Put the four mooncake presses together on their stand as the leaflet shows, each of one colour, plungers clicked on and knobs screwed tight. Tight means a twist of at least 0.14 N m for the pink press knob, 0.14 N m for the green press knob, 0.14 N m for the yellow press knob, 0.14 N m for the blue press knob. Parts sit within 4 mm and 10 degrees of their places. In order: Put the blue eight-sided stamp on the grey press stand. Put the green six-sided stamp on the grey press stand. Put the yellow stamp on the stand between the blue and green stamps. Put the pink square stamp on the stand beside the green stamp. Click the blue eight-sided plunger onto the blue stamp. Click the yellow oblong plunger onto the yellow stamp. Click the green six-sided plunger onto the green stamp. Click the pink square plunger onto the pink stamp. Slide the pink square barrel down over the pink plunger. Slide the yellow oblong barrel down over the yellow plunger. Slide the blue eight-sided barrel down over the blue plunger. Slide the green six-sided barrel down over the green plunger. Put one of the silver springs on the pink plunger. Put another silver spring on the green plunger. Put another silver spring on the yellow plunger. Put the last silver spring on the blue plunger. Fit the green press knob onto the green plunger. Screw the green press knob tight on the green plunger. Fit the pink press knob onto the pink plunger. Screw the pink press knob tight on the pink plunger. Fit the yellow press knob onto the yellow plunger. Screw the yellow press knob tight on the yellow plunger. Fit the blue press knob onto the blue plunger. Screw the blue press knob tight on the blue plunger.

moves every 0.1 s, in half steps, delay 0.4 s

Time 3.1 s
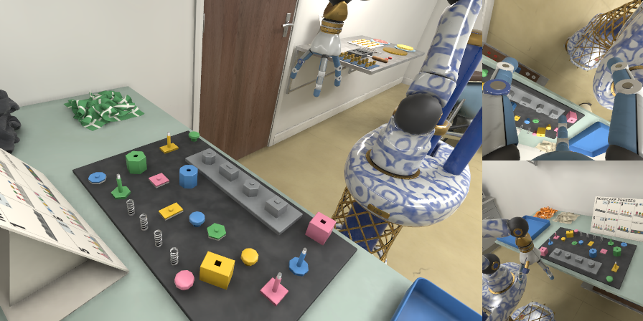C535 R565570474500600500576500435142t500418647i571541647m429541647e646496472

hold
B500498500
B502491500
B504482500
B505473500
B507465500
B508457500
B510451499
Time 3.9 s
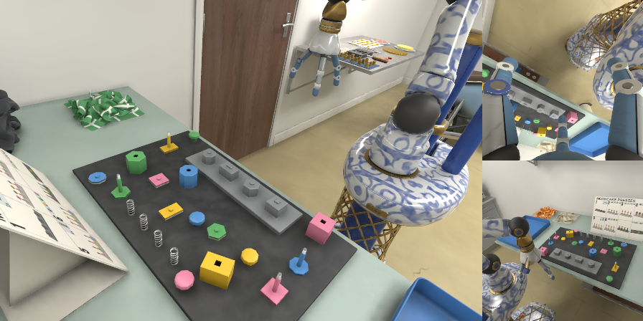C535 R564570475500600500576500435142t500418647i571541647m429541647e645497472

B511445499
B511442500
B511440500
B512439499
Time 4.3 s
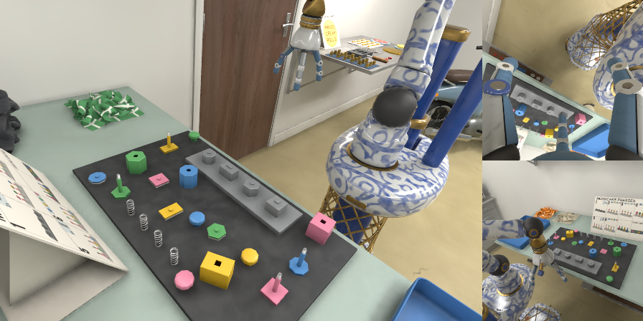C535 R549570482500600500576500435142t500418647i571541647m429541647e632497479

B512440499
B511443500
B510447500
B509452500
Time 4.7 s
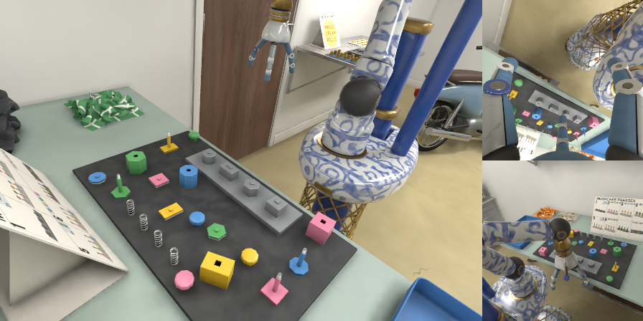C535 R528570495500600500576500435142t500418647i571541647m429541647e611496491

B508459500
B507466500
B505474499
B503483499
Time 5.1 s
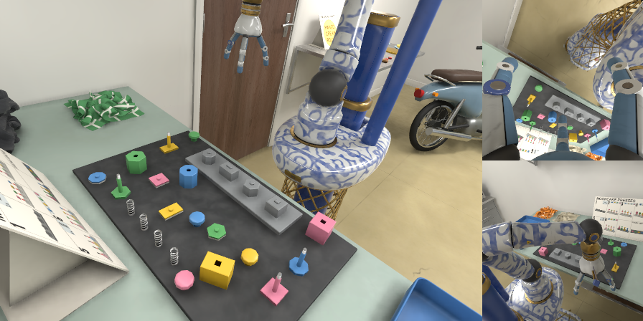C535 R507570506500600500576500435142t500418647i571541647m429541647e590496503

hold
hold
hold
R493504483500504500500
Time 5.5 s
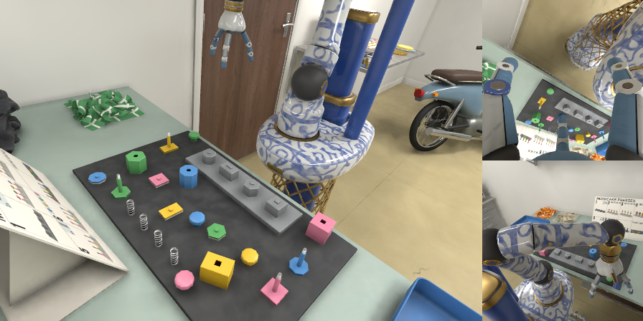C535 R496570513500600500576500435142t500418647i571541647m429541647e577496510

R487510460500508500500
R481512434500510500500
R477514419500514500500
R472516410500516500500
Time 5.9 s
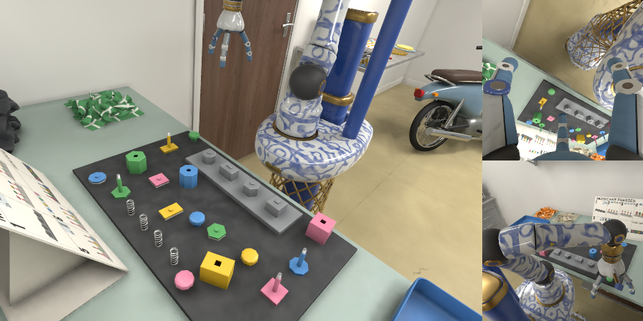C535 R495570513500600500576500435142t500418647i571541647m429541647e576496511

R471518408498516501500
R473516408498516501500
R472516406498516501500
R471518404498516501500
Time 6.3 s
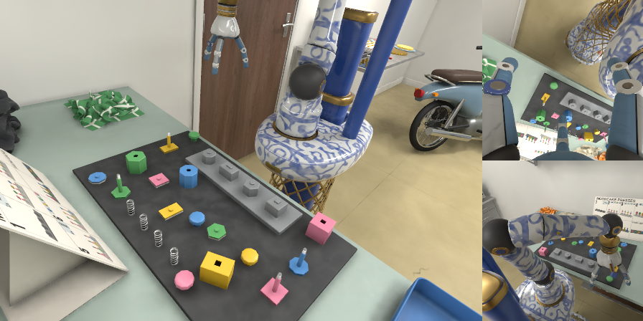C535 R491573499500600500570500428142t500418647i571541647m429541647e571493506

R471518404498516501500
R473518409499516503500
R473520409499516503500
R473520409498516501500
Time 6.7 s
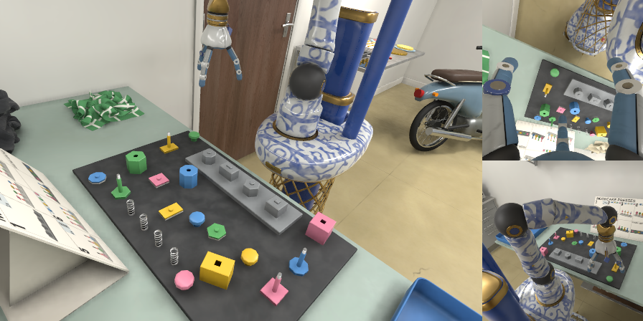C535 R485577480501600500561500421142t500418647i571541647m429541647e562489495

R471518408498516501500
R470518406498516501500
R471518408498514501500
R473520408498516501500
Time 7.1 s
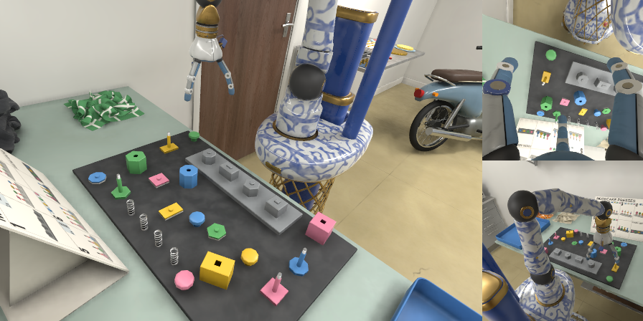C535 R479581461500600501552501414142t500418647i571541647m429541647e553487480

R476520411498516501500
R481516424498512501500
R485510444496508501500
R491504471
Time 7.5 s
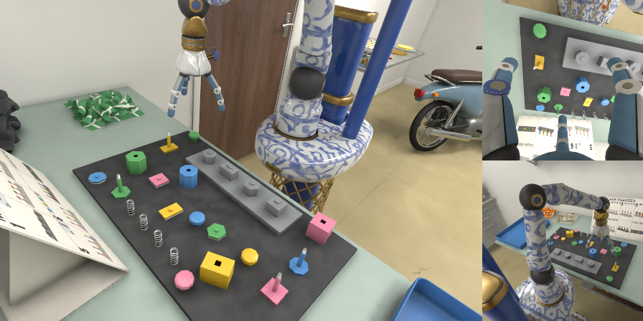C535 R474585442501600501542501409142t500418647i571541647m429541647e546489462

R496500491499502503500
hold
hold
hold
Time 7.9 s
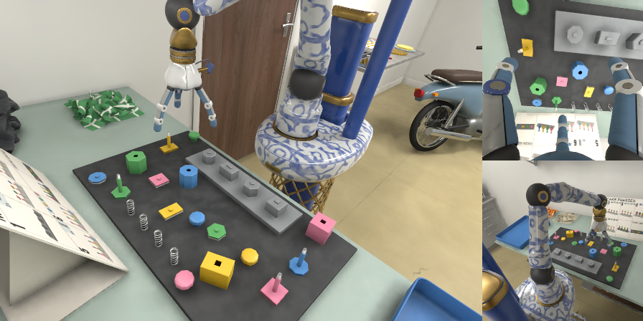C535 R470588427500600500534500406142t500418647i571541647m429541647e541493450

hold
hold
R499498503
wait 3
R486498486498500501500
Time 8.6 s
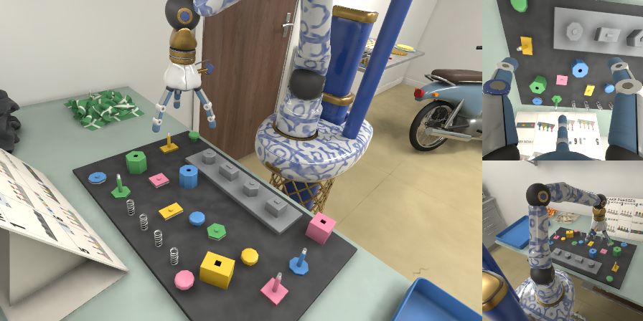C535 R470588427499600500534500406142t500418647i571541647m429541647e541493450

R471496470495500504500
R455496451492500507500
R446494437488500509500e476522460
R437492432487500510500
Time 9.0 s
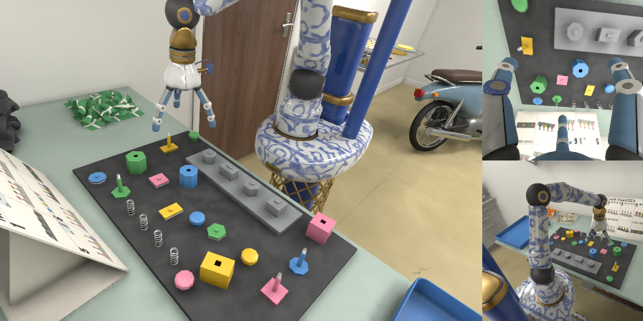C535 R469588427499600500534500406142t500418647i571541647m429541647e541493450

R433492432487500511500
R433492434485500512500
R433494434485500512500
R433492432485500512500
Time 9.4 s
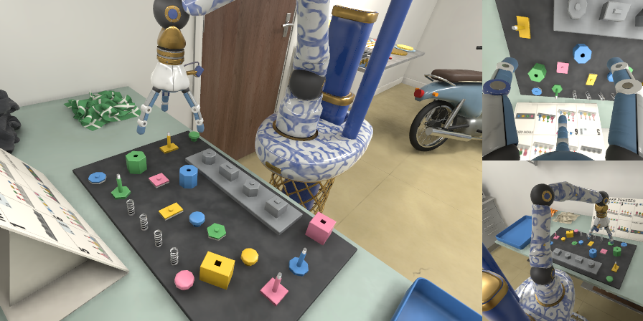C535 R463587420496600496534498406142t500418647i571541647m429541647e537497444

R431492432487500511500
R433490432485500512500e461540472
R433492434485500512500
R437494432485500512500
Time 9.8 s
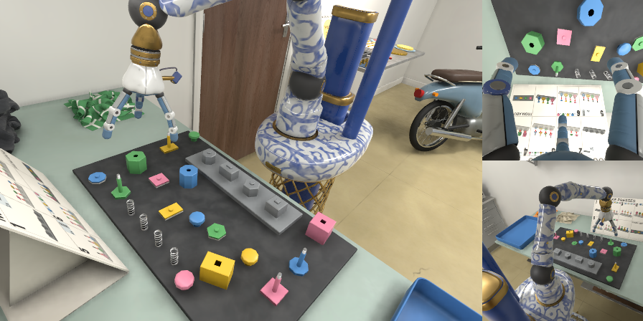C535 R447585404489598486534491406142t500418647i571541647m429541647e529503437

R440496433485500512500
R449496445489500511500
R461496461490500508500
R479496480
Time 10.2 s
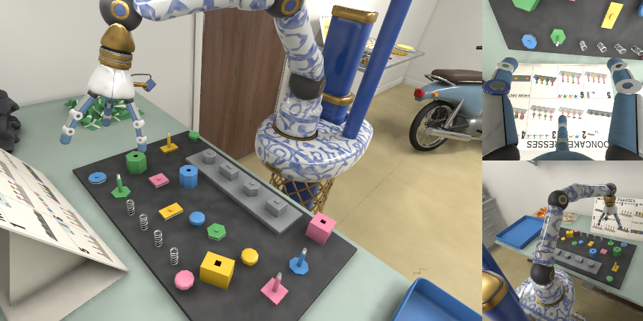C535 R433584389482596478535486408142t500418647i571541647m429541647e520512431

hold
hold
hold
hold
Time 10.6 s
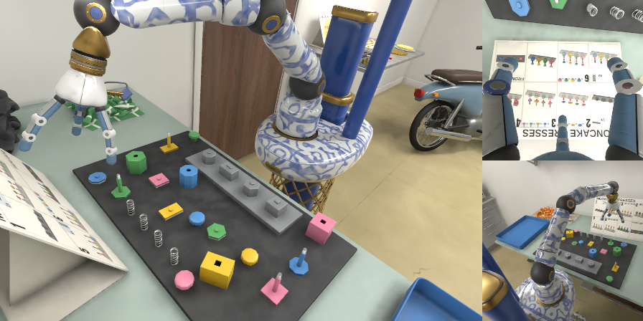C535 R422583378476593471536481409142t500418647i571541647m429541647e512520428

hold
hold
hold
hold
R495512510503504497500t500505500i496498500m504498500
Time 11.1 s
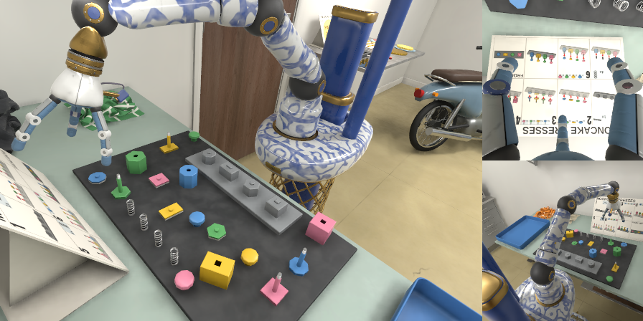C535 R421583377475592470537480409142t500418647i571541647m429541647e512520428

R492526524506506493500t500511500i491495500m509495500
R488546541511508489500t500512500i490494500m510494500
R486558553514510486500t500510500i491495500m509495500
R486566557516512485500t500507500i491495500m509495500
R485564555515512483500t500505500i491495500m509495500
R485562555515510483500t500505500i491495500m509495500
R483564556517510483500t500506500i491495500m509495500
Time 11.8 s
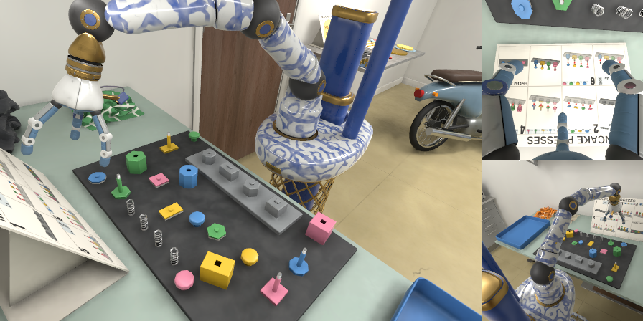C535 R420588382478594475532482407129t500428647i563536647m437536647e509523428

R485566555516512485500t500507500i491494500m509494500
R485566555516512485500t500508500i491494500m510494500
R488554547512508487500t500508500i490494500m510494500
R492538535509506490500t500508500i490494500m510494500
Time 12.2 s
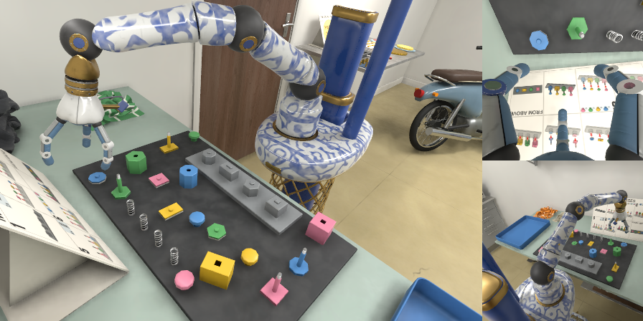C535 R417602394488598487523490403108t500436647i552530647m448530647e501531429

R496520519t500508500i496498500m505498500
Rt500508500i495498500m505498500
Rt500510500i497499500m503499500
Rt500503499i493496498m507496498
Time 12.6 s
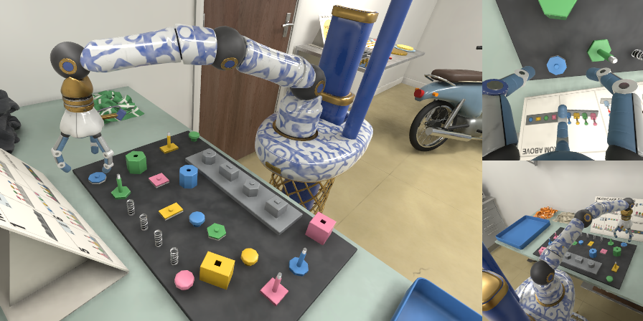C535 R415615405498600498515498401085t500445647i542524647m458524647e493543431

Rt500514497i480488494m520488494
Rt500504500i500499500m500499500
Rt500512498i491495498m508495498
Rt500497501i510506502m490506502
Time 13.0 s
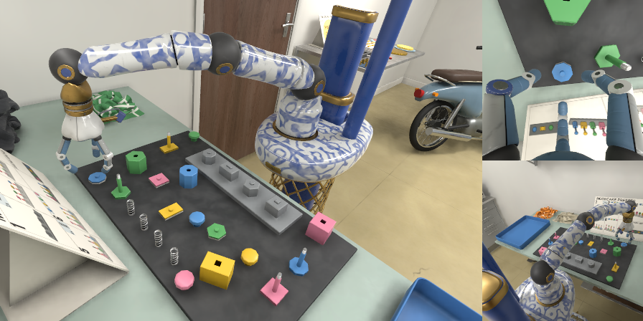C535 R414618408500600500514500401069t500455647i536521647m465521647e491546432

Ri507504501m493504501
hold
hold
R500504500t500496500i504502500m496502500
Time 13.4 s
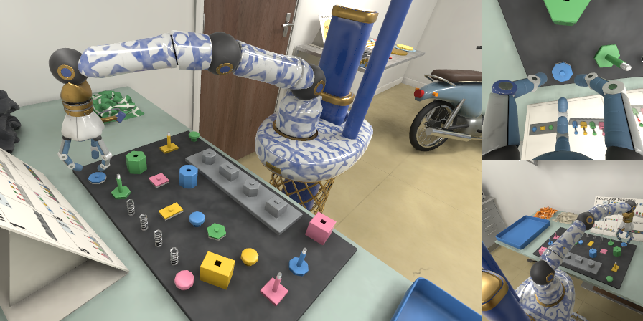C535 R414618407500600500514500401049t500464646i527515645m473515645e491546432

R501512502
R499520503e501510491
R500526504
R501530502
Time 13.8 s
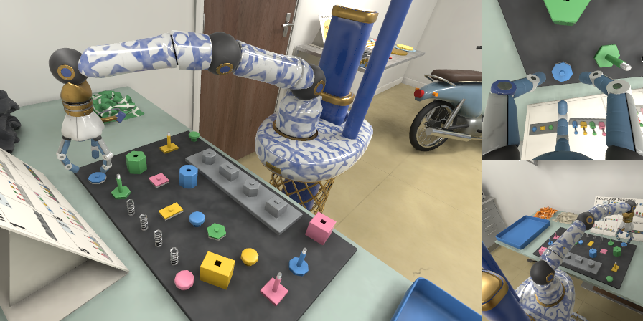C535 R414618407500600500514500401061t500461646i533519646m467519646e491546432

R501530504
R501528502
R501528502500498500500
R501522502
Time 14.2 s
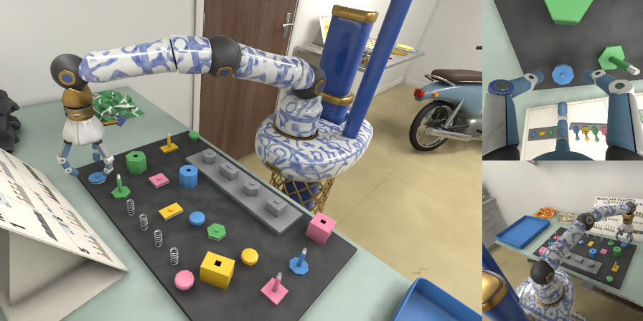C535 R414621408500600500514500401067t500458646i536520646m464521646e491547431

R501514502
R500506500
R500506500
Ri501501501
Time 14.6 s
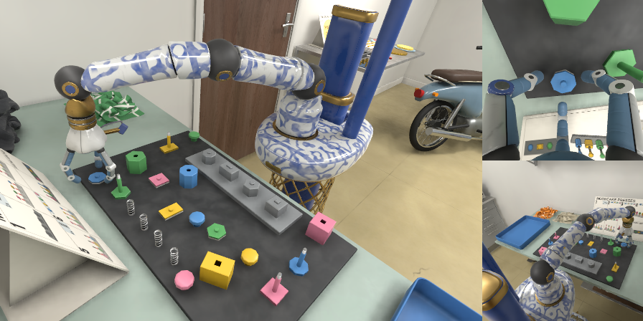C535 R414627408500600500514500401068t500458646i536521646m464521646e491550430

Rt500500501
hold
Ri501501502
hold
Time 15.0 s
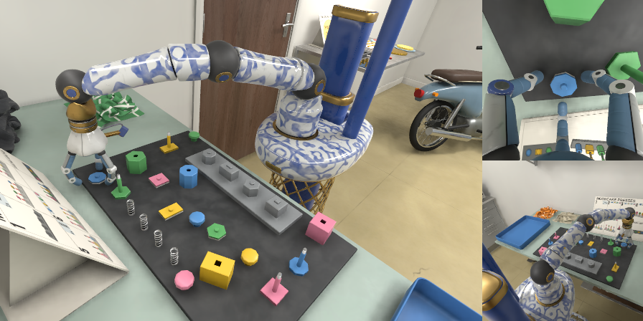C535 R414629408500600500515500401068t500458646i536520646m464521646e491550430

hold
R500502500
R501500497t500504500i498499501m502499501
Rt500506500i495498500m504498501
R499500498i495498500
Rt500506500i495498500m505497500
Rt500506500i495497500m505497500
Rt500506500i495497500m505497500
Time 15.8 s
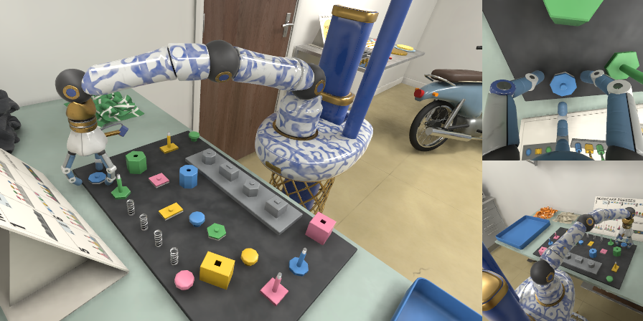C535 R415629408500600500515500401065t500460647i535519647m465520647e491550430

Rt500506500i494497500m505497500
Rt500506500m505497500
Rt500506499i494497499m505497499
Rt500506499i494497499m505497499
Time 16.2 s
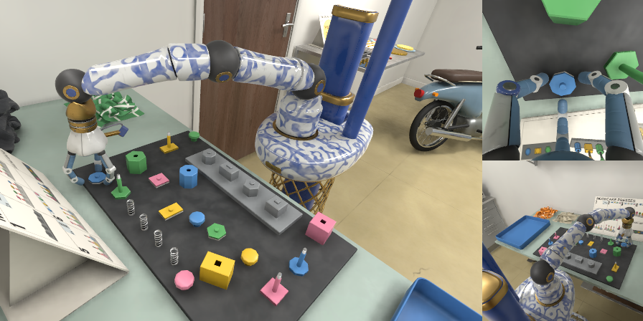C535 R414629408500600500515500401053t500467647i532518647m470517647e491550430

Rt500506500m505497500
Rt500501500i499499500m501499500
Rt500504498i492495497m506497498
Rt500509495i486492494m512493494
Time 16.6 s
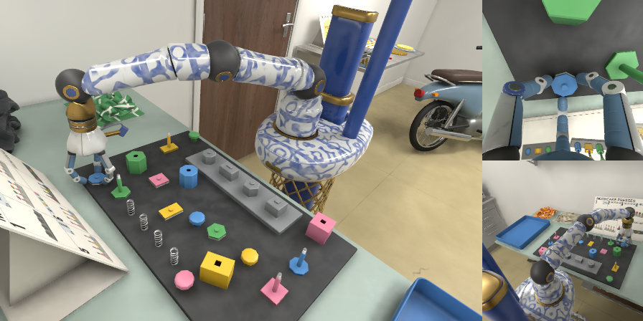C535 R414628408500600500514500401042t500474647i528516647m476514647e491550430

Rt500513494i481489492m516491492
hold
hold
hold
R500496500
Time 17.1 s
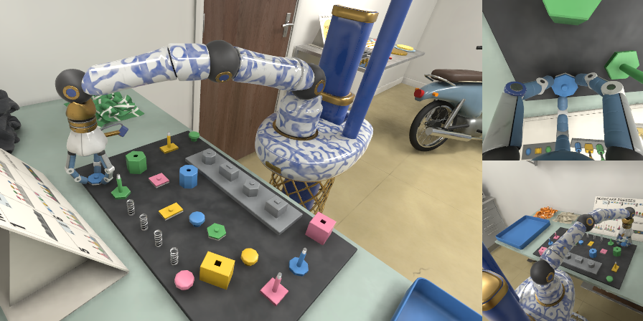C535 R414629408500600500514500401038t500476646i526515647m478513646e491550430

R500490500
R500486500
R500482500
R500482500
R500480500
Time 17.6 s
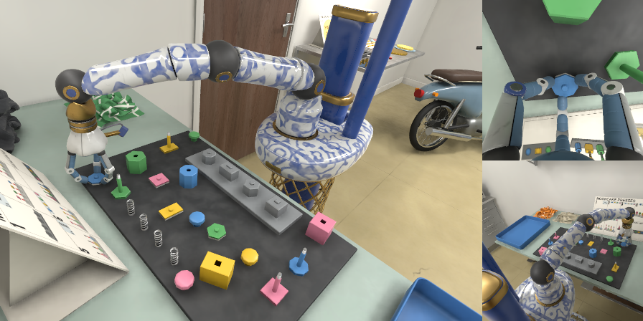C535 R414628408500600500514500401036t500477646i526515646m478512646e491550430

R500480500
R501480502
R501484502
R501488502t500509497m512495495
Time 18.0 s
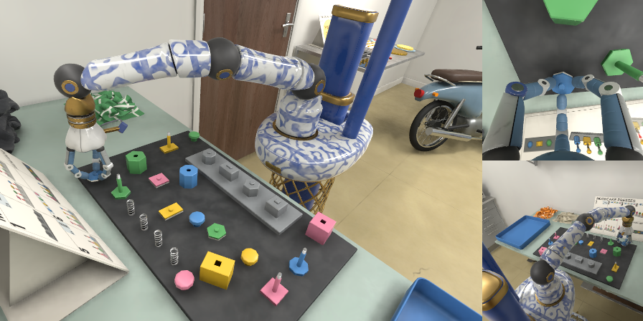C535 R414625408500600500514500401029t500479645i521513645m481509645e491548430

Rt500505500i495497499m505497499
Rt500492505i509505507m490506507
Rt500495505i507504507m493504507
Rt500497504i505503506m495503506
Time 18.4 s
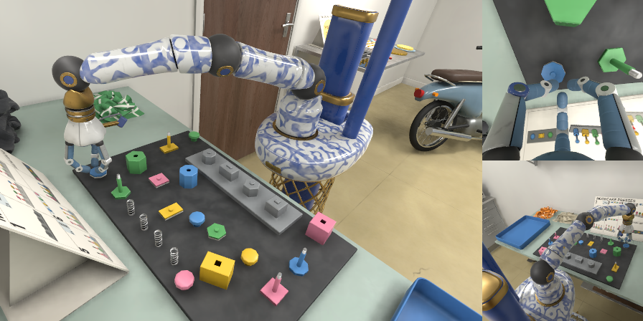C535 R414621408500600500514500401010t500486642i512507641m490506641e492547431

Ri499499502
Rt500505500i496498500m503498500
Rt500505500i495497500m504497500
Rt500505500i495497500m505497500
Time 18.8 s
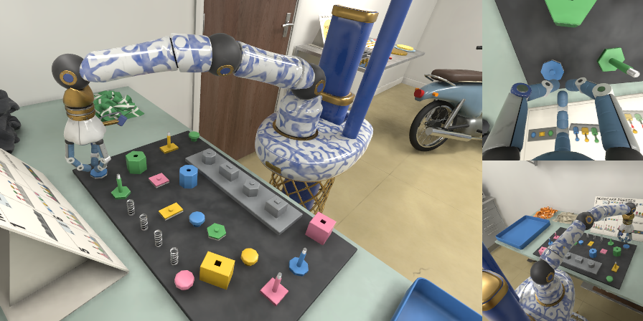C535 R414621408500600500514500401016t500484645i514508645m487508645e492546431

Rt500505500i496497500m504498500
Rt500505500i495497500m505498500
Rt500497500i501501500m498501500
R499500509500494500500t500490500i507504500m493504500
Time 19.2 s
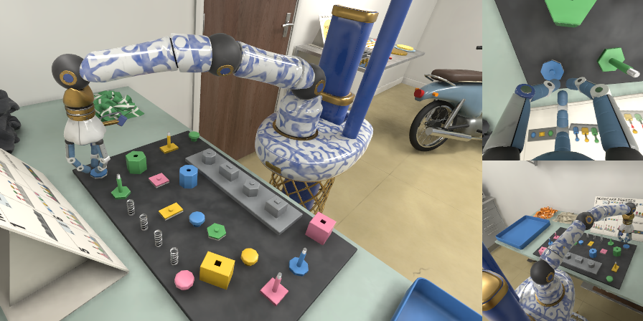C535 R414621408500600500514500401011t500488646i512507647m488507646e492546431

R497502520500488500500t500484500i512507500m487507500
R495502526500486500500t500482500i516509500m485509500
R497500525500486500500t500482500i517510500m483510500
R499500515500490500500t500485500i515508500m485508500
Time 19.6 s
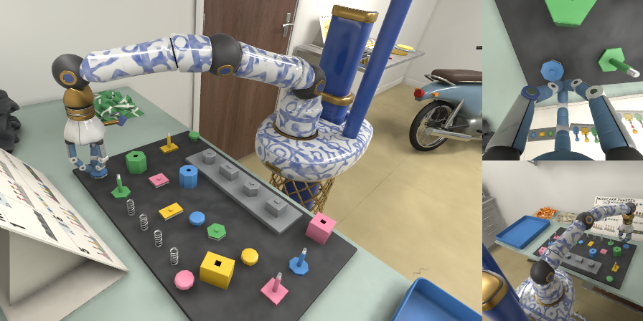C535 R414621408500600500514500401002t500492647i508505647m492505647e492546431

R500498506
Rm495503500
hold
R500500500t500499500
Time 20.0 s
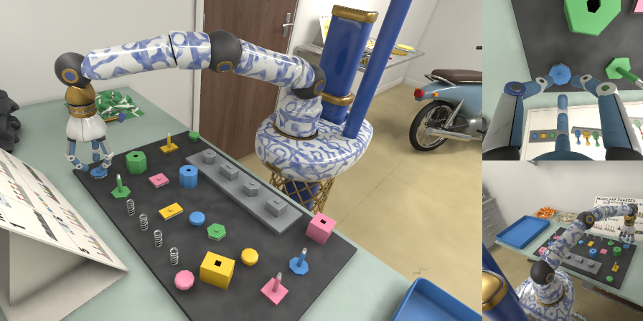C535 R414621413500600500524500403038t500472647i523513647m477513647e491544433

Rt500494501i505503501m495503501
Rt500480503i516510503m483510503
Rt500469503i529517502m470517502
Rt500464499i533519499m468519499
Rt500476497i524514496m476514496
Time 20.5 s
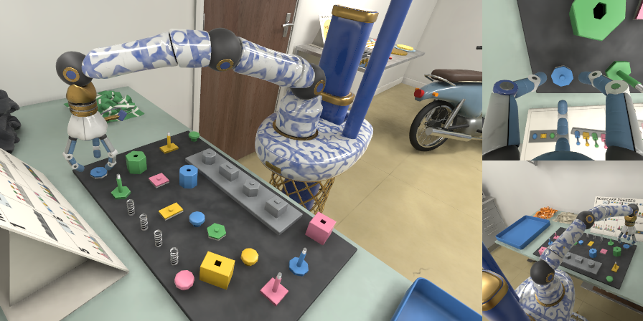C535 R414621414500600500525500403059t500463647i533518647m468519647e491544433

Rt500484496
Rt500492498i505503498m495503498
hold
Rt500499500
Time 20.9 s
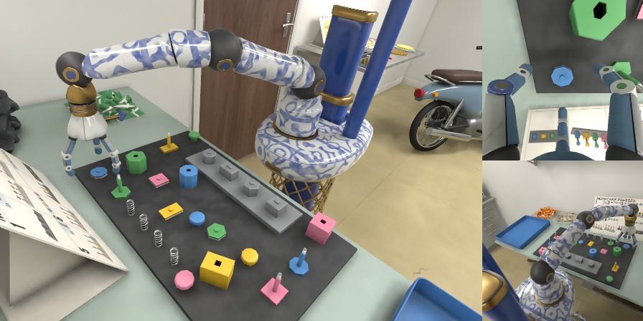C535 R414621414500600500525500403106t500439650i552530650m447530650e491544433

Rt500513500i495497500m505497500
Rt500514500i490494500m510494500
Rt500512500i490494500m511494500
Rt500507500i490495500m510494500
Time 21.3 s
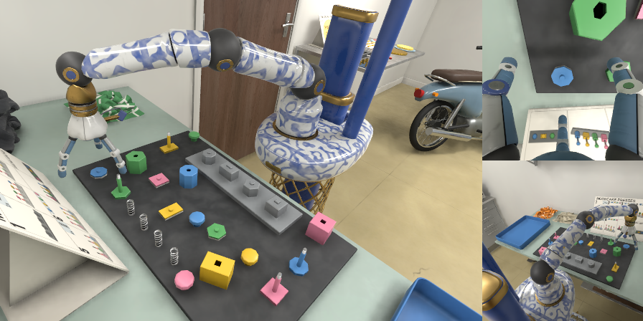C535 R414621414500600500525500403142t500416646i571541646m429541646e491544433

Rt500506500i490495500m510494500
Rt500505500i490494500m510494500
Rt500505500i490494500m510494500
Rt500506500i490494500m510494500
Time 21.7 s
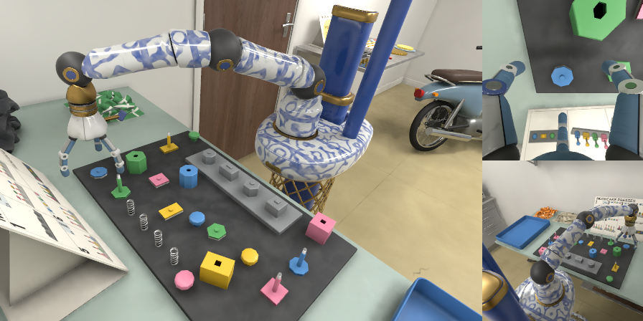C535 R414621414500600500525500403126t500430647i562536647m438536647e491544433

Rt500507500i490494500m510494500
Rt500508500i490494500m510494499
Rt500508500i490494496m510494495
Rt500509500i490494492m510494491
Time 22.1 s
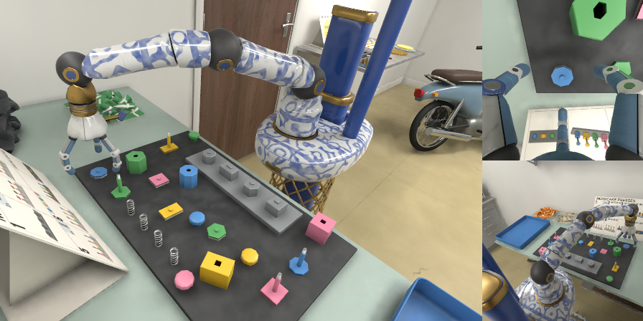C535 R414621414500600500525500403105t500436647i551530647m450529647e491544433

Rt500509499i492495491m506497494
Rt500509498m504498494
Rt500511493i497499496m502499497
Rt500512490m502499497
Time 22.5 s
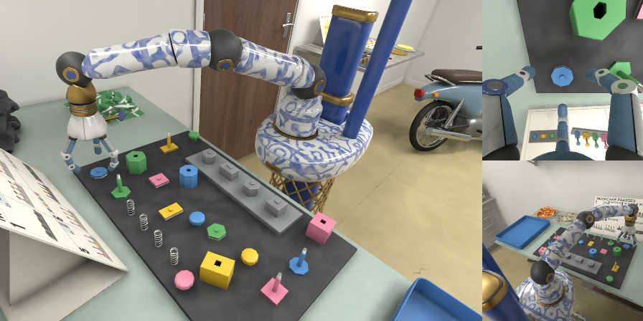C535 R414621414500600500525500403080t500445647i539523646m462522645e491544433

Rt500506499i495498497m505497497
Rt500499501i500500499m500500499
Rt500501498
Rt500503497i499499500m502499500
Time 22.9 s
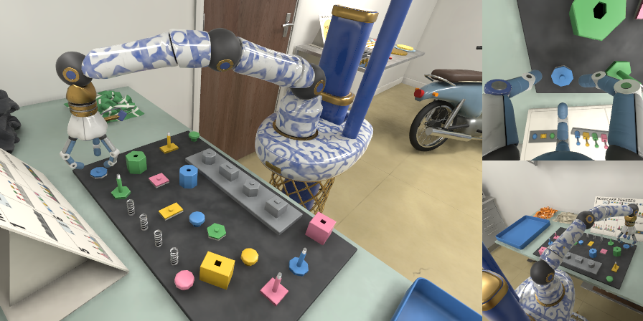C535 R414621414500600500525500403062t500455646i531518638m469518638e491544433

Rt500507496i493496497m507496497
Rt500501497i501500500m499500500
hold
hold
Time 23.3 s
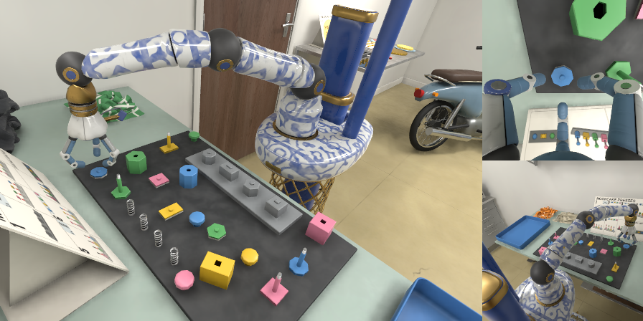C535 R414621414500600500525500403054t500462641i529517635m471517635e491544433

hold
hold
R500504500t500498502i502501503m498502503
R500510500
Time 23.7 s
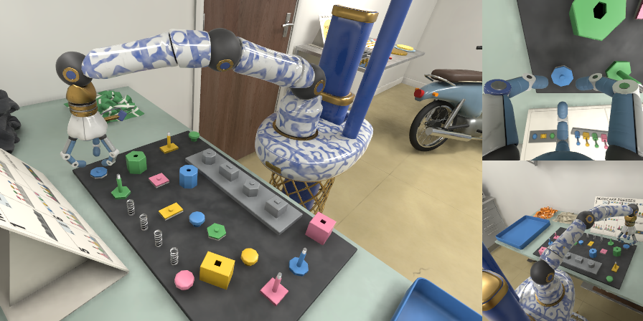C535 R414621414500600500525500403049t500466636i528516635m472516635e491544433

R500516500
R501520502
R501524502
R498524501
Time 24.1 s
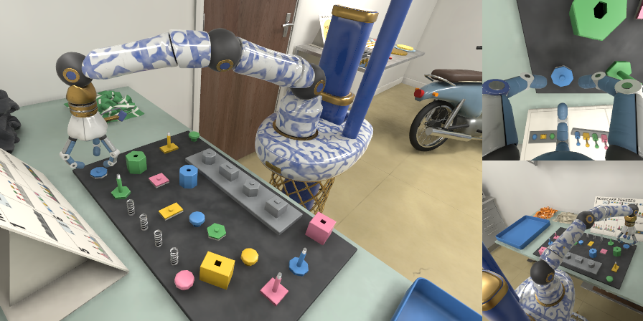C535 R414621414500600500525500403054t500465636i530517636m470517636e491544433

R498524501
R501524502
R501520502
R500514500
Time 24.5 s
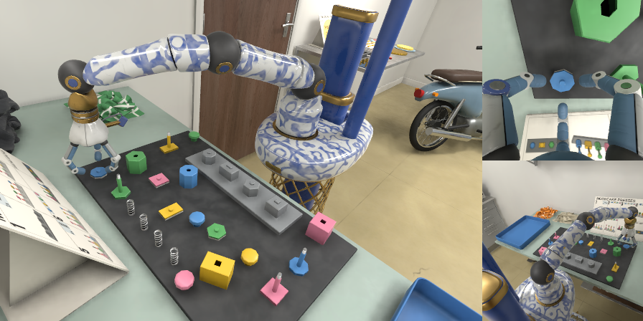C535 R414626414500600500525500403057t500464638i532518638m468519638e491546432

hold
R500502500
hold
Ri501501501
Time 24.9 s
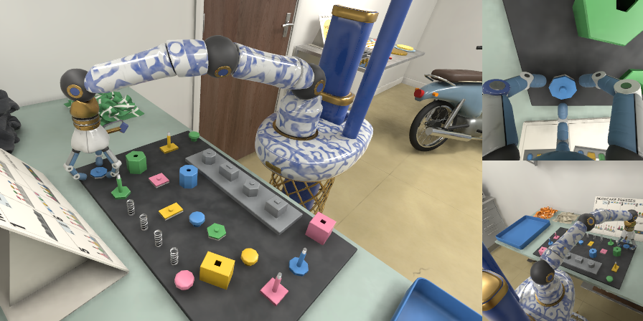C535 R414631414500600500525500403057t500464638i532518638m468519638e490548432

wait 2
R500504500t500503496i497498496m503498496
R499506498t500504498i495498498m505497498
R499508498t500507497i490495497m509494497
R500506500t500509497i488493496m512493496
hold
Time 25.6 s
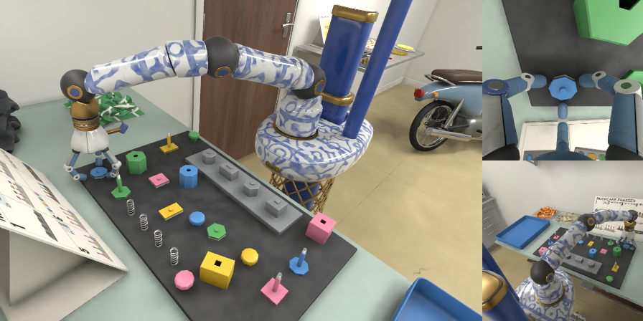C535 R413631414500600500525500403057t500464638i532518638m468519638e490548432

R500504500t500505497i492495493m507496493
Rt500502498i500499498m499500498
Rt500500499i503501499m496502499
hold
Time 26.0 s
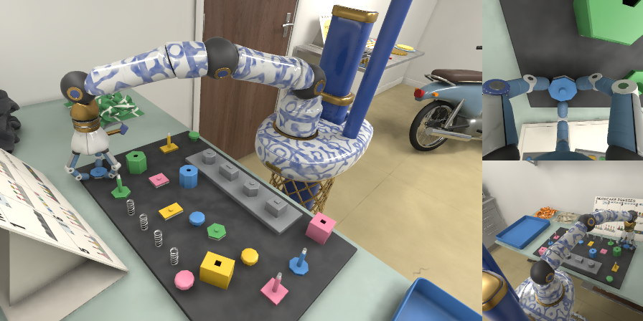C535 R413632414500600500525500403041t500471634i525514635m476514635e490549432

hold
R500502500
R500504500t500502500i499499500m501500500
hold
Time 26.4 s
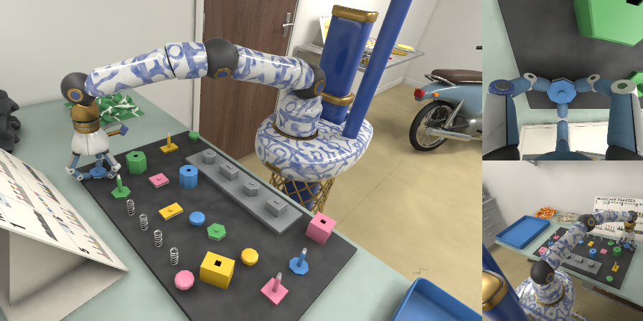C535 R413632414500600500525500403039t500471633i524514632m477513632e490549432

hold
Rt500501500
hold
hold
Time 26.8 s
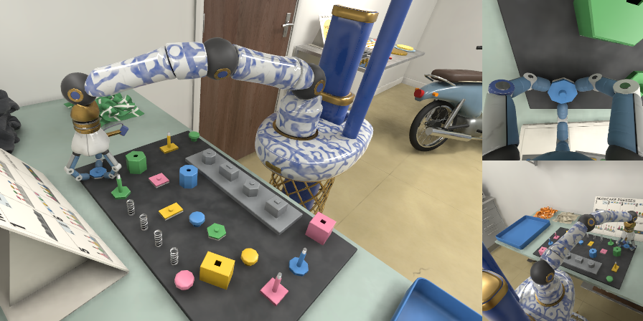C535 R413633414500600500525500403042t500472633i525515632m475514632e490549432

Rt500503499i496498499m503498499
Rt500504498i495497498m504497498
hold
hold
Rt500503499i496497499
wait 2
R499498498
R499494498
R500488500
R501482502
R500480500
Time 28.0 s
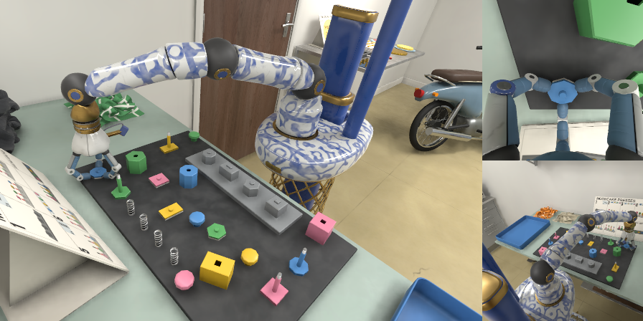C535 R414633414500600500525500403038t500473632i524514632m477513631e490549432

R500480500
R500480500
R500480500
R500484500
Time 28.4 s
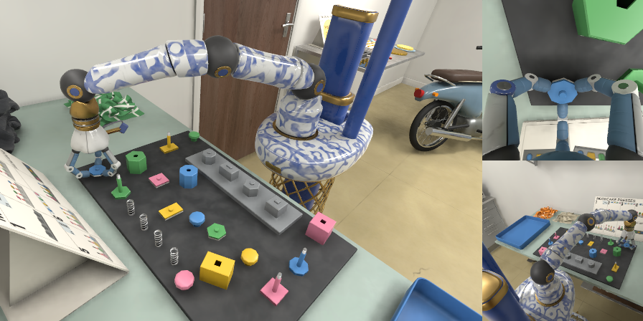C535 R414630414500600500525500403038t500473632i524514632m477513631e490548432

R500488500
hold
hold
hold
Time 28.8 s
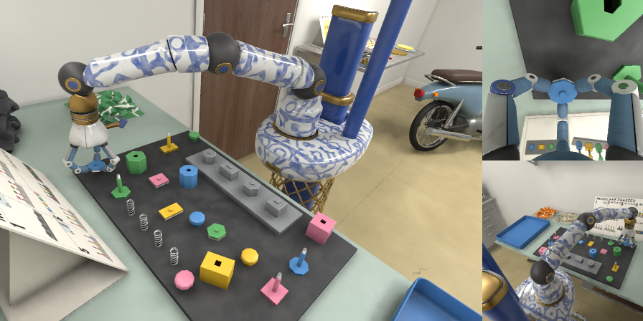C535 R413626413500600500525500403038t500473632i524514632m477513631e491546433

Ri496496498m503499499
hold
hold
hold
R511480506500498500500t500502500i498498499m501499500e516480492
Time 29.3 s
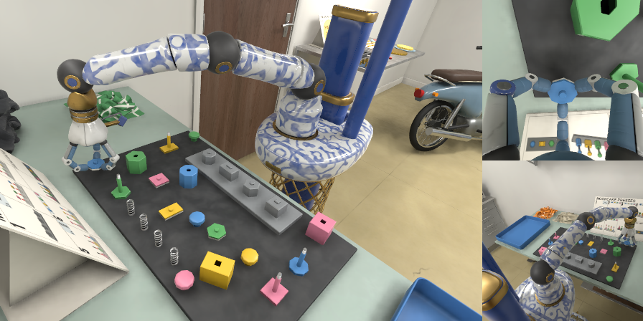C535 R413625413500600500525500403038t500473632i524514632m477513631e491546433

R523460510500496500500
R528450513500496500500
R531456514500494500500
R550472517502490499500t500503498i497497498m502499499
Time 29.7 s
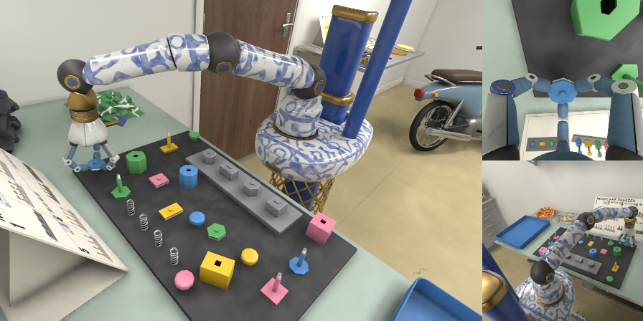C535 R414625414500600500525500403038t500473632i524514632m477514631e491546433

R569488523502486499500
R580496525502486499500
R582498524502484499500t500503499
R580498523501484497500i496497498m503498499
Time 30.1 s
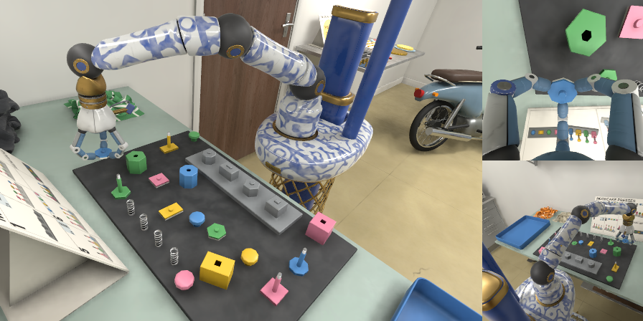C535 R420616416499600499529499404039t500472633i524514632m477514632e497535431

R577500522501484497500e550452506
R574502520502484499500
R576502520502484499500
R577498522501484497500
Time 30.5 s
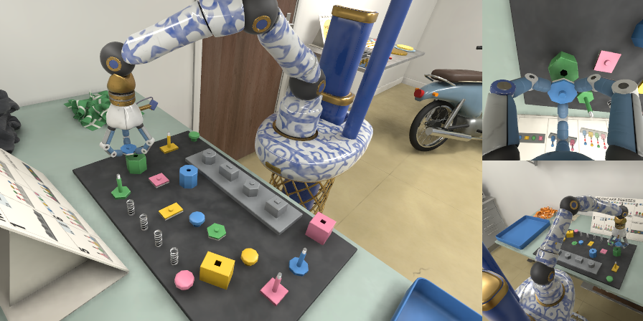C535 R434615421499600500538500408039t500473632i524514632m477514632e509520431

R575496522501484497500
R576498524502484499500
R577500526502486499500
R576500524501486497500
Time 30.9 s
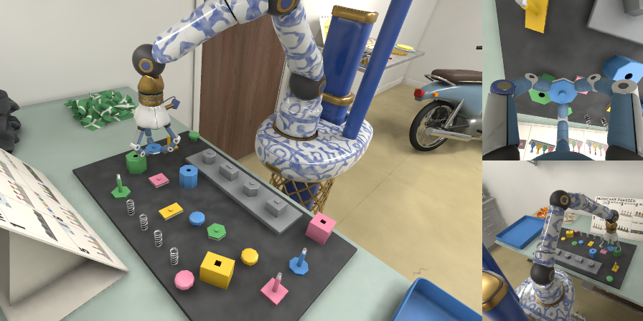C535 R452616426499600500550500413038t500473632i524514632m477513632e519510434

R575500522501484497500e543470528
R577498522499484498500
R574498520499486498500
R551502517502490499500
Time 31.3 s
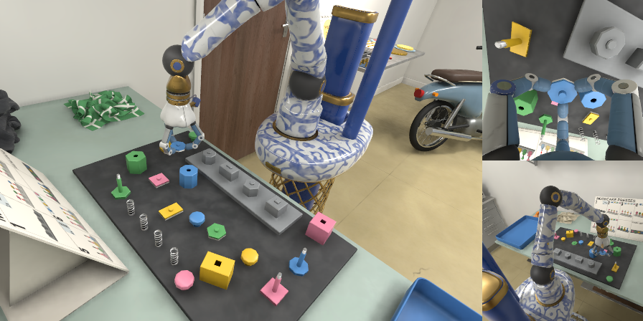C535 R468615431499600500559500419038t500473632i524514632m477513632e529501440

R524508508502494499500
R512510504
R512510504501498497500
R514510503
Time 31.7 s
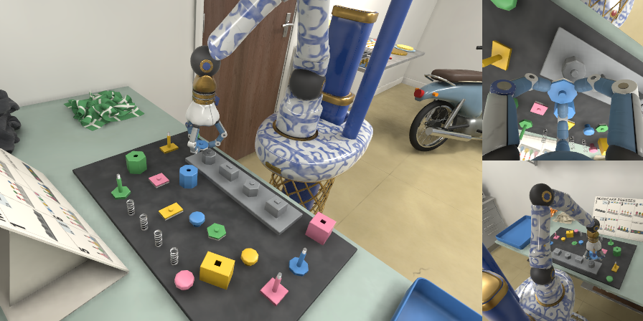C535 R484615435499600499567500426038t500473632i524514632m477513632e538494448

R512510504500498500500
R508506503
hold
hold
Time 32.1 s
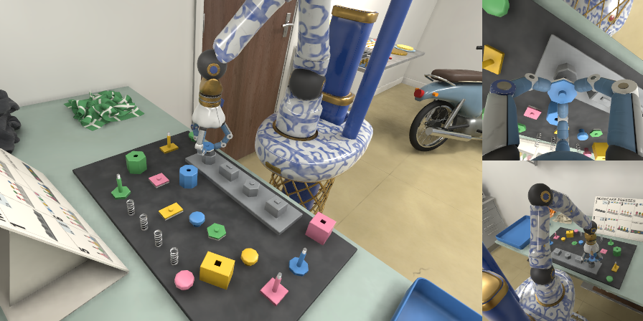C535 R487617436500600500569500428038t500473632i524514632m477513632e539494449

hold
hold
hold
hold
R498502501500502500500
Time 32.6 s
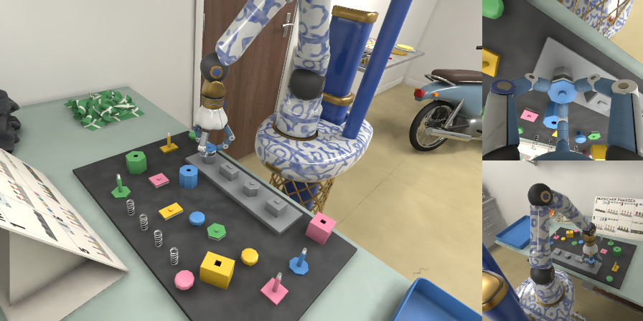C535 R488618437500600500570500428038t500473632i524514632m477513632e539494449

R499506503500504500500
R500506504500506500500
R501506504
R501504502500502500500
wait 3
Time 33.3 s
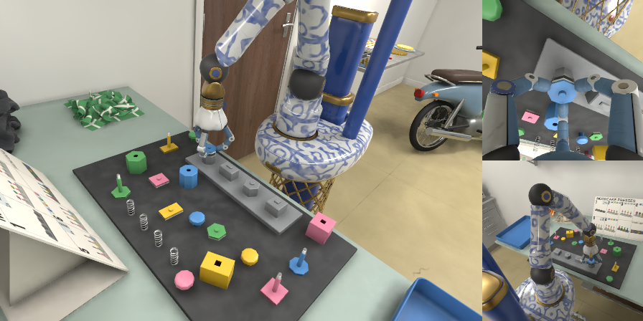C535 R488619437500600500568500426038t500473632i524514632m477513632e539494449

hold
R503500501500502500500
R503502501
R501504502
R498504501
R500504500
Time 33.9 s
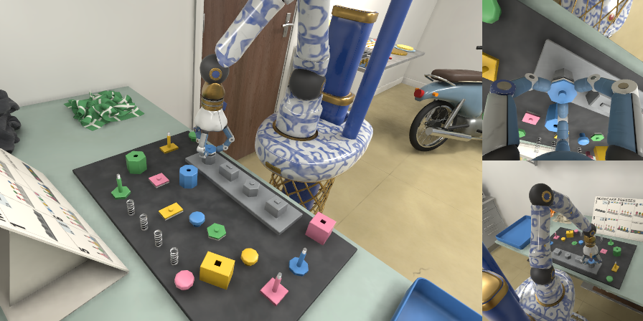C535 R488620437500600500567500426038t500473632i524514632m477513632e538494448

R499504498
hold
hold
Rt500504498i497497499m502497498
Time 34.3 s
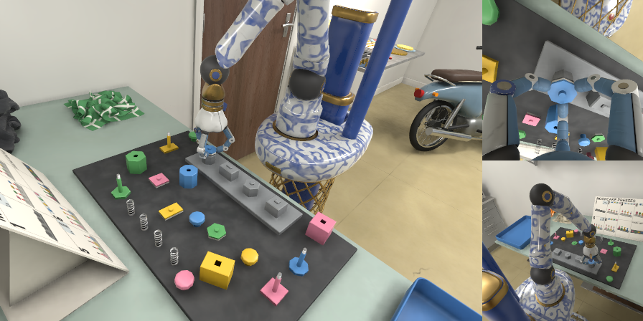C535 R488621438500600500566500425038t500473632i524514632m477513632e538494448

hold
hold
R501500502
hold
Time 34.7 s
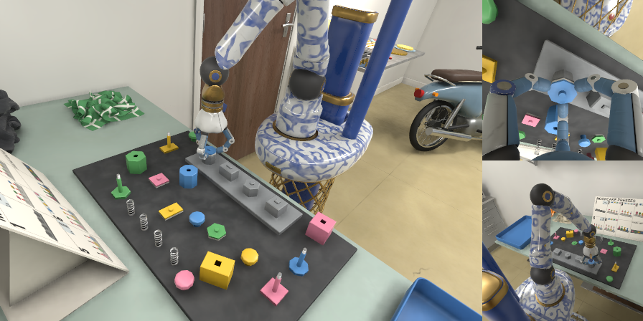C535 R488621437500600500566500425038t500473632i524514632m477513632e538495447

R501500502
hold
hold
Rt500502499i499498499m502499499
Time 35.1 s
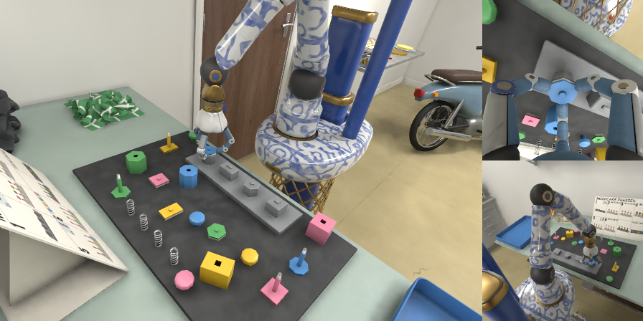C535 R488621438500600500566500425038t500473632i524514632m477513631e538495448

Rt500499500i500499500m501500500
R500498500i501500500m499500500
Rt500498500i502501500m498501500
Rt500498500i502501500m498501500
Rt500497500i503502500m497501500
Rt500494505i507504507m493504508
Rt500493507i507504508m493504508
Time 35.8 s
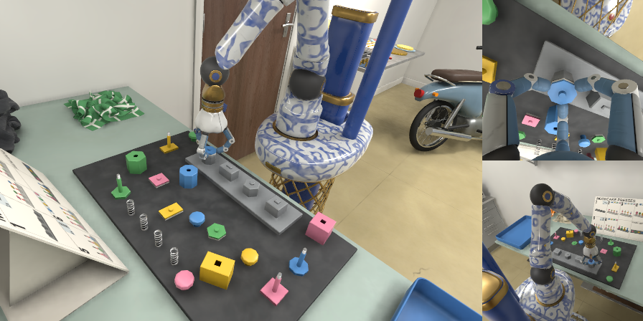C535 R488621438500600500566500425040t500472632i524514632m476514632e538495448

hold
R500492500m498502502
R500478500t500498502m499501501
R502464493t500499501
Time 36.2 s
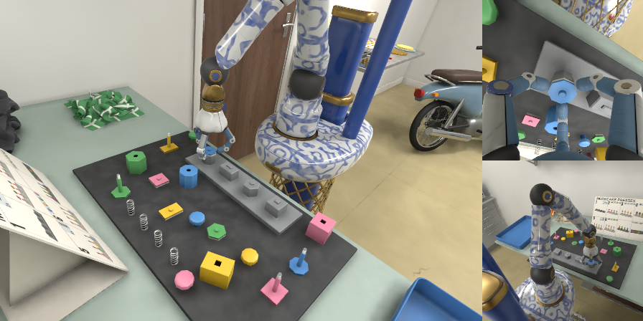C535 R488621438500600500566500425047t500468633i528516634m473515633e538495448

R503460475500504500500t500500499
R505468453500508500500t500501499
R509482430500510500500t500499500e518506474
R512494416500510500500
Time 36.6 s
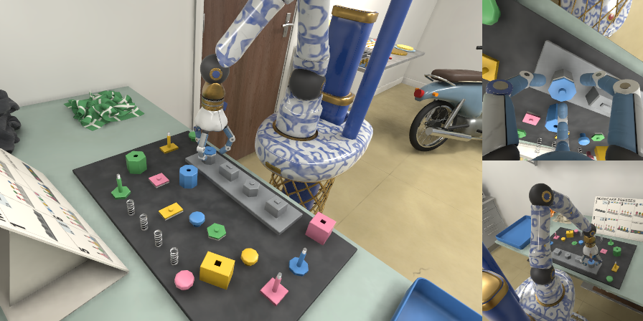C535 R488619438500600500566500425059t500463640i533519640m467519640e539494449

R512498410500512500500
R510498410499512498500
R511500408499512498500
R511500408498510501500
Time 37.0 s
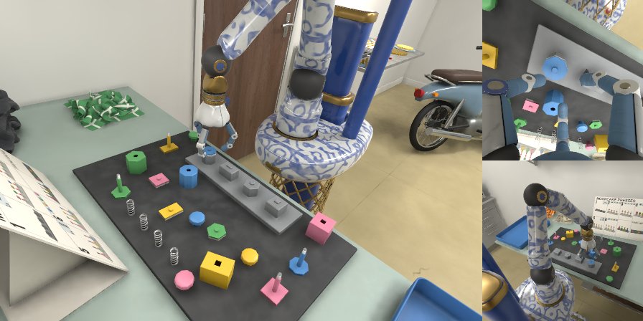C535 R489613429500600500563500422060t500463639i533519640m467519640e544493449

R513502407498510501500
R516502408498512501500
R516504408498512501500
R515502413498512501500e514530452
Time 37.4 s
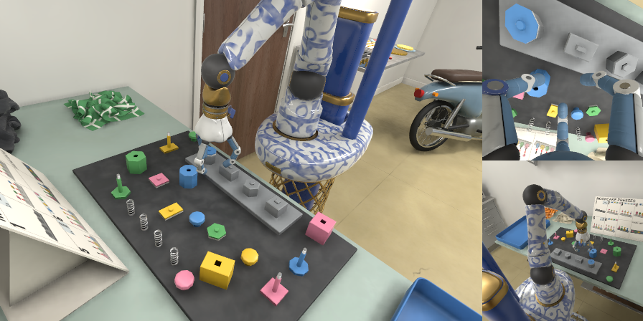C535 R492612410500600501556501417061t500462640i533519640m467519640e545497439

R515498411497512499500
R514500415497510499500
R510512425498510501500
R507524446498508501500
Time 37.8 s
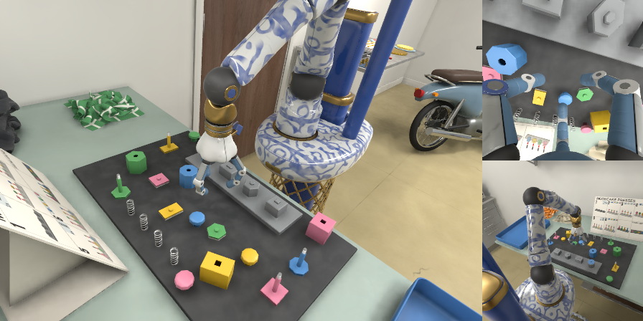C535 R495613390500600501549501413061t500462640i533519640m467519640e547502429

R504534471
R501532491
R500520500
hold
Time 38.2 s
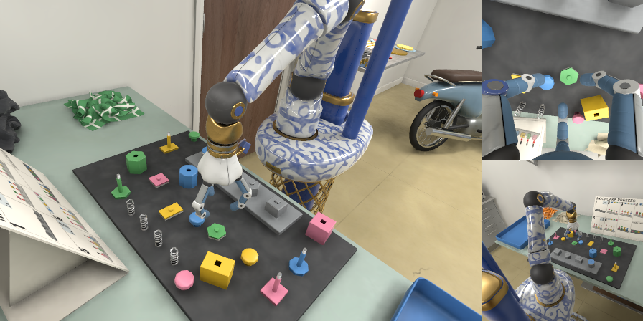C535 R498614373500600501542501409061t500462640i533519640m467519640e549509420

hold
hold
hold
R498502501500516500500t500503497i498499497m502499497
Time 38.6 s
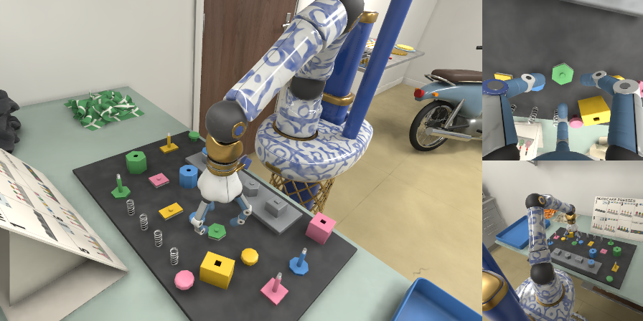C535 R498620369500600500540500408061t500462640i533519640m467519640e548513416

R499504503500530500500t500503499i497498499m504498499
R501506502500536500500t500501499i499499498m502499498
R500506500500536500500t500500501i499499500m502499500e513510489
R500506500500536500500t500503500i496497499m504497499
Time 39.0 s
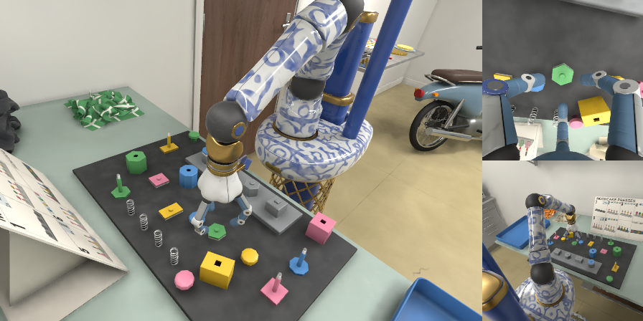C535 R498620369500600500539500408061t500462640i533519640m467519640e548513416

R500506500500538500500t500501499i501500500m499500500
R501506502500536500500t500502499i497499498m502499498
R499506503500536500500t500499499i502502499m498502499
R499508503500536500500t500499499i501501499
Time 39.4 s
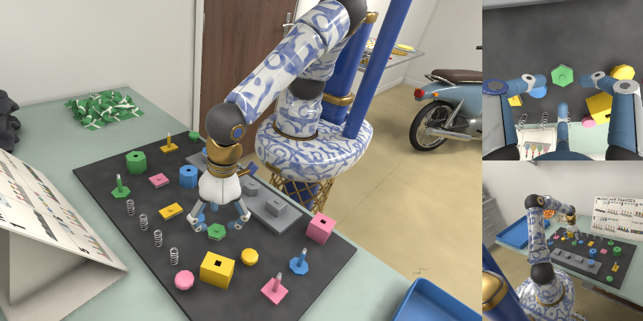C535 R498621369500600500514500401055t500464639i531518638m470517638e550514414

R501508502500534500500
R500516500500522500500
R500522500m499500500
R500526500
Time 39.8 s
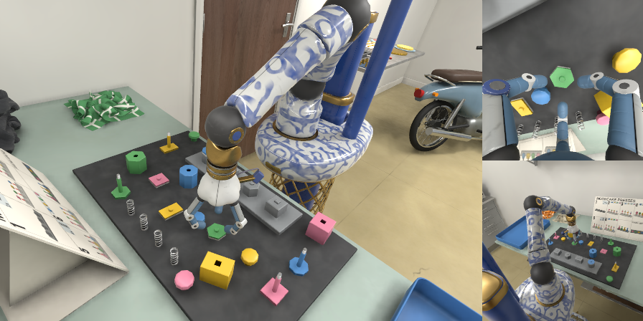C535 R498623369500600500488500401052t500465638i529517637m471517637e551516413

R500524500
R501520502e500512489
R501516502
R501512502
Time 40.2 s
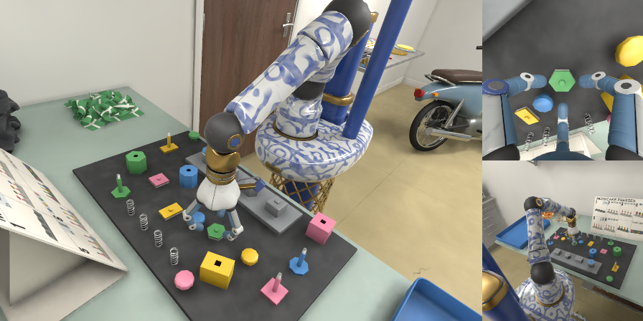C535 R498626369500600500475500403055t500464637i531518637m469518637e552518411

R501510502
hold
R500502500
hold
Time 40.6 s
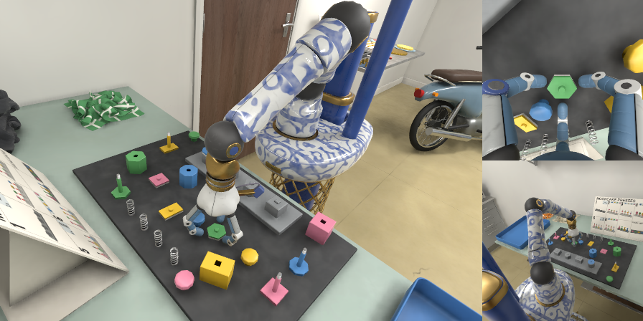C535 R498631370500600500475500403055t500465637i531518637m469518637e552520409

hold
Ri501500500
hold
hold
R500504500t500502499i499499500m501499500
R500508500t500503499i495497499m505497499
R500510500t500505499i494496498m506497498
R500512500t500504499i494497498m506497498
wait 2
Rt500503499i498499499m502499499
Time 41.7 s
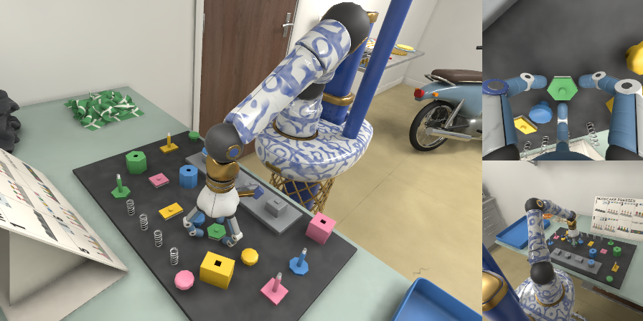C535 R498631370500600500475500403054t500466636i531517636m469517637e551521408

Ri497498497m503498497
Rt500506497i496498496m504497496
hold
hold
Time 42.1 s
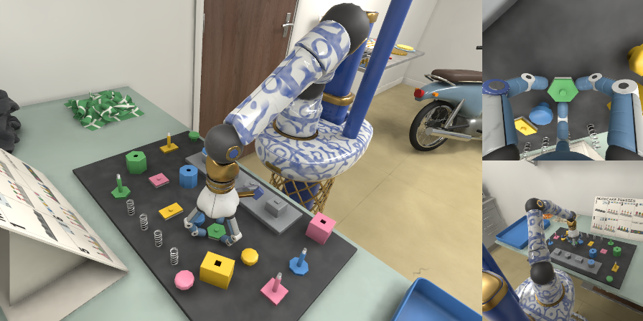C535 R498632370500600500475500403046t500467634i526515634m474515635e551521408

Rt500505499i496497499m504498499
hold
hold
R500494500
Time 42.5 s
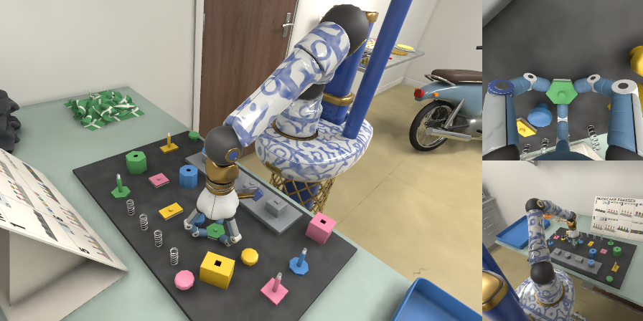C535 R498633370500600500475500403038t500471632i523514631m477513631e551521408

R500486500
R500480500
R498480501
R498480501
R500482500
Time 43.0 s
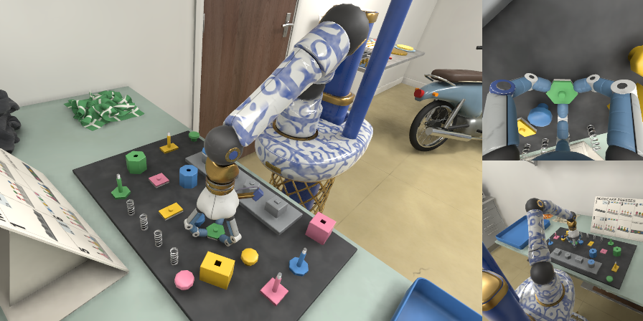C535 R498632370500600500475500403037t500473632i523513632m478513632e551521408

R502488499
hold
hold
hold
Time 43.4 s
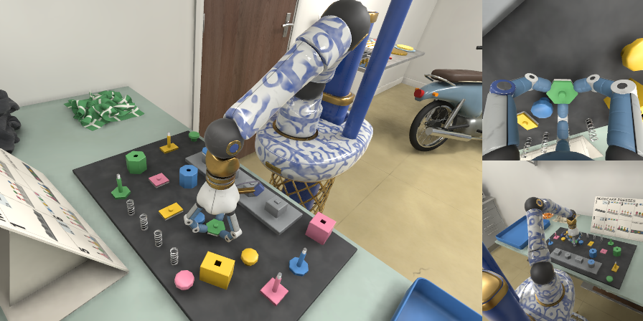C535 R498628370500600500475500403037t500473632i523513632m478513632e552519410

hold
R500488500
R500476500
R500468500
R499464503
R504458511500506500500
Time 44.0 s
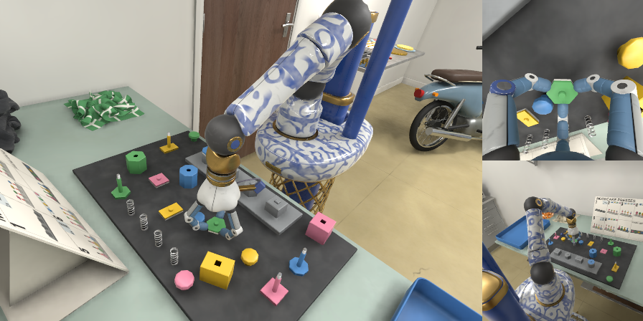C535 R498627370500600500475500403037t500473632i523513632m478513632e552518410

R511458524500512500500e522474524
R526472546500520500500t500503499i495498498
R539488567502526499500
R546496581502532499500
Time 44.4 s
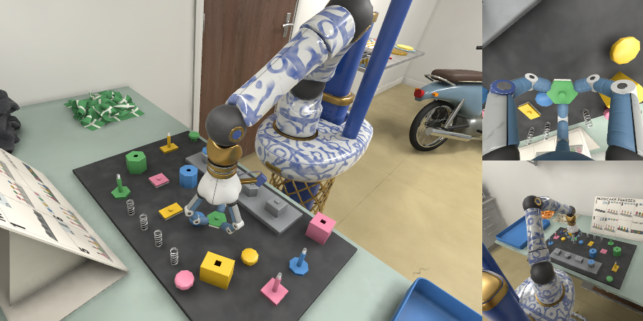C535 R498621370500600500475500403037t500473632i523513632m478513632e553515413

R549498582502532499500
R553500580502532499500e535462553
R553500580502532499500
R546502574502530499500
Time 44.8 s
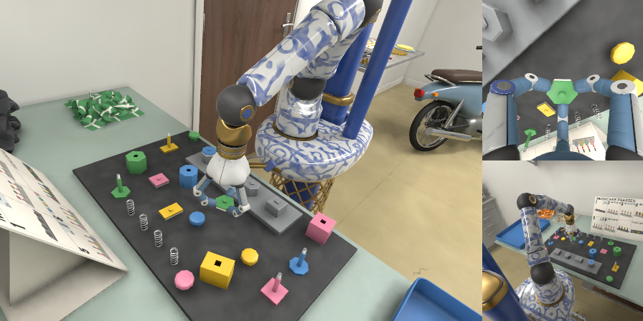C535 R503615379500600499463499407037t500473632i522514632m478513632e558508420

R538506565502526499500
R525518542502520499500
R512526521502512499500
R503522507502506499500
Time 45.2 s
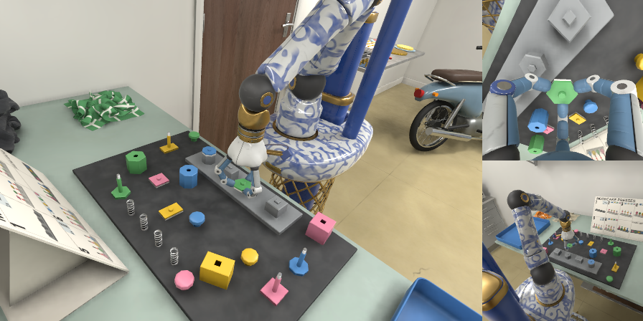C535 R514615395500600499442499418037t500473632i522514632m477513632e565500431

Re506506489
Ri496497498m505499498
hold
hold
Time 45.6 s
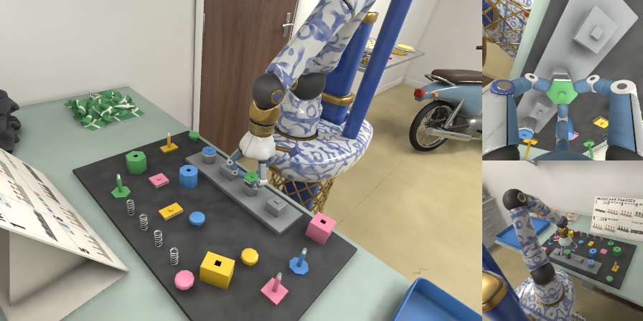C535 R520618405500600500431500428037t500473632i522514632m477513632e566497437

hold
hold
R503502501
R505506502
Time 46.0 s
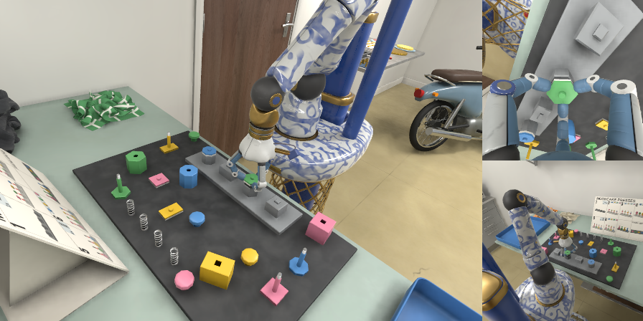C535 R520619405500600500430500428037t500473632i522514632m478514632e567498435

R503508501
R500508500
R500508500
R501508502
hold
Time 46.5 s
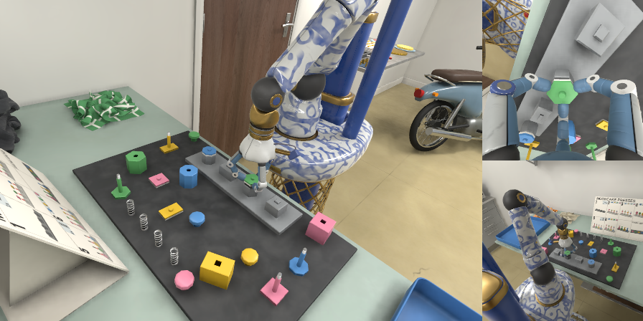C535 R520620405500600500430500428037t500473632i522513632m478514632e567498435

R500502500
hold
Ri496498498m503497498
hold
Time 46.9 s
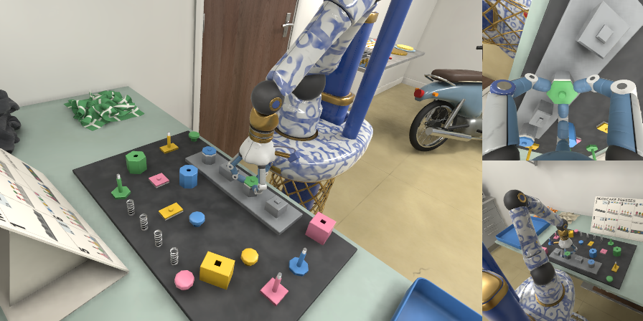C535 R520622405500600500430500428037t500473632i522513632m478514632e567499434

hold
R500500500t500501499i498499499m502499499
R500498500t500501500i500500501m501500500
Rt500499500i501500500m500501500
Rt500498500i501501500m499501500
Rt500497500i502501500m498501500
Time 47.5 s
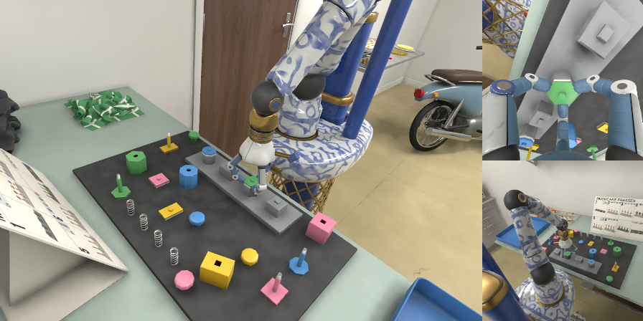C535 R520622405500600500430500428037t500473632i522514631m478513631e566499433

R500498500t500497500i503501500m497502500
Rt500494504i507504506m493504506
Rt500494506i507504506m493503506
Rt500495505
Rm497501502
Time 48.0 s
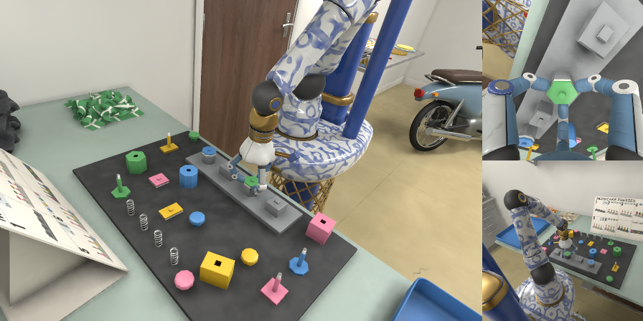C535 R520622405500600500430500428042t500470632i524515632m476515632e567499434

R500496500
R498480501
R496464500t500502498i499499498m501499498
R477462492
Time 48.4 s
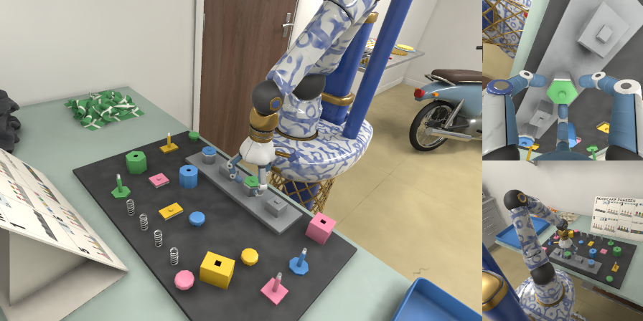C535 R520621405500600500430500428056t500464638i531518638m469518637e567498434

R455470479
R429482467500502500500
R413494465500504500500
R406500461e460540436
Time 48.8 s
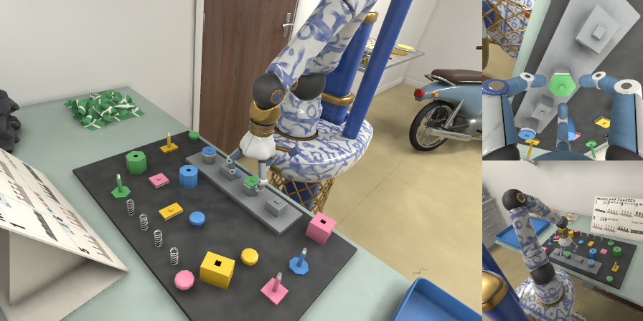C535 R519616405500600500430500428055t500464637i531518637m469518637e567497437

R406502461499502503500
R409500460499502503500
R409500460498504501500
R409500458
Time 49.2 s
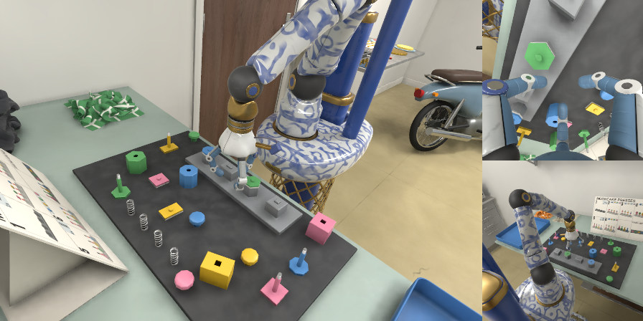C535 R504613399500600500429501430054t500466636i530518636m470517636e562500431

R411502457498502501500
R424518465499502503500e448550465
R444536477499502503500
R470544488
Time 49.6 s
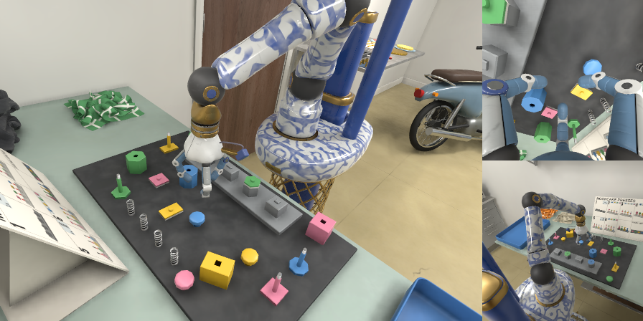C535 R485613390500600501428501431054t500466636i530518636m470517636e551509419

R490540497
R500526500
hold
hold
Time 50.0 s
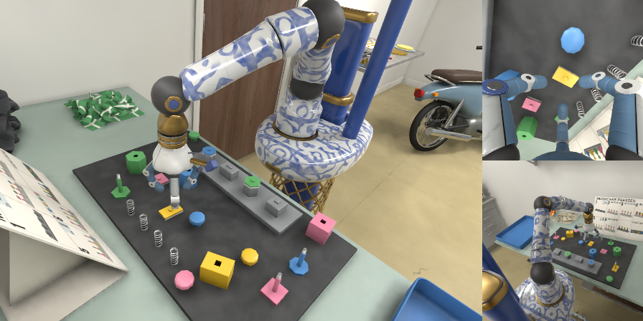C535 R471618384500600501427501432054t500466636i530518636m470517636e540520412

hold
hold
R499506503
R500512504500502500500
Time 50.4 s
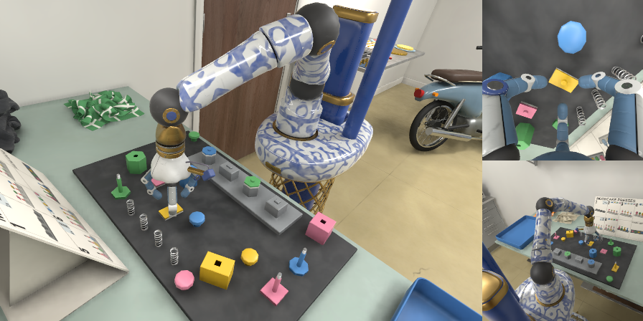C535 R470623384500600500427500432054t500466636i530518636m470517636e538523410

R500516504
R500516504497502499500
R500520504
R501522502
R502520499
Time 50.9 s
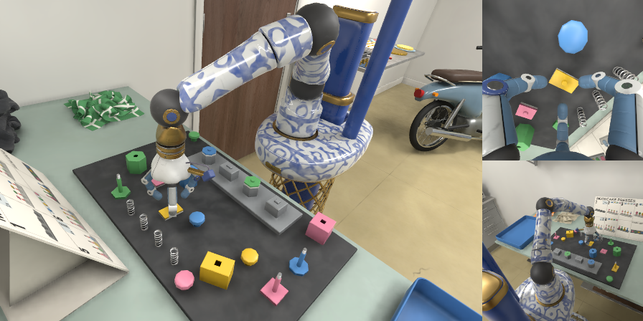C535 R470624384500600500426500432054t500466636i530518636m470517636e537523410

R500518500
R500514500
R500510500e503510492
hold
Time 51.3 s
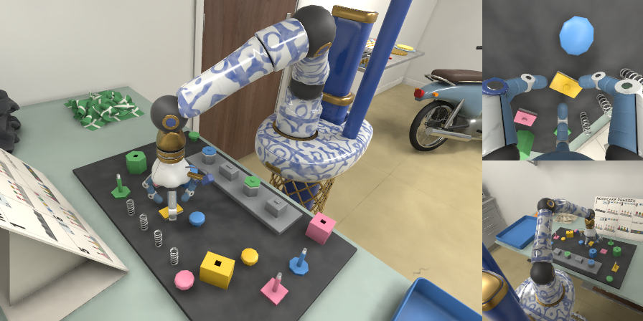C535 R470628385500600499426500433054t500466636i530518636m470517636e536524410

Rt500501499
hold
Rt500500499
Rt500499501
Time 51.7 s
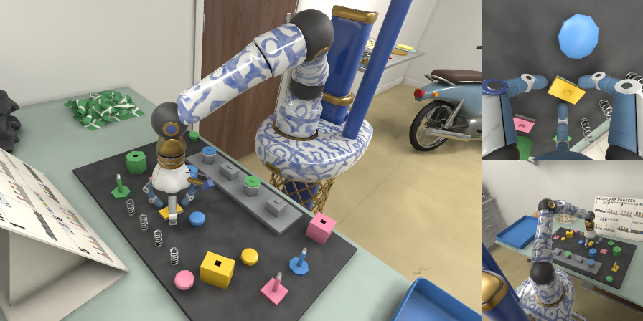C535 R470631385500600499426500433054t500466636i530518636m470517636e536526408

hold
Rt500501499i498499497m502499497
R502504499t500502499i498498499m503499499
R502506499t500504498i495497498m506497498
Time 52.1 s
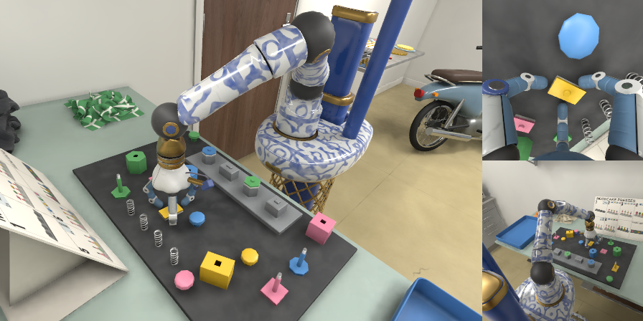C535 R470631385500600499426499433053t500466635i530518636m470517636e536526408

R502506499t500504499i495497499m505497499
R499508498t500502499i497498499m503498499
Rt500504498i496498497m504498497
Rt500504498i496498497m504498497
hold
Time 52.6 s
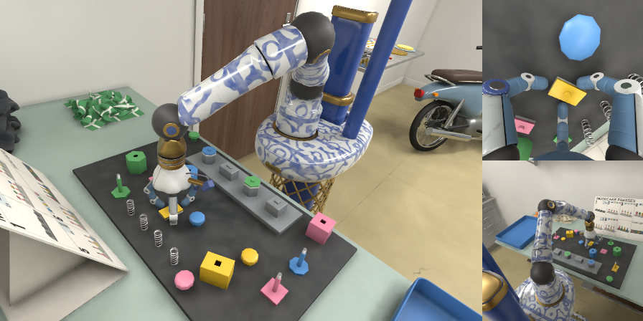C535 R471632385500600499426500433047t500468634i527515634m474515634e536526408

Rt500505499i496498499m504498499
hold
hold
Rt500502500i496498499m503498499
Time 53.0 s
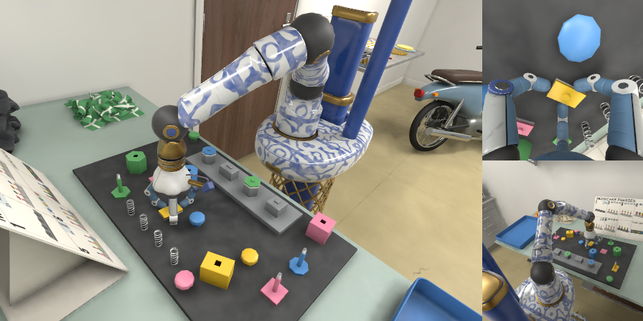C535 R471633385500600499426500433038t500472631i523513631m478513631e536527408

hold
hold
R501494502
R501486502i497499499
R501480502m504499499
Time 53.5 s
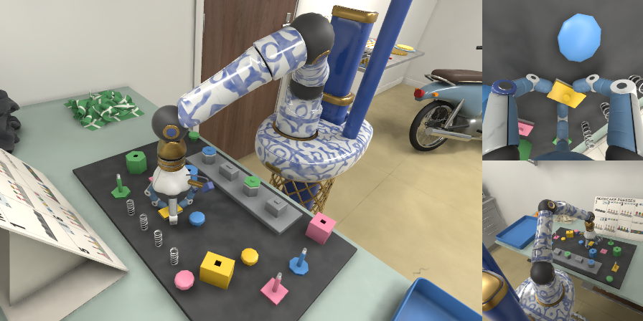C535 R471633385500600499426499433034t500475631i522512631m478512631e536527408

R501480502
R500480500
R500482500
R500488500
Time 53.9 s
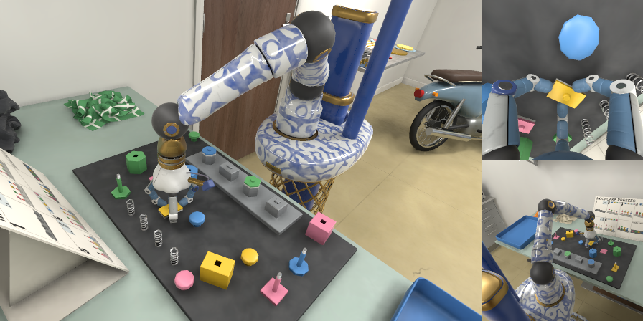C535 R471631385500600499426499433034t500475632i522512631m478512631e536526408

hold
hold
hold
hold
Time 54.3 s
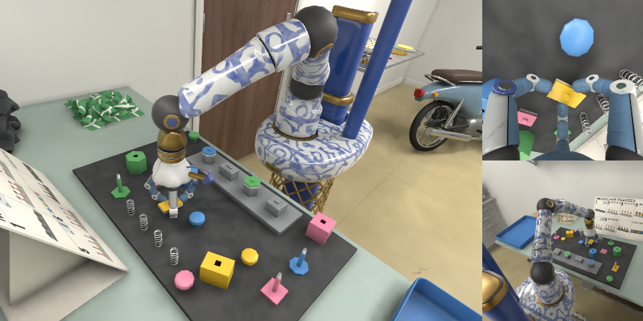C535 R471627385500600499426499433034t500475632i522512632m478512631e537524409

R500490500
R500478500
R500466500
R500458500500502500500
R506458504500510500500
R513464512502520499500
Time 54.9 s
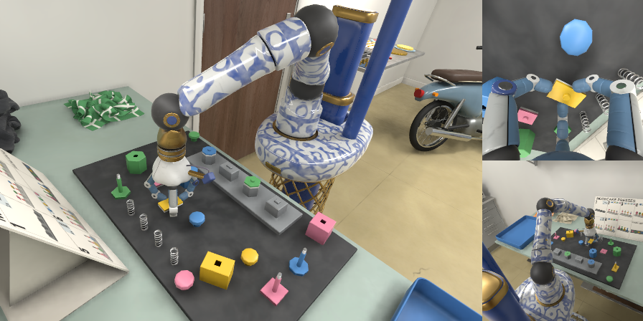C535 R471626385500600499426499433034t500475632i522512632m478512632e537523410

R521476522502530499500
R530490527500536500500
R532496528500538500500e534486504
R531498531502536499500
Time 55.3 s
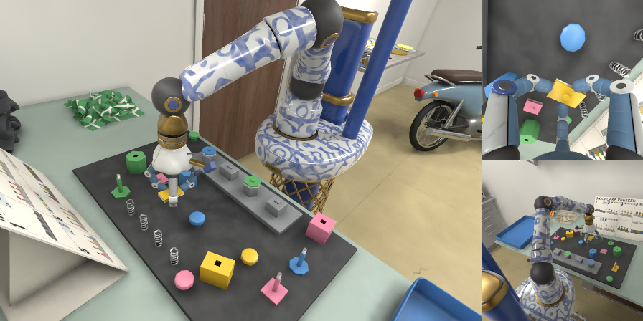C535 R472618386500600499423499437034t500475632i522512632m478512632e539519412

R529500532502536499500
R530500533500536500500
R532498533500536500500
R532498533502536499500
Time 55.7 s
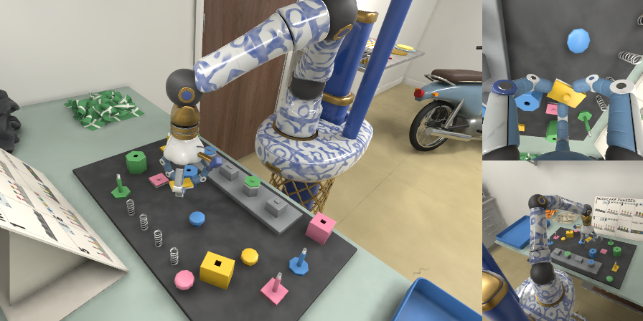C535 R477615391500600499409499458034t500475632i522512632m478512632e545515414

R531498531502536499500
R529498530502536499500e530492506
R529498532500536500500
R529500532500536500500
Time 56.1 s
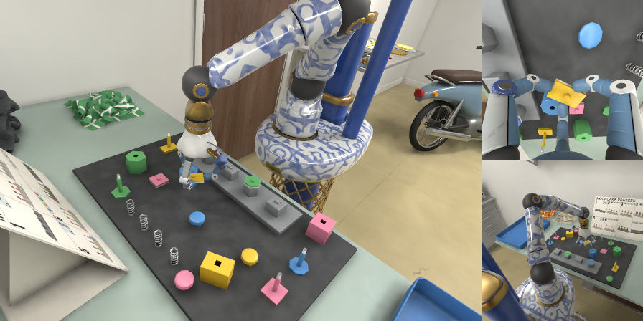C535 R484615398499600499401499483034t500475632i522512632m478512632e551512416

R531500531501536497500
R531500531501536497500
R529500532502536499500e530496506
R529500532502536499500
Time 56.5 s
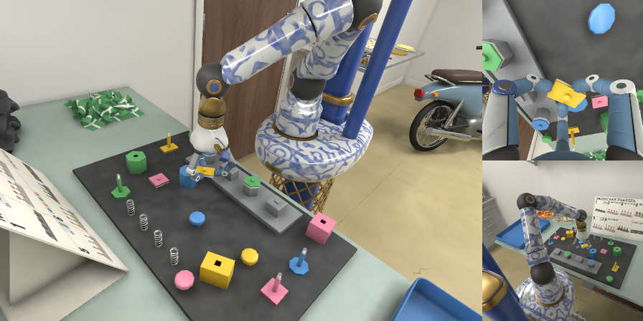C535 R490615405499600499400499510034t500475632i522512632m478512632e557509418

R529500530500536500500
R529500530500536500500
R531502531502538499500m504499498
R529506530502536499500e530504499
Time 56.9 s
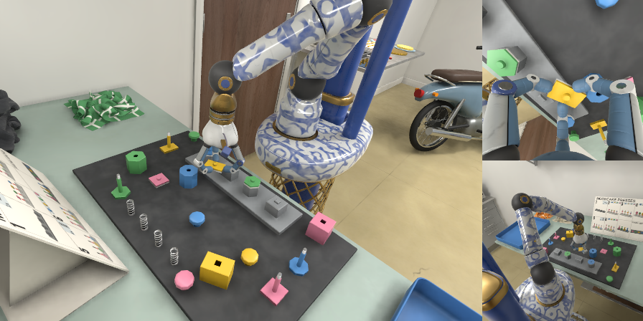C535 R496615411500600500407500536034t500475632i522512632m478512632e563507421

R521516522502530499500
R512524515500524500500i496500498
R505520507500514500500i496500499
hold
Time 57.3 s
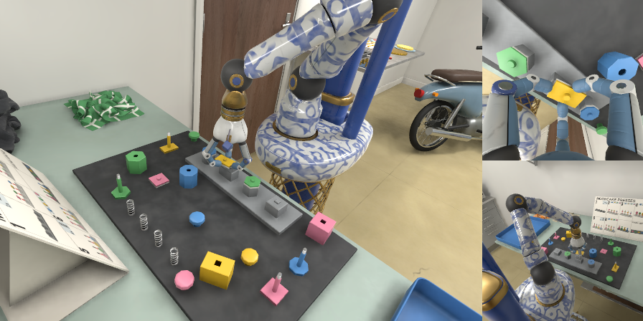C535 R503616417500600500419500559034t500475632i522512632m479513631e569506423

hold
hold
Ri496499498
hold
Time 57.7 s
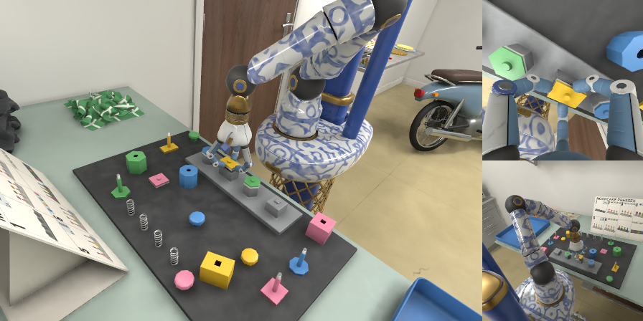C535 R505619420500600500429500570034t500475632i522513632m479513631e571508421

hold
R501504502
R503506503
R501508502500502500500
R501508502
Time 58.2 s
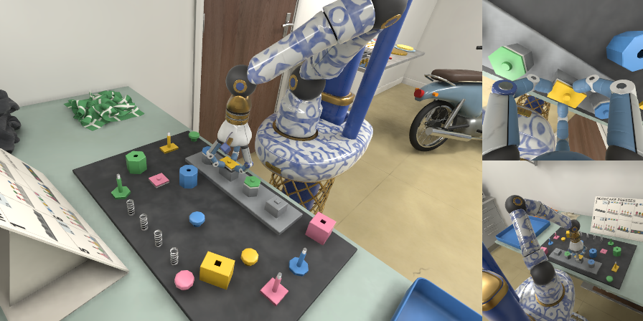C535 R505619420500600500429500570034t500475632i522513632m479513631e571508421

R500510500
R500508500t500501500
hold
R500502500
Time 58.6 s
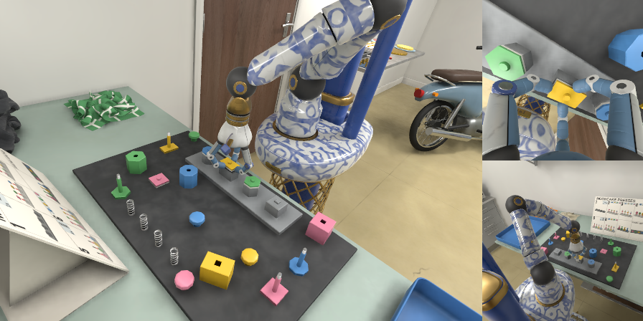C535 R505621420500600500429500571034t500475632i522513632m479513631e570508420

hold
Rm504500499
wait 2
Ri498500500m502500500
R500500500t500499500i499500500m500499500
Ri501500500m499500500
R500500500t500498500i501501500m499501500
R500498500t500497500i502501500m498502500
Rt500497500i503502500m498502500
Rt500494502i506504504m494504504
Ri505503503m495503503
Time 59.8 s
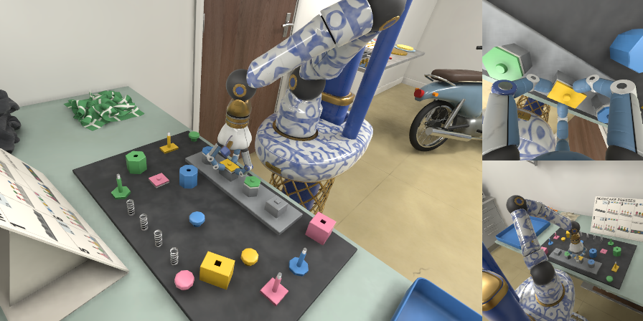C535 R505622420500600500429500571036t500474632i523513632m478513632e569509420

Rt500496502i504502503m495502503
Rt500498501
R500496500t500498501
R502482499
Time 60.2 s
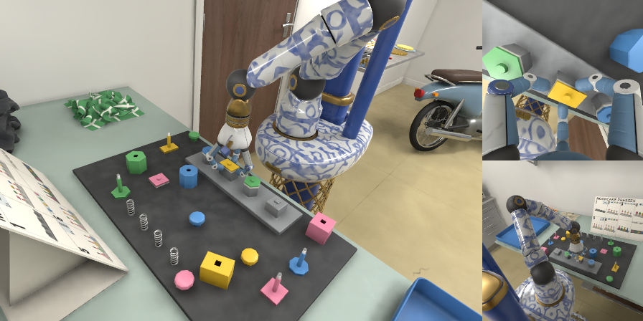C535 R505622420500600500429500571045t500470633i527516633m474516633e570509420

R497468499t500497502i502501502m498501502
R481462495t500496505i504503505m496503505
R458466491
R433478487
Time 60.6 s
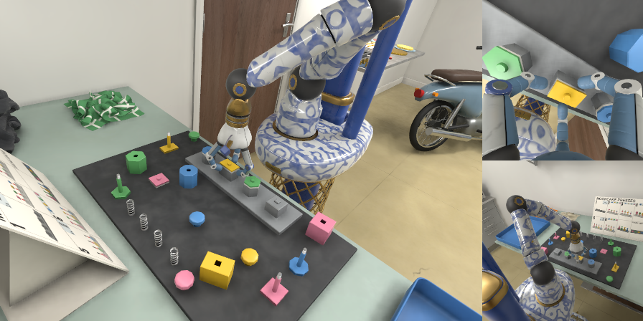C535 R505621420500600500429500571051t500467634i529517635m471517635e570509420

R415492486500502500500i501500501e437526464
R407498487
R407500487500502500500
R407498487t500499501
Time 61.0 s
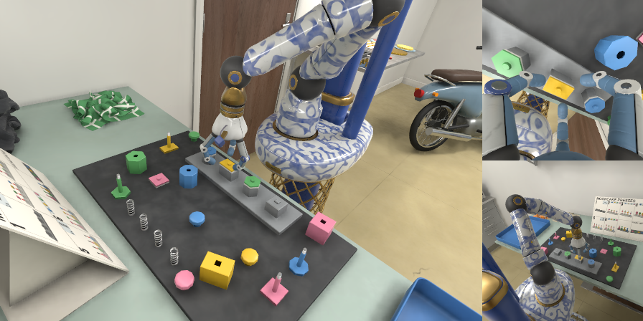C535 R500614419500600500429500571060t500463639i533520640m467519640e569507422

R407498487
R407498487499502503500
R411500485e432538486
R424510487
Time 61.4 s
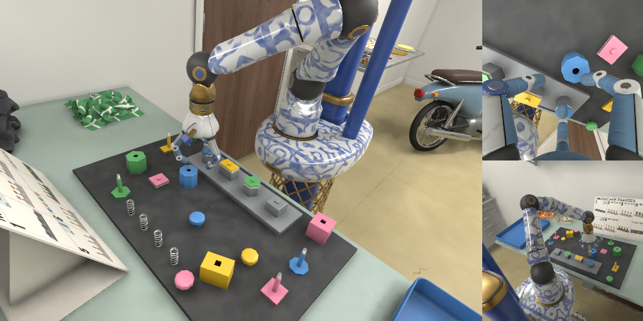C535 R481613416501600501430500572061t500463640i534519640m466520640e555513415

R442522488
R467532491
R488536496
R499524498499502503500
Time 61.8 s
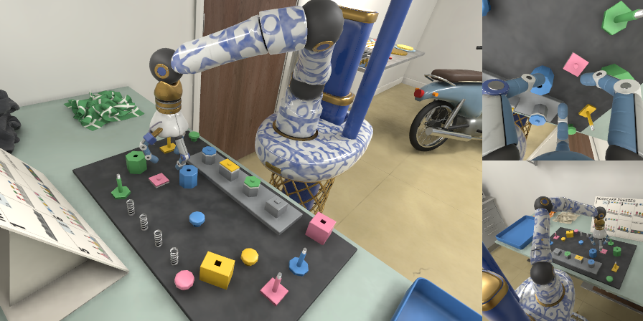C535 R462613413500600501431500572062t500462641i534519640m466520640e539521411

hold
hold
R500500500
R500500500
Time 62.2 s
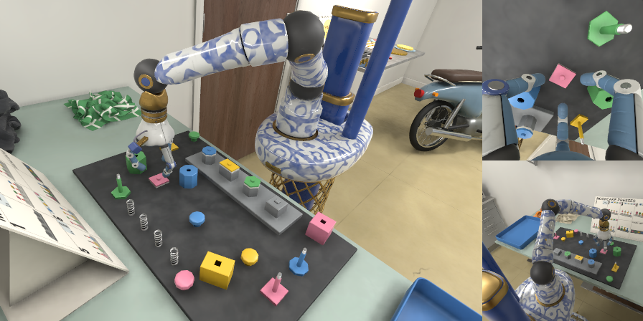C535 R456620412500600501431500573062t500462641i534519640m466520640e531527410

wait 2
R502506499499500498500
R502514499
R502518499
R500520500
R502522499
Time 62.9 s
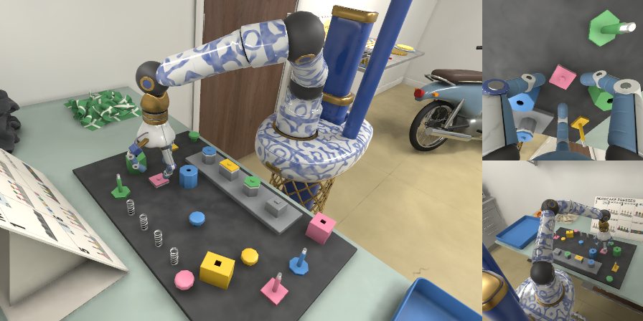C535 R456620412499600500432499573062t500462641i534519640m466520640e531527409

R502526499
R502524499e495516493
R500520500
R500516500
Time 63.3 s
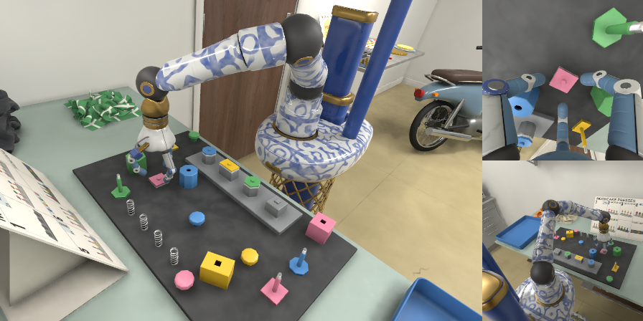C535 R456624412500600500432500573062t500462641i534519640m466520640e530528409

R500510500
R500506500
hold
hold
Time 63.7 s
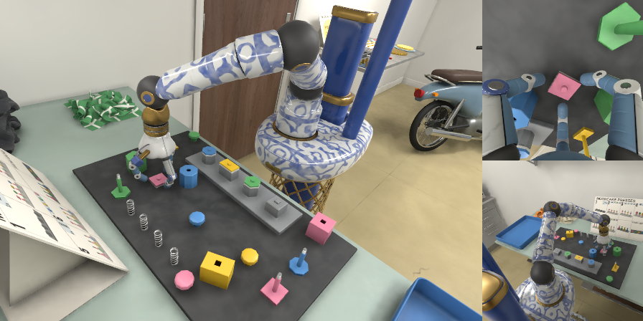C535 R456629411500600500432500573062t500462641i534519640m466520640e529531408

R498502501t500502499i498499500m502499500
R498506501t500504499i495497499m505497499
R498508501500500500500t500505498i493496498m507496498
R500510500
R500512500
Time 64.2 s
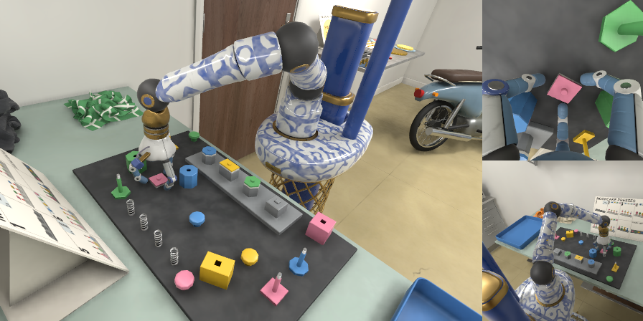C535 R456630411500600500432500573061t500462640i534519640m466520640e529532408

R500514500
Rt500503499i498499499m502498499
hold
hold
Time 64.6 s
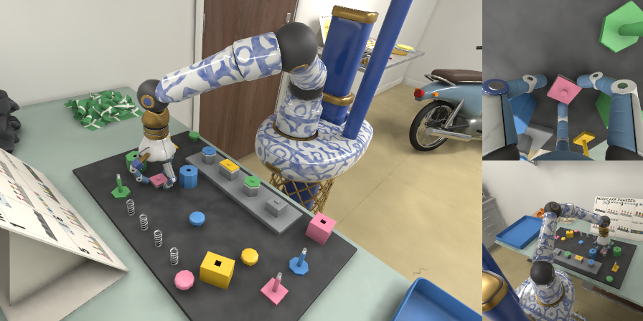C535 R456631411500600499432501573051t500465638i528516638m472517638e529532408

Rt500504498i497498498m503498498
hold
hold
Rt500503499i497499498m503498498
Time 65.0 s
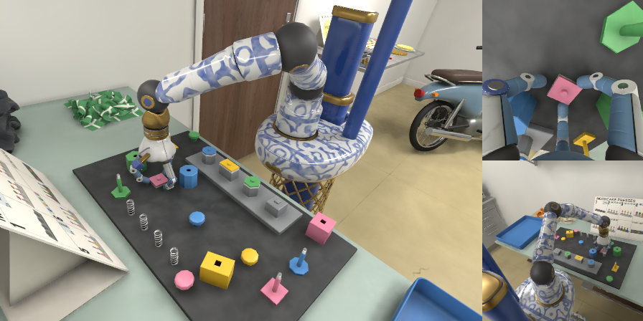C535 R456631411501600499432501573051t500464637i528517637m472517637e528532408

Rt500503499
hold
Rt500502498i497498498m503499498
Ri496498498m503499498
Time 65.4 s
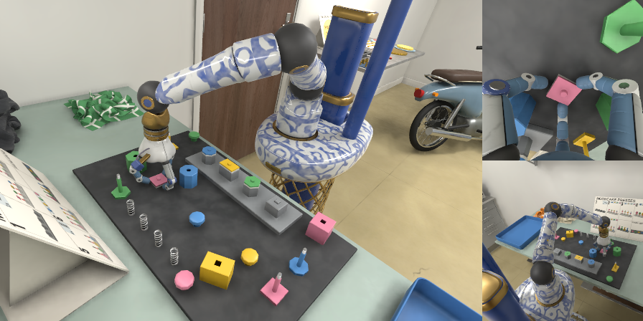C535 R456632411500600500432500573048t500467636i528516636m473516636e528532407

Rt500501499
hold
Rt500501500
hold
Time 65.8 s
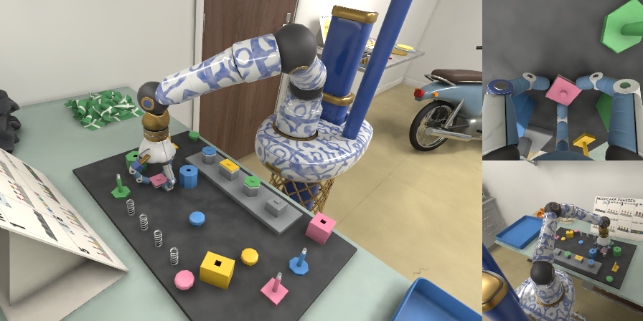C535 R456632411500600500432500573045t500470634i527515634m473515634e528533407

hold
R500500500
R500496500
hold
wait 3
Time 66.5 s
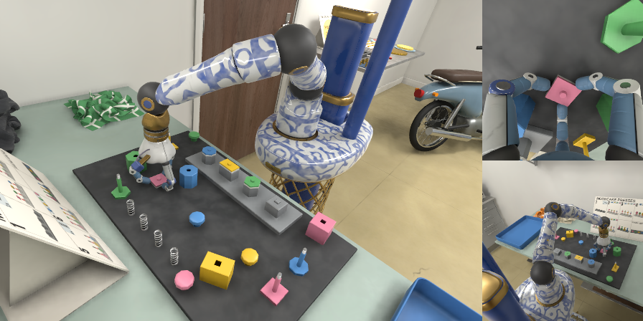C535 R456632411500600500432500573044t500471633i527515633m473515633e528533407

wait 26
R500494500
R502486499
R502482499
R501482502
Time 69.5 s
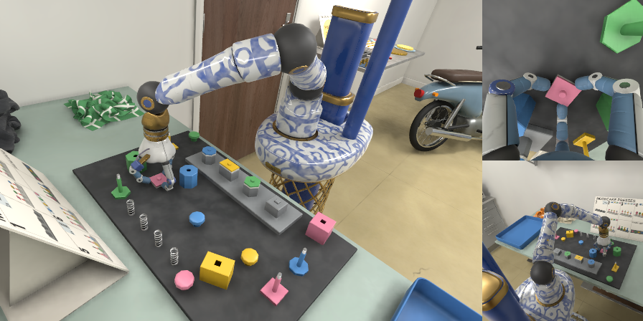C535 R456632411500600500432500573044t500471633i527514633m473514633e528532407

R501484502
R500484500
R502490499
R500496500
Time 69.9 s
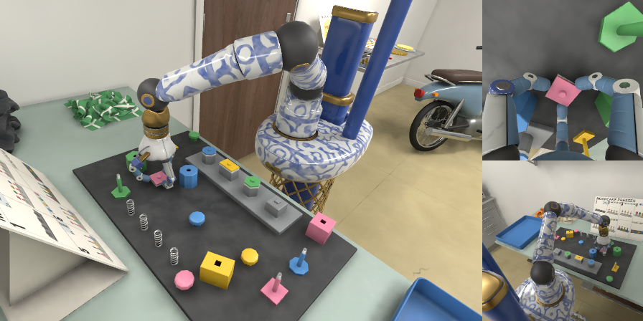C535 R456629411500600500432500573044t500471633i527514633m473514633e529531408

hold
hold
hold
hold
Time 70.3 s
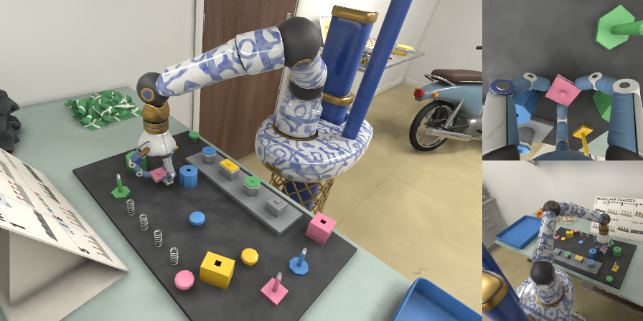C535 R456627411500600500432500573044t500471633i527514633m473514633e530529409

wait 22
R500488500
R502478499
R502468499e509490501
R502462499
R506454498
R518452495
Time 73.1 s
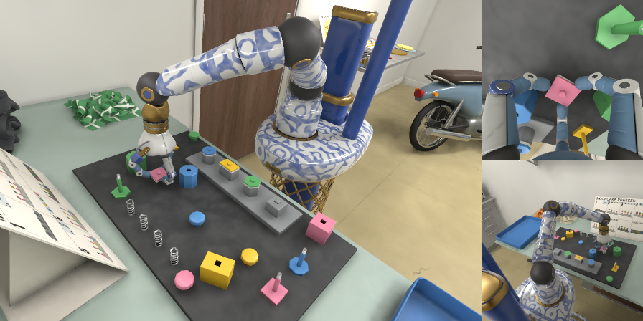C535 R456626411500600500432500573044t500471633i527514633m473514633e530529409

R541466490
R562484482
R573496478500498500500e565482496
R575498477
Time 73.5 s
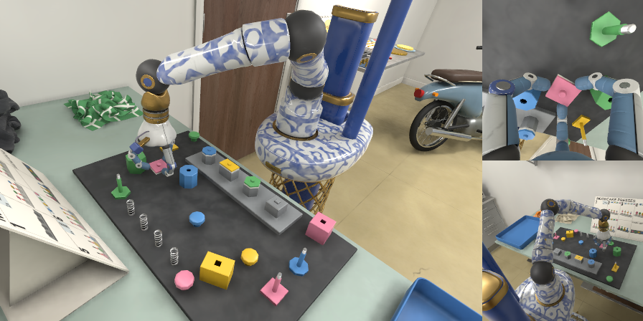C535 R457618411500600500432500573044t500471633i527514633m473514633e533526410

R576500479
R574500482
R574500482
R573498483
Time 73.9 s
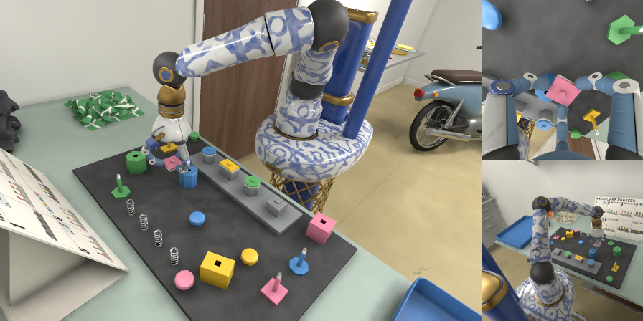C535 R468614408500600499431500573044t500471633i527514633m473514633e544520410

R573498483e560490511
R573500483502498499500
R574502480
R574502480
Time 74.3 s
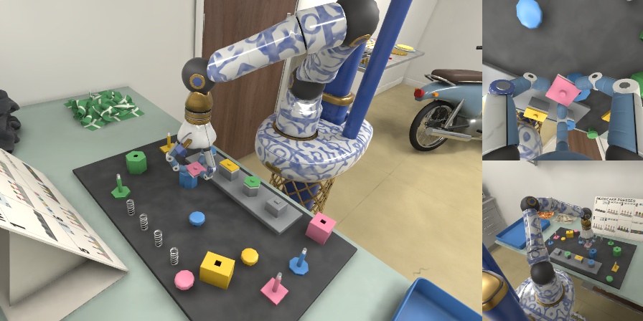C535 R484614404500600499431500572044t500471633i527514633m473514633e557516412

R574502480
R574502480e557498519
R575502477
R575500477
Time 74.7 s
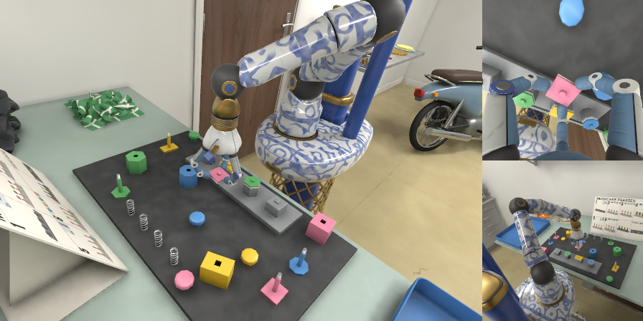C535 R499614400499600500430500572044t500471633i527514633m473514633e570514415

R573500478
R574500480499498498500
R572500481e549506526
R564504484
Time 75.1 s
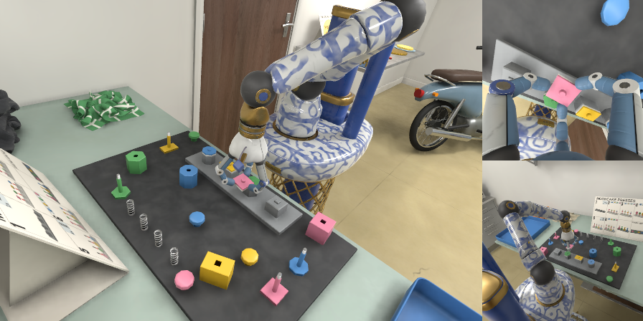C535 R515614396499600500430499572044t500471633i527514633m473514633e583513420

R542518488
R519528495
R506520498
hold
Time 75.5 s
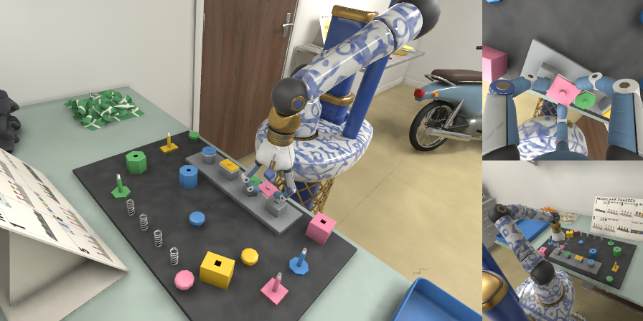C535 R530614391500600500430500571044t500471633i527514633m473514633e593513425

R500500500500500500500
hold
hold
hold
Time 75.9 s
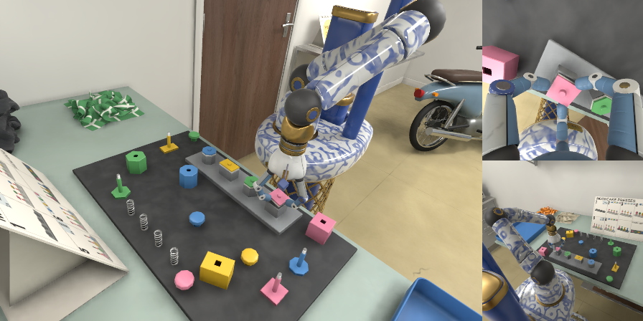C535 R536618390500600500430500571044t500471633i527514633m473514633e597515426

hold
hold
hold
hold
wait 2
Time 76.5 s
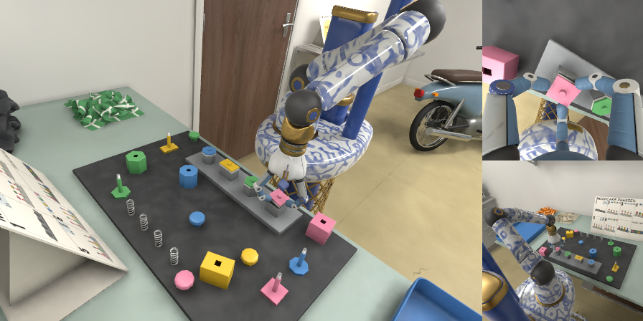C535 R536618390500600500430500571044t500471633i527514633m473514633e597515426

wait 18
R498502501
R498506501500498500500
R500508500
R500508500
R501508502
R501506502
R500504500
R500504500
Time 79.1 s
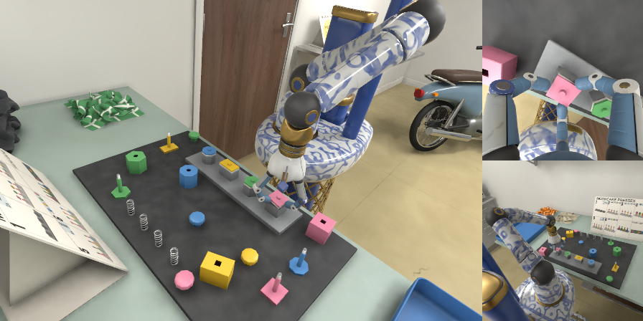C535 R536620390500600500429500571044t500471633i527514633m473514633e596515425

R500504500
R500504500
hold
hold
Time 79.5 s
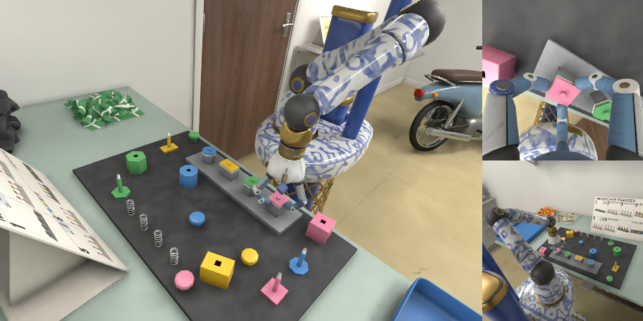C535 R536621390500600500429500571044t500471633i527514633m473514633e596516424

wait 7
R501500502i497500500
R501498502t500497504i501502503m499502503
Rt500493506i505504506m495504506
R500496500t500491507i506505507m493505507
R500494500t500493505i506504505m494504505
R500492500t500494503i503502502
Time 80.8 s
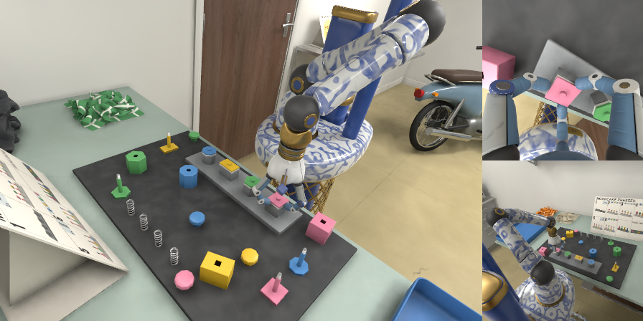C535 R536621390500600500429500571044t500471633i527514634m473514633e596516424

R498486501t500498501m499501501
R498478501t500499500
R500468500t500501499
R500462500
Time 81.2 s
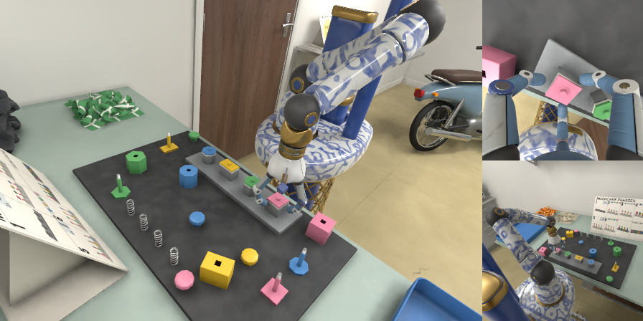C535 R536621390500600500429500571061t500462641i533519641m467519640e596515425

R500458494
R498460490
R499476492
hold
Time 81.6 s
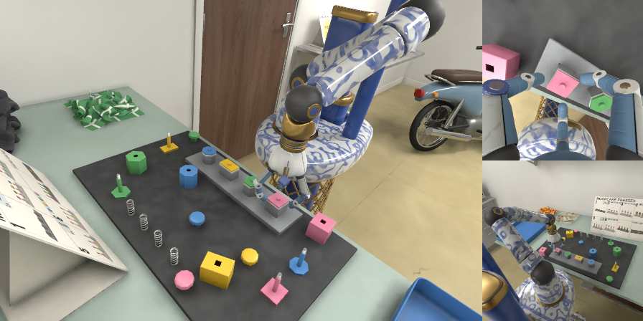C535 R536615390500600500429500571062t500461641i534519641m466520641e596513427

hold
hold
hold
Rt500498501i502501501m498501501
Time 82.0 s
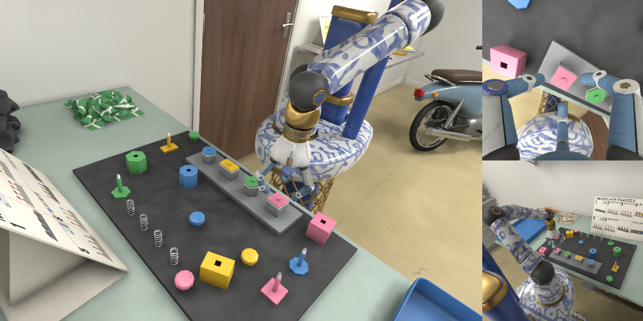C535 R536609388500600500429500571062t500461641i534519641m466520641e597511430

Rt500487506i510506506m490506506
Rt500472508i523513508m480512507
Rt500464505i530518505m470517505
Rt500471500i527516500m472516500
Rt500483498i517510498
Rt500492498
hold
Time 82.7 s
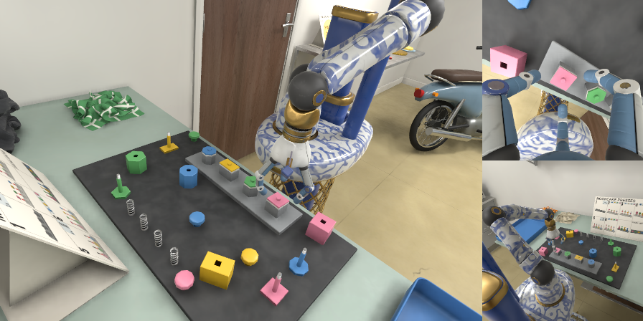C535 R536609388500600500429500571085t500448647i544525646m457525646e597511430

hold
R504498483500498500500t500506500i498499500m503498500
R509498467500494500500t500515500i493496500m508495500e504516483
R511500455500492500500t500513500i490494500m511494500
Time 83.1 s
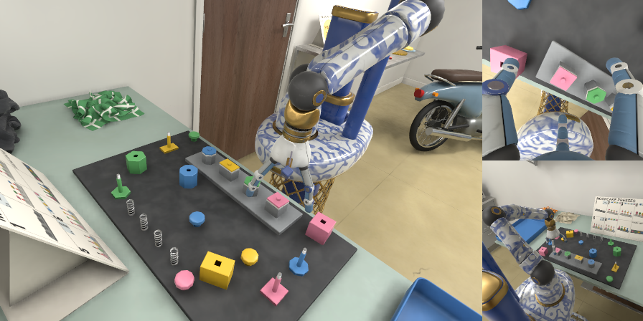C535 R536609388500600500429500571142t500419647i570541647m430540647e597511430

R509500451500490500500t500510500i490495500m510494500
R511498451500490500500t500506500i491495500m510494500
R513500450500490500500i491495500m510494500
R515498451498492501500t500504500i491494500m510494500
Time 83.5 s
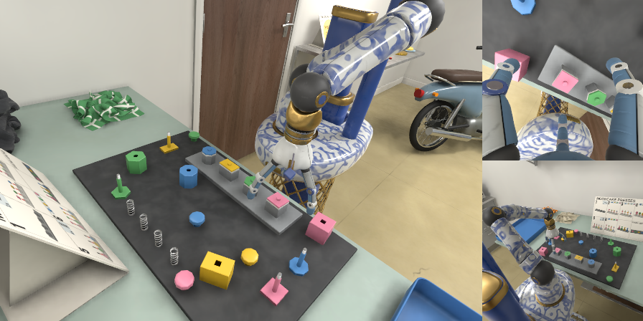C535 R537609385500600500428500569139t500424647i568539647m433539647e597513428

R514498452497492499500t500505500i491494500m510494500
R515498451497490499500t500507500i491494500m510494500
R513500450500490500500t500508500i490495500m510494500
R514500452500490500500t500508500i490495500m510494500
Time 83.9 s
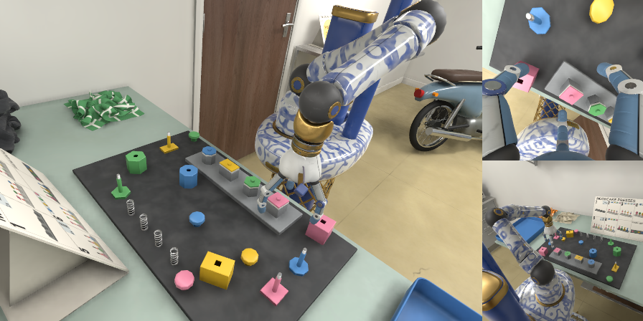C535 R539609375499600501423499564112t500435647i556533647m446531647e597516424

R511500451498492501500t500508500i490495500m510494500
R512500453497490499500t500508500i490494500m511494500
R511502455499490498500t500508500i489494500m511494500e493524477
R507508463499492498500t500511500i489494500m511494500
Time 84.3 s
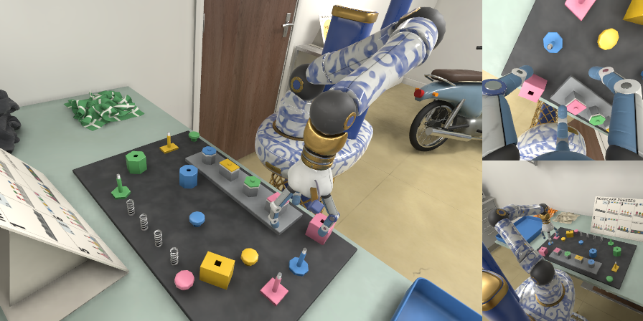C535 R542608364500600501419499559090t500442647i546526647m457524647e596520420

R504514473498494501500t500512500i489493500m505497500
R503512486498496501500t500512500i495497500m505497500
R500504496t500512500i495497500
Rt500506500i498499499m501499500
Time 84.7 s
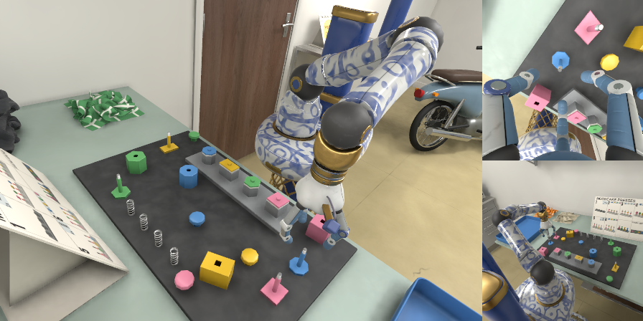C535 R545609355500600501415499553066t500452647i534520647m469518647e594524415

Rt500503499i492495498m506496498
Rt500502500i498499500m501500500
Rt500502500i499499500m502499500
R500500500t500505499i497498499m504498499
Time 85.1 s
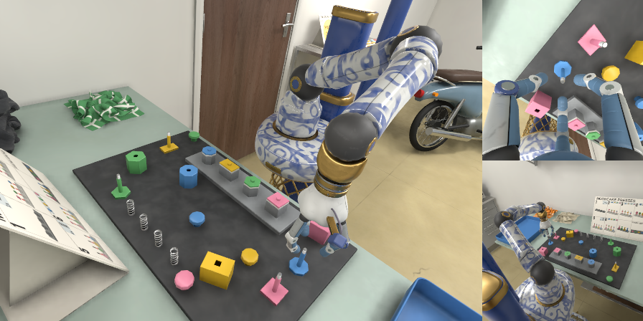C535 R545611351500600500414499550044t500467647i525514647m476514647e593527413

Rt500503500i501501500m499501500
Rt500502499i498499499m502499499
Rt500501501i503502501m497502501
R500502500t500501501i499499501m501499501
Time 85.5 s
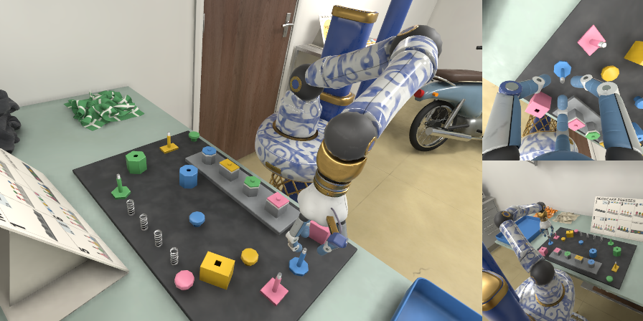C535 R545611351500600500414500550036t500471646i521512646m479512646e593527413

R500508500t500503501i497498501m503498501
R500516500t500505500
R499520498t500506500
R499524498t500504499i496498498m504498498
R500528500t500506498i492496497m508496497
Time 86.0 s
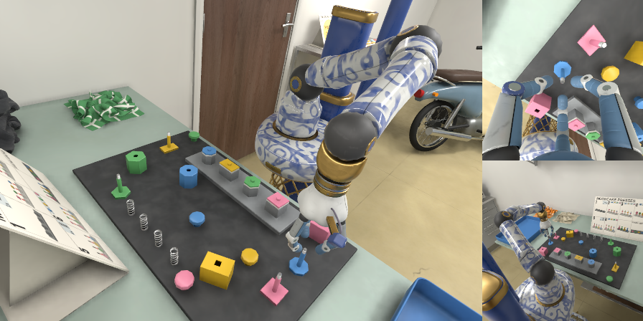C535 R545611351500600500414500551034t500474647i521512646m479512646e593527413

R501534502t500501500i499500500m501500500
R501536502i502501501m498501501
R500534500
R500530500
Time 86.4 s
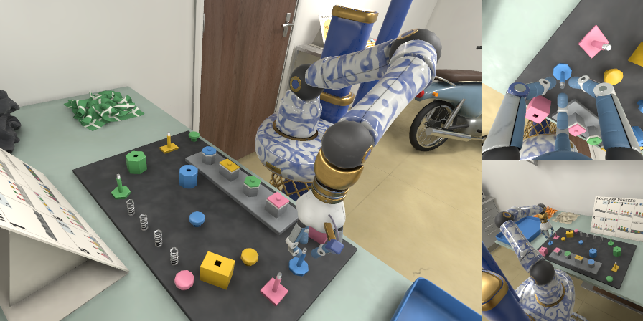C535 R545615350500600500414500551024t500480647i517510647m483510647e593528412

R501524502
R501516502
R500512500
R500506500
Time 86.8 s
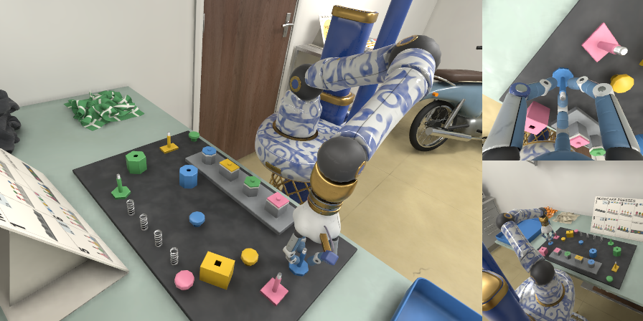C535 R545622350500600500414500551021t500481647i516509646m484509646e593531410

hold
hold
hold
hold
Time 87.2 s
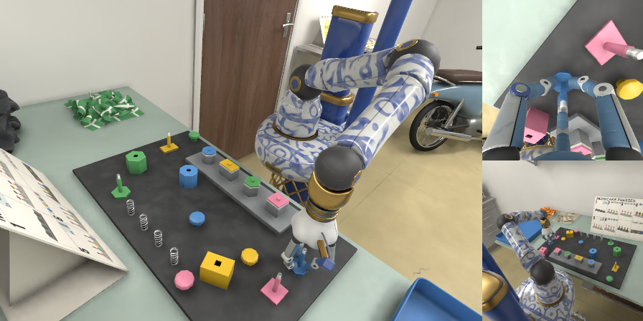C535 R545626351500600500414500550022t500481647i517510646m484510646e593533409

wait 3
R499500498
Rt500503500i498499500m502499500
Rt500505500i496498500m504498500
Rt500505500
Rt500505500i496498500m504498500
Rt500505500i496497500m504498500
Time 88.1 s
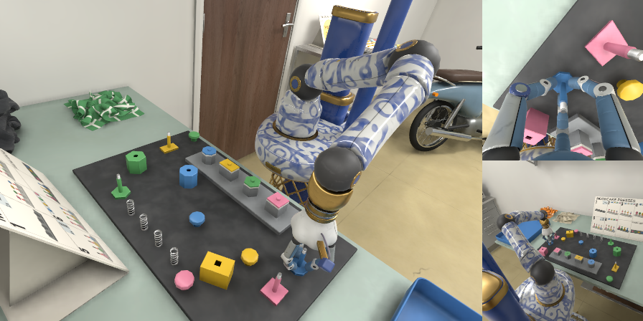C535 R545627350500600500414500551022t500481647i517510646m483510646e593533409

Rt500505500i496497500m504498500
Rt500505500i496497500m504497500
Rt500500499i499500500m504497500
Rt500506497i492496496m507496496
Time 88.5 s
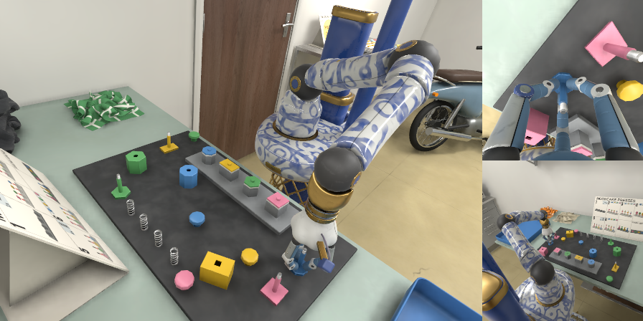C535 R545627350500600500414500551013t500486647i513508646m487508646e593533409

Rt500512493i485491490m514492490
Rt500518490i479488485m519489485
Rm519490487
Rt500516491i481489487
Rm518490488
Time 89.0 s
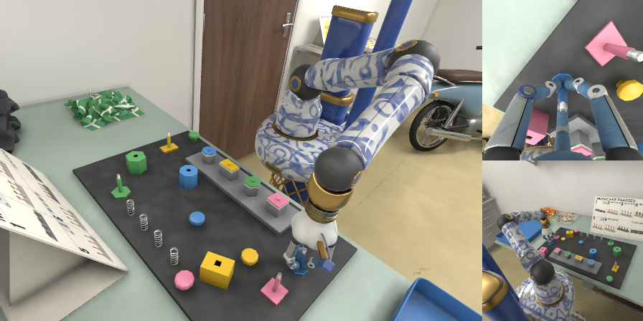C535 R545626350500600500414500551007t500489647i511506647m490506647e593533409

hold
hold
hold
hold
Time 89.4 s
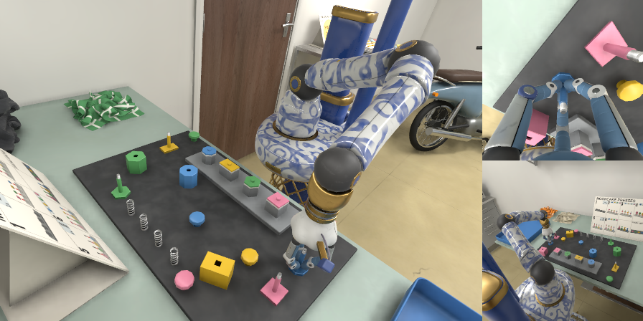C535 R545627350500600500414500551004t500491646i510506646m491505646e593533409

R500492500
R498484501e501498502
R497478499
R499480498
R499480498
R500482500
R500488500i481488487
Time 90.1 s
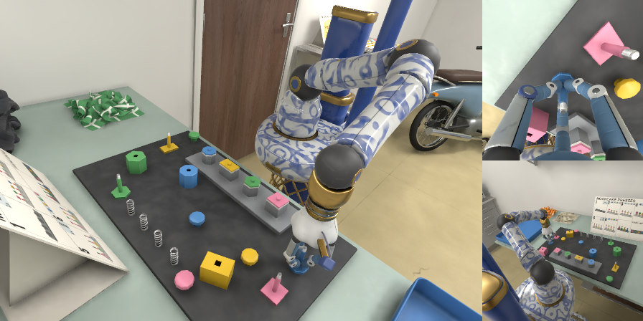C535 R545625350500600500414500550004t500491646i510506646m491505646e593533409

hold
hold
hold
hold
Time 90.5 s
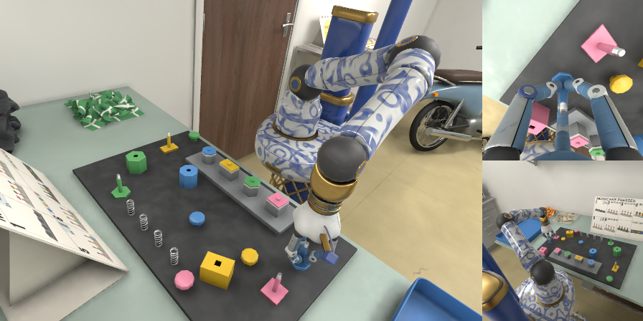C535 R545621350500600500414500551004t500491646i510506646m491505646e593531410

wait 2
R499480503
R499460503
R496442506
R490438513e498472516
R475452540501498497500
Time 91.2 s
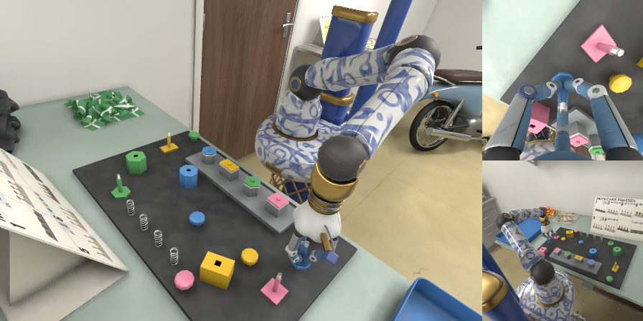C535 R545620350500600500414500551004t500491646i510506646m491505646e593531410

R458476568502496499500
R448490580e492464529
R445496584500498500500
R446498583500498500500
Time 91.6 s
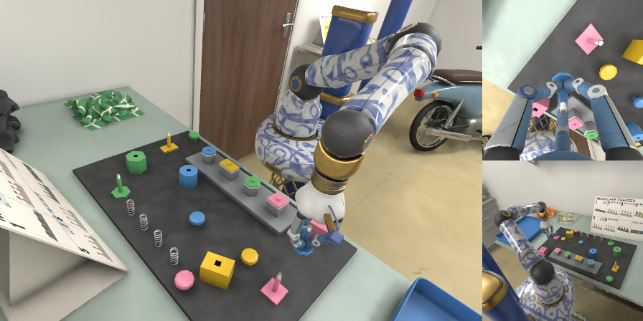C535 R544609352500600500414500550004t500491646i510506646m491505646e593525413

R446500583503496501500i481487486m518491488e484470519
R446500581503496501500
R444502582
R443502584501498502500e472476515
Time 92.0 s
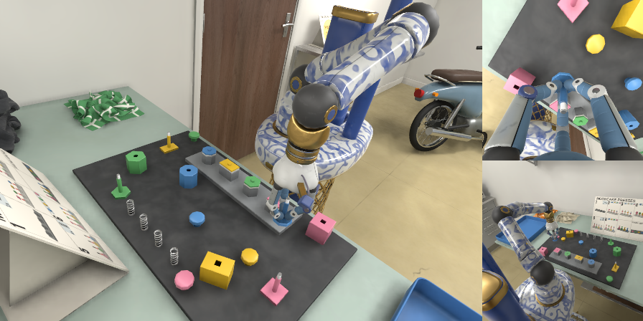C535 R533607369501600499413501549004t500491646i510505646m491505646e590517419

R446502583501496502500
R446500583
R444500582503498501500
R446500581503496501500e462482508
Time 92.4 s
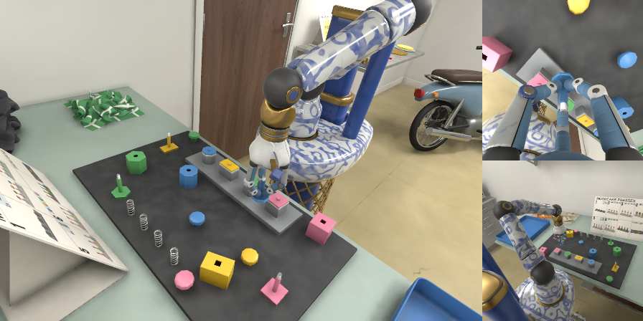C535 R522607386500600499412501547004t500491646i510505646m491505646e585510423

R448498582
R448496582
R448496580502498499500
R446498581502496499500
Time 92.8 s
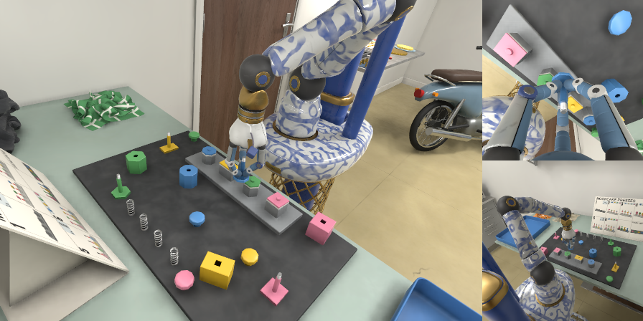C535 R510608403500600500411500545004t500491646i510505646m491505646e578505427

R445500584501496502500e449490511
R449502580
R458504568501498502500
R471514548
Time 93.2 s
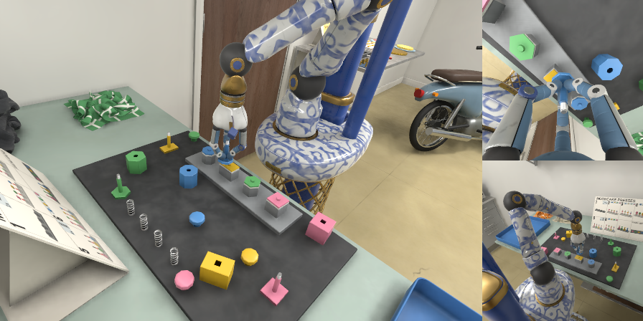C535 R500607420501600500410501543004t500491646i510505646m491505646e568501430

R485524527
R494518511
hold
R500500500
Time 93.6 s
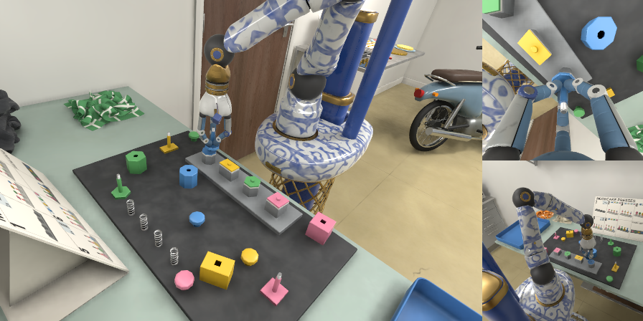C535 R490608435500600499409500541004t500491646i510505646m491505646e557498433

hold
hold
hold
hold
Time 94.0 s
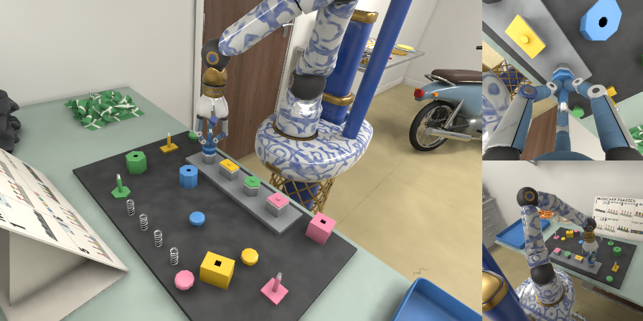C535 R488611438500600500409500541004t500491646i510505646m491505646e553499432

R500504500
R499506498
R499508498
R500506500
R501506502
R500506500
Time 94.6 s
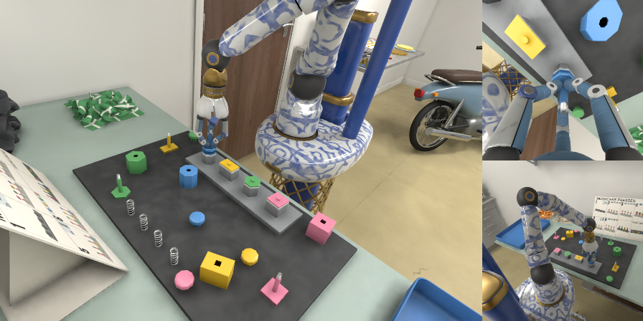C535 R488611438500600500409500541004t500491646i510505646m491505646e553499432

R500506500
R500504500
hold
R500504500
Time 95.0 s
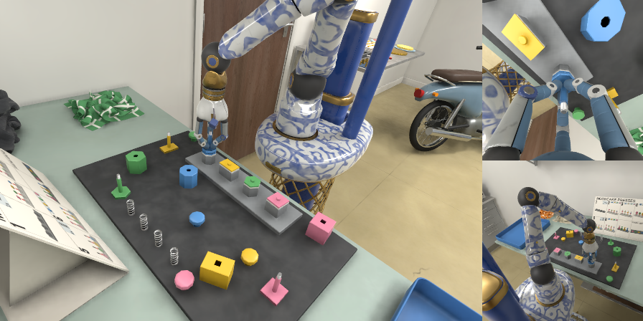C535 R488613438499600500409500541004t500491646i510505646m491505646e552500431

hold
hold
hold
hold
hold
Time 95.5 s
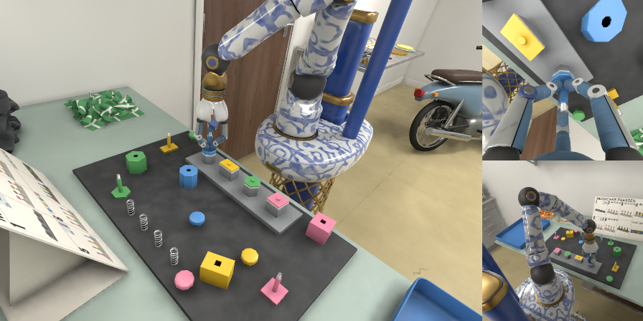C535 R488614438499600500409500541004t500491646i510505646m491505646e552500431

hold
R500506500
hold
R500508500t501514492i480488486
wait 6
R500510500
R500512500
hold
Rt500515492i481489487m518489488
hold
hold
hold
hold
R500510500
R500506500
R500502500
R500498500
R500496500
R500494500
hold
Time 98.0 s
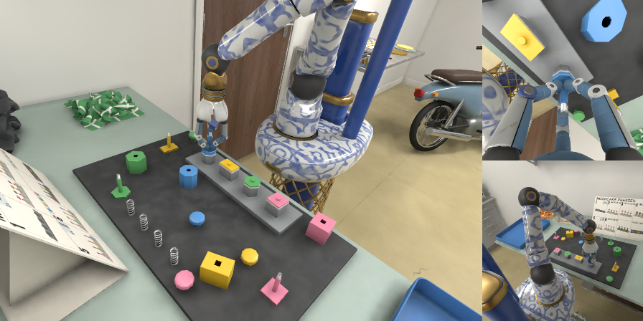C535 R488614438500600499409500541004t500491646i510505646m491505646e552500431

hold
hold
hold
hold
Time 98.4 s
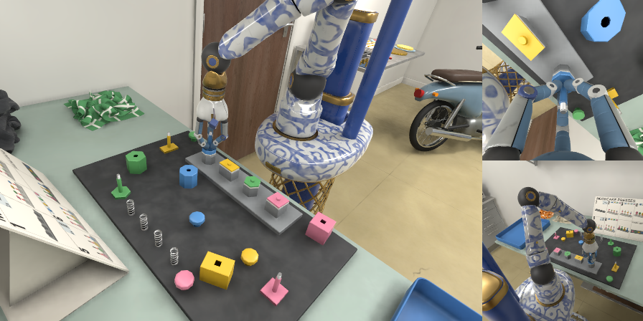C535 R488613438499600500409500541004t500491646i510505646m491505646e552500432

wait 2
R500502500
R500504500
R500504500
R500504500
R501504502
R500506500
R500510500
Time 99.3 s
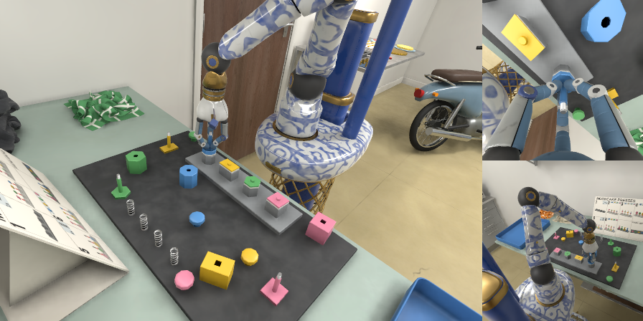C535 R488613438500600500409500541004t500491646i510505646m491505646e552500431

R500512500
R500514500
R500516500
R500518500
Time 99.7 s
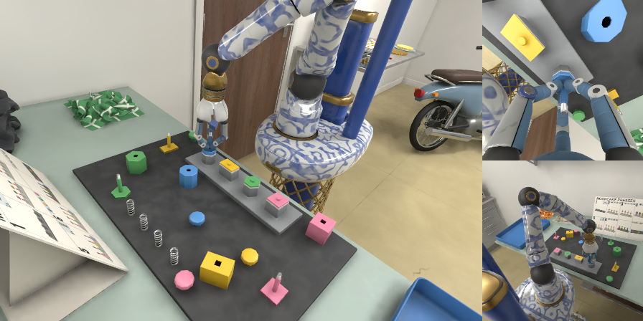C535 R488614438500600500409500541004t500491646i510506646m491505646e552500431

R500520500
R500522500
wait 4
R500514500
R500508500
R500504500
R500500500t500511494i485491491m514492491
Rt500504498i495497497m505497497
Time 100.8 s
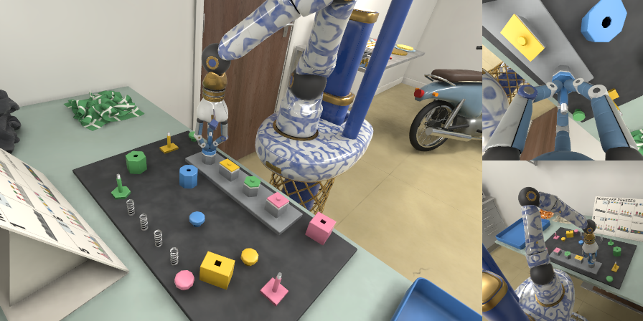C535 R489614438500600499409500541004t500491646i510506646m491505645e551500431

R500500500t500499500i500501500m499500500
Rt500499500i501501500m499501500
Rt500498500i501501500m499501500
R500500500t500498500i502501500m498501500
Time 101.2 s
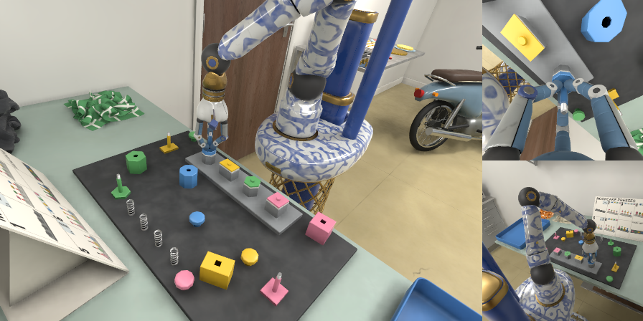C535 R488614437500600500409500541004t500491646i510506646m491505646e552500432

Rt500493500i505503500m495503500
Rt500488500i510505500m491505500
Rt500490500i507504500
hold
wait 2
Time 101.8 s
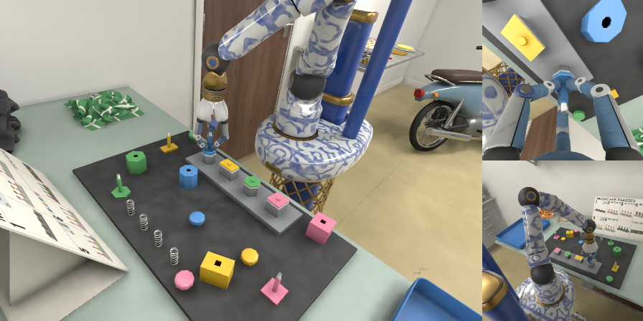C535 R489613437500600500409500541015t500485646i514508646m487508646e552500432

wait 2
R500482500e511500500
R499462503
R502446499
R498438501t500502500i498499500m501499500
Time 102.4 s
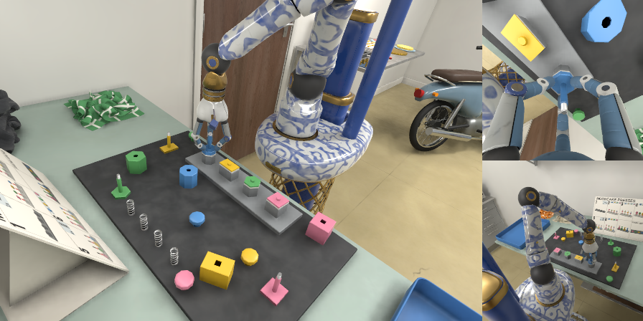C535 R489613437499600500409500541030t500477646i520511646m480512646e552500432

R485438506502496499500i497498499m503498499
R465444516502490499500t500507497i491495496m509494496
R442466527501486497500t500501500i499500500m500499500
R423486534499486498500t500505498i494496497m506496497
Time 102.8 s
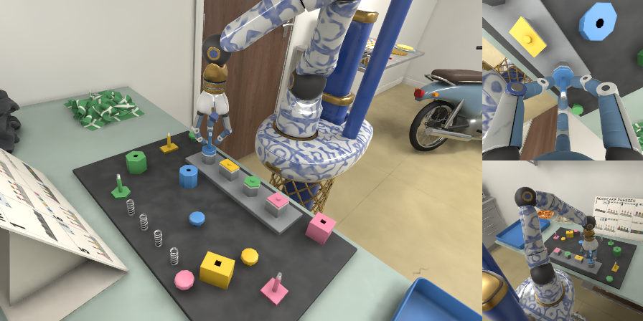C535 R488607438499600500409499541030t500477646i520512646m480512646e556498434

R412498538500484500500t500498502i504502503m497502503e420518488
R411500541501484502500t500502499i497498499m503498499
R411500541501484502500t500497501i504502502m496503502
R415506540499484503500t500498501
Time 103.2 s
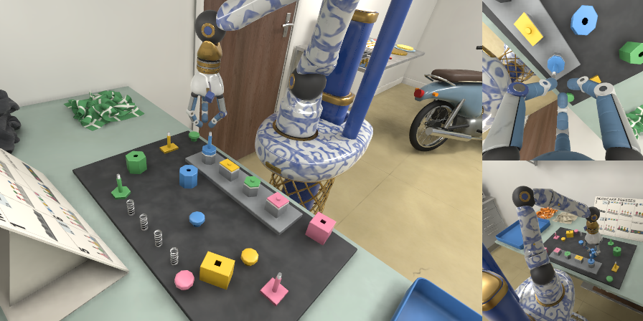C535 R482596441500600500406500535018t500482645i514508644m485508644e554496438

R441534529499488503500m497502502
R468564517501492502500i502501501
R487586505e455536477
R494592502
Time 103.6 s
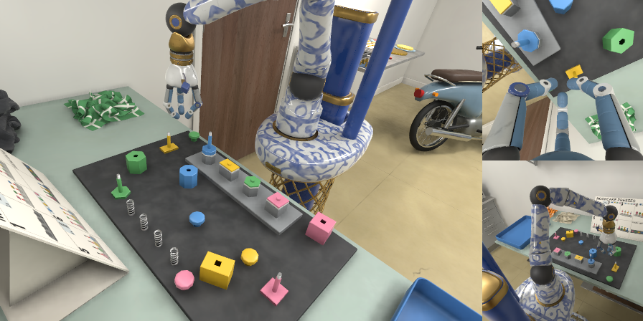C535 R464596449500600500403500524018t500482645i514508645m485508645e537500436

R499586503
R503574501
R504560500
R503544501
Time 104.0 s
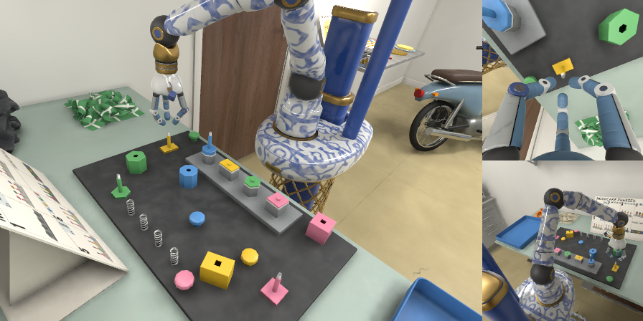C535 R455607453501600500402501518025t500480646i518510646m482510647e524507433

R503526503
hold
R500500500
hold
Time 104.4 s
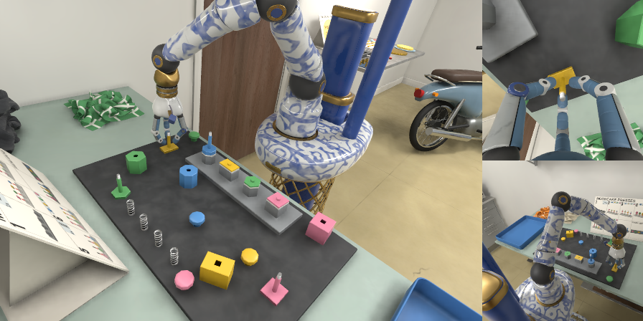C535 R455623453500600500402500518025t500480646i518510646m482510647e517513431

hold
hold
hold
R499500498
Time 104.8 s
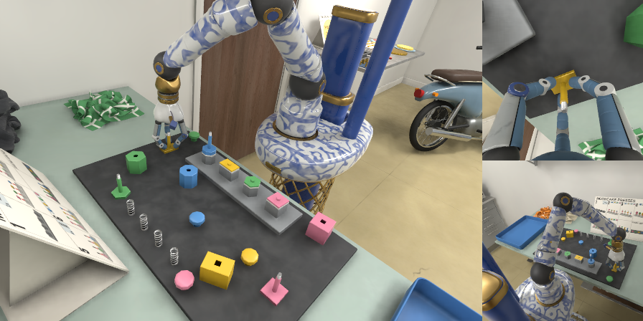C535 R455626454500600500402500518025t500480646i518510646m482510647e516514431

R500502496t500503500i498499500m503498500
Rt500505500i496498500m505497500
hold
Rt500505500i496498500m505497500
Rt500505500i496498500m505497500
Rt500505500i496498500m505497500
Rt500505500i496497500m505497499
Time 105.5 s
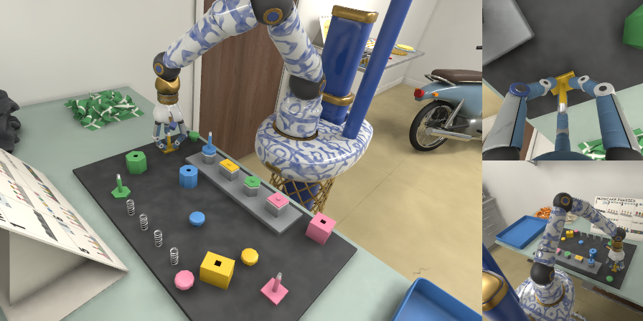C535 R455627453499600500402499518021t500482646i516509647m484509647e516515431

Rt500505500i496497500m506497499
Rt500501500i499499500m502499499
Rt500506496i492496495m510495494
Rt500512493i484491490m517490489
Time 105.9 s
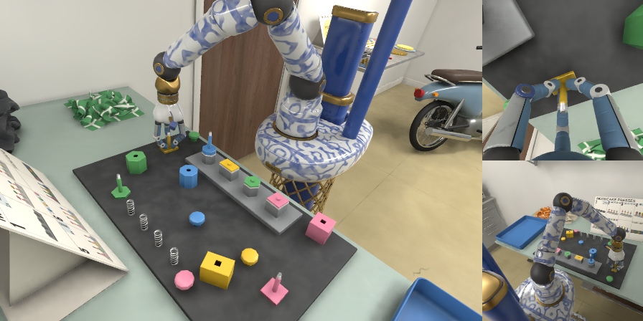C535 R455626453499600500402499518010t500488647i512507647m489506647e516514431

Rt500516490i480489486m522487485
Rm521488486
Rm520488486
hold
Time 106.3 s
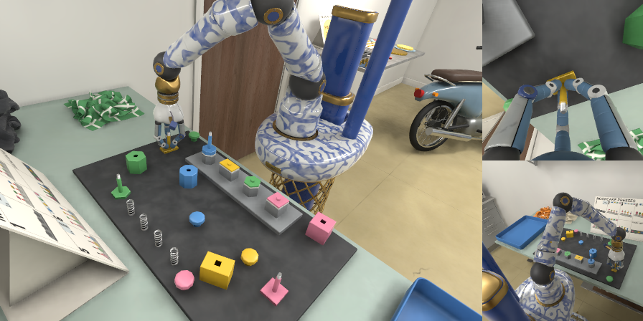C535 R455627453500600500402499518006t500490647i510506647m490506647e516514431

hold
R498490501e505500496
R498478501
R500466500
R500458500
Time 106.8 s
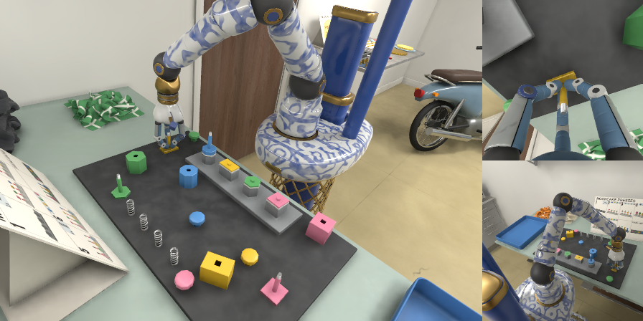C535 R455627453500600500402499518004t500491646i510505646m491505646e516515430

R500448500
R500440500
R500426500
R497414499500498500500e533472513
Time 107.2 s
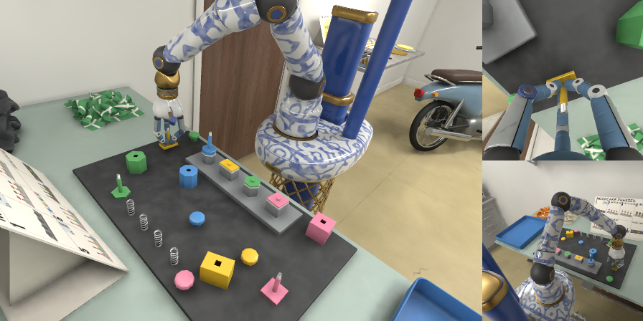C535 R455622453499600500402499518004t500491646i510506646m491505646e518513431

R499414498499494498500
R507422495499488498500
R519448488502478499500
R531472481502468499500
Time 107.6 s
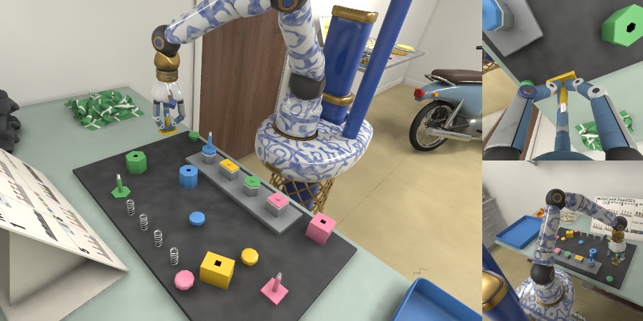C535 R455608453499600500402499518004t500491646i510506646m491505646e523508433

R538492477500464500500
R540498476499464498500
R542500475501464497500
R541498473502464499500e535484519
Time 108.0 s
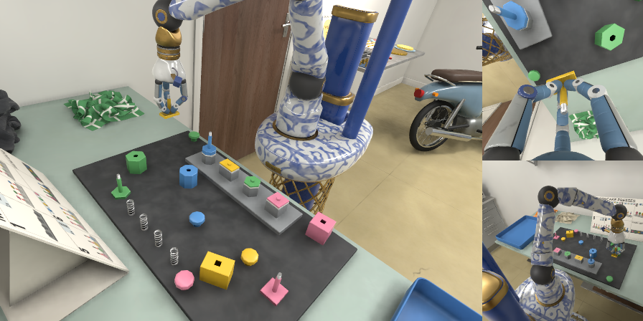C535 R457594451499600500400499506004t500491646i510506646m491505646e531501437

R543498473500464500500
R542500475499464498500
R539502478499464498500
R538502477500464500500
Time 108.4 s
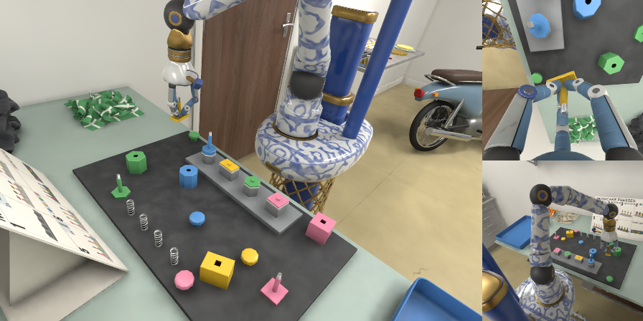C535 R466594446499600500402500480004t500491646i510506646m491505646e538497442

R540502476500464500500
R542500475499464498500
R539500474501464497500t500514492i481488486m520490487
R539500474502464499500
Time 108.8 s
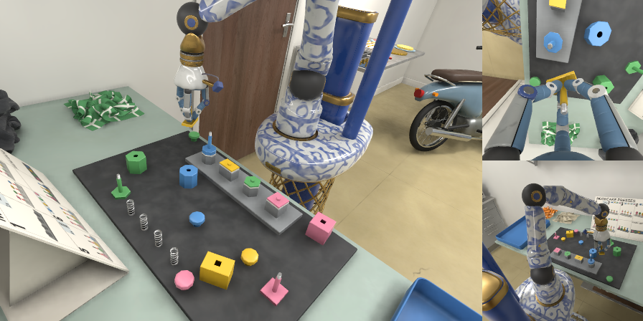C535 R474594441499600500411499455004t500491646i510506646m491505646e545493448

R539500474500464500500
R539500474499464498500
R539500474499464498500
R541500473500464500500
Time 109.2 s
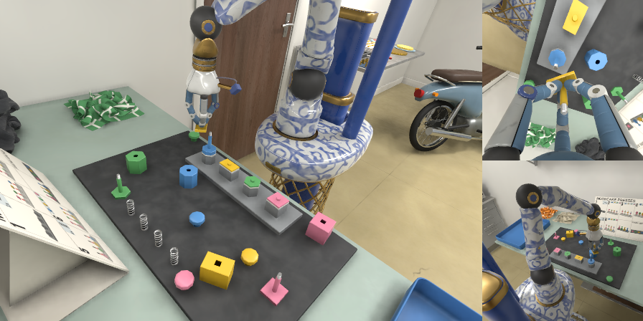C535 R482594436500600500426500433004t500491646i510505646m491505646e549490455

R542500475500464500500
R543500477499464498500
R541500473499464498500
R540502476500466500500
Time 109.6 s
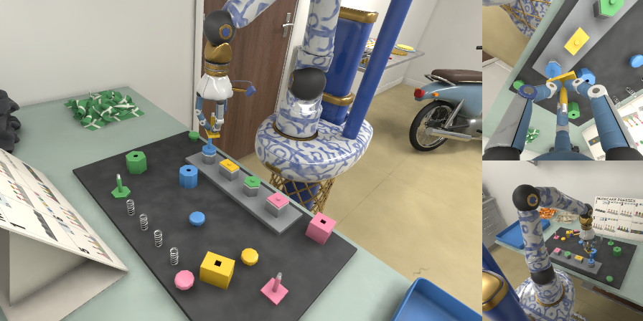C535 R491594430500600500446500416004t500491646i510505646m491505646e552488462

R533516481500466500500
R526532484499470498500
R515552488499482498500
R504564494e512512420
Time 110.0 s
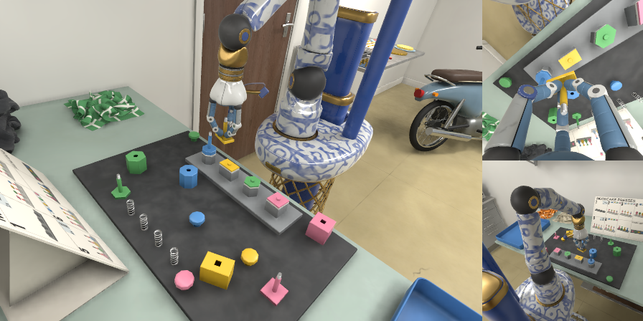C535 R499594425500600500469500405004t500491646i510505646m491505646e552488468

R500560500
R498546501
R501526502
R500510500
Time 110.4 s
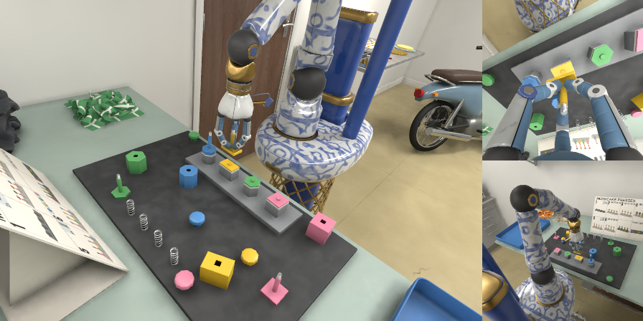C535 R504603422500600500486500401004t500491646i510505646m491505646e553488463

hold
hold
hold
hold
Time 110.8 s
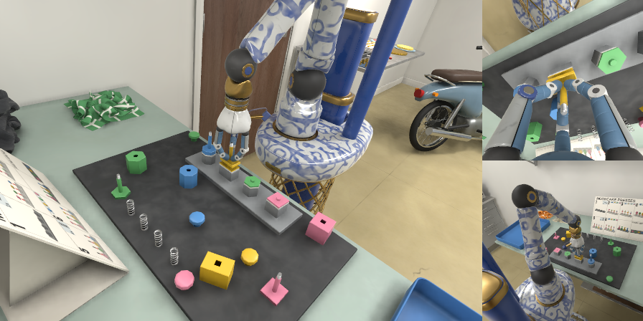C535 R504611422500600500486500401004t500491646i510505646m491505646e554491451

hold
R498502501500498500500
R497506503500496500500
R496506501500496500500
R498506501
R500504500
R501504502
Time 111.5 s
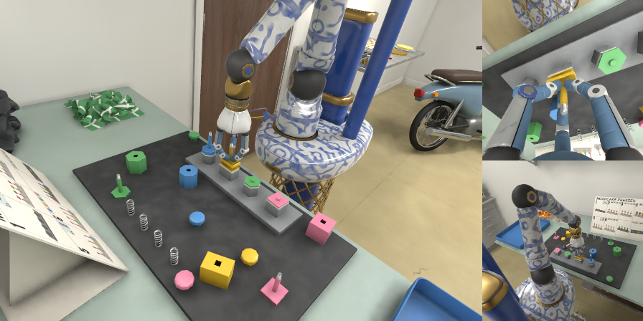C535 R504611422500600500486500401004t500491646i510505646m491505646e554491451

hold
R500504500
hold
hold
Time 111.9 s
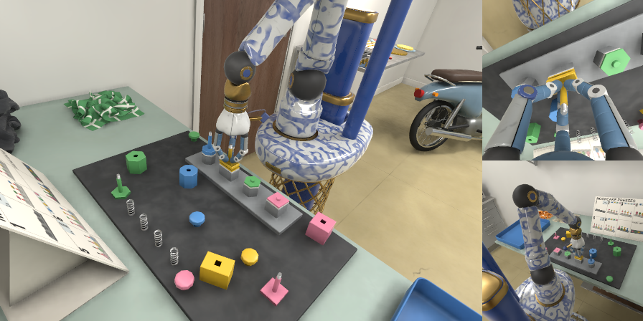C535 R504613422500600500488500401004t500491646i510505646m491505646e553491449

Rt500513493i481490488m518491489
Rt500509495i485492491m514493492
hold
hold
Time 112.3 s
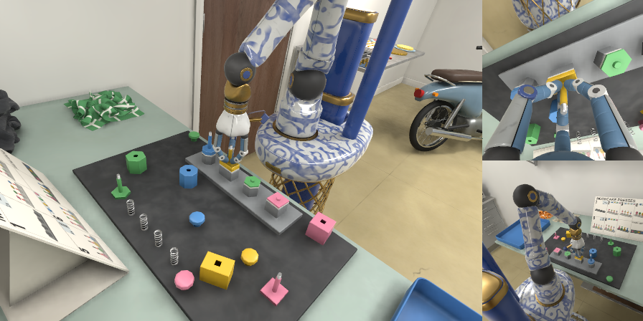C535 R504613422500600500488500401004t500491646i510505646m491505646e553492449

R500502500t500510495
R500506500
R500508500t500511494i484492489m515493491
R499508503t500512493i482491488m517492490
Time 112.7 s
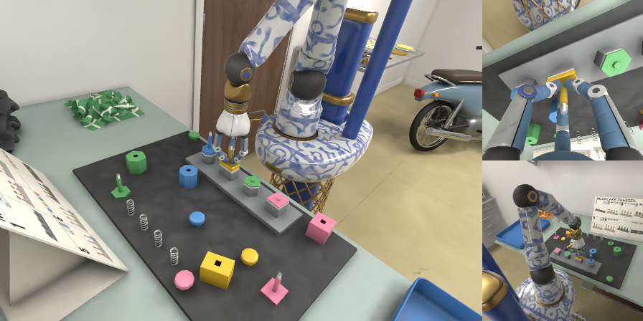C535 R504613422500600500488500401005t500490646i510505646m491505646e553492449

R499510503t500514492i480489486m518491488
R500512500i479489486m519490488
hold
Rt500514492i480489487m519489487
hold
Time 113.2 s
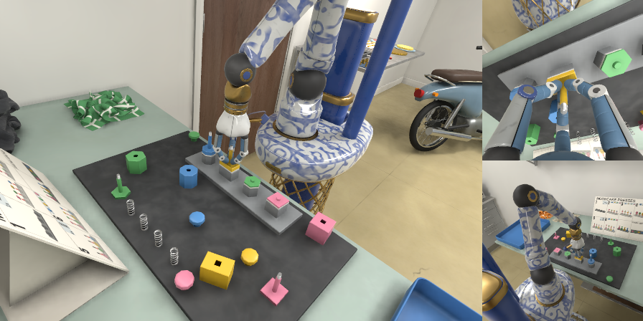C535 R504614422500600499488499401005t500491646i510506646m492505646e553492448

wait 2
R499508503
R499504503
R499500503
R499496503
R501494502
R500492500
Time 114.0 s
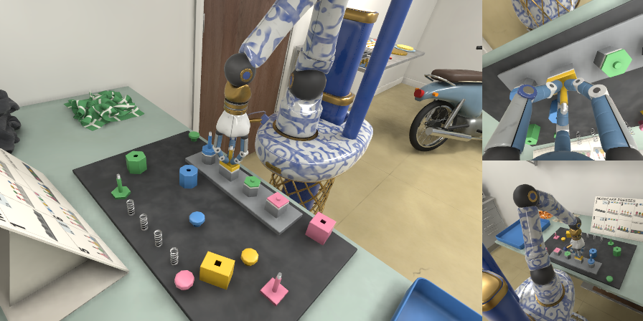C535 R504614422500600499488499401004t500491646i510506646m492505646e553492448

hold
hold
hold
hold
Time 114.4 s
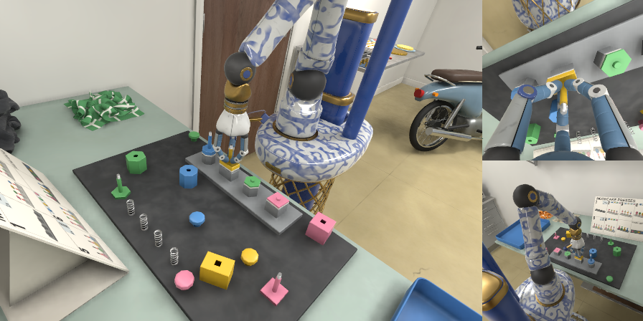C535 R504613422500600500488500401004t500491646i510505646m492505646e553492449

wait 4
R501500497
R501502497
R500504500
R500506500
R500506500
hold
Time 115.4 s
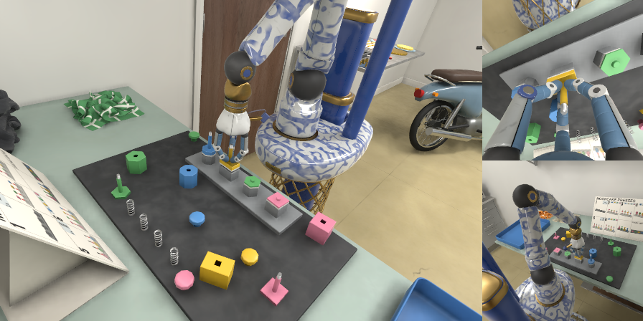C535 R504612422500600500488500401004t500491646i510505646m492505646e553491450

hold
hold
hold
hold
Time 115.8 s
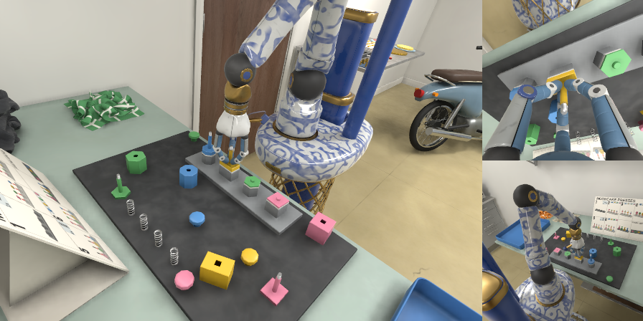C535 R504614422500600500488500401004t500491646i510505646m492505646e553492448

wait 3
R500500500t500511494i485492491m516492490
Rt500504498i495497497m506497497
Rt500499500i501500500m499500500
Rt500499500i501501500m499501500
Rt500498500i501501500m498501500
Rt500498500i502501500m498501500
Rt500494500i505503500m494504500
Rt500489500i509506500m490506500
Rt500488500m490506500
Rt500489501i505503501m494503501
Rm498501501
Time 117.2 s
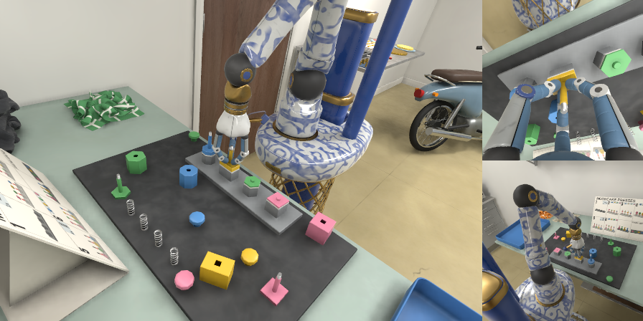C535 R504614422500600500488500401009t500488646i512507646m490506646e553492449

Rt500500501
Rt500504500m501500500
hold
hold
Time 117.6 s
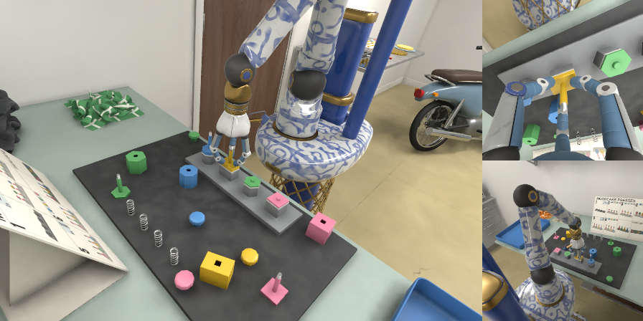C535 R504614422500600500488500401030t500476646i520511646m480511646e553492448

R499480503i502501501
R498460501
R500440500i499500500
R497432497t500502500i497498500m502499500
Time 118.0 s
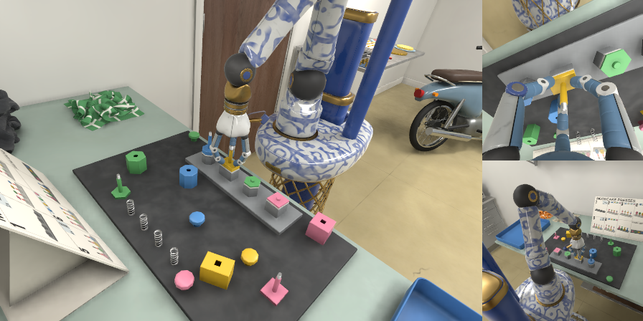C535 R504613422500600500488500401029t500477647i519511646m480511647e553492449

R476438492t500504499i494496498m505497498
R450452483502498499500t500501500i498499500m501499500
R430474474502496499500
R416492471501496502500
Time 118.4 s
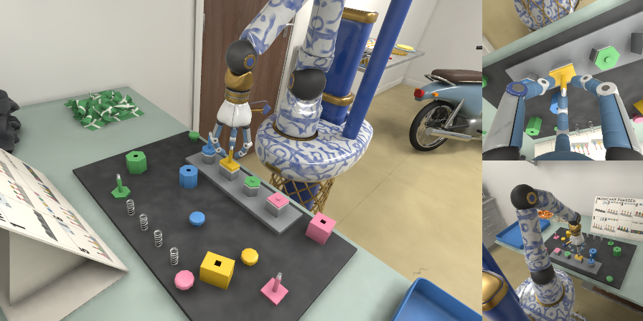C535 R504604422500600499488499401030t500478646i520512647m481511647e554489457

R406500468501496502500e469536398
R403498465500496500500
R404498462498496501500
R404498462499496503500
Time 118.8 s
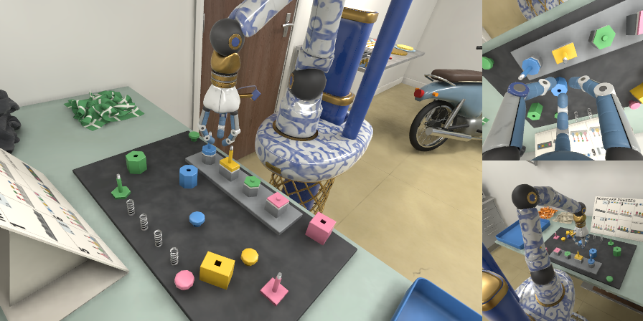C535 R493596418500600500490500401024t500480646i517510647m483510646e553490455

R405500464499494503500
R405502466e434554453
R406502468498496501500
R405502466498496501500
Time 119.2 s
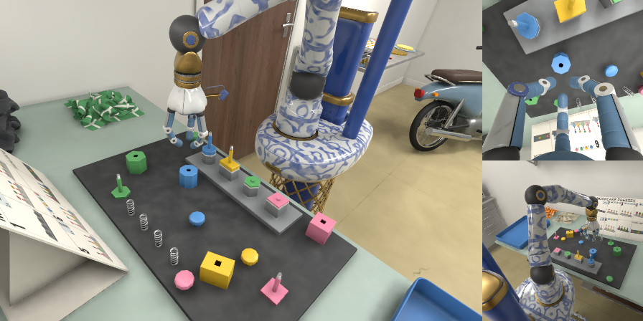C535 R473595411501600501493501400025t500479646i518510647m482510647e544498436

R405500466497496503500
R408504467497496503500
R426528475499496503500
R447558484
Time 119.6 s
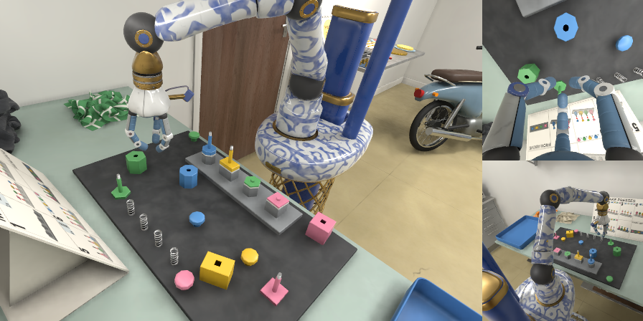C535 R453596404501600501496501400025t500479646i518510647m482510647e530509426

R473580491
R491590499e489534483
R499590503
R498584501
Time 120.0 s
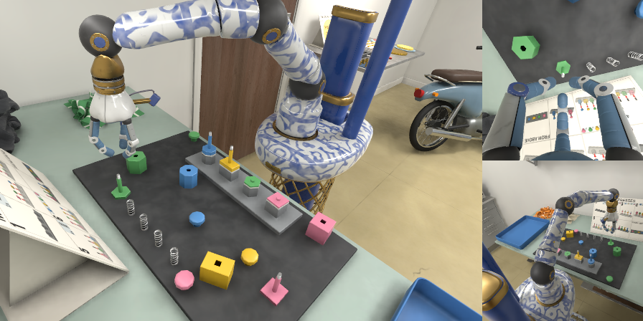C535 R436600398501600501499501400025t500479646i518510647m482510647e514523423

R497566499498500501500
R499548498
R499526498
hold
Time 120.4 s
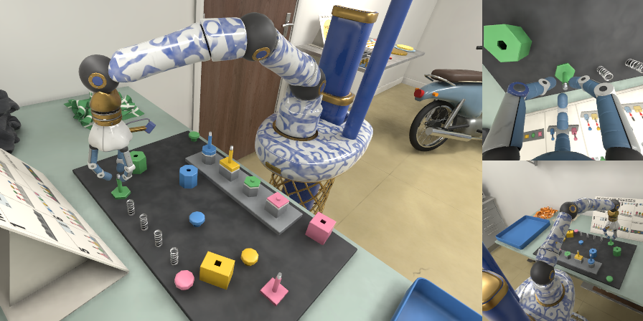C535 R434618397500600501499501400025t500479646i518510647m482510647e509532420

hold
R500500500
hold
hold
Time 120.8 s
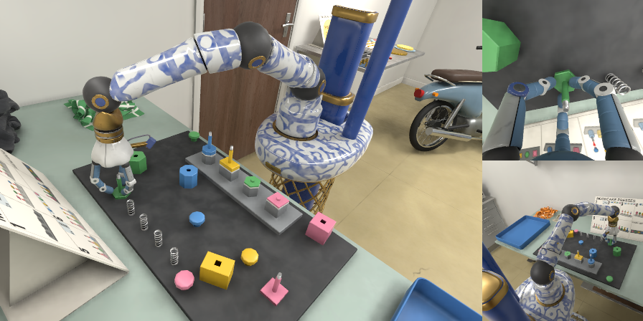C535 R434627397500600500499500400025t500479646i518510647m482510647e507536419

hold
R506500498
R510500498t500502500i497498500m502499500
R508500499t500505500i496497500m504498500
Ri496497500
Rt500505500i496497500m504497500
Rt500505500i495497500m504497500
Rm504497500
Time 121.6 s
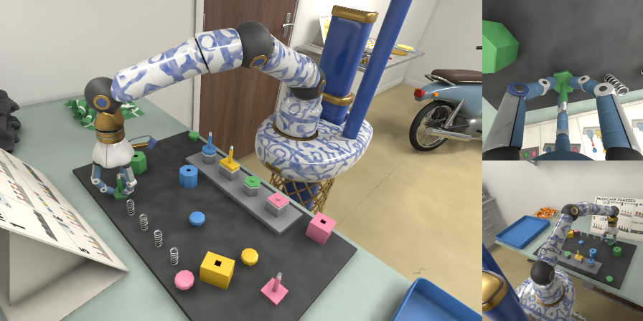C535 R435627397500600500499500400024t500480646i517510647m482510647e508536419

Rt500505500i495497500m505498500
Rt500505500i495497500m505498500
R500502500t500501500i498499499m502499499
Rt500506496i491495494m509495494
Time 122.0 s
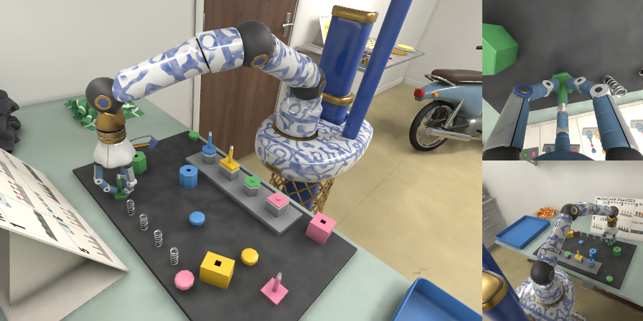C535 R435627397500600500499500400013t500486646i512507647m487507647e508535419

Rt500511493i484491489m516491489
Rt500516490i480488485m521488485
Rt500515492i480489487m520489487
Rt500514492
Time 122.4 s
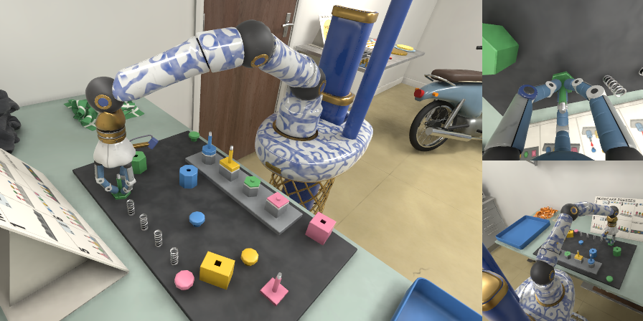C535 R435626397500600500499500400007t500489647i510506648m489506648e508535419

Ri481490487m519489487
hold
hold
R500488500
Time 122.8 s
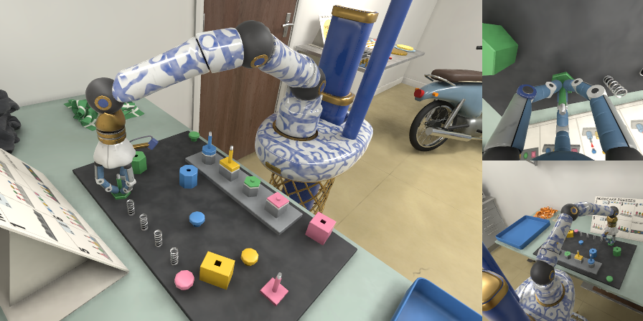C535 R435627397500600500499500400005t500490646i509504646m490505646e508535419

R502476499
R502464499
R500458500
R500448500e510484503
R503438501
R516432502
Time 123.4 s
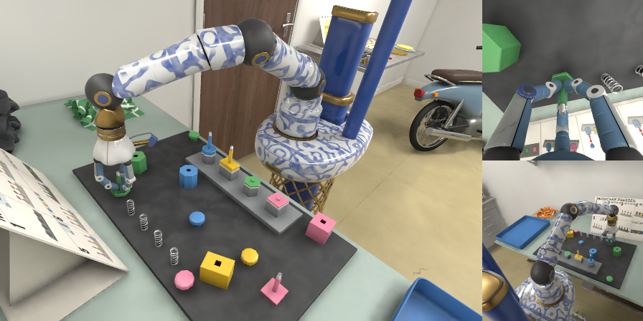C535 R435624397500600500499500400005t500490646i508504646m490505646e509534419

R533432507
R561454508
R585482508
R598496509
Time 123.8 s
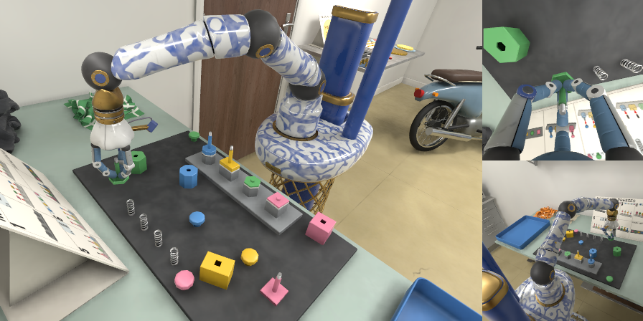C535 R436612397500600500499500400005t500490646i508504646m490505646e511530420

R602498510e580446508
R601498510
R602500508
R602500508
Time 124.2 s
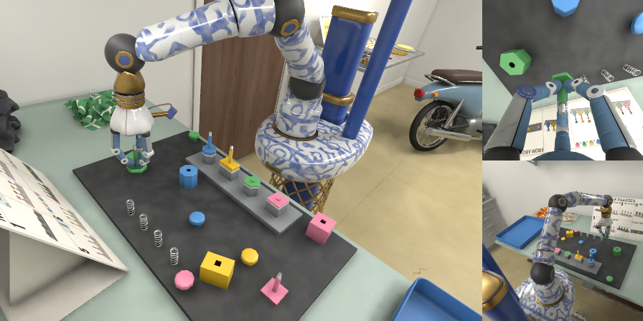C535 R449605398499600499499499400004t500490646i508504646m490505646e521518422

R602502508
R601502510
R599502513
R599500513e554468546
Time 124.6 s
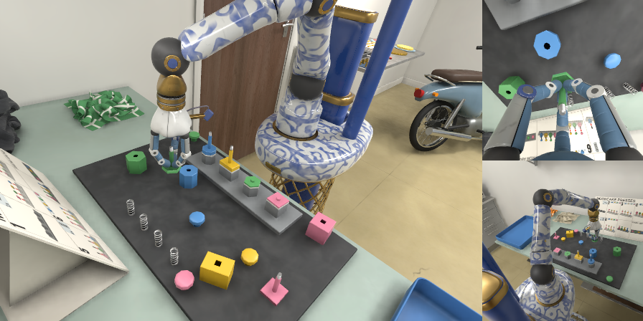C535 R470604400499600499499499400004t500490646i508504646m490505646e537507426

R599500513
R599500511
R595500513
R588504511
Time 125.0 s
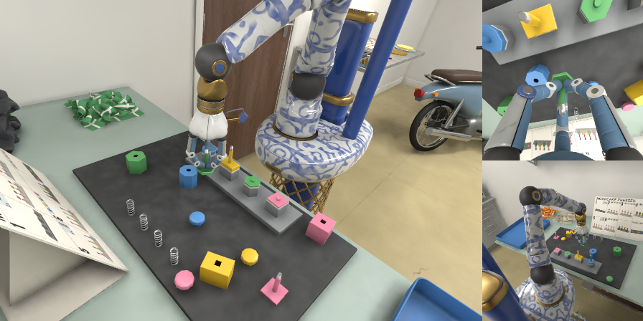C535 R491605402499600499499499400004t500490646i508504646m490505646e550498434

R576512507
R546526503
R518536502
R502526499
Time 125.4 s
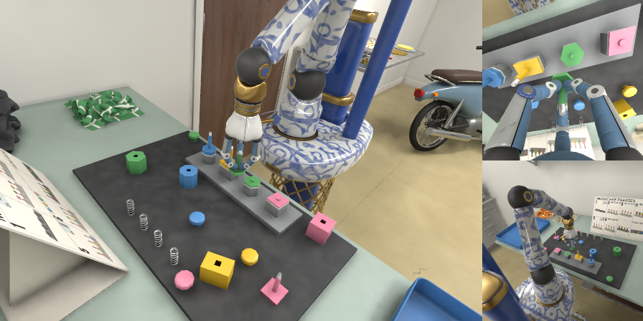C535 R511605405499600499499499400004t500490646i508504646m490505646e559492446

hold
hold
hold
hold
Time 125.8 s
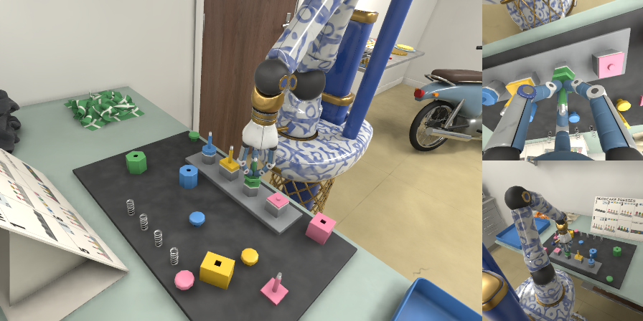C535 R520611406500600500499500400004t500490646i508504646m490505646e561492448

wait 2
R503502501500498500500
R504506500500496500500
R503506501
R503504501i481491488m519489487
R501502502
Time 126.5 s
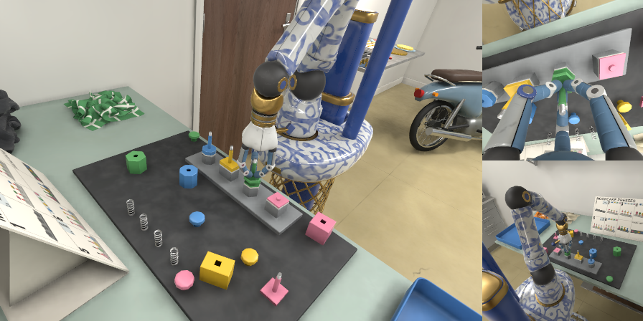C535 R520611406500600500499500400004t500490646i508504646m490505646e561492447

R501504502
R500506500
R500504500
R501502502
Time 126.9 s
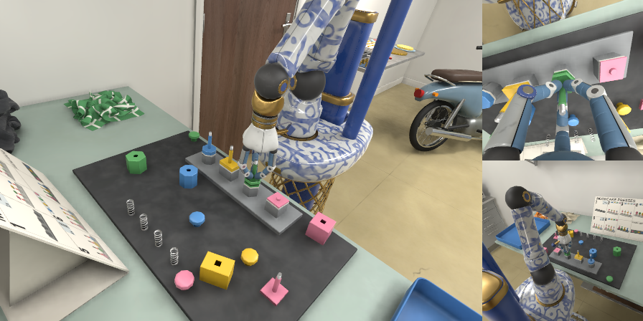C535 R520612406500600500501500400004t500490646i508504646m490505646e561492447

hold
hold
R500500500
hold
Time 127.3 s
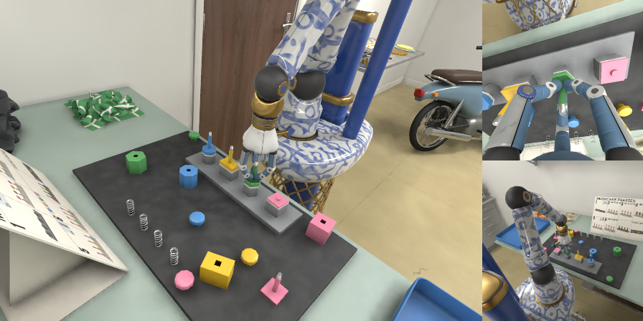C535 R520613406500600500501500400004t500490646i508504646m490505646e561492446

hold
R499500498e506502493
hold
R499502498
R497504499
R500508500
R500508500
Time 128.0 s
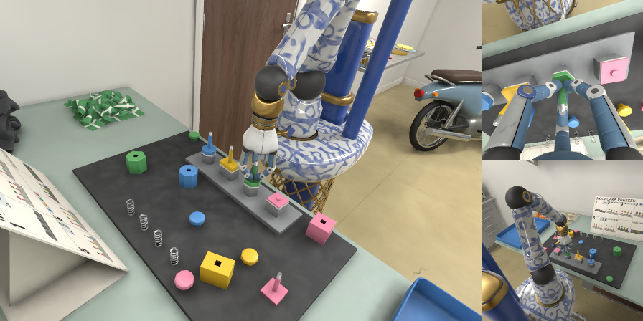C535 R520613406500600500501500400004t500490646i508504646m490505646e561493446

R500510500
R500512500
hold
Ri481489487
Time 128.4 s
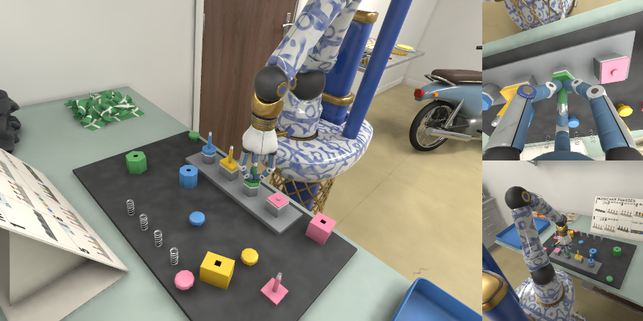C535 R520614406500600500501500400004t500490646i508504646m490505646e562493445

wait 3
R500508500
R500506500
R502502499
R502498499
R500496500
R501494502
hold
R500498500
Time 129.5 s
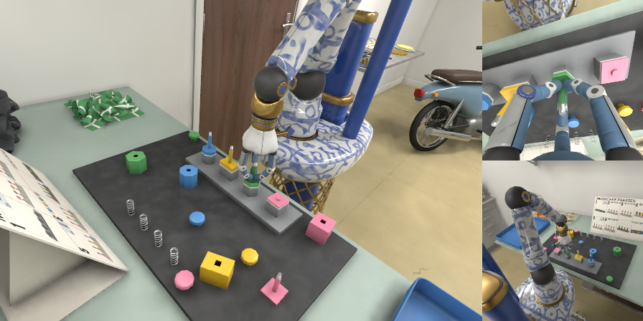C535 R520614406500600500501500400004t500490646i508504646m490505646e562493445

hold
hold
hold
hold
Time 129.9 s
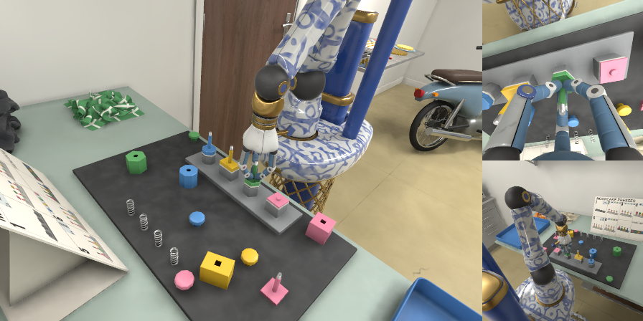C535 R521613406500600500501500400004t500490646i508504646m490505646e562492446

hold
R498500501
R497500499
R497502499
R497504499
hold
R500502500
R500502500
hold
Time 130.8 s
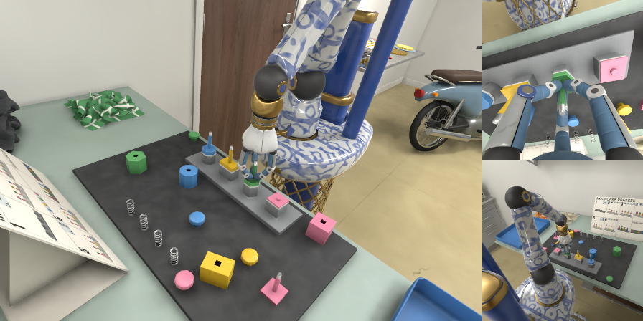C535 R520613406500600500501500400004t500490646i508504646m490505646e561493445

hold
hold
hold
hold
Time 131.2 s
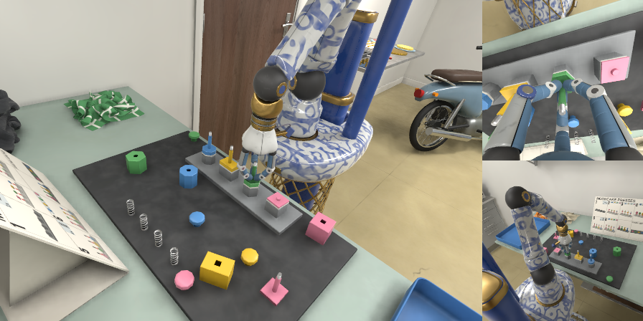C535 R520614406500600500501500400004t500490646i508504646m490505646e561493445

hold
hold
Rt500511494i485493491m515492491
Rt500504498i495497497m505497497
Rt500499500i501500500m499500500
Rt500499500i501501500m499501500
Rt500498500i501501500m498501500
R500500500t500498500i502501500m498501500
Rt500494500i506504500m495503500
Rt500489500i510507500m492505500
Rt500491500
Rt500495501i505503501m496503501
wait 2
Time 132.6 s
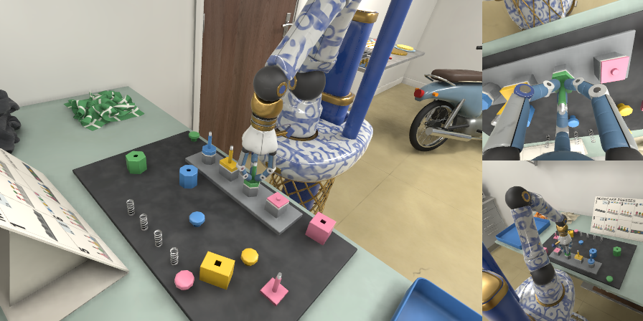C535 R520614406500600500501500400012t500486646i512506646m487506646e561493445

R500482500
R500460500m499501501
R500442500m500501500
R499436498t500501500i499500500m501500500
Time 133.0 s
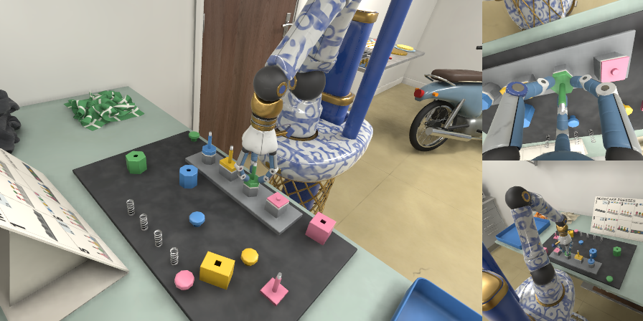C535 R520613406500600500501500400028t500477647i520511647m481510646e561493445

R502438478500502500500t500504499i495497498m506497498
R505446453502506499500t500501500i499500500m501499500
R512468425502506499500t500501500i499500500e529514448
R514492409500506500500
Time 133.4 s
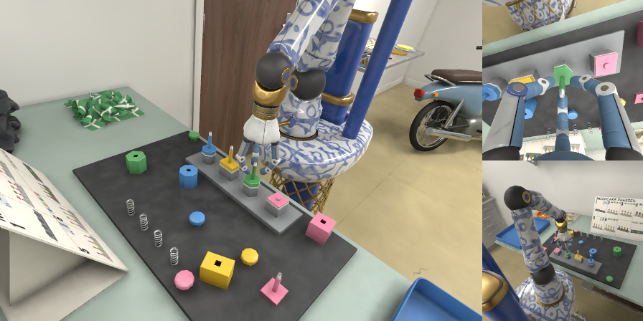C535 R520605405500600500501500400029t500478647i520511647m481511647e561490452

R516502402500508500500
R514500402500508500500
R513500401498506501500
R513502401497506499500
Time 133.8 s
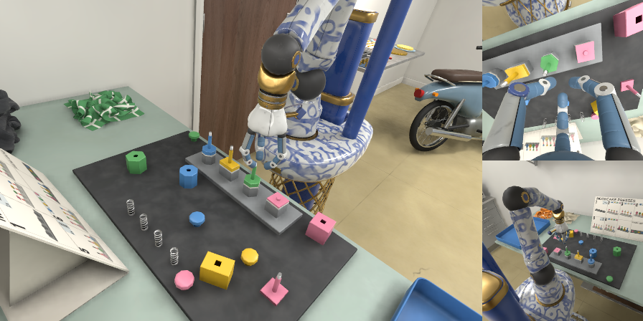C535 R521596394500600500497500400024t500480647i517510646m483510647e562490452

R514502402497508499500
R513502405497508499500e509548434
R513502405498506501500
R514504402498506501500
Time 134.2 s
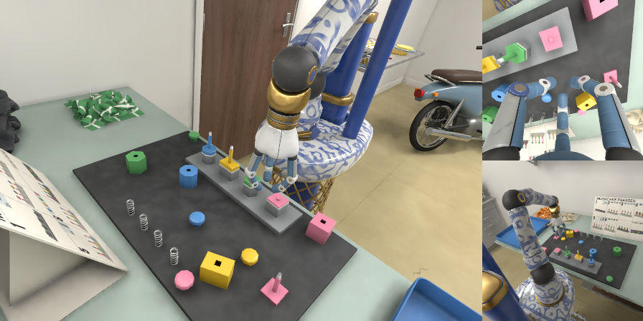C535 R524596374499600501492501400025t500480647i518510646m482510647e568498435

R515504400497508499500
R514508404497508499500
R512534425
R509562451497504499500
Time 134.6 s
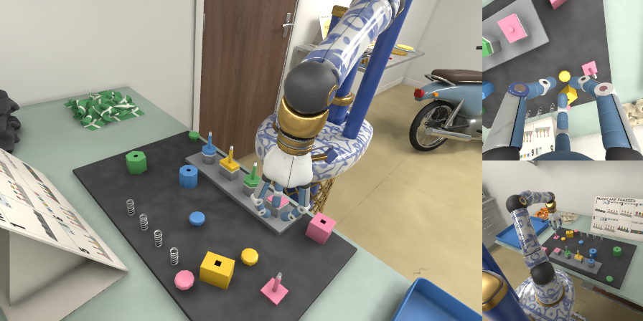C535 R527596354499600501487501401025t500480647i518510646m482510647e569508421

R506584476
R503594492e508536477
R500592500
R500580500
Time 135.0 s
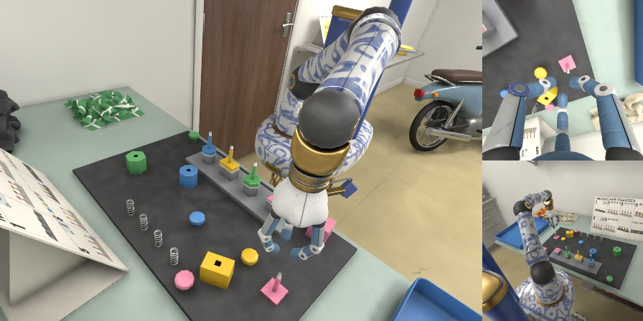C535 R530600337500600501483501401025t500480647i518510646m482510647e567521409

R499564503
R499548503
R499526503
hold
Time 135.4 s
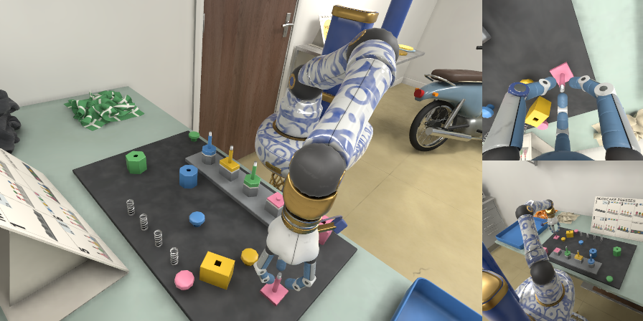C535 R531619335500600501482501402025t500480647i518510646m482510647e567529403

R500502500
hold
hold
Rt500499500
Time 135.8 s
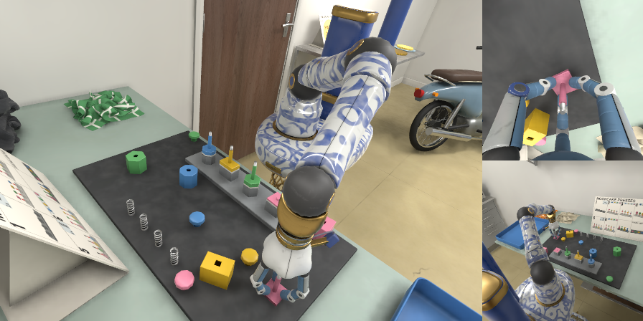C535 R530627335500600500482500402024t500480647i518510646m483510646e567533401

Ri501500500m499501500
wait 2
Ri501501501
Rm499501501
hold
R499500503t500502501i499499501m501499501
Rt500504500i496498500m504498500
Rt500505500m504497500
Rt500506500i495497500m505497500
Rt500505500i495497500m504497500
R500500500t500505500i496497500m504497500
Rt500505500i495497500m505497500
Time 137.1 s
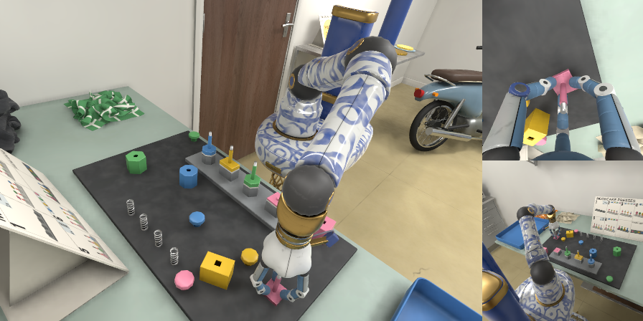C535 R530627335500600500482500402023t500481647i517510647m483510647e567532401

Rt500505500i495497500m505497500
Rt500501500i497498500m501500500
Rt500506497i491495495m508495495
Rt500512493i484491489m516491489
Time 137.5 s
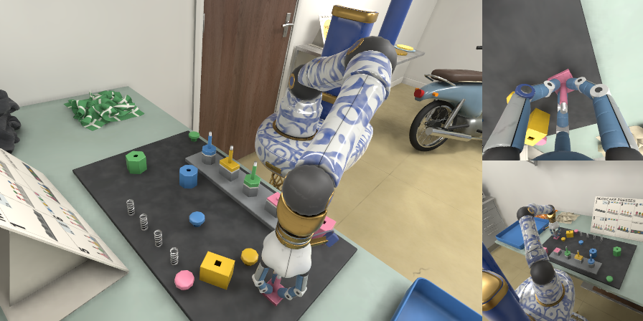C535 R530627335500600500482500402011t500487647i512507647m488507647e567532401

Rt500517490i479488485m521488485
Ri480489486
R500498500t500515491
R498488501
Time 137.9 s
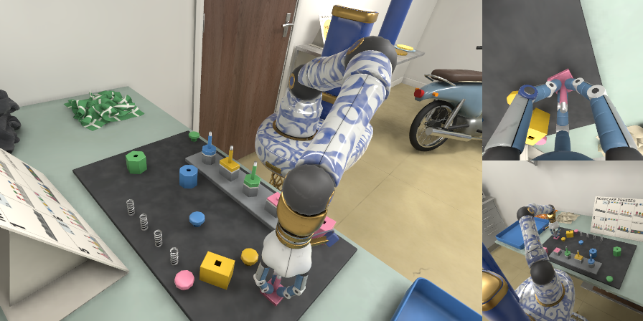C535 R530626335500600500482500402007t500489647i511506648m490506647e567532401

R498476501
R500466500
R502460499
R500452500
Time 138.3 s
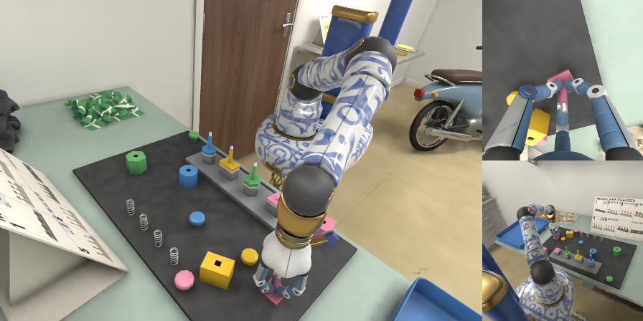C535 R530627335500600500482500402004t500491646i509505646m491505646e567533401

R500444504e508478514
R502442521
R505446541500502500500
R508466565
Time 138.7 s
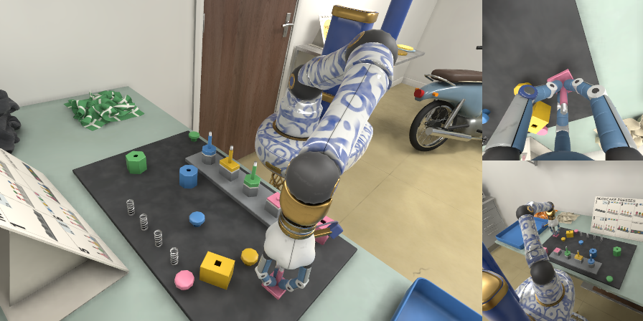C535 R530619335500600500482500402004t500491646i509505646m491505646e567530403

R508486583503504501500
R509498591503504501500
R509500595502504499500
R507500596502504499500e515452561
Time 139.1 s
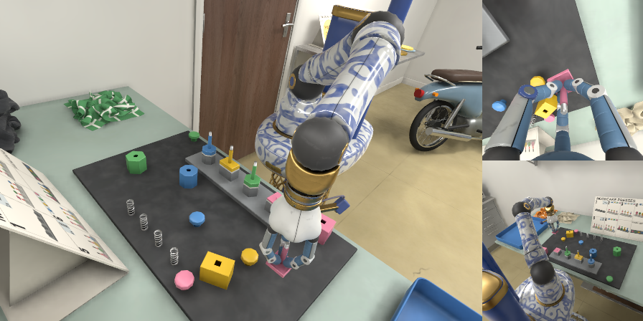C535 R531608341500600499481499402004t500491646i509505646m491505646e569522407

R509500595502504499500
R510500597503504501500
R510498597503504501500
R511500588503504501500
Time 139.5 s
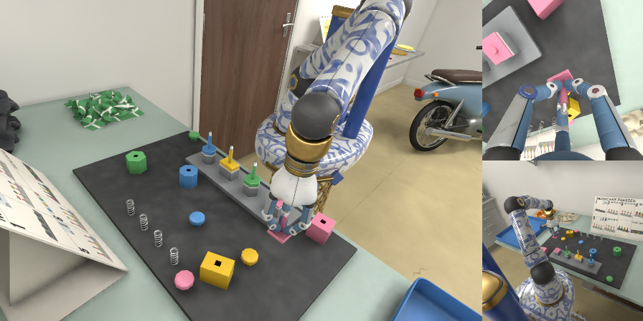C535 R533607360500600499478499402004t500491646i509505646m490505646e573509419

R510504576
R506512554502502499500
R504520533502502499500e504496505
R501516514
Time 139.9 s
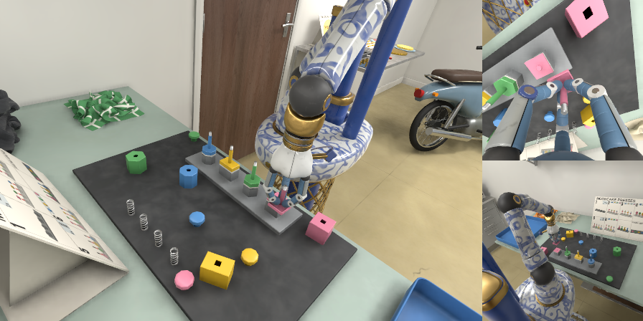C535 R535607380500600499476499403004t500491646i509505646m490505646e573500434

hold
hold
hold
hold
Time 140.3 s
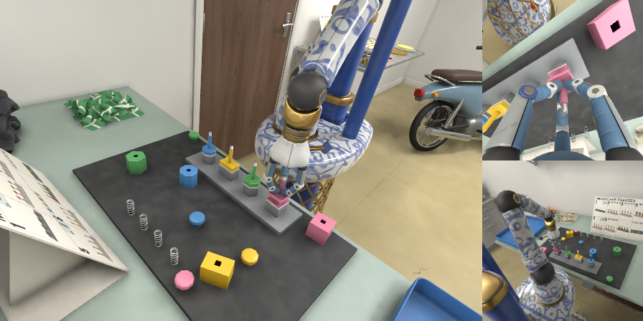C535 R536610390500600500474500403004t500491646i509505646m490505646e572495441

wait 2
R498504501500504500500t500514492m521490486
R498506501500506500500
R500506500
R500506500500502500500
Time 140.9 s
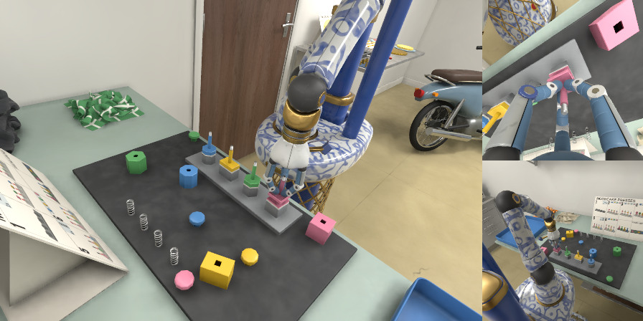C535 R536610390500600500474500403004t500491646i509505646m490505646e573496440

R500506500
R499504498
R500504500
R498504501
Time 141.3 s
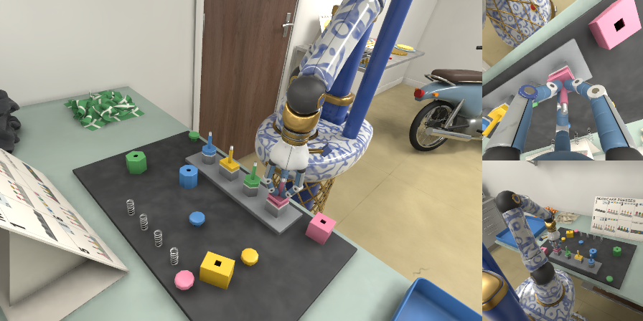C535 R536612390500600500472500404004t500491646i509505646m490505646e573496440

R498504501
hold
hold
hold
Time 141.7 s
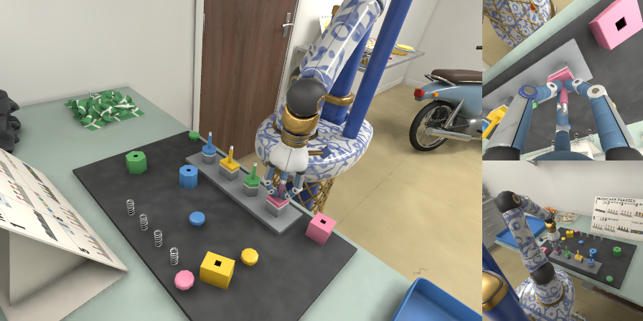C535 R536613390500600500471500404004t500491646i509505646m490505646e573497439

hold
R503500501
hold
R503502501
R501504502
R501506502
R501508502
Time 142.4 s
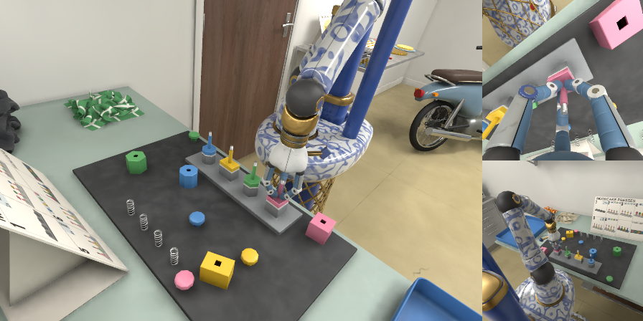C535 R536613390500600500471500404004t500491646i509505646m490505646e573497438

R501510502
R501512502
Rm521491486
Rm520489487
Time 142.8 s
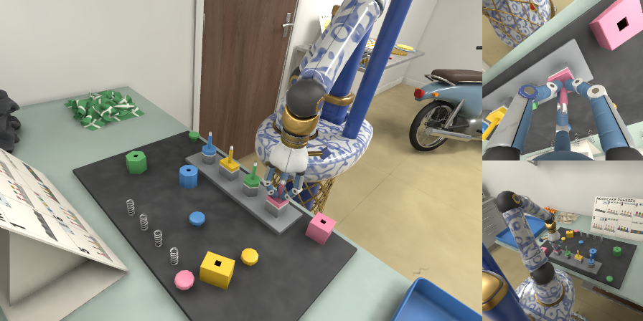C535 R536614390500600500471500404004t500491646i509505646m490505646e573497438

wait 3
R503508501
R503504501
R501500502
R501498502
R500496500
R500494500
hold
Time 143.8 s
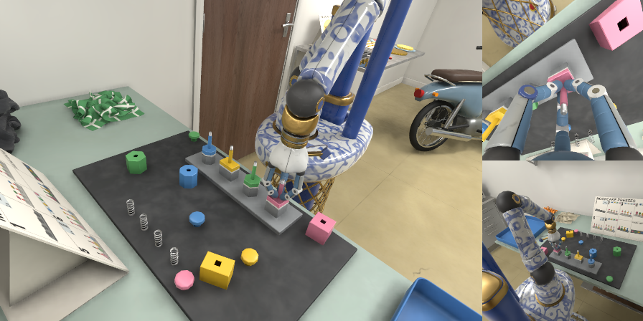C535 R536614390500600500471500404004t500491646i509505646m490505646e573497438

hold
hold
hold
hold
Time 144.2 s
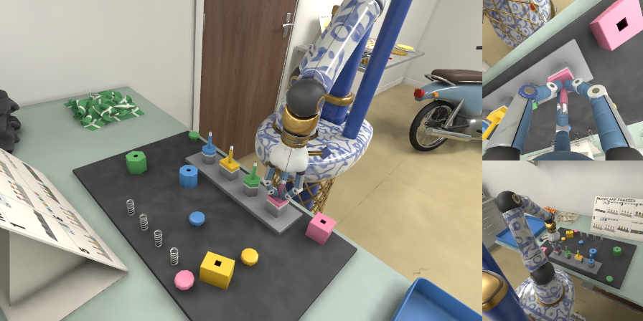C535 R536613390500600500471500404004t500491646i509505646m490505646e573497439

hold
hold
R500500500500496500500
R499502498500490500500
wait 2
R498500501
R498502501
hold
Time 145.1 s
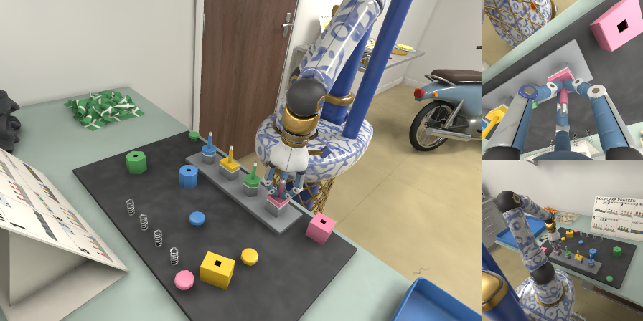C535 R536613390500600500474500403004t500491646i509505646m490505646e573497439

R500500500
hold
hold
hold
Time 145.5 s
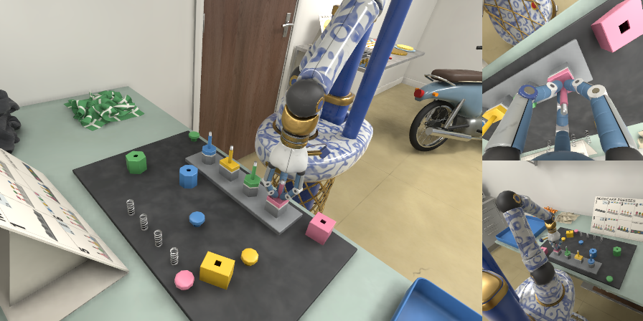C535 R536613390500600500475500403004t500491646i509505646m490505646e573497438

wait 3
Rt500511494i485492491m516492490
Rt500504498i495497497m506497497
Rt500499500i501500500m499500500
Rt500499500i501501500m499501500
Rt500498500i501501500m498501500
Rt500498500i502501500m498501500
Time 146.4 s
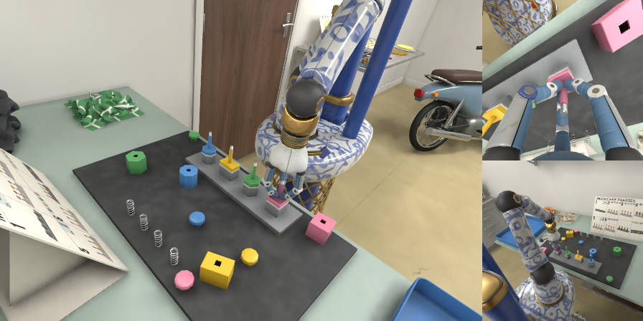C535 R536613390500600500475500403004t500491646i509505646m490505646e573497438

Rt500494500i505503500m495503500
Rt500490500i509506500m491506500
Ri508505500m493505500
Ri505503500
Rm499501500
Ri499500500
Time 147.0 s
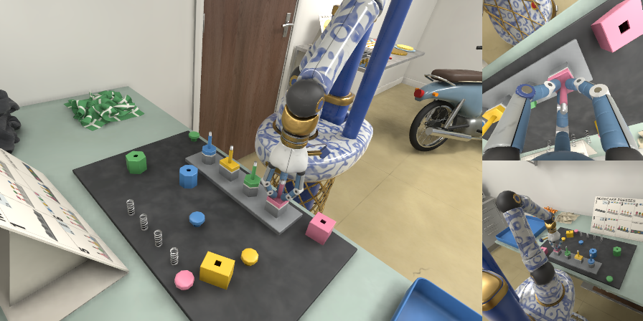C535 R536613390500600500475500403012t500487646i513507646m487507646e573497438

Ri499500500
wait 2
R500482500
R500464500
R501446502
R504438499500498500500t500496500i503501500m498501500
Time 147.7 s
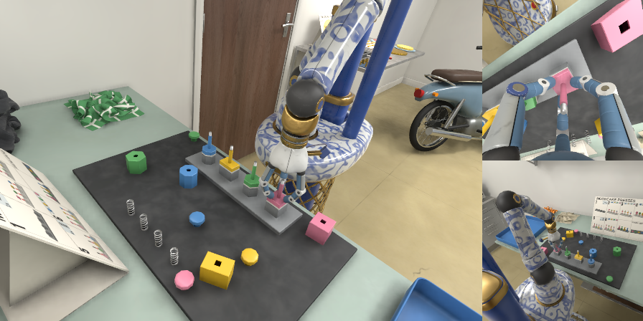C535 R536613390500600500475500403028t500478646i519511646m481511646e573497438

R520436490500492500500t500491500i508504500m493504500
R541444480500482500500t500486500i512507500m488507500e502490533
R562466467502474499500t500483500i515509500m485509500
R578488459502470499500t500482500i516509500m483510500
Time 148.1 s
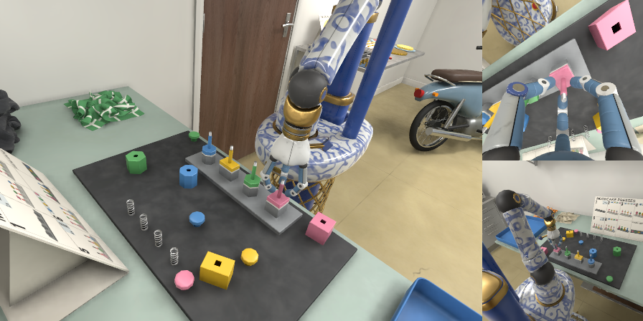C535 R536607390500600500475500403028t500478646i519511646m481511646e572494444

R584500457500468500500t500486500i513507500
R581508460500468500500t500492500
R561534470500474500500m496502500
R541562478499482498500e535526458
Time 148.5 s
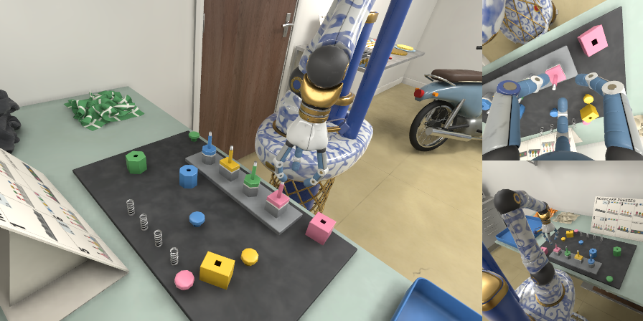C535 R544596386500600500487500401053t500465647i529517647m471517647e572492450

R519580488499490498500
R503586497
R496582500
R496572501
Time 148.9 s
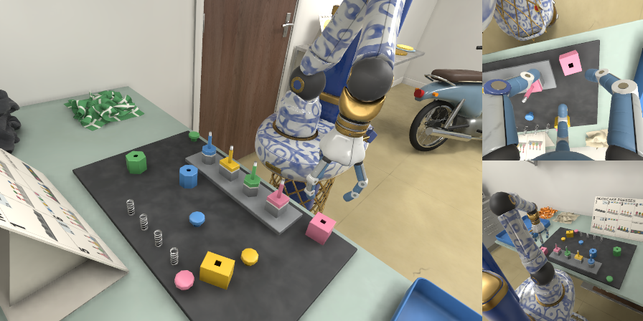C535 R559598378499600501508501400080t500452647i541524647m459524646e578495446

R498558501
R501544502
R500524500
hold
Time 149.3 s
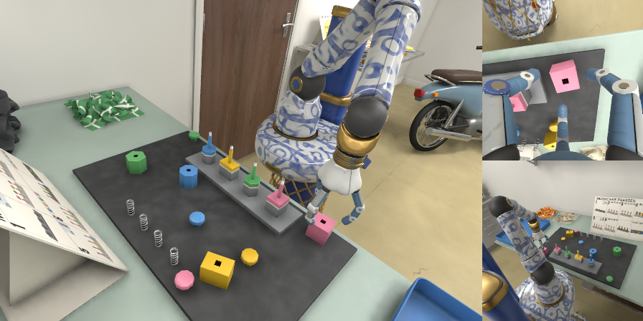C535 R562616376500600501512501401081t500451647i542524646m458524647e583501435

R498500501
hold
hold
hold
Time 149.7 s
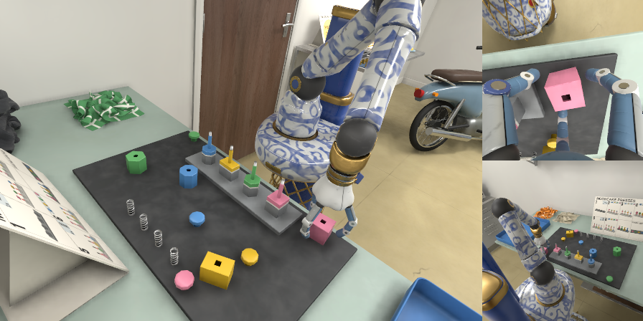C535 R562625377500600501512501401081t500451647i542524646m458524647e583505430

hold
R503498501
R505496502t500503500i497499500m503499500
R503496503t500505500i496498500m504498500
Rt500505500m504498500
Rt500505500i496497500m504497500
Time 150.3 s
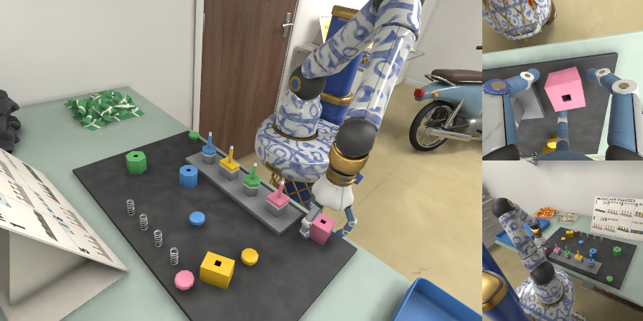C535 R562625377500600500512500401081t500451647i542524646m458524647e583505430

Rt500505500i496497500m504497500
Rt500505500i496497500m504497500
Rt500505500i496498500m504498500
Rt500505500i496498500m505498500
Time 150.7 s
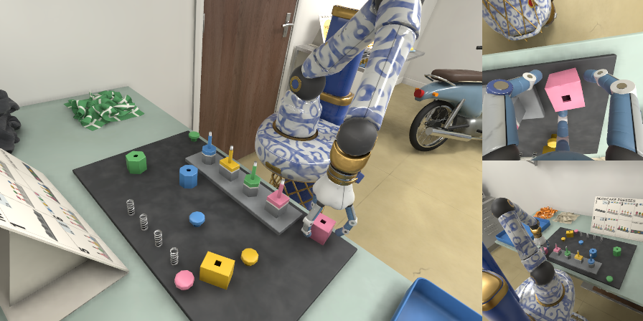C535 R562625377500600500512500401074t500455647i539523647m461523647e583504430

Rt500505500i496498500m505498500
Rt500505500i496498500m504498500
Rt500505500i496498500m504497500
Rt500503499i496498499m504497499
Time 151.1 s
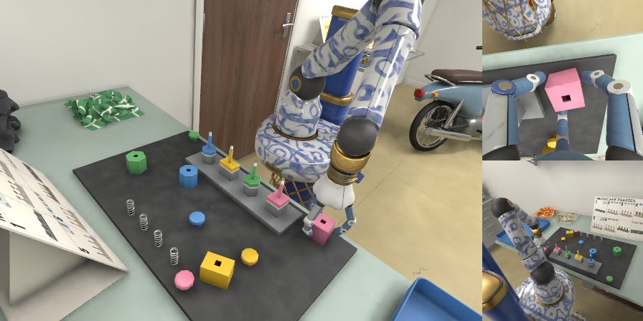C535 R562625377500600500512500401064t500461647i535520647m465520647e583504430

Rt500509497i488493496m512493496
Rt500515494i480488492m520488492
Rt500517494i479488492m522488491
Rm521488492
Rm520488492
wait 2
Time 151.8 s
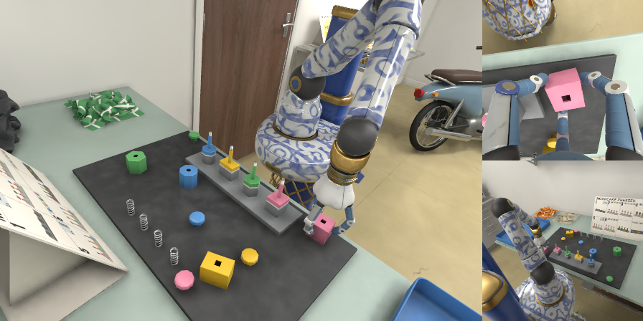C535 R562625377500600500512500401053t500467646i530518646m470518646e583505430

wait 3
R500488500
R500476500
R500466500
R500460500e503486525
R500450500
R501438502
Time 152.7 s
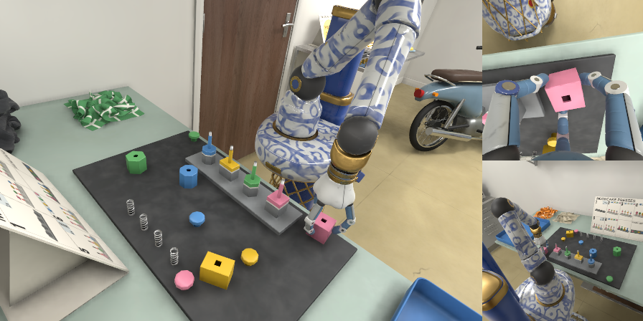C535 R562623377500600500512500401053t500467646i530518646m470518646e583504431

R503424501
R502412499i483485493m516486493
R500406500i482483492m512495496
R493410505500502500500i482483491m512498496
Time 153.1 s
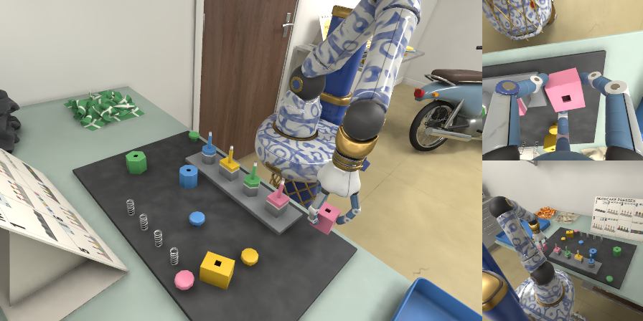C535 R562614377500600500512500401053t500467646i530518646m470518646e583501436

R465438520500506500500e472480539
R434470534503510501500
R418488543503510501500
R413496547500510500500i482484491m509498497
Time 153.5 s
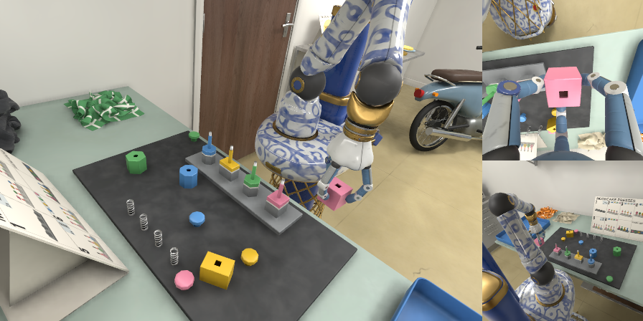C535 R562596377500600500512500401044t500470645i529518646m476511644e578495446

R416506548500512500500
R423520545501512502500
R453544527i483483492m509498498
R480564510
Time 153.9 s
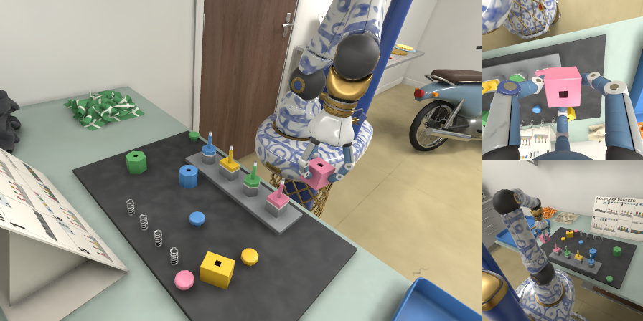C535 R549589384500600500506500400044t500470645i529517646m478512644e571491453

R496562500501502502500
R497546499e521516460
R500524500500500500500i483483491
hold
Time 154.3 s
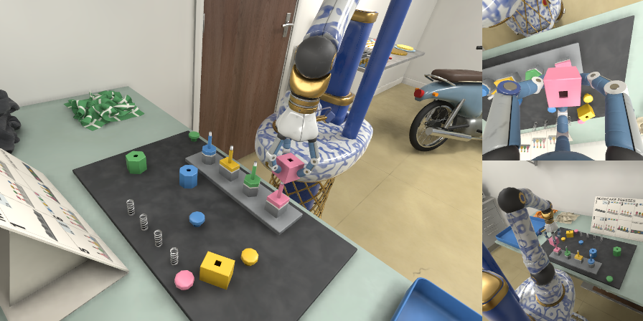C535 R536596392500600499500499400044t500470645i529517646m478513644e566490455

R500500500
Rm507499498
hold
hold
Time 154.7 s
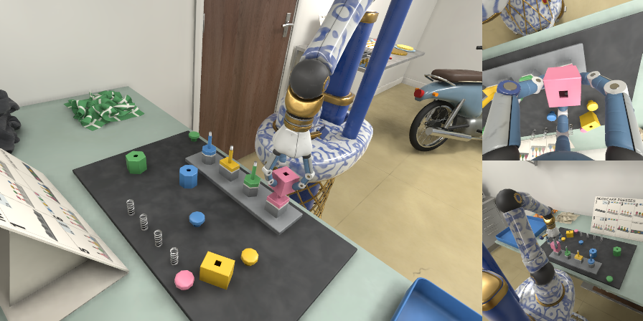C535 R536604391500600500499500400044t500470645i530516646m479513644e570493447

hold
R499500496499494498500
R495502493499488498500t501514495m505499498
R495504491499484498500
R495504493499484498500
R495502493499484498500
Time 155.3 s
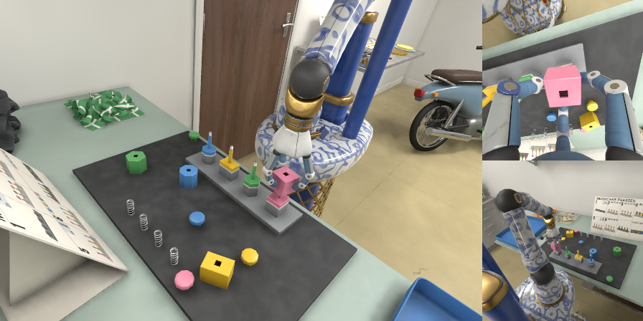C535 R536604391500600500499500400044t500470645i531516646m479513644e570493447

R495502493499486498500t501514495m504499499
R497502497499492498500
hold
hold
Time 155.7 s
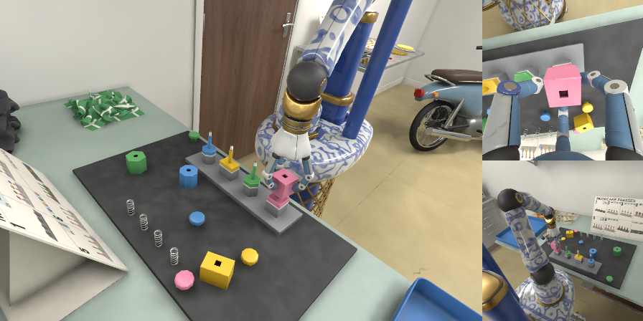C535 R535605390501600500509500400044t500470645i531516646m479514644e569493445

R500498500
hold
hold
hold
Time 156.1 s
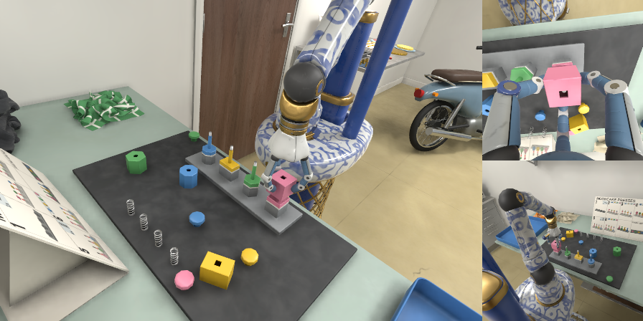C535 R534605389502600500516499401044t500470645i531516646m478514644e568494444

R499502498
R499506498
R500510500t501514495i483482490m503500499
R500512500
R500512500
R500512500t501513495
R500508500
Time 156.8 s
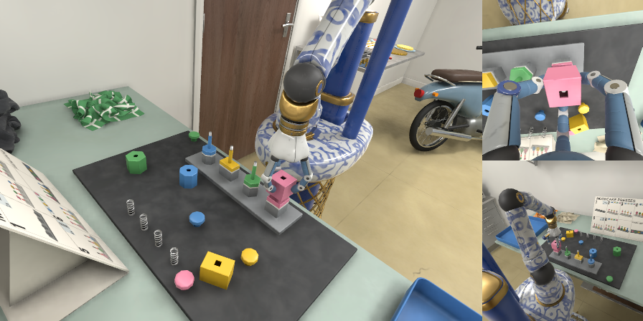C535 R534606389502600499516499401044t500470645i531516646m478514644e568494443

hold
hold
hold
hold
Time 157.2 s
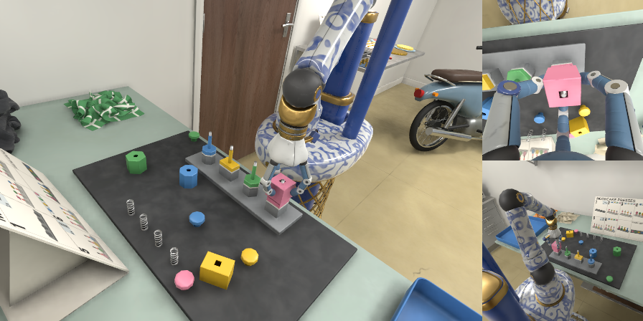C535 R534608389502600500516499401044t500470645i531516645m478514644e569495441

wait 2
R501500502501500502500
R501502502
R503506501499500503500t501514495i483483491
R502508499t501514495m502499500
R500508500
R500508500
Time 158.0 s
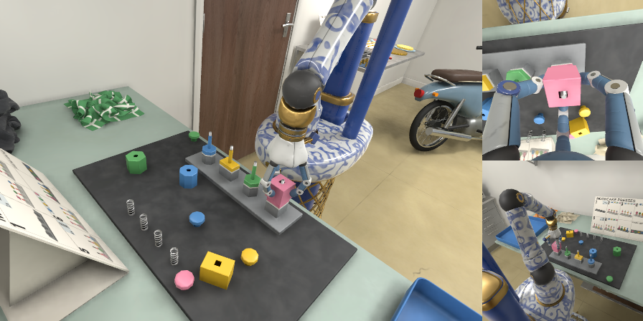C535 R534609389502600500516499401044t500470645i530516645m478514644e569495441

hold
hold
hold
R498500501
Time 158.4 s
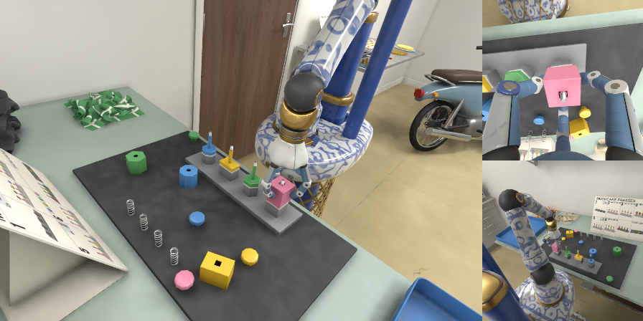C535 R535610389501600499516499401044t500470645i530516645m478514645e569495441

hold
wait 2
R501504502
R503510501501498502500
R503514501
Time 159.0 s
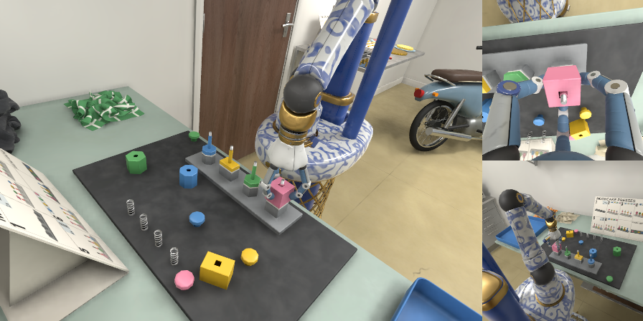C535 R535611389501600499516499401044t500470645i530516645m478514645e569495440

R500514500
R498514501
R500512500
R503508501
hold
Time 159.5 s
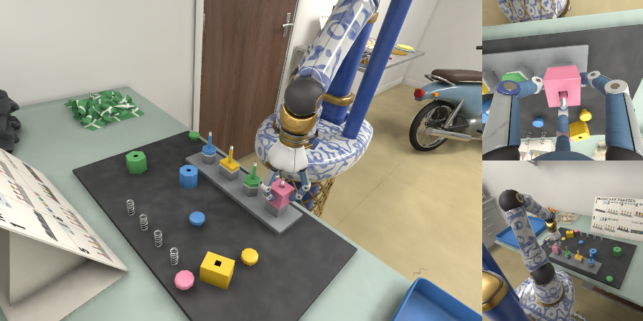C535 R535613389500600500517500401044t500470645i530516645m478514645e570496439

hold
hold
R498504501
R498512501
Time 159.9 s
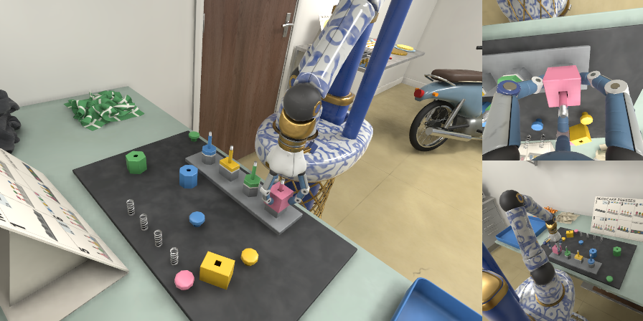C535 R535616389500600500517500401044t500470645i530516645m478514645e570497437

R500514500
R500514500
R500512500
R500510500
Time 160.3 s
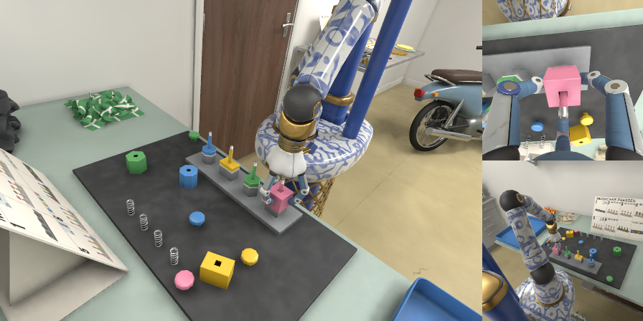C535 R535616389500600499517500401044t500470645i530516645m478514645e570497437

R500508500
R500506500
hold
Rt501513495m502498499
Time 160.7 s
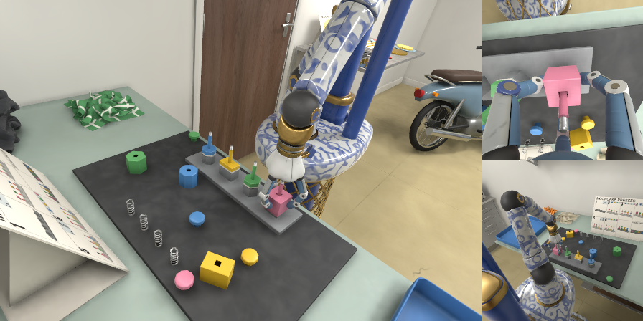C535 R535619389500600500517500401044t500470645i530516645m478514645e570498435

hold
hold
Rt501514495
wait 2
R498504501
R498506501
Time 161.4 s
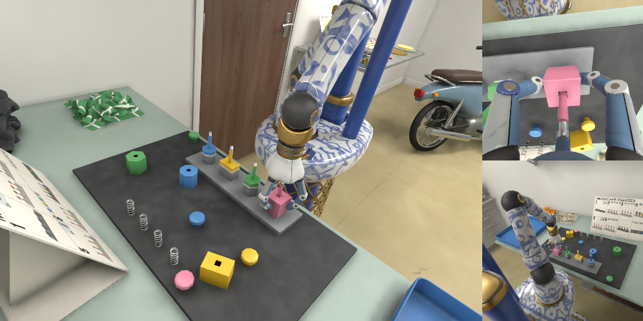C535 R535620389500600500517500401044t500469645i530516645m478513645e570499434

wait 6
R501502502t501510497i486489495m501499500
Rt500504499i496495499m501500500
Rt500499500i501500500m499500500
Rm499501500
Rt500498500i501500500m498501500
Rt500498500i502500500m498501500
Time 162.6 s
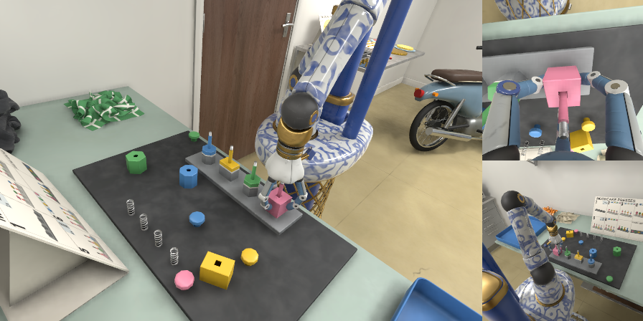C535 R535620389500600500517500401044t500469645i530516645m478513645e569499434

Rt500494500i505502500m493504500
Rt500491501i507504501m490505501
Rt500493501i505504501m490505501
Ri501502501
hold
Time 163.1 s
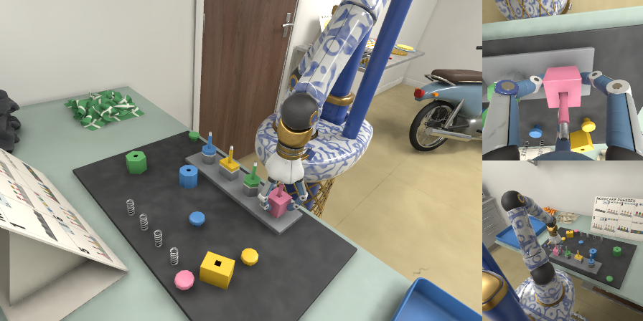C535 R535621389500600500517500401049t500467645i532518645m476515645e569499434

Ri498499500
hold
hold
R498480501e509496512
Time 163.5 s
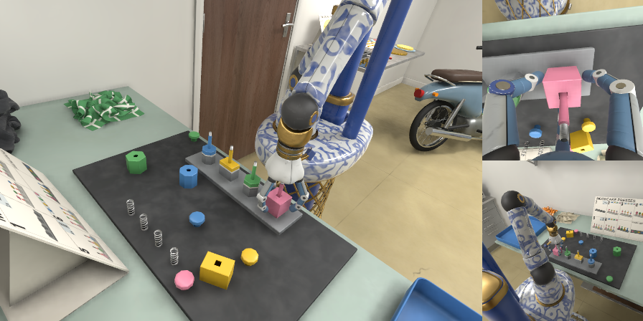C535 R535621389500600500517500401066t500459646i538521646m466520646e569499434

R498460501
R498442501
R498432501t500497500i502502500m496502500
R499420498t500496500i503502500
R498416494501498502500
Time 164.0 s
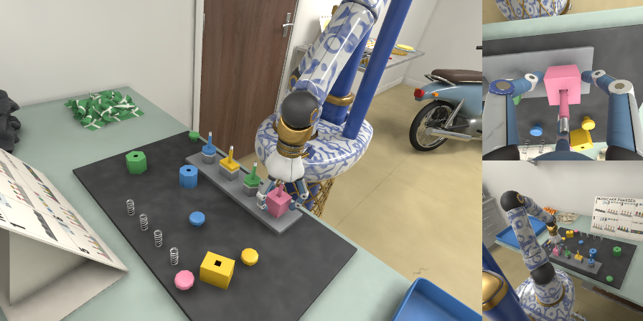C535 R535618389500600499517500401066t500459646i536521646m465520646e570499434

R486436480501486502500
R471462464502472499500
R462484451502466499500
R460494447500466500500
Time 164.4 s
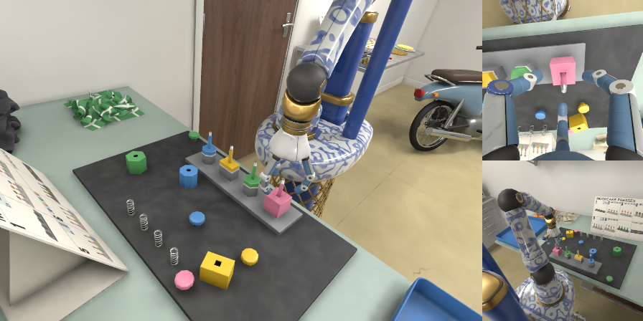C535 R535603389500600499517499401071t500456646i538522646m462522646e569493445

R460500447500464500500e497526441
R462500446500464500500
R461500444498466501500
R461500444498466501500
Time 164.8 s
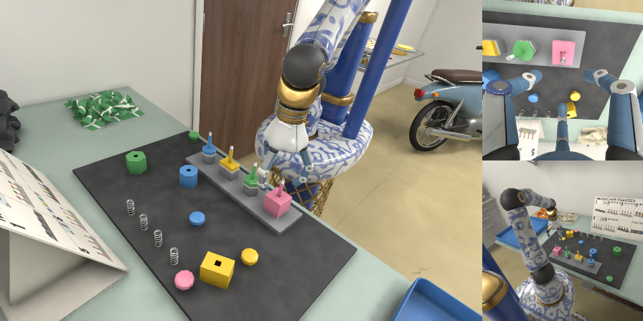C535 R529596382500600500535500406073t500455646i539522646m462522646e567494444

R460502447498466501500
R458502448498464501500
R458500448498464501500
R457498446500466500500
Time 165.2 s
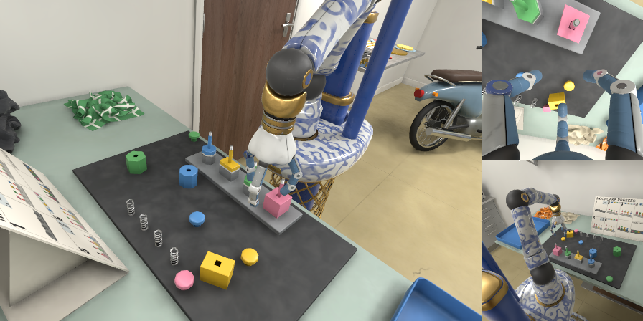C535 R520596370500600500558500418073t500455646i539522646m462522646e565500432

R457498446500466500500e466540457
R456498446498466501500
R458500448498466501500
R459506449498466501500
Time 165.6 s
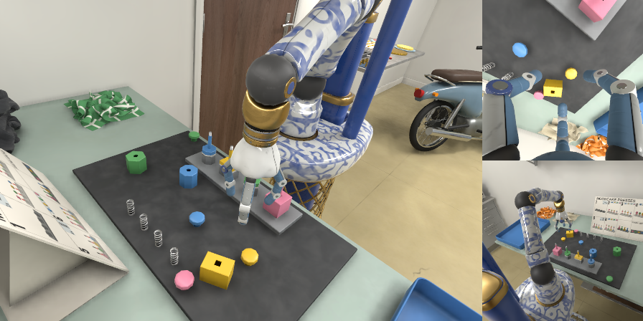C535 R512596359500600500577500436073t500455646i539522646m462522646e558506422

R468528457497470499500
R477554468497478499500
R487576484498488501500e490538474
R496588495
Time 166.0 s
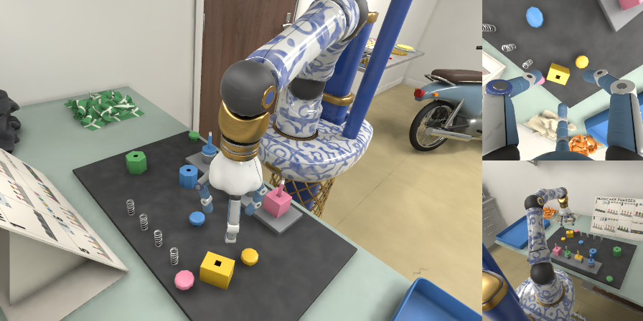C535 R503596348500600501590501457073t500455646i539522646m462522646e550515413

R500586500
R500574500
R503560501
R503544501
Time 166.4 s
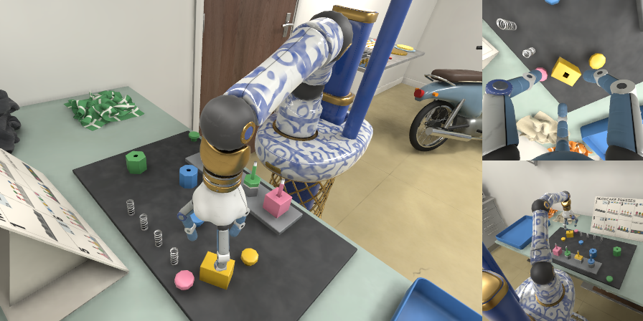C535 R498608342500600501595500470073t500455646i539522646m461522646e544525407

R501524502
R500508500
hold
hold
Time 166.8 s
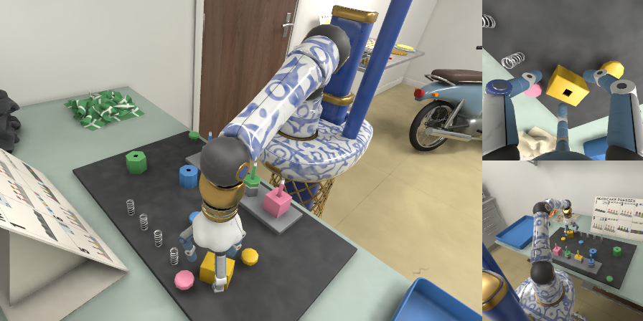C535 R499623342500600500595500470073t500455646i539522646m461522646e543530404

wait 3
R500500500
R502502499t500503500i498499500m502499500
Rt500505500i496497500m504498500
hold
Rt500505500i496498500m504498500
Rt500505500i496498500m504498500
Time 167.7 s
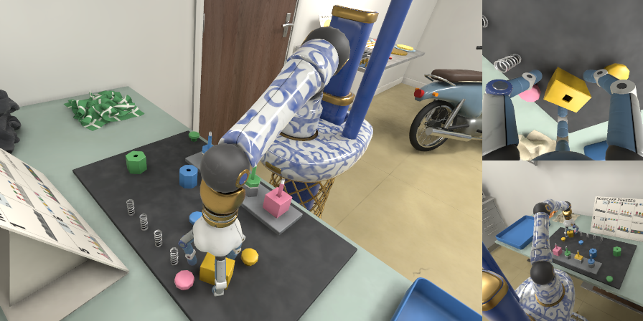C535 R499625342500600500595500470073t500455646i539522646m461522646e543531403

Ri496498500
Rt500505500i496498500m504498500
Rt500504500i496498500
Rt500504500i496498500m504498500
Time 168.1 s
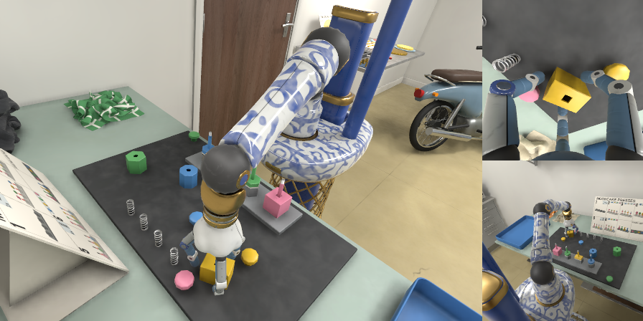C535 R499625342500600500595500470064t500461646i535520646m465520646e543531403

Rt500504500i496498500
Rt500504500i496498500m503498500
Rt500504500i496498500m503498500
Rt500504500i496497500m503498500
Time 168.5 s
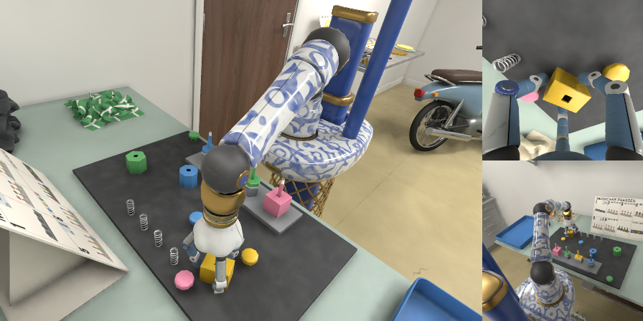C535 R499625342500600500595500470054t500466646i530518646m469518646e543531403

Rt500504500i496497500m503498500
Rt500499500i501500500m500500501
Rt500506498i492496497m507496498
Rt500512495i485492493m515492494
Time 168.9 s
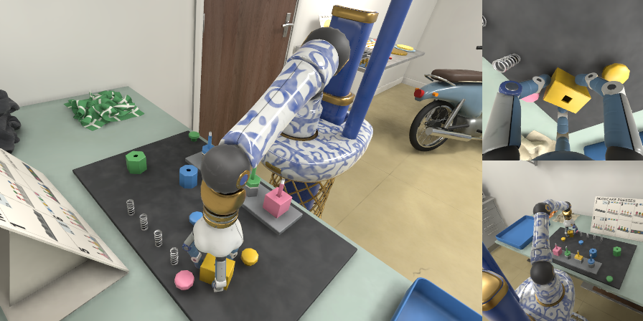C535 R499625342500600500595500470045t500471646i526516647m473516646e543531403

Rt500517493i479488490m521488490
hold
Rm519489491
Rt500514495
hold
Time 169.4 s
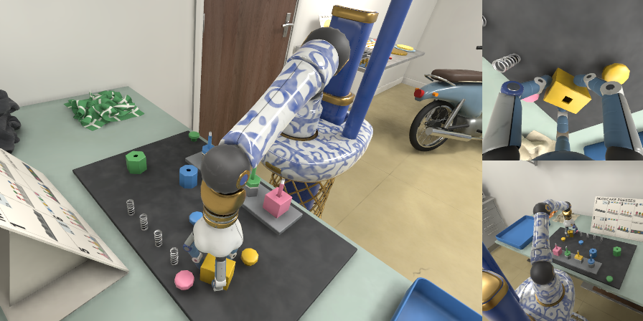C535 R499625342500600500595500470040t500473646i524514646m475515646e543531403

hold
R500488500
R500476500
R500464500
R499458503
R501448502e508482510
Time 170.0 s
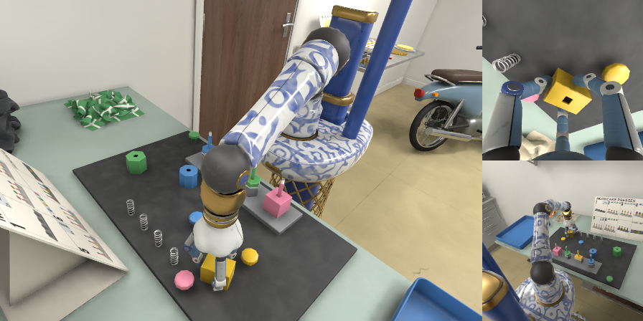C535 R499625342500600500595500470039t500474646i524514646m475514646e543531403

R500436500
R501422497
R497410499i480490491m519490491
R496404501
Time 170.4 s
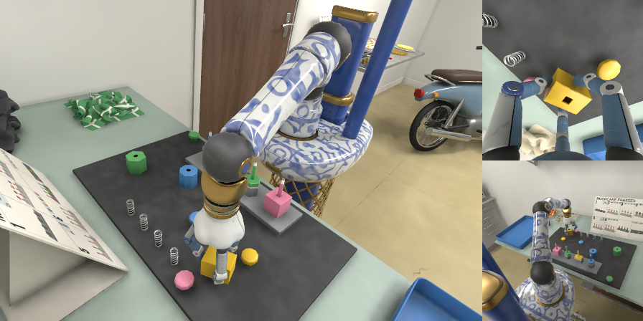C535 R499619342500600500595500470039t500474646i524514646m475514646e544528405

R498408511500502500500
R501436542500508500500e517454532
R504468576502512499500
R508488593502514499500
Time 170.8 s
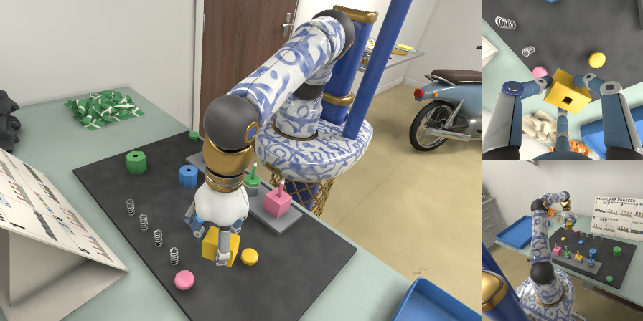C535 R499603342500600500595500470039t500474646i524514646m475514646e545524408

R508496598502516499500
R506500598502516499500
R504500599502516499500
R504500599502516499500e518456562
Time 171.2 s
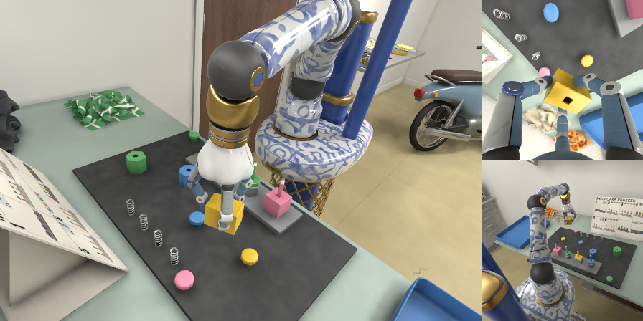C535 R499589350499600500594500465039t500474646i524514646m475514645e547514415

R503500597502516499500i480490491m520491491
R505500597502516499500
R505500601502514499500
R505500601502514499500
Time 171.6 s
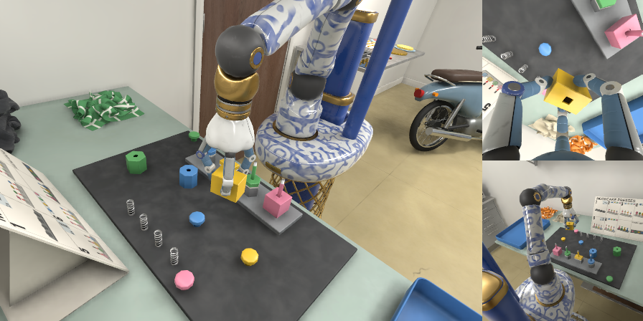C535 R500589370500600499589500455039t500474646i524514646m475514645e552501429

R505500601502516499500
R504500599503516501500
R503502597503516501500
R504512593502516499500
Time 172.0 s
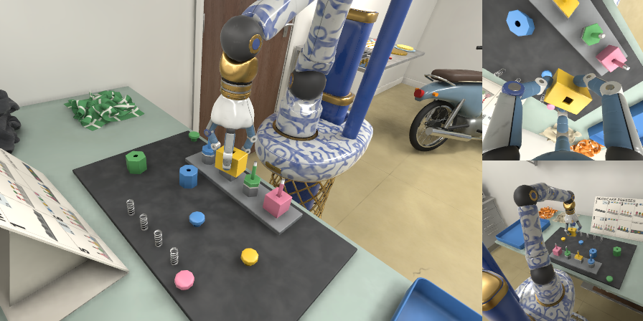C535 R501589391500600499583500445038t500475646i524514646m475514645e554493444

R502528583502514499500
R501550553
R500566522
R499564503503502501500i479491491m520491491
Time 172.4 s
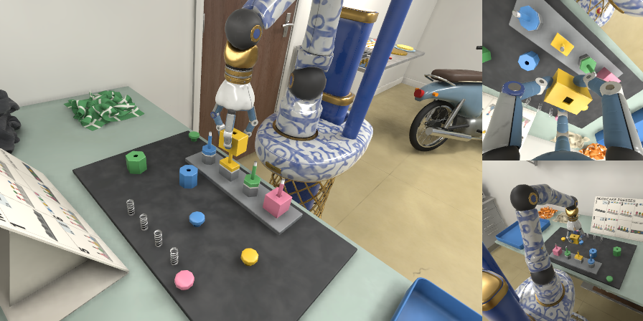C535 R502589412500600499577500436038t500475646i524514646m475514645e553488463

R496548501
R499524503500500500500
R498508501
R500500500
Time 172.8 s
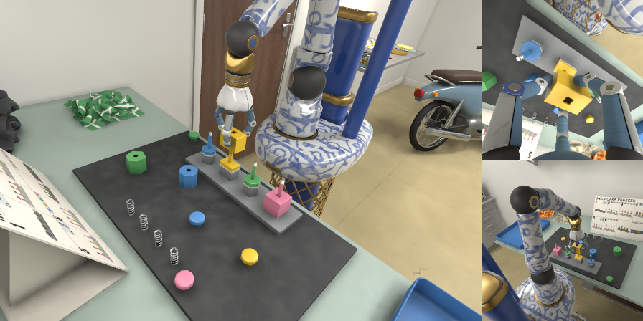C535 R503599423500600499573500431038t500475645i524514646m475514645e552488466

hold
hold
hold
Rt500512495i479492491m521492491
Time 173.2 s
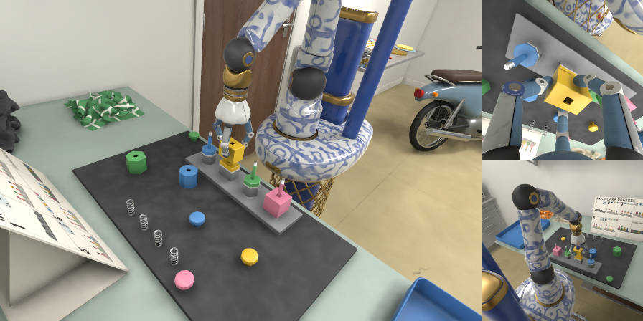C535 R502605423500600500572500431038t500475645i524514646m475514645e552489459

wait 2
R500504500
R499508498
R499512498
R500514500e503506480
R500514500
R500514500
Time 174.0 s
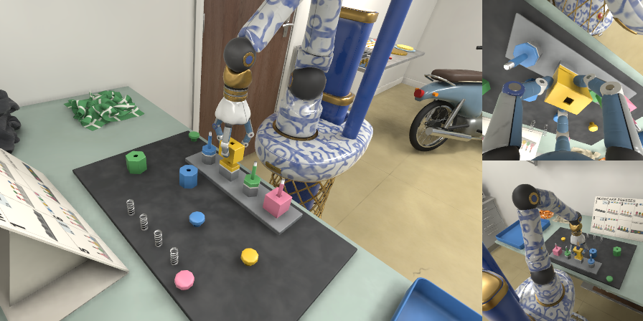C535 R502606423500600500572500431038t500475645i524514646m475514645e552489459

hold
R500502500
R500500500
hold
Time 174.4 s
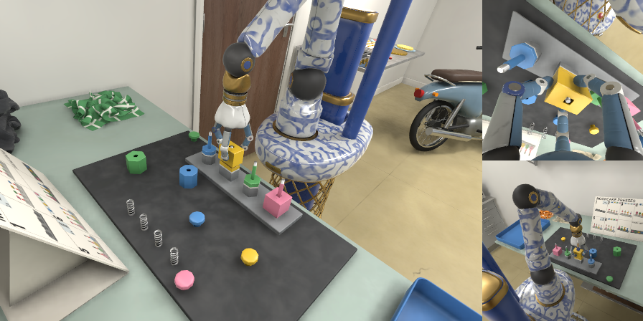C535 R502608423500600500572500431038t500475645i524514646m475514645e552490455

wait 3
R500500500m522493491
R500502500498498501500
R500506500
R500510500
R500512500
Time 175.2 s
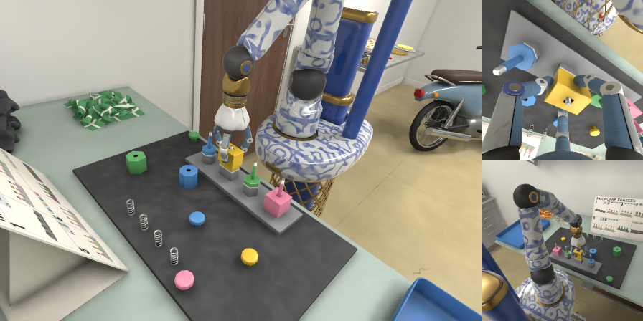C535 R502610423500600500572500431038t500475645i524514646m475514645e552490454

R500510500
R500506500t500511496i478493491
hold
hold
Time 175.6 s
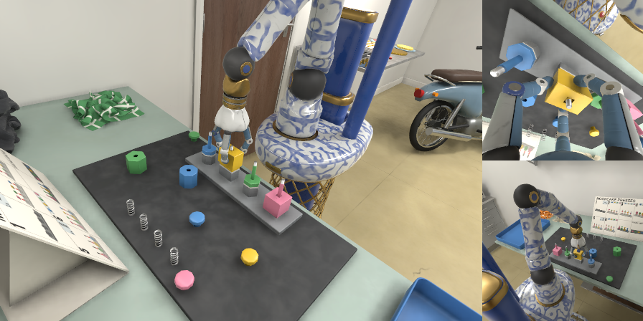C535 R502611423500600499573500432038t500476645i524514646m476515645e552490453

hold
R500506500
R500512500
R500516500
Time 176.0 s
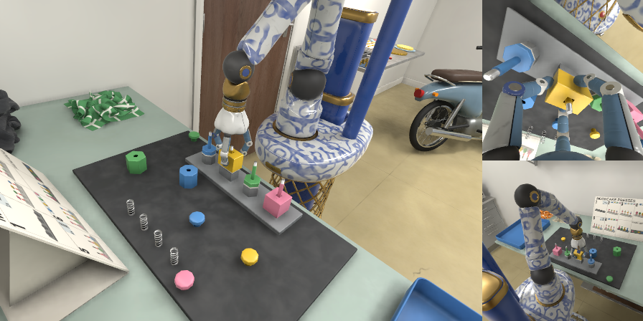C535 R502612423500600499573500431038t500476645i524515646m476515646e551491451

R500516500
R501518502
R501520502
R500520500t500510496i477492490m522492490
R499516498
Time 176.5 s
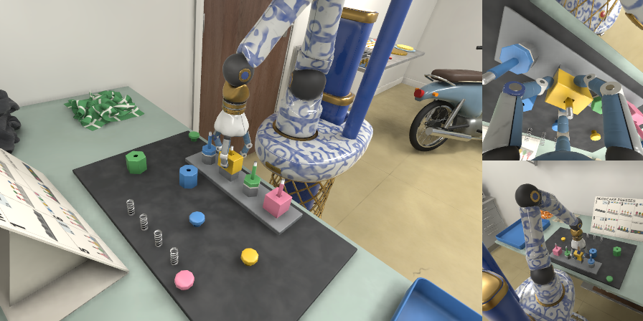C535 R502615423500600499573500432038t500476645i524515646m475515646e551492449

R499512498
R499510498
R499508498
Ri478493491m523492490
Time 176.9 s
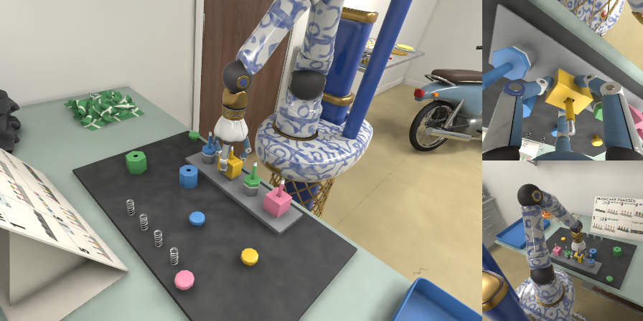C535 R502619423500600499573500431038t500476645i524515646m475515646e549493446

hold
Rt500509496m522493491
hold
hold
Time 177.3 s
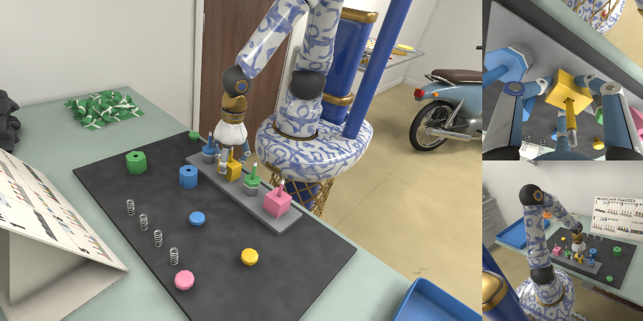C535 R502621423500600499573500431038t500476645i524515646m475515645e548494444

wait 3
R502500495500500500500t500505498i488496496m512496496
R506498493t500501500i499500500m501500500
R506498493t500499500i501501500m499501500
Ri501502500m499502500
Rt500500499i501503500m499503500
R501500497t500500499i502503500m499503500
R501498497t500500499m498503500
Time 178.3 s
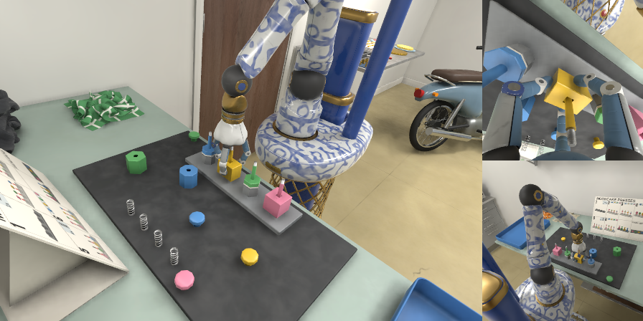C535 R503621423500600499572500431039t500474646i525514646m475514646e548494444

R499482498t500501499
R500462500m500500499
R500440500m502499500
R501426497t500498500i502501500m499500500
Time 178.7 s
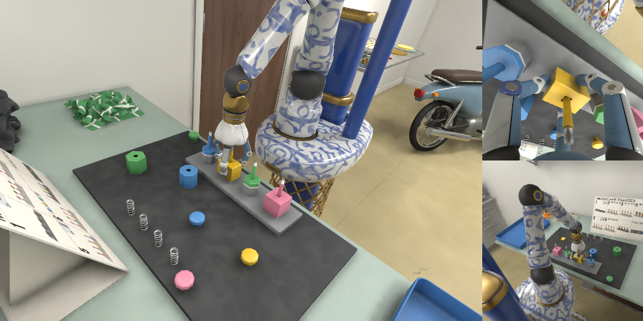C535 R503621422500600499573500431046t500470646i527516646m473516646e549494444

R497416499t500489501i508504500m493503501
R488412496t500487501i509504500m490505501
R457436489502498499500t500489501
R425466478502494499500i504502500e493514432
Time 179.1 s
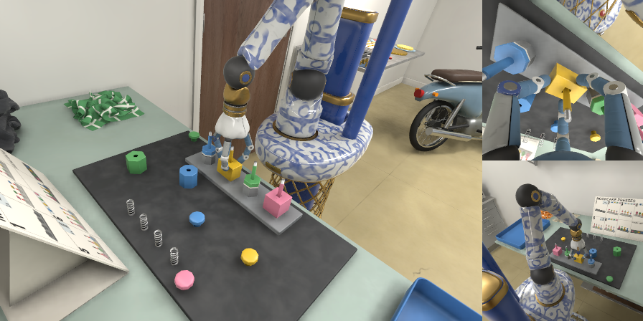C535 R503613422500600499573500431048t500470645i528517646m472517645e551491451

R407488470502494499500
R407498470502494499500
R418522476500494500500
R432546479
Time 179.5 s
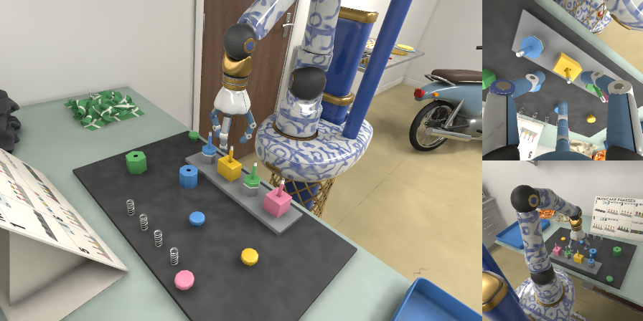C535 R500597421499600499573499432067t500459646i536521646m464521647e552488463

R459572488499498503500
R484588498
R499590503e473532459
R503582501
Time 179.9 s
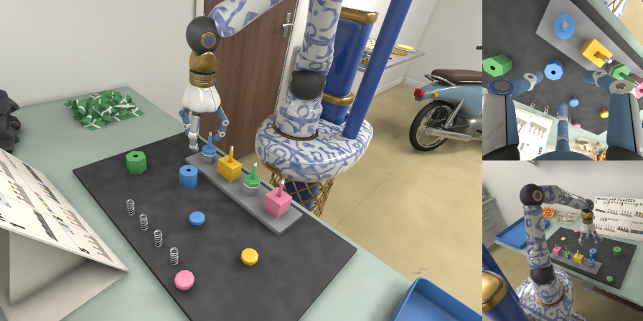C535 R481597415501600500576500435070t500457646i537522646m463522647e546495443

R502568499
R502552499
R500528500
hold
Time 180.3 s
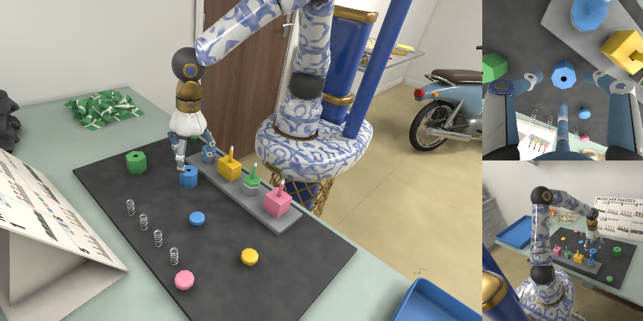C535 R476614414500600500577500436070t500457647i537522646m463522647e538502432

R501500502
hold
hold
hold
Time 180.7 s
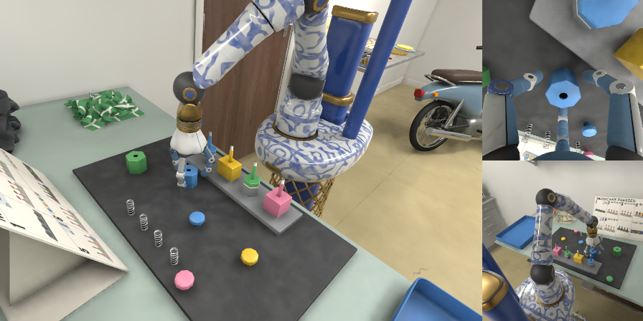C535 R476625413500600500577500436070t500457647i537522646m463522647e534507427

hold
R502500499
Rt500503500i498499500m502498500
R499500498t500505500i496497500m504497500
hold
R500500500t500505500i496497500m504498500
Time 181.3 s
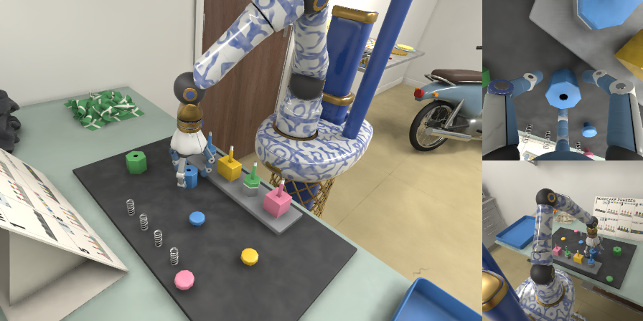C535 R476625414500600500577500436070t500457647i537522646m463522647e534507428

Rt500505500i496498500m504498500
Rt500505500i496498500m504498500
R500500500t500505500i496498500m504497500
Rt500505500i496498500m504497500
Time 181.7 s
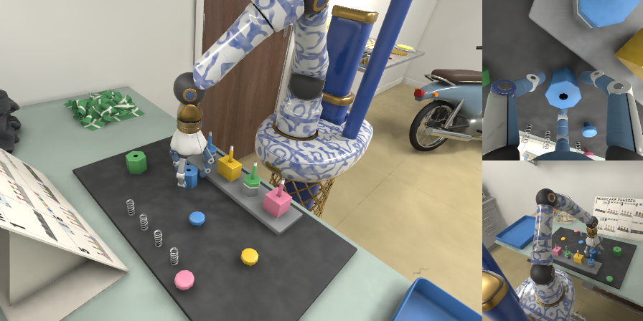C535 R476625413500600500577500436062t500461647i534520646m466520647e534507427

Rt500505500i496498500m504498500
Rt500505500i496498500m505498500
Rt500501500i499499500m502499500
Rt500507498i491495497m509495497
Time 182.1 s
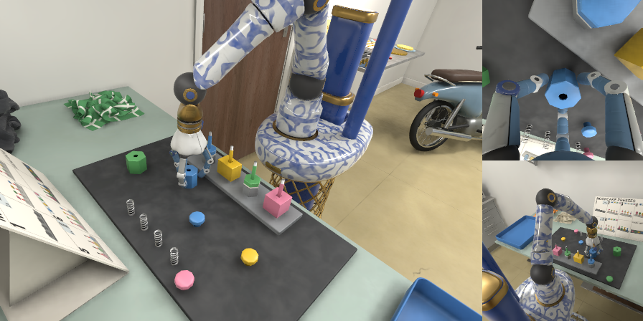C535 R476625413500600500577500436052t500467647i530517646m470517647e534507428

Rt500513495i484490493m516490493
Rt500517493i479488490m521488490
Ri480488491
hold
Ri481488492
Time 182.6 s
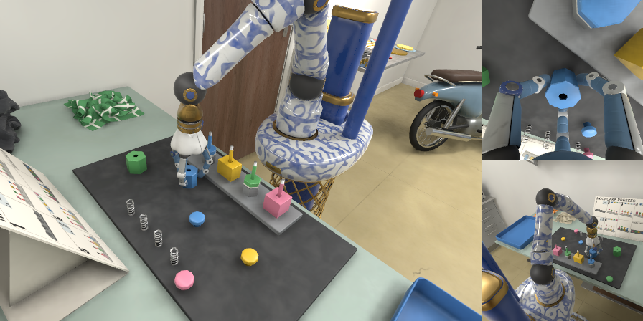C535 R476625413500600500577500436046t500470647i528516646m473516647e534507428

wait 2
R500488500
R500478500
R500468500m519487492
R500462500
R502450499
R502440499e525480520
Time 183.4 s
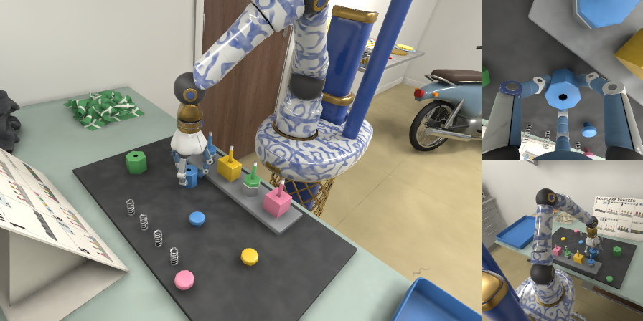C535 R476624413500600500577500436044t500471646i527516646m474516646e534506428

R503428501
R503416501
R499408503
R500410506
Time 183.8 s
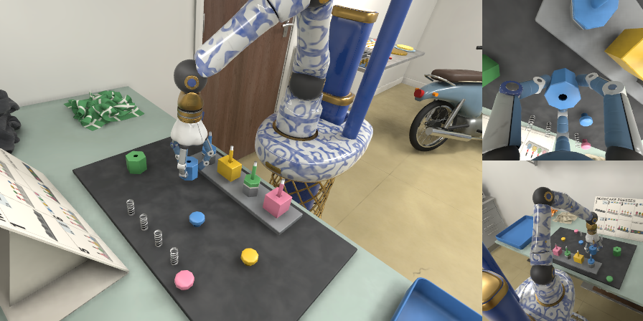C535 R476616413499600500577500436044t500471646i526516646m474515646e538503432

R513430529502504499500
R527458558502508499500e526472563
R537482578501508497500i482487492
R539498584501510497500
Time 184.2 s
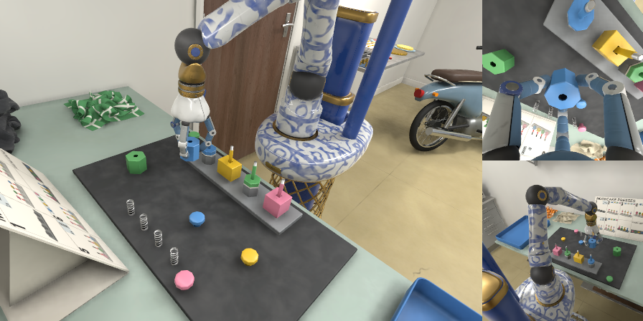C535 R476599414499600499577500436044t500471646i526516646m474515646e543497439

R537514580502510499500
R534528571500508500500
R520548541500506500500
R506562515
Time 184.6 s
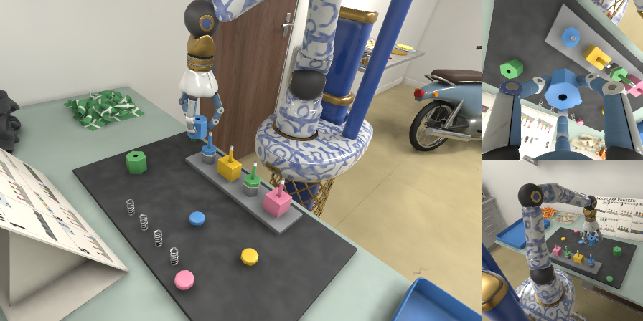C535 R481589424499600500574500433044t500471646i526516646m474515646e549491453

R500560500
R500546500502500499500
R501524502
hold
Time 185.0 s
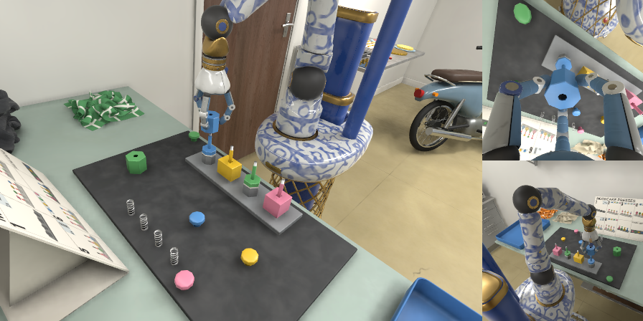C535 R488595438499600499570499428044t500471646i527516646m474515646e550488466

R500500500i482487492m518487491
hold
hold
R500500500
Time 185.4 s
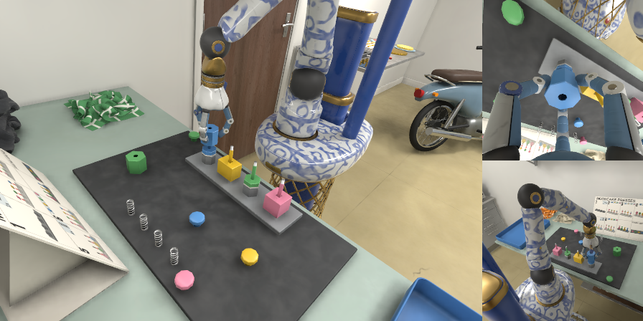C535 R488605438500600500569500428044t500471646i527515646m474515646e548490456

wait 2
R502506499499500503500
R504512500
R503514501m517486492e501502487
R500514500
R500516500
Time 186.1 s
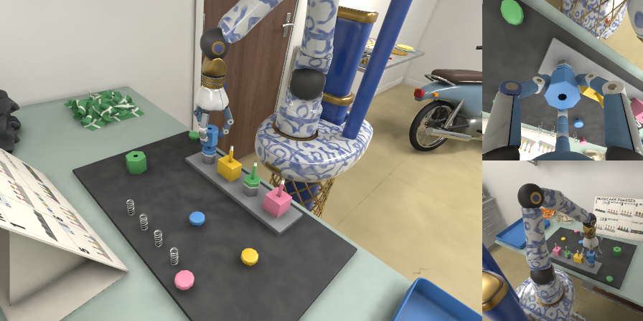C535 R488605438500600500570500428044t500470646i527515646m474515646e548490456

R501514502
R501508502i483488493
hold
hold
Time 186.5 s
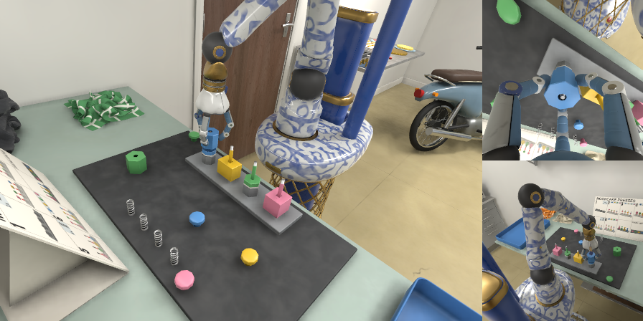C535 R488607438499600500570501428044t500470646i526515646m474514646e548491453

hold
hold
hold
Ri484487493
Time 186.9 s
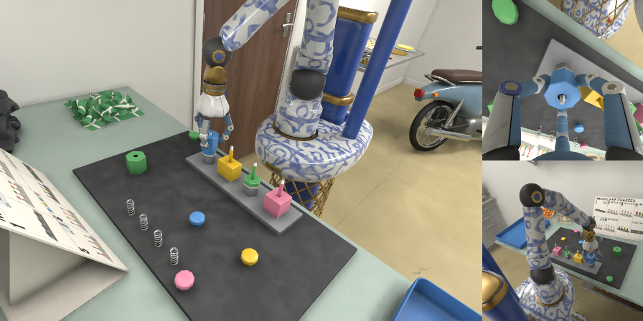C535 R488610438499600500570501428044t500470646i526515646m474514646e547491452

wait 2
R499502498501498502500
R501504497
R502506499
R500508500
R500510500
R502510499
hold
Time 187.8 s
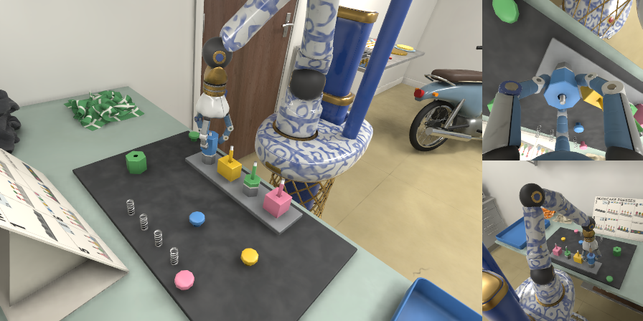C535 R488610438498600500570501429044t500470646i526515646m474514646e547491452

hold
hold
R501504502
R501512502
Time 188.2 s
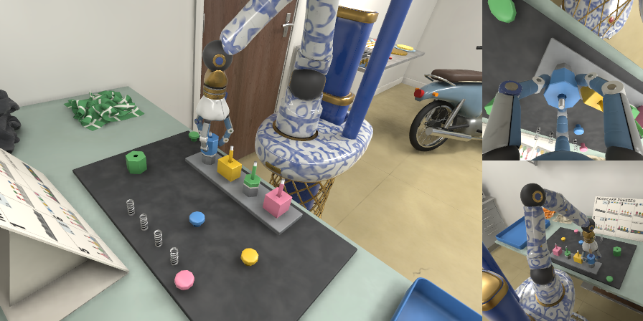C535 R488612437498600500570501429044t500470646i526515646m474514646e546492450

R500516500
R500518500
R500520500
R500522500
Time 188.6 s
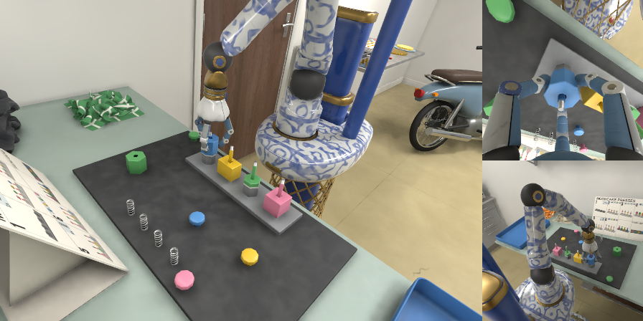C535 R488613438498600500570501429044t500470646i526515646m474514646e546492450

R500520500
R500516500
R500512500i484486493m516486492
R498508501
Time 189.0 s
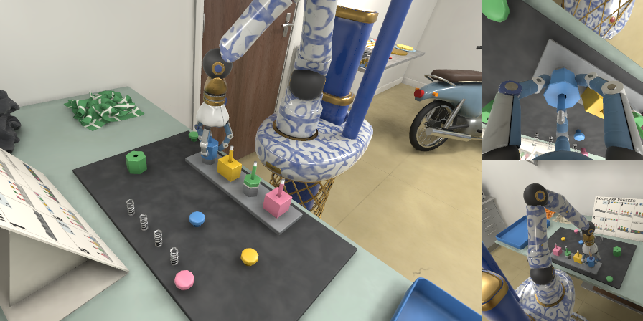C535 R489617438498600500570501429044t500470646i526515646m474514646e544494447

R498506501
R500504500
hold
R500504500
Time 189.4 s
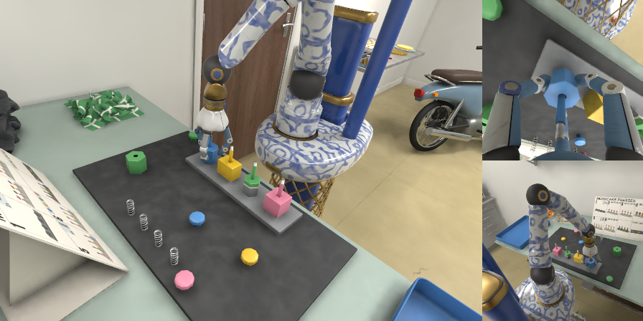C535 R488620438498600500570501429044t500470646i526515646m474514646e541495444

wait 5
R500502500
R500500500t500514495i488490495m512490495
Rt500505499i496496499m504496499
Rt500499500i501500500m499500500
Rt500499500i501501500m499501500
Rt500498500i502501500m499501500
Rt500498500i502501500m498501500
Rt500495500i505503500m495503500
Rt500494500i505503500m494504500
Rm496503500
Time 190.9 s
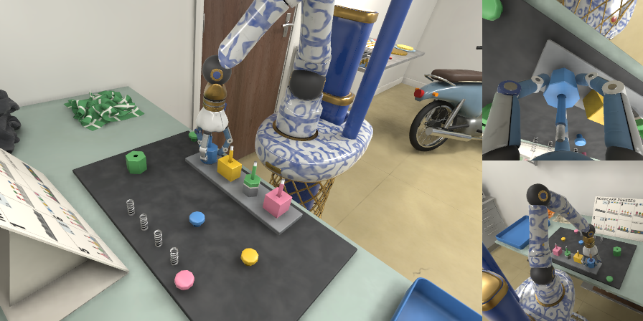C535 R488620438498600500570501429048t500468647i528516646m472515646e541495444

Rm498502500
hold
hold
R500480500
R500460500
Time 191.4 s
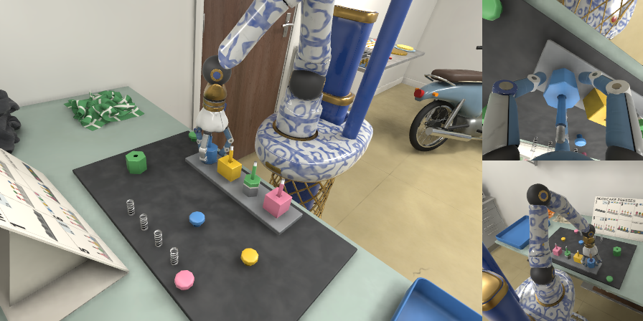C535 R488621438498600500570501429060t500462647i533519646m467518646e541495444

R498444501e531482535
R497436499t500497500i503502500m497502500
R497422497t500496500i504503500m496503500
R492416497500502500500
R465434492499514498500
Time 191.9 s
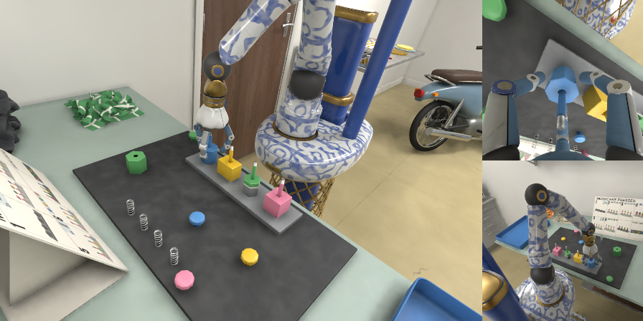C535 R488617438498600500570501429062t500461647i534519646m466519646e543493447

R436462484501528497500
R416484477501536497500
R414494478500536500500e456538408
R410498479500536500500
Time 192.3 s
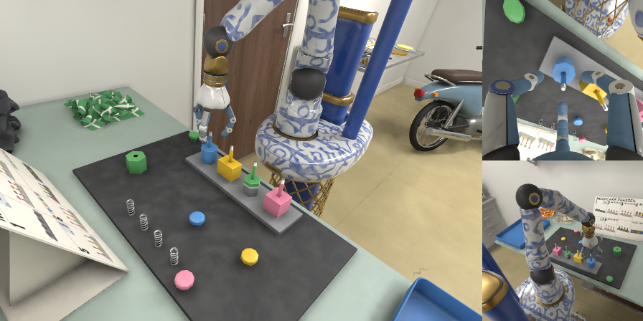C535 R488601437497600499570501428069t500458647i537521646m463521646e550489460

R410498477498534501500
R408500478498534501500
R410498477498536501500
R411500476498536501500
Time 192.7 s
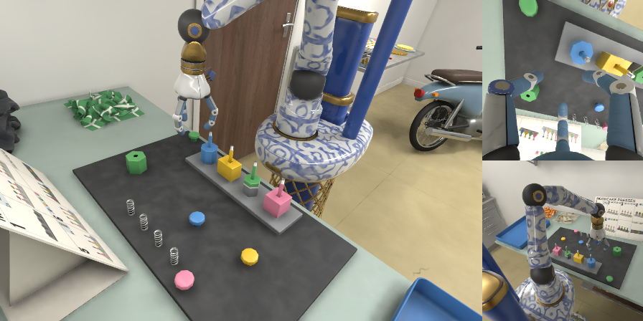C535 R472596433499600500552501414070t500457647i537522646m463522646e543494445

R412506478498534501500e433560466
R427528483498530501500
R446554487499524503500
R470576494499514503500
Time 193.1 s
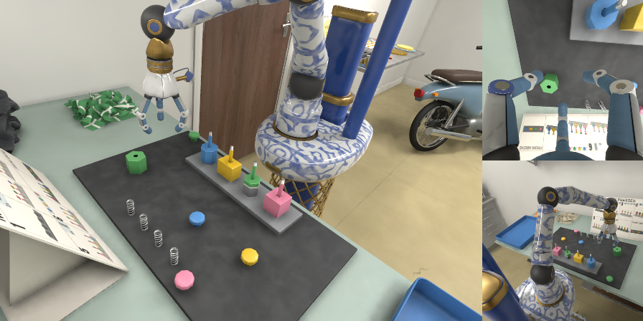C535 R454595429500600500529500404070t500457647i537522646m463522646e530505433

R489586498
R500586500
R500576500e487530484
R500560500
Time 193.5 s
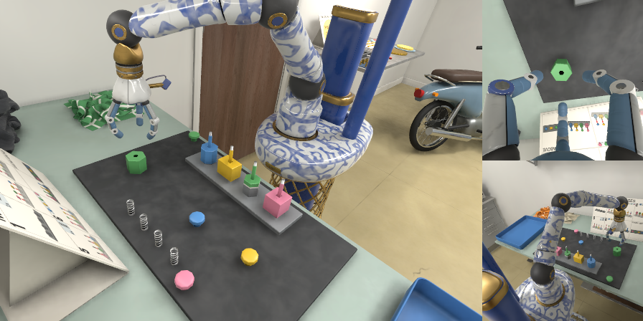C535 R438601425501600500507500400071t500457647i537522646m463522646e517517427

R500544500
R501524502
hold
hold
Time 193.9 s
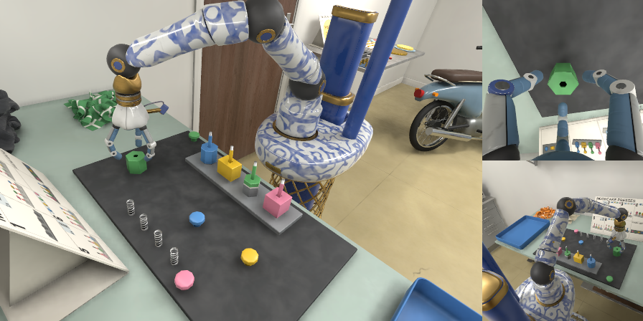C535 R437619424500600500505500400071t500457647i537522646m463522646e512524424

hold
hold
hold
hold
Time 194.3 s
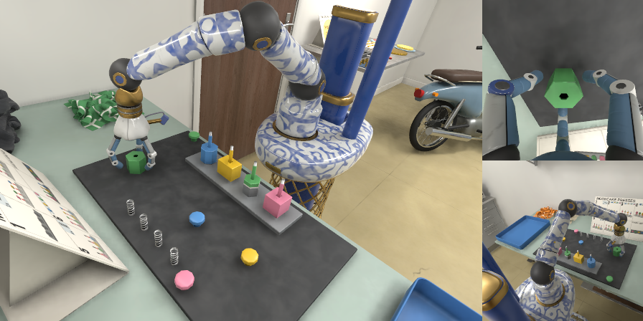C535 R437625424500600500505500400071t500457647i537522646m463522646e510527423

R502500499
R504502499t500503500i498499500m502499500
Rt500505500i496498500m504497500
Rt500505500
Rt500505500i496498500m504497500
Rt500505500i496498500m504498500
Rt500505500i496498500m504498500
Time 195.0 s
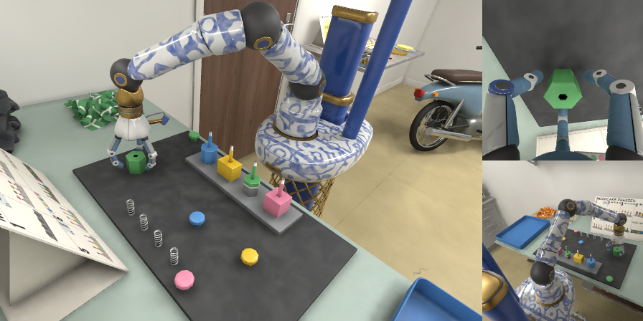C535 R437625424500600500505500400069t500458647i537521646m463522646e511527423

Rt500505500i496497500m504498500
Rt500505500i496497500m504498500
Rt500505500i496498500m504498500
Rt500505500i496498500m504498500
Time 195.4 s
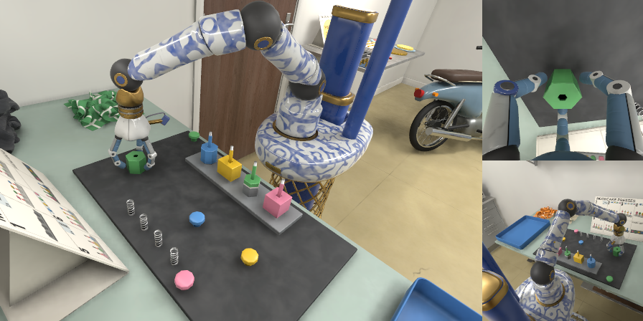C535 R437625424500600500505500400057t500465647i532519646m468518647e511527423

Rt500506500i496498500m504498500
Rt500502500i499499500m501499500
Rt500507497i492495497m509494497
Rt500513494i484490493m517490493
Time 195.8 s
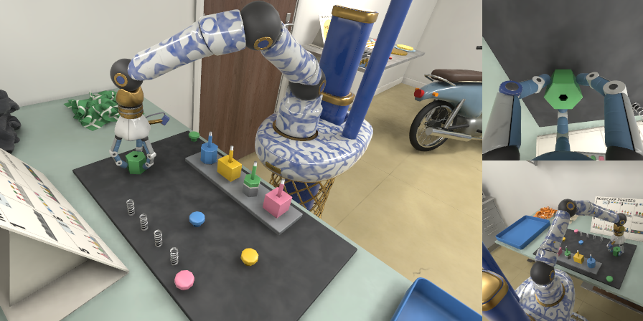C535 R437625424500600500505500400047t500470647i528516646m472516647e511527423

Rt500517493i479488491m521487490
Ri480488491
hold
hold
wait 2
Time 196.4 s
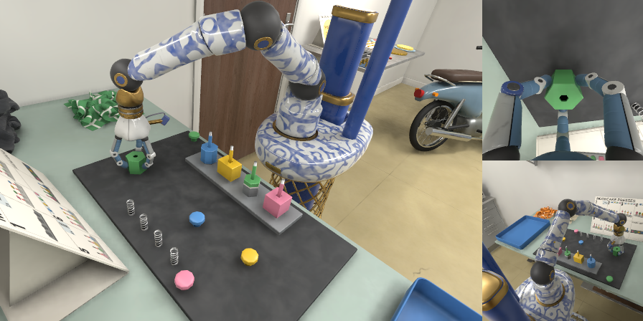C535 R437625424500600500505500400043t500473646i526515646m474516646e511527423

R501488502
R501478502
R501466502
R500460500
R502450499
R502442499
R499426498e516478507
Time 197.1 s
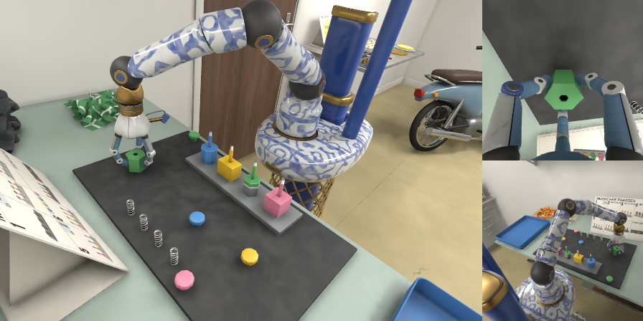C535 R438623425500600500505500400043t500473646i526515646m474516646e511525423

R499416498
R499410496
R501410497
R526428494501498497500
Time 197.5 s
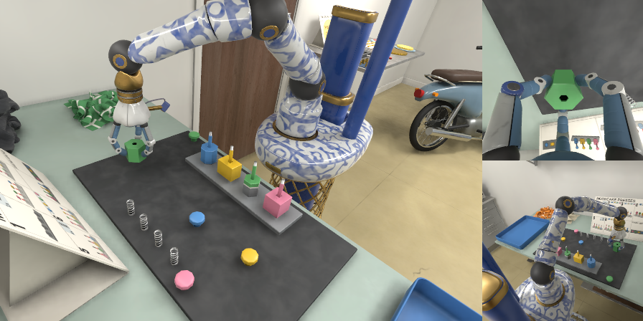C535 R438613424499600500505500400043t500473646i526515646m474516646e514521425

R558450488501496497500e553462505
R582474483500494500500
R591492480500494500500
R593500481502492499500
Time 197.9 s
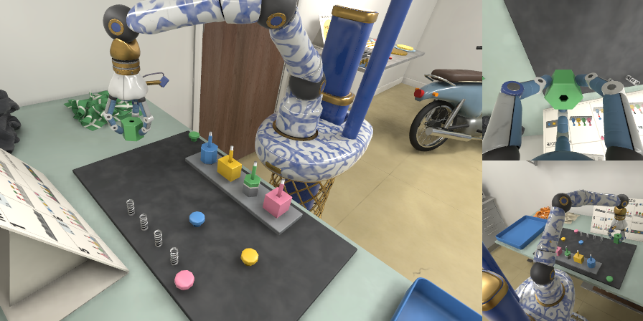C535 R438595424499600500505500400043t500473646i526515646m474515646e518515428

R595500480501492497500e574464519
R597498479501494497500
R595498478499494498500
R595498478500494500500
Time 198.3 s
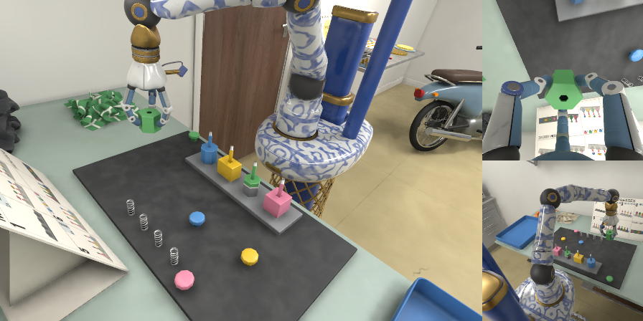C535 R452588421499600500509500400043t500473646i526515646m474515646e531506430

R593500481502494499500e558470544
R593500481501494497500
R593500481501492497500
R592500482501492497500
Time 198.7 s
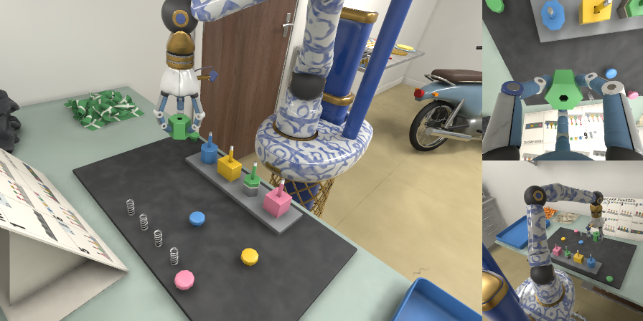C535 R472588416499600499514500401043t500473646i526515646m474515646e547498437

R593500481501494497500e520482567
R593500479499494498500
R593504479499494498500
R582518483499494498500
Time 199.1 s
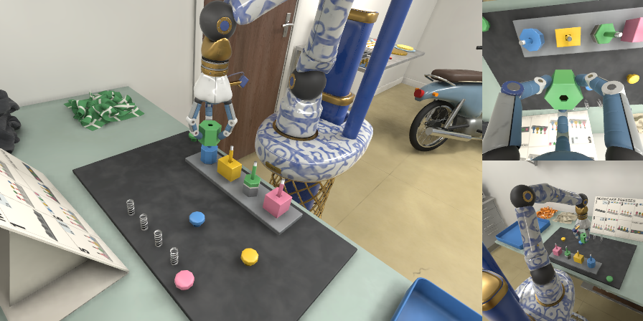C535 R491588412499600500518500402043t500473646i526515646m474515646e557491448

R568536487501494497500
R539554491
R514566497
R500560500
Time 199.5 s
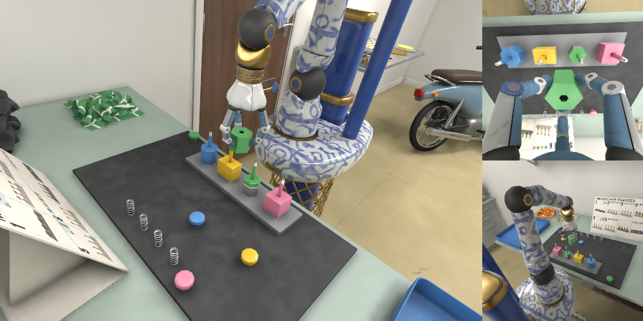C535 R511588408499600499523500403043t500473646i526515646m474515646e557488464

R496546501
R498524501i480490491
R498508501
hold
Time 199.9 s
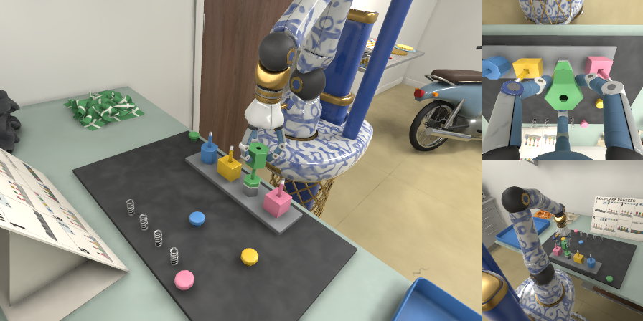C535 R520599406500600500526501403043t500473646i526515646m474515646e562489457

hold
hold
hold
hold
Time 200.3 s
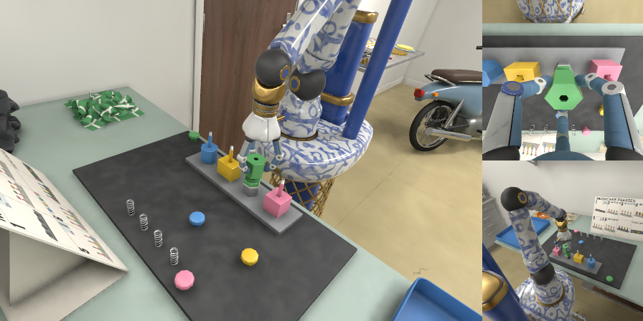C535 R520605406500600500526500403043t500473646i526515646m474515646e564491451

R502504499499500503500
R502510499499498503500
R502512499
R500512500
R500514500i481489492m521489491e508506482
R502514499
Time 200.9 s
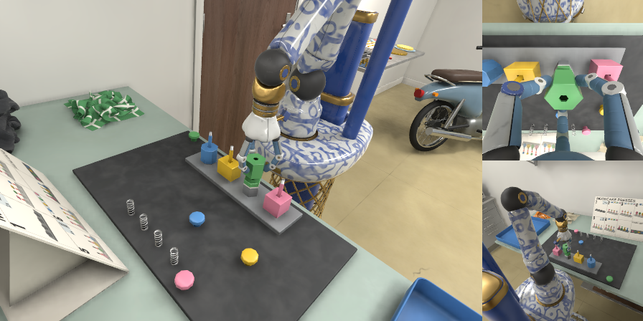C535 R520605406500600500526500403043t500473646i526515646m474515646e564491451

hold
hold
hold
hold
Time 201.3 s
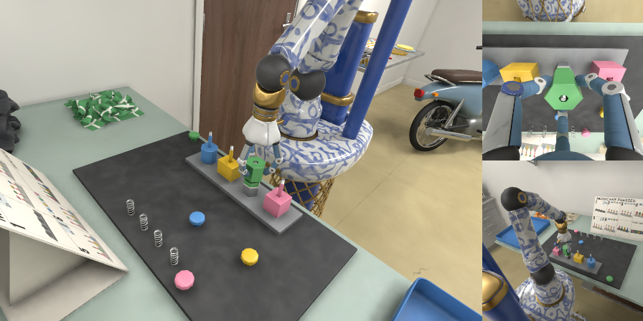C535 R520608406499600500526500404043t500473646i526515646m474515646e565492448

hold
hold
hold
R498502501501500502500
R498504501
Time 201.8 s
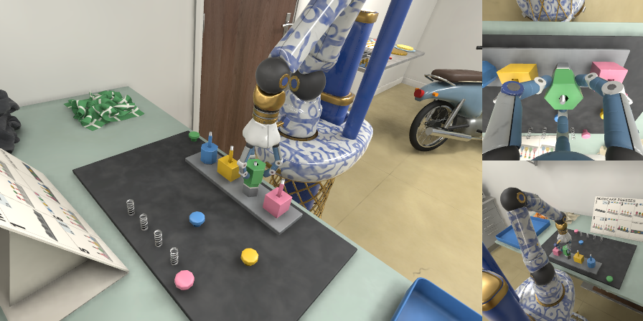C535 R520609406499600499526500404043t500473646i526515646m474515646e566492447

R498508501
R498510501
R498512501
R500510500
R500506500
hold
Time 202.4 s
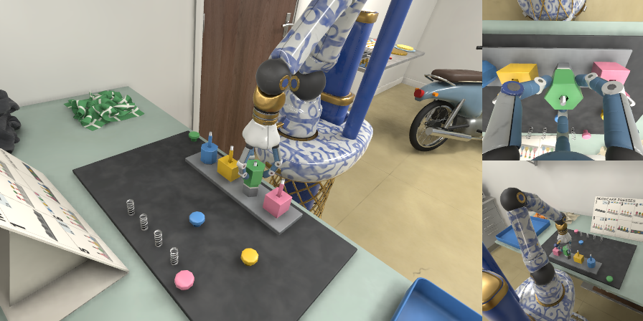C535 R520610406498600500526500404043t500473646i526515646m474515646e566493446

hold
hold
R500506500
R500512500
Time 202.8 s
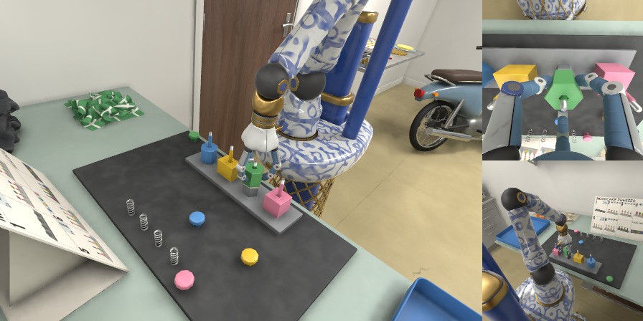C535 R520612406498600500526500404043t500473646i526515646m474515646e566493444

R500516500
R500516500
R500518500
R501518502
R501518502
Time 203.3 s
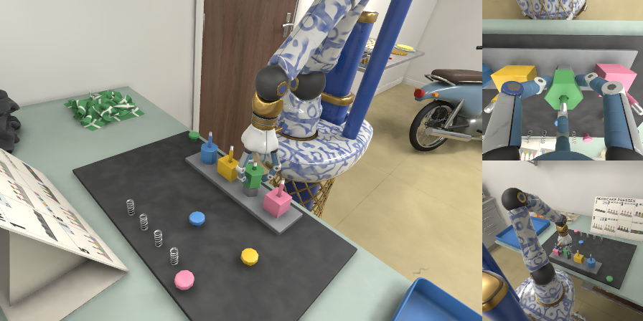C535 R520614406498600500526500404043t500473646i526515646m474515646e566494443

R498516501
R499512498
R499510498
R500508500
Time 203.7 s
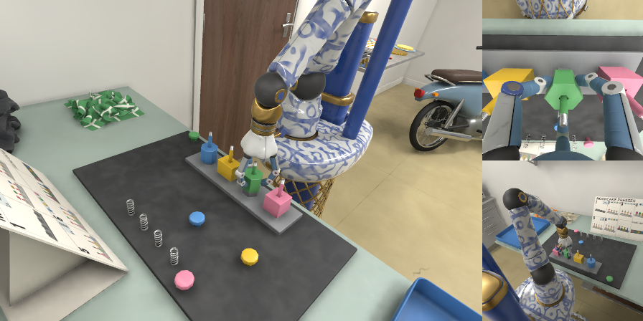C535 R520617406498600500526500404043t500473646i526515646m474516646e565495440

hold
hold
hold
hold
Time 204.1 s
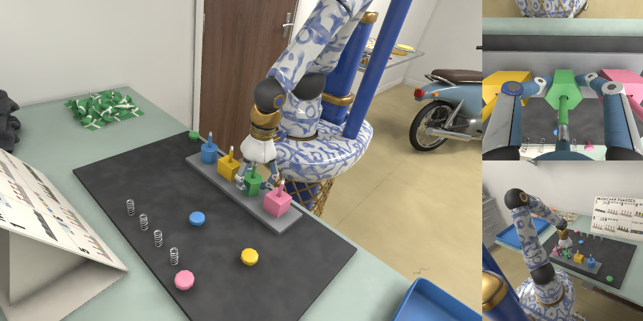C535 R520620406498600500526500404043t500473646i526515646m474516646e565497437

Ri480490492
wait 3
R498502501
R498500501t500512496i485492494m516491494
Rt500504499i495497499m505497499
Rt500499500i501500500m499500500
Rt500499500i501500500m499500500
Rt500498500i501501500m499501500
Rt500498500i501501500m498501500
Rt500493500i503502500m496502500
Rt500494500i504502500m496502500
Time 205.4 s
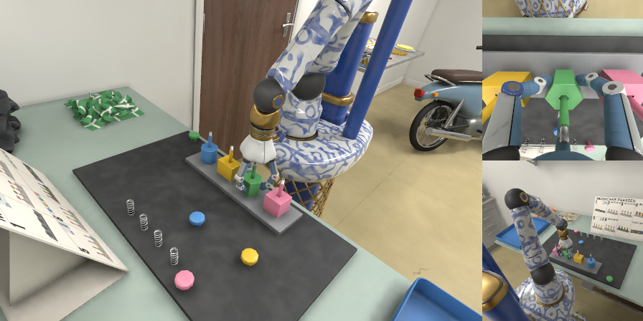C535 R520620406498600500526500404046t500472647i528516646m473516647e564497437

Rm498501500
Ri501500500
hold
hold
R500482500
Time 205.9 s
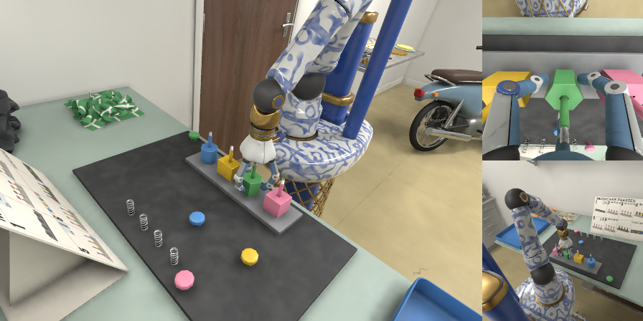C535 R520621406498600500526500404054t500466647i530518646m469518647e564497437

R502462499
R503444501e510478548
R500434500t500503500i498499500m502498500
R499422498500500500500t500508500i493496500m507495500
R495416491t500512500i490494500m510494500e489478566
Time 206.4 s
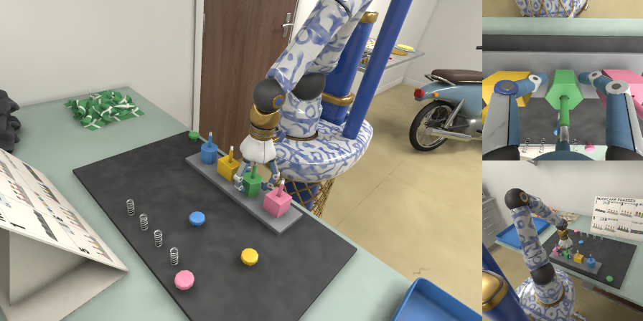C535 R520619406498600500526500404057t500464647i532518646m469519647e565496438

R476438471t500505500i491494500m509495500
R457472446t500505500i496498500m505498500
R449502430t500501500i499500500m501500500
R446514427t500506498i495498498m505497498
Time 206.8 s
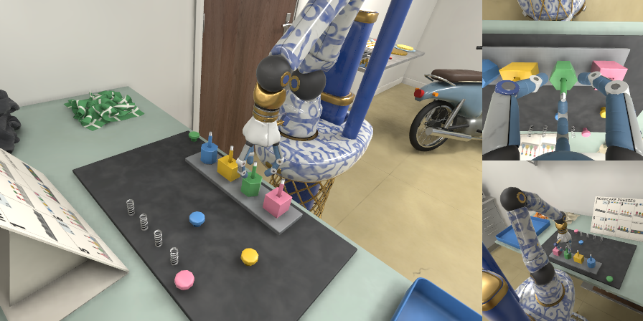C535 R520606406498600499526500404052t500467647i530517646m470517647e565491451

R444518427t500502500i499499500m501499500e486550403
R443516425499500498500t500504499i495497499m506496498
R444516421t500509497i489493496m512493495
R444518421t500499501i500500501m499501501
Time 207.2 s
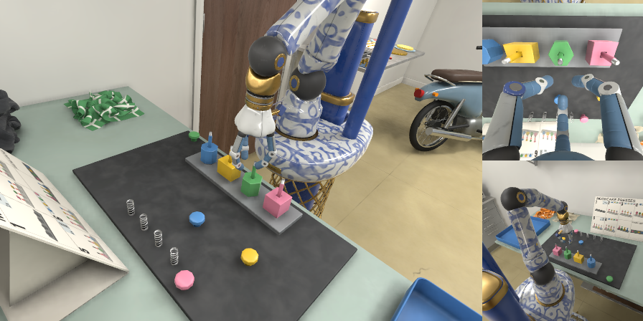C535 R513598396498600500526500404035t500475647i522513646m478513647e565493443

R446518420e461558433
R446516422t500494502
R449518423m496502501
R447520424498502501500
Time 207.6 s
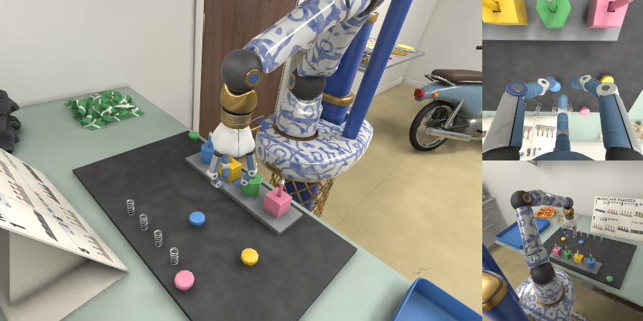C535 R501601381499600501526501404023t500480645i517510645m484509645e560504424

R447522424
R448526428
R457542446e452570469
R472558466496500500500
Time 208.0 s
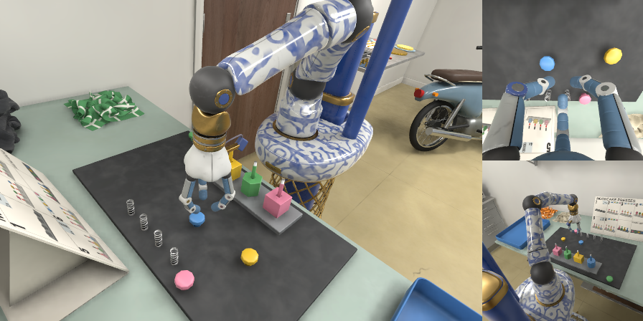C535 R490605365500600501526501404030t500477647i519511646m480512647e551517411

R487560484
R496552495
R502542499
R502532499
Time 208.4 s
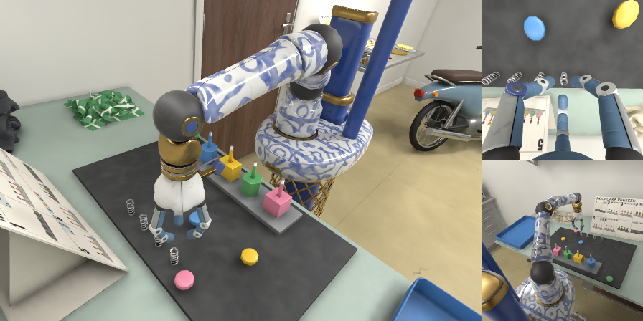C535 R480611351500600502525502403030t500477646i520511647m480512647e539532403

R500518500
hold
hold
hold
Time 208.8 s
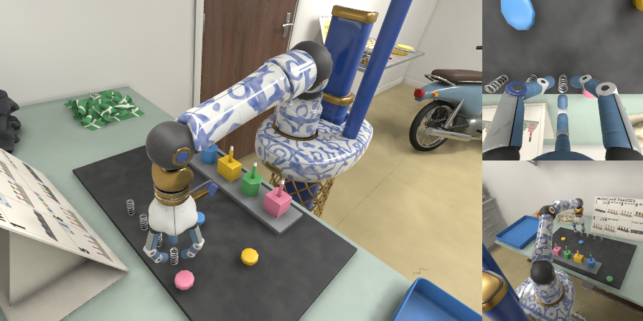C535 R478622349500600500526500403030t500477646i520511647m480512647e536539401

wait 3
R498500501
R498502501t500502500i498499500m502499500
Rt500505500i496498500m504498500
hold
Rt500505500i496497500m504497500
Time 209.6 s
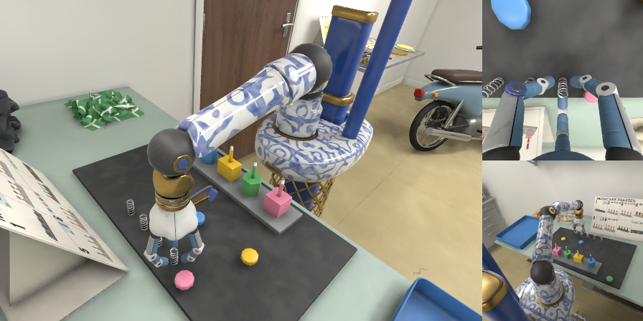C535 R478625349500600500525500403030t500477646i520511647m480512647e536539401

Rt500505500i496497500m504497500
Rt500505500i496497500m504497500
Rt500505500i495498500m505498500
Rt500505500i495498500m505498500
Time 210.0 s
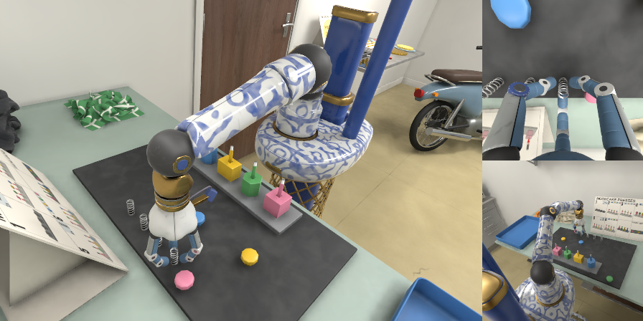C535 R478625349500600500525500403024t500481646i517510647m482510647e536539401

Rt500501500i498499499m502499499
Rt500503498i494496496m505496497
Rt500506496i490494493m509494494
Rt500508496m510494494
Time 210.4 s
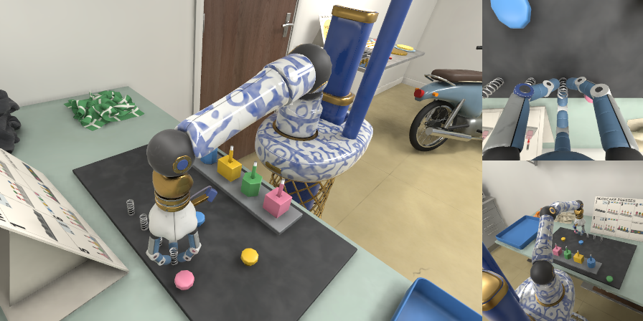C535 R478625349500600500525500403014t500486647i513507647m486508647e536539401

Ri491495495m509496495
hold
hold
R500488500
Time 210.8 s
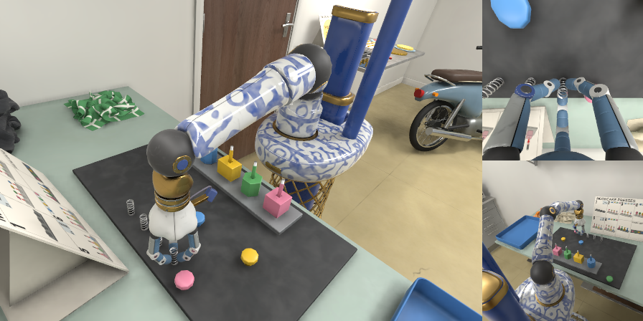C535 R478625349500600500525500403012t500487647i512506646m487507647e536539401

R500476500
R500466500
R499460503
R501450502e507484506
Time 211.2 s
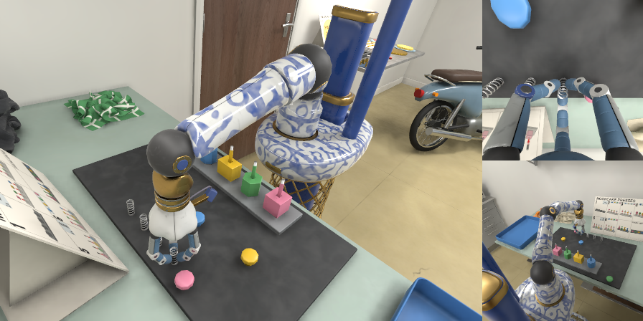C535 R478625349500600500525500403011t500487646i512507646m488507646e536539401

R506442504
R529450519
R551458536
R568466549500500500500
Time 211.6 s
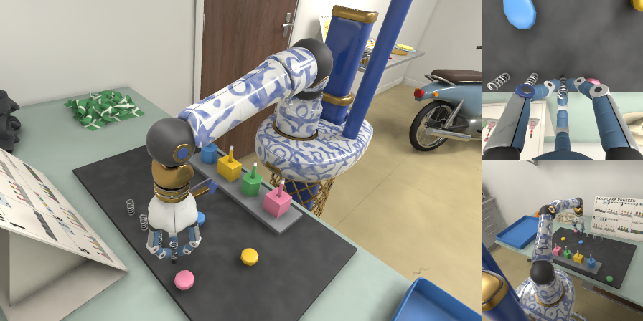C535 R478619349500600500525500403011t500487646i512507646m488507646e537537402

R574474553
R575478555500500500500e572436543
R576476557
R578476558501500502500
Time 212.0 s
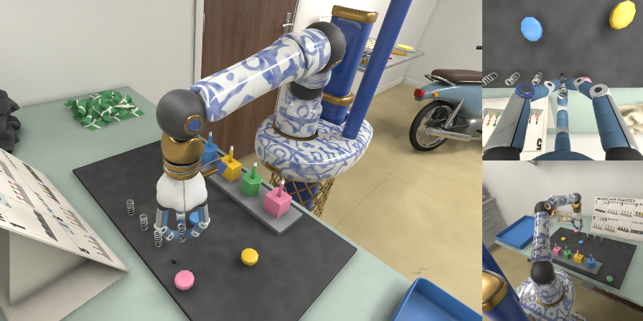C535 R483609352500600499525499403011t500487646i512507646m488507646e543527405

R576476557
R577476556e551450566
R577476556502500499500
R577474554500500500500
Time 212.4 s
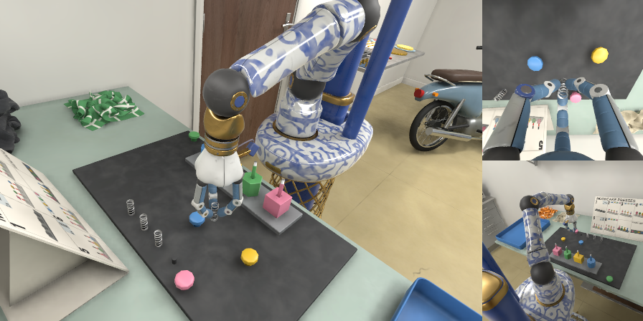C535 R499603364499600498525498403011t500487646i512507646m488507646e558513415

R572470554
R569470550e518460585
R565476546502500499500
R558484538
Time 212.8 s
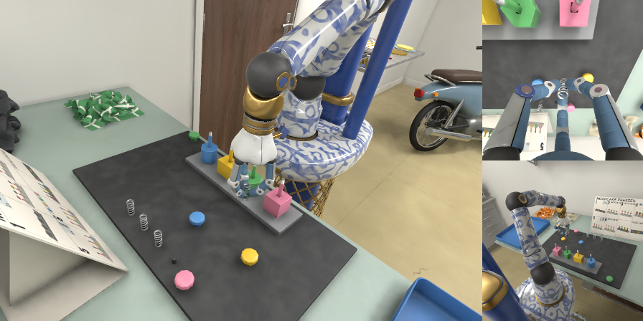C535 R515598375498600497525498403011t500488646i512507646m488507646e568501429

R546494529
R529508519500500500500
R514518509
R503514503
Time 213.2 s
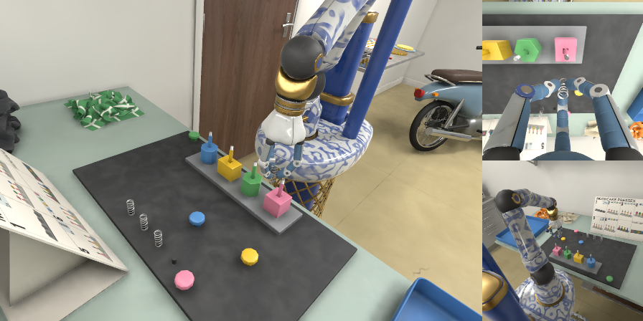C535 R529593385498600496525497403011t500488646i512507646m488507646e571493448

R500506500502500499500
hold
hold
hold
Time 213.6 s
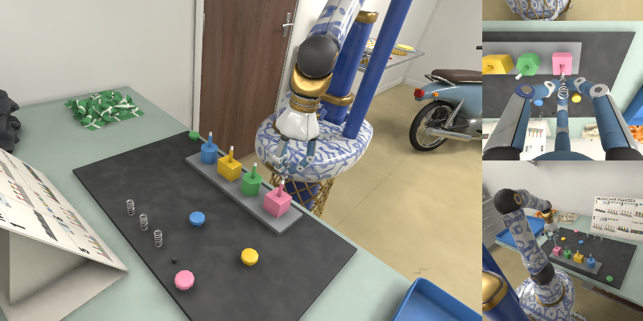C535 R536594390498600496526496403011t500488646i512507646m488507646e570490455

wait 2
R500502500501500502500
R500506500501500504500i491494495e516506492
R501510502501500504500
R501512502
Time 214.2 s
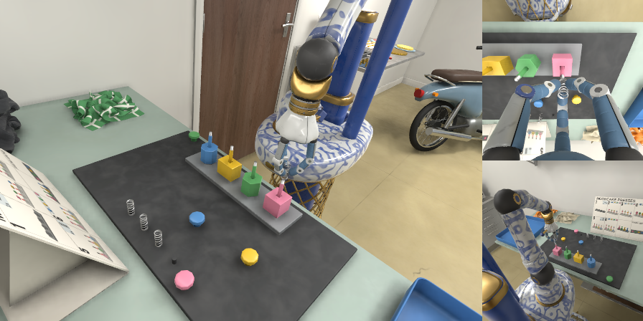C535 R536595390498600497526497403011t500488646i512507646m488507646e570491454

R498514501
R500514500
R500508500
R500502500500500500500
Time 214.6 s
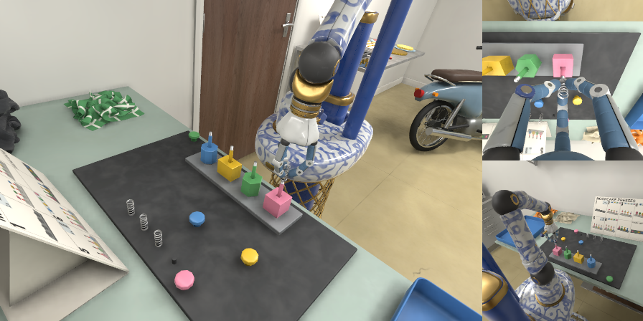C535 R536596390496600497526499403011t500488646i512506646m488507646e572491453

hold
hold
hold
hold
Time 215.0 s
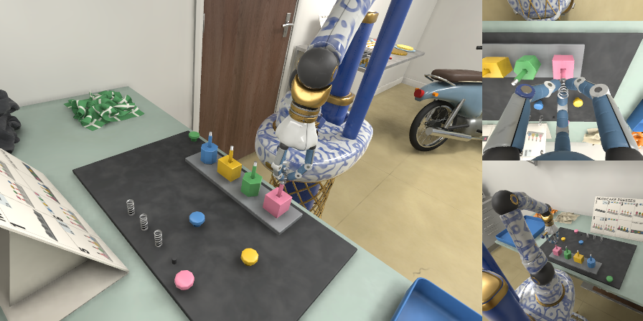C535 R536598390496600497526499403011t500488646i512506646m488507646e573492451

Rt500507496m508497496
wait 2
R500500500
R500502500
R500506500
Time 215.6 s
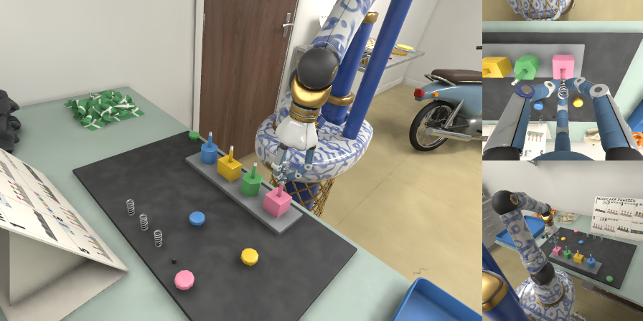C535 R536598390496600498526499403011t500488646i512506646m488507646e573492451

R500508500
R500510500
R500508500
R500506500
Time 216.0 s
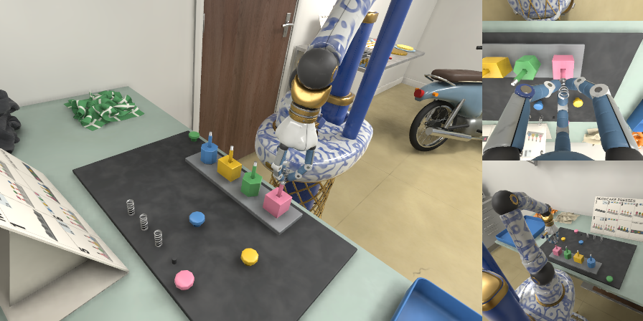C535 R536599390496600498526499403011t500488646i512506646m488507646e573492451

R500502500
hold
hold
R500506500
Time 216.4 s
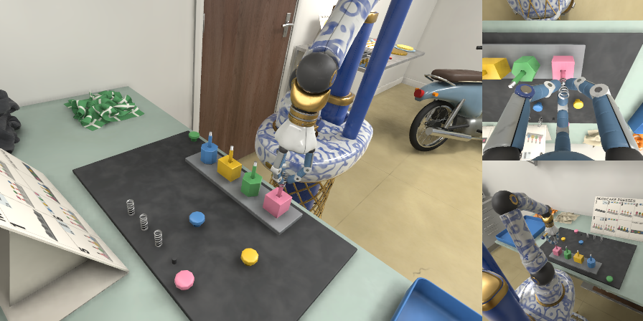C535 R536601390496600498526499403011t500488646i512506646m488507646e574493449

R498512501
R498518501
R498520501
R500520500
R497518499
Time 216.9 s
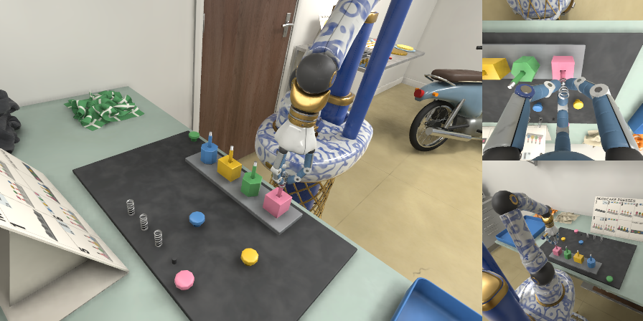C535 R536601390496600498526499403011t500488646i512506646m488507646e574493449

R498518501
R500516500
R500512500
R500508500
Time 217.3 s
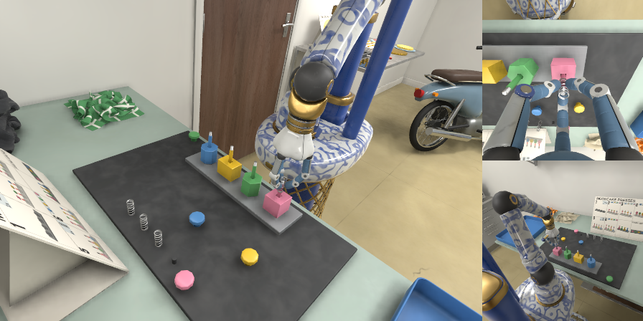C535 R536605390496600498526499403011t500488646i512506646m488507646e575494446

hold
hold
hold
hold
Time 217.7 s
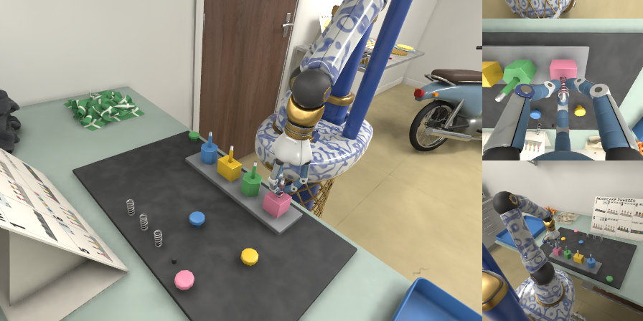C535 R536609390496600498526499403011t500488646i513506646m488507646e575495443

hold
Rt501506497i490495495m507496497
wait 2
Rt500503499i495497498m504498499
Rt500499500i500499500m501500500
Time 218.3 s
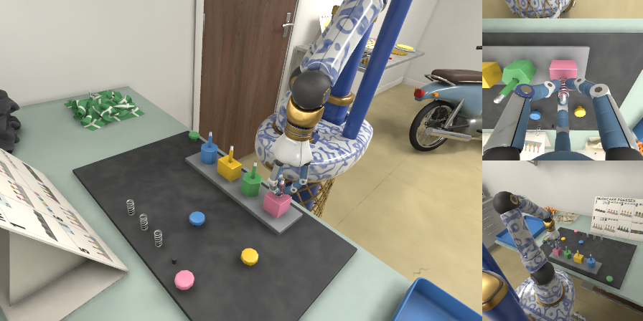C535 R536609390496600498526499403011t500488646i513506646m488507646e575495443

Ri501500500m500501500
Rt500498500i502501500m499501499
Rm498501499
Rt500497500i502501500m497502500
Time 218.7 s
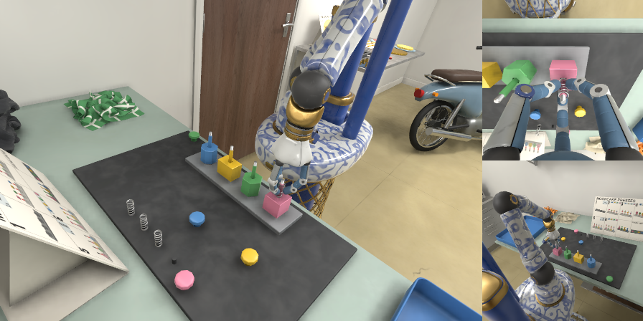C535 R536609390496600498526499403011t500488646i512507646m487507647e575495443

Rt500492500i507504500m493504500
Rt500491501
Rm495503500
Ri502502500
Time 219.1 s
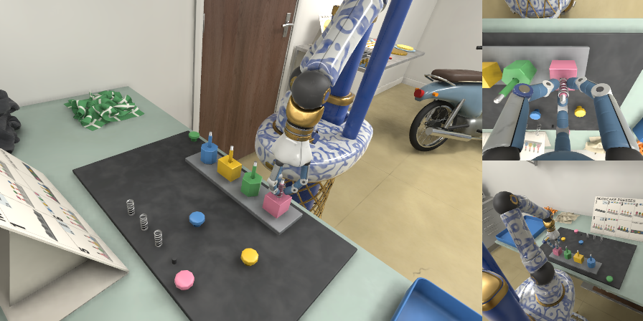C535 R536609390496600498526499403015t500485646i514508647m486508646e575495443

hold
hold
hold
hold
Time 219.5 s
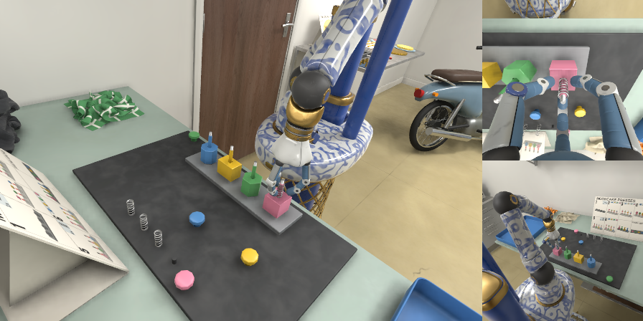C535 R536609390496600498526499403031t500477647i521512647m480512646e575495443

R502480499
R500460500
R495444498e493486533
R483442494
R458464480502500499500
R432492468
R416510460
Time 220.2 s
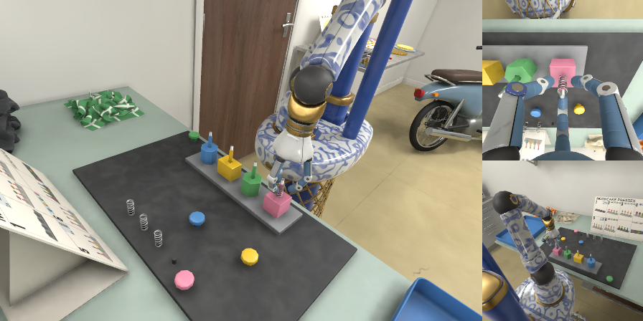C535 R536605390496600497526499403032t500476647i521512647m479512646e574494446

R412514461501500497500
R410516462e469540420
R409520460
R411520457
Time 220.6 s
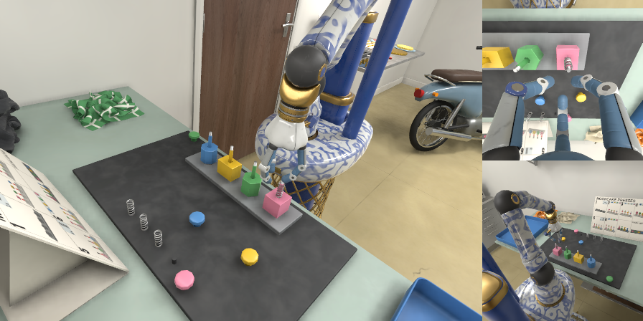C535 R528598386496600498525499403032t500476647i521512647m479512646e572494444

R411518459
R409518460500500500500
R412516461e439554448
R413516463497500499500
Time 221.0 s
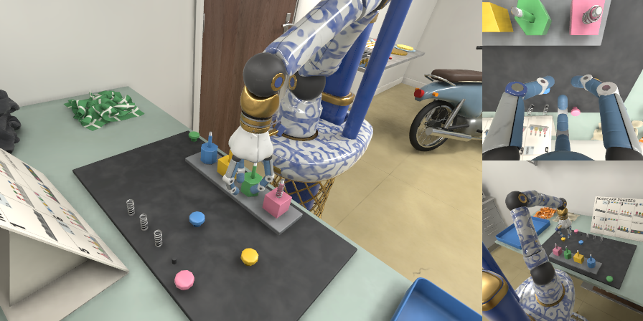C535 R509601378498600499525500403032t500476647i521512647m479512646e565503427

R415516462497500499500
R410516462
R415522462
R435540471498500501500
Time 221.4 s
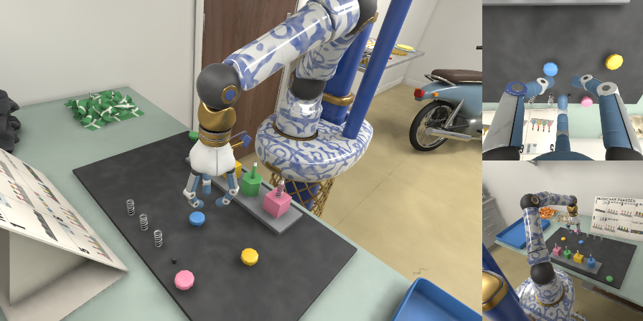C535 R491605370499600501525501403032t500476647i521512647m479512646e553514414

R459558482e462556480
R481560490
R494552496
R502542499
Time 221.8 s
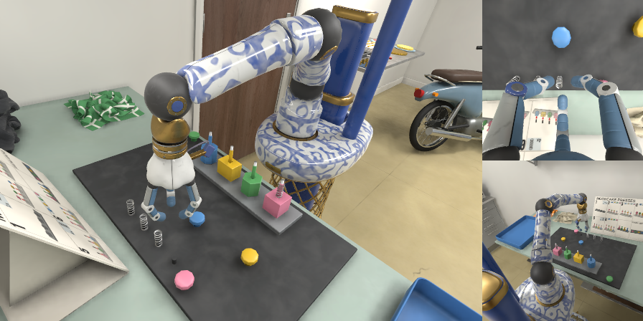C535 R473609362500600501525501403032t500476647i521512647m479512646e537526408

R503534501
R502518499
R500506500
hold
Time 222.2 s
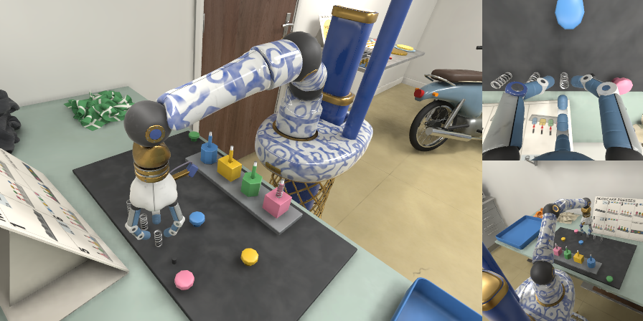C535 R467620360500600500525500403032t500476647i521512647m479512646e531536405

hold
hold
hold
hold
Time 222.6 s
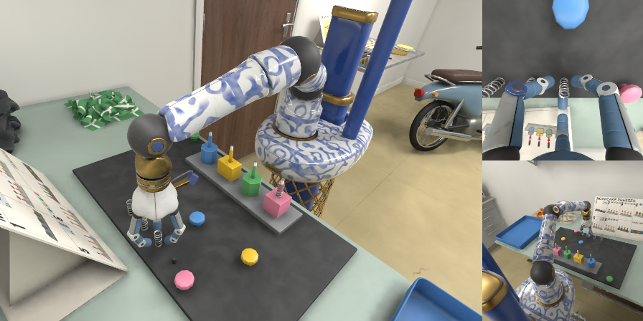C535 R467625360500600500525500403032t500476647i521512647m479512646e531537404

hold
R501498497t500504500i498498500m502499500
Rt500506500i496497500m504498500
Ri496497500
Rt500506500i495498500m504498501
Rt500506500i495498500m504498500
Rt500506500i495498500m504497500
Rt500506500i495497500m505497500
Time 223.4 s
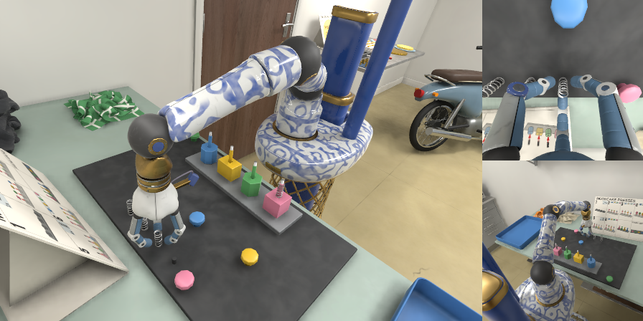C535 R468625359500600500525500403028t500479647i519511647m480511646e531537404

Rt500506500i495497500m504497500
R500500500t500501500i500499500m502499500
Rt500504497i495496496m504497497
Rt500507495i490494494m508495495
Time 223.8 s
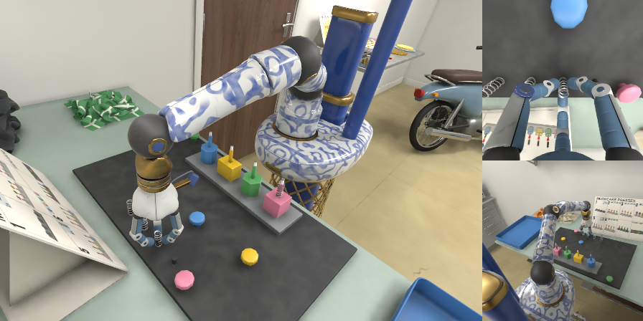C535 R468625359500600500525500403016t500486647i514508647m485509647e531537404

Rt500509495i488493493m510495494
Ri489494494
hold
Rm508496496
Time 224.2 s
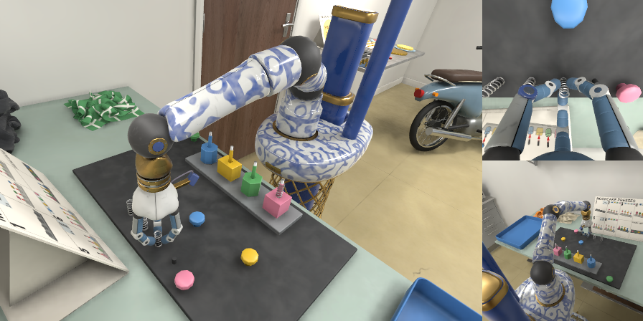C535 R468625359500600500525500403013t500488648i513508648m487508647e531537404

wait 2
R500490500
R500478500
R500466500
R503460501
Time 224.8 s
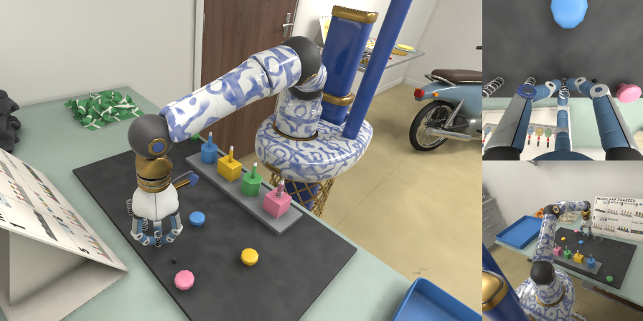C535 R468625359500600500525500403011t500489646i512508647m488507646e531537404

R503454503
R507448506
R524450523e530458512
R544458541
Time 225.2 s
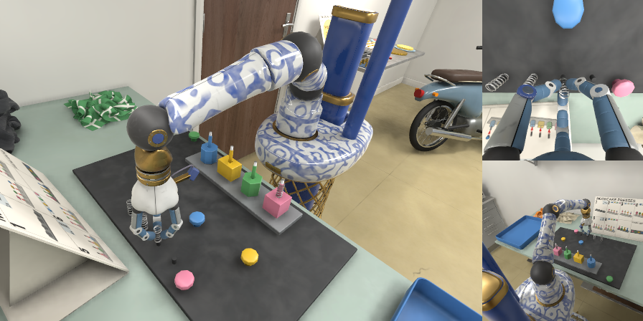C535 R468620359499600500525500403011t500489646i512508647m488507646e531535405

R560466554499500498500
R566472560499500498500
R570474563e564434544
R571474562500500500500
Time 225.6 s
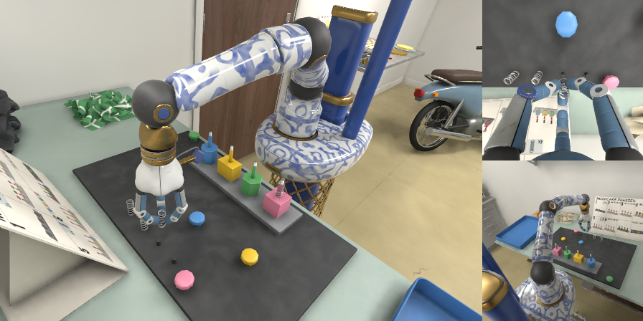C535 R471610362499600499525500403010t500489646i512508647m488507646e535529407

R571476562
R570478563
R569478561501500497500e547450565
R568474559
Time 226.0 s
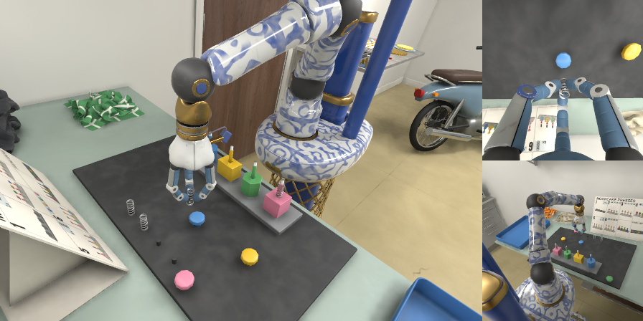C535 R485604375499600498525498403010t500489646i512508647m488507646e547514415

R571474561
R569474561500500500500
R564476559
R558476555i490493494m509497496e492464606
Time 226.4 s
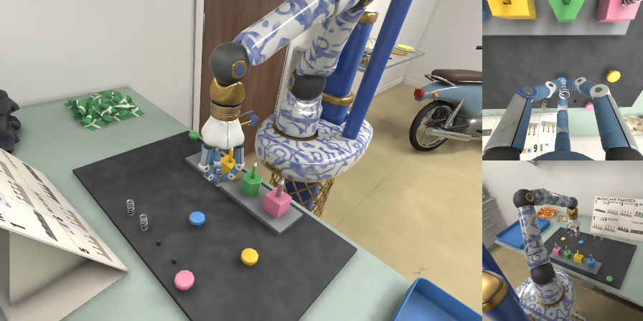C535 R499599387500600497525497403010t500489646i512508647m488507646e558501428

R550482547
R540492536
R522506524501500497500
R511516511
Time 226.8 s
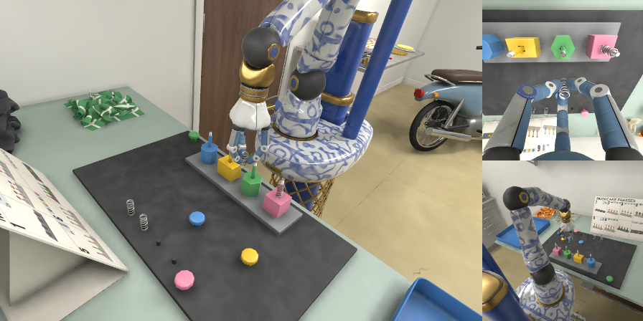C535 R513594400499600496525496403010t500489646i512508647m488507646e562491449

R506514504
R503506501
hold
hold
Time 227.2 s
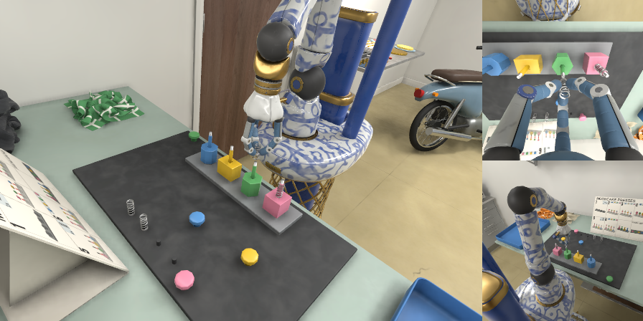C535 R519593406500600496525496403010t500489646i513507647m488507646e555487467

hold
hold
hold
R498502501498500501500
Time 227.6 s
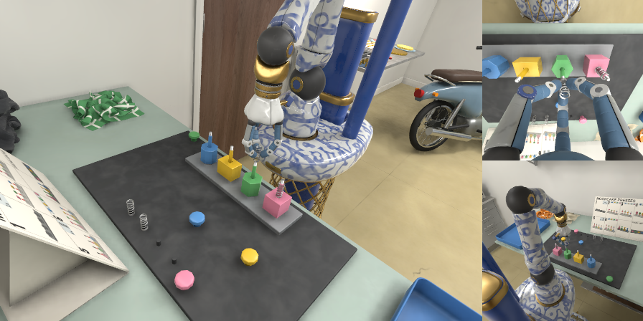C535 R520595406501600496525496403010t500489646i513507647m488507646e556487466

R498504501
R498506501498500501500
R500510500t501507497i488494494m508496496
R500512500
R500512500
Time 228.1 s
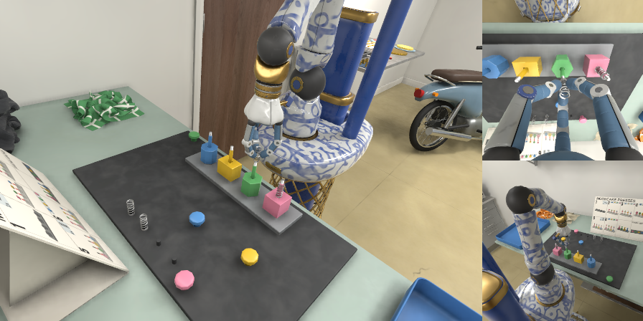C535 R520595406500600495525495403010t500489646i513507647m488507646e556487466

hold
hold
hold
hold
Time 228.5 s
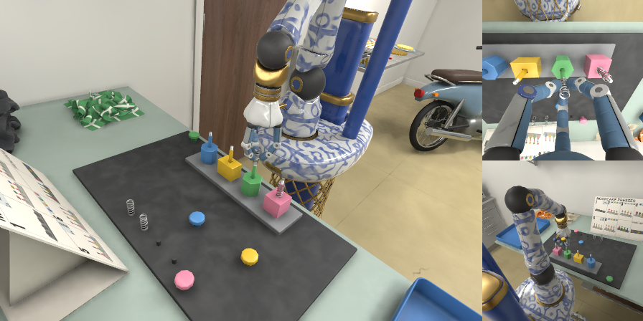C535 R520597406500600495525495403010t500489646i513508647m488507646e557488464

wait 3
R500502500
R500504500
R500506500
R500510500
R500512500t501507497m508497497
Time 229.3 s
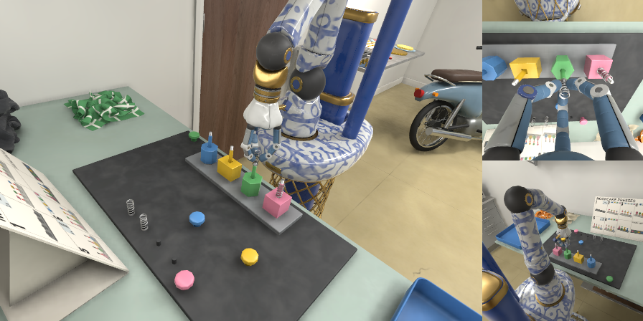C535 R520598406500600495525495403010t500489647i513508647m488507646e558488463

R498512501
hold
hold
R501500502
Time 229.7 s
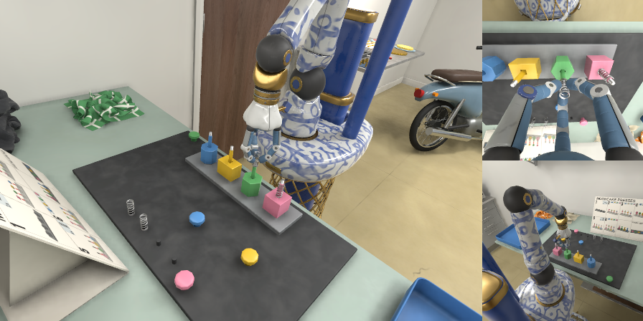C535 R520599406500600495525495403010t500489647i513508647m488507646e559488461

hold
R500502500
R500506500
R500512500
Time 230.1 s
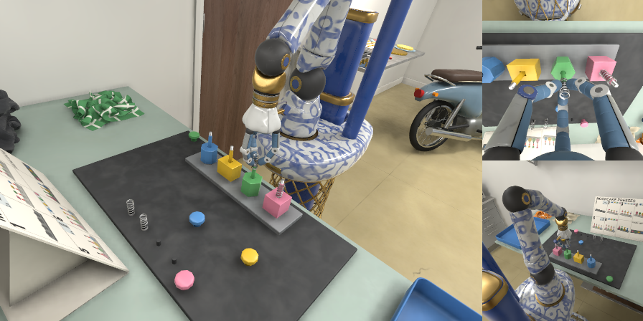C535 R519601406500600495525495403011t500490647i512508647m488507647e561489459

R500516500
R499520498
R499520498
R498520501
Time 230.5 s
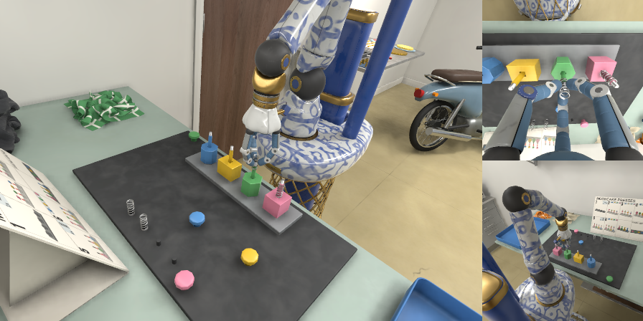C535 R519601407500600495525495403011t500490647i512508647m488507647e561489458

R501518502
R500516500
R500510500e508506486
R500506500
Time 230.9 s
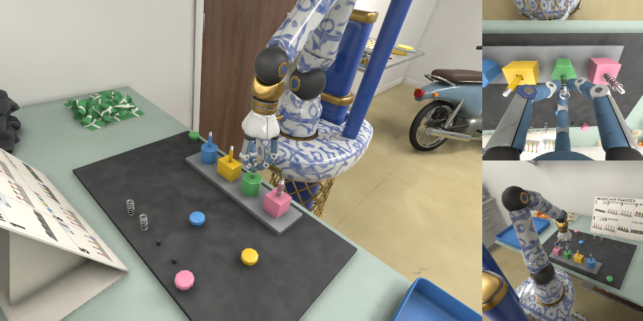C535 R519605406500600495525495403011t500490647i512508647m488507647e562490454

hold
hold
hold
hold
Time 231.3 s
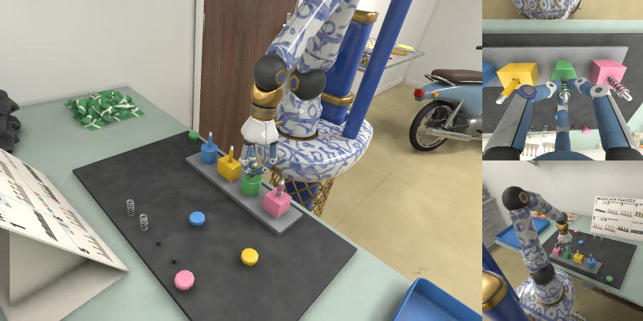C535 R519609406500600495525495403011t500490647i512508647m488507647e563491450

hold
Rt501506497i489492494m509497496
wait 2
Rt500503499i494496497m504499498
Rt500501500i499500500m500499500
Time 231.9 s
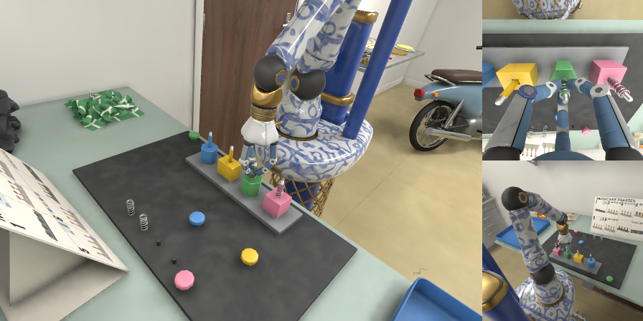C535 R519609406500600495525495403010t500490647i512508647m488507647e564491450

Rt500499500i501501500m499500500
Rt500498500i501501500m498501500
Rt500498500i502501500m498501500
Rt500497500m497502500
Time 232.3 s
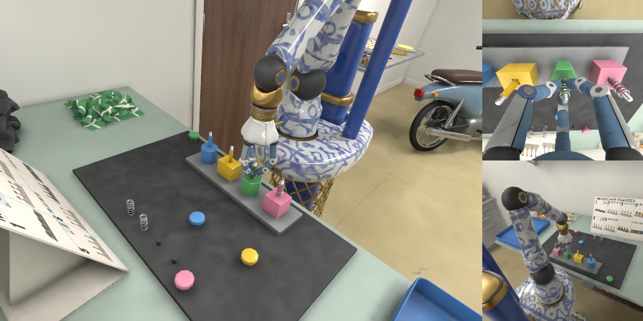C535 R519609406500600495525495403011t500489647i513508647m488508647e564491450

Rt500490500i507504500m493504500
Rt500489500m493504500
R500500500i505502500m495502500
Rm498501500
hold
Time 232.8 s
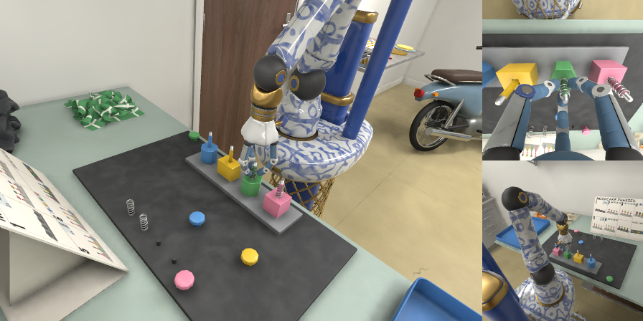C535 R519609406500600495525495403017t500486647i515509647m485509647e564491450

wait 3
R500482500
R500462500
R495444498
R486440492
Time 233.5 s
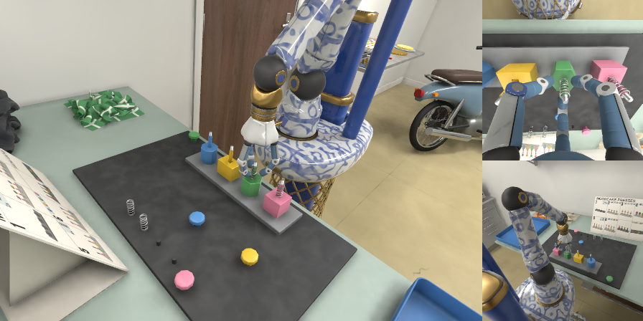C535 R519609406500600495525495403032t500476647i521512647m479512647e564491449

R462460478
R438488462503500501500
R421510451
R415516452e488546387
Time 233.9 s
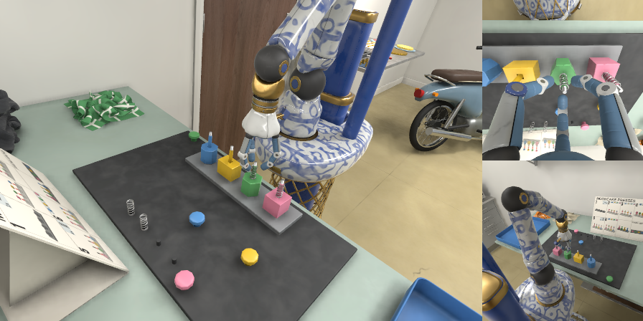C535 R519602406500600495525495403032t500476647i521512647m479512647e562489457

R414518456500500500500
R417518453
R415518452501500502500
R413516452501500502500
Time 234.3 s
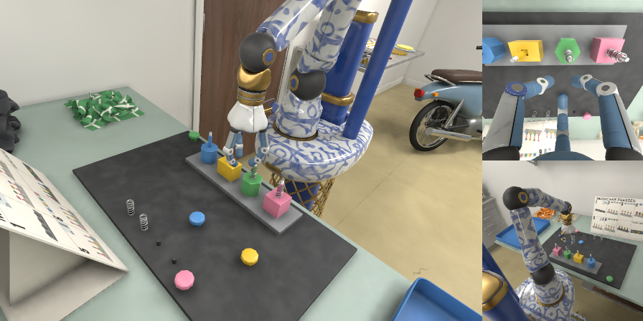C535 R508598399500600496525496403032t500476647i521512647m479512647e562493445

R417516453
R420516454501500502500e444556449
R422516453
R421518451
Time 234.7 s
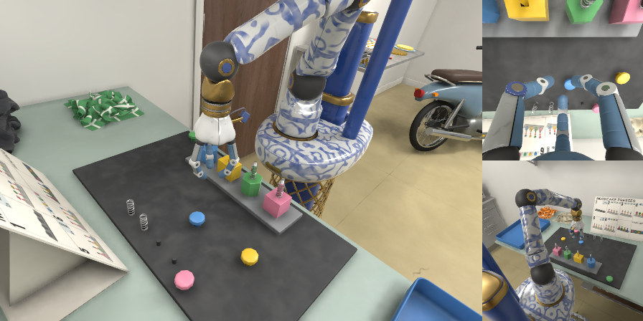C535 R491602390500600498525498403032t500476647i521512647m479512647e554503426

R420520454498500501500
R423524457e432570473
R442542467499500503500
R463560478
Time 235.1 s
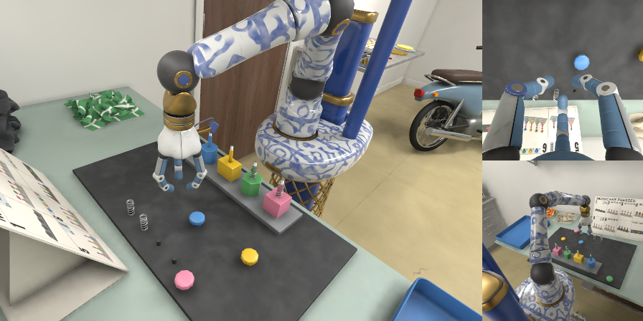C535 R474605380500600500525500403032t500476647i521512647m479512647e542515415

R485560489
R495552498
R502542499
R502532499
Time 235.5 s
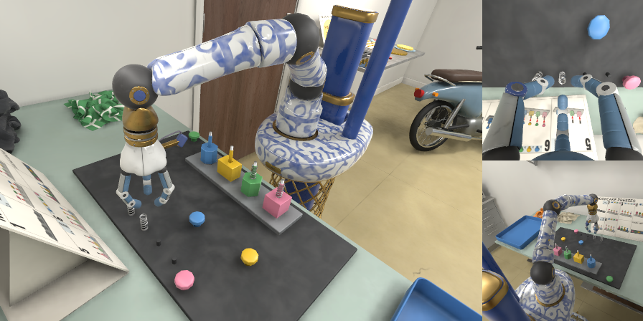C535 R459611372501600500526500403032t500476647i521512647m479512647e528530409

R500518500500500500500
R500506500
hold
hold
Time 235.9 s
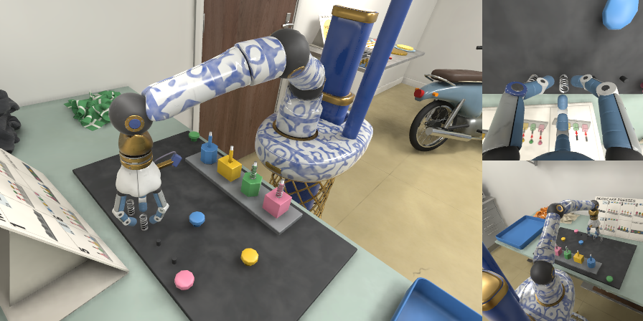C535 R457622370500600500526500403032t500476647i521512647m479512647e525535407

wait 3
R499500498
R501502497t500504500i496498500m503498500
Rt500506500i494497500m505497500
Rt500506500
Rt500506500i494497500m505497500
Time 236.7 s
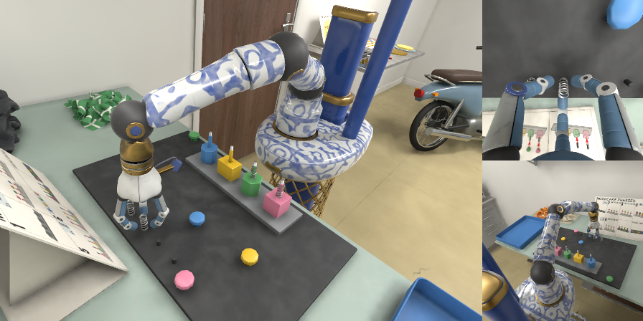C535 R457625370500600500526500403032t500476647i521512647m479512647e525536407

Rt500506500i494497500m505497500
Rt500506500i494497500m505497500
Rt500506499i494496499m505497499
Rt500502499i497498498m502499499
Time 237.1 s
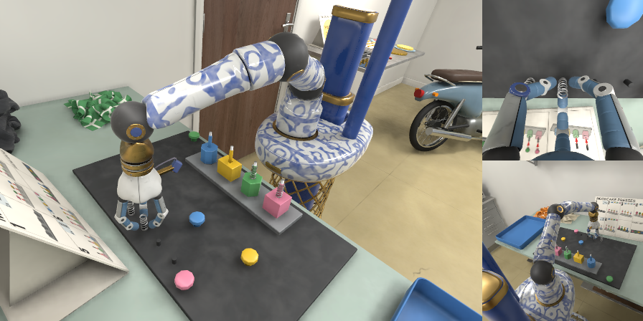C535 R457625370500600500526500403023t500481647i517510647m483510647e525537407

Rt500505497i493496496m506497497
Rt500508495i489493493m510494494
Rt500509495
Rt500508496
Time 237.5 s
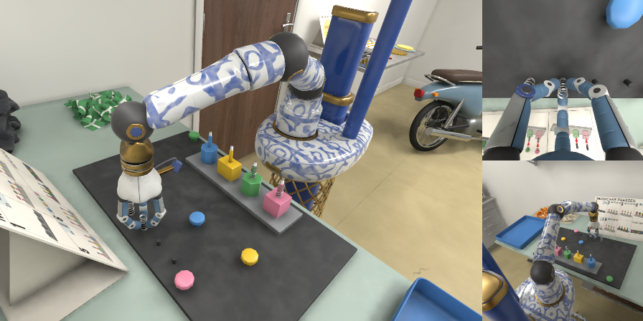C535 R457625370500600500526500403013t500486648i512507648m487508647e525537407

hold
hold
hold
hold
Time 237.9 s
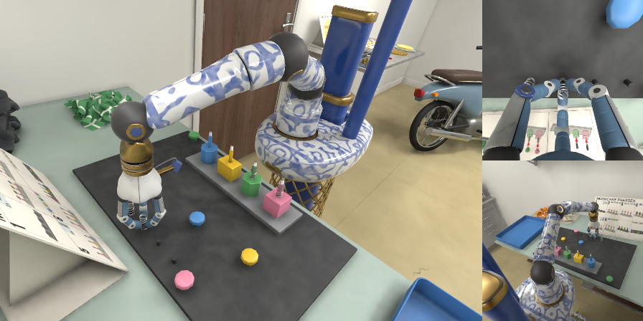C535 R457625370500600500526500403011t500487646i511507647m488507646e525537407

R500488500
R500476500
R500468500
R501462502
R501452504e508482505
R505444509
R521450526
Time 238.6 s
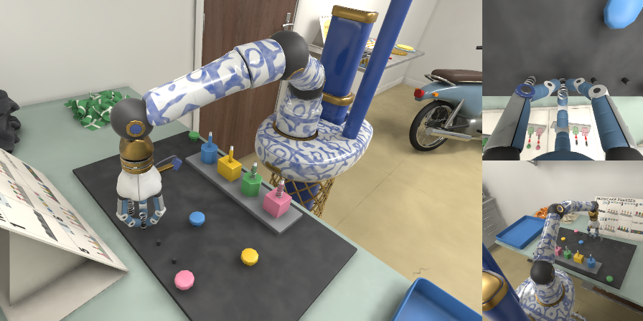C535 R457623370500600500526500403011t500487646i511507647m488507646e525535407

R540458547
R555466560500500500500
R562472566500500500500e562432534
R563476568
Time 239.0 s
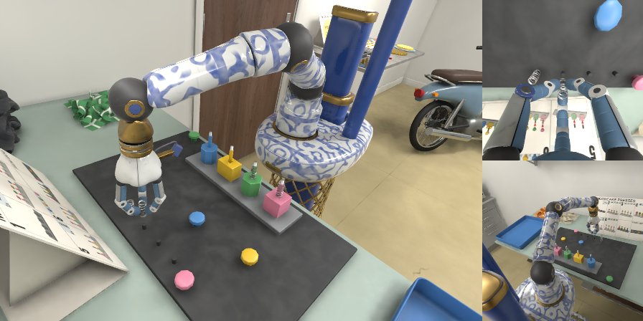C535 R458613370500600500526500403011t500487646i511507647m488507646e527531409

R563474568500500500500
R559474569
R559476569e550446556
R561476569
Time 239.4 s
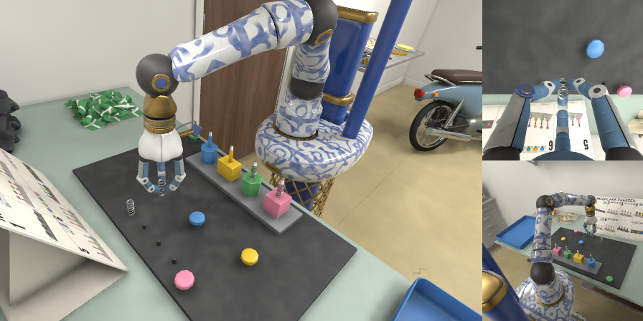C535 R468606382499600499526499403011t500487646i511507647m488507646e538517415

R565474567502500499500
R563472568500500500500e539450584
R559474569
R556476566
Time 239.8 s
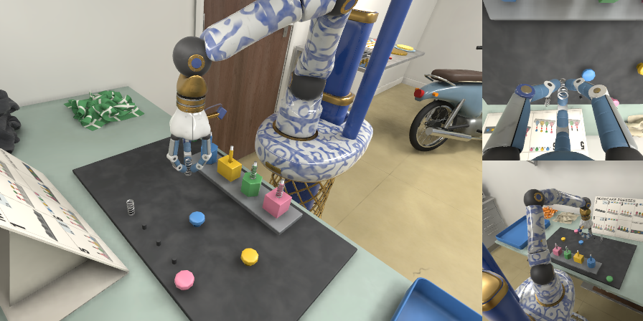C535 R480601396499600498526498403011t500487646i511507647m488507646e549504426

R554478561
R548484552501500497500
R537494541
R520508524i490492494m510495495e435506598
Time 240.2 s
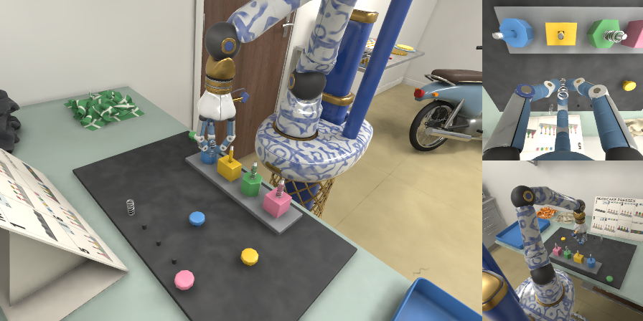C535 R493596410498600497526497403011t500487646i511507647m488507646e557493445

R508518510
R504516500
hold
hold
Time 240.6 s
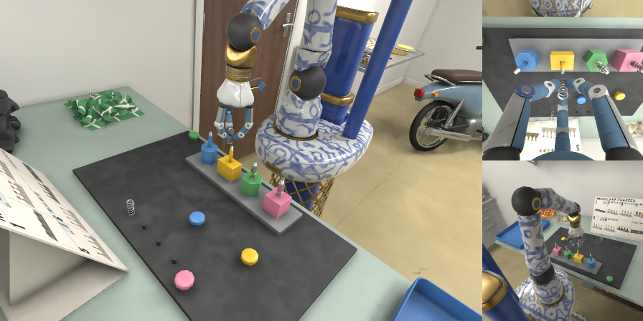C535 R503593421499600496526496403011t500487646i511507647m488507646e548488476

hold
R502500499
hold
hold
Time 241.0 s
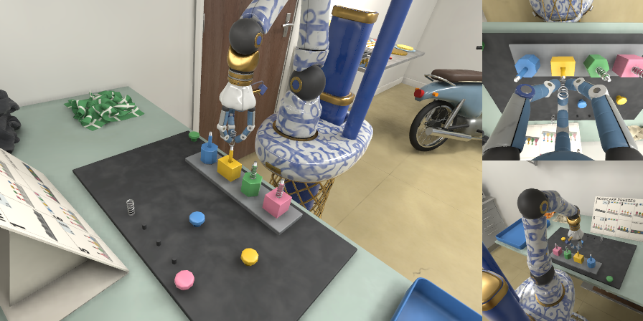C535 R504595422499600497526497403011t500487646i511507647m488507646e546488478

hold
R502500499
R502502499499500503500
R502506499
R500508500
R500510500e500498489
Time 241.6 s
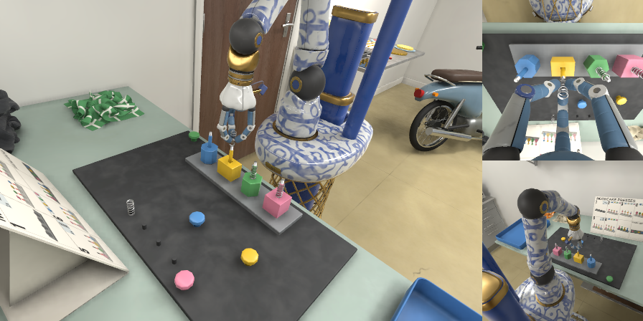C535 R504595422499600497526497403011t500487646i511507647m488507646e546488478

R500510500
hold
R500504500
hold
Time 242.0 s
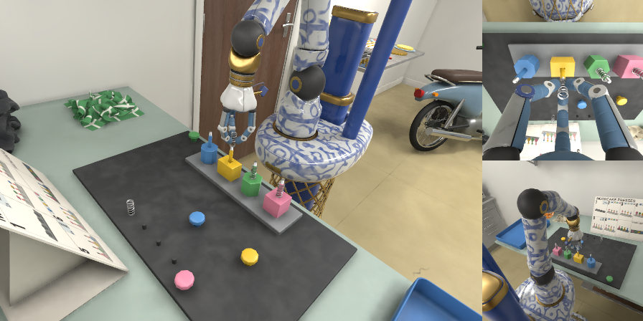C535 R504596422498600497526497403011t500487646i511507647m488507646e547488477

R498500501
hold
hold
hold
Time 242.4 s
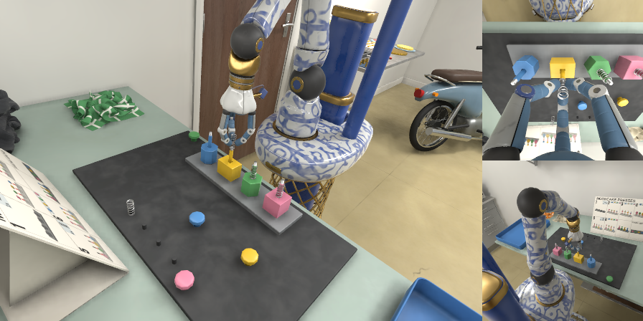C535 R505598422498600496526497403011t500487646i511507647m488507646e547488476

R502502499e494502502
R501504497
R499506498
R500508500
R500510500
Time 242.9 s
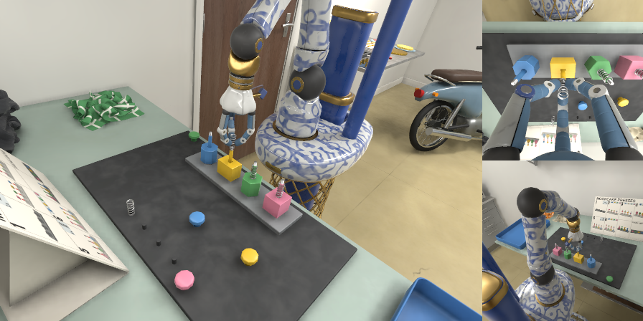C535 R504598422498600496526497403011t500487646i511507647m488507646e547488476

R500512500
hold
Rt500507497i489493493m509494495
hold
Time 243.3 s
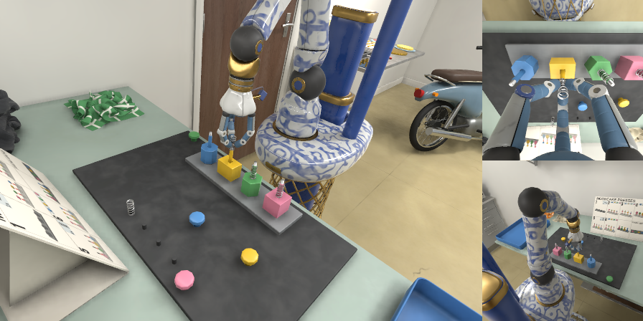C535 R504599422498600496526497403011t500487646i511507647m488507646e546488476

R500500500
hold
R500506500
R500512500
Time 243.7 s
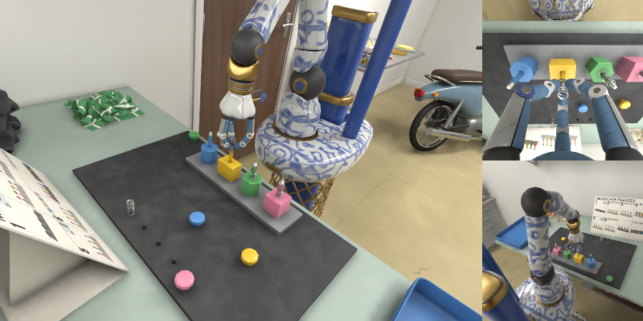C535 R504601422498600496526497403011t500487646i511507647m488507646e544488476

R500518500
R502520499
R500520500
R500520500
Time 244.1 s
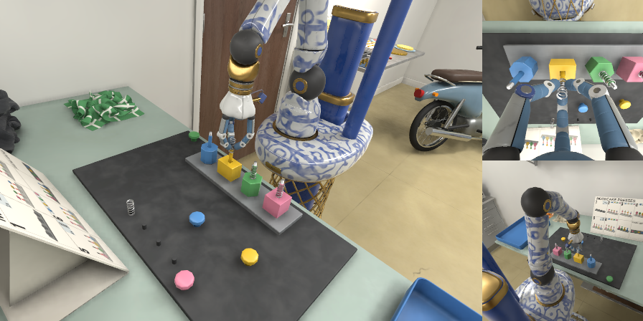C535 R504601422498600496526497403011t500487647i511507646m488507646e543488476

R500518500i491493494
R500514500
R500510500
R500508500
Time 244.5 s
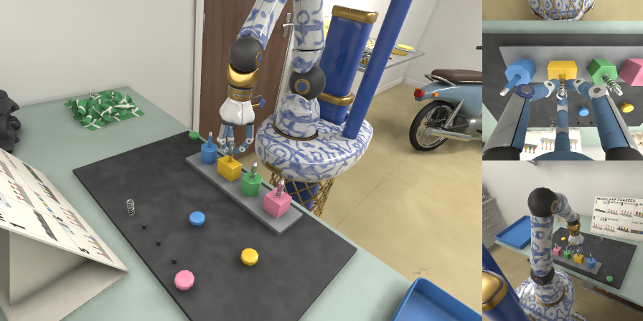C535 R504605422498600496526497403011t500487647i511507646m488507646e538490477

hold
hold
hold
hold
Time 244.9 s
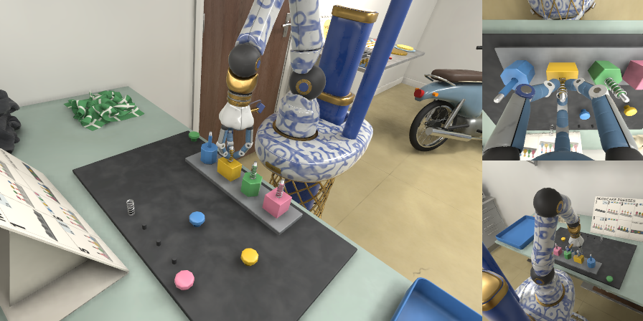C535 R504609422498600496526497403011t500487647i511506646m488507646e534491477

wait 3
Rt500504498i495496498m505497498
Rt500501500i499500500m501500500
Rt500499500i501500500m499500500
Rt500498500i501501500m499501500
Rt500498499i502501499m498501499
Rt500497499i502501499m498501499
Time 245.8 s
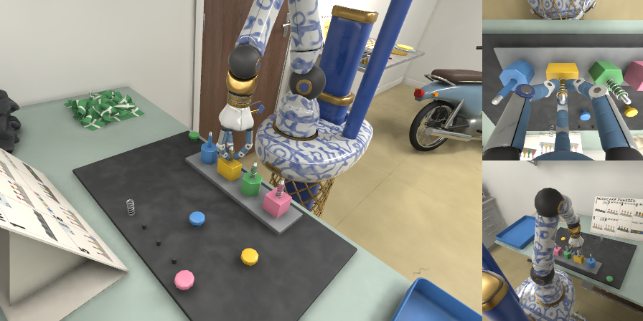C535 R504609422498600496526497403011t500487647i511507646m488507646e533491477

Rt500492500i507504500m493504500
Rt500492500i508504500
hold
hold
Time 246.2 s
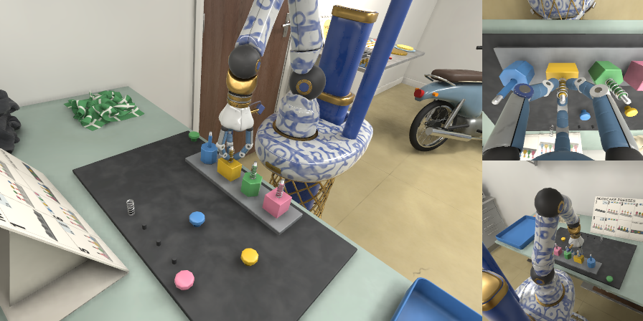C535 R504609422498600496526497403015t500484647i513508647m486508647e533491477

Rm499501500
hold
hold
hold
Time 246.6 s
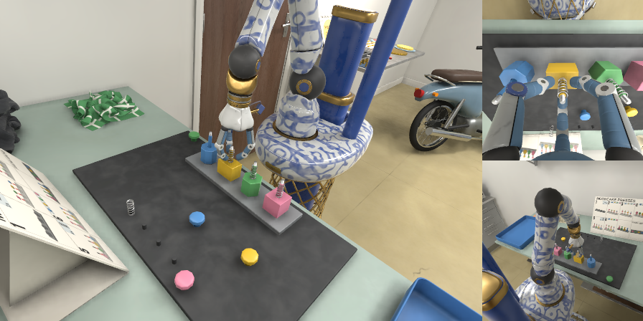C535 R504609422498600496526497403030t500476647i520511646m480511647e533491477

R499486498
R499470498e535490497
R502456499
R503452501
R500452500e555490494
R500456500
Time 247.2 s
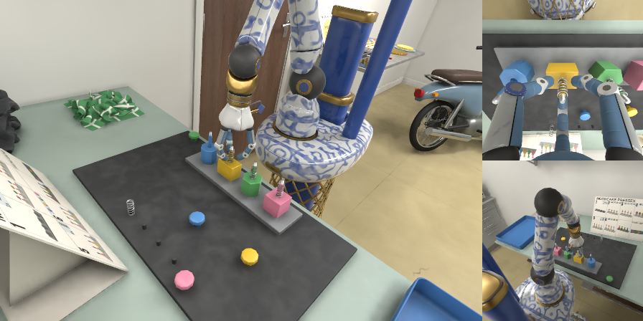C535 R504608422498600496526497403033t500476646i521512646m479512647e534491477

R501466502
R499474503
hold
R500496500
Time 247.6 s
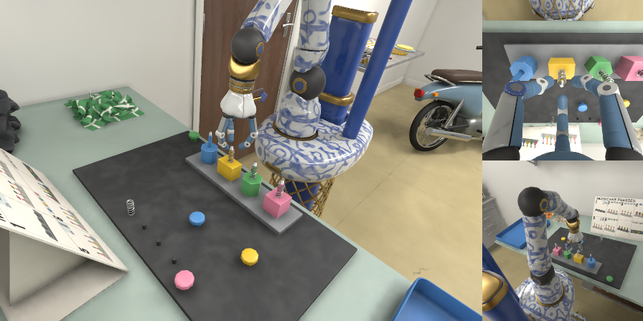C535 R505599421497600496526497403033t500476646i521512646m479512647e547488475

hold
hold
R489502489501500497500e533494442
R475504475
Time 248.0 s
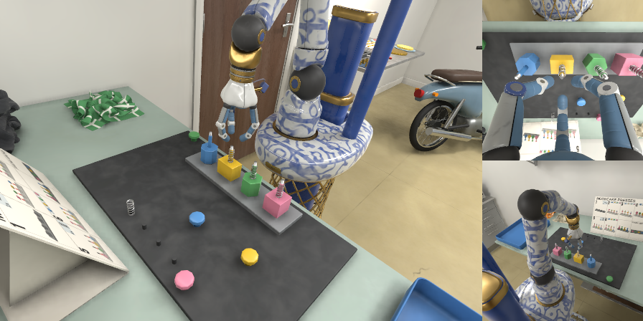C535 R504593422498600496526497403033t500476646i521512646m479512647e546488480

R464508456501500502500
R454516449
R444518444500500500500
R439518438
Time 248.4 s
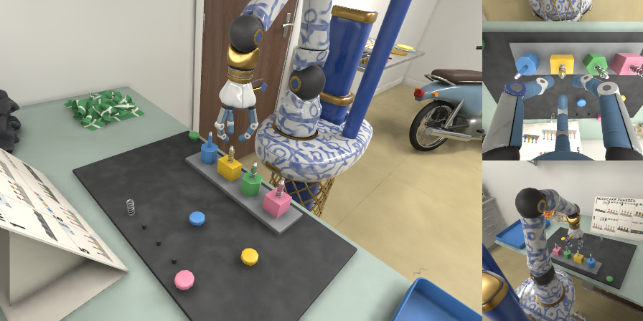C535 R503594420499600497526497403033t500476646i521512646m479512647e548488476

R435518437500500500500e466548406
R429518444
R422520449500500500500
R420520454
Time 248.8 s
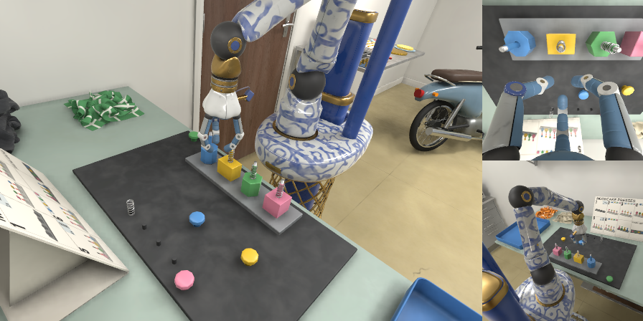C535 R493597410499600498525499403033t500476646i521512646m479512647e558493445

R418520455e439556447
R420520454498500501500
R420520454500500500500
R419520456
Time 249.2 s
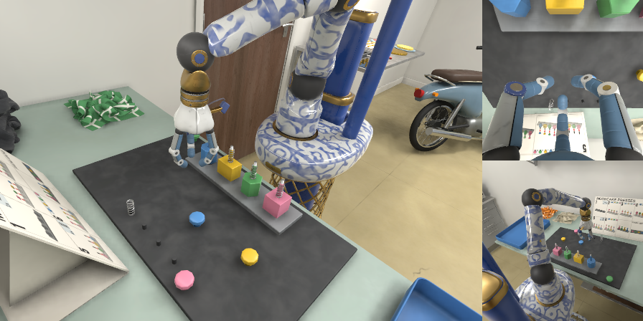C535 R478601398500600500525500403033t500476646i521512646m479512647e549504426

R419522458
R425524461
R443540470e449560485
R467558481
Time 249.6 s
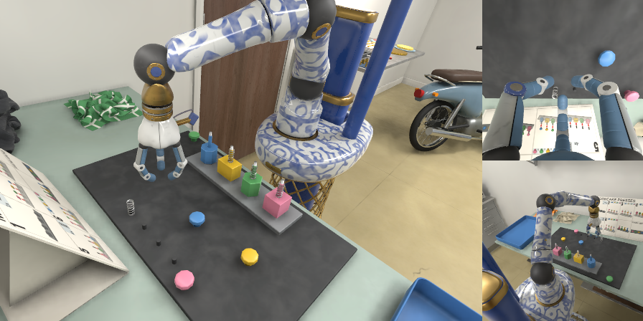C535 R462606389501600501526500403033t500476646i521512646m479512647e535516416

R485558489
R493548494
R497538499
R498532501
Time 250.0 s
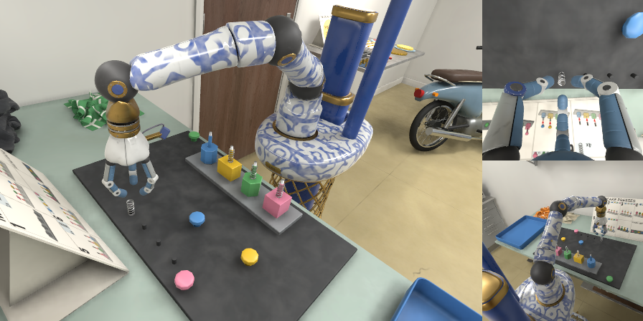C535 R448614382501600501526500403033t500476646i521512646m479512647e521530412

R499516503
hold
R500500500
hold
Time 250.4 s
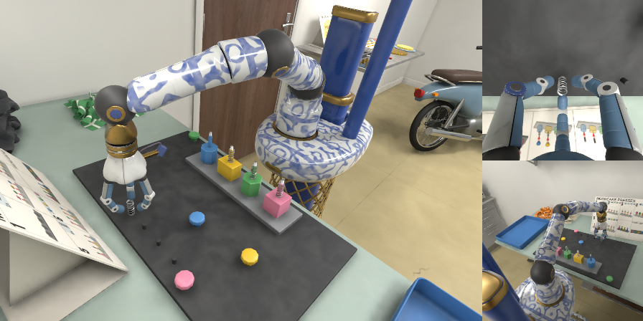C535 R447624380500600500526500403033t500476646i521512646m479512647e518537410

hold
hold
hold
R500496500
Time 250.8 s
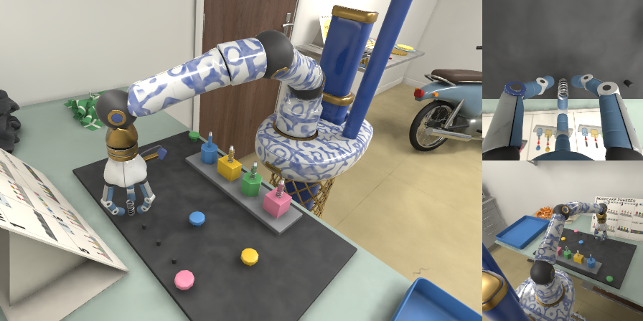C535 R447626381500600500526500403033t500476646i521512646m479512647e518537410

R498494501t500502500i498499500m502499500
Rt500505500i496498500m504498500
Rm504498500
Rt500505500i496498500m504498500
Rt500505500i496498500m504497500
Rt500505500i496498500m504497500
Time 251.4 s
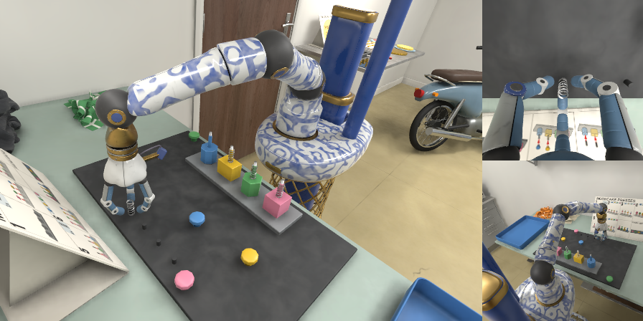C535 R446625381500600500526500403032t500476646i521512646m479512647e518537410

Rt500505500i496498500m504497500
Rt500505500i496498500m505498500
Rt500505500i496498500m505498500
Rt500500499i499499499m502499499
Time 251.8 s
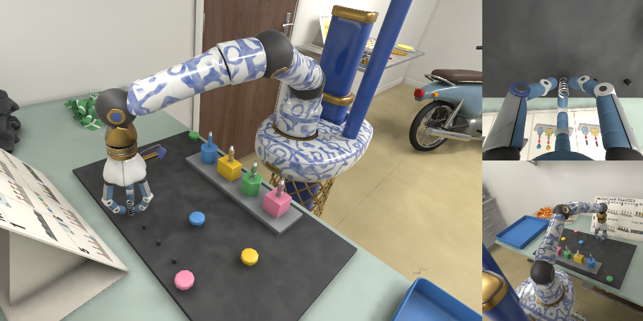C535 R446625381500600500526500403021t500482646i517510646m484509647e518537410

Rt500503498i495497497m505497497
Rt500506496i491494494m509495494
Rt500505497i493496496m507496496
Rt500505498m506497497
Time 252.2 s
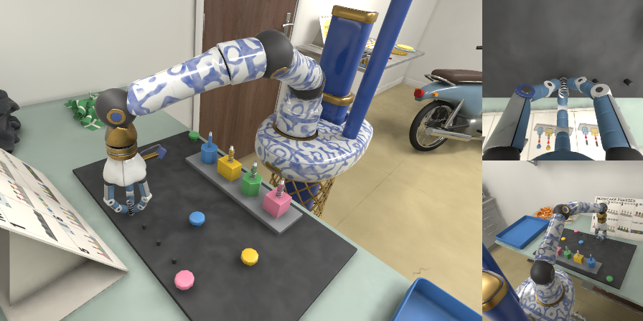C535 R446625381500600500526500403013t500487647i513508647m487507647e518537410

hold
Ri493497497
hold
hold
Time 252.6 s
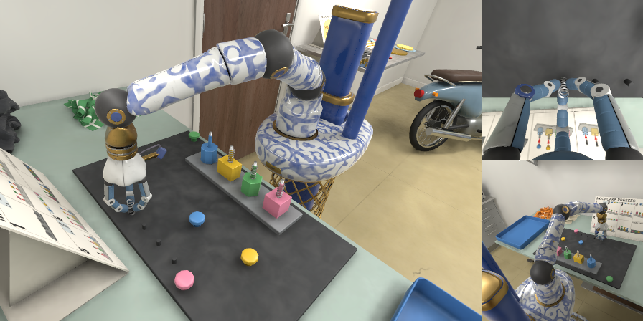C535 R446625381500600500526500403011t500488646i513507646m489506646e518537410

R500490500
R500478500
R500466500
R502458499
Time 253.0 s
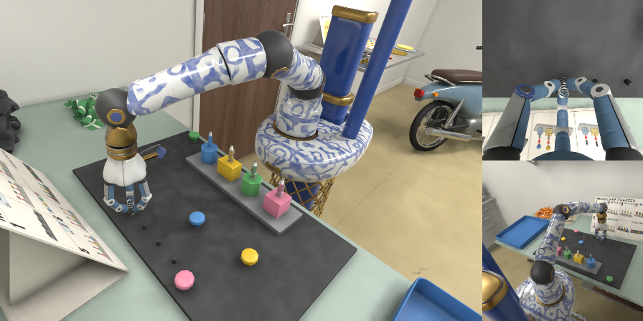C535 R446625381500600500526500403011t500488646i513507646m488506646e518537410

R503450501e510482505
R505442507
R520448529
R537458552
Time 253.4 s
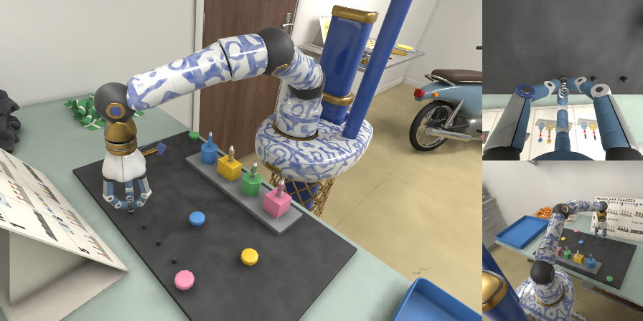C535 R446621381500600500526500403011t500488646i513507646m488506646e518535411

R548468569500500500500i492495496
R550472575t500506497m507496496e552434529
R554472578499500498500i490494495m508495496
R558474576499500498500
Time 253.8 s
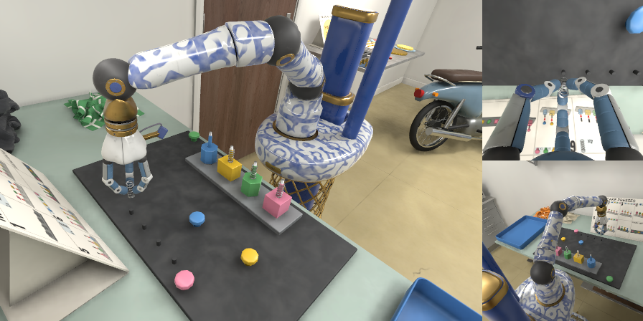C535 R448610383500600499526500403011t500488646i513508646m488506646e522529413

R557476575m508496496e550442545
R558476576i491495495
R559474576502500499500
R558474576500500500500e546448564
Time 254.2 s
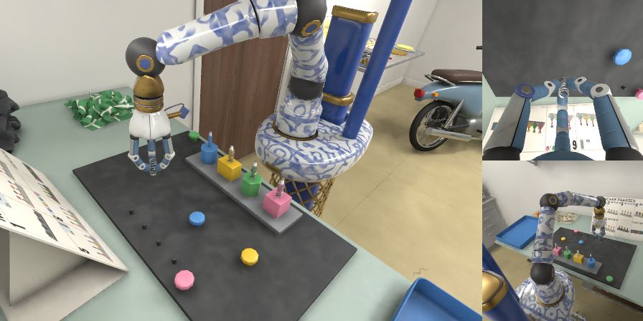C535 R458604398499600498525498403011t500488646i513507646m488506646e533514420

R558476576
R557476575
R552478568501500497500
R546478564
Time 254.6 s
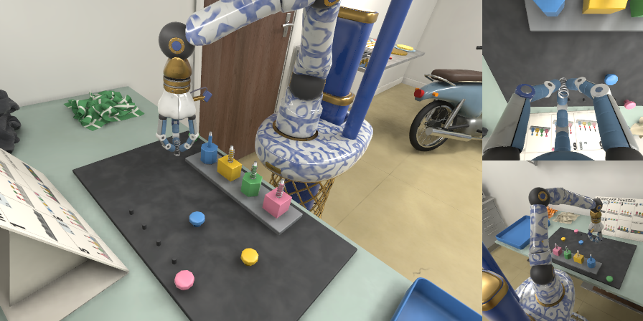C535 R470599413499600497525498403011t500488646i513507646m488506646e543502431

R538484554
R530492544
R519506527
R510518513500500500500
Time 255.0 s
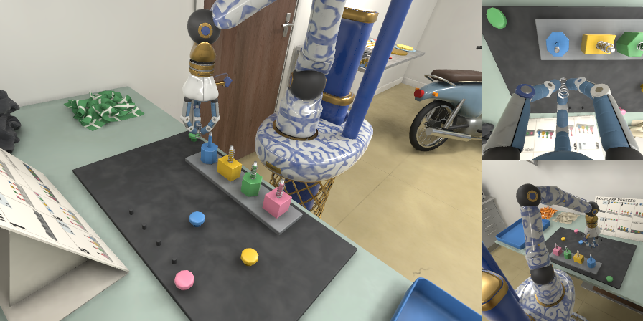C535 R482594428499600496525496403011t500488646i513507646m488506646e551492449

R503516503
Ri491494495m509498496
hold
hold
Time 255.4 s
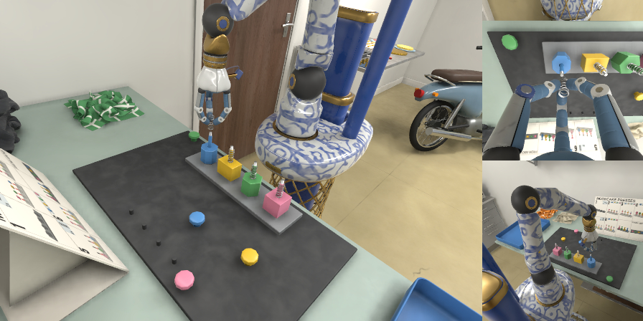C535 R488593438499600496525496403010t500488646i513508646m488505646e552487468

hold
hold
hold
R497500499498500501500
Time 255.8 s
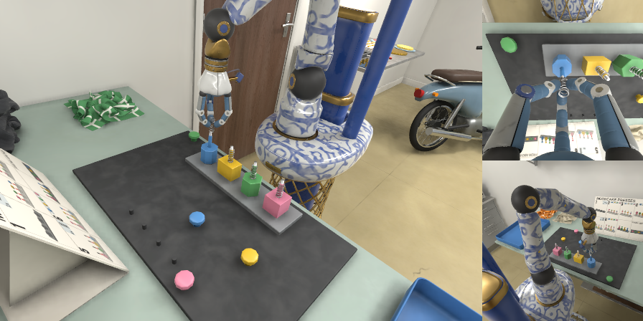C535 R489595438499600496525496403010t500488646i513507646m488505646e552488467

R496500500
R496502500498500501500
R497506499i491494495m509499496
R500508500
R501508502
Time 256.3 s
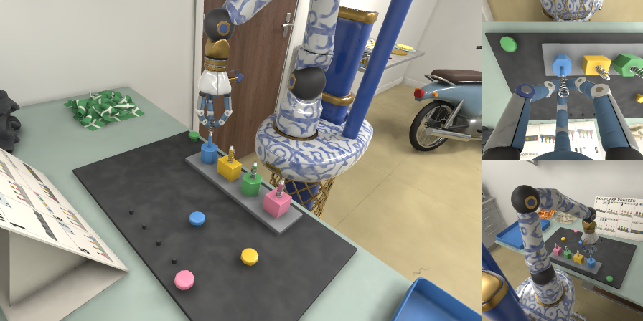C535 R488595438499600495525496403010t500488646i513507646m488505646e552488467

R501506502
R501506502
hold
hold
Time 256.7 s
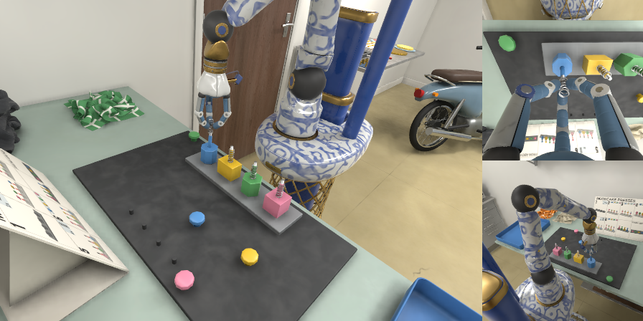C535 R488596438499600495525495403010t500488646i513507646m489506646e552488464

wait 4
Rt501506497i490494495m507498497
hold
hold
R499502498
R499504498
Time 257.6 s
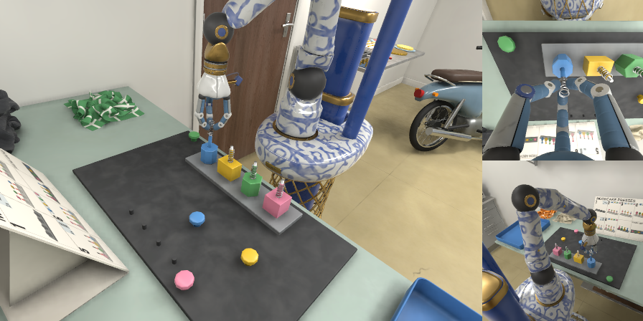C535 R488597438499600495525495403010t500488646i513507646m489506646e552488463

R499508498
R500512500
R498512501
R500510500
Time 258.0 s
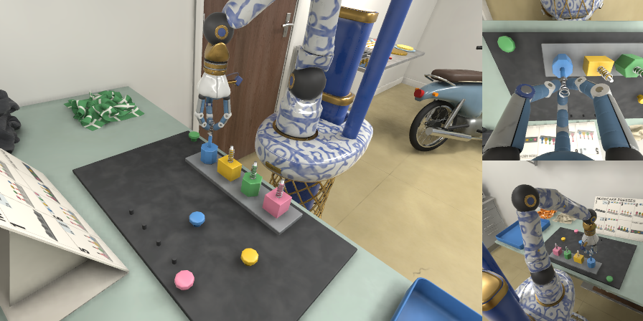C535 R488597438499600495525495403010t500488646i513507646m489506646e552488463

R500506500
hold
hold
R500508500
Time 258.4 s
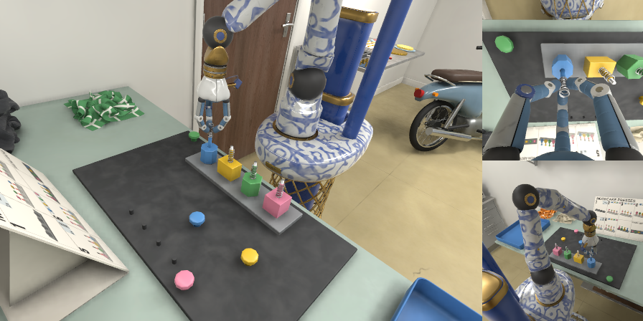C535 R488599438499600495525495403010t500488646i513507646m489506646e552489459

R500514500t501505498i489495494
R497518499
R497520499
R500522500
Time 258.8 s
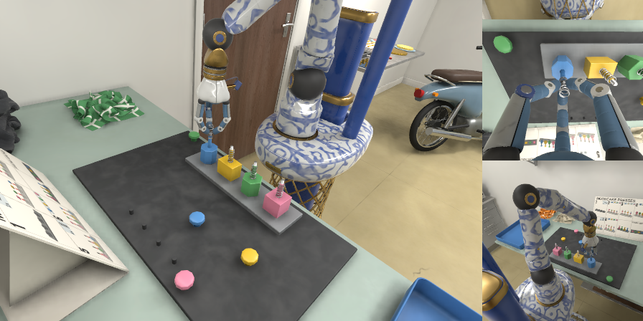C535 R488600438499600495525495403010t500488646i513507646m489506646e552489458

R501522502
R503518501
R502514499
R500510500
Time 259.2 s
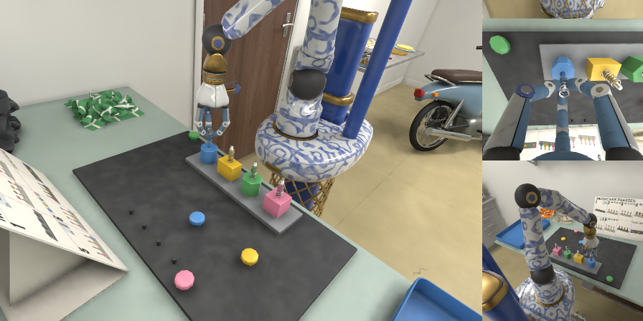C535 R488604438499600495525495403010t500488646i513508646m489506646e550490454

R500508500
hold
hold
hold
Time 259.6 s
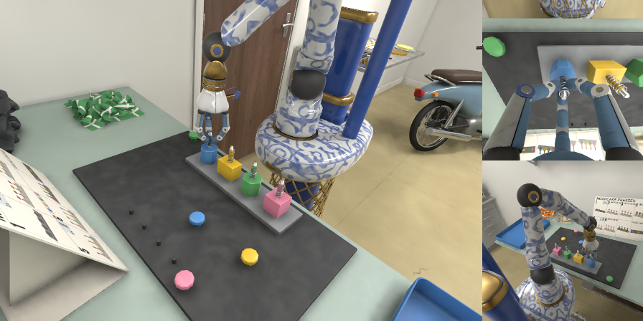C535 R488608438499600495525495403010t500488646i513508646m489506646e549491451

hold
hold
hold
hold
Rt500503499i495497498m504499499
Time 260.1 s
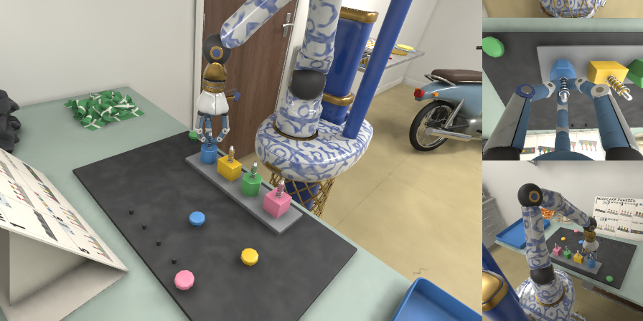C535 R488609438499600495525495403011t500488646i513508646m488506647e548492450

Rt500501500i499500500m501500500
Rt500499500i501500500m499500500
Rt500498500i501501500m499501500
Rt500497500i502501500m498501500
Rt500497500i502501500m498502500
Rt500491500i508504500m492505500
Rt500491500i506503500
Ri504502500
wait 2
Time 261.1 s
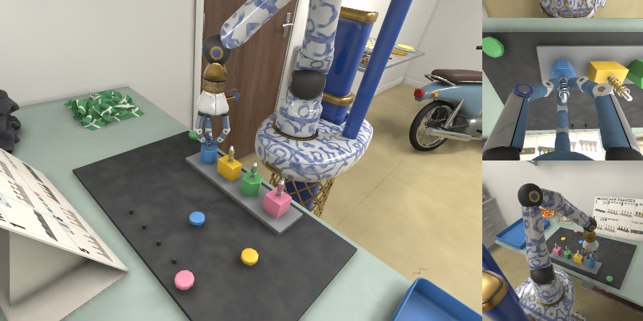C535 R488609438499600495525495403017t500485646i516509646m486508647e548492450

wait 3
R500480500
R499460503t500497500i503502500m498502500e517490532
R495448510t500491500i508505500m493505500
R489452521t500489500i510506500m491506500
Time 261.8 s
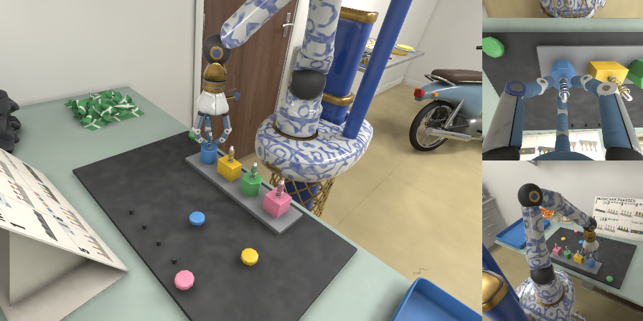C535 R488609438499600495525495403032t500476646i521512646m479512647e548492450

R479482547502500499500
R471518569504500499500
R466540579506500498500
R462542579
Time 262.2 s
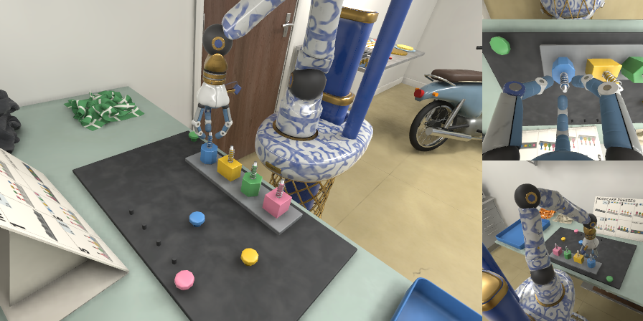C535 R487602439498600495526495403037t500473646i523513646m477513647e551490456

R462542579504500500500
R464544574504500500500e433528466
R470550565504500500500
R474556555504500500500
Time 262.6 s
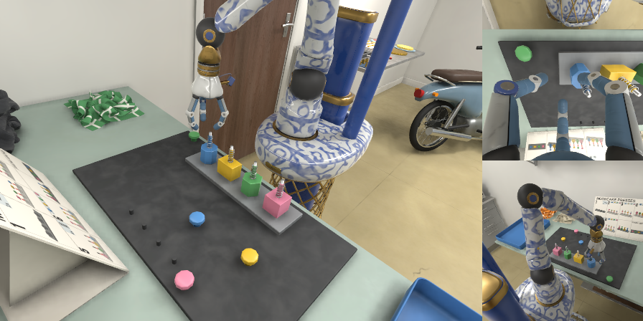C535 R482603451500600496526496403054t500465646i531518646m470518647e547490455

R485556534
R495552515
R501544502
R500534500
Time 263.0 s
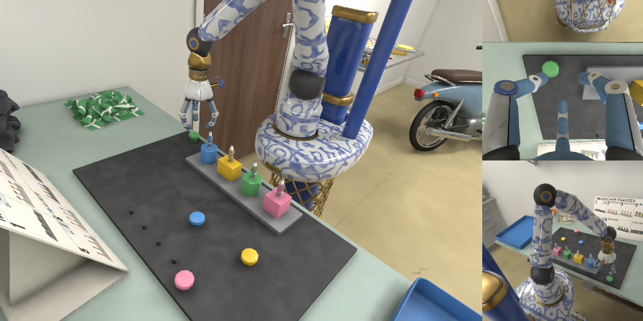C535 R475613466500600499526499403055t500465646i531518646m470518647e532496448

R500518500
hold
hold
hold
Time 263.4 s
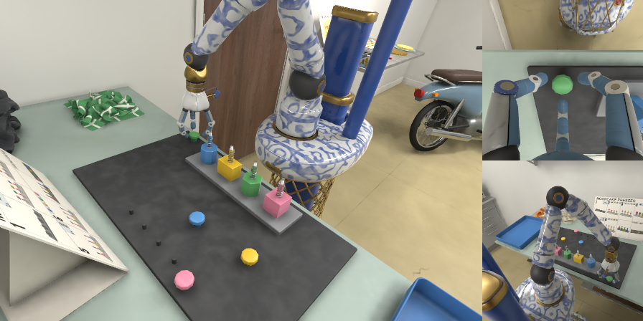C535 R473624471500600500526500403055t500465646i531518646m470518647e522501446

R500500500
hold
hold
hold
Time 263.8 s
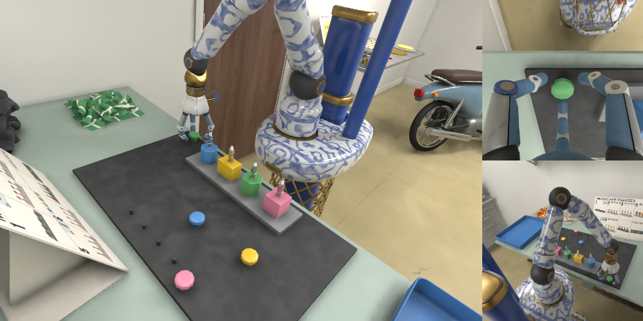C535 R473626471500600500526500403055t500465646i531518646m470518647e520502446

R497498499t500502500i498499500m503498500
Rt500504500i496497500m504497500
Rm504497500
Rt500504500i496498500m505497500
Rt500504500i496498500m505497500
Rt500504500i496498500m505497500
Rt500504500i496498500m505497500
Rt500504501i496498500m505497500
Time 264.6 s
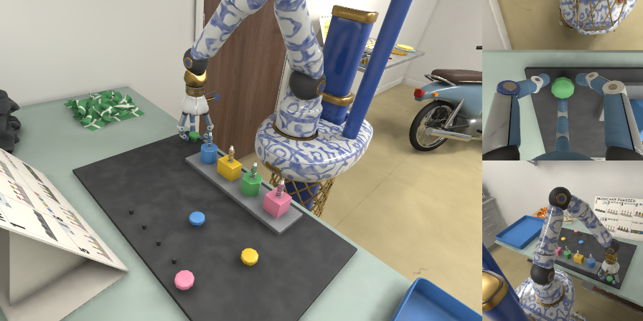C535 R473626471500600500526500403047t500469646i528516646m473515647e520502446

Rt500504501i496498500m505497500
Rt500499500i500499500m502499499
Rt500503498i496497498m506497497
Rt500506497i491495496m510495495
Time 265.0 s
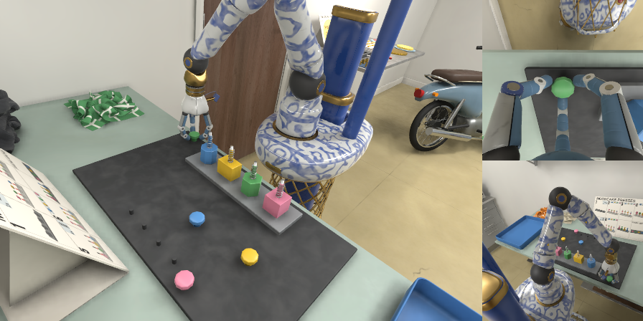C535 R473626471500600500526500403036t500473646i523514646m479512647e520502446

Rt500508497i490495496m510494496
hold
Rt500505499i493497498m506496498
R500500500
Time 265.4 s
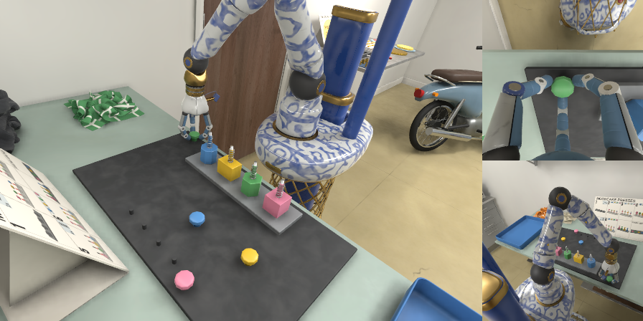C535 R473626471500600500526500403034t500474646i523512647m480511647e520502446

hold
Rt500505498m506496497
hold
hold
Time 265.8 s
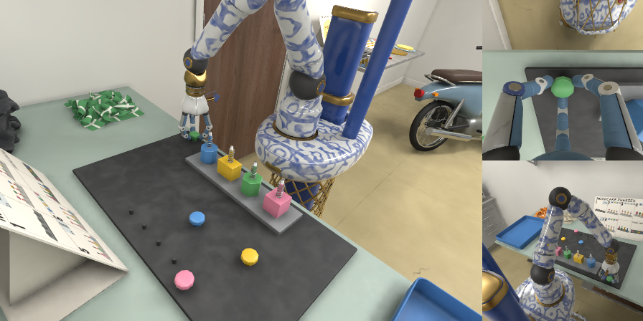C535 R473626471500600500526500403033t500474646i522512646m480511647e520502446

R500490500
R500476500
R500464500500494500500e529486502
R499456498500486500500
R499446487500478500500
R501442476500472500500t500506498i493496497m508495497
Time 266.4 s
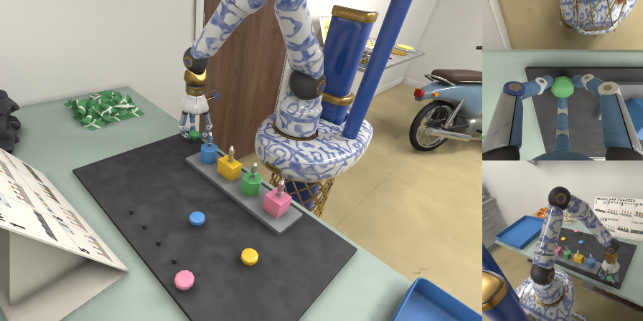C535 R473625471500600500526500403033t500475646i522513646m480511647e521502446

R504452455500466500500t500507497i492495496m509495496
R505464440502464499500i491495496
R502468428502464499500t500506498i493496497m508495497e532490494
R502468426500464500500t500504499i494497498m506496498
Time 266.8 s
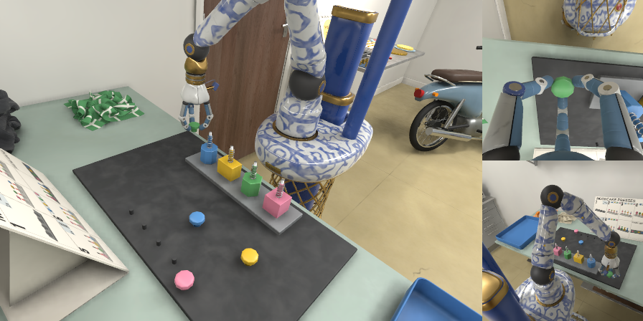C535 R473615469499600500537500407033t500475646i522513646m480511647e528498448

R503468426499464498500
R503468426499462498500t500506498i493496498m507496497
R503470426499462498500t500506498i494496498
R504472428498464501500i493496497m508495496
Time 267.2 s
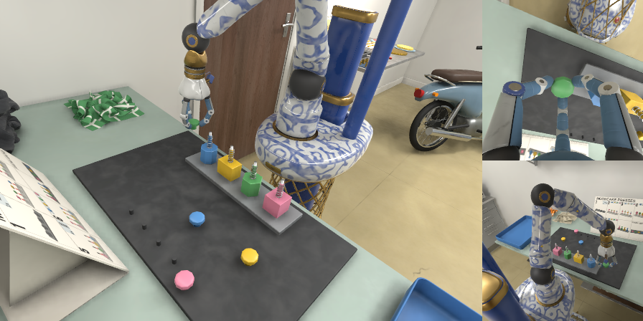C535 R473607457499600501559501419033t500475646i522513646m480511647e537494450

R503470430498464501500t500505498i494497498m506496497
R506470431500464500500
R520476434499464498500
R537482441499464498500
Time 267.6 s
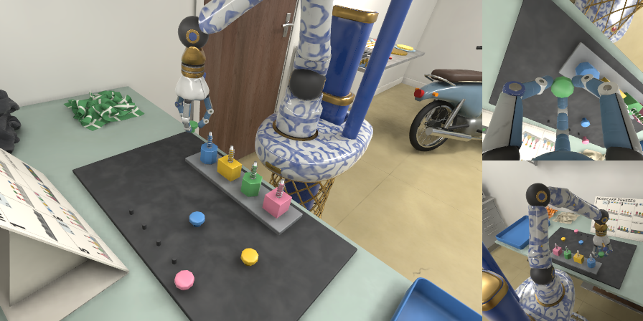C535 R474600441500600501579501438033t500474646i522512646m480511647e541493450

R555488453497464499500e529488521
R568494461498464501500
R572496465500464500500
R571496466500464500500
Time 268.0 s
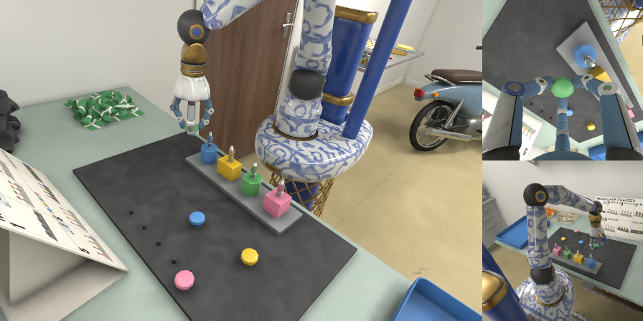C535 R477595427500600501592500461033t500475646i522513646m480511646e544493450

R571496466499464498500
R576498468499464498500
R576498468499464498500i494496497
R574498469499464498500
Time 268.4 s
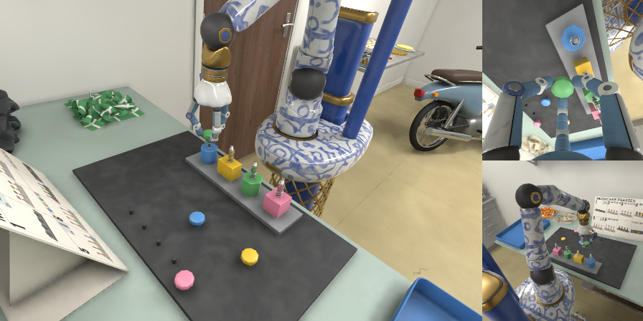C535 R491593419499600500599501486033t500475646i522513646m480511646e550490456

R568498471501466497500
R563498474502468499500
R553500477500472500500i495496498
R542504482499478498500
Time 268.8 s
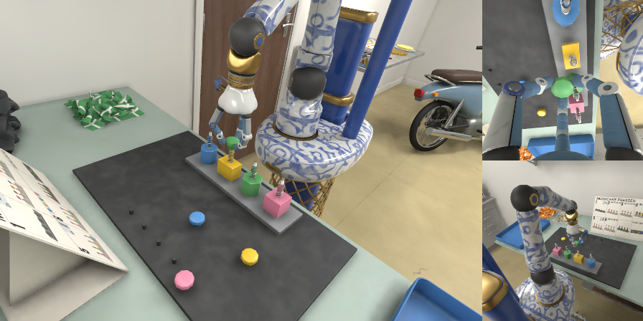C535 R506593412499600500599501512033t500474646i522513646m480511646e553488463

R525514488499488498500m506496498
R510522494
R501516497
hold
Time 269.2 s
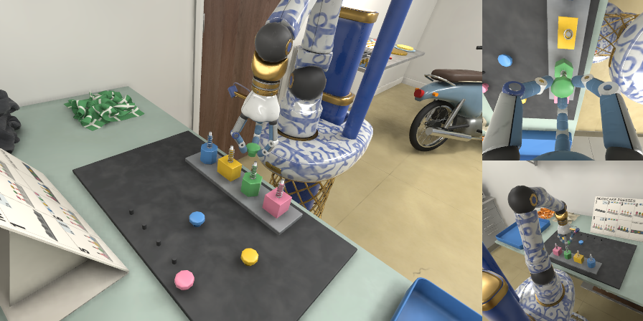C535 R518593407499600500594501534033t500474646i522512646m480511646e555488466

hold
hold
hold
hold
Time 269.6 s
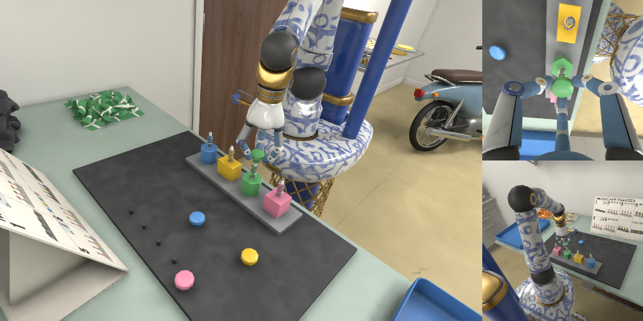C535 R520596405500600500593500537033t500474646i522512646m480511647e555488463

hold
R500500500
R499502498
R499504498
R500506500
R501506502
R501506502
hold
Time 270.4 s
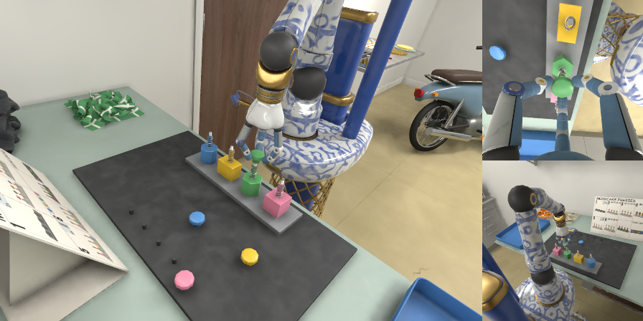C535 R520597405500600500593500537033t500474646i522512646m480511647e555488463

hold
hold
hold
hold
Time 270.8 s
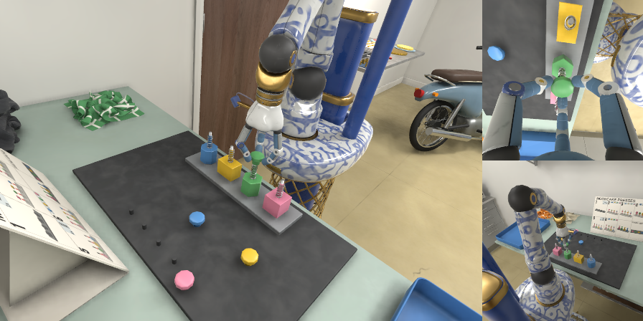C535 R520598405500600500593500537033t500474646i522512646m480511647e555488462

hold
hold
R498502501
R498504501
hold
R500502500
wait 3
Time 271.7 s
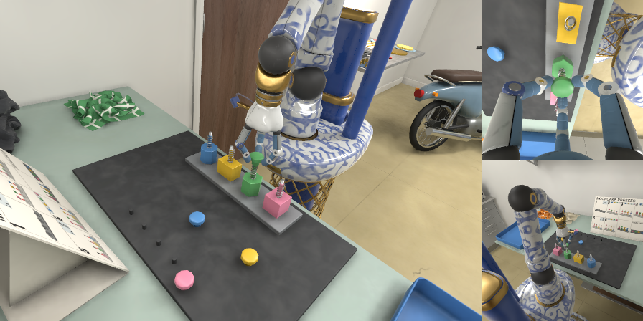C535 R520598406500600500593500537033t500474646i522512646m480511647e555488462

R500500500
R499502498
Rt500506498i495497498m505495497
R500502500
Ri494496498m506495497
Rt500507497i493496497m507494497
Rt500508497i492495497
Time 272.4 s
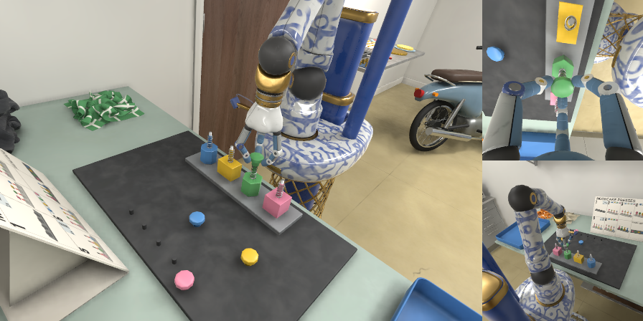C535 R520599405500600500593500537033t500474646i522512646m480511647e555488461

hold
R500502500500502500500
R500502500500514500500
R500502500500528500500
R500502500500536500500
R500502500500540500500
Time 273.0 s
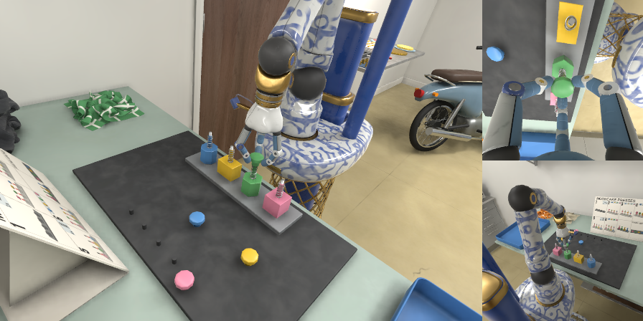C535 R520599405500600500593500537033t500475646i522512646m480511646e555488461

R497502499500540500500
R497502499500538500500
R499502498500538500500
R500502500500540500500
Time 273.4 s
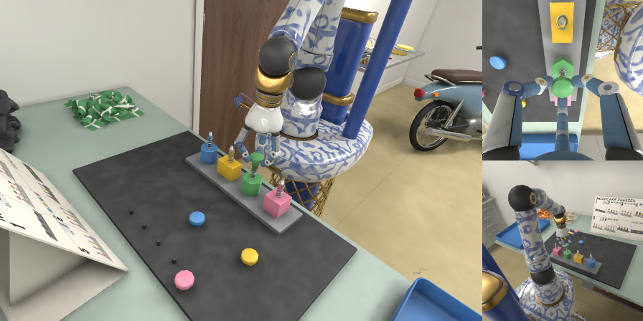C535 R520599405500600500598500521033t500475646i522512646m480511646e555488461

R498502501500540500500
R498502501500538500500
R498502501500538500500
R500502500500538500500
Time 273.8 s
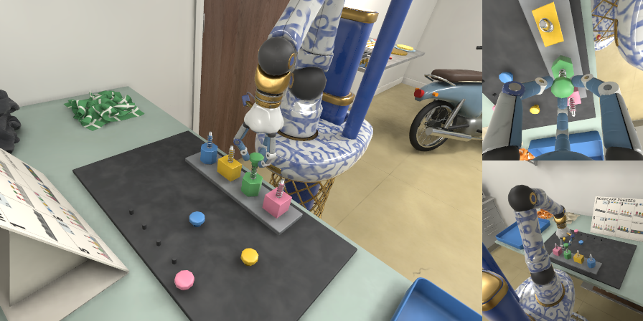C535 R520599405500600500600500494033t500475646i522512646m480511646e555488461

R500502500500540500500
R500502500500540500500
R500502500500538500500
R500502500499538498500
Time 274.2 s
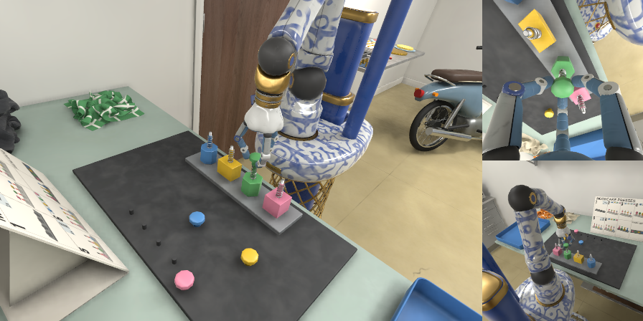C535 R520599405499600500594501467033t500475646i522512646m480511646e555488461

R500502500499538498500
R500502500500540500500
R500502500500540500500
R500502500500538500500e508502493
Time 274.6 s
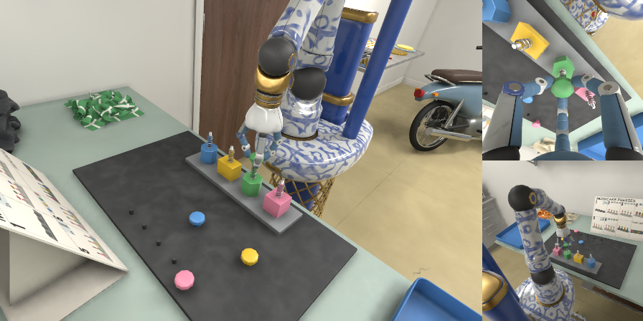C535 R520599405499600500582501442033t500475646i522512646m480511646e555488461

R500502500500538500500
R500502500500538500500
R498502501500540500500
R500502500500538500500
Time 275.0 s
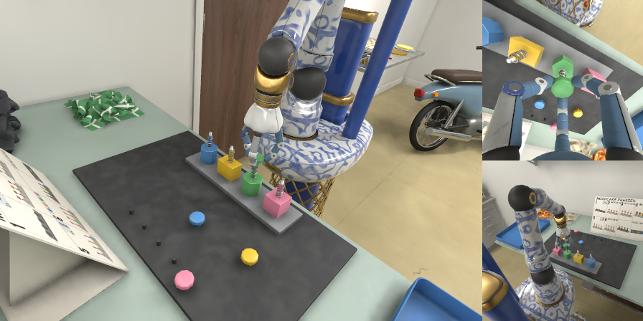C535 R520599405500600500563500422033t500475646i522512646m480511646e555488461

R500502500500538500500
R499502503500538500500
R500502500500538500500
R500502500500536500500
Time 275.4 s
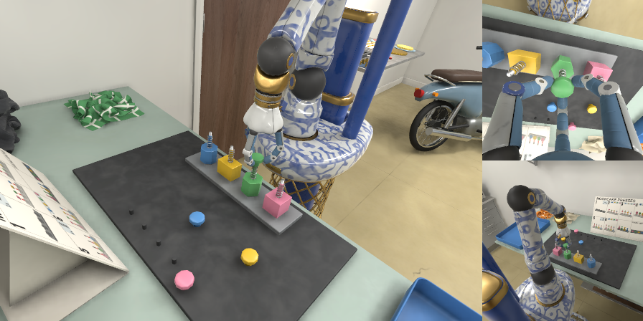C535 R520599405500600500539500408033t500475646i522512646m480511646e556488460

R500502500500524500500i492496497
hold
hold
hold
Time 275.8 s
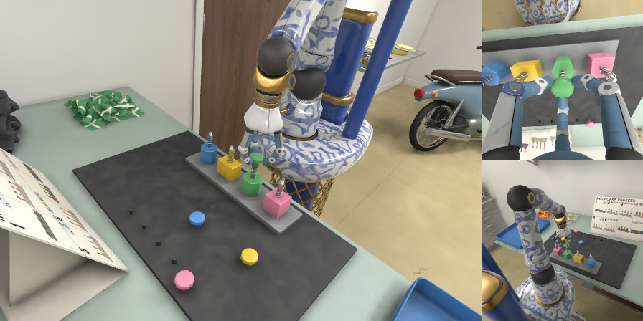C535 R520599405499600500514500401033t500475646i522512646m480511646e556488460

hold
R500502500500518500500
R499502503500534500500
R499502503500540500500
R498504501499540498500
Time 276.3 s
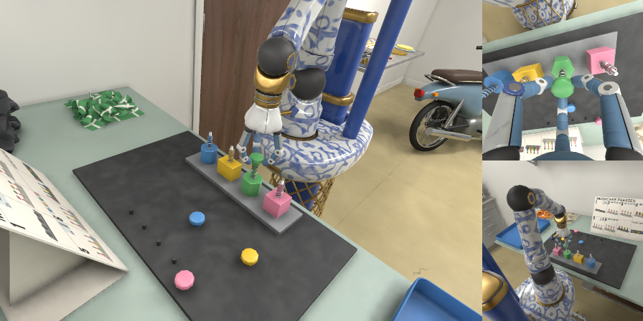C535 R520599405499600500503500400033t500475646i522512646m480511646e557489460

R498504501500542500500
R498502501500542500500
R501504502500540500500
R501504502498540501500
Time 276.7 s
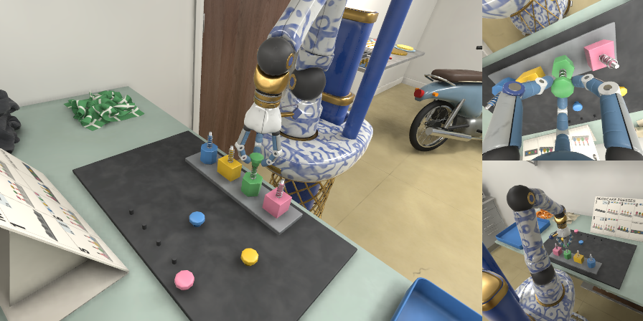C535 R520599405499600500485500401033t500475646i522512646m480511646e557488460

R501504502500542500500
R500504500500542500500
R500504500500540500500
R501504502500540500500
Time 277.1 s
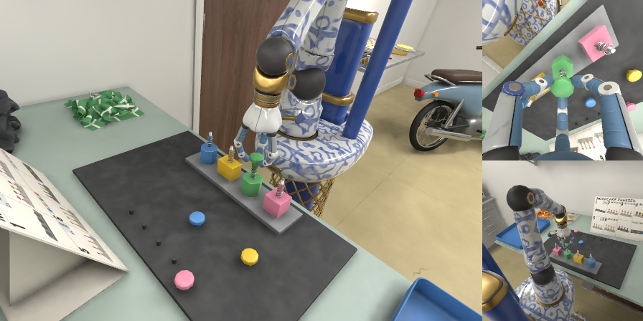C535 R519599406500600500457500410032t500475646i522512646m480511646e557489459

R500504500500540500500
R500502500500542500500
R500502500500542500500
R501504502500540500500
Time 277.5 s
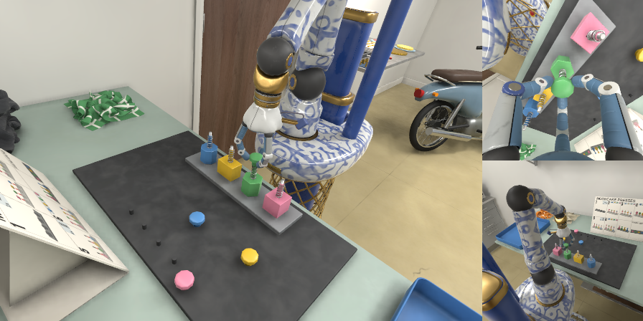C535 R520599406499600500433500426032t500475646i522512646m480511646e557488460

R501504502500540500500
R501504502500542500500
R500504500500542500500e509500495
R500504500500540500500
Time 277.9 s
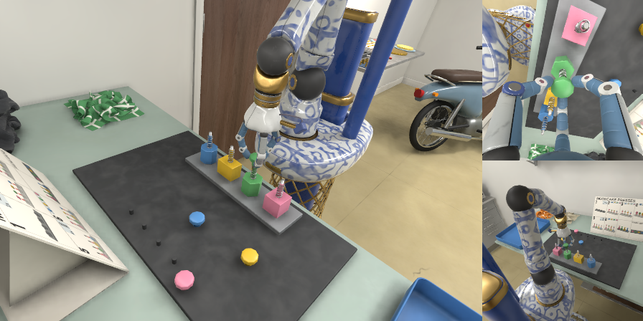C535 R520599406500600500417500445032t500475646i522512646m480511646e557489460

R500504500500540500500
R500504500500540500500
R500504500498542501500
R500504500498542501500
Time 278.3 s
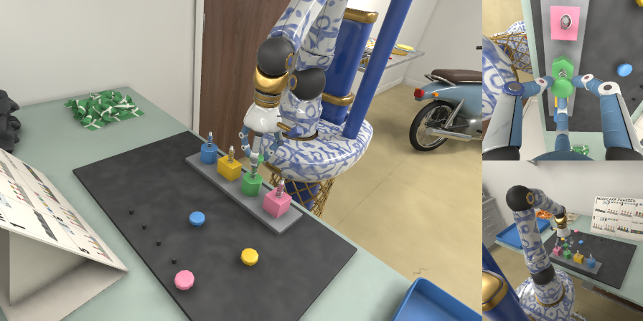C535 R520599406500600500403500475032t500475646i522512646m480511646e558489459

R500504500500540500500
R500504500500538500500
R500504500500524500500
R500504500500510500500
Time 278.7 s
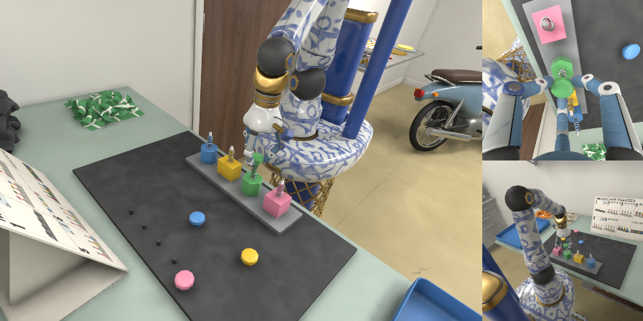C535 R520599406500600500400500503032t500475646i522512646m480511646e558489459

hold
hold
hold
R500504500500516500500
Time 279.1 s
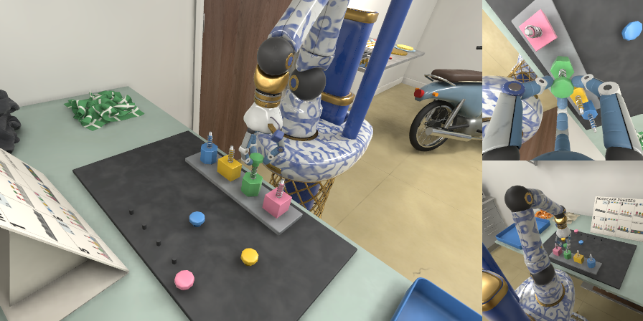C535 R520599406500600500404500527032t500475646i522512646m480511646e558489459

R500504500500534500500
R500504500500540500500
R500504500500540500500e510502494
R500504500500542500500
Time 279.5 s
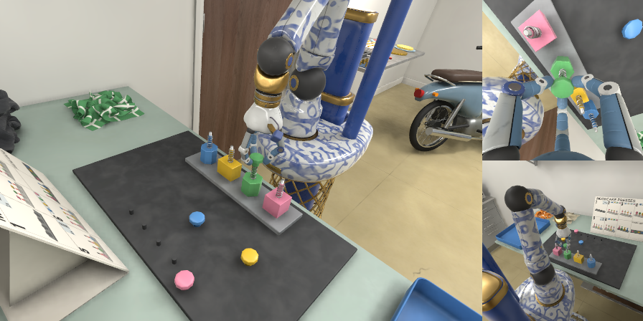C535 R520599406500600500404500529032t500475646i522512646m480511646e559489459

R500504500500542500500
R500504500500540500500
R500504500500540500500
R500504500500542500500
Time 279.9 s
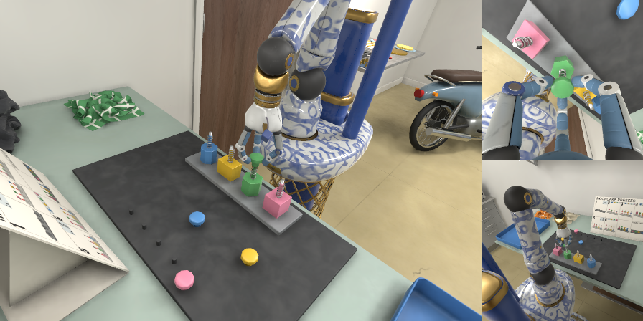C535 R520599406500600500416500554032t500475646i522512646m480511646e559489458

R499504498500542500500
R500504500500542500500
R502504499501540502500
R502504499501540502500
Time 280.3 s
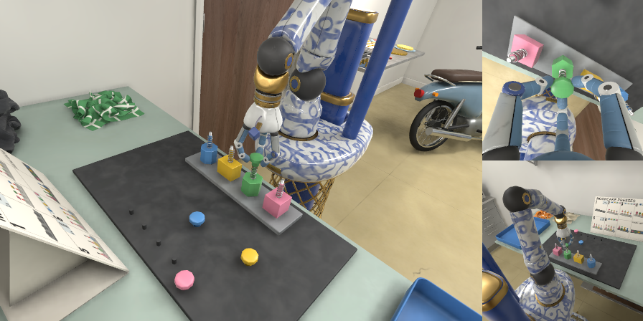C535 R520599406500600500435500576032t500475646i521512646m480511646e560489458

R500504500500542500500e515502488
R500504500500542500500
R500504500500540500500
R500502500500540500500
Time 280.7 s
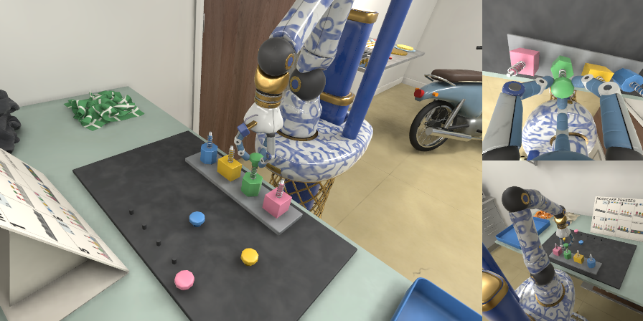C535 R520599406500600500459499591033t500475646i521513646m480511646e562489457

R500502500500540500500i493495498m508494496
R500504500500542500500
R500504500500542500500
R500504500500542500500
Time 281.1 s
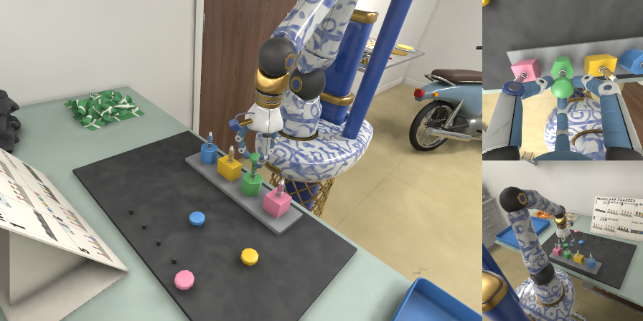C535 R520599406500600500488500599033t500475646i521513646m480511646e564490455

R500502500500540500500
R500502500500540500500
R500502500500538500500
R500502500500526500500
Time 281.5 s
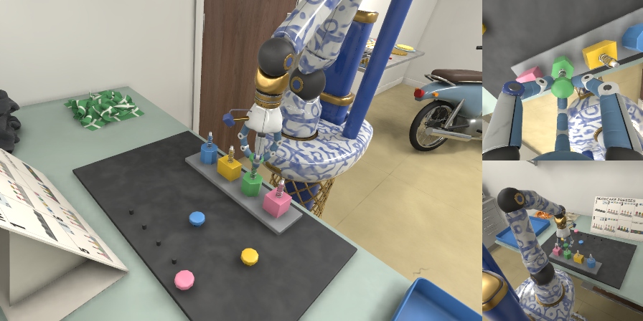C535 R520599406500600500517500599033t500475646i522512646m480511646e566490454

hold
hold
hold
hold
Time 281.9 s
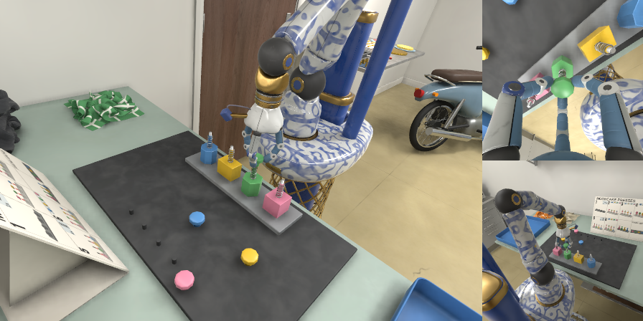C535 R520599406500600500542500591033t500475646i522512646m480511646e570491452

Rt500504499i496497499m504497499
Rt500501500i499500500m501500500
Rt500499500i501500500m499500500
Rt500498500i502501500m499501500
Rt500497500i502501500m498501500
Rt500497500i503501500m497501500
Rt500495500i504502500m493504500
Rt500497500
Ri503502500m496503500
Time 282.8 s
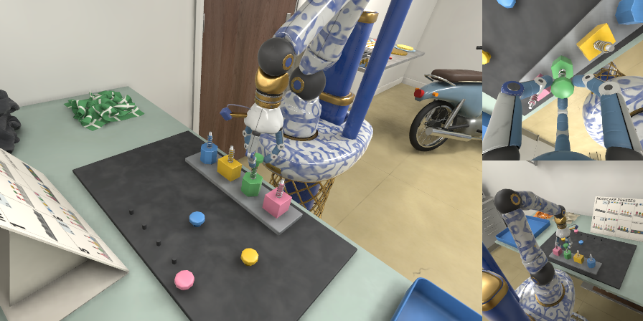C535 R520599406500600500544500590036t500473646i523513646m479512647e570491451

Rt500499500
R498500501500492500500
R498500501500480500500
R498500501500464500500
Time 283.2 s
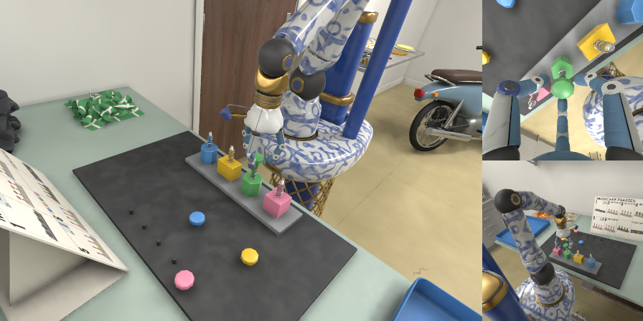C535 R520600406500600500544500590047t500468646i527515646m473515647e570491451

R498500501500448500500
R498500501500428500500
R497498499500410500500
R500498500500396500500
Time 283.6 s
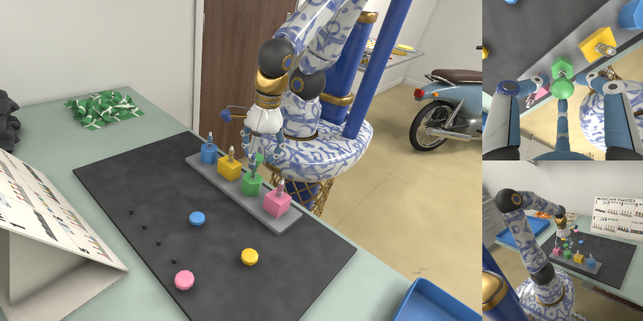C535 R520600406500600500536500593049t500468646i528516647m472516647e569491451

R500500500500392500500
R500500500500392500500
R500500500500392500500
R500500500500392500500
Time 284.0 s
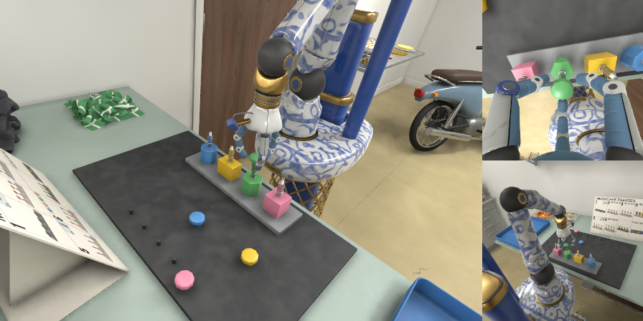C535 R520600406500600500480500598049t500468646i528516647m472516647e564490455

R500500500500392500500
R500500500500390500500
R500500500500390500500
R500500500502390499500
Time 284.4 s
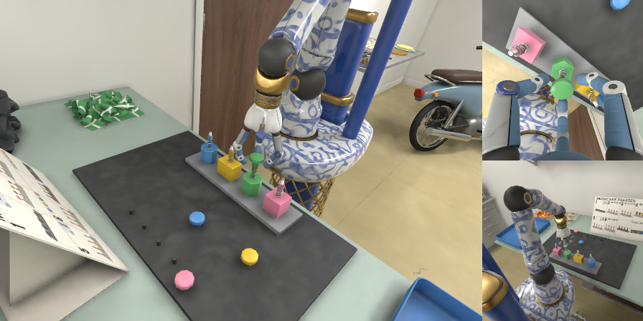C535 R520600406499600500417499555049t500468646i528516647m472516647e560489458

R502500499502392499500
R502500499500390500500
R501498502500392500500
R501498502502392499500
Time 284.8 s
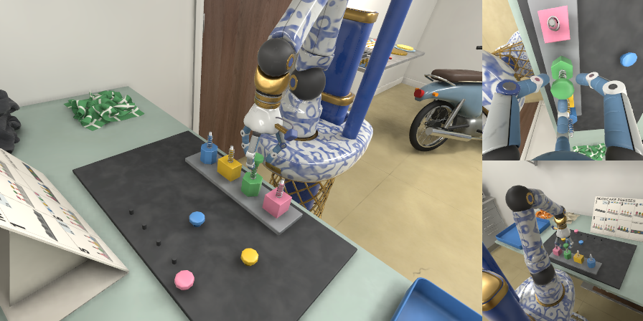C535 R520600406499600500402499479049t500468646i528516647m472516647e558489460

R500500500502390499500
R499500498500390500500
R500500500500390500500
R500500500500392500500
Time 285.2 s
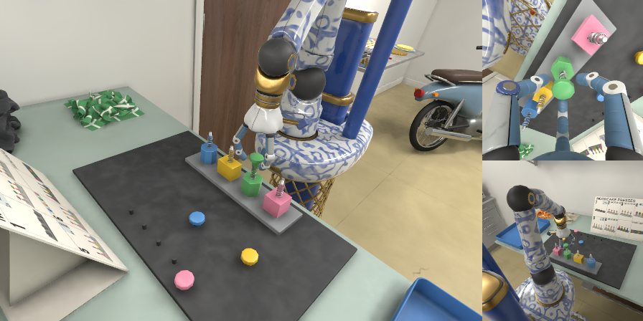C535 R520600406499600500445499416049t500468646i528516647m472516647e556488460

R500500500500392500500
R500500500500392500500
R500500500502390499500
R500500500502392499500
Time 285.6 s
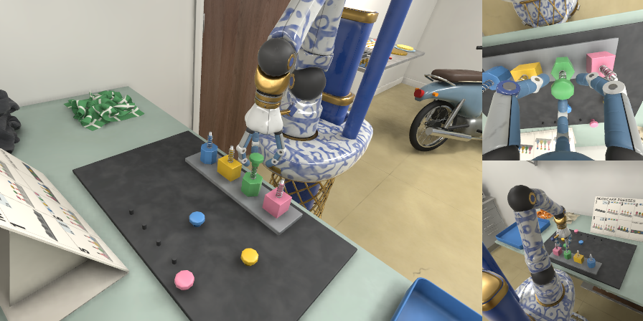C535 R520600406499600500522500402049t500468646i528516647m472516647e556488461

R499500498500390500500
R500500500500390500500e504500499
R500500500500390500500
R500500500500400500500
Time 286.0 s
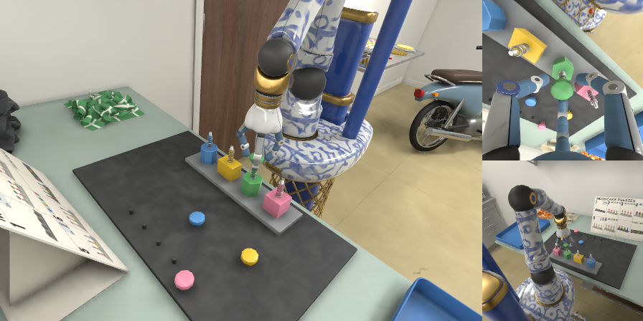C535 R520600406500600500584500446049t500468646i528516647m472516647e555488461

R498498501498418501500
R500500500500444500500
R500500500500474500500
hold
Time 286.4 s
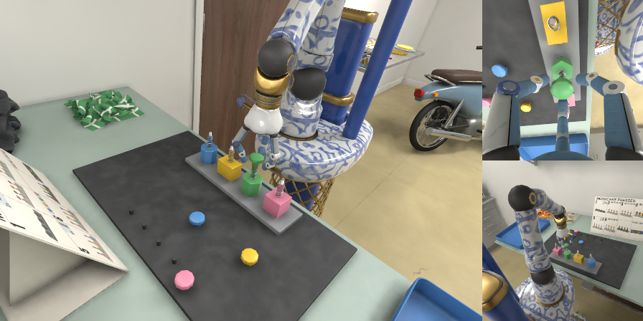C535 R520600406500600500598500522049t500468646i528516647m472516647e555488460

hold
hold
hold
R501498502
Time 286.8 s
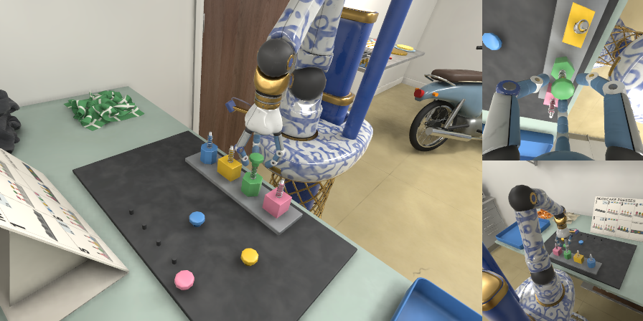C535 R520600406500600500585500553049t500468646i528516647m472516647e555488461

R501496502t500502500i498499500m502498500
R500496500t500504500i496498500m504497500
hold
Rt500504500i496498500m504498500
Rt500504500i496498500m505498500
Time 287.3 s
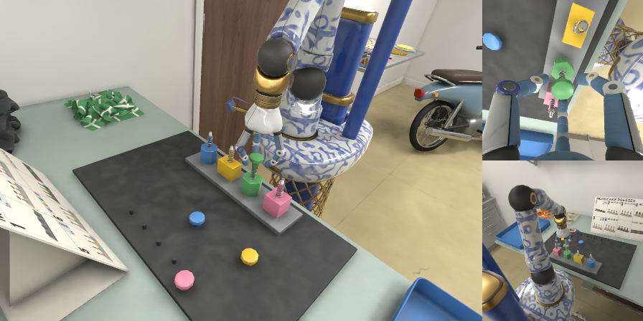C535 R520600406500600500585500552049t500468646i528516647m472516647e555488461

Ri496498500m504498500
Rt500504501i496498500m504498500
Rt500499501i499500500m501499500
Rt500503499i496497498m505497498
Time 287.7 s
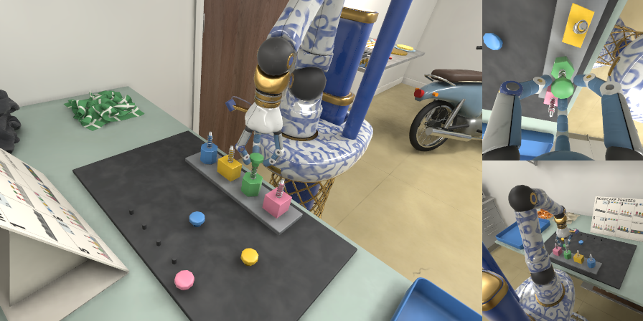C535 R520599406500600500585500552039t500472646i524514647m476513647e555488461

Ri495497498m506497497
Rt500505498i494496498m507496497
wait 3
R500500500500514500500i495498499m505497499
R500502500500532500500
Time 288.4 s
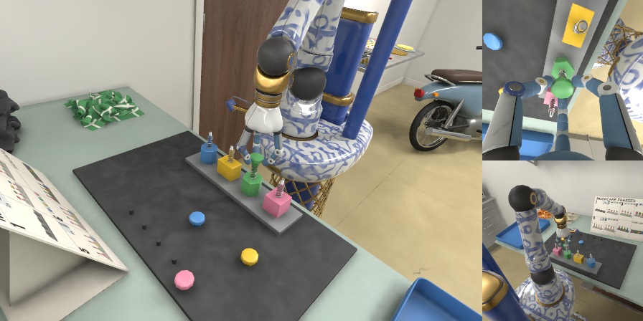C535 R520599406500600500585500552034t500475646i522512647m479512646e555488461

R500502500500550500500
R500502500500564500500i495498498m505496498
R500502500500584500500
R498500501500602500500i494497498
R498500501500610500500
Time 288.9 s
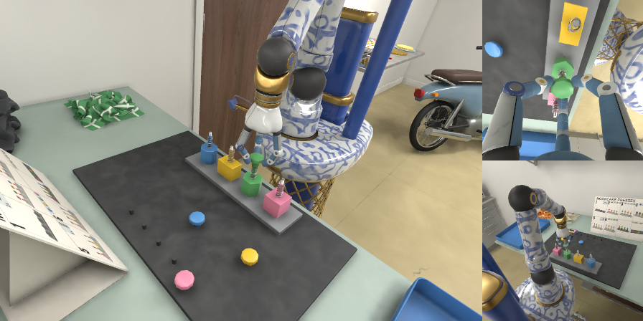C535 R520599406500600500592500539034t500475646i522512647m479512647e555488461

R500500500500610500500
R500500500500592500500
R500500500500572500500
R500500500500542500500
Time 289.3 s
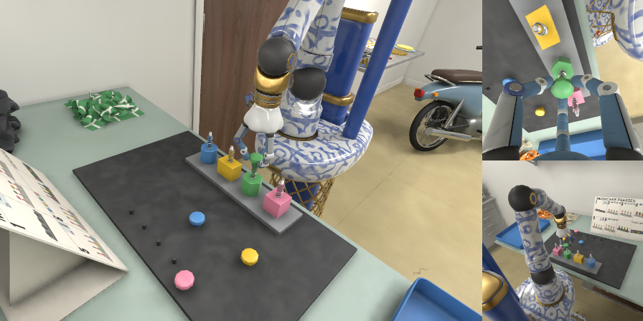C535 R520599406500600500597500476034t500475646i522512647m479512647e555488461

R500500500500516500500
hold
hold
R500500500500522500500
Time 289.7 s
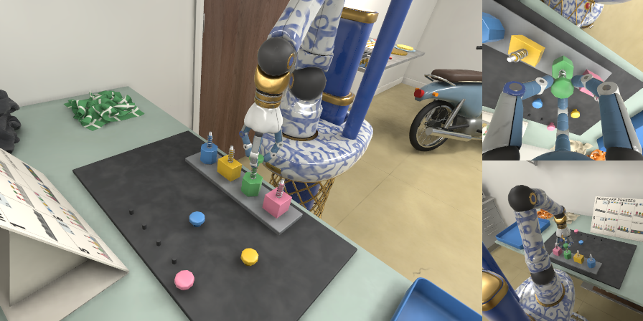C535 R520599406500600500566500425034t500475646i522512647m479512647e555488461

R500500500500548500500e507500495
R501500502500572500500
R501500502500586500500
R499500503500592500500
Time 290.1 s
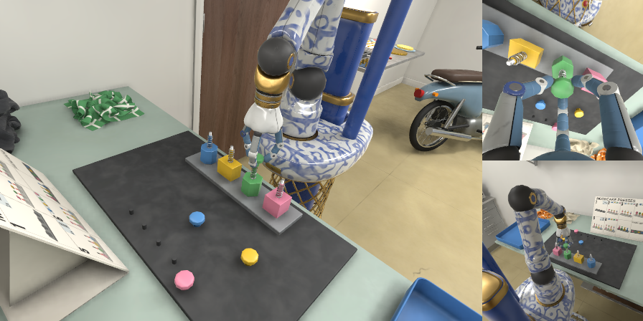C535 R520599406500600500563500422034t500475646i522512647m479512647e555488461

R500500500500594500500i494498498m505495498
R500500500500594500500
R500500500500592500500
R500500500500580500500
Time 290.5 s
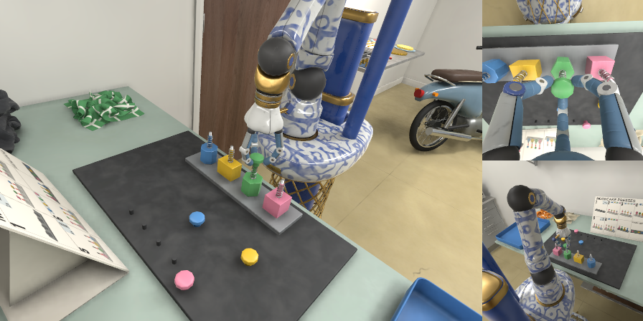C535 R520599406500600500514500401034t500475646i522512647m479512647e556488461

R500500500500562500500
R500500500500536500500
hold
hold
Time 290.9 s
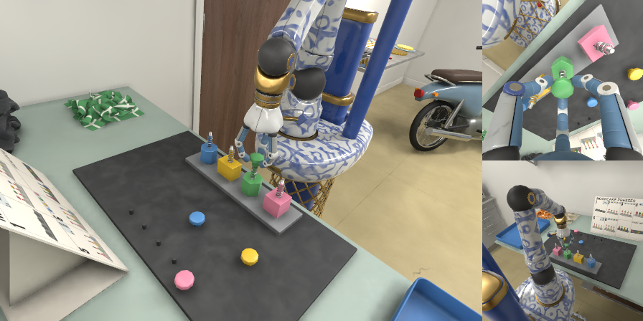C535 R520599406500600500450500413034t500475646i521512647m479512647e556488460

hold
R500502500500514500500
R500502500500532500500
R500502500500550500500
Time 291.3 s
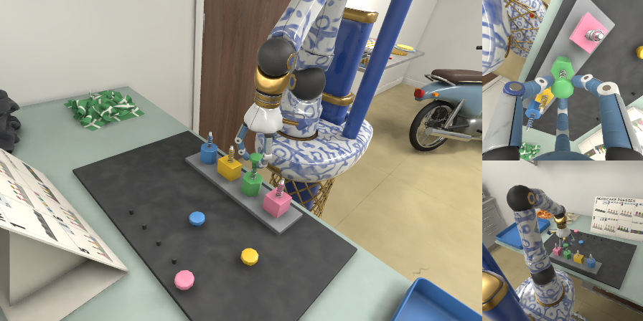C535 R520599406500600500432500426034t500475646i521512647m479512647e557488460

R501502502498564501500e507500497
R501502502498584501500
R500502500500600500500
R500502500500610500500
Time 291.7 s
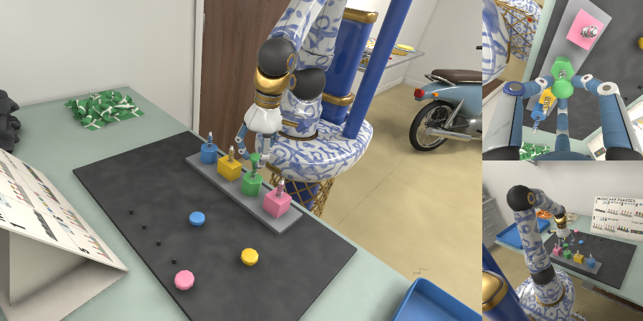C535 R520599406500600500422500437034t500475646i521512647m479512647e557488460

R502500499500610500500
R500500500500596500500
R500502500500574500500
R500500500500542500500
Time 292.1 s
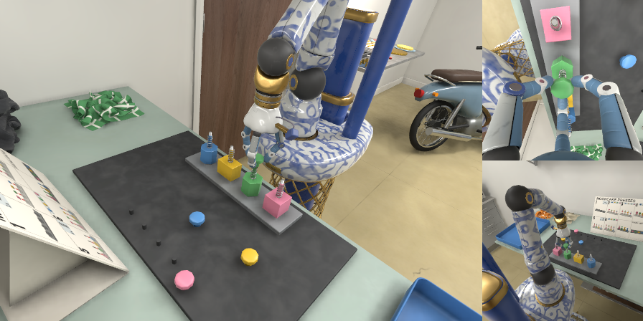C535 R520600406499600500400499495034t500475646i521512647m479512647e558488459

hold
hold
hold
R500502500498522501500
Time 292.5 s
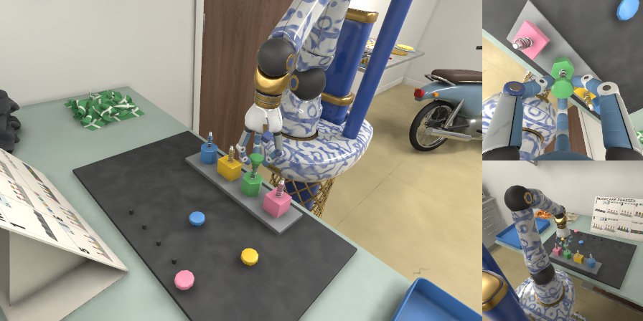C535 R520600406500600500416499554034t500475646i521513647m479512647e559489458

R500502500498548501500
R500500500500572500500e512502493
R500500500500586500500
R502500499500592500500i495497499
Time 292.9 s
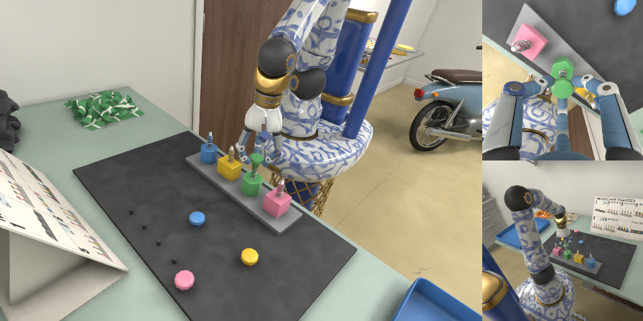C535 R520599406500600500418499557034t500475646i521513647m479512647e559489458

R500500500500594500500
R500500500500596500500e523506482
R500502500500592500500
R500502500500578500500
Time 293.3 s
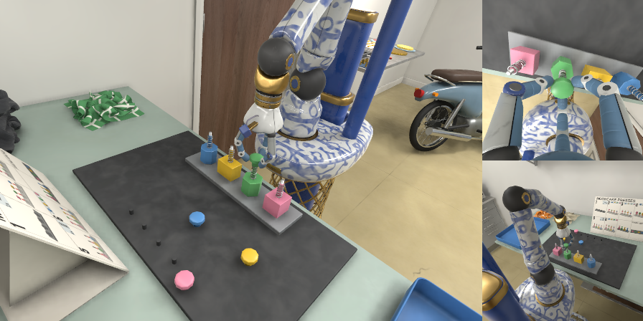C535 R520599406500600500459500591034t500475646i521513647m479512647e561489458

R500500500500560500500e531508480
R500500500500536500500
hold
hold
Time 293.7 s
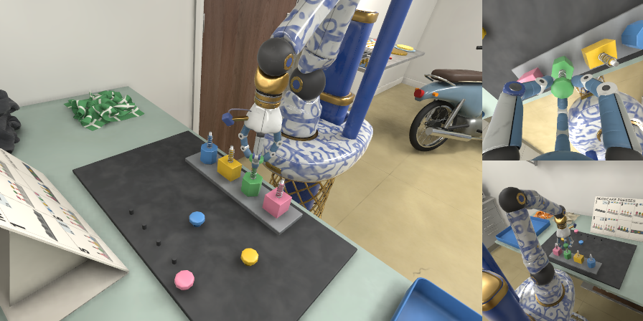C535 R520600406500600500524500597034t500475646i521512647m479512647e565490455

hold
hold
hold
hold
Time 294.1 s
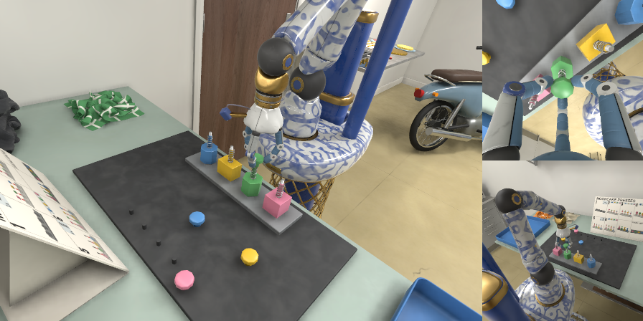C535 R520599406500600500545500590034t500475646i521512647m479512647e569491452

hold
Rt500503499i497498498m504497498
Rt500501500i499499500m501499500
Rt500499500i501500500m499500500
Rt500499500i501501500m499501500
Rt500498500i502501500m498501500
Rt500497500i502501500m498501500
Rt500495500i505503500m495503500
Ri505503500m494503500
Rm496503500
hold
Ri500500499
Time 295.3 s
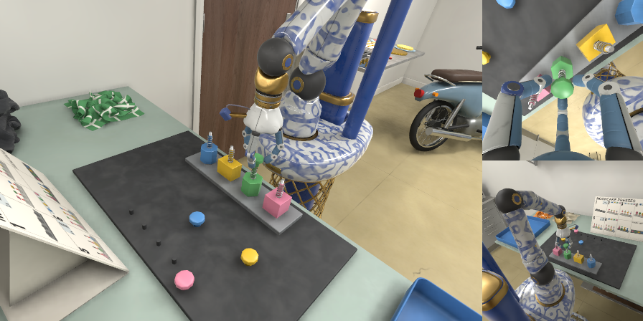C535 R520600406500600500544500590039t500471647i524514647m477513647e569491452

R500500500500488500500m500500499
R499500498500474500500
R500500500500456500500
R500500500500440500500
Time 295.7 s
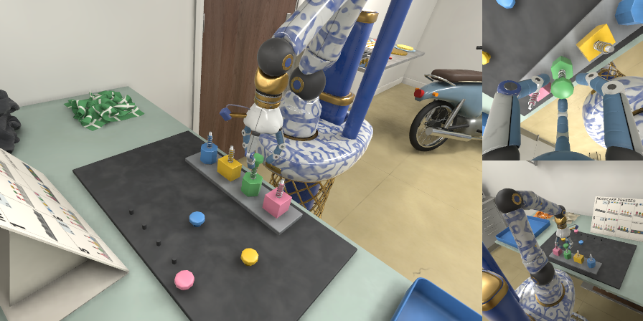C535 R520600406500600500544500590049t500468647i528516647m472516647e569491452

R500500500500418500500
R500500500500400500500
R500498500500390500500
R498498501500390500500
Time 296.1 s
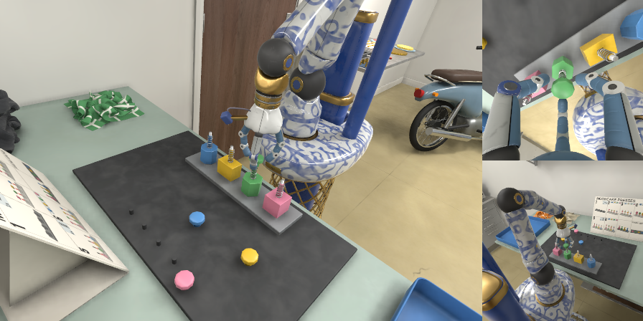C535 R520600406500600500522500598048t500468647i528516646m472516646e567490453

R498498501500390500500
R500500500500390500500
R500500500500388500500
R500500500500390500500
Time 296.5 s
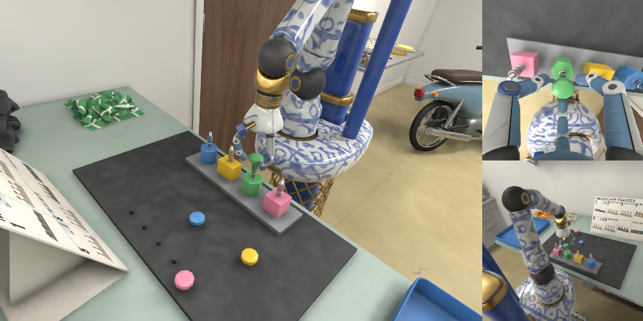C535 R520600406499600500452499588048t500468647i528516646m472516646e562489457

R501500502502390499500
R501500502502388499500
R500500500500388500500
R500498500499390498500
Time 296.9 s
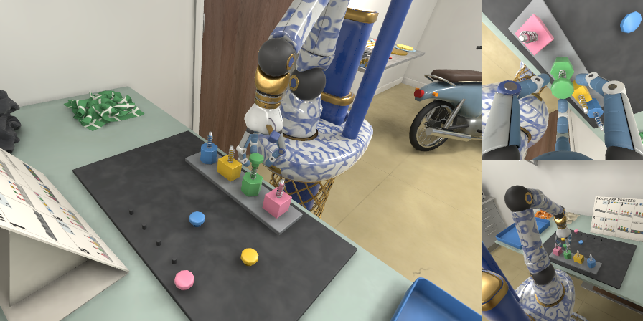C535 R520600406499600500404499527048t500468647i528516646m472516646e559489459

R500498500502388499500
R500500500502390499500
R499500498500390500500
R500500500500390500500
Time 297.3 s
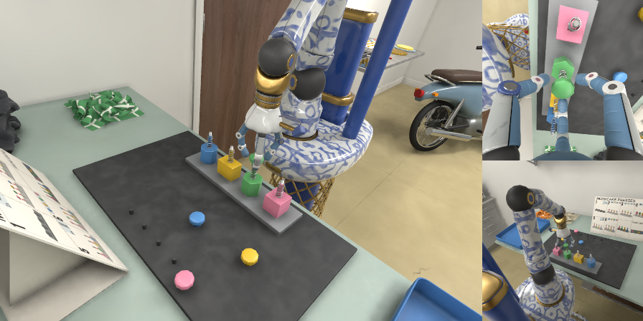C535 R520600406499600500414499449048t500468647i528516646m472516646e557488460

R500500500500388500500
R500500500500388500500
R500500500500390500500
R500500500500390500500
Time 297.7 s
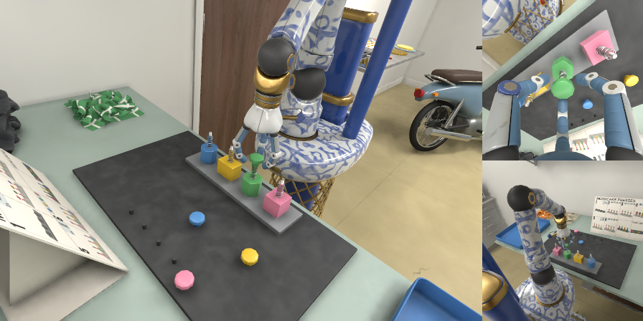C535 R520599406500600500476500403048t500468647i528516646m472516646e556488460

R500500500500390500500
R500498500500388500500
R500498500501388502500
R500500500501390502500
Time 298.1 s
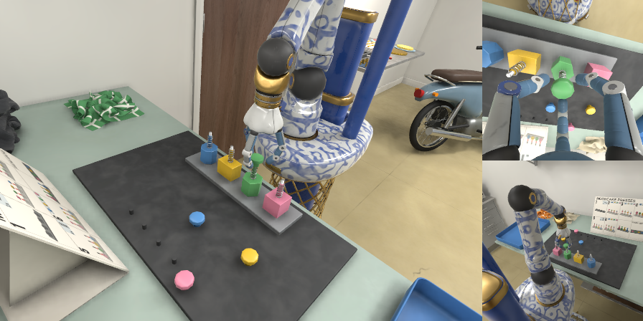C535 R520600406500600500554500416048t500468647i528516646m472516646e555488461

R500500500500388500500
R500500500502392499500
R500500500500404500500
R500500500500424500500
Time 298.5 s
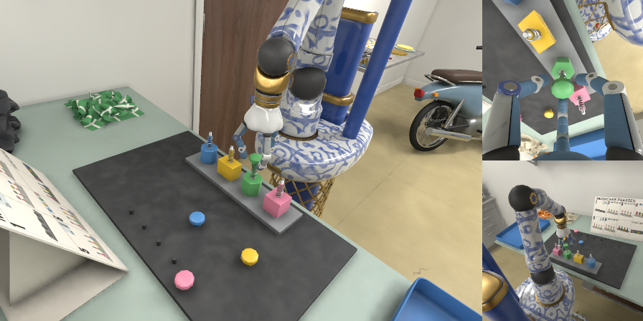C535 R520599406500600500598500480048t500468647i528516646m472516646e555488461

R498500501500454500500e506500498
R498500501
hold
hold
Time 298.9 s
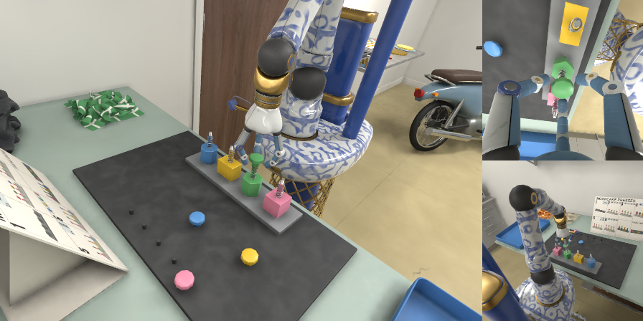C535 R520600406500600500586500550048t500468647i528516646m472516646e554488461

hold
hold
Rt500505500i496498500m504498500
hold
Rt500505500m504498500
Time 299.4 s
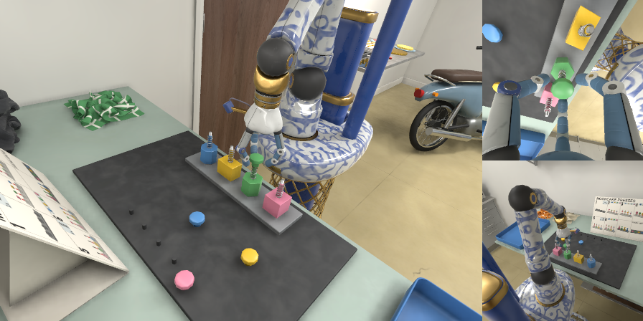C535 R520600406500600500579500561048t500468647i528516646m472516646e555488461

Rt500505500i496498500m504498500
Rt500505500i496498500m504498500
Rt500505500i496498500m504498500
Rt500499500i499499500m499500500
Rt500504498i496498498m504497498
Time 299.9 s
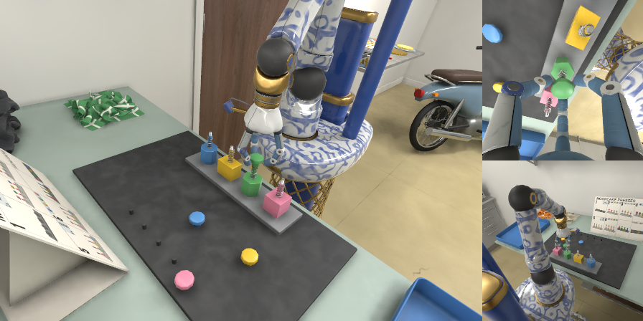C535 R520600406500600500579500561040t500473647i524514646m476514646e555488461

Rt500505498i495497498m505497498
Ri496498498
hold
Rt500504499m504497499
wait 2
R500500500500516500500
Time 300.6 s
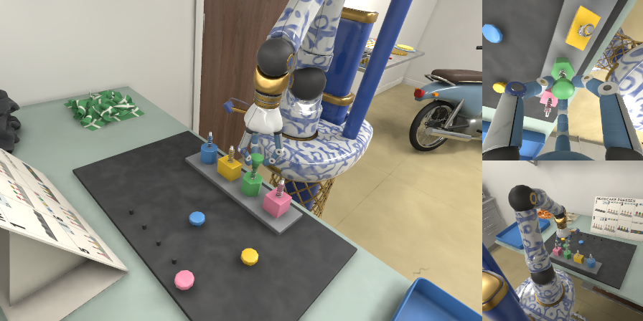C535 R520600406500600500579500561034t500476647i522513646m478513646e555488461

R500500500500532500500
R501500502500544500500
R501500502500552500500
R500500500500568500500
R500502500500582500500
R500500500500590500500
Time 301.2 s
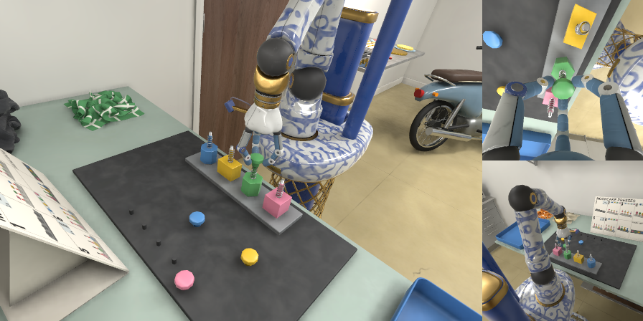C535 R520600406500600500585500552034t500476647i522513646m478513647e555488461

R501500502500592500500t500505498i495497499
R500500500500590500500
R500500500500588500500
R500500500500576500500
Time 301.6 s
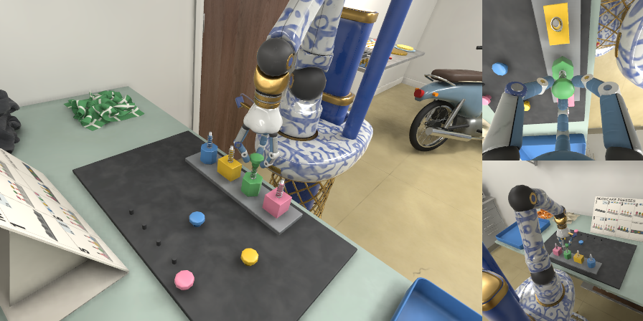C535 R520600406500600500600500508034t500476647i522513646m478513647e555488461

R500500500500560500500
R500500500500534500500
R500500500500512500500t500504499i496498499
hold
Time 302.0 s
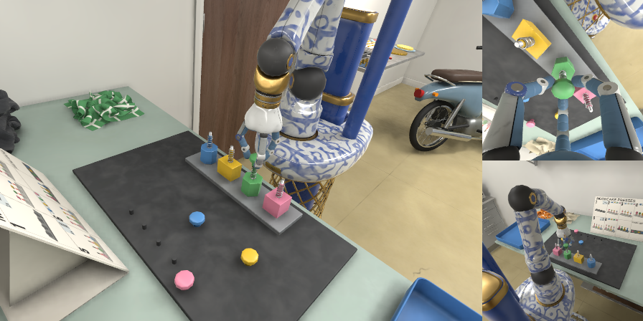C535 R520600406500600500584500445034t500476647i522512647m478513647e555488461

hold
R500500500500524500500i496498498
R500500500500550500500
R500500500500576500500
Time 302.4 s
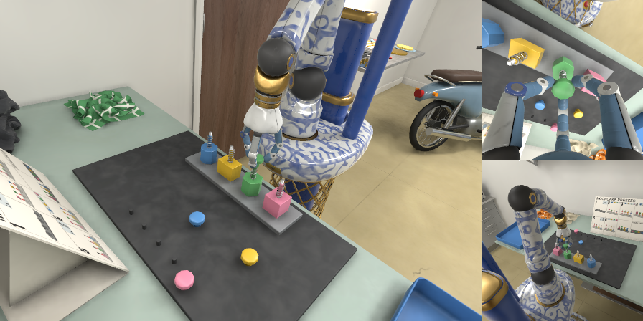C535 R520600406500600500565500424034t500476647i522512647m478513647e555488461

R500500500500590500500e509500495
R500500500500598500500
R501500497500600500500i495498498m504496498
R500500500498602501500
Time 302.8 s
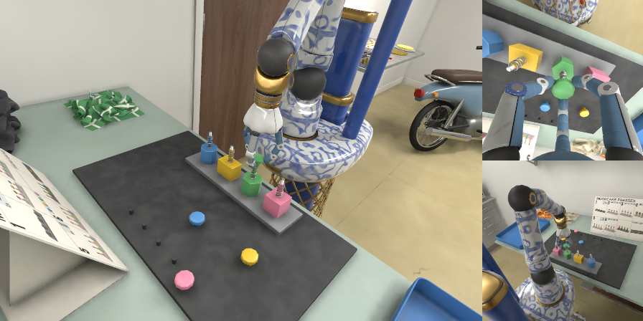C535 R520600406500600500551500414034t500476647i522512646m478513647e555488461

R500500500498598501500
R500500500500584500500i495498499
R498502501500564500500
R498500501500536500500
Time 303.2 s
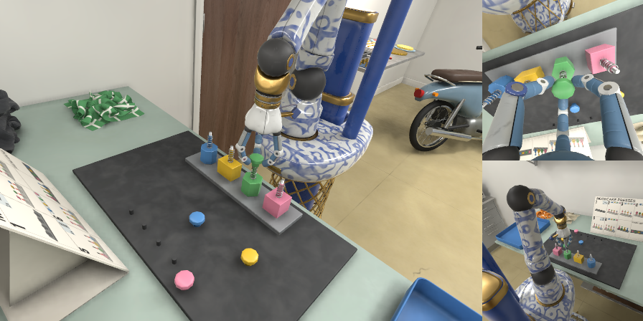C535 R520600406500600500486500401034t500476647i522512646m478513647e557488460

R500500500
R500502500500502500500
hold
R500500500500502500500
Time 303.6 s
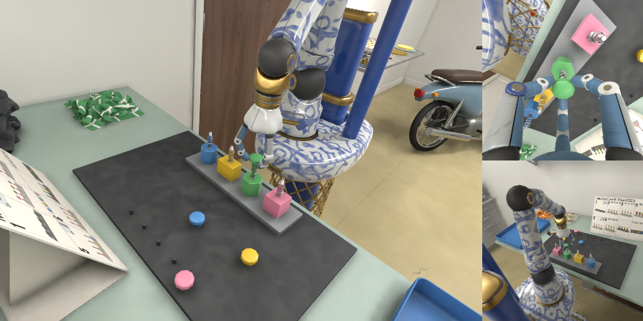C535 R520600406499600500432500427034t500476647i522512646m478513646e557488460

R500500500500514500500
R499502498500530500500
R499502498500544500500
R500502500500554500500
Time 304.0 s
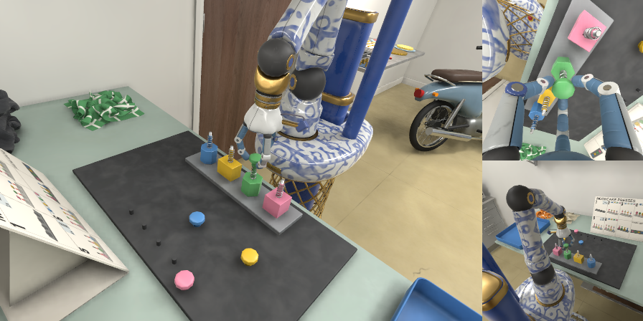C535 R520600406500600500428500431034t500476647i522512646m478513646e557488460

R498502501500568500500
R498500501500582500500e509500495
R500500500500590500500
R500500500498592501500
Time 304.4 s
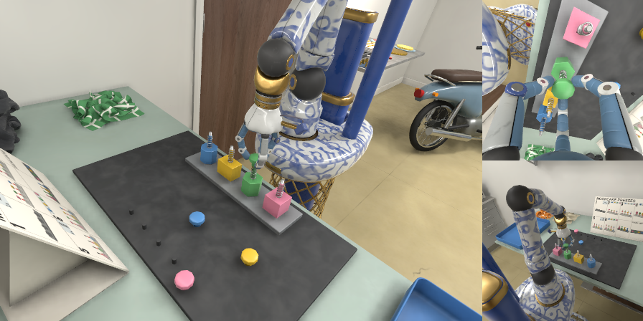C535 R520600406500600500416500446034t500476647i522512646m478513646e557489459

R498500501498592501500
R498500501500588500500
R500500500502576499500e513502490
R500500500500560500500
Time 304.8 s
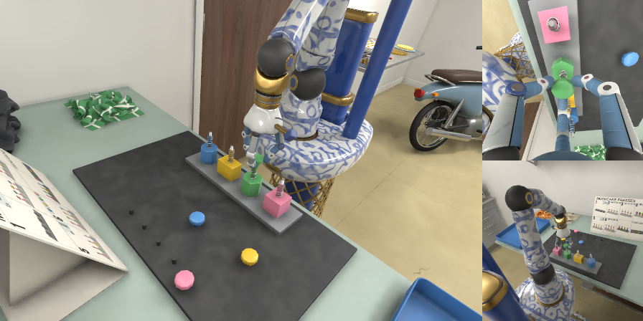C535 R520600406500600500400500498034t500476647i522512647m478513646e558489458

R500500500501534502500
hold
R498500501500502500500
hold
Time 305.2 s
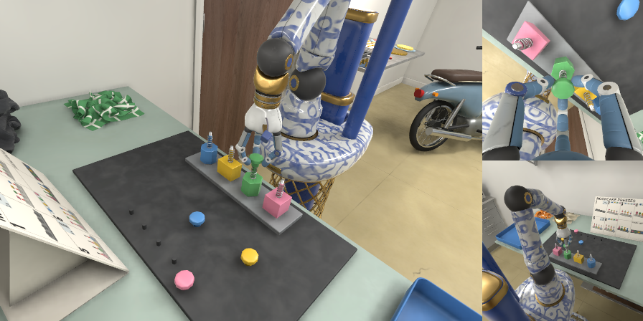C535 R520600406500600500418500557034t500476647i522512647m478513646e560489458

hold
R500500500500524500500
R500500500500550500500
R500500500500574500500
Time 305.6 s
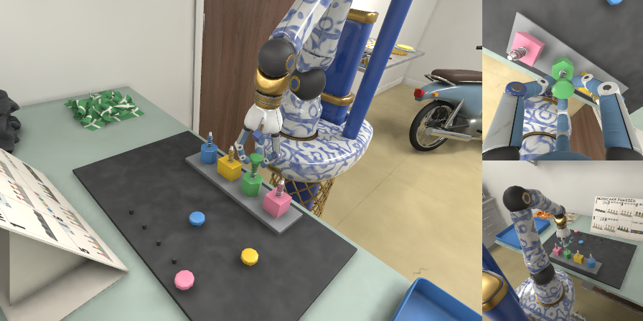C535 R520600406500600500427500569034t500476647i522512647m478513646e560489457

R502500499500590500500
R500500500500598500500e526506484
R498500501500600500500
R500500500500600500500
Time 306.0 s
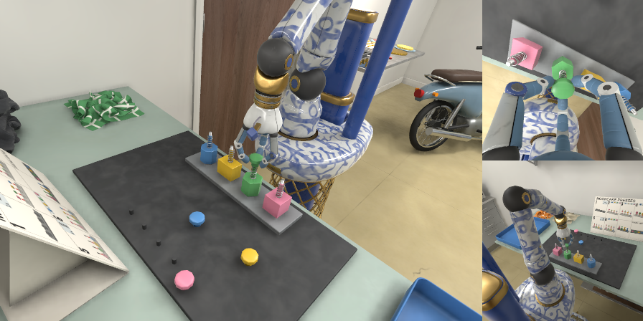C535 R520600406500600500440500580034t500476647i522512647m478513646e561489457

R501500502500596500500
R501502502500584500500e558522456
R500500500500566500500e570532443
R502500499500536500500
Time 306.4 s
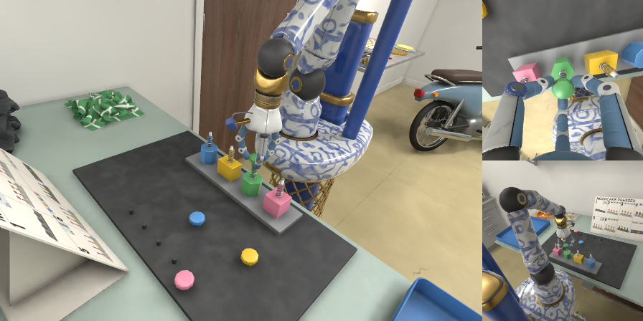C535 R520600406500600500504500600034t500476647i522512647m478513646e565490454

hold
R499500503500502500500i496498498m503498499
hold
hold
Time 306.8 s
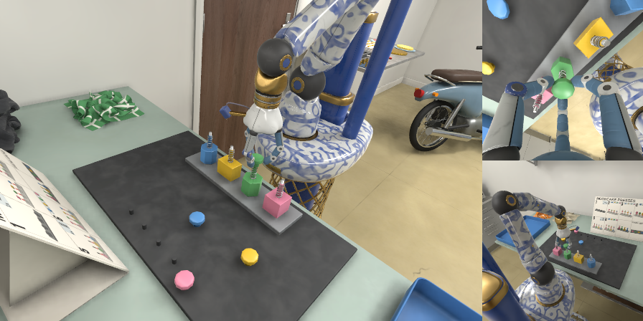C535 R520600406500600500560500580034t500476647i522512647m478513646e576494446

hold
hold
hold
hold
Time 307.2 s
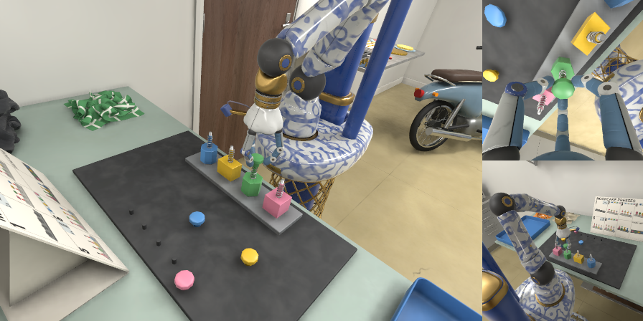C535 R520600406500600500565501576034t500476647i522512646m478513646e578495445

hold
Rt500504498i496499499m503498499
Rt500501500i499499500m501499500
Rt500499500i501500500m499500500
R500500500t500499500i501501500m499501500
Rt500498500i502501500m498501500
Rt500498500i502502500m498502500
Rt500494500i504503500m495503500
Rt500493500i504503500
Rt500495499i503502500
hold
R500500500500498500500
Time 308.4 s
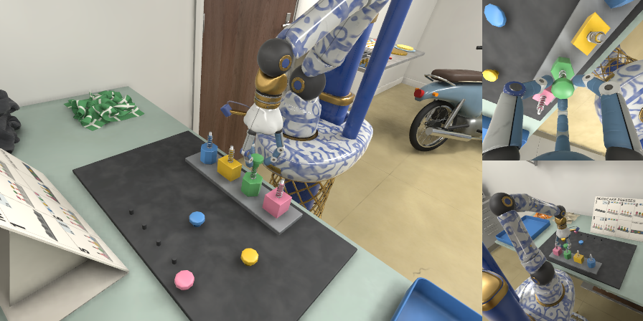C535 R520600406500600500565500576039t500473647i524514647m476514647e578495445

R500500500500488500500e506504493
R500500500500474500500e509506490
R500500500500456500500
R501500502502440499500
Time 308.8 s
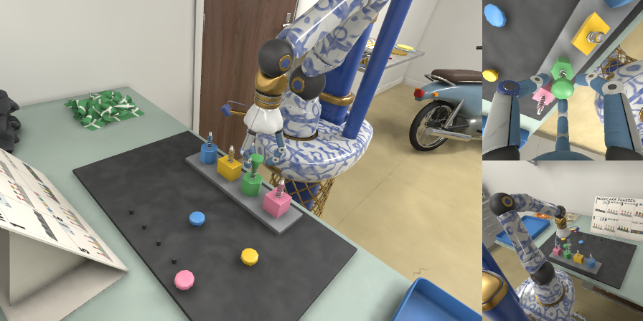C535 R520600406500600500565500576049t500467647i528516647m472516647e578495445

R499500503502416499500
R499500498500398500500e441474547
R499498498500390500500
R500498500500386500500
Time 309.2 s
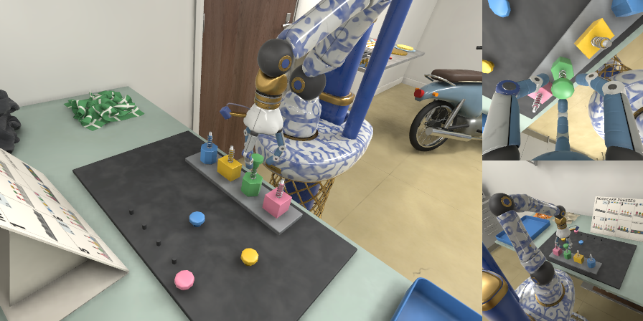C535 R520600406500600500550500587049t500467646i528516647m472517647e578495444

R500498500500386500500
R500498500500386500500
R500498500500386500500
R500500500500388500500
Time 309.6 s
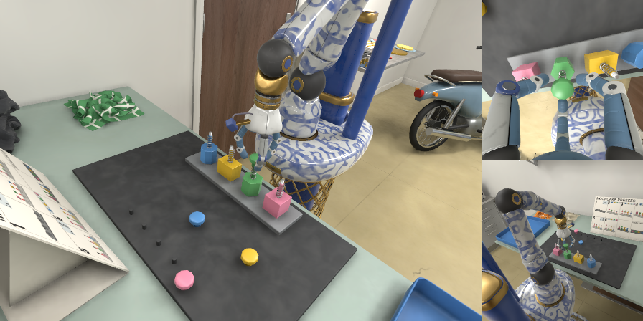C535 R520600406500600501484499599049t500467646i528516647m472517647e568491452

R500500500499388498500
R498500501500386500500
R500500500500386500500
R500500500502386499500
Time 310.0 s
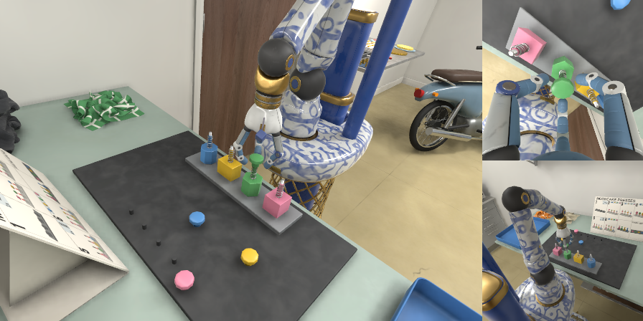C535 R520600406499600500416499554049t500467646i528516647m472517647e561489457

R500500500502386499500
R500500500500388500500
R501500502500388500500
R501500502500386500500
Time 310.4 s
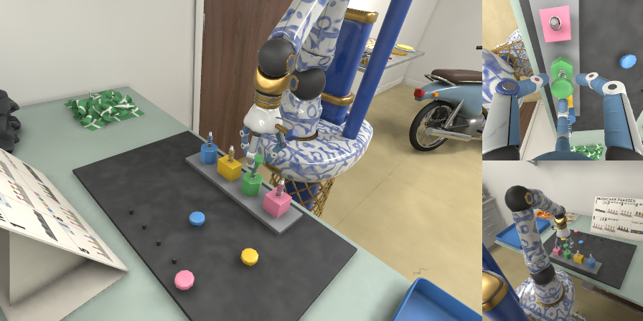C535 R520600406499600500403499476049t500467646i528516647m472517647e558489459

R500498500502386499500
R500498500502386499500
R500500500500386500500
R500500500500386500500
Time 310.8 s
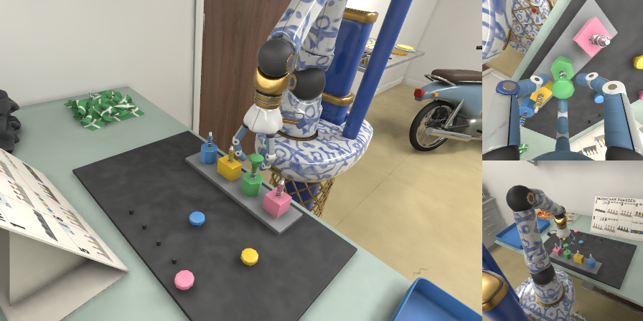C535 R520600406499600500451499413049t500467646i528516647m472517647e557489460

R500500500500386500500
R500500500500386500500
R500500500500386500500
R500500500500386500500
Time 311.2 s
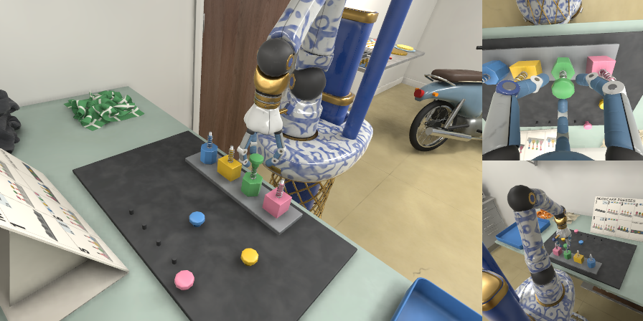C535 R520600406500600500531500405049t500467646i528516647m472517647e556488460

R499500498500386500500e505500496
R499500498500388500500
R500500500501404502500
R499498503501424502500
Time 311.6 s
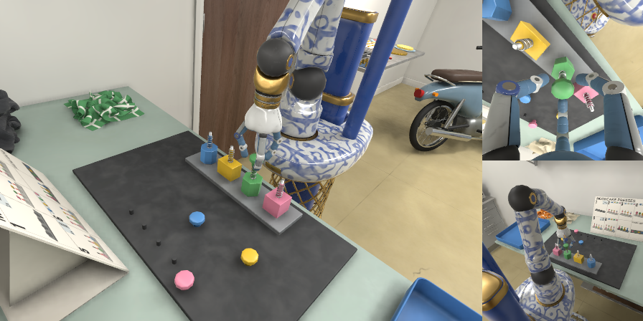C535 R520600406500600500591500458049t500467646i528516647m472517647e555488461

R501498502500454500500
hold
hold
R500500500500500500500
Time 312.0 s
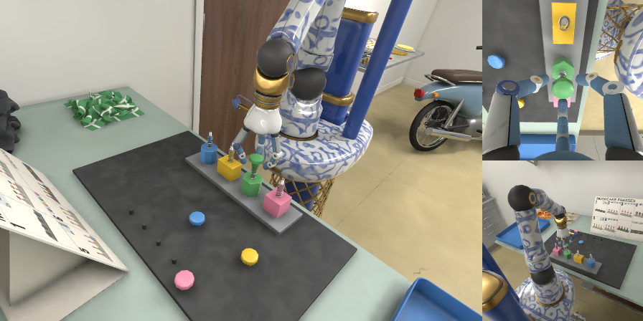C535 R520600406500600500594500534049t500467646i528516647m472517647e555488460

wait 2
R499500498
Rt500502500i498498500m502498500
Rt500504500i496497500m504497500
R500500500
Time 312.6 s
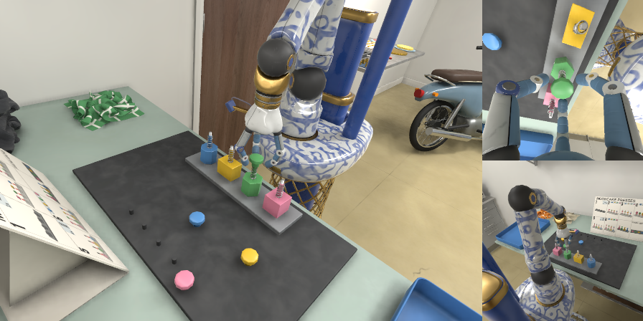C535 R520600406500600500585500553049t500467646i528516647m472517647e555488461

Rt500504500i496498500m504498500
Rt500504500i496498500m504498500
Rt500504500i496498500m504498500
Rt500504500i496498500m504498500
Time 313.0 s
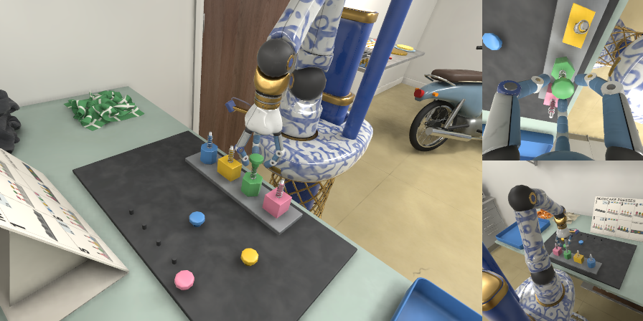C535 R520600406500600500585500553044t500470646i526514647m474515647e555488460

Rt500504500i500500499m501500500
Rt500502499i495498498m504498498
Rt500505498i491495496m508495496
Rt500504498
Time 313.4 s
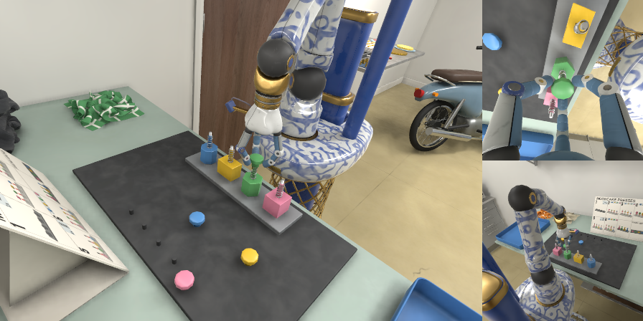C535 R520600406500600500585500553035t500474646i522513647m478513647e555488460

Rt500503499i494496498m506497498
hold
Ri494497498
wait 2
R500500500500528500500
R500500500500550500500
R500500500500540500500
Rt500504499i493497498m506496498
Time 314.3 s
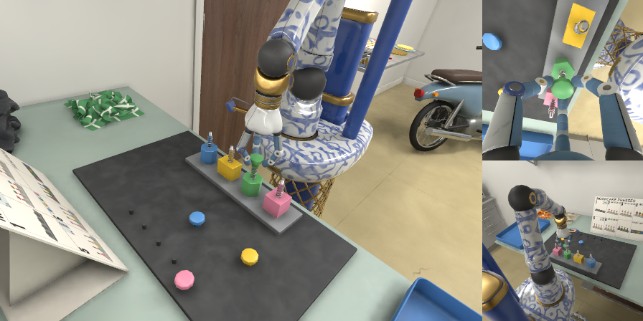C535 R520600406500600500585500553034t500475646i522512646m479512646e555488460

Rt500504498
Ri492497497
Rt500505498
hold
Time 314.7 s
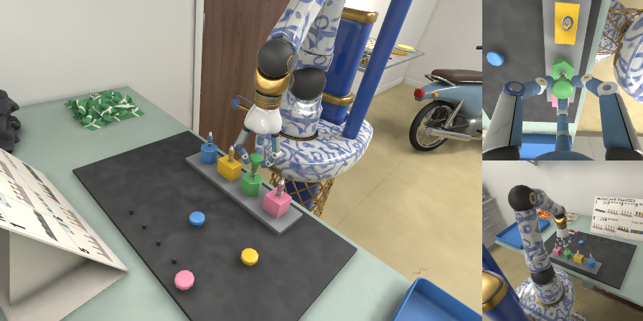C535 R520600406500600500595500530034t500475646i522512646m479513646e555488460

R500500500500502500500
R500500500500516500500m507496497
R500502500500532500500
R499502498500548500500i492496497m507495497
R499500498500562500500
R500500500500582500500i491496497
R500502500498598501500
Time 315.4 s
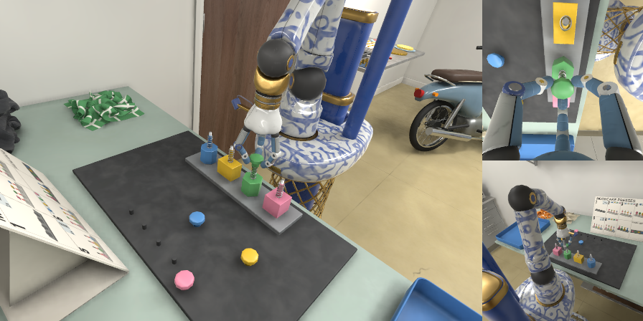C535 R520600406500600500596500526034t500475646i522512646m479512646e555489460

R500502500498608501500
R500500500500606500500i491497497
R500500500500592500500
R500500500500570500500
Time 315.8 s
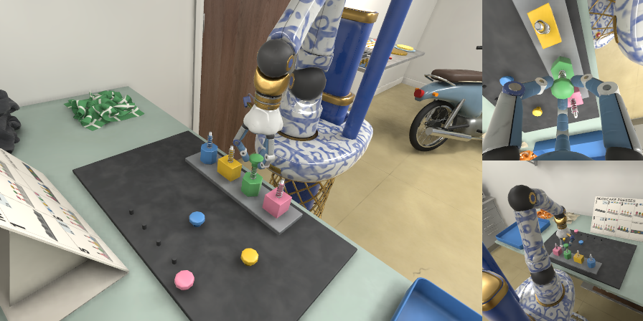C535 R520600406500600500598500483033t500475646i522512646m479512646e556489460

R501500502500540500500
R500500500500516500500
Re506500493
hold
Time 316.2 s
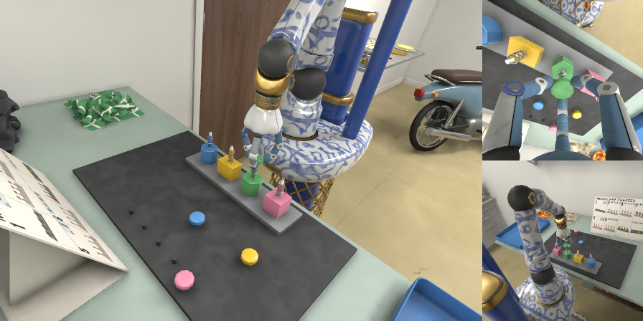C535 R520600406499600500562500421033t500475646i521512646m479512646e556489460

Rt500506498i490500497m506493497
hold
hold
Ri489500497m505492497
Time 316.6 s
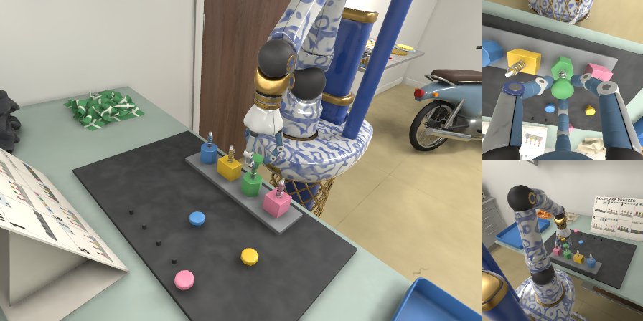C535 R520600406499600500546500411033t500475646i522510646m480513646e556488460

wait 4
R500500500500502500500t500509497i485499495m510489495
R500500500500510500500t500512495i481497492m513487492
R500500500500518500500
R500500500500516500500m514486492
hold
hold
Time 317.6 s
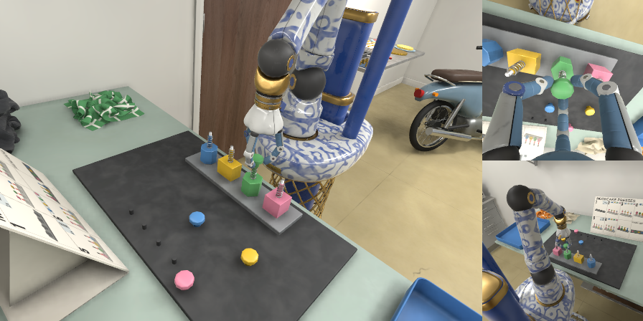C535 R520600406499600500547500412033t500475646i521511646m479513646e557488459

R500500500500510500500
R500500500500518500500
R500500500500516500500
hold
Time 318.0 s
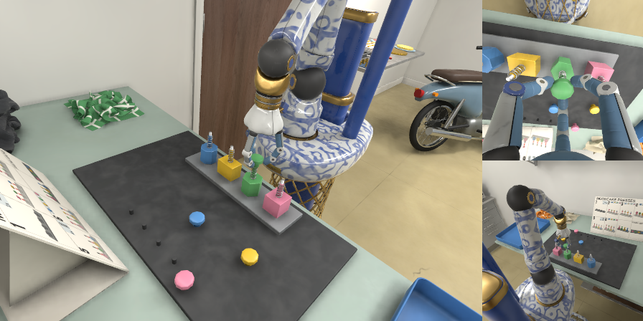C535 R520600406499600500539500408032t500476646i521511646m479513646e557488459

hold
R500500500500512500500
R500500500500520500500i481498492m513485492
hold
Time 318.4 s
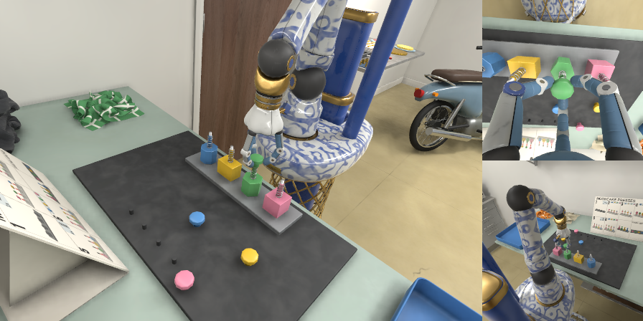C535 R520600406499600500531500405032t500476646i521511646m479513646e557488459

R500500500500506500500
hold
hold
hold
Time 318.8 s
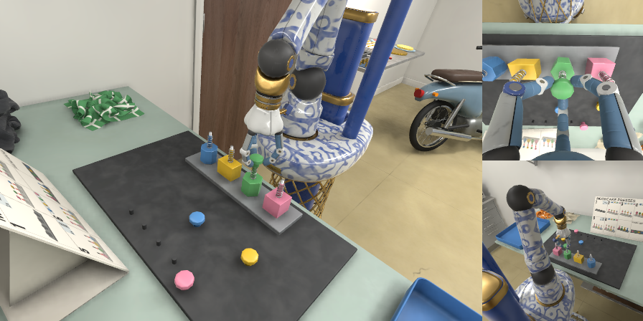C535 R520600406499600500525500403032t500476646i521511646m479513646e557488459

hold
hold
Ri481499493m513485492
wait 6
Rt500507497i489498496m508492496
Rt500501500i498500500m501498500
Rt500499500i501500500m499500500
Rt500499500i501501500m499500500
Rt500498500i501502500m498501500
Rt500498500i502502500m498501500
Rt500493500i506505500m494503500
Rt500494500
hold
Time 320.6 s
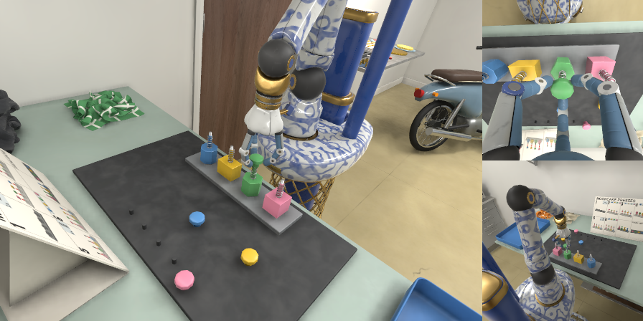C535 R520600406499600500523500403036t500474646i523511646m478514646e557488459

hold
hold
hold
R497480499t500498500i502501500m498501500
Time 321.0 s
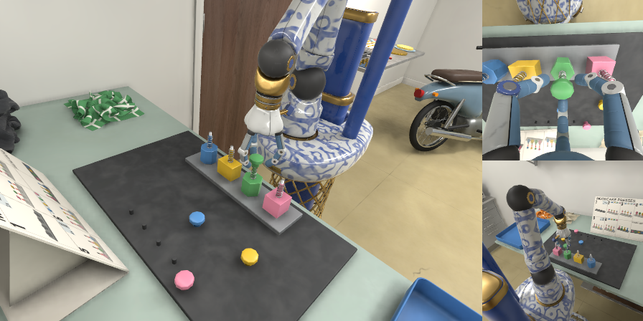C535 R520600406499600500522500403048t500467646i528515646m473516647e557488459

R496464495500496500500
R488470475500484500500m498501500
R479490452500472500500i501501500
R471510436500468500500
R466518434500466500500
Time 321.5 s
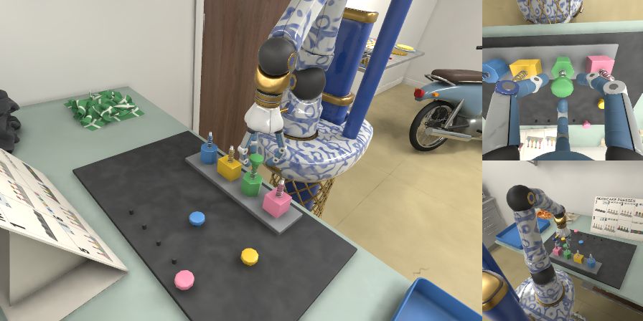C535 R520598405499600500522500403052t500466646i529517646m471517647e557488460

R465522432500464500500
R467522431498464501500e493536421
R464522430498464501500
R464522430498462501500
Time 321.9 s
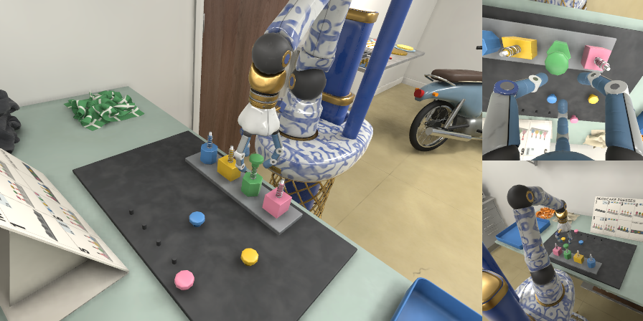C535 R515596395500600500541500409055t500465646i531518647m470518647e558490452

R462520431498464501500
R464520430498464501500
R464518430498464501500
R464520430497464499500
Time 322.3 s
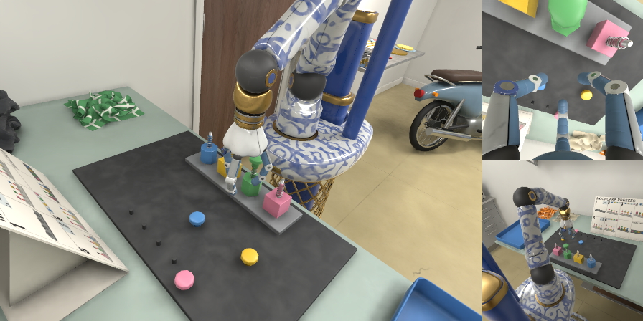C535 R508601381500600501563501422055t500465646i531518647m470518647e556498435

R465520432497464499500
R465522432498464501500e469552454
R465520432498464501500
R468520433496464501500
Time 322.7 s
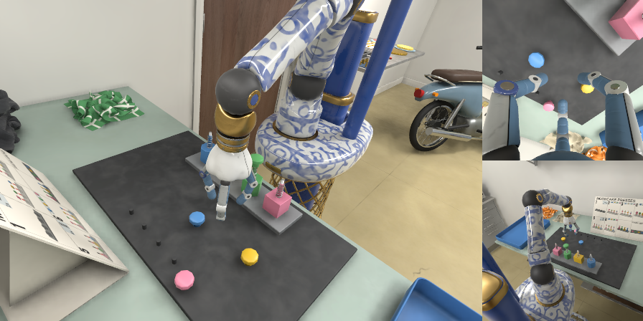C535 R501605366500600501581501442055t500465646i531518647m470518647e550506423

R466520434496464501500
R467522431498464501500
R469532437498464501500
R474542444498468501500
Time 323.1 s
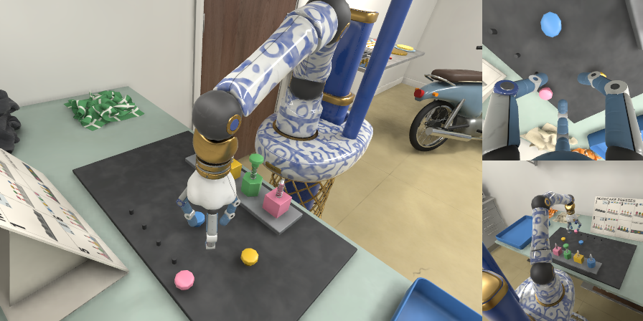C535 R494610352501600501594500465055t500465646i531518647m469518647e542518412

R484548465498480501500
R492552486
R497544497
R497534499
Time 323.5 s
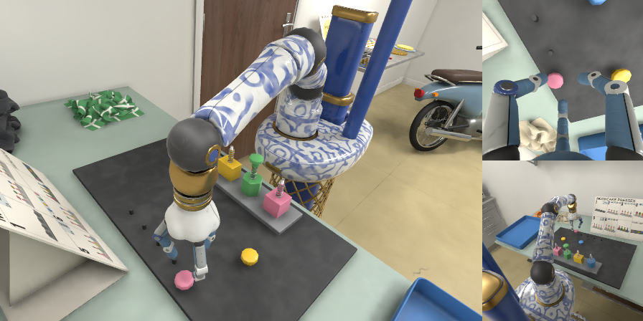C535 R487615339500600501600500490055t500465646i531518647m469518647e533533405

R498518501498500501500
hold
R500500500
hold
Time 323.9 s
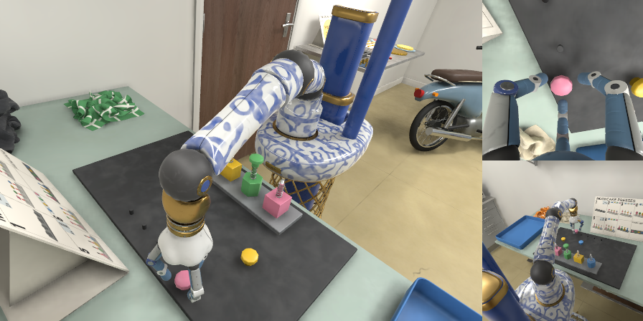C535 R486625336500600501600500496055t500465646i531518647m469518647e529544402

hold
hold
hold
R500496500
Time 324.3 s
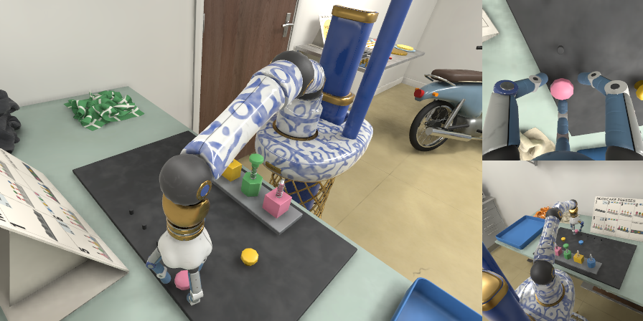C535 R486627336500600500600500496055t500465646i531518647m469518647e529544402

R500494500t500502500i498499500m502498500
Rt500504500i496498500m504497500
hold
Rt500504500i496498500m504498500
Rt500504500i496498500m504498500
Ri496498500m504498500
Rt500504501i496498500m504498500
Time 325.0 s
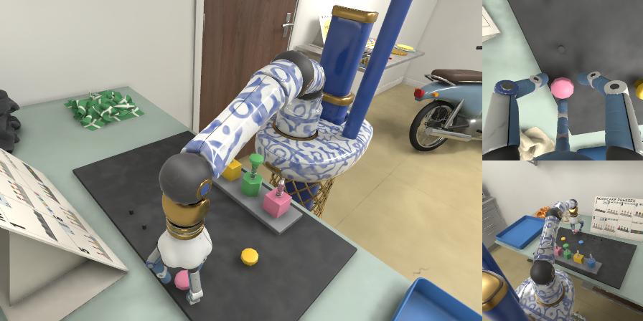C535 R486626336500600500600500496051t500467646i529517646m471517647e529544402

Rt500504501i496498500m504498500
Rt500504500i496497500m504498500
Ri496497500m504497500
Ri499499499m502499499
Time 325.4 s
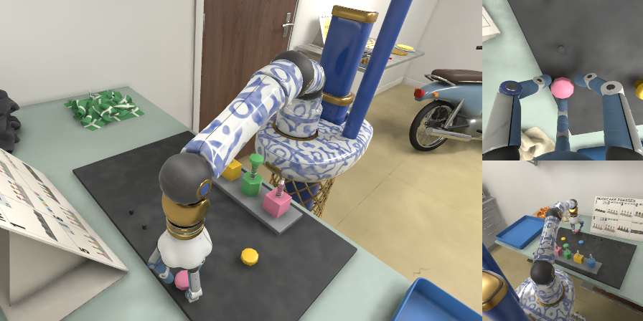C535 R486626336500600500600500496041t500472646i525515646m475514647e529544402

Rt500506498i495497497m506496497
Rt500509496i490495495m510494495
Rt500509497
hold
Ri491494497
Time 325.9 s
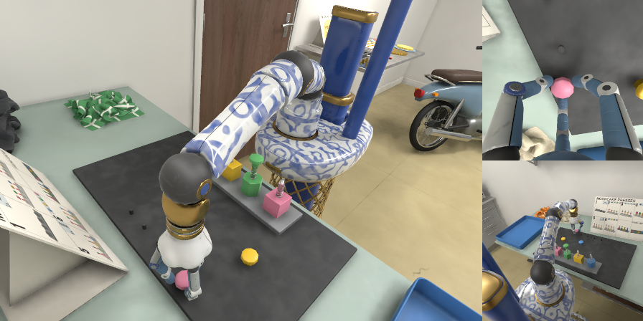C535 R486626336500600500600500496035t500474647i522513647m478512647e529544402

hold
hold
R498488501
R498476501
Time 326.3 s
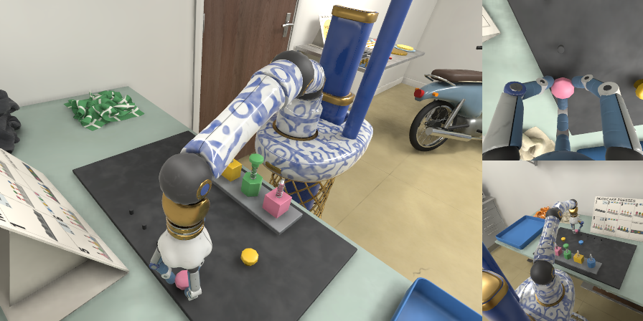C535 R486626336500600500600500496033t500476646i521513646m479512646e529544402

R500462500500498500500
R505456502500494500500
R517454515500490500500e521458511
R529454530500488500500
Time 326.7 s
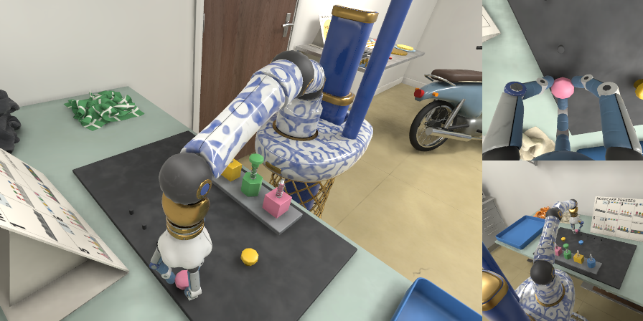C535 R485626336500600500600500496033t500476647i521513646m479512646e529544402

R545460549500484500500
R556468562500482500500
R564470565502482499500
R564468565502482499500
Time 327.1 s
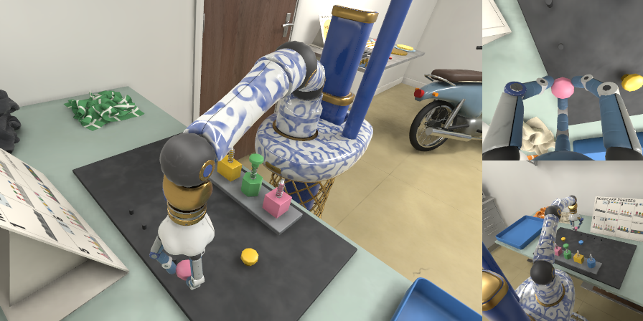C535 R487617337500600500600500500033t500476647i521513646m479512646e530538404

R564470565502482499500e546428553
R563470568502482499500
R563470568503480501500
R563470568502480499500
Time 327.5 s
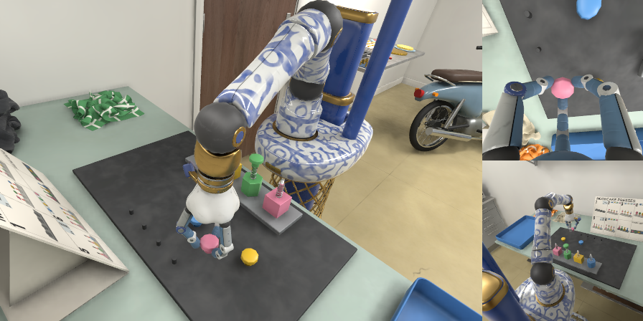C535 R497610348500600499599500512033t500476647i521512646m479512646e540519412

R562468566504482499500
R563468568504482499500
R562470566502482499500
R559474565502482499500
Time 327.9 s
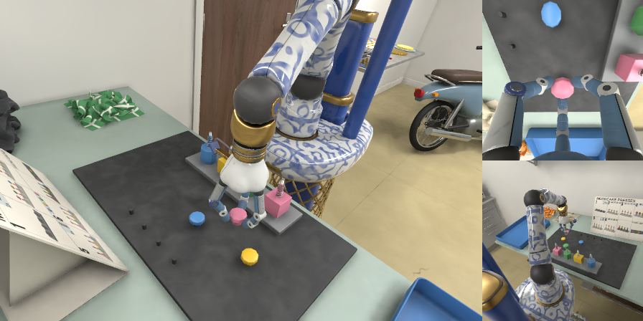C535 R511604362499600499597501525033t500476647i521512646m479512646e549505425

R553476559502482499500
R548478552502484499500
R540486542502488499500
R532494533502492499500
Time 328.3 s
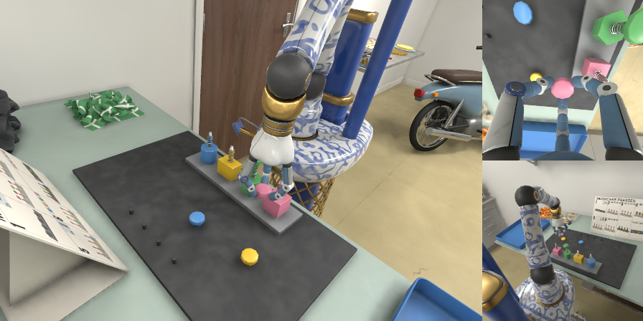C535 R524598376500600499593501538033t500476647i521512646m479512646e554495441

R518508519502496499500
R505518509
R501516504
hold
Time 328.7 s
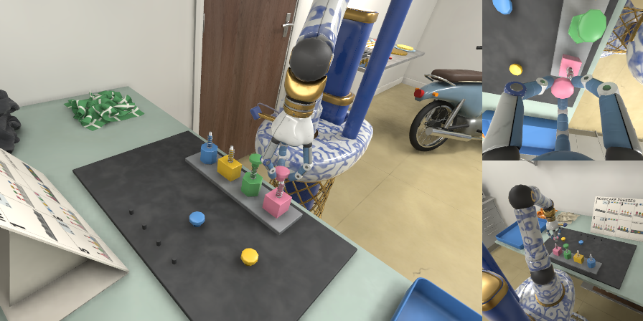C535 R534594387500600499588501548033t500476647i521512646m479512646e556490454

R500500500
hold
hold
hold
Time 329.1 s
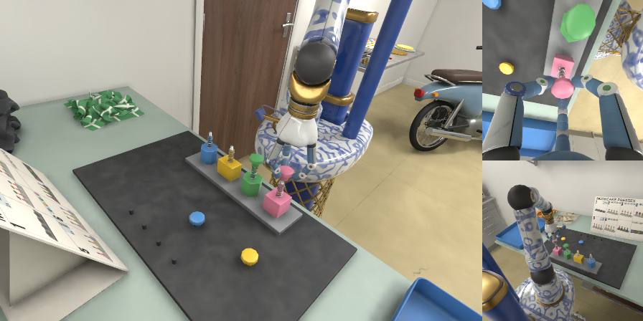C535 R536596390500600500587500549033t500476647i521512646m479512646e557489456

hold
R497500499
R497502497
R497504497
R499506498
R499506498
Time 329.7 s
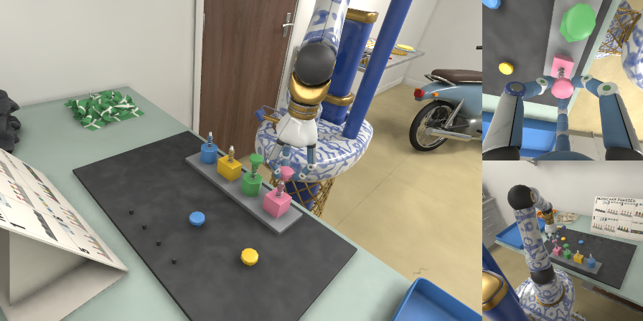C535 R536596390500600500587500549033t500476647i521512646m479512646e557489455

hold
R500504500
hold
hold
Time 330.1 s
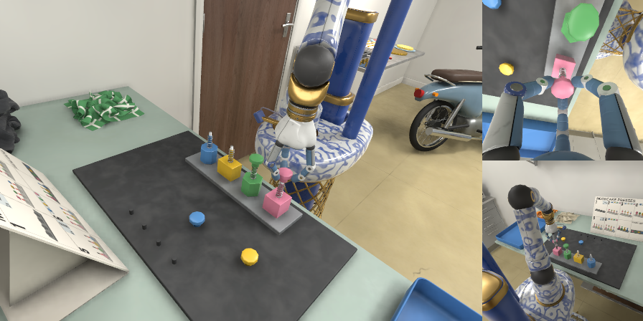C535 R536597389500600500587500549033t500476647i521512646m479512646e556490454

hold
hold
R500502500
R500506500
R500508500
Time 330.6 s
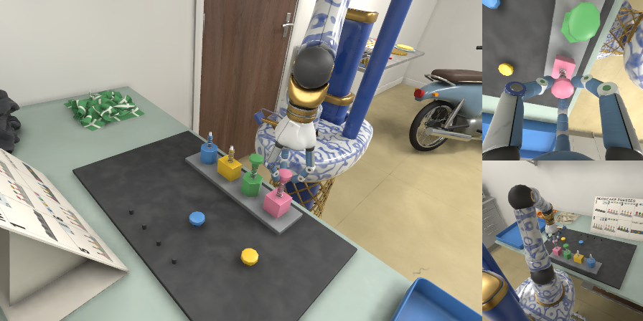C535 R536598389500600500587500549033t500476647i521512646m479512646e556490454

R501508502
hold
hold
hold
hold
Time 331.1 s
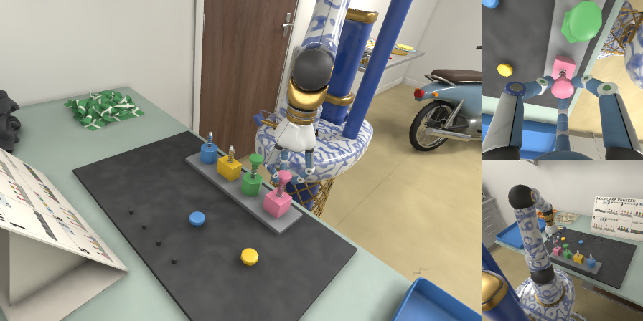C535 R536599389500600500587500549033t500476647i521512646m479512646e556490453

hold
R500502500500516500500
R500502500500532500500
R498504501500540500500
R498504501500542500500
R500504500500542500500
R500504500502542499500
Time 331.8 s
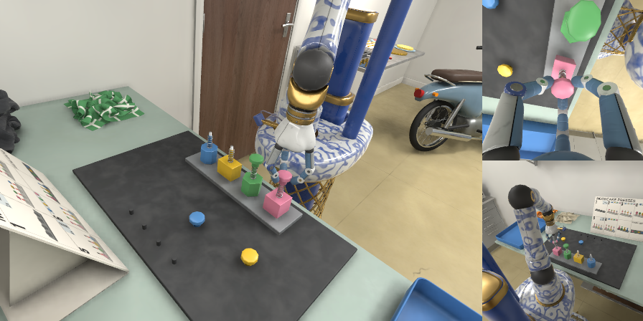C535 R536599389500600500589500546033t500476647i521512646m479512646e556490453

R501504502502542499500
R499504503500544500500e509502496
R498504501500552500500i490494495
R500504500500566500500
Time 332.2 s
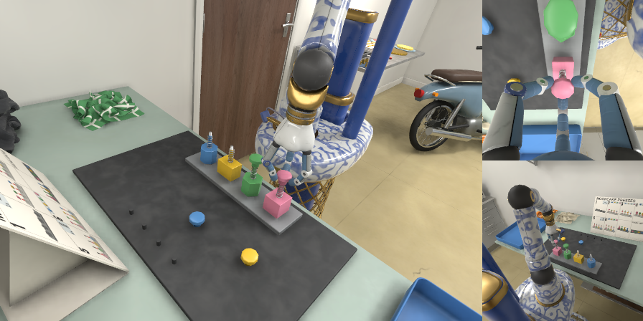C535 R536599389500600499598500519033t500476647i521512646m480512646e557490453

R498504501500586500500
R499504503500604500500
R500504500500612500500
R498504501500616500500
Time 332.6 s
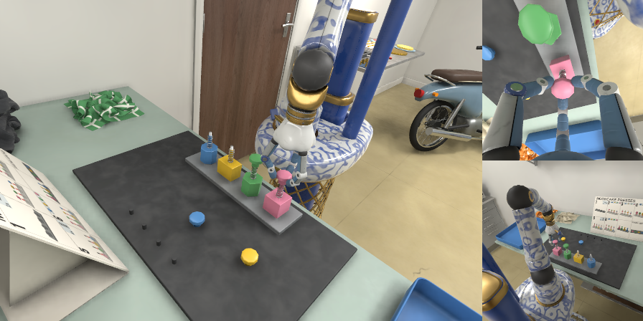C535 R536599390500600500599500486032t500476647i521512646m480512646e558490453

R499504503500616500500
R501504502500616500500
R500504500500616500500e514502492
R500504500499616498500
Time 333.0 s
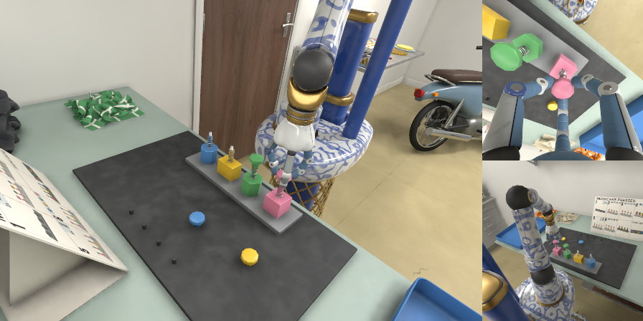C535 R536599390500600500567500426032t500476647i521512646m480512646e559490452

R500504500500616500500
R500504500500616500500
R502504499500614500500i490495496m508493497
R502504499498616501500
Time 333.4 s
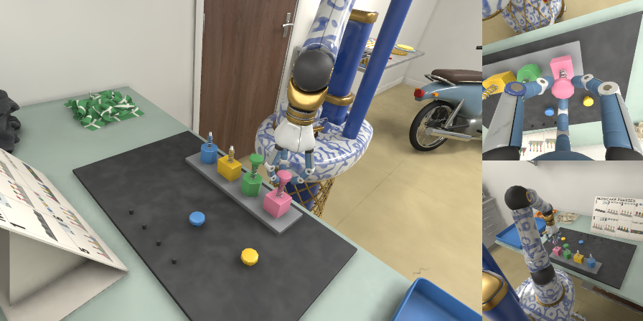C535 R536599390499600500491500400032t500476646i521512646m480512646e561490452

R500504500498614501500e519504495
R500502500500616500500
R500502500500616500500
R500504500500616500500
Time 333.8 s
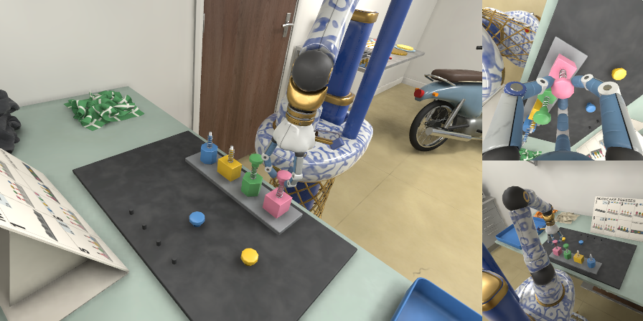C535 R536599390500600500421500439032t500476646i521512646m480512646e563491451

R500502500500616500500
R500502500500616500500e530506488
R500502500501614502500
R500502500501614502500
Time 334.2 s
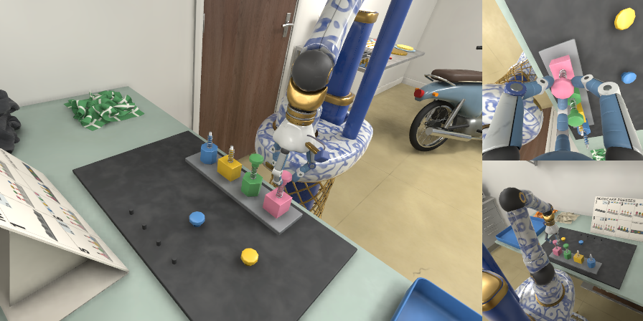C535 R536599389500600500401500516033t500476646i521513646m479512646e566491450

R500502500500616500500
R498502501498614501500
R500502500501598502500
R500502500501576502500
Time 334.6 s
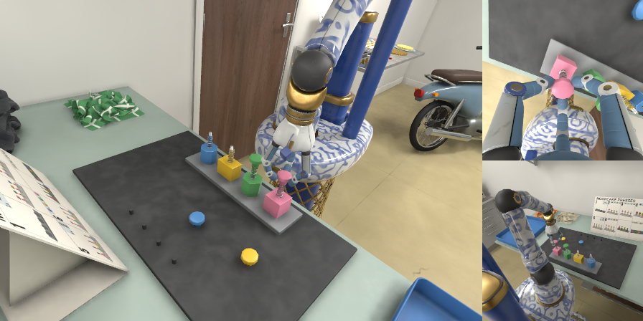C535 R536599390500600500445500584033t500476646i521513646m479512646e572493448

R500502500500544500500
R498502501
R498502501500504500500
hold
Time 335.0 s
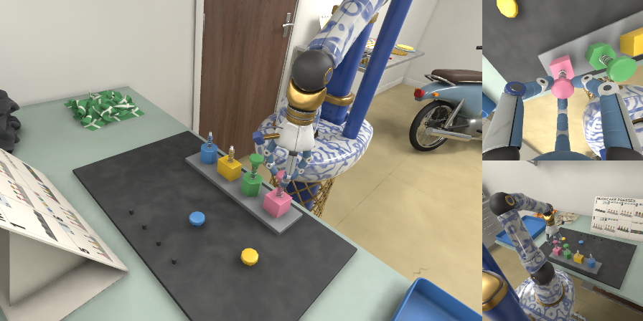C535 R536599390500600500519500598033t500476647i521513646m479512646e579495445

hold
Rt500505498i493496497m507496497
Rt500502499i498499499m503499499
Rt500499500i501500500m499500500
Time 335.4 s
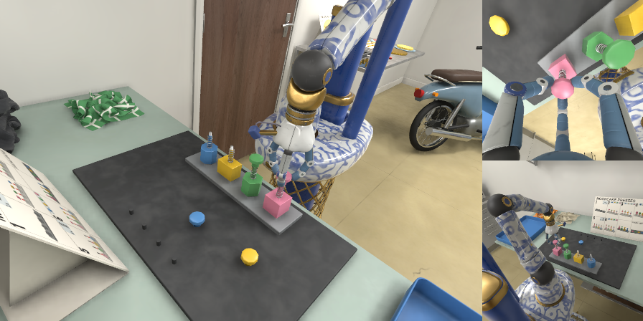C535 R536599390500600500538500593033t500476646i521513646m479512646e581496444

Rt500499500i501501500m499500500
Rt500498500i502501500m498501500
Rt500497500i502501500m498501500
Rt500494500i505503500m495503500
Rm495503500
R500500500t500496500
Rm498501500
R500500500500498500500i501500501
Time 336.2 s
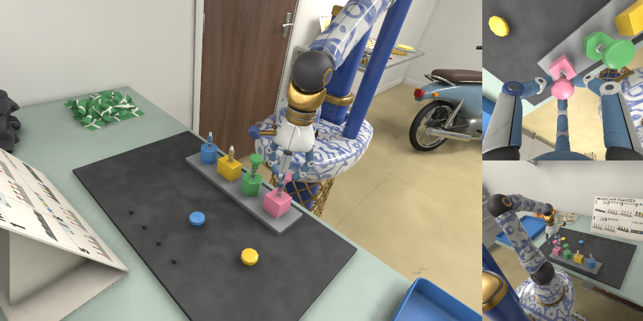C535 R536600390500600500538500592039t500472647i523514646m476514647e581496444

R500500500500486500500
R500498500500472500500
R500498500500454500500
R500500500500438500500
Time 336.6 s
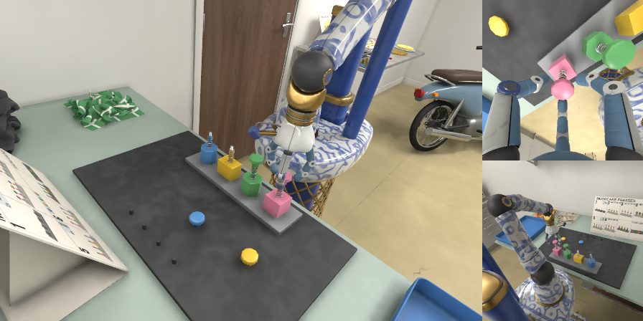C535 R536600390500600500538500592049t500468647i527516646m472516647e581496444

R500500500500418500500
R500500500500400500500
R501500502500392500500
R500498500500390500500
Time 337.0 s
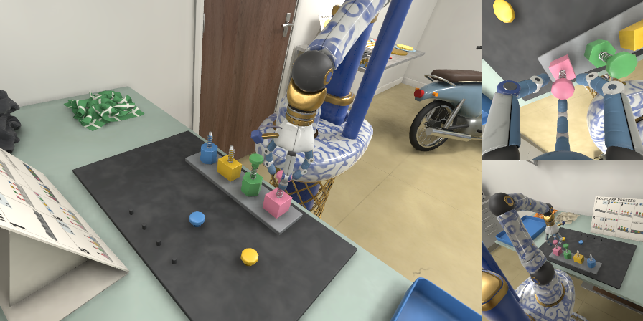C535 R536600389500600500514500599049t500468647i528516647m472516647e579495445

R500498500500390500500
R500500500500390500500
R500500500500390500500e485498506
R500500500500390500500
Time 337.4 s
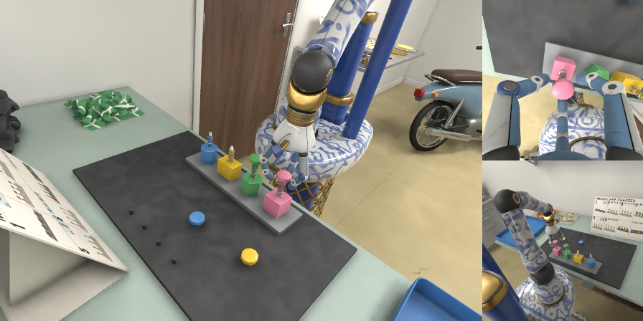C535 R536600390500600500445500584049t500468647i528516647m472516647e571493448

R500500500500390500500
R498500501500390500500
R498500501502390499500
R500498500502390499500
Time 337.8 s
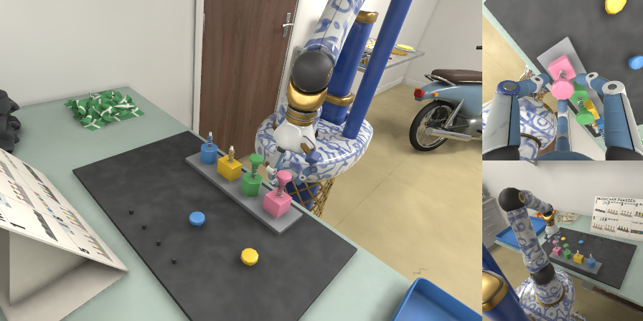C535 R536600389500600500402500520049t500468647i528516647m472516647e567491450

R500498500500390500500
R500500500500390500500
R500500500500390500500
R500500500500388500500
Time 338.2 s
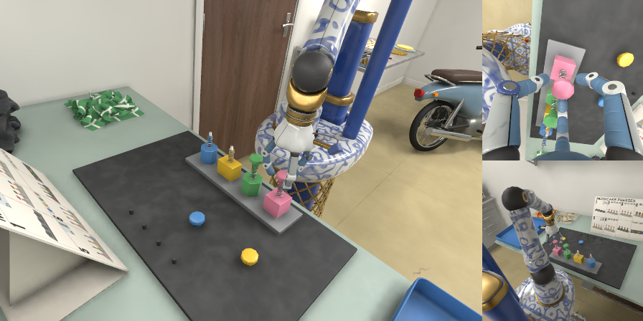C535 R536600390500600500418500443049t500468647i528516647m472516647e563491451

R499500503500390500500
R501500502500390500500e497500499
R500500500502390499500
R500500500502390499500
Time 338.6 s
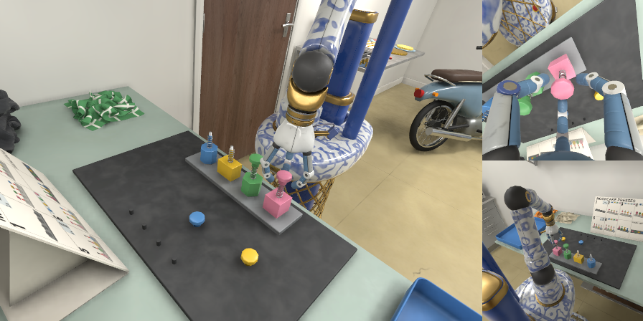C535 R536600389500600500483500401049t500468647i528516647m472516647e561491452

R498500501500390500500
R500498500500390500500
R500500500500388500500
R500500500500388500500
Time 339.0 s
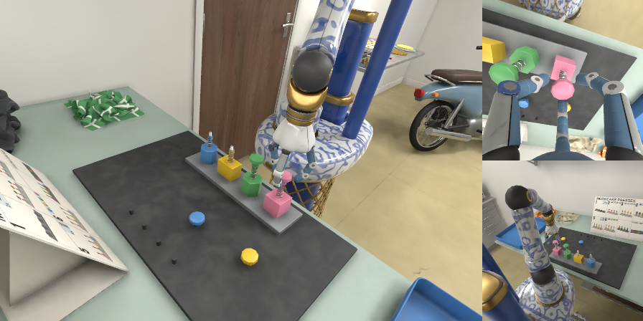C535 R536600390500600500559500419049t500468647i528516647m472516647e560490452

R500500500500390500500
R500500500500394500500
R500500500500406500500
R500500500500428500500
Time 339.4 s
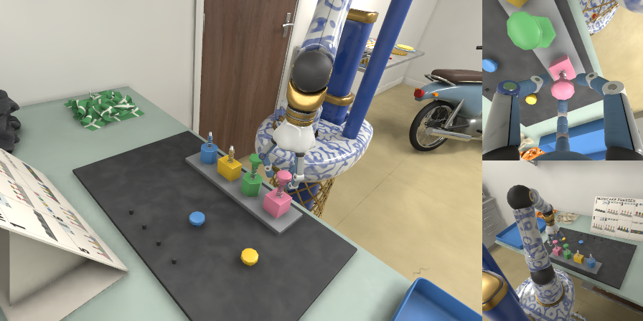C535 R536600390500600500599500486049t500468647i528516647m472516647e558490452

R501500502500458500500
R500500500
hold
hold
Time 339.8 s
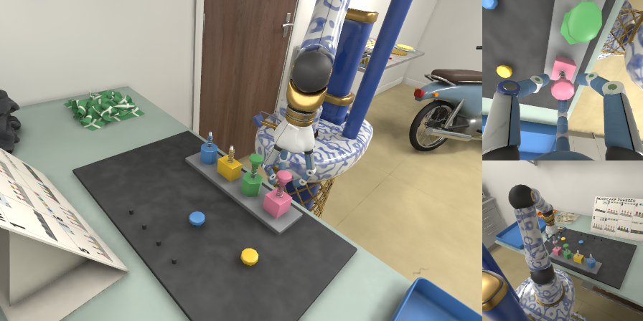C535 R536600390500600500584500554049t500468647i528516647m472516647e556490453

hold
R500498500
R500496500t500503500i497498500m503499500
R500496500t500505500i495497500m505498500
Rt500505500
Rt500505500i495497500m504497500
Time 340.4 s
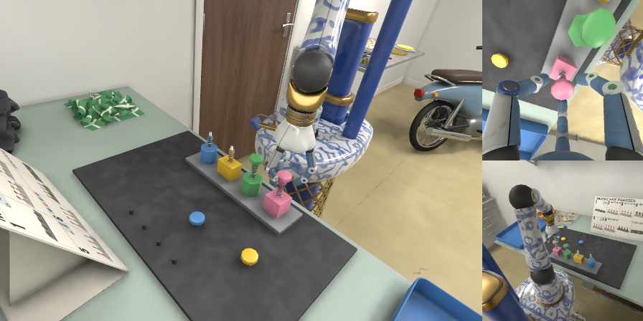C535 R536600390500600500577500564049t500468647i528516647m472516647e556490453

Rt500505500i495497500m504497500
Rt500505500i495497500m504497500
Rt500501500i499499500m505497500
Rt500503499i495497498m504498498
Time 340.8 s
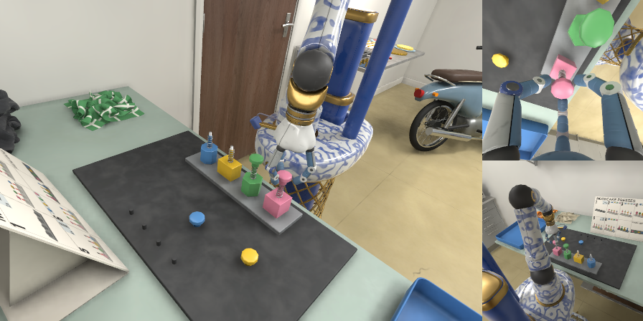C535 R536599390500600500577500564041t500472647i524514647m475515647e556490453

Rt500504498i494496497m505497497
Ri494497497
Rm504498498
Rt500503499
Ri495497498
R500498500500502500500
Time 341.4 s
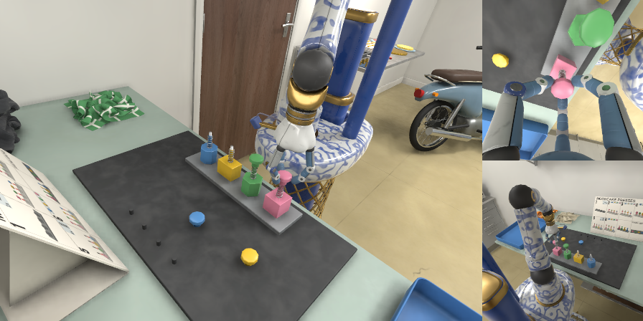C535 R536599390500600500577500564034t500475647i521512647m478512647e556490453

R500500500500514500500
R500500500500532500500
R500502500500548500500
R500502500500562500500e510500498
R500500500500582500500
R500500500500600500500
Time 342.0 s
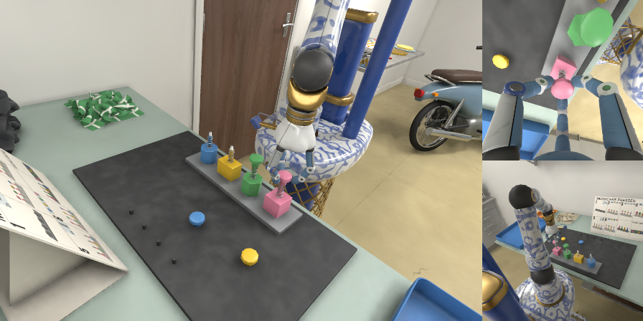C535 R536599390500600500579500561034t500475647i521512647m478513646e556490453

R499500498500608500500
R499500498500608500500t500504499i494498498m504496499
R499500498500610500500
R500500500498610501500
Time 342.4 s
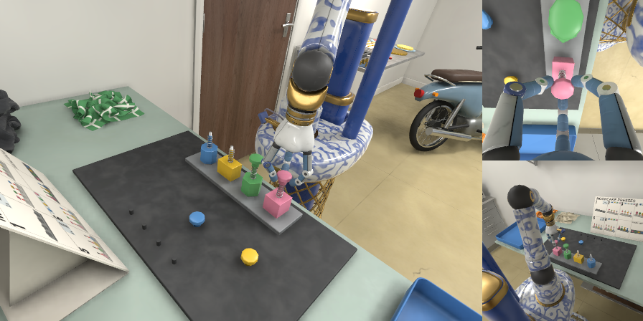C535 R536599390500600500598500520034t500475647i522512647m478513646e557490453

R500500500498610501500
R500500500500610500500
R500500500500610500500e514502492
R500500500500610500500
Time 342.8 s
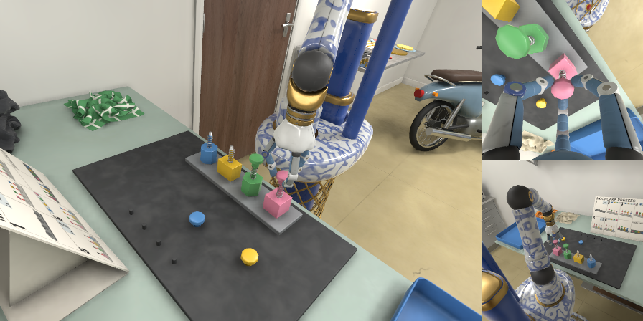C535 R536599390500600500584500445034t500475647i522512647m478513647e558490452

R500500500500610500500
R498500501500610500500
R500500500498610501500
R500500500498610501500
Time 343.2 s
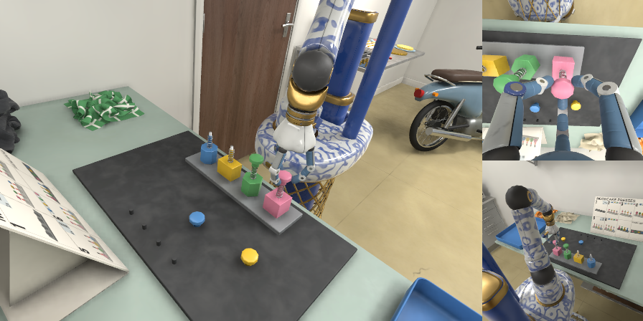C535 R536599390499600500520500402034t500475647i521512647m478512647e560490452

R500500500500610500500
R500500500500610500500
R500500500498610501500e518504495
R500500500498610501500
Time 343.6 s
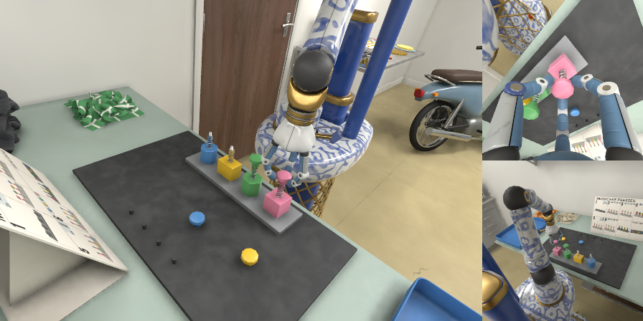C535 R536599389499600500444500417034t500475647i521512647m478512647e562491451

R500500500500608500500
R500500500500608500500
R500500500500608500500
R502500499498610501500e526506490
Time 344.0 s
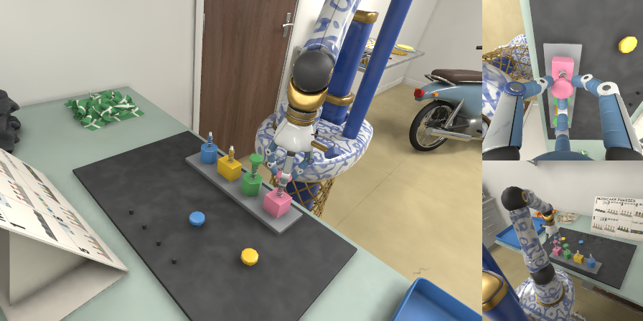C535 R536599389499600500402499482034t500475647i521512647m478512647e564491450

R500500500498610501500
R500500500500608500500
R500500500500610500500
R500500500500608500500
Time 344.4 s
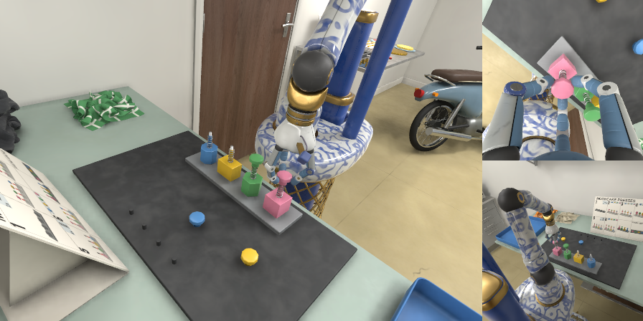C535 R536599389500600500417500556034t500475647i521512647m478512647e568492449

R500500500500592500500
R500500500500572500500
R500500500500540500500
hold
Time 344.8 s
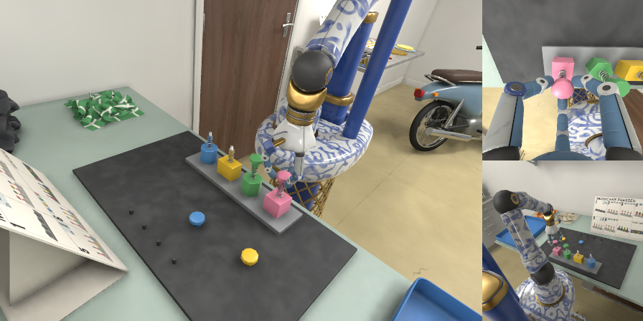C535 R536599389500600500483500599034t500475647i521512647m478513647e574493447

Ri496498499m504497498
hold
Rt500503499i497498499m503497499
Rt500501500i499499500m501499500
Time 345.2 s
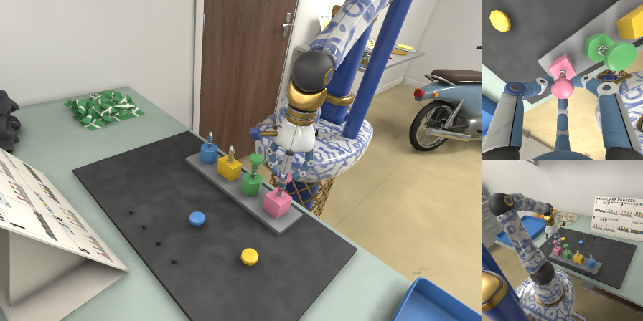C535 R536599389500600500534500594034t500475647i521512647m478512647e579495445

Rt500499500i500500499m499500500
Rt500498500i501501500m499501500
Rt500498500i502501500m498501500
Rt500497500i502501500m498501500
Rt500495500i505503500m495503500
Rt500495500
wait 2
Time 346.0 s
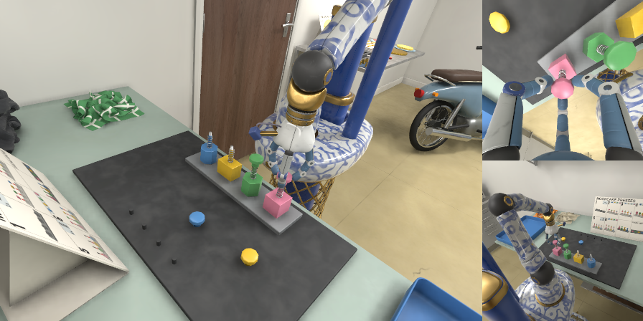C535 R536600389500600500535500594037t500473647i523513647m477513647e579495444

R500500500500498500500
R500500500500488500500
R500500500500472500500
R498498501500454500500
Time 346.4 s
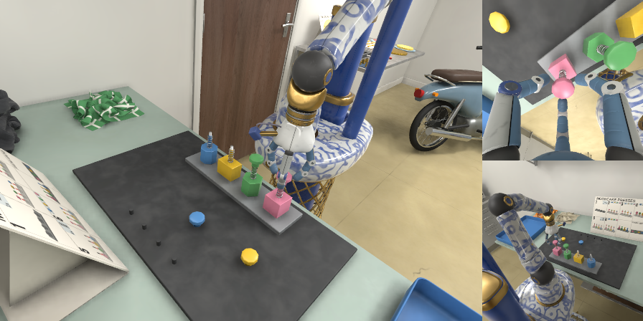C535 R536600389500600500535500594048t500468647i527516647m472516647e579495444

R498498501500438500500
R500500500500416500500
R500500500500398500500
R500498500500390500500
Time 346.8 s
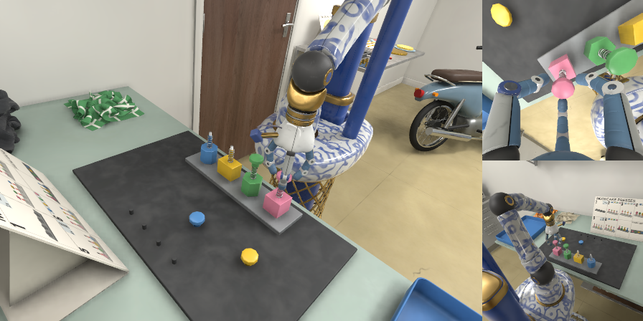C535 R536600389500600500521500598049t500468647i528516647m472516647e578495445

R500498500500388500500
R500500500500386500500e480496510
R500500500500388500500
R500500500500388500500
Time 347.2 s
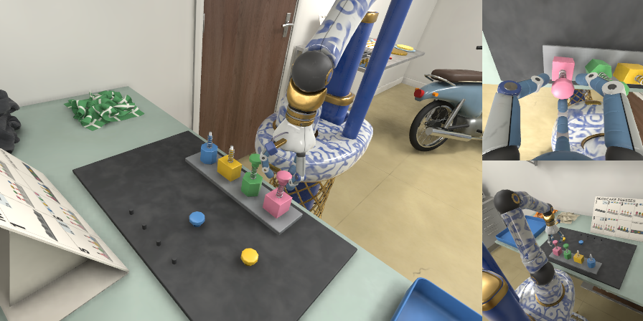C535 R536600389500600500459500591049t500468647i528516647m472516647e572493447

R500500500500386500500
R500500500500388500500
R500498500500388500500
R498498501500388500500
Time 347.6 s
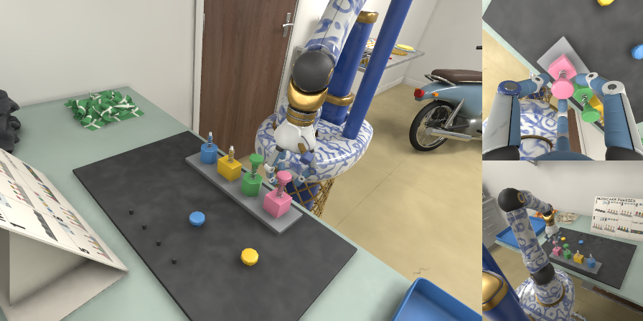C535 R536600389499600500406499533049t500468647i528516647m472516647e567492449

R500498500502386499500
R500500500502388499500
R500500500500388500500
R498500501500388500500
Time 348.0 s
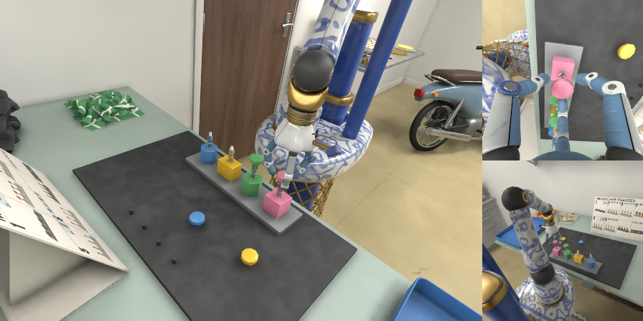C535 R536599389499600500411499454049t500468647i528516647m472516647e563491451

R500498500500388500500e497500499
R500500500502386499500
R500500500500388500500
R500500500500390500500
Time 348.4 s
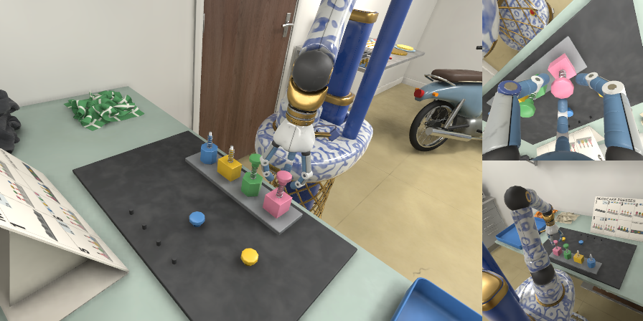C535 R536599390499600500473499404049t500468647i528516647m472516647e561490452

R500500500500386500500
R500500500500386500500
R500500500500388500500
R501500502500388500500
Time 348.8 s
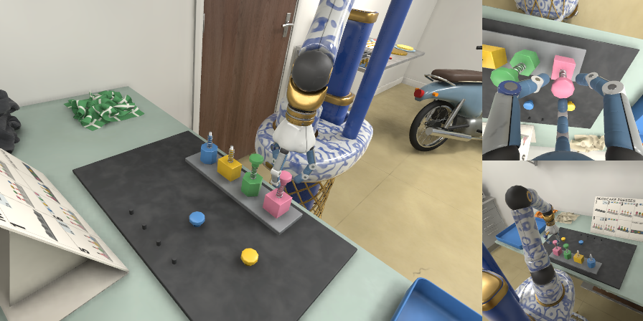C535 R536599389500600500551500414049t500468647i528516647m472516647e560490452

R500500500501388502500
R500500500501388502500
R500500500500390500500
R501500502500404500500
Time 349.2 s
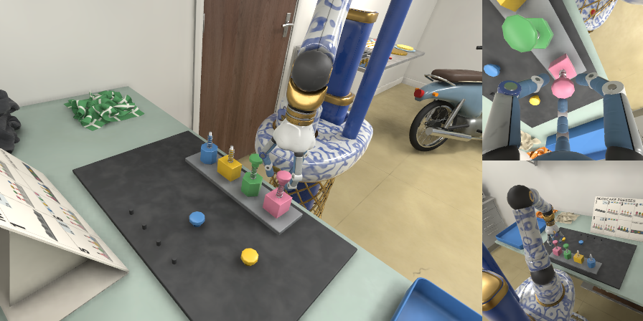C535 R536600390500600500598500478049t500468647i528516647m472516647e558490453

R501500502500428500500
R500500500500458500500
hold
hold
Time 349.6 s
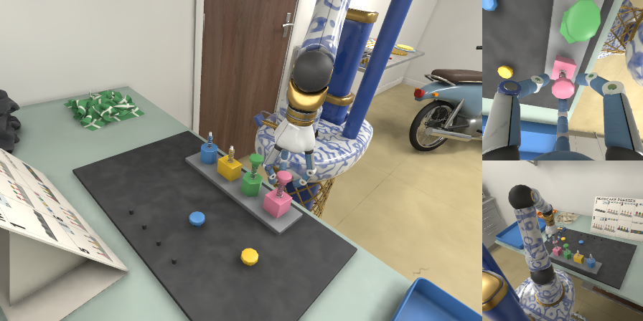C535 R536600389500600500584500554049t500468647i528516647m472516647e556490453

hold
hold
Rt500506500i495497500m505497500
hold
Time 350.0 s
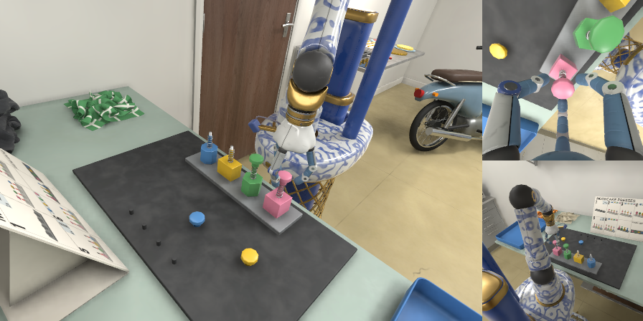C535 R536600390500600500567500574049t500468647i528516647m472516647e556490453

Rt500506500m505497500
Rt500506500i495497500m505497500
Rt500506500i495497500m505497500
Rt500504500i499499500m505497500
Rt500504498i495497498m505497498
Rt500505498i494496497m506496497
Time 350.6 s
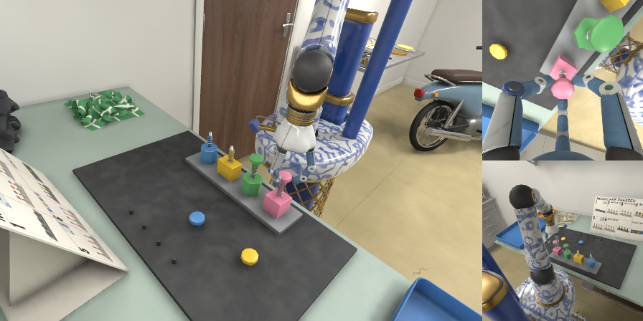C535 R536600390500600500567500574038t500473647i524514647m476514647e556490453

hold
Rt500504498i495497498m505497498
hold
R500500500500508500500
R500500500500522500500m505497498
R500500500500540500500
R500500500500556500500e509500496
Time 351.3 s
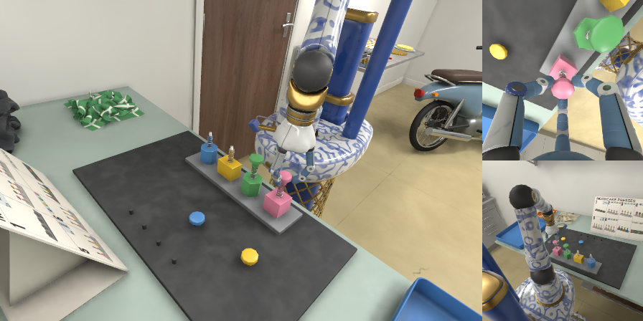C535 R536600390500600500567500574034t500476647i522513647m478512647e556490453

R500500500500574500500i494498498
R500500500500594500500
R498500501500608500500
R500500500500612500500
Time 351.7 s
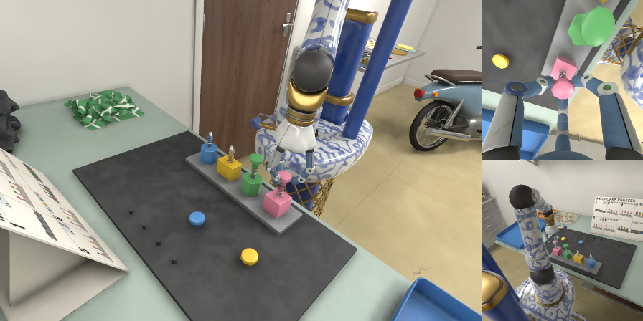C535 R536600390500600500581500558034t500476647i522512647m479513647e556490453

R500500500500612500500
R500498500500612500500
R500498500500612500500
R499498498500612500500
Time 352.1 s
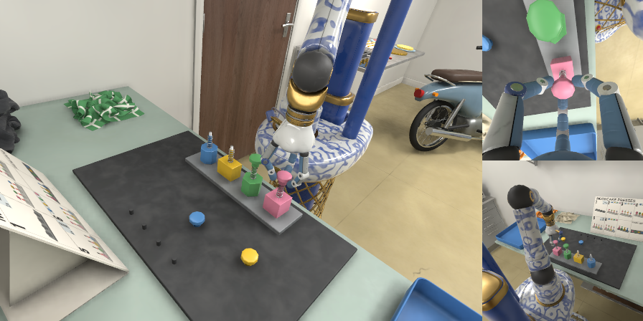C535 R536600390500600500600500494034t500476647i522512647m479513647e557490452

R499498498498612501500e514502497
R500498500498614501500
R502500499500614500500
R500500500499612498500
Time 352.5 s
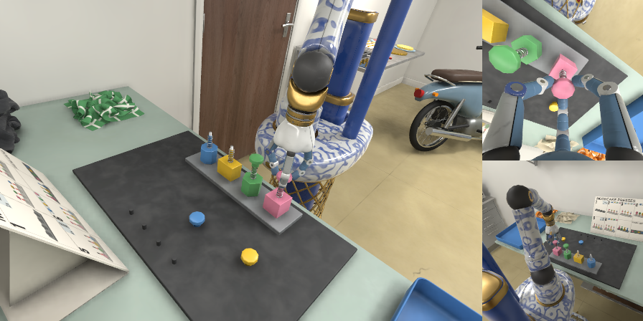C535 R536600390500600500564500424034t500476647i522512647m479513647e558490452

R500500500500610500500
R498500501500612500500
R500500500500612500500
R500500500498614501500e516502496
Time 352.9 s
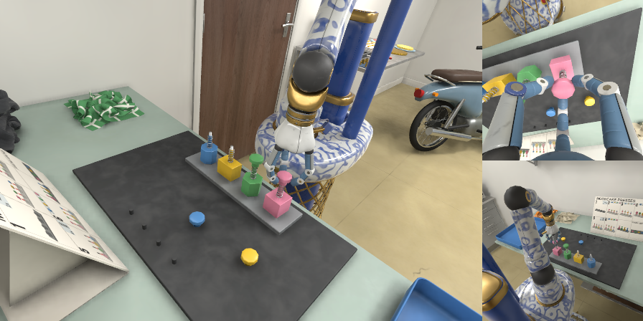C535 R536600389500600500488500401034t500476647i522512647m479513647e561491451

R500500500498612501500
R502500499500612500500
R500500500500612500500
R500500500500612500500
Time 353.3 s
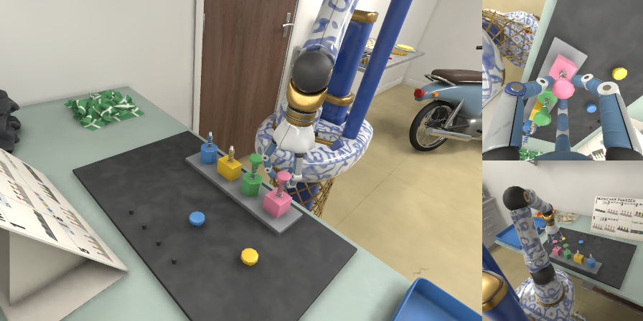C535 R536600389500600500420500440034t500476647i522512647m479513647e562491451

R500500500500614500500m505496498
R500498500500612500500e525506492
R500498500500612500500
R500500500501612502500
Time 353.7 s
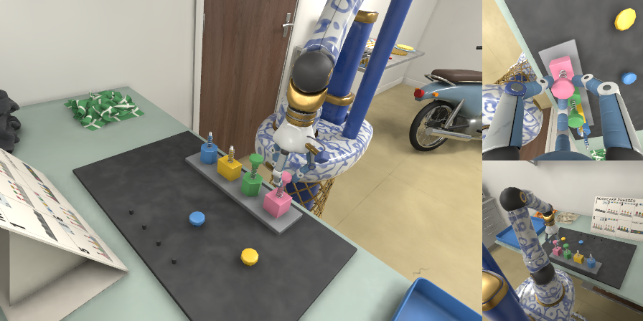C535 R536600389500600500401500516034t500476647i522513647m479513647e565491450

R498500501499612503500
R500500500498610501500
R501500502500602500500e539514485
R500500500500584500500
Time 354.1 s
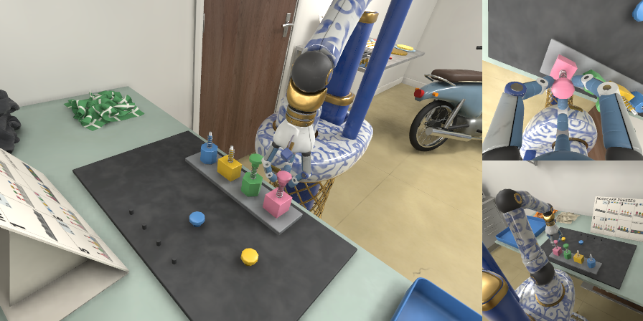C535 R536600389500600500444500583034t500476647i522513647m478513647e570492448

R500498500500558500500
R498498501500528500500
hold
hold
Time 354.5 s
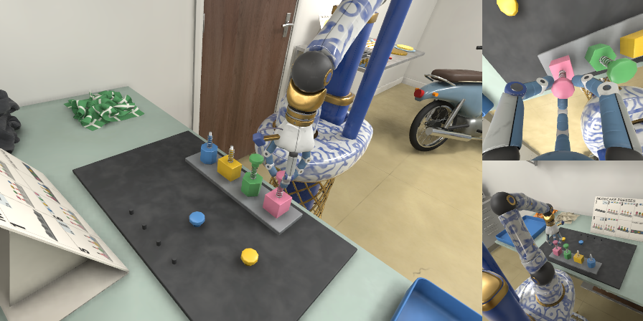C535 R536600390500600500517500599034t500476647i522513647m478512647e577495446

hold
Rt500502500i497499499m503498499
Rt500501500i500499500m501500500
Rt500499500i501500500m499501500
Rt500498500i501501500m498501500
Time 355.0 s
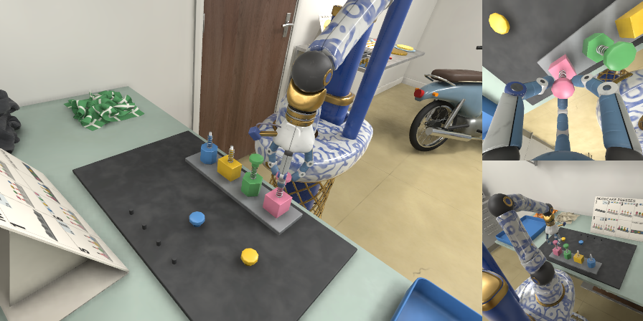C535 R536600389500600500535500594034t500476647i522513647m478512647e580496444

Rt500497500i502501500m498501500
Rt500497500i503502500m497501500
Rt500494499i505503499m495503499
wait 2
Rt500499500i501501500m499501500
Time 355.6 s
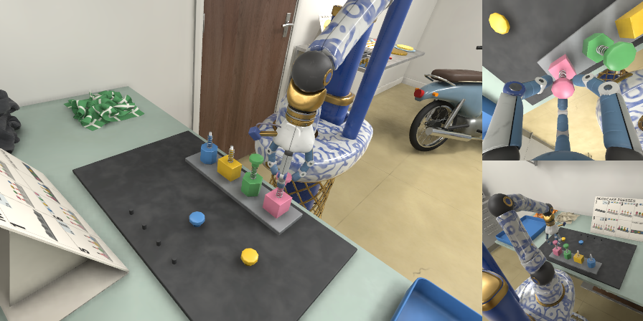C535 R536600389500600500535500594039t500473647i524514647m476514647e580496444

R500500500500492500500
R502500499500480500500
R500498500500464500500
R500498500500448500500
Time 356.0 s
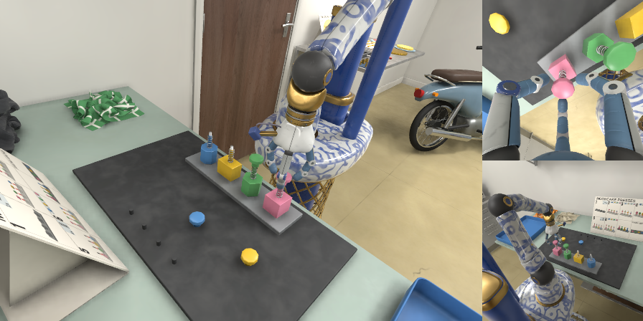C535 R536600389500600500535500594049t500468646i528516646m472516647e580496444

R500500500500430500500
R500500500500410500500
R501500502500396500500
R500500500500392500500
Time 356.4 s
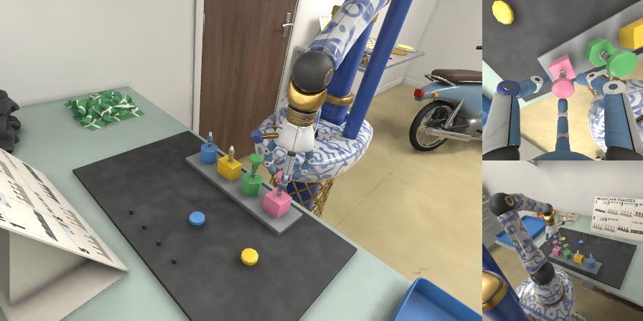C535 R536600389500600500517500599049t500468646i528516646m472517647e578495445

R500500500500392500500
R500498500500392500500
R498498501500392500500
R498500501500392500500
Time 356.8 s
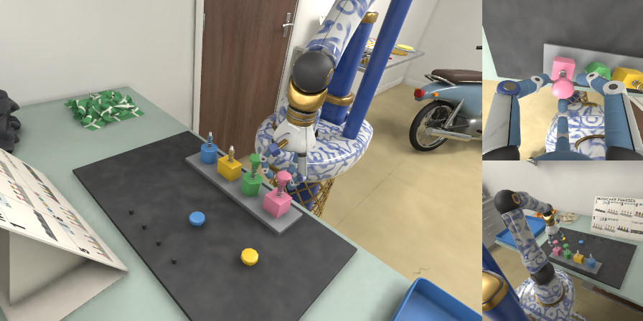C535 R536600389500600500453500588049t500468646i528516646m472517647e572493448

R500500500502392499500
R500500500502394499500
R500498500500392500500e492498501
R500498500500392500500
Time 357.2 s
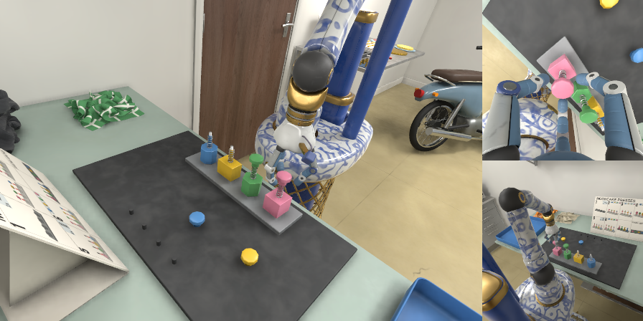C535 R536600389499600500404499529049t500468646i528516646m472517647e566491450

R500498500500394500500
R500500500500392500500
R500500500502392499500
R500500500502394499500
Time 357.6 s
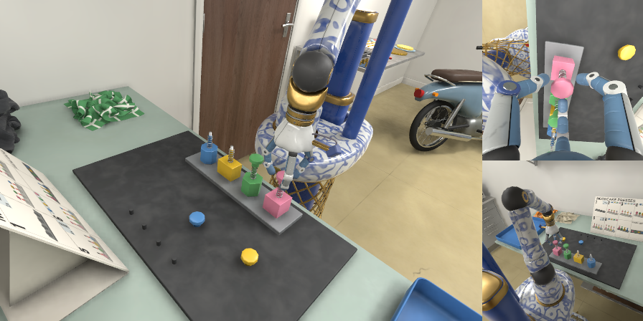C535 R536600389499600500412499453049t500468646i528516646m472517647e563491451

R500500500500392500500
R498500501500392500500
R500500500500392500500
R500500500502392499500
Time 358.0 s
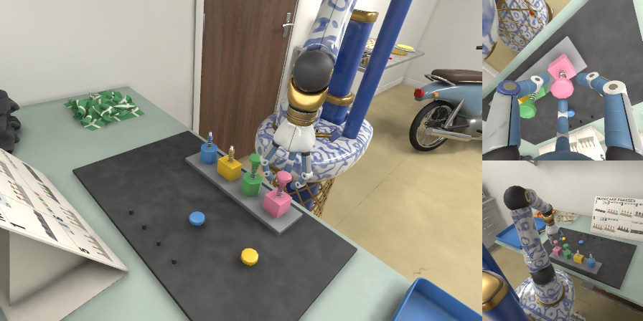C535 R536600389500600500470500404049t500468646i528516646m472517647e561490451

R500500500500394500500
R500500500500392500500
R500500500500402500500e500500500
R500500500500418500500
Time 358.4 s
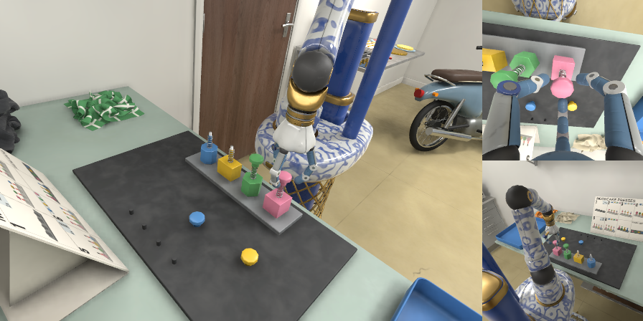C535 R536600389500600500546500411049t500468646i528516646m472517647e559490452

R500500500500444500500
R500498500500474500500
hold
hold
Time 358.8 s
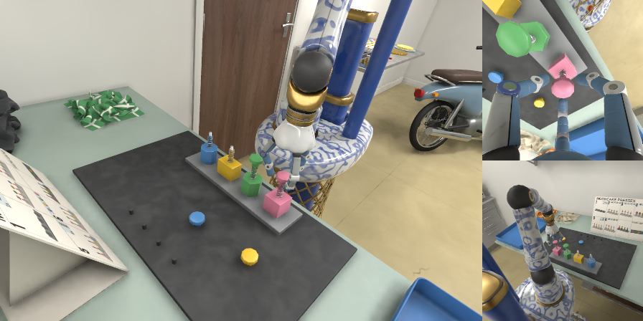C535 R536600389500600500594500465049t500468646i528516646m472517647e558490452

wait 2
R499502503
Rt500502500i498499500m502498500
Rt500505500i496498500m504497500
Rm504497500
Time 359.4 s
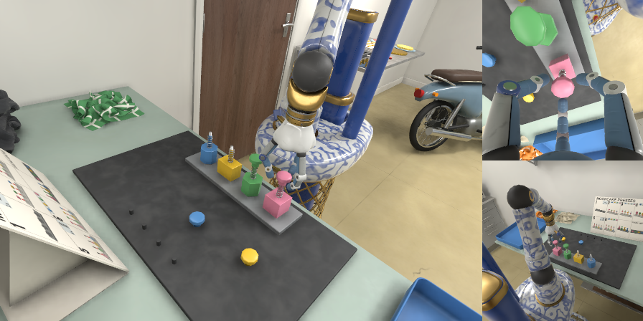C535 R536600389500600500598500482049t500468646i528516646m472517647e558490452

Rt500505500i496498500m505497500
Rt500505500i496498500m505498500
Rt500505500i496498500m505498500
Rt500502500i496498500m505497500
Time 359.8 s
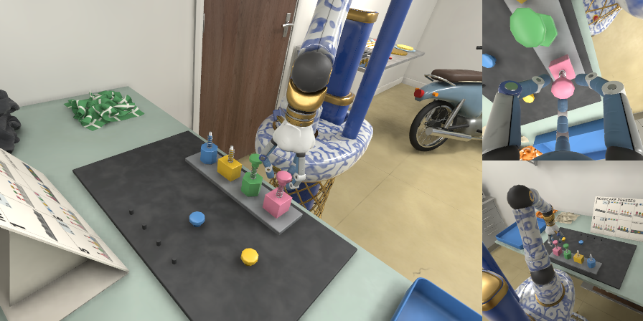C535 R536600390500600500598500482044t500471646i526515646m474515647e558490452

Rt500502499i498498499m503498499
Rt500507497i492495496m509494495
Rt500512495i486492493m515491492
Rt500514494i484491492m517490491
Rm516491492
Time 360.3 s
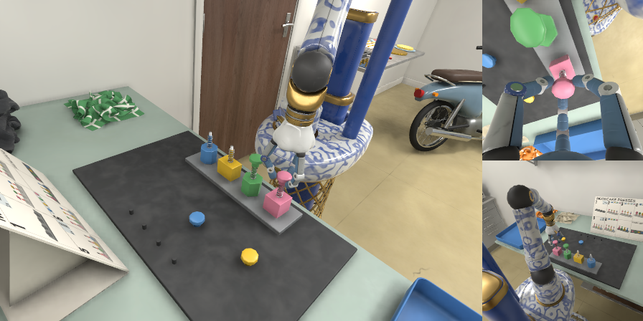C535 R536600390500600500598500482035t500475647i523513647m479513647e558490452

hold
hold
R500500500500526500500t500510496i487493495m513492494
R501500502500554500500t500508497i489495496m510493495
R501500502500582500500
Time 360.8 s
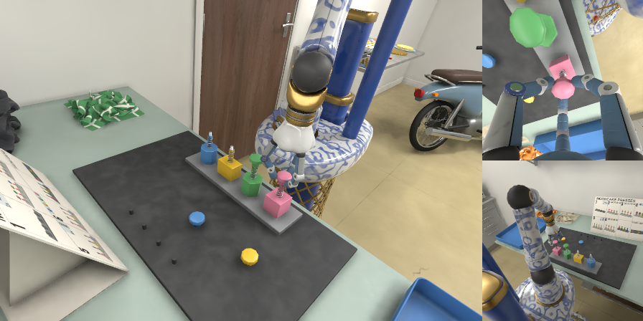C535 R536600390500600500598500482032t500476646i522512646m480512646e558490452

R500500500500598500500t500510496i487494495m512492494
R500500500500606500500t500511496i486492494m514491493
R500500500500606500500t500512495i484491493m516490492
R500500500500592500500
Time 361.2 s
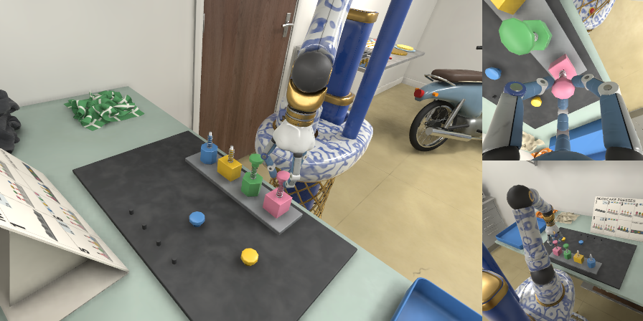C535 R536600390500600500591500458033t500476646i522512646m480512646e558490452

R500500500500572500500i484492493
R500500500500540500500
hold
R500500500500502500500t500508497i490495496m510493495
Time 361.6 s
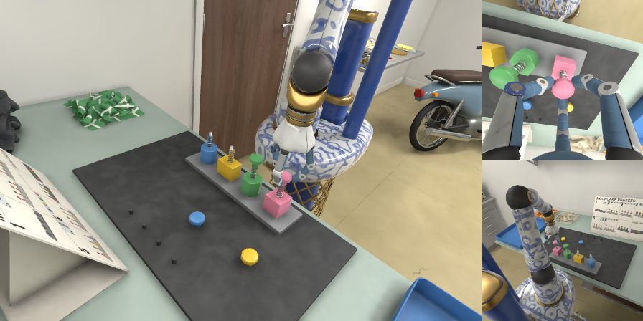C535 R536600390500600500537500407032t500476646i522512646m480512646e559490452

hold
hold
R500500500500526500500i489495496e510502498
R500500500500550500500
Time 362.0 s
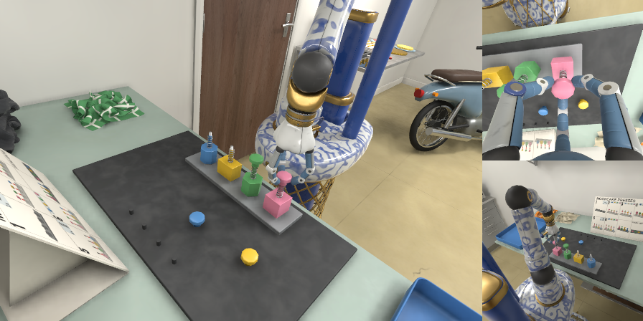C535 R536600390500600500513500401032t500476646i521512646m480512646e559490452

R500500500500540500500
Rt500510496i488494495m513491494
Rt500509497i489495496m511492495
hold
R500500500500504500500
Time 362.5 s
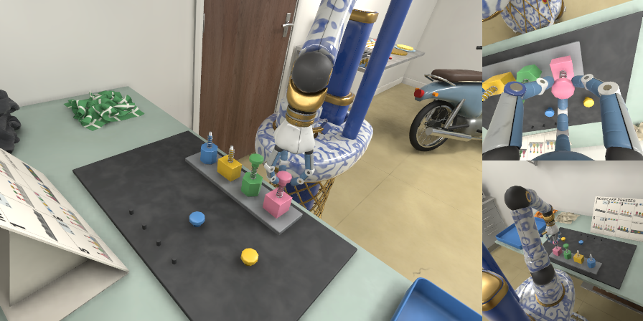C535 R536600390500600500496500400033t500476646i521512646m479512646e561491451

R500498500500528500500
R500498500500548500500
R500500500500538500500
hold
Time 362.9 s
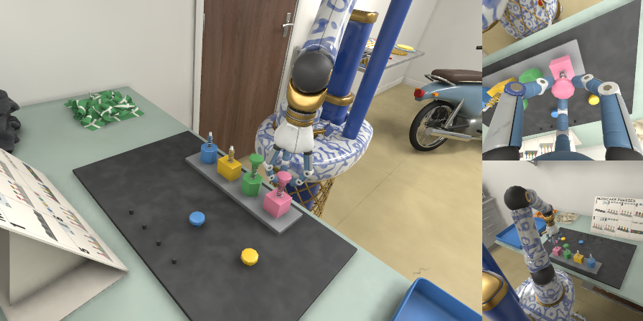C535 R536600390500600500489500401033t500476646i521512646m479512646e561491451

hold
hold
R500500500500528500500m511493495
R500500500500550500500
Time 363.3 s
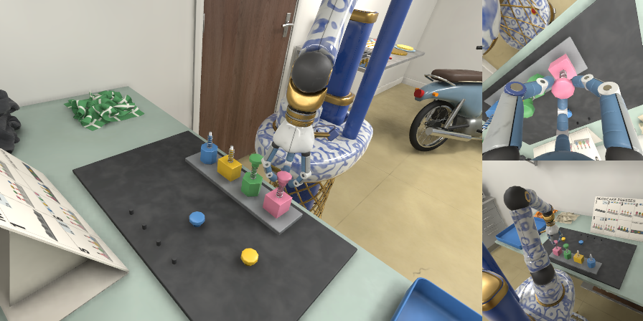C535 R536600390500600500466500406033t500476646i521513646m479512646e561491451

R500500500500540500500
Rt500510496i488494495m513492494
Rt500509497i489495496m511493495
hold
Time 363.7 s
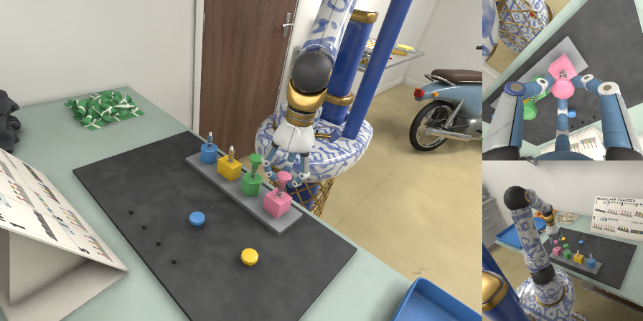C535 R536600390500600500454500411033t500476646i521513646m479512646e561491451

R500500500498504501500
R500500500498528501500
R500500500500548500500
R500500500500538500500
Rt500509496i489494495m512492495
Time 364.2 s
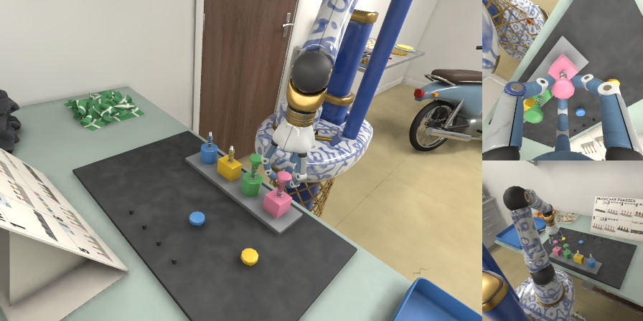C535 R536600390500600500444500417033t500476646i521513646m479512646e562491451

hold
Rm511492495
R500498500500504500500
R500498500500528500500
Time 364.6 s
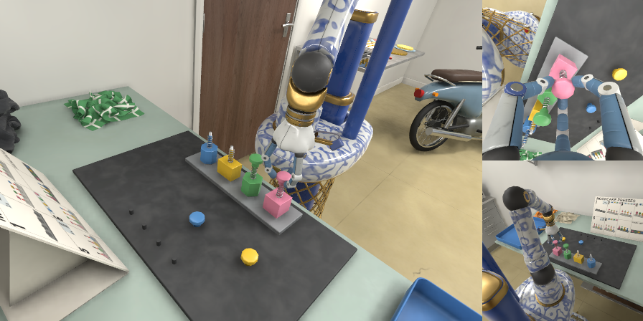C535 R536600390500600500426500433033t500476646i521513646m479512646e562491451

R500498500500548500500
R500500500500538500500
hold
hold
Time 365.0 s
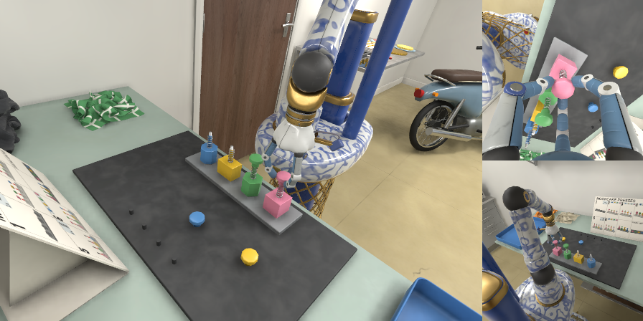C535 R536600390500600500423499436032t500476646i521512646m479512646e562491451

hold
R500498500500526500500
R498498501500550500500e511502496
R500498500500540500500
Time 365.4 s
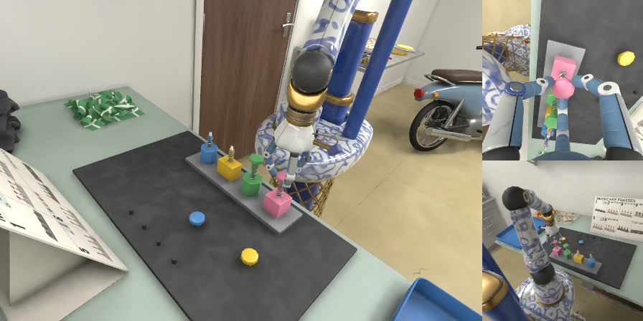C535 R536600390500600500411500454032t500476646i521512646m479512646e563491451

R500498500500516500500t500510496i488494495m513492494
Rt500509497i490495496m511493495
hold
R500500500500504500500
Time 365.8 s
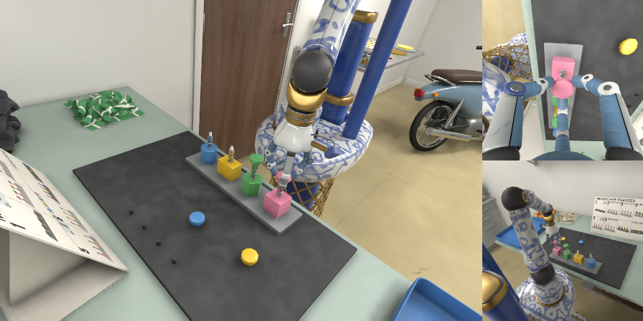C535 R536600390500600500404500473032t500476646i521512646m479512646e564491451

R500500500500526500500
R500500500500548500500
R500498500500538500500
R500498500500516500500i489494495m512492494
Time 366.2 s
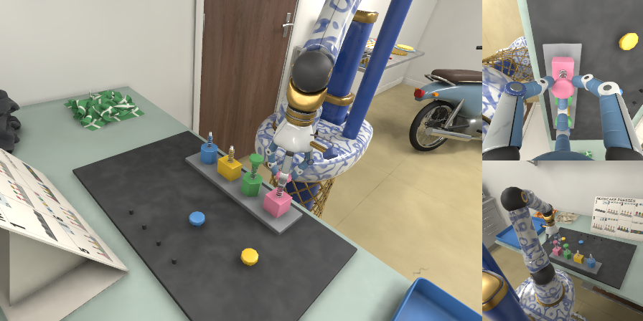C535 R536600390500600500403500476033t500476646i521512646m479512646e564491451

Ri489495496m511493495
hold
R500500500500504500500
R500500500500528500500
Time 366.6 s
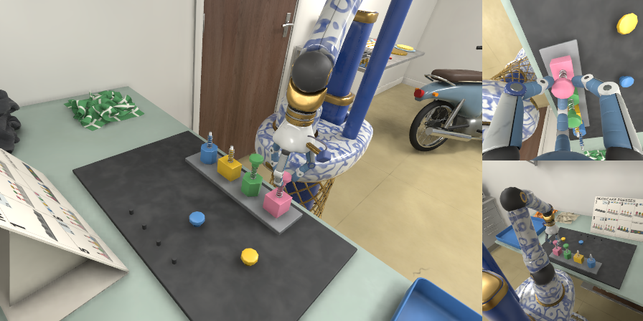C535 R536600390500600500400500500033t500476646i521512646m479512646e565491450

R500500500500548500500
R500500500500538500500
Rm511492495
hold
hold
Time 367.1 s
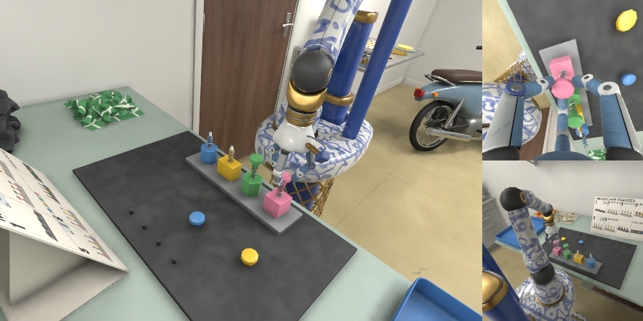C535 R536600390500600500400500508033t500476646i522513646m479512646e565491450

R500500500500526500500
R500500500500550500500
R500500500500540500500
Rt500510496i488494494m512492494
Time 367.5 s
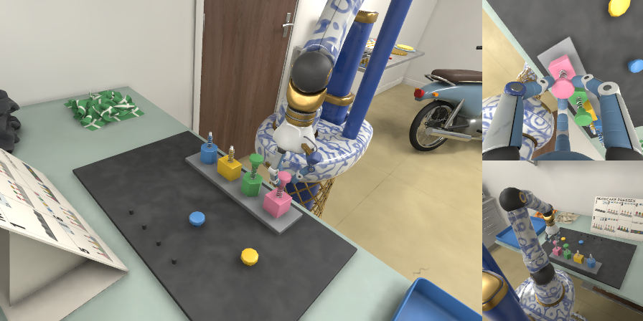C535 R536600390500600500403500525033t500476646i522513646m479512646e566491450

Rt500511496i487493494m513491494
R498498501501500502500
Rt500509497i490495496m511493495
R500500500
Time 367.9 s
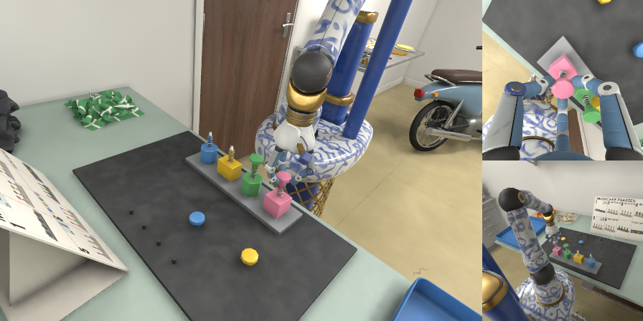C535 R536600390500600500411500546033t500476646i521513646m479512646e567492449

R500500500500506500500
R500500500500528500500
R500500500500548500500
R500500500500538500500
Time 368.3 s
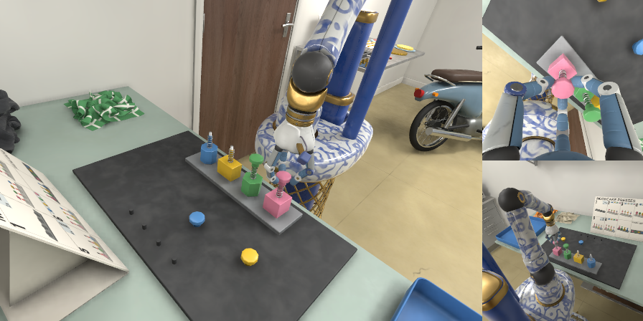C535 R536600390499600500412499547032t500476646i521512646m479512646e567492449

Rt500510496i489494495m512492495
Rt500509496m511493495
hold
R498500501500506500500i490495496
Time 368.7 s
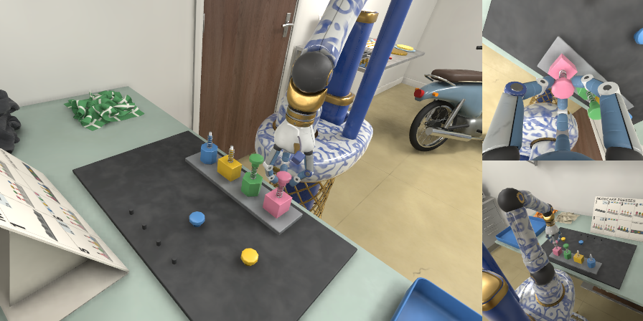C535 R536600390500600500422500562032t500476646i521512646m479512646e568492449

R498500501500538500500e515504494
R500500500500568500500
R500500500500554500500i489494495
Rt500511496i487493495m513491494
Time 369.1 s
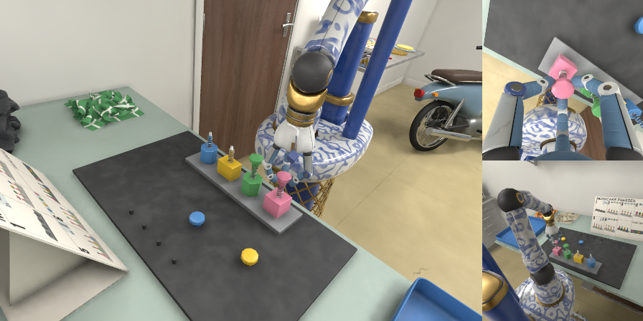C535 R536600390500600500426500567032t500476646i521512646m479512646e568492449

Rt500509497i489494496m512492495
Ri490495496m511493495
R500500500500506500500
R500500500500540500500
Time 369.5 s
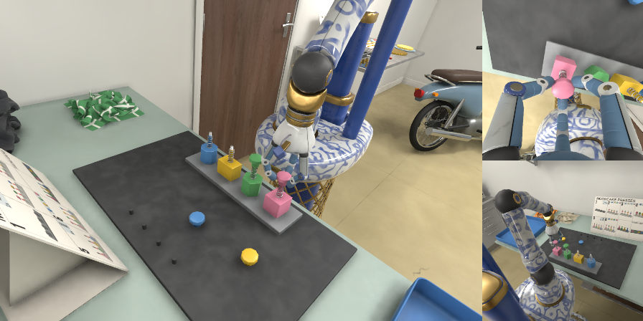C535 R536600390500600500452500588032t500476646i521512646m479512646e571493448

R500500500500568500500
R500498500501554502500i489495495m512492495
Rt500511496i487494494m513491494
R500500500500504500500t500510496i489495495m512492495
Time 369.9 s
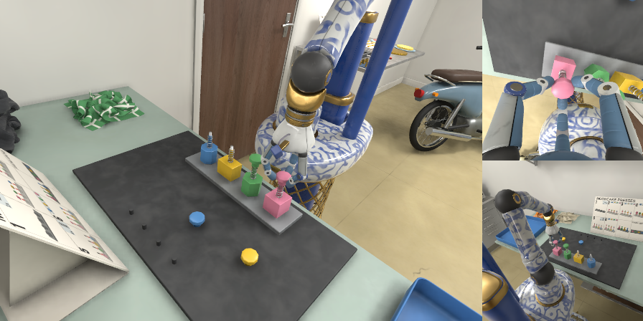C535 R536600390500600500455500589032t500476646i521512646m479512646e571493448

Rt500509497i490495496m511493495
hold
R500498500500506500500
R500500500500538500500
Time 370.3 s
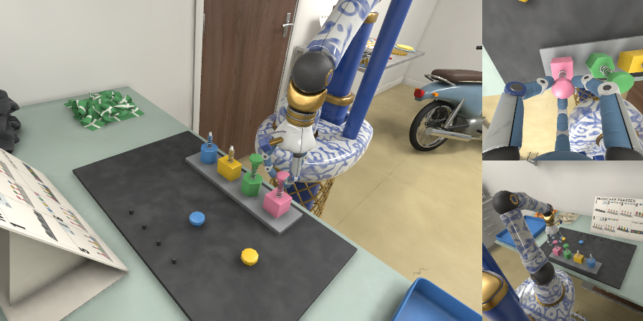C535 R536600390500600501487499599032t500476646i521512646m479512646e574494447

R500500500500568500500
R500500500500554500500t500510496i489494495m512492494
R500500500500522500500t500511495i487494494m513491493
Rt500509496i489495495m512492494
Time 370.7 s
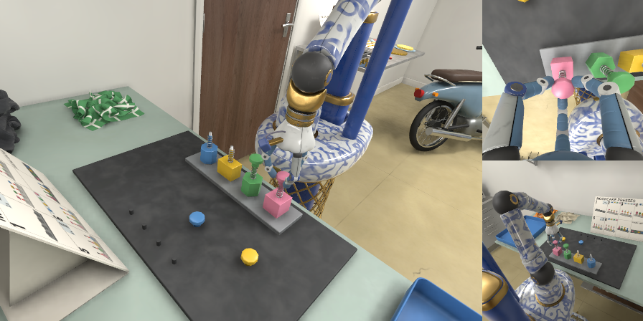C535 R536600390500600500488500599032t500476646i521512646m479512646e574494447

Rm511493495
R500500500500506500500i490495496
R498500501500538500500e531512486
R498500501500568500500e564532471
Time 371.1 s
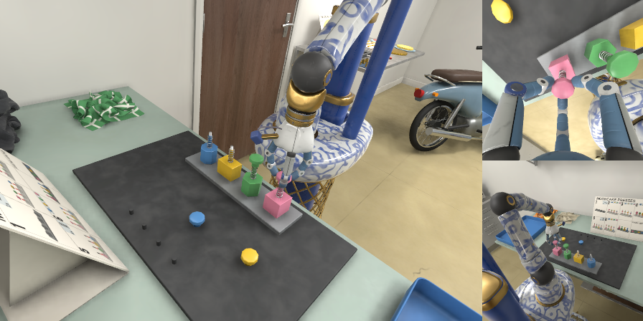C535 R536600390500600500521500598032t500476646i521512646m479512646e577495445

R500498500501554502500i489495496m512492495
R502498499501522502500t500511496i487494494m513491494
R498500501500504500500i486493494m514491494
hold
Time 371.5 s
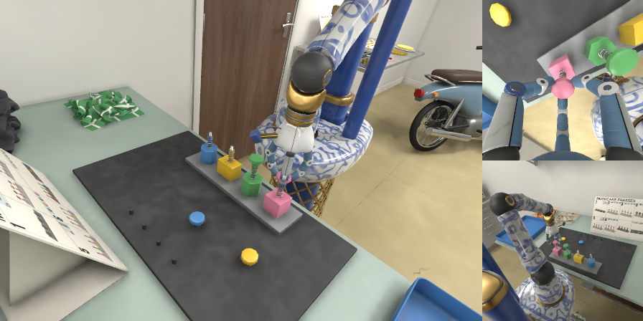C535 R535600390500600500532500595032t500476646i521512646m479512646e579496444

R500500500m514491493
Rt500508497i489495496m511493495
Rt500503499i496498499m504498499
Rt500499500i501500500m499500500
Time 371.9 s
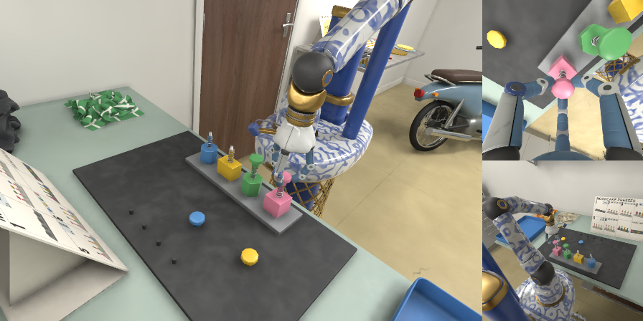C535 R536600390500600500554500584032t500477646i521512646m479512646e586499441

Rt500499500i501501500m499501500
Rt500498500i502501500m498501500
Rt500498500i502501500m498501500
Rt500494500i505503500m495503500
Rt500494500m495503500
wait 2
R500498500500498500500e506502498
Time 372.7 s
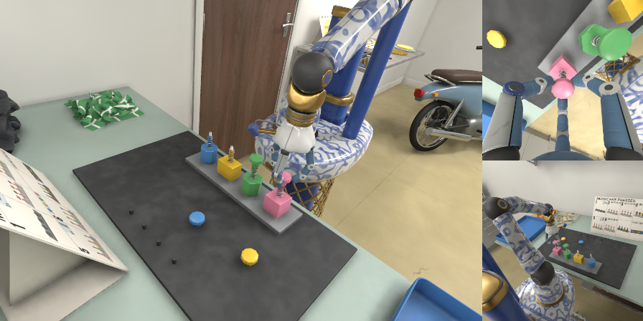C535 R536600390500600500553500585038t500474646i524514646m477513647e586499441

R500498500500486500500e509504496
R500500500500472500500e509504496
R500500500500454500500
R499500503500436500500
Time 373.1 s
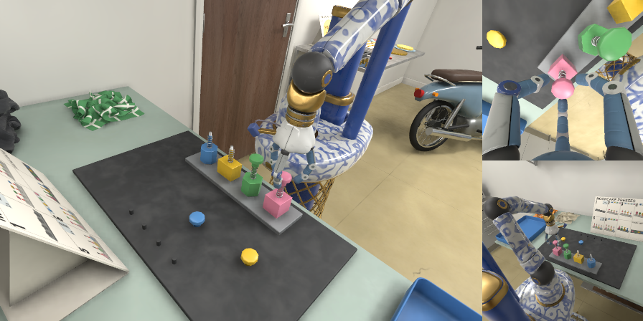C535 R536600390500600500553500585048t500468646i528516646m472516647e586499441

R499500503500414500500
R500498500500396500500
R499498498500388500500
R500498500500386500500
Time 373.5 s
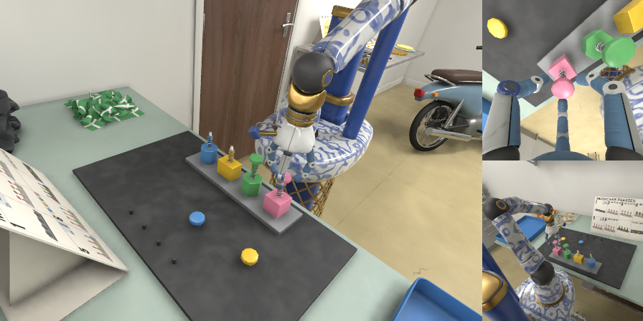C535 R536600390500600500536500593049t500468646i528516646m472516647e587500441

R500500500500386500500
R500500500500386500500
R500500500500386500500
R500498500502386499500
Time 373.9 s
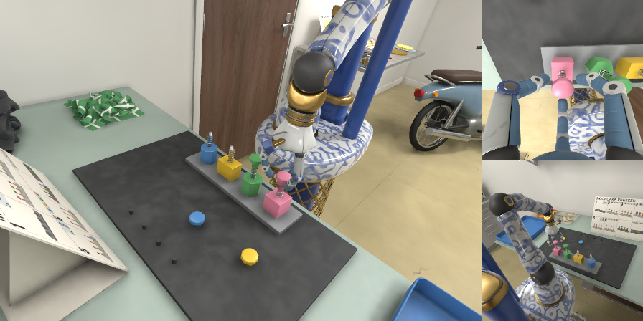C535 R536600390499600500467500594049t500468646i528516646m472516647e577495445

R500498500502384499500
R500500500500384500500
R500500500499384498500
R500500500500384500500
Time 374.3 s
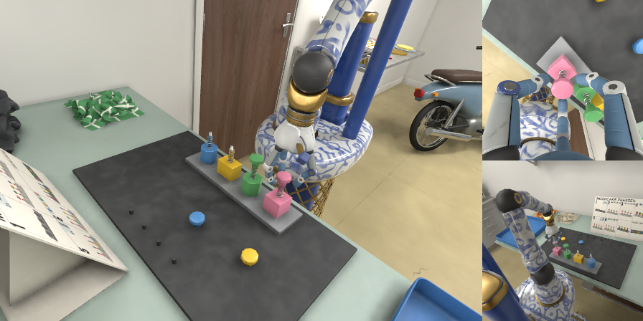C535 R536600390499600500408499540049t500468646i528516646m472516647e569492449

R500500500502384499500
R498500501502386499500
R498498501500386500500e494498502
R500498500500386500500
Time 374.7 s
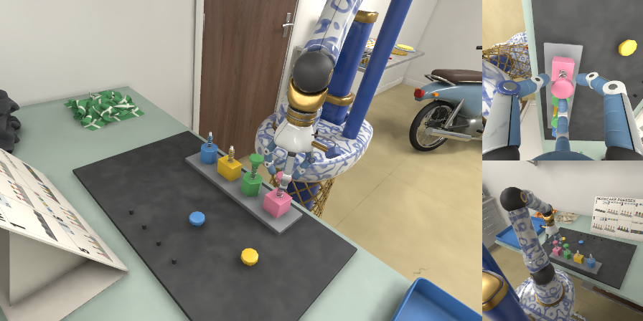C535 R536600390499600500409499459049t500468646i528516646m472516647e564491450

R501500502500384500500
R498500501502386499500
R500500500500386500500
R502500499500386500500
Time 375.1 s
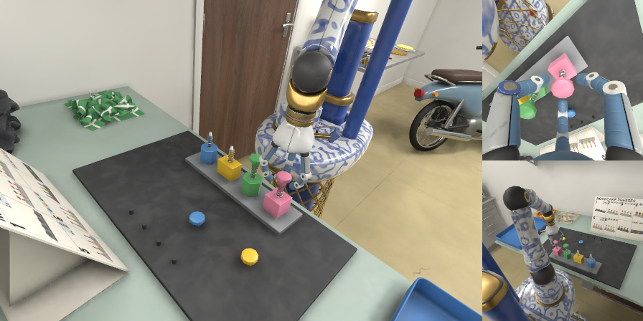C535 R536600390500600500469500405049t500468646i528516646m472516647e562491451

R500500500500384500500
R500500500500384500500
R500500500500386500500
R500498500500388500500
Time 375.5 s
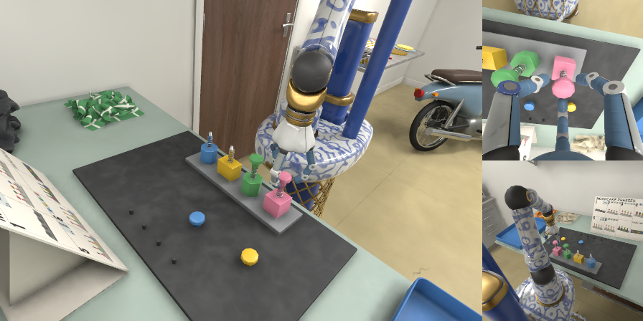C535 R536600390500600500550500413049t500468646i528516646m472516647e560490452

R500498500500404500500
R500500500500424500500
R500500500501456502500
hold
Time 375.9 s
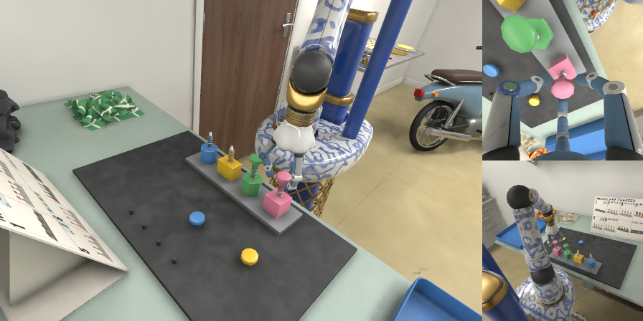C535 R536600390500600500598500479049t500468646i528516646m472516647e558490452

R500500500500498500500
hold
hold
hold
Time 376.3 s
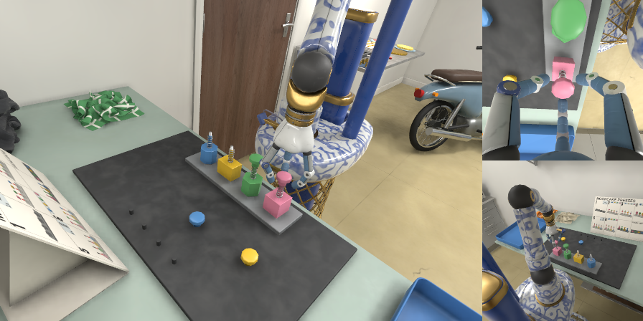C535 R535600390500600500594500533049t500468646i528516646m472516647e557490452

hold
R502502499t500503500i498499500m503498500
Rt500505500i496498500m505497500
hold
Rt500505500i496498500m505497500
Rt500505500i496497500m505497500
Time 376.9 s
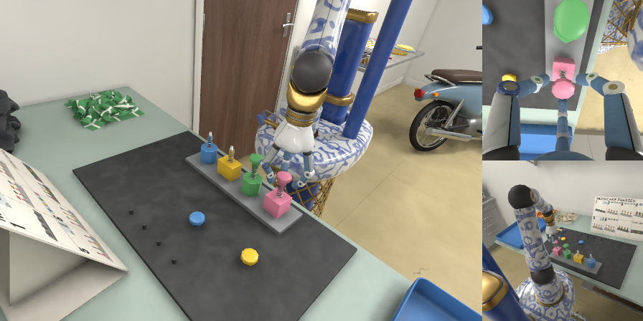C535 R535600390500600500594500534049t500468646i528516646m472516647e557490452

Rt500505500m505497500
Rt500499500i499499500m502499500
Rt500505498i494497498m507496497
Rt500510496i488493495m513493494
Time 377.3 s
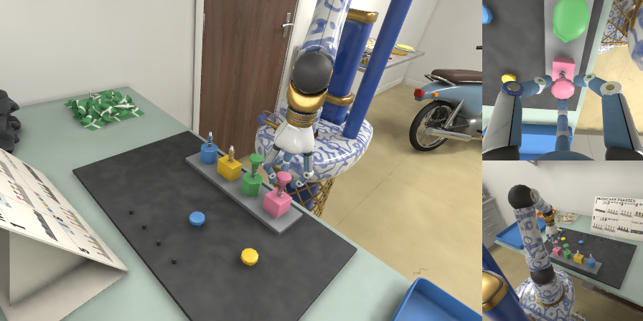C535 R536600390500600500594500534039t500473646i524514646m477514647e557490452

Rt500514494i483490492m517490491
hold
hold
R501500502500546500500e510502498
R501500502500586500500t500512495
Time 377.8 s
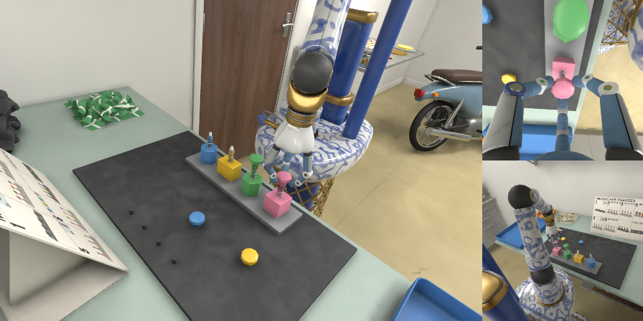C535 R536600390500600500594500534033t500476646i522513646m480512647e557490452

R501500502500568500500m515490492
R498500501500528500500
hold
hold
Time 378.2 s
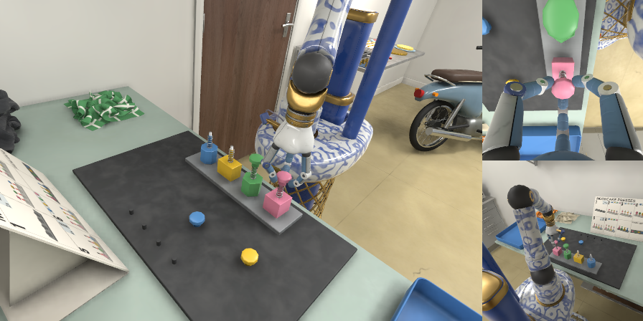C535 R536600390500600500599500514032t500476646i522512646m480512646e558490452

R500500500500546500500
R500500500500584500500
R500500500500568500500
hold
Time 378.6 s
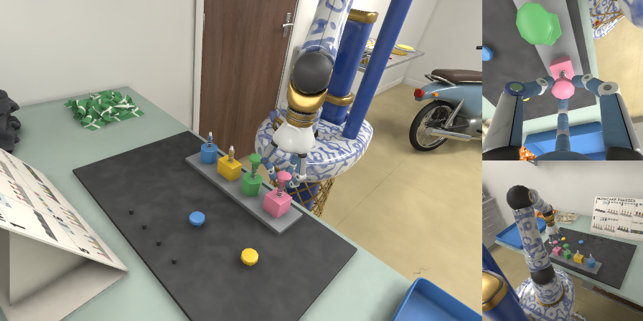C535 R536600390500600500600500492032t500476646i522512646m480512646e558490452

Ri483493492m513489492
hold
R501500502500508500500
R500500500500546500500
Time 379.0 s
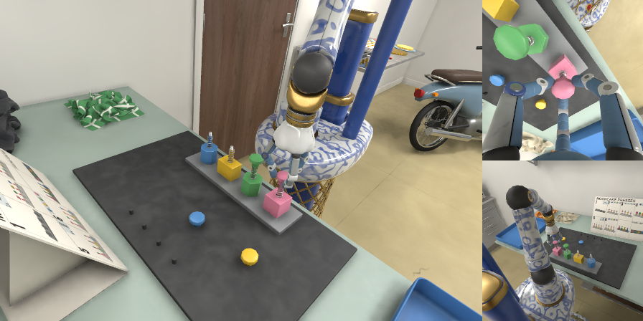C535 R536600390500600500588500453032t500476646i522512646m481512646e559490452

R500500500498580501500
R500500500498566501500
hold
Rm513488493
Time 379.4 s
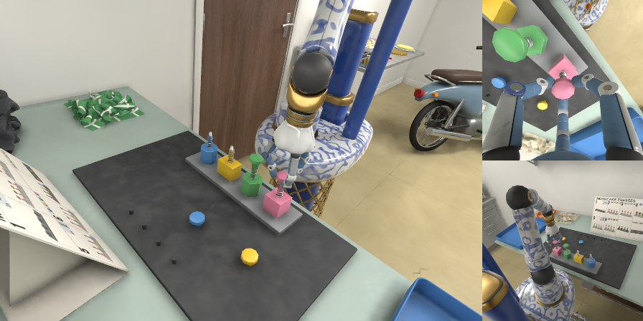C535 R536600390500600500586500448032t500476646i522512646m480512646e559490452

hold
R500500500500504500500
R500500500500518500500
R502498499500528500500
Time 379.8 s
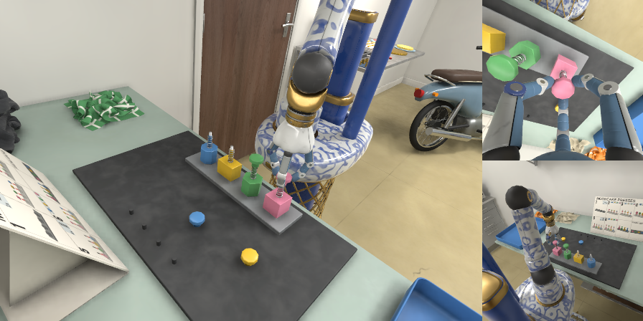C535 R536600390499600500562500422032t500476646i522512646m481512646e559490452

R501498502500522500500
R501500502
Ri482494492m512487493
hold
R500500500500502500500
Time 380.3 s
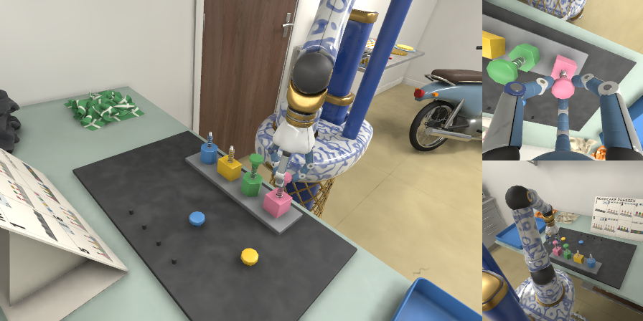C535 R536600390499600500554500416032t500476646i522512646m481512646e560491452

R500500500500510500500
R500498500499518498500
hold
R501500502500506500500
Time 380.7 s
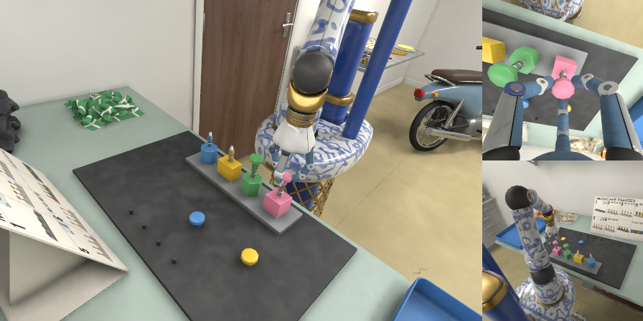C535 R536600390499600500551500414032t500476646i522512646m480512646e560490452

Ri482495492m512486493
hold
hold
hold
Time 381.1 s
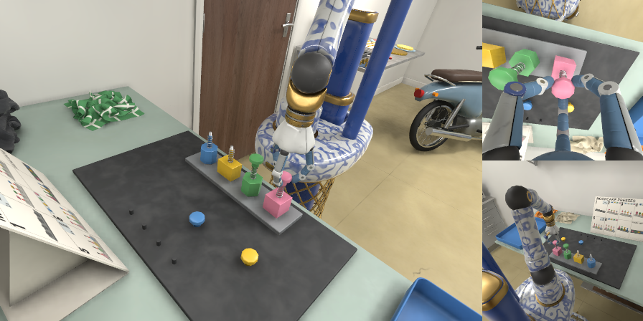C535 R536600390500600500544500410032t500476646i522512646m480512646e560491452

hold
hold
hold
R500500500500508500500
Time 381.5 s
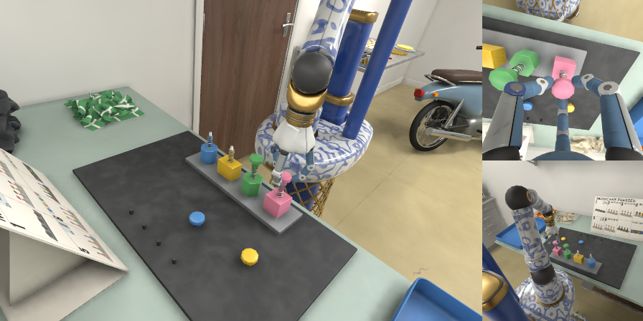C535 R536600390500600500544500410032t500476646i522512646m480512646e560490452

R500498500500514500500
R501498502500512500500m511485493
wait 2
R500500500
Rt500510496i487496495m510491495
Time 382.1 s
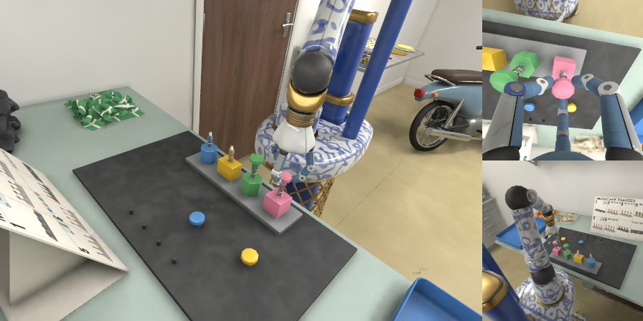C535 R536600390500600500539500408032t500476646i522512646m480512646e560491452

Rt500503499i495499499m503496499
Rt500499500i501500500m499500500
Rt500499500i501501500m499500500
Rt500498500i501501500m498500500
Rt500498500i502501500m498500500
Rt500494500i505503500m494503500
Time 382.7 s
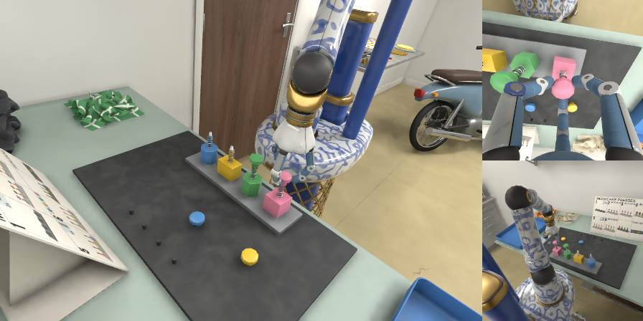C535 R536600390500600500538500408033t500476646i522512646m480512646e560490452

Rt500494500i505503500m493503500
Rm495503500
hold
Rt500499500
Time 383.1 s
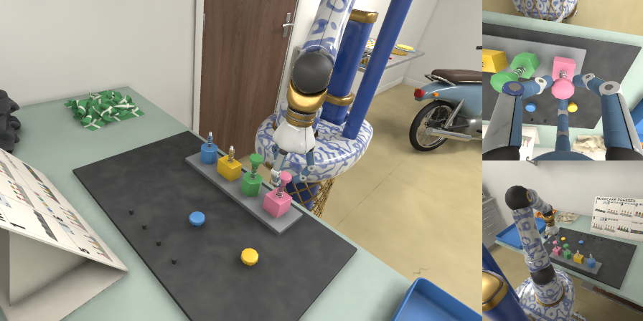C535 R536600390500600500538500407038t500473646i524513646m478513647e560490452

hold
hold
R500482500t500498500i502502500m498501500
R499468496500498500500
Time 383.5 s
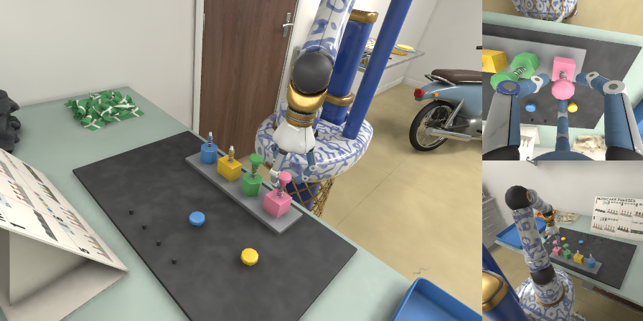C535 R536600390500600500538500407050t500467646i529516646m472517647e560491452

R491476478500490500500t500498500
R482496458500480500500e509512458
R475518441500472500500
R470532434500470500500
R465540432500468500500
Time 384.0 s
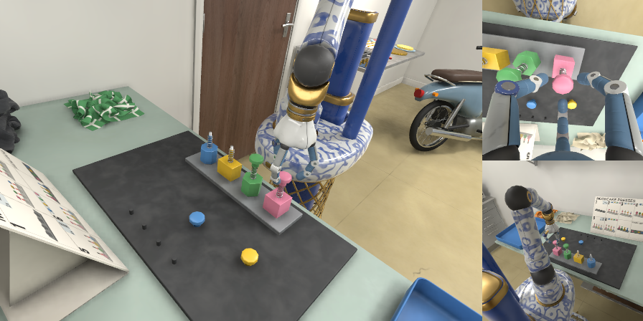C535 R536596389500600500539500408054t500465646i530517646m470517647e559490454

R464540430498466501500
R466540429498466501500
R466540429498468501500
R467540427497466499500
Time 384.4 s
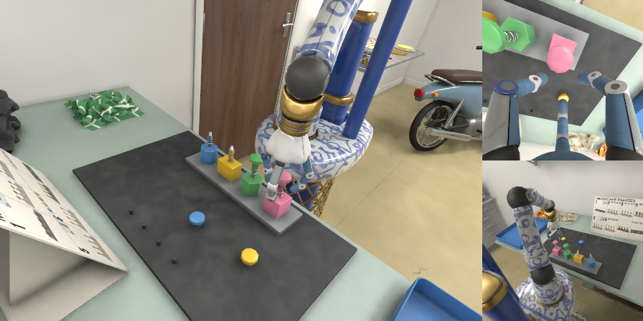C535 R530601377500600501556501417055t500465646i531518646m470518647e561494441

R468540429497466499500
R474546444498470501500
R480552460496478501500e485542461
R488550481496488501500
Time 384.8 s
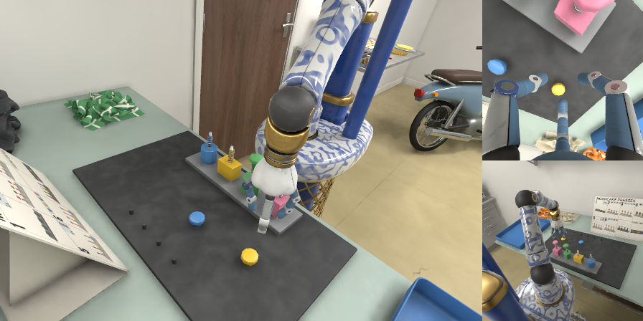C535 R523609362500600501574501433055t500465646i531518646m470518647e557504425

R496546495
R498538501498498501500
R500530500
R500518500
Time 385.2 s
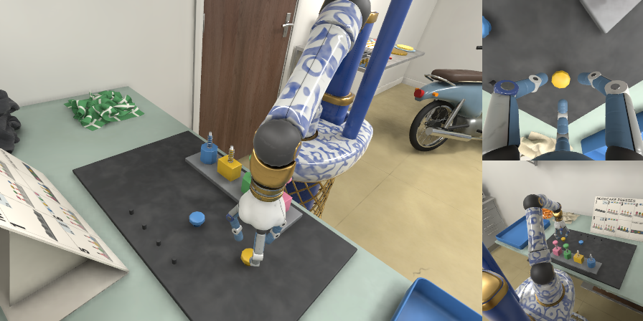C535 R518619352500600501586500449055t500465646i531518646m470518647e551514414

R501506502
hold
hold
hold
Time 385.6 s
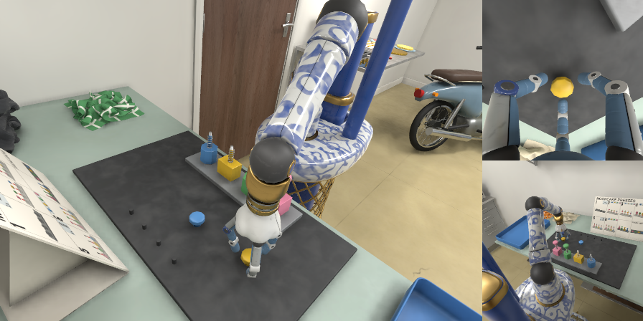C535 R518626352500600500586500450055t500465646i531518646m470518647e550518411

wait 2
R498498501
R496498500t500502500i498499500m503498500
Rt500505500i496498500m505497500
hold
Rt500504500i496498500m505497500
Rt500504500i496498500m505497500
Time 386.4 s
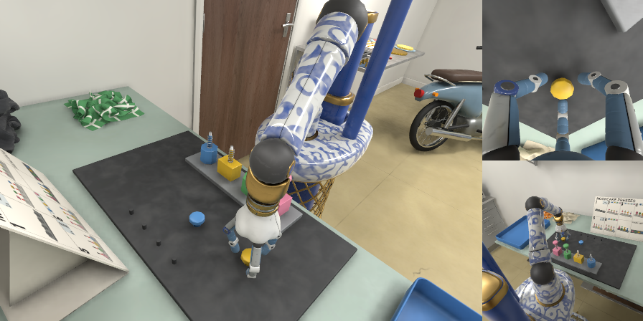C535 R518626352499600500586500450055t500465646i531518646m470518647e550518411

Rt500504500i496498500m505497500
Rt500504500i496497500m505497499
Rt500504500i496497500m505497499
Rt500504500i496497500m505497500
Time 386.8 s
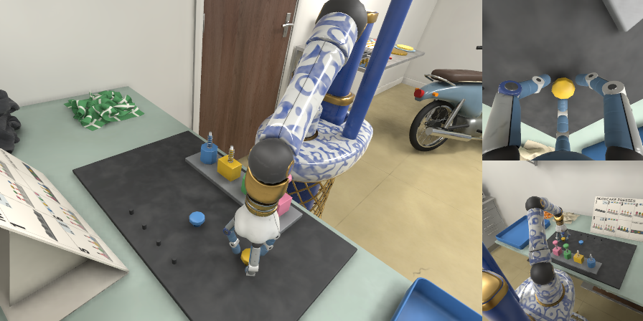C535 R517626352499600500586500450044t500470646i527516646m475515647e550518411

Rt500501500i499499500m501499500
Rt500503499i494497498m505497498
Rt500507497i490495496m510494495
hold
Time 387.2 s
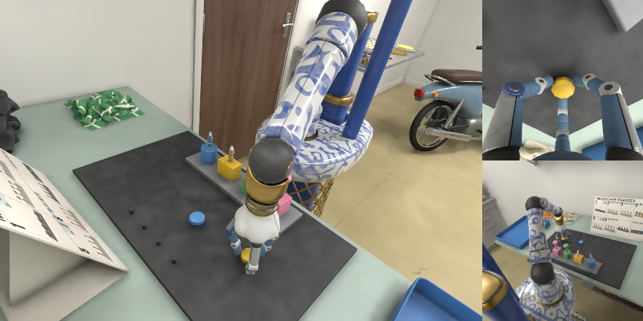C535 R517626352499600500586500450035t500474647i523513647m479512647e550518411

hold
Ri491494496
hold
hold
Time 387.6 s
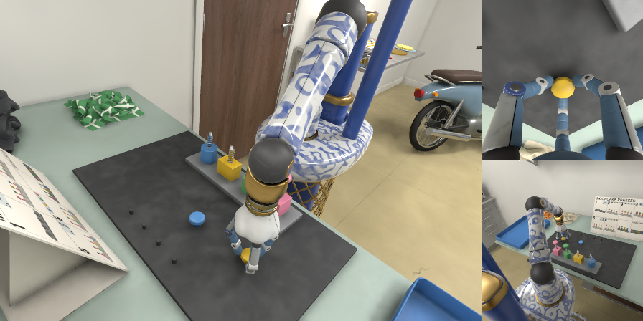C535 R517626352499600500586500450033t500475646i522513647m480511647e550518411

hold
R500486500
R500474500
R501462502500498500500
R498456505500492500500
R492452518500486500500
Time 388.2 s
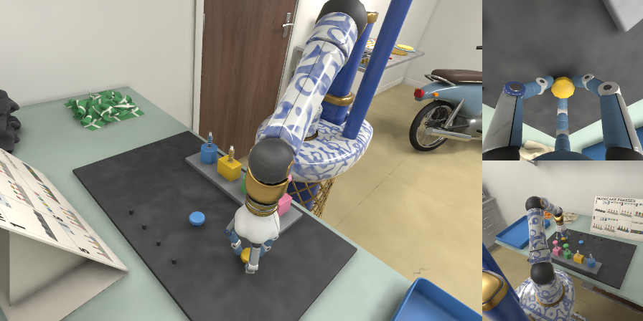C535 R517626352500600500586500450033t500475646i522513646m480511647e550518411

R485452538502484499500
R477456556502480499500
R472458571502478499500e494456552
R466462579500476500500i491495496m510496495
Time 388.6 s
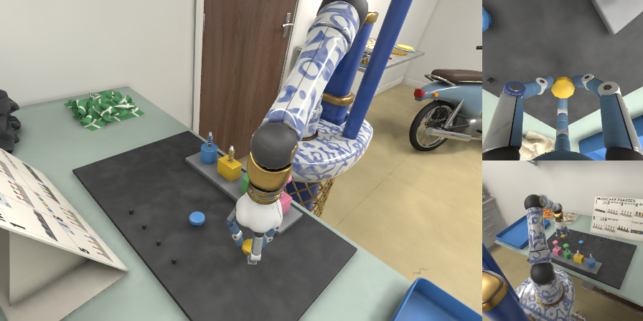C535 R517618352499600499588500453033t500475646i522513646m480511647e550515414

R466462579500476500500
R465464580502476499500
R465462582502476499500
R465462582502476499500
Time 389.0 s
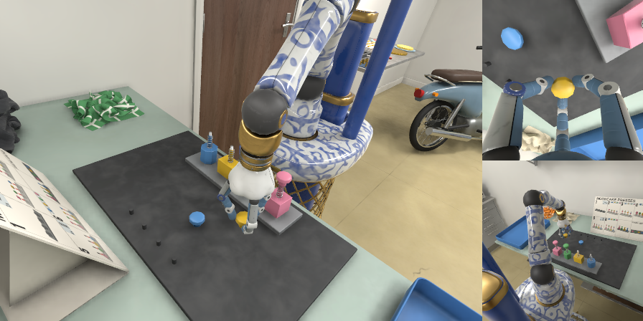C535 R512609365500600500594500466033t500475646i522513646m480511647e549506423

R466460584503476501500
R471464584503476501500
R479470585502476499500
R498478589502476499500i490495496m509496497
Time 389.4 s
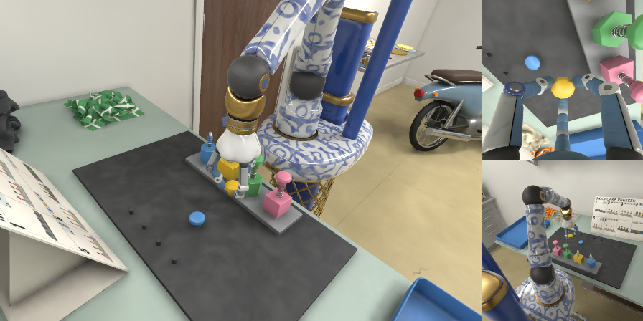C535 R505601382500600499599500483033t500475646i523513646m481511646e546498437

R512486587502476499500
R518490581503478501500
R516492573502482499500
R512498560502484499500
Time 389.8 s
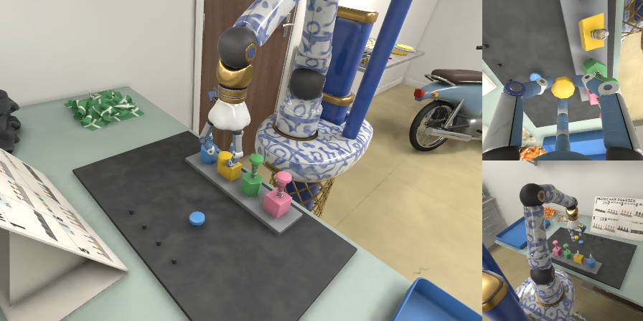C535 R500595400500600499600500501033t500475646i523513646m481511646e547492451

R510504548502488499500
R506514528
R502520512502498499500
R501516502
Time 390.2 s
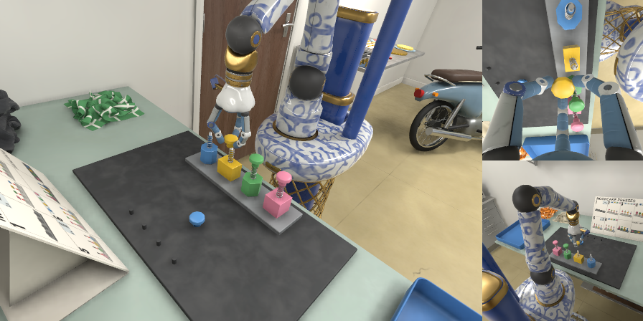C535 R503593416500600499599500516033t500475646i522513646m480511646e551488465

hold
hold
hold
hold
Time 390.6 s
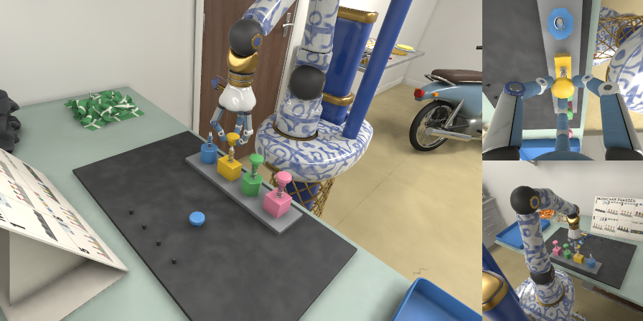C535 R504596421500600500598500520033t500475646i522513646m480511646e552488469

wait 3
R498502501
R498506501
R500510500
R501510502
R501508502
hold
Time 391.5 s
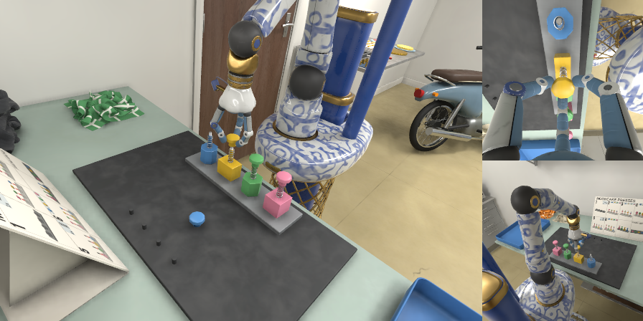C535 R504596421500600500598500520033t500475646i522513646m480511646e552488468

hold
hold
hold
hold
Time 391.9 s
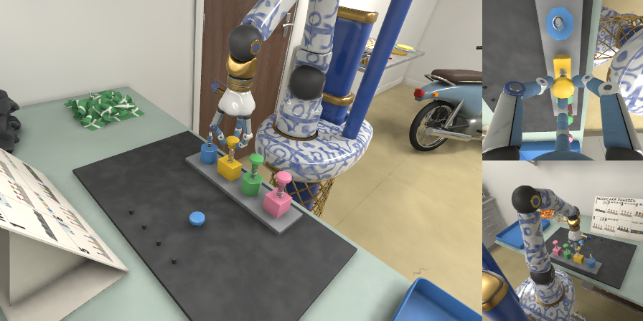C535 R504598421500600500598500520033t500475646i522513646m480511646e551488467

R499502498
R499504498
R499506498
hold
R500502500
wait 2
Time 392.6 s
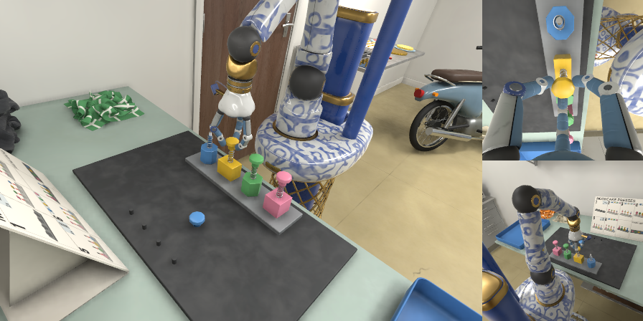C535 R504599421500600500598500520033t500475646i522513646m480511646e551488466

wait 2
R500502500500516500500
R500502500500532500500
R500502500500540500500
R500502500500542500500
R498502501500542500500
R498502501500542500500i490496496m508494496
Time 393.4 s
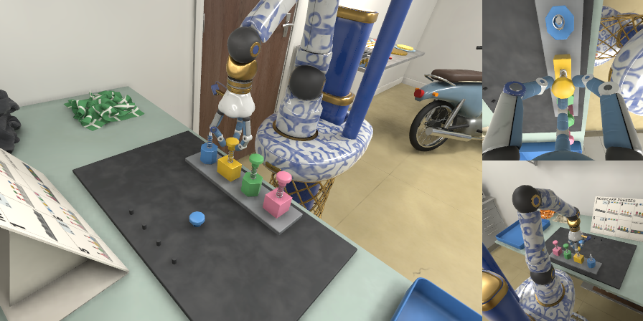C535 R504599421500600500599500516033t500476646i523513646m481512646e551488466

R500502500500540500500
R500502500500540500500
R498502501500542500500
R498502501500542500500
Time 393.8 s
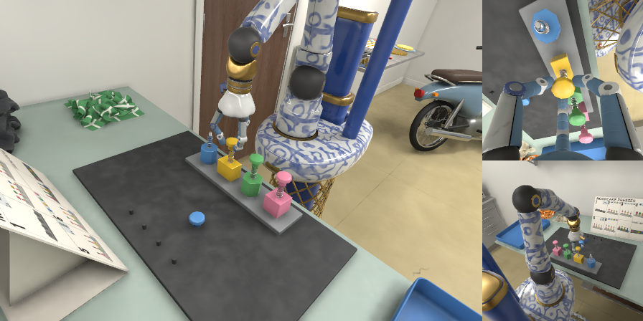C535 R504599421500600500599500487033t500476646i523513646m481512646e551488466

R500502500500542500500
R500502500500542500500
R500502500500542500500
R500502500500542500500
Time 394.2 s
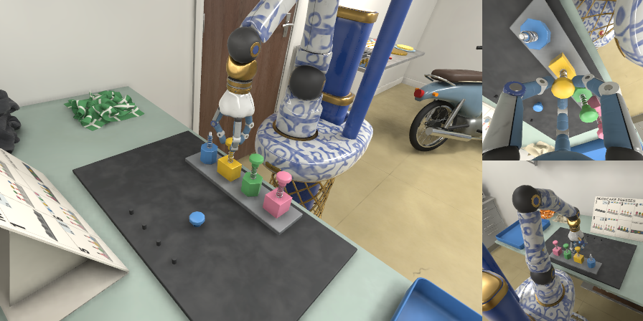C535 R504599421500600500591500460033t500476646i522513646m480511646e551488466

R500502500500540500500
R498502501500540500500
R498502501499542498500m509496497
R500500500499542498500
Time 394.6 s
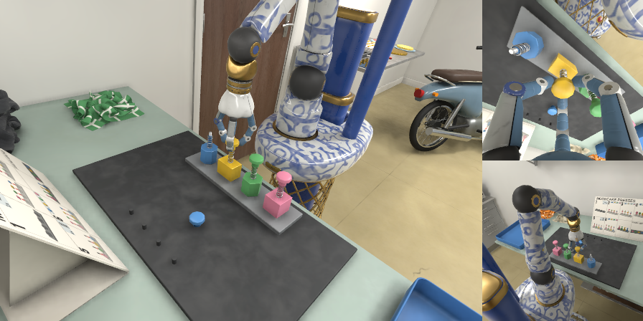C535 R504599421500600500576500435033t500475646i522513646m480511646e551488466

R501500502500542500500
R499502503500542500500
R498502501500540500500
R500500500500540500500
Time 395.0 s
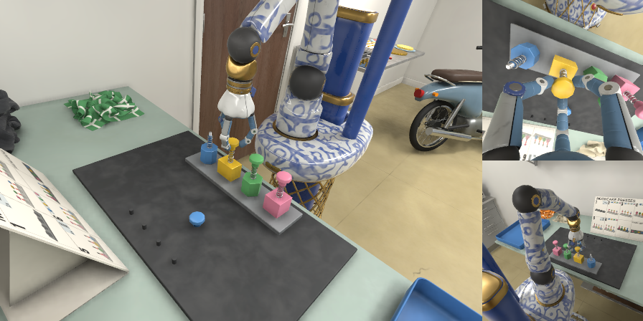C535 R504599421500600500554500416033t500475646i522513646m480511646e551488466

R501500502500540500500
R501502502500542500500
R500502500500540500500
R500500500500540500500
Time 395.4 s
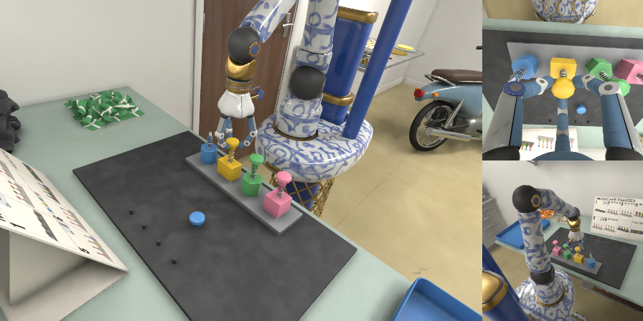C535 R504599421500600500527500404033t500475646i522513646m480511646e551488466

R500500500500540500500
R500502500500540500500
R500500500500540500500
R501500502498540501500
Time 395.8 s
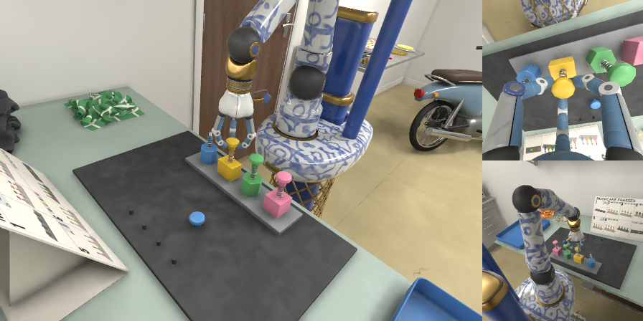C535 R504599421500600500498500400033t500475646i522513646m480511646e551488466

R501500502498540501500
R500500500500540500500
R500500500500540500500
R500500500500540500500
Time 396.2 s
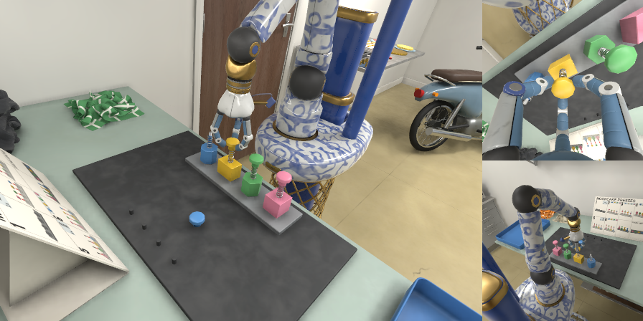C535 R504599422500600500469500405033t500475646i522513646m480511646e551488466

R500500500500540500500
R499500498499542498500
R500500500499540498500
R500500500500540500500
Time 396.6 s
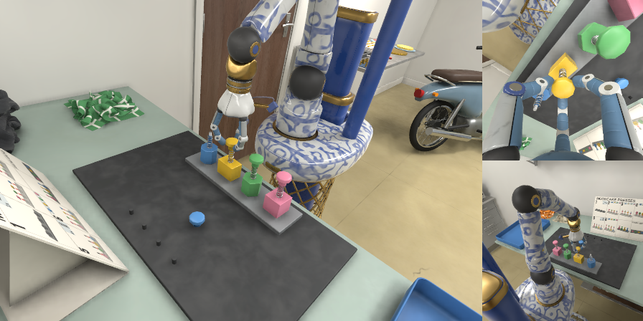C535 R504599422499600500443500418033t500475646i522513646m480511647e551488466

R500500500500540500500
R500500500498540501500
R500500500498540501500
R500500500500540500500
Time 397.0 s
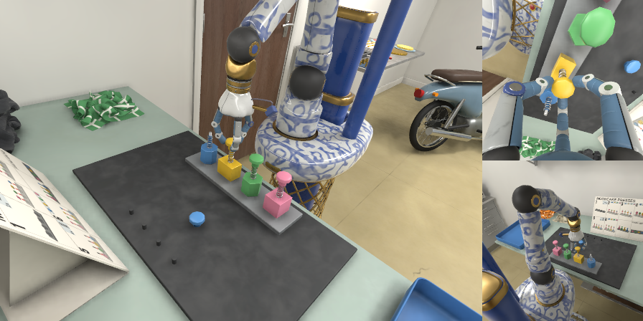C535 R504599422500600500421500438033t500475646i522513646m480511647e551488466

R500500500500540500500
R500502500500540500500
R500502500500540500500
R499500498500540500500
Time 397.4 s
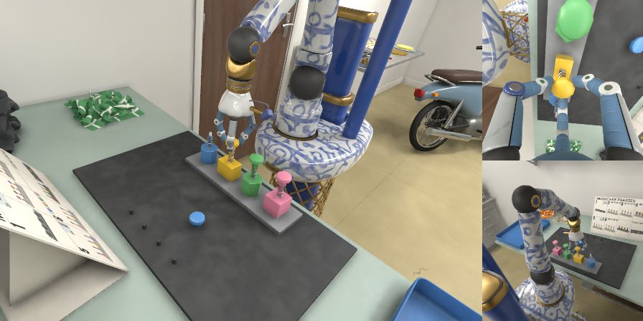C535 R504599422500600500407500463033t500475646i522513646m480511647e551488467

R499500498500540500500i491495497m510495496
R500500500500540500500
R500500500500540500500
R500500500498540501500
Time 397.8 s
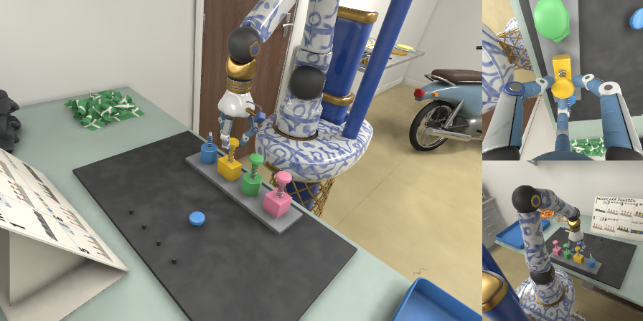C535 R504599422500600500400500492033t500475646i522513646m480511647e551488466

R502500499498540501500
R502500499500540500500
R500500500500540500500
R500500500500540500500
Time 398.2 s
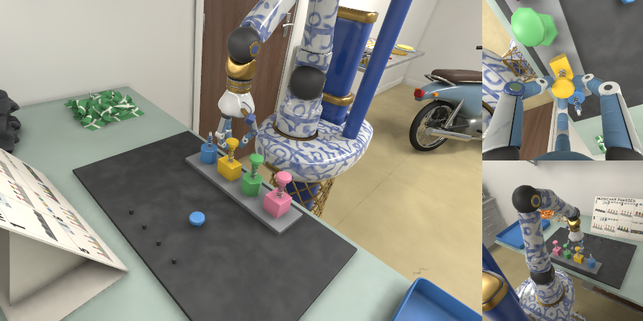C535 R504599422500600500402500521033t500475646i523513646m481512646e551488466

R502500499500540500500
R502500499500540500500
R500500500500540500500
R500502500500540500500
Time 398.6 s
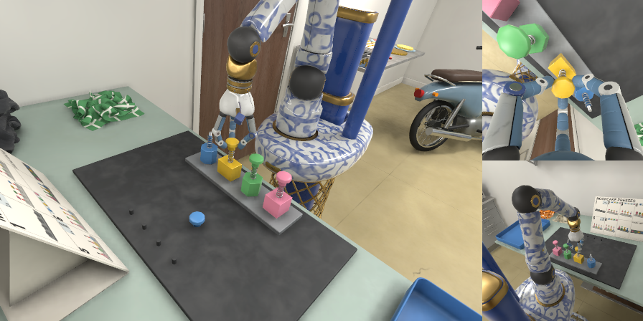C535 R504599422500600500412500548033t500475646i523513646m481512646e551488466

R500502500500540500500
R499500498500540500500
R499500498500540500500
R500500500500540500500
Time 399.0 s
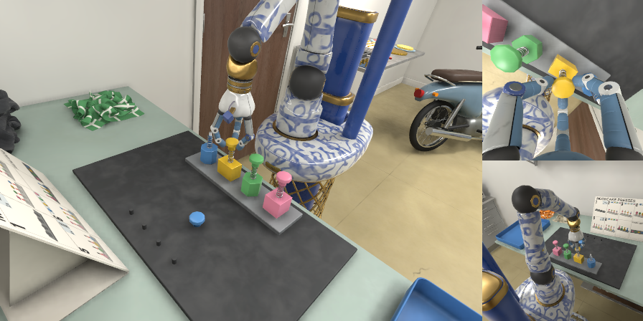C535 R504599422500600500430500571033t500475646i523513646m481512646e551488467

R500500500500540500500
R500502500500540500500
R500502500500540500500
R500502500500540500500
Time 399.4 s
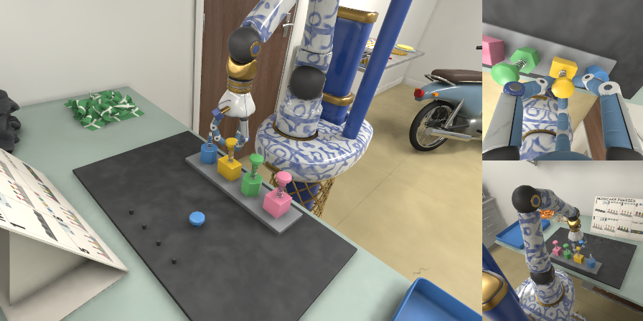C535 R504599421500600500454500589033t500475646i523513646m481512646e551488466

R500500500500540500500
R500500500500540500500
R500500500500540500500
R497500499500540500500m508494496
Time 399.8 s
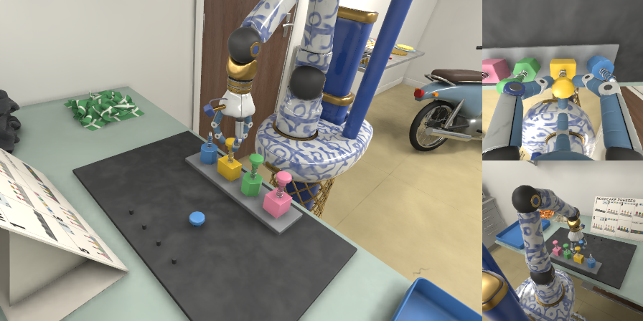C535 R504599421500600500481500598033t500475646i523513646m481512646e551488466

R497500499500540500500
R498500501500538500500
R500500500501524502500
hold
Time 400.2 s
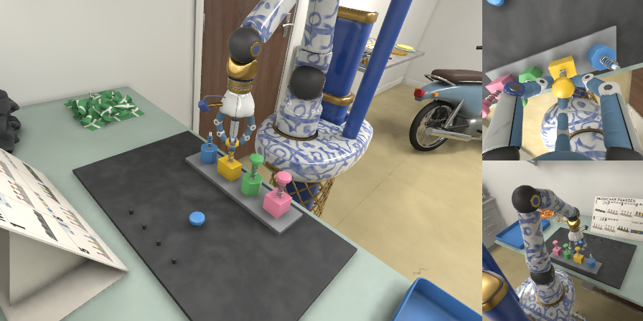C535 R504599421500600500510500599033t500475646i523513646m481512646e551488466

hold
hold
Rt500503499i495498498m505497498
Rt500501500i500500501m501500500
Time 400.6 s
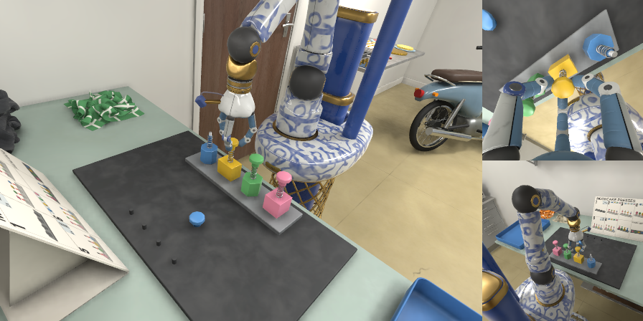C535 R504599421500600500535500594033t500475646i523513646m480511646e551488466

Rt500499500i501500500m499500500
Rt500498500i501501500m499501500
Rt500498500i502501500m498501500
Rt500497500i503502500m498501500
Rt500495500i505503500m493504500
Ri503502500
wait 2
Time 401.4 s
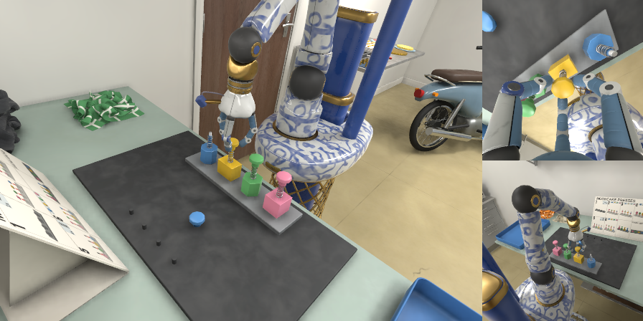C535 R504599421499600501535500594038t500473646i524514647m478512647e551488466

R498500501500494500500
R498500501500480500500
R498498501500462500500
R500498500500446500500
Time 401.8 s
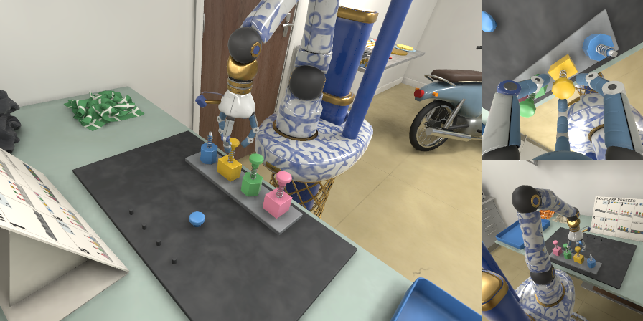C535 R504599421499600501535500594048t500468646i528516647m472516647e551488466

R500500500499428498500
R500500500499408498500
R500500500500394500500
R500500500500390500500
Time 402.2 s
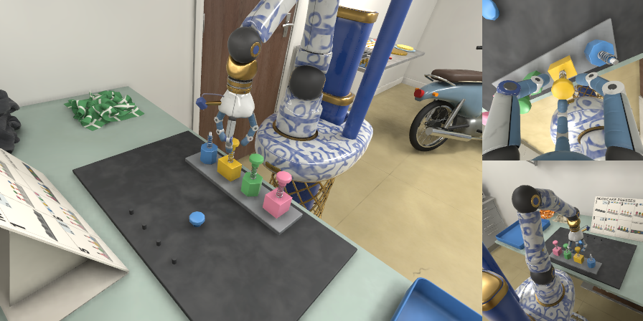C535 R504599421499600500516500599049t500468646i528516647m472516647e551488466

R500500500500390500500
R500500500500390500500
R500500500500390500500
R500500500500388500500
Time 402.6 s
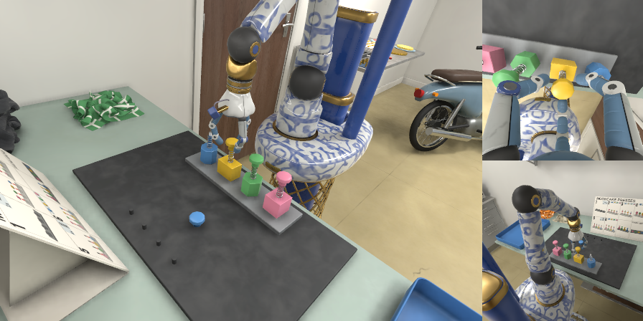C535 R504599421500600500451500587049t500468646i528516647m472516647e551488466

R500500500500390500500
R500500500500390500500
R500500500500390500500
R500500500502390499500
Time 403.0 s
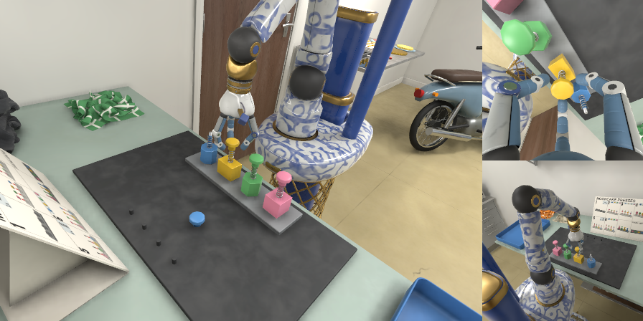C535 R504599421500600500403500526049t500468646i528516647m472516647e551488466

R500500500502388499500
R500500500500388500500
R500498500500388500500
R500498500500390500500
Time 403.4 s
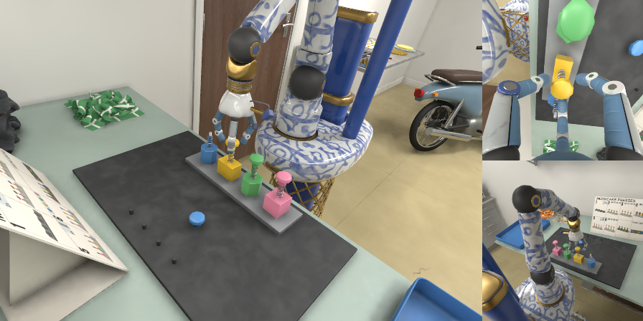C535 R504600421500600500414499449049t500468646i528516647m472516647e551488466

R500500500500390500500
R500500500500390500500
R500498500500388500500
R500498500500390500500
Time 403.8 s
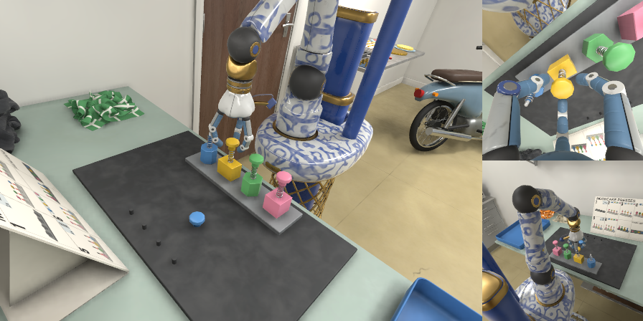C535 R504599421500600500478500403049t500468646i528516647m472516647e551488466

R500500500501388502500
R500500500501390502500
R500500500500388500500
R500500500500388500500
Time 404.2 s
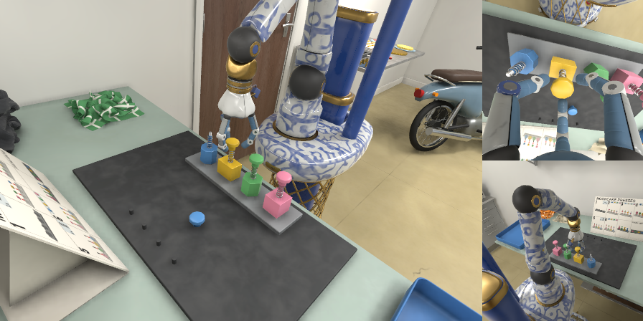C535 R504599421500600500554500416049t500468646i528516647m472516647e551488467

R500500500500400500500
R500500500500416500500
R500500500500444500500
R500500500500472500500
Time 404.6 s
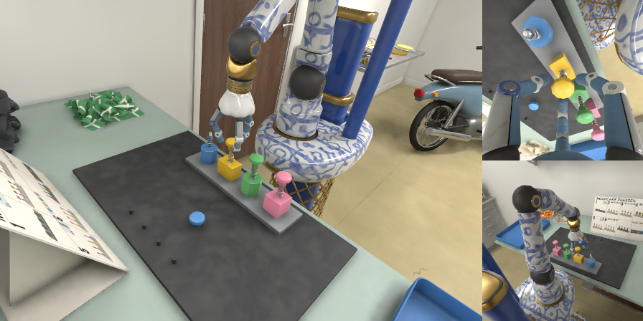C535 R504599421500600500598500481049t500468646i528516647m472516647e551488467

hold
hold
hold
hold
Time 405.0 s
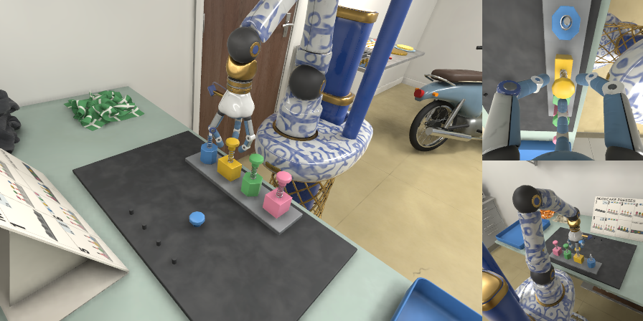C535 R504599421500600500595500533049t500468646i528516647m472516647e551488467

hold
R501500502t500502500i497498500m503499500
Rt500505500i495497500m505498500
hold
Rt500505500i495497500m504497500
Rt500505500i495497500m504497500
Ri495497500m504497500
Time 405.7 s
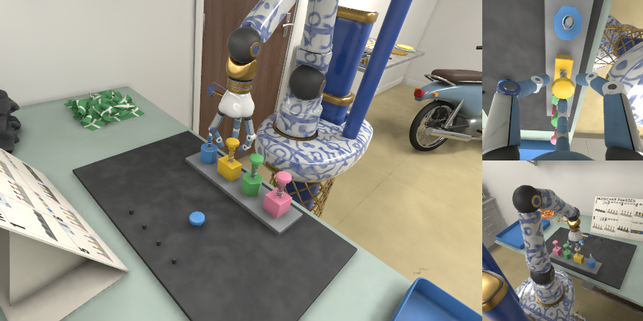C535 R504599421500600500594500534048t500468646i528516647m472516647e551488467

Rt500499500i500500499m505497500
Rt500502499i496498498m503498499
Rt500505498i493496497m505497498
Ri494496498m503498498
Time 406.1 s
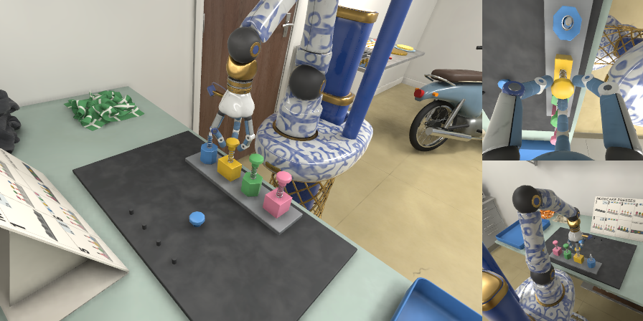C535 R504599421500600500594500534036t500474647i522513647m477513647e551488467

Rt500504499
R500500500500504500500
R500500500500516500500m504498498
R500502500500532500500
R500500500500548500500
R498500501500562500500
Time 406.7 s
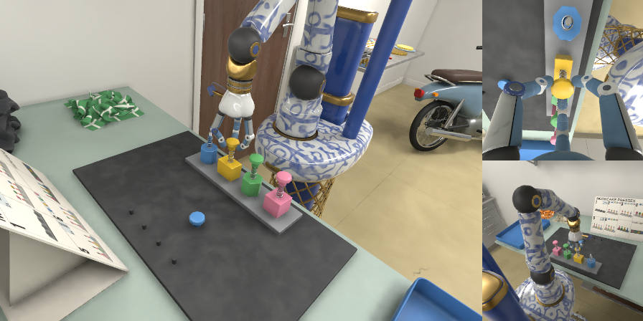C535 R504599421500600500594500533034t500475647i522512647m478512647e551488467

R498500501500584500500
R500500500500602500500
R500500500500610500500t500504499i494497498
R500500500500612500500m504497499
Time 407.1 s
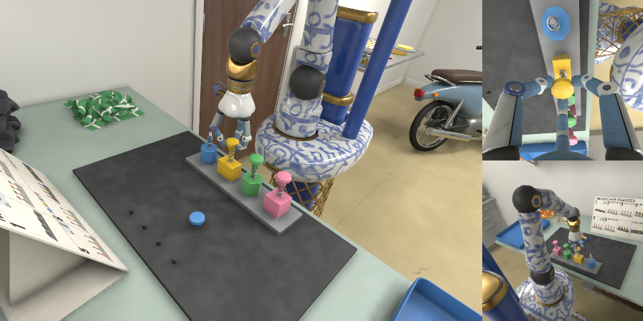C535 R504600421500600500600500507034t500475647i522512647m479512646e551488467

R500500500500614500500
R500500500500612500500
R501500502500612500500
R501500502500612500500
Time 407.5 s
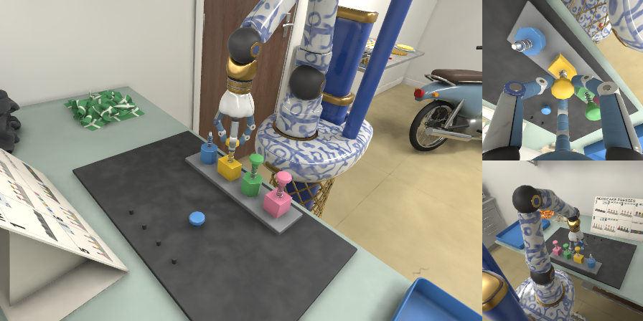C535 R504600422500600500579500439034t500475647i522512647m479513646e551488467

R500500500497612499500
R500500500497612499500
R500500500500612500500
R500500500500612500500
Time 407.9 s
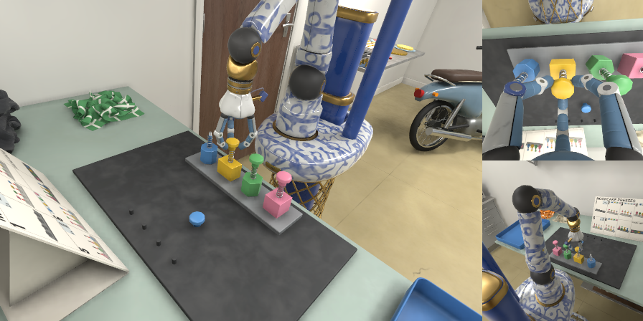C535 R504600422499600500510500401034t500475647i522512647m479512647e551488467

R498500501500612500500
R498500501500612500500
R500500500500612500500
R502500499498612501500
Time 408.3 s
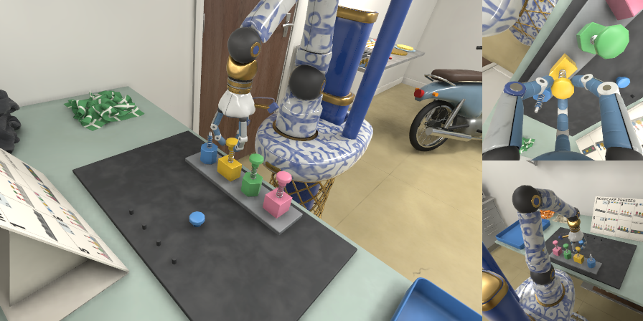C535 R504600422499600500435500424034t500475647i522512647m479512647e551488467

R500500500498612501500
R500498500500612500500
R500498500500612500500
R500500500500614500500
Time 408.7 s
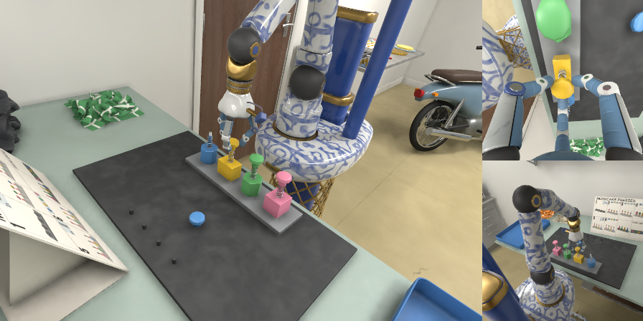C535 R504600422500600500401500485034t500475647i522512647m479512647e551488466

R500500500500614500500
R500498500500612500500
R500498500500612500500
R500500500498610501500
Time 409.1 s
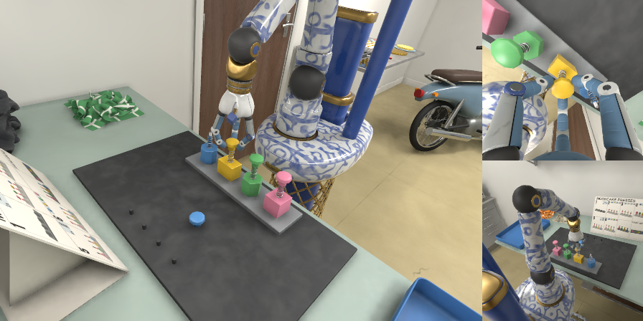C535 R504600421500600500427500569034t500475647i522512647m479512647e551488467

R500500500501594502500
R500500500500574500500
R500500500500542500500
hold
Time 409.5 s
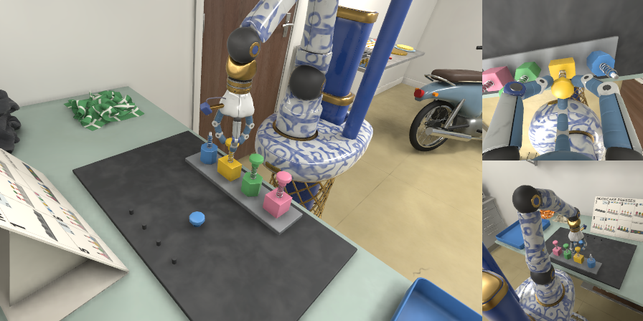C535 R504600422500600500500500600034t500475647i522512647m479512647e551488466

Ri495498498m503497498
hold
Rt500503499i496498499m502498499
Rt500501500i499499500m501499500
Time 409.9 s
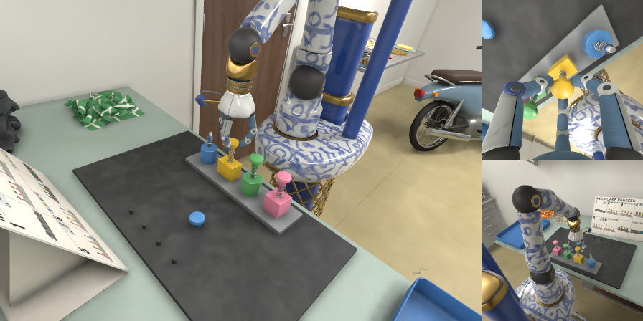C535 R504600422500600500543500590034t500475647i522512647m479512647e551488466

Rt500499500i501500500m500501500
Rt500498500i501500500m499501500
Rt500498500i502501500m498501500
Rt500497500i502501500m498501500
Rt500495500i505503500m495503500
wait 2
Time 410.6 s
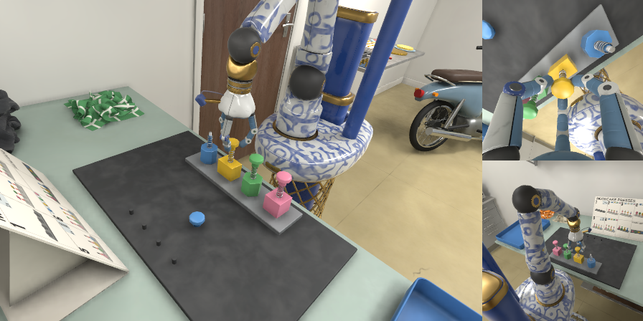C535 R504600422500600500543500590037t500473647i523513647m477513647e551488467

Rm498501500
R500500500500498500500
R500500500500488500500
R500498500500472500500
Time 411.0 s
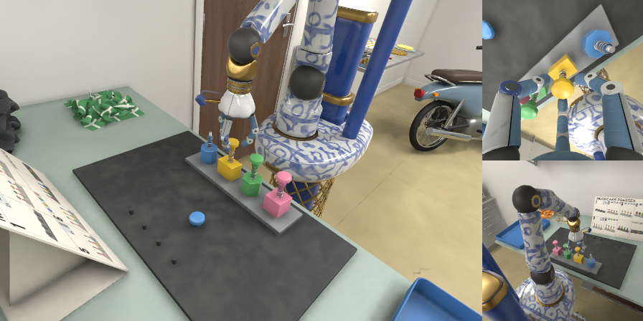C535 R504600422500600500543500590047t500468647i527515647m473515647e551488467

R500498500500454500500
R500498500500436500500
R500500500500416500500
R500500500500398500500
R500500500500388500500
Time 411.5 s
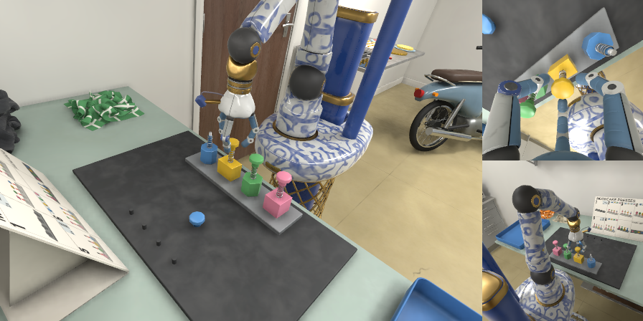C535 R504600422500600500534500594049t500468647i528516647m472516647e551488467

R500500500500386500500
R500500500500386500500
R500500500500388500500
R500500500500388500500
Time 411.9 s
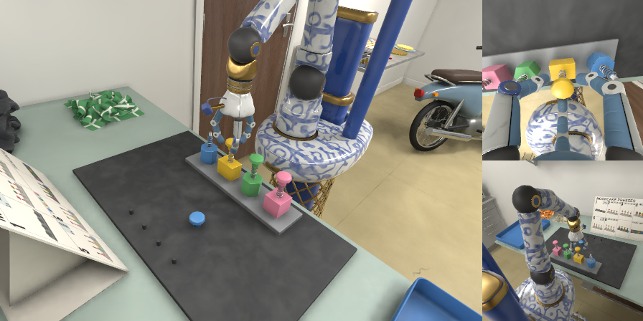C535 R504600421500600500477500597049t500468647i528516647m472516647e551488467

R500500500500386500500
R498498501500384500500
R500498500502386499500
R500500500502388499500
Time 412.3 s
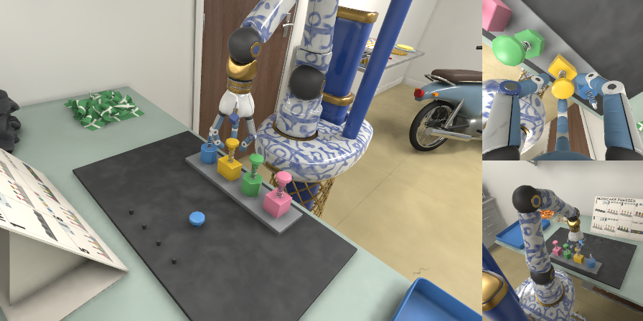C535 R504600421500600500413500549049t500468647i528516647m472516647e551488467

R500500500500388500500
R500500500500388500500
R500500500500386500500
R500500500500386500500
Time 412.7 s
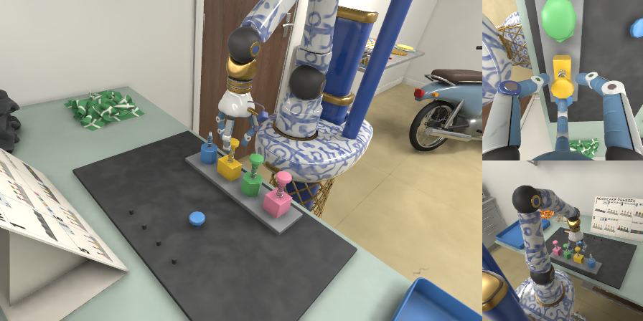C535 R504599422500600500405500469049t500468647i528516647m472516647e551488467

R500498500500386500500
R500498500500386500500
R500500500500386500500
R500500500501386502500
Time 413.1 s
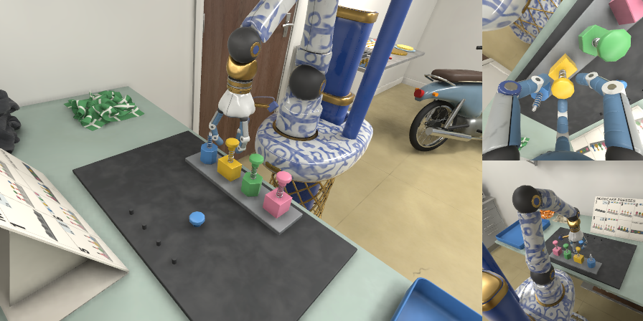C535 R504600422500600500458500409049t500468647i528516647m472516647e551488467

R499500498501386502500
R499500498500386500500
R500500500502386499500
R501500502500386500500
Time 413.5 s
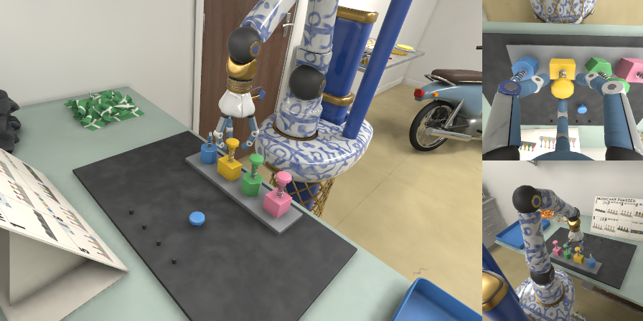C535 R504599422500600500537499407049t500468647i528516647m472516647e551488467

R500500500500390500500
R498500501500404500500
R498500501500426500500
R500500500500458500500
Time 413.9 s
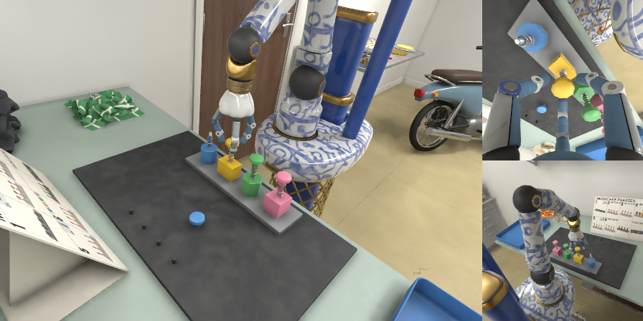C535 R504599421500600500594500465049t500468647i528516647m472516647e551488467

hold
hold
hold
hold
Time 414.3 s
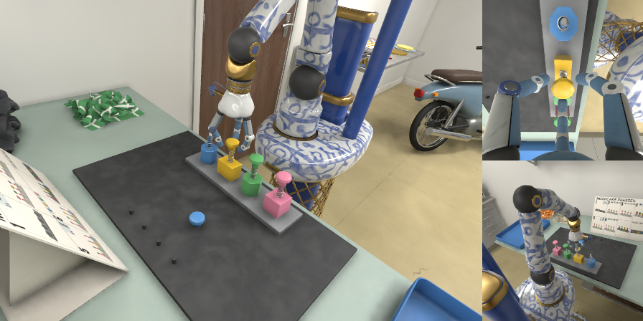C535 R504600421500600500595500532049t500468647i528516647m472516647e551488467

hold
Rt500504500i496498500m503498500
Rt500506500i494497500m505497500
hold
Rt500506500i494497500m505497500
Rt500506500i494497500m505497500
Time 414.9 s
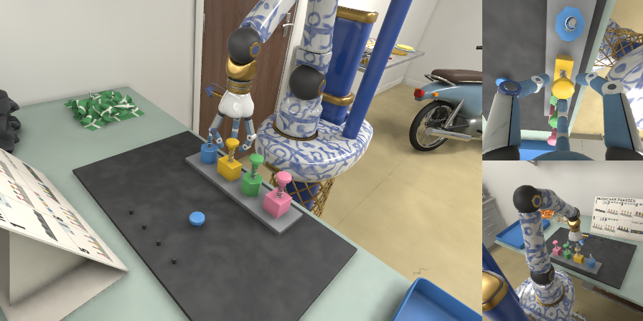C535 R504600421500600500593500538049t500468647i528516647m472516647e550488467

Rt500506500i499499500m505497500
Rt500503499i496497498m503499499
Rt500505497i492495496m506497497
R501500502t500504498i493496497m505497498
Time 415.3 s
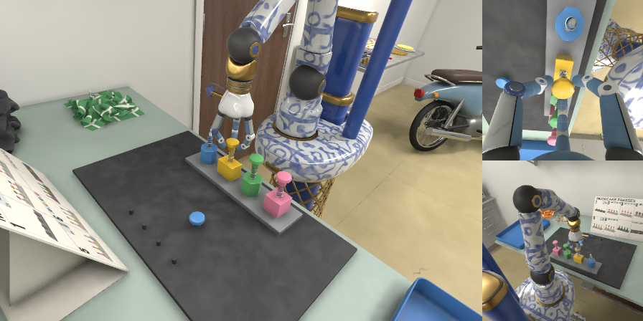C535 R504600421500600500593500538036t500475647i523513648m477513647e550488467

Rt500504498
Rm504497498
R500500500500502500500
R500500500500514500500
R500500500500530500500
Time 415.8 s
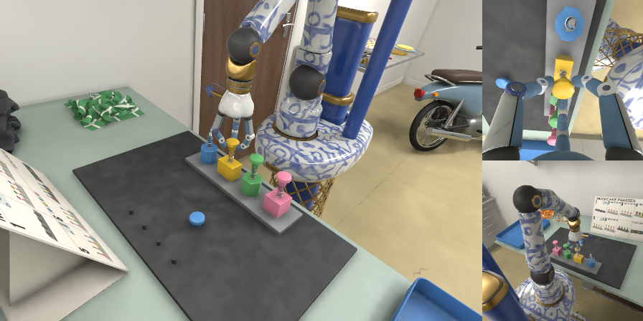C535 R504600422500600500593500538034t500476647i522513647m478513647e551488467

R500500500500550500500
R500500500500564500500
R500500500500586500500
R500500500500602500500
R500500500500610500500m505497498
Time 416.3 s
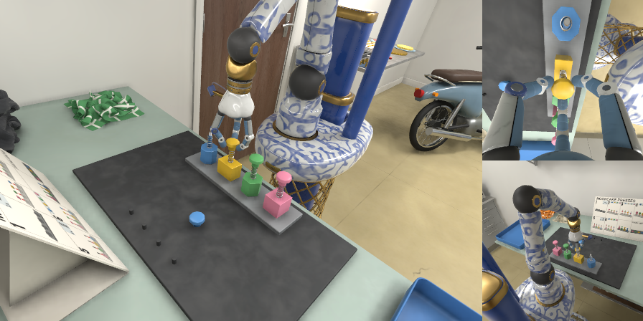C535 R504600422500600500596500528034t500476647i522513647m478513647e551488467

R502500499500612500500
R502500499500614500500
R500500500500614500500
R500500500500614500500
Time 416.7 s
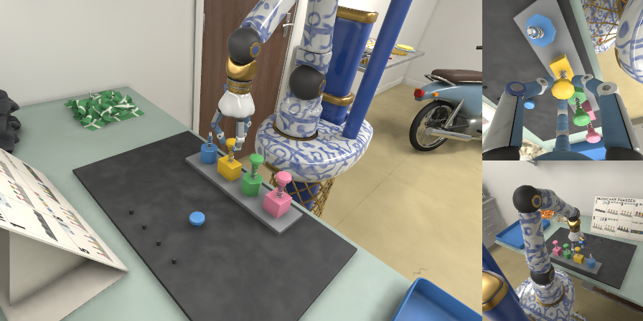C535 R504600422500600500595500470034t500476647i522512647m478513647e551488467

R498500501500614500500
R498500501500614500500
R500500500500614500500
R500500500498614501500
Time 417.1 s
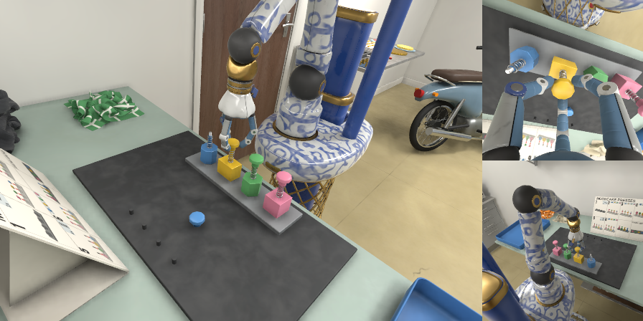C535 R504600422500600500544500410034t500476647i522512647m478513647e551488467

R500500500498612501500
R500500500500614500500
R500500500500614500500
R500500500500614500500
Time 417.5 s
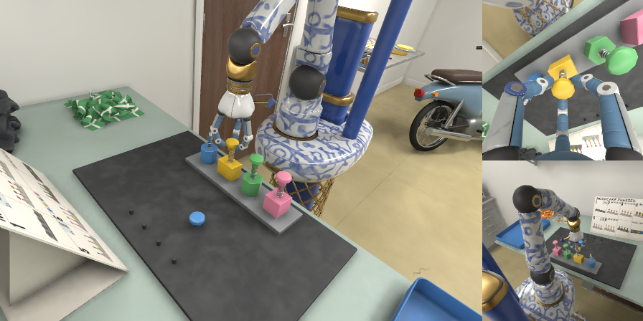C535 R504600422500600500463500407034t500476647i522512647m478513647e551488467

R500500500498614501500i493498497
R498500501498614501500
R498500501500614500500
R500500500500614500500
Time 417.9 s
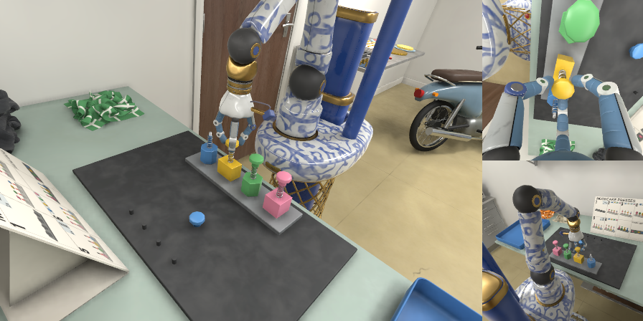C535 R504600421500600500407500463034t500476647i522512647m478513647e551488467

R500498500500614500500
R501498502498614501500
R500500500500612500500
R500500500500614500500
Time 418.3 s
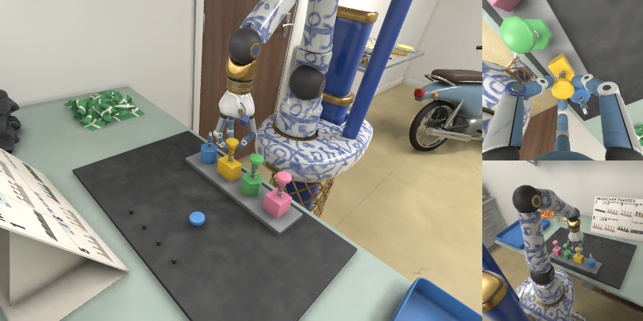C535 R504600422500600500410500543034t500476647i522513647m478512647e551488466

R500500500500612500500
R501498502500596500500
R500498500500574500500
R500500500500542500500
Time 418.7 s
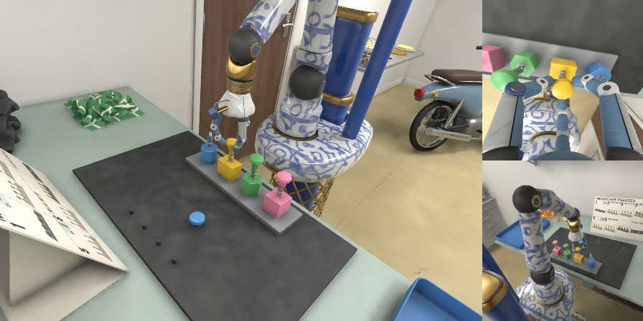C535 R504600422500600500469500595034t500476647i522513647m478513647e551488467

hold
Ri494498499
hold
Rt500503499i496498499m503497499
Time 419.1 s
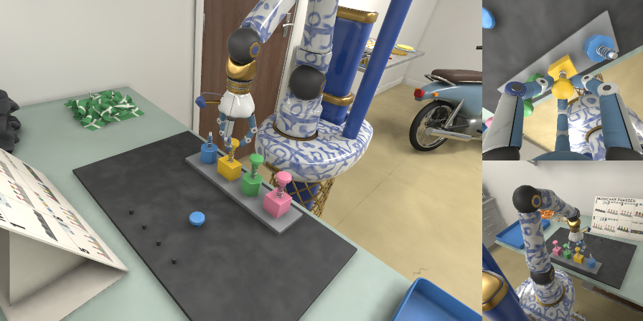C535 R504600422500600500537500593034t500476647i522513647m478513647e551488467

Rt500501500i498499500m501499500
Rt500499500i500500499m499500500
Rt500499500i501501500m499501500
Rt500498500i502501500m498501500
Rt500497500i502501500m498501500
Rt500494500i505503500m495503500
Rt500494500
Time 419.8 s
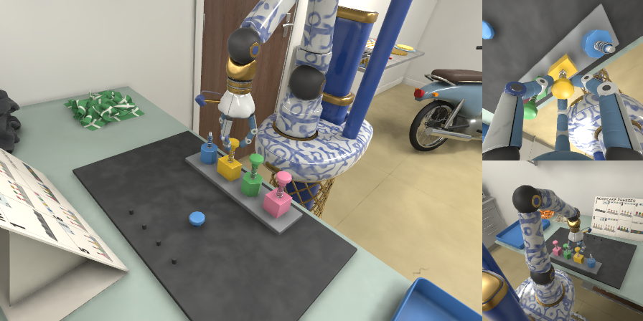C535 R504600422500600500543500590036t500475647i522513647m477513647e551488467

Rm497502500
hold
R500498500500498500500
R500498500501486502500
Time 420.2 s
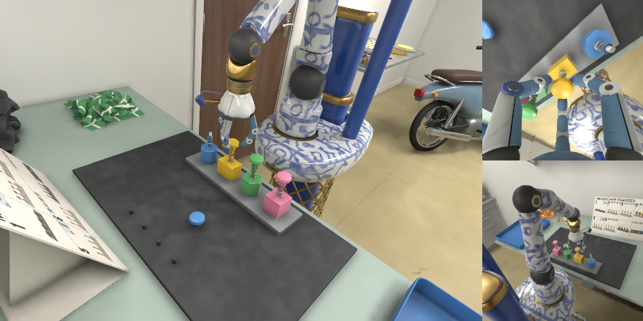C535 R504600422500600500543500590044t500470647i525515647m474515647e551488467

R500500500501472502500
R499500498500454500500
R499500498499438498500
R500500500500416500500
R500500500500398500500
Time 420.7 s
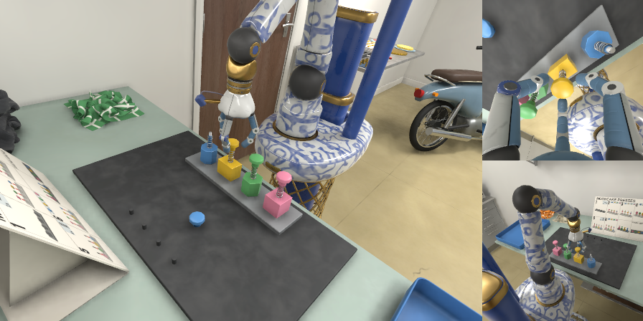C535 R504600422500600500539500592049t500467647i528516647m472516647e551488467

R500500500500388500500
R500500500500386500500
R501500502500386500500
R501500502500388500500
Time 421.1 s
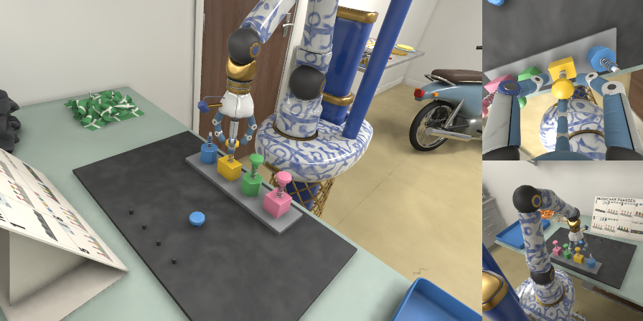C535 R504600421500600500496500600049t500467647i528516647m472516647e551488467

R500500500500388500500
R500500500500386500500
R500500500500386500500
R500500500500386500500
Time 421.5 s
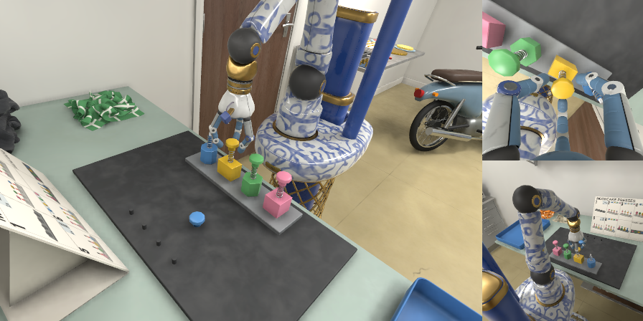C535 R504600421500600500424500565049t500467647i528516647m472516647e551488467

R500498500500386500500
R500498500502388499500
R498500501503388501500
R500500500500386500500
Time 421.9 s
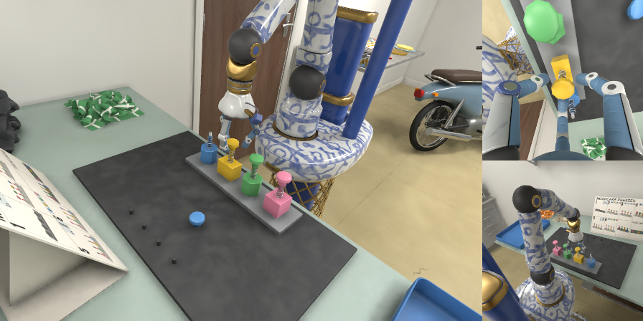C535 R504600422500600500401500489049t500467647i528516647m472516647e551488467

R500500500500386500500
R500500500500386500500
R500500500500386500500
R500498500500386500500
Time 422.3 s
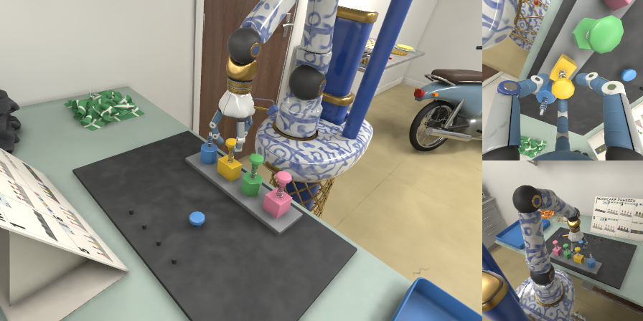C535 R504600422500600500440500420049t500467647i528516647m472516647e551488467

R500498500500386500500
R500500500501386502500
R500500500501386502500
R500500500500388500500
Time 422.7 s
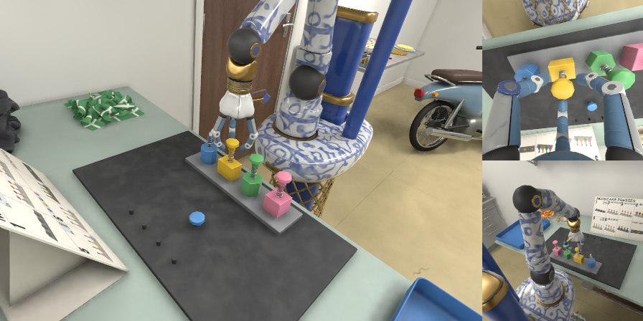C535 R504600422500600500518500402049t500467647i528516647m472516647e551488467

R500500500502386499500
R500500500500390500500
R500498500500404500500
R500500500500426500500
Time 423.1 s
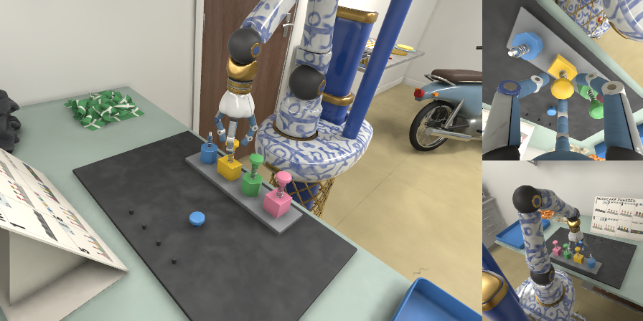C535 R504600422500600500584500446049t500467647i528516647m472516647e551488467

R500500500500456500500
hold
hold
hold
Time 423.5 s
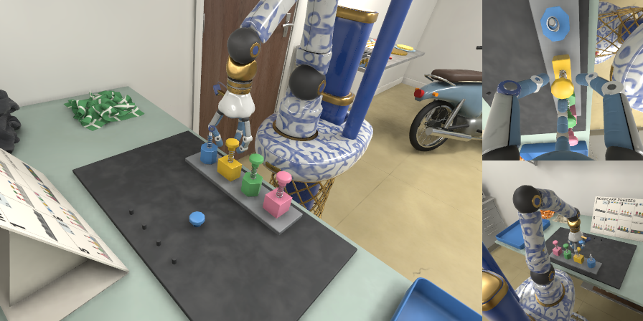C535 R504600422500600500598500520049t500467647i528516647m472516647e551488467

hold
hold
R500502500t500504500i496498500m503498500
Rt500506500i495497500m505497500
Rt500506500i495497500
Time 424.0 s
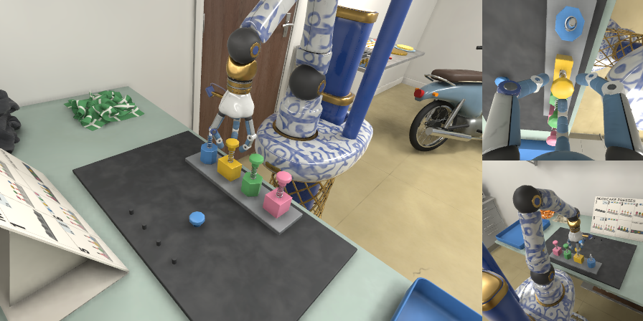C535 R504600422500600500592500539049t500467647i528516647m472516647e550488467

Rt500506499i494496499m505497499
Rt500506499i494496499m505497499
Rt500503500m505497500
Rt500503499i496498499m503498499
Rt500508497i490494495m509495496
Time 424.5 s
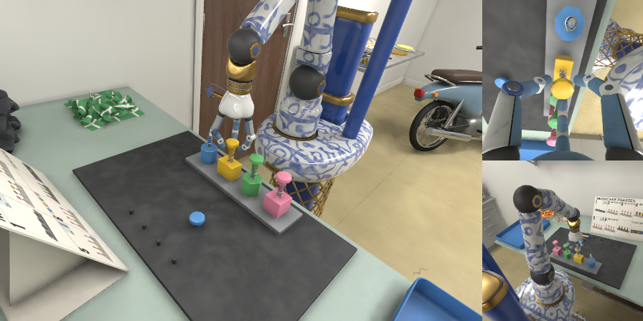C535 R504600422500600500592500538040t500472647i524514647m476514647e550488467

Rt500513494i484491492m515492492
Rt500510496i488493494m512494495
Rm511494495
R500500500500502500500
R500500500500516500500
R501498502500532500500
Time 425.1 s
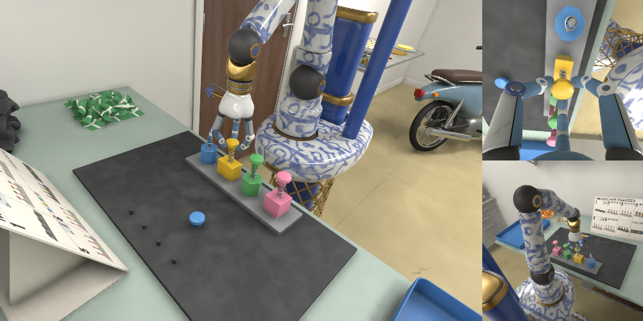C535 R504600422500600500592500538033t500476646i521512647m479512646e550488467

R501498502500544500500
R500500500500554500500
R500500500500570500500
R500500500500584500500i487492494m511493495
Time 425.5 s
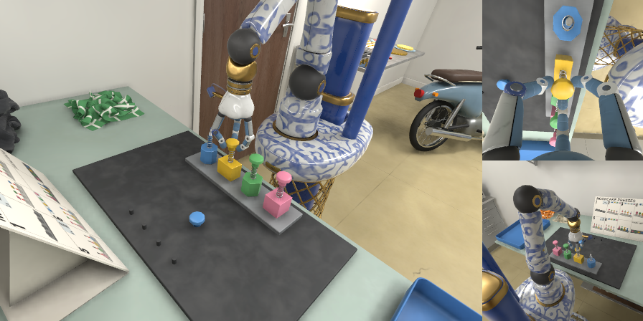C535 R504600422500600500595500531033t500476646i521512647m479512646e550488467

R500500500500592500500t500511496i485491493m513491494
R500500500500592500500t500512495i484491492m514491493
R500500500500580500500t500513495i483490492m515490493
R500500500500562500500
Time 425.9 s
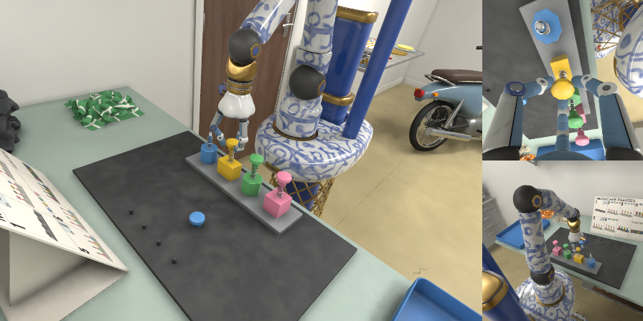C535 R504600422500600500599500488033t500476646i521512647m479513646e550488467

R500500500500536500500
Rt500511495i486492493m513492494
Rt500509497i488493495m510493496
hold
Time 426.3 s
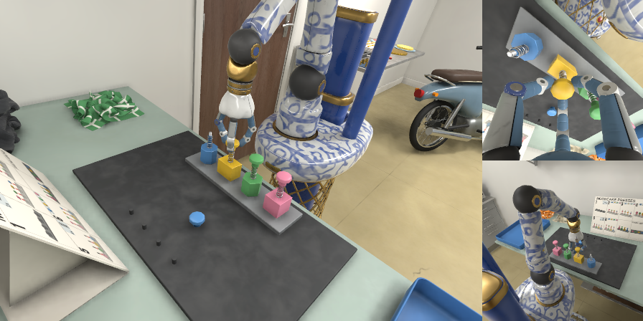C535 R504600422500600500575500434032t500476646i521512646m479512646e551488467

R500498500500504500500
R500498500500528500500
R500500500500556500500
R500500500500570500500
R500500500500566500500t500511496i487492494m512493494
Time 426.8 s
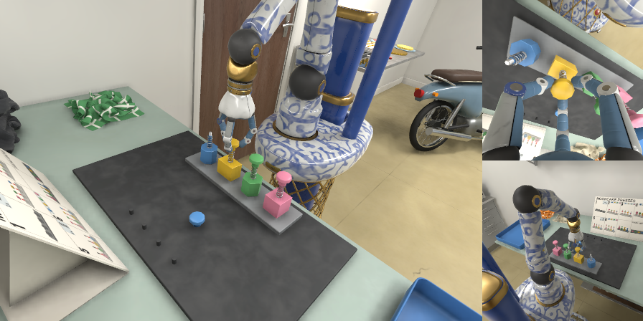C535 R504600422499600500568500426033t500475647i521512646m479512646e551488467

R500500500499542498500t500512495i485491493m514492493
R500500500499518498500t500513494i484490492m516491492
Rt500511495i486492493m512492494
Rt500509497i488493495m510493496
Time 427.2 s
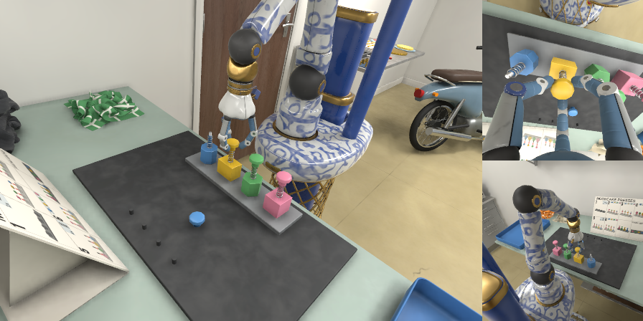C535 R504600422499600500540500408033t500475647i521512647m479512646e551488467

R500498500500504500500
R500498500500528500500
R500500500500554500500t500510496
R500498500500570500500
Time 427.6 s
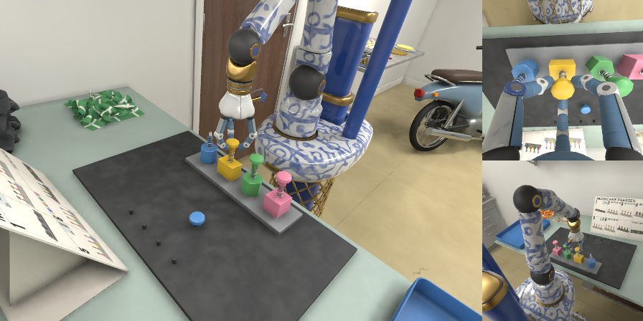C535 R504600422500600500521500402032t500476646i521512646m479512646e550488467

R500498500500568500500t500511496i486493494m512492495
R500498500500544500500t500512495i485492493m514491493
Rt500513494i483490491m515490492
Rt500511495i486492493m513492494
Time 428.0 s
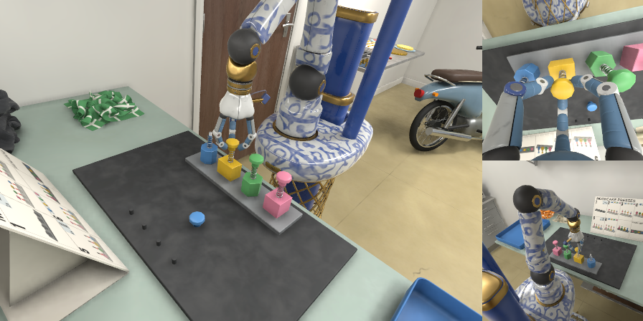C535 R504600422500600500502500400033t500475647i521512647m479512646e550488467

Rt500509497i488493495m510493496
R500498500500504500500
R500500500500530500500
R500500500500556500500i489493495
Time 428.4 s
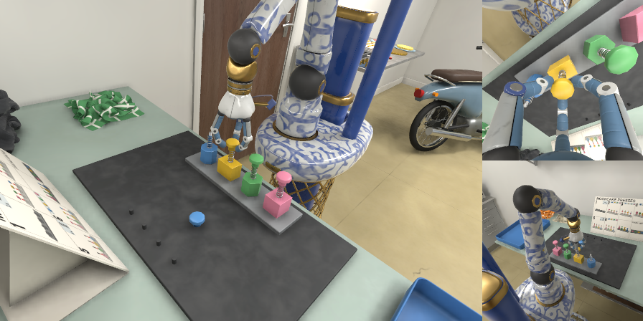C535 R504600422500600500470500405032t500476646i521512646m479512646e551488467

R500500500500570500500
R500498500500568500500t500511495i487492494m512493494
R500498500500542500500t500512495i485492493m514492493
R500500500500516500500t500514494i484491492m515491492
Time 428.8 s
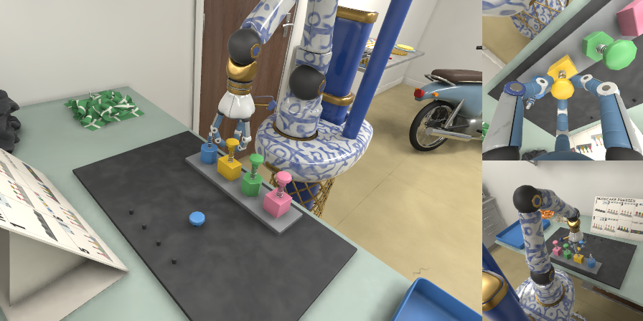C535 R504600422500600500457500410033t500475647i521512647m479512646e550488467

Rt500511495i486492493m512492494
Rt500509497i488493495m510493496
R500498500500504500500
R500498500500530500500
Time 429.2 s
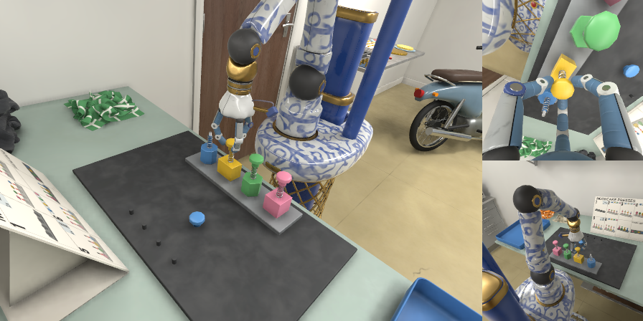C535 R504600421500600500427500432032t500475646i521512646m479512646e550488467

R500500500500556500500t500510496
R500500500500570500500
R502500499500568500500m511493495
R502500499498542501500t500512496i486492494m513492494
R500498500498516501500t500513495i484491493m514491493
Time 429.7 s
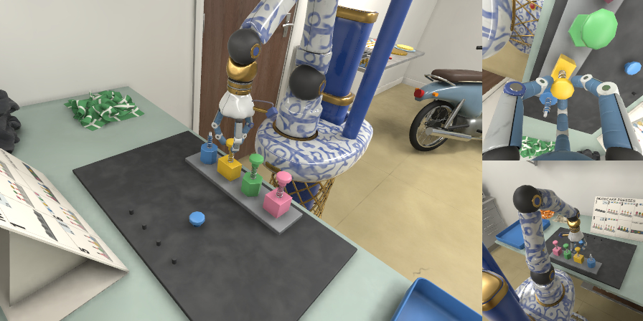C535 R504600421500600500421500438033t500475647i521512647m479512646e550488467

Rt500511496i486492494m513492494
Rt500509496i488493495m510494495
R500500500500504500500
R500500500500530500500
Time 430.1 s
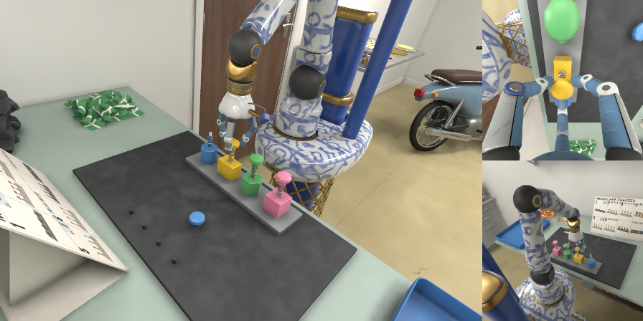C535 R504600421500600500403500475033t500475646i521512647m479512646e551488466

R500498500500556500500
R500498500500570500500
R500500500500566500500t500511496i487492494m512492495
R498500501500542500500t500512496i485491493m513491494
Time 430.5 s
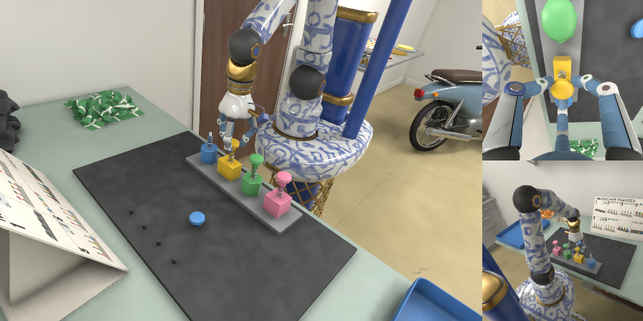C535 R504600421499600500402499479033t500475646i521512647m479512646e551488467

R498498501500516500500t500513495i483490492m515491493
Rt500511495i486492493m512492494
Rt500509497i488493495m510494496
R500500500500506500500
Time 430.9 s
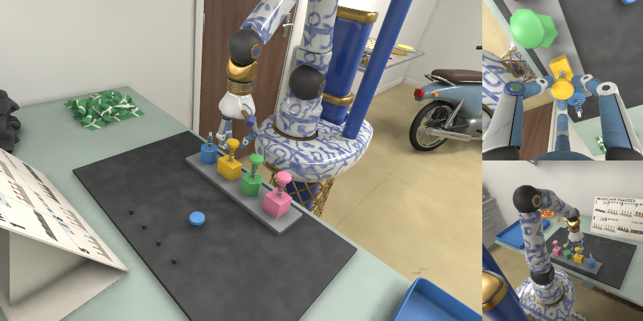C535 R504600421499600500403499523033t500475646i521512647m479512646e551488466

R500500500500530500500
R501500502500556500500
R501500502500570500500
R500500500500566500500t500511496i487493494m512493495
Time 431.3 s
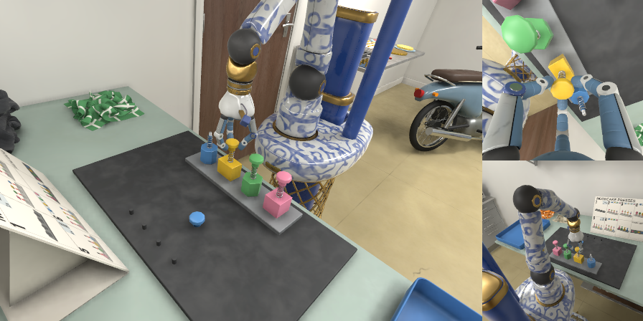C535 R504600421499600500405499530033t500475646i521512647m479512646e550488466

R500498500500542500500t500512495i485492493m513492494
Rt500514494i483491492m515491493
Rt500509497i488493495m510494496
R500500500500500500500
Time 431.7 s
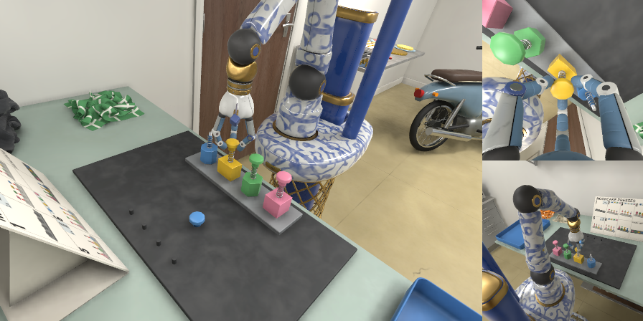C535 R504600422500600500420499560033t500475647i521512647m479512646e551488466

R500500500500504500500t500509497
R500498500500530500500
R500498500500556500500
R500500500500570500500
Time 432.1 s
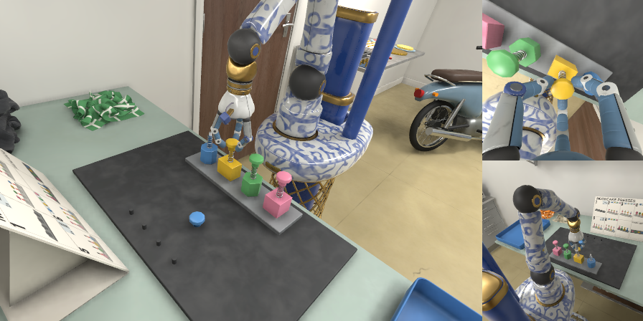C535 R504600422500600500432500574033t500476646i521512647m479512646e551488466

R500500500500568500500t500511496i487492494m512492495
R500498500500542500500t500512495i485491493m514491494
R500498500500516500500t500514494i483490491m515491492
Rt500512495i486492493m512492494
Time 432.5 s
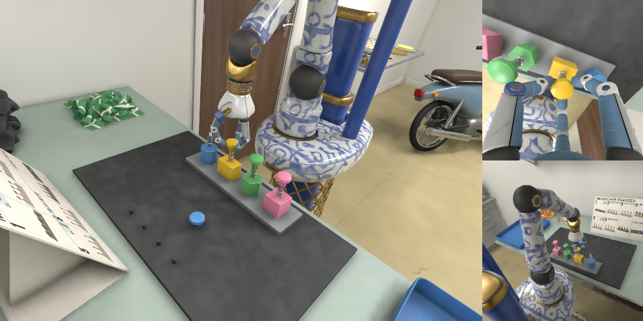C535 R504600421500600500448500586033t500475647i521512647m479512646e551488466

Rt500509496i488493494m510494495
R500500500500504500500m510494496
R500500500500528500500
R500498500500556500500i488493495
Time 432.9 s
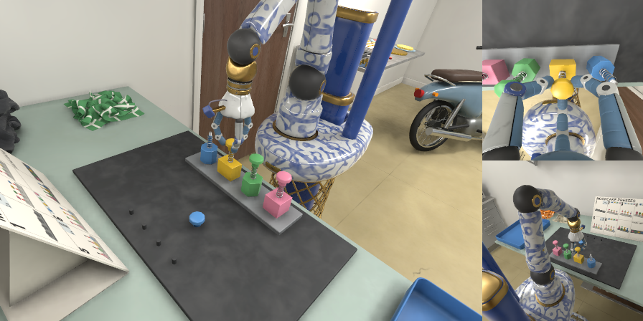C535 R504600421500600500478500598032t500476646i521512647m479512646e550488466

R500498500500570500500
R500498500498568501500t500511496i486493494m512493495
R500500500500544500500t500512496i485492493m513492494
R500500500500516500500t500513495i483490492m515491493
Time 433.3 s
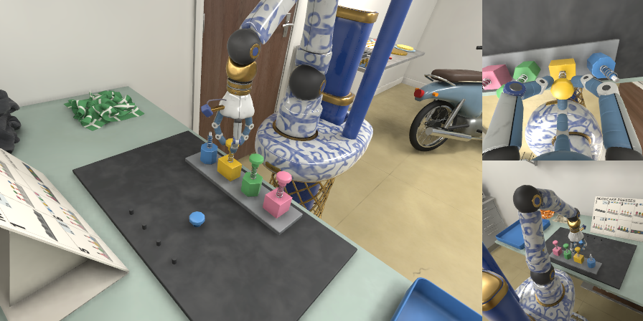C535 R504600421500600500492500600033t500475646i521512646m479512646e550488466

Rt500511496i486492493m513492494
Rt500509497i488493495m510493496
Rt500507498i491495497m508495497
Rt500502499i497498499m503498499
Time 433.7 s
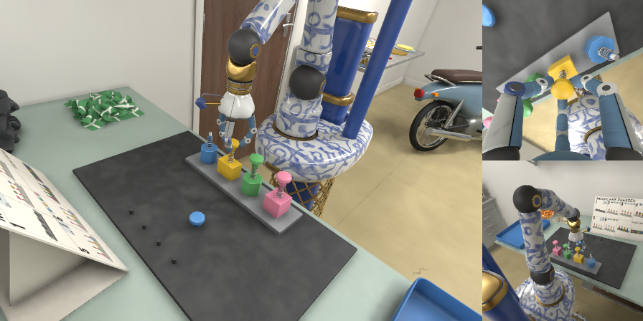C535 R504600421500600500530500595033t500476646i521512646m479512646e551488466

Rt500500499i501500500m500501500
Rt500499500i501501500m499501500
Rt500499500i501501500m498501500
Rt500498500i501501500m498501500
Rt500495500i505503500m495502500
Rt500495500m496503500
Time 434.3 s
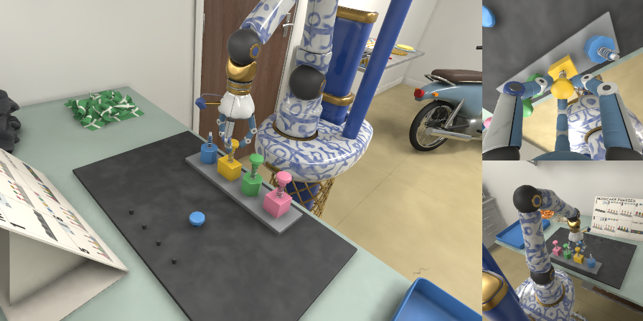C535 R504600421500600500530500595035t500474646i522513647m478513647e551488466

Rt500496500m496502500
hold
R500498500500498500500
R500498500500486500500
R500500500500472500500
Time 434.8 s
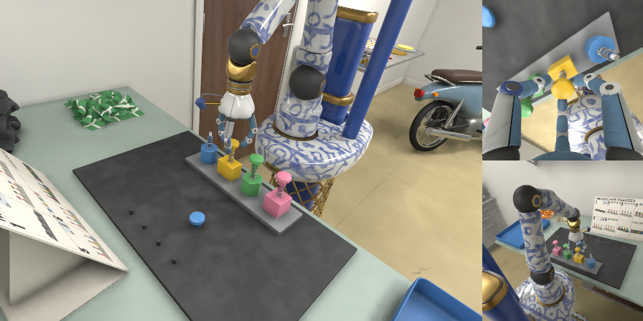C535 R504600421500600500530500595044t500470647i526515647m474515647e551488466

R501500502500454500500
R501500502500438500500
R500500500500416500500
R500500500500398500500
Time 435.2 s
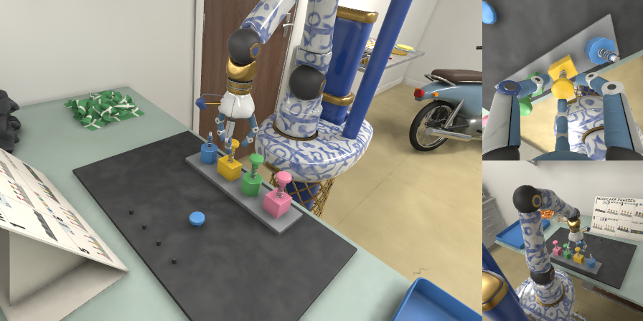C535 R504600421500600500523500597048t500468647i528516647m472516647e551488466

R500500500500390500500
R500500500500388500500
R500500500500388500500
R500500500500388500500
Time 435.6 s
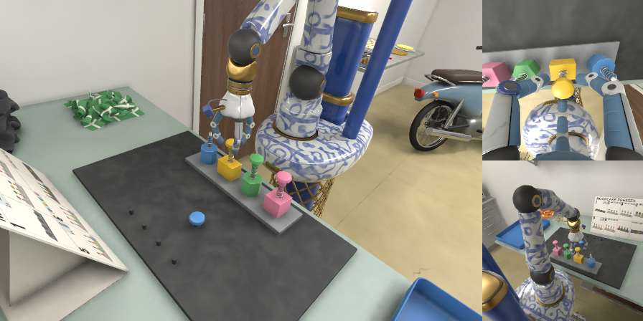C535 R504600421500600500473500596048t500468647i528516647m472516647e551488466

R500498500500388500500
R500500500500386500500
R499500498500388500500
R499500498500388500500
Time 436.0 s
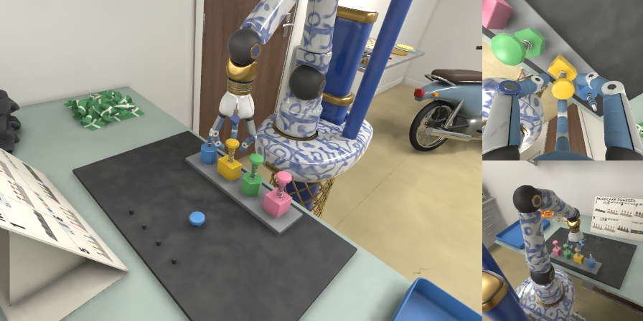C535 R504600421500600500412500547048t500468647i528516647m472516647e551488467

R500498500500388500500
R500500500500388500500
R500500500502386499500
R500500500503386501500
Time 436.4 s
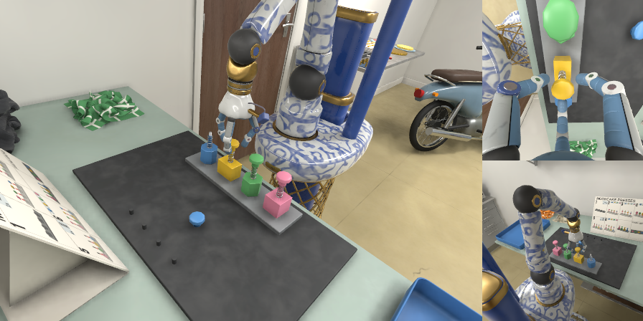C535 R504600421500600500406500467048t500468647i528516647m472516647e551488467

R500500500500386500500
R499500503500388500500
R498500501500388500500
R500500500500388500500
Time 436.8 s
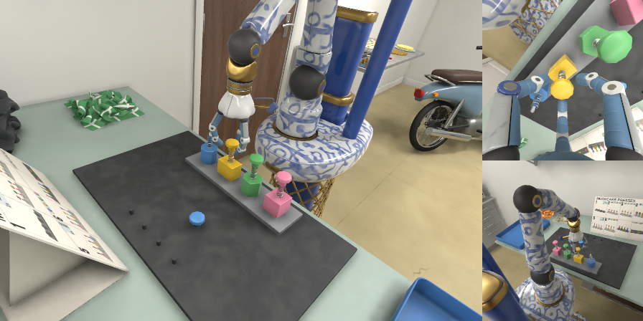C535 R504600421500600500459500409048t500468647i528516647m472516647e550488467

R500500500500388500500
R500500500500388500500
R500500500500388500500
R500500500501390502500
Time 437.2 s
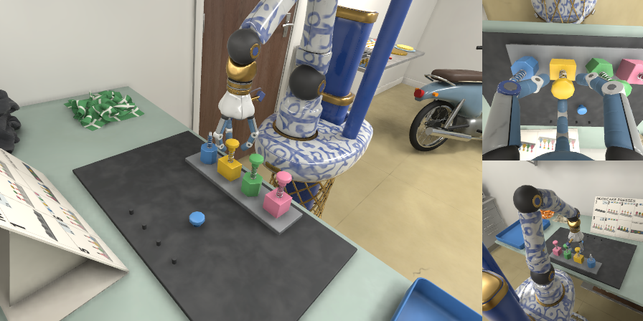C535 R504600422500600500538500408048t500468647i528516647m472516647e550488467

R500498500501404502500
R501498502500426500500
R500500500500458500500
R500500500
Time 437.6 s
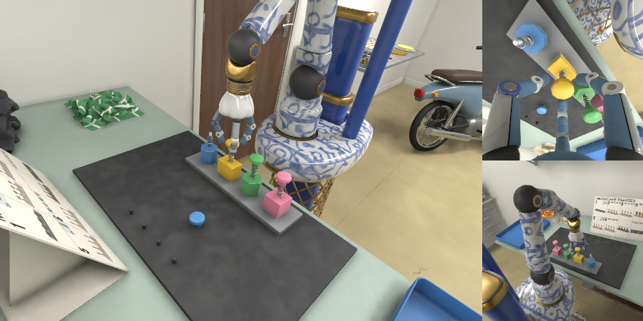C535 R504600422500600500593500464048t500468647i528516647m472516647e550488467

hold
hold
hold
Rt500505500i495497499m505498500
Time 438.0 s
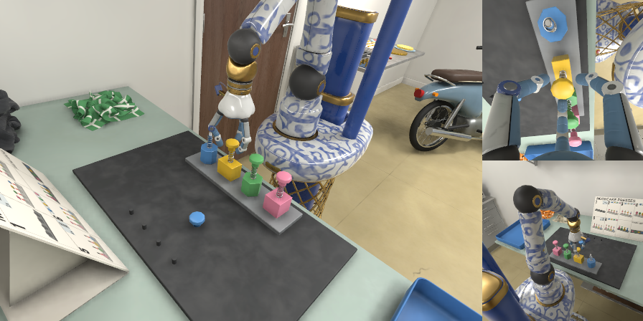C535 R504600422500600500600500508048t500468647i528516647m472516647e550488467

hold
Rt500505500i495497500m505498500
Rt500505500i496497500m505497500
Rt500505500i496498500m505497500
Rt500505500i495497500
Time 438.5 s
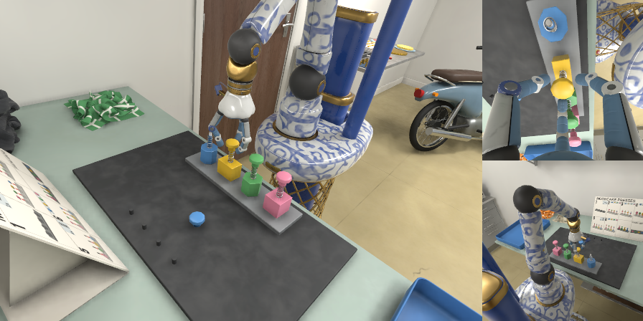C535 R504600422500600500600500508044t500470647i526515647m474515647e550488467

Rt500503499i496498498m504498498
Rt500507496i490494495m510494495
Rt500512495i484490492m516491492
Rt500513494i483490492m517490492
Rm516491492
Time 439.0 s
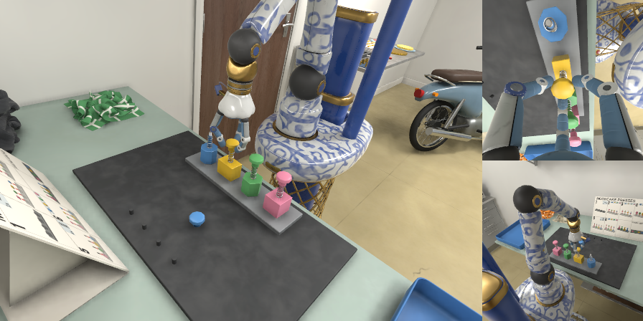C535 R504600422500600500600500508035t500475647i522513647m478513647e550488467

R500500500500508500500
R500500500500522500500
R500500500500526500500m515490492
hold
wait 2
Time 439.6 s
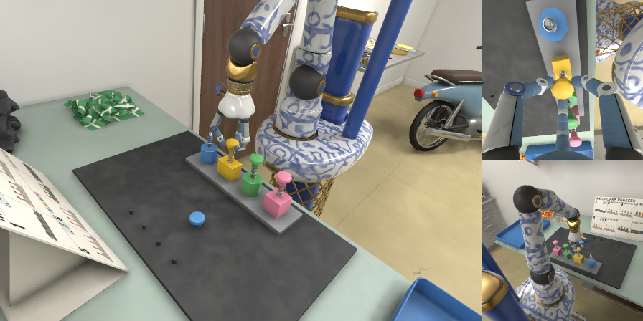C535 R504600422500600500600500506032t500476646i521512646m480512646e550488467

R500500500500548500500
R500498500500586500500
R500498500500566500500
R500500500500526500500
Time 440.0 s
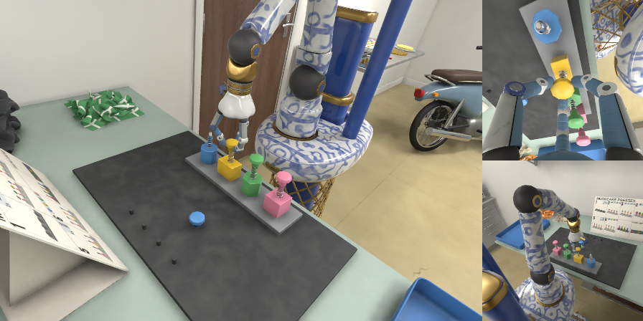C535 R504600422500600500600500494032t500476646i521512646m480512646e550488467

hold
hold
R500498500500546500500
R499500498500586500500
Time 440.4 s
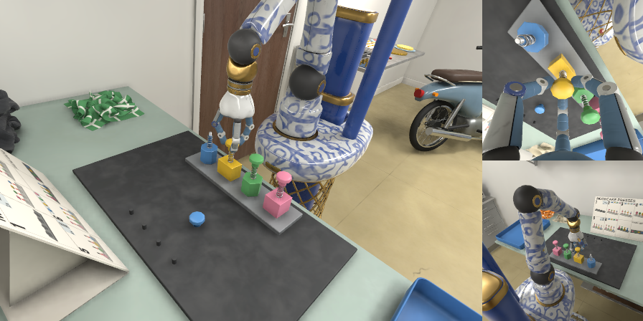C535 R504600422500600500590500456032t500476646i521512646m480512646e550488467

R499500498500568500500
R500500500500526500500
hold
hold
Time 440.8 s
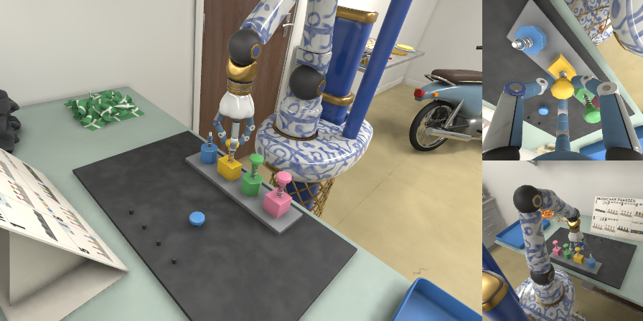C535 R504600422500600500583500444032t500476646i521512646m480512646e550488467

R500500500498546501500
R500500500498584501500
R500500500500568500500
hold
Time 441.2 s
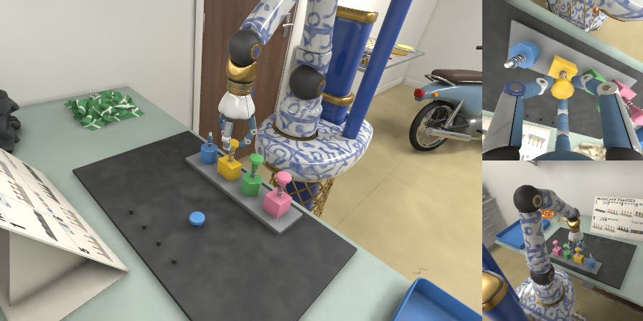C535 R504600421500600500562501422032t500476646i521512646m480512646e550488466

hold
Rt500513495m514489493
R500500500500508500500
R500500500500548500500
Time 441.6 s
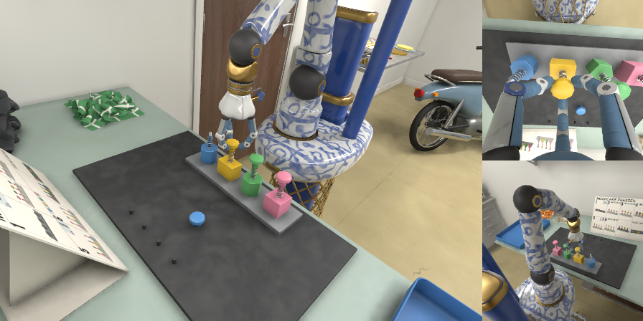C535 R504600421499600500528500404032t500476646i521511646m480512646e550488467

R500500500498582501500
R500500500498564501500
hold
hold
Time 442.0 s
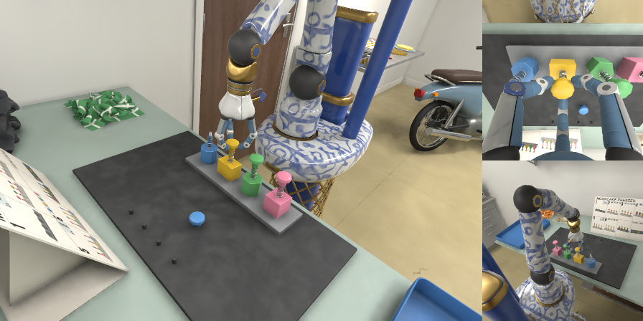C535 R504600421500600500524500403032t500476646i521511646m480512646e550488466

hold
R500498500500516500500
R500498500500530500500i483493492m513488493
R500500500500524500500
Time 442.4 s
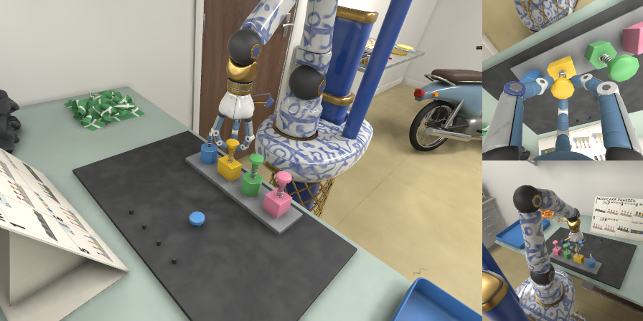C535 R504600421499600500485500401032t500476646i522511646m480513646e550488467

hold
hold
R500500500500516500500
R500498500500530500500i482494492m512487493
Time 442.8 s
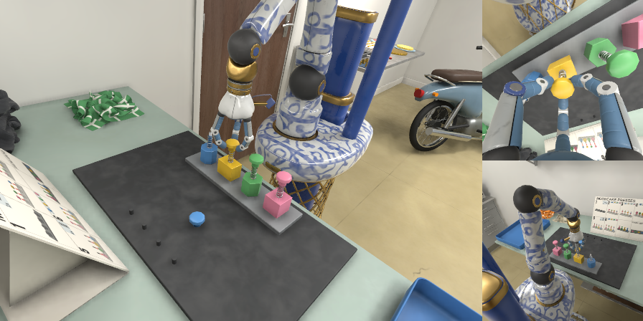C535 R504600421499600500475500403032t500476646i522511646m480513646e550488467

R500498500500524500500
hold
hold
R501500502500510500500
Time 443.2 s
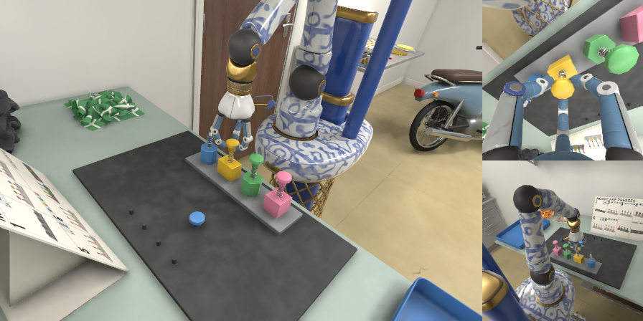C535 R504600421499600500468500405032t500476646i522511646m480513646e550488466

R501500502500518500500
R501500502500514500500
R500500500
Ri481495492m511486493
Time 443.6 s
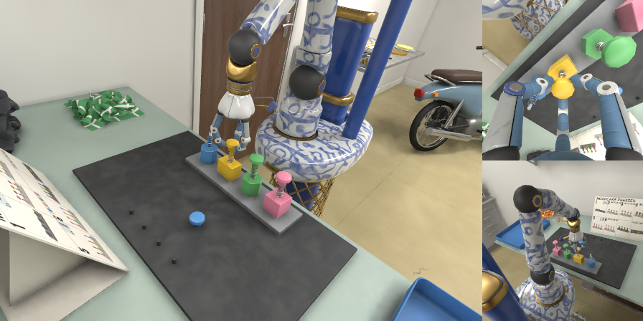C535 R504600421499600500458500409032t500476646i522511646m480512646e550488466

hold
R500500500500504500500
R500500500500512500500
R501500502500518500500
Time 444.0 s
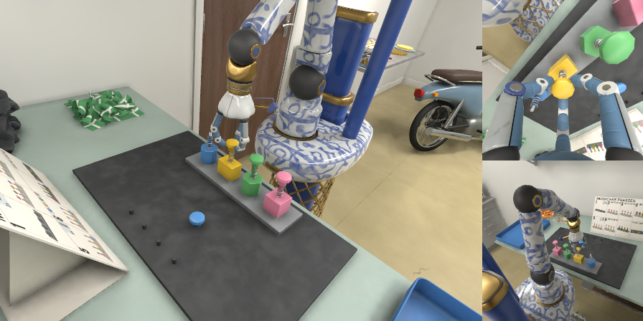C535 R504600421499600500452500412032t500476646i522511646m480513646e550488466

hold
hold
R500500500
hold
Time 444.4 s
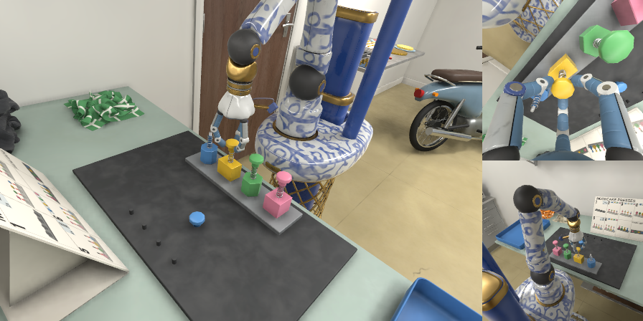C535 R504600421500600500449500414032t500476646i522511646m480512646e550488466

R500500500500504500500m511485493
R500500500500512500500
R502500499500518500500
R503500501500514500500
hold
Rt501513495i480496492
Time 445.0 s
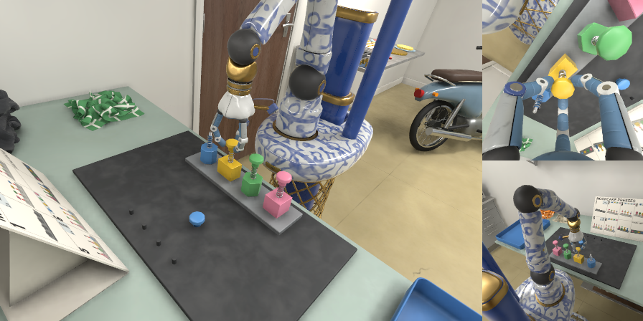C535 R504600421500600500445500417032t500476646i522511646m480512646e550488466

R500502500
hold
hold
hold
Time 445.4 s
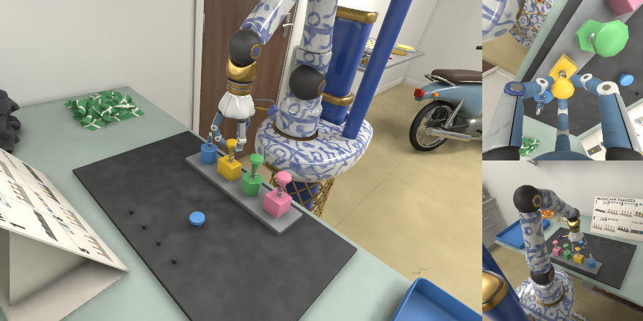C535 R504600421500600500438500421032t500476646i522511646m480512646e550488467

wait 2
Rt501510496i485495494m510490495
Rt500504499i494499498m503495498
Rt500499500i500501500m499500500
Rt500499500i501501500m499500500
Rt500498500i501501500m498500500
R500500500t500498500i502501500m498500500
Rt500495500i504503500m495502500
Rt500493500i505504500m494503500
Rt500495500
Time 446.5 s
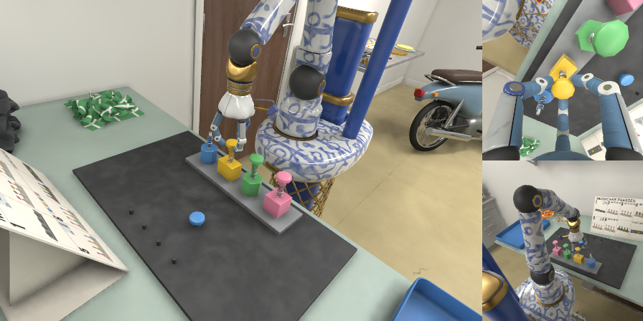C535 R504600421500600500438500422036t500474646i523512647m478513646e550488466

hold
hold
hold
R500480500t500497500i502501500m498501500
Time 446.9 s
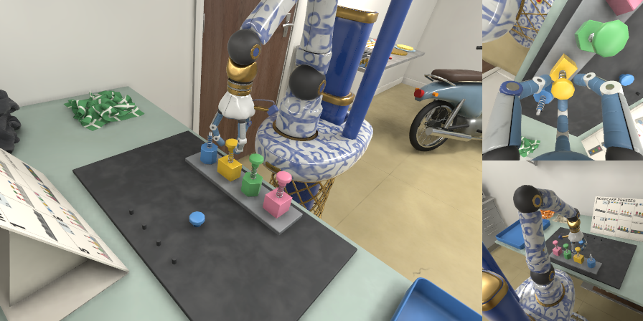C535 R504601421500600500438500422044t500470647i526514647m474515647e550488466

R498464494500496500500
R490472474500488500500t500498500
R479496452500478500500i501501500
R471518432500470500500
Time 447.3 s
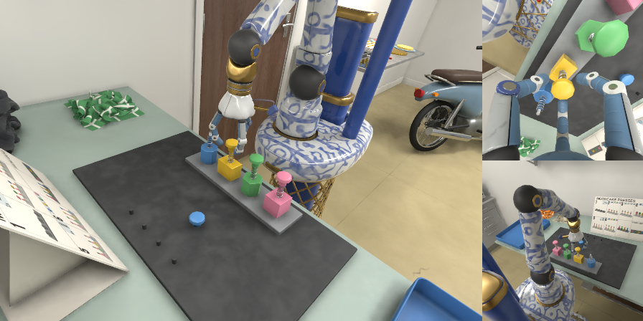C535 R504600422500600500438500422050t500467647i529516647m471517647e550488466

R471530425500464500500
R467546416496464501500t500507500
R465558409493464503500t500519499
R461566406489462504500t500537500
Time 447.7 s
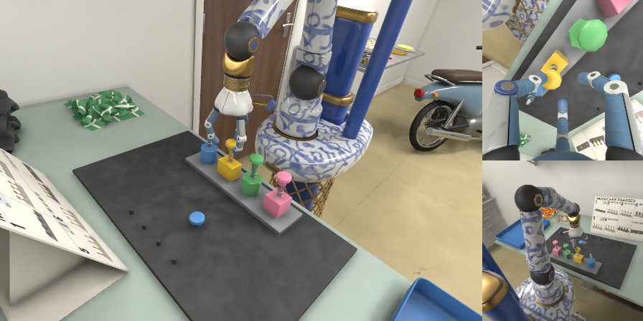C535 R501596415500600501447501415056t500462647i531517647m470517647e549488465

R459572404482458505500t500554501
R457576405478456504500t500574501
R514482537504516499500t500530498i511507500m488507500
Rt500486501
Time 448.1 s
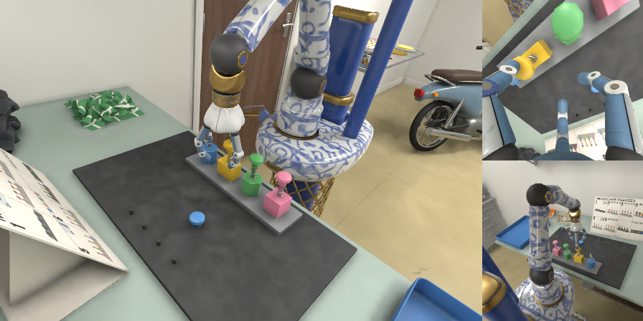C535 R498599401503600509468509406086t500418642i531518647m470518647e540493450

R522460545499518503500t500474504
R497506497t500481502
hold
Ri501500500
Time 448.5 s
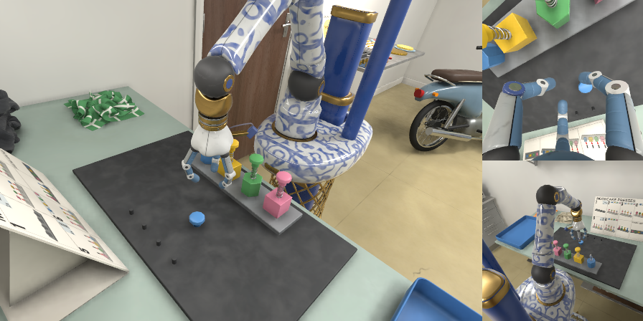C535 R495601396503599512472513405054t500476644i535520647m465520647e533499441

hold
hold
hold
hold
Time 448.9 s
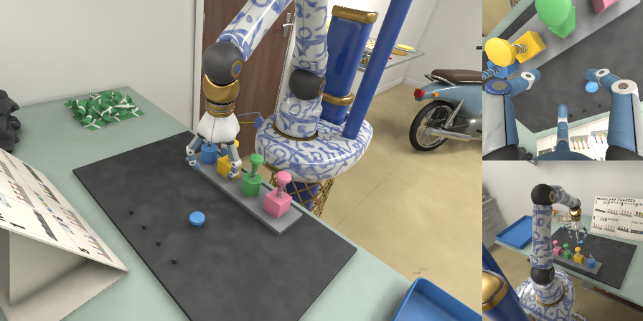C535 R496601398503599510471511405080t500452647i541524647m458524647e537496445

hold
R494508485497492499500t500503500i498499500m502499500
R488518470496486500500t500508500i493496500m507496500
R481528456494480500500t500512500i490494500m510494500
R478532449492476501500t500504500i497498500m503498500
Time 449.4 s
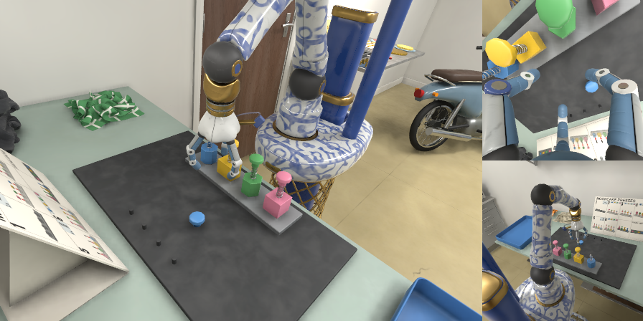C535 R496601398503599510471510405081t500452647i542524647m458524647e537496446

R474536439492472501500t500505499i494496499m506496499
R472542434490468502500t500503500i498499500m502499500
R475552441490468502500t500503499i497498499
R481558456490472502500t500507499i491495498m508495498
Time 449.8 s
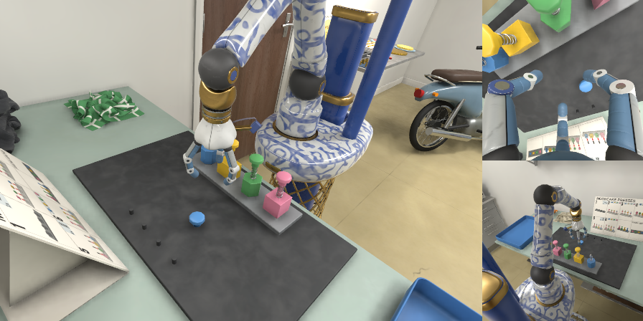C535 R494604392502600508480508402069t500458647i537521647m463521647e534498442

R490556474493484503500t500501500i499499500m501499500
R496550489496494501500t500505499i493496499m507496498
R501542497t500498501i503502501m499501501
R500534500m499501501
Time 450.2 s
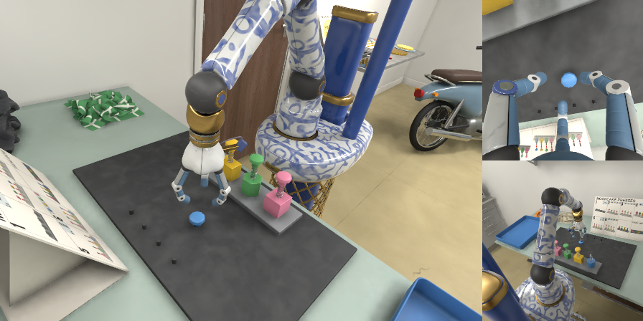C535 R488613380501600503501503400059t500463646i532519647m467519646e527506434

R500520500
hold
hold
hold
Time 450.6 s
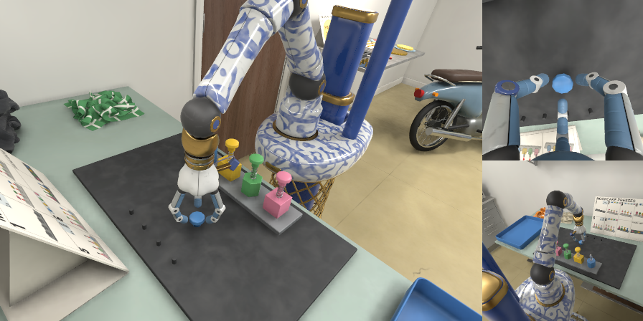C535 R487624376500600500508500400048t500467646i527516646m472516645e523511429

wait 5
R504500499
hold
hold
hold
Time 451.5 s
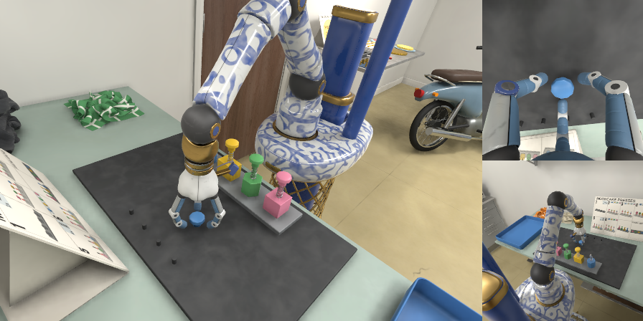C535 R487626376500600500508500400054t500465647i531518646m470517647e522512428

R499500503
Rt500503500i498499500m503499500
Rt500505500i496498500m504497500
Rt500505500m504497500
Rt500505500i496498500m504497500
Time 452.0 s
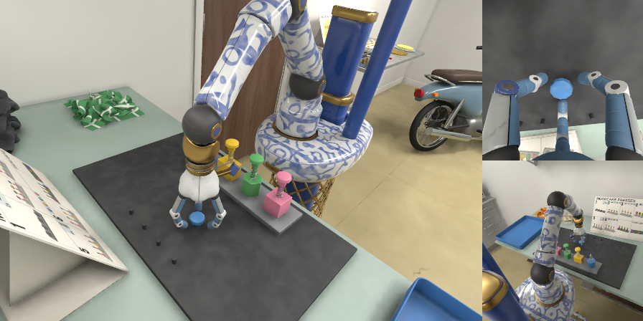C535 R487626376500600500508500400055t500465647i531518646m470517647e522512428

Rt500505500i496498500m505498500
Rt500505500i496498500m505498500
Rt500505500i496498500m505498500
Rt500505500i496498500m505497500
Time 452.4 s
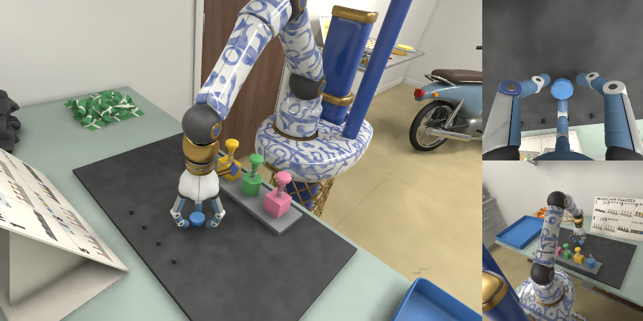C535 R487626376500600500508500400046t500470647i528516646m473515647e522512428

Rt500500499i496498501m500499500
Rt500500499i496498500
Rt500503499i499499500m503497499
Rt500508499i496497498m508495497
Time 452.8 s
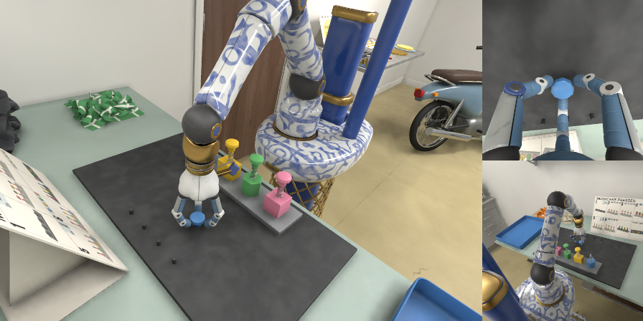C535 R487626376500600500508500400036t500475647i523514646m478514647e522512428

Rt500508498i495497497m510494496
Ri494496497
hold
hold
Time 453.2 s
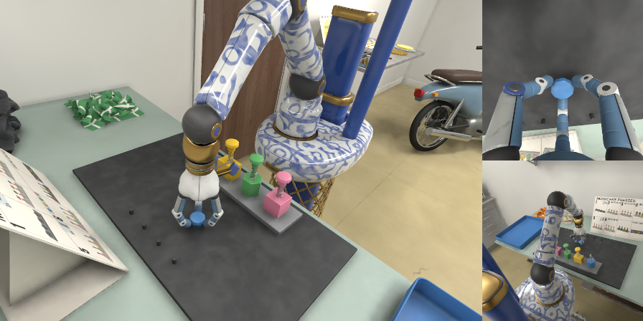C535 R487626376500600500508500400035t500475647i521513647m478513647e522512428

R500486500m508494497
R501472502500498500500
R501460502500492500500
R500454504500486500500
R498450518500476500500
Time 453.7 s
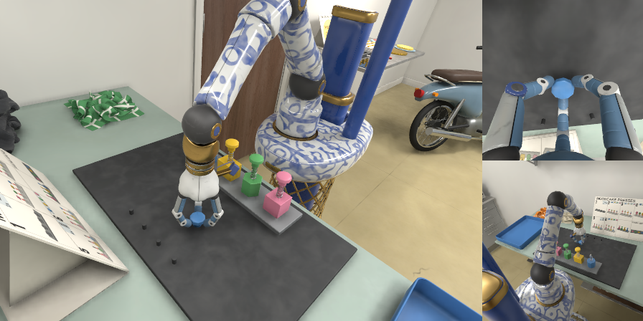C535 R487626376500600500508500400033t500476647i521512646m479513647e522512428

R497448536500468500500
R492450552500464500500
R490454562500464500500t500507498i492497497
R488456569502462499500t500508497i491496496m509494496
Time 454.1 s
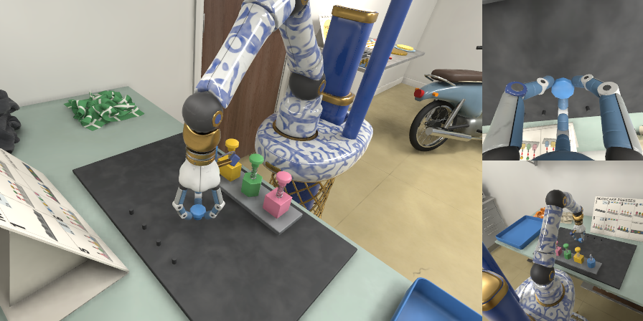C535 R487619376500600500514500401032t500476647i521512646m479513647e524509431

R488456569502462499500m510493495
R490454568502462499500t500508497i491495496
R494456567502464499500
R494458567502464499500
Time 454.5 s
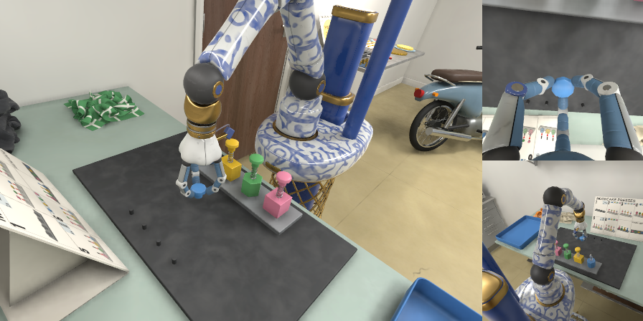C535 R486609386500600499537499407032t500476647i521512646m479513647e526501442

R494460567502462499500
R497470570502462499500
R504482576500462500500
R511488577500464500500
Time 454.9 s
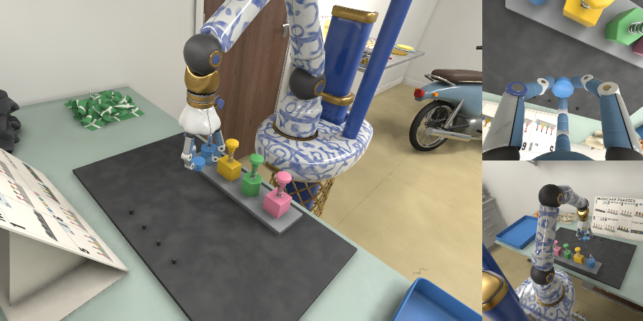C535 R484599400500600499561499421032t500477647i521512646m479512647e530495453

R515490578502464499500
R516494575502464499500
R514498574502464499500
R512504564502470499500
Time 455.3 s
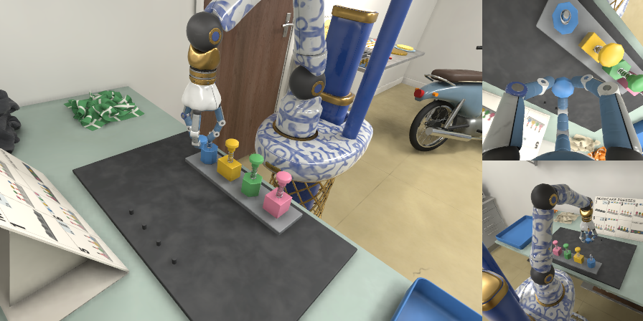C535 R483593415500600499580499440032t500477647i521512646m479512647e537491462

R511508550502476499500
R506516528502486499500t500507497i493497497m509495496
R502522512t500506498i494498498m507495497
R501516502
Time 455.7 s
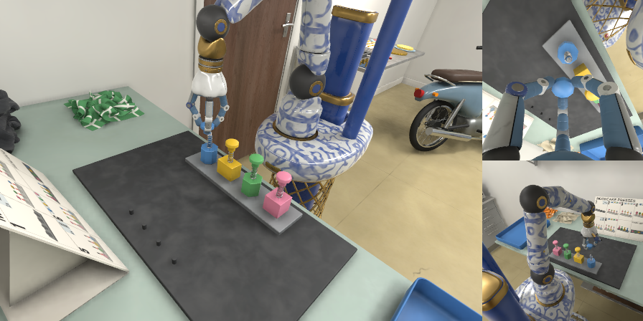C535 R486592431500600499593500463032t500477647i521512646m479512647e546488469

Ri494497498
R500500500m508495497
hold
hold
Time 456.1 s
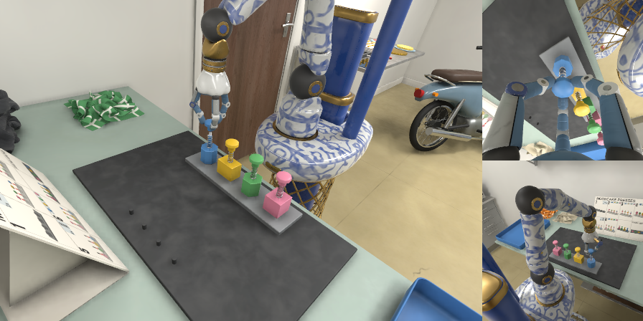C535 R488595438501600500597499474032t500477647i521513646m479513647e548488470

hold
hold
R501500497
R502502495
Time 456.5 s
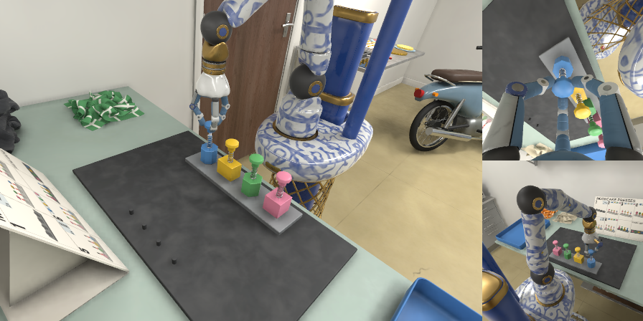C535 R488596438501600500596499474032t500477647i521513646m479513647e547488470

R502506495
R501506497
R500506500
R500508500t500507498i492496497m509494497
R500508500t500508497i491496496m510494496
Rt500506498i494497498m508495497
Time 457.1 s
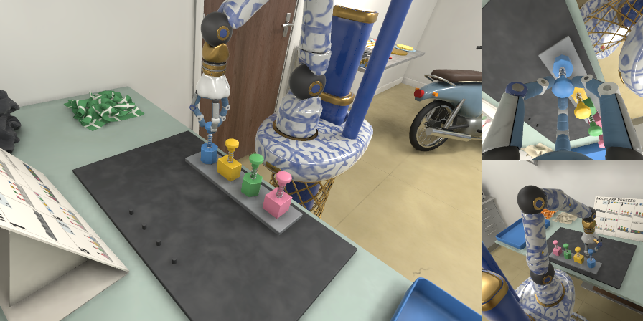C535 R488596437500600500596500474032t500477647i521513646m479513647e547488470

hold
hold
hold
R500502500
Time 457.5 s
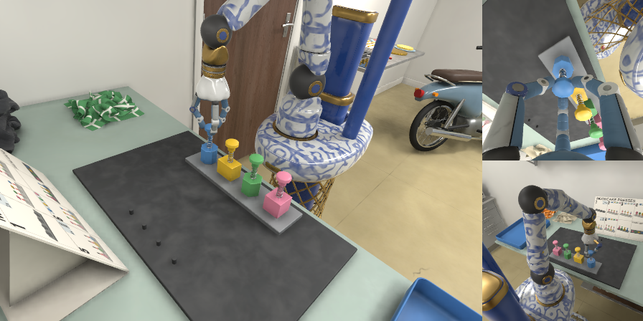C535 R488598437501600500596499474032t500477647i521513646m479513647e546488470

R500504500
R500506500
hold
R502504499i493496497m508495497
Rt500507497i491496496m509494496
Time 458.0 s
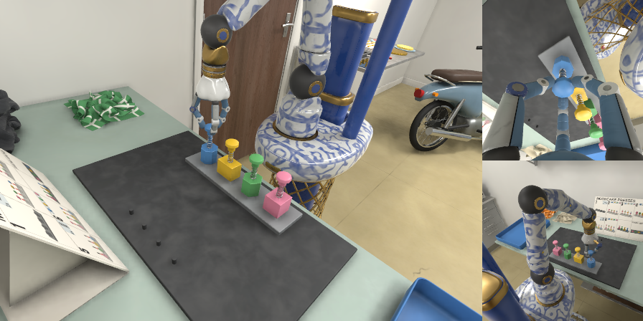C535 R488598437500600500596499474032t500477647i521513646m479513647e546488470

R500504500m510494496
Rt500508497i490495496m511494496
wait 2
R500504500500516500500
R500504500500532500500
R500504500500540500500
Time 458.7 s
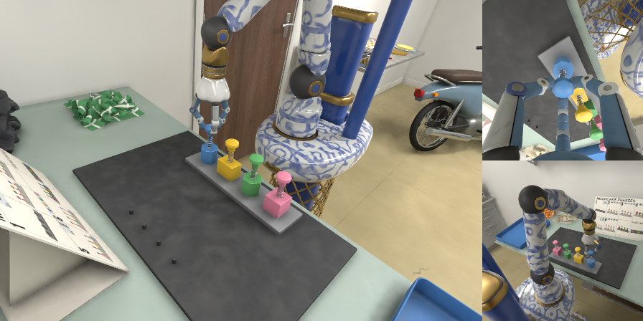C535 R488598437500600500596500474032t500477646i521513646m480513647e546488470

R500504500500542500500
R502504499500542500500
R502504499500542500500i489497496m509493496
R500504500500542500500
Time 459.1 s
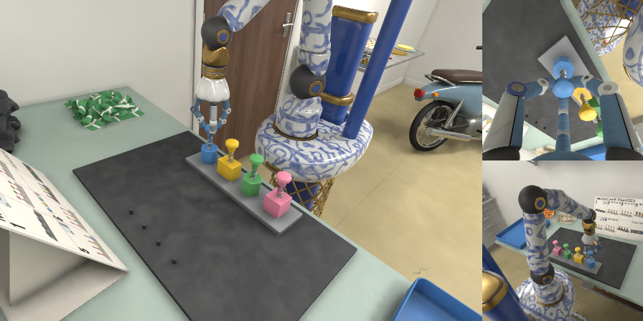C535 R488598437500600500592500460032t500477646i521512646m480513647e546488470

R500504500500544500500
R500504500499552498500
R500504500499564498500
R499504498500584500500
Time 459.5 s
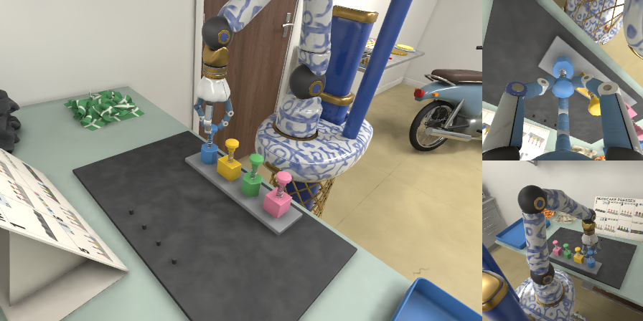C535 R488598437500600500576500435032t500477646i521512646m480513647e546488470

R499504498500602500500
R499504498499612498500
R499504498499612498500
R499504498499612498500
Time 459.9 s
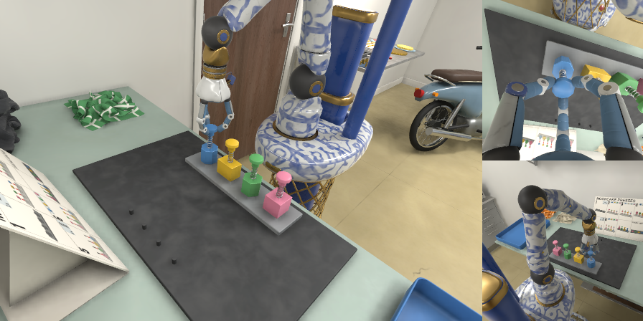C535 R488598438500600499544499410032t500477646i521513646m480513647e546488469

R500504500500614500500
R499504498500614500500
R499504498499614498500
R499504498499614498500
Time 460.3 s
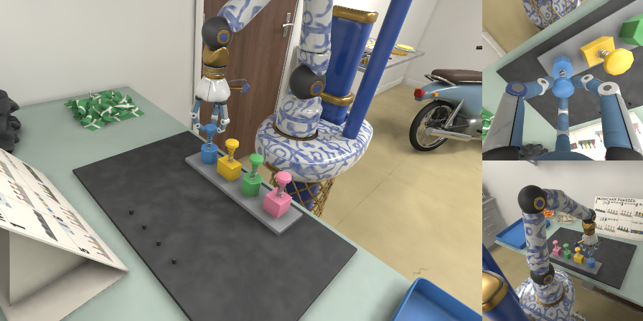C535 R488598437500600500467500405032t500477646i521513646m480513647e546488469

R500504500500614500500
R500504500500614500500
R499504498500612500500
R497504499500612500500
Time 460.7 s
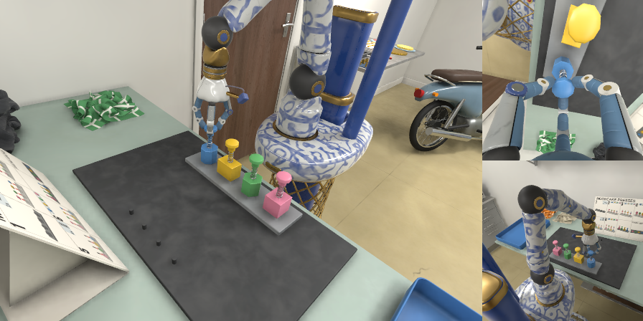C535 R488599437500600500409500458032t500477646i521513646m479513647e546488469

R498504501498614501500
R498504501498612501500
R498502501500612500500
R497502499500612500500
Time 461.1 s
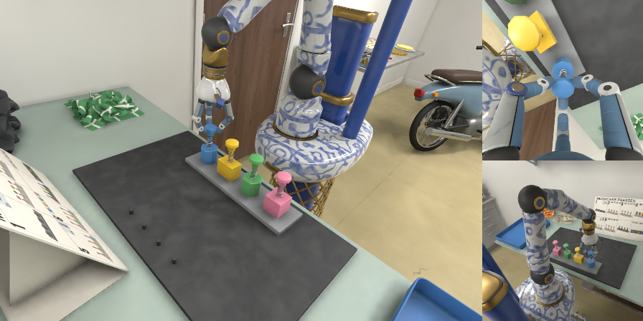C535 R488599437500600500407500537032t500477646i521513646m479513647e546488469

R499502498500614500500
R500502500500614500500
R500502500500612500500
R502502499500594500500
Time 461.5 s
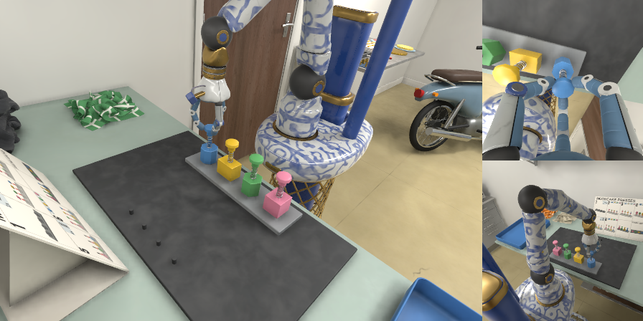C535 R488599437500600500462500592032t500477646i521513646m479513647e546488468

R500502500500574500500
R500502500500544500500
hold
hold
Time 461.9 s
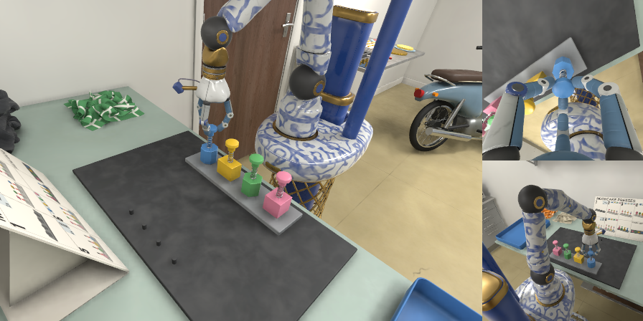C535 R488599437500600500539500592032t500477646i521513646m479513647e546488468

hold
Rt500504499i495498498m505496498
Rt500499500i499500500m501500500
Ri501500500m499500500
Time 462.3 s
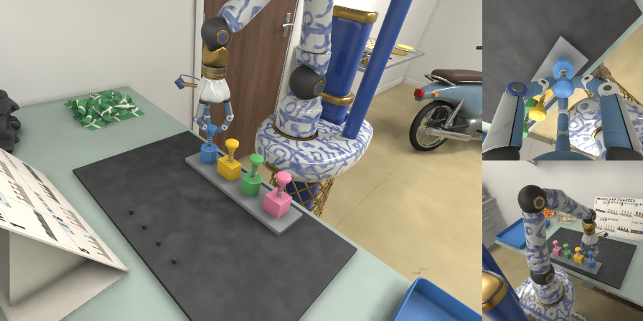C535 R488599437500600500562500579032t500477646i521513646m479513647e546488468

Rt500498500i501501500m499501500
Rt500498500i502501500m498501500
Rt500497500i502502500m497501500
Rt500493500i507504500m494503500
Rm495502500
R500500500i504501501
Ri501499501
R500500500500494500500
R500500500500480500500i499499500
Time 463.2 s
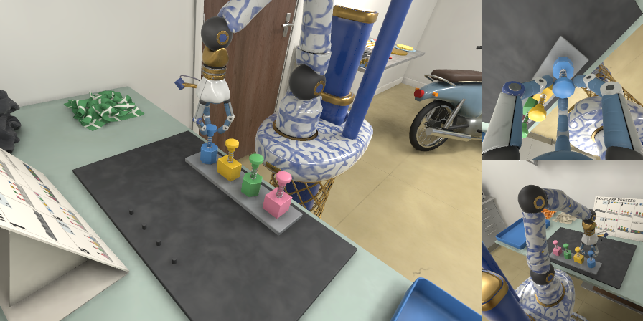C535 R488599437500600500561500579041t500472647i525515646m475515647e546488468

R500500500500464500500
R500500500500446500500
R500500500500428500500
R500500500500406500500
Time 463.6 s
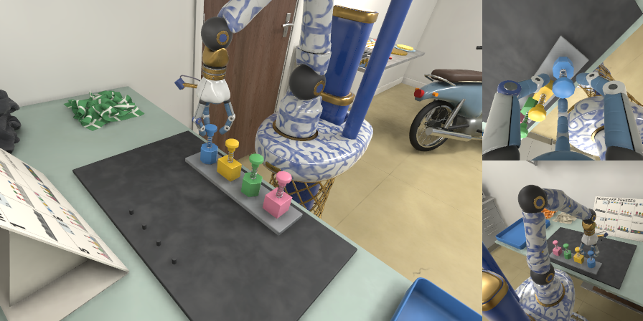C535 R488599437500600500560500580049t500468647i529516647m472517647e546488468

R500500500500394500500
R500500500500390500500
R500500500498388501500
R500500500498388501500
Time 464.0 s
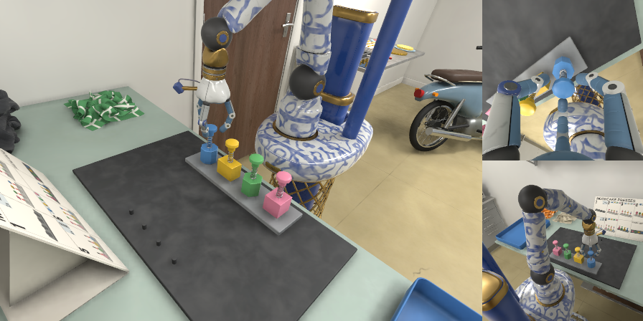C535 R488599437500600500527500596049t500468647i528516647m472517647e546488468

R498500501500388500500
R498500501500390500500
R500500500500388500500
R502500499500388500500
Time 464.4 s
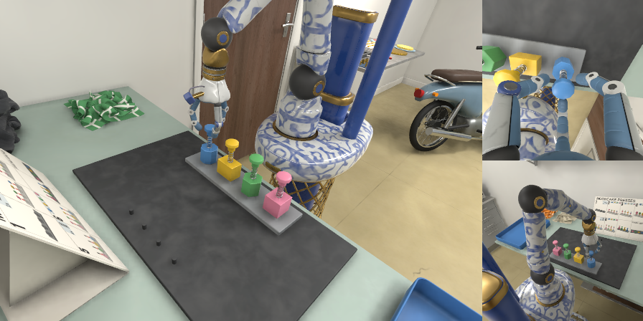C535 R488599437500600500451500587049t500468647i528516647m472517647e546488468

R500500500500388500500
R498500501500390500500
R500498500500390500500
R500498500500390500500
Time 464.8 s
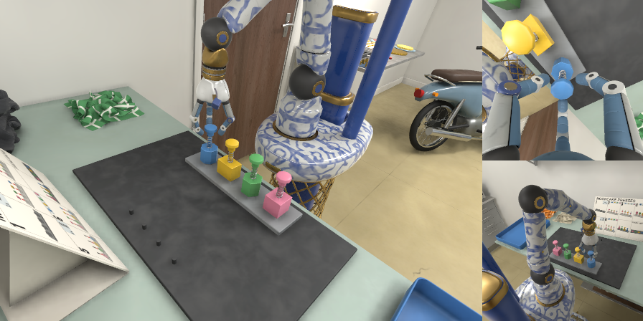C535 R488599437500600500403500525049t500468647i528516647m472517647e546488468

R500500500500388500500
R500502500500388500500
R502500499500388500500
R502500499500388500500
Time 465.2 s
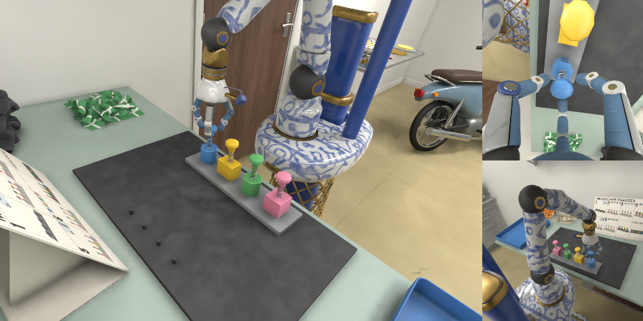C535 R488599437500600500415500448049t500468647i528516647m472517647e546488469

R500500500500388500500
R500500500500388500500
R500498500500388500500
R501498502499388503500
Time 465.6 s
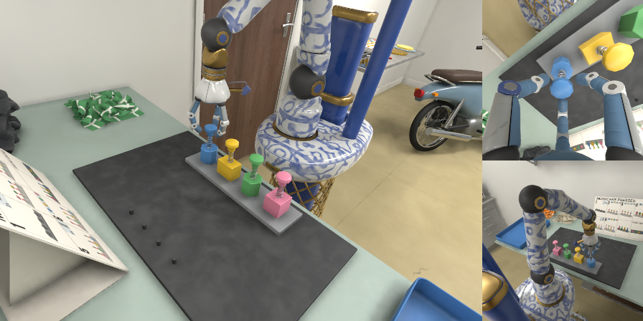C535 R488599437500600500479500402049t500468647i528516647m472517647e546488469

R501500502498388501500
R500500500500390500500
R497500499500398500500
R498500501501416502500
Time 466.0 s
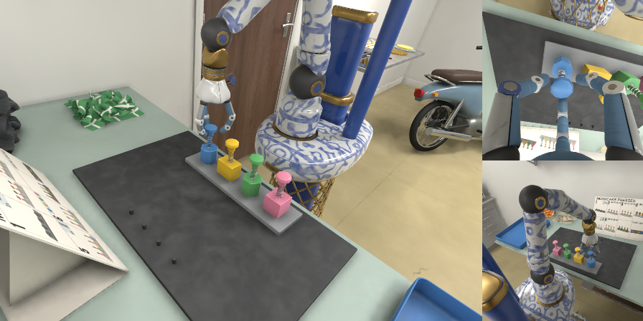C535 R488599437501600500556500417049t500468647i528516647m472517647e545488469

R500500500501442502500
R500498500500472500500
hold
R500500500
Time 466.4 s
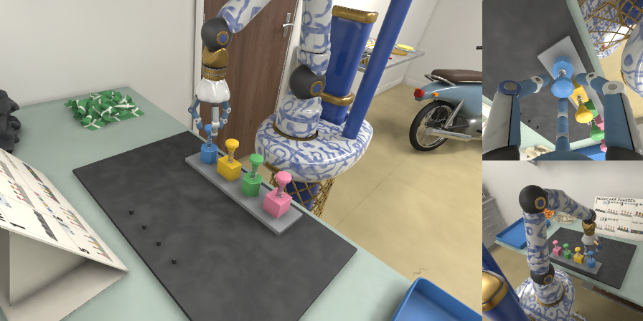C535 R488599437501600500598499481049t500468647i528516647m472517647e545488469

hold
hold
hold
R501502502
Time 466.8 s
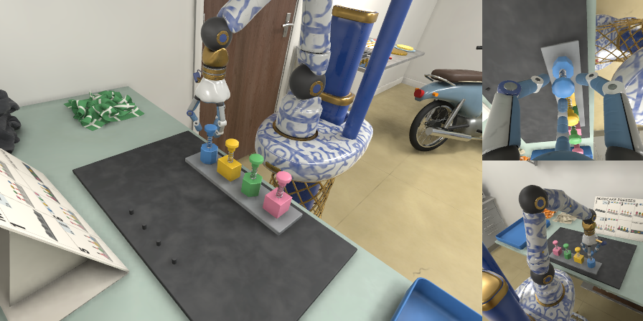C535 R488599437500600500600500507049t500468647i528516647m472517647e546488469

Rt500503500i497499500m503498500
Rt500505500i495497500m505497500
R500500500t500505500
Rt500505500i495497500m505497500
Rt500505500i495497500m505497500
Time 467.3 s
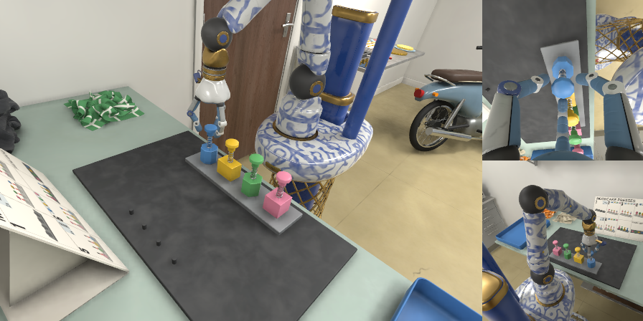C535 R488599437500600500600500507049t500468647i528516647m472517647e545488469

Rt500505500i495497500m505497500
Rt500501499i499499499m501499499
Rt500504498i494497497m505497497
Rt500505498m506496497
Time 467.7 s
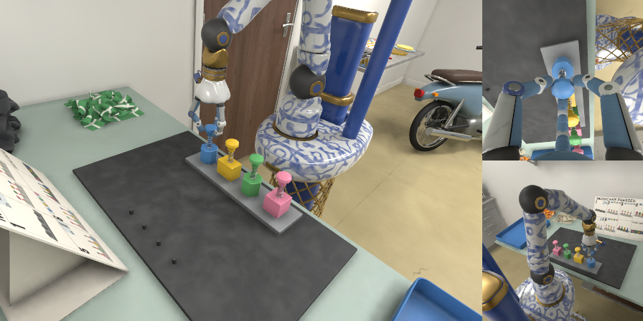C535 R488600437500600500600500507037t500474647i523513647m477513647e545488469

hold
Rm505497498
R500500500500502500500
R500500500500516500500
R500500500500532500500
R500500500500548500500
R500500500500564500500
R501500502500584500500
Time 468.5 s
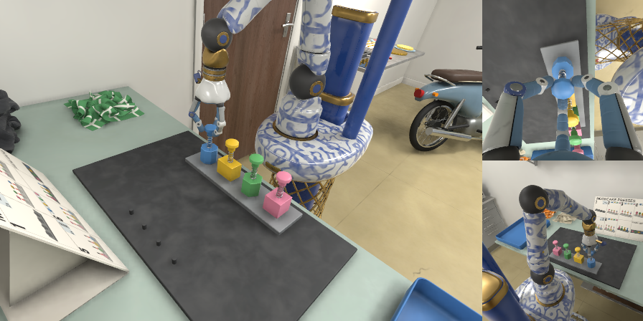C535 R488600437500600500600500506034t500475647i522513647m479512647e545488469

R501500502500600500500
R502502499500610500500
R502502499499612498500
R502500499499612498500
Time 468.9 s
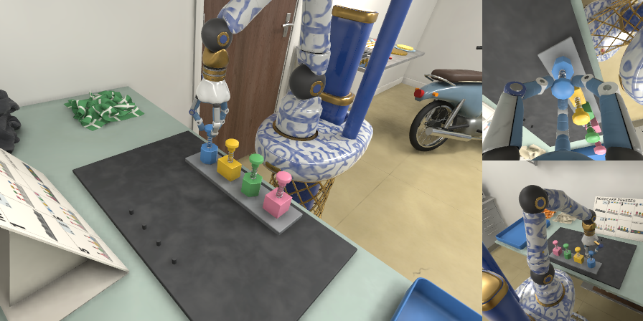C535 R488600437500600500596500474034t500475647i522513647m479513647e545488469

R502500499500610500500
R500500500500612500500
R500500500499612498500
R500500500499610498500
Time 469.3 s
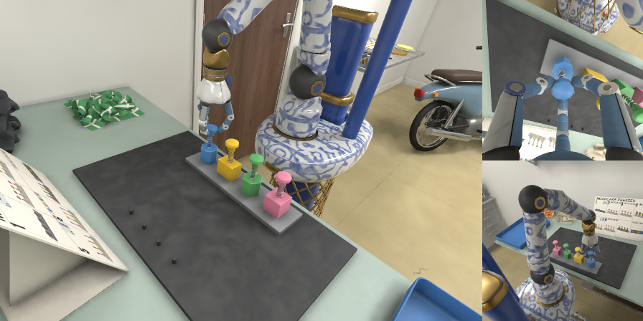C535 R488600438500600499552500414034t500475647i522512646m479512647e546488469

R500500500500610500500
R499500498500612500500
R499500498500612500500
R500500500500612500500
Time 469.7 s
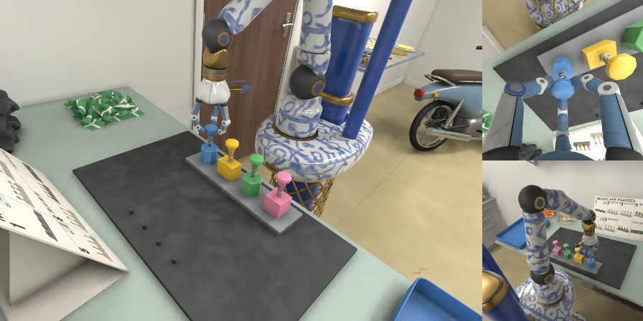C535 R488600437500600500474500403034t500475647i522513646m479512647e546488469

R500500500500612500500
R500500500500612500500
R500500500500612500500
R502500499500612500500
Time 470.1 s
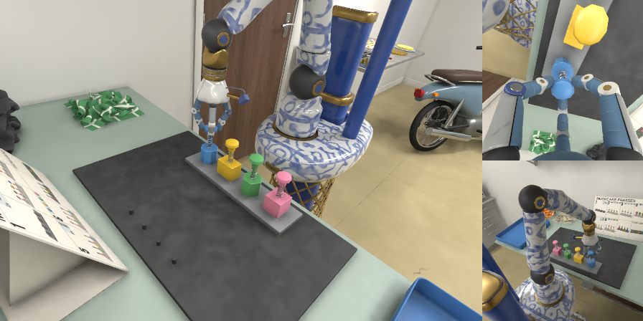C535 R488600437500600500412500452034t500475647i522513646m479513647e546488468

R500500500498612501500
R500498500498610501500
R500498500500612500500
R500500500500612500500
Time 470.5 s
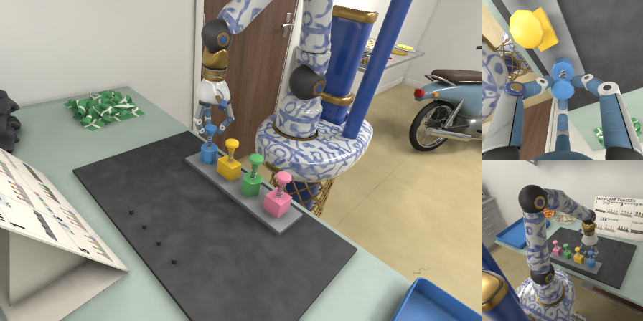C535 R488600437500600500405500530034t500475647i522513646m479513647e546488468

R500500500500612500500
R500500500500612500500
R500500500500608500500
R500498500500592500500
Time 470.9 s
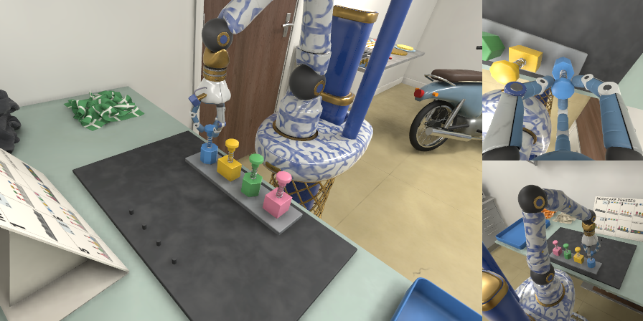C535 R488600437500600500456500590034t500475647i522513646m479513647e546488468

R501498502500574500500
R501500502500542500500
R500500500500516500500
hold
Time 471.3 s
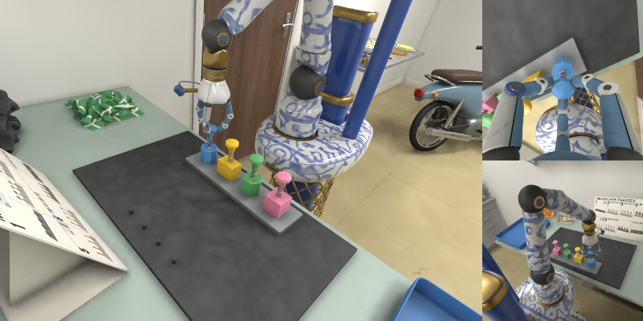C535 R488600437500600500533500594034t500475647i522513646m479513647e546488468

hold
Rt500503499i496497499m503497499
Rt500501500i499499500m501499500
Rt500499500i501500500m499500500
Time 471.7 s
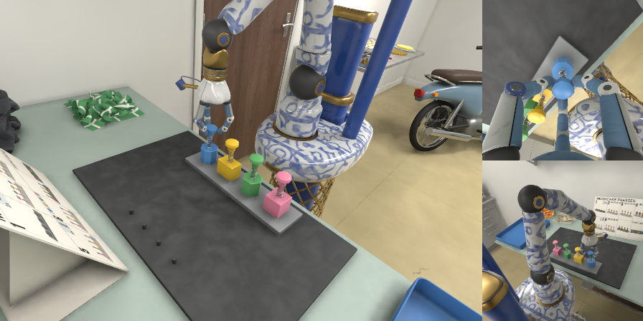C535 R488600438500600500563500577034t500475647i522513646m479513647e546488468

Rt500499500i501501500m499501500
Rt500498500i502501500m498501500
Rt500497500i502502500m498501500
Rt500494500i505503500m495503500
Ri504502500
Rm496502500
hold
R500498500500498500500
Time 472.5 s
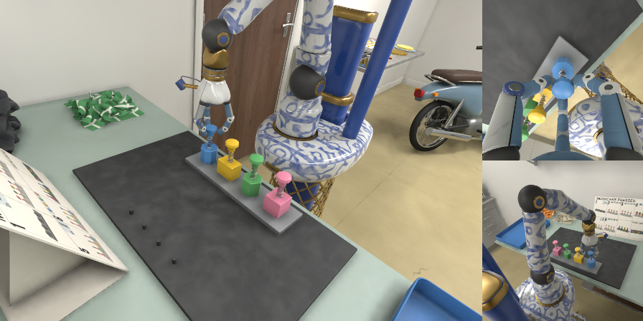C535 R488600437500600500563500577039t500473647i524514647m477514647e546488468

R500500500500486500500
R500500500500472500500
R500500500500454500500
R500500500500438500500
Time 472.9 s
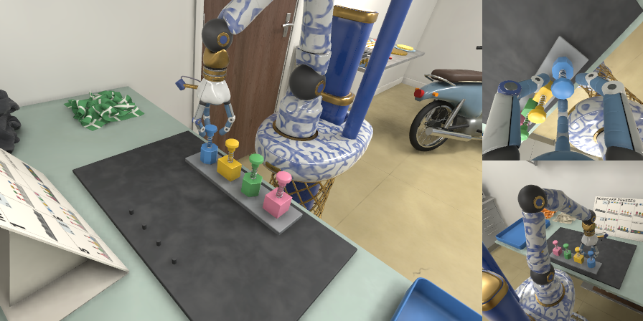C535 R488600437500600500563500577048t500468647i528516647m472516647e546488468

R500500500500416500500
R500500500500398500500
R500500500500390500500
R500500500500388500500
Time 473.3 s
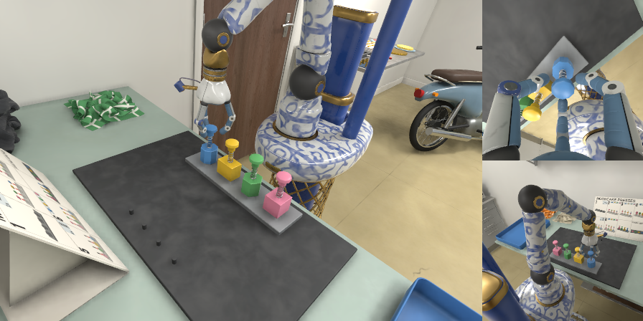C535 R488600437500600500547500588049t500468647i528516647m472516647e546488468

R500500500500388500500
R500498500500388500500
R500498500500388500500
R500500500500388500500
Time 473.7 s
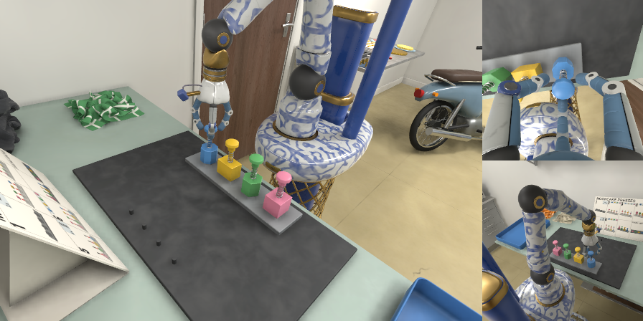C535 R488600437500600500481500598049t500468647i528516647m472516647e546488468

R500500500500386500500
R500500500500388500500
R500498500500388500500
R500500500500388500500
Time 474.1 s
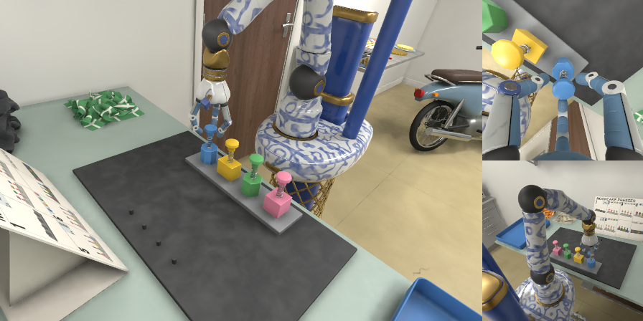C535 R488600437500600500416500554049t500468647i528516647m472516647e546488468

R500500500500388500500
R500500500500388500500
R500500500500388500500
R500500500500388500500
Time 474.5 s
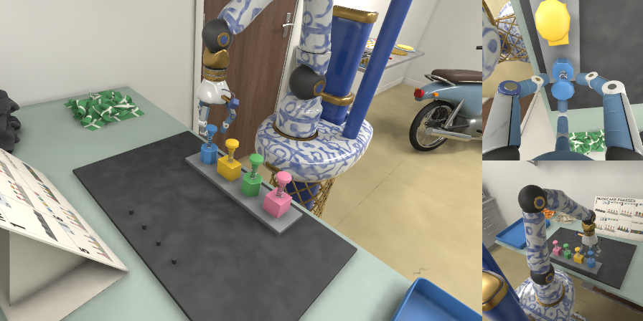C535 R489600437500600500403500477049t500468647i528516647m472516647e546488468

R500498500500388500500
R500498500500388500500
R498500501501388502500
R498500501501388502500
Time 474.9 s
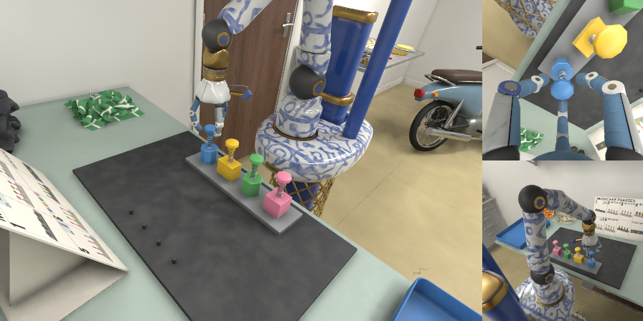C535 R489600437500600499450499413049t500468647i528516647m472516647e546488468

R500500500500388500500
R500498500500388500500
R500500500500388500500
R500500500500392500500
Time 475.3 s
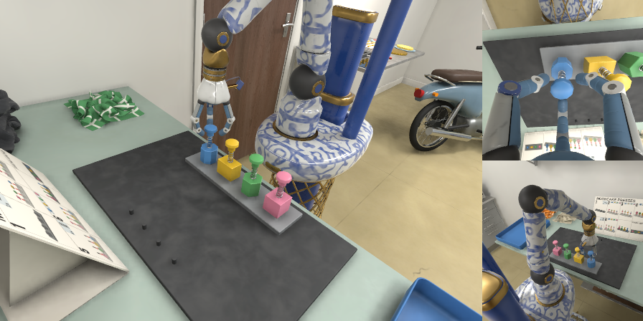C535 R488600437500600500528500404049t500468647i528516647m472516647e546488468

R500500500500406500500
R500500500500428500500
R500500500500458500500
hold
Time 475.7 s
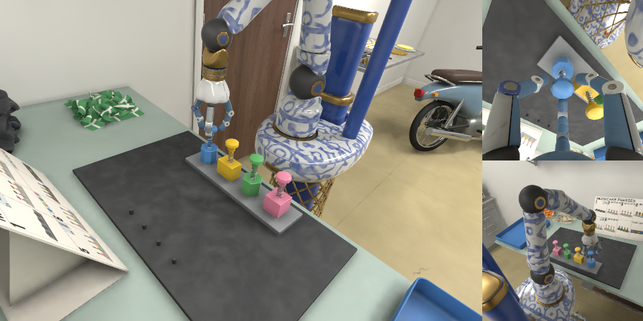C535 R488600437500600500589500455049t500468647i528516647m472516647e546488469

hold
hold
hold
Rt500506500i495498500m505497500
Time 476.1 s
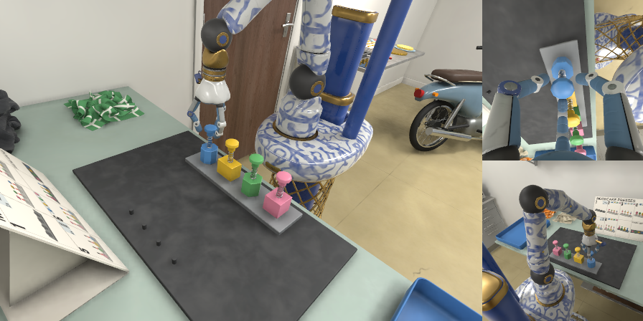C535 R488600437501600500600499504049t500468647i528516647m472516647e545488469

hold
Rt500506500i495497500m505497500
Rt500506500i495497500m505497500
Rt500506500i495497500m505497500
Rt500501500i497499500m505497500
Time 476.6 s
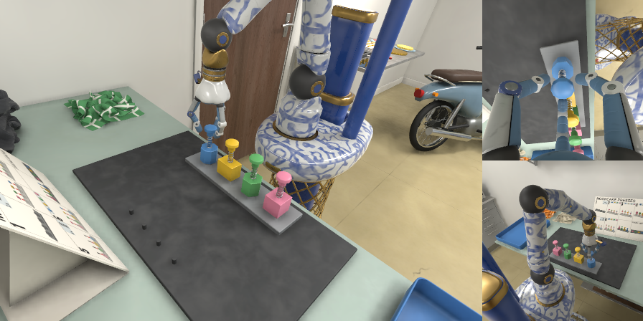C535 R488600437501600500600499507044t500470647i527515647m474515647e545488469

Rt500504498i495497498m504497498
Rt500505497i494496497m506497497
Rm505497497
hold
hold
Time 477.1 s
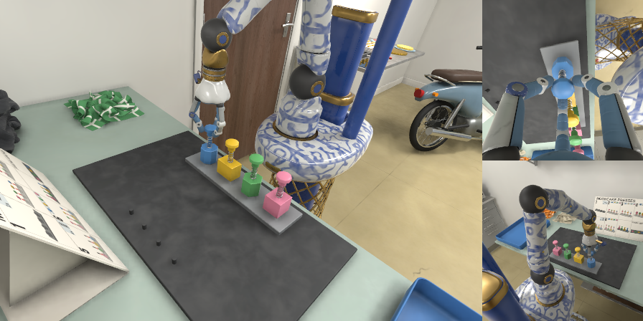C535 R488600437501600500600499507035t500475648i523513648m478513648e545488469

R500498500500516500500
R500500500500532500500
R502500499500548500500
R502500499500562500500
R500500500500584500500
R500498500500602500500
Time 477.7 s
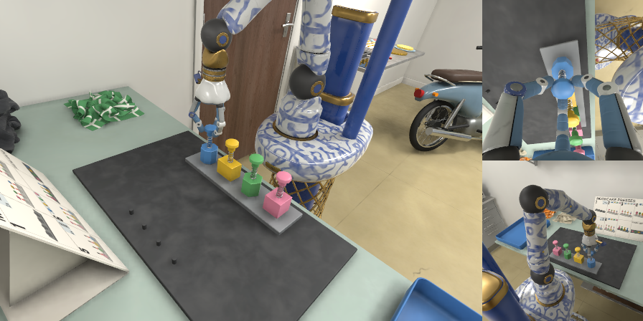C535 R488600437501600500600499502034t500475647i522512647m479513647e545488469

R500498500500610500500
R500500500500610500500
R500500500500610500500
R500500500500612500500
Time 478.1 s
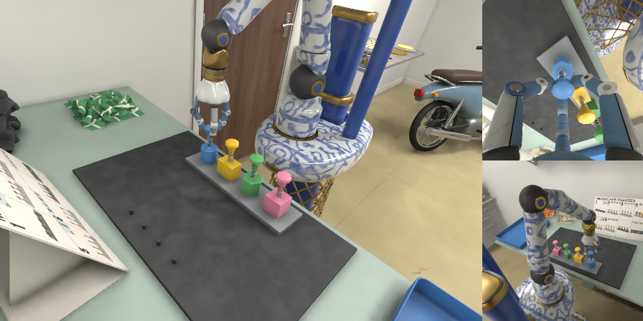C535 R488600437500600500591499459034t500475647i522512647m479513647e545488468

R500498500500612500500
R500498500500612500500
R500500500499612498500
R500500500499612498500
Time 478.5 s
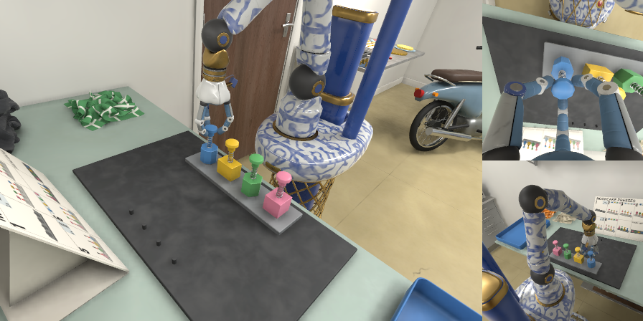C535 R488600437500600500534500406034t500475647i522512647m479513647e546488468

R500498500500612500500
R502498499500610500500
R502498499500610500500
R500498500500612500500
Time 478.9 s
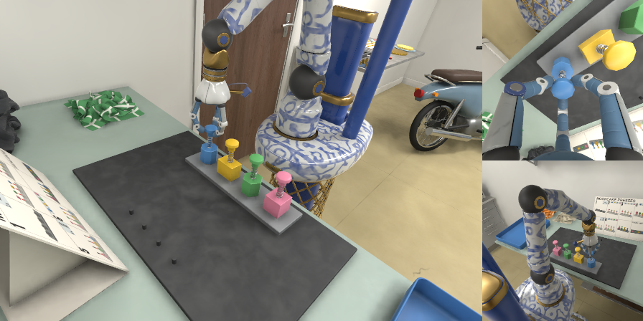C535 R488600437500600500456500410034t500475647i522512647m479513647e546488468

R500498500500612500500
R500498500500612500500i494498498m504496498
R500498500500612500500
R500500500500612500500
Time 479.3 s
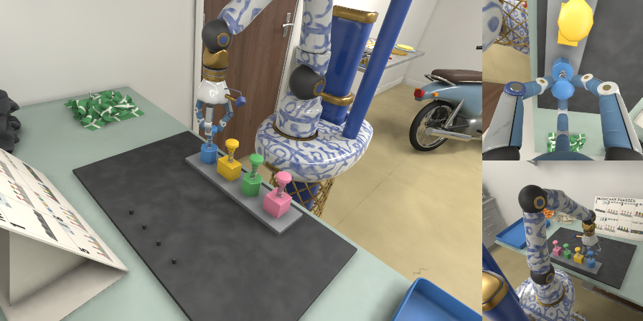C535 R488600437500600500405500470034t500475647i522512647m479513647e546488468

R500500500500612500500
R500500500500612500500
R500500500500610500500
R500500500498612501500
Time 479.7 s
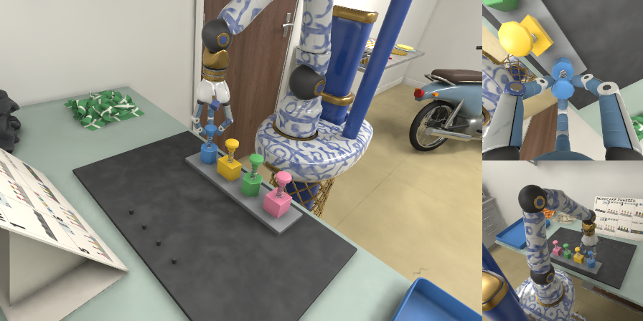C535 R488600437500600500408500539034t500475647i522512647m479512647e546488468

R500498500500614500500
R500498500500608500500
R500500500500594500500
R500500500500572500500
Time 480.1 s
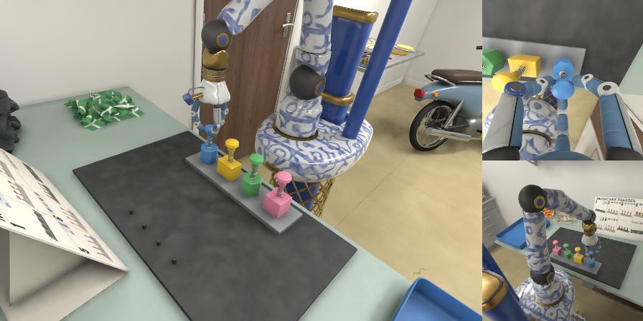C535 R488600437500600500474500596034t500475647i522513647m478512647e546488467

R500498500500542500500
hold
hold
hold
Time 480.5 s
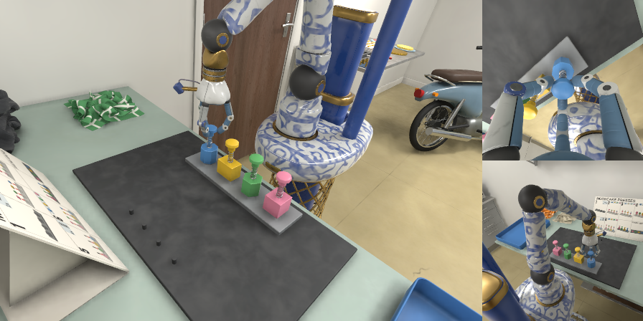C535 R488600437500600500548500588034t500475647i522513647m478512647e546488467

Rt500502499i497498499m503498499
Rt500499500i500499500m501500500
Ri501501500m499501500
R500500500t500499500i501501500m498501500
Rt500498500i502502500m498501500
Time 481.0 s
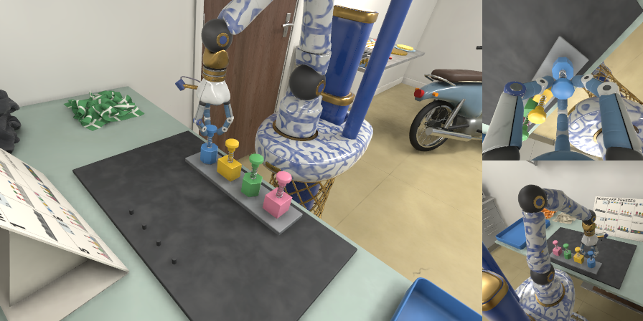C535 R488600437500600500563500578035t500475647i522513647m478512647e546488467

Rt500497500i502501500m497501500
Rt500494500i505503500m495503500
hold
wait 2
R500500500500494500500
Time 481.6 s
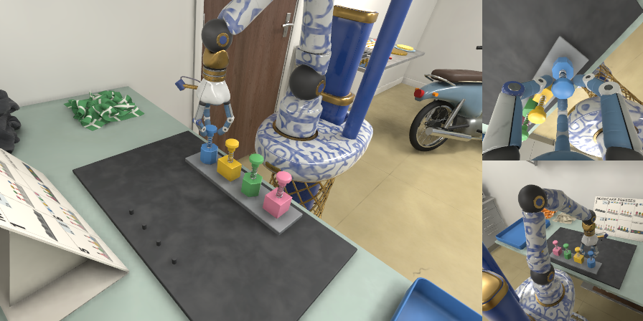C535 R488600437500600500563500578040t500472647i524514647m476514647e546488467

R500500500500480500500
R500500500500462500500
R500500500500446500500
R500498500500428500500
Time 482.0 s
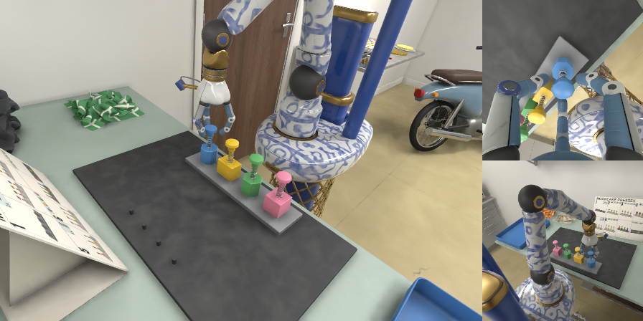C535 R488600437500600500563500578049t500468647i528517647m472516647e546488467

R500498500500408500500
R500500500500392500500
R501500502500390500500
R501500502500388500500
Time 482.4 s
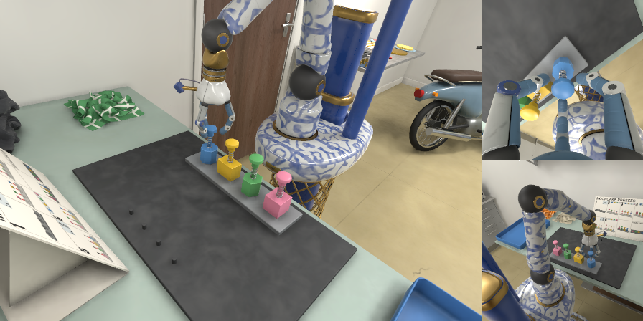C535 R488600437500600500542500591050t500468647i529517647m472516647e546488467

R500500500500388500500
R499500498500386500500
R500500500500388500500
R500498500500388500500
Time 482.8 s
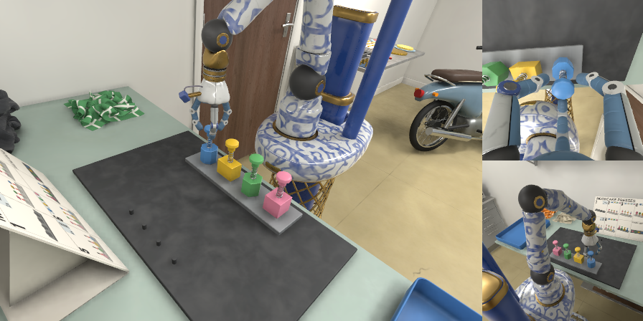C535 R488600437500600500472500596050t500468647i529517647m472516647e546488467

R500498500500388500500
R500500500500388500500
R500500500500388500500
R500500500500390500500
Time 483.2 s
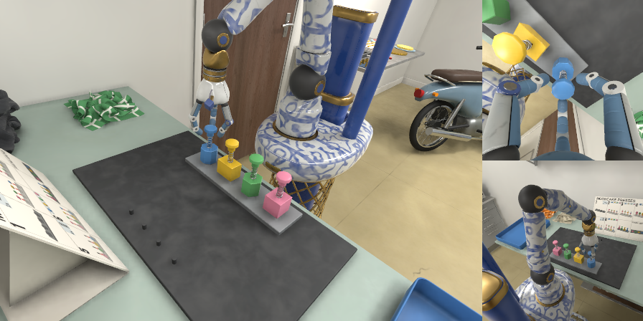C535 R488600437500600500411500545050t500468647i529517647m472516647e546488468

R500500500500390500500
R500500500500388500500
R500500500500386500500
R500500500500388500500
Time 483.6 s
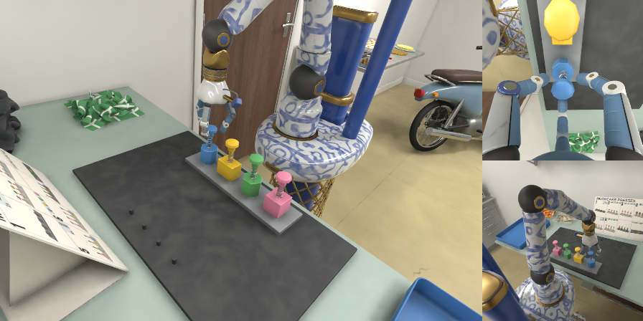C535 R488600437500600500406500466050t500468647i529517647m472516647e546488468

R500498500500388500500
R500498500500388500500
R498500501501388502500
R500500500501388502500
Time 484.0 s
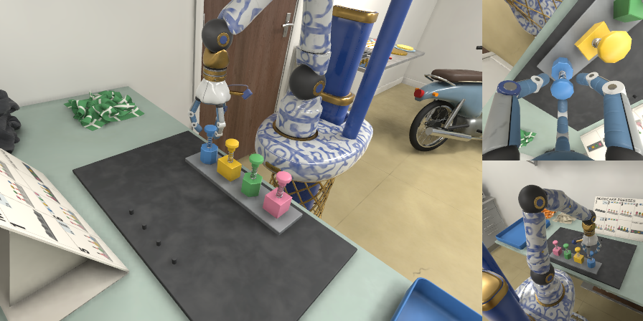C535 R488600437500600499459499409050t500468647i529517647m472516647e546488468

R502500499500388500500
R500498500500390500500
R500498500500388500500
R500500500500398500500
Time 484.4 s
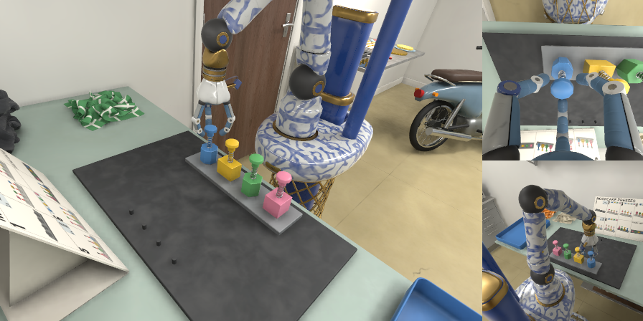C535 R488600437500600499538499407050t500468647i529517647m472516647e546488468

R500500500500414500500
R500500500500442500500
R500500500500472500500
hold
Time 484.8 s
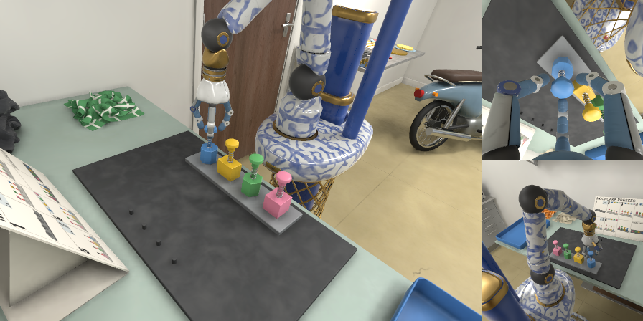C535 R488600437500600500593500463050t500468647i529517647m472516647e546488468

hold
hold
hold
hold
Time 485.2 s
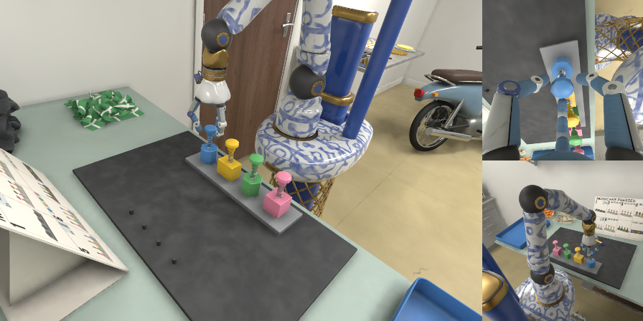C535 R488600437501600500600499507050t500468647i529517647m472516647e545488468

R498500501t500503500i496498500m503498500
Rt500505500i494497500m505497500
Rt500505500
Rt500505500i494496500m505497500
Rt500505500i494496500m505497500
Rt500505500i494496499m505497500
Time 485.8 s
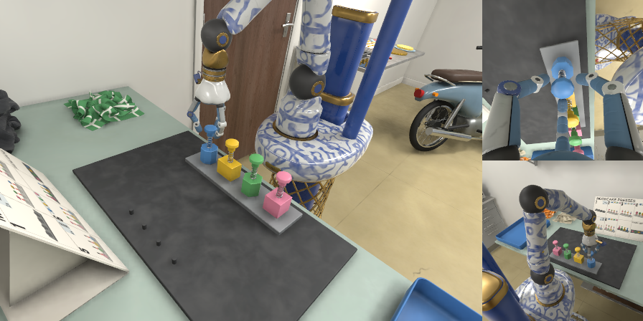C535 R488600438501600500600499507047t500469647i527516647m473516647e545488468

Rt500501499i497498498m502499499
Rt500504498i493496496m506497497
Ri493496497
hold
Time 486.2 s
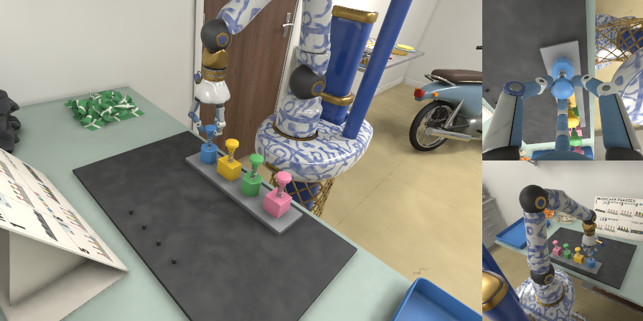C535 R488600438501600500600499506036t500474647i522513648m477513647e545488468

hold
R500500500500516500500i495497498m504498498
R500500500500532500500
R500500500500548500500
R500500500500564500500i494497498m504497499
R500500500500584500500
R500500500500600500500
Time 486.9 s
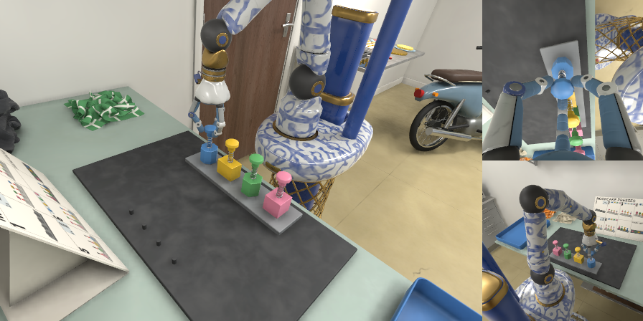C535 R488600438501600500600499502034t500475647i521512647m479512647e545488468

R500500500500610500500i493497498
R500500500500612500500m504496498
R500500500500612500500
R500500500500610500500
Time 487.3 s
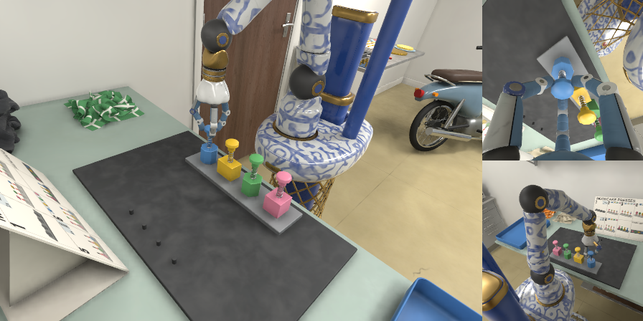C535 R488600438500600500591500459034t500475646i522512647m478513647e545488468

R500500500500612500500
R500500500499612498500
R500500500499612498500
R498500501500612500500
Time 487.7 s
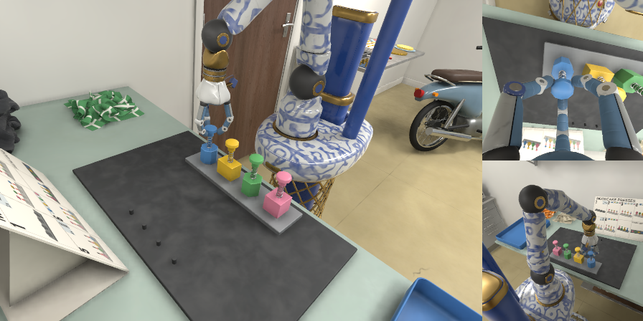C535 R488600437500600500534500406034t500475646i521512647m478512647e546488468

R500500500500612500500
R500500500500612500500
R500500500500610500500
R500498500500610500500
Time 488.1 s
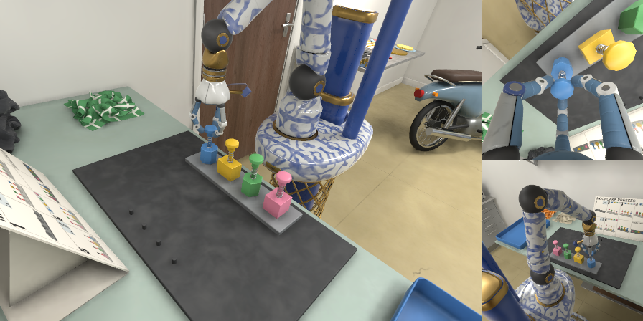C535 R488600437500600499455500411034t500475646i521512647m478512647e546488468

R500498500500612500500
R500500500500612500500
R500500500500612500500
R500498500500610500500
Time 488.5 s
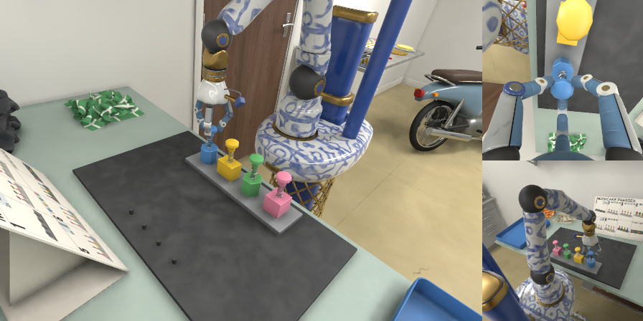C535 R488600437500600500404500470034t500475646i521512647m478512647e546488468

R500498500500612500500
R502498499500612500500
R500498500498614501500
R500498500498612501500
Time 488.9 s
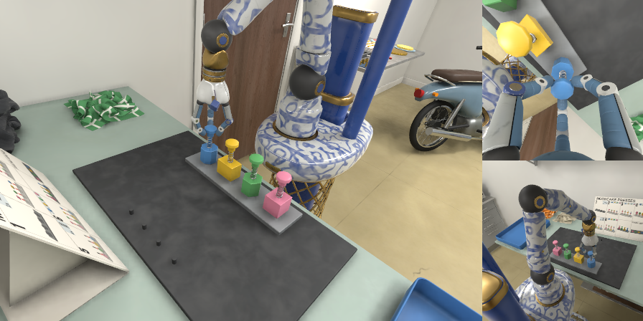C535 R488600437500600500412500548034t500475646i521512647m478512647e546488467

R500498500500610500500
R500498500500608500500
R500500500500594500500
R502500499500574500500
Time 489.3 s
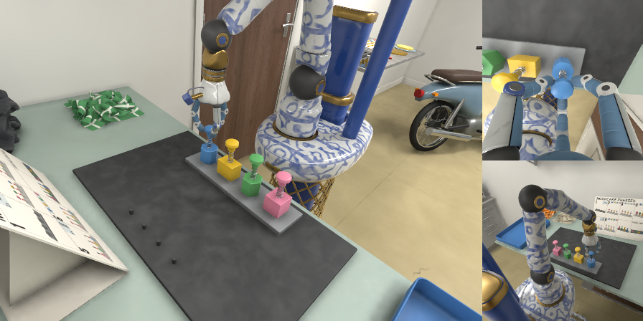C535 R488600437500600500475500597034t500475646i521512647m478512647e546488467

R500500500500542500500i494499498
Ri492501498
Rt500503499i493502498m502494499
hold
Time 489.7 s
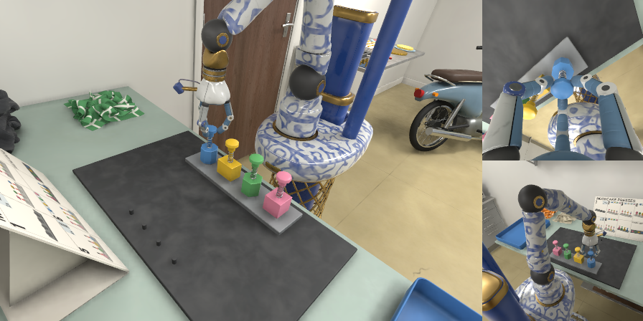C535 R488600438500600500548500588034t500475646i522511647m479513647e546488467

Ri494501498m502495498
Rt500501500i498500500m501498500
Rt500499500i501499500m500501500
Rt500498500i502500500m499501500
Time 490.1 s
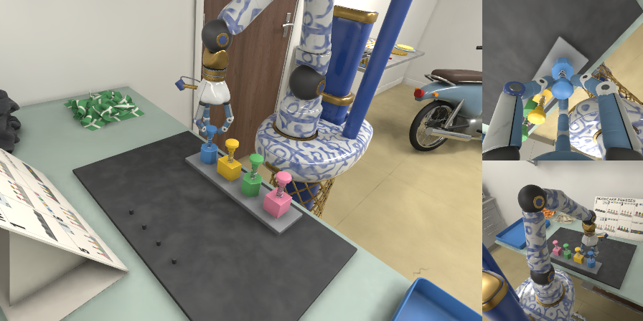C535 R488600438500600500563500578034t500475646i522510647m479514647e546488467

Rt500498500i502501500m499501500
Rt500497500i502502500m498501500
Rt500494500i506504500m495503500
Rt500495500i505504500m495502500
Rt500497500m496501500
Ri501502499
hold
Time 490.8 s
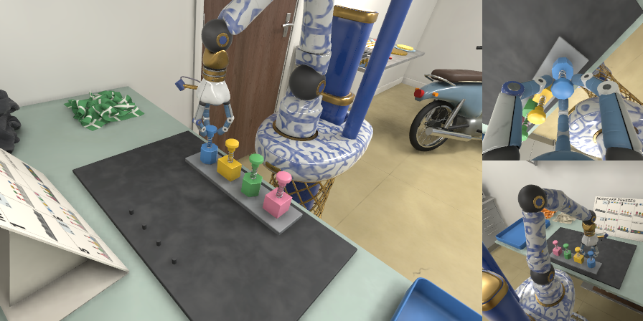C535 R488600438500600500563500578039t500472647i524512647m477515647e546488467

R500498500500488500500
R500498500500472500500
R500500500500456500500
R500500500500442500500
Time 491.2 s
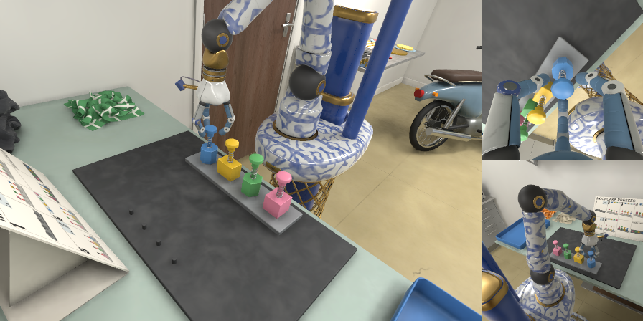C535 R488600438500600500563500578049t500468647i529515647m472517647e546488467

R500500500500424500500
R499500498500408500500
R500500500500400500500
R500500500500396500500
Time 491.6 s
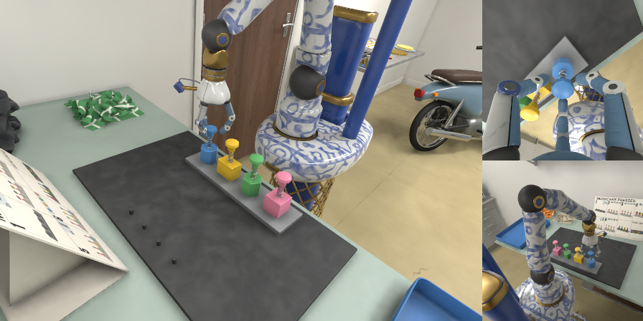C535 R488600437500600500543500590049t500468647i528516646m472517647e546488467

R501500502500396500500
R500500500500398500500
R500498500500398500500
R498498501500396500500
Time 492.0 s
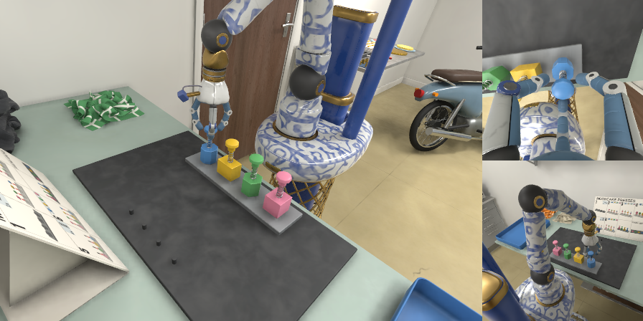C535 R488600437500600500478500598049t500468647i528516646m472517647e546488467

R500500500500396500500
R500500500500400500500
R500500500500414500500
R500500500500434500500
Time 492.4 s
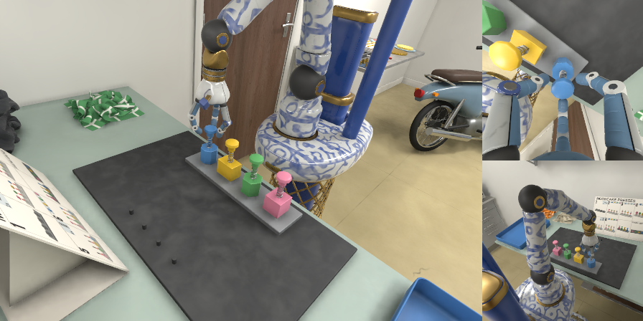C535 R488600437500600500418500557049t500468647i528516646m472517647e546488467

R500500500500462500500
hold
hold
hold
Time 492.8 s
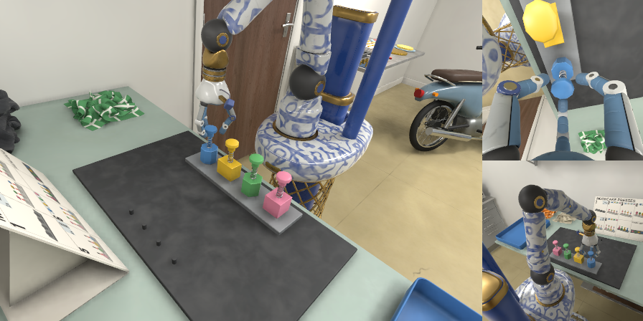C535 R488600437500600500400500494049t500468647i528516646m472517647e546488467

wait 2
Rt500503500i498499500m503498500
Rt500505500i496498500m505497500
Rt500505500m505497500
Rt500505500i496498500m505497500
Rt500505500i496498500m505497500
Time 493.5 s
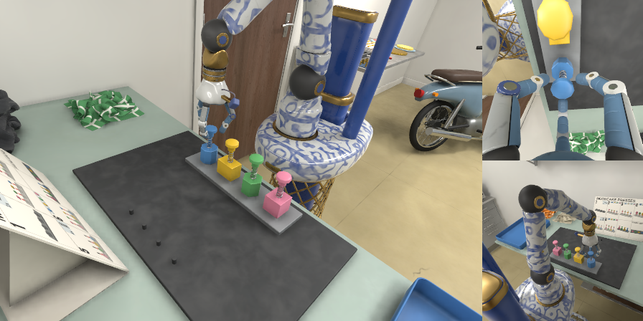C535 R488600437500600500401500483049t500468647i528516646m472517647e546488468

Rt500505500i496498500m505497500
Rt500500499i496498500m501499499
Rt500502500i499500500m502498499
Rt500507497i493497497m509494496
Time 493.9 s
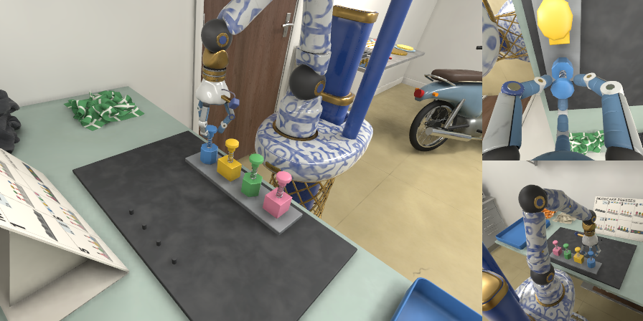C535 R488600437500600500401500483039t500473647i525514646m477514647e546488467

Rt500512496i488494495m515491494
Ri489494495m514491494
R500500500500504500500
R500498500500526500500
R500498500500548500500
R500500500500538500500i488494495m512490494
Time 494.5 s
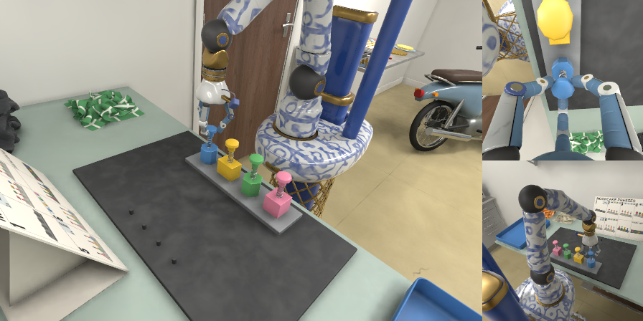C535 R488600437500600500401500483033t500476647i521512646m480513647e546488468

R499500498500516500500t500512495i484496494m512487493
Rt500513495i481496493m511485493
Rt500514494i480497492m512484492
hold
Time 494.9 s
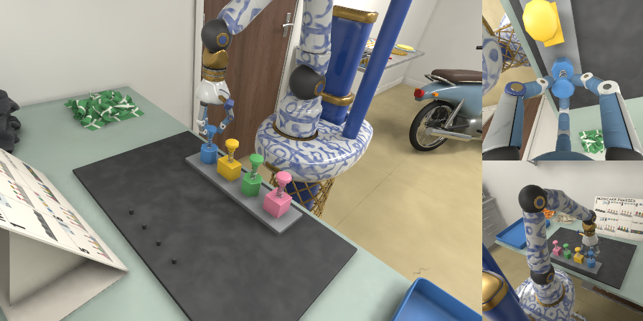C535 R488600438500600500400500504033t500476647i524509646m482515647e546488468

Rm512483492
hold
Ri479498492m511483491
hold
Ri479499492m511482491
R499498498500488500500
R499500498500474500500i479499492m510481492
R499500498500478500500
hold
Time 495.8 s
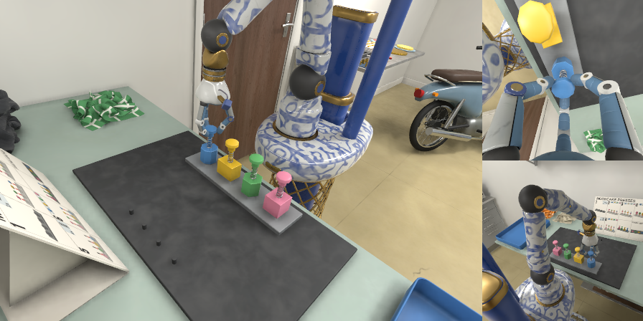C535 R488600438500600500400500507032t500476646i523509646m482514646e546488467

Ri482497493m514484492
hold
R500500500498500501500
R500500500498494501500
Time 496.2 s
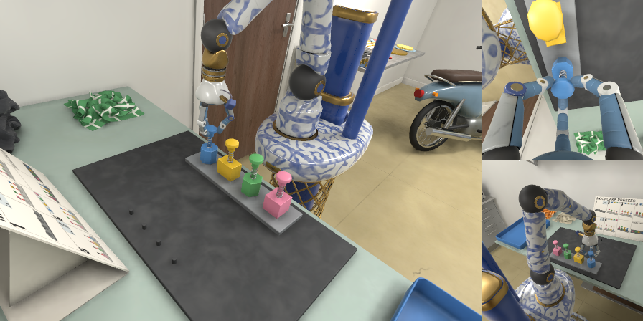C535 R488600437500600500400500493032t500476646i521512646m479512647e546488467

R500498500500488500500
R500498500500490500500
hold
Ri485495493m516486490
hold
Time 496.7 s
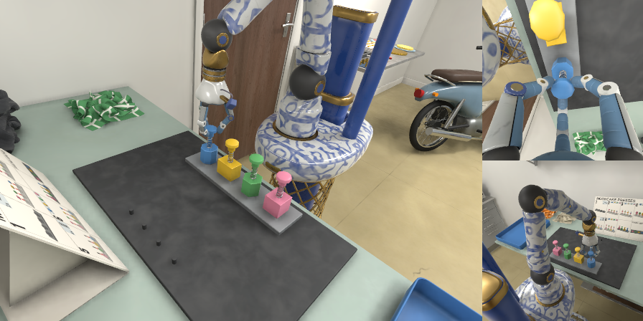C535 R488600437500600499400500491032t500476646i521512646m479512647e546488468

R500500500500500500500
R500500500500494500500
R500498500500488500500i485494493m516486491
R500498500500490500500
Ri486493493m517487491
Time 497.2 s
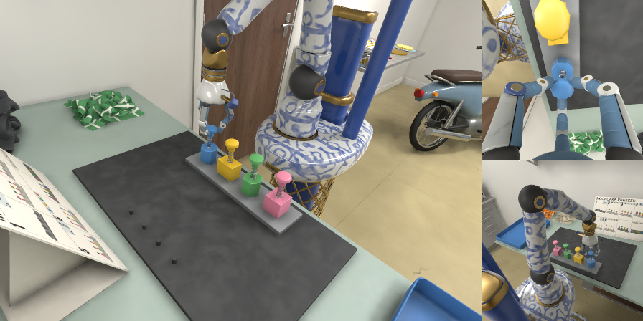C535 R488600437500600500401500486032t500476646i520513646m478511647e546488468

Ri487492494m518488491
hold
R499498503500498500500
R501498502500492500500
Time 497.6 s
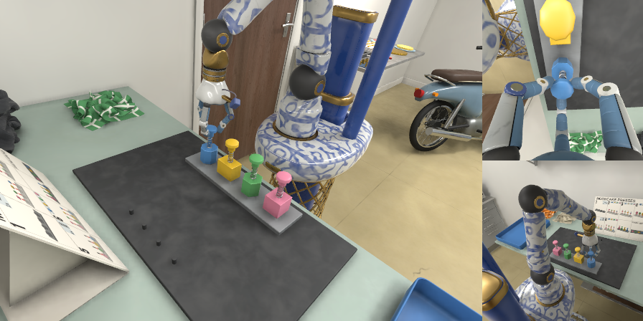C535 R488600437500600500402500480032t500476646i519513646m477511647e546488468

R500500500500486500500
R500500500t500512495i490493495m516490492
R500500500500496500500t500510496i493494496m514492494
hold
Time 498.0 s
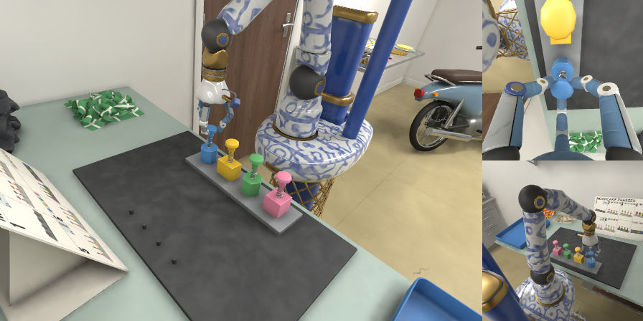C535 R488600438500600500402500479032t500476646i519513646m478511647e546488468

R500498500
Ri491494496
R500500500500496500500
R500500500500490500500
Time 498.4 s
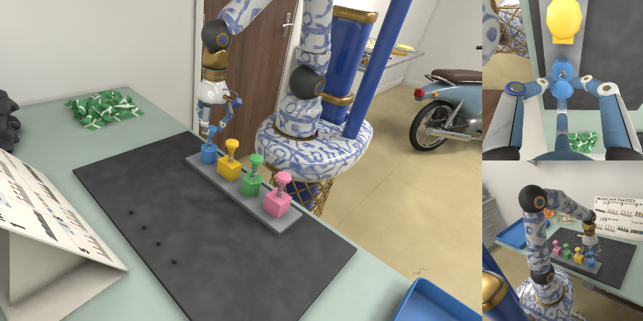C535 R488600438500600500404500473032t500476646i520513646m478512647e546488468

R500500500500486500500
hold
hold
Ri492493497
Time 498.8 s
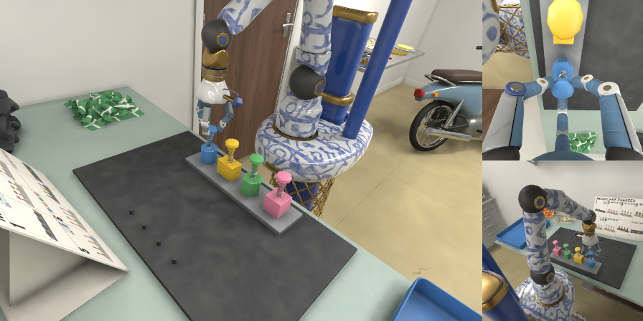C535 R488600437500600500404500471032t500476646i520513646m479512647e546488468

hold
hold
hold
hold
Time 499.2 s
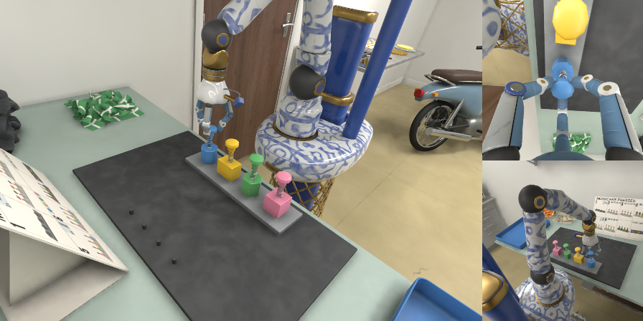C535 R488600438500600500406500466032t500476646i520513646m479512647e546488468

R500500500500492500500
R500500500500486500500
R500500500500488500500
hold
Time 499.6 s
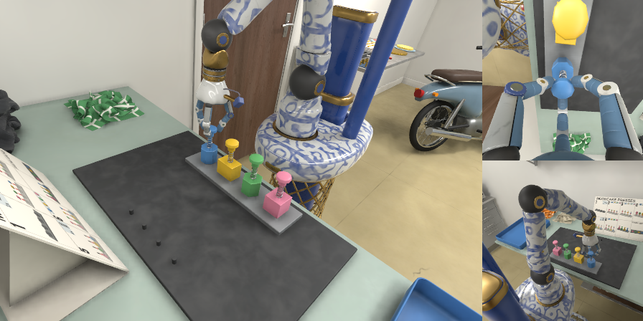C535 R488600437500600500406500466032t500476646i521512646m479512647e546488468

hold
R500500500500494500500
R500500500500490500500
R500500500500492500500
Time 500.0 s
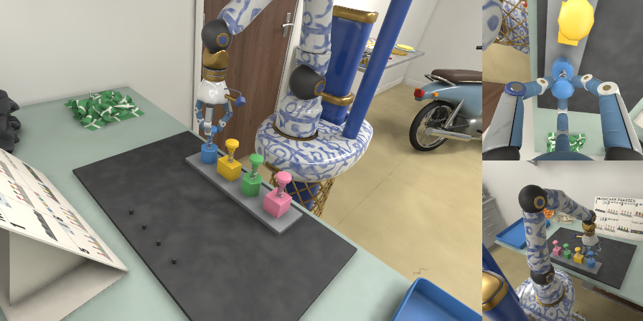C535 R488600438500600500409500460032t500476646i521512646m479512647e546488468

hold
Ri491493495m513492494
hold
hold
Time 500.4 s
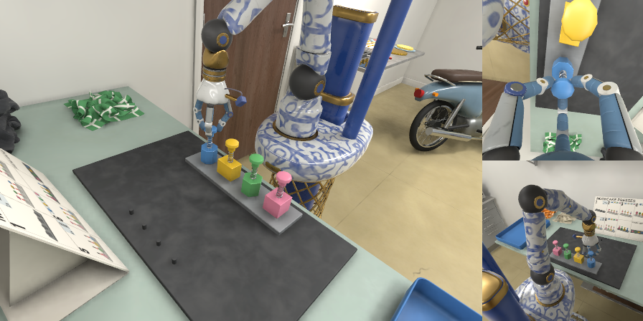C535 R488600438500600500410500456032t500476646i521512646m479512647e546488468

R500500500500494500500
R500500500500490500500
R500500500500492500500
hold
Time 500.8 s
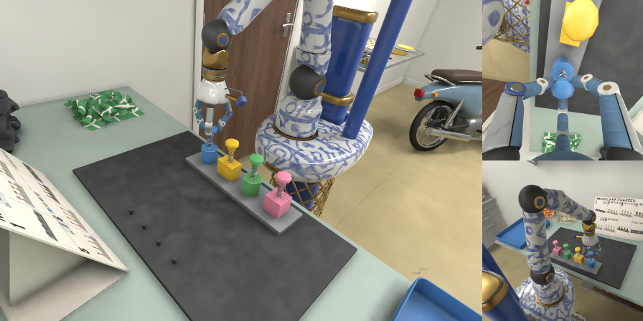C535 R488600438500600500411500455032t500476646i521512646m479512647e546488468

hold
hold
hold
hold
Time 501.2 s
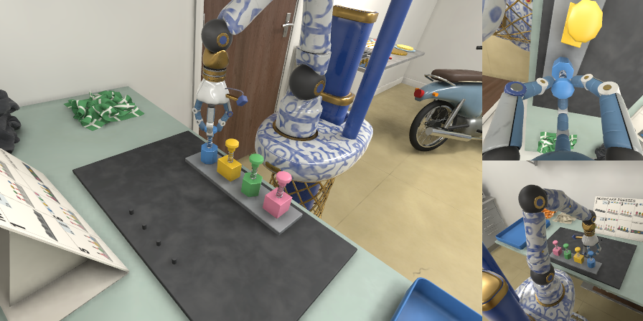C535 R488600438500600500413500451032t500476646i521512646m479513647e546488468

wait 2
R500500500500492500500
R500500500500486500500
R500500500500488500500
hold
Rt499511496i490493496m514491494
Rt499512496i489492495m516490493
R500500500500498500500t499514494i486490493m518489491
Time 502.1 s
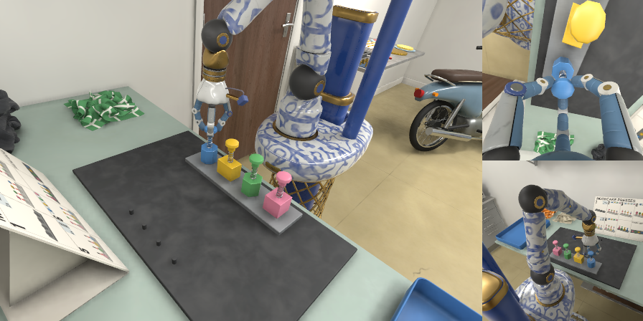C535 R488600438500600500415500447032t500476646i521512646m479512647e546488468

R500500500500492500500t499514494
R500500500500486500500t499514494
R500500500500488500500t499513494
hold
hold
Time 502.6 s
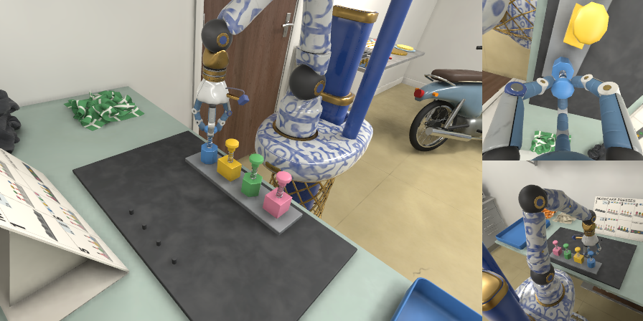C535 R488600437500600500417500444032t500476646i521512646m479512647e546488468

Rt499514495i488489494m519491491
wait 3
Rt499514494i489488493m519492491
R501500502500502500500
R501500502500530500500
R500500500500564500500
R500500500500582500500
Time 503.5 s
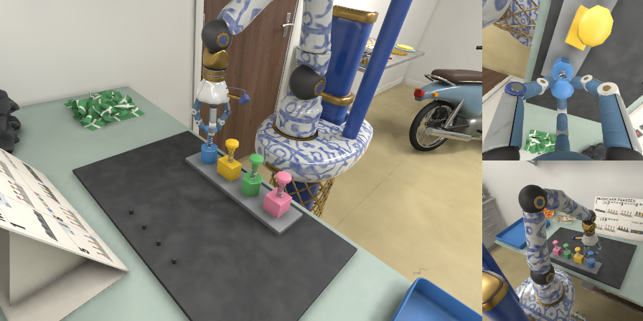C535 R488600437500600500421500439032t500476647i520513646m478511647e546488468

R500500500500582500500
R500500500500554500500t499514494i484492493m515488492
R500500500498522501500
Rt499512495i487494495m513489493
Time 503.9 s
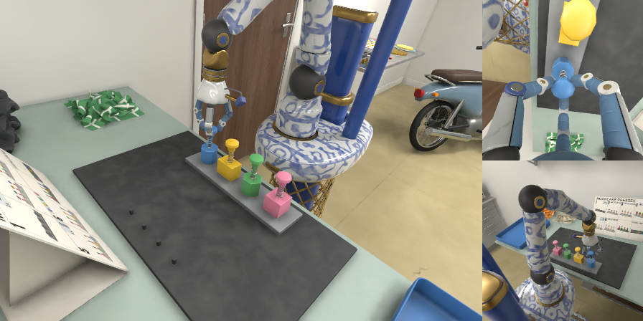C535 R488600438500600500406500465032t500476646i523510646m481514646e546488468

R500500500500500500500t499510496i488495496m511490494
Rt499512495i486495494m512488493
Rt499514494i483493493m514487492
R500500500500506500500t499514494m514486492
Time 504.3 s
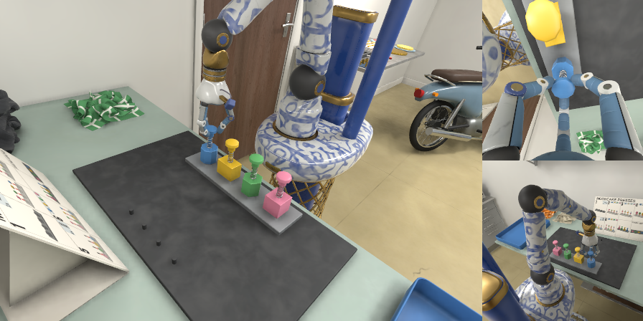C535 R488600438500600500400500497032t500476646i523510646m482514646e546488468

R500502500500512500500t499514494i483494493
R499500498500510500500
R499500498
hold
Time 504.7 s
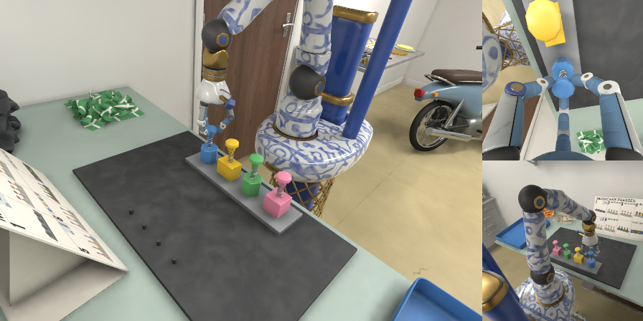C535 R488600438500600500400500497032t500476646i523510646m482514646e546488468

R500500500500502500500i482495493m513485492
hold
R499500498500508500500
R499500498500514500500i481496493m513484492
R499500498500512500500
hold
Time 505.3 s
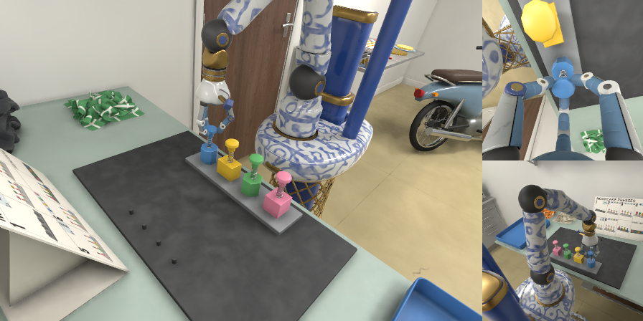C535 R488600438500600500400500502032t500476646i524510646m482514646e546488467

Ri481498493m512482492
hold
hold
Ri480499493m511481491
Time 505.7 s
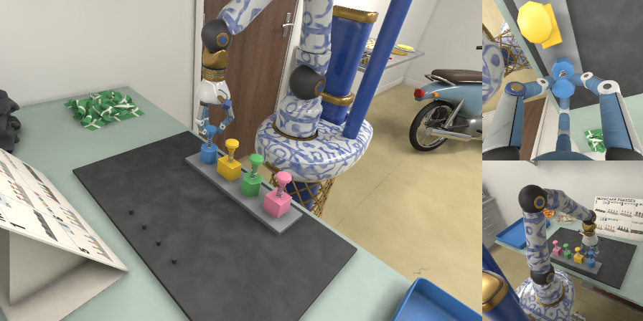C535 R488600438500600500400500508032t500476646i524509646m482514646e546488467

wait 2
Ri480500493m510480492
R499502498500500500500
R499502498500470500500
R500500500500434500500
R500502500500442500500
R500502500500474500500
Ri487494494m518487491
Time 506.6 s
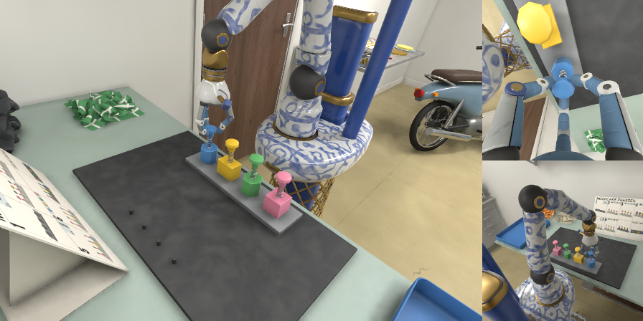C535 R488600437500600500400500506032t500476646i522510646m481514647e546488467

Ri489493494m519489491
hold
Ri489492494m520490491
R499502503500500500500
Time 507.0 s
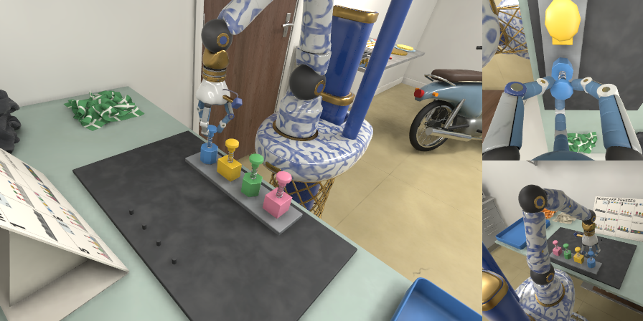C535 R488600437500600500404500474032t500476646i516515645m475508647e546488467

R499502503500490500500i490491495m520490491
R500502500500480500500
R500502500500482500500
hold
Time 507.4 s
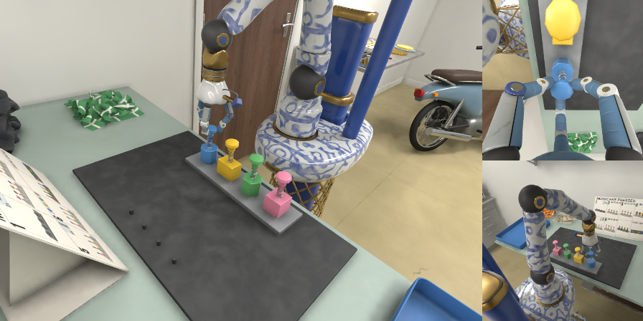C535 R488600437500600500404500474032t500477646i517514645m476509647e546488467

Rt499513495i489491494m520490491
hold
Rt499513495i489490494m521491491
hold
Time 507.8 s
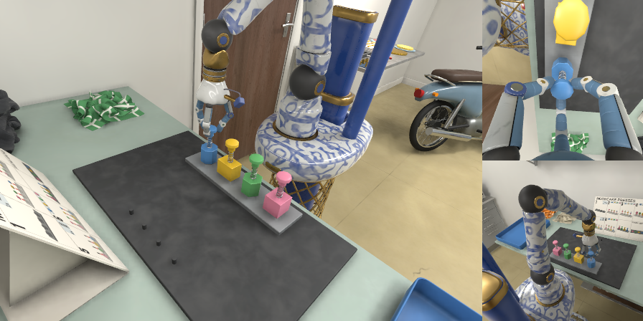C535 R488600437500600500407500464032t500477646i518513646m476510647e546488467

hold
hold
Rt499514494i489491494
Rt499508497i493494497m512494495
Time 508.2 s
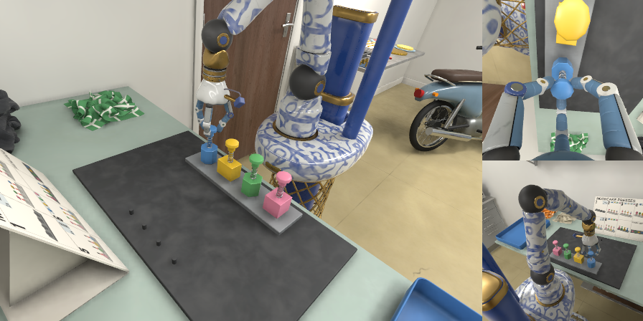C535 R488600437500600500407500464032t500476646i519513646m477511647e546488467

Rt500501500i498499500m502499500
Rt500499500i500501500m499500500
Rt500499500i500501500m498500500
Rt500498500i501501500m498501500
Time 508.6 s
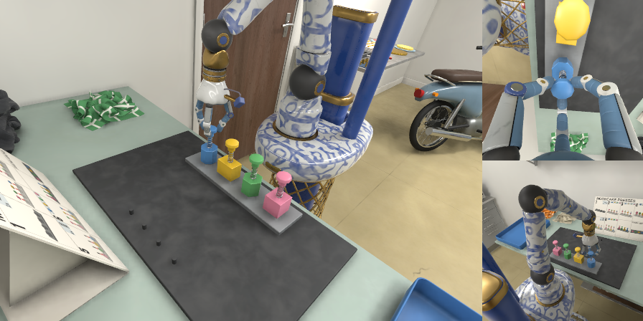C535 R488600437500600500407500464032t500476646i520512646m478512647e546488467

Rt500498500i502501500m498501500
Rt500492500i507504500m493504500
Rt500489500i511506500m491506499
Ri509505500
Rm496503499
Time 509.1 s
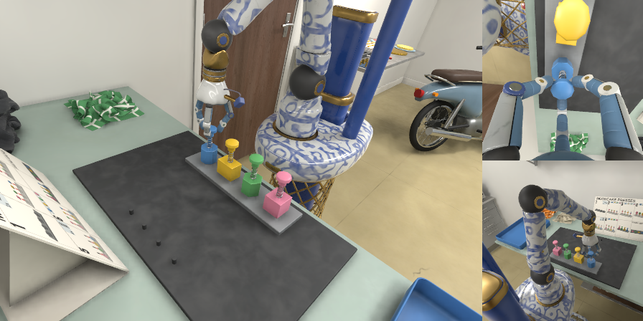C535 R488600437500600500407500464037t500474647i522513646m476513648e546488467

hold
Ri501500500
hold
hold
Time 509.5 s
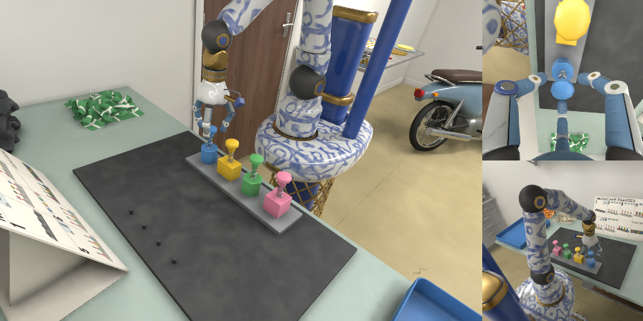C535 R488600437500600500407500464057t500463647i531519646m468518647e546488467

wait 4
R500490500
R501480502
R501472502
R502470499
R503470497
R505474496t500503500i498499500m502499500
R509478490t500506500i496498500m504498500
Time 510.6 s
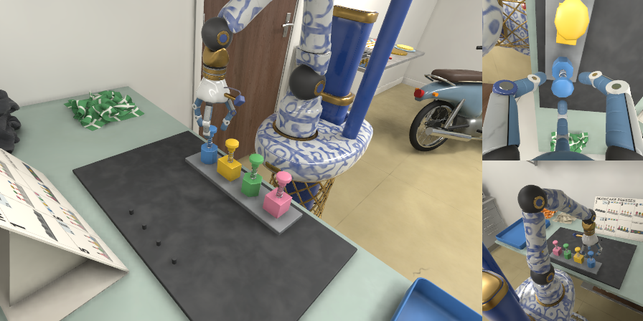C535 R488598437500600500407500464059t500462647i532519646m467518646e547488468

R517484483
R528490472t500506500i496497500m504498500
R536494465t500505500i496497500m504498500
R537500462t500505500i496497500m504498500
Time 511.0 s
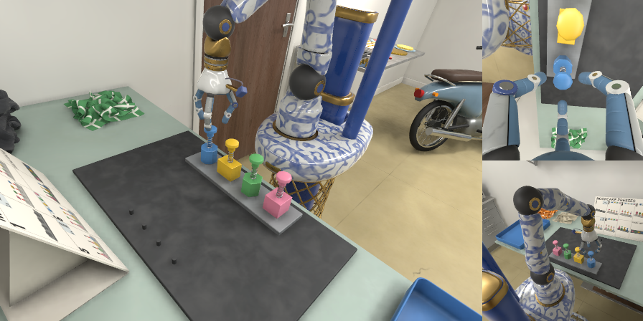C535 R489592437499600500407500464059t500463647i532519646m467518646e550488471

R536504460t500505500i496498500m504498500
R533508464t500505500i496498500m504498500
R531512469t500505500i496498500m504498500
R525514475t500505500i496498500m504498500
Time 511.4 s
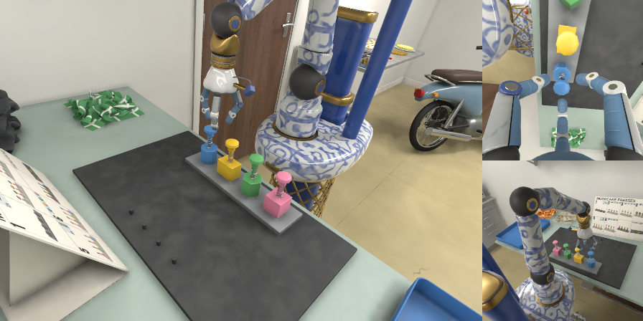C535 R494590432499600500407500464047t500470647i527516646m472516646e553487472

R519514482t500505500i496498500m504498500
R511516489t500505500i496498500m504498500
R505514496t500505500i496498500m504498500
R502508499t500505500i496498500m504498500
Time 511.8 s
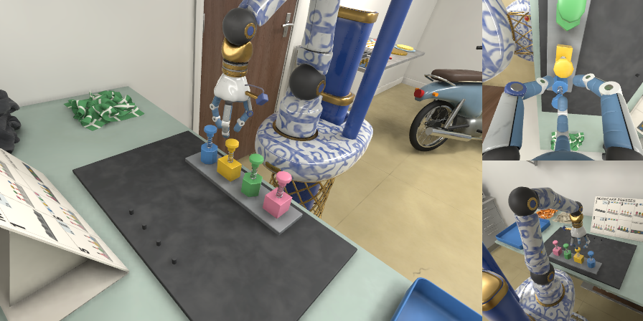C535 R501591424499600501407500464036t500476647i523513646m476514646e553487471

Rt500505500i496498500m504497500
R500500500t500505500i496497500m504497500
Rt500505500i496497500m504497500
Rt500505500i496497500m504498500
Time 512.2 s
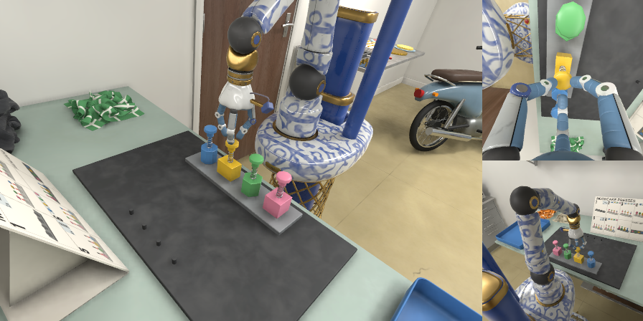C535 R504595422500600500407500464025t500482647i519511646m481511646e552487469

Rt500505500i496498500m504498500
Rt500506500i495498500m504498500
Ri495498500m504498500
Ri495497500m505497500
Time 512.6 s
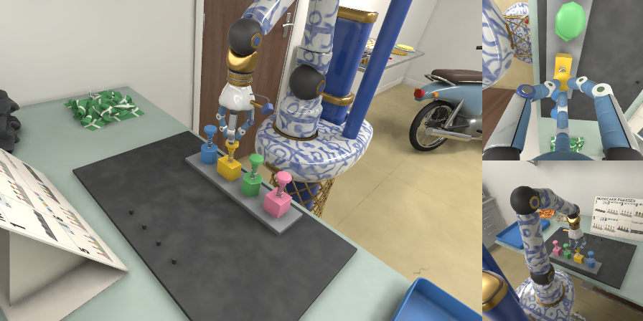C535 R504595422500600500407500464014t500488647i514508647m485508647e552487469

R500504500i495497500m505497500
R500508500i495496499m505497499
R501510502t500502499i498498499m502499499
R501514502t500512493i486491491m514492491
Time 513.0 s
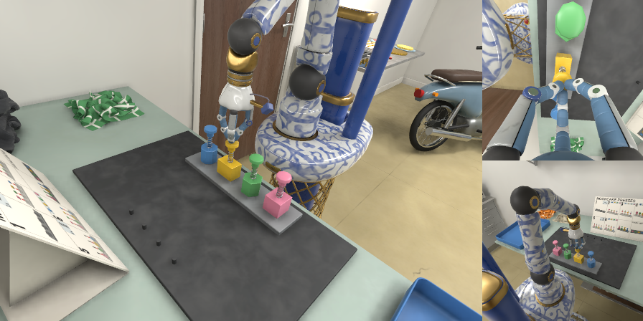C535 R504595422500600500407500464003t500495647i509506647m489506647e552487469

R501516502t500521486i475485480m525486480
R501516502t500527481i468481471m532481472
R501516502m530482473
Rt500525482
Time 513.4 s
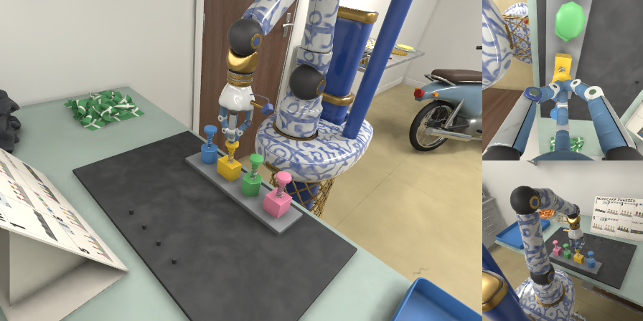C535 R504595421499600500407499464000t500494648i507505648m492505647e552487469

Ri470481473
hold
hold
R498506501
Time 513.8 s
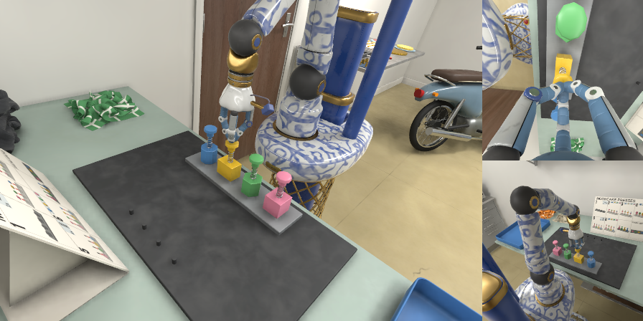C535 R504596422500600500407500464000t500497646i505505646m494505646e552487469

R498496501
R498482501500500500500
R501468502t500524483i471481474m528482474
R501456502t500505495i487490489m513491489
R499450498t500470504i523511503m477512503
R498444490t500441502i546525503m451527502
R498442477i551530502
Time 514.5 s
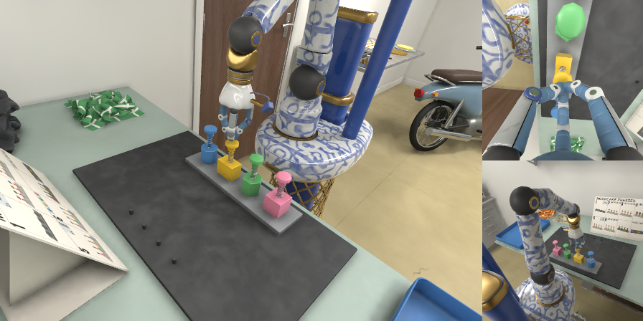C535 R504593422500600500407500464000t500497646i505505646m494505646e553488470

R496442463t500462497i538522498m463521498
R496444452t500485497
R498448445
R497456443m497502499
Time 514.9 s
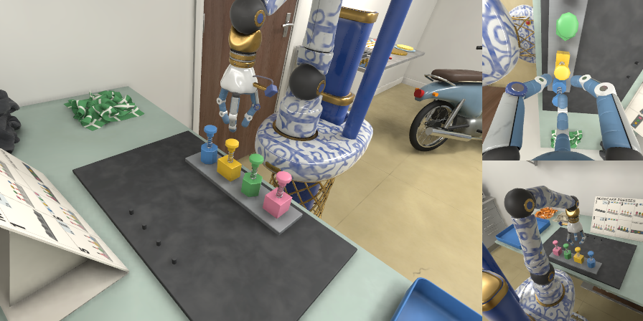C535 R504583421500600500407499464060t500458650i531518650m468518650e557487473

R496470450
R495480459
R495486472
R497492482
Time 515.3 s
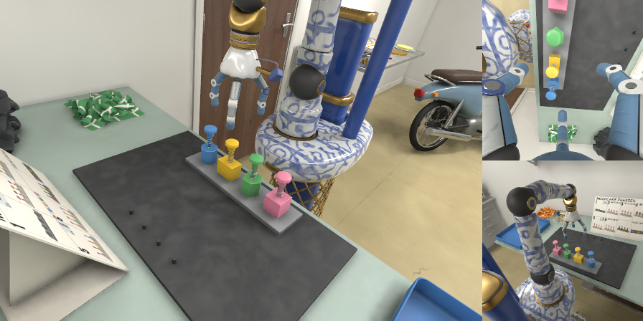C535 R503571411500600500407500464117t500434647i558533647m443533647e555487471

R499496492
hold
hold
hold
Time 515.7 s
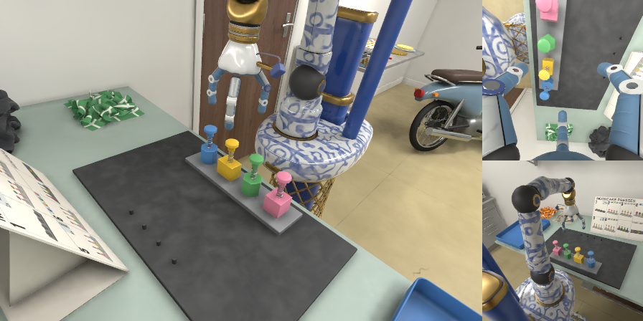C535 R503567403500600500407500464118t500433647i558534646m442533646e551488466

hold
hold
hold
hold
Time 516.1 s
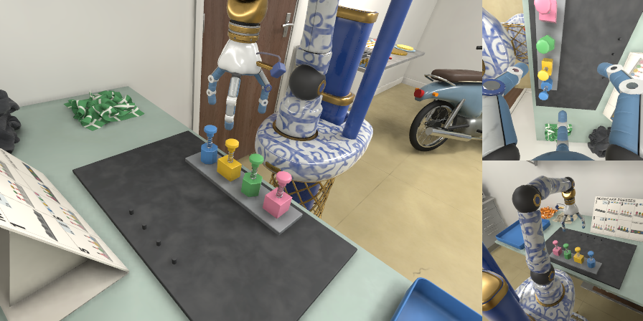C535 R503567402500600500407500464118t500433647i558534646m442533646e551488466

hold
hold
hold
hold
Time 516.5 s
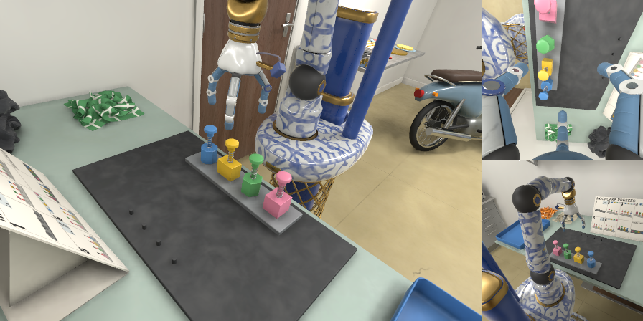C535 R503567402500600500407500464118t500433647i558534646m442533646e551488466

done
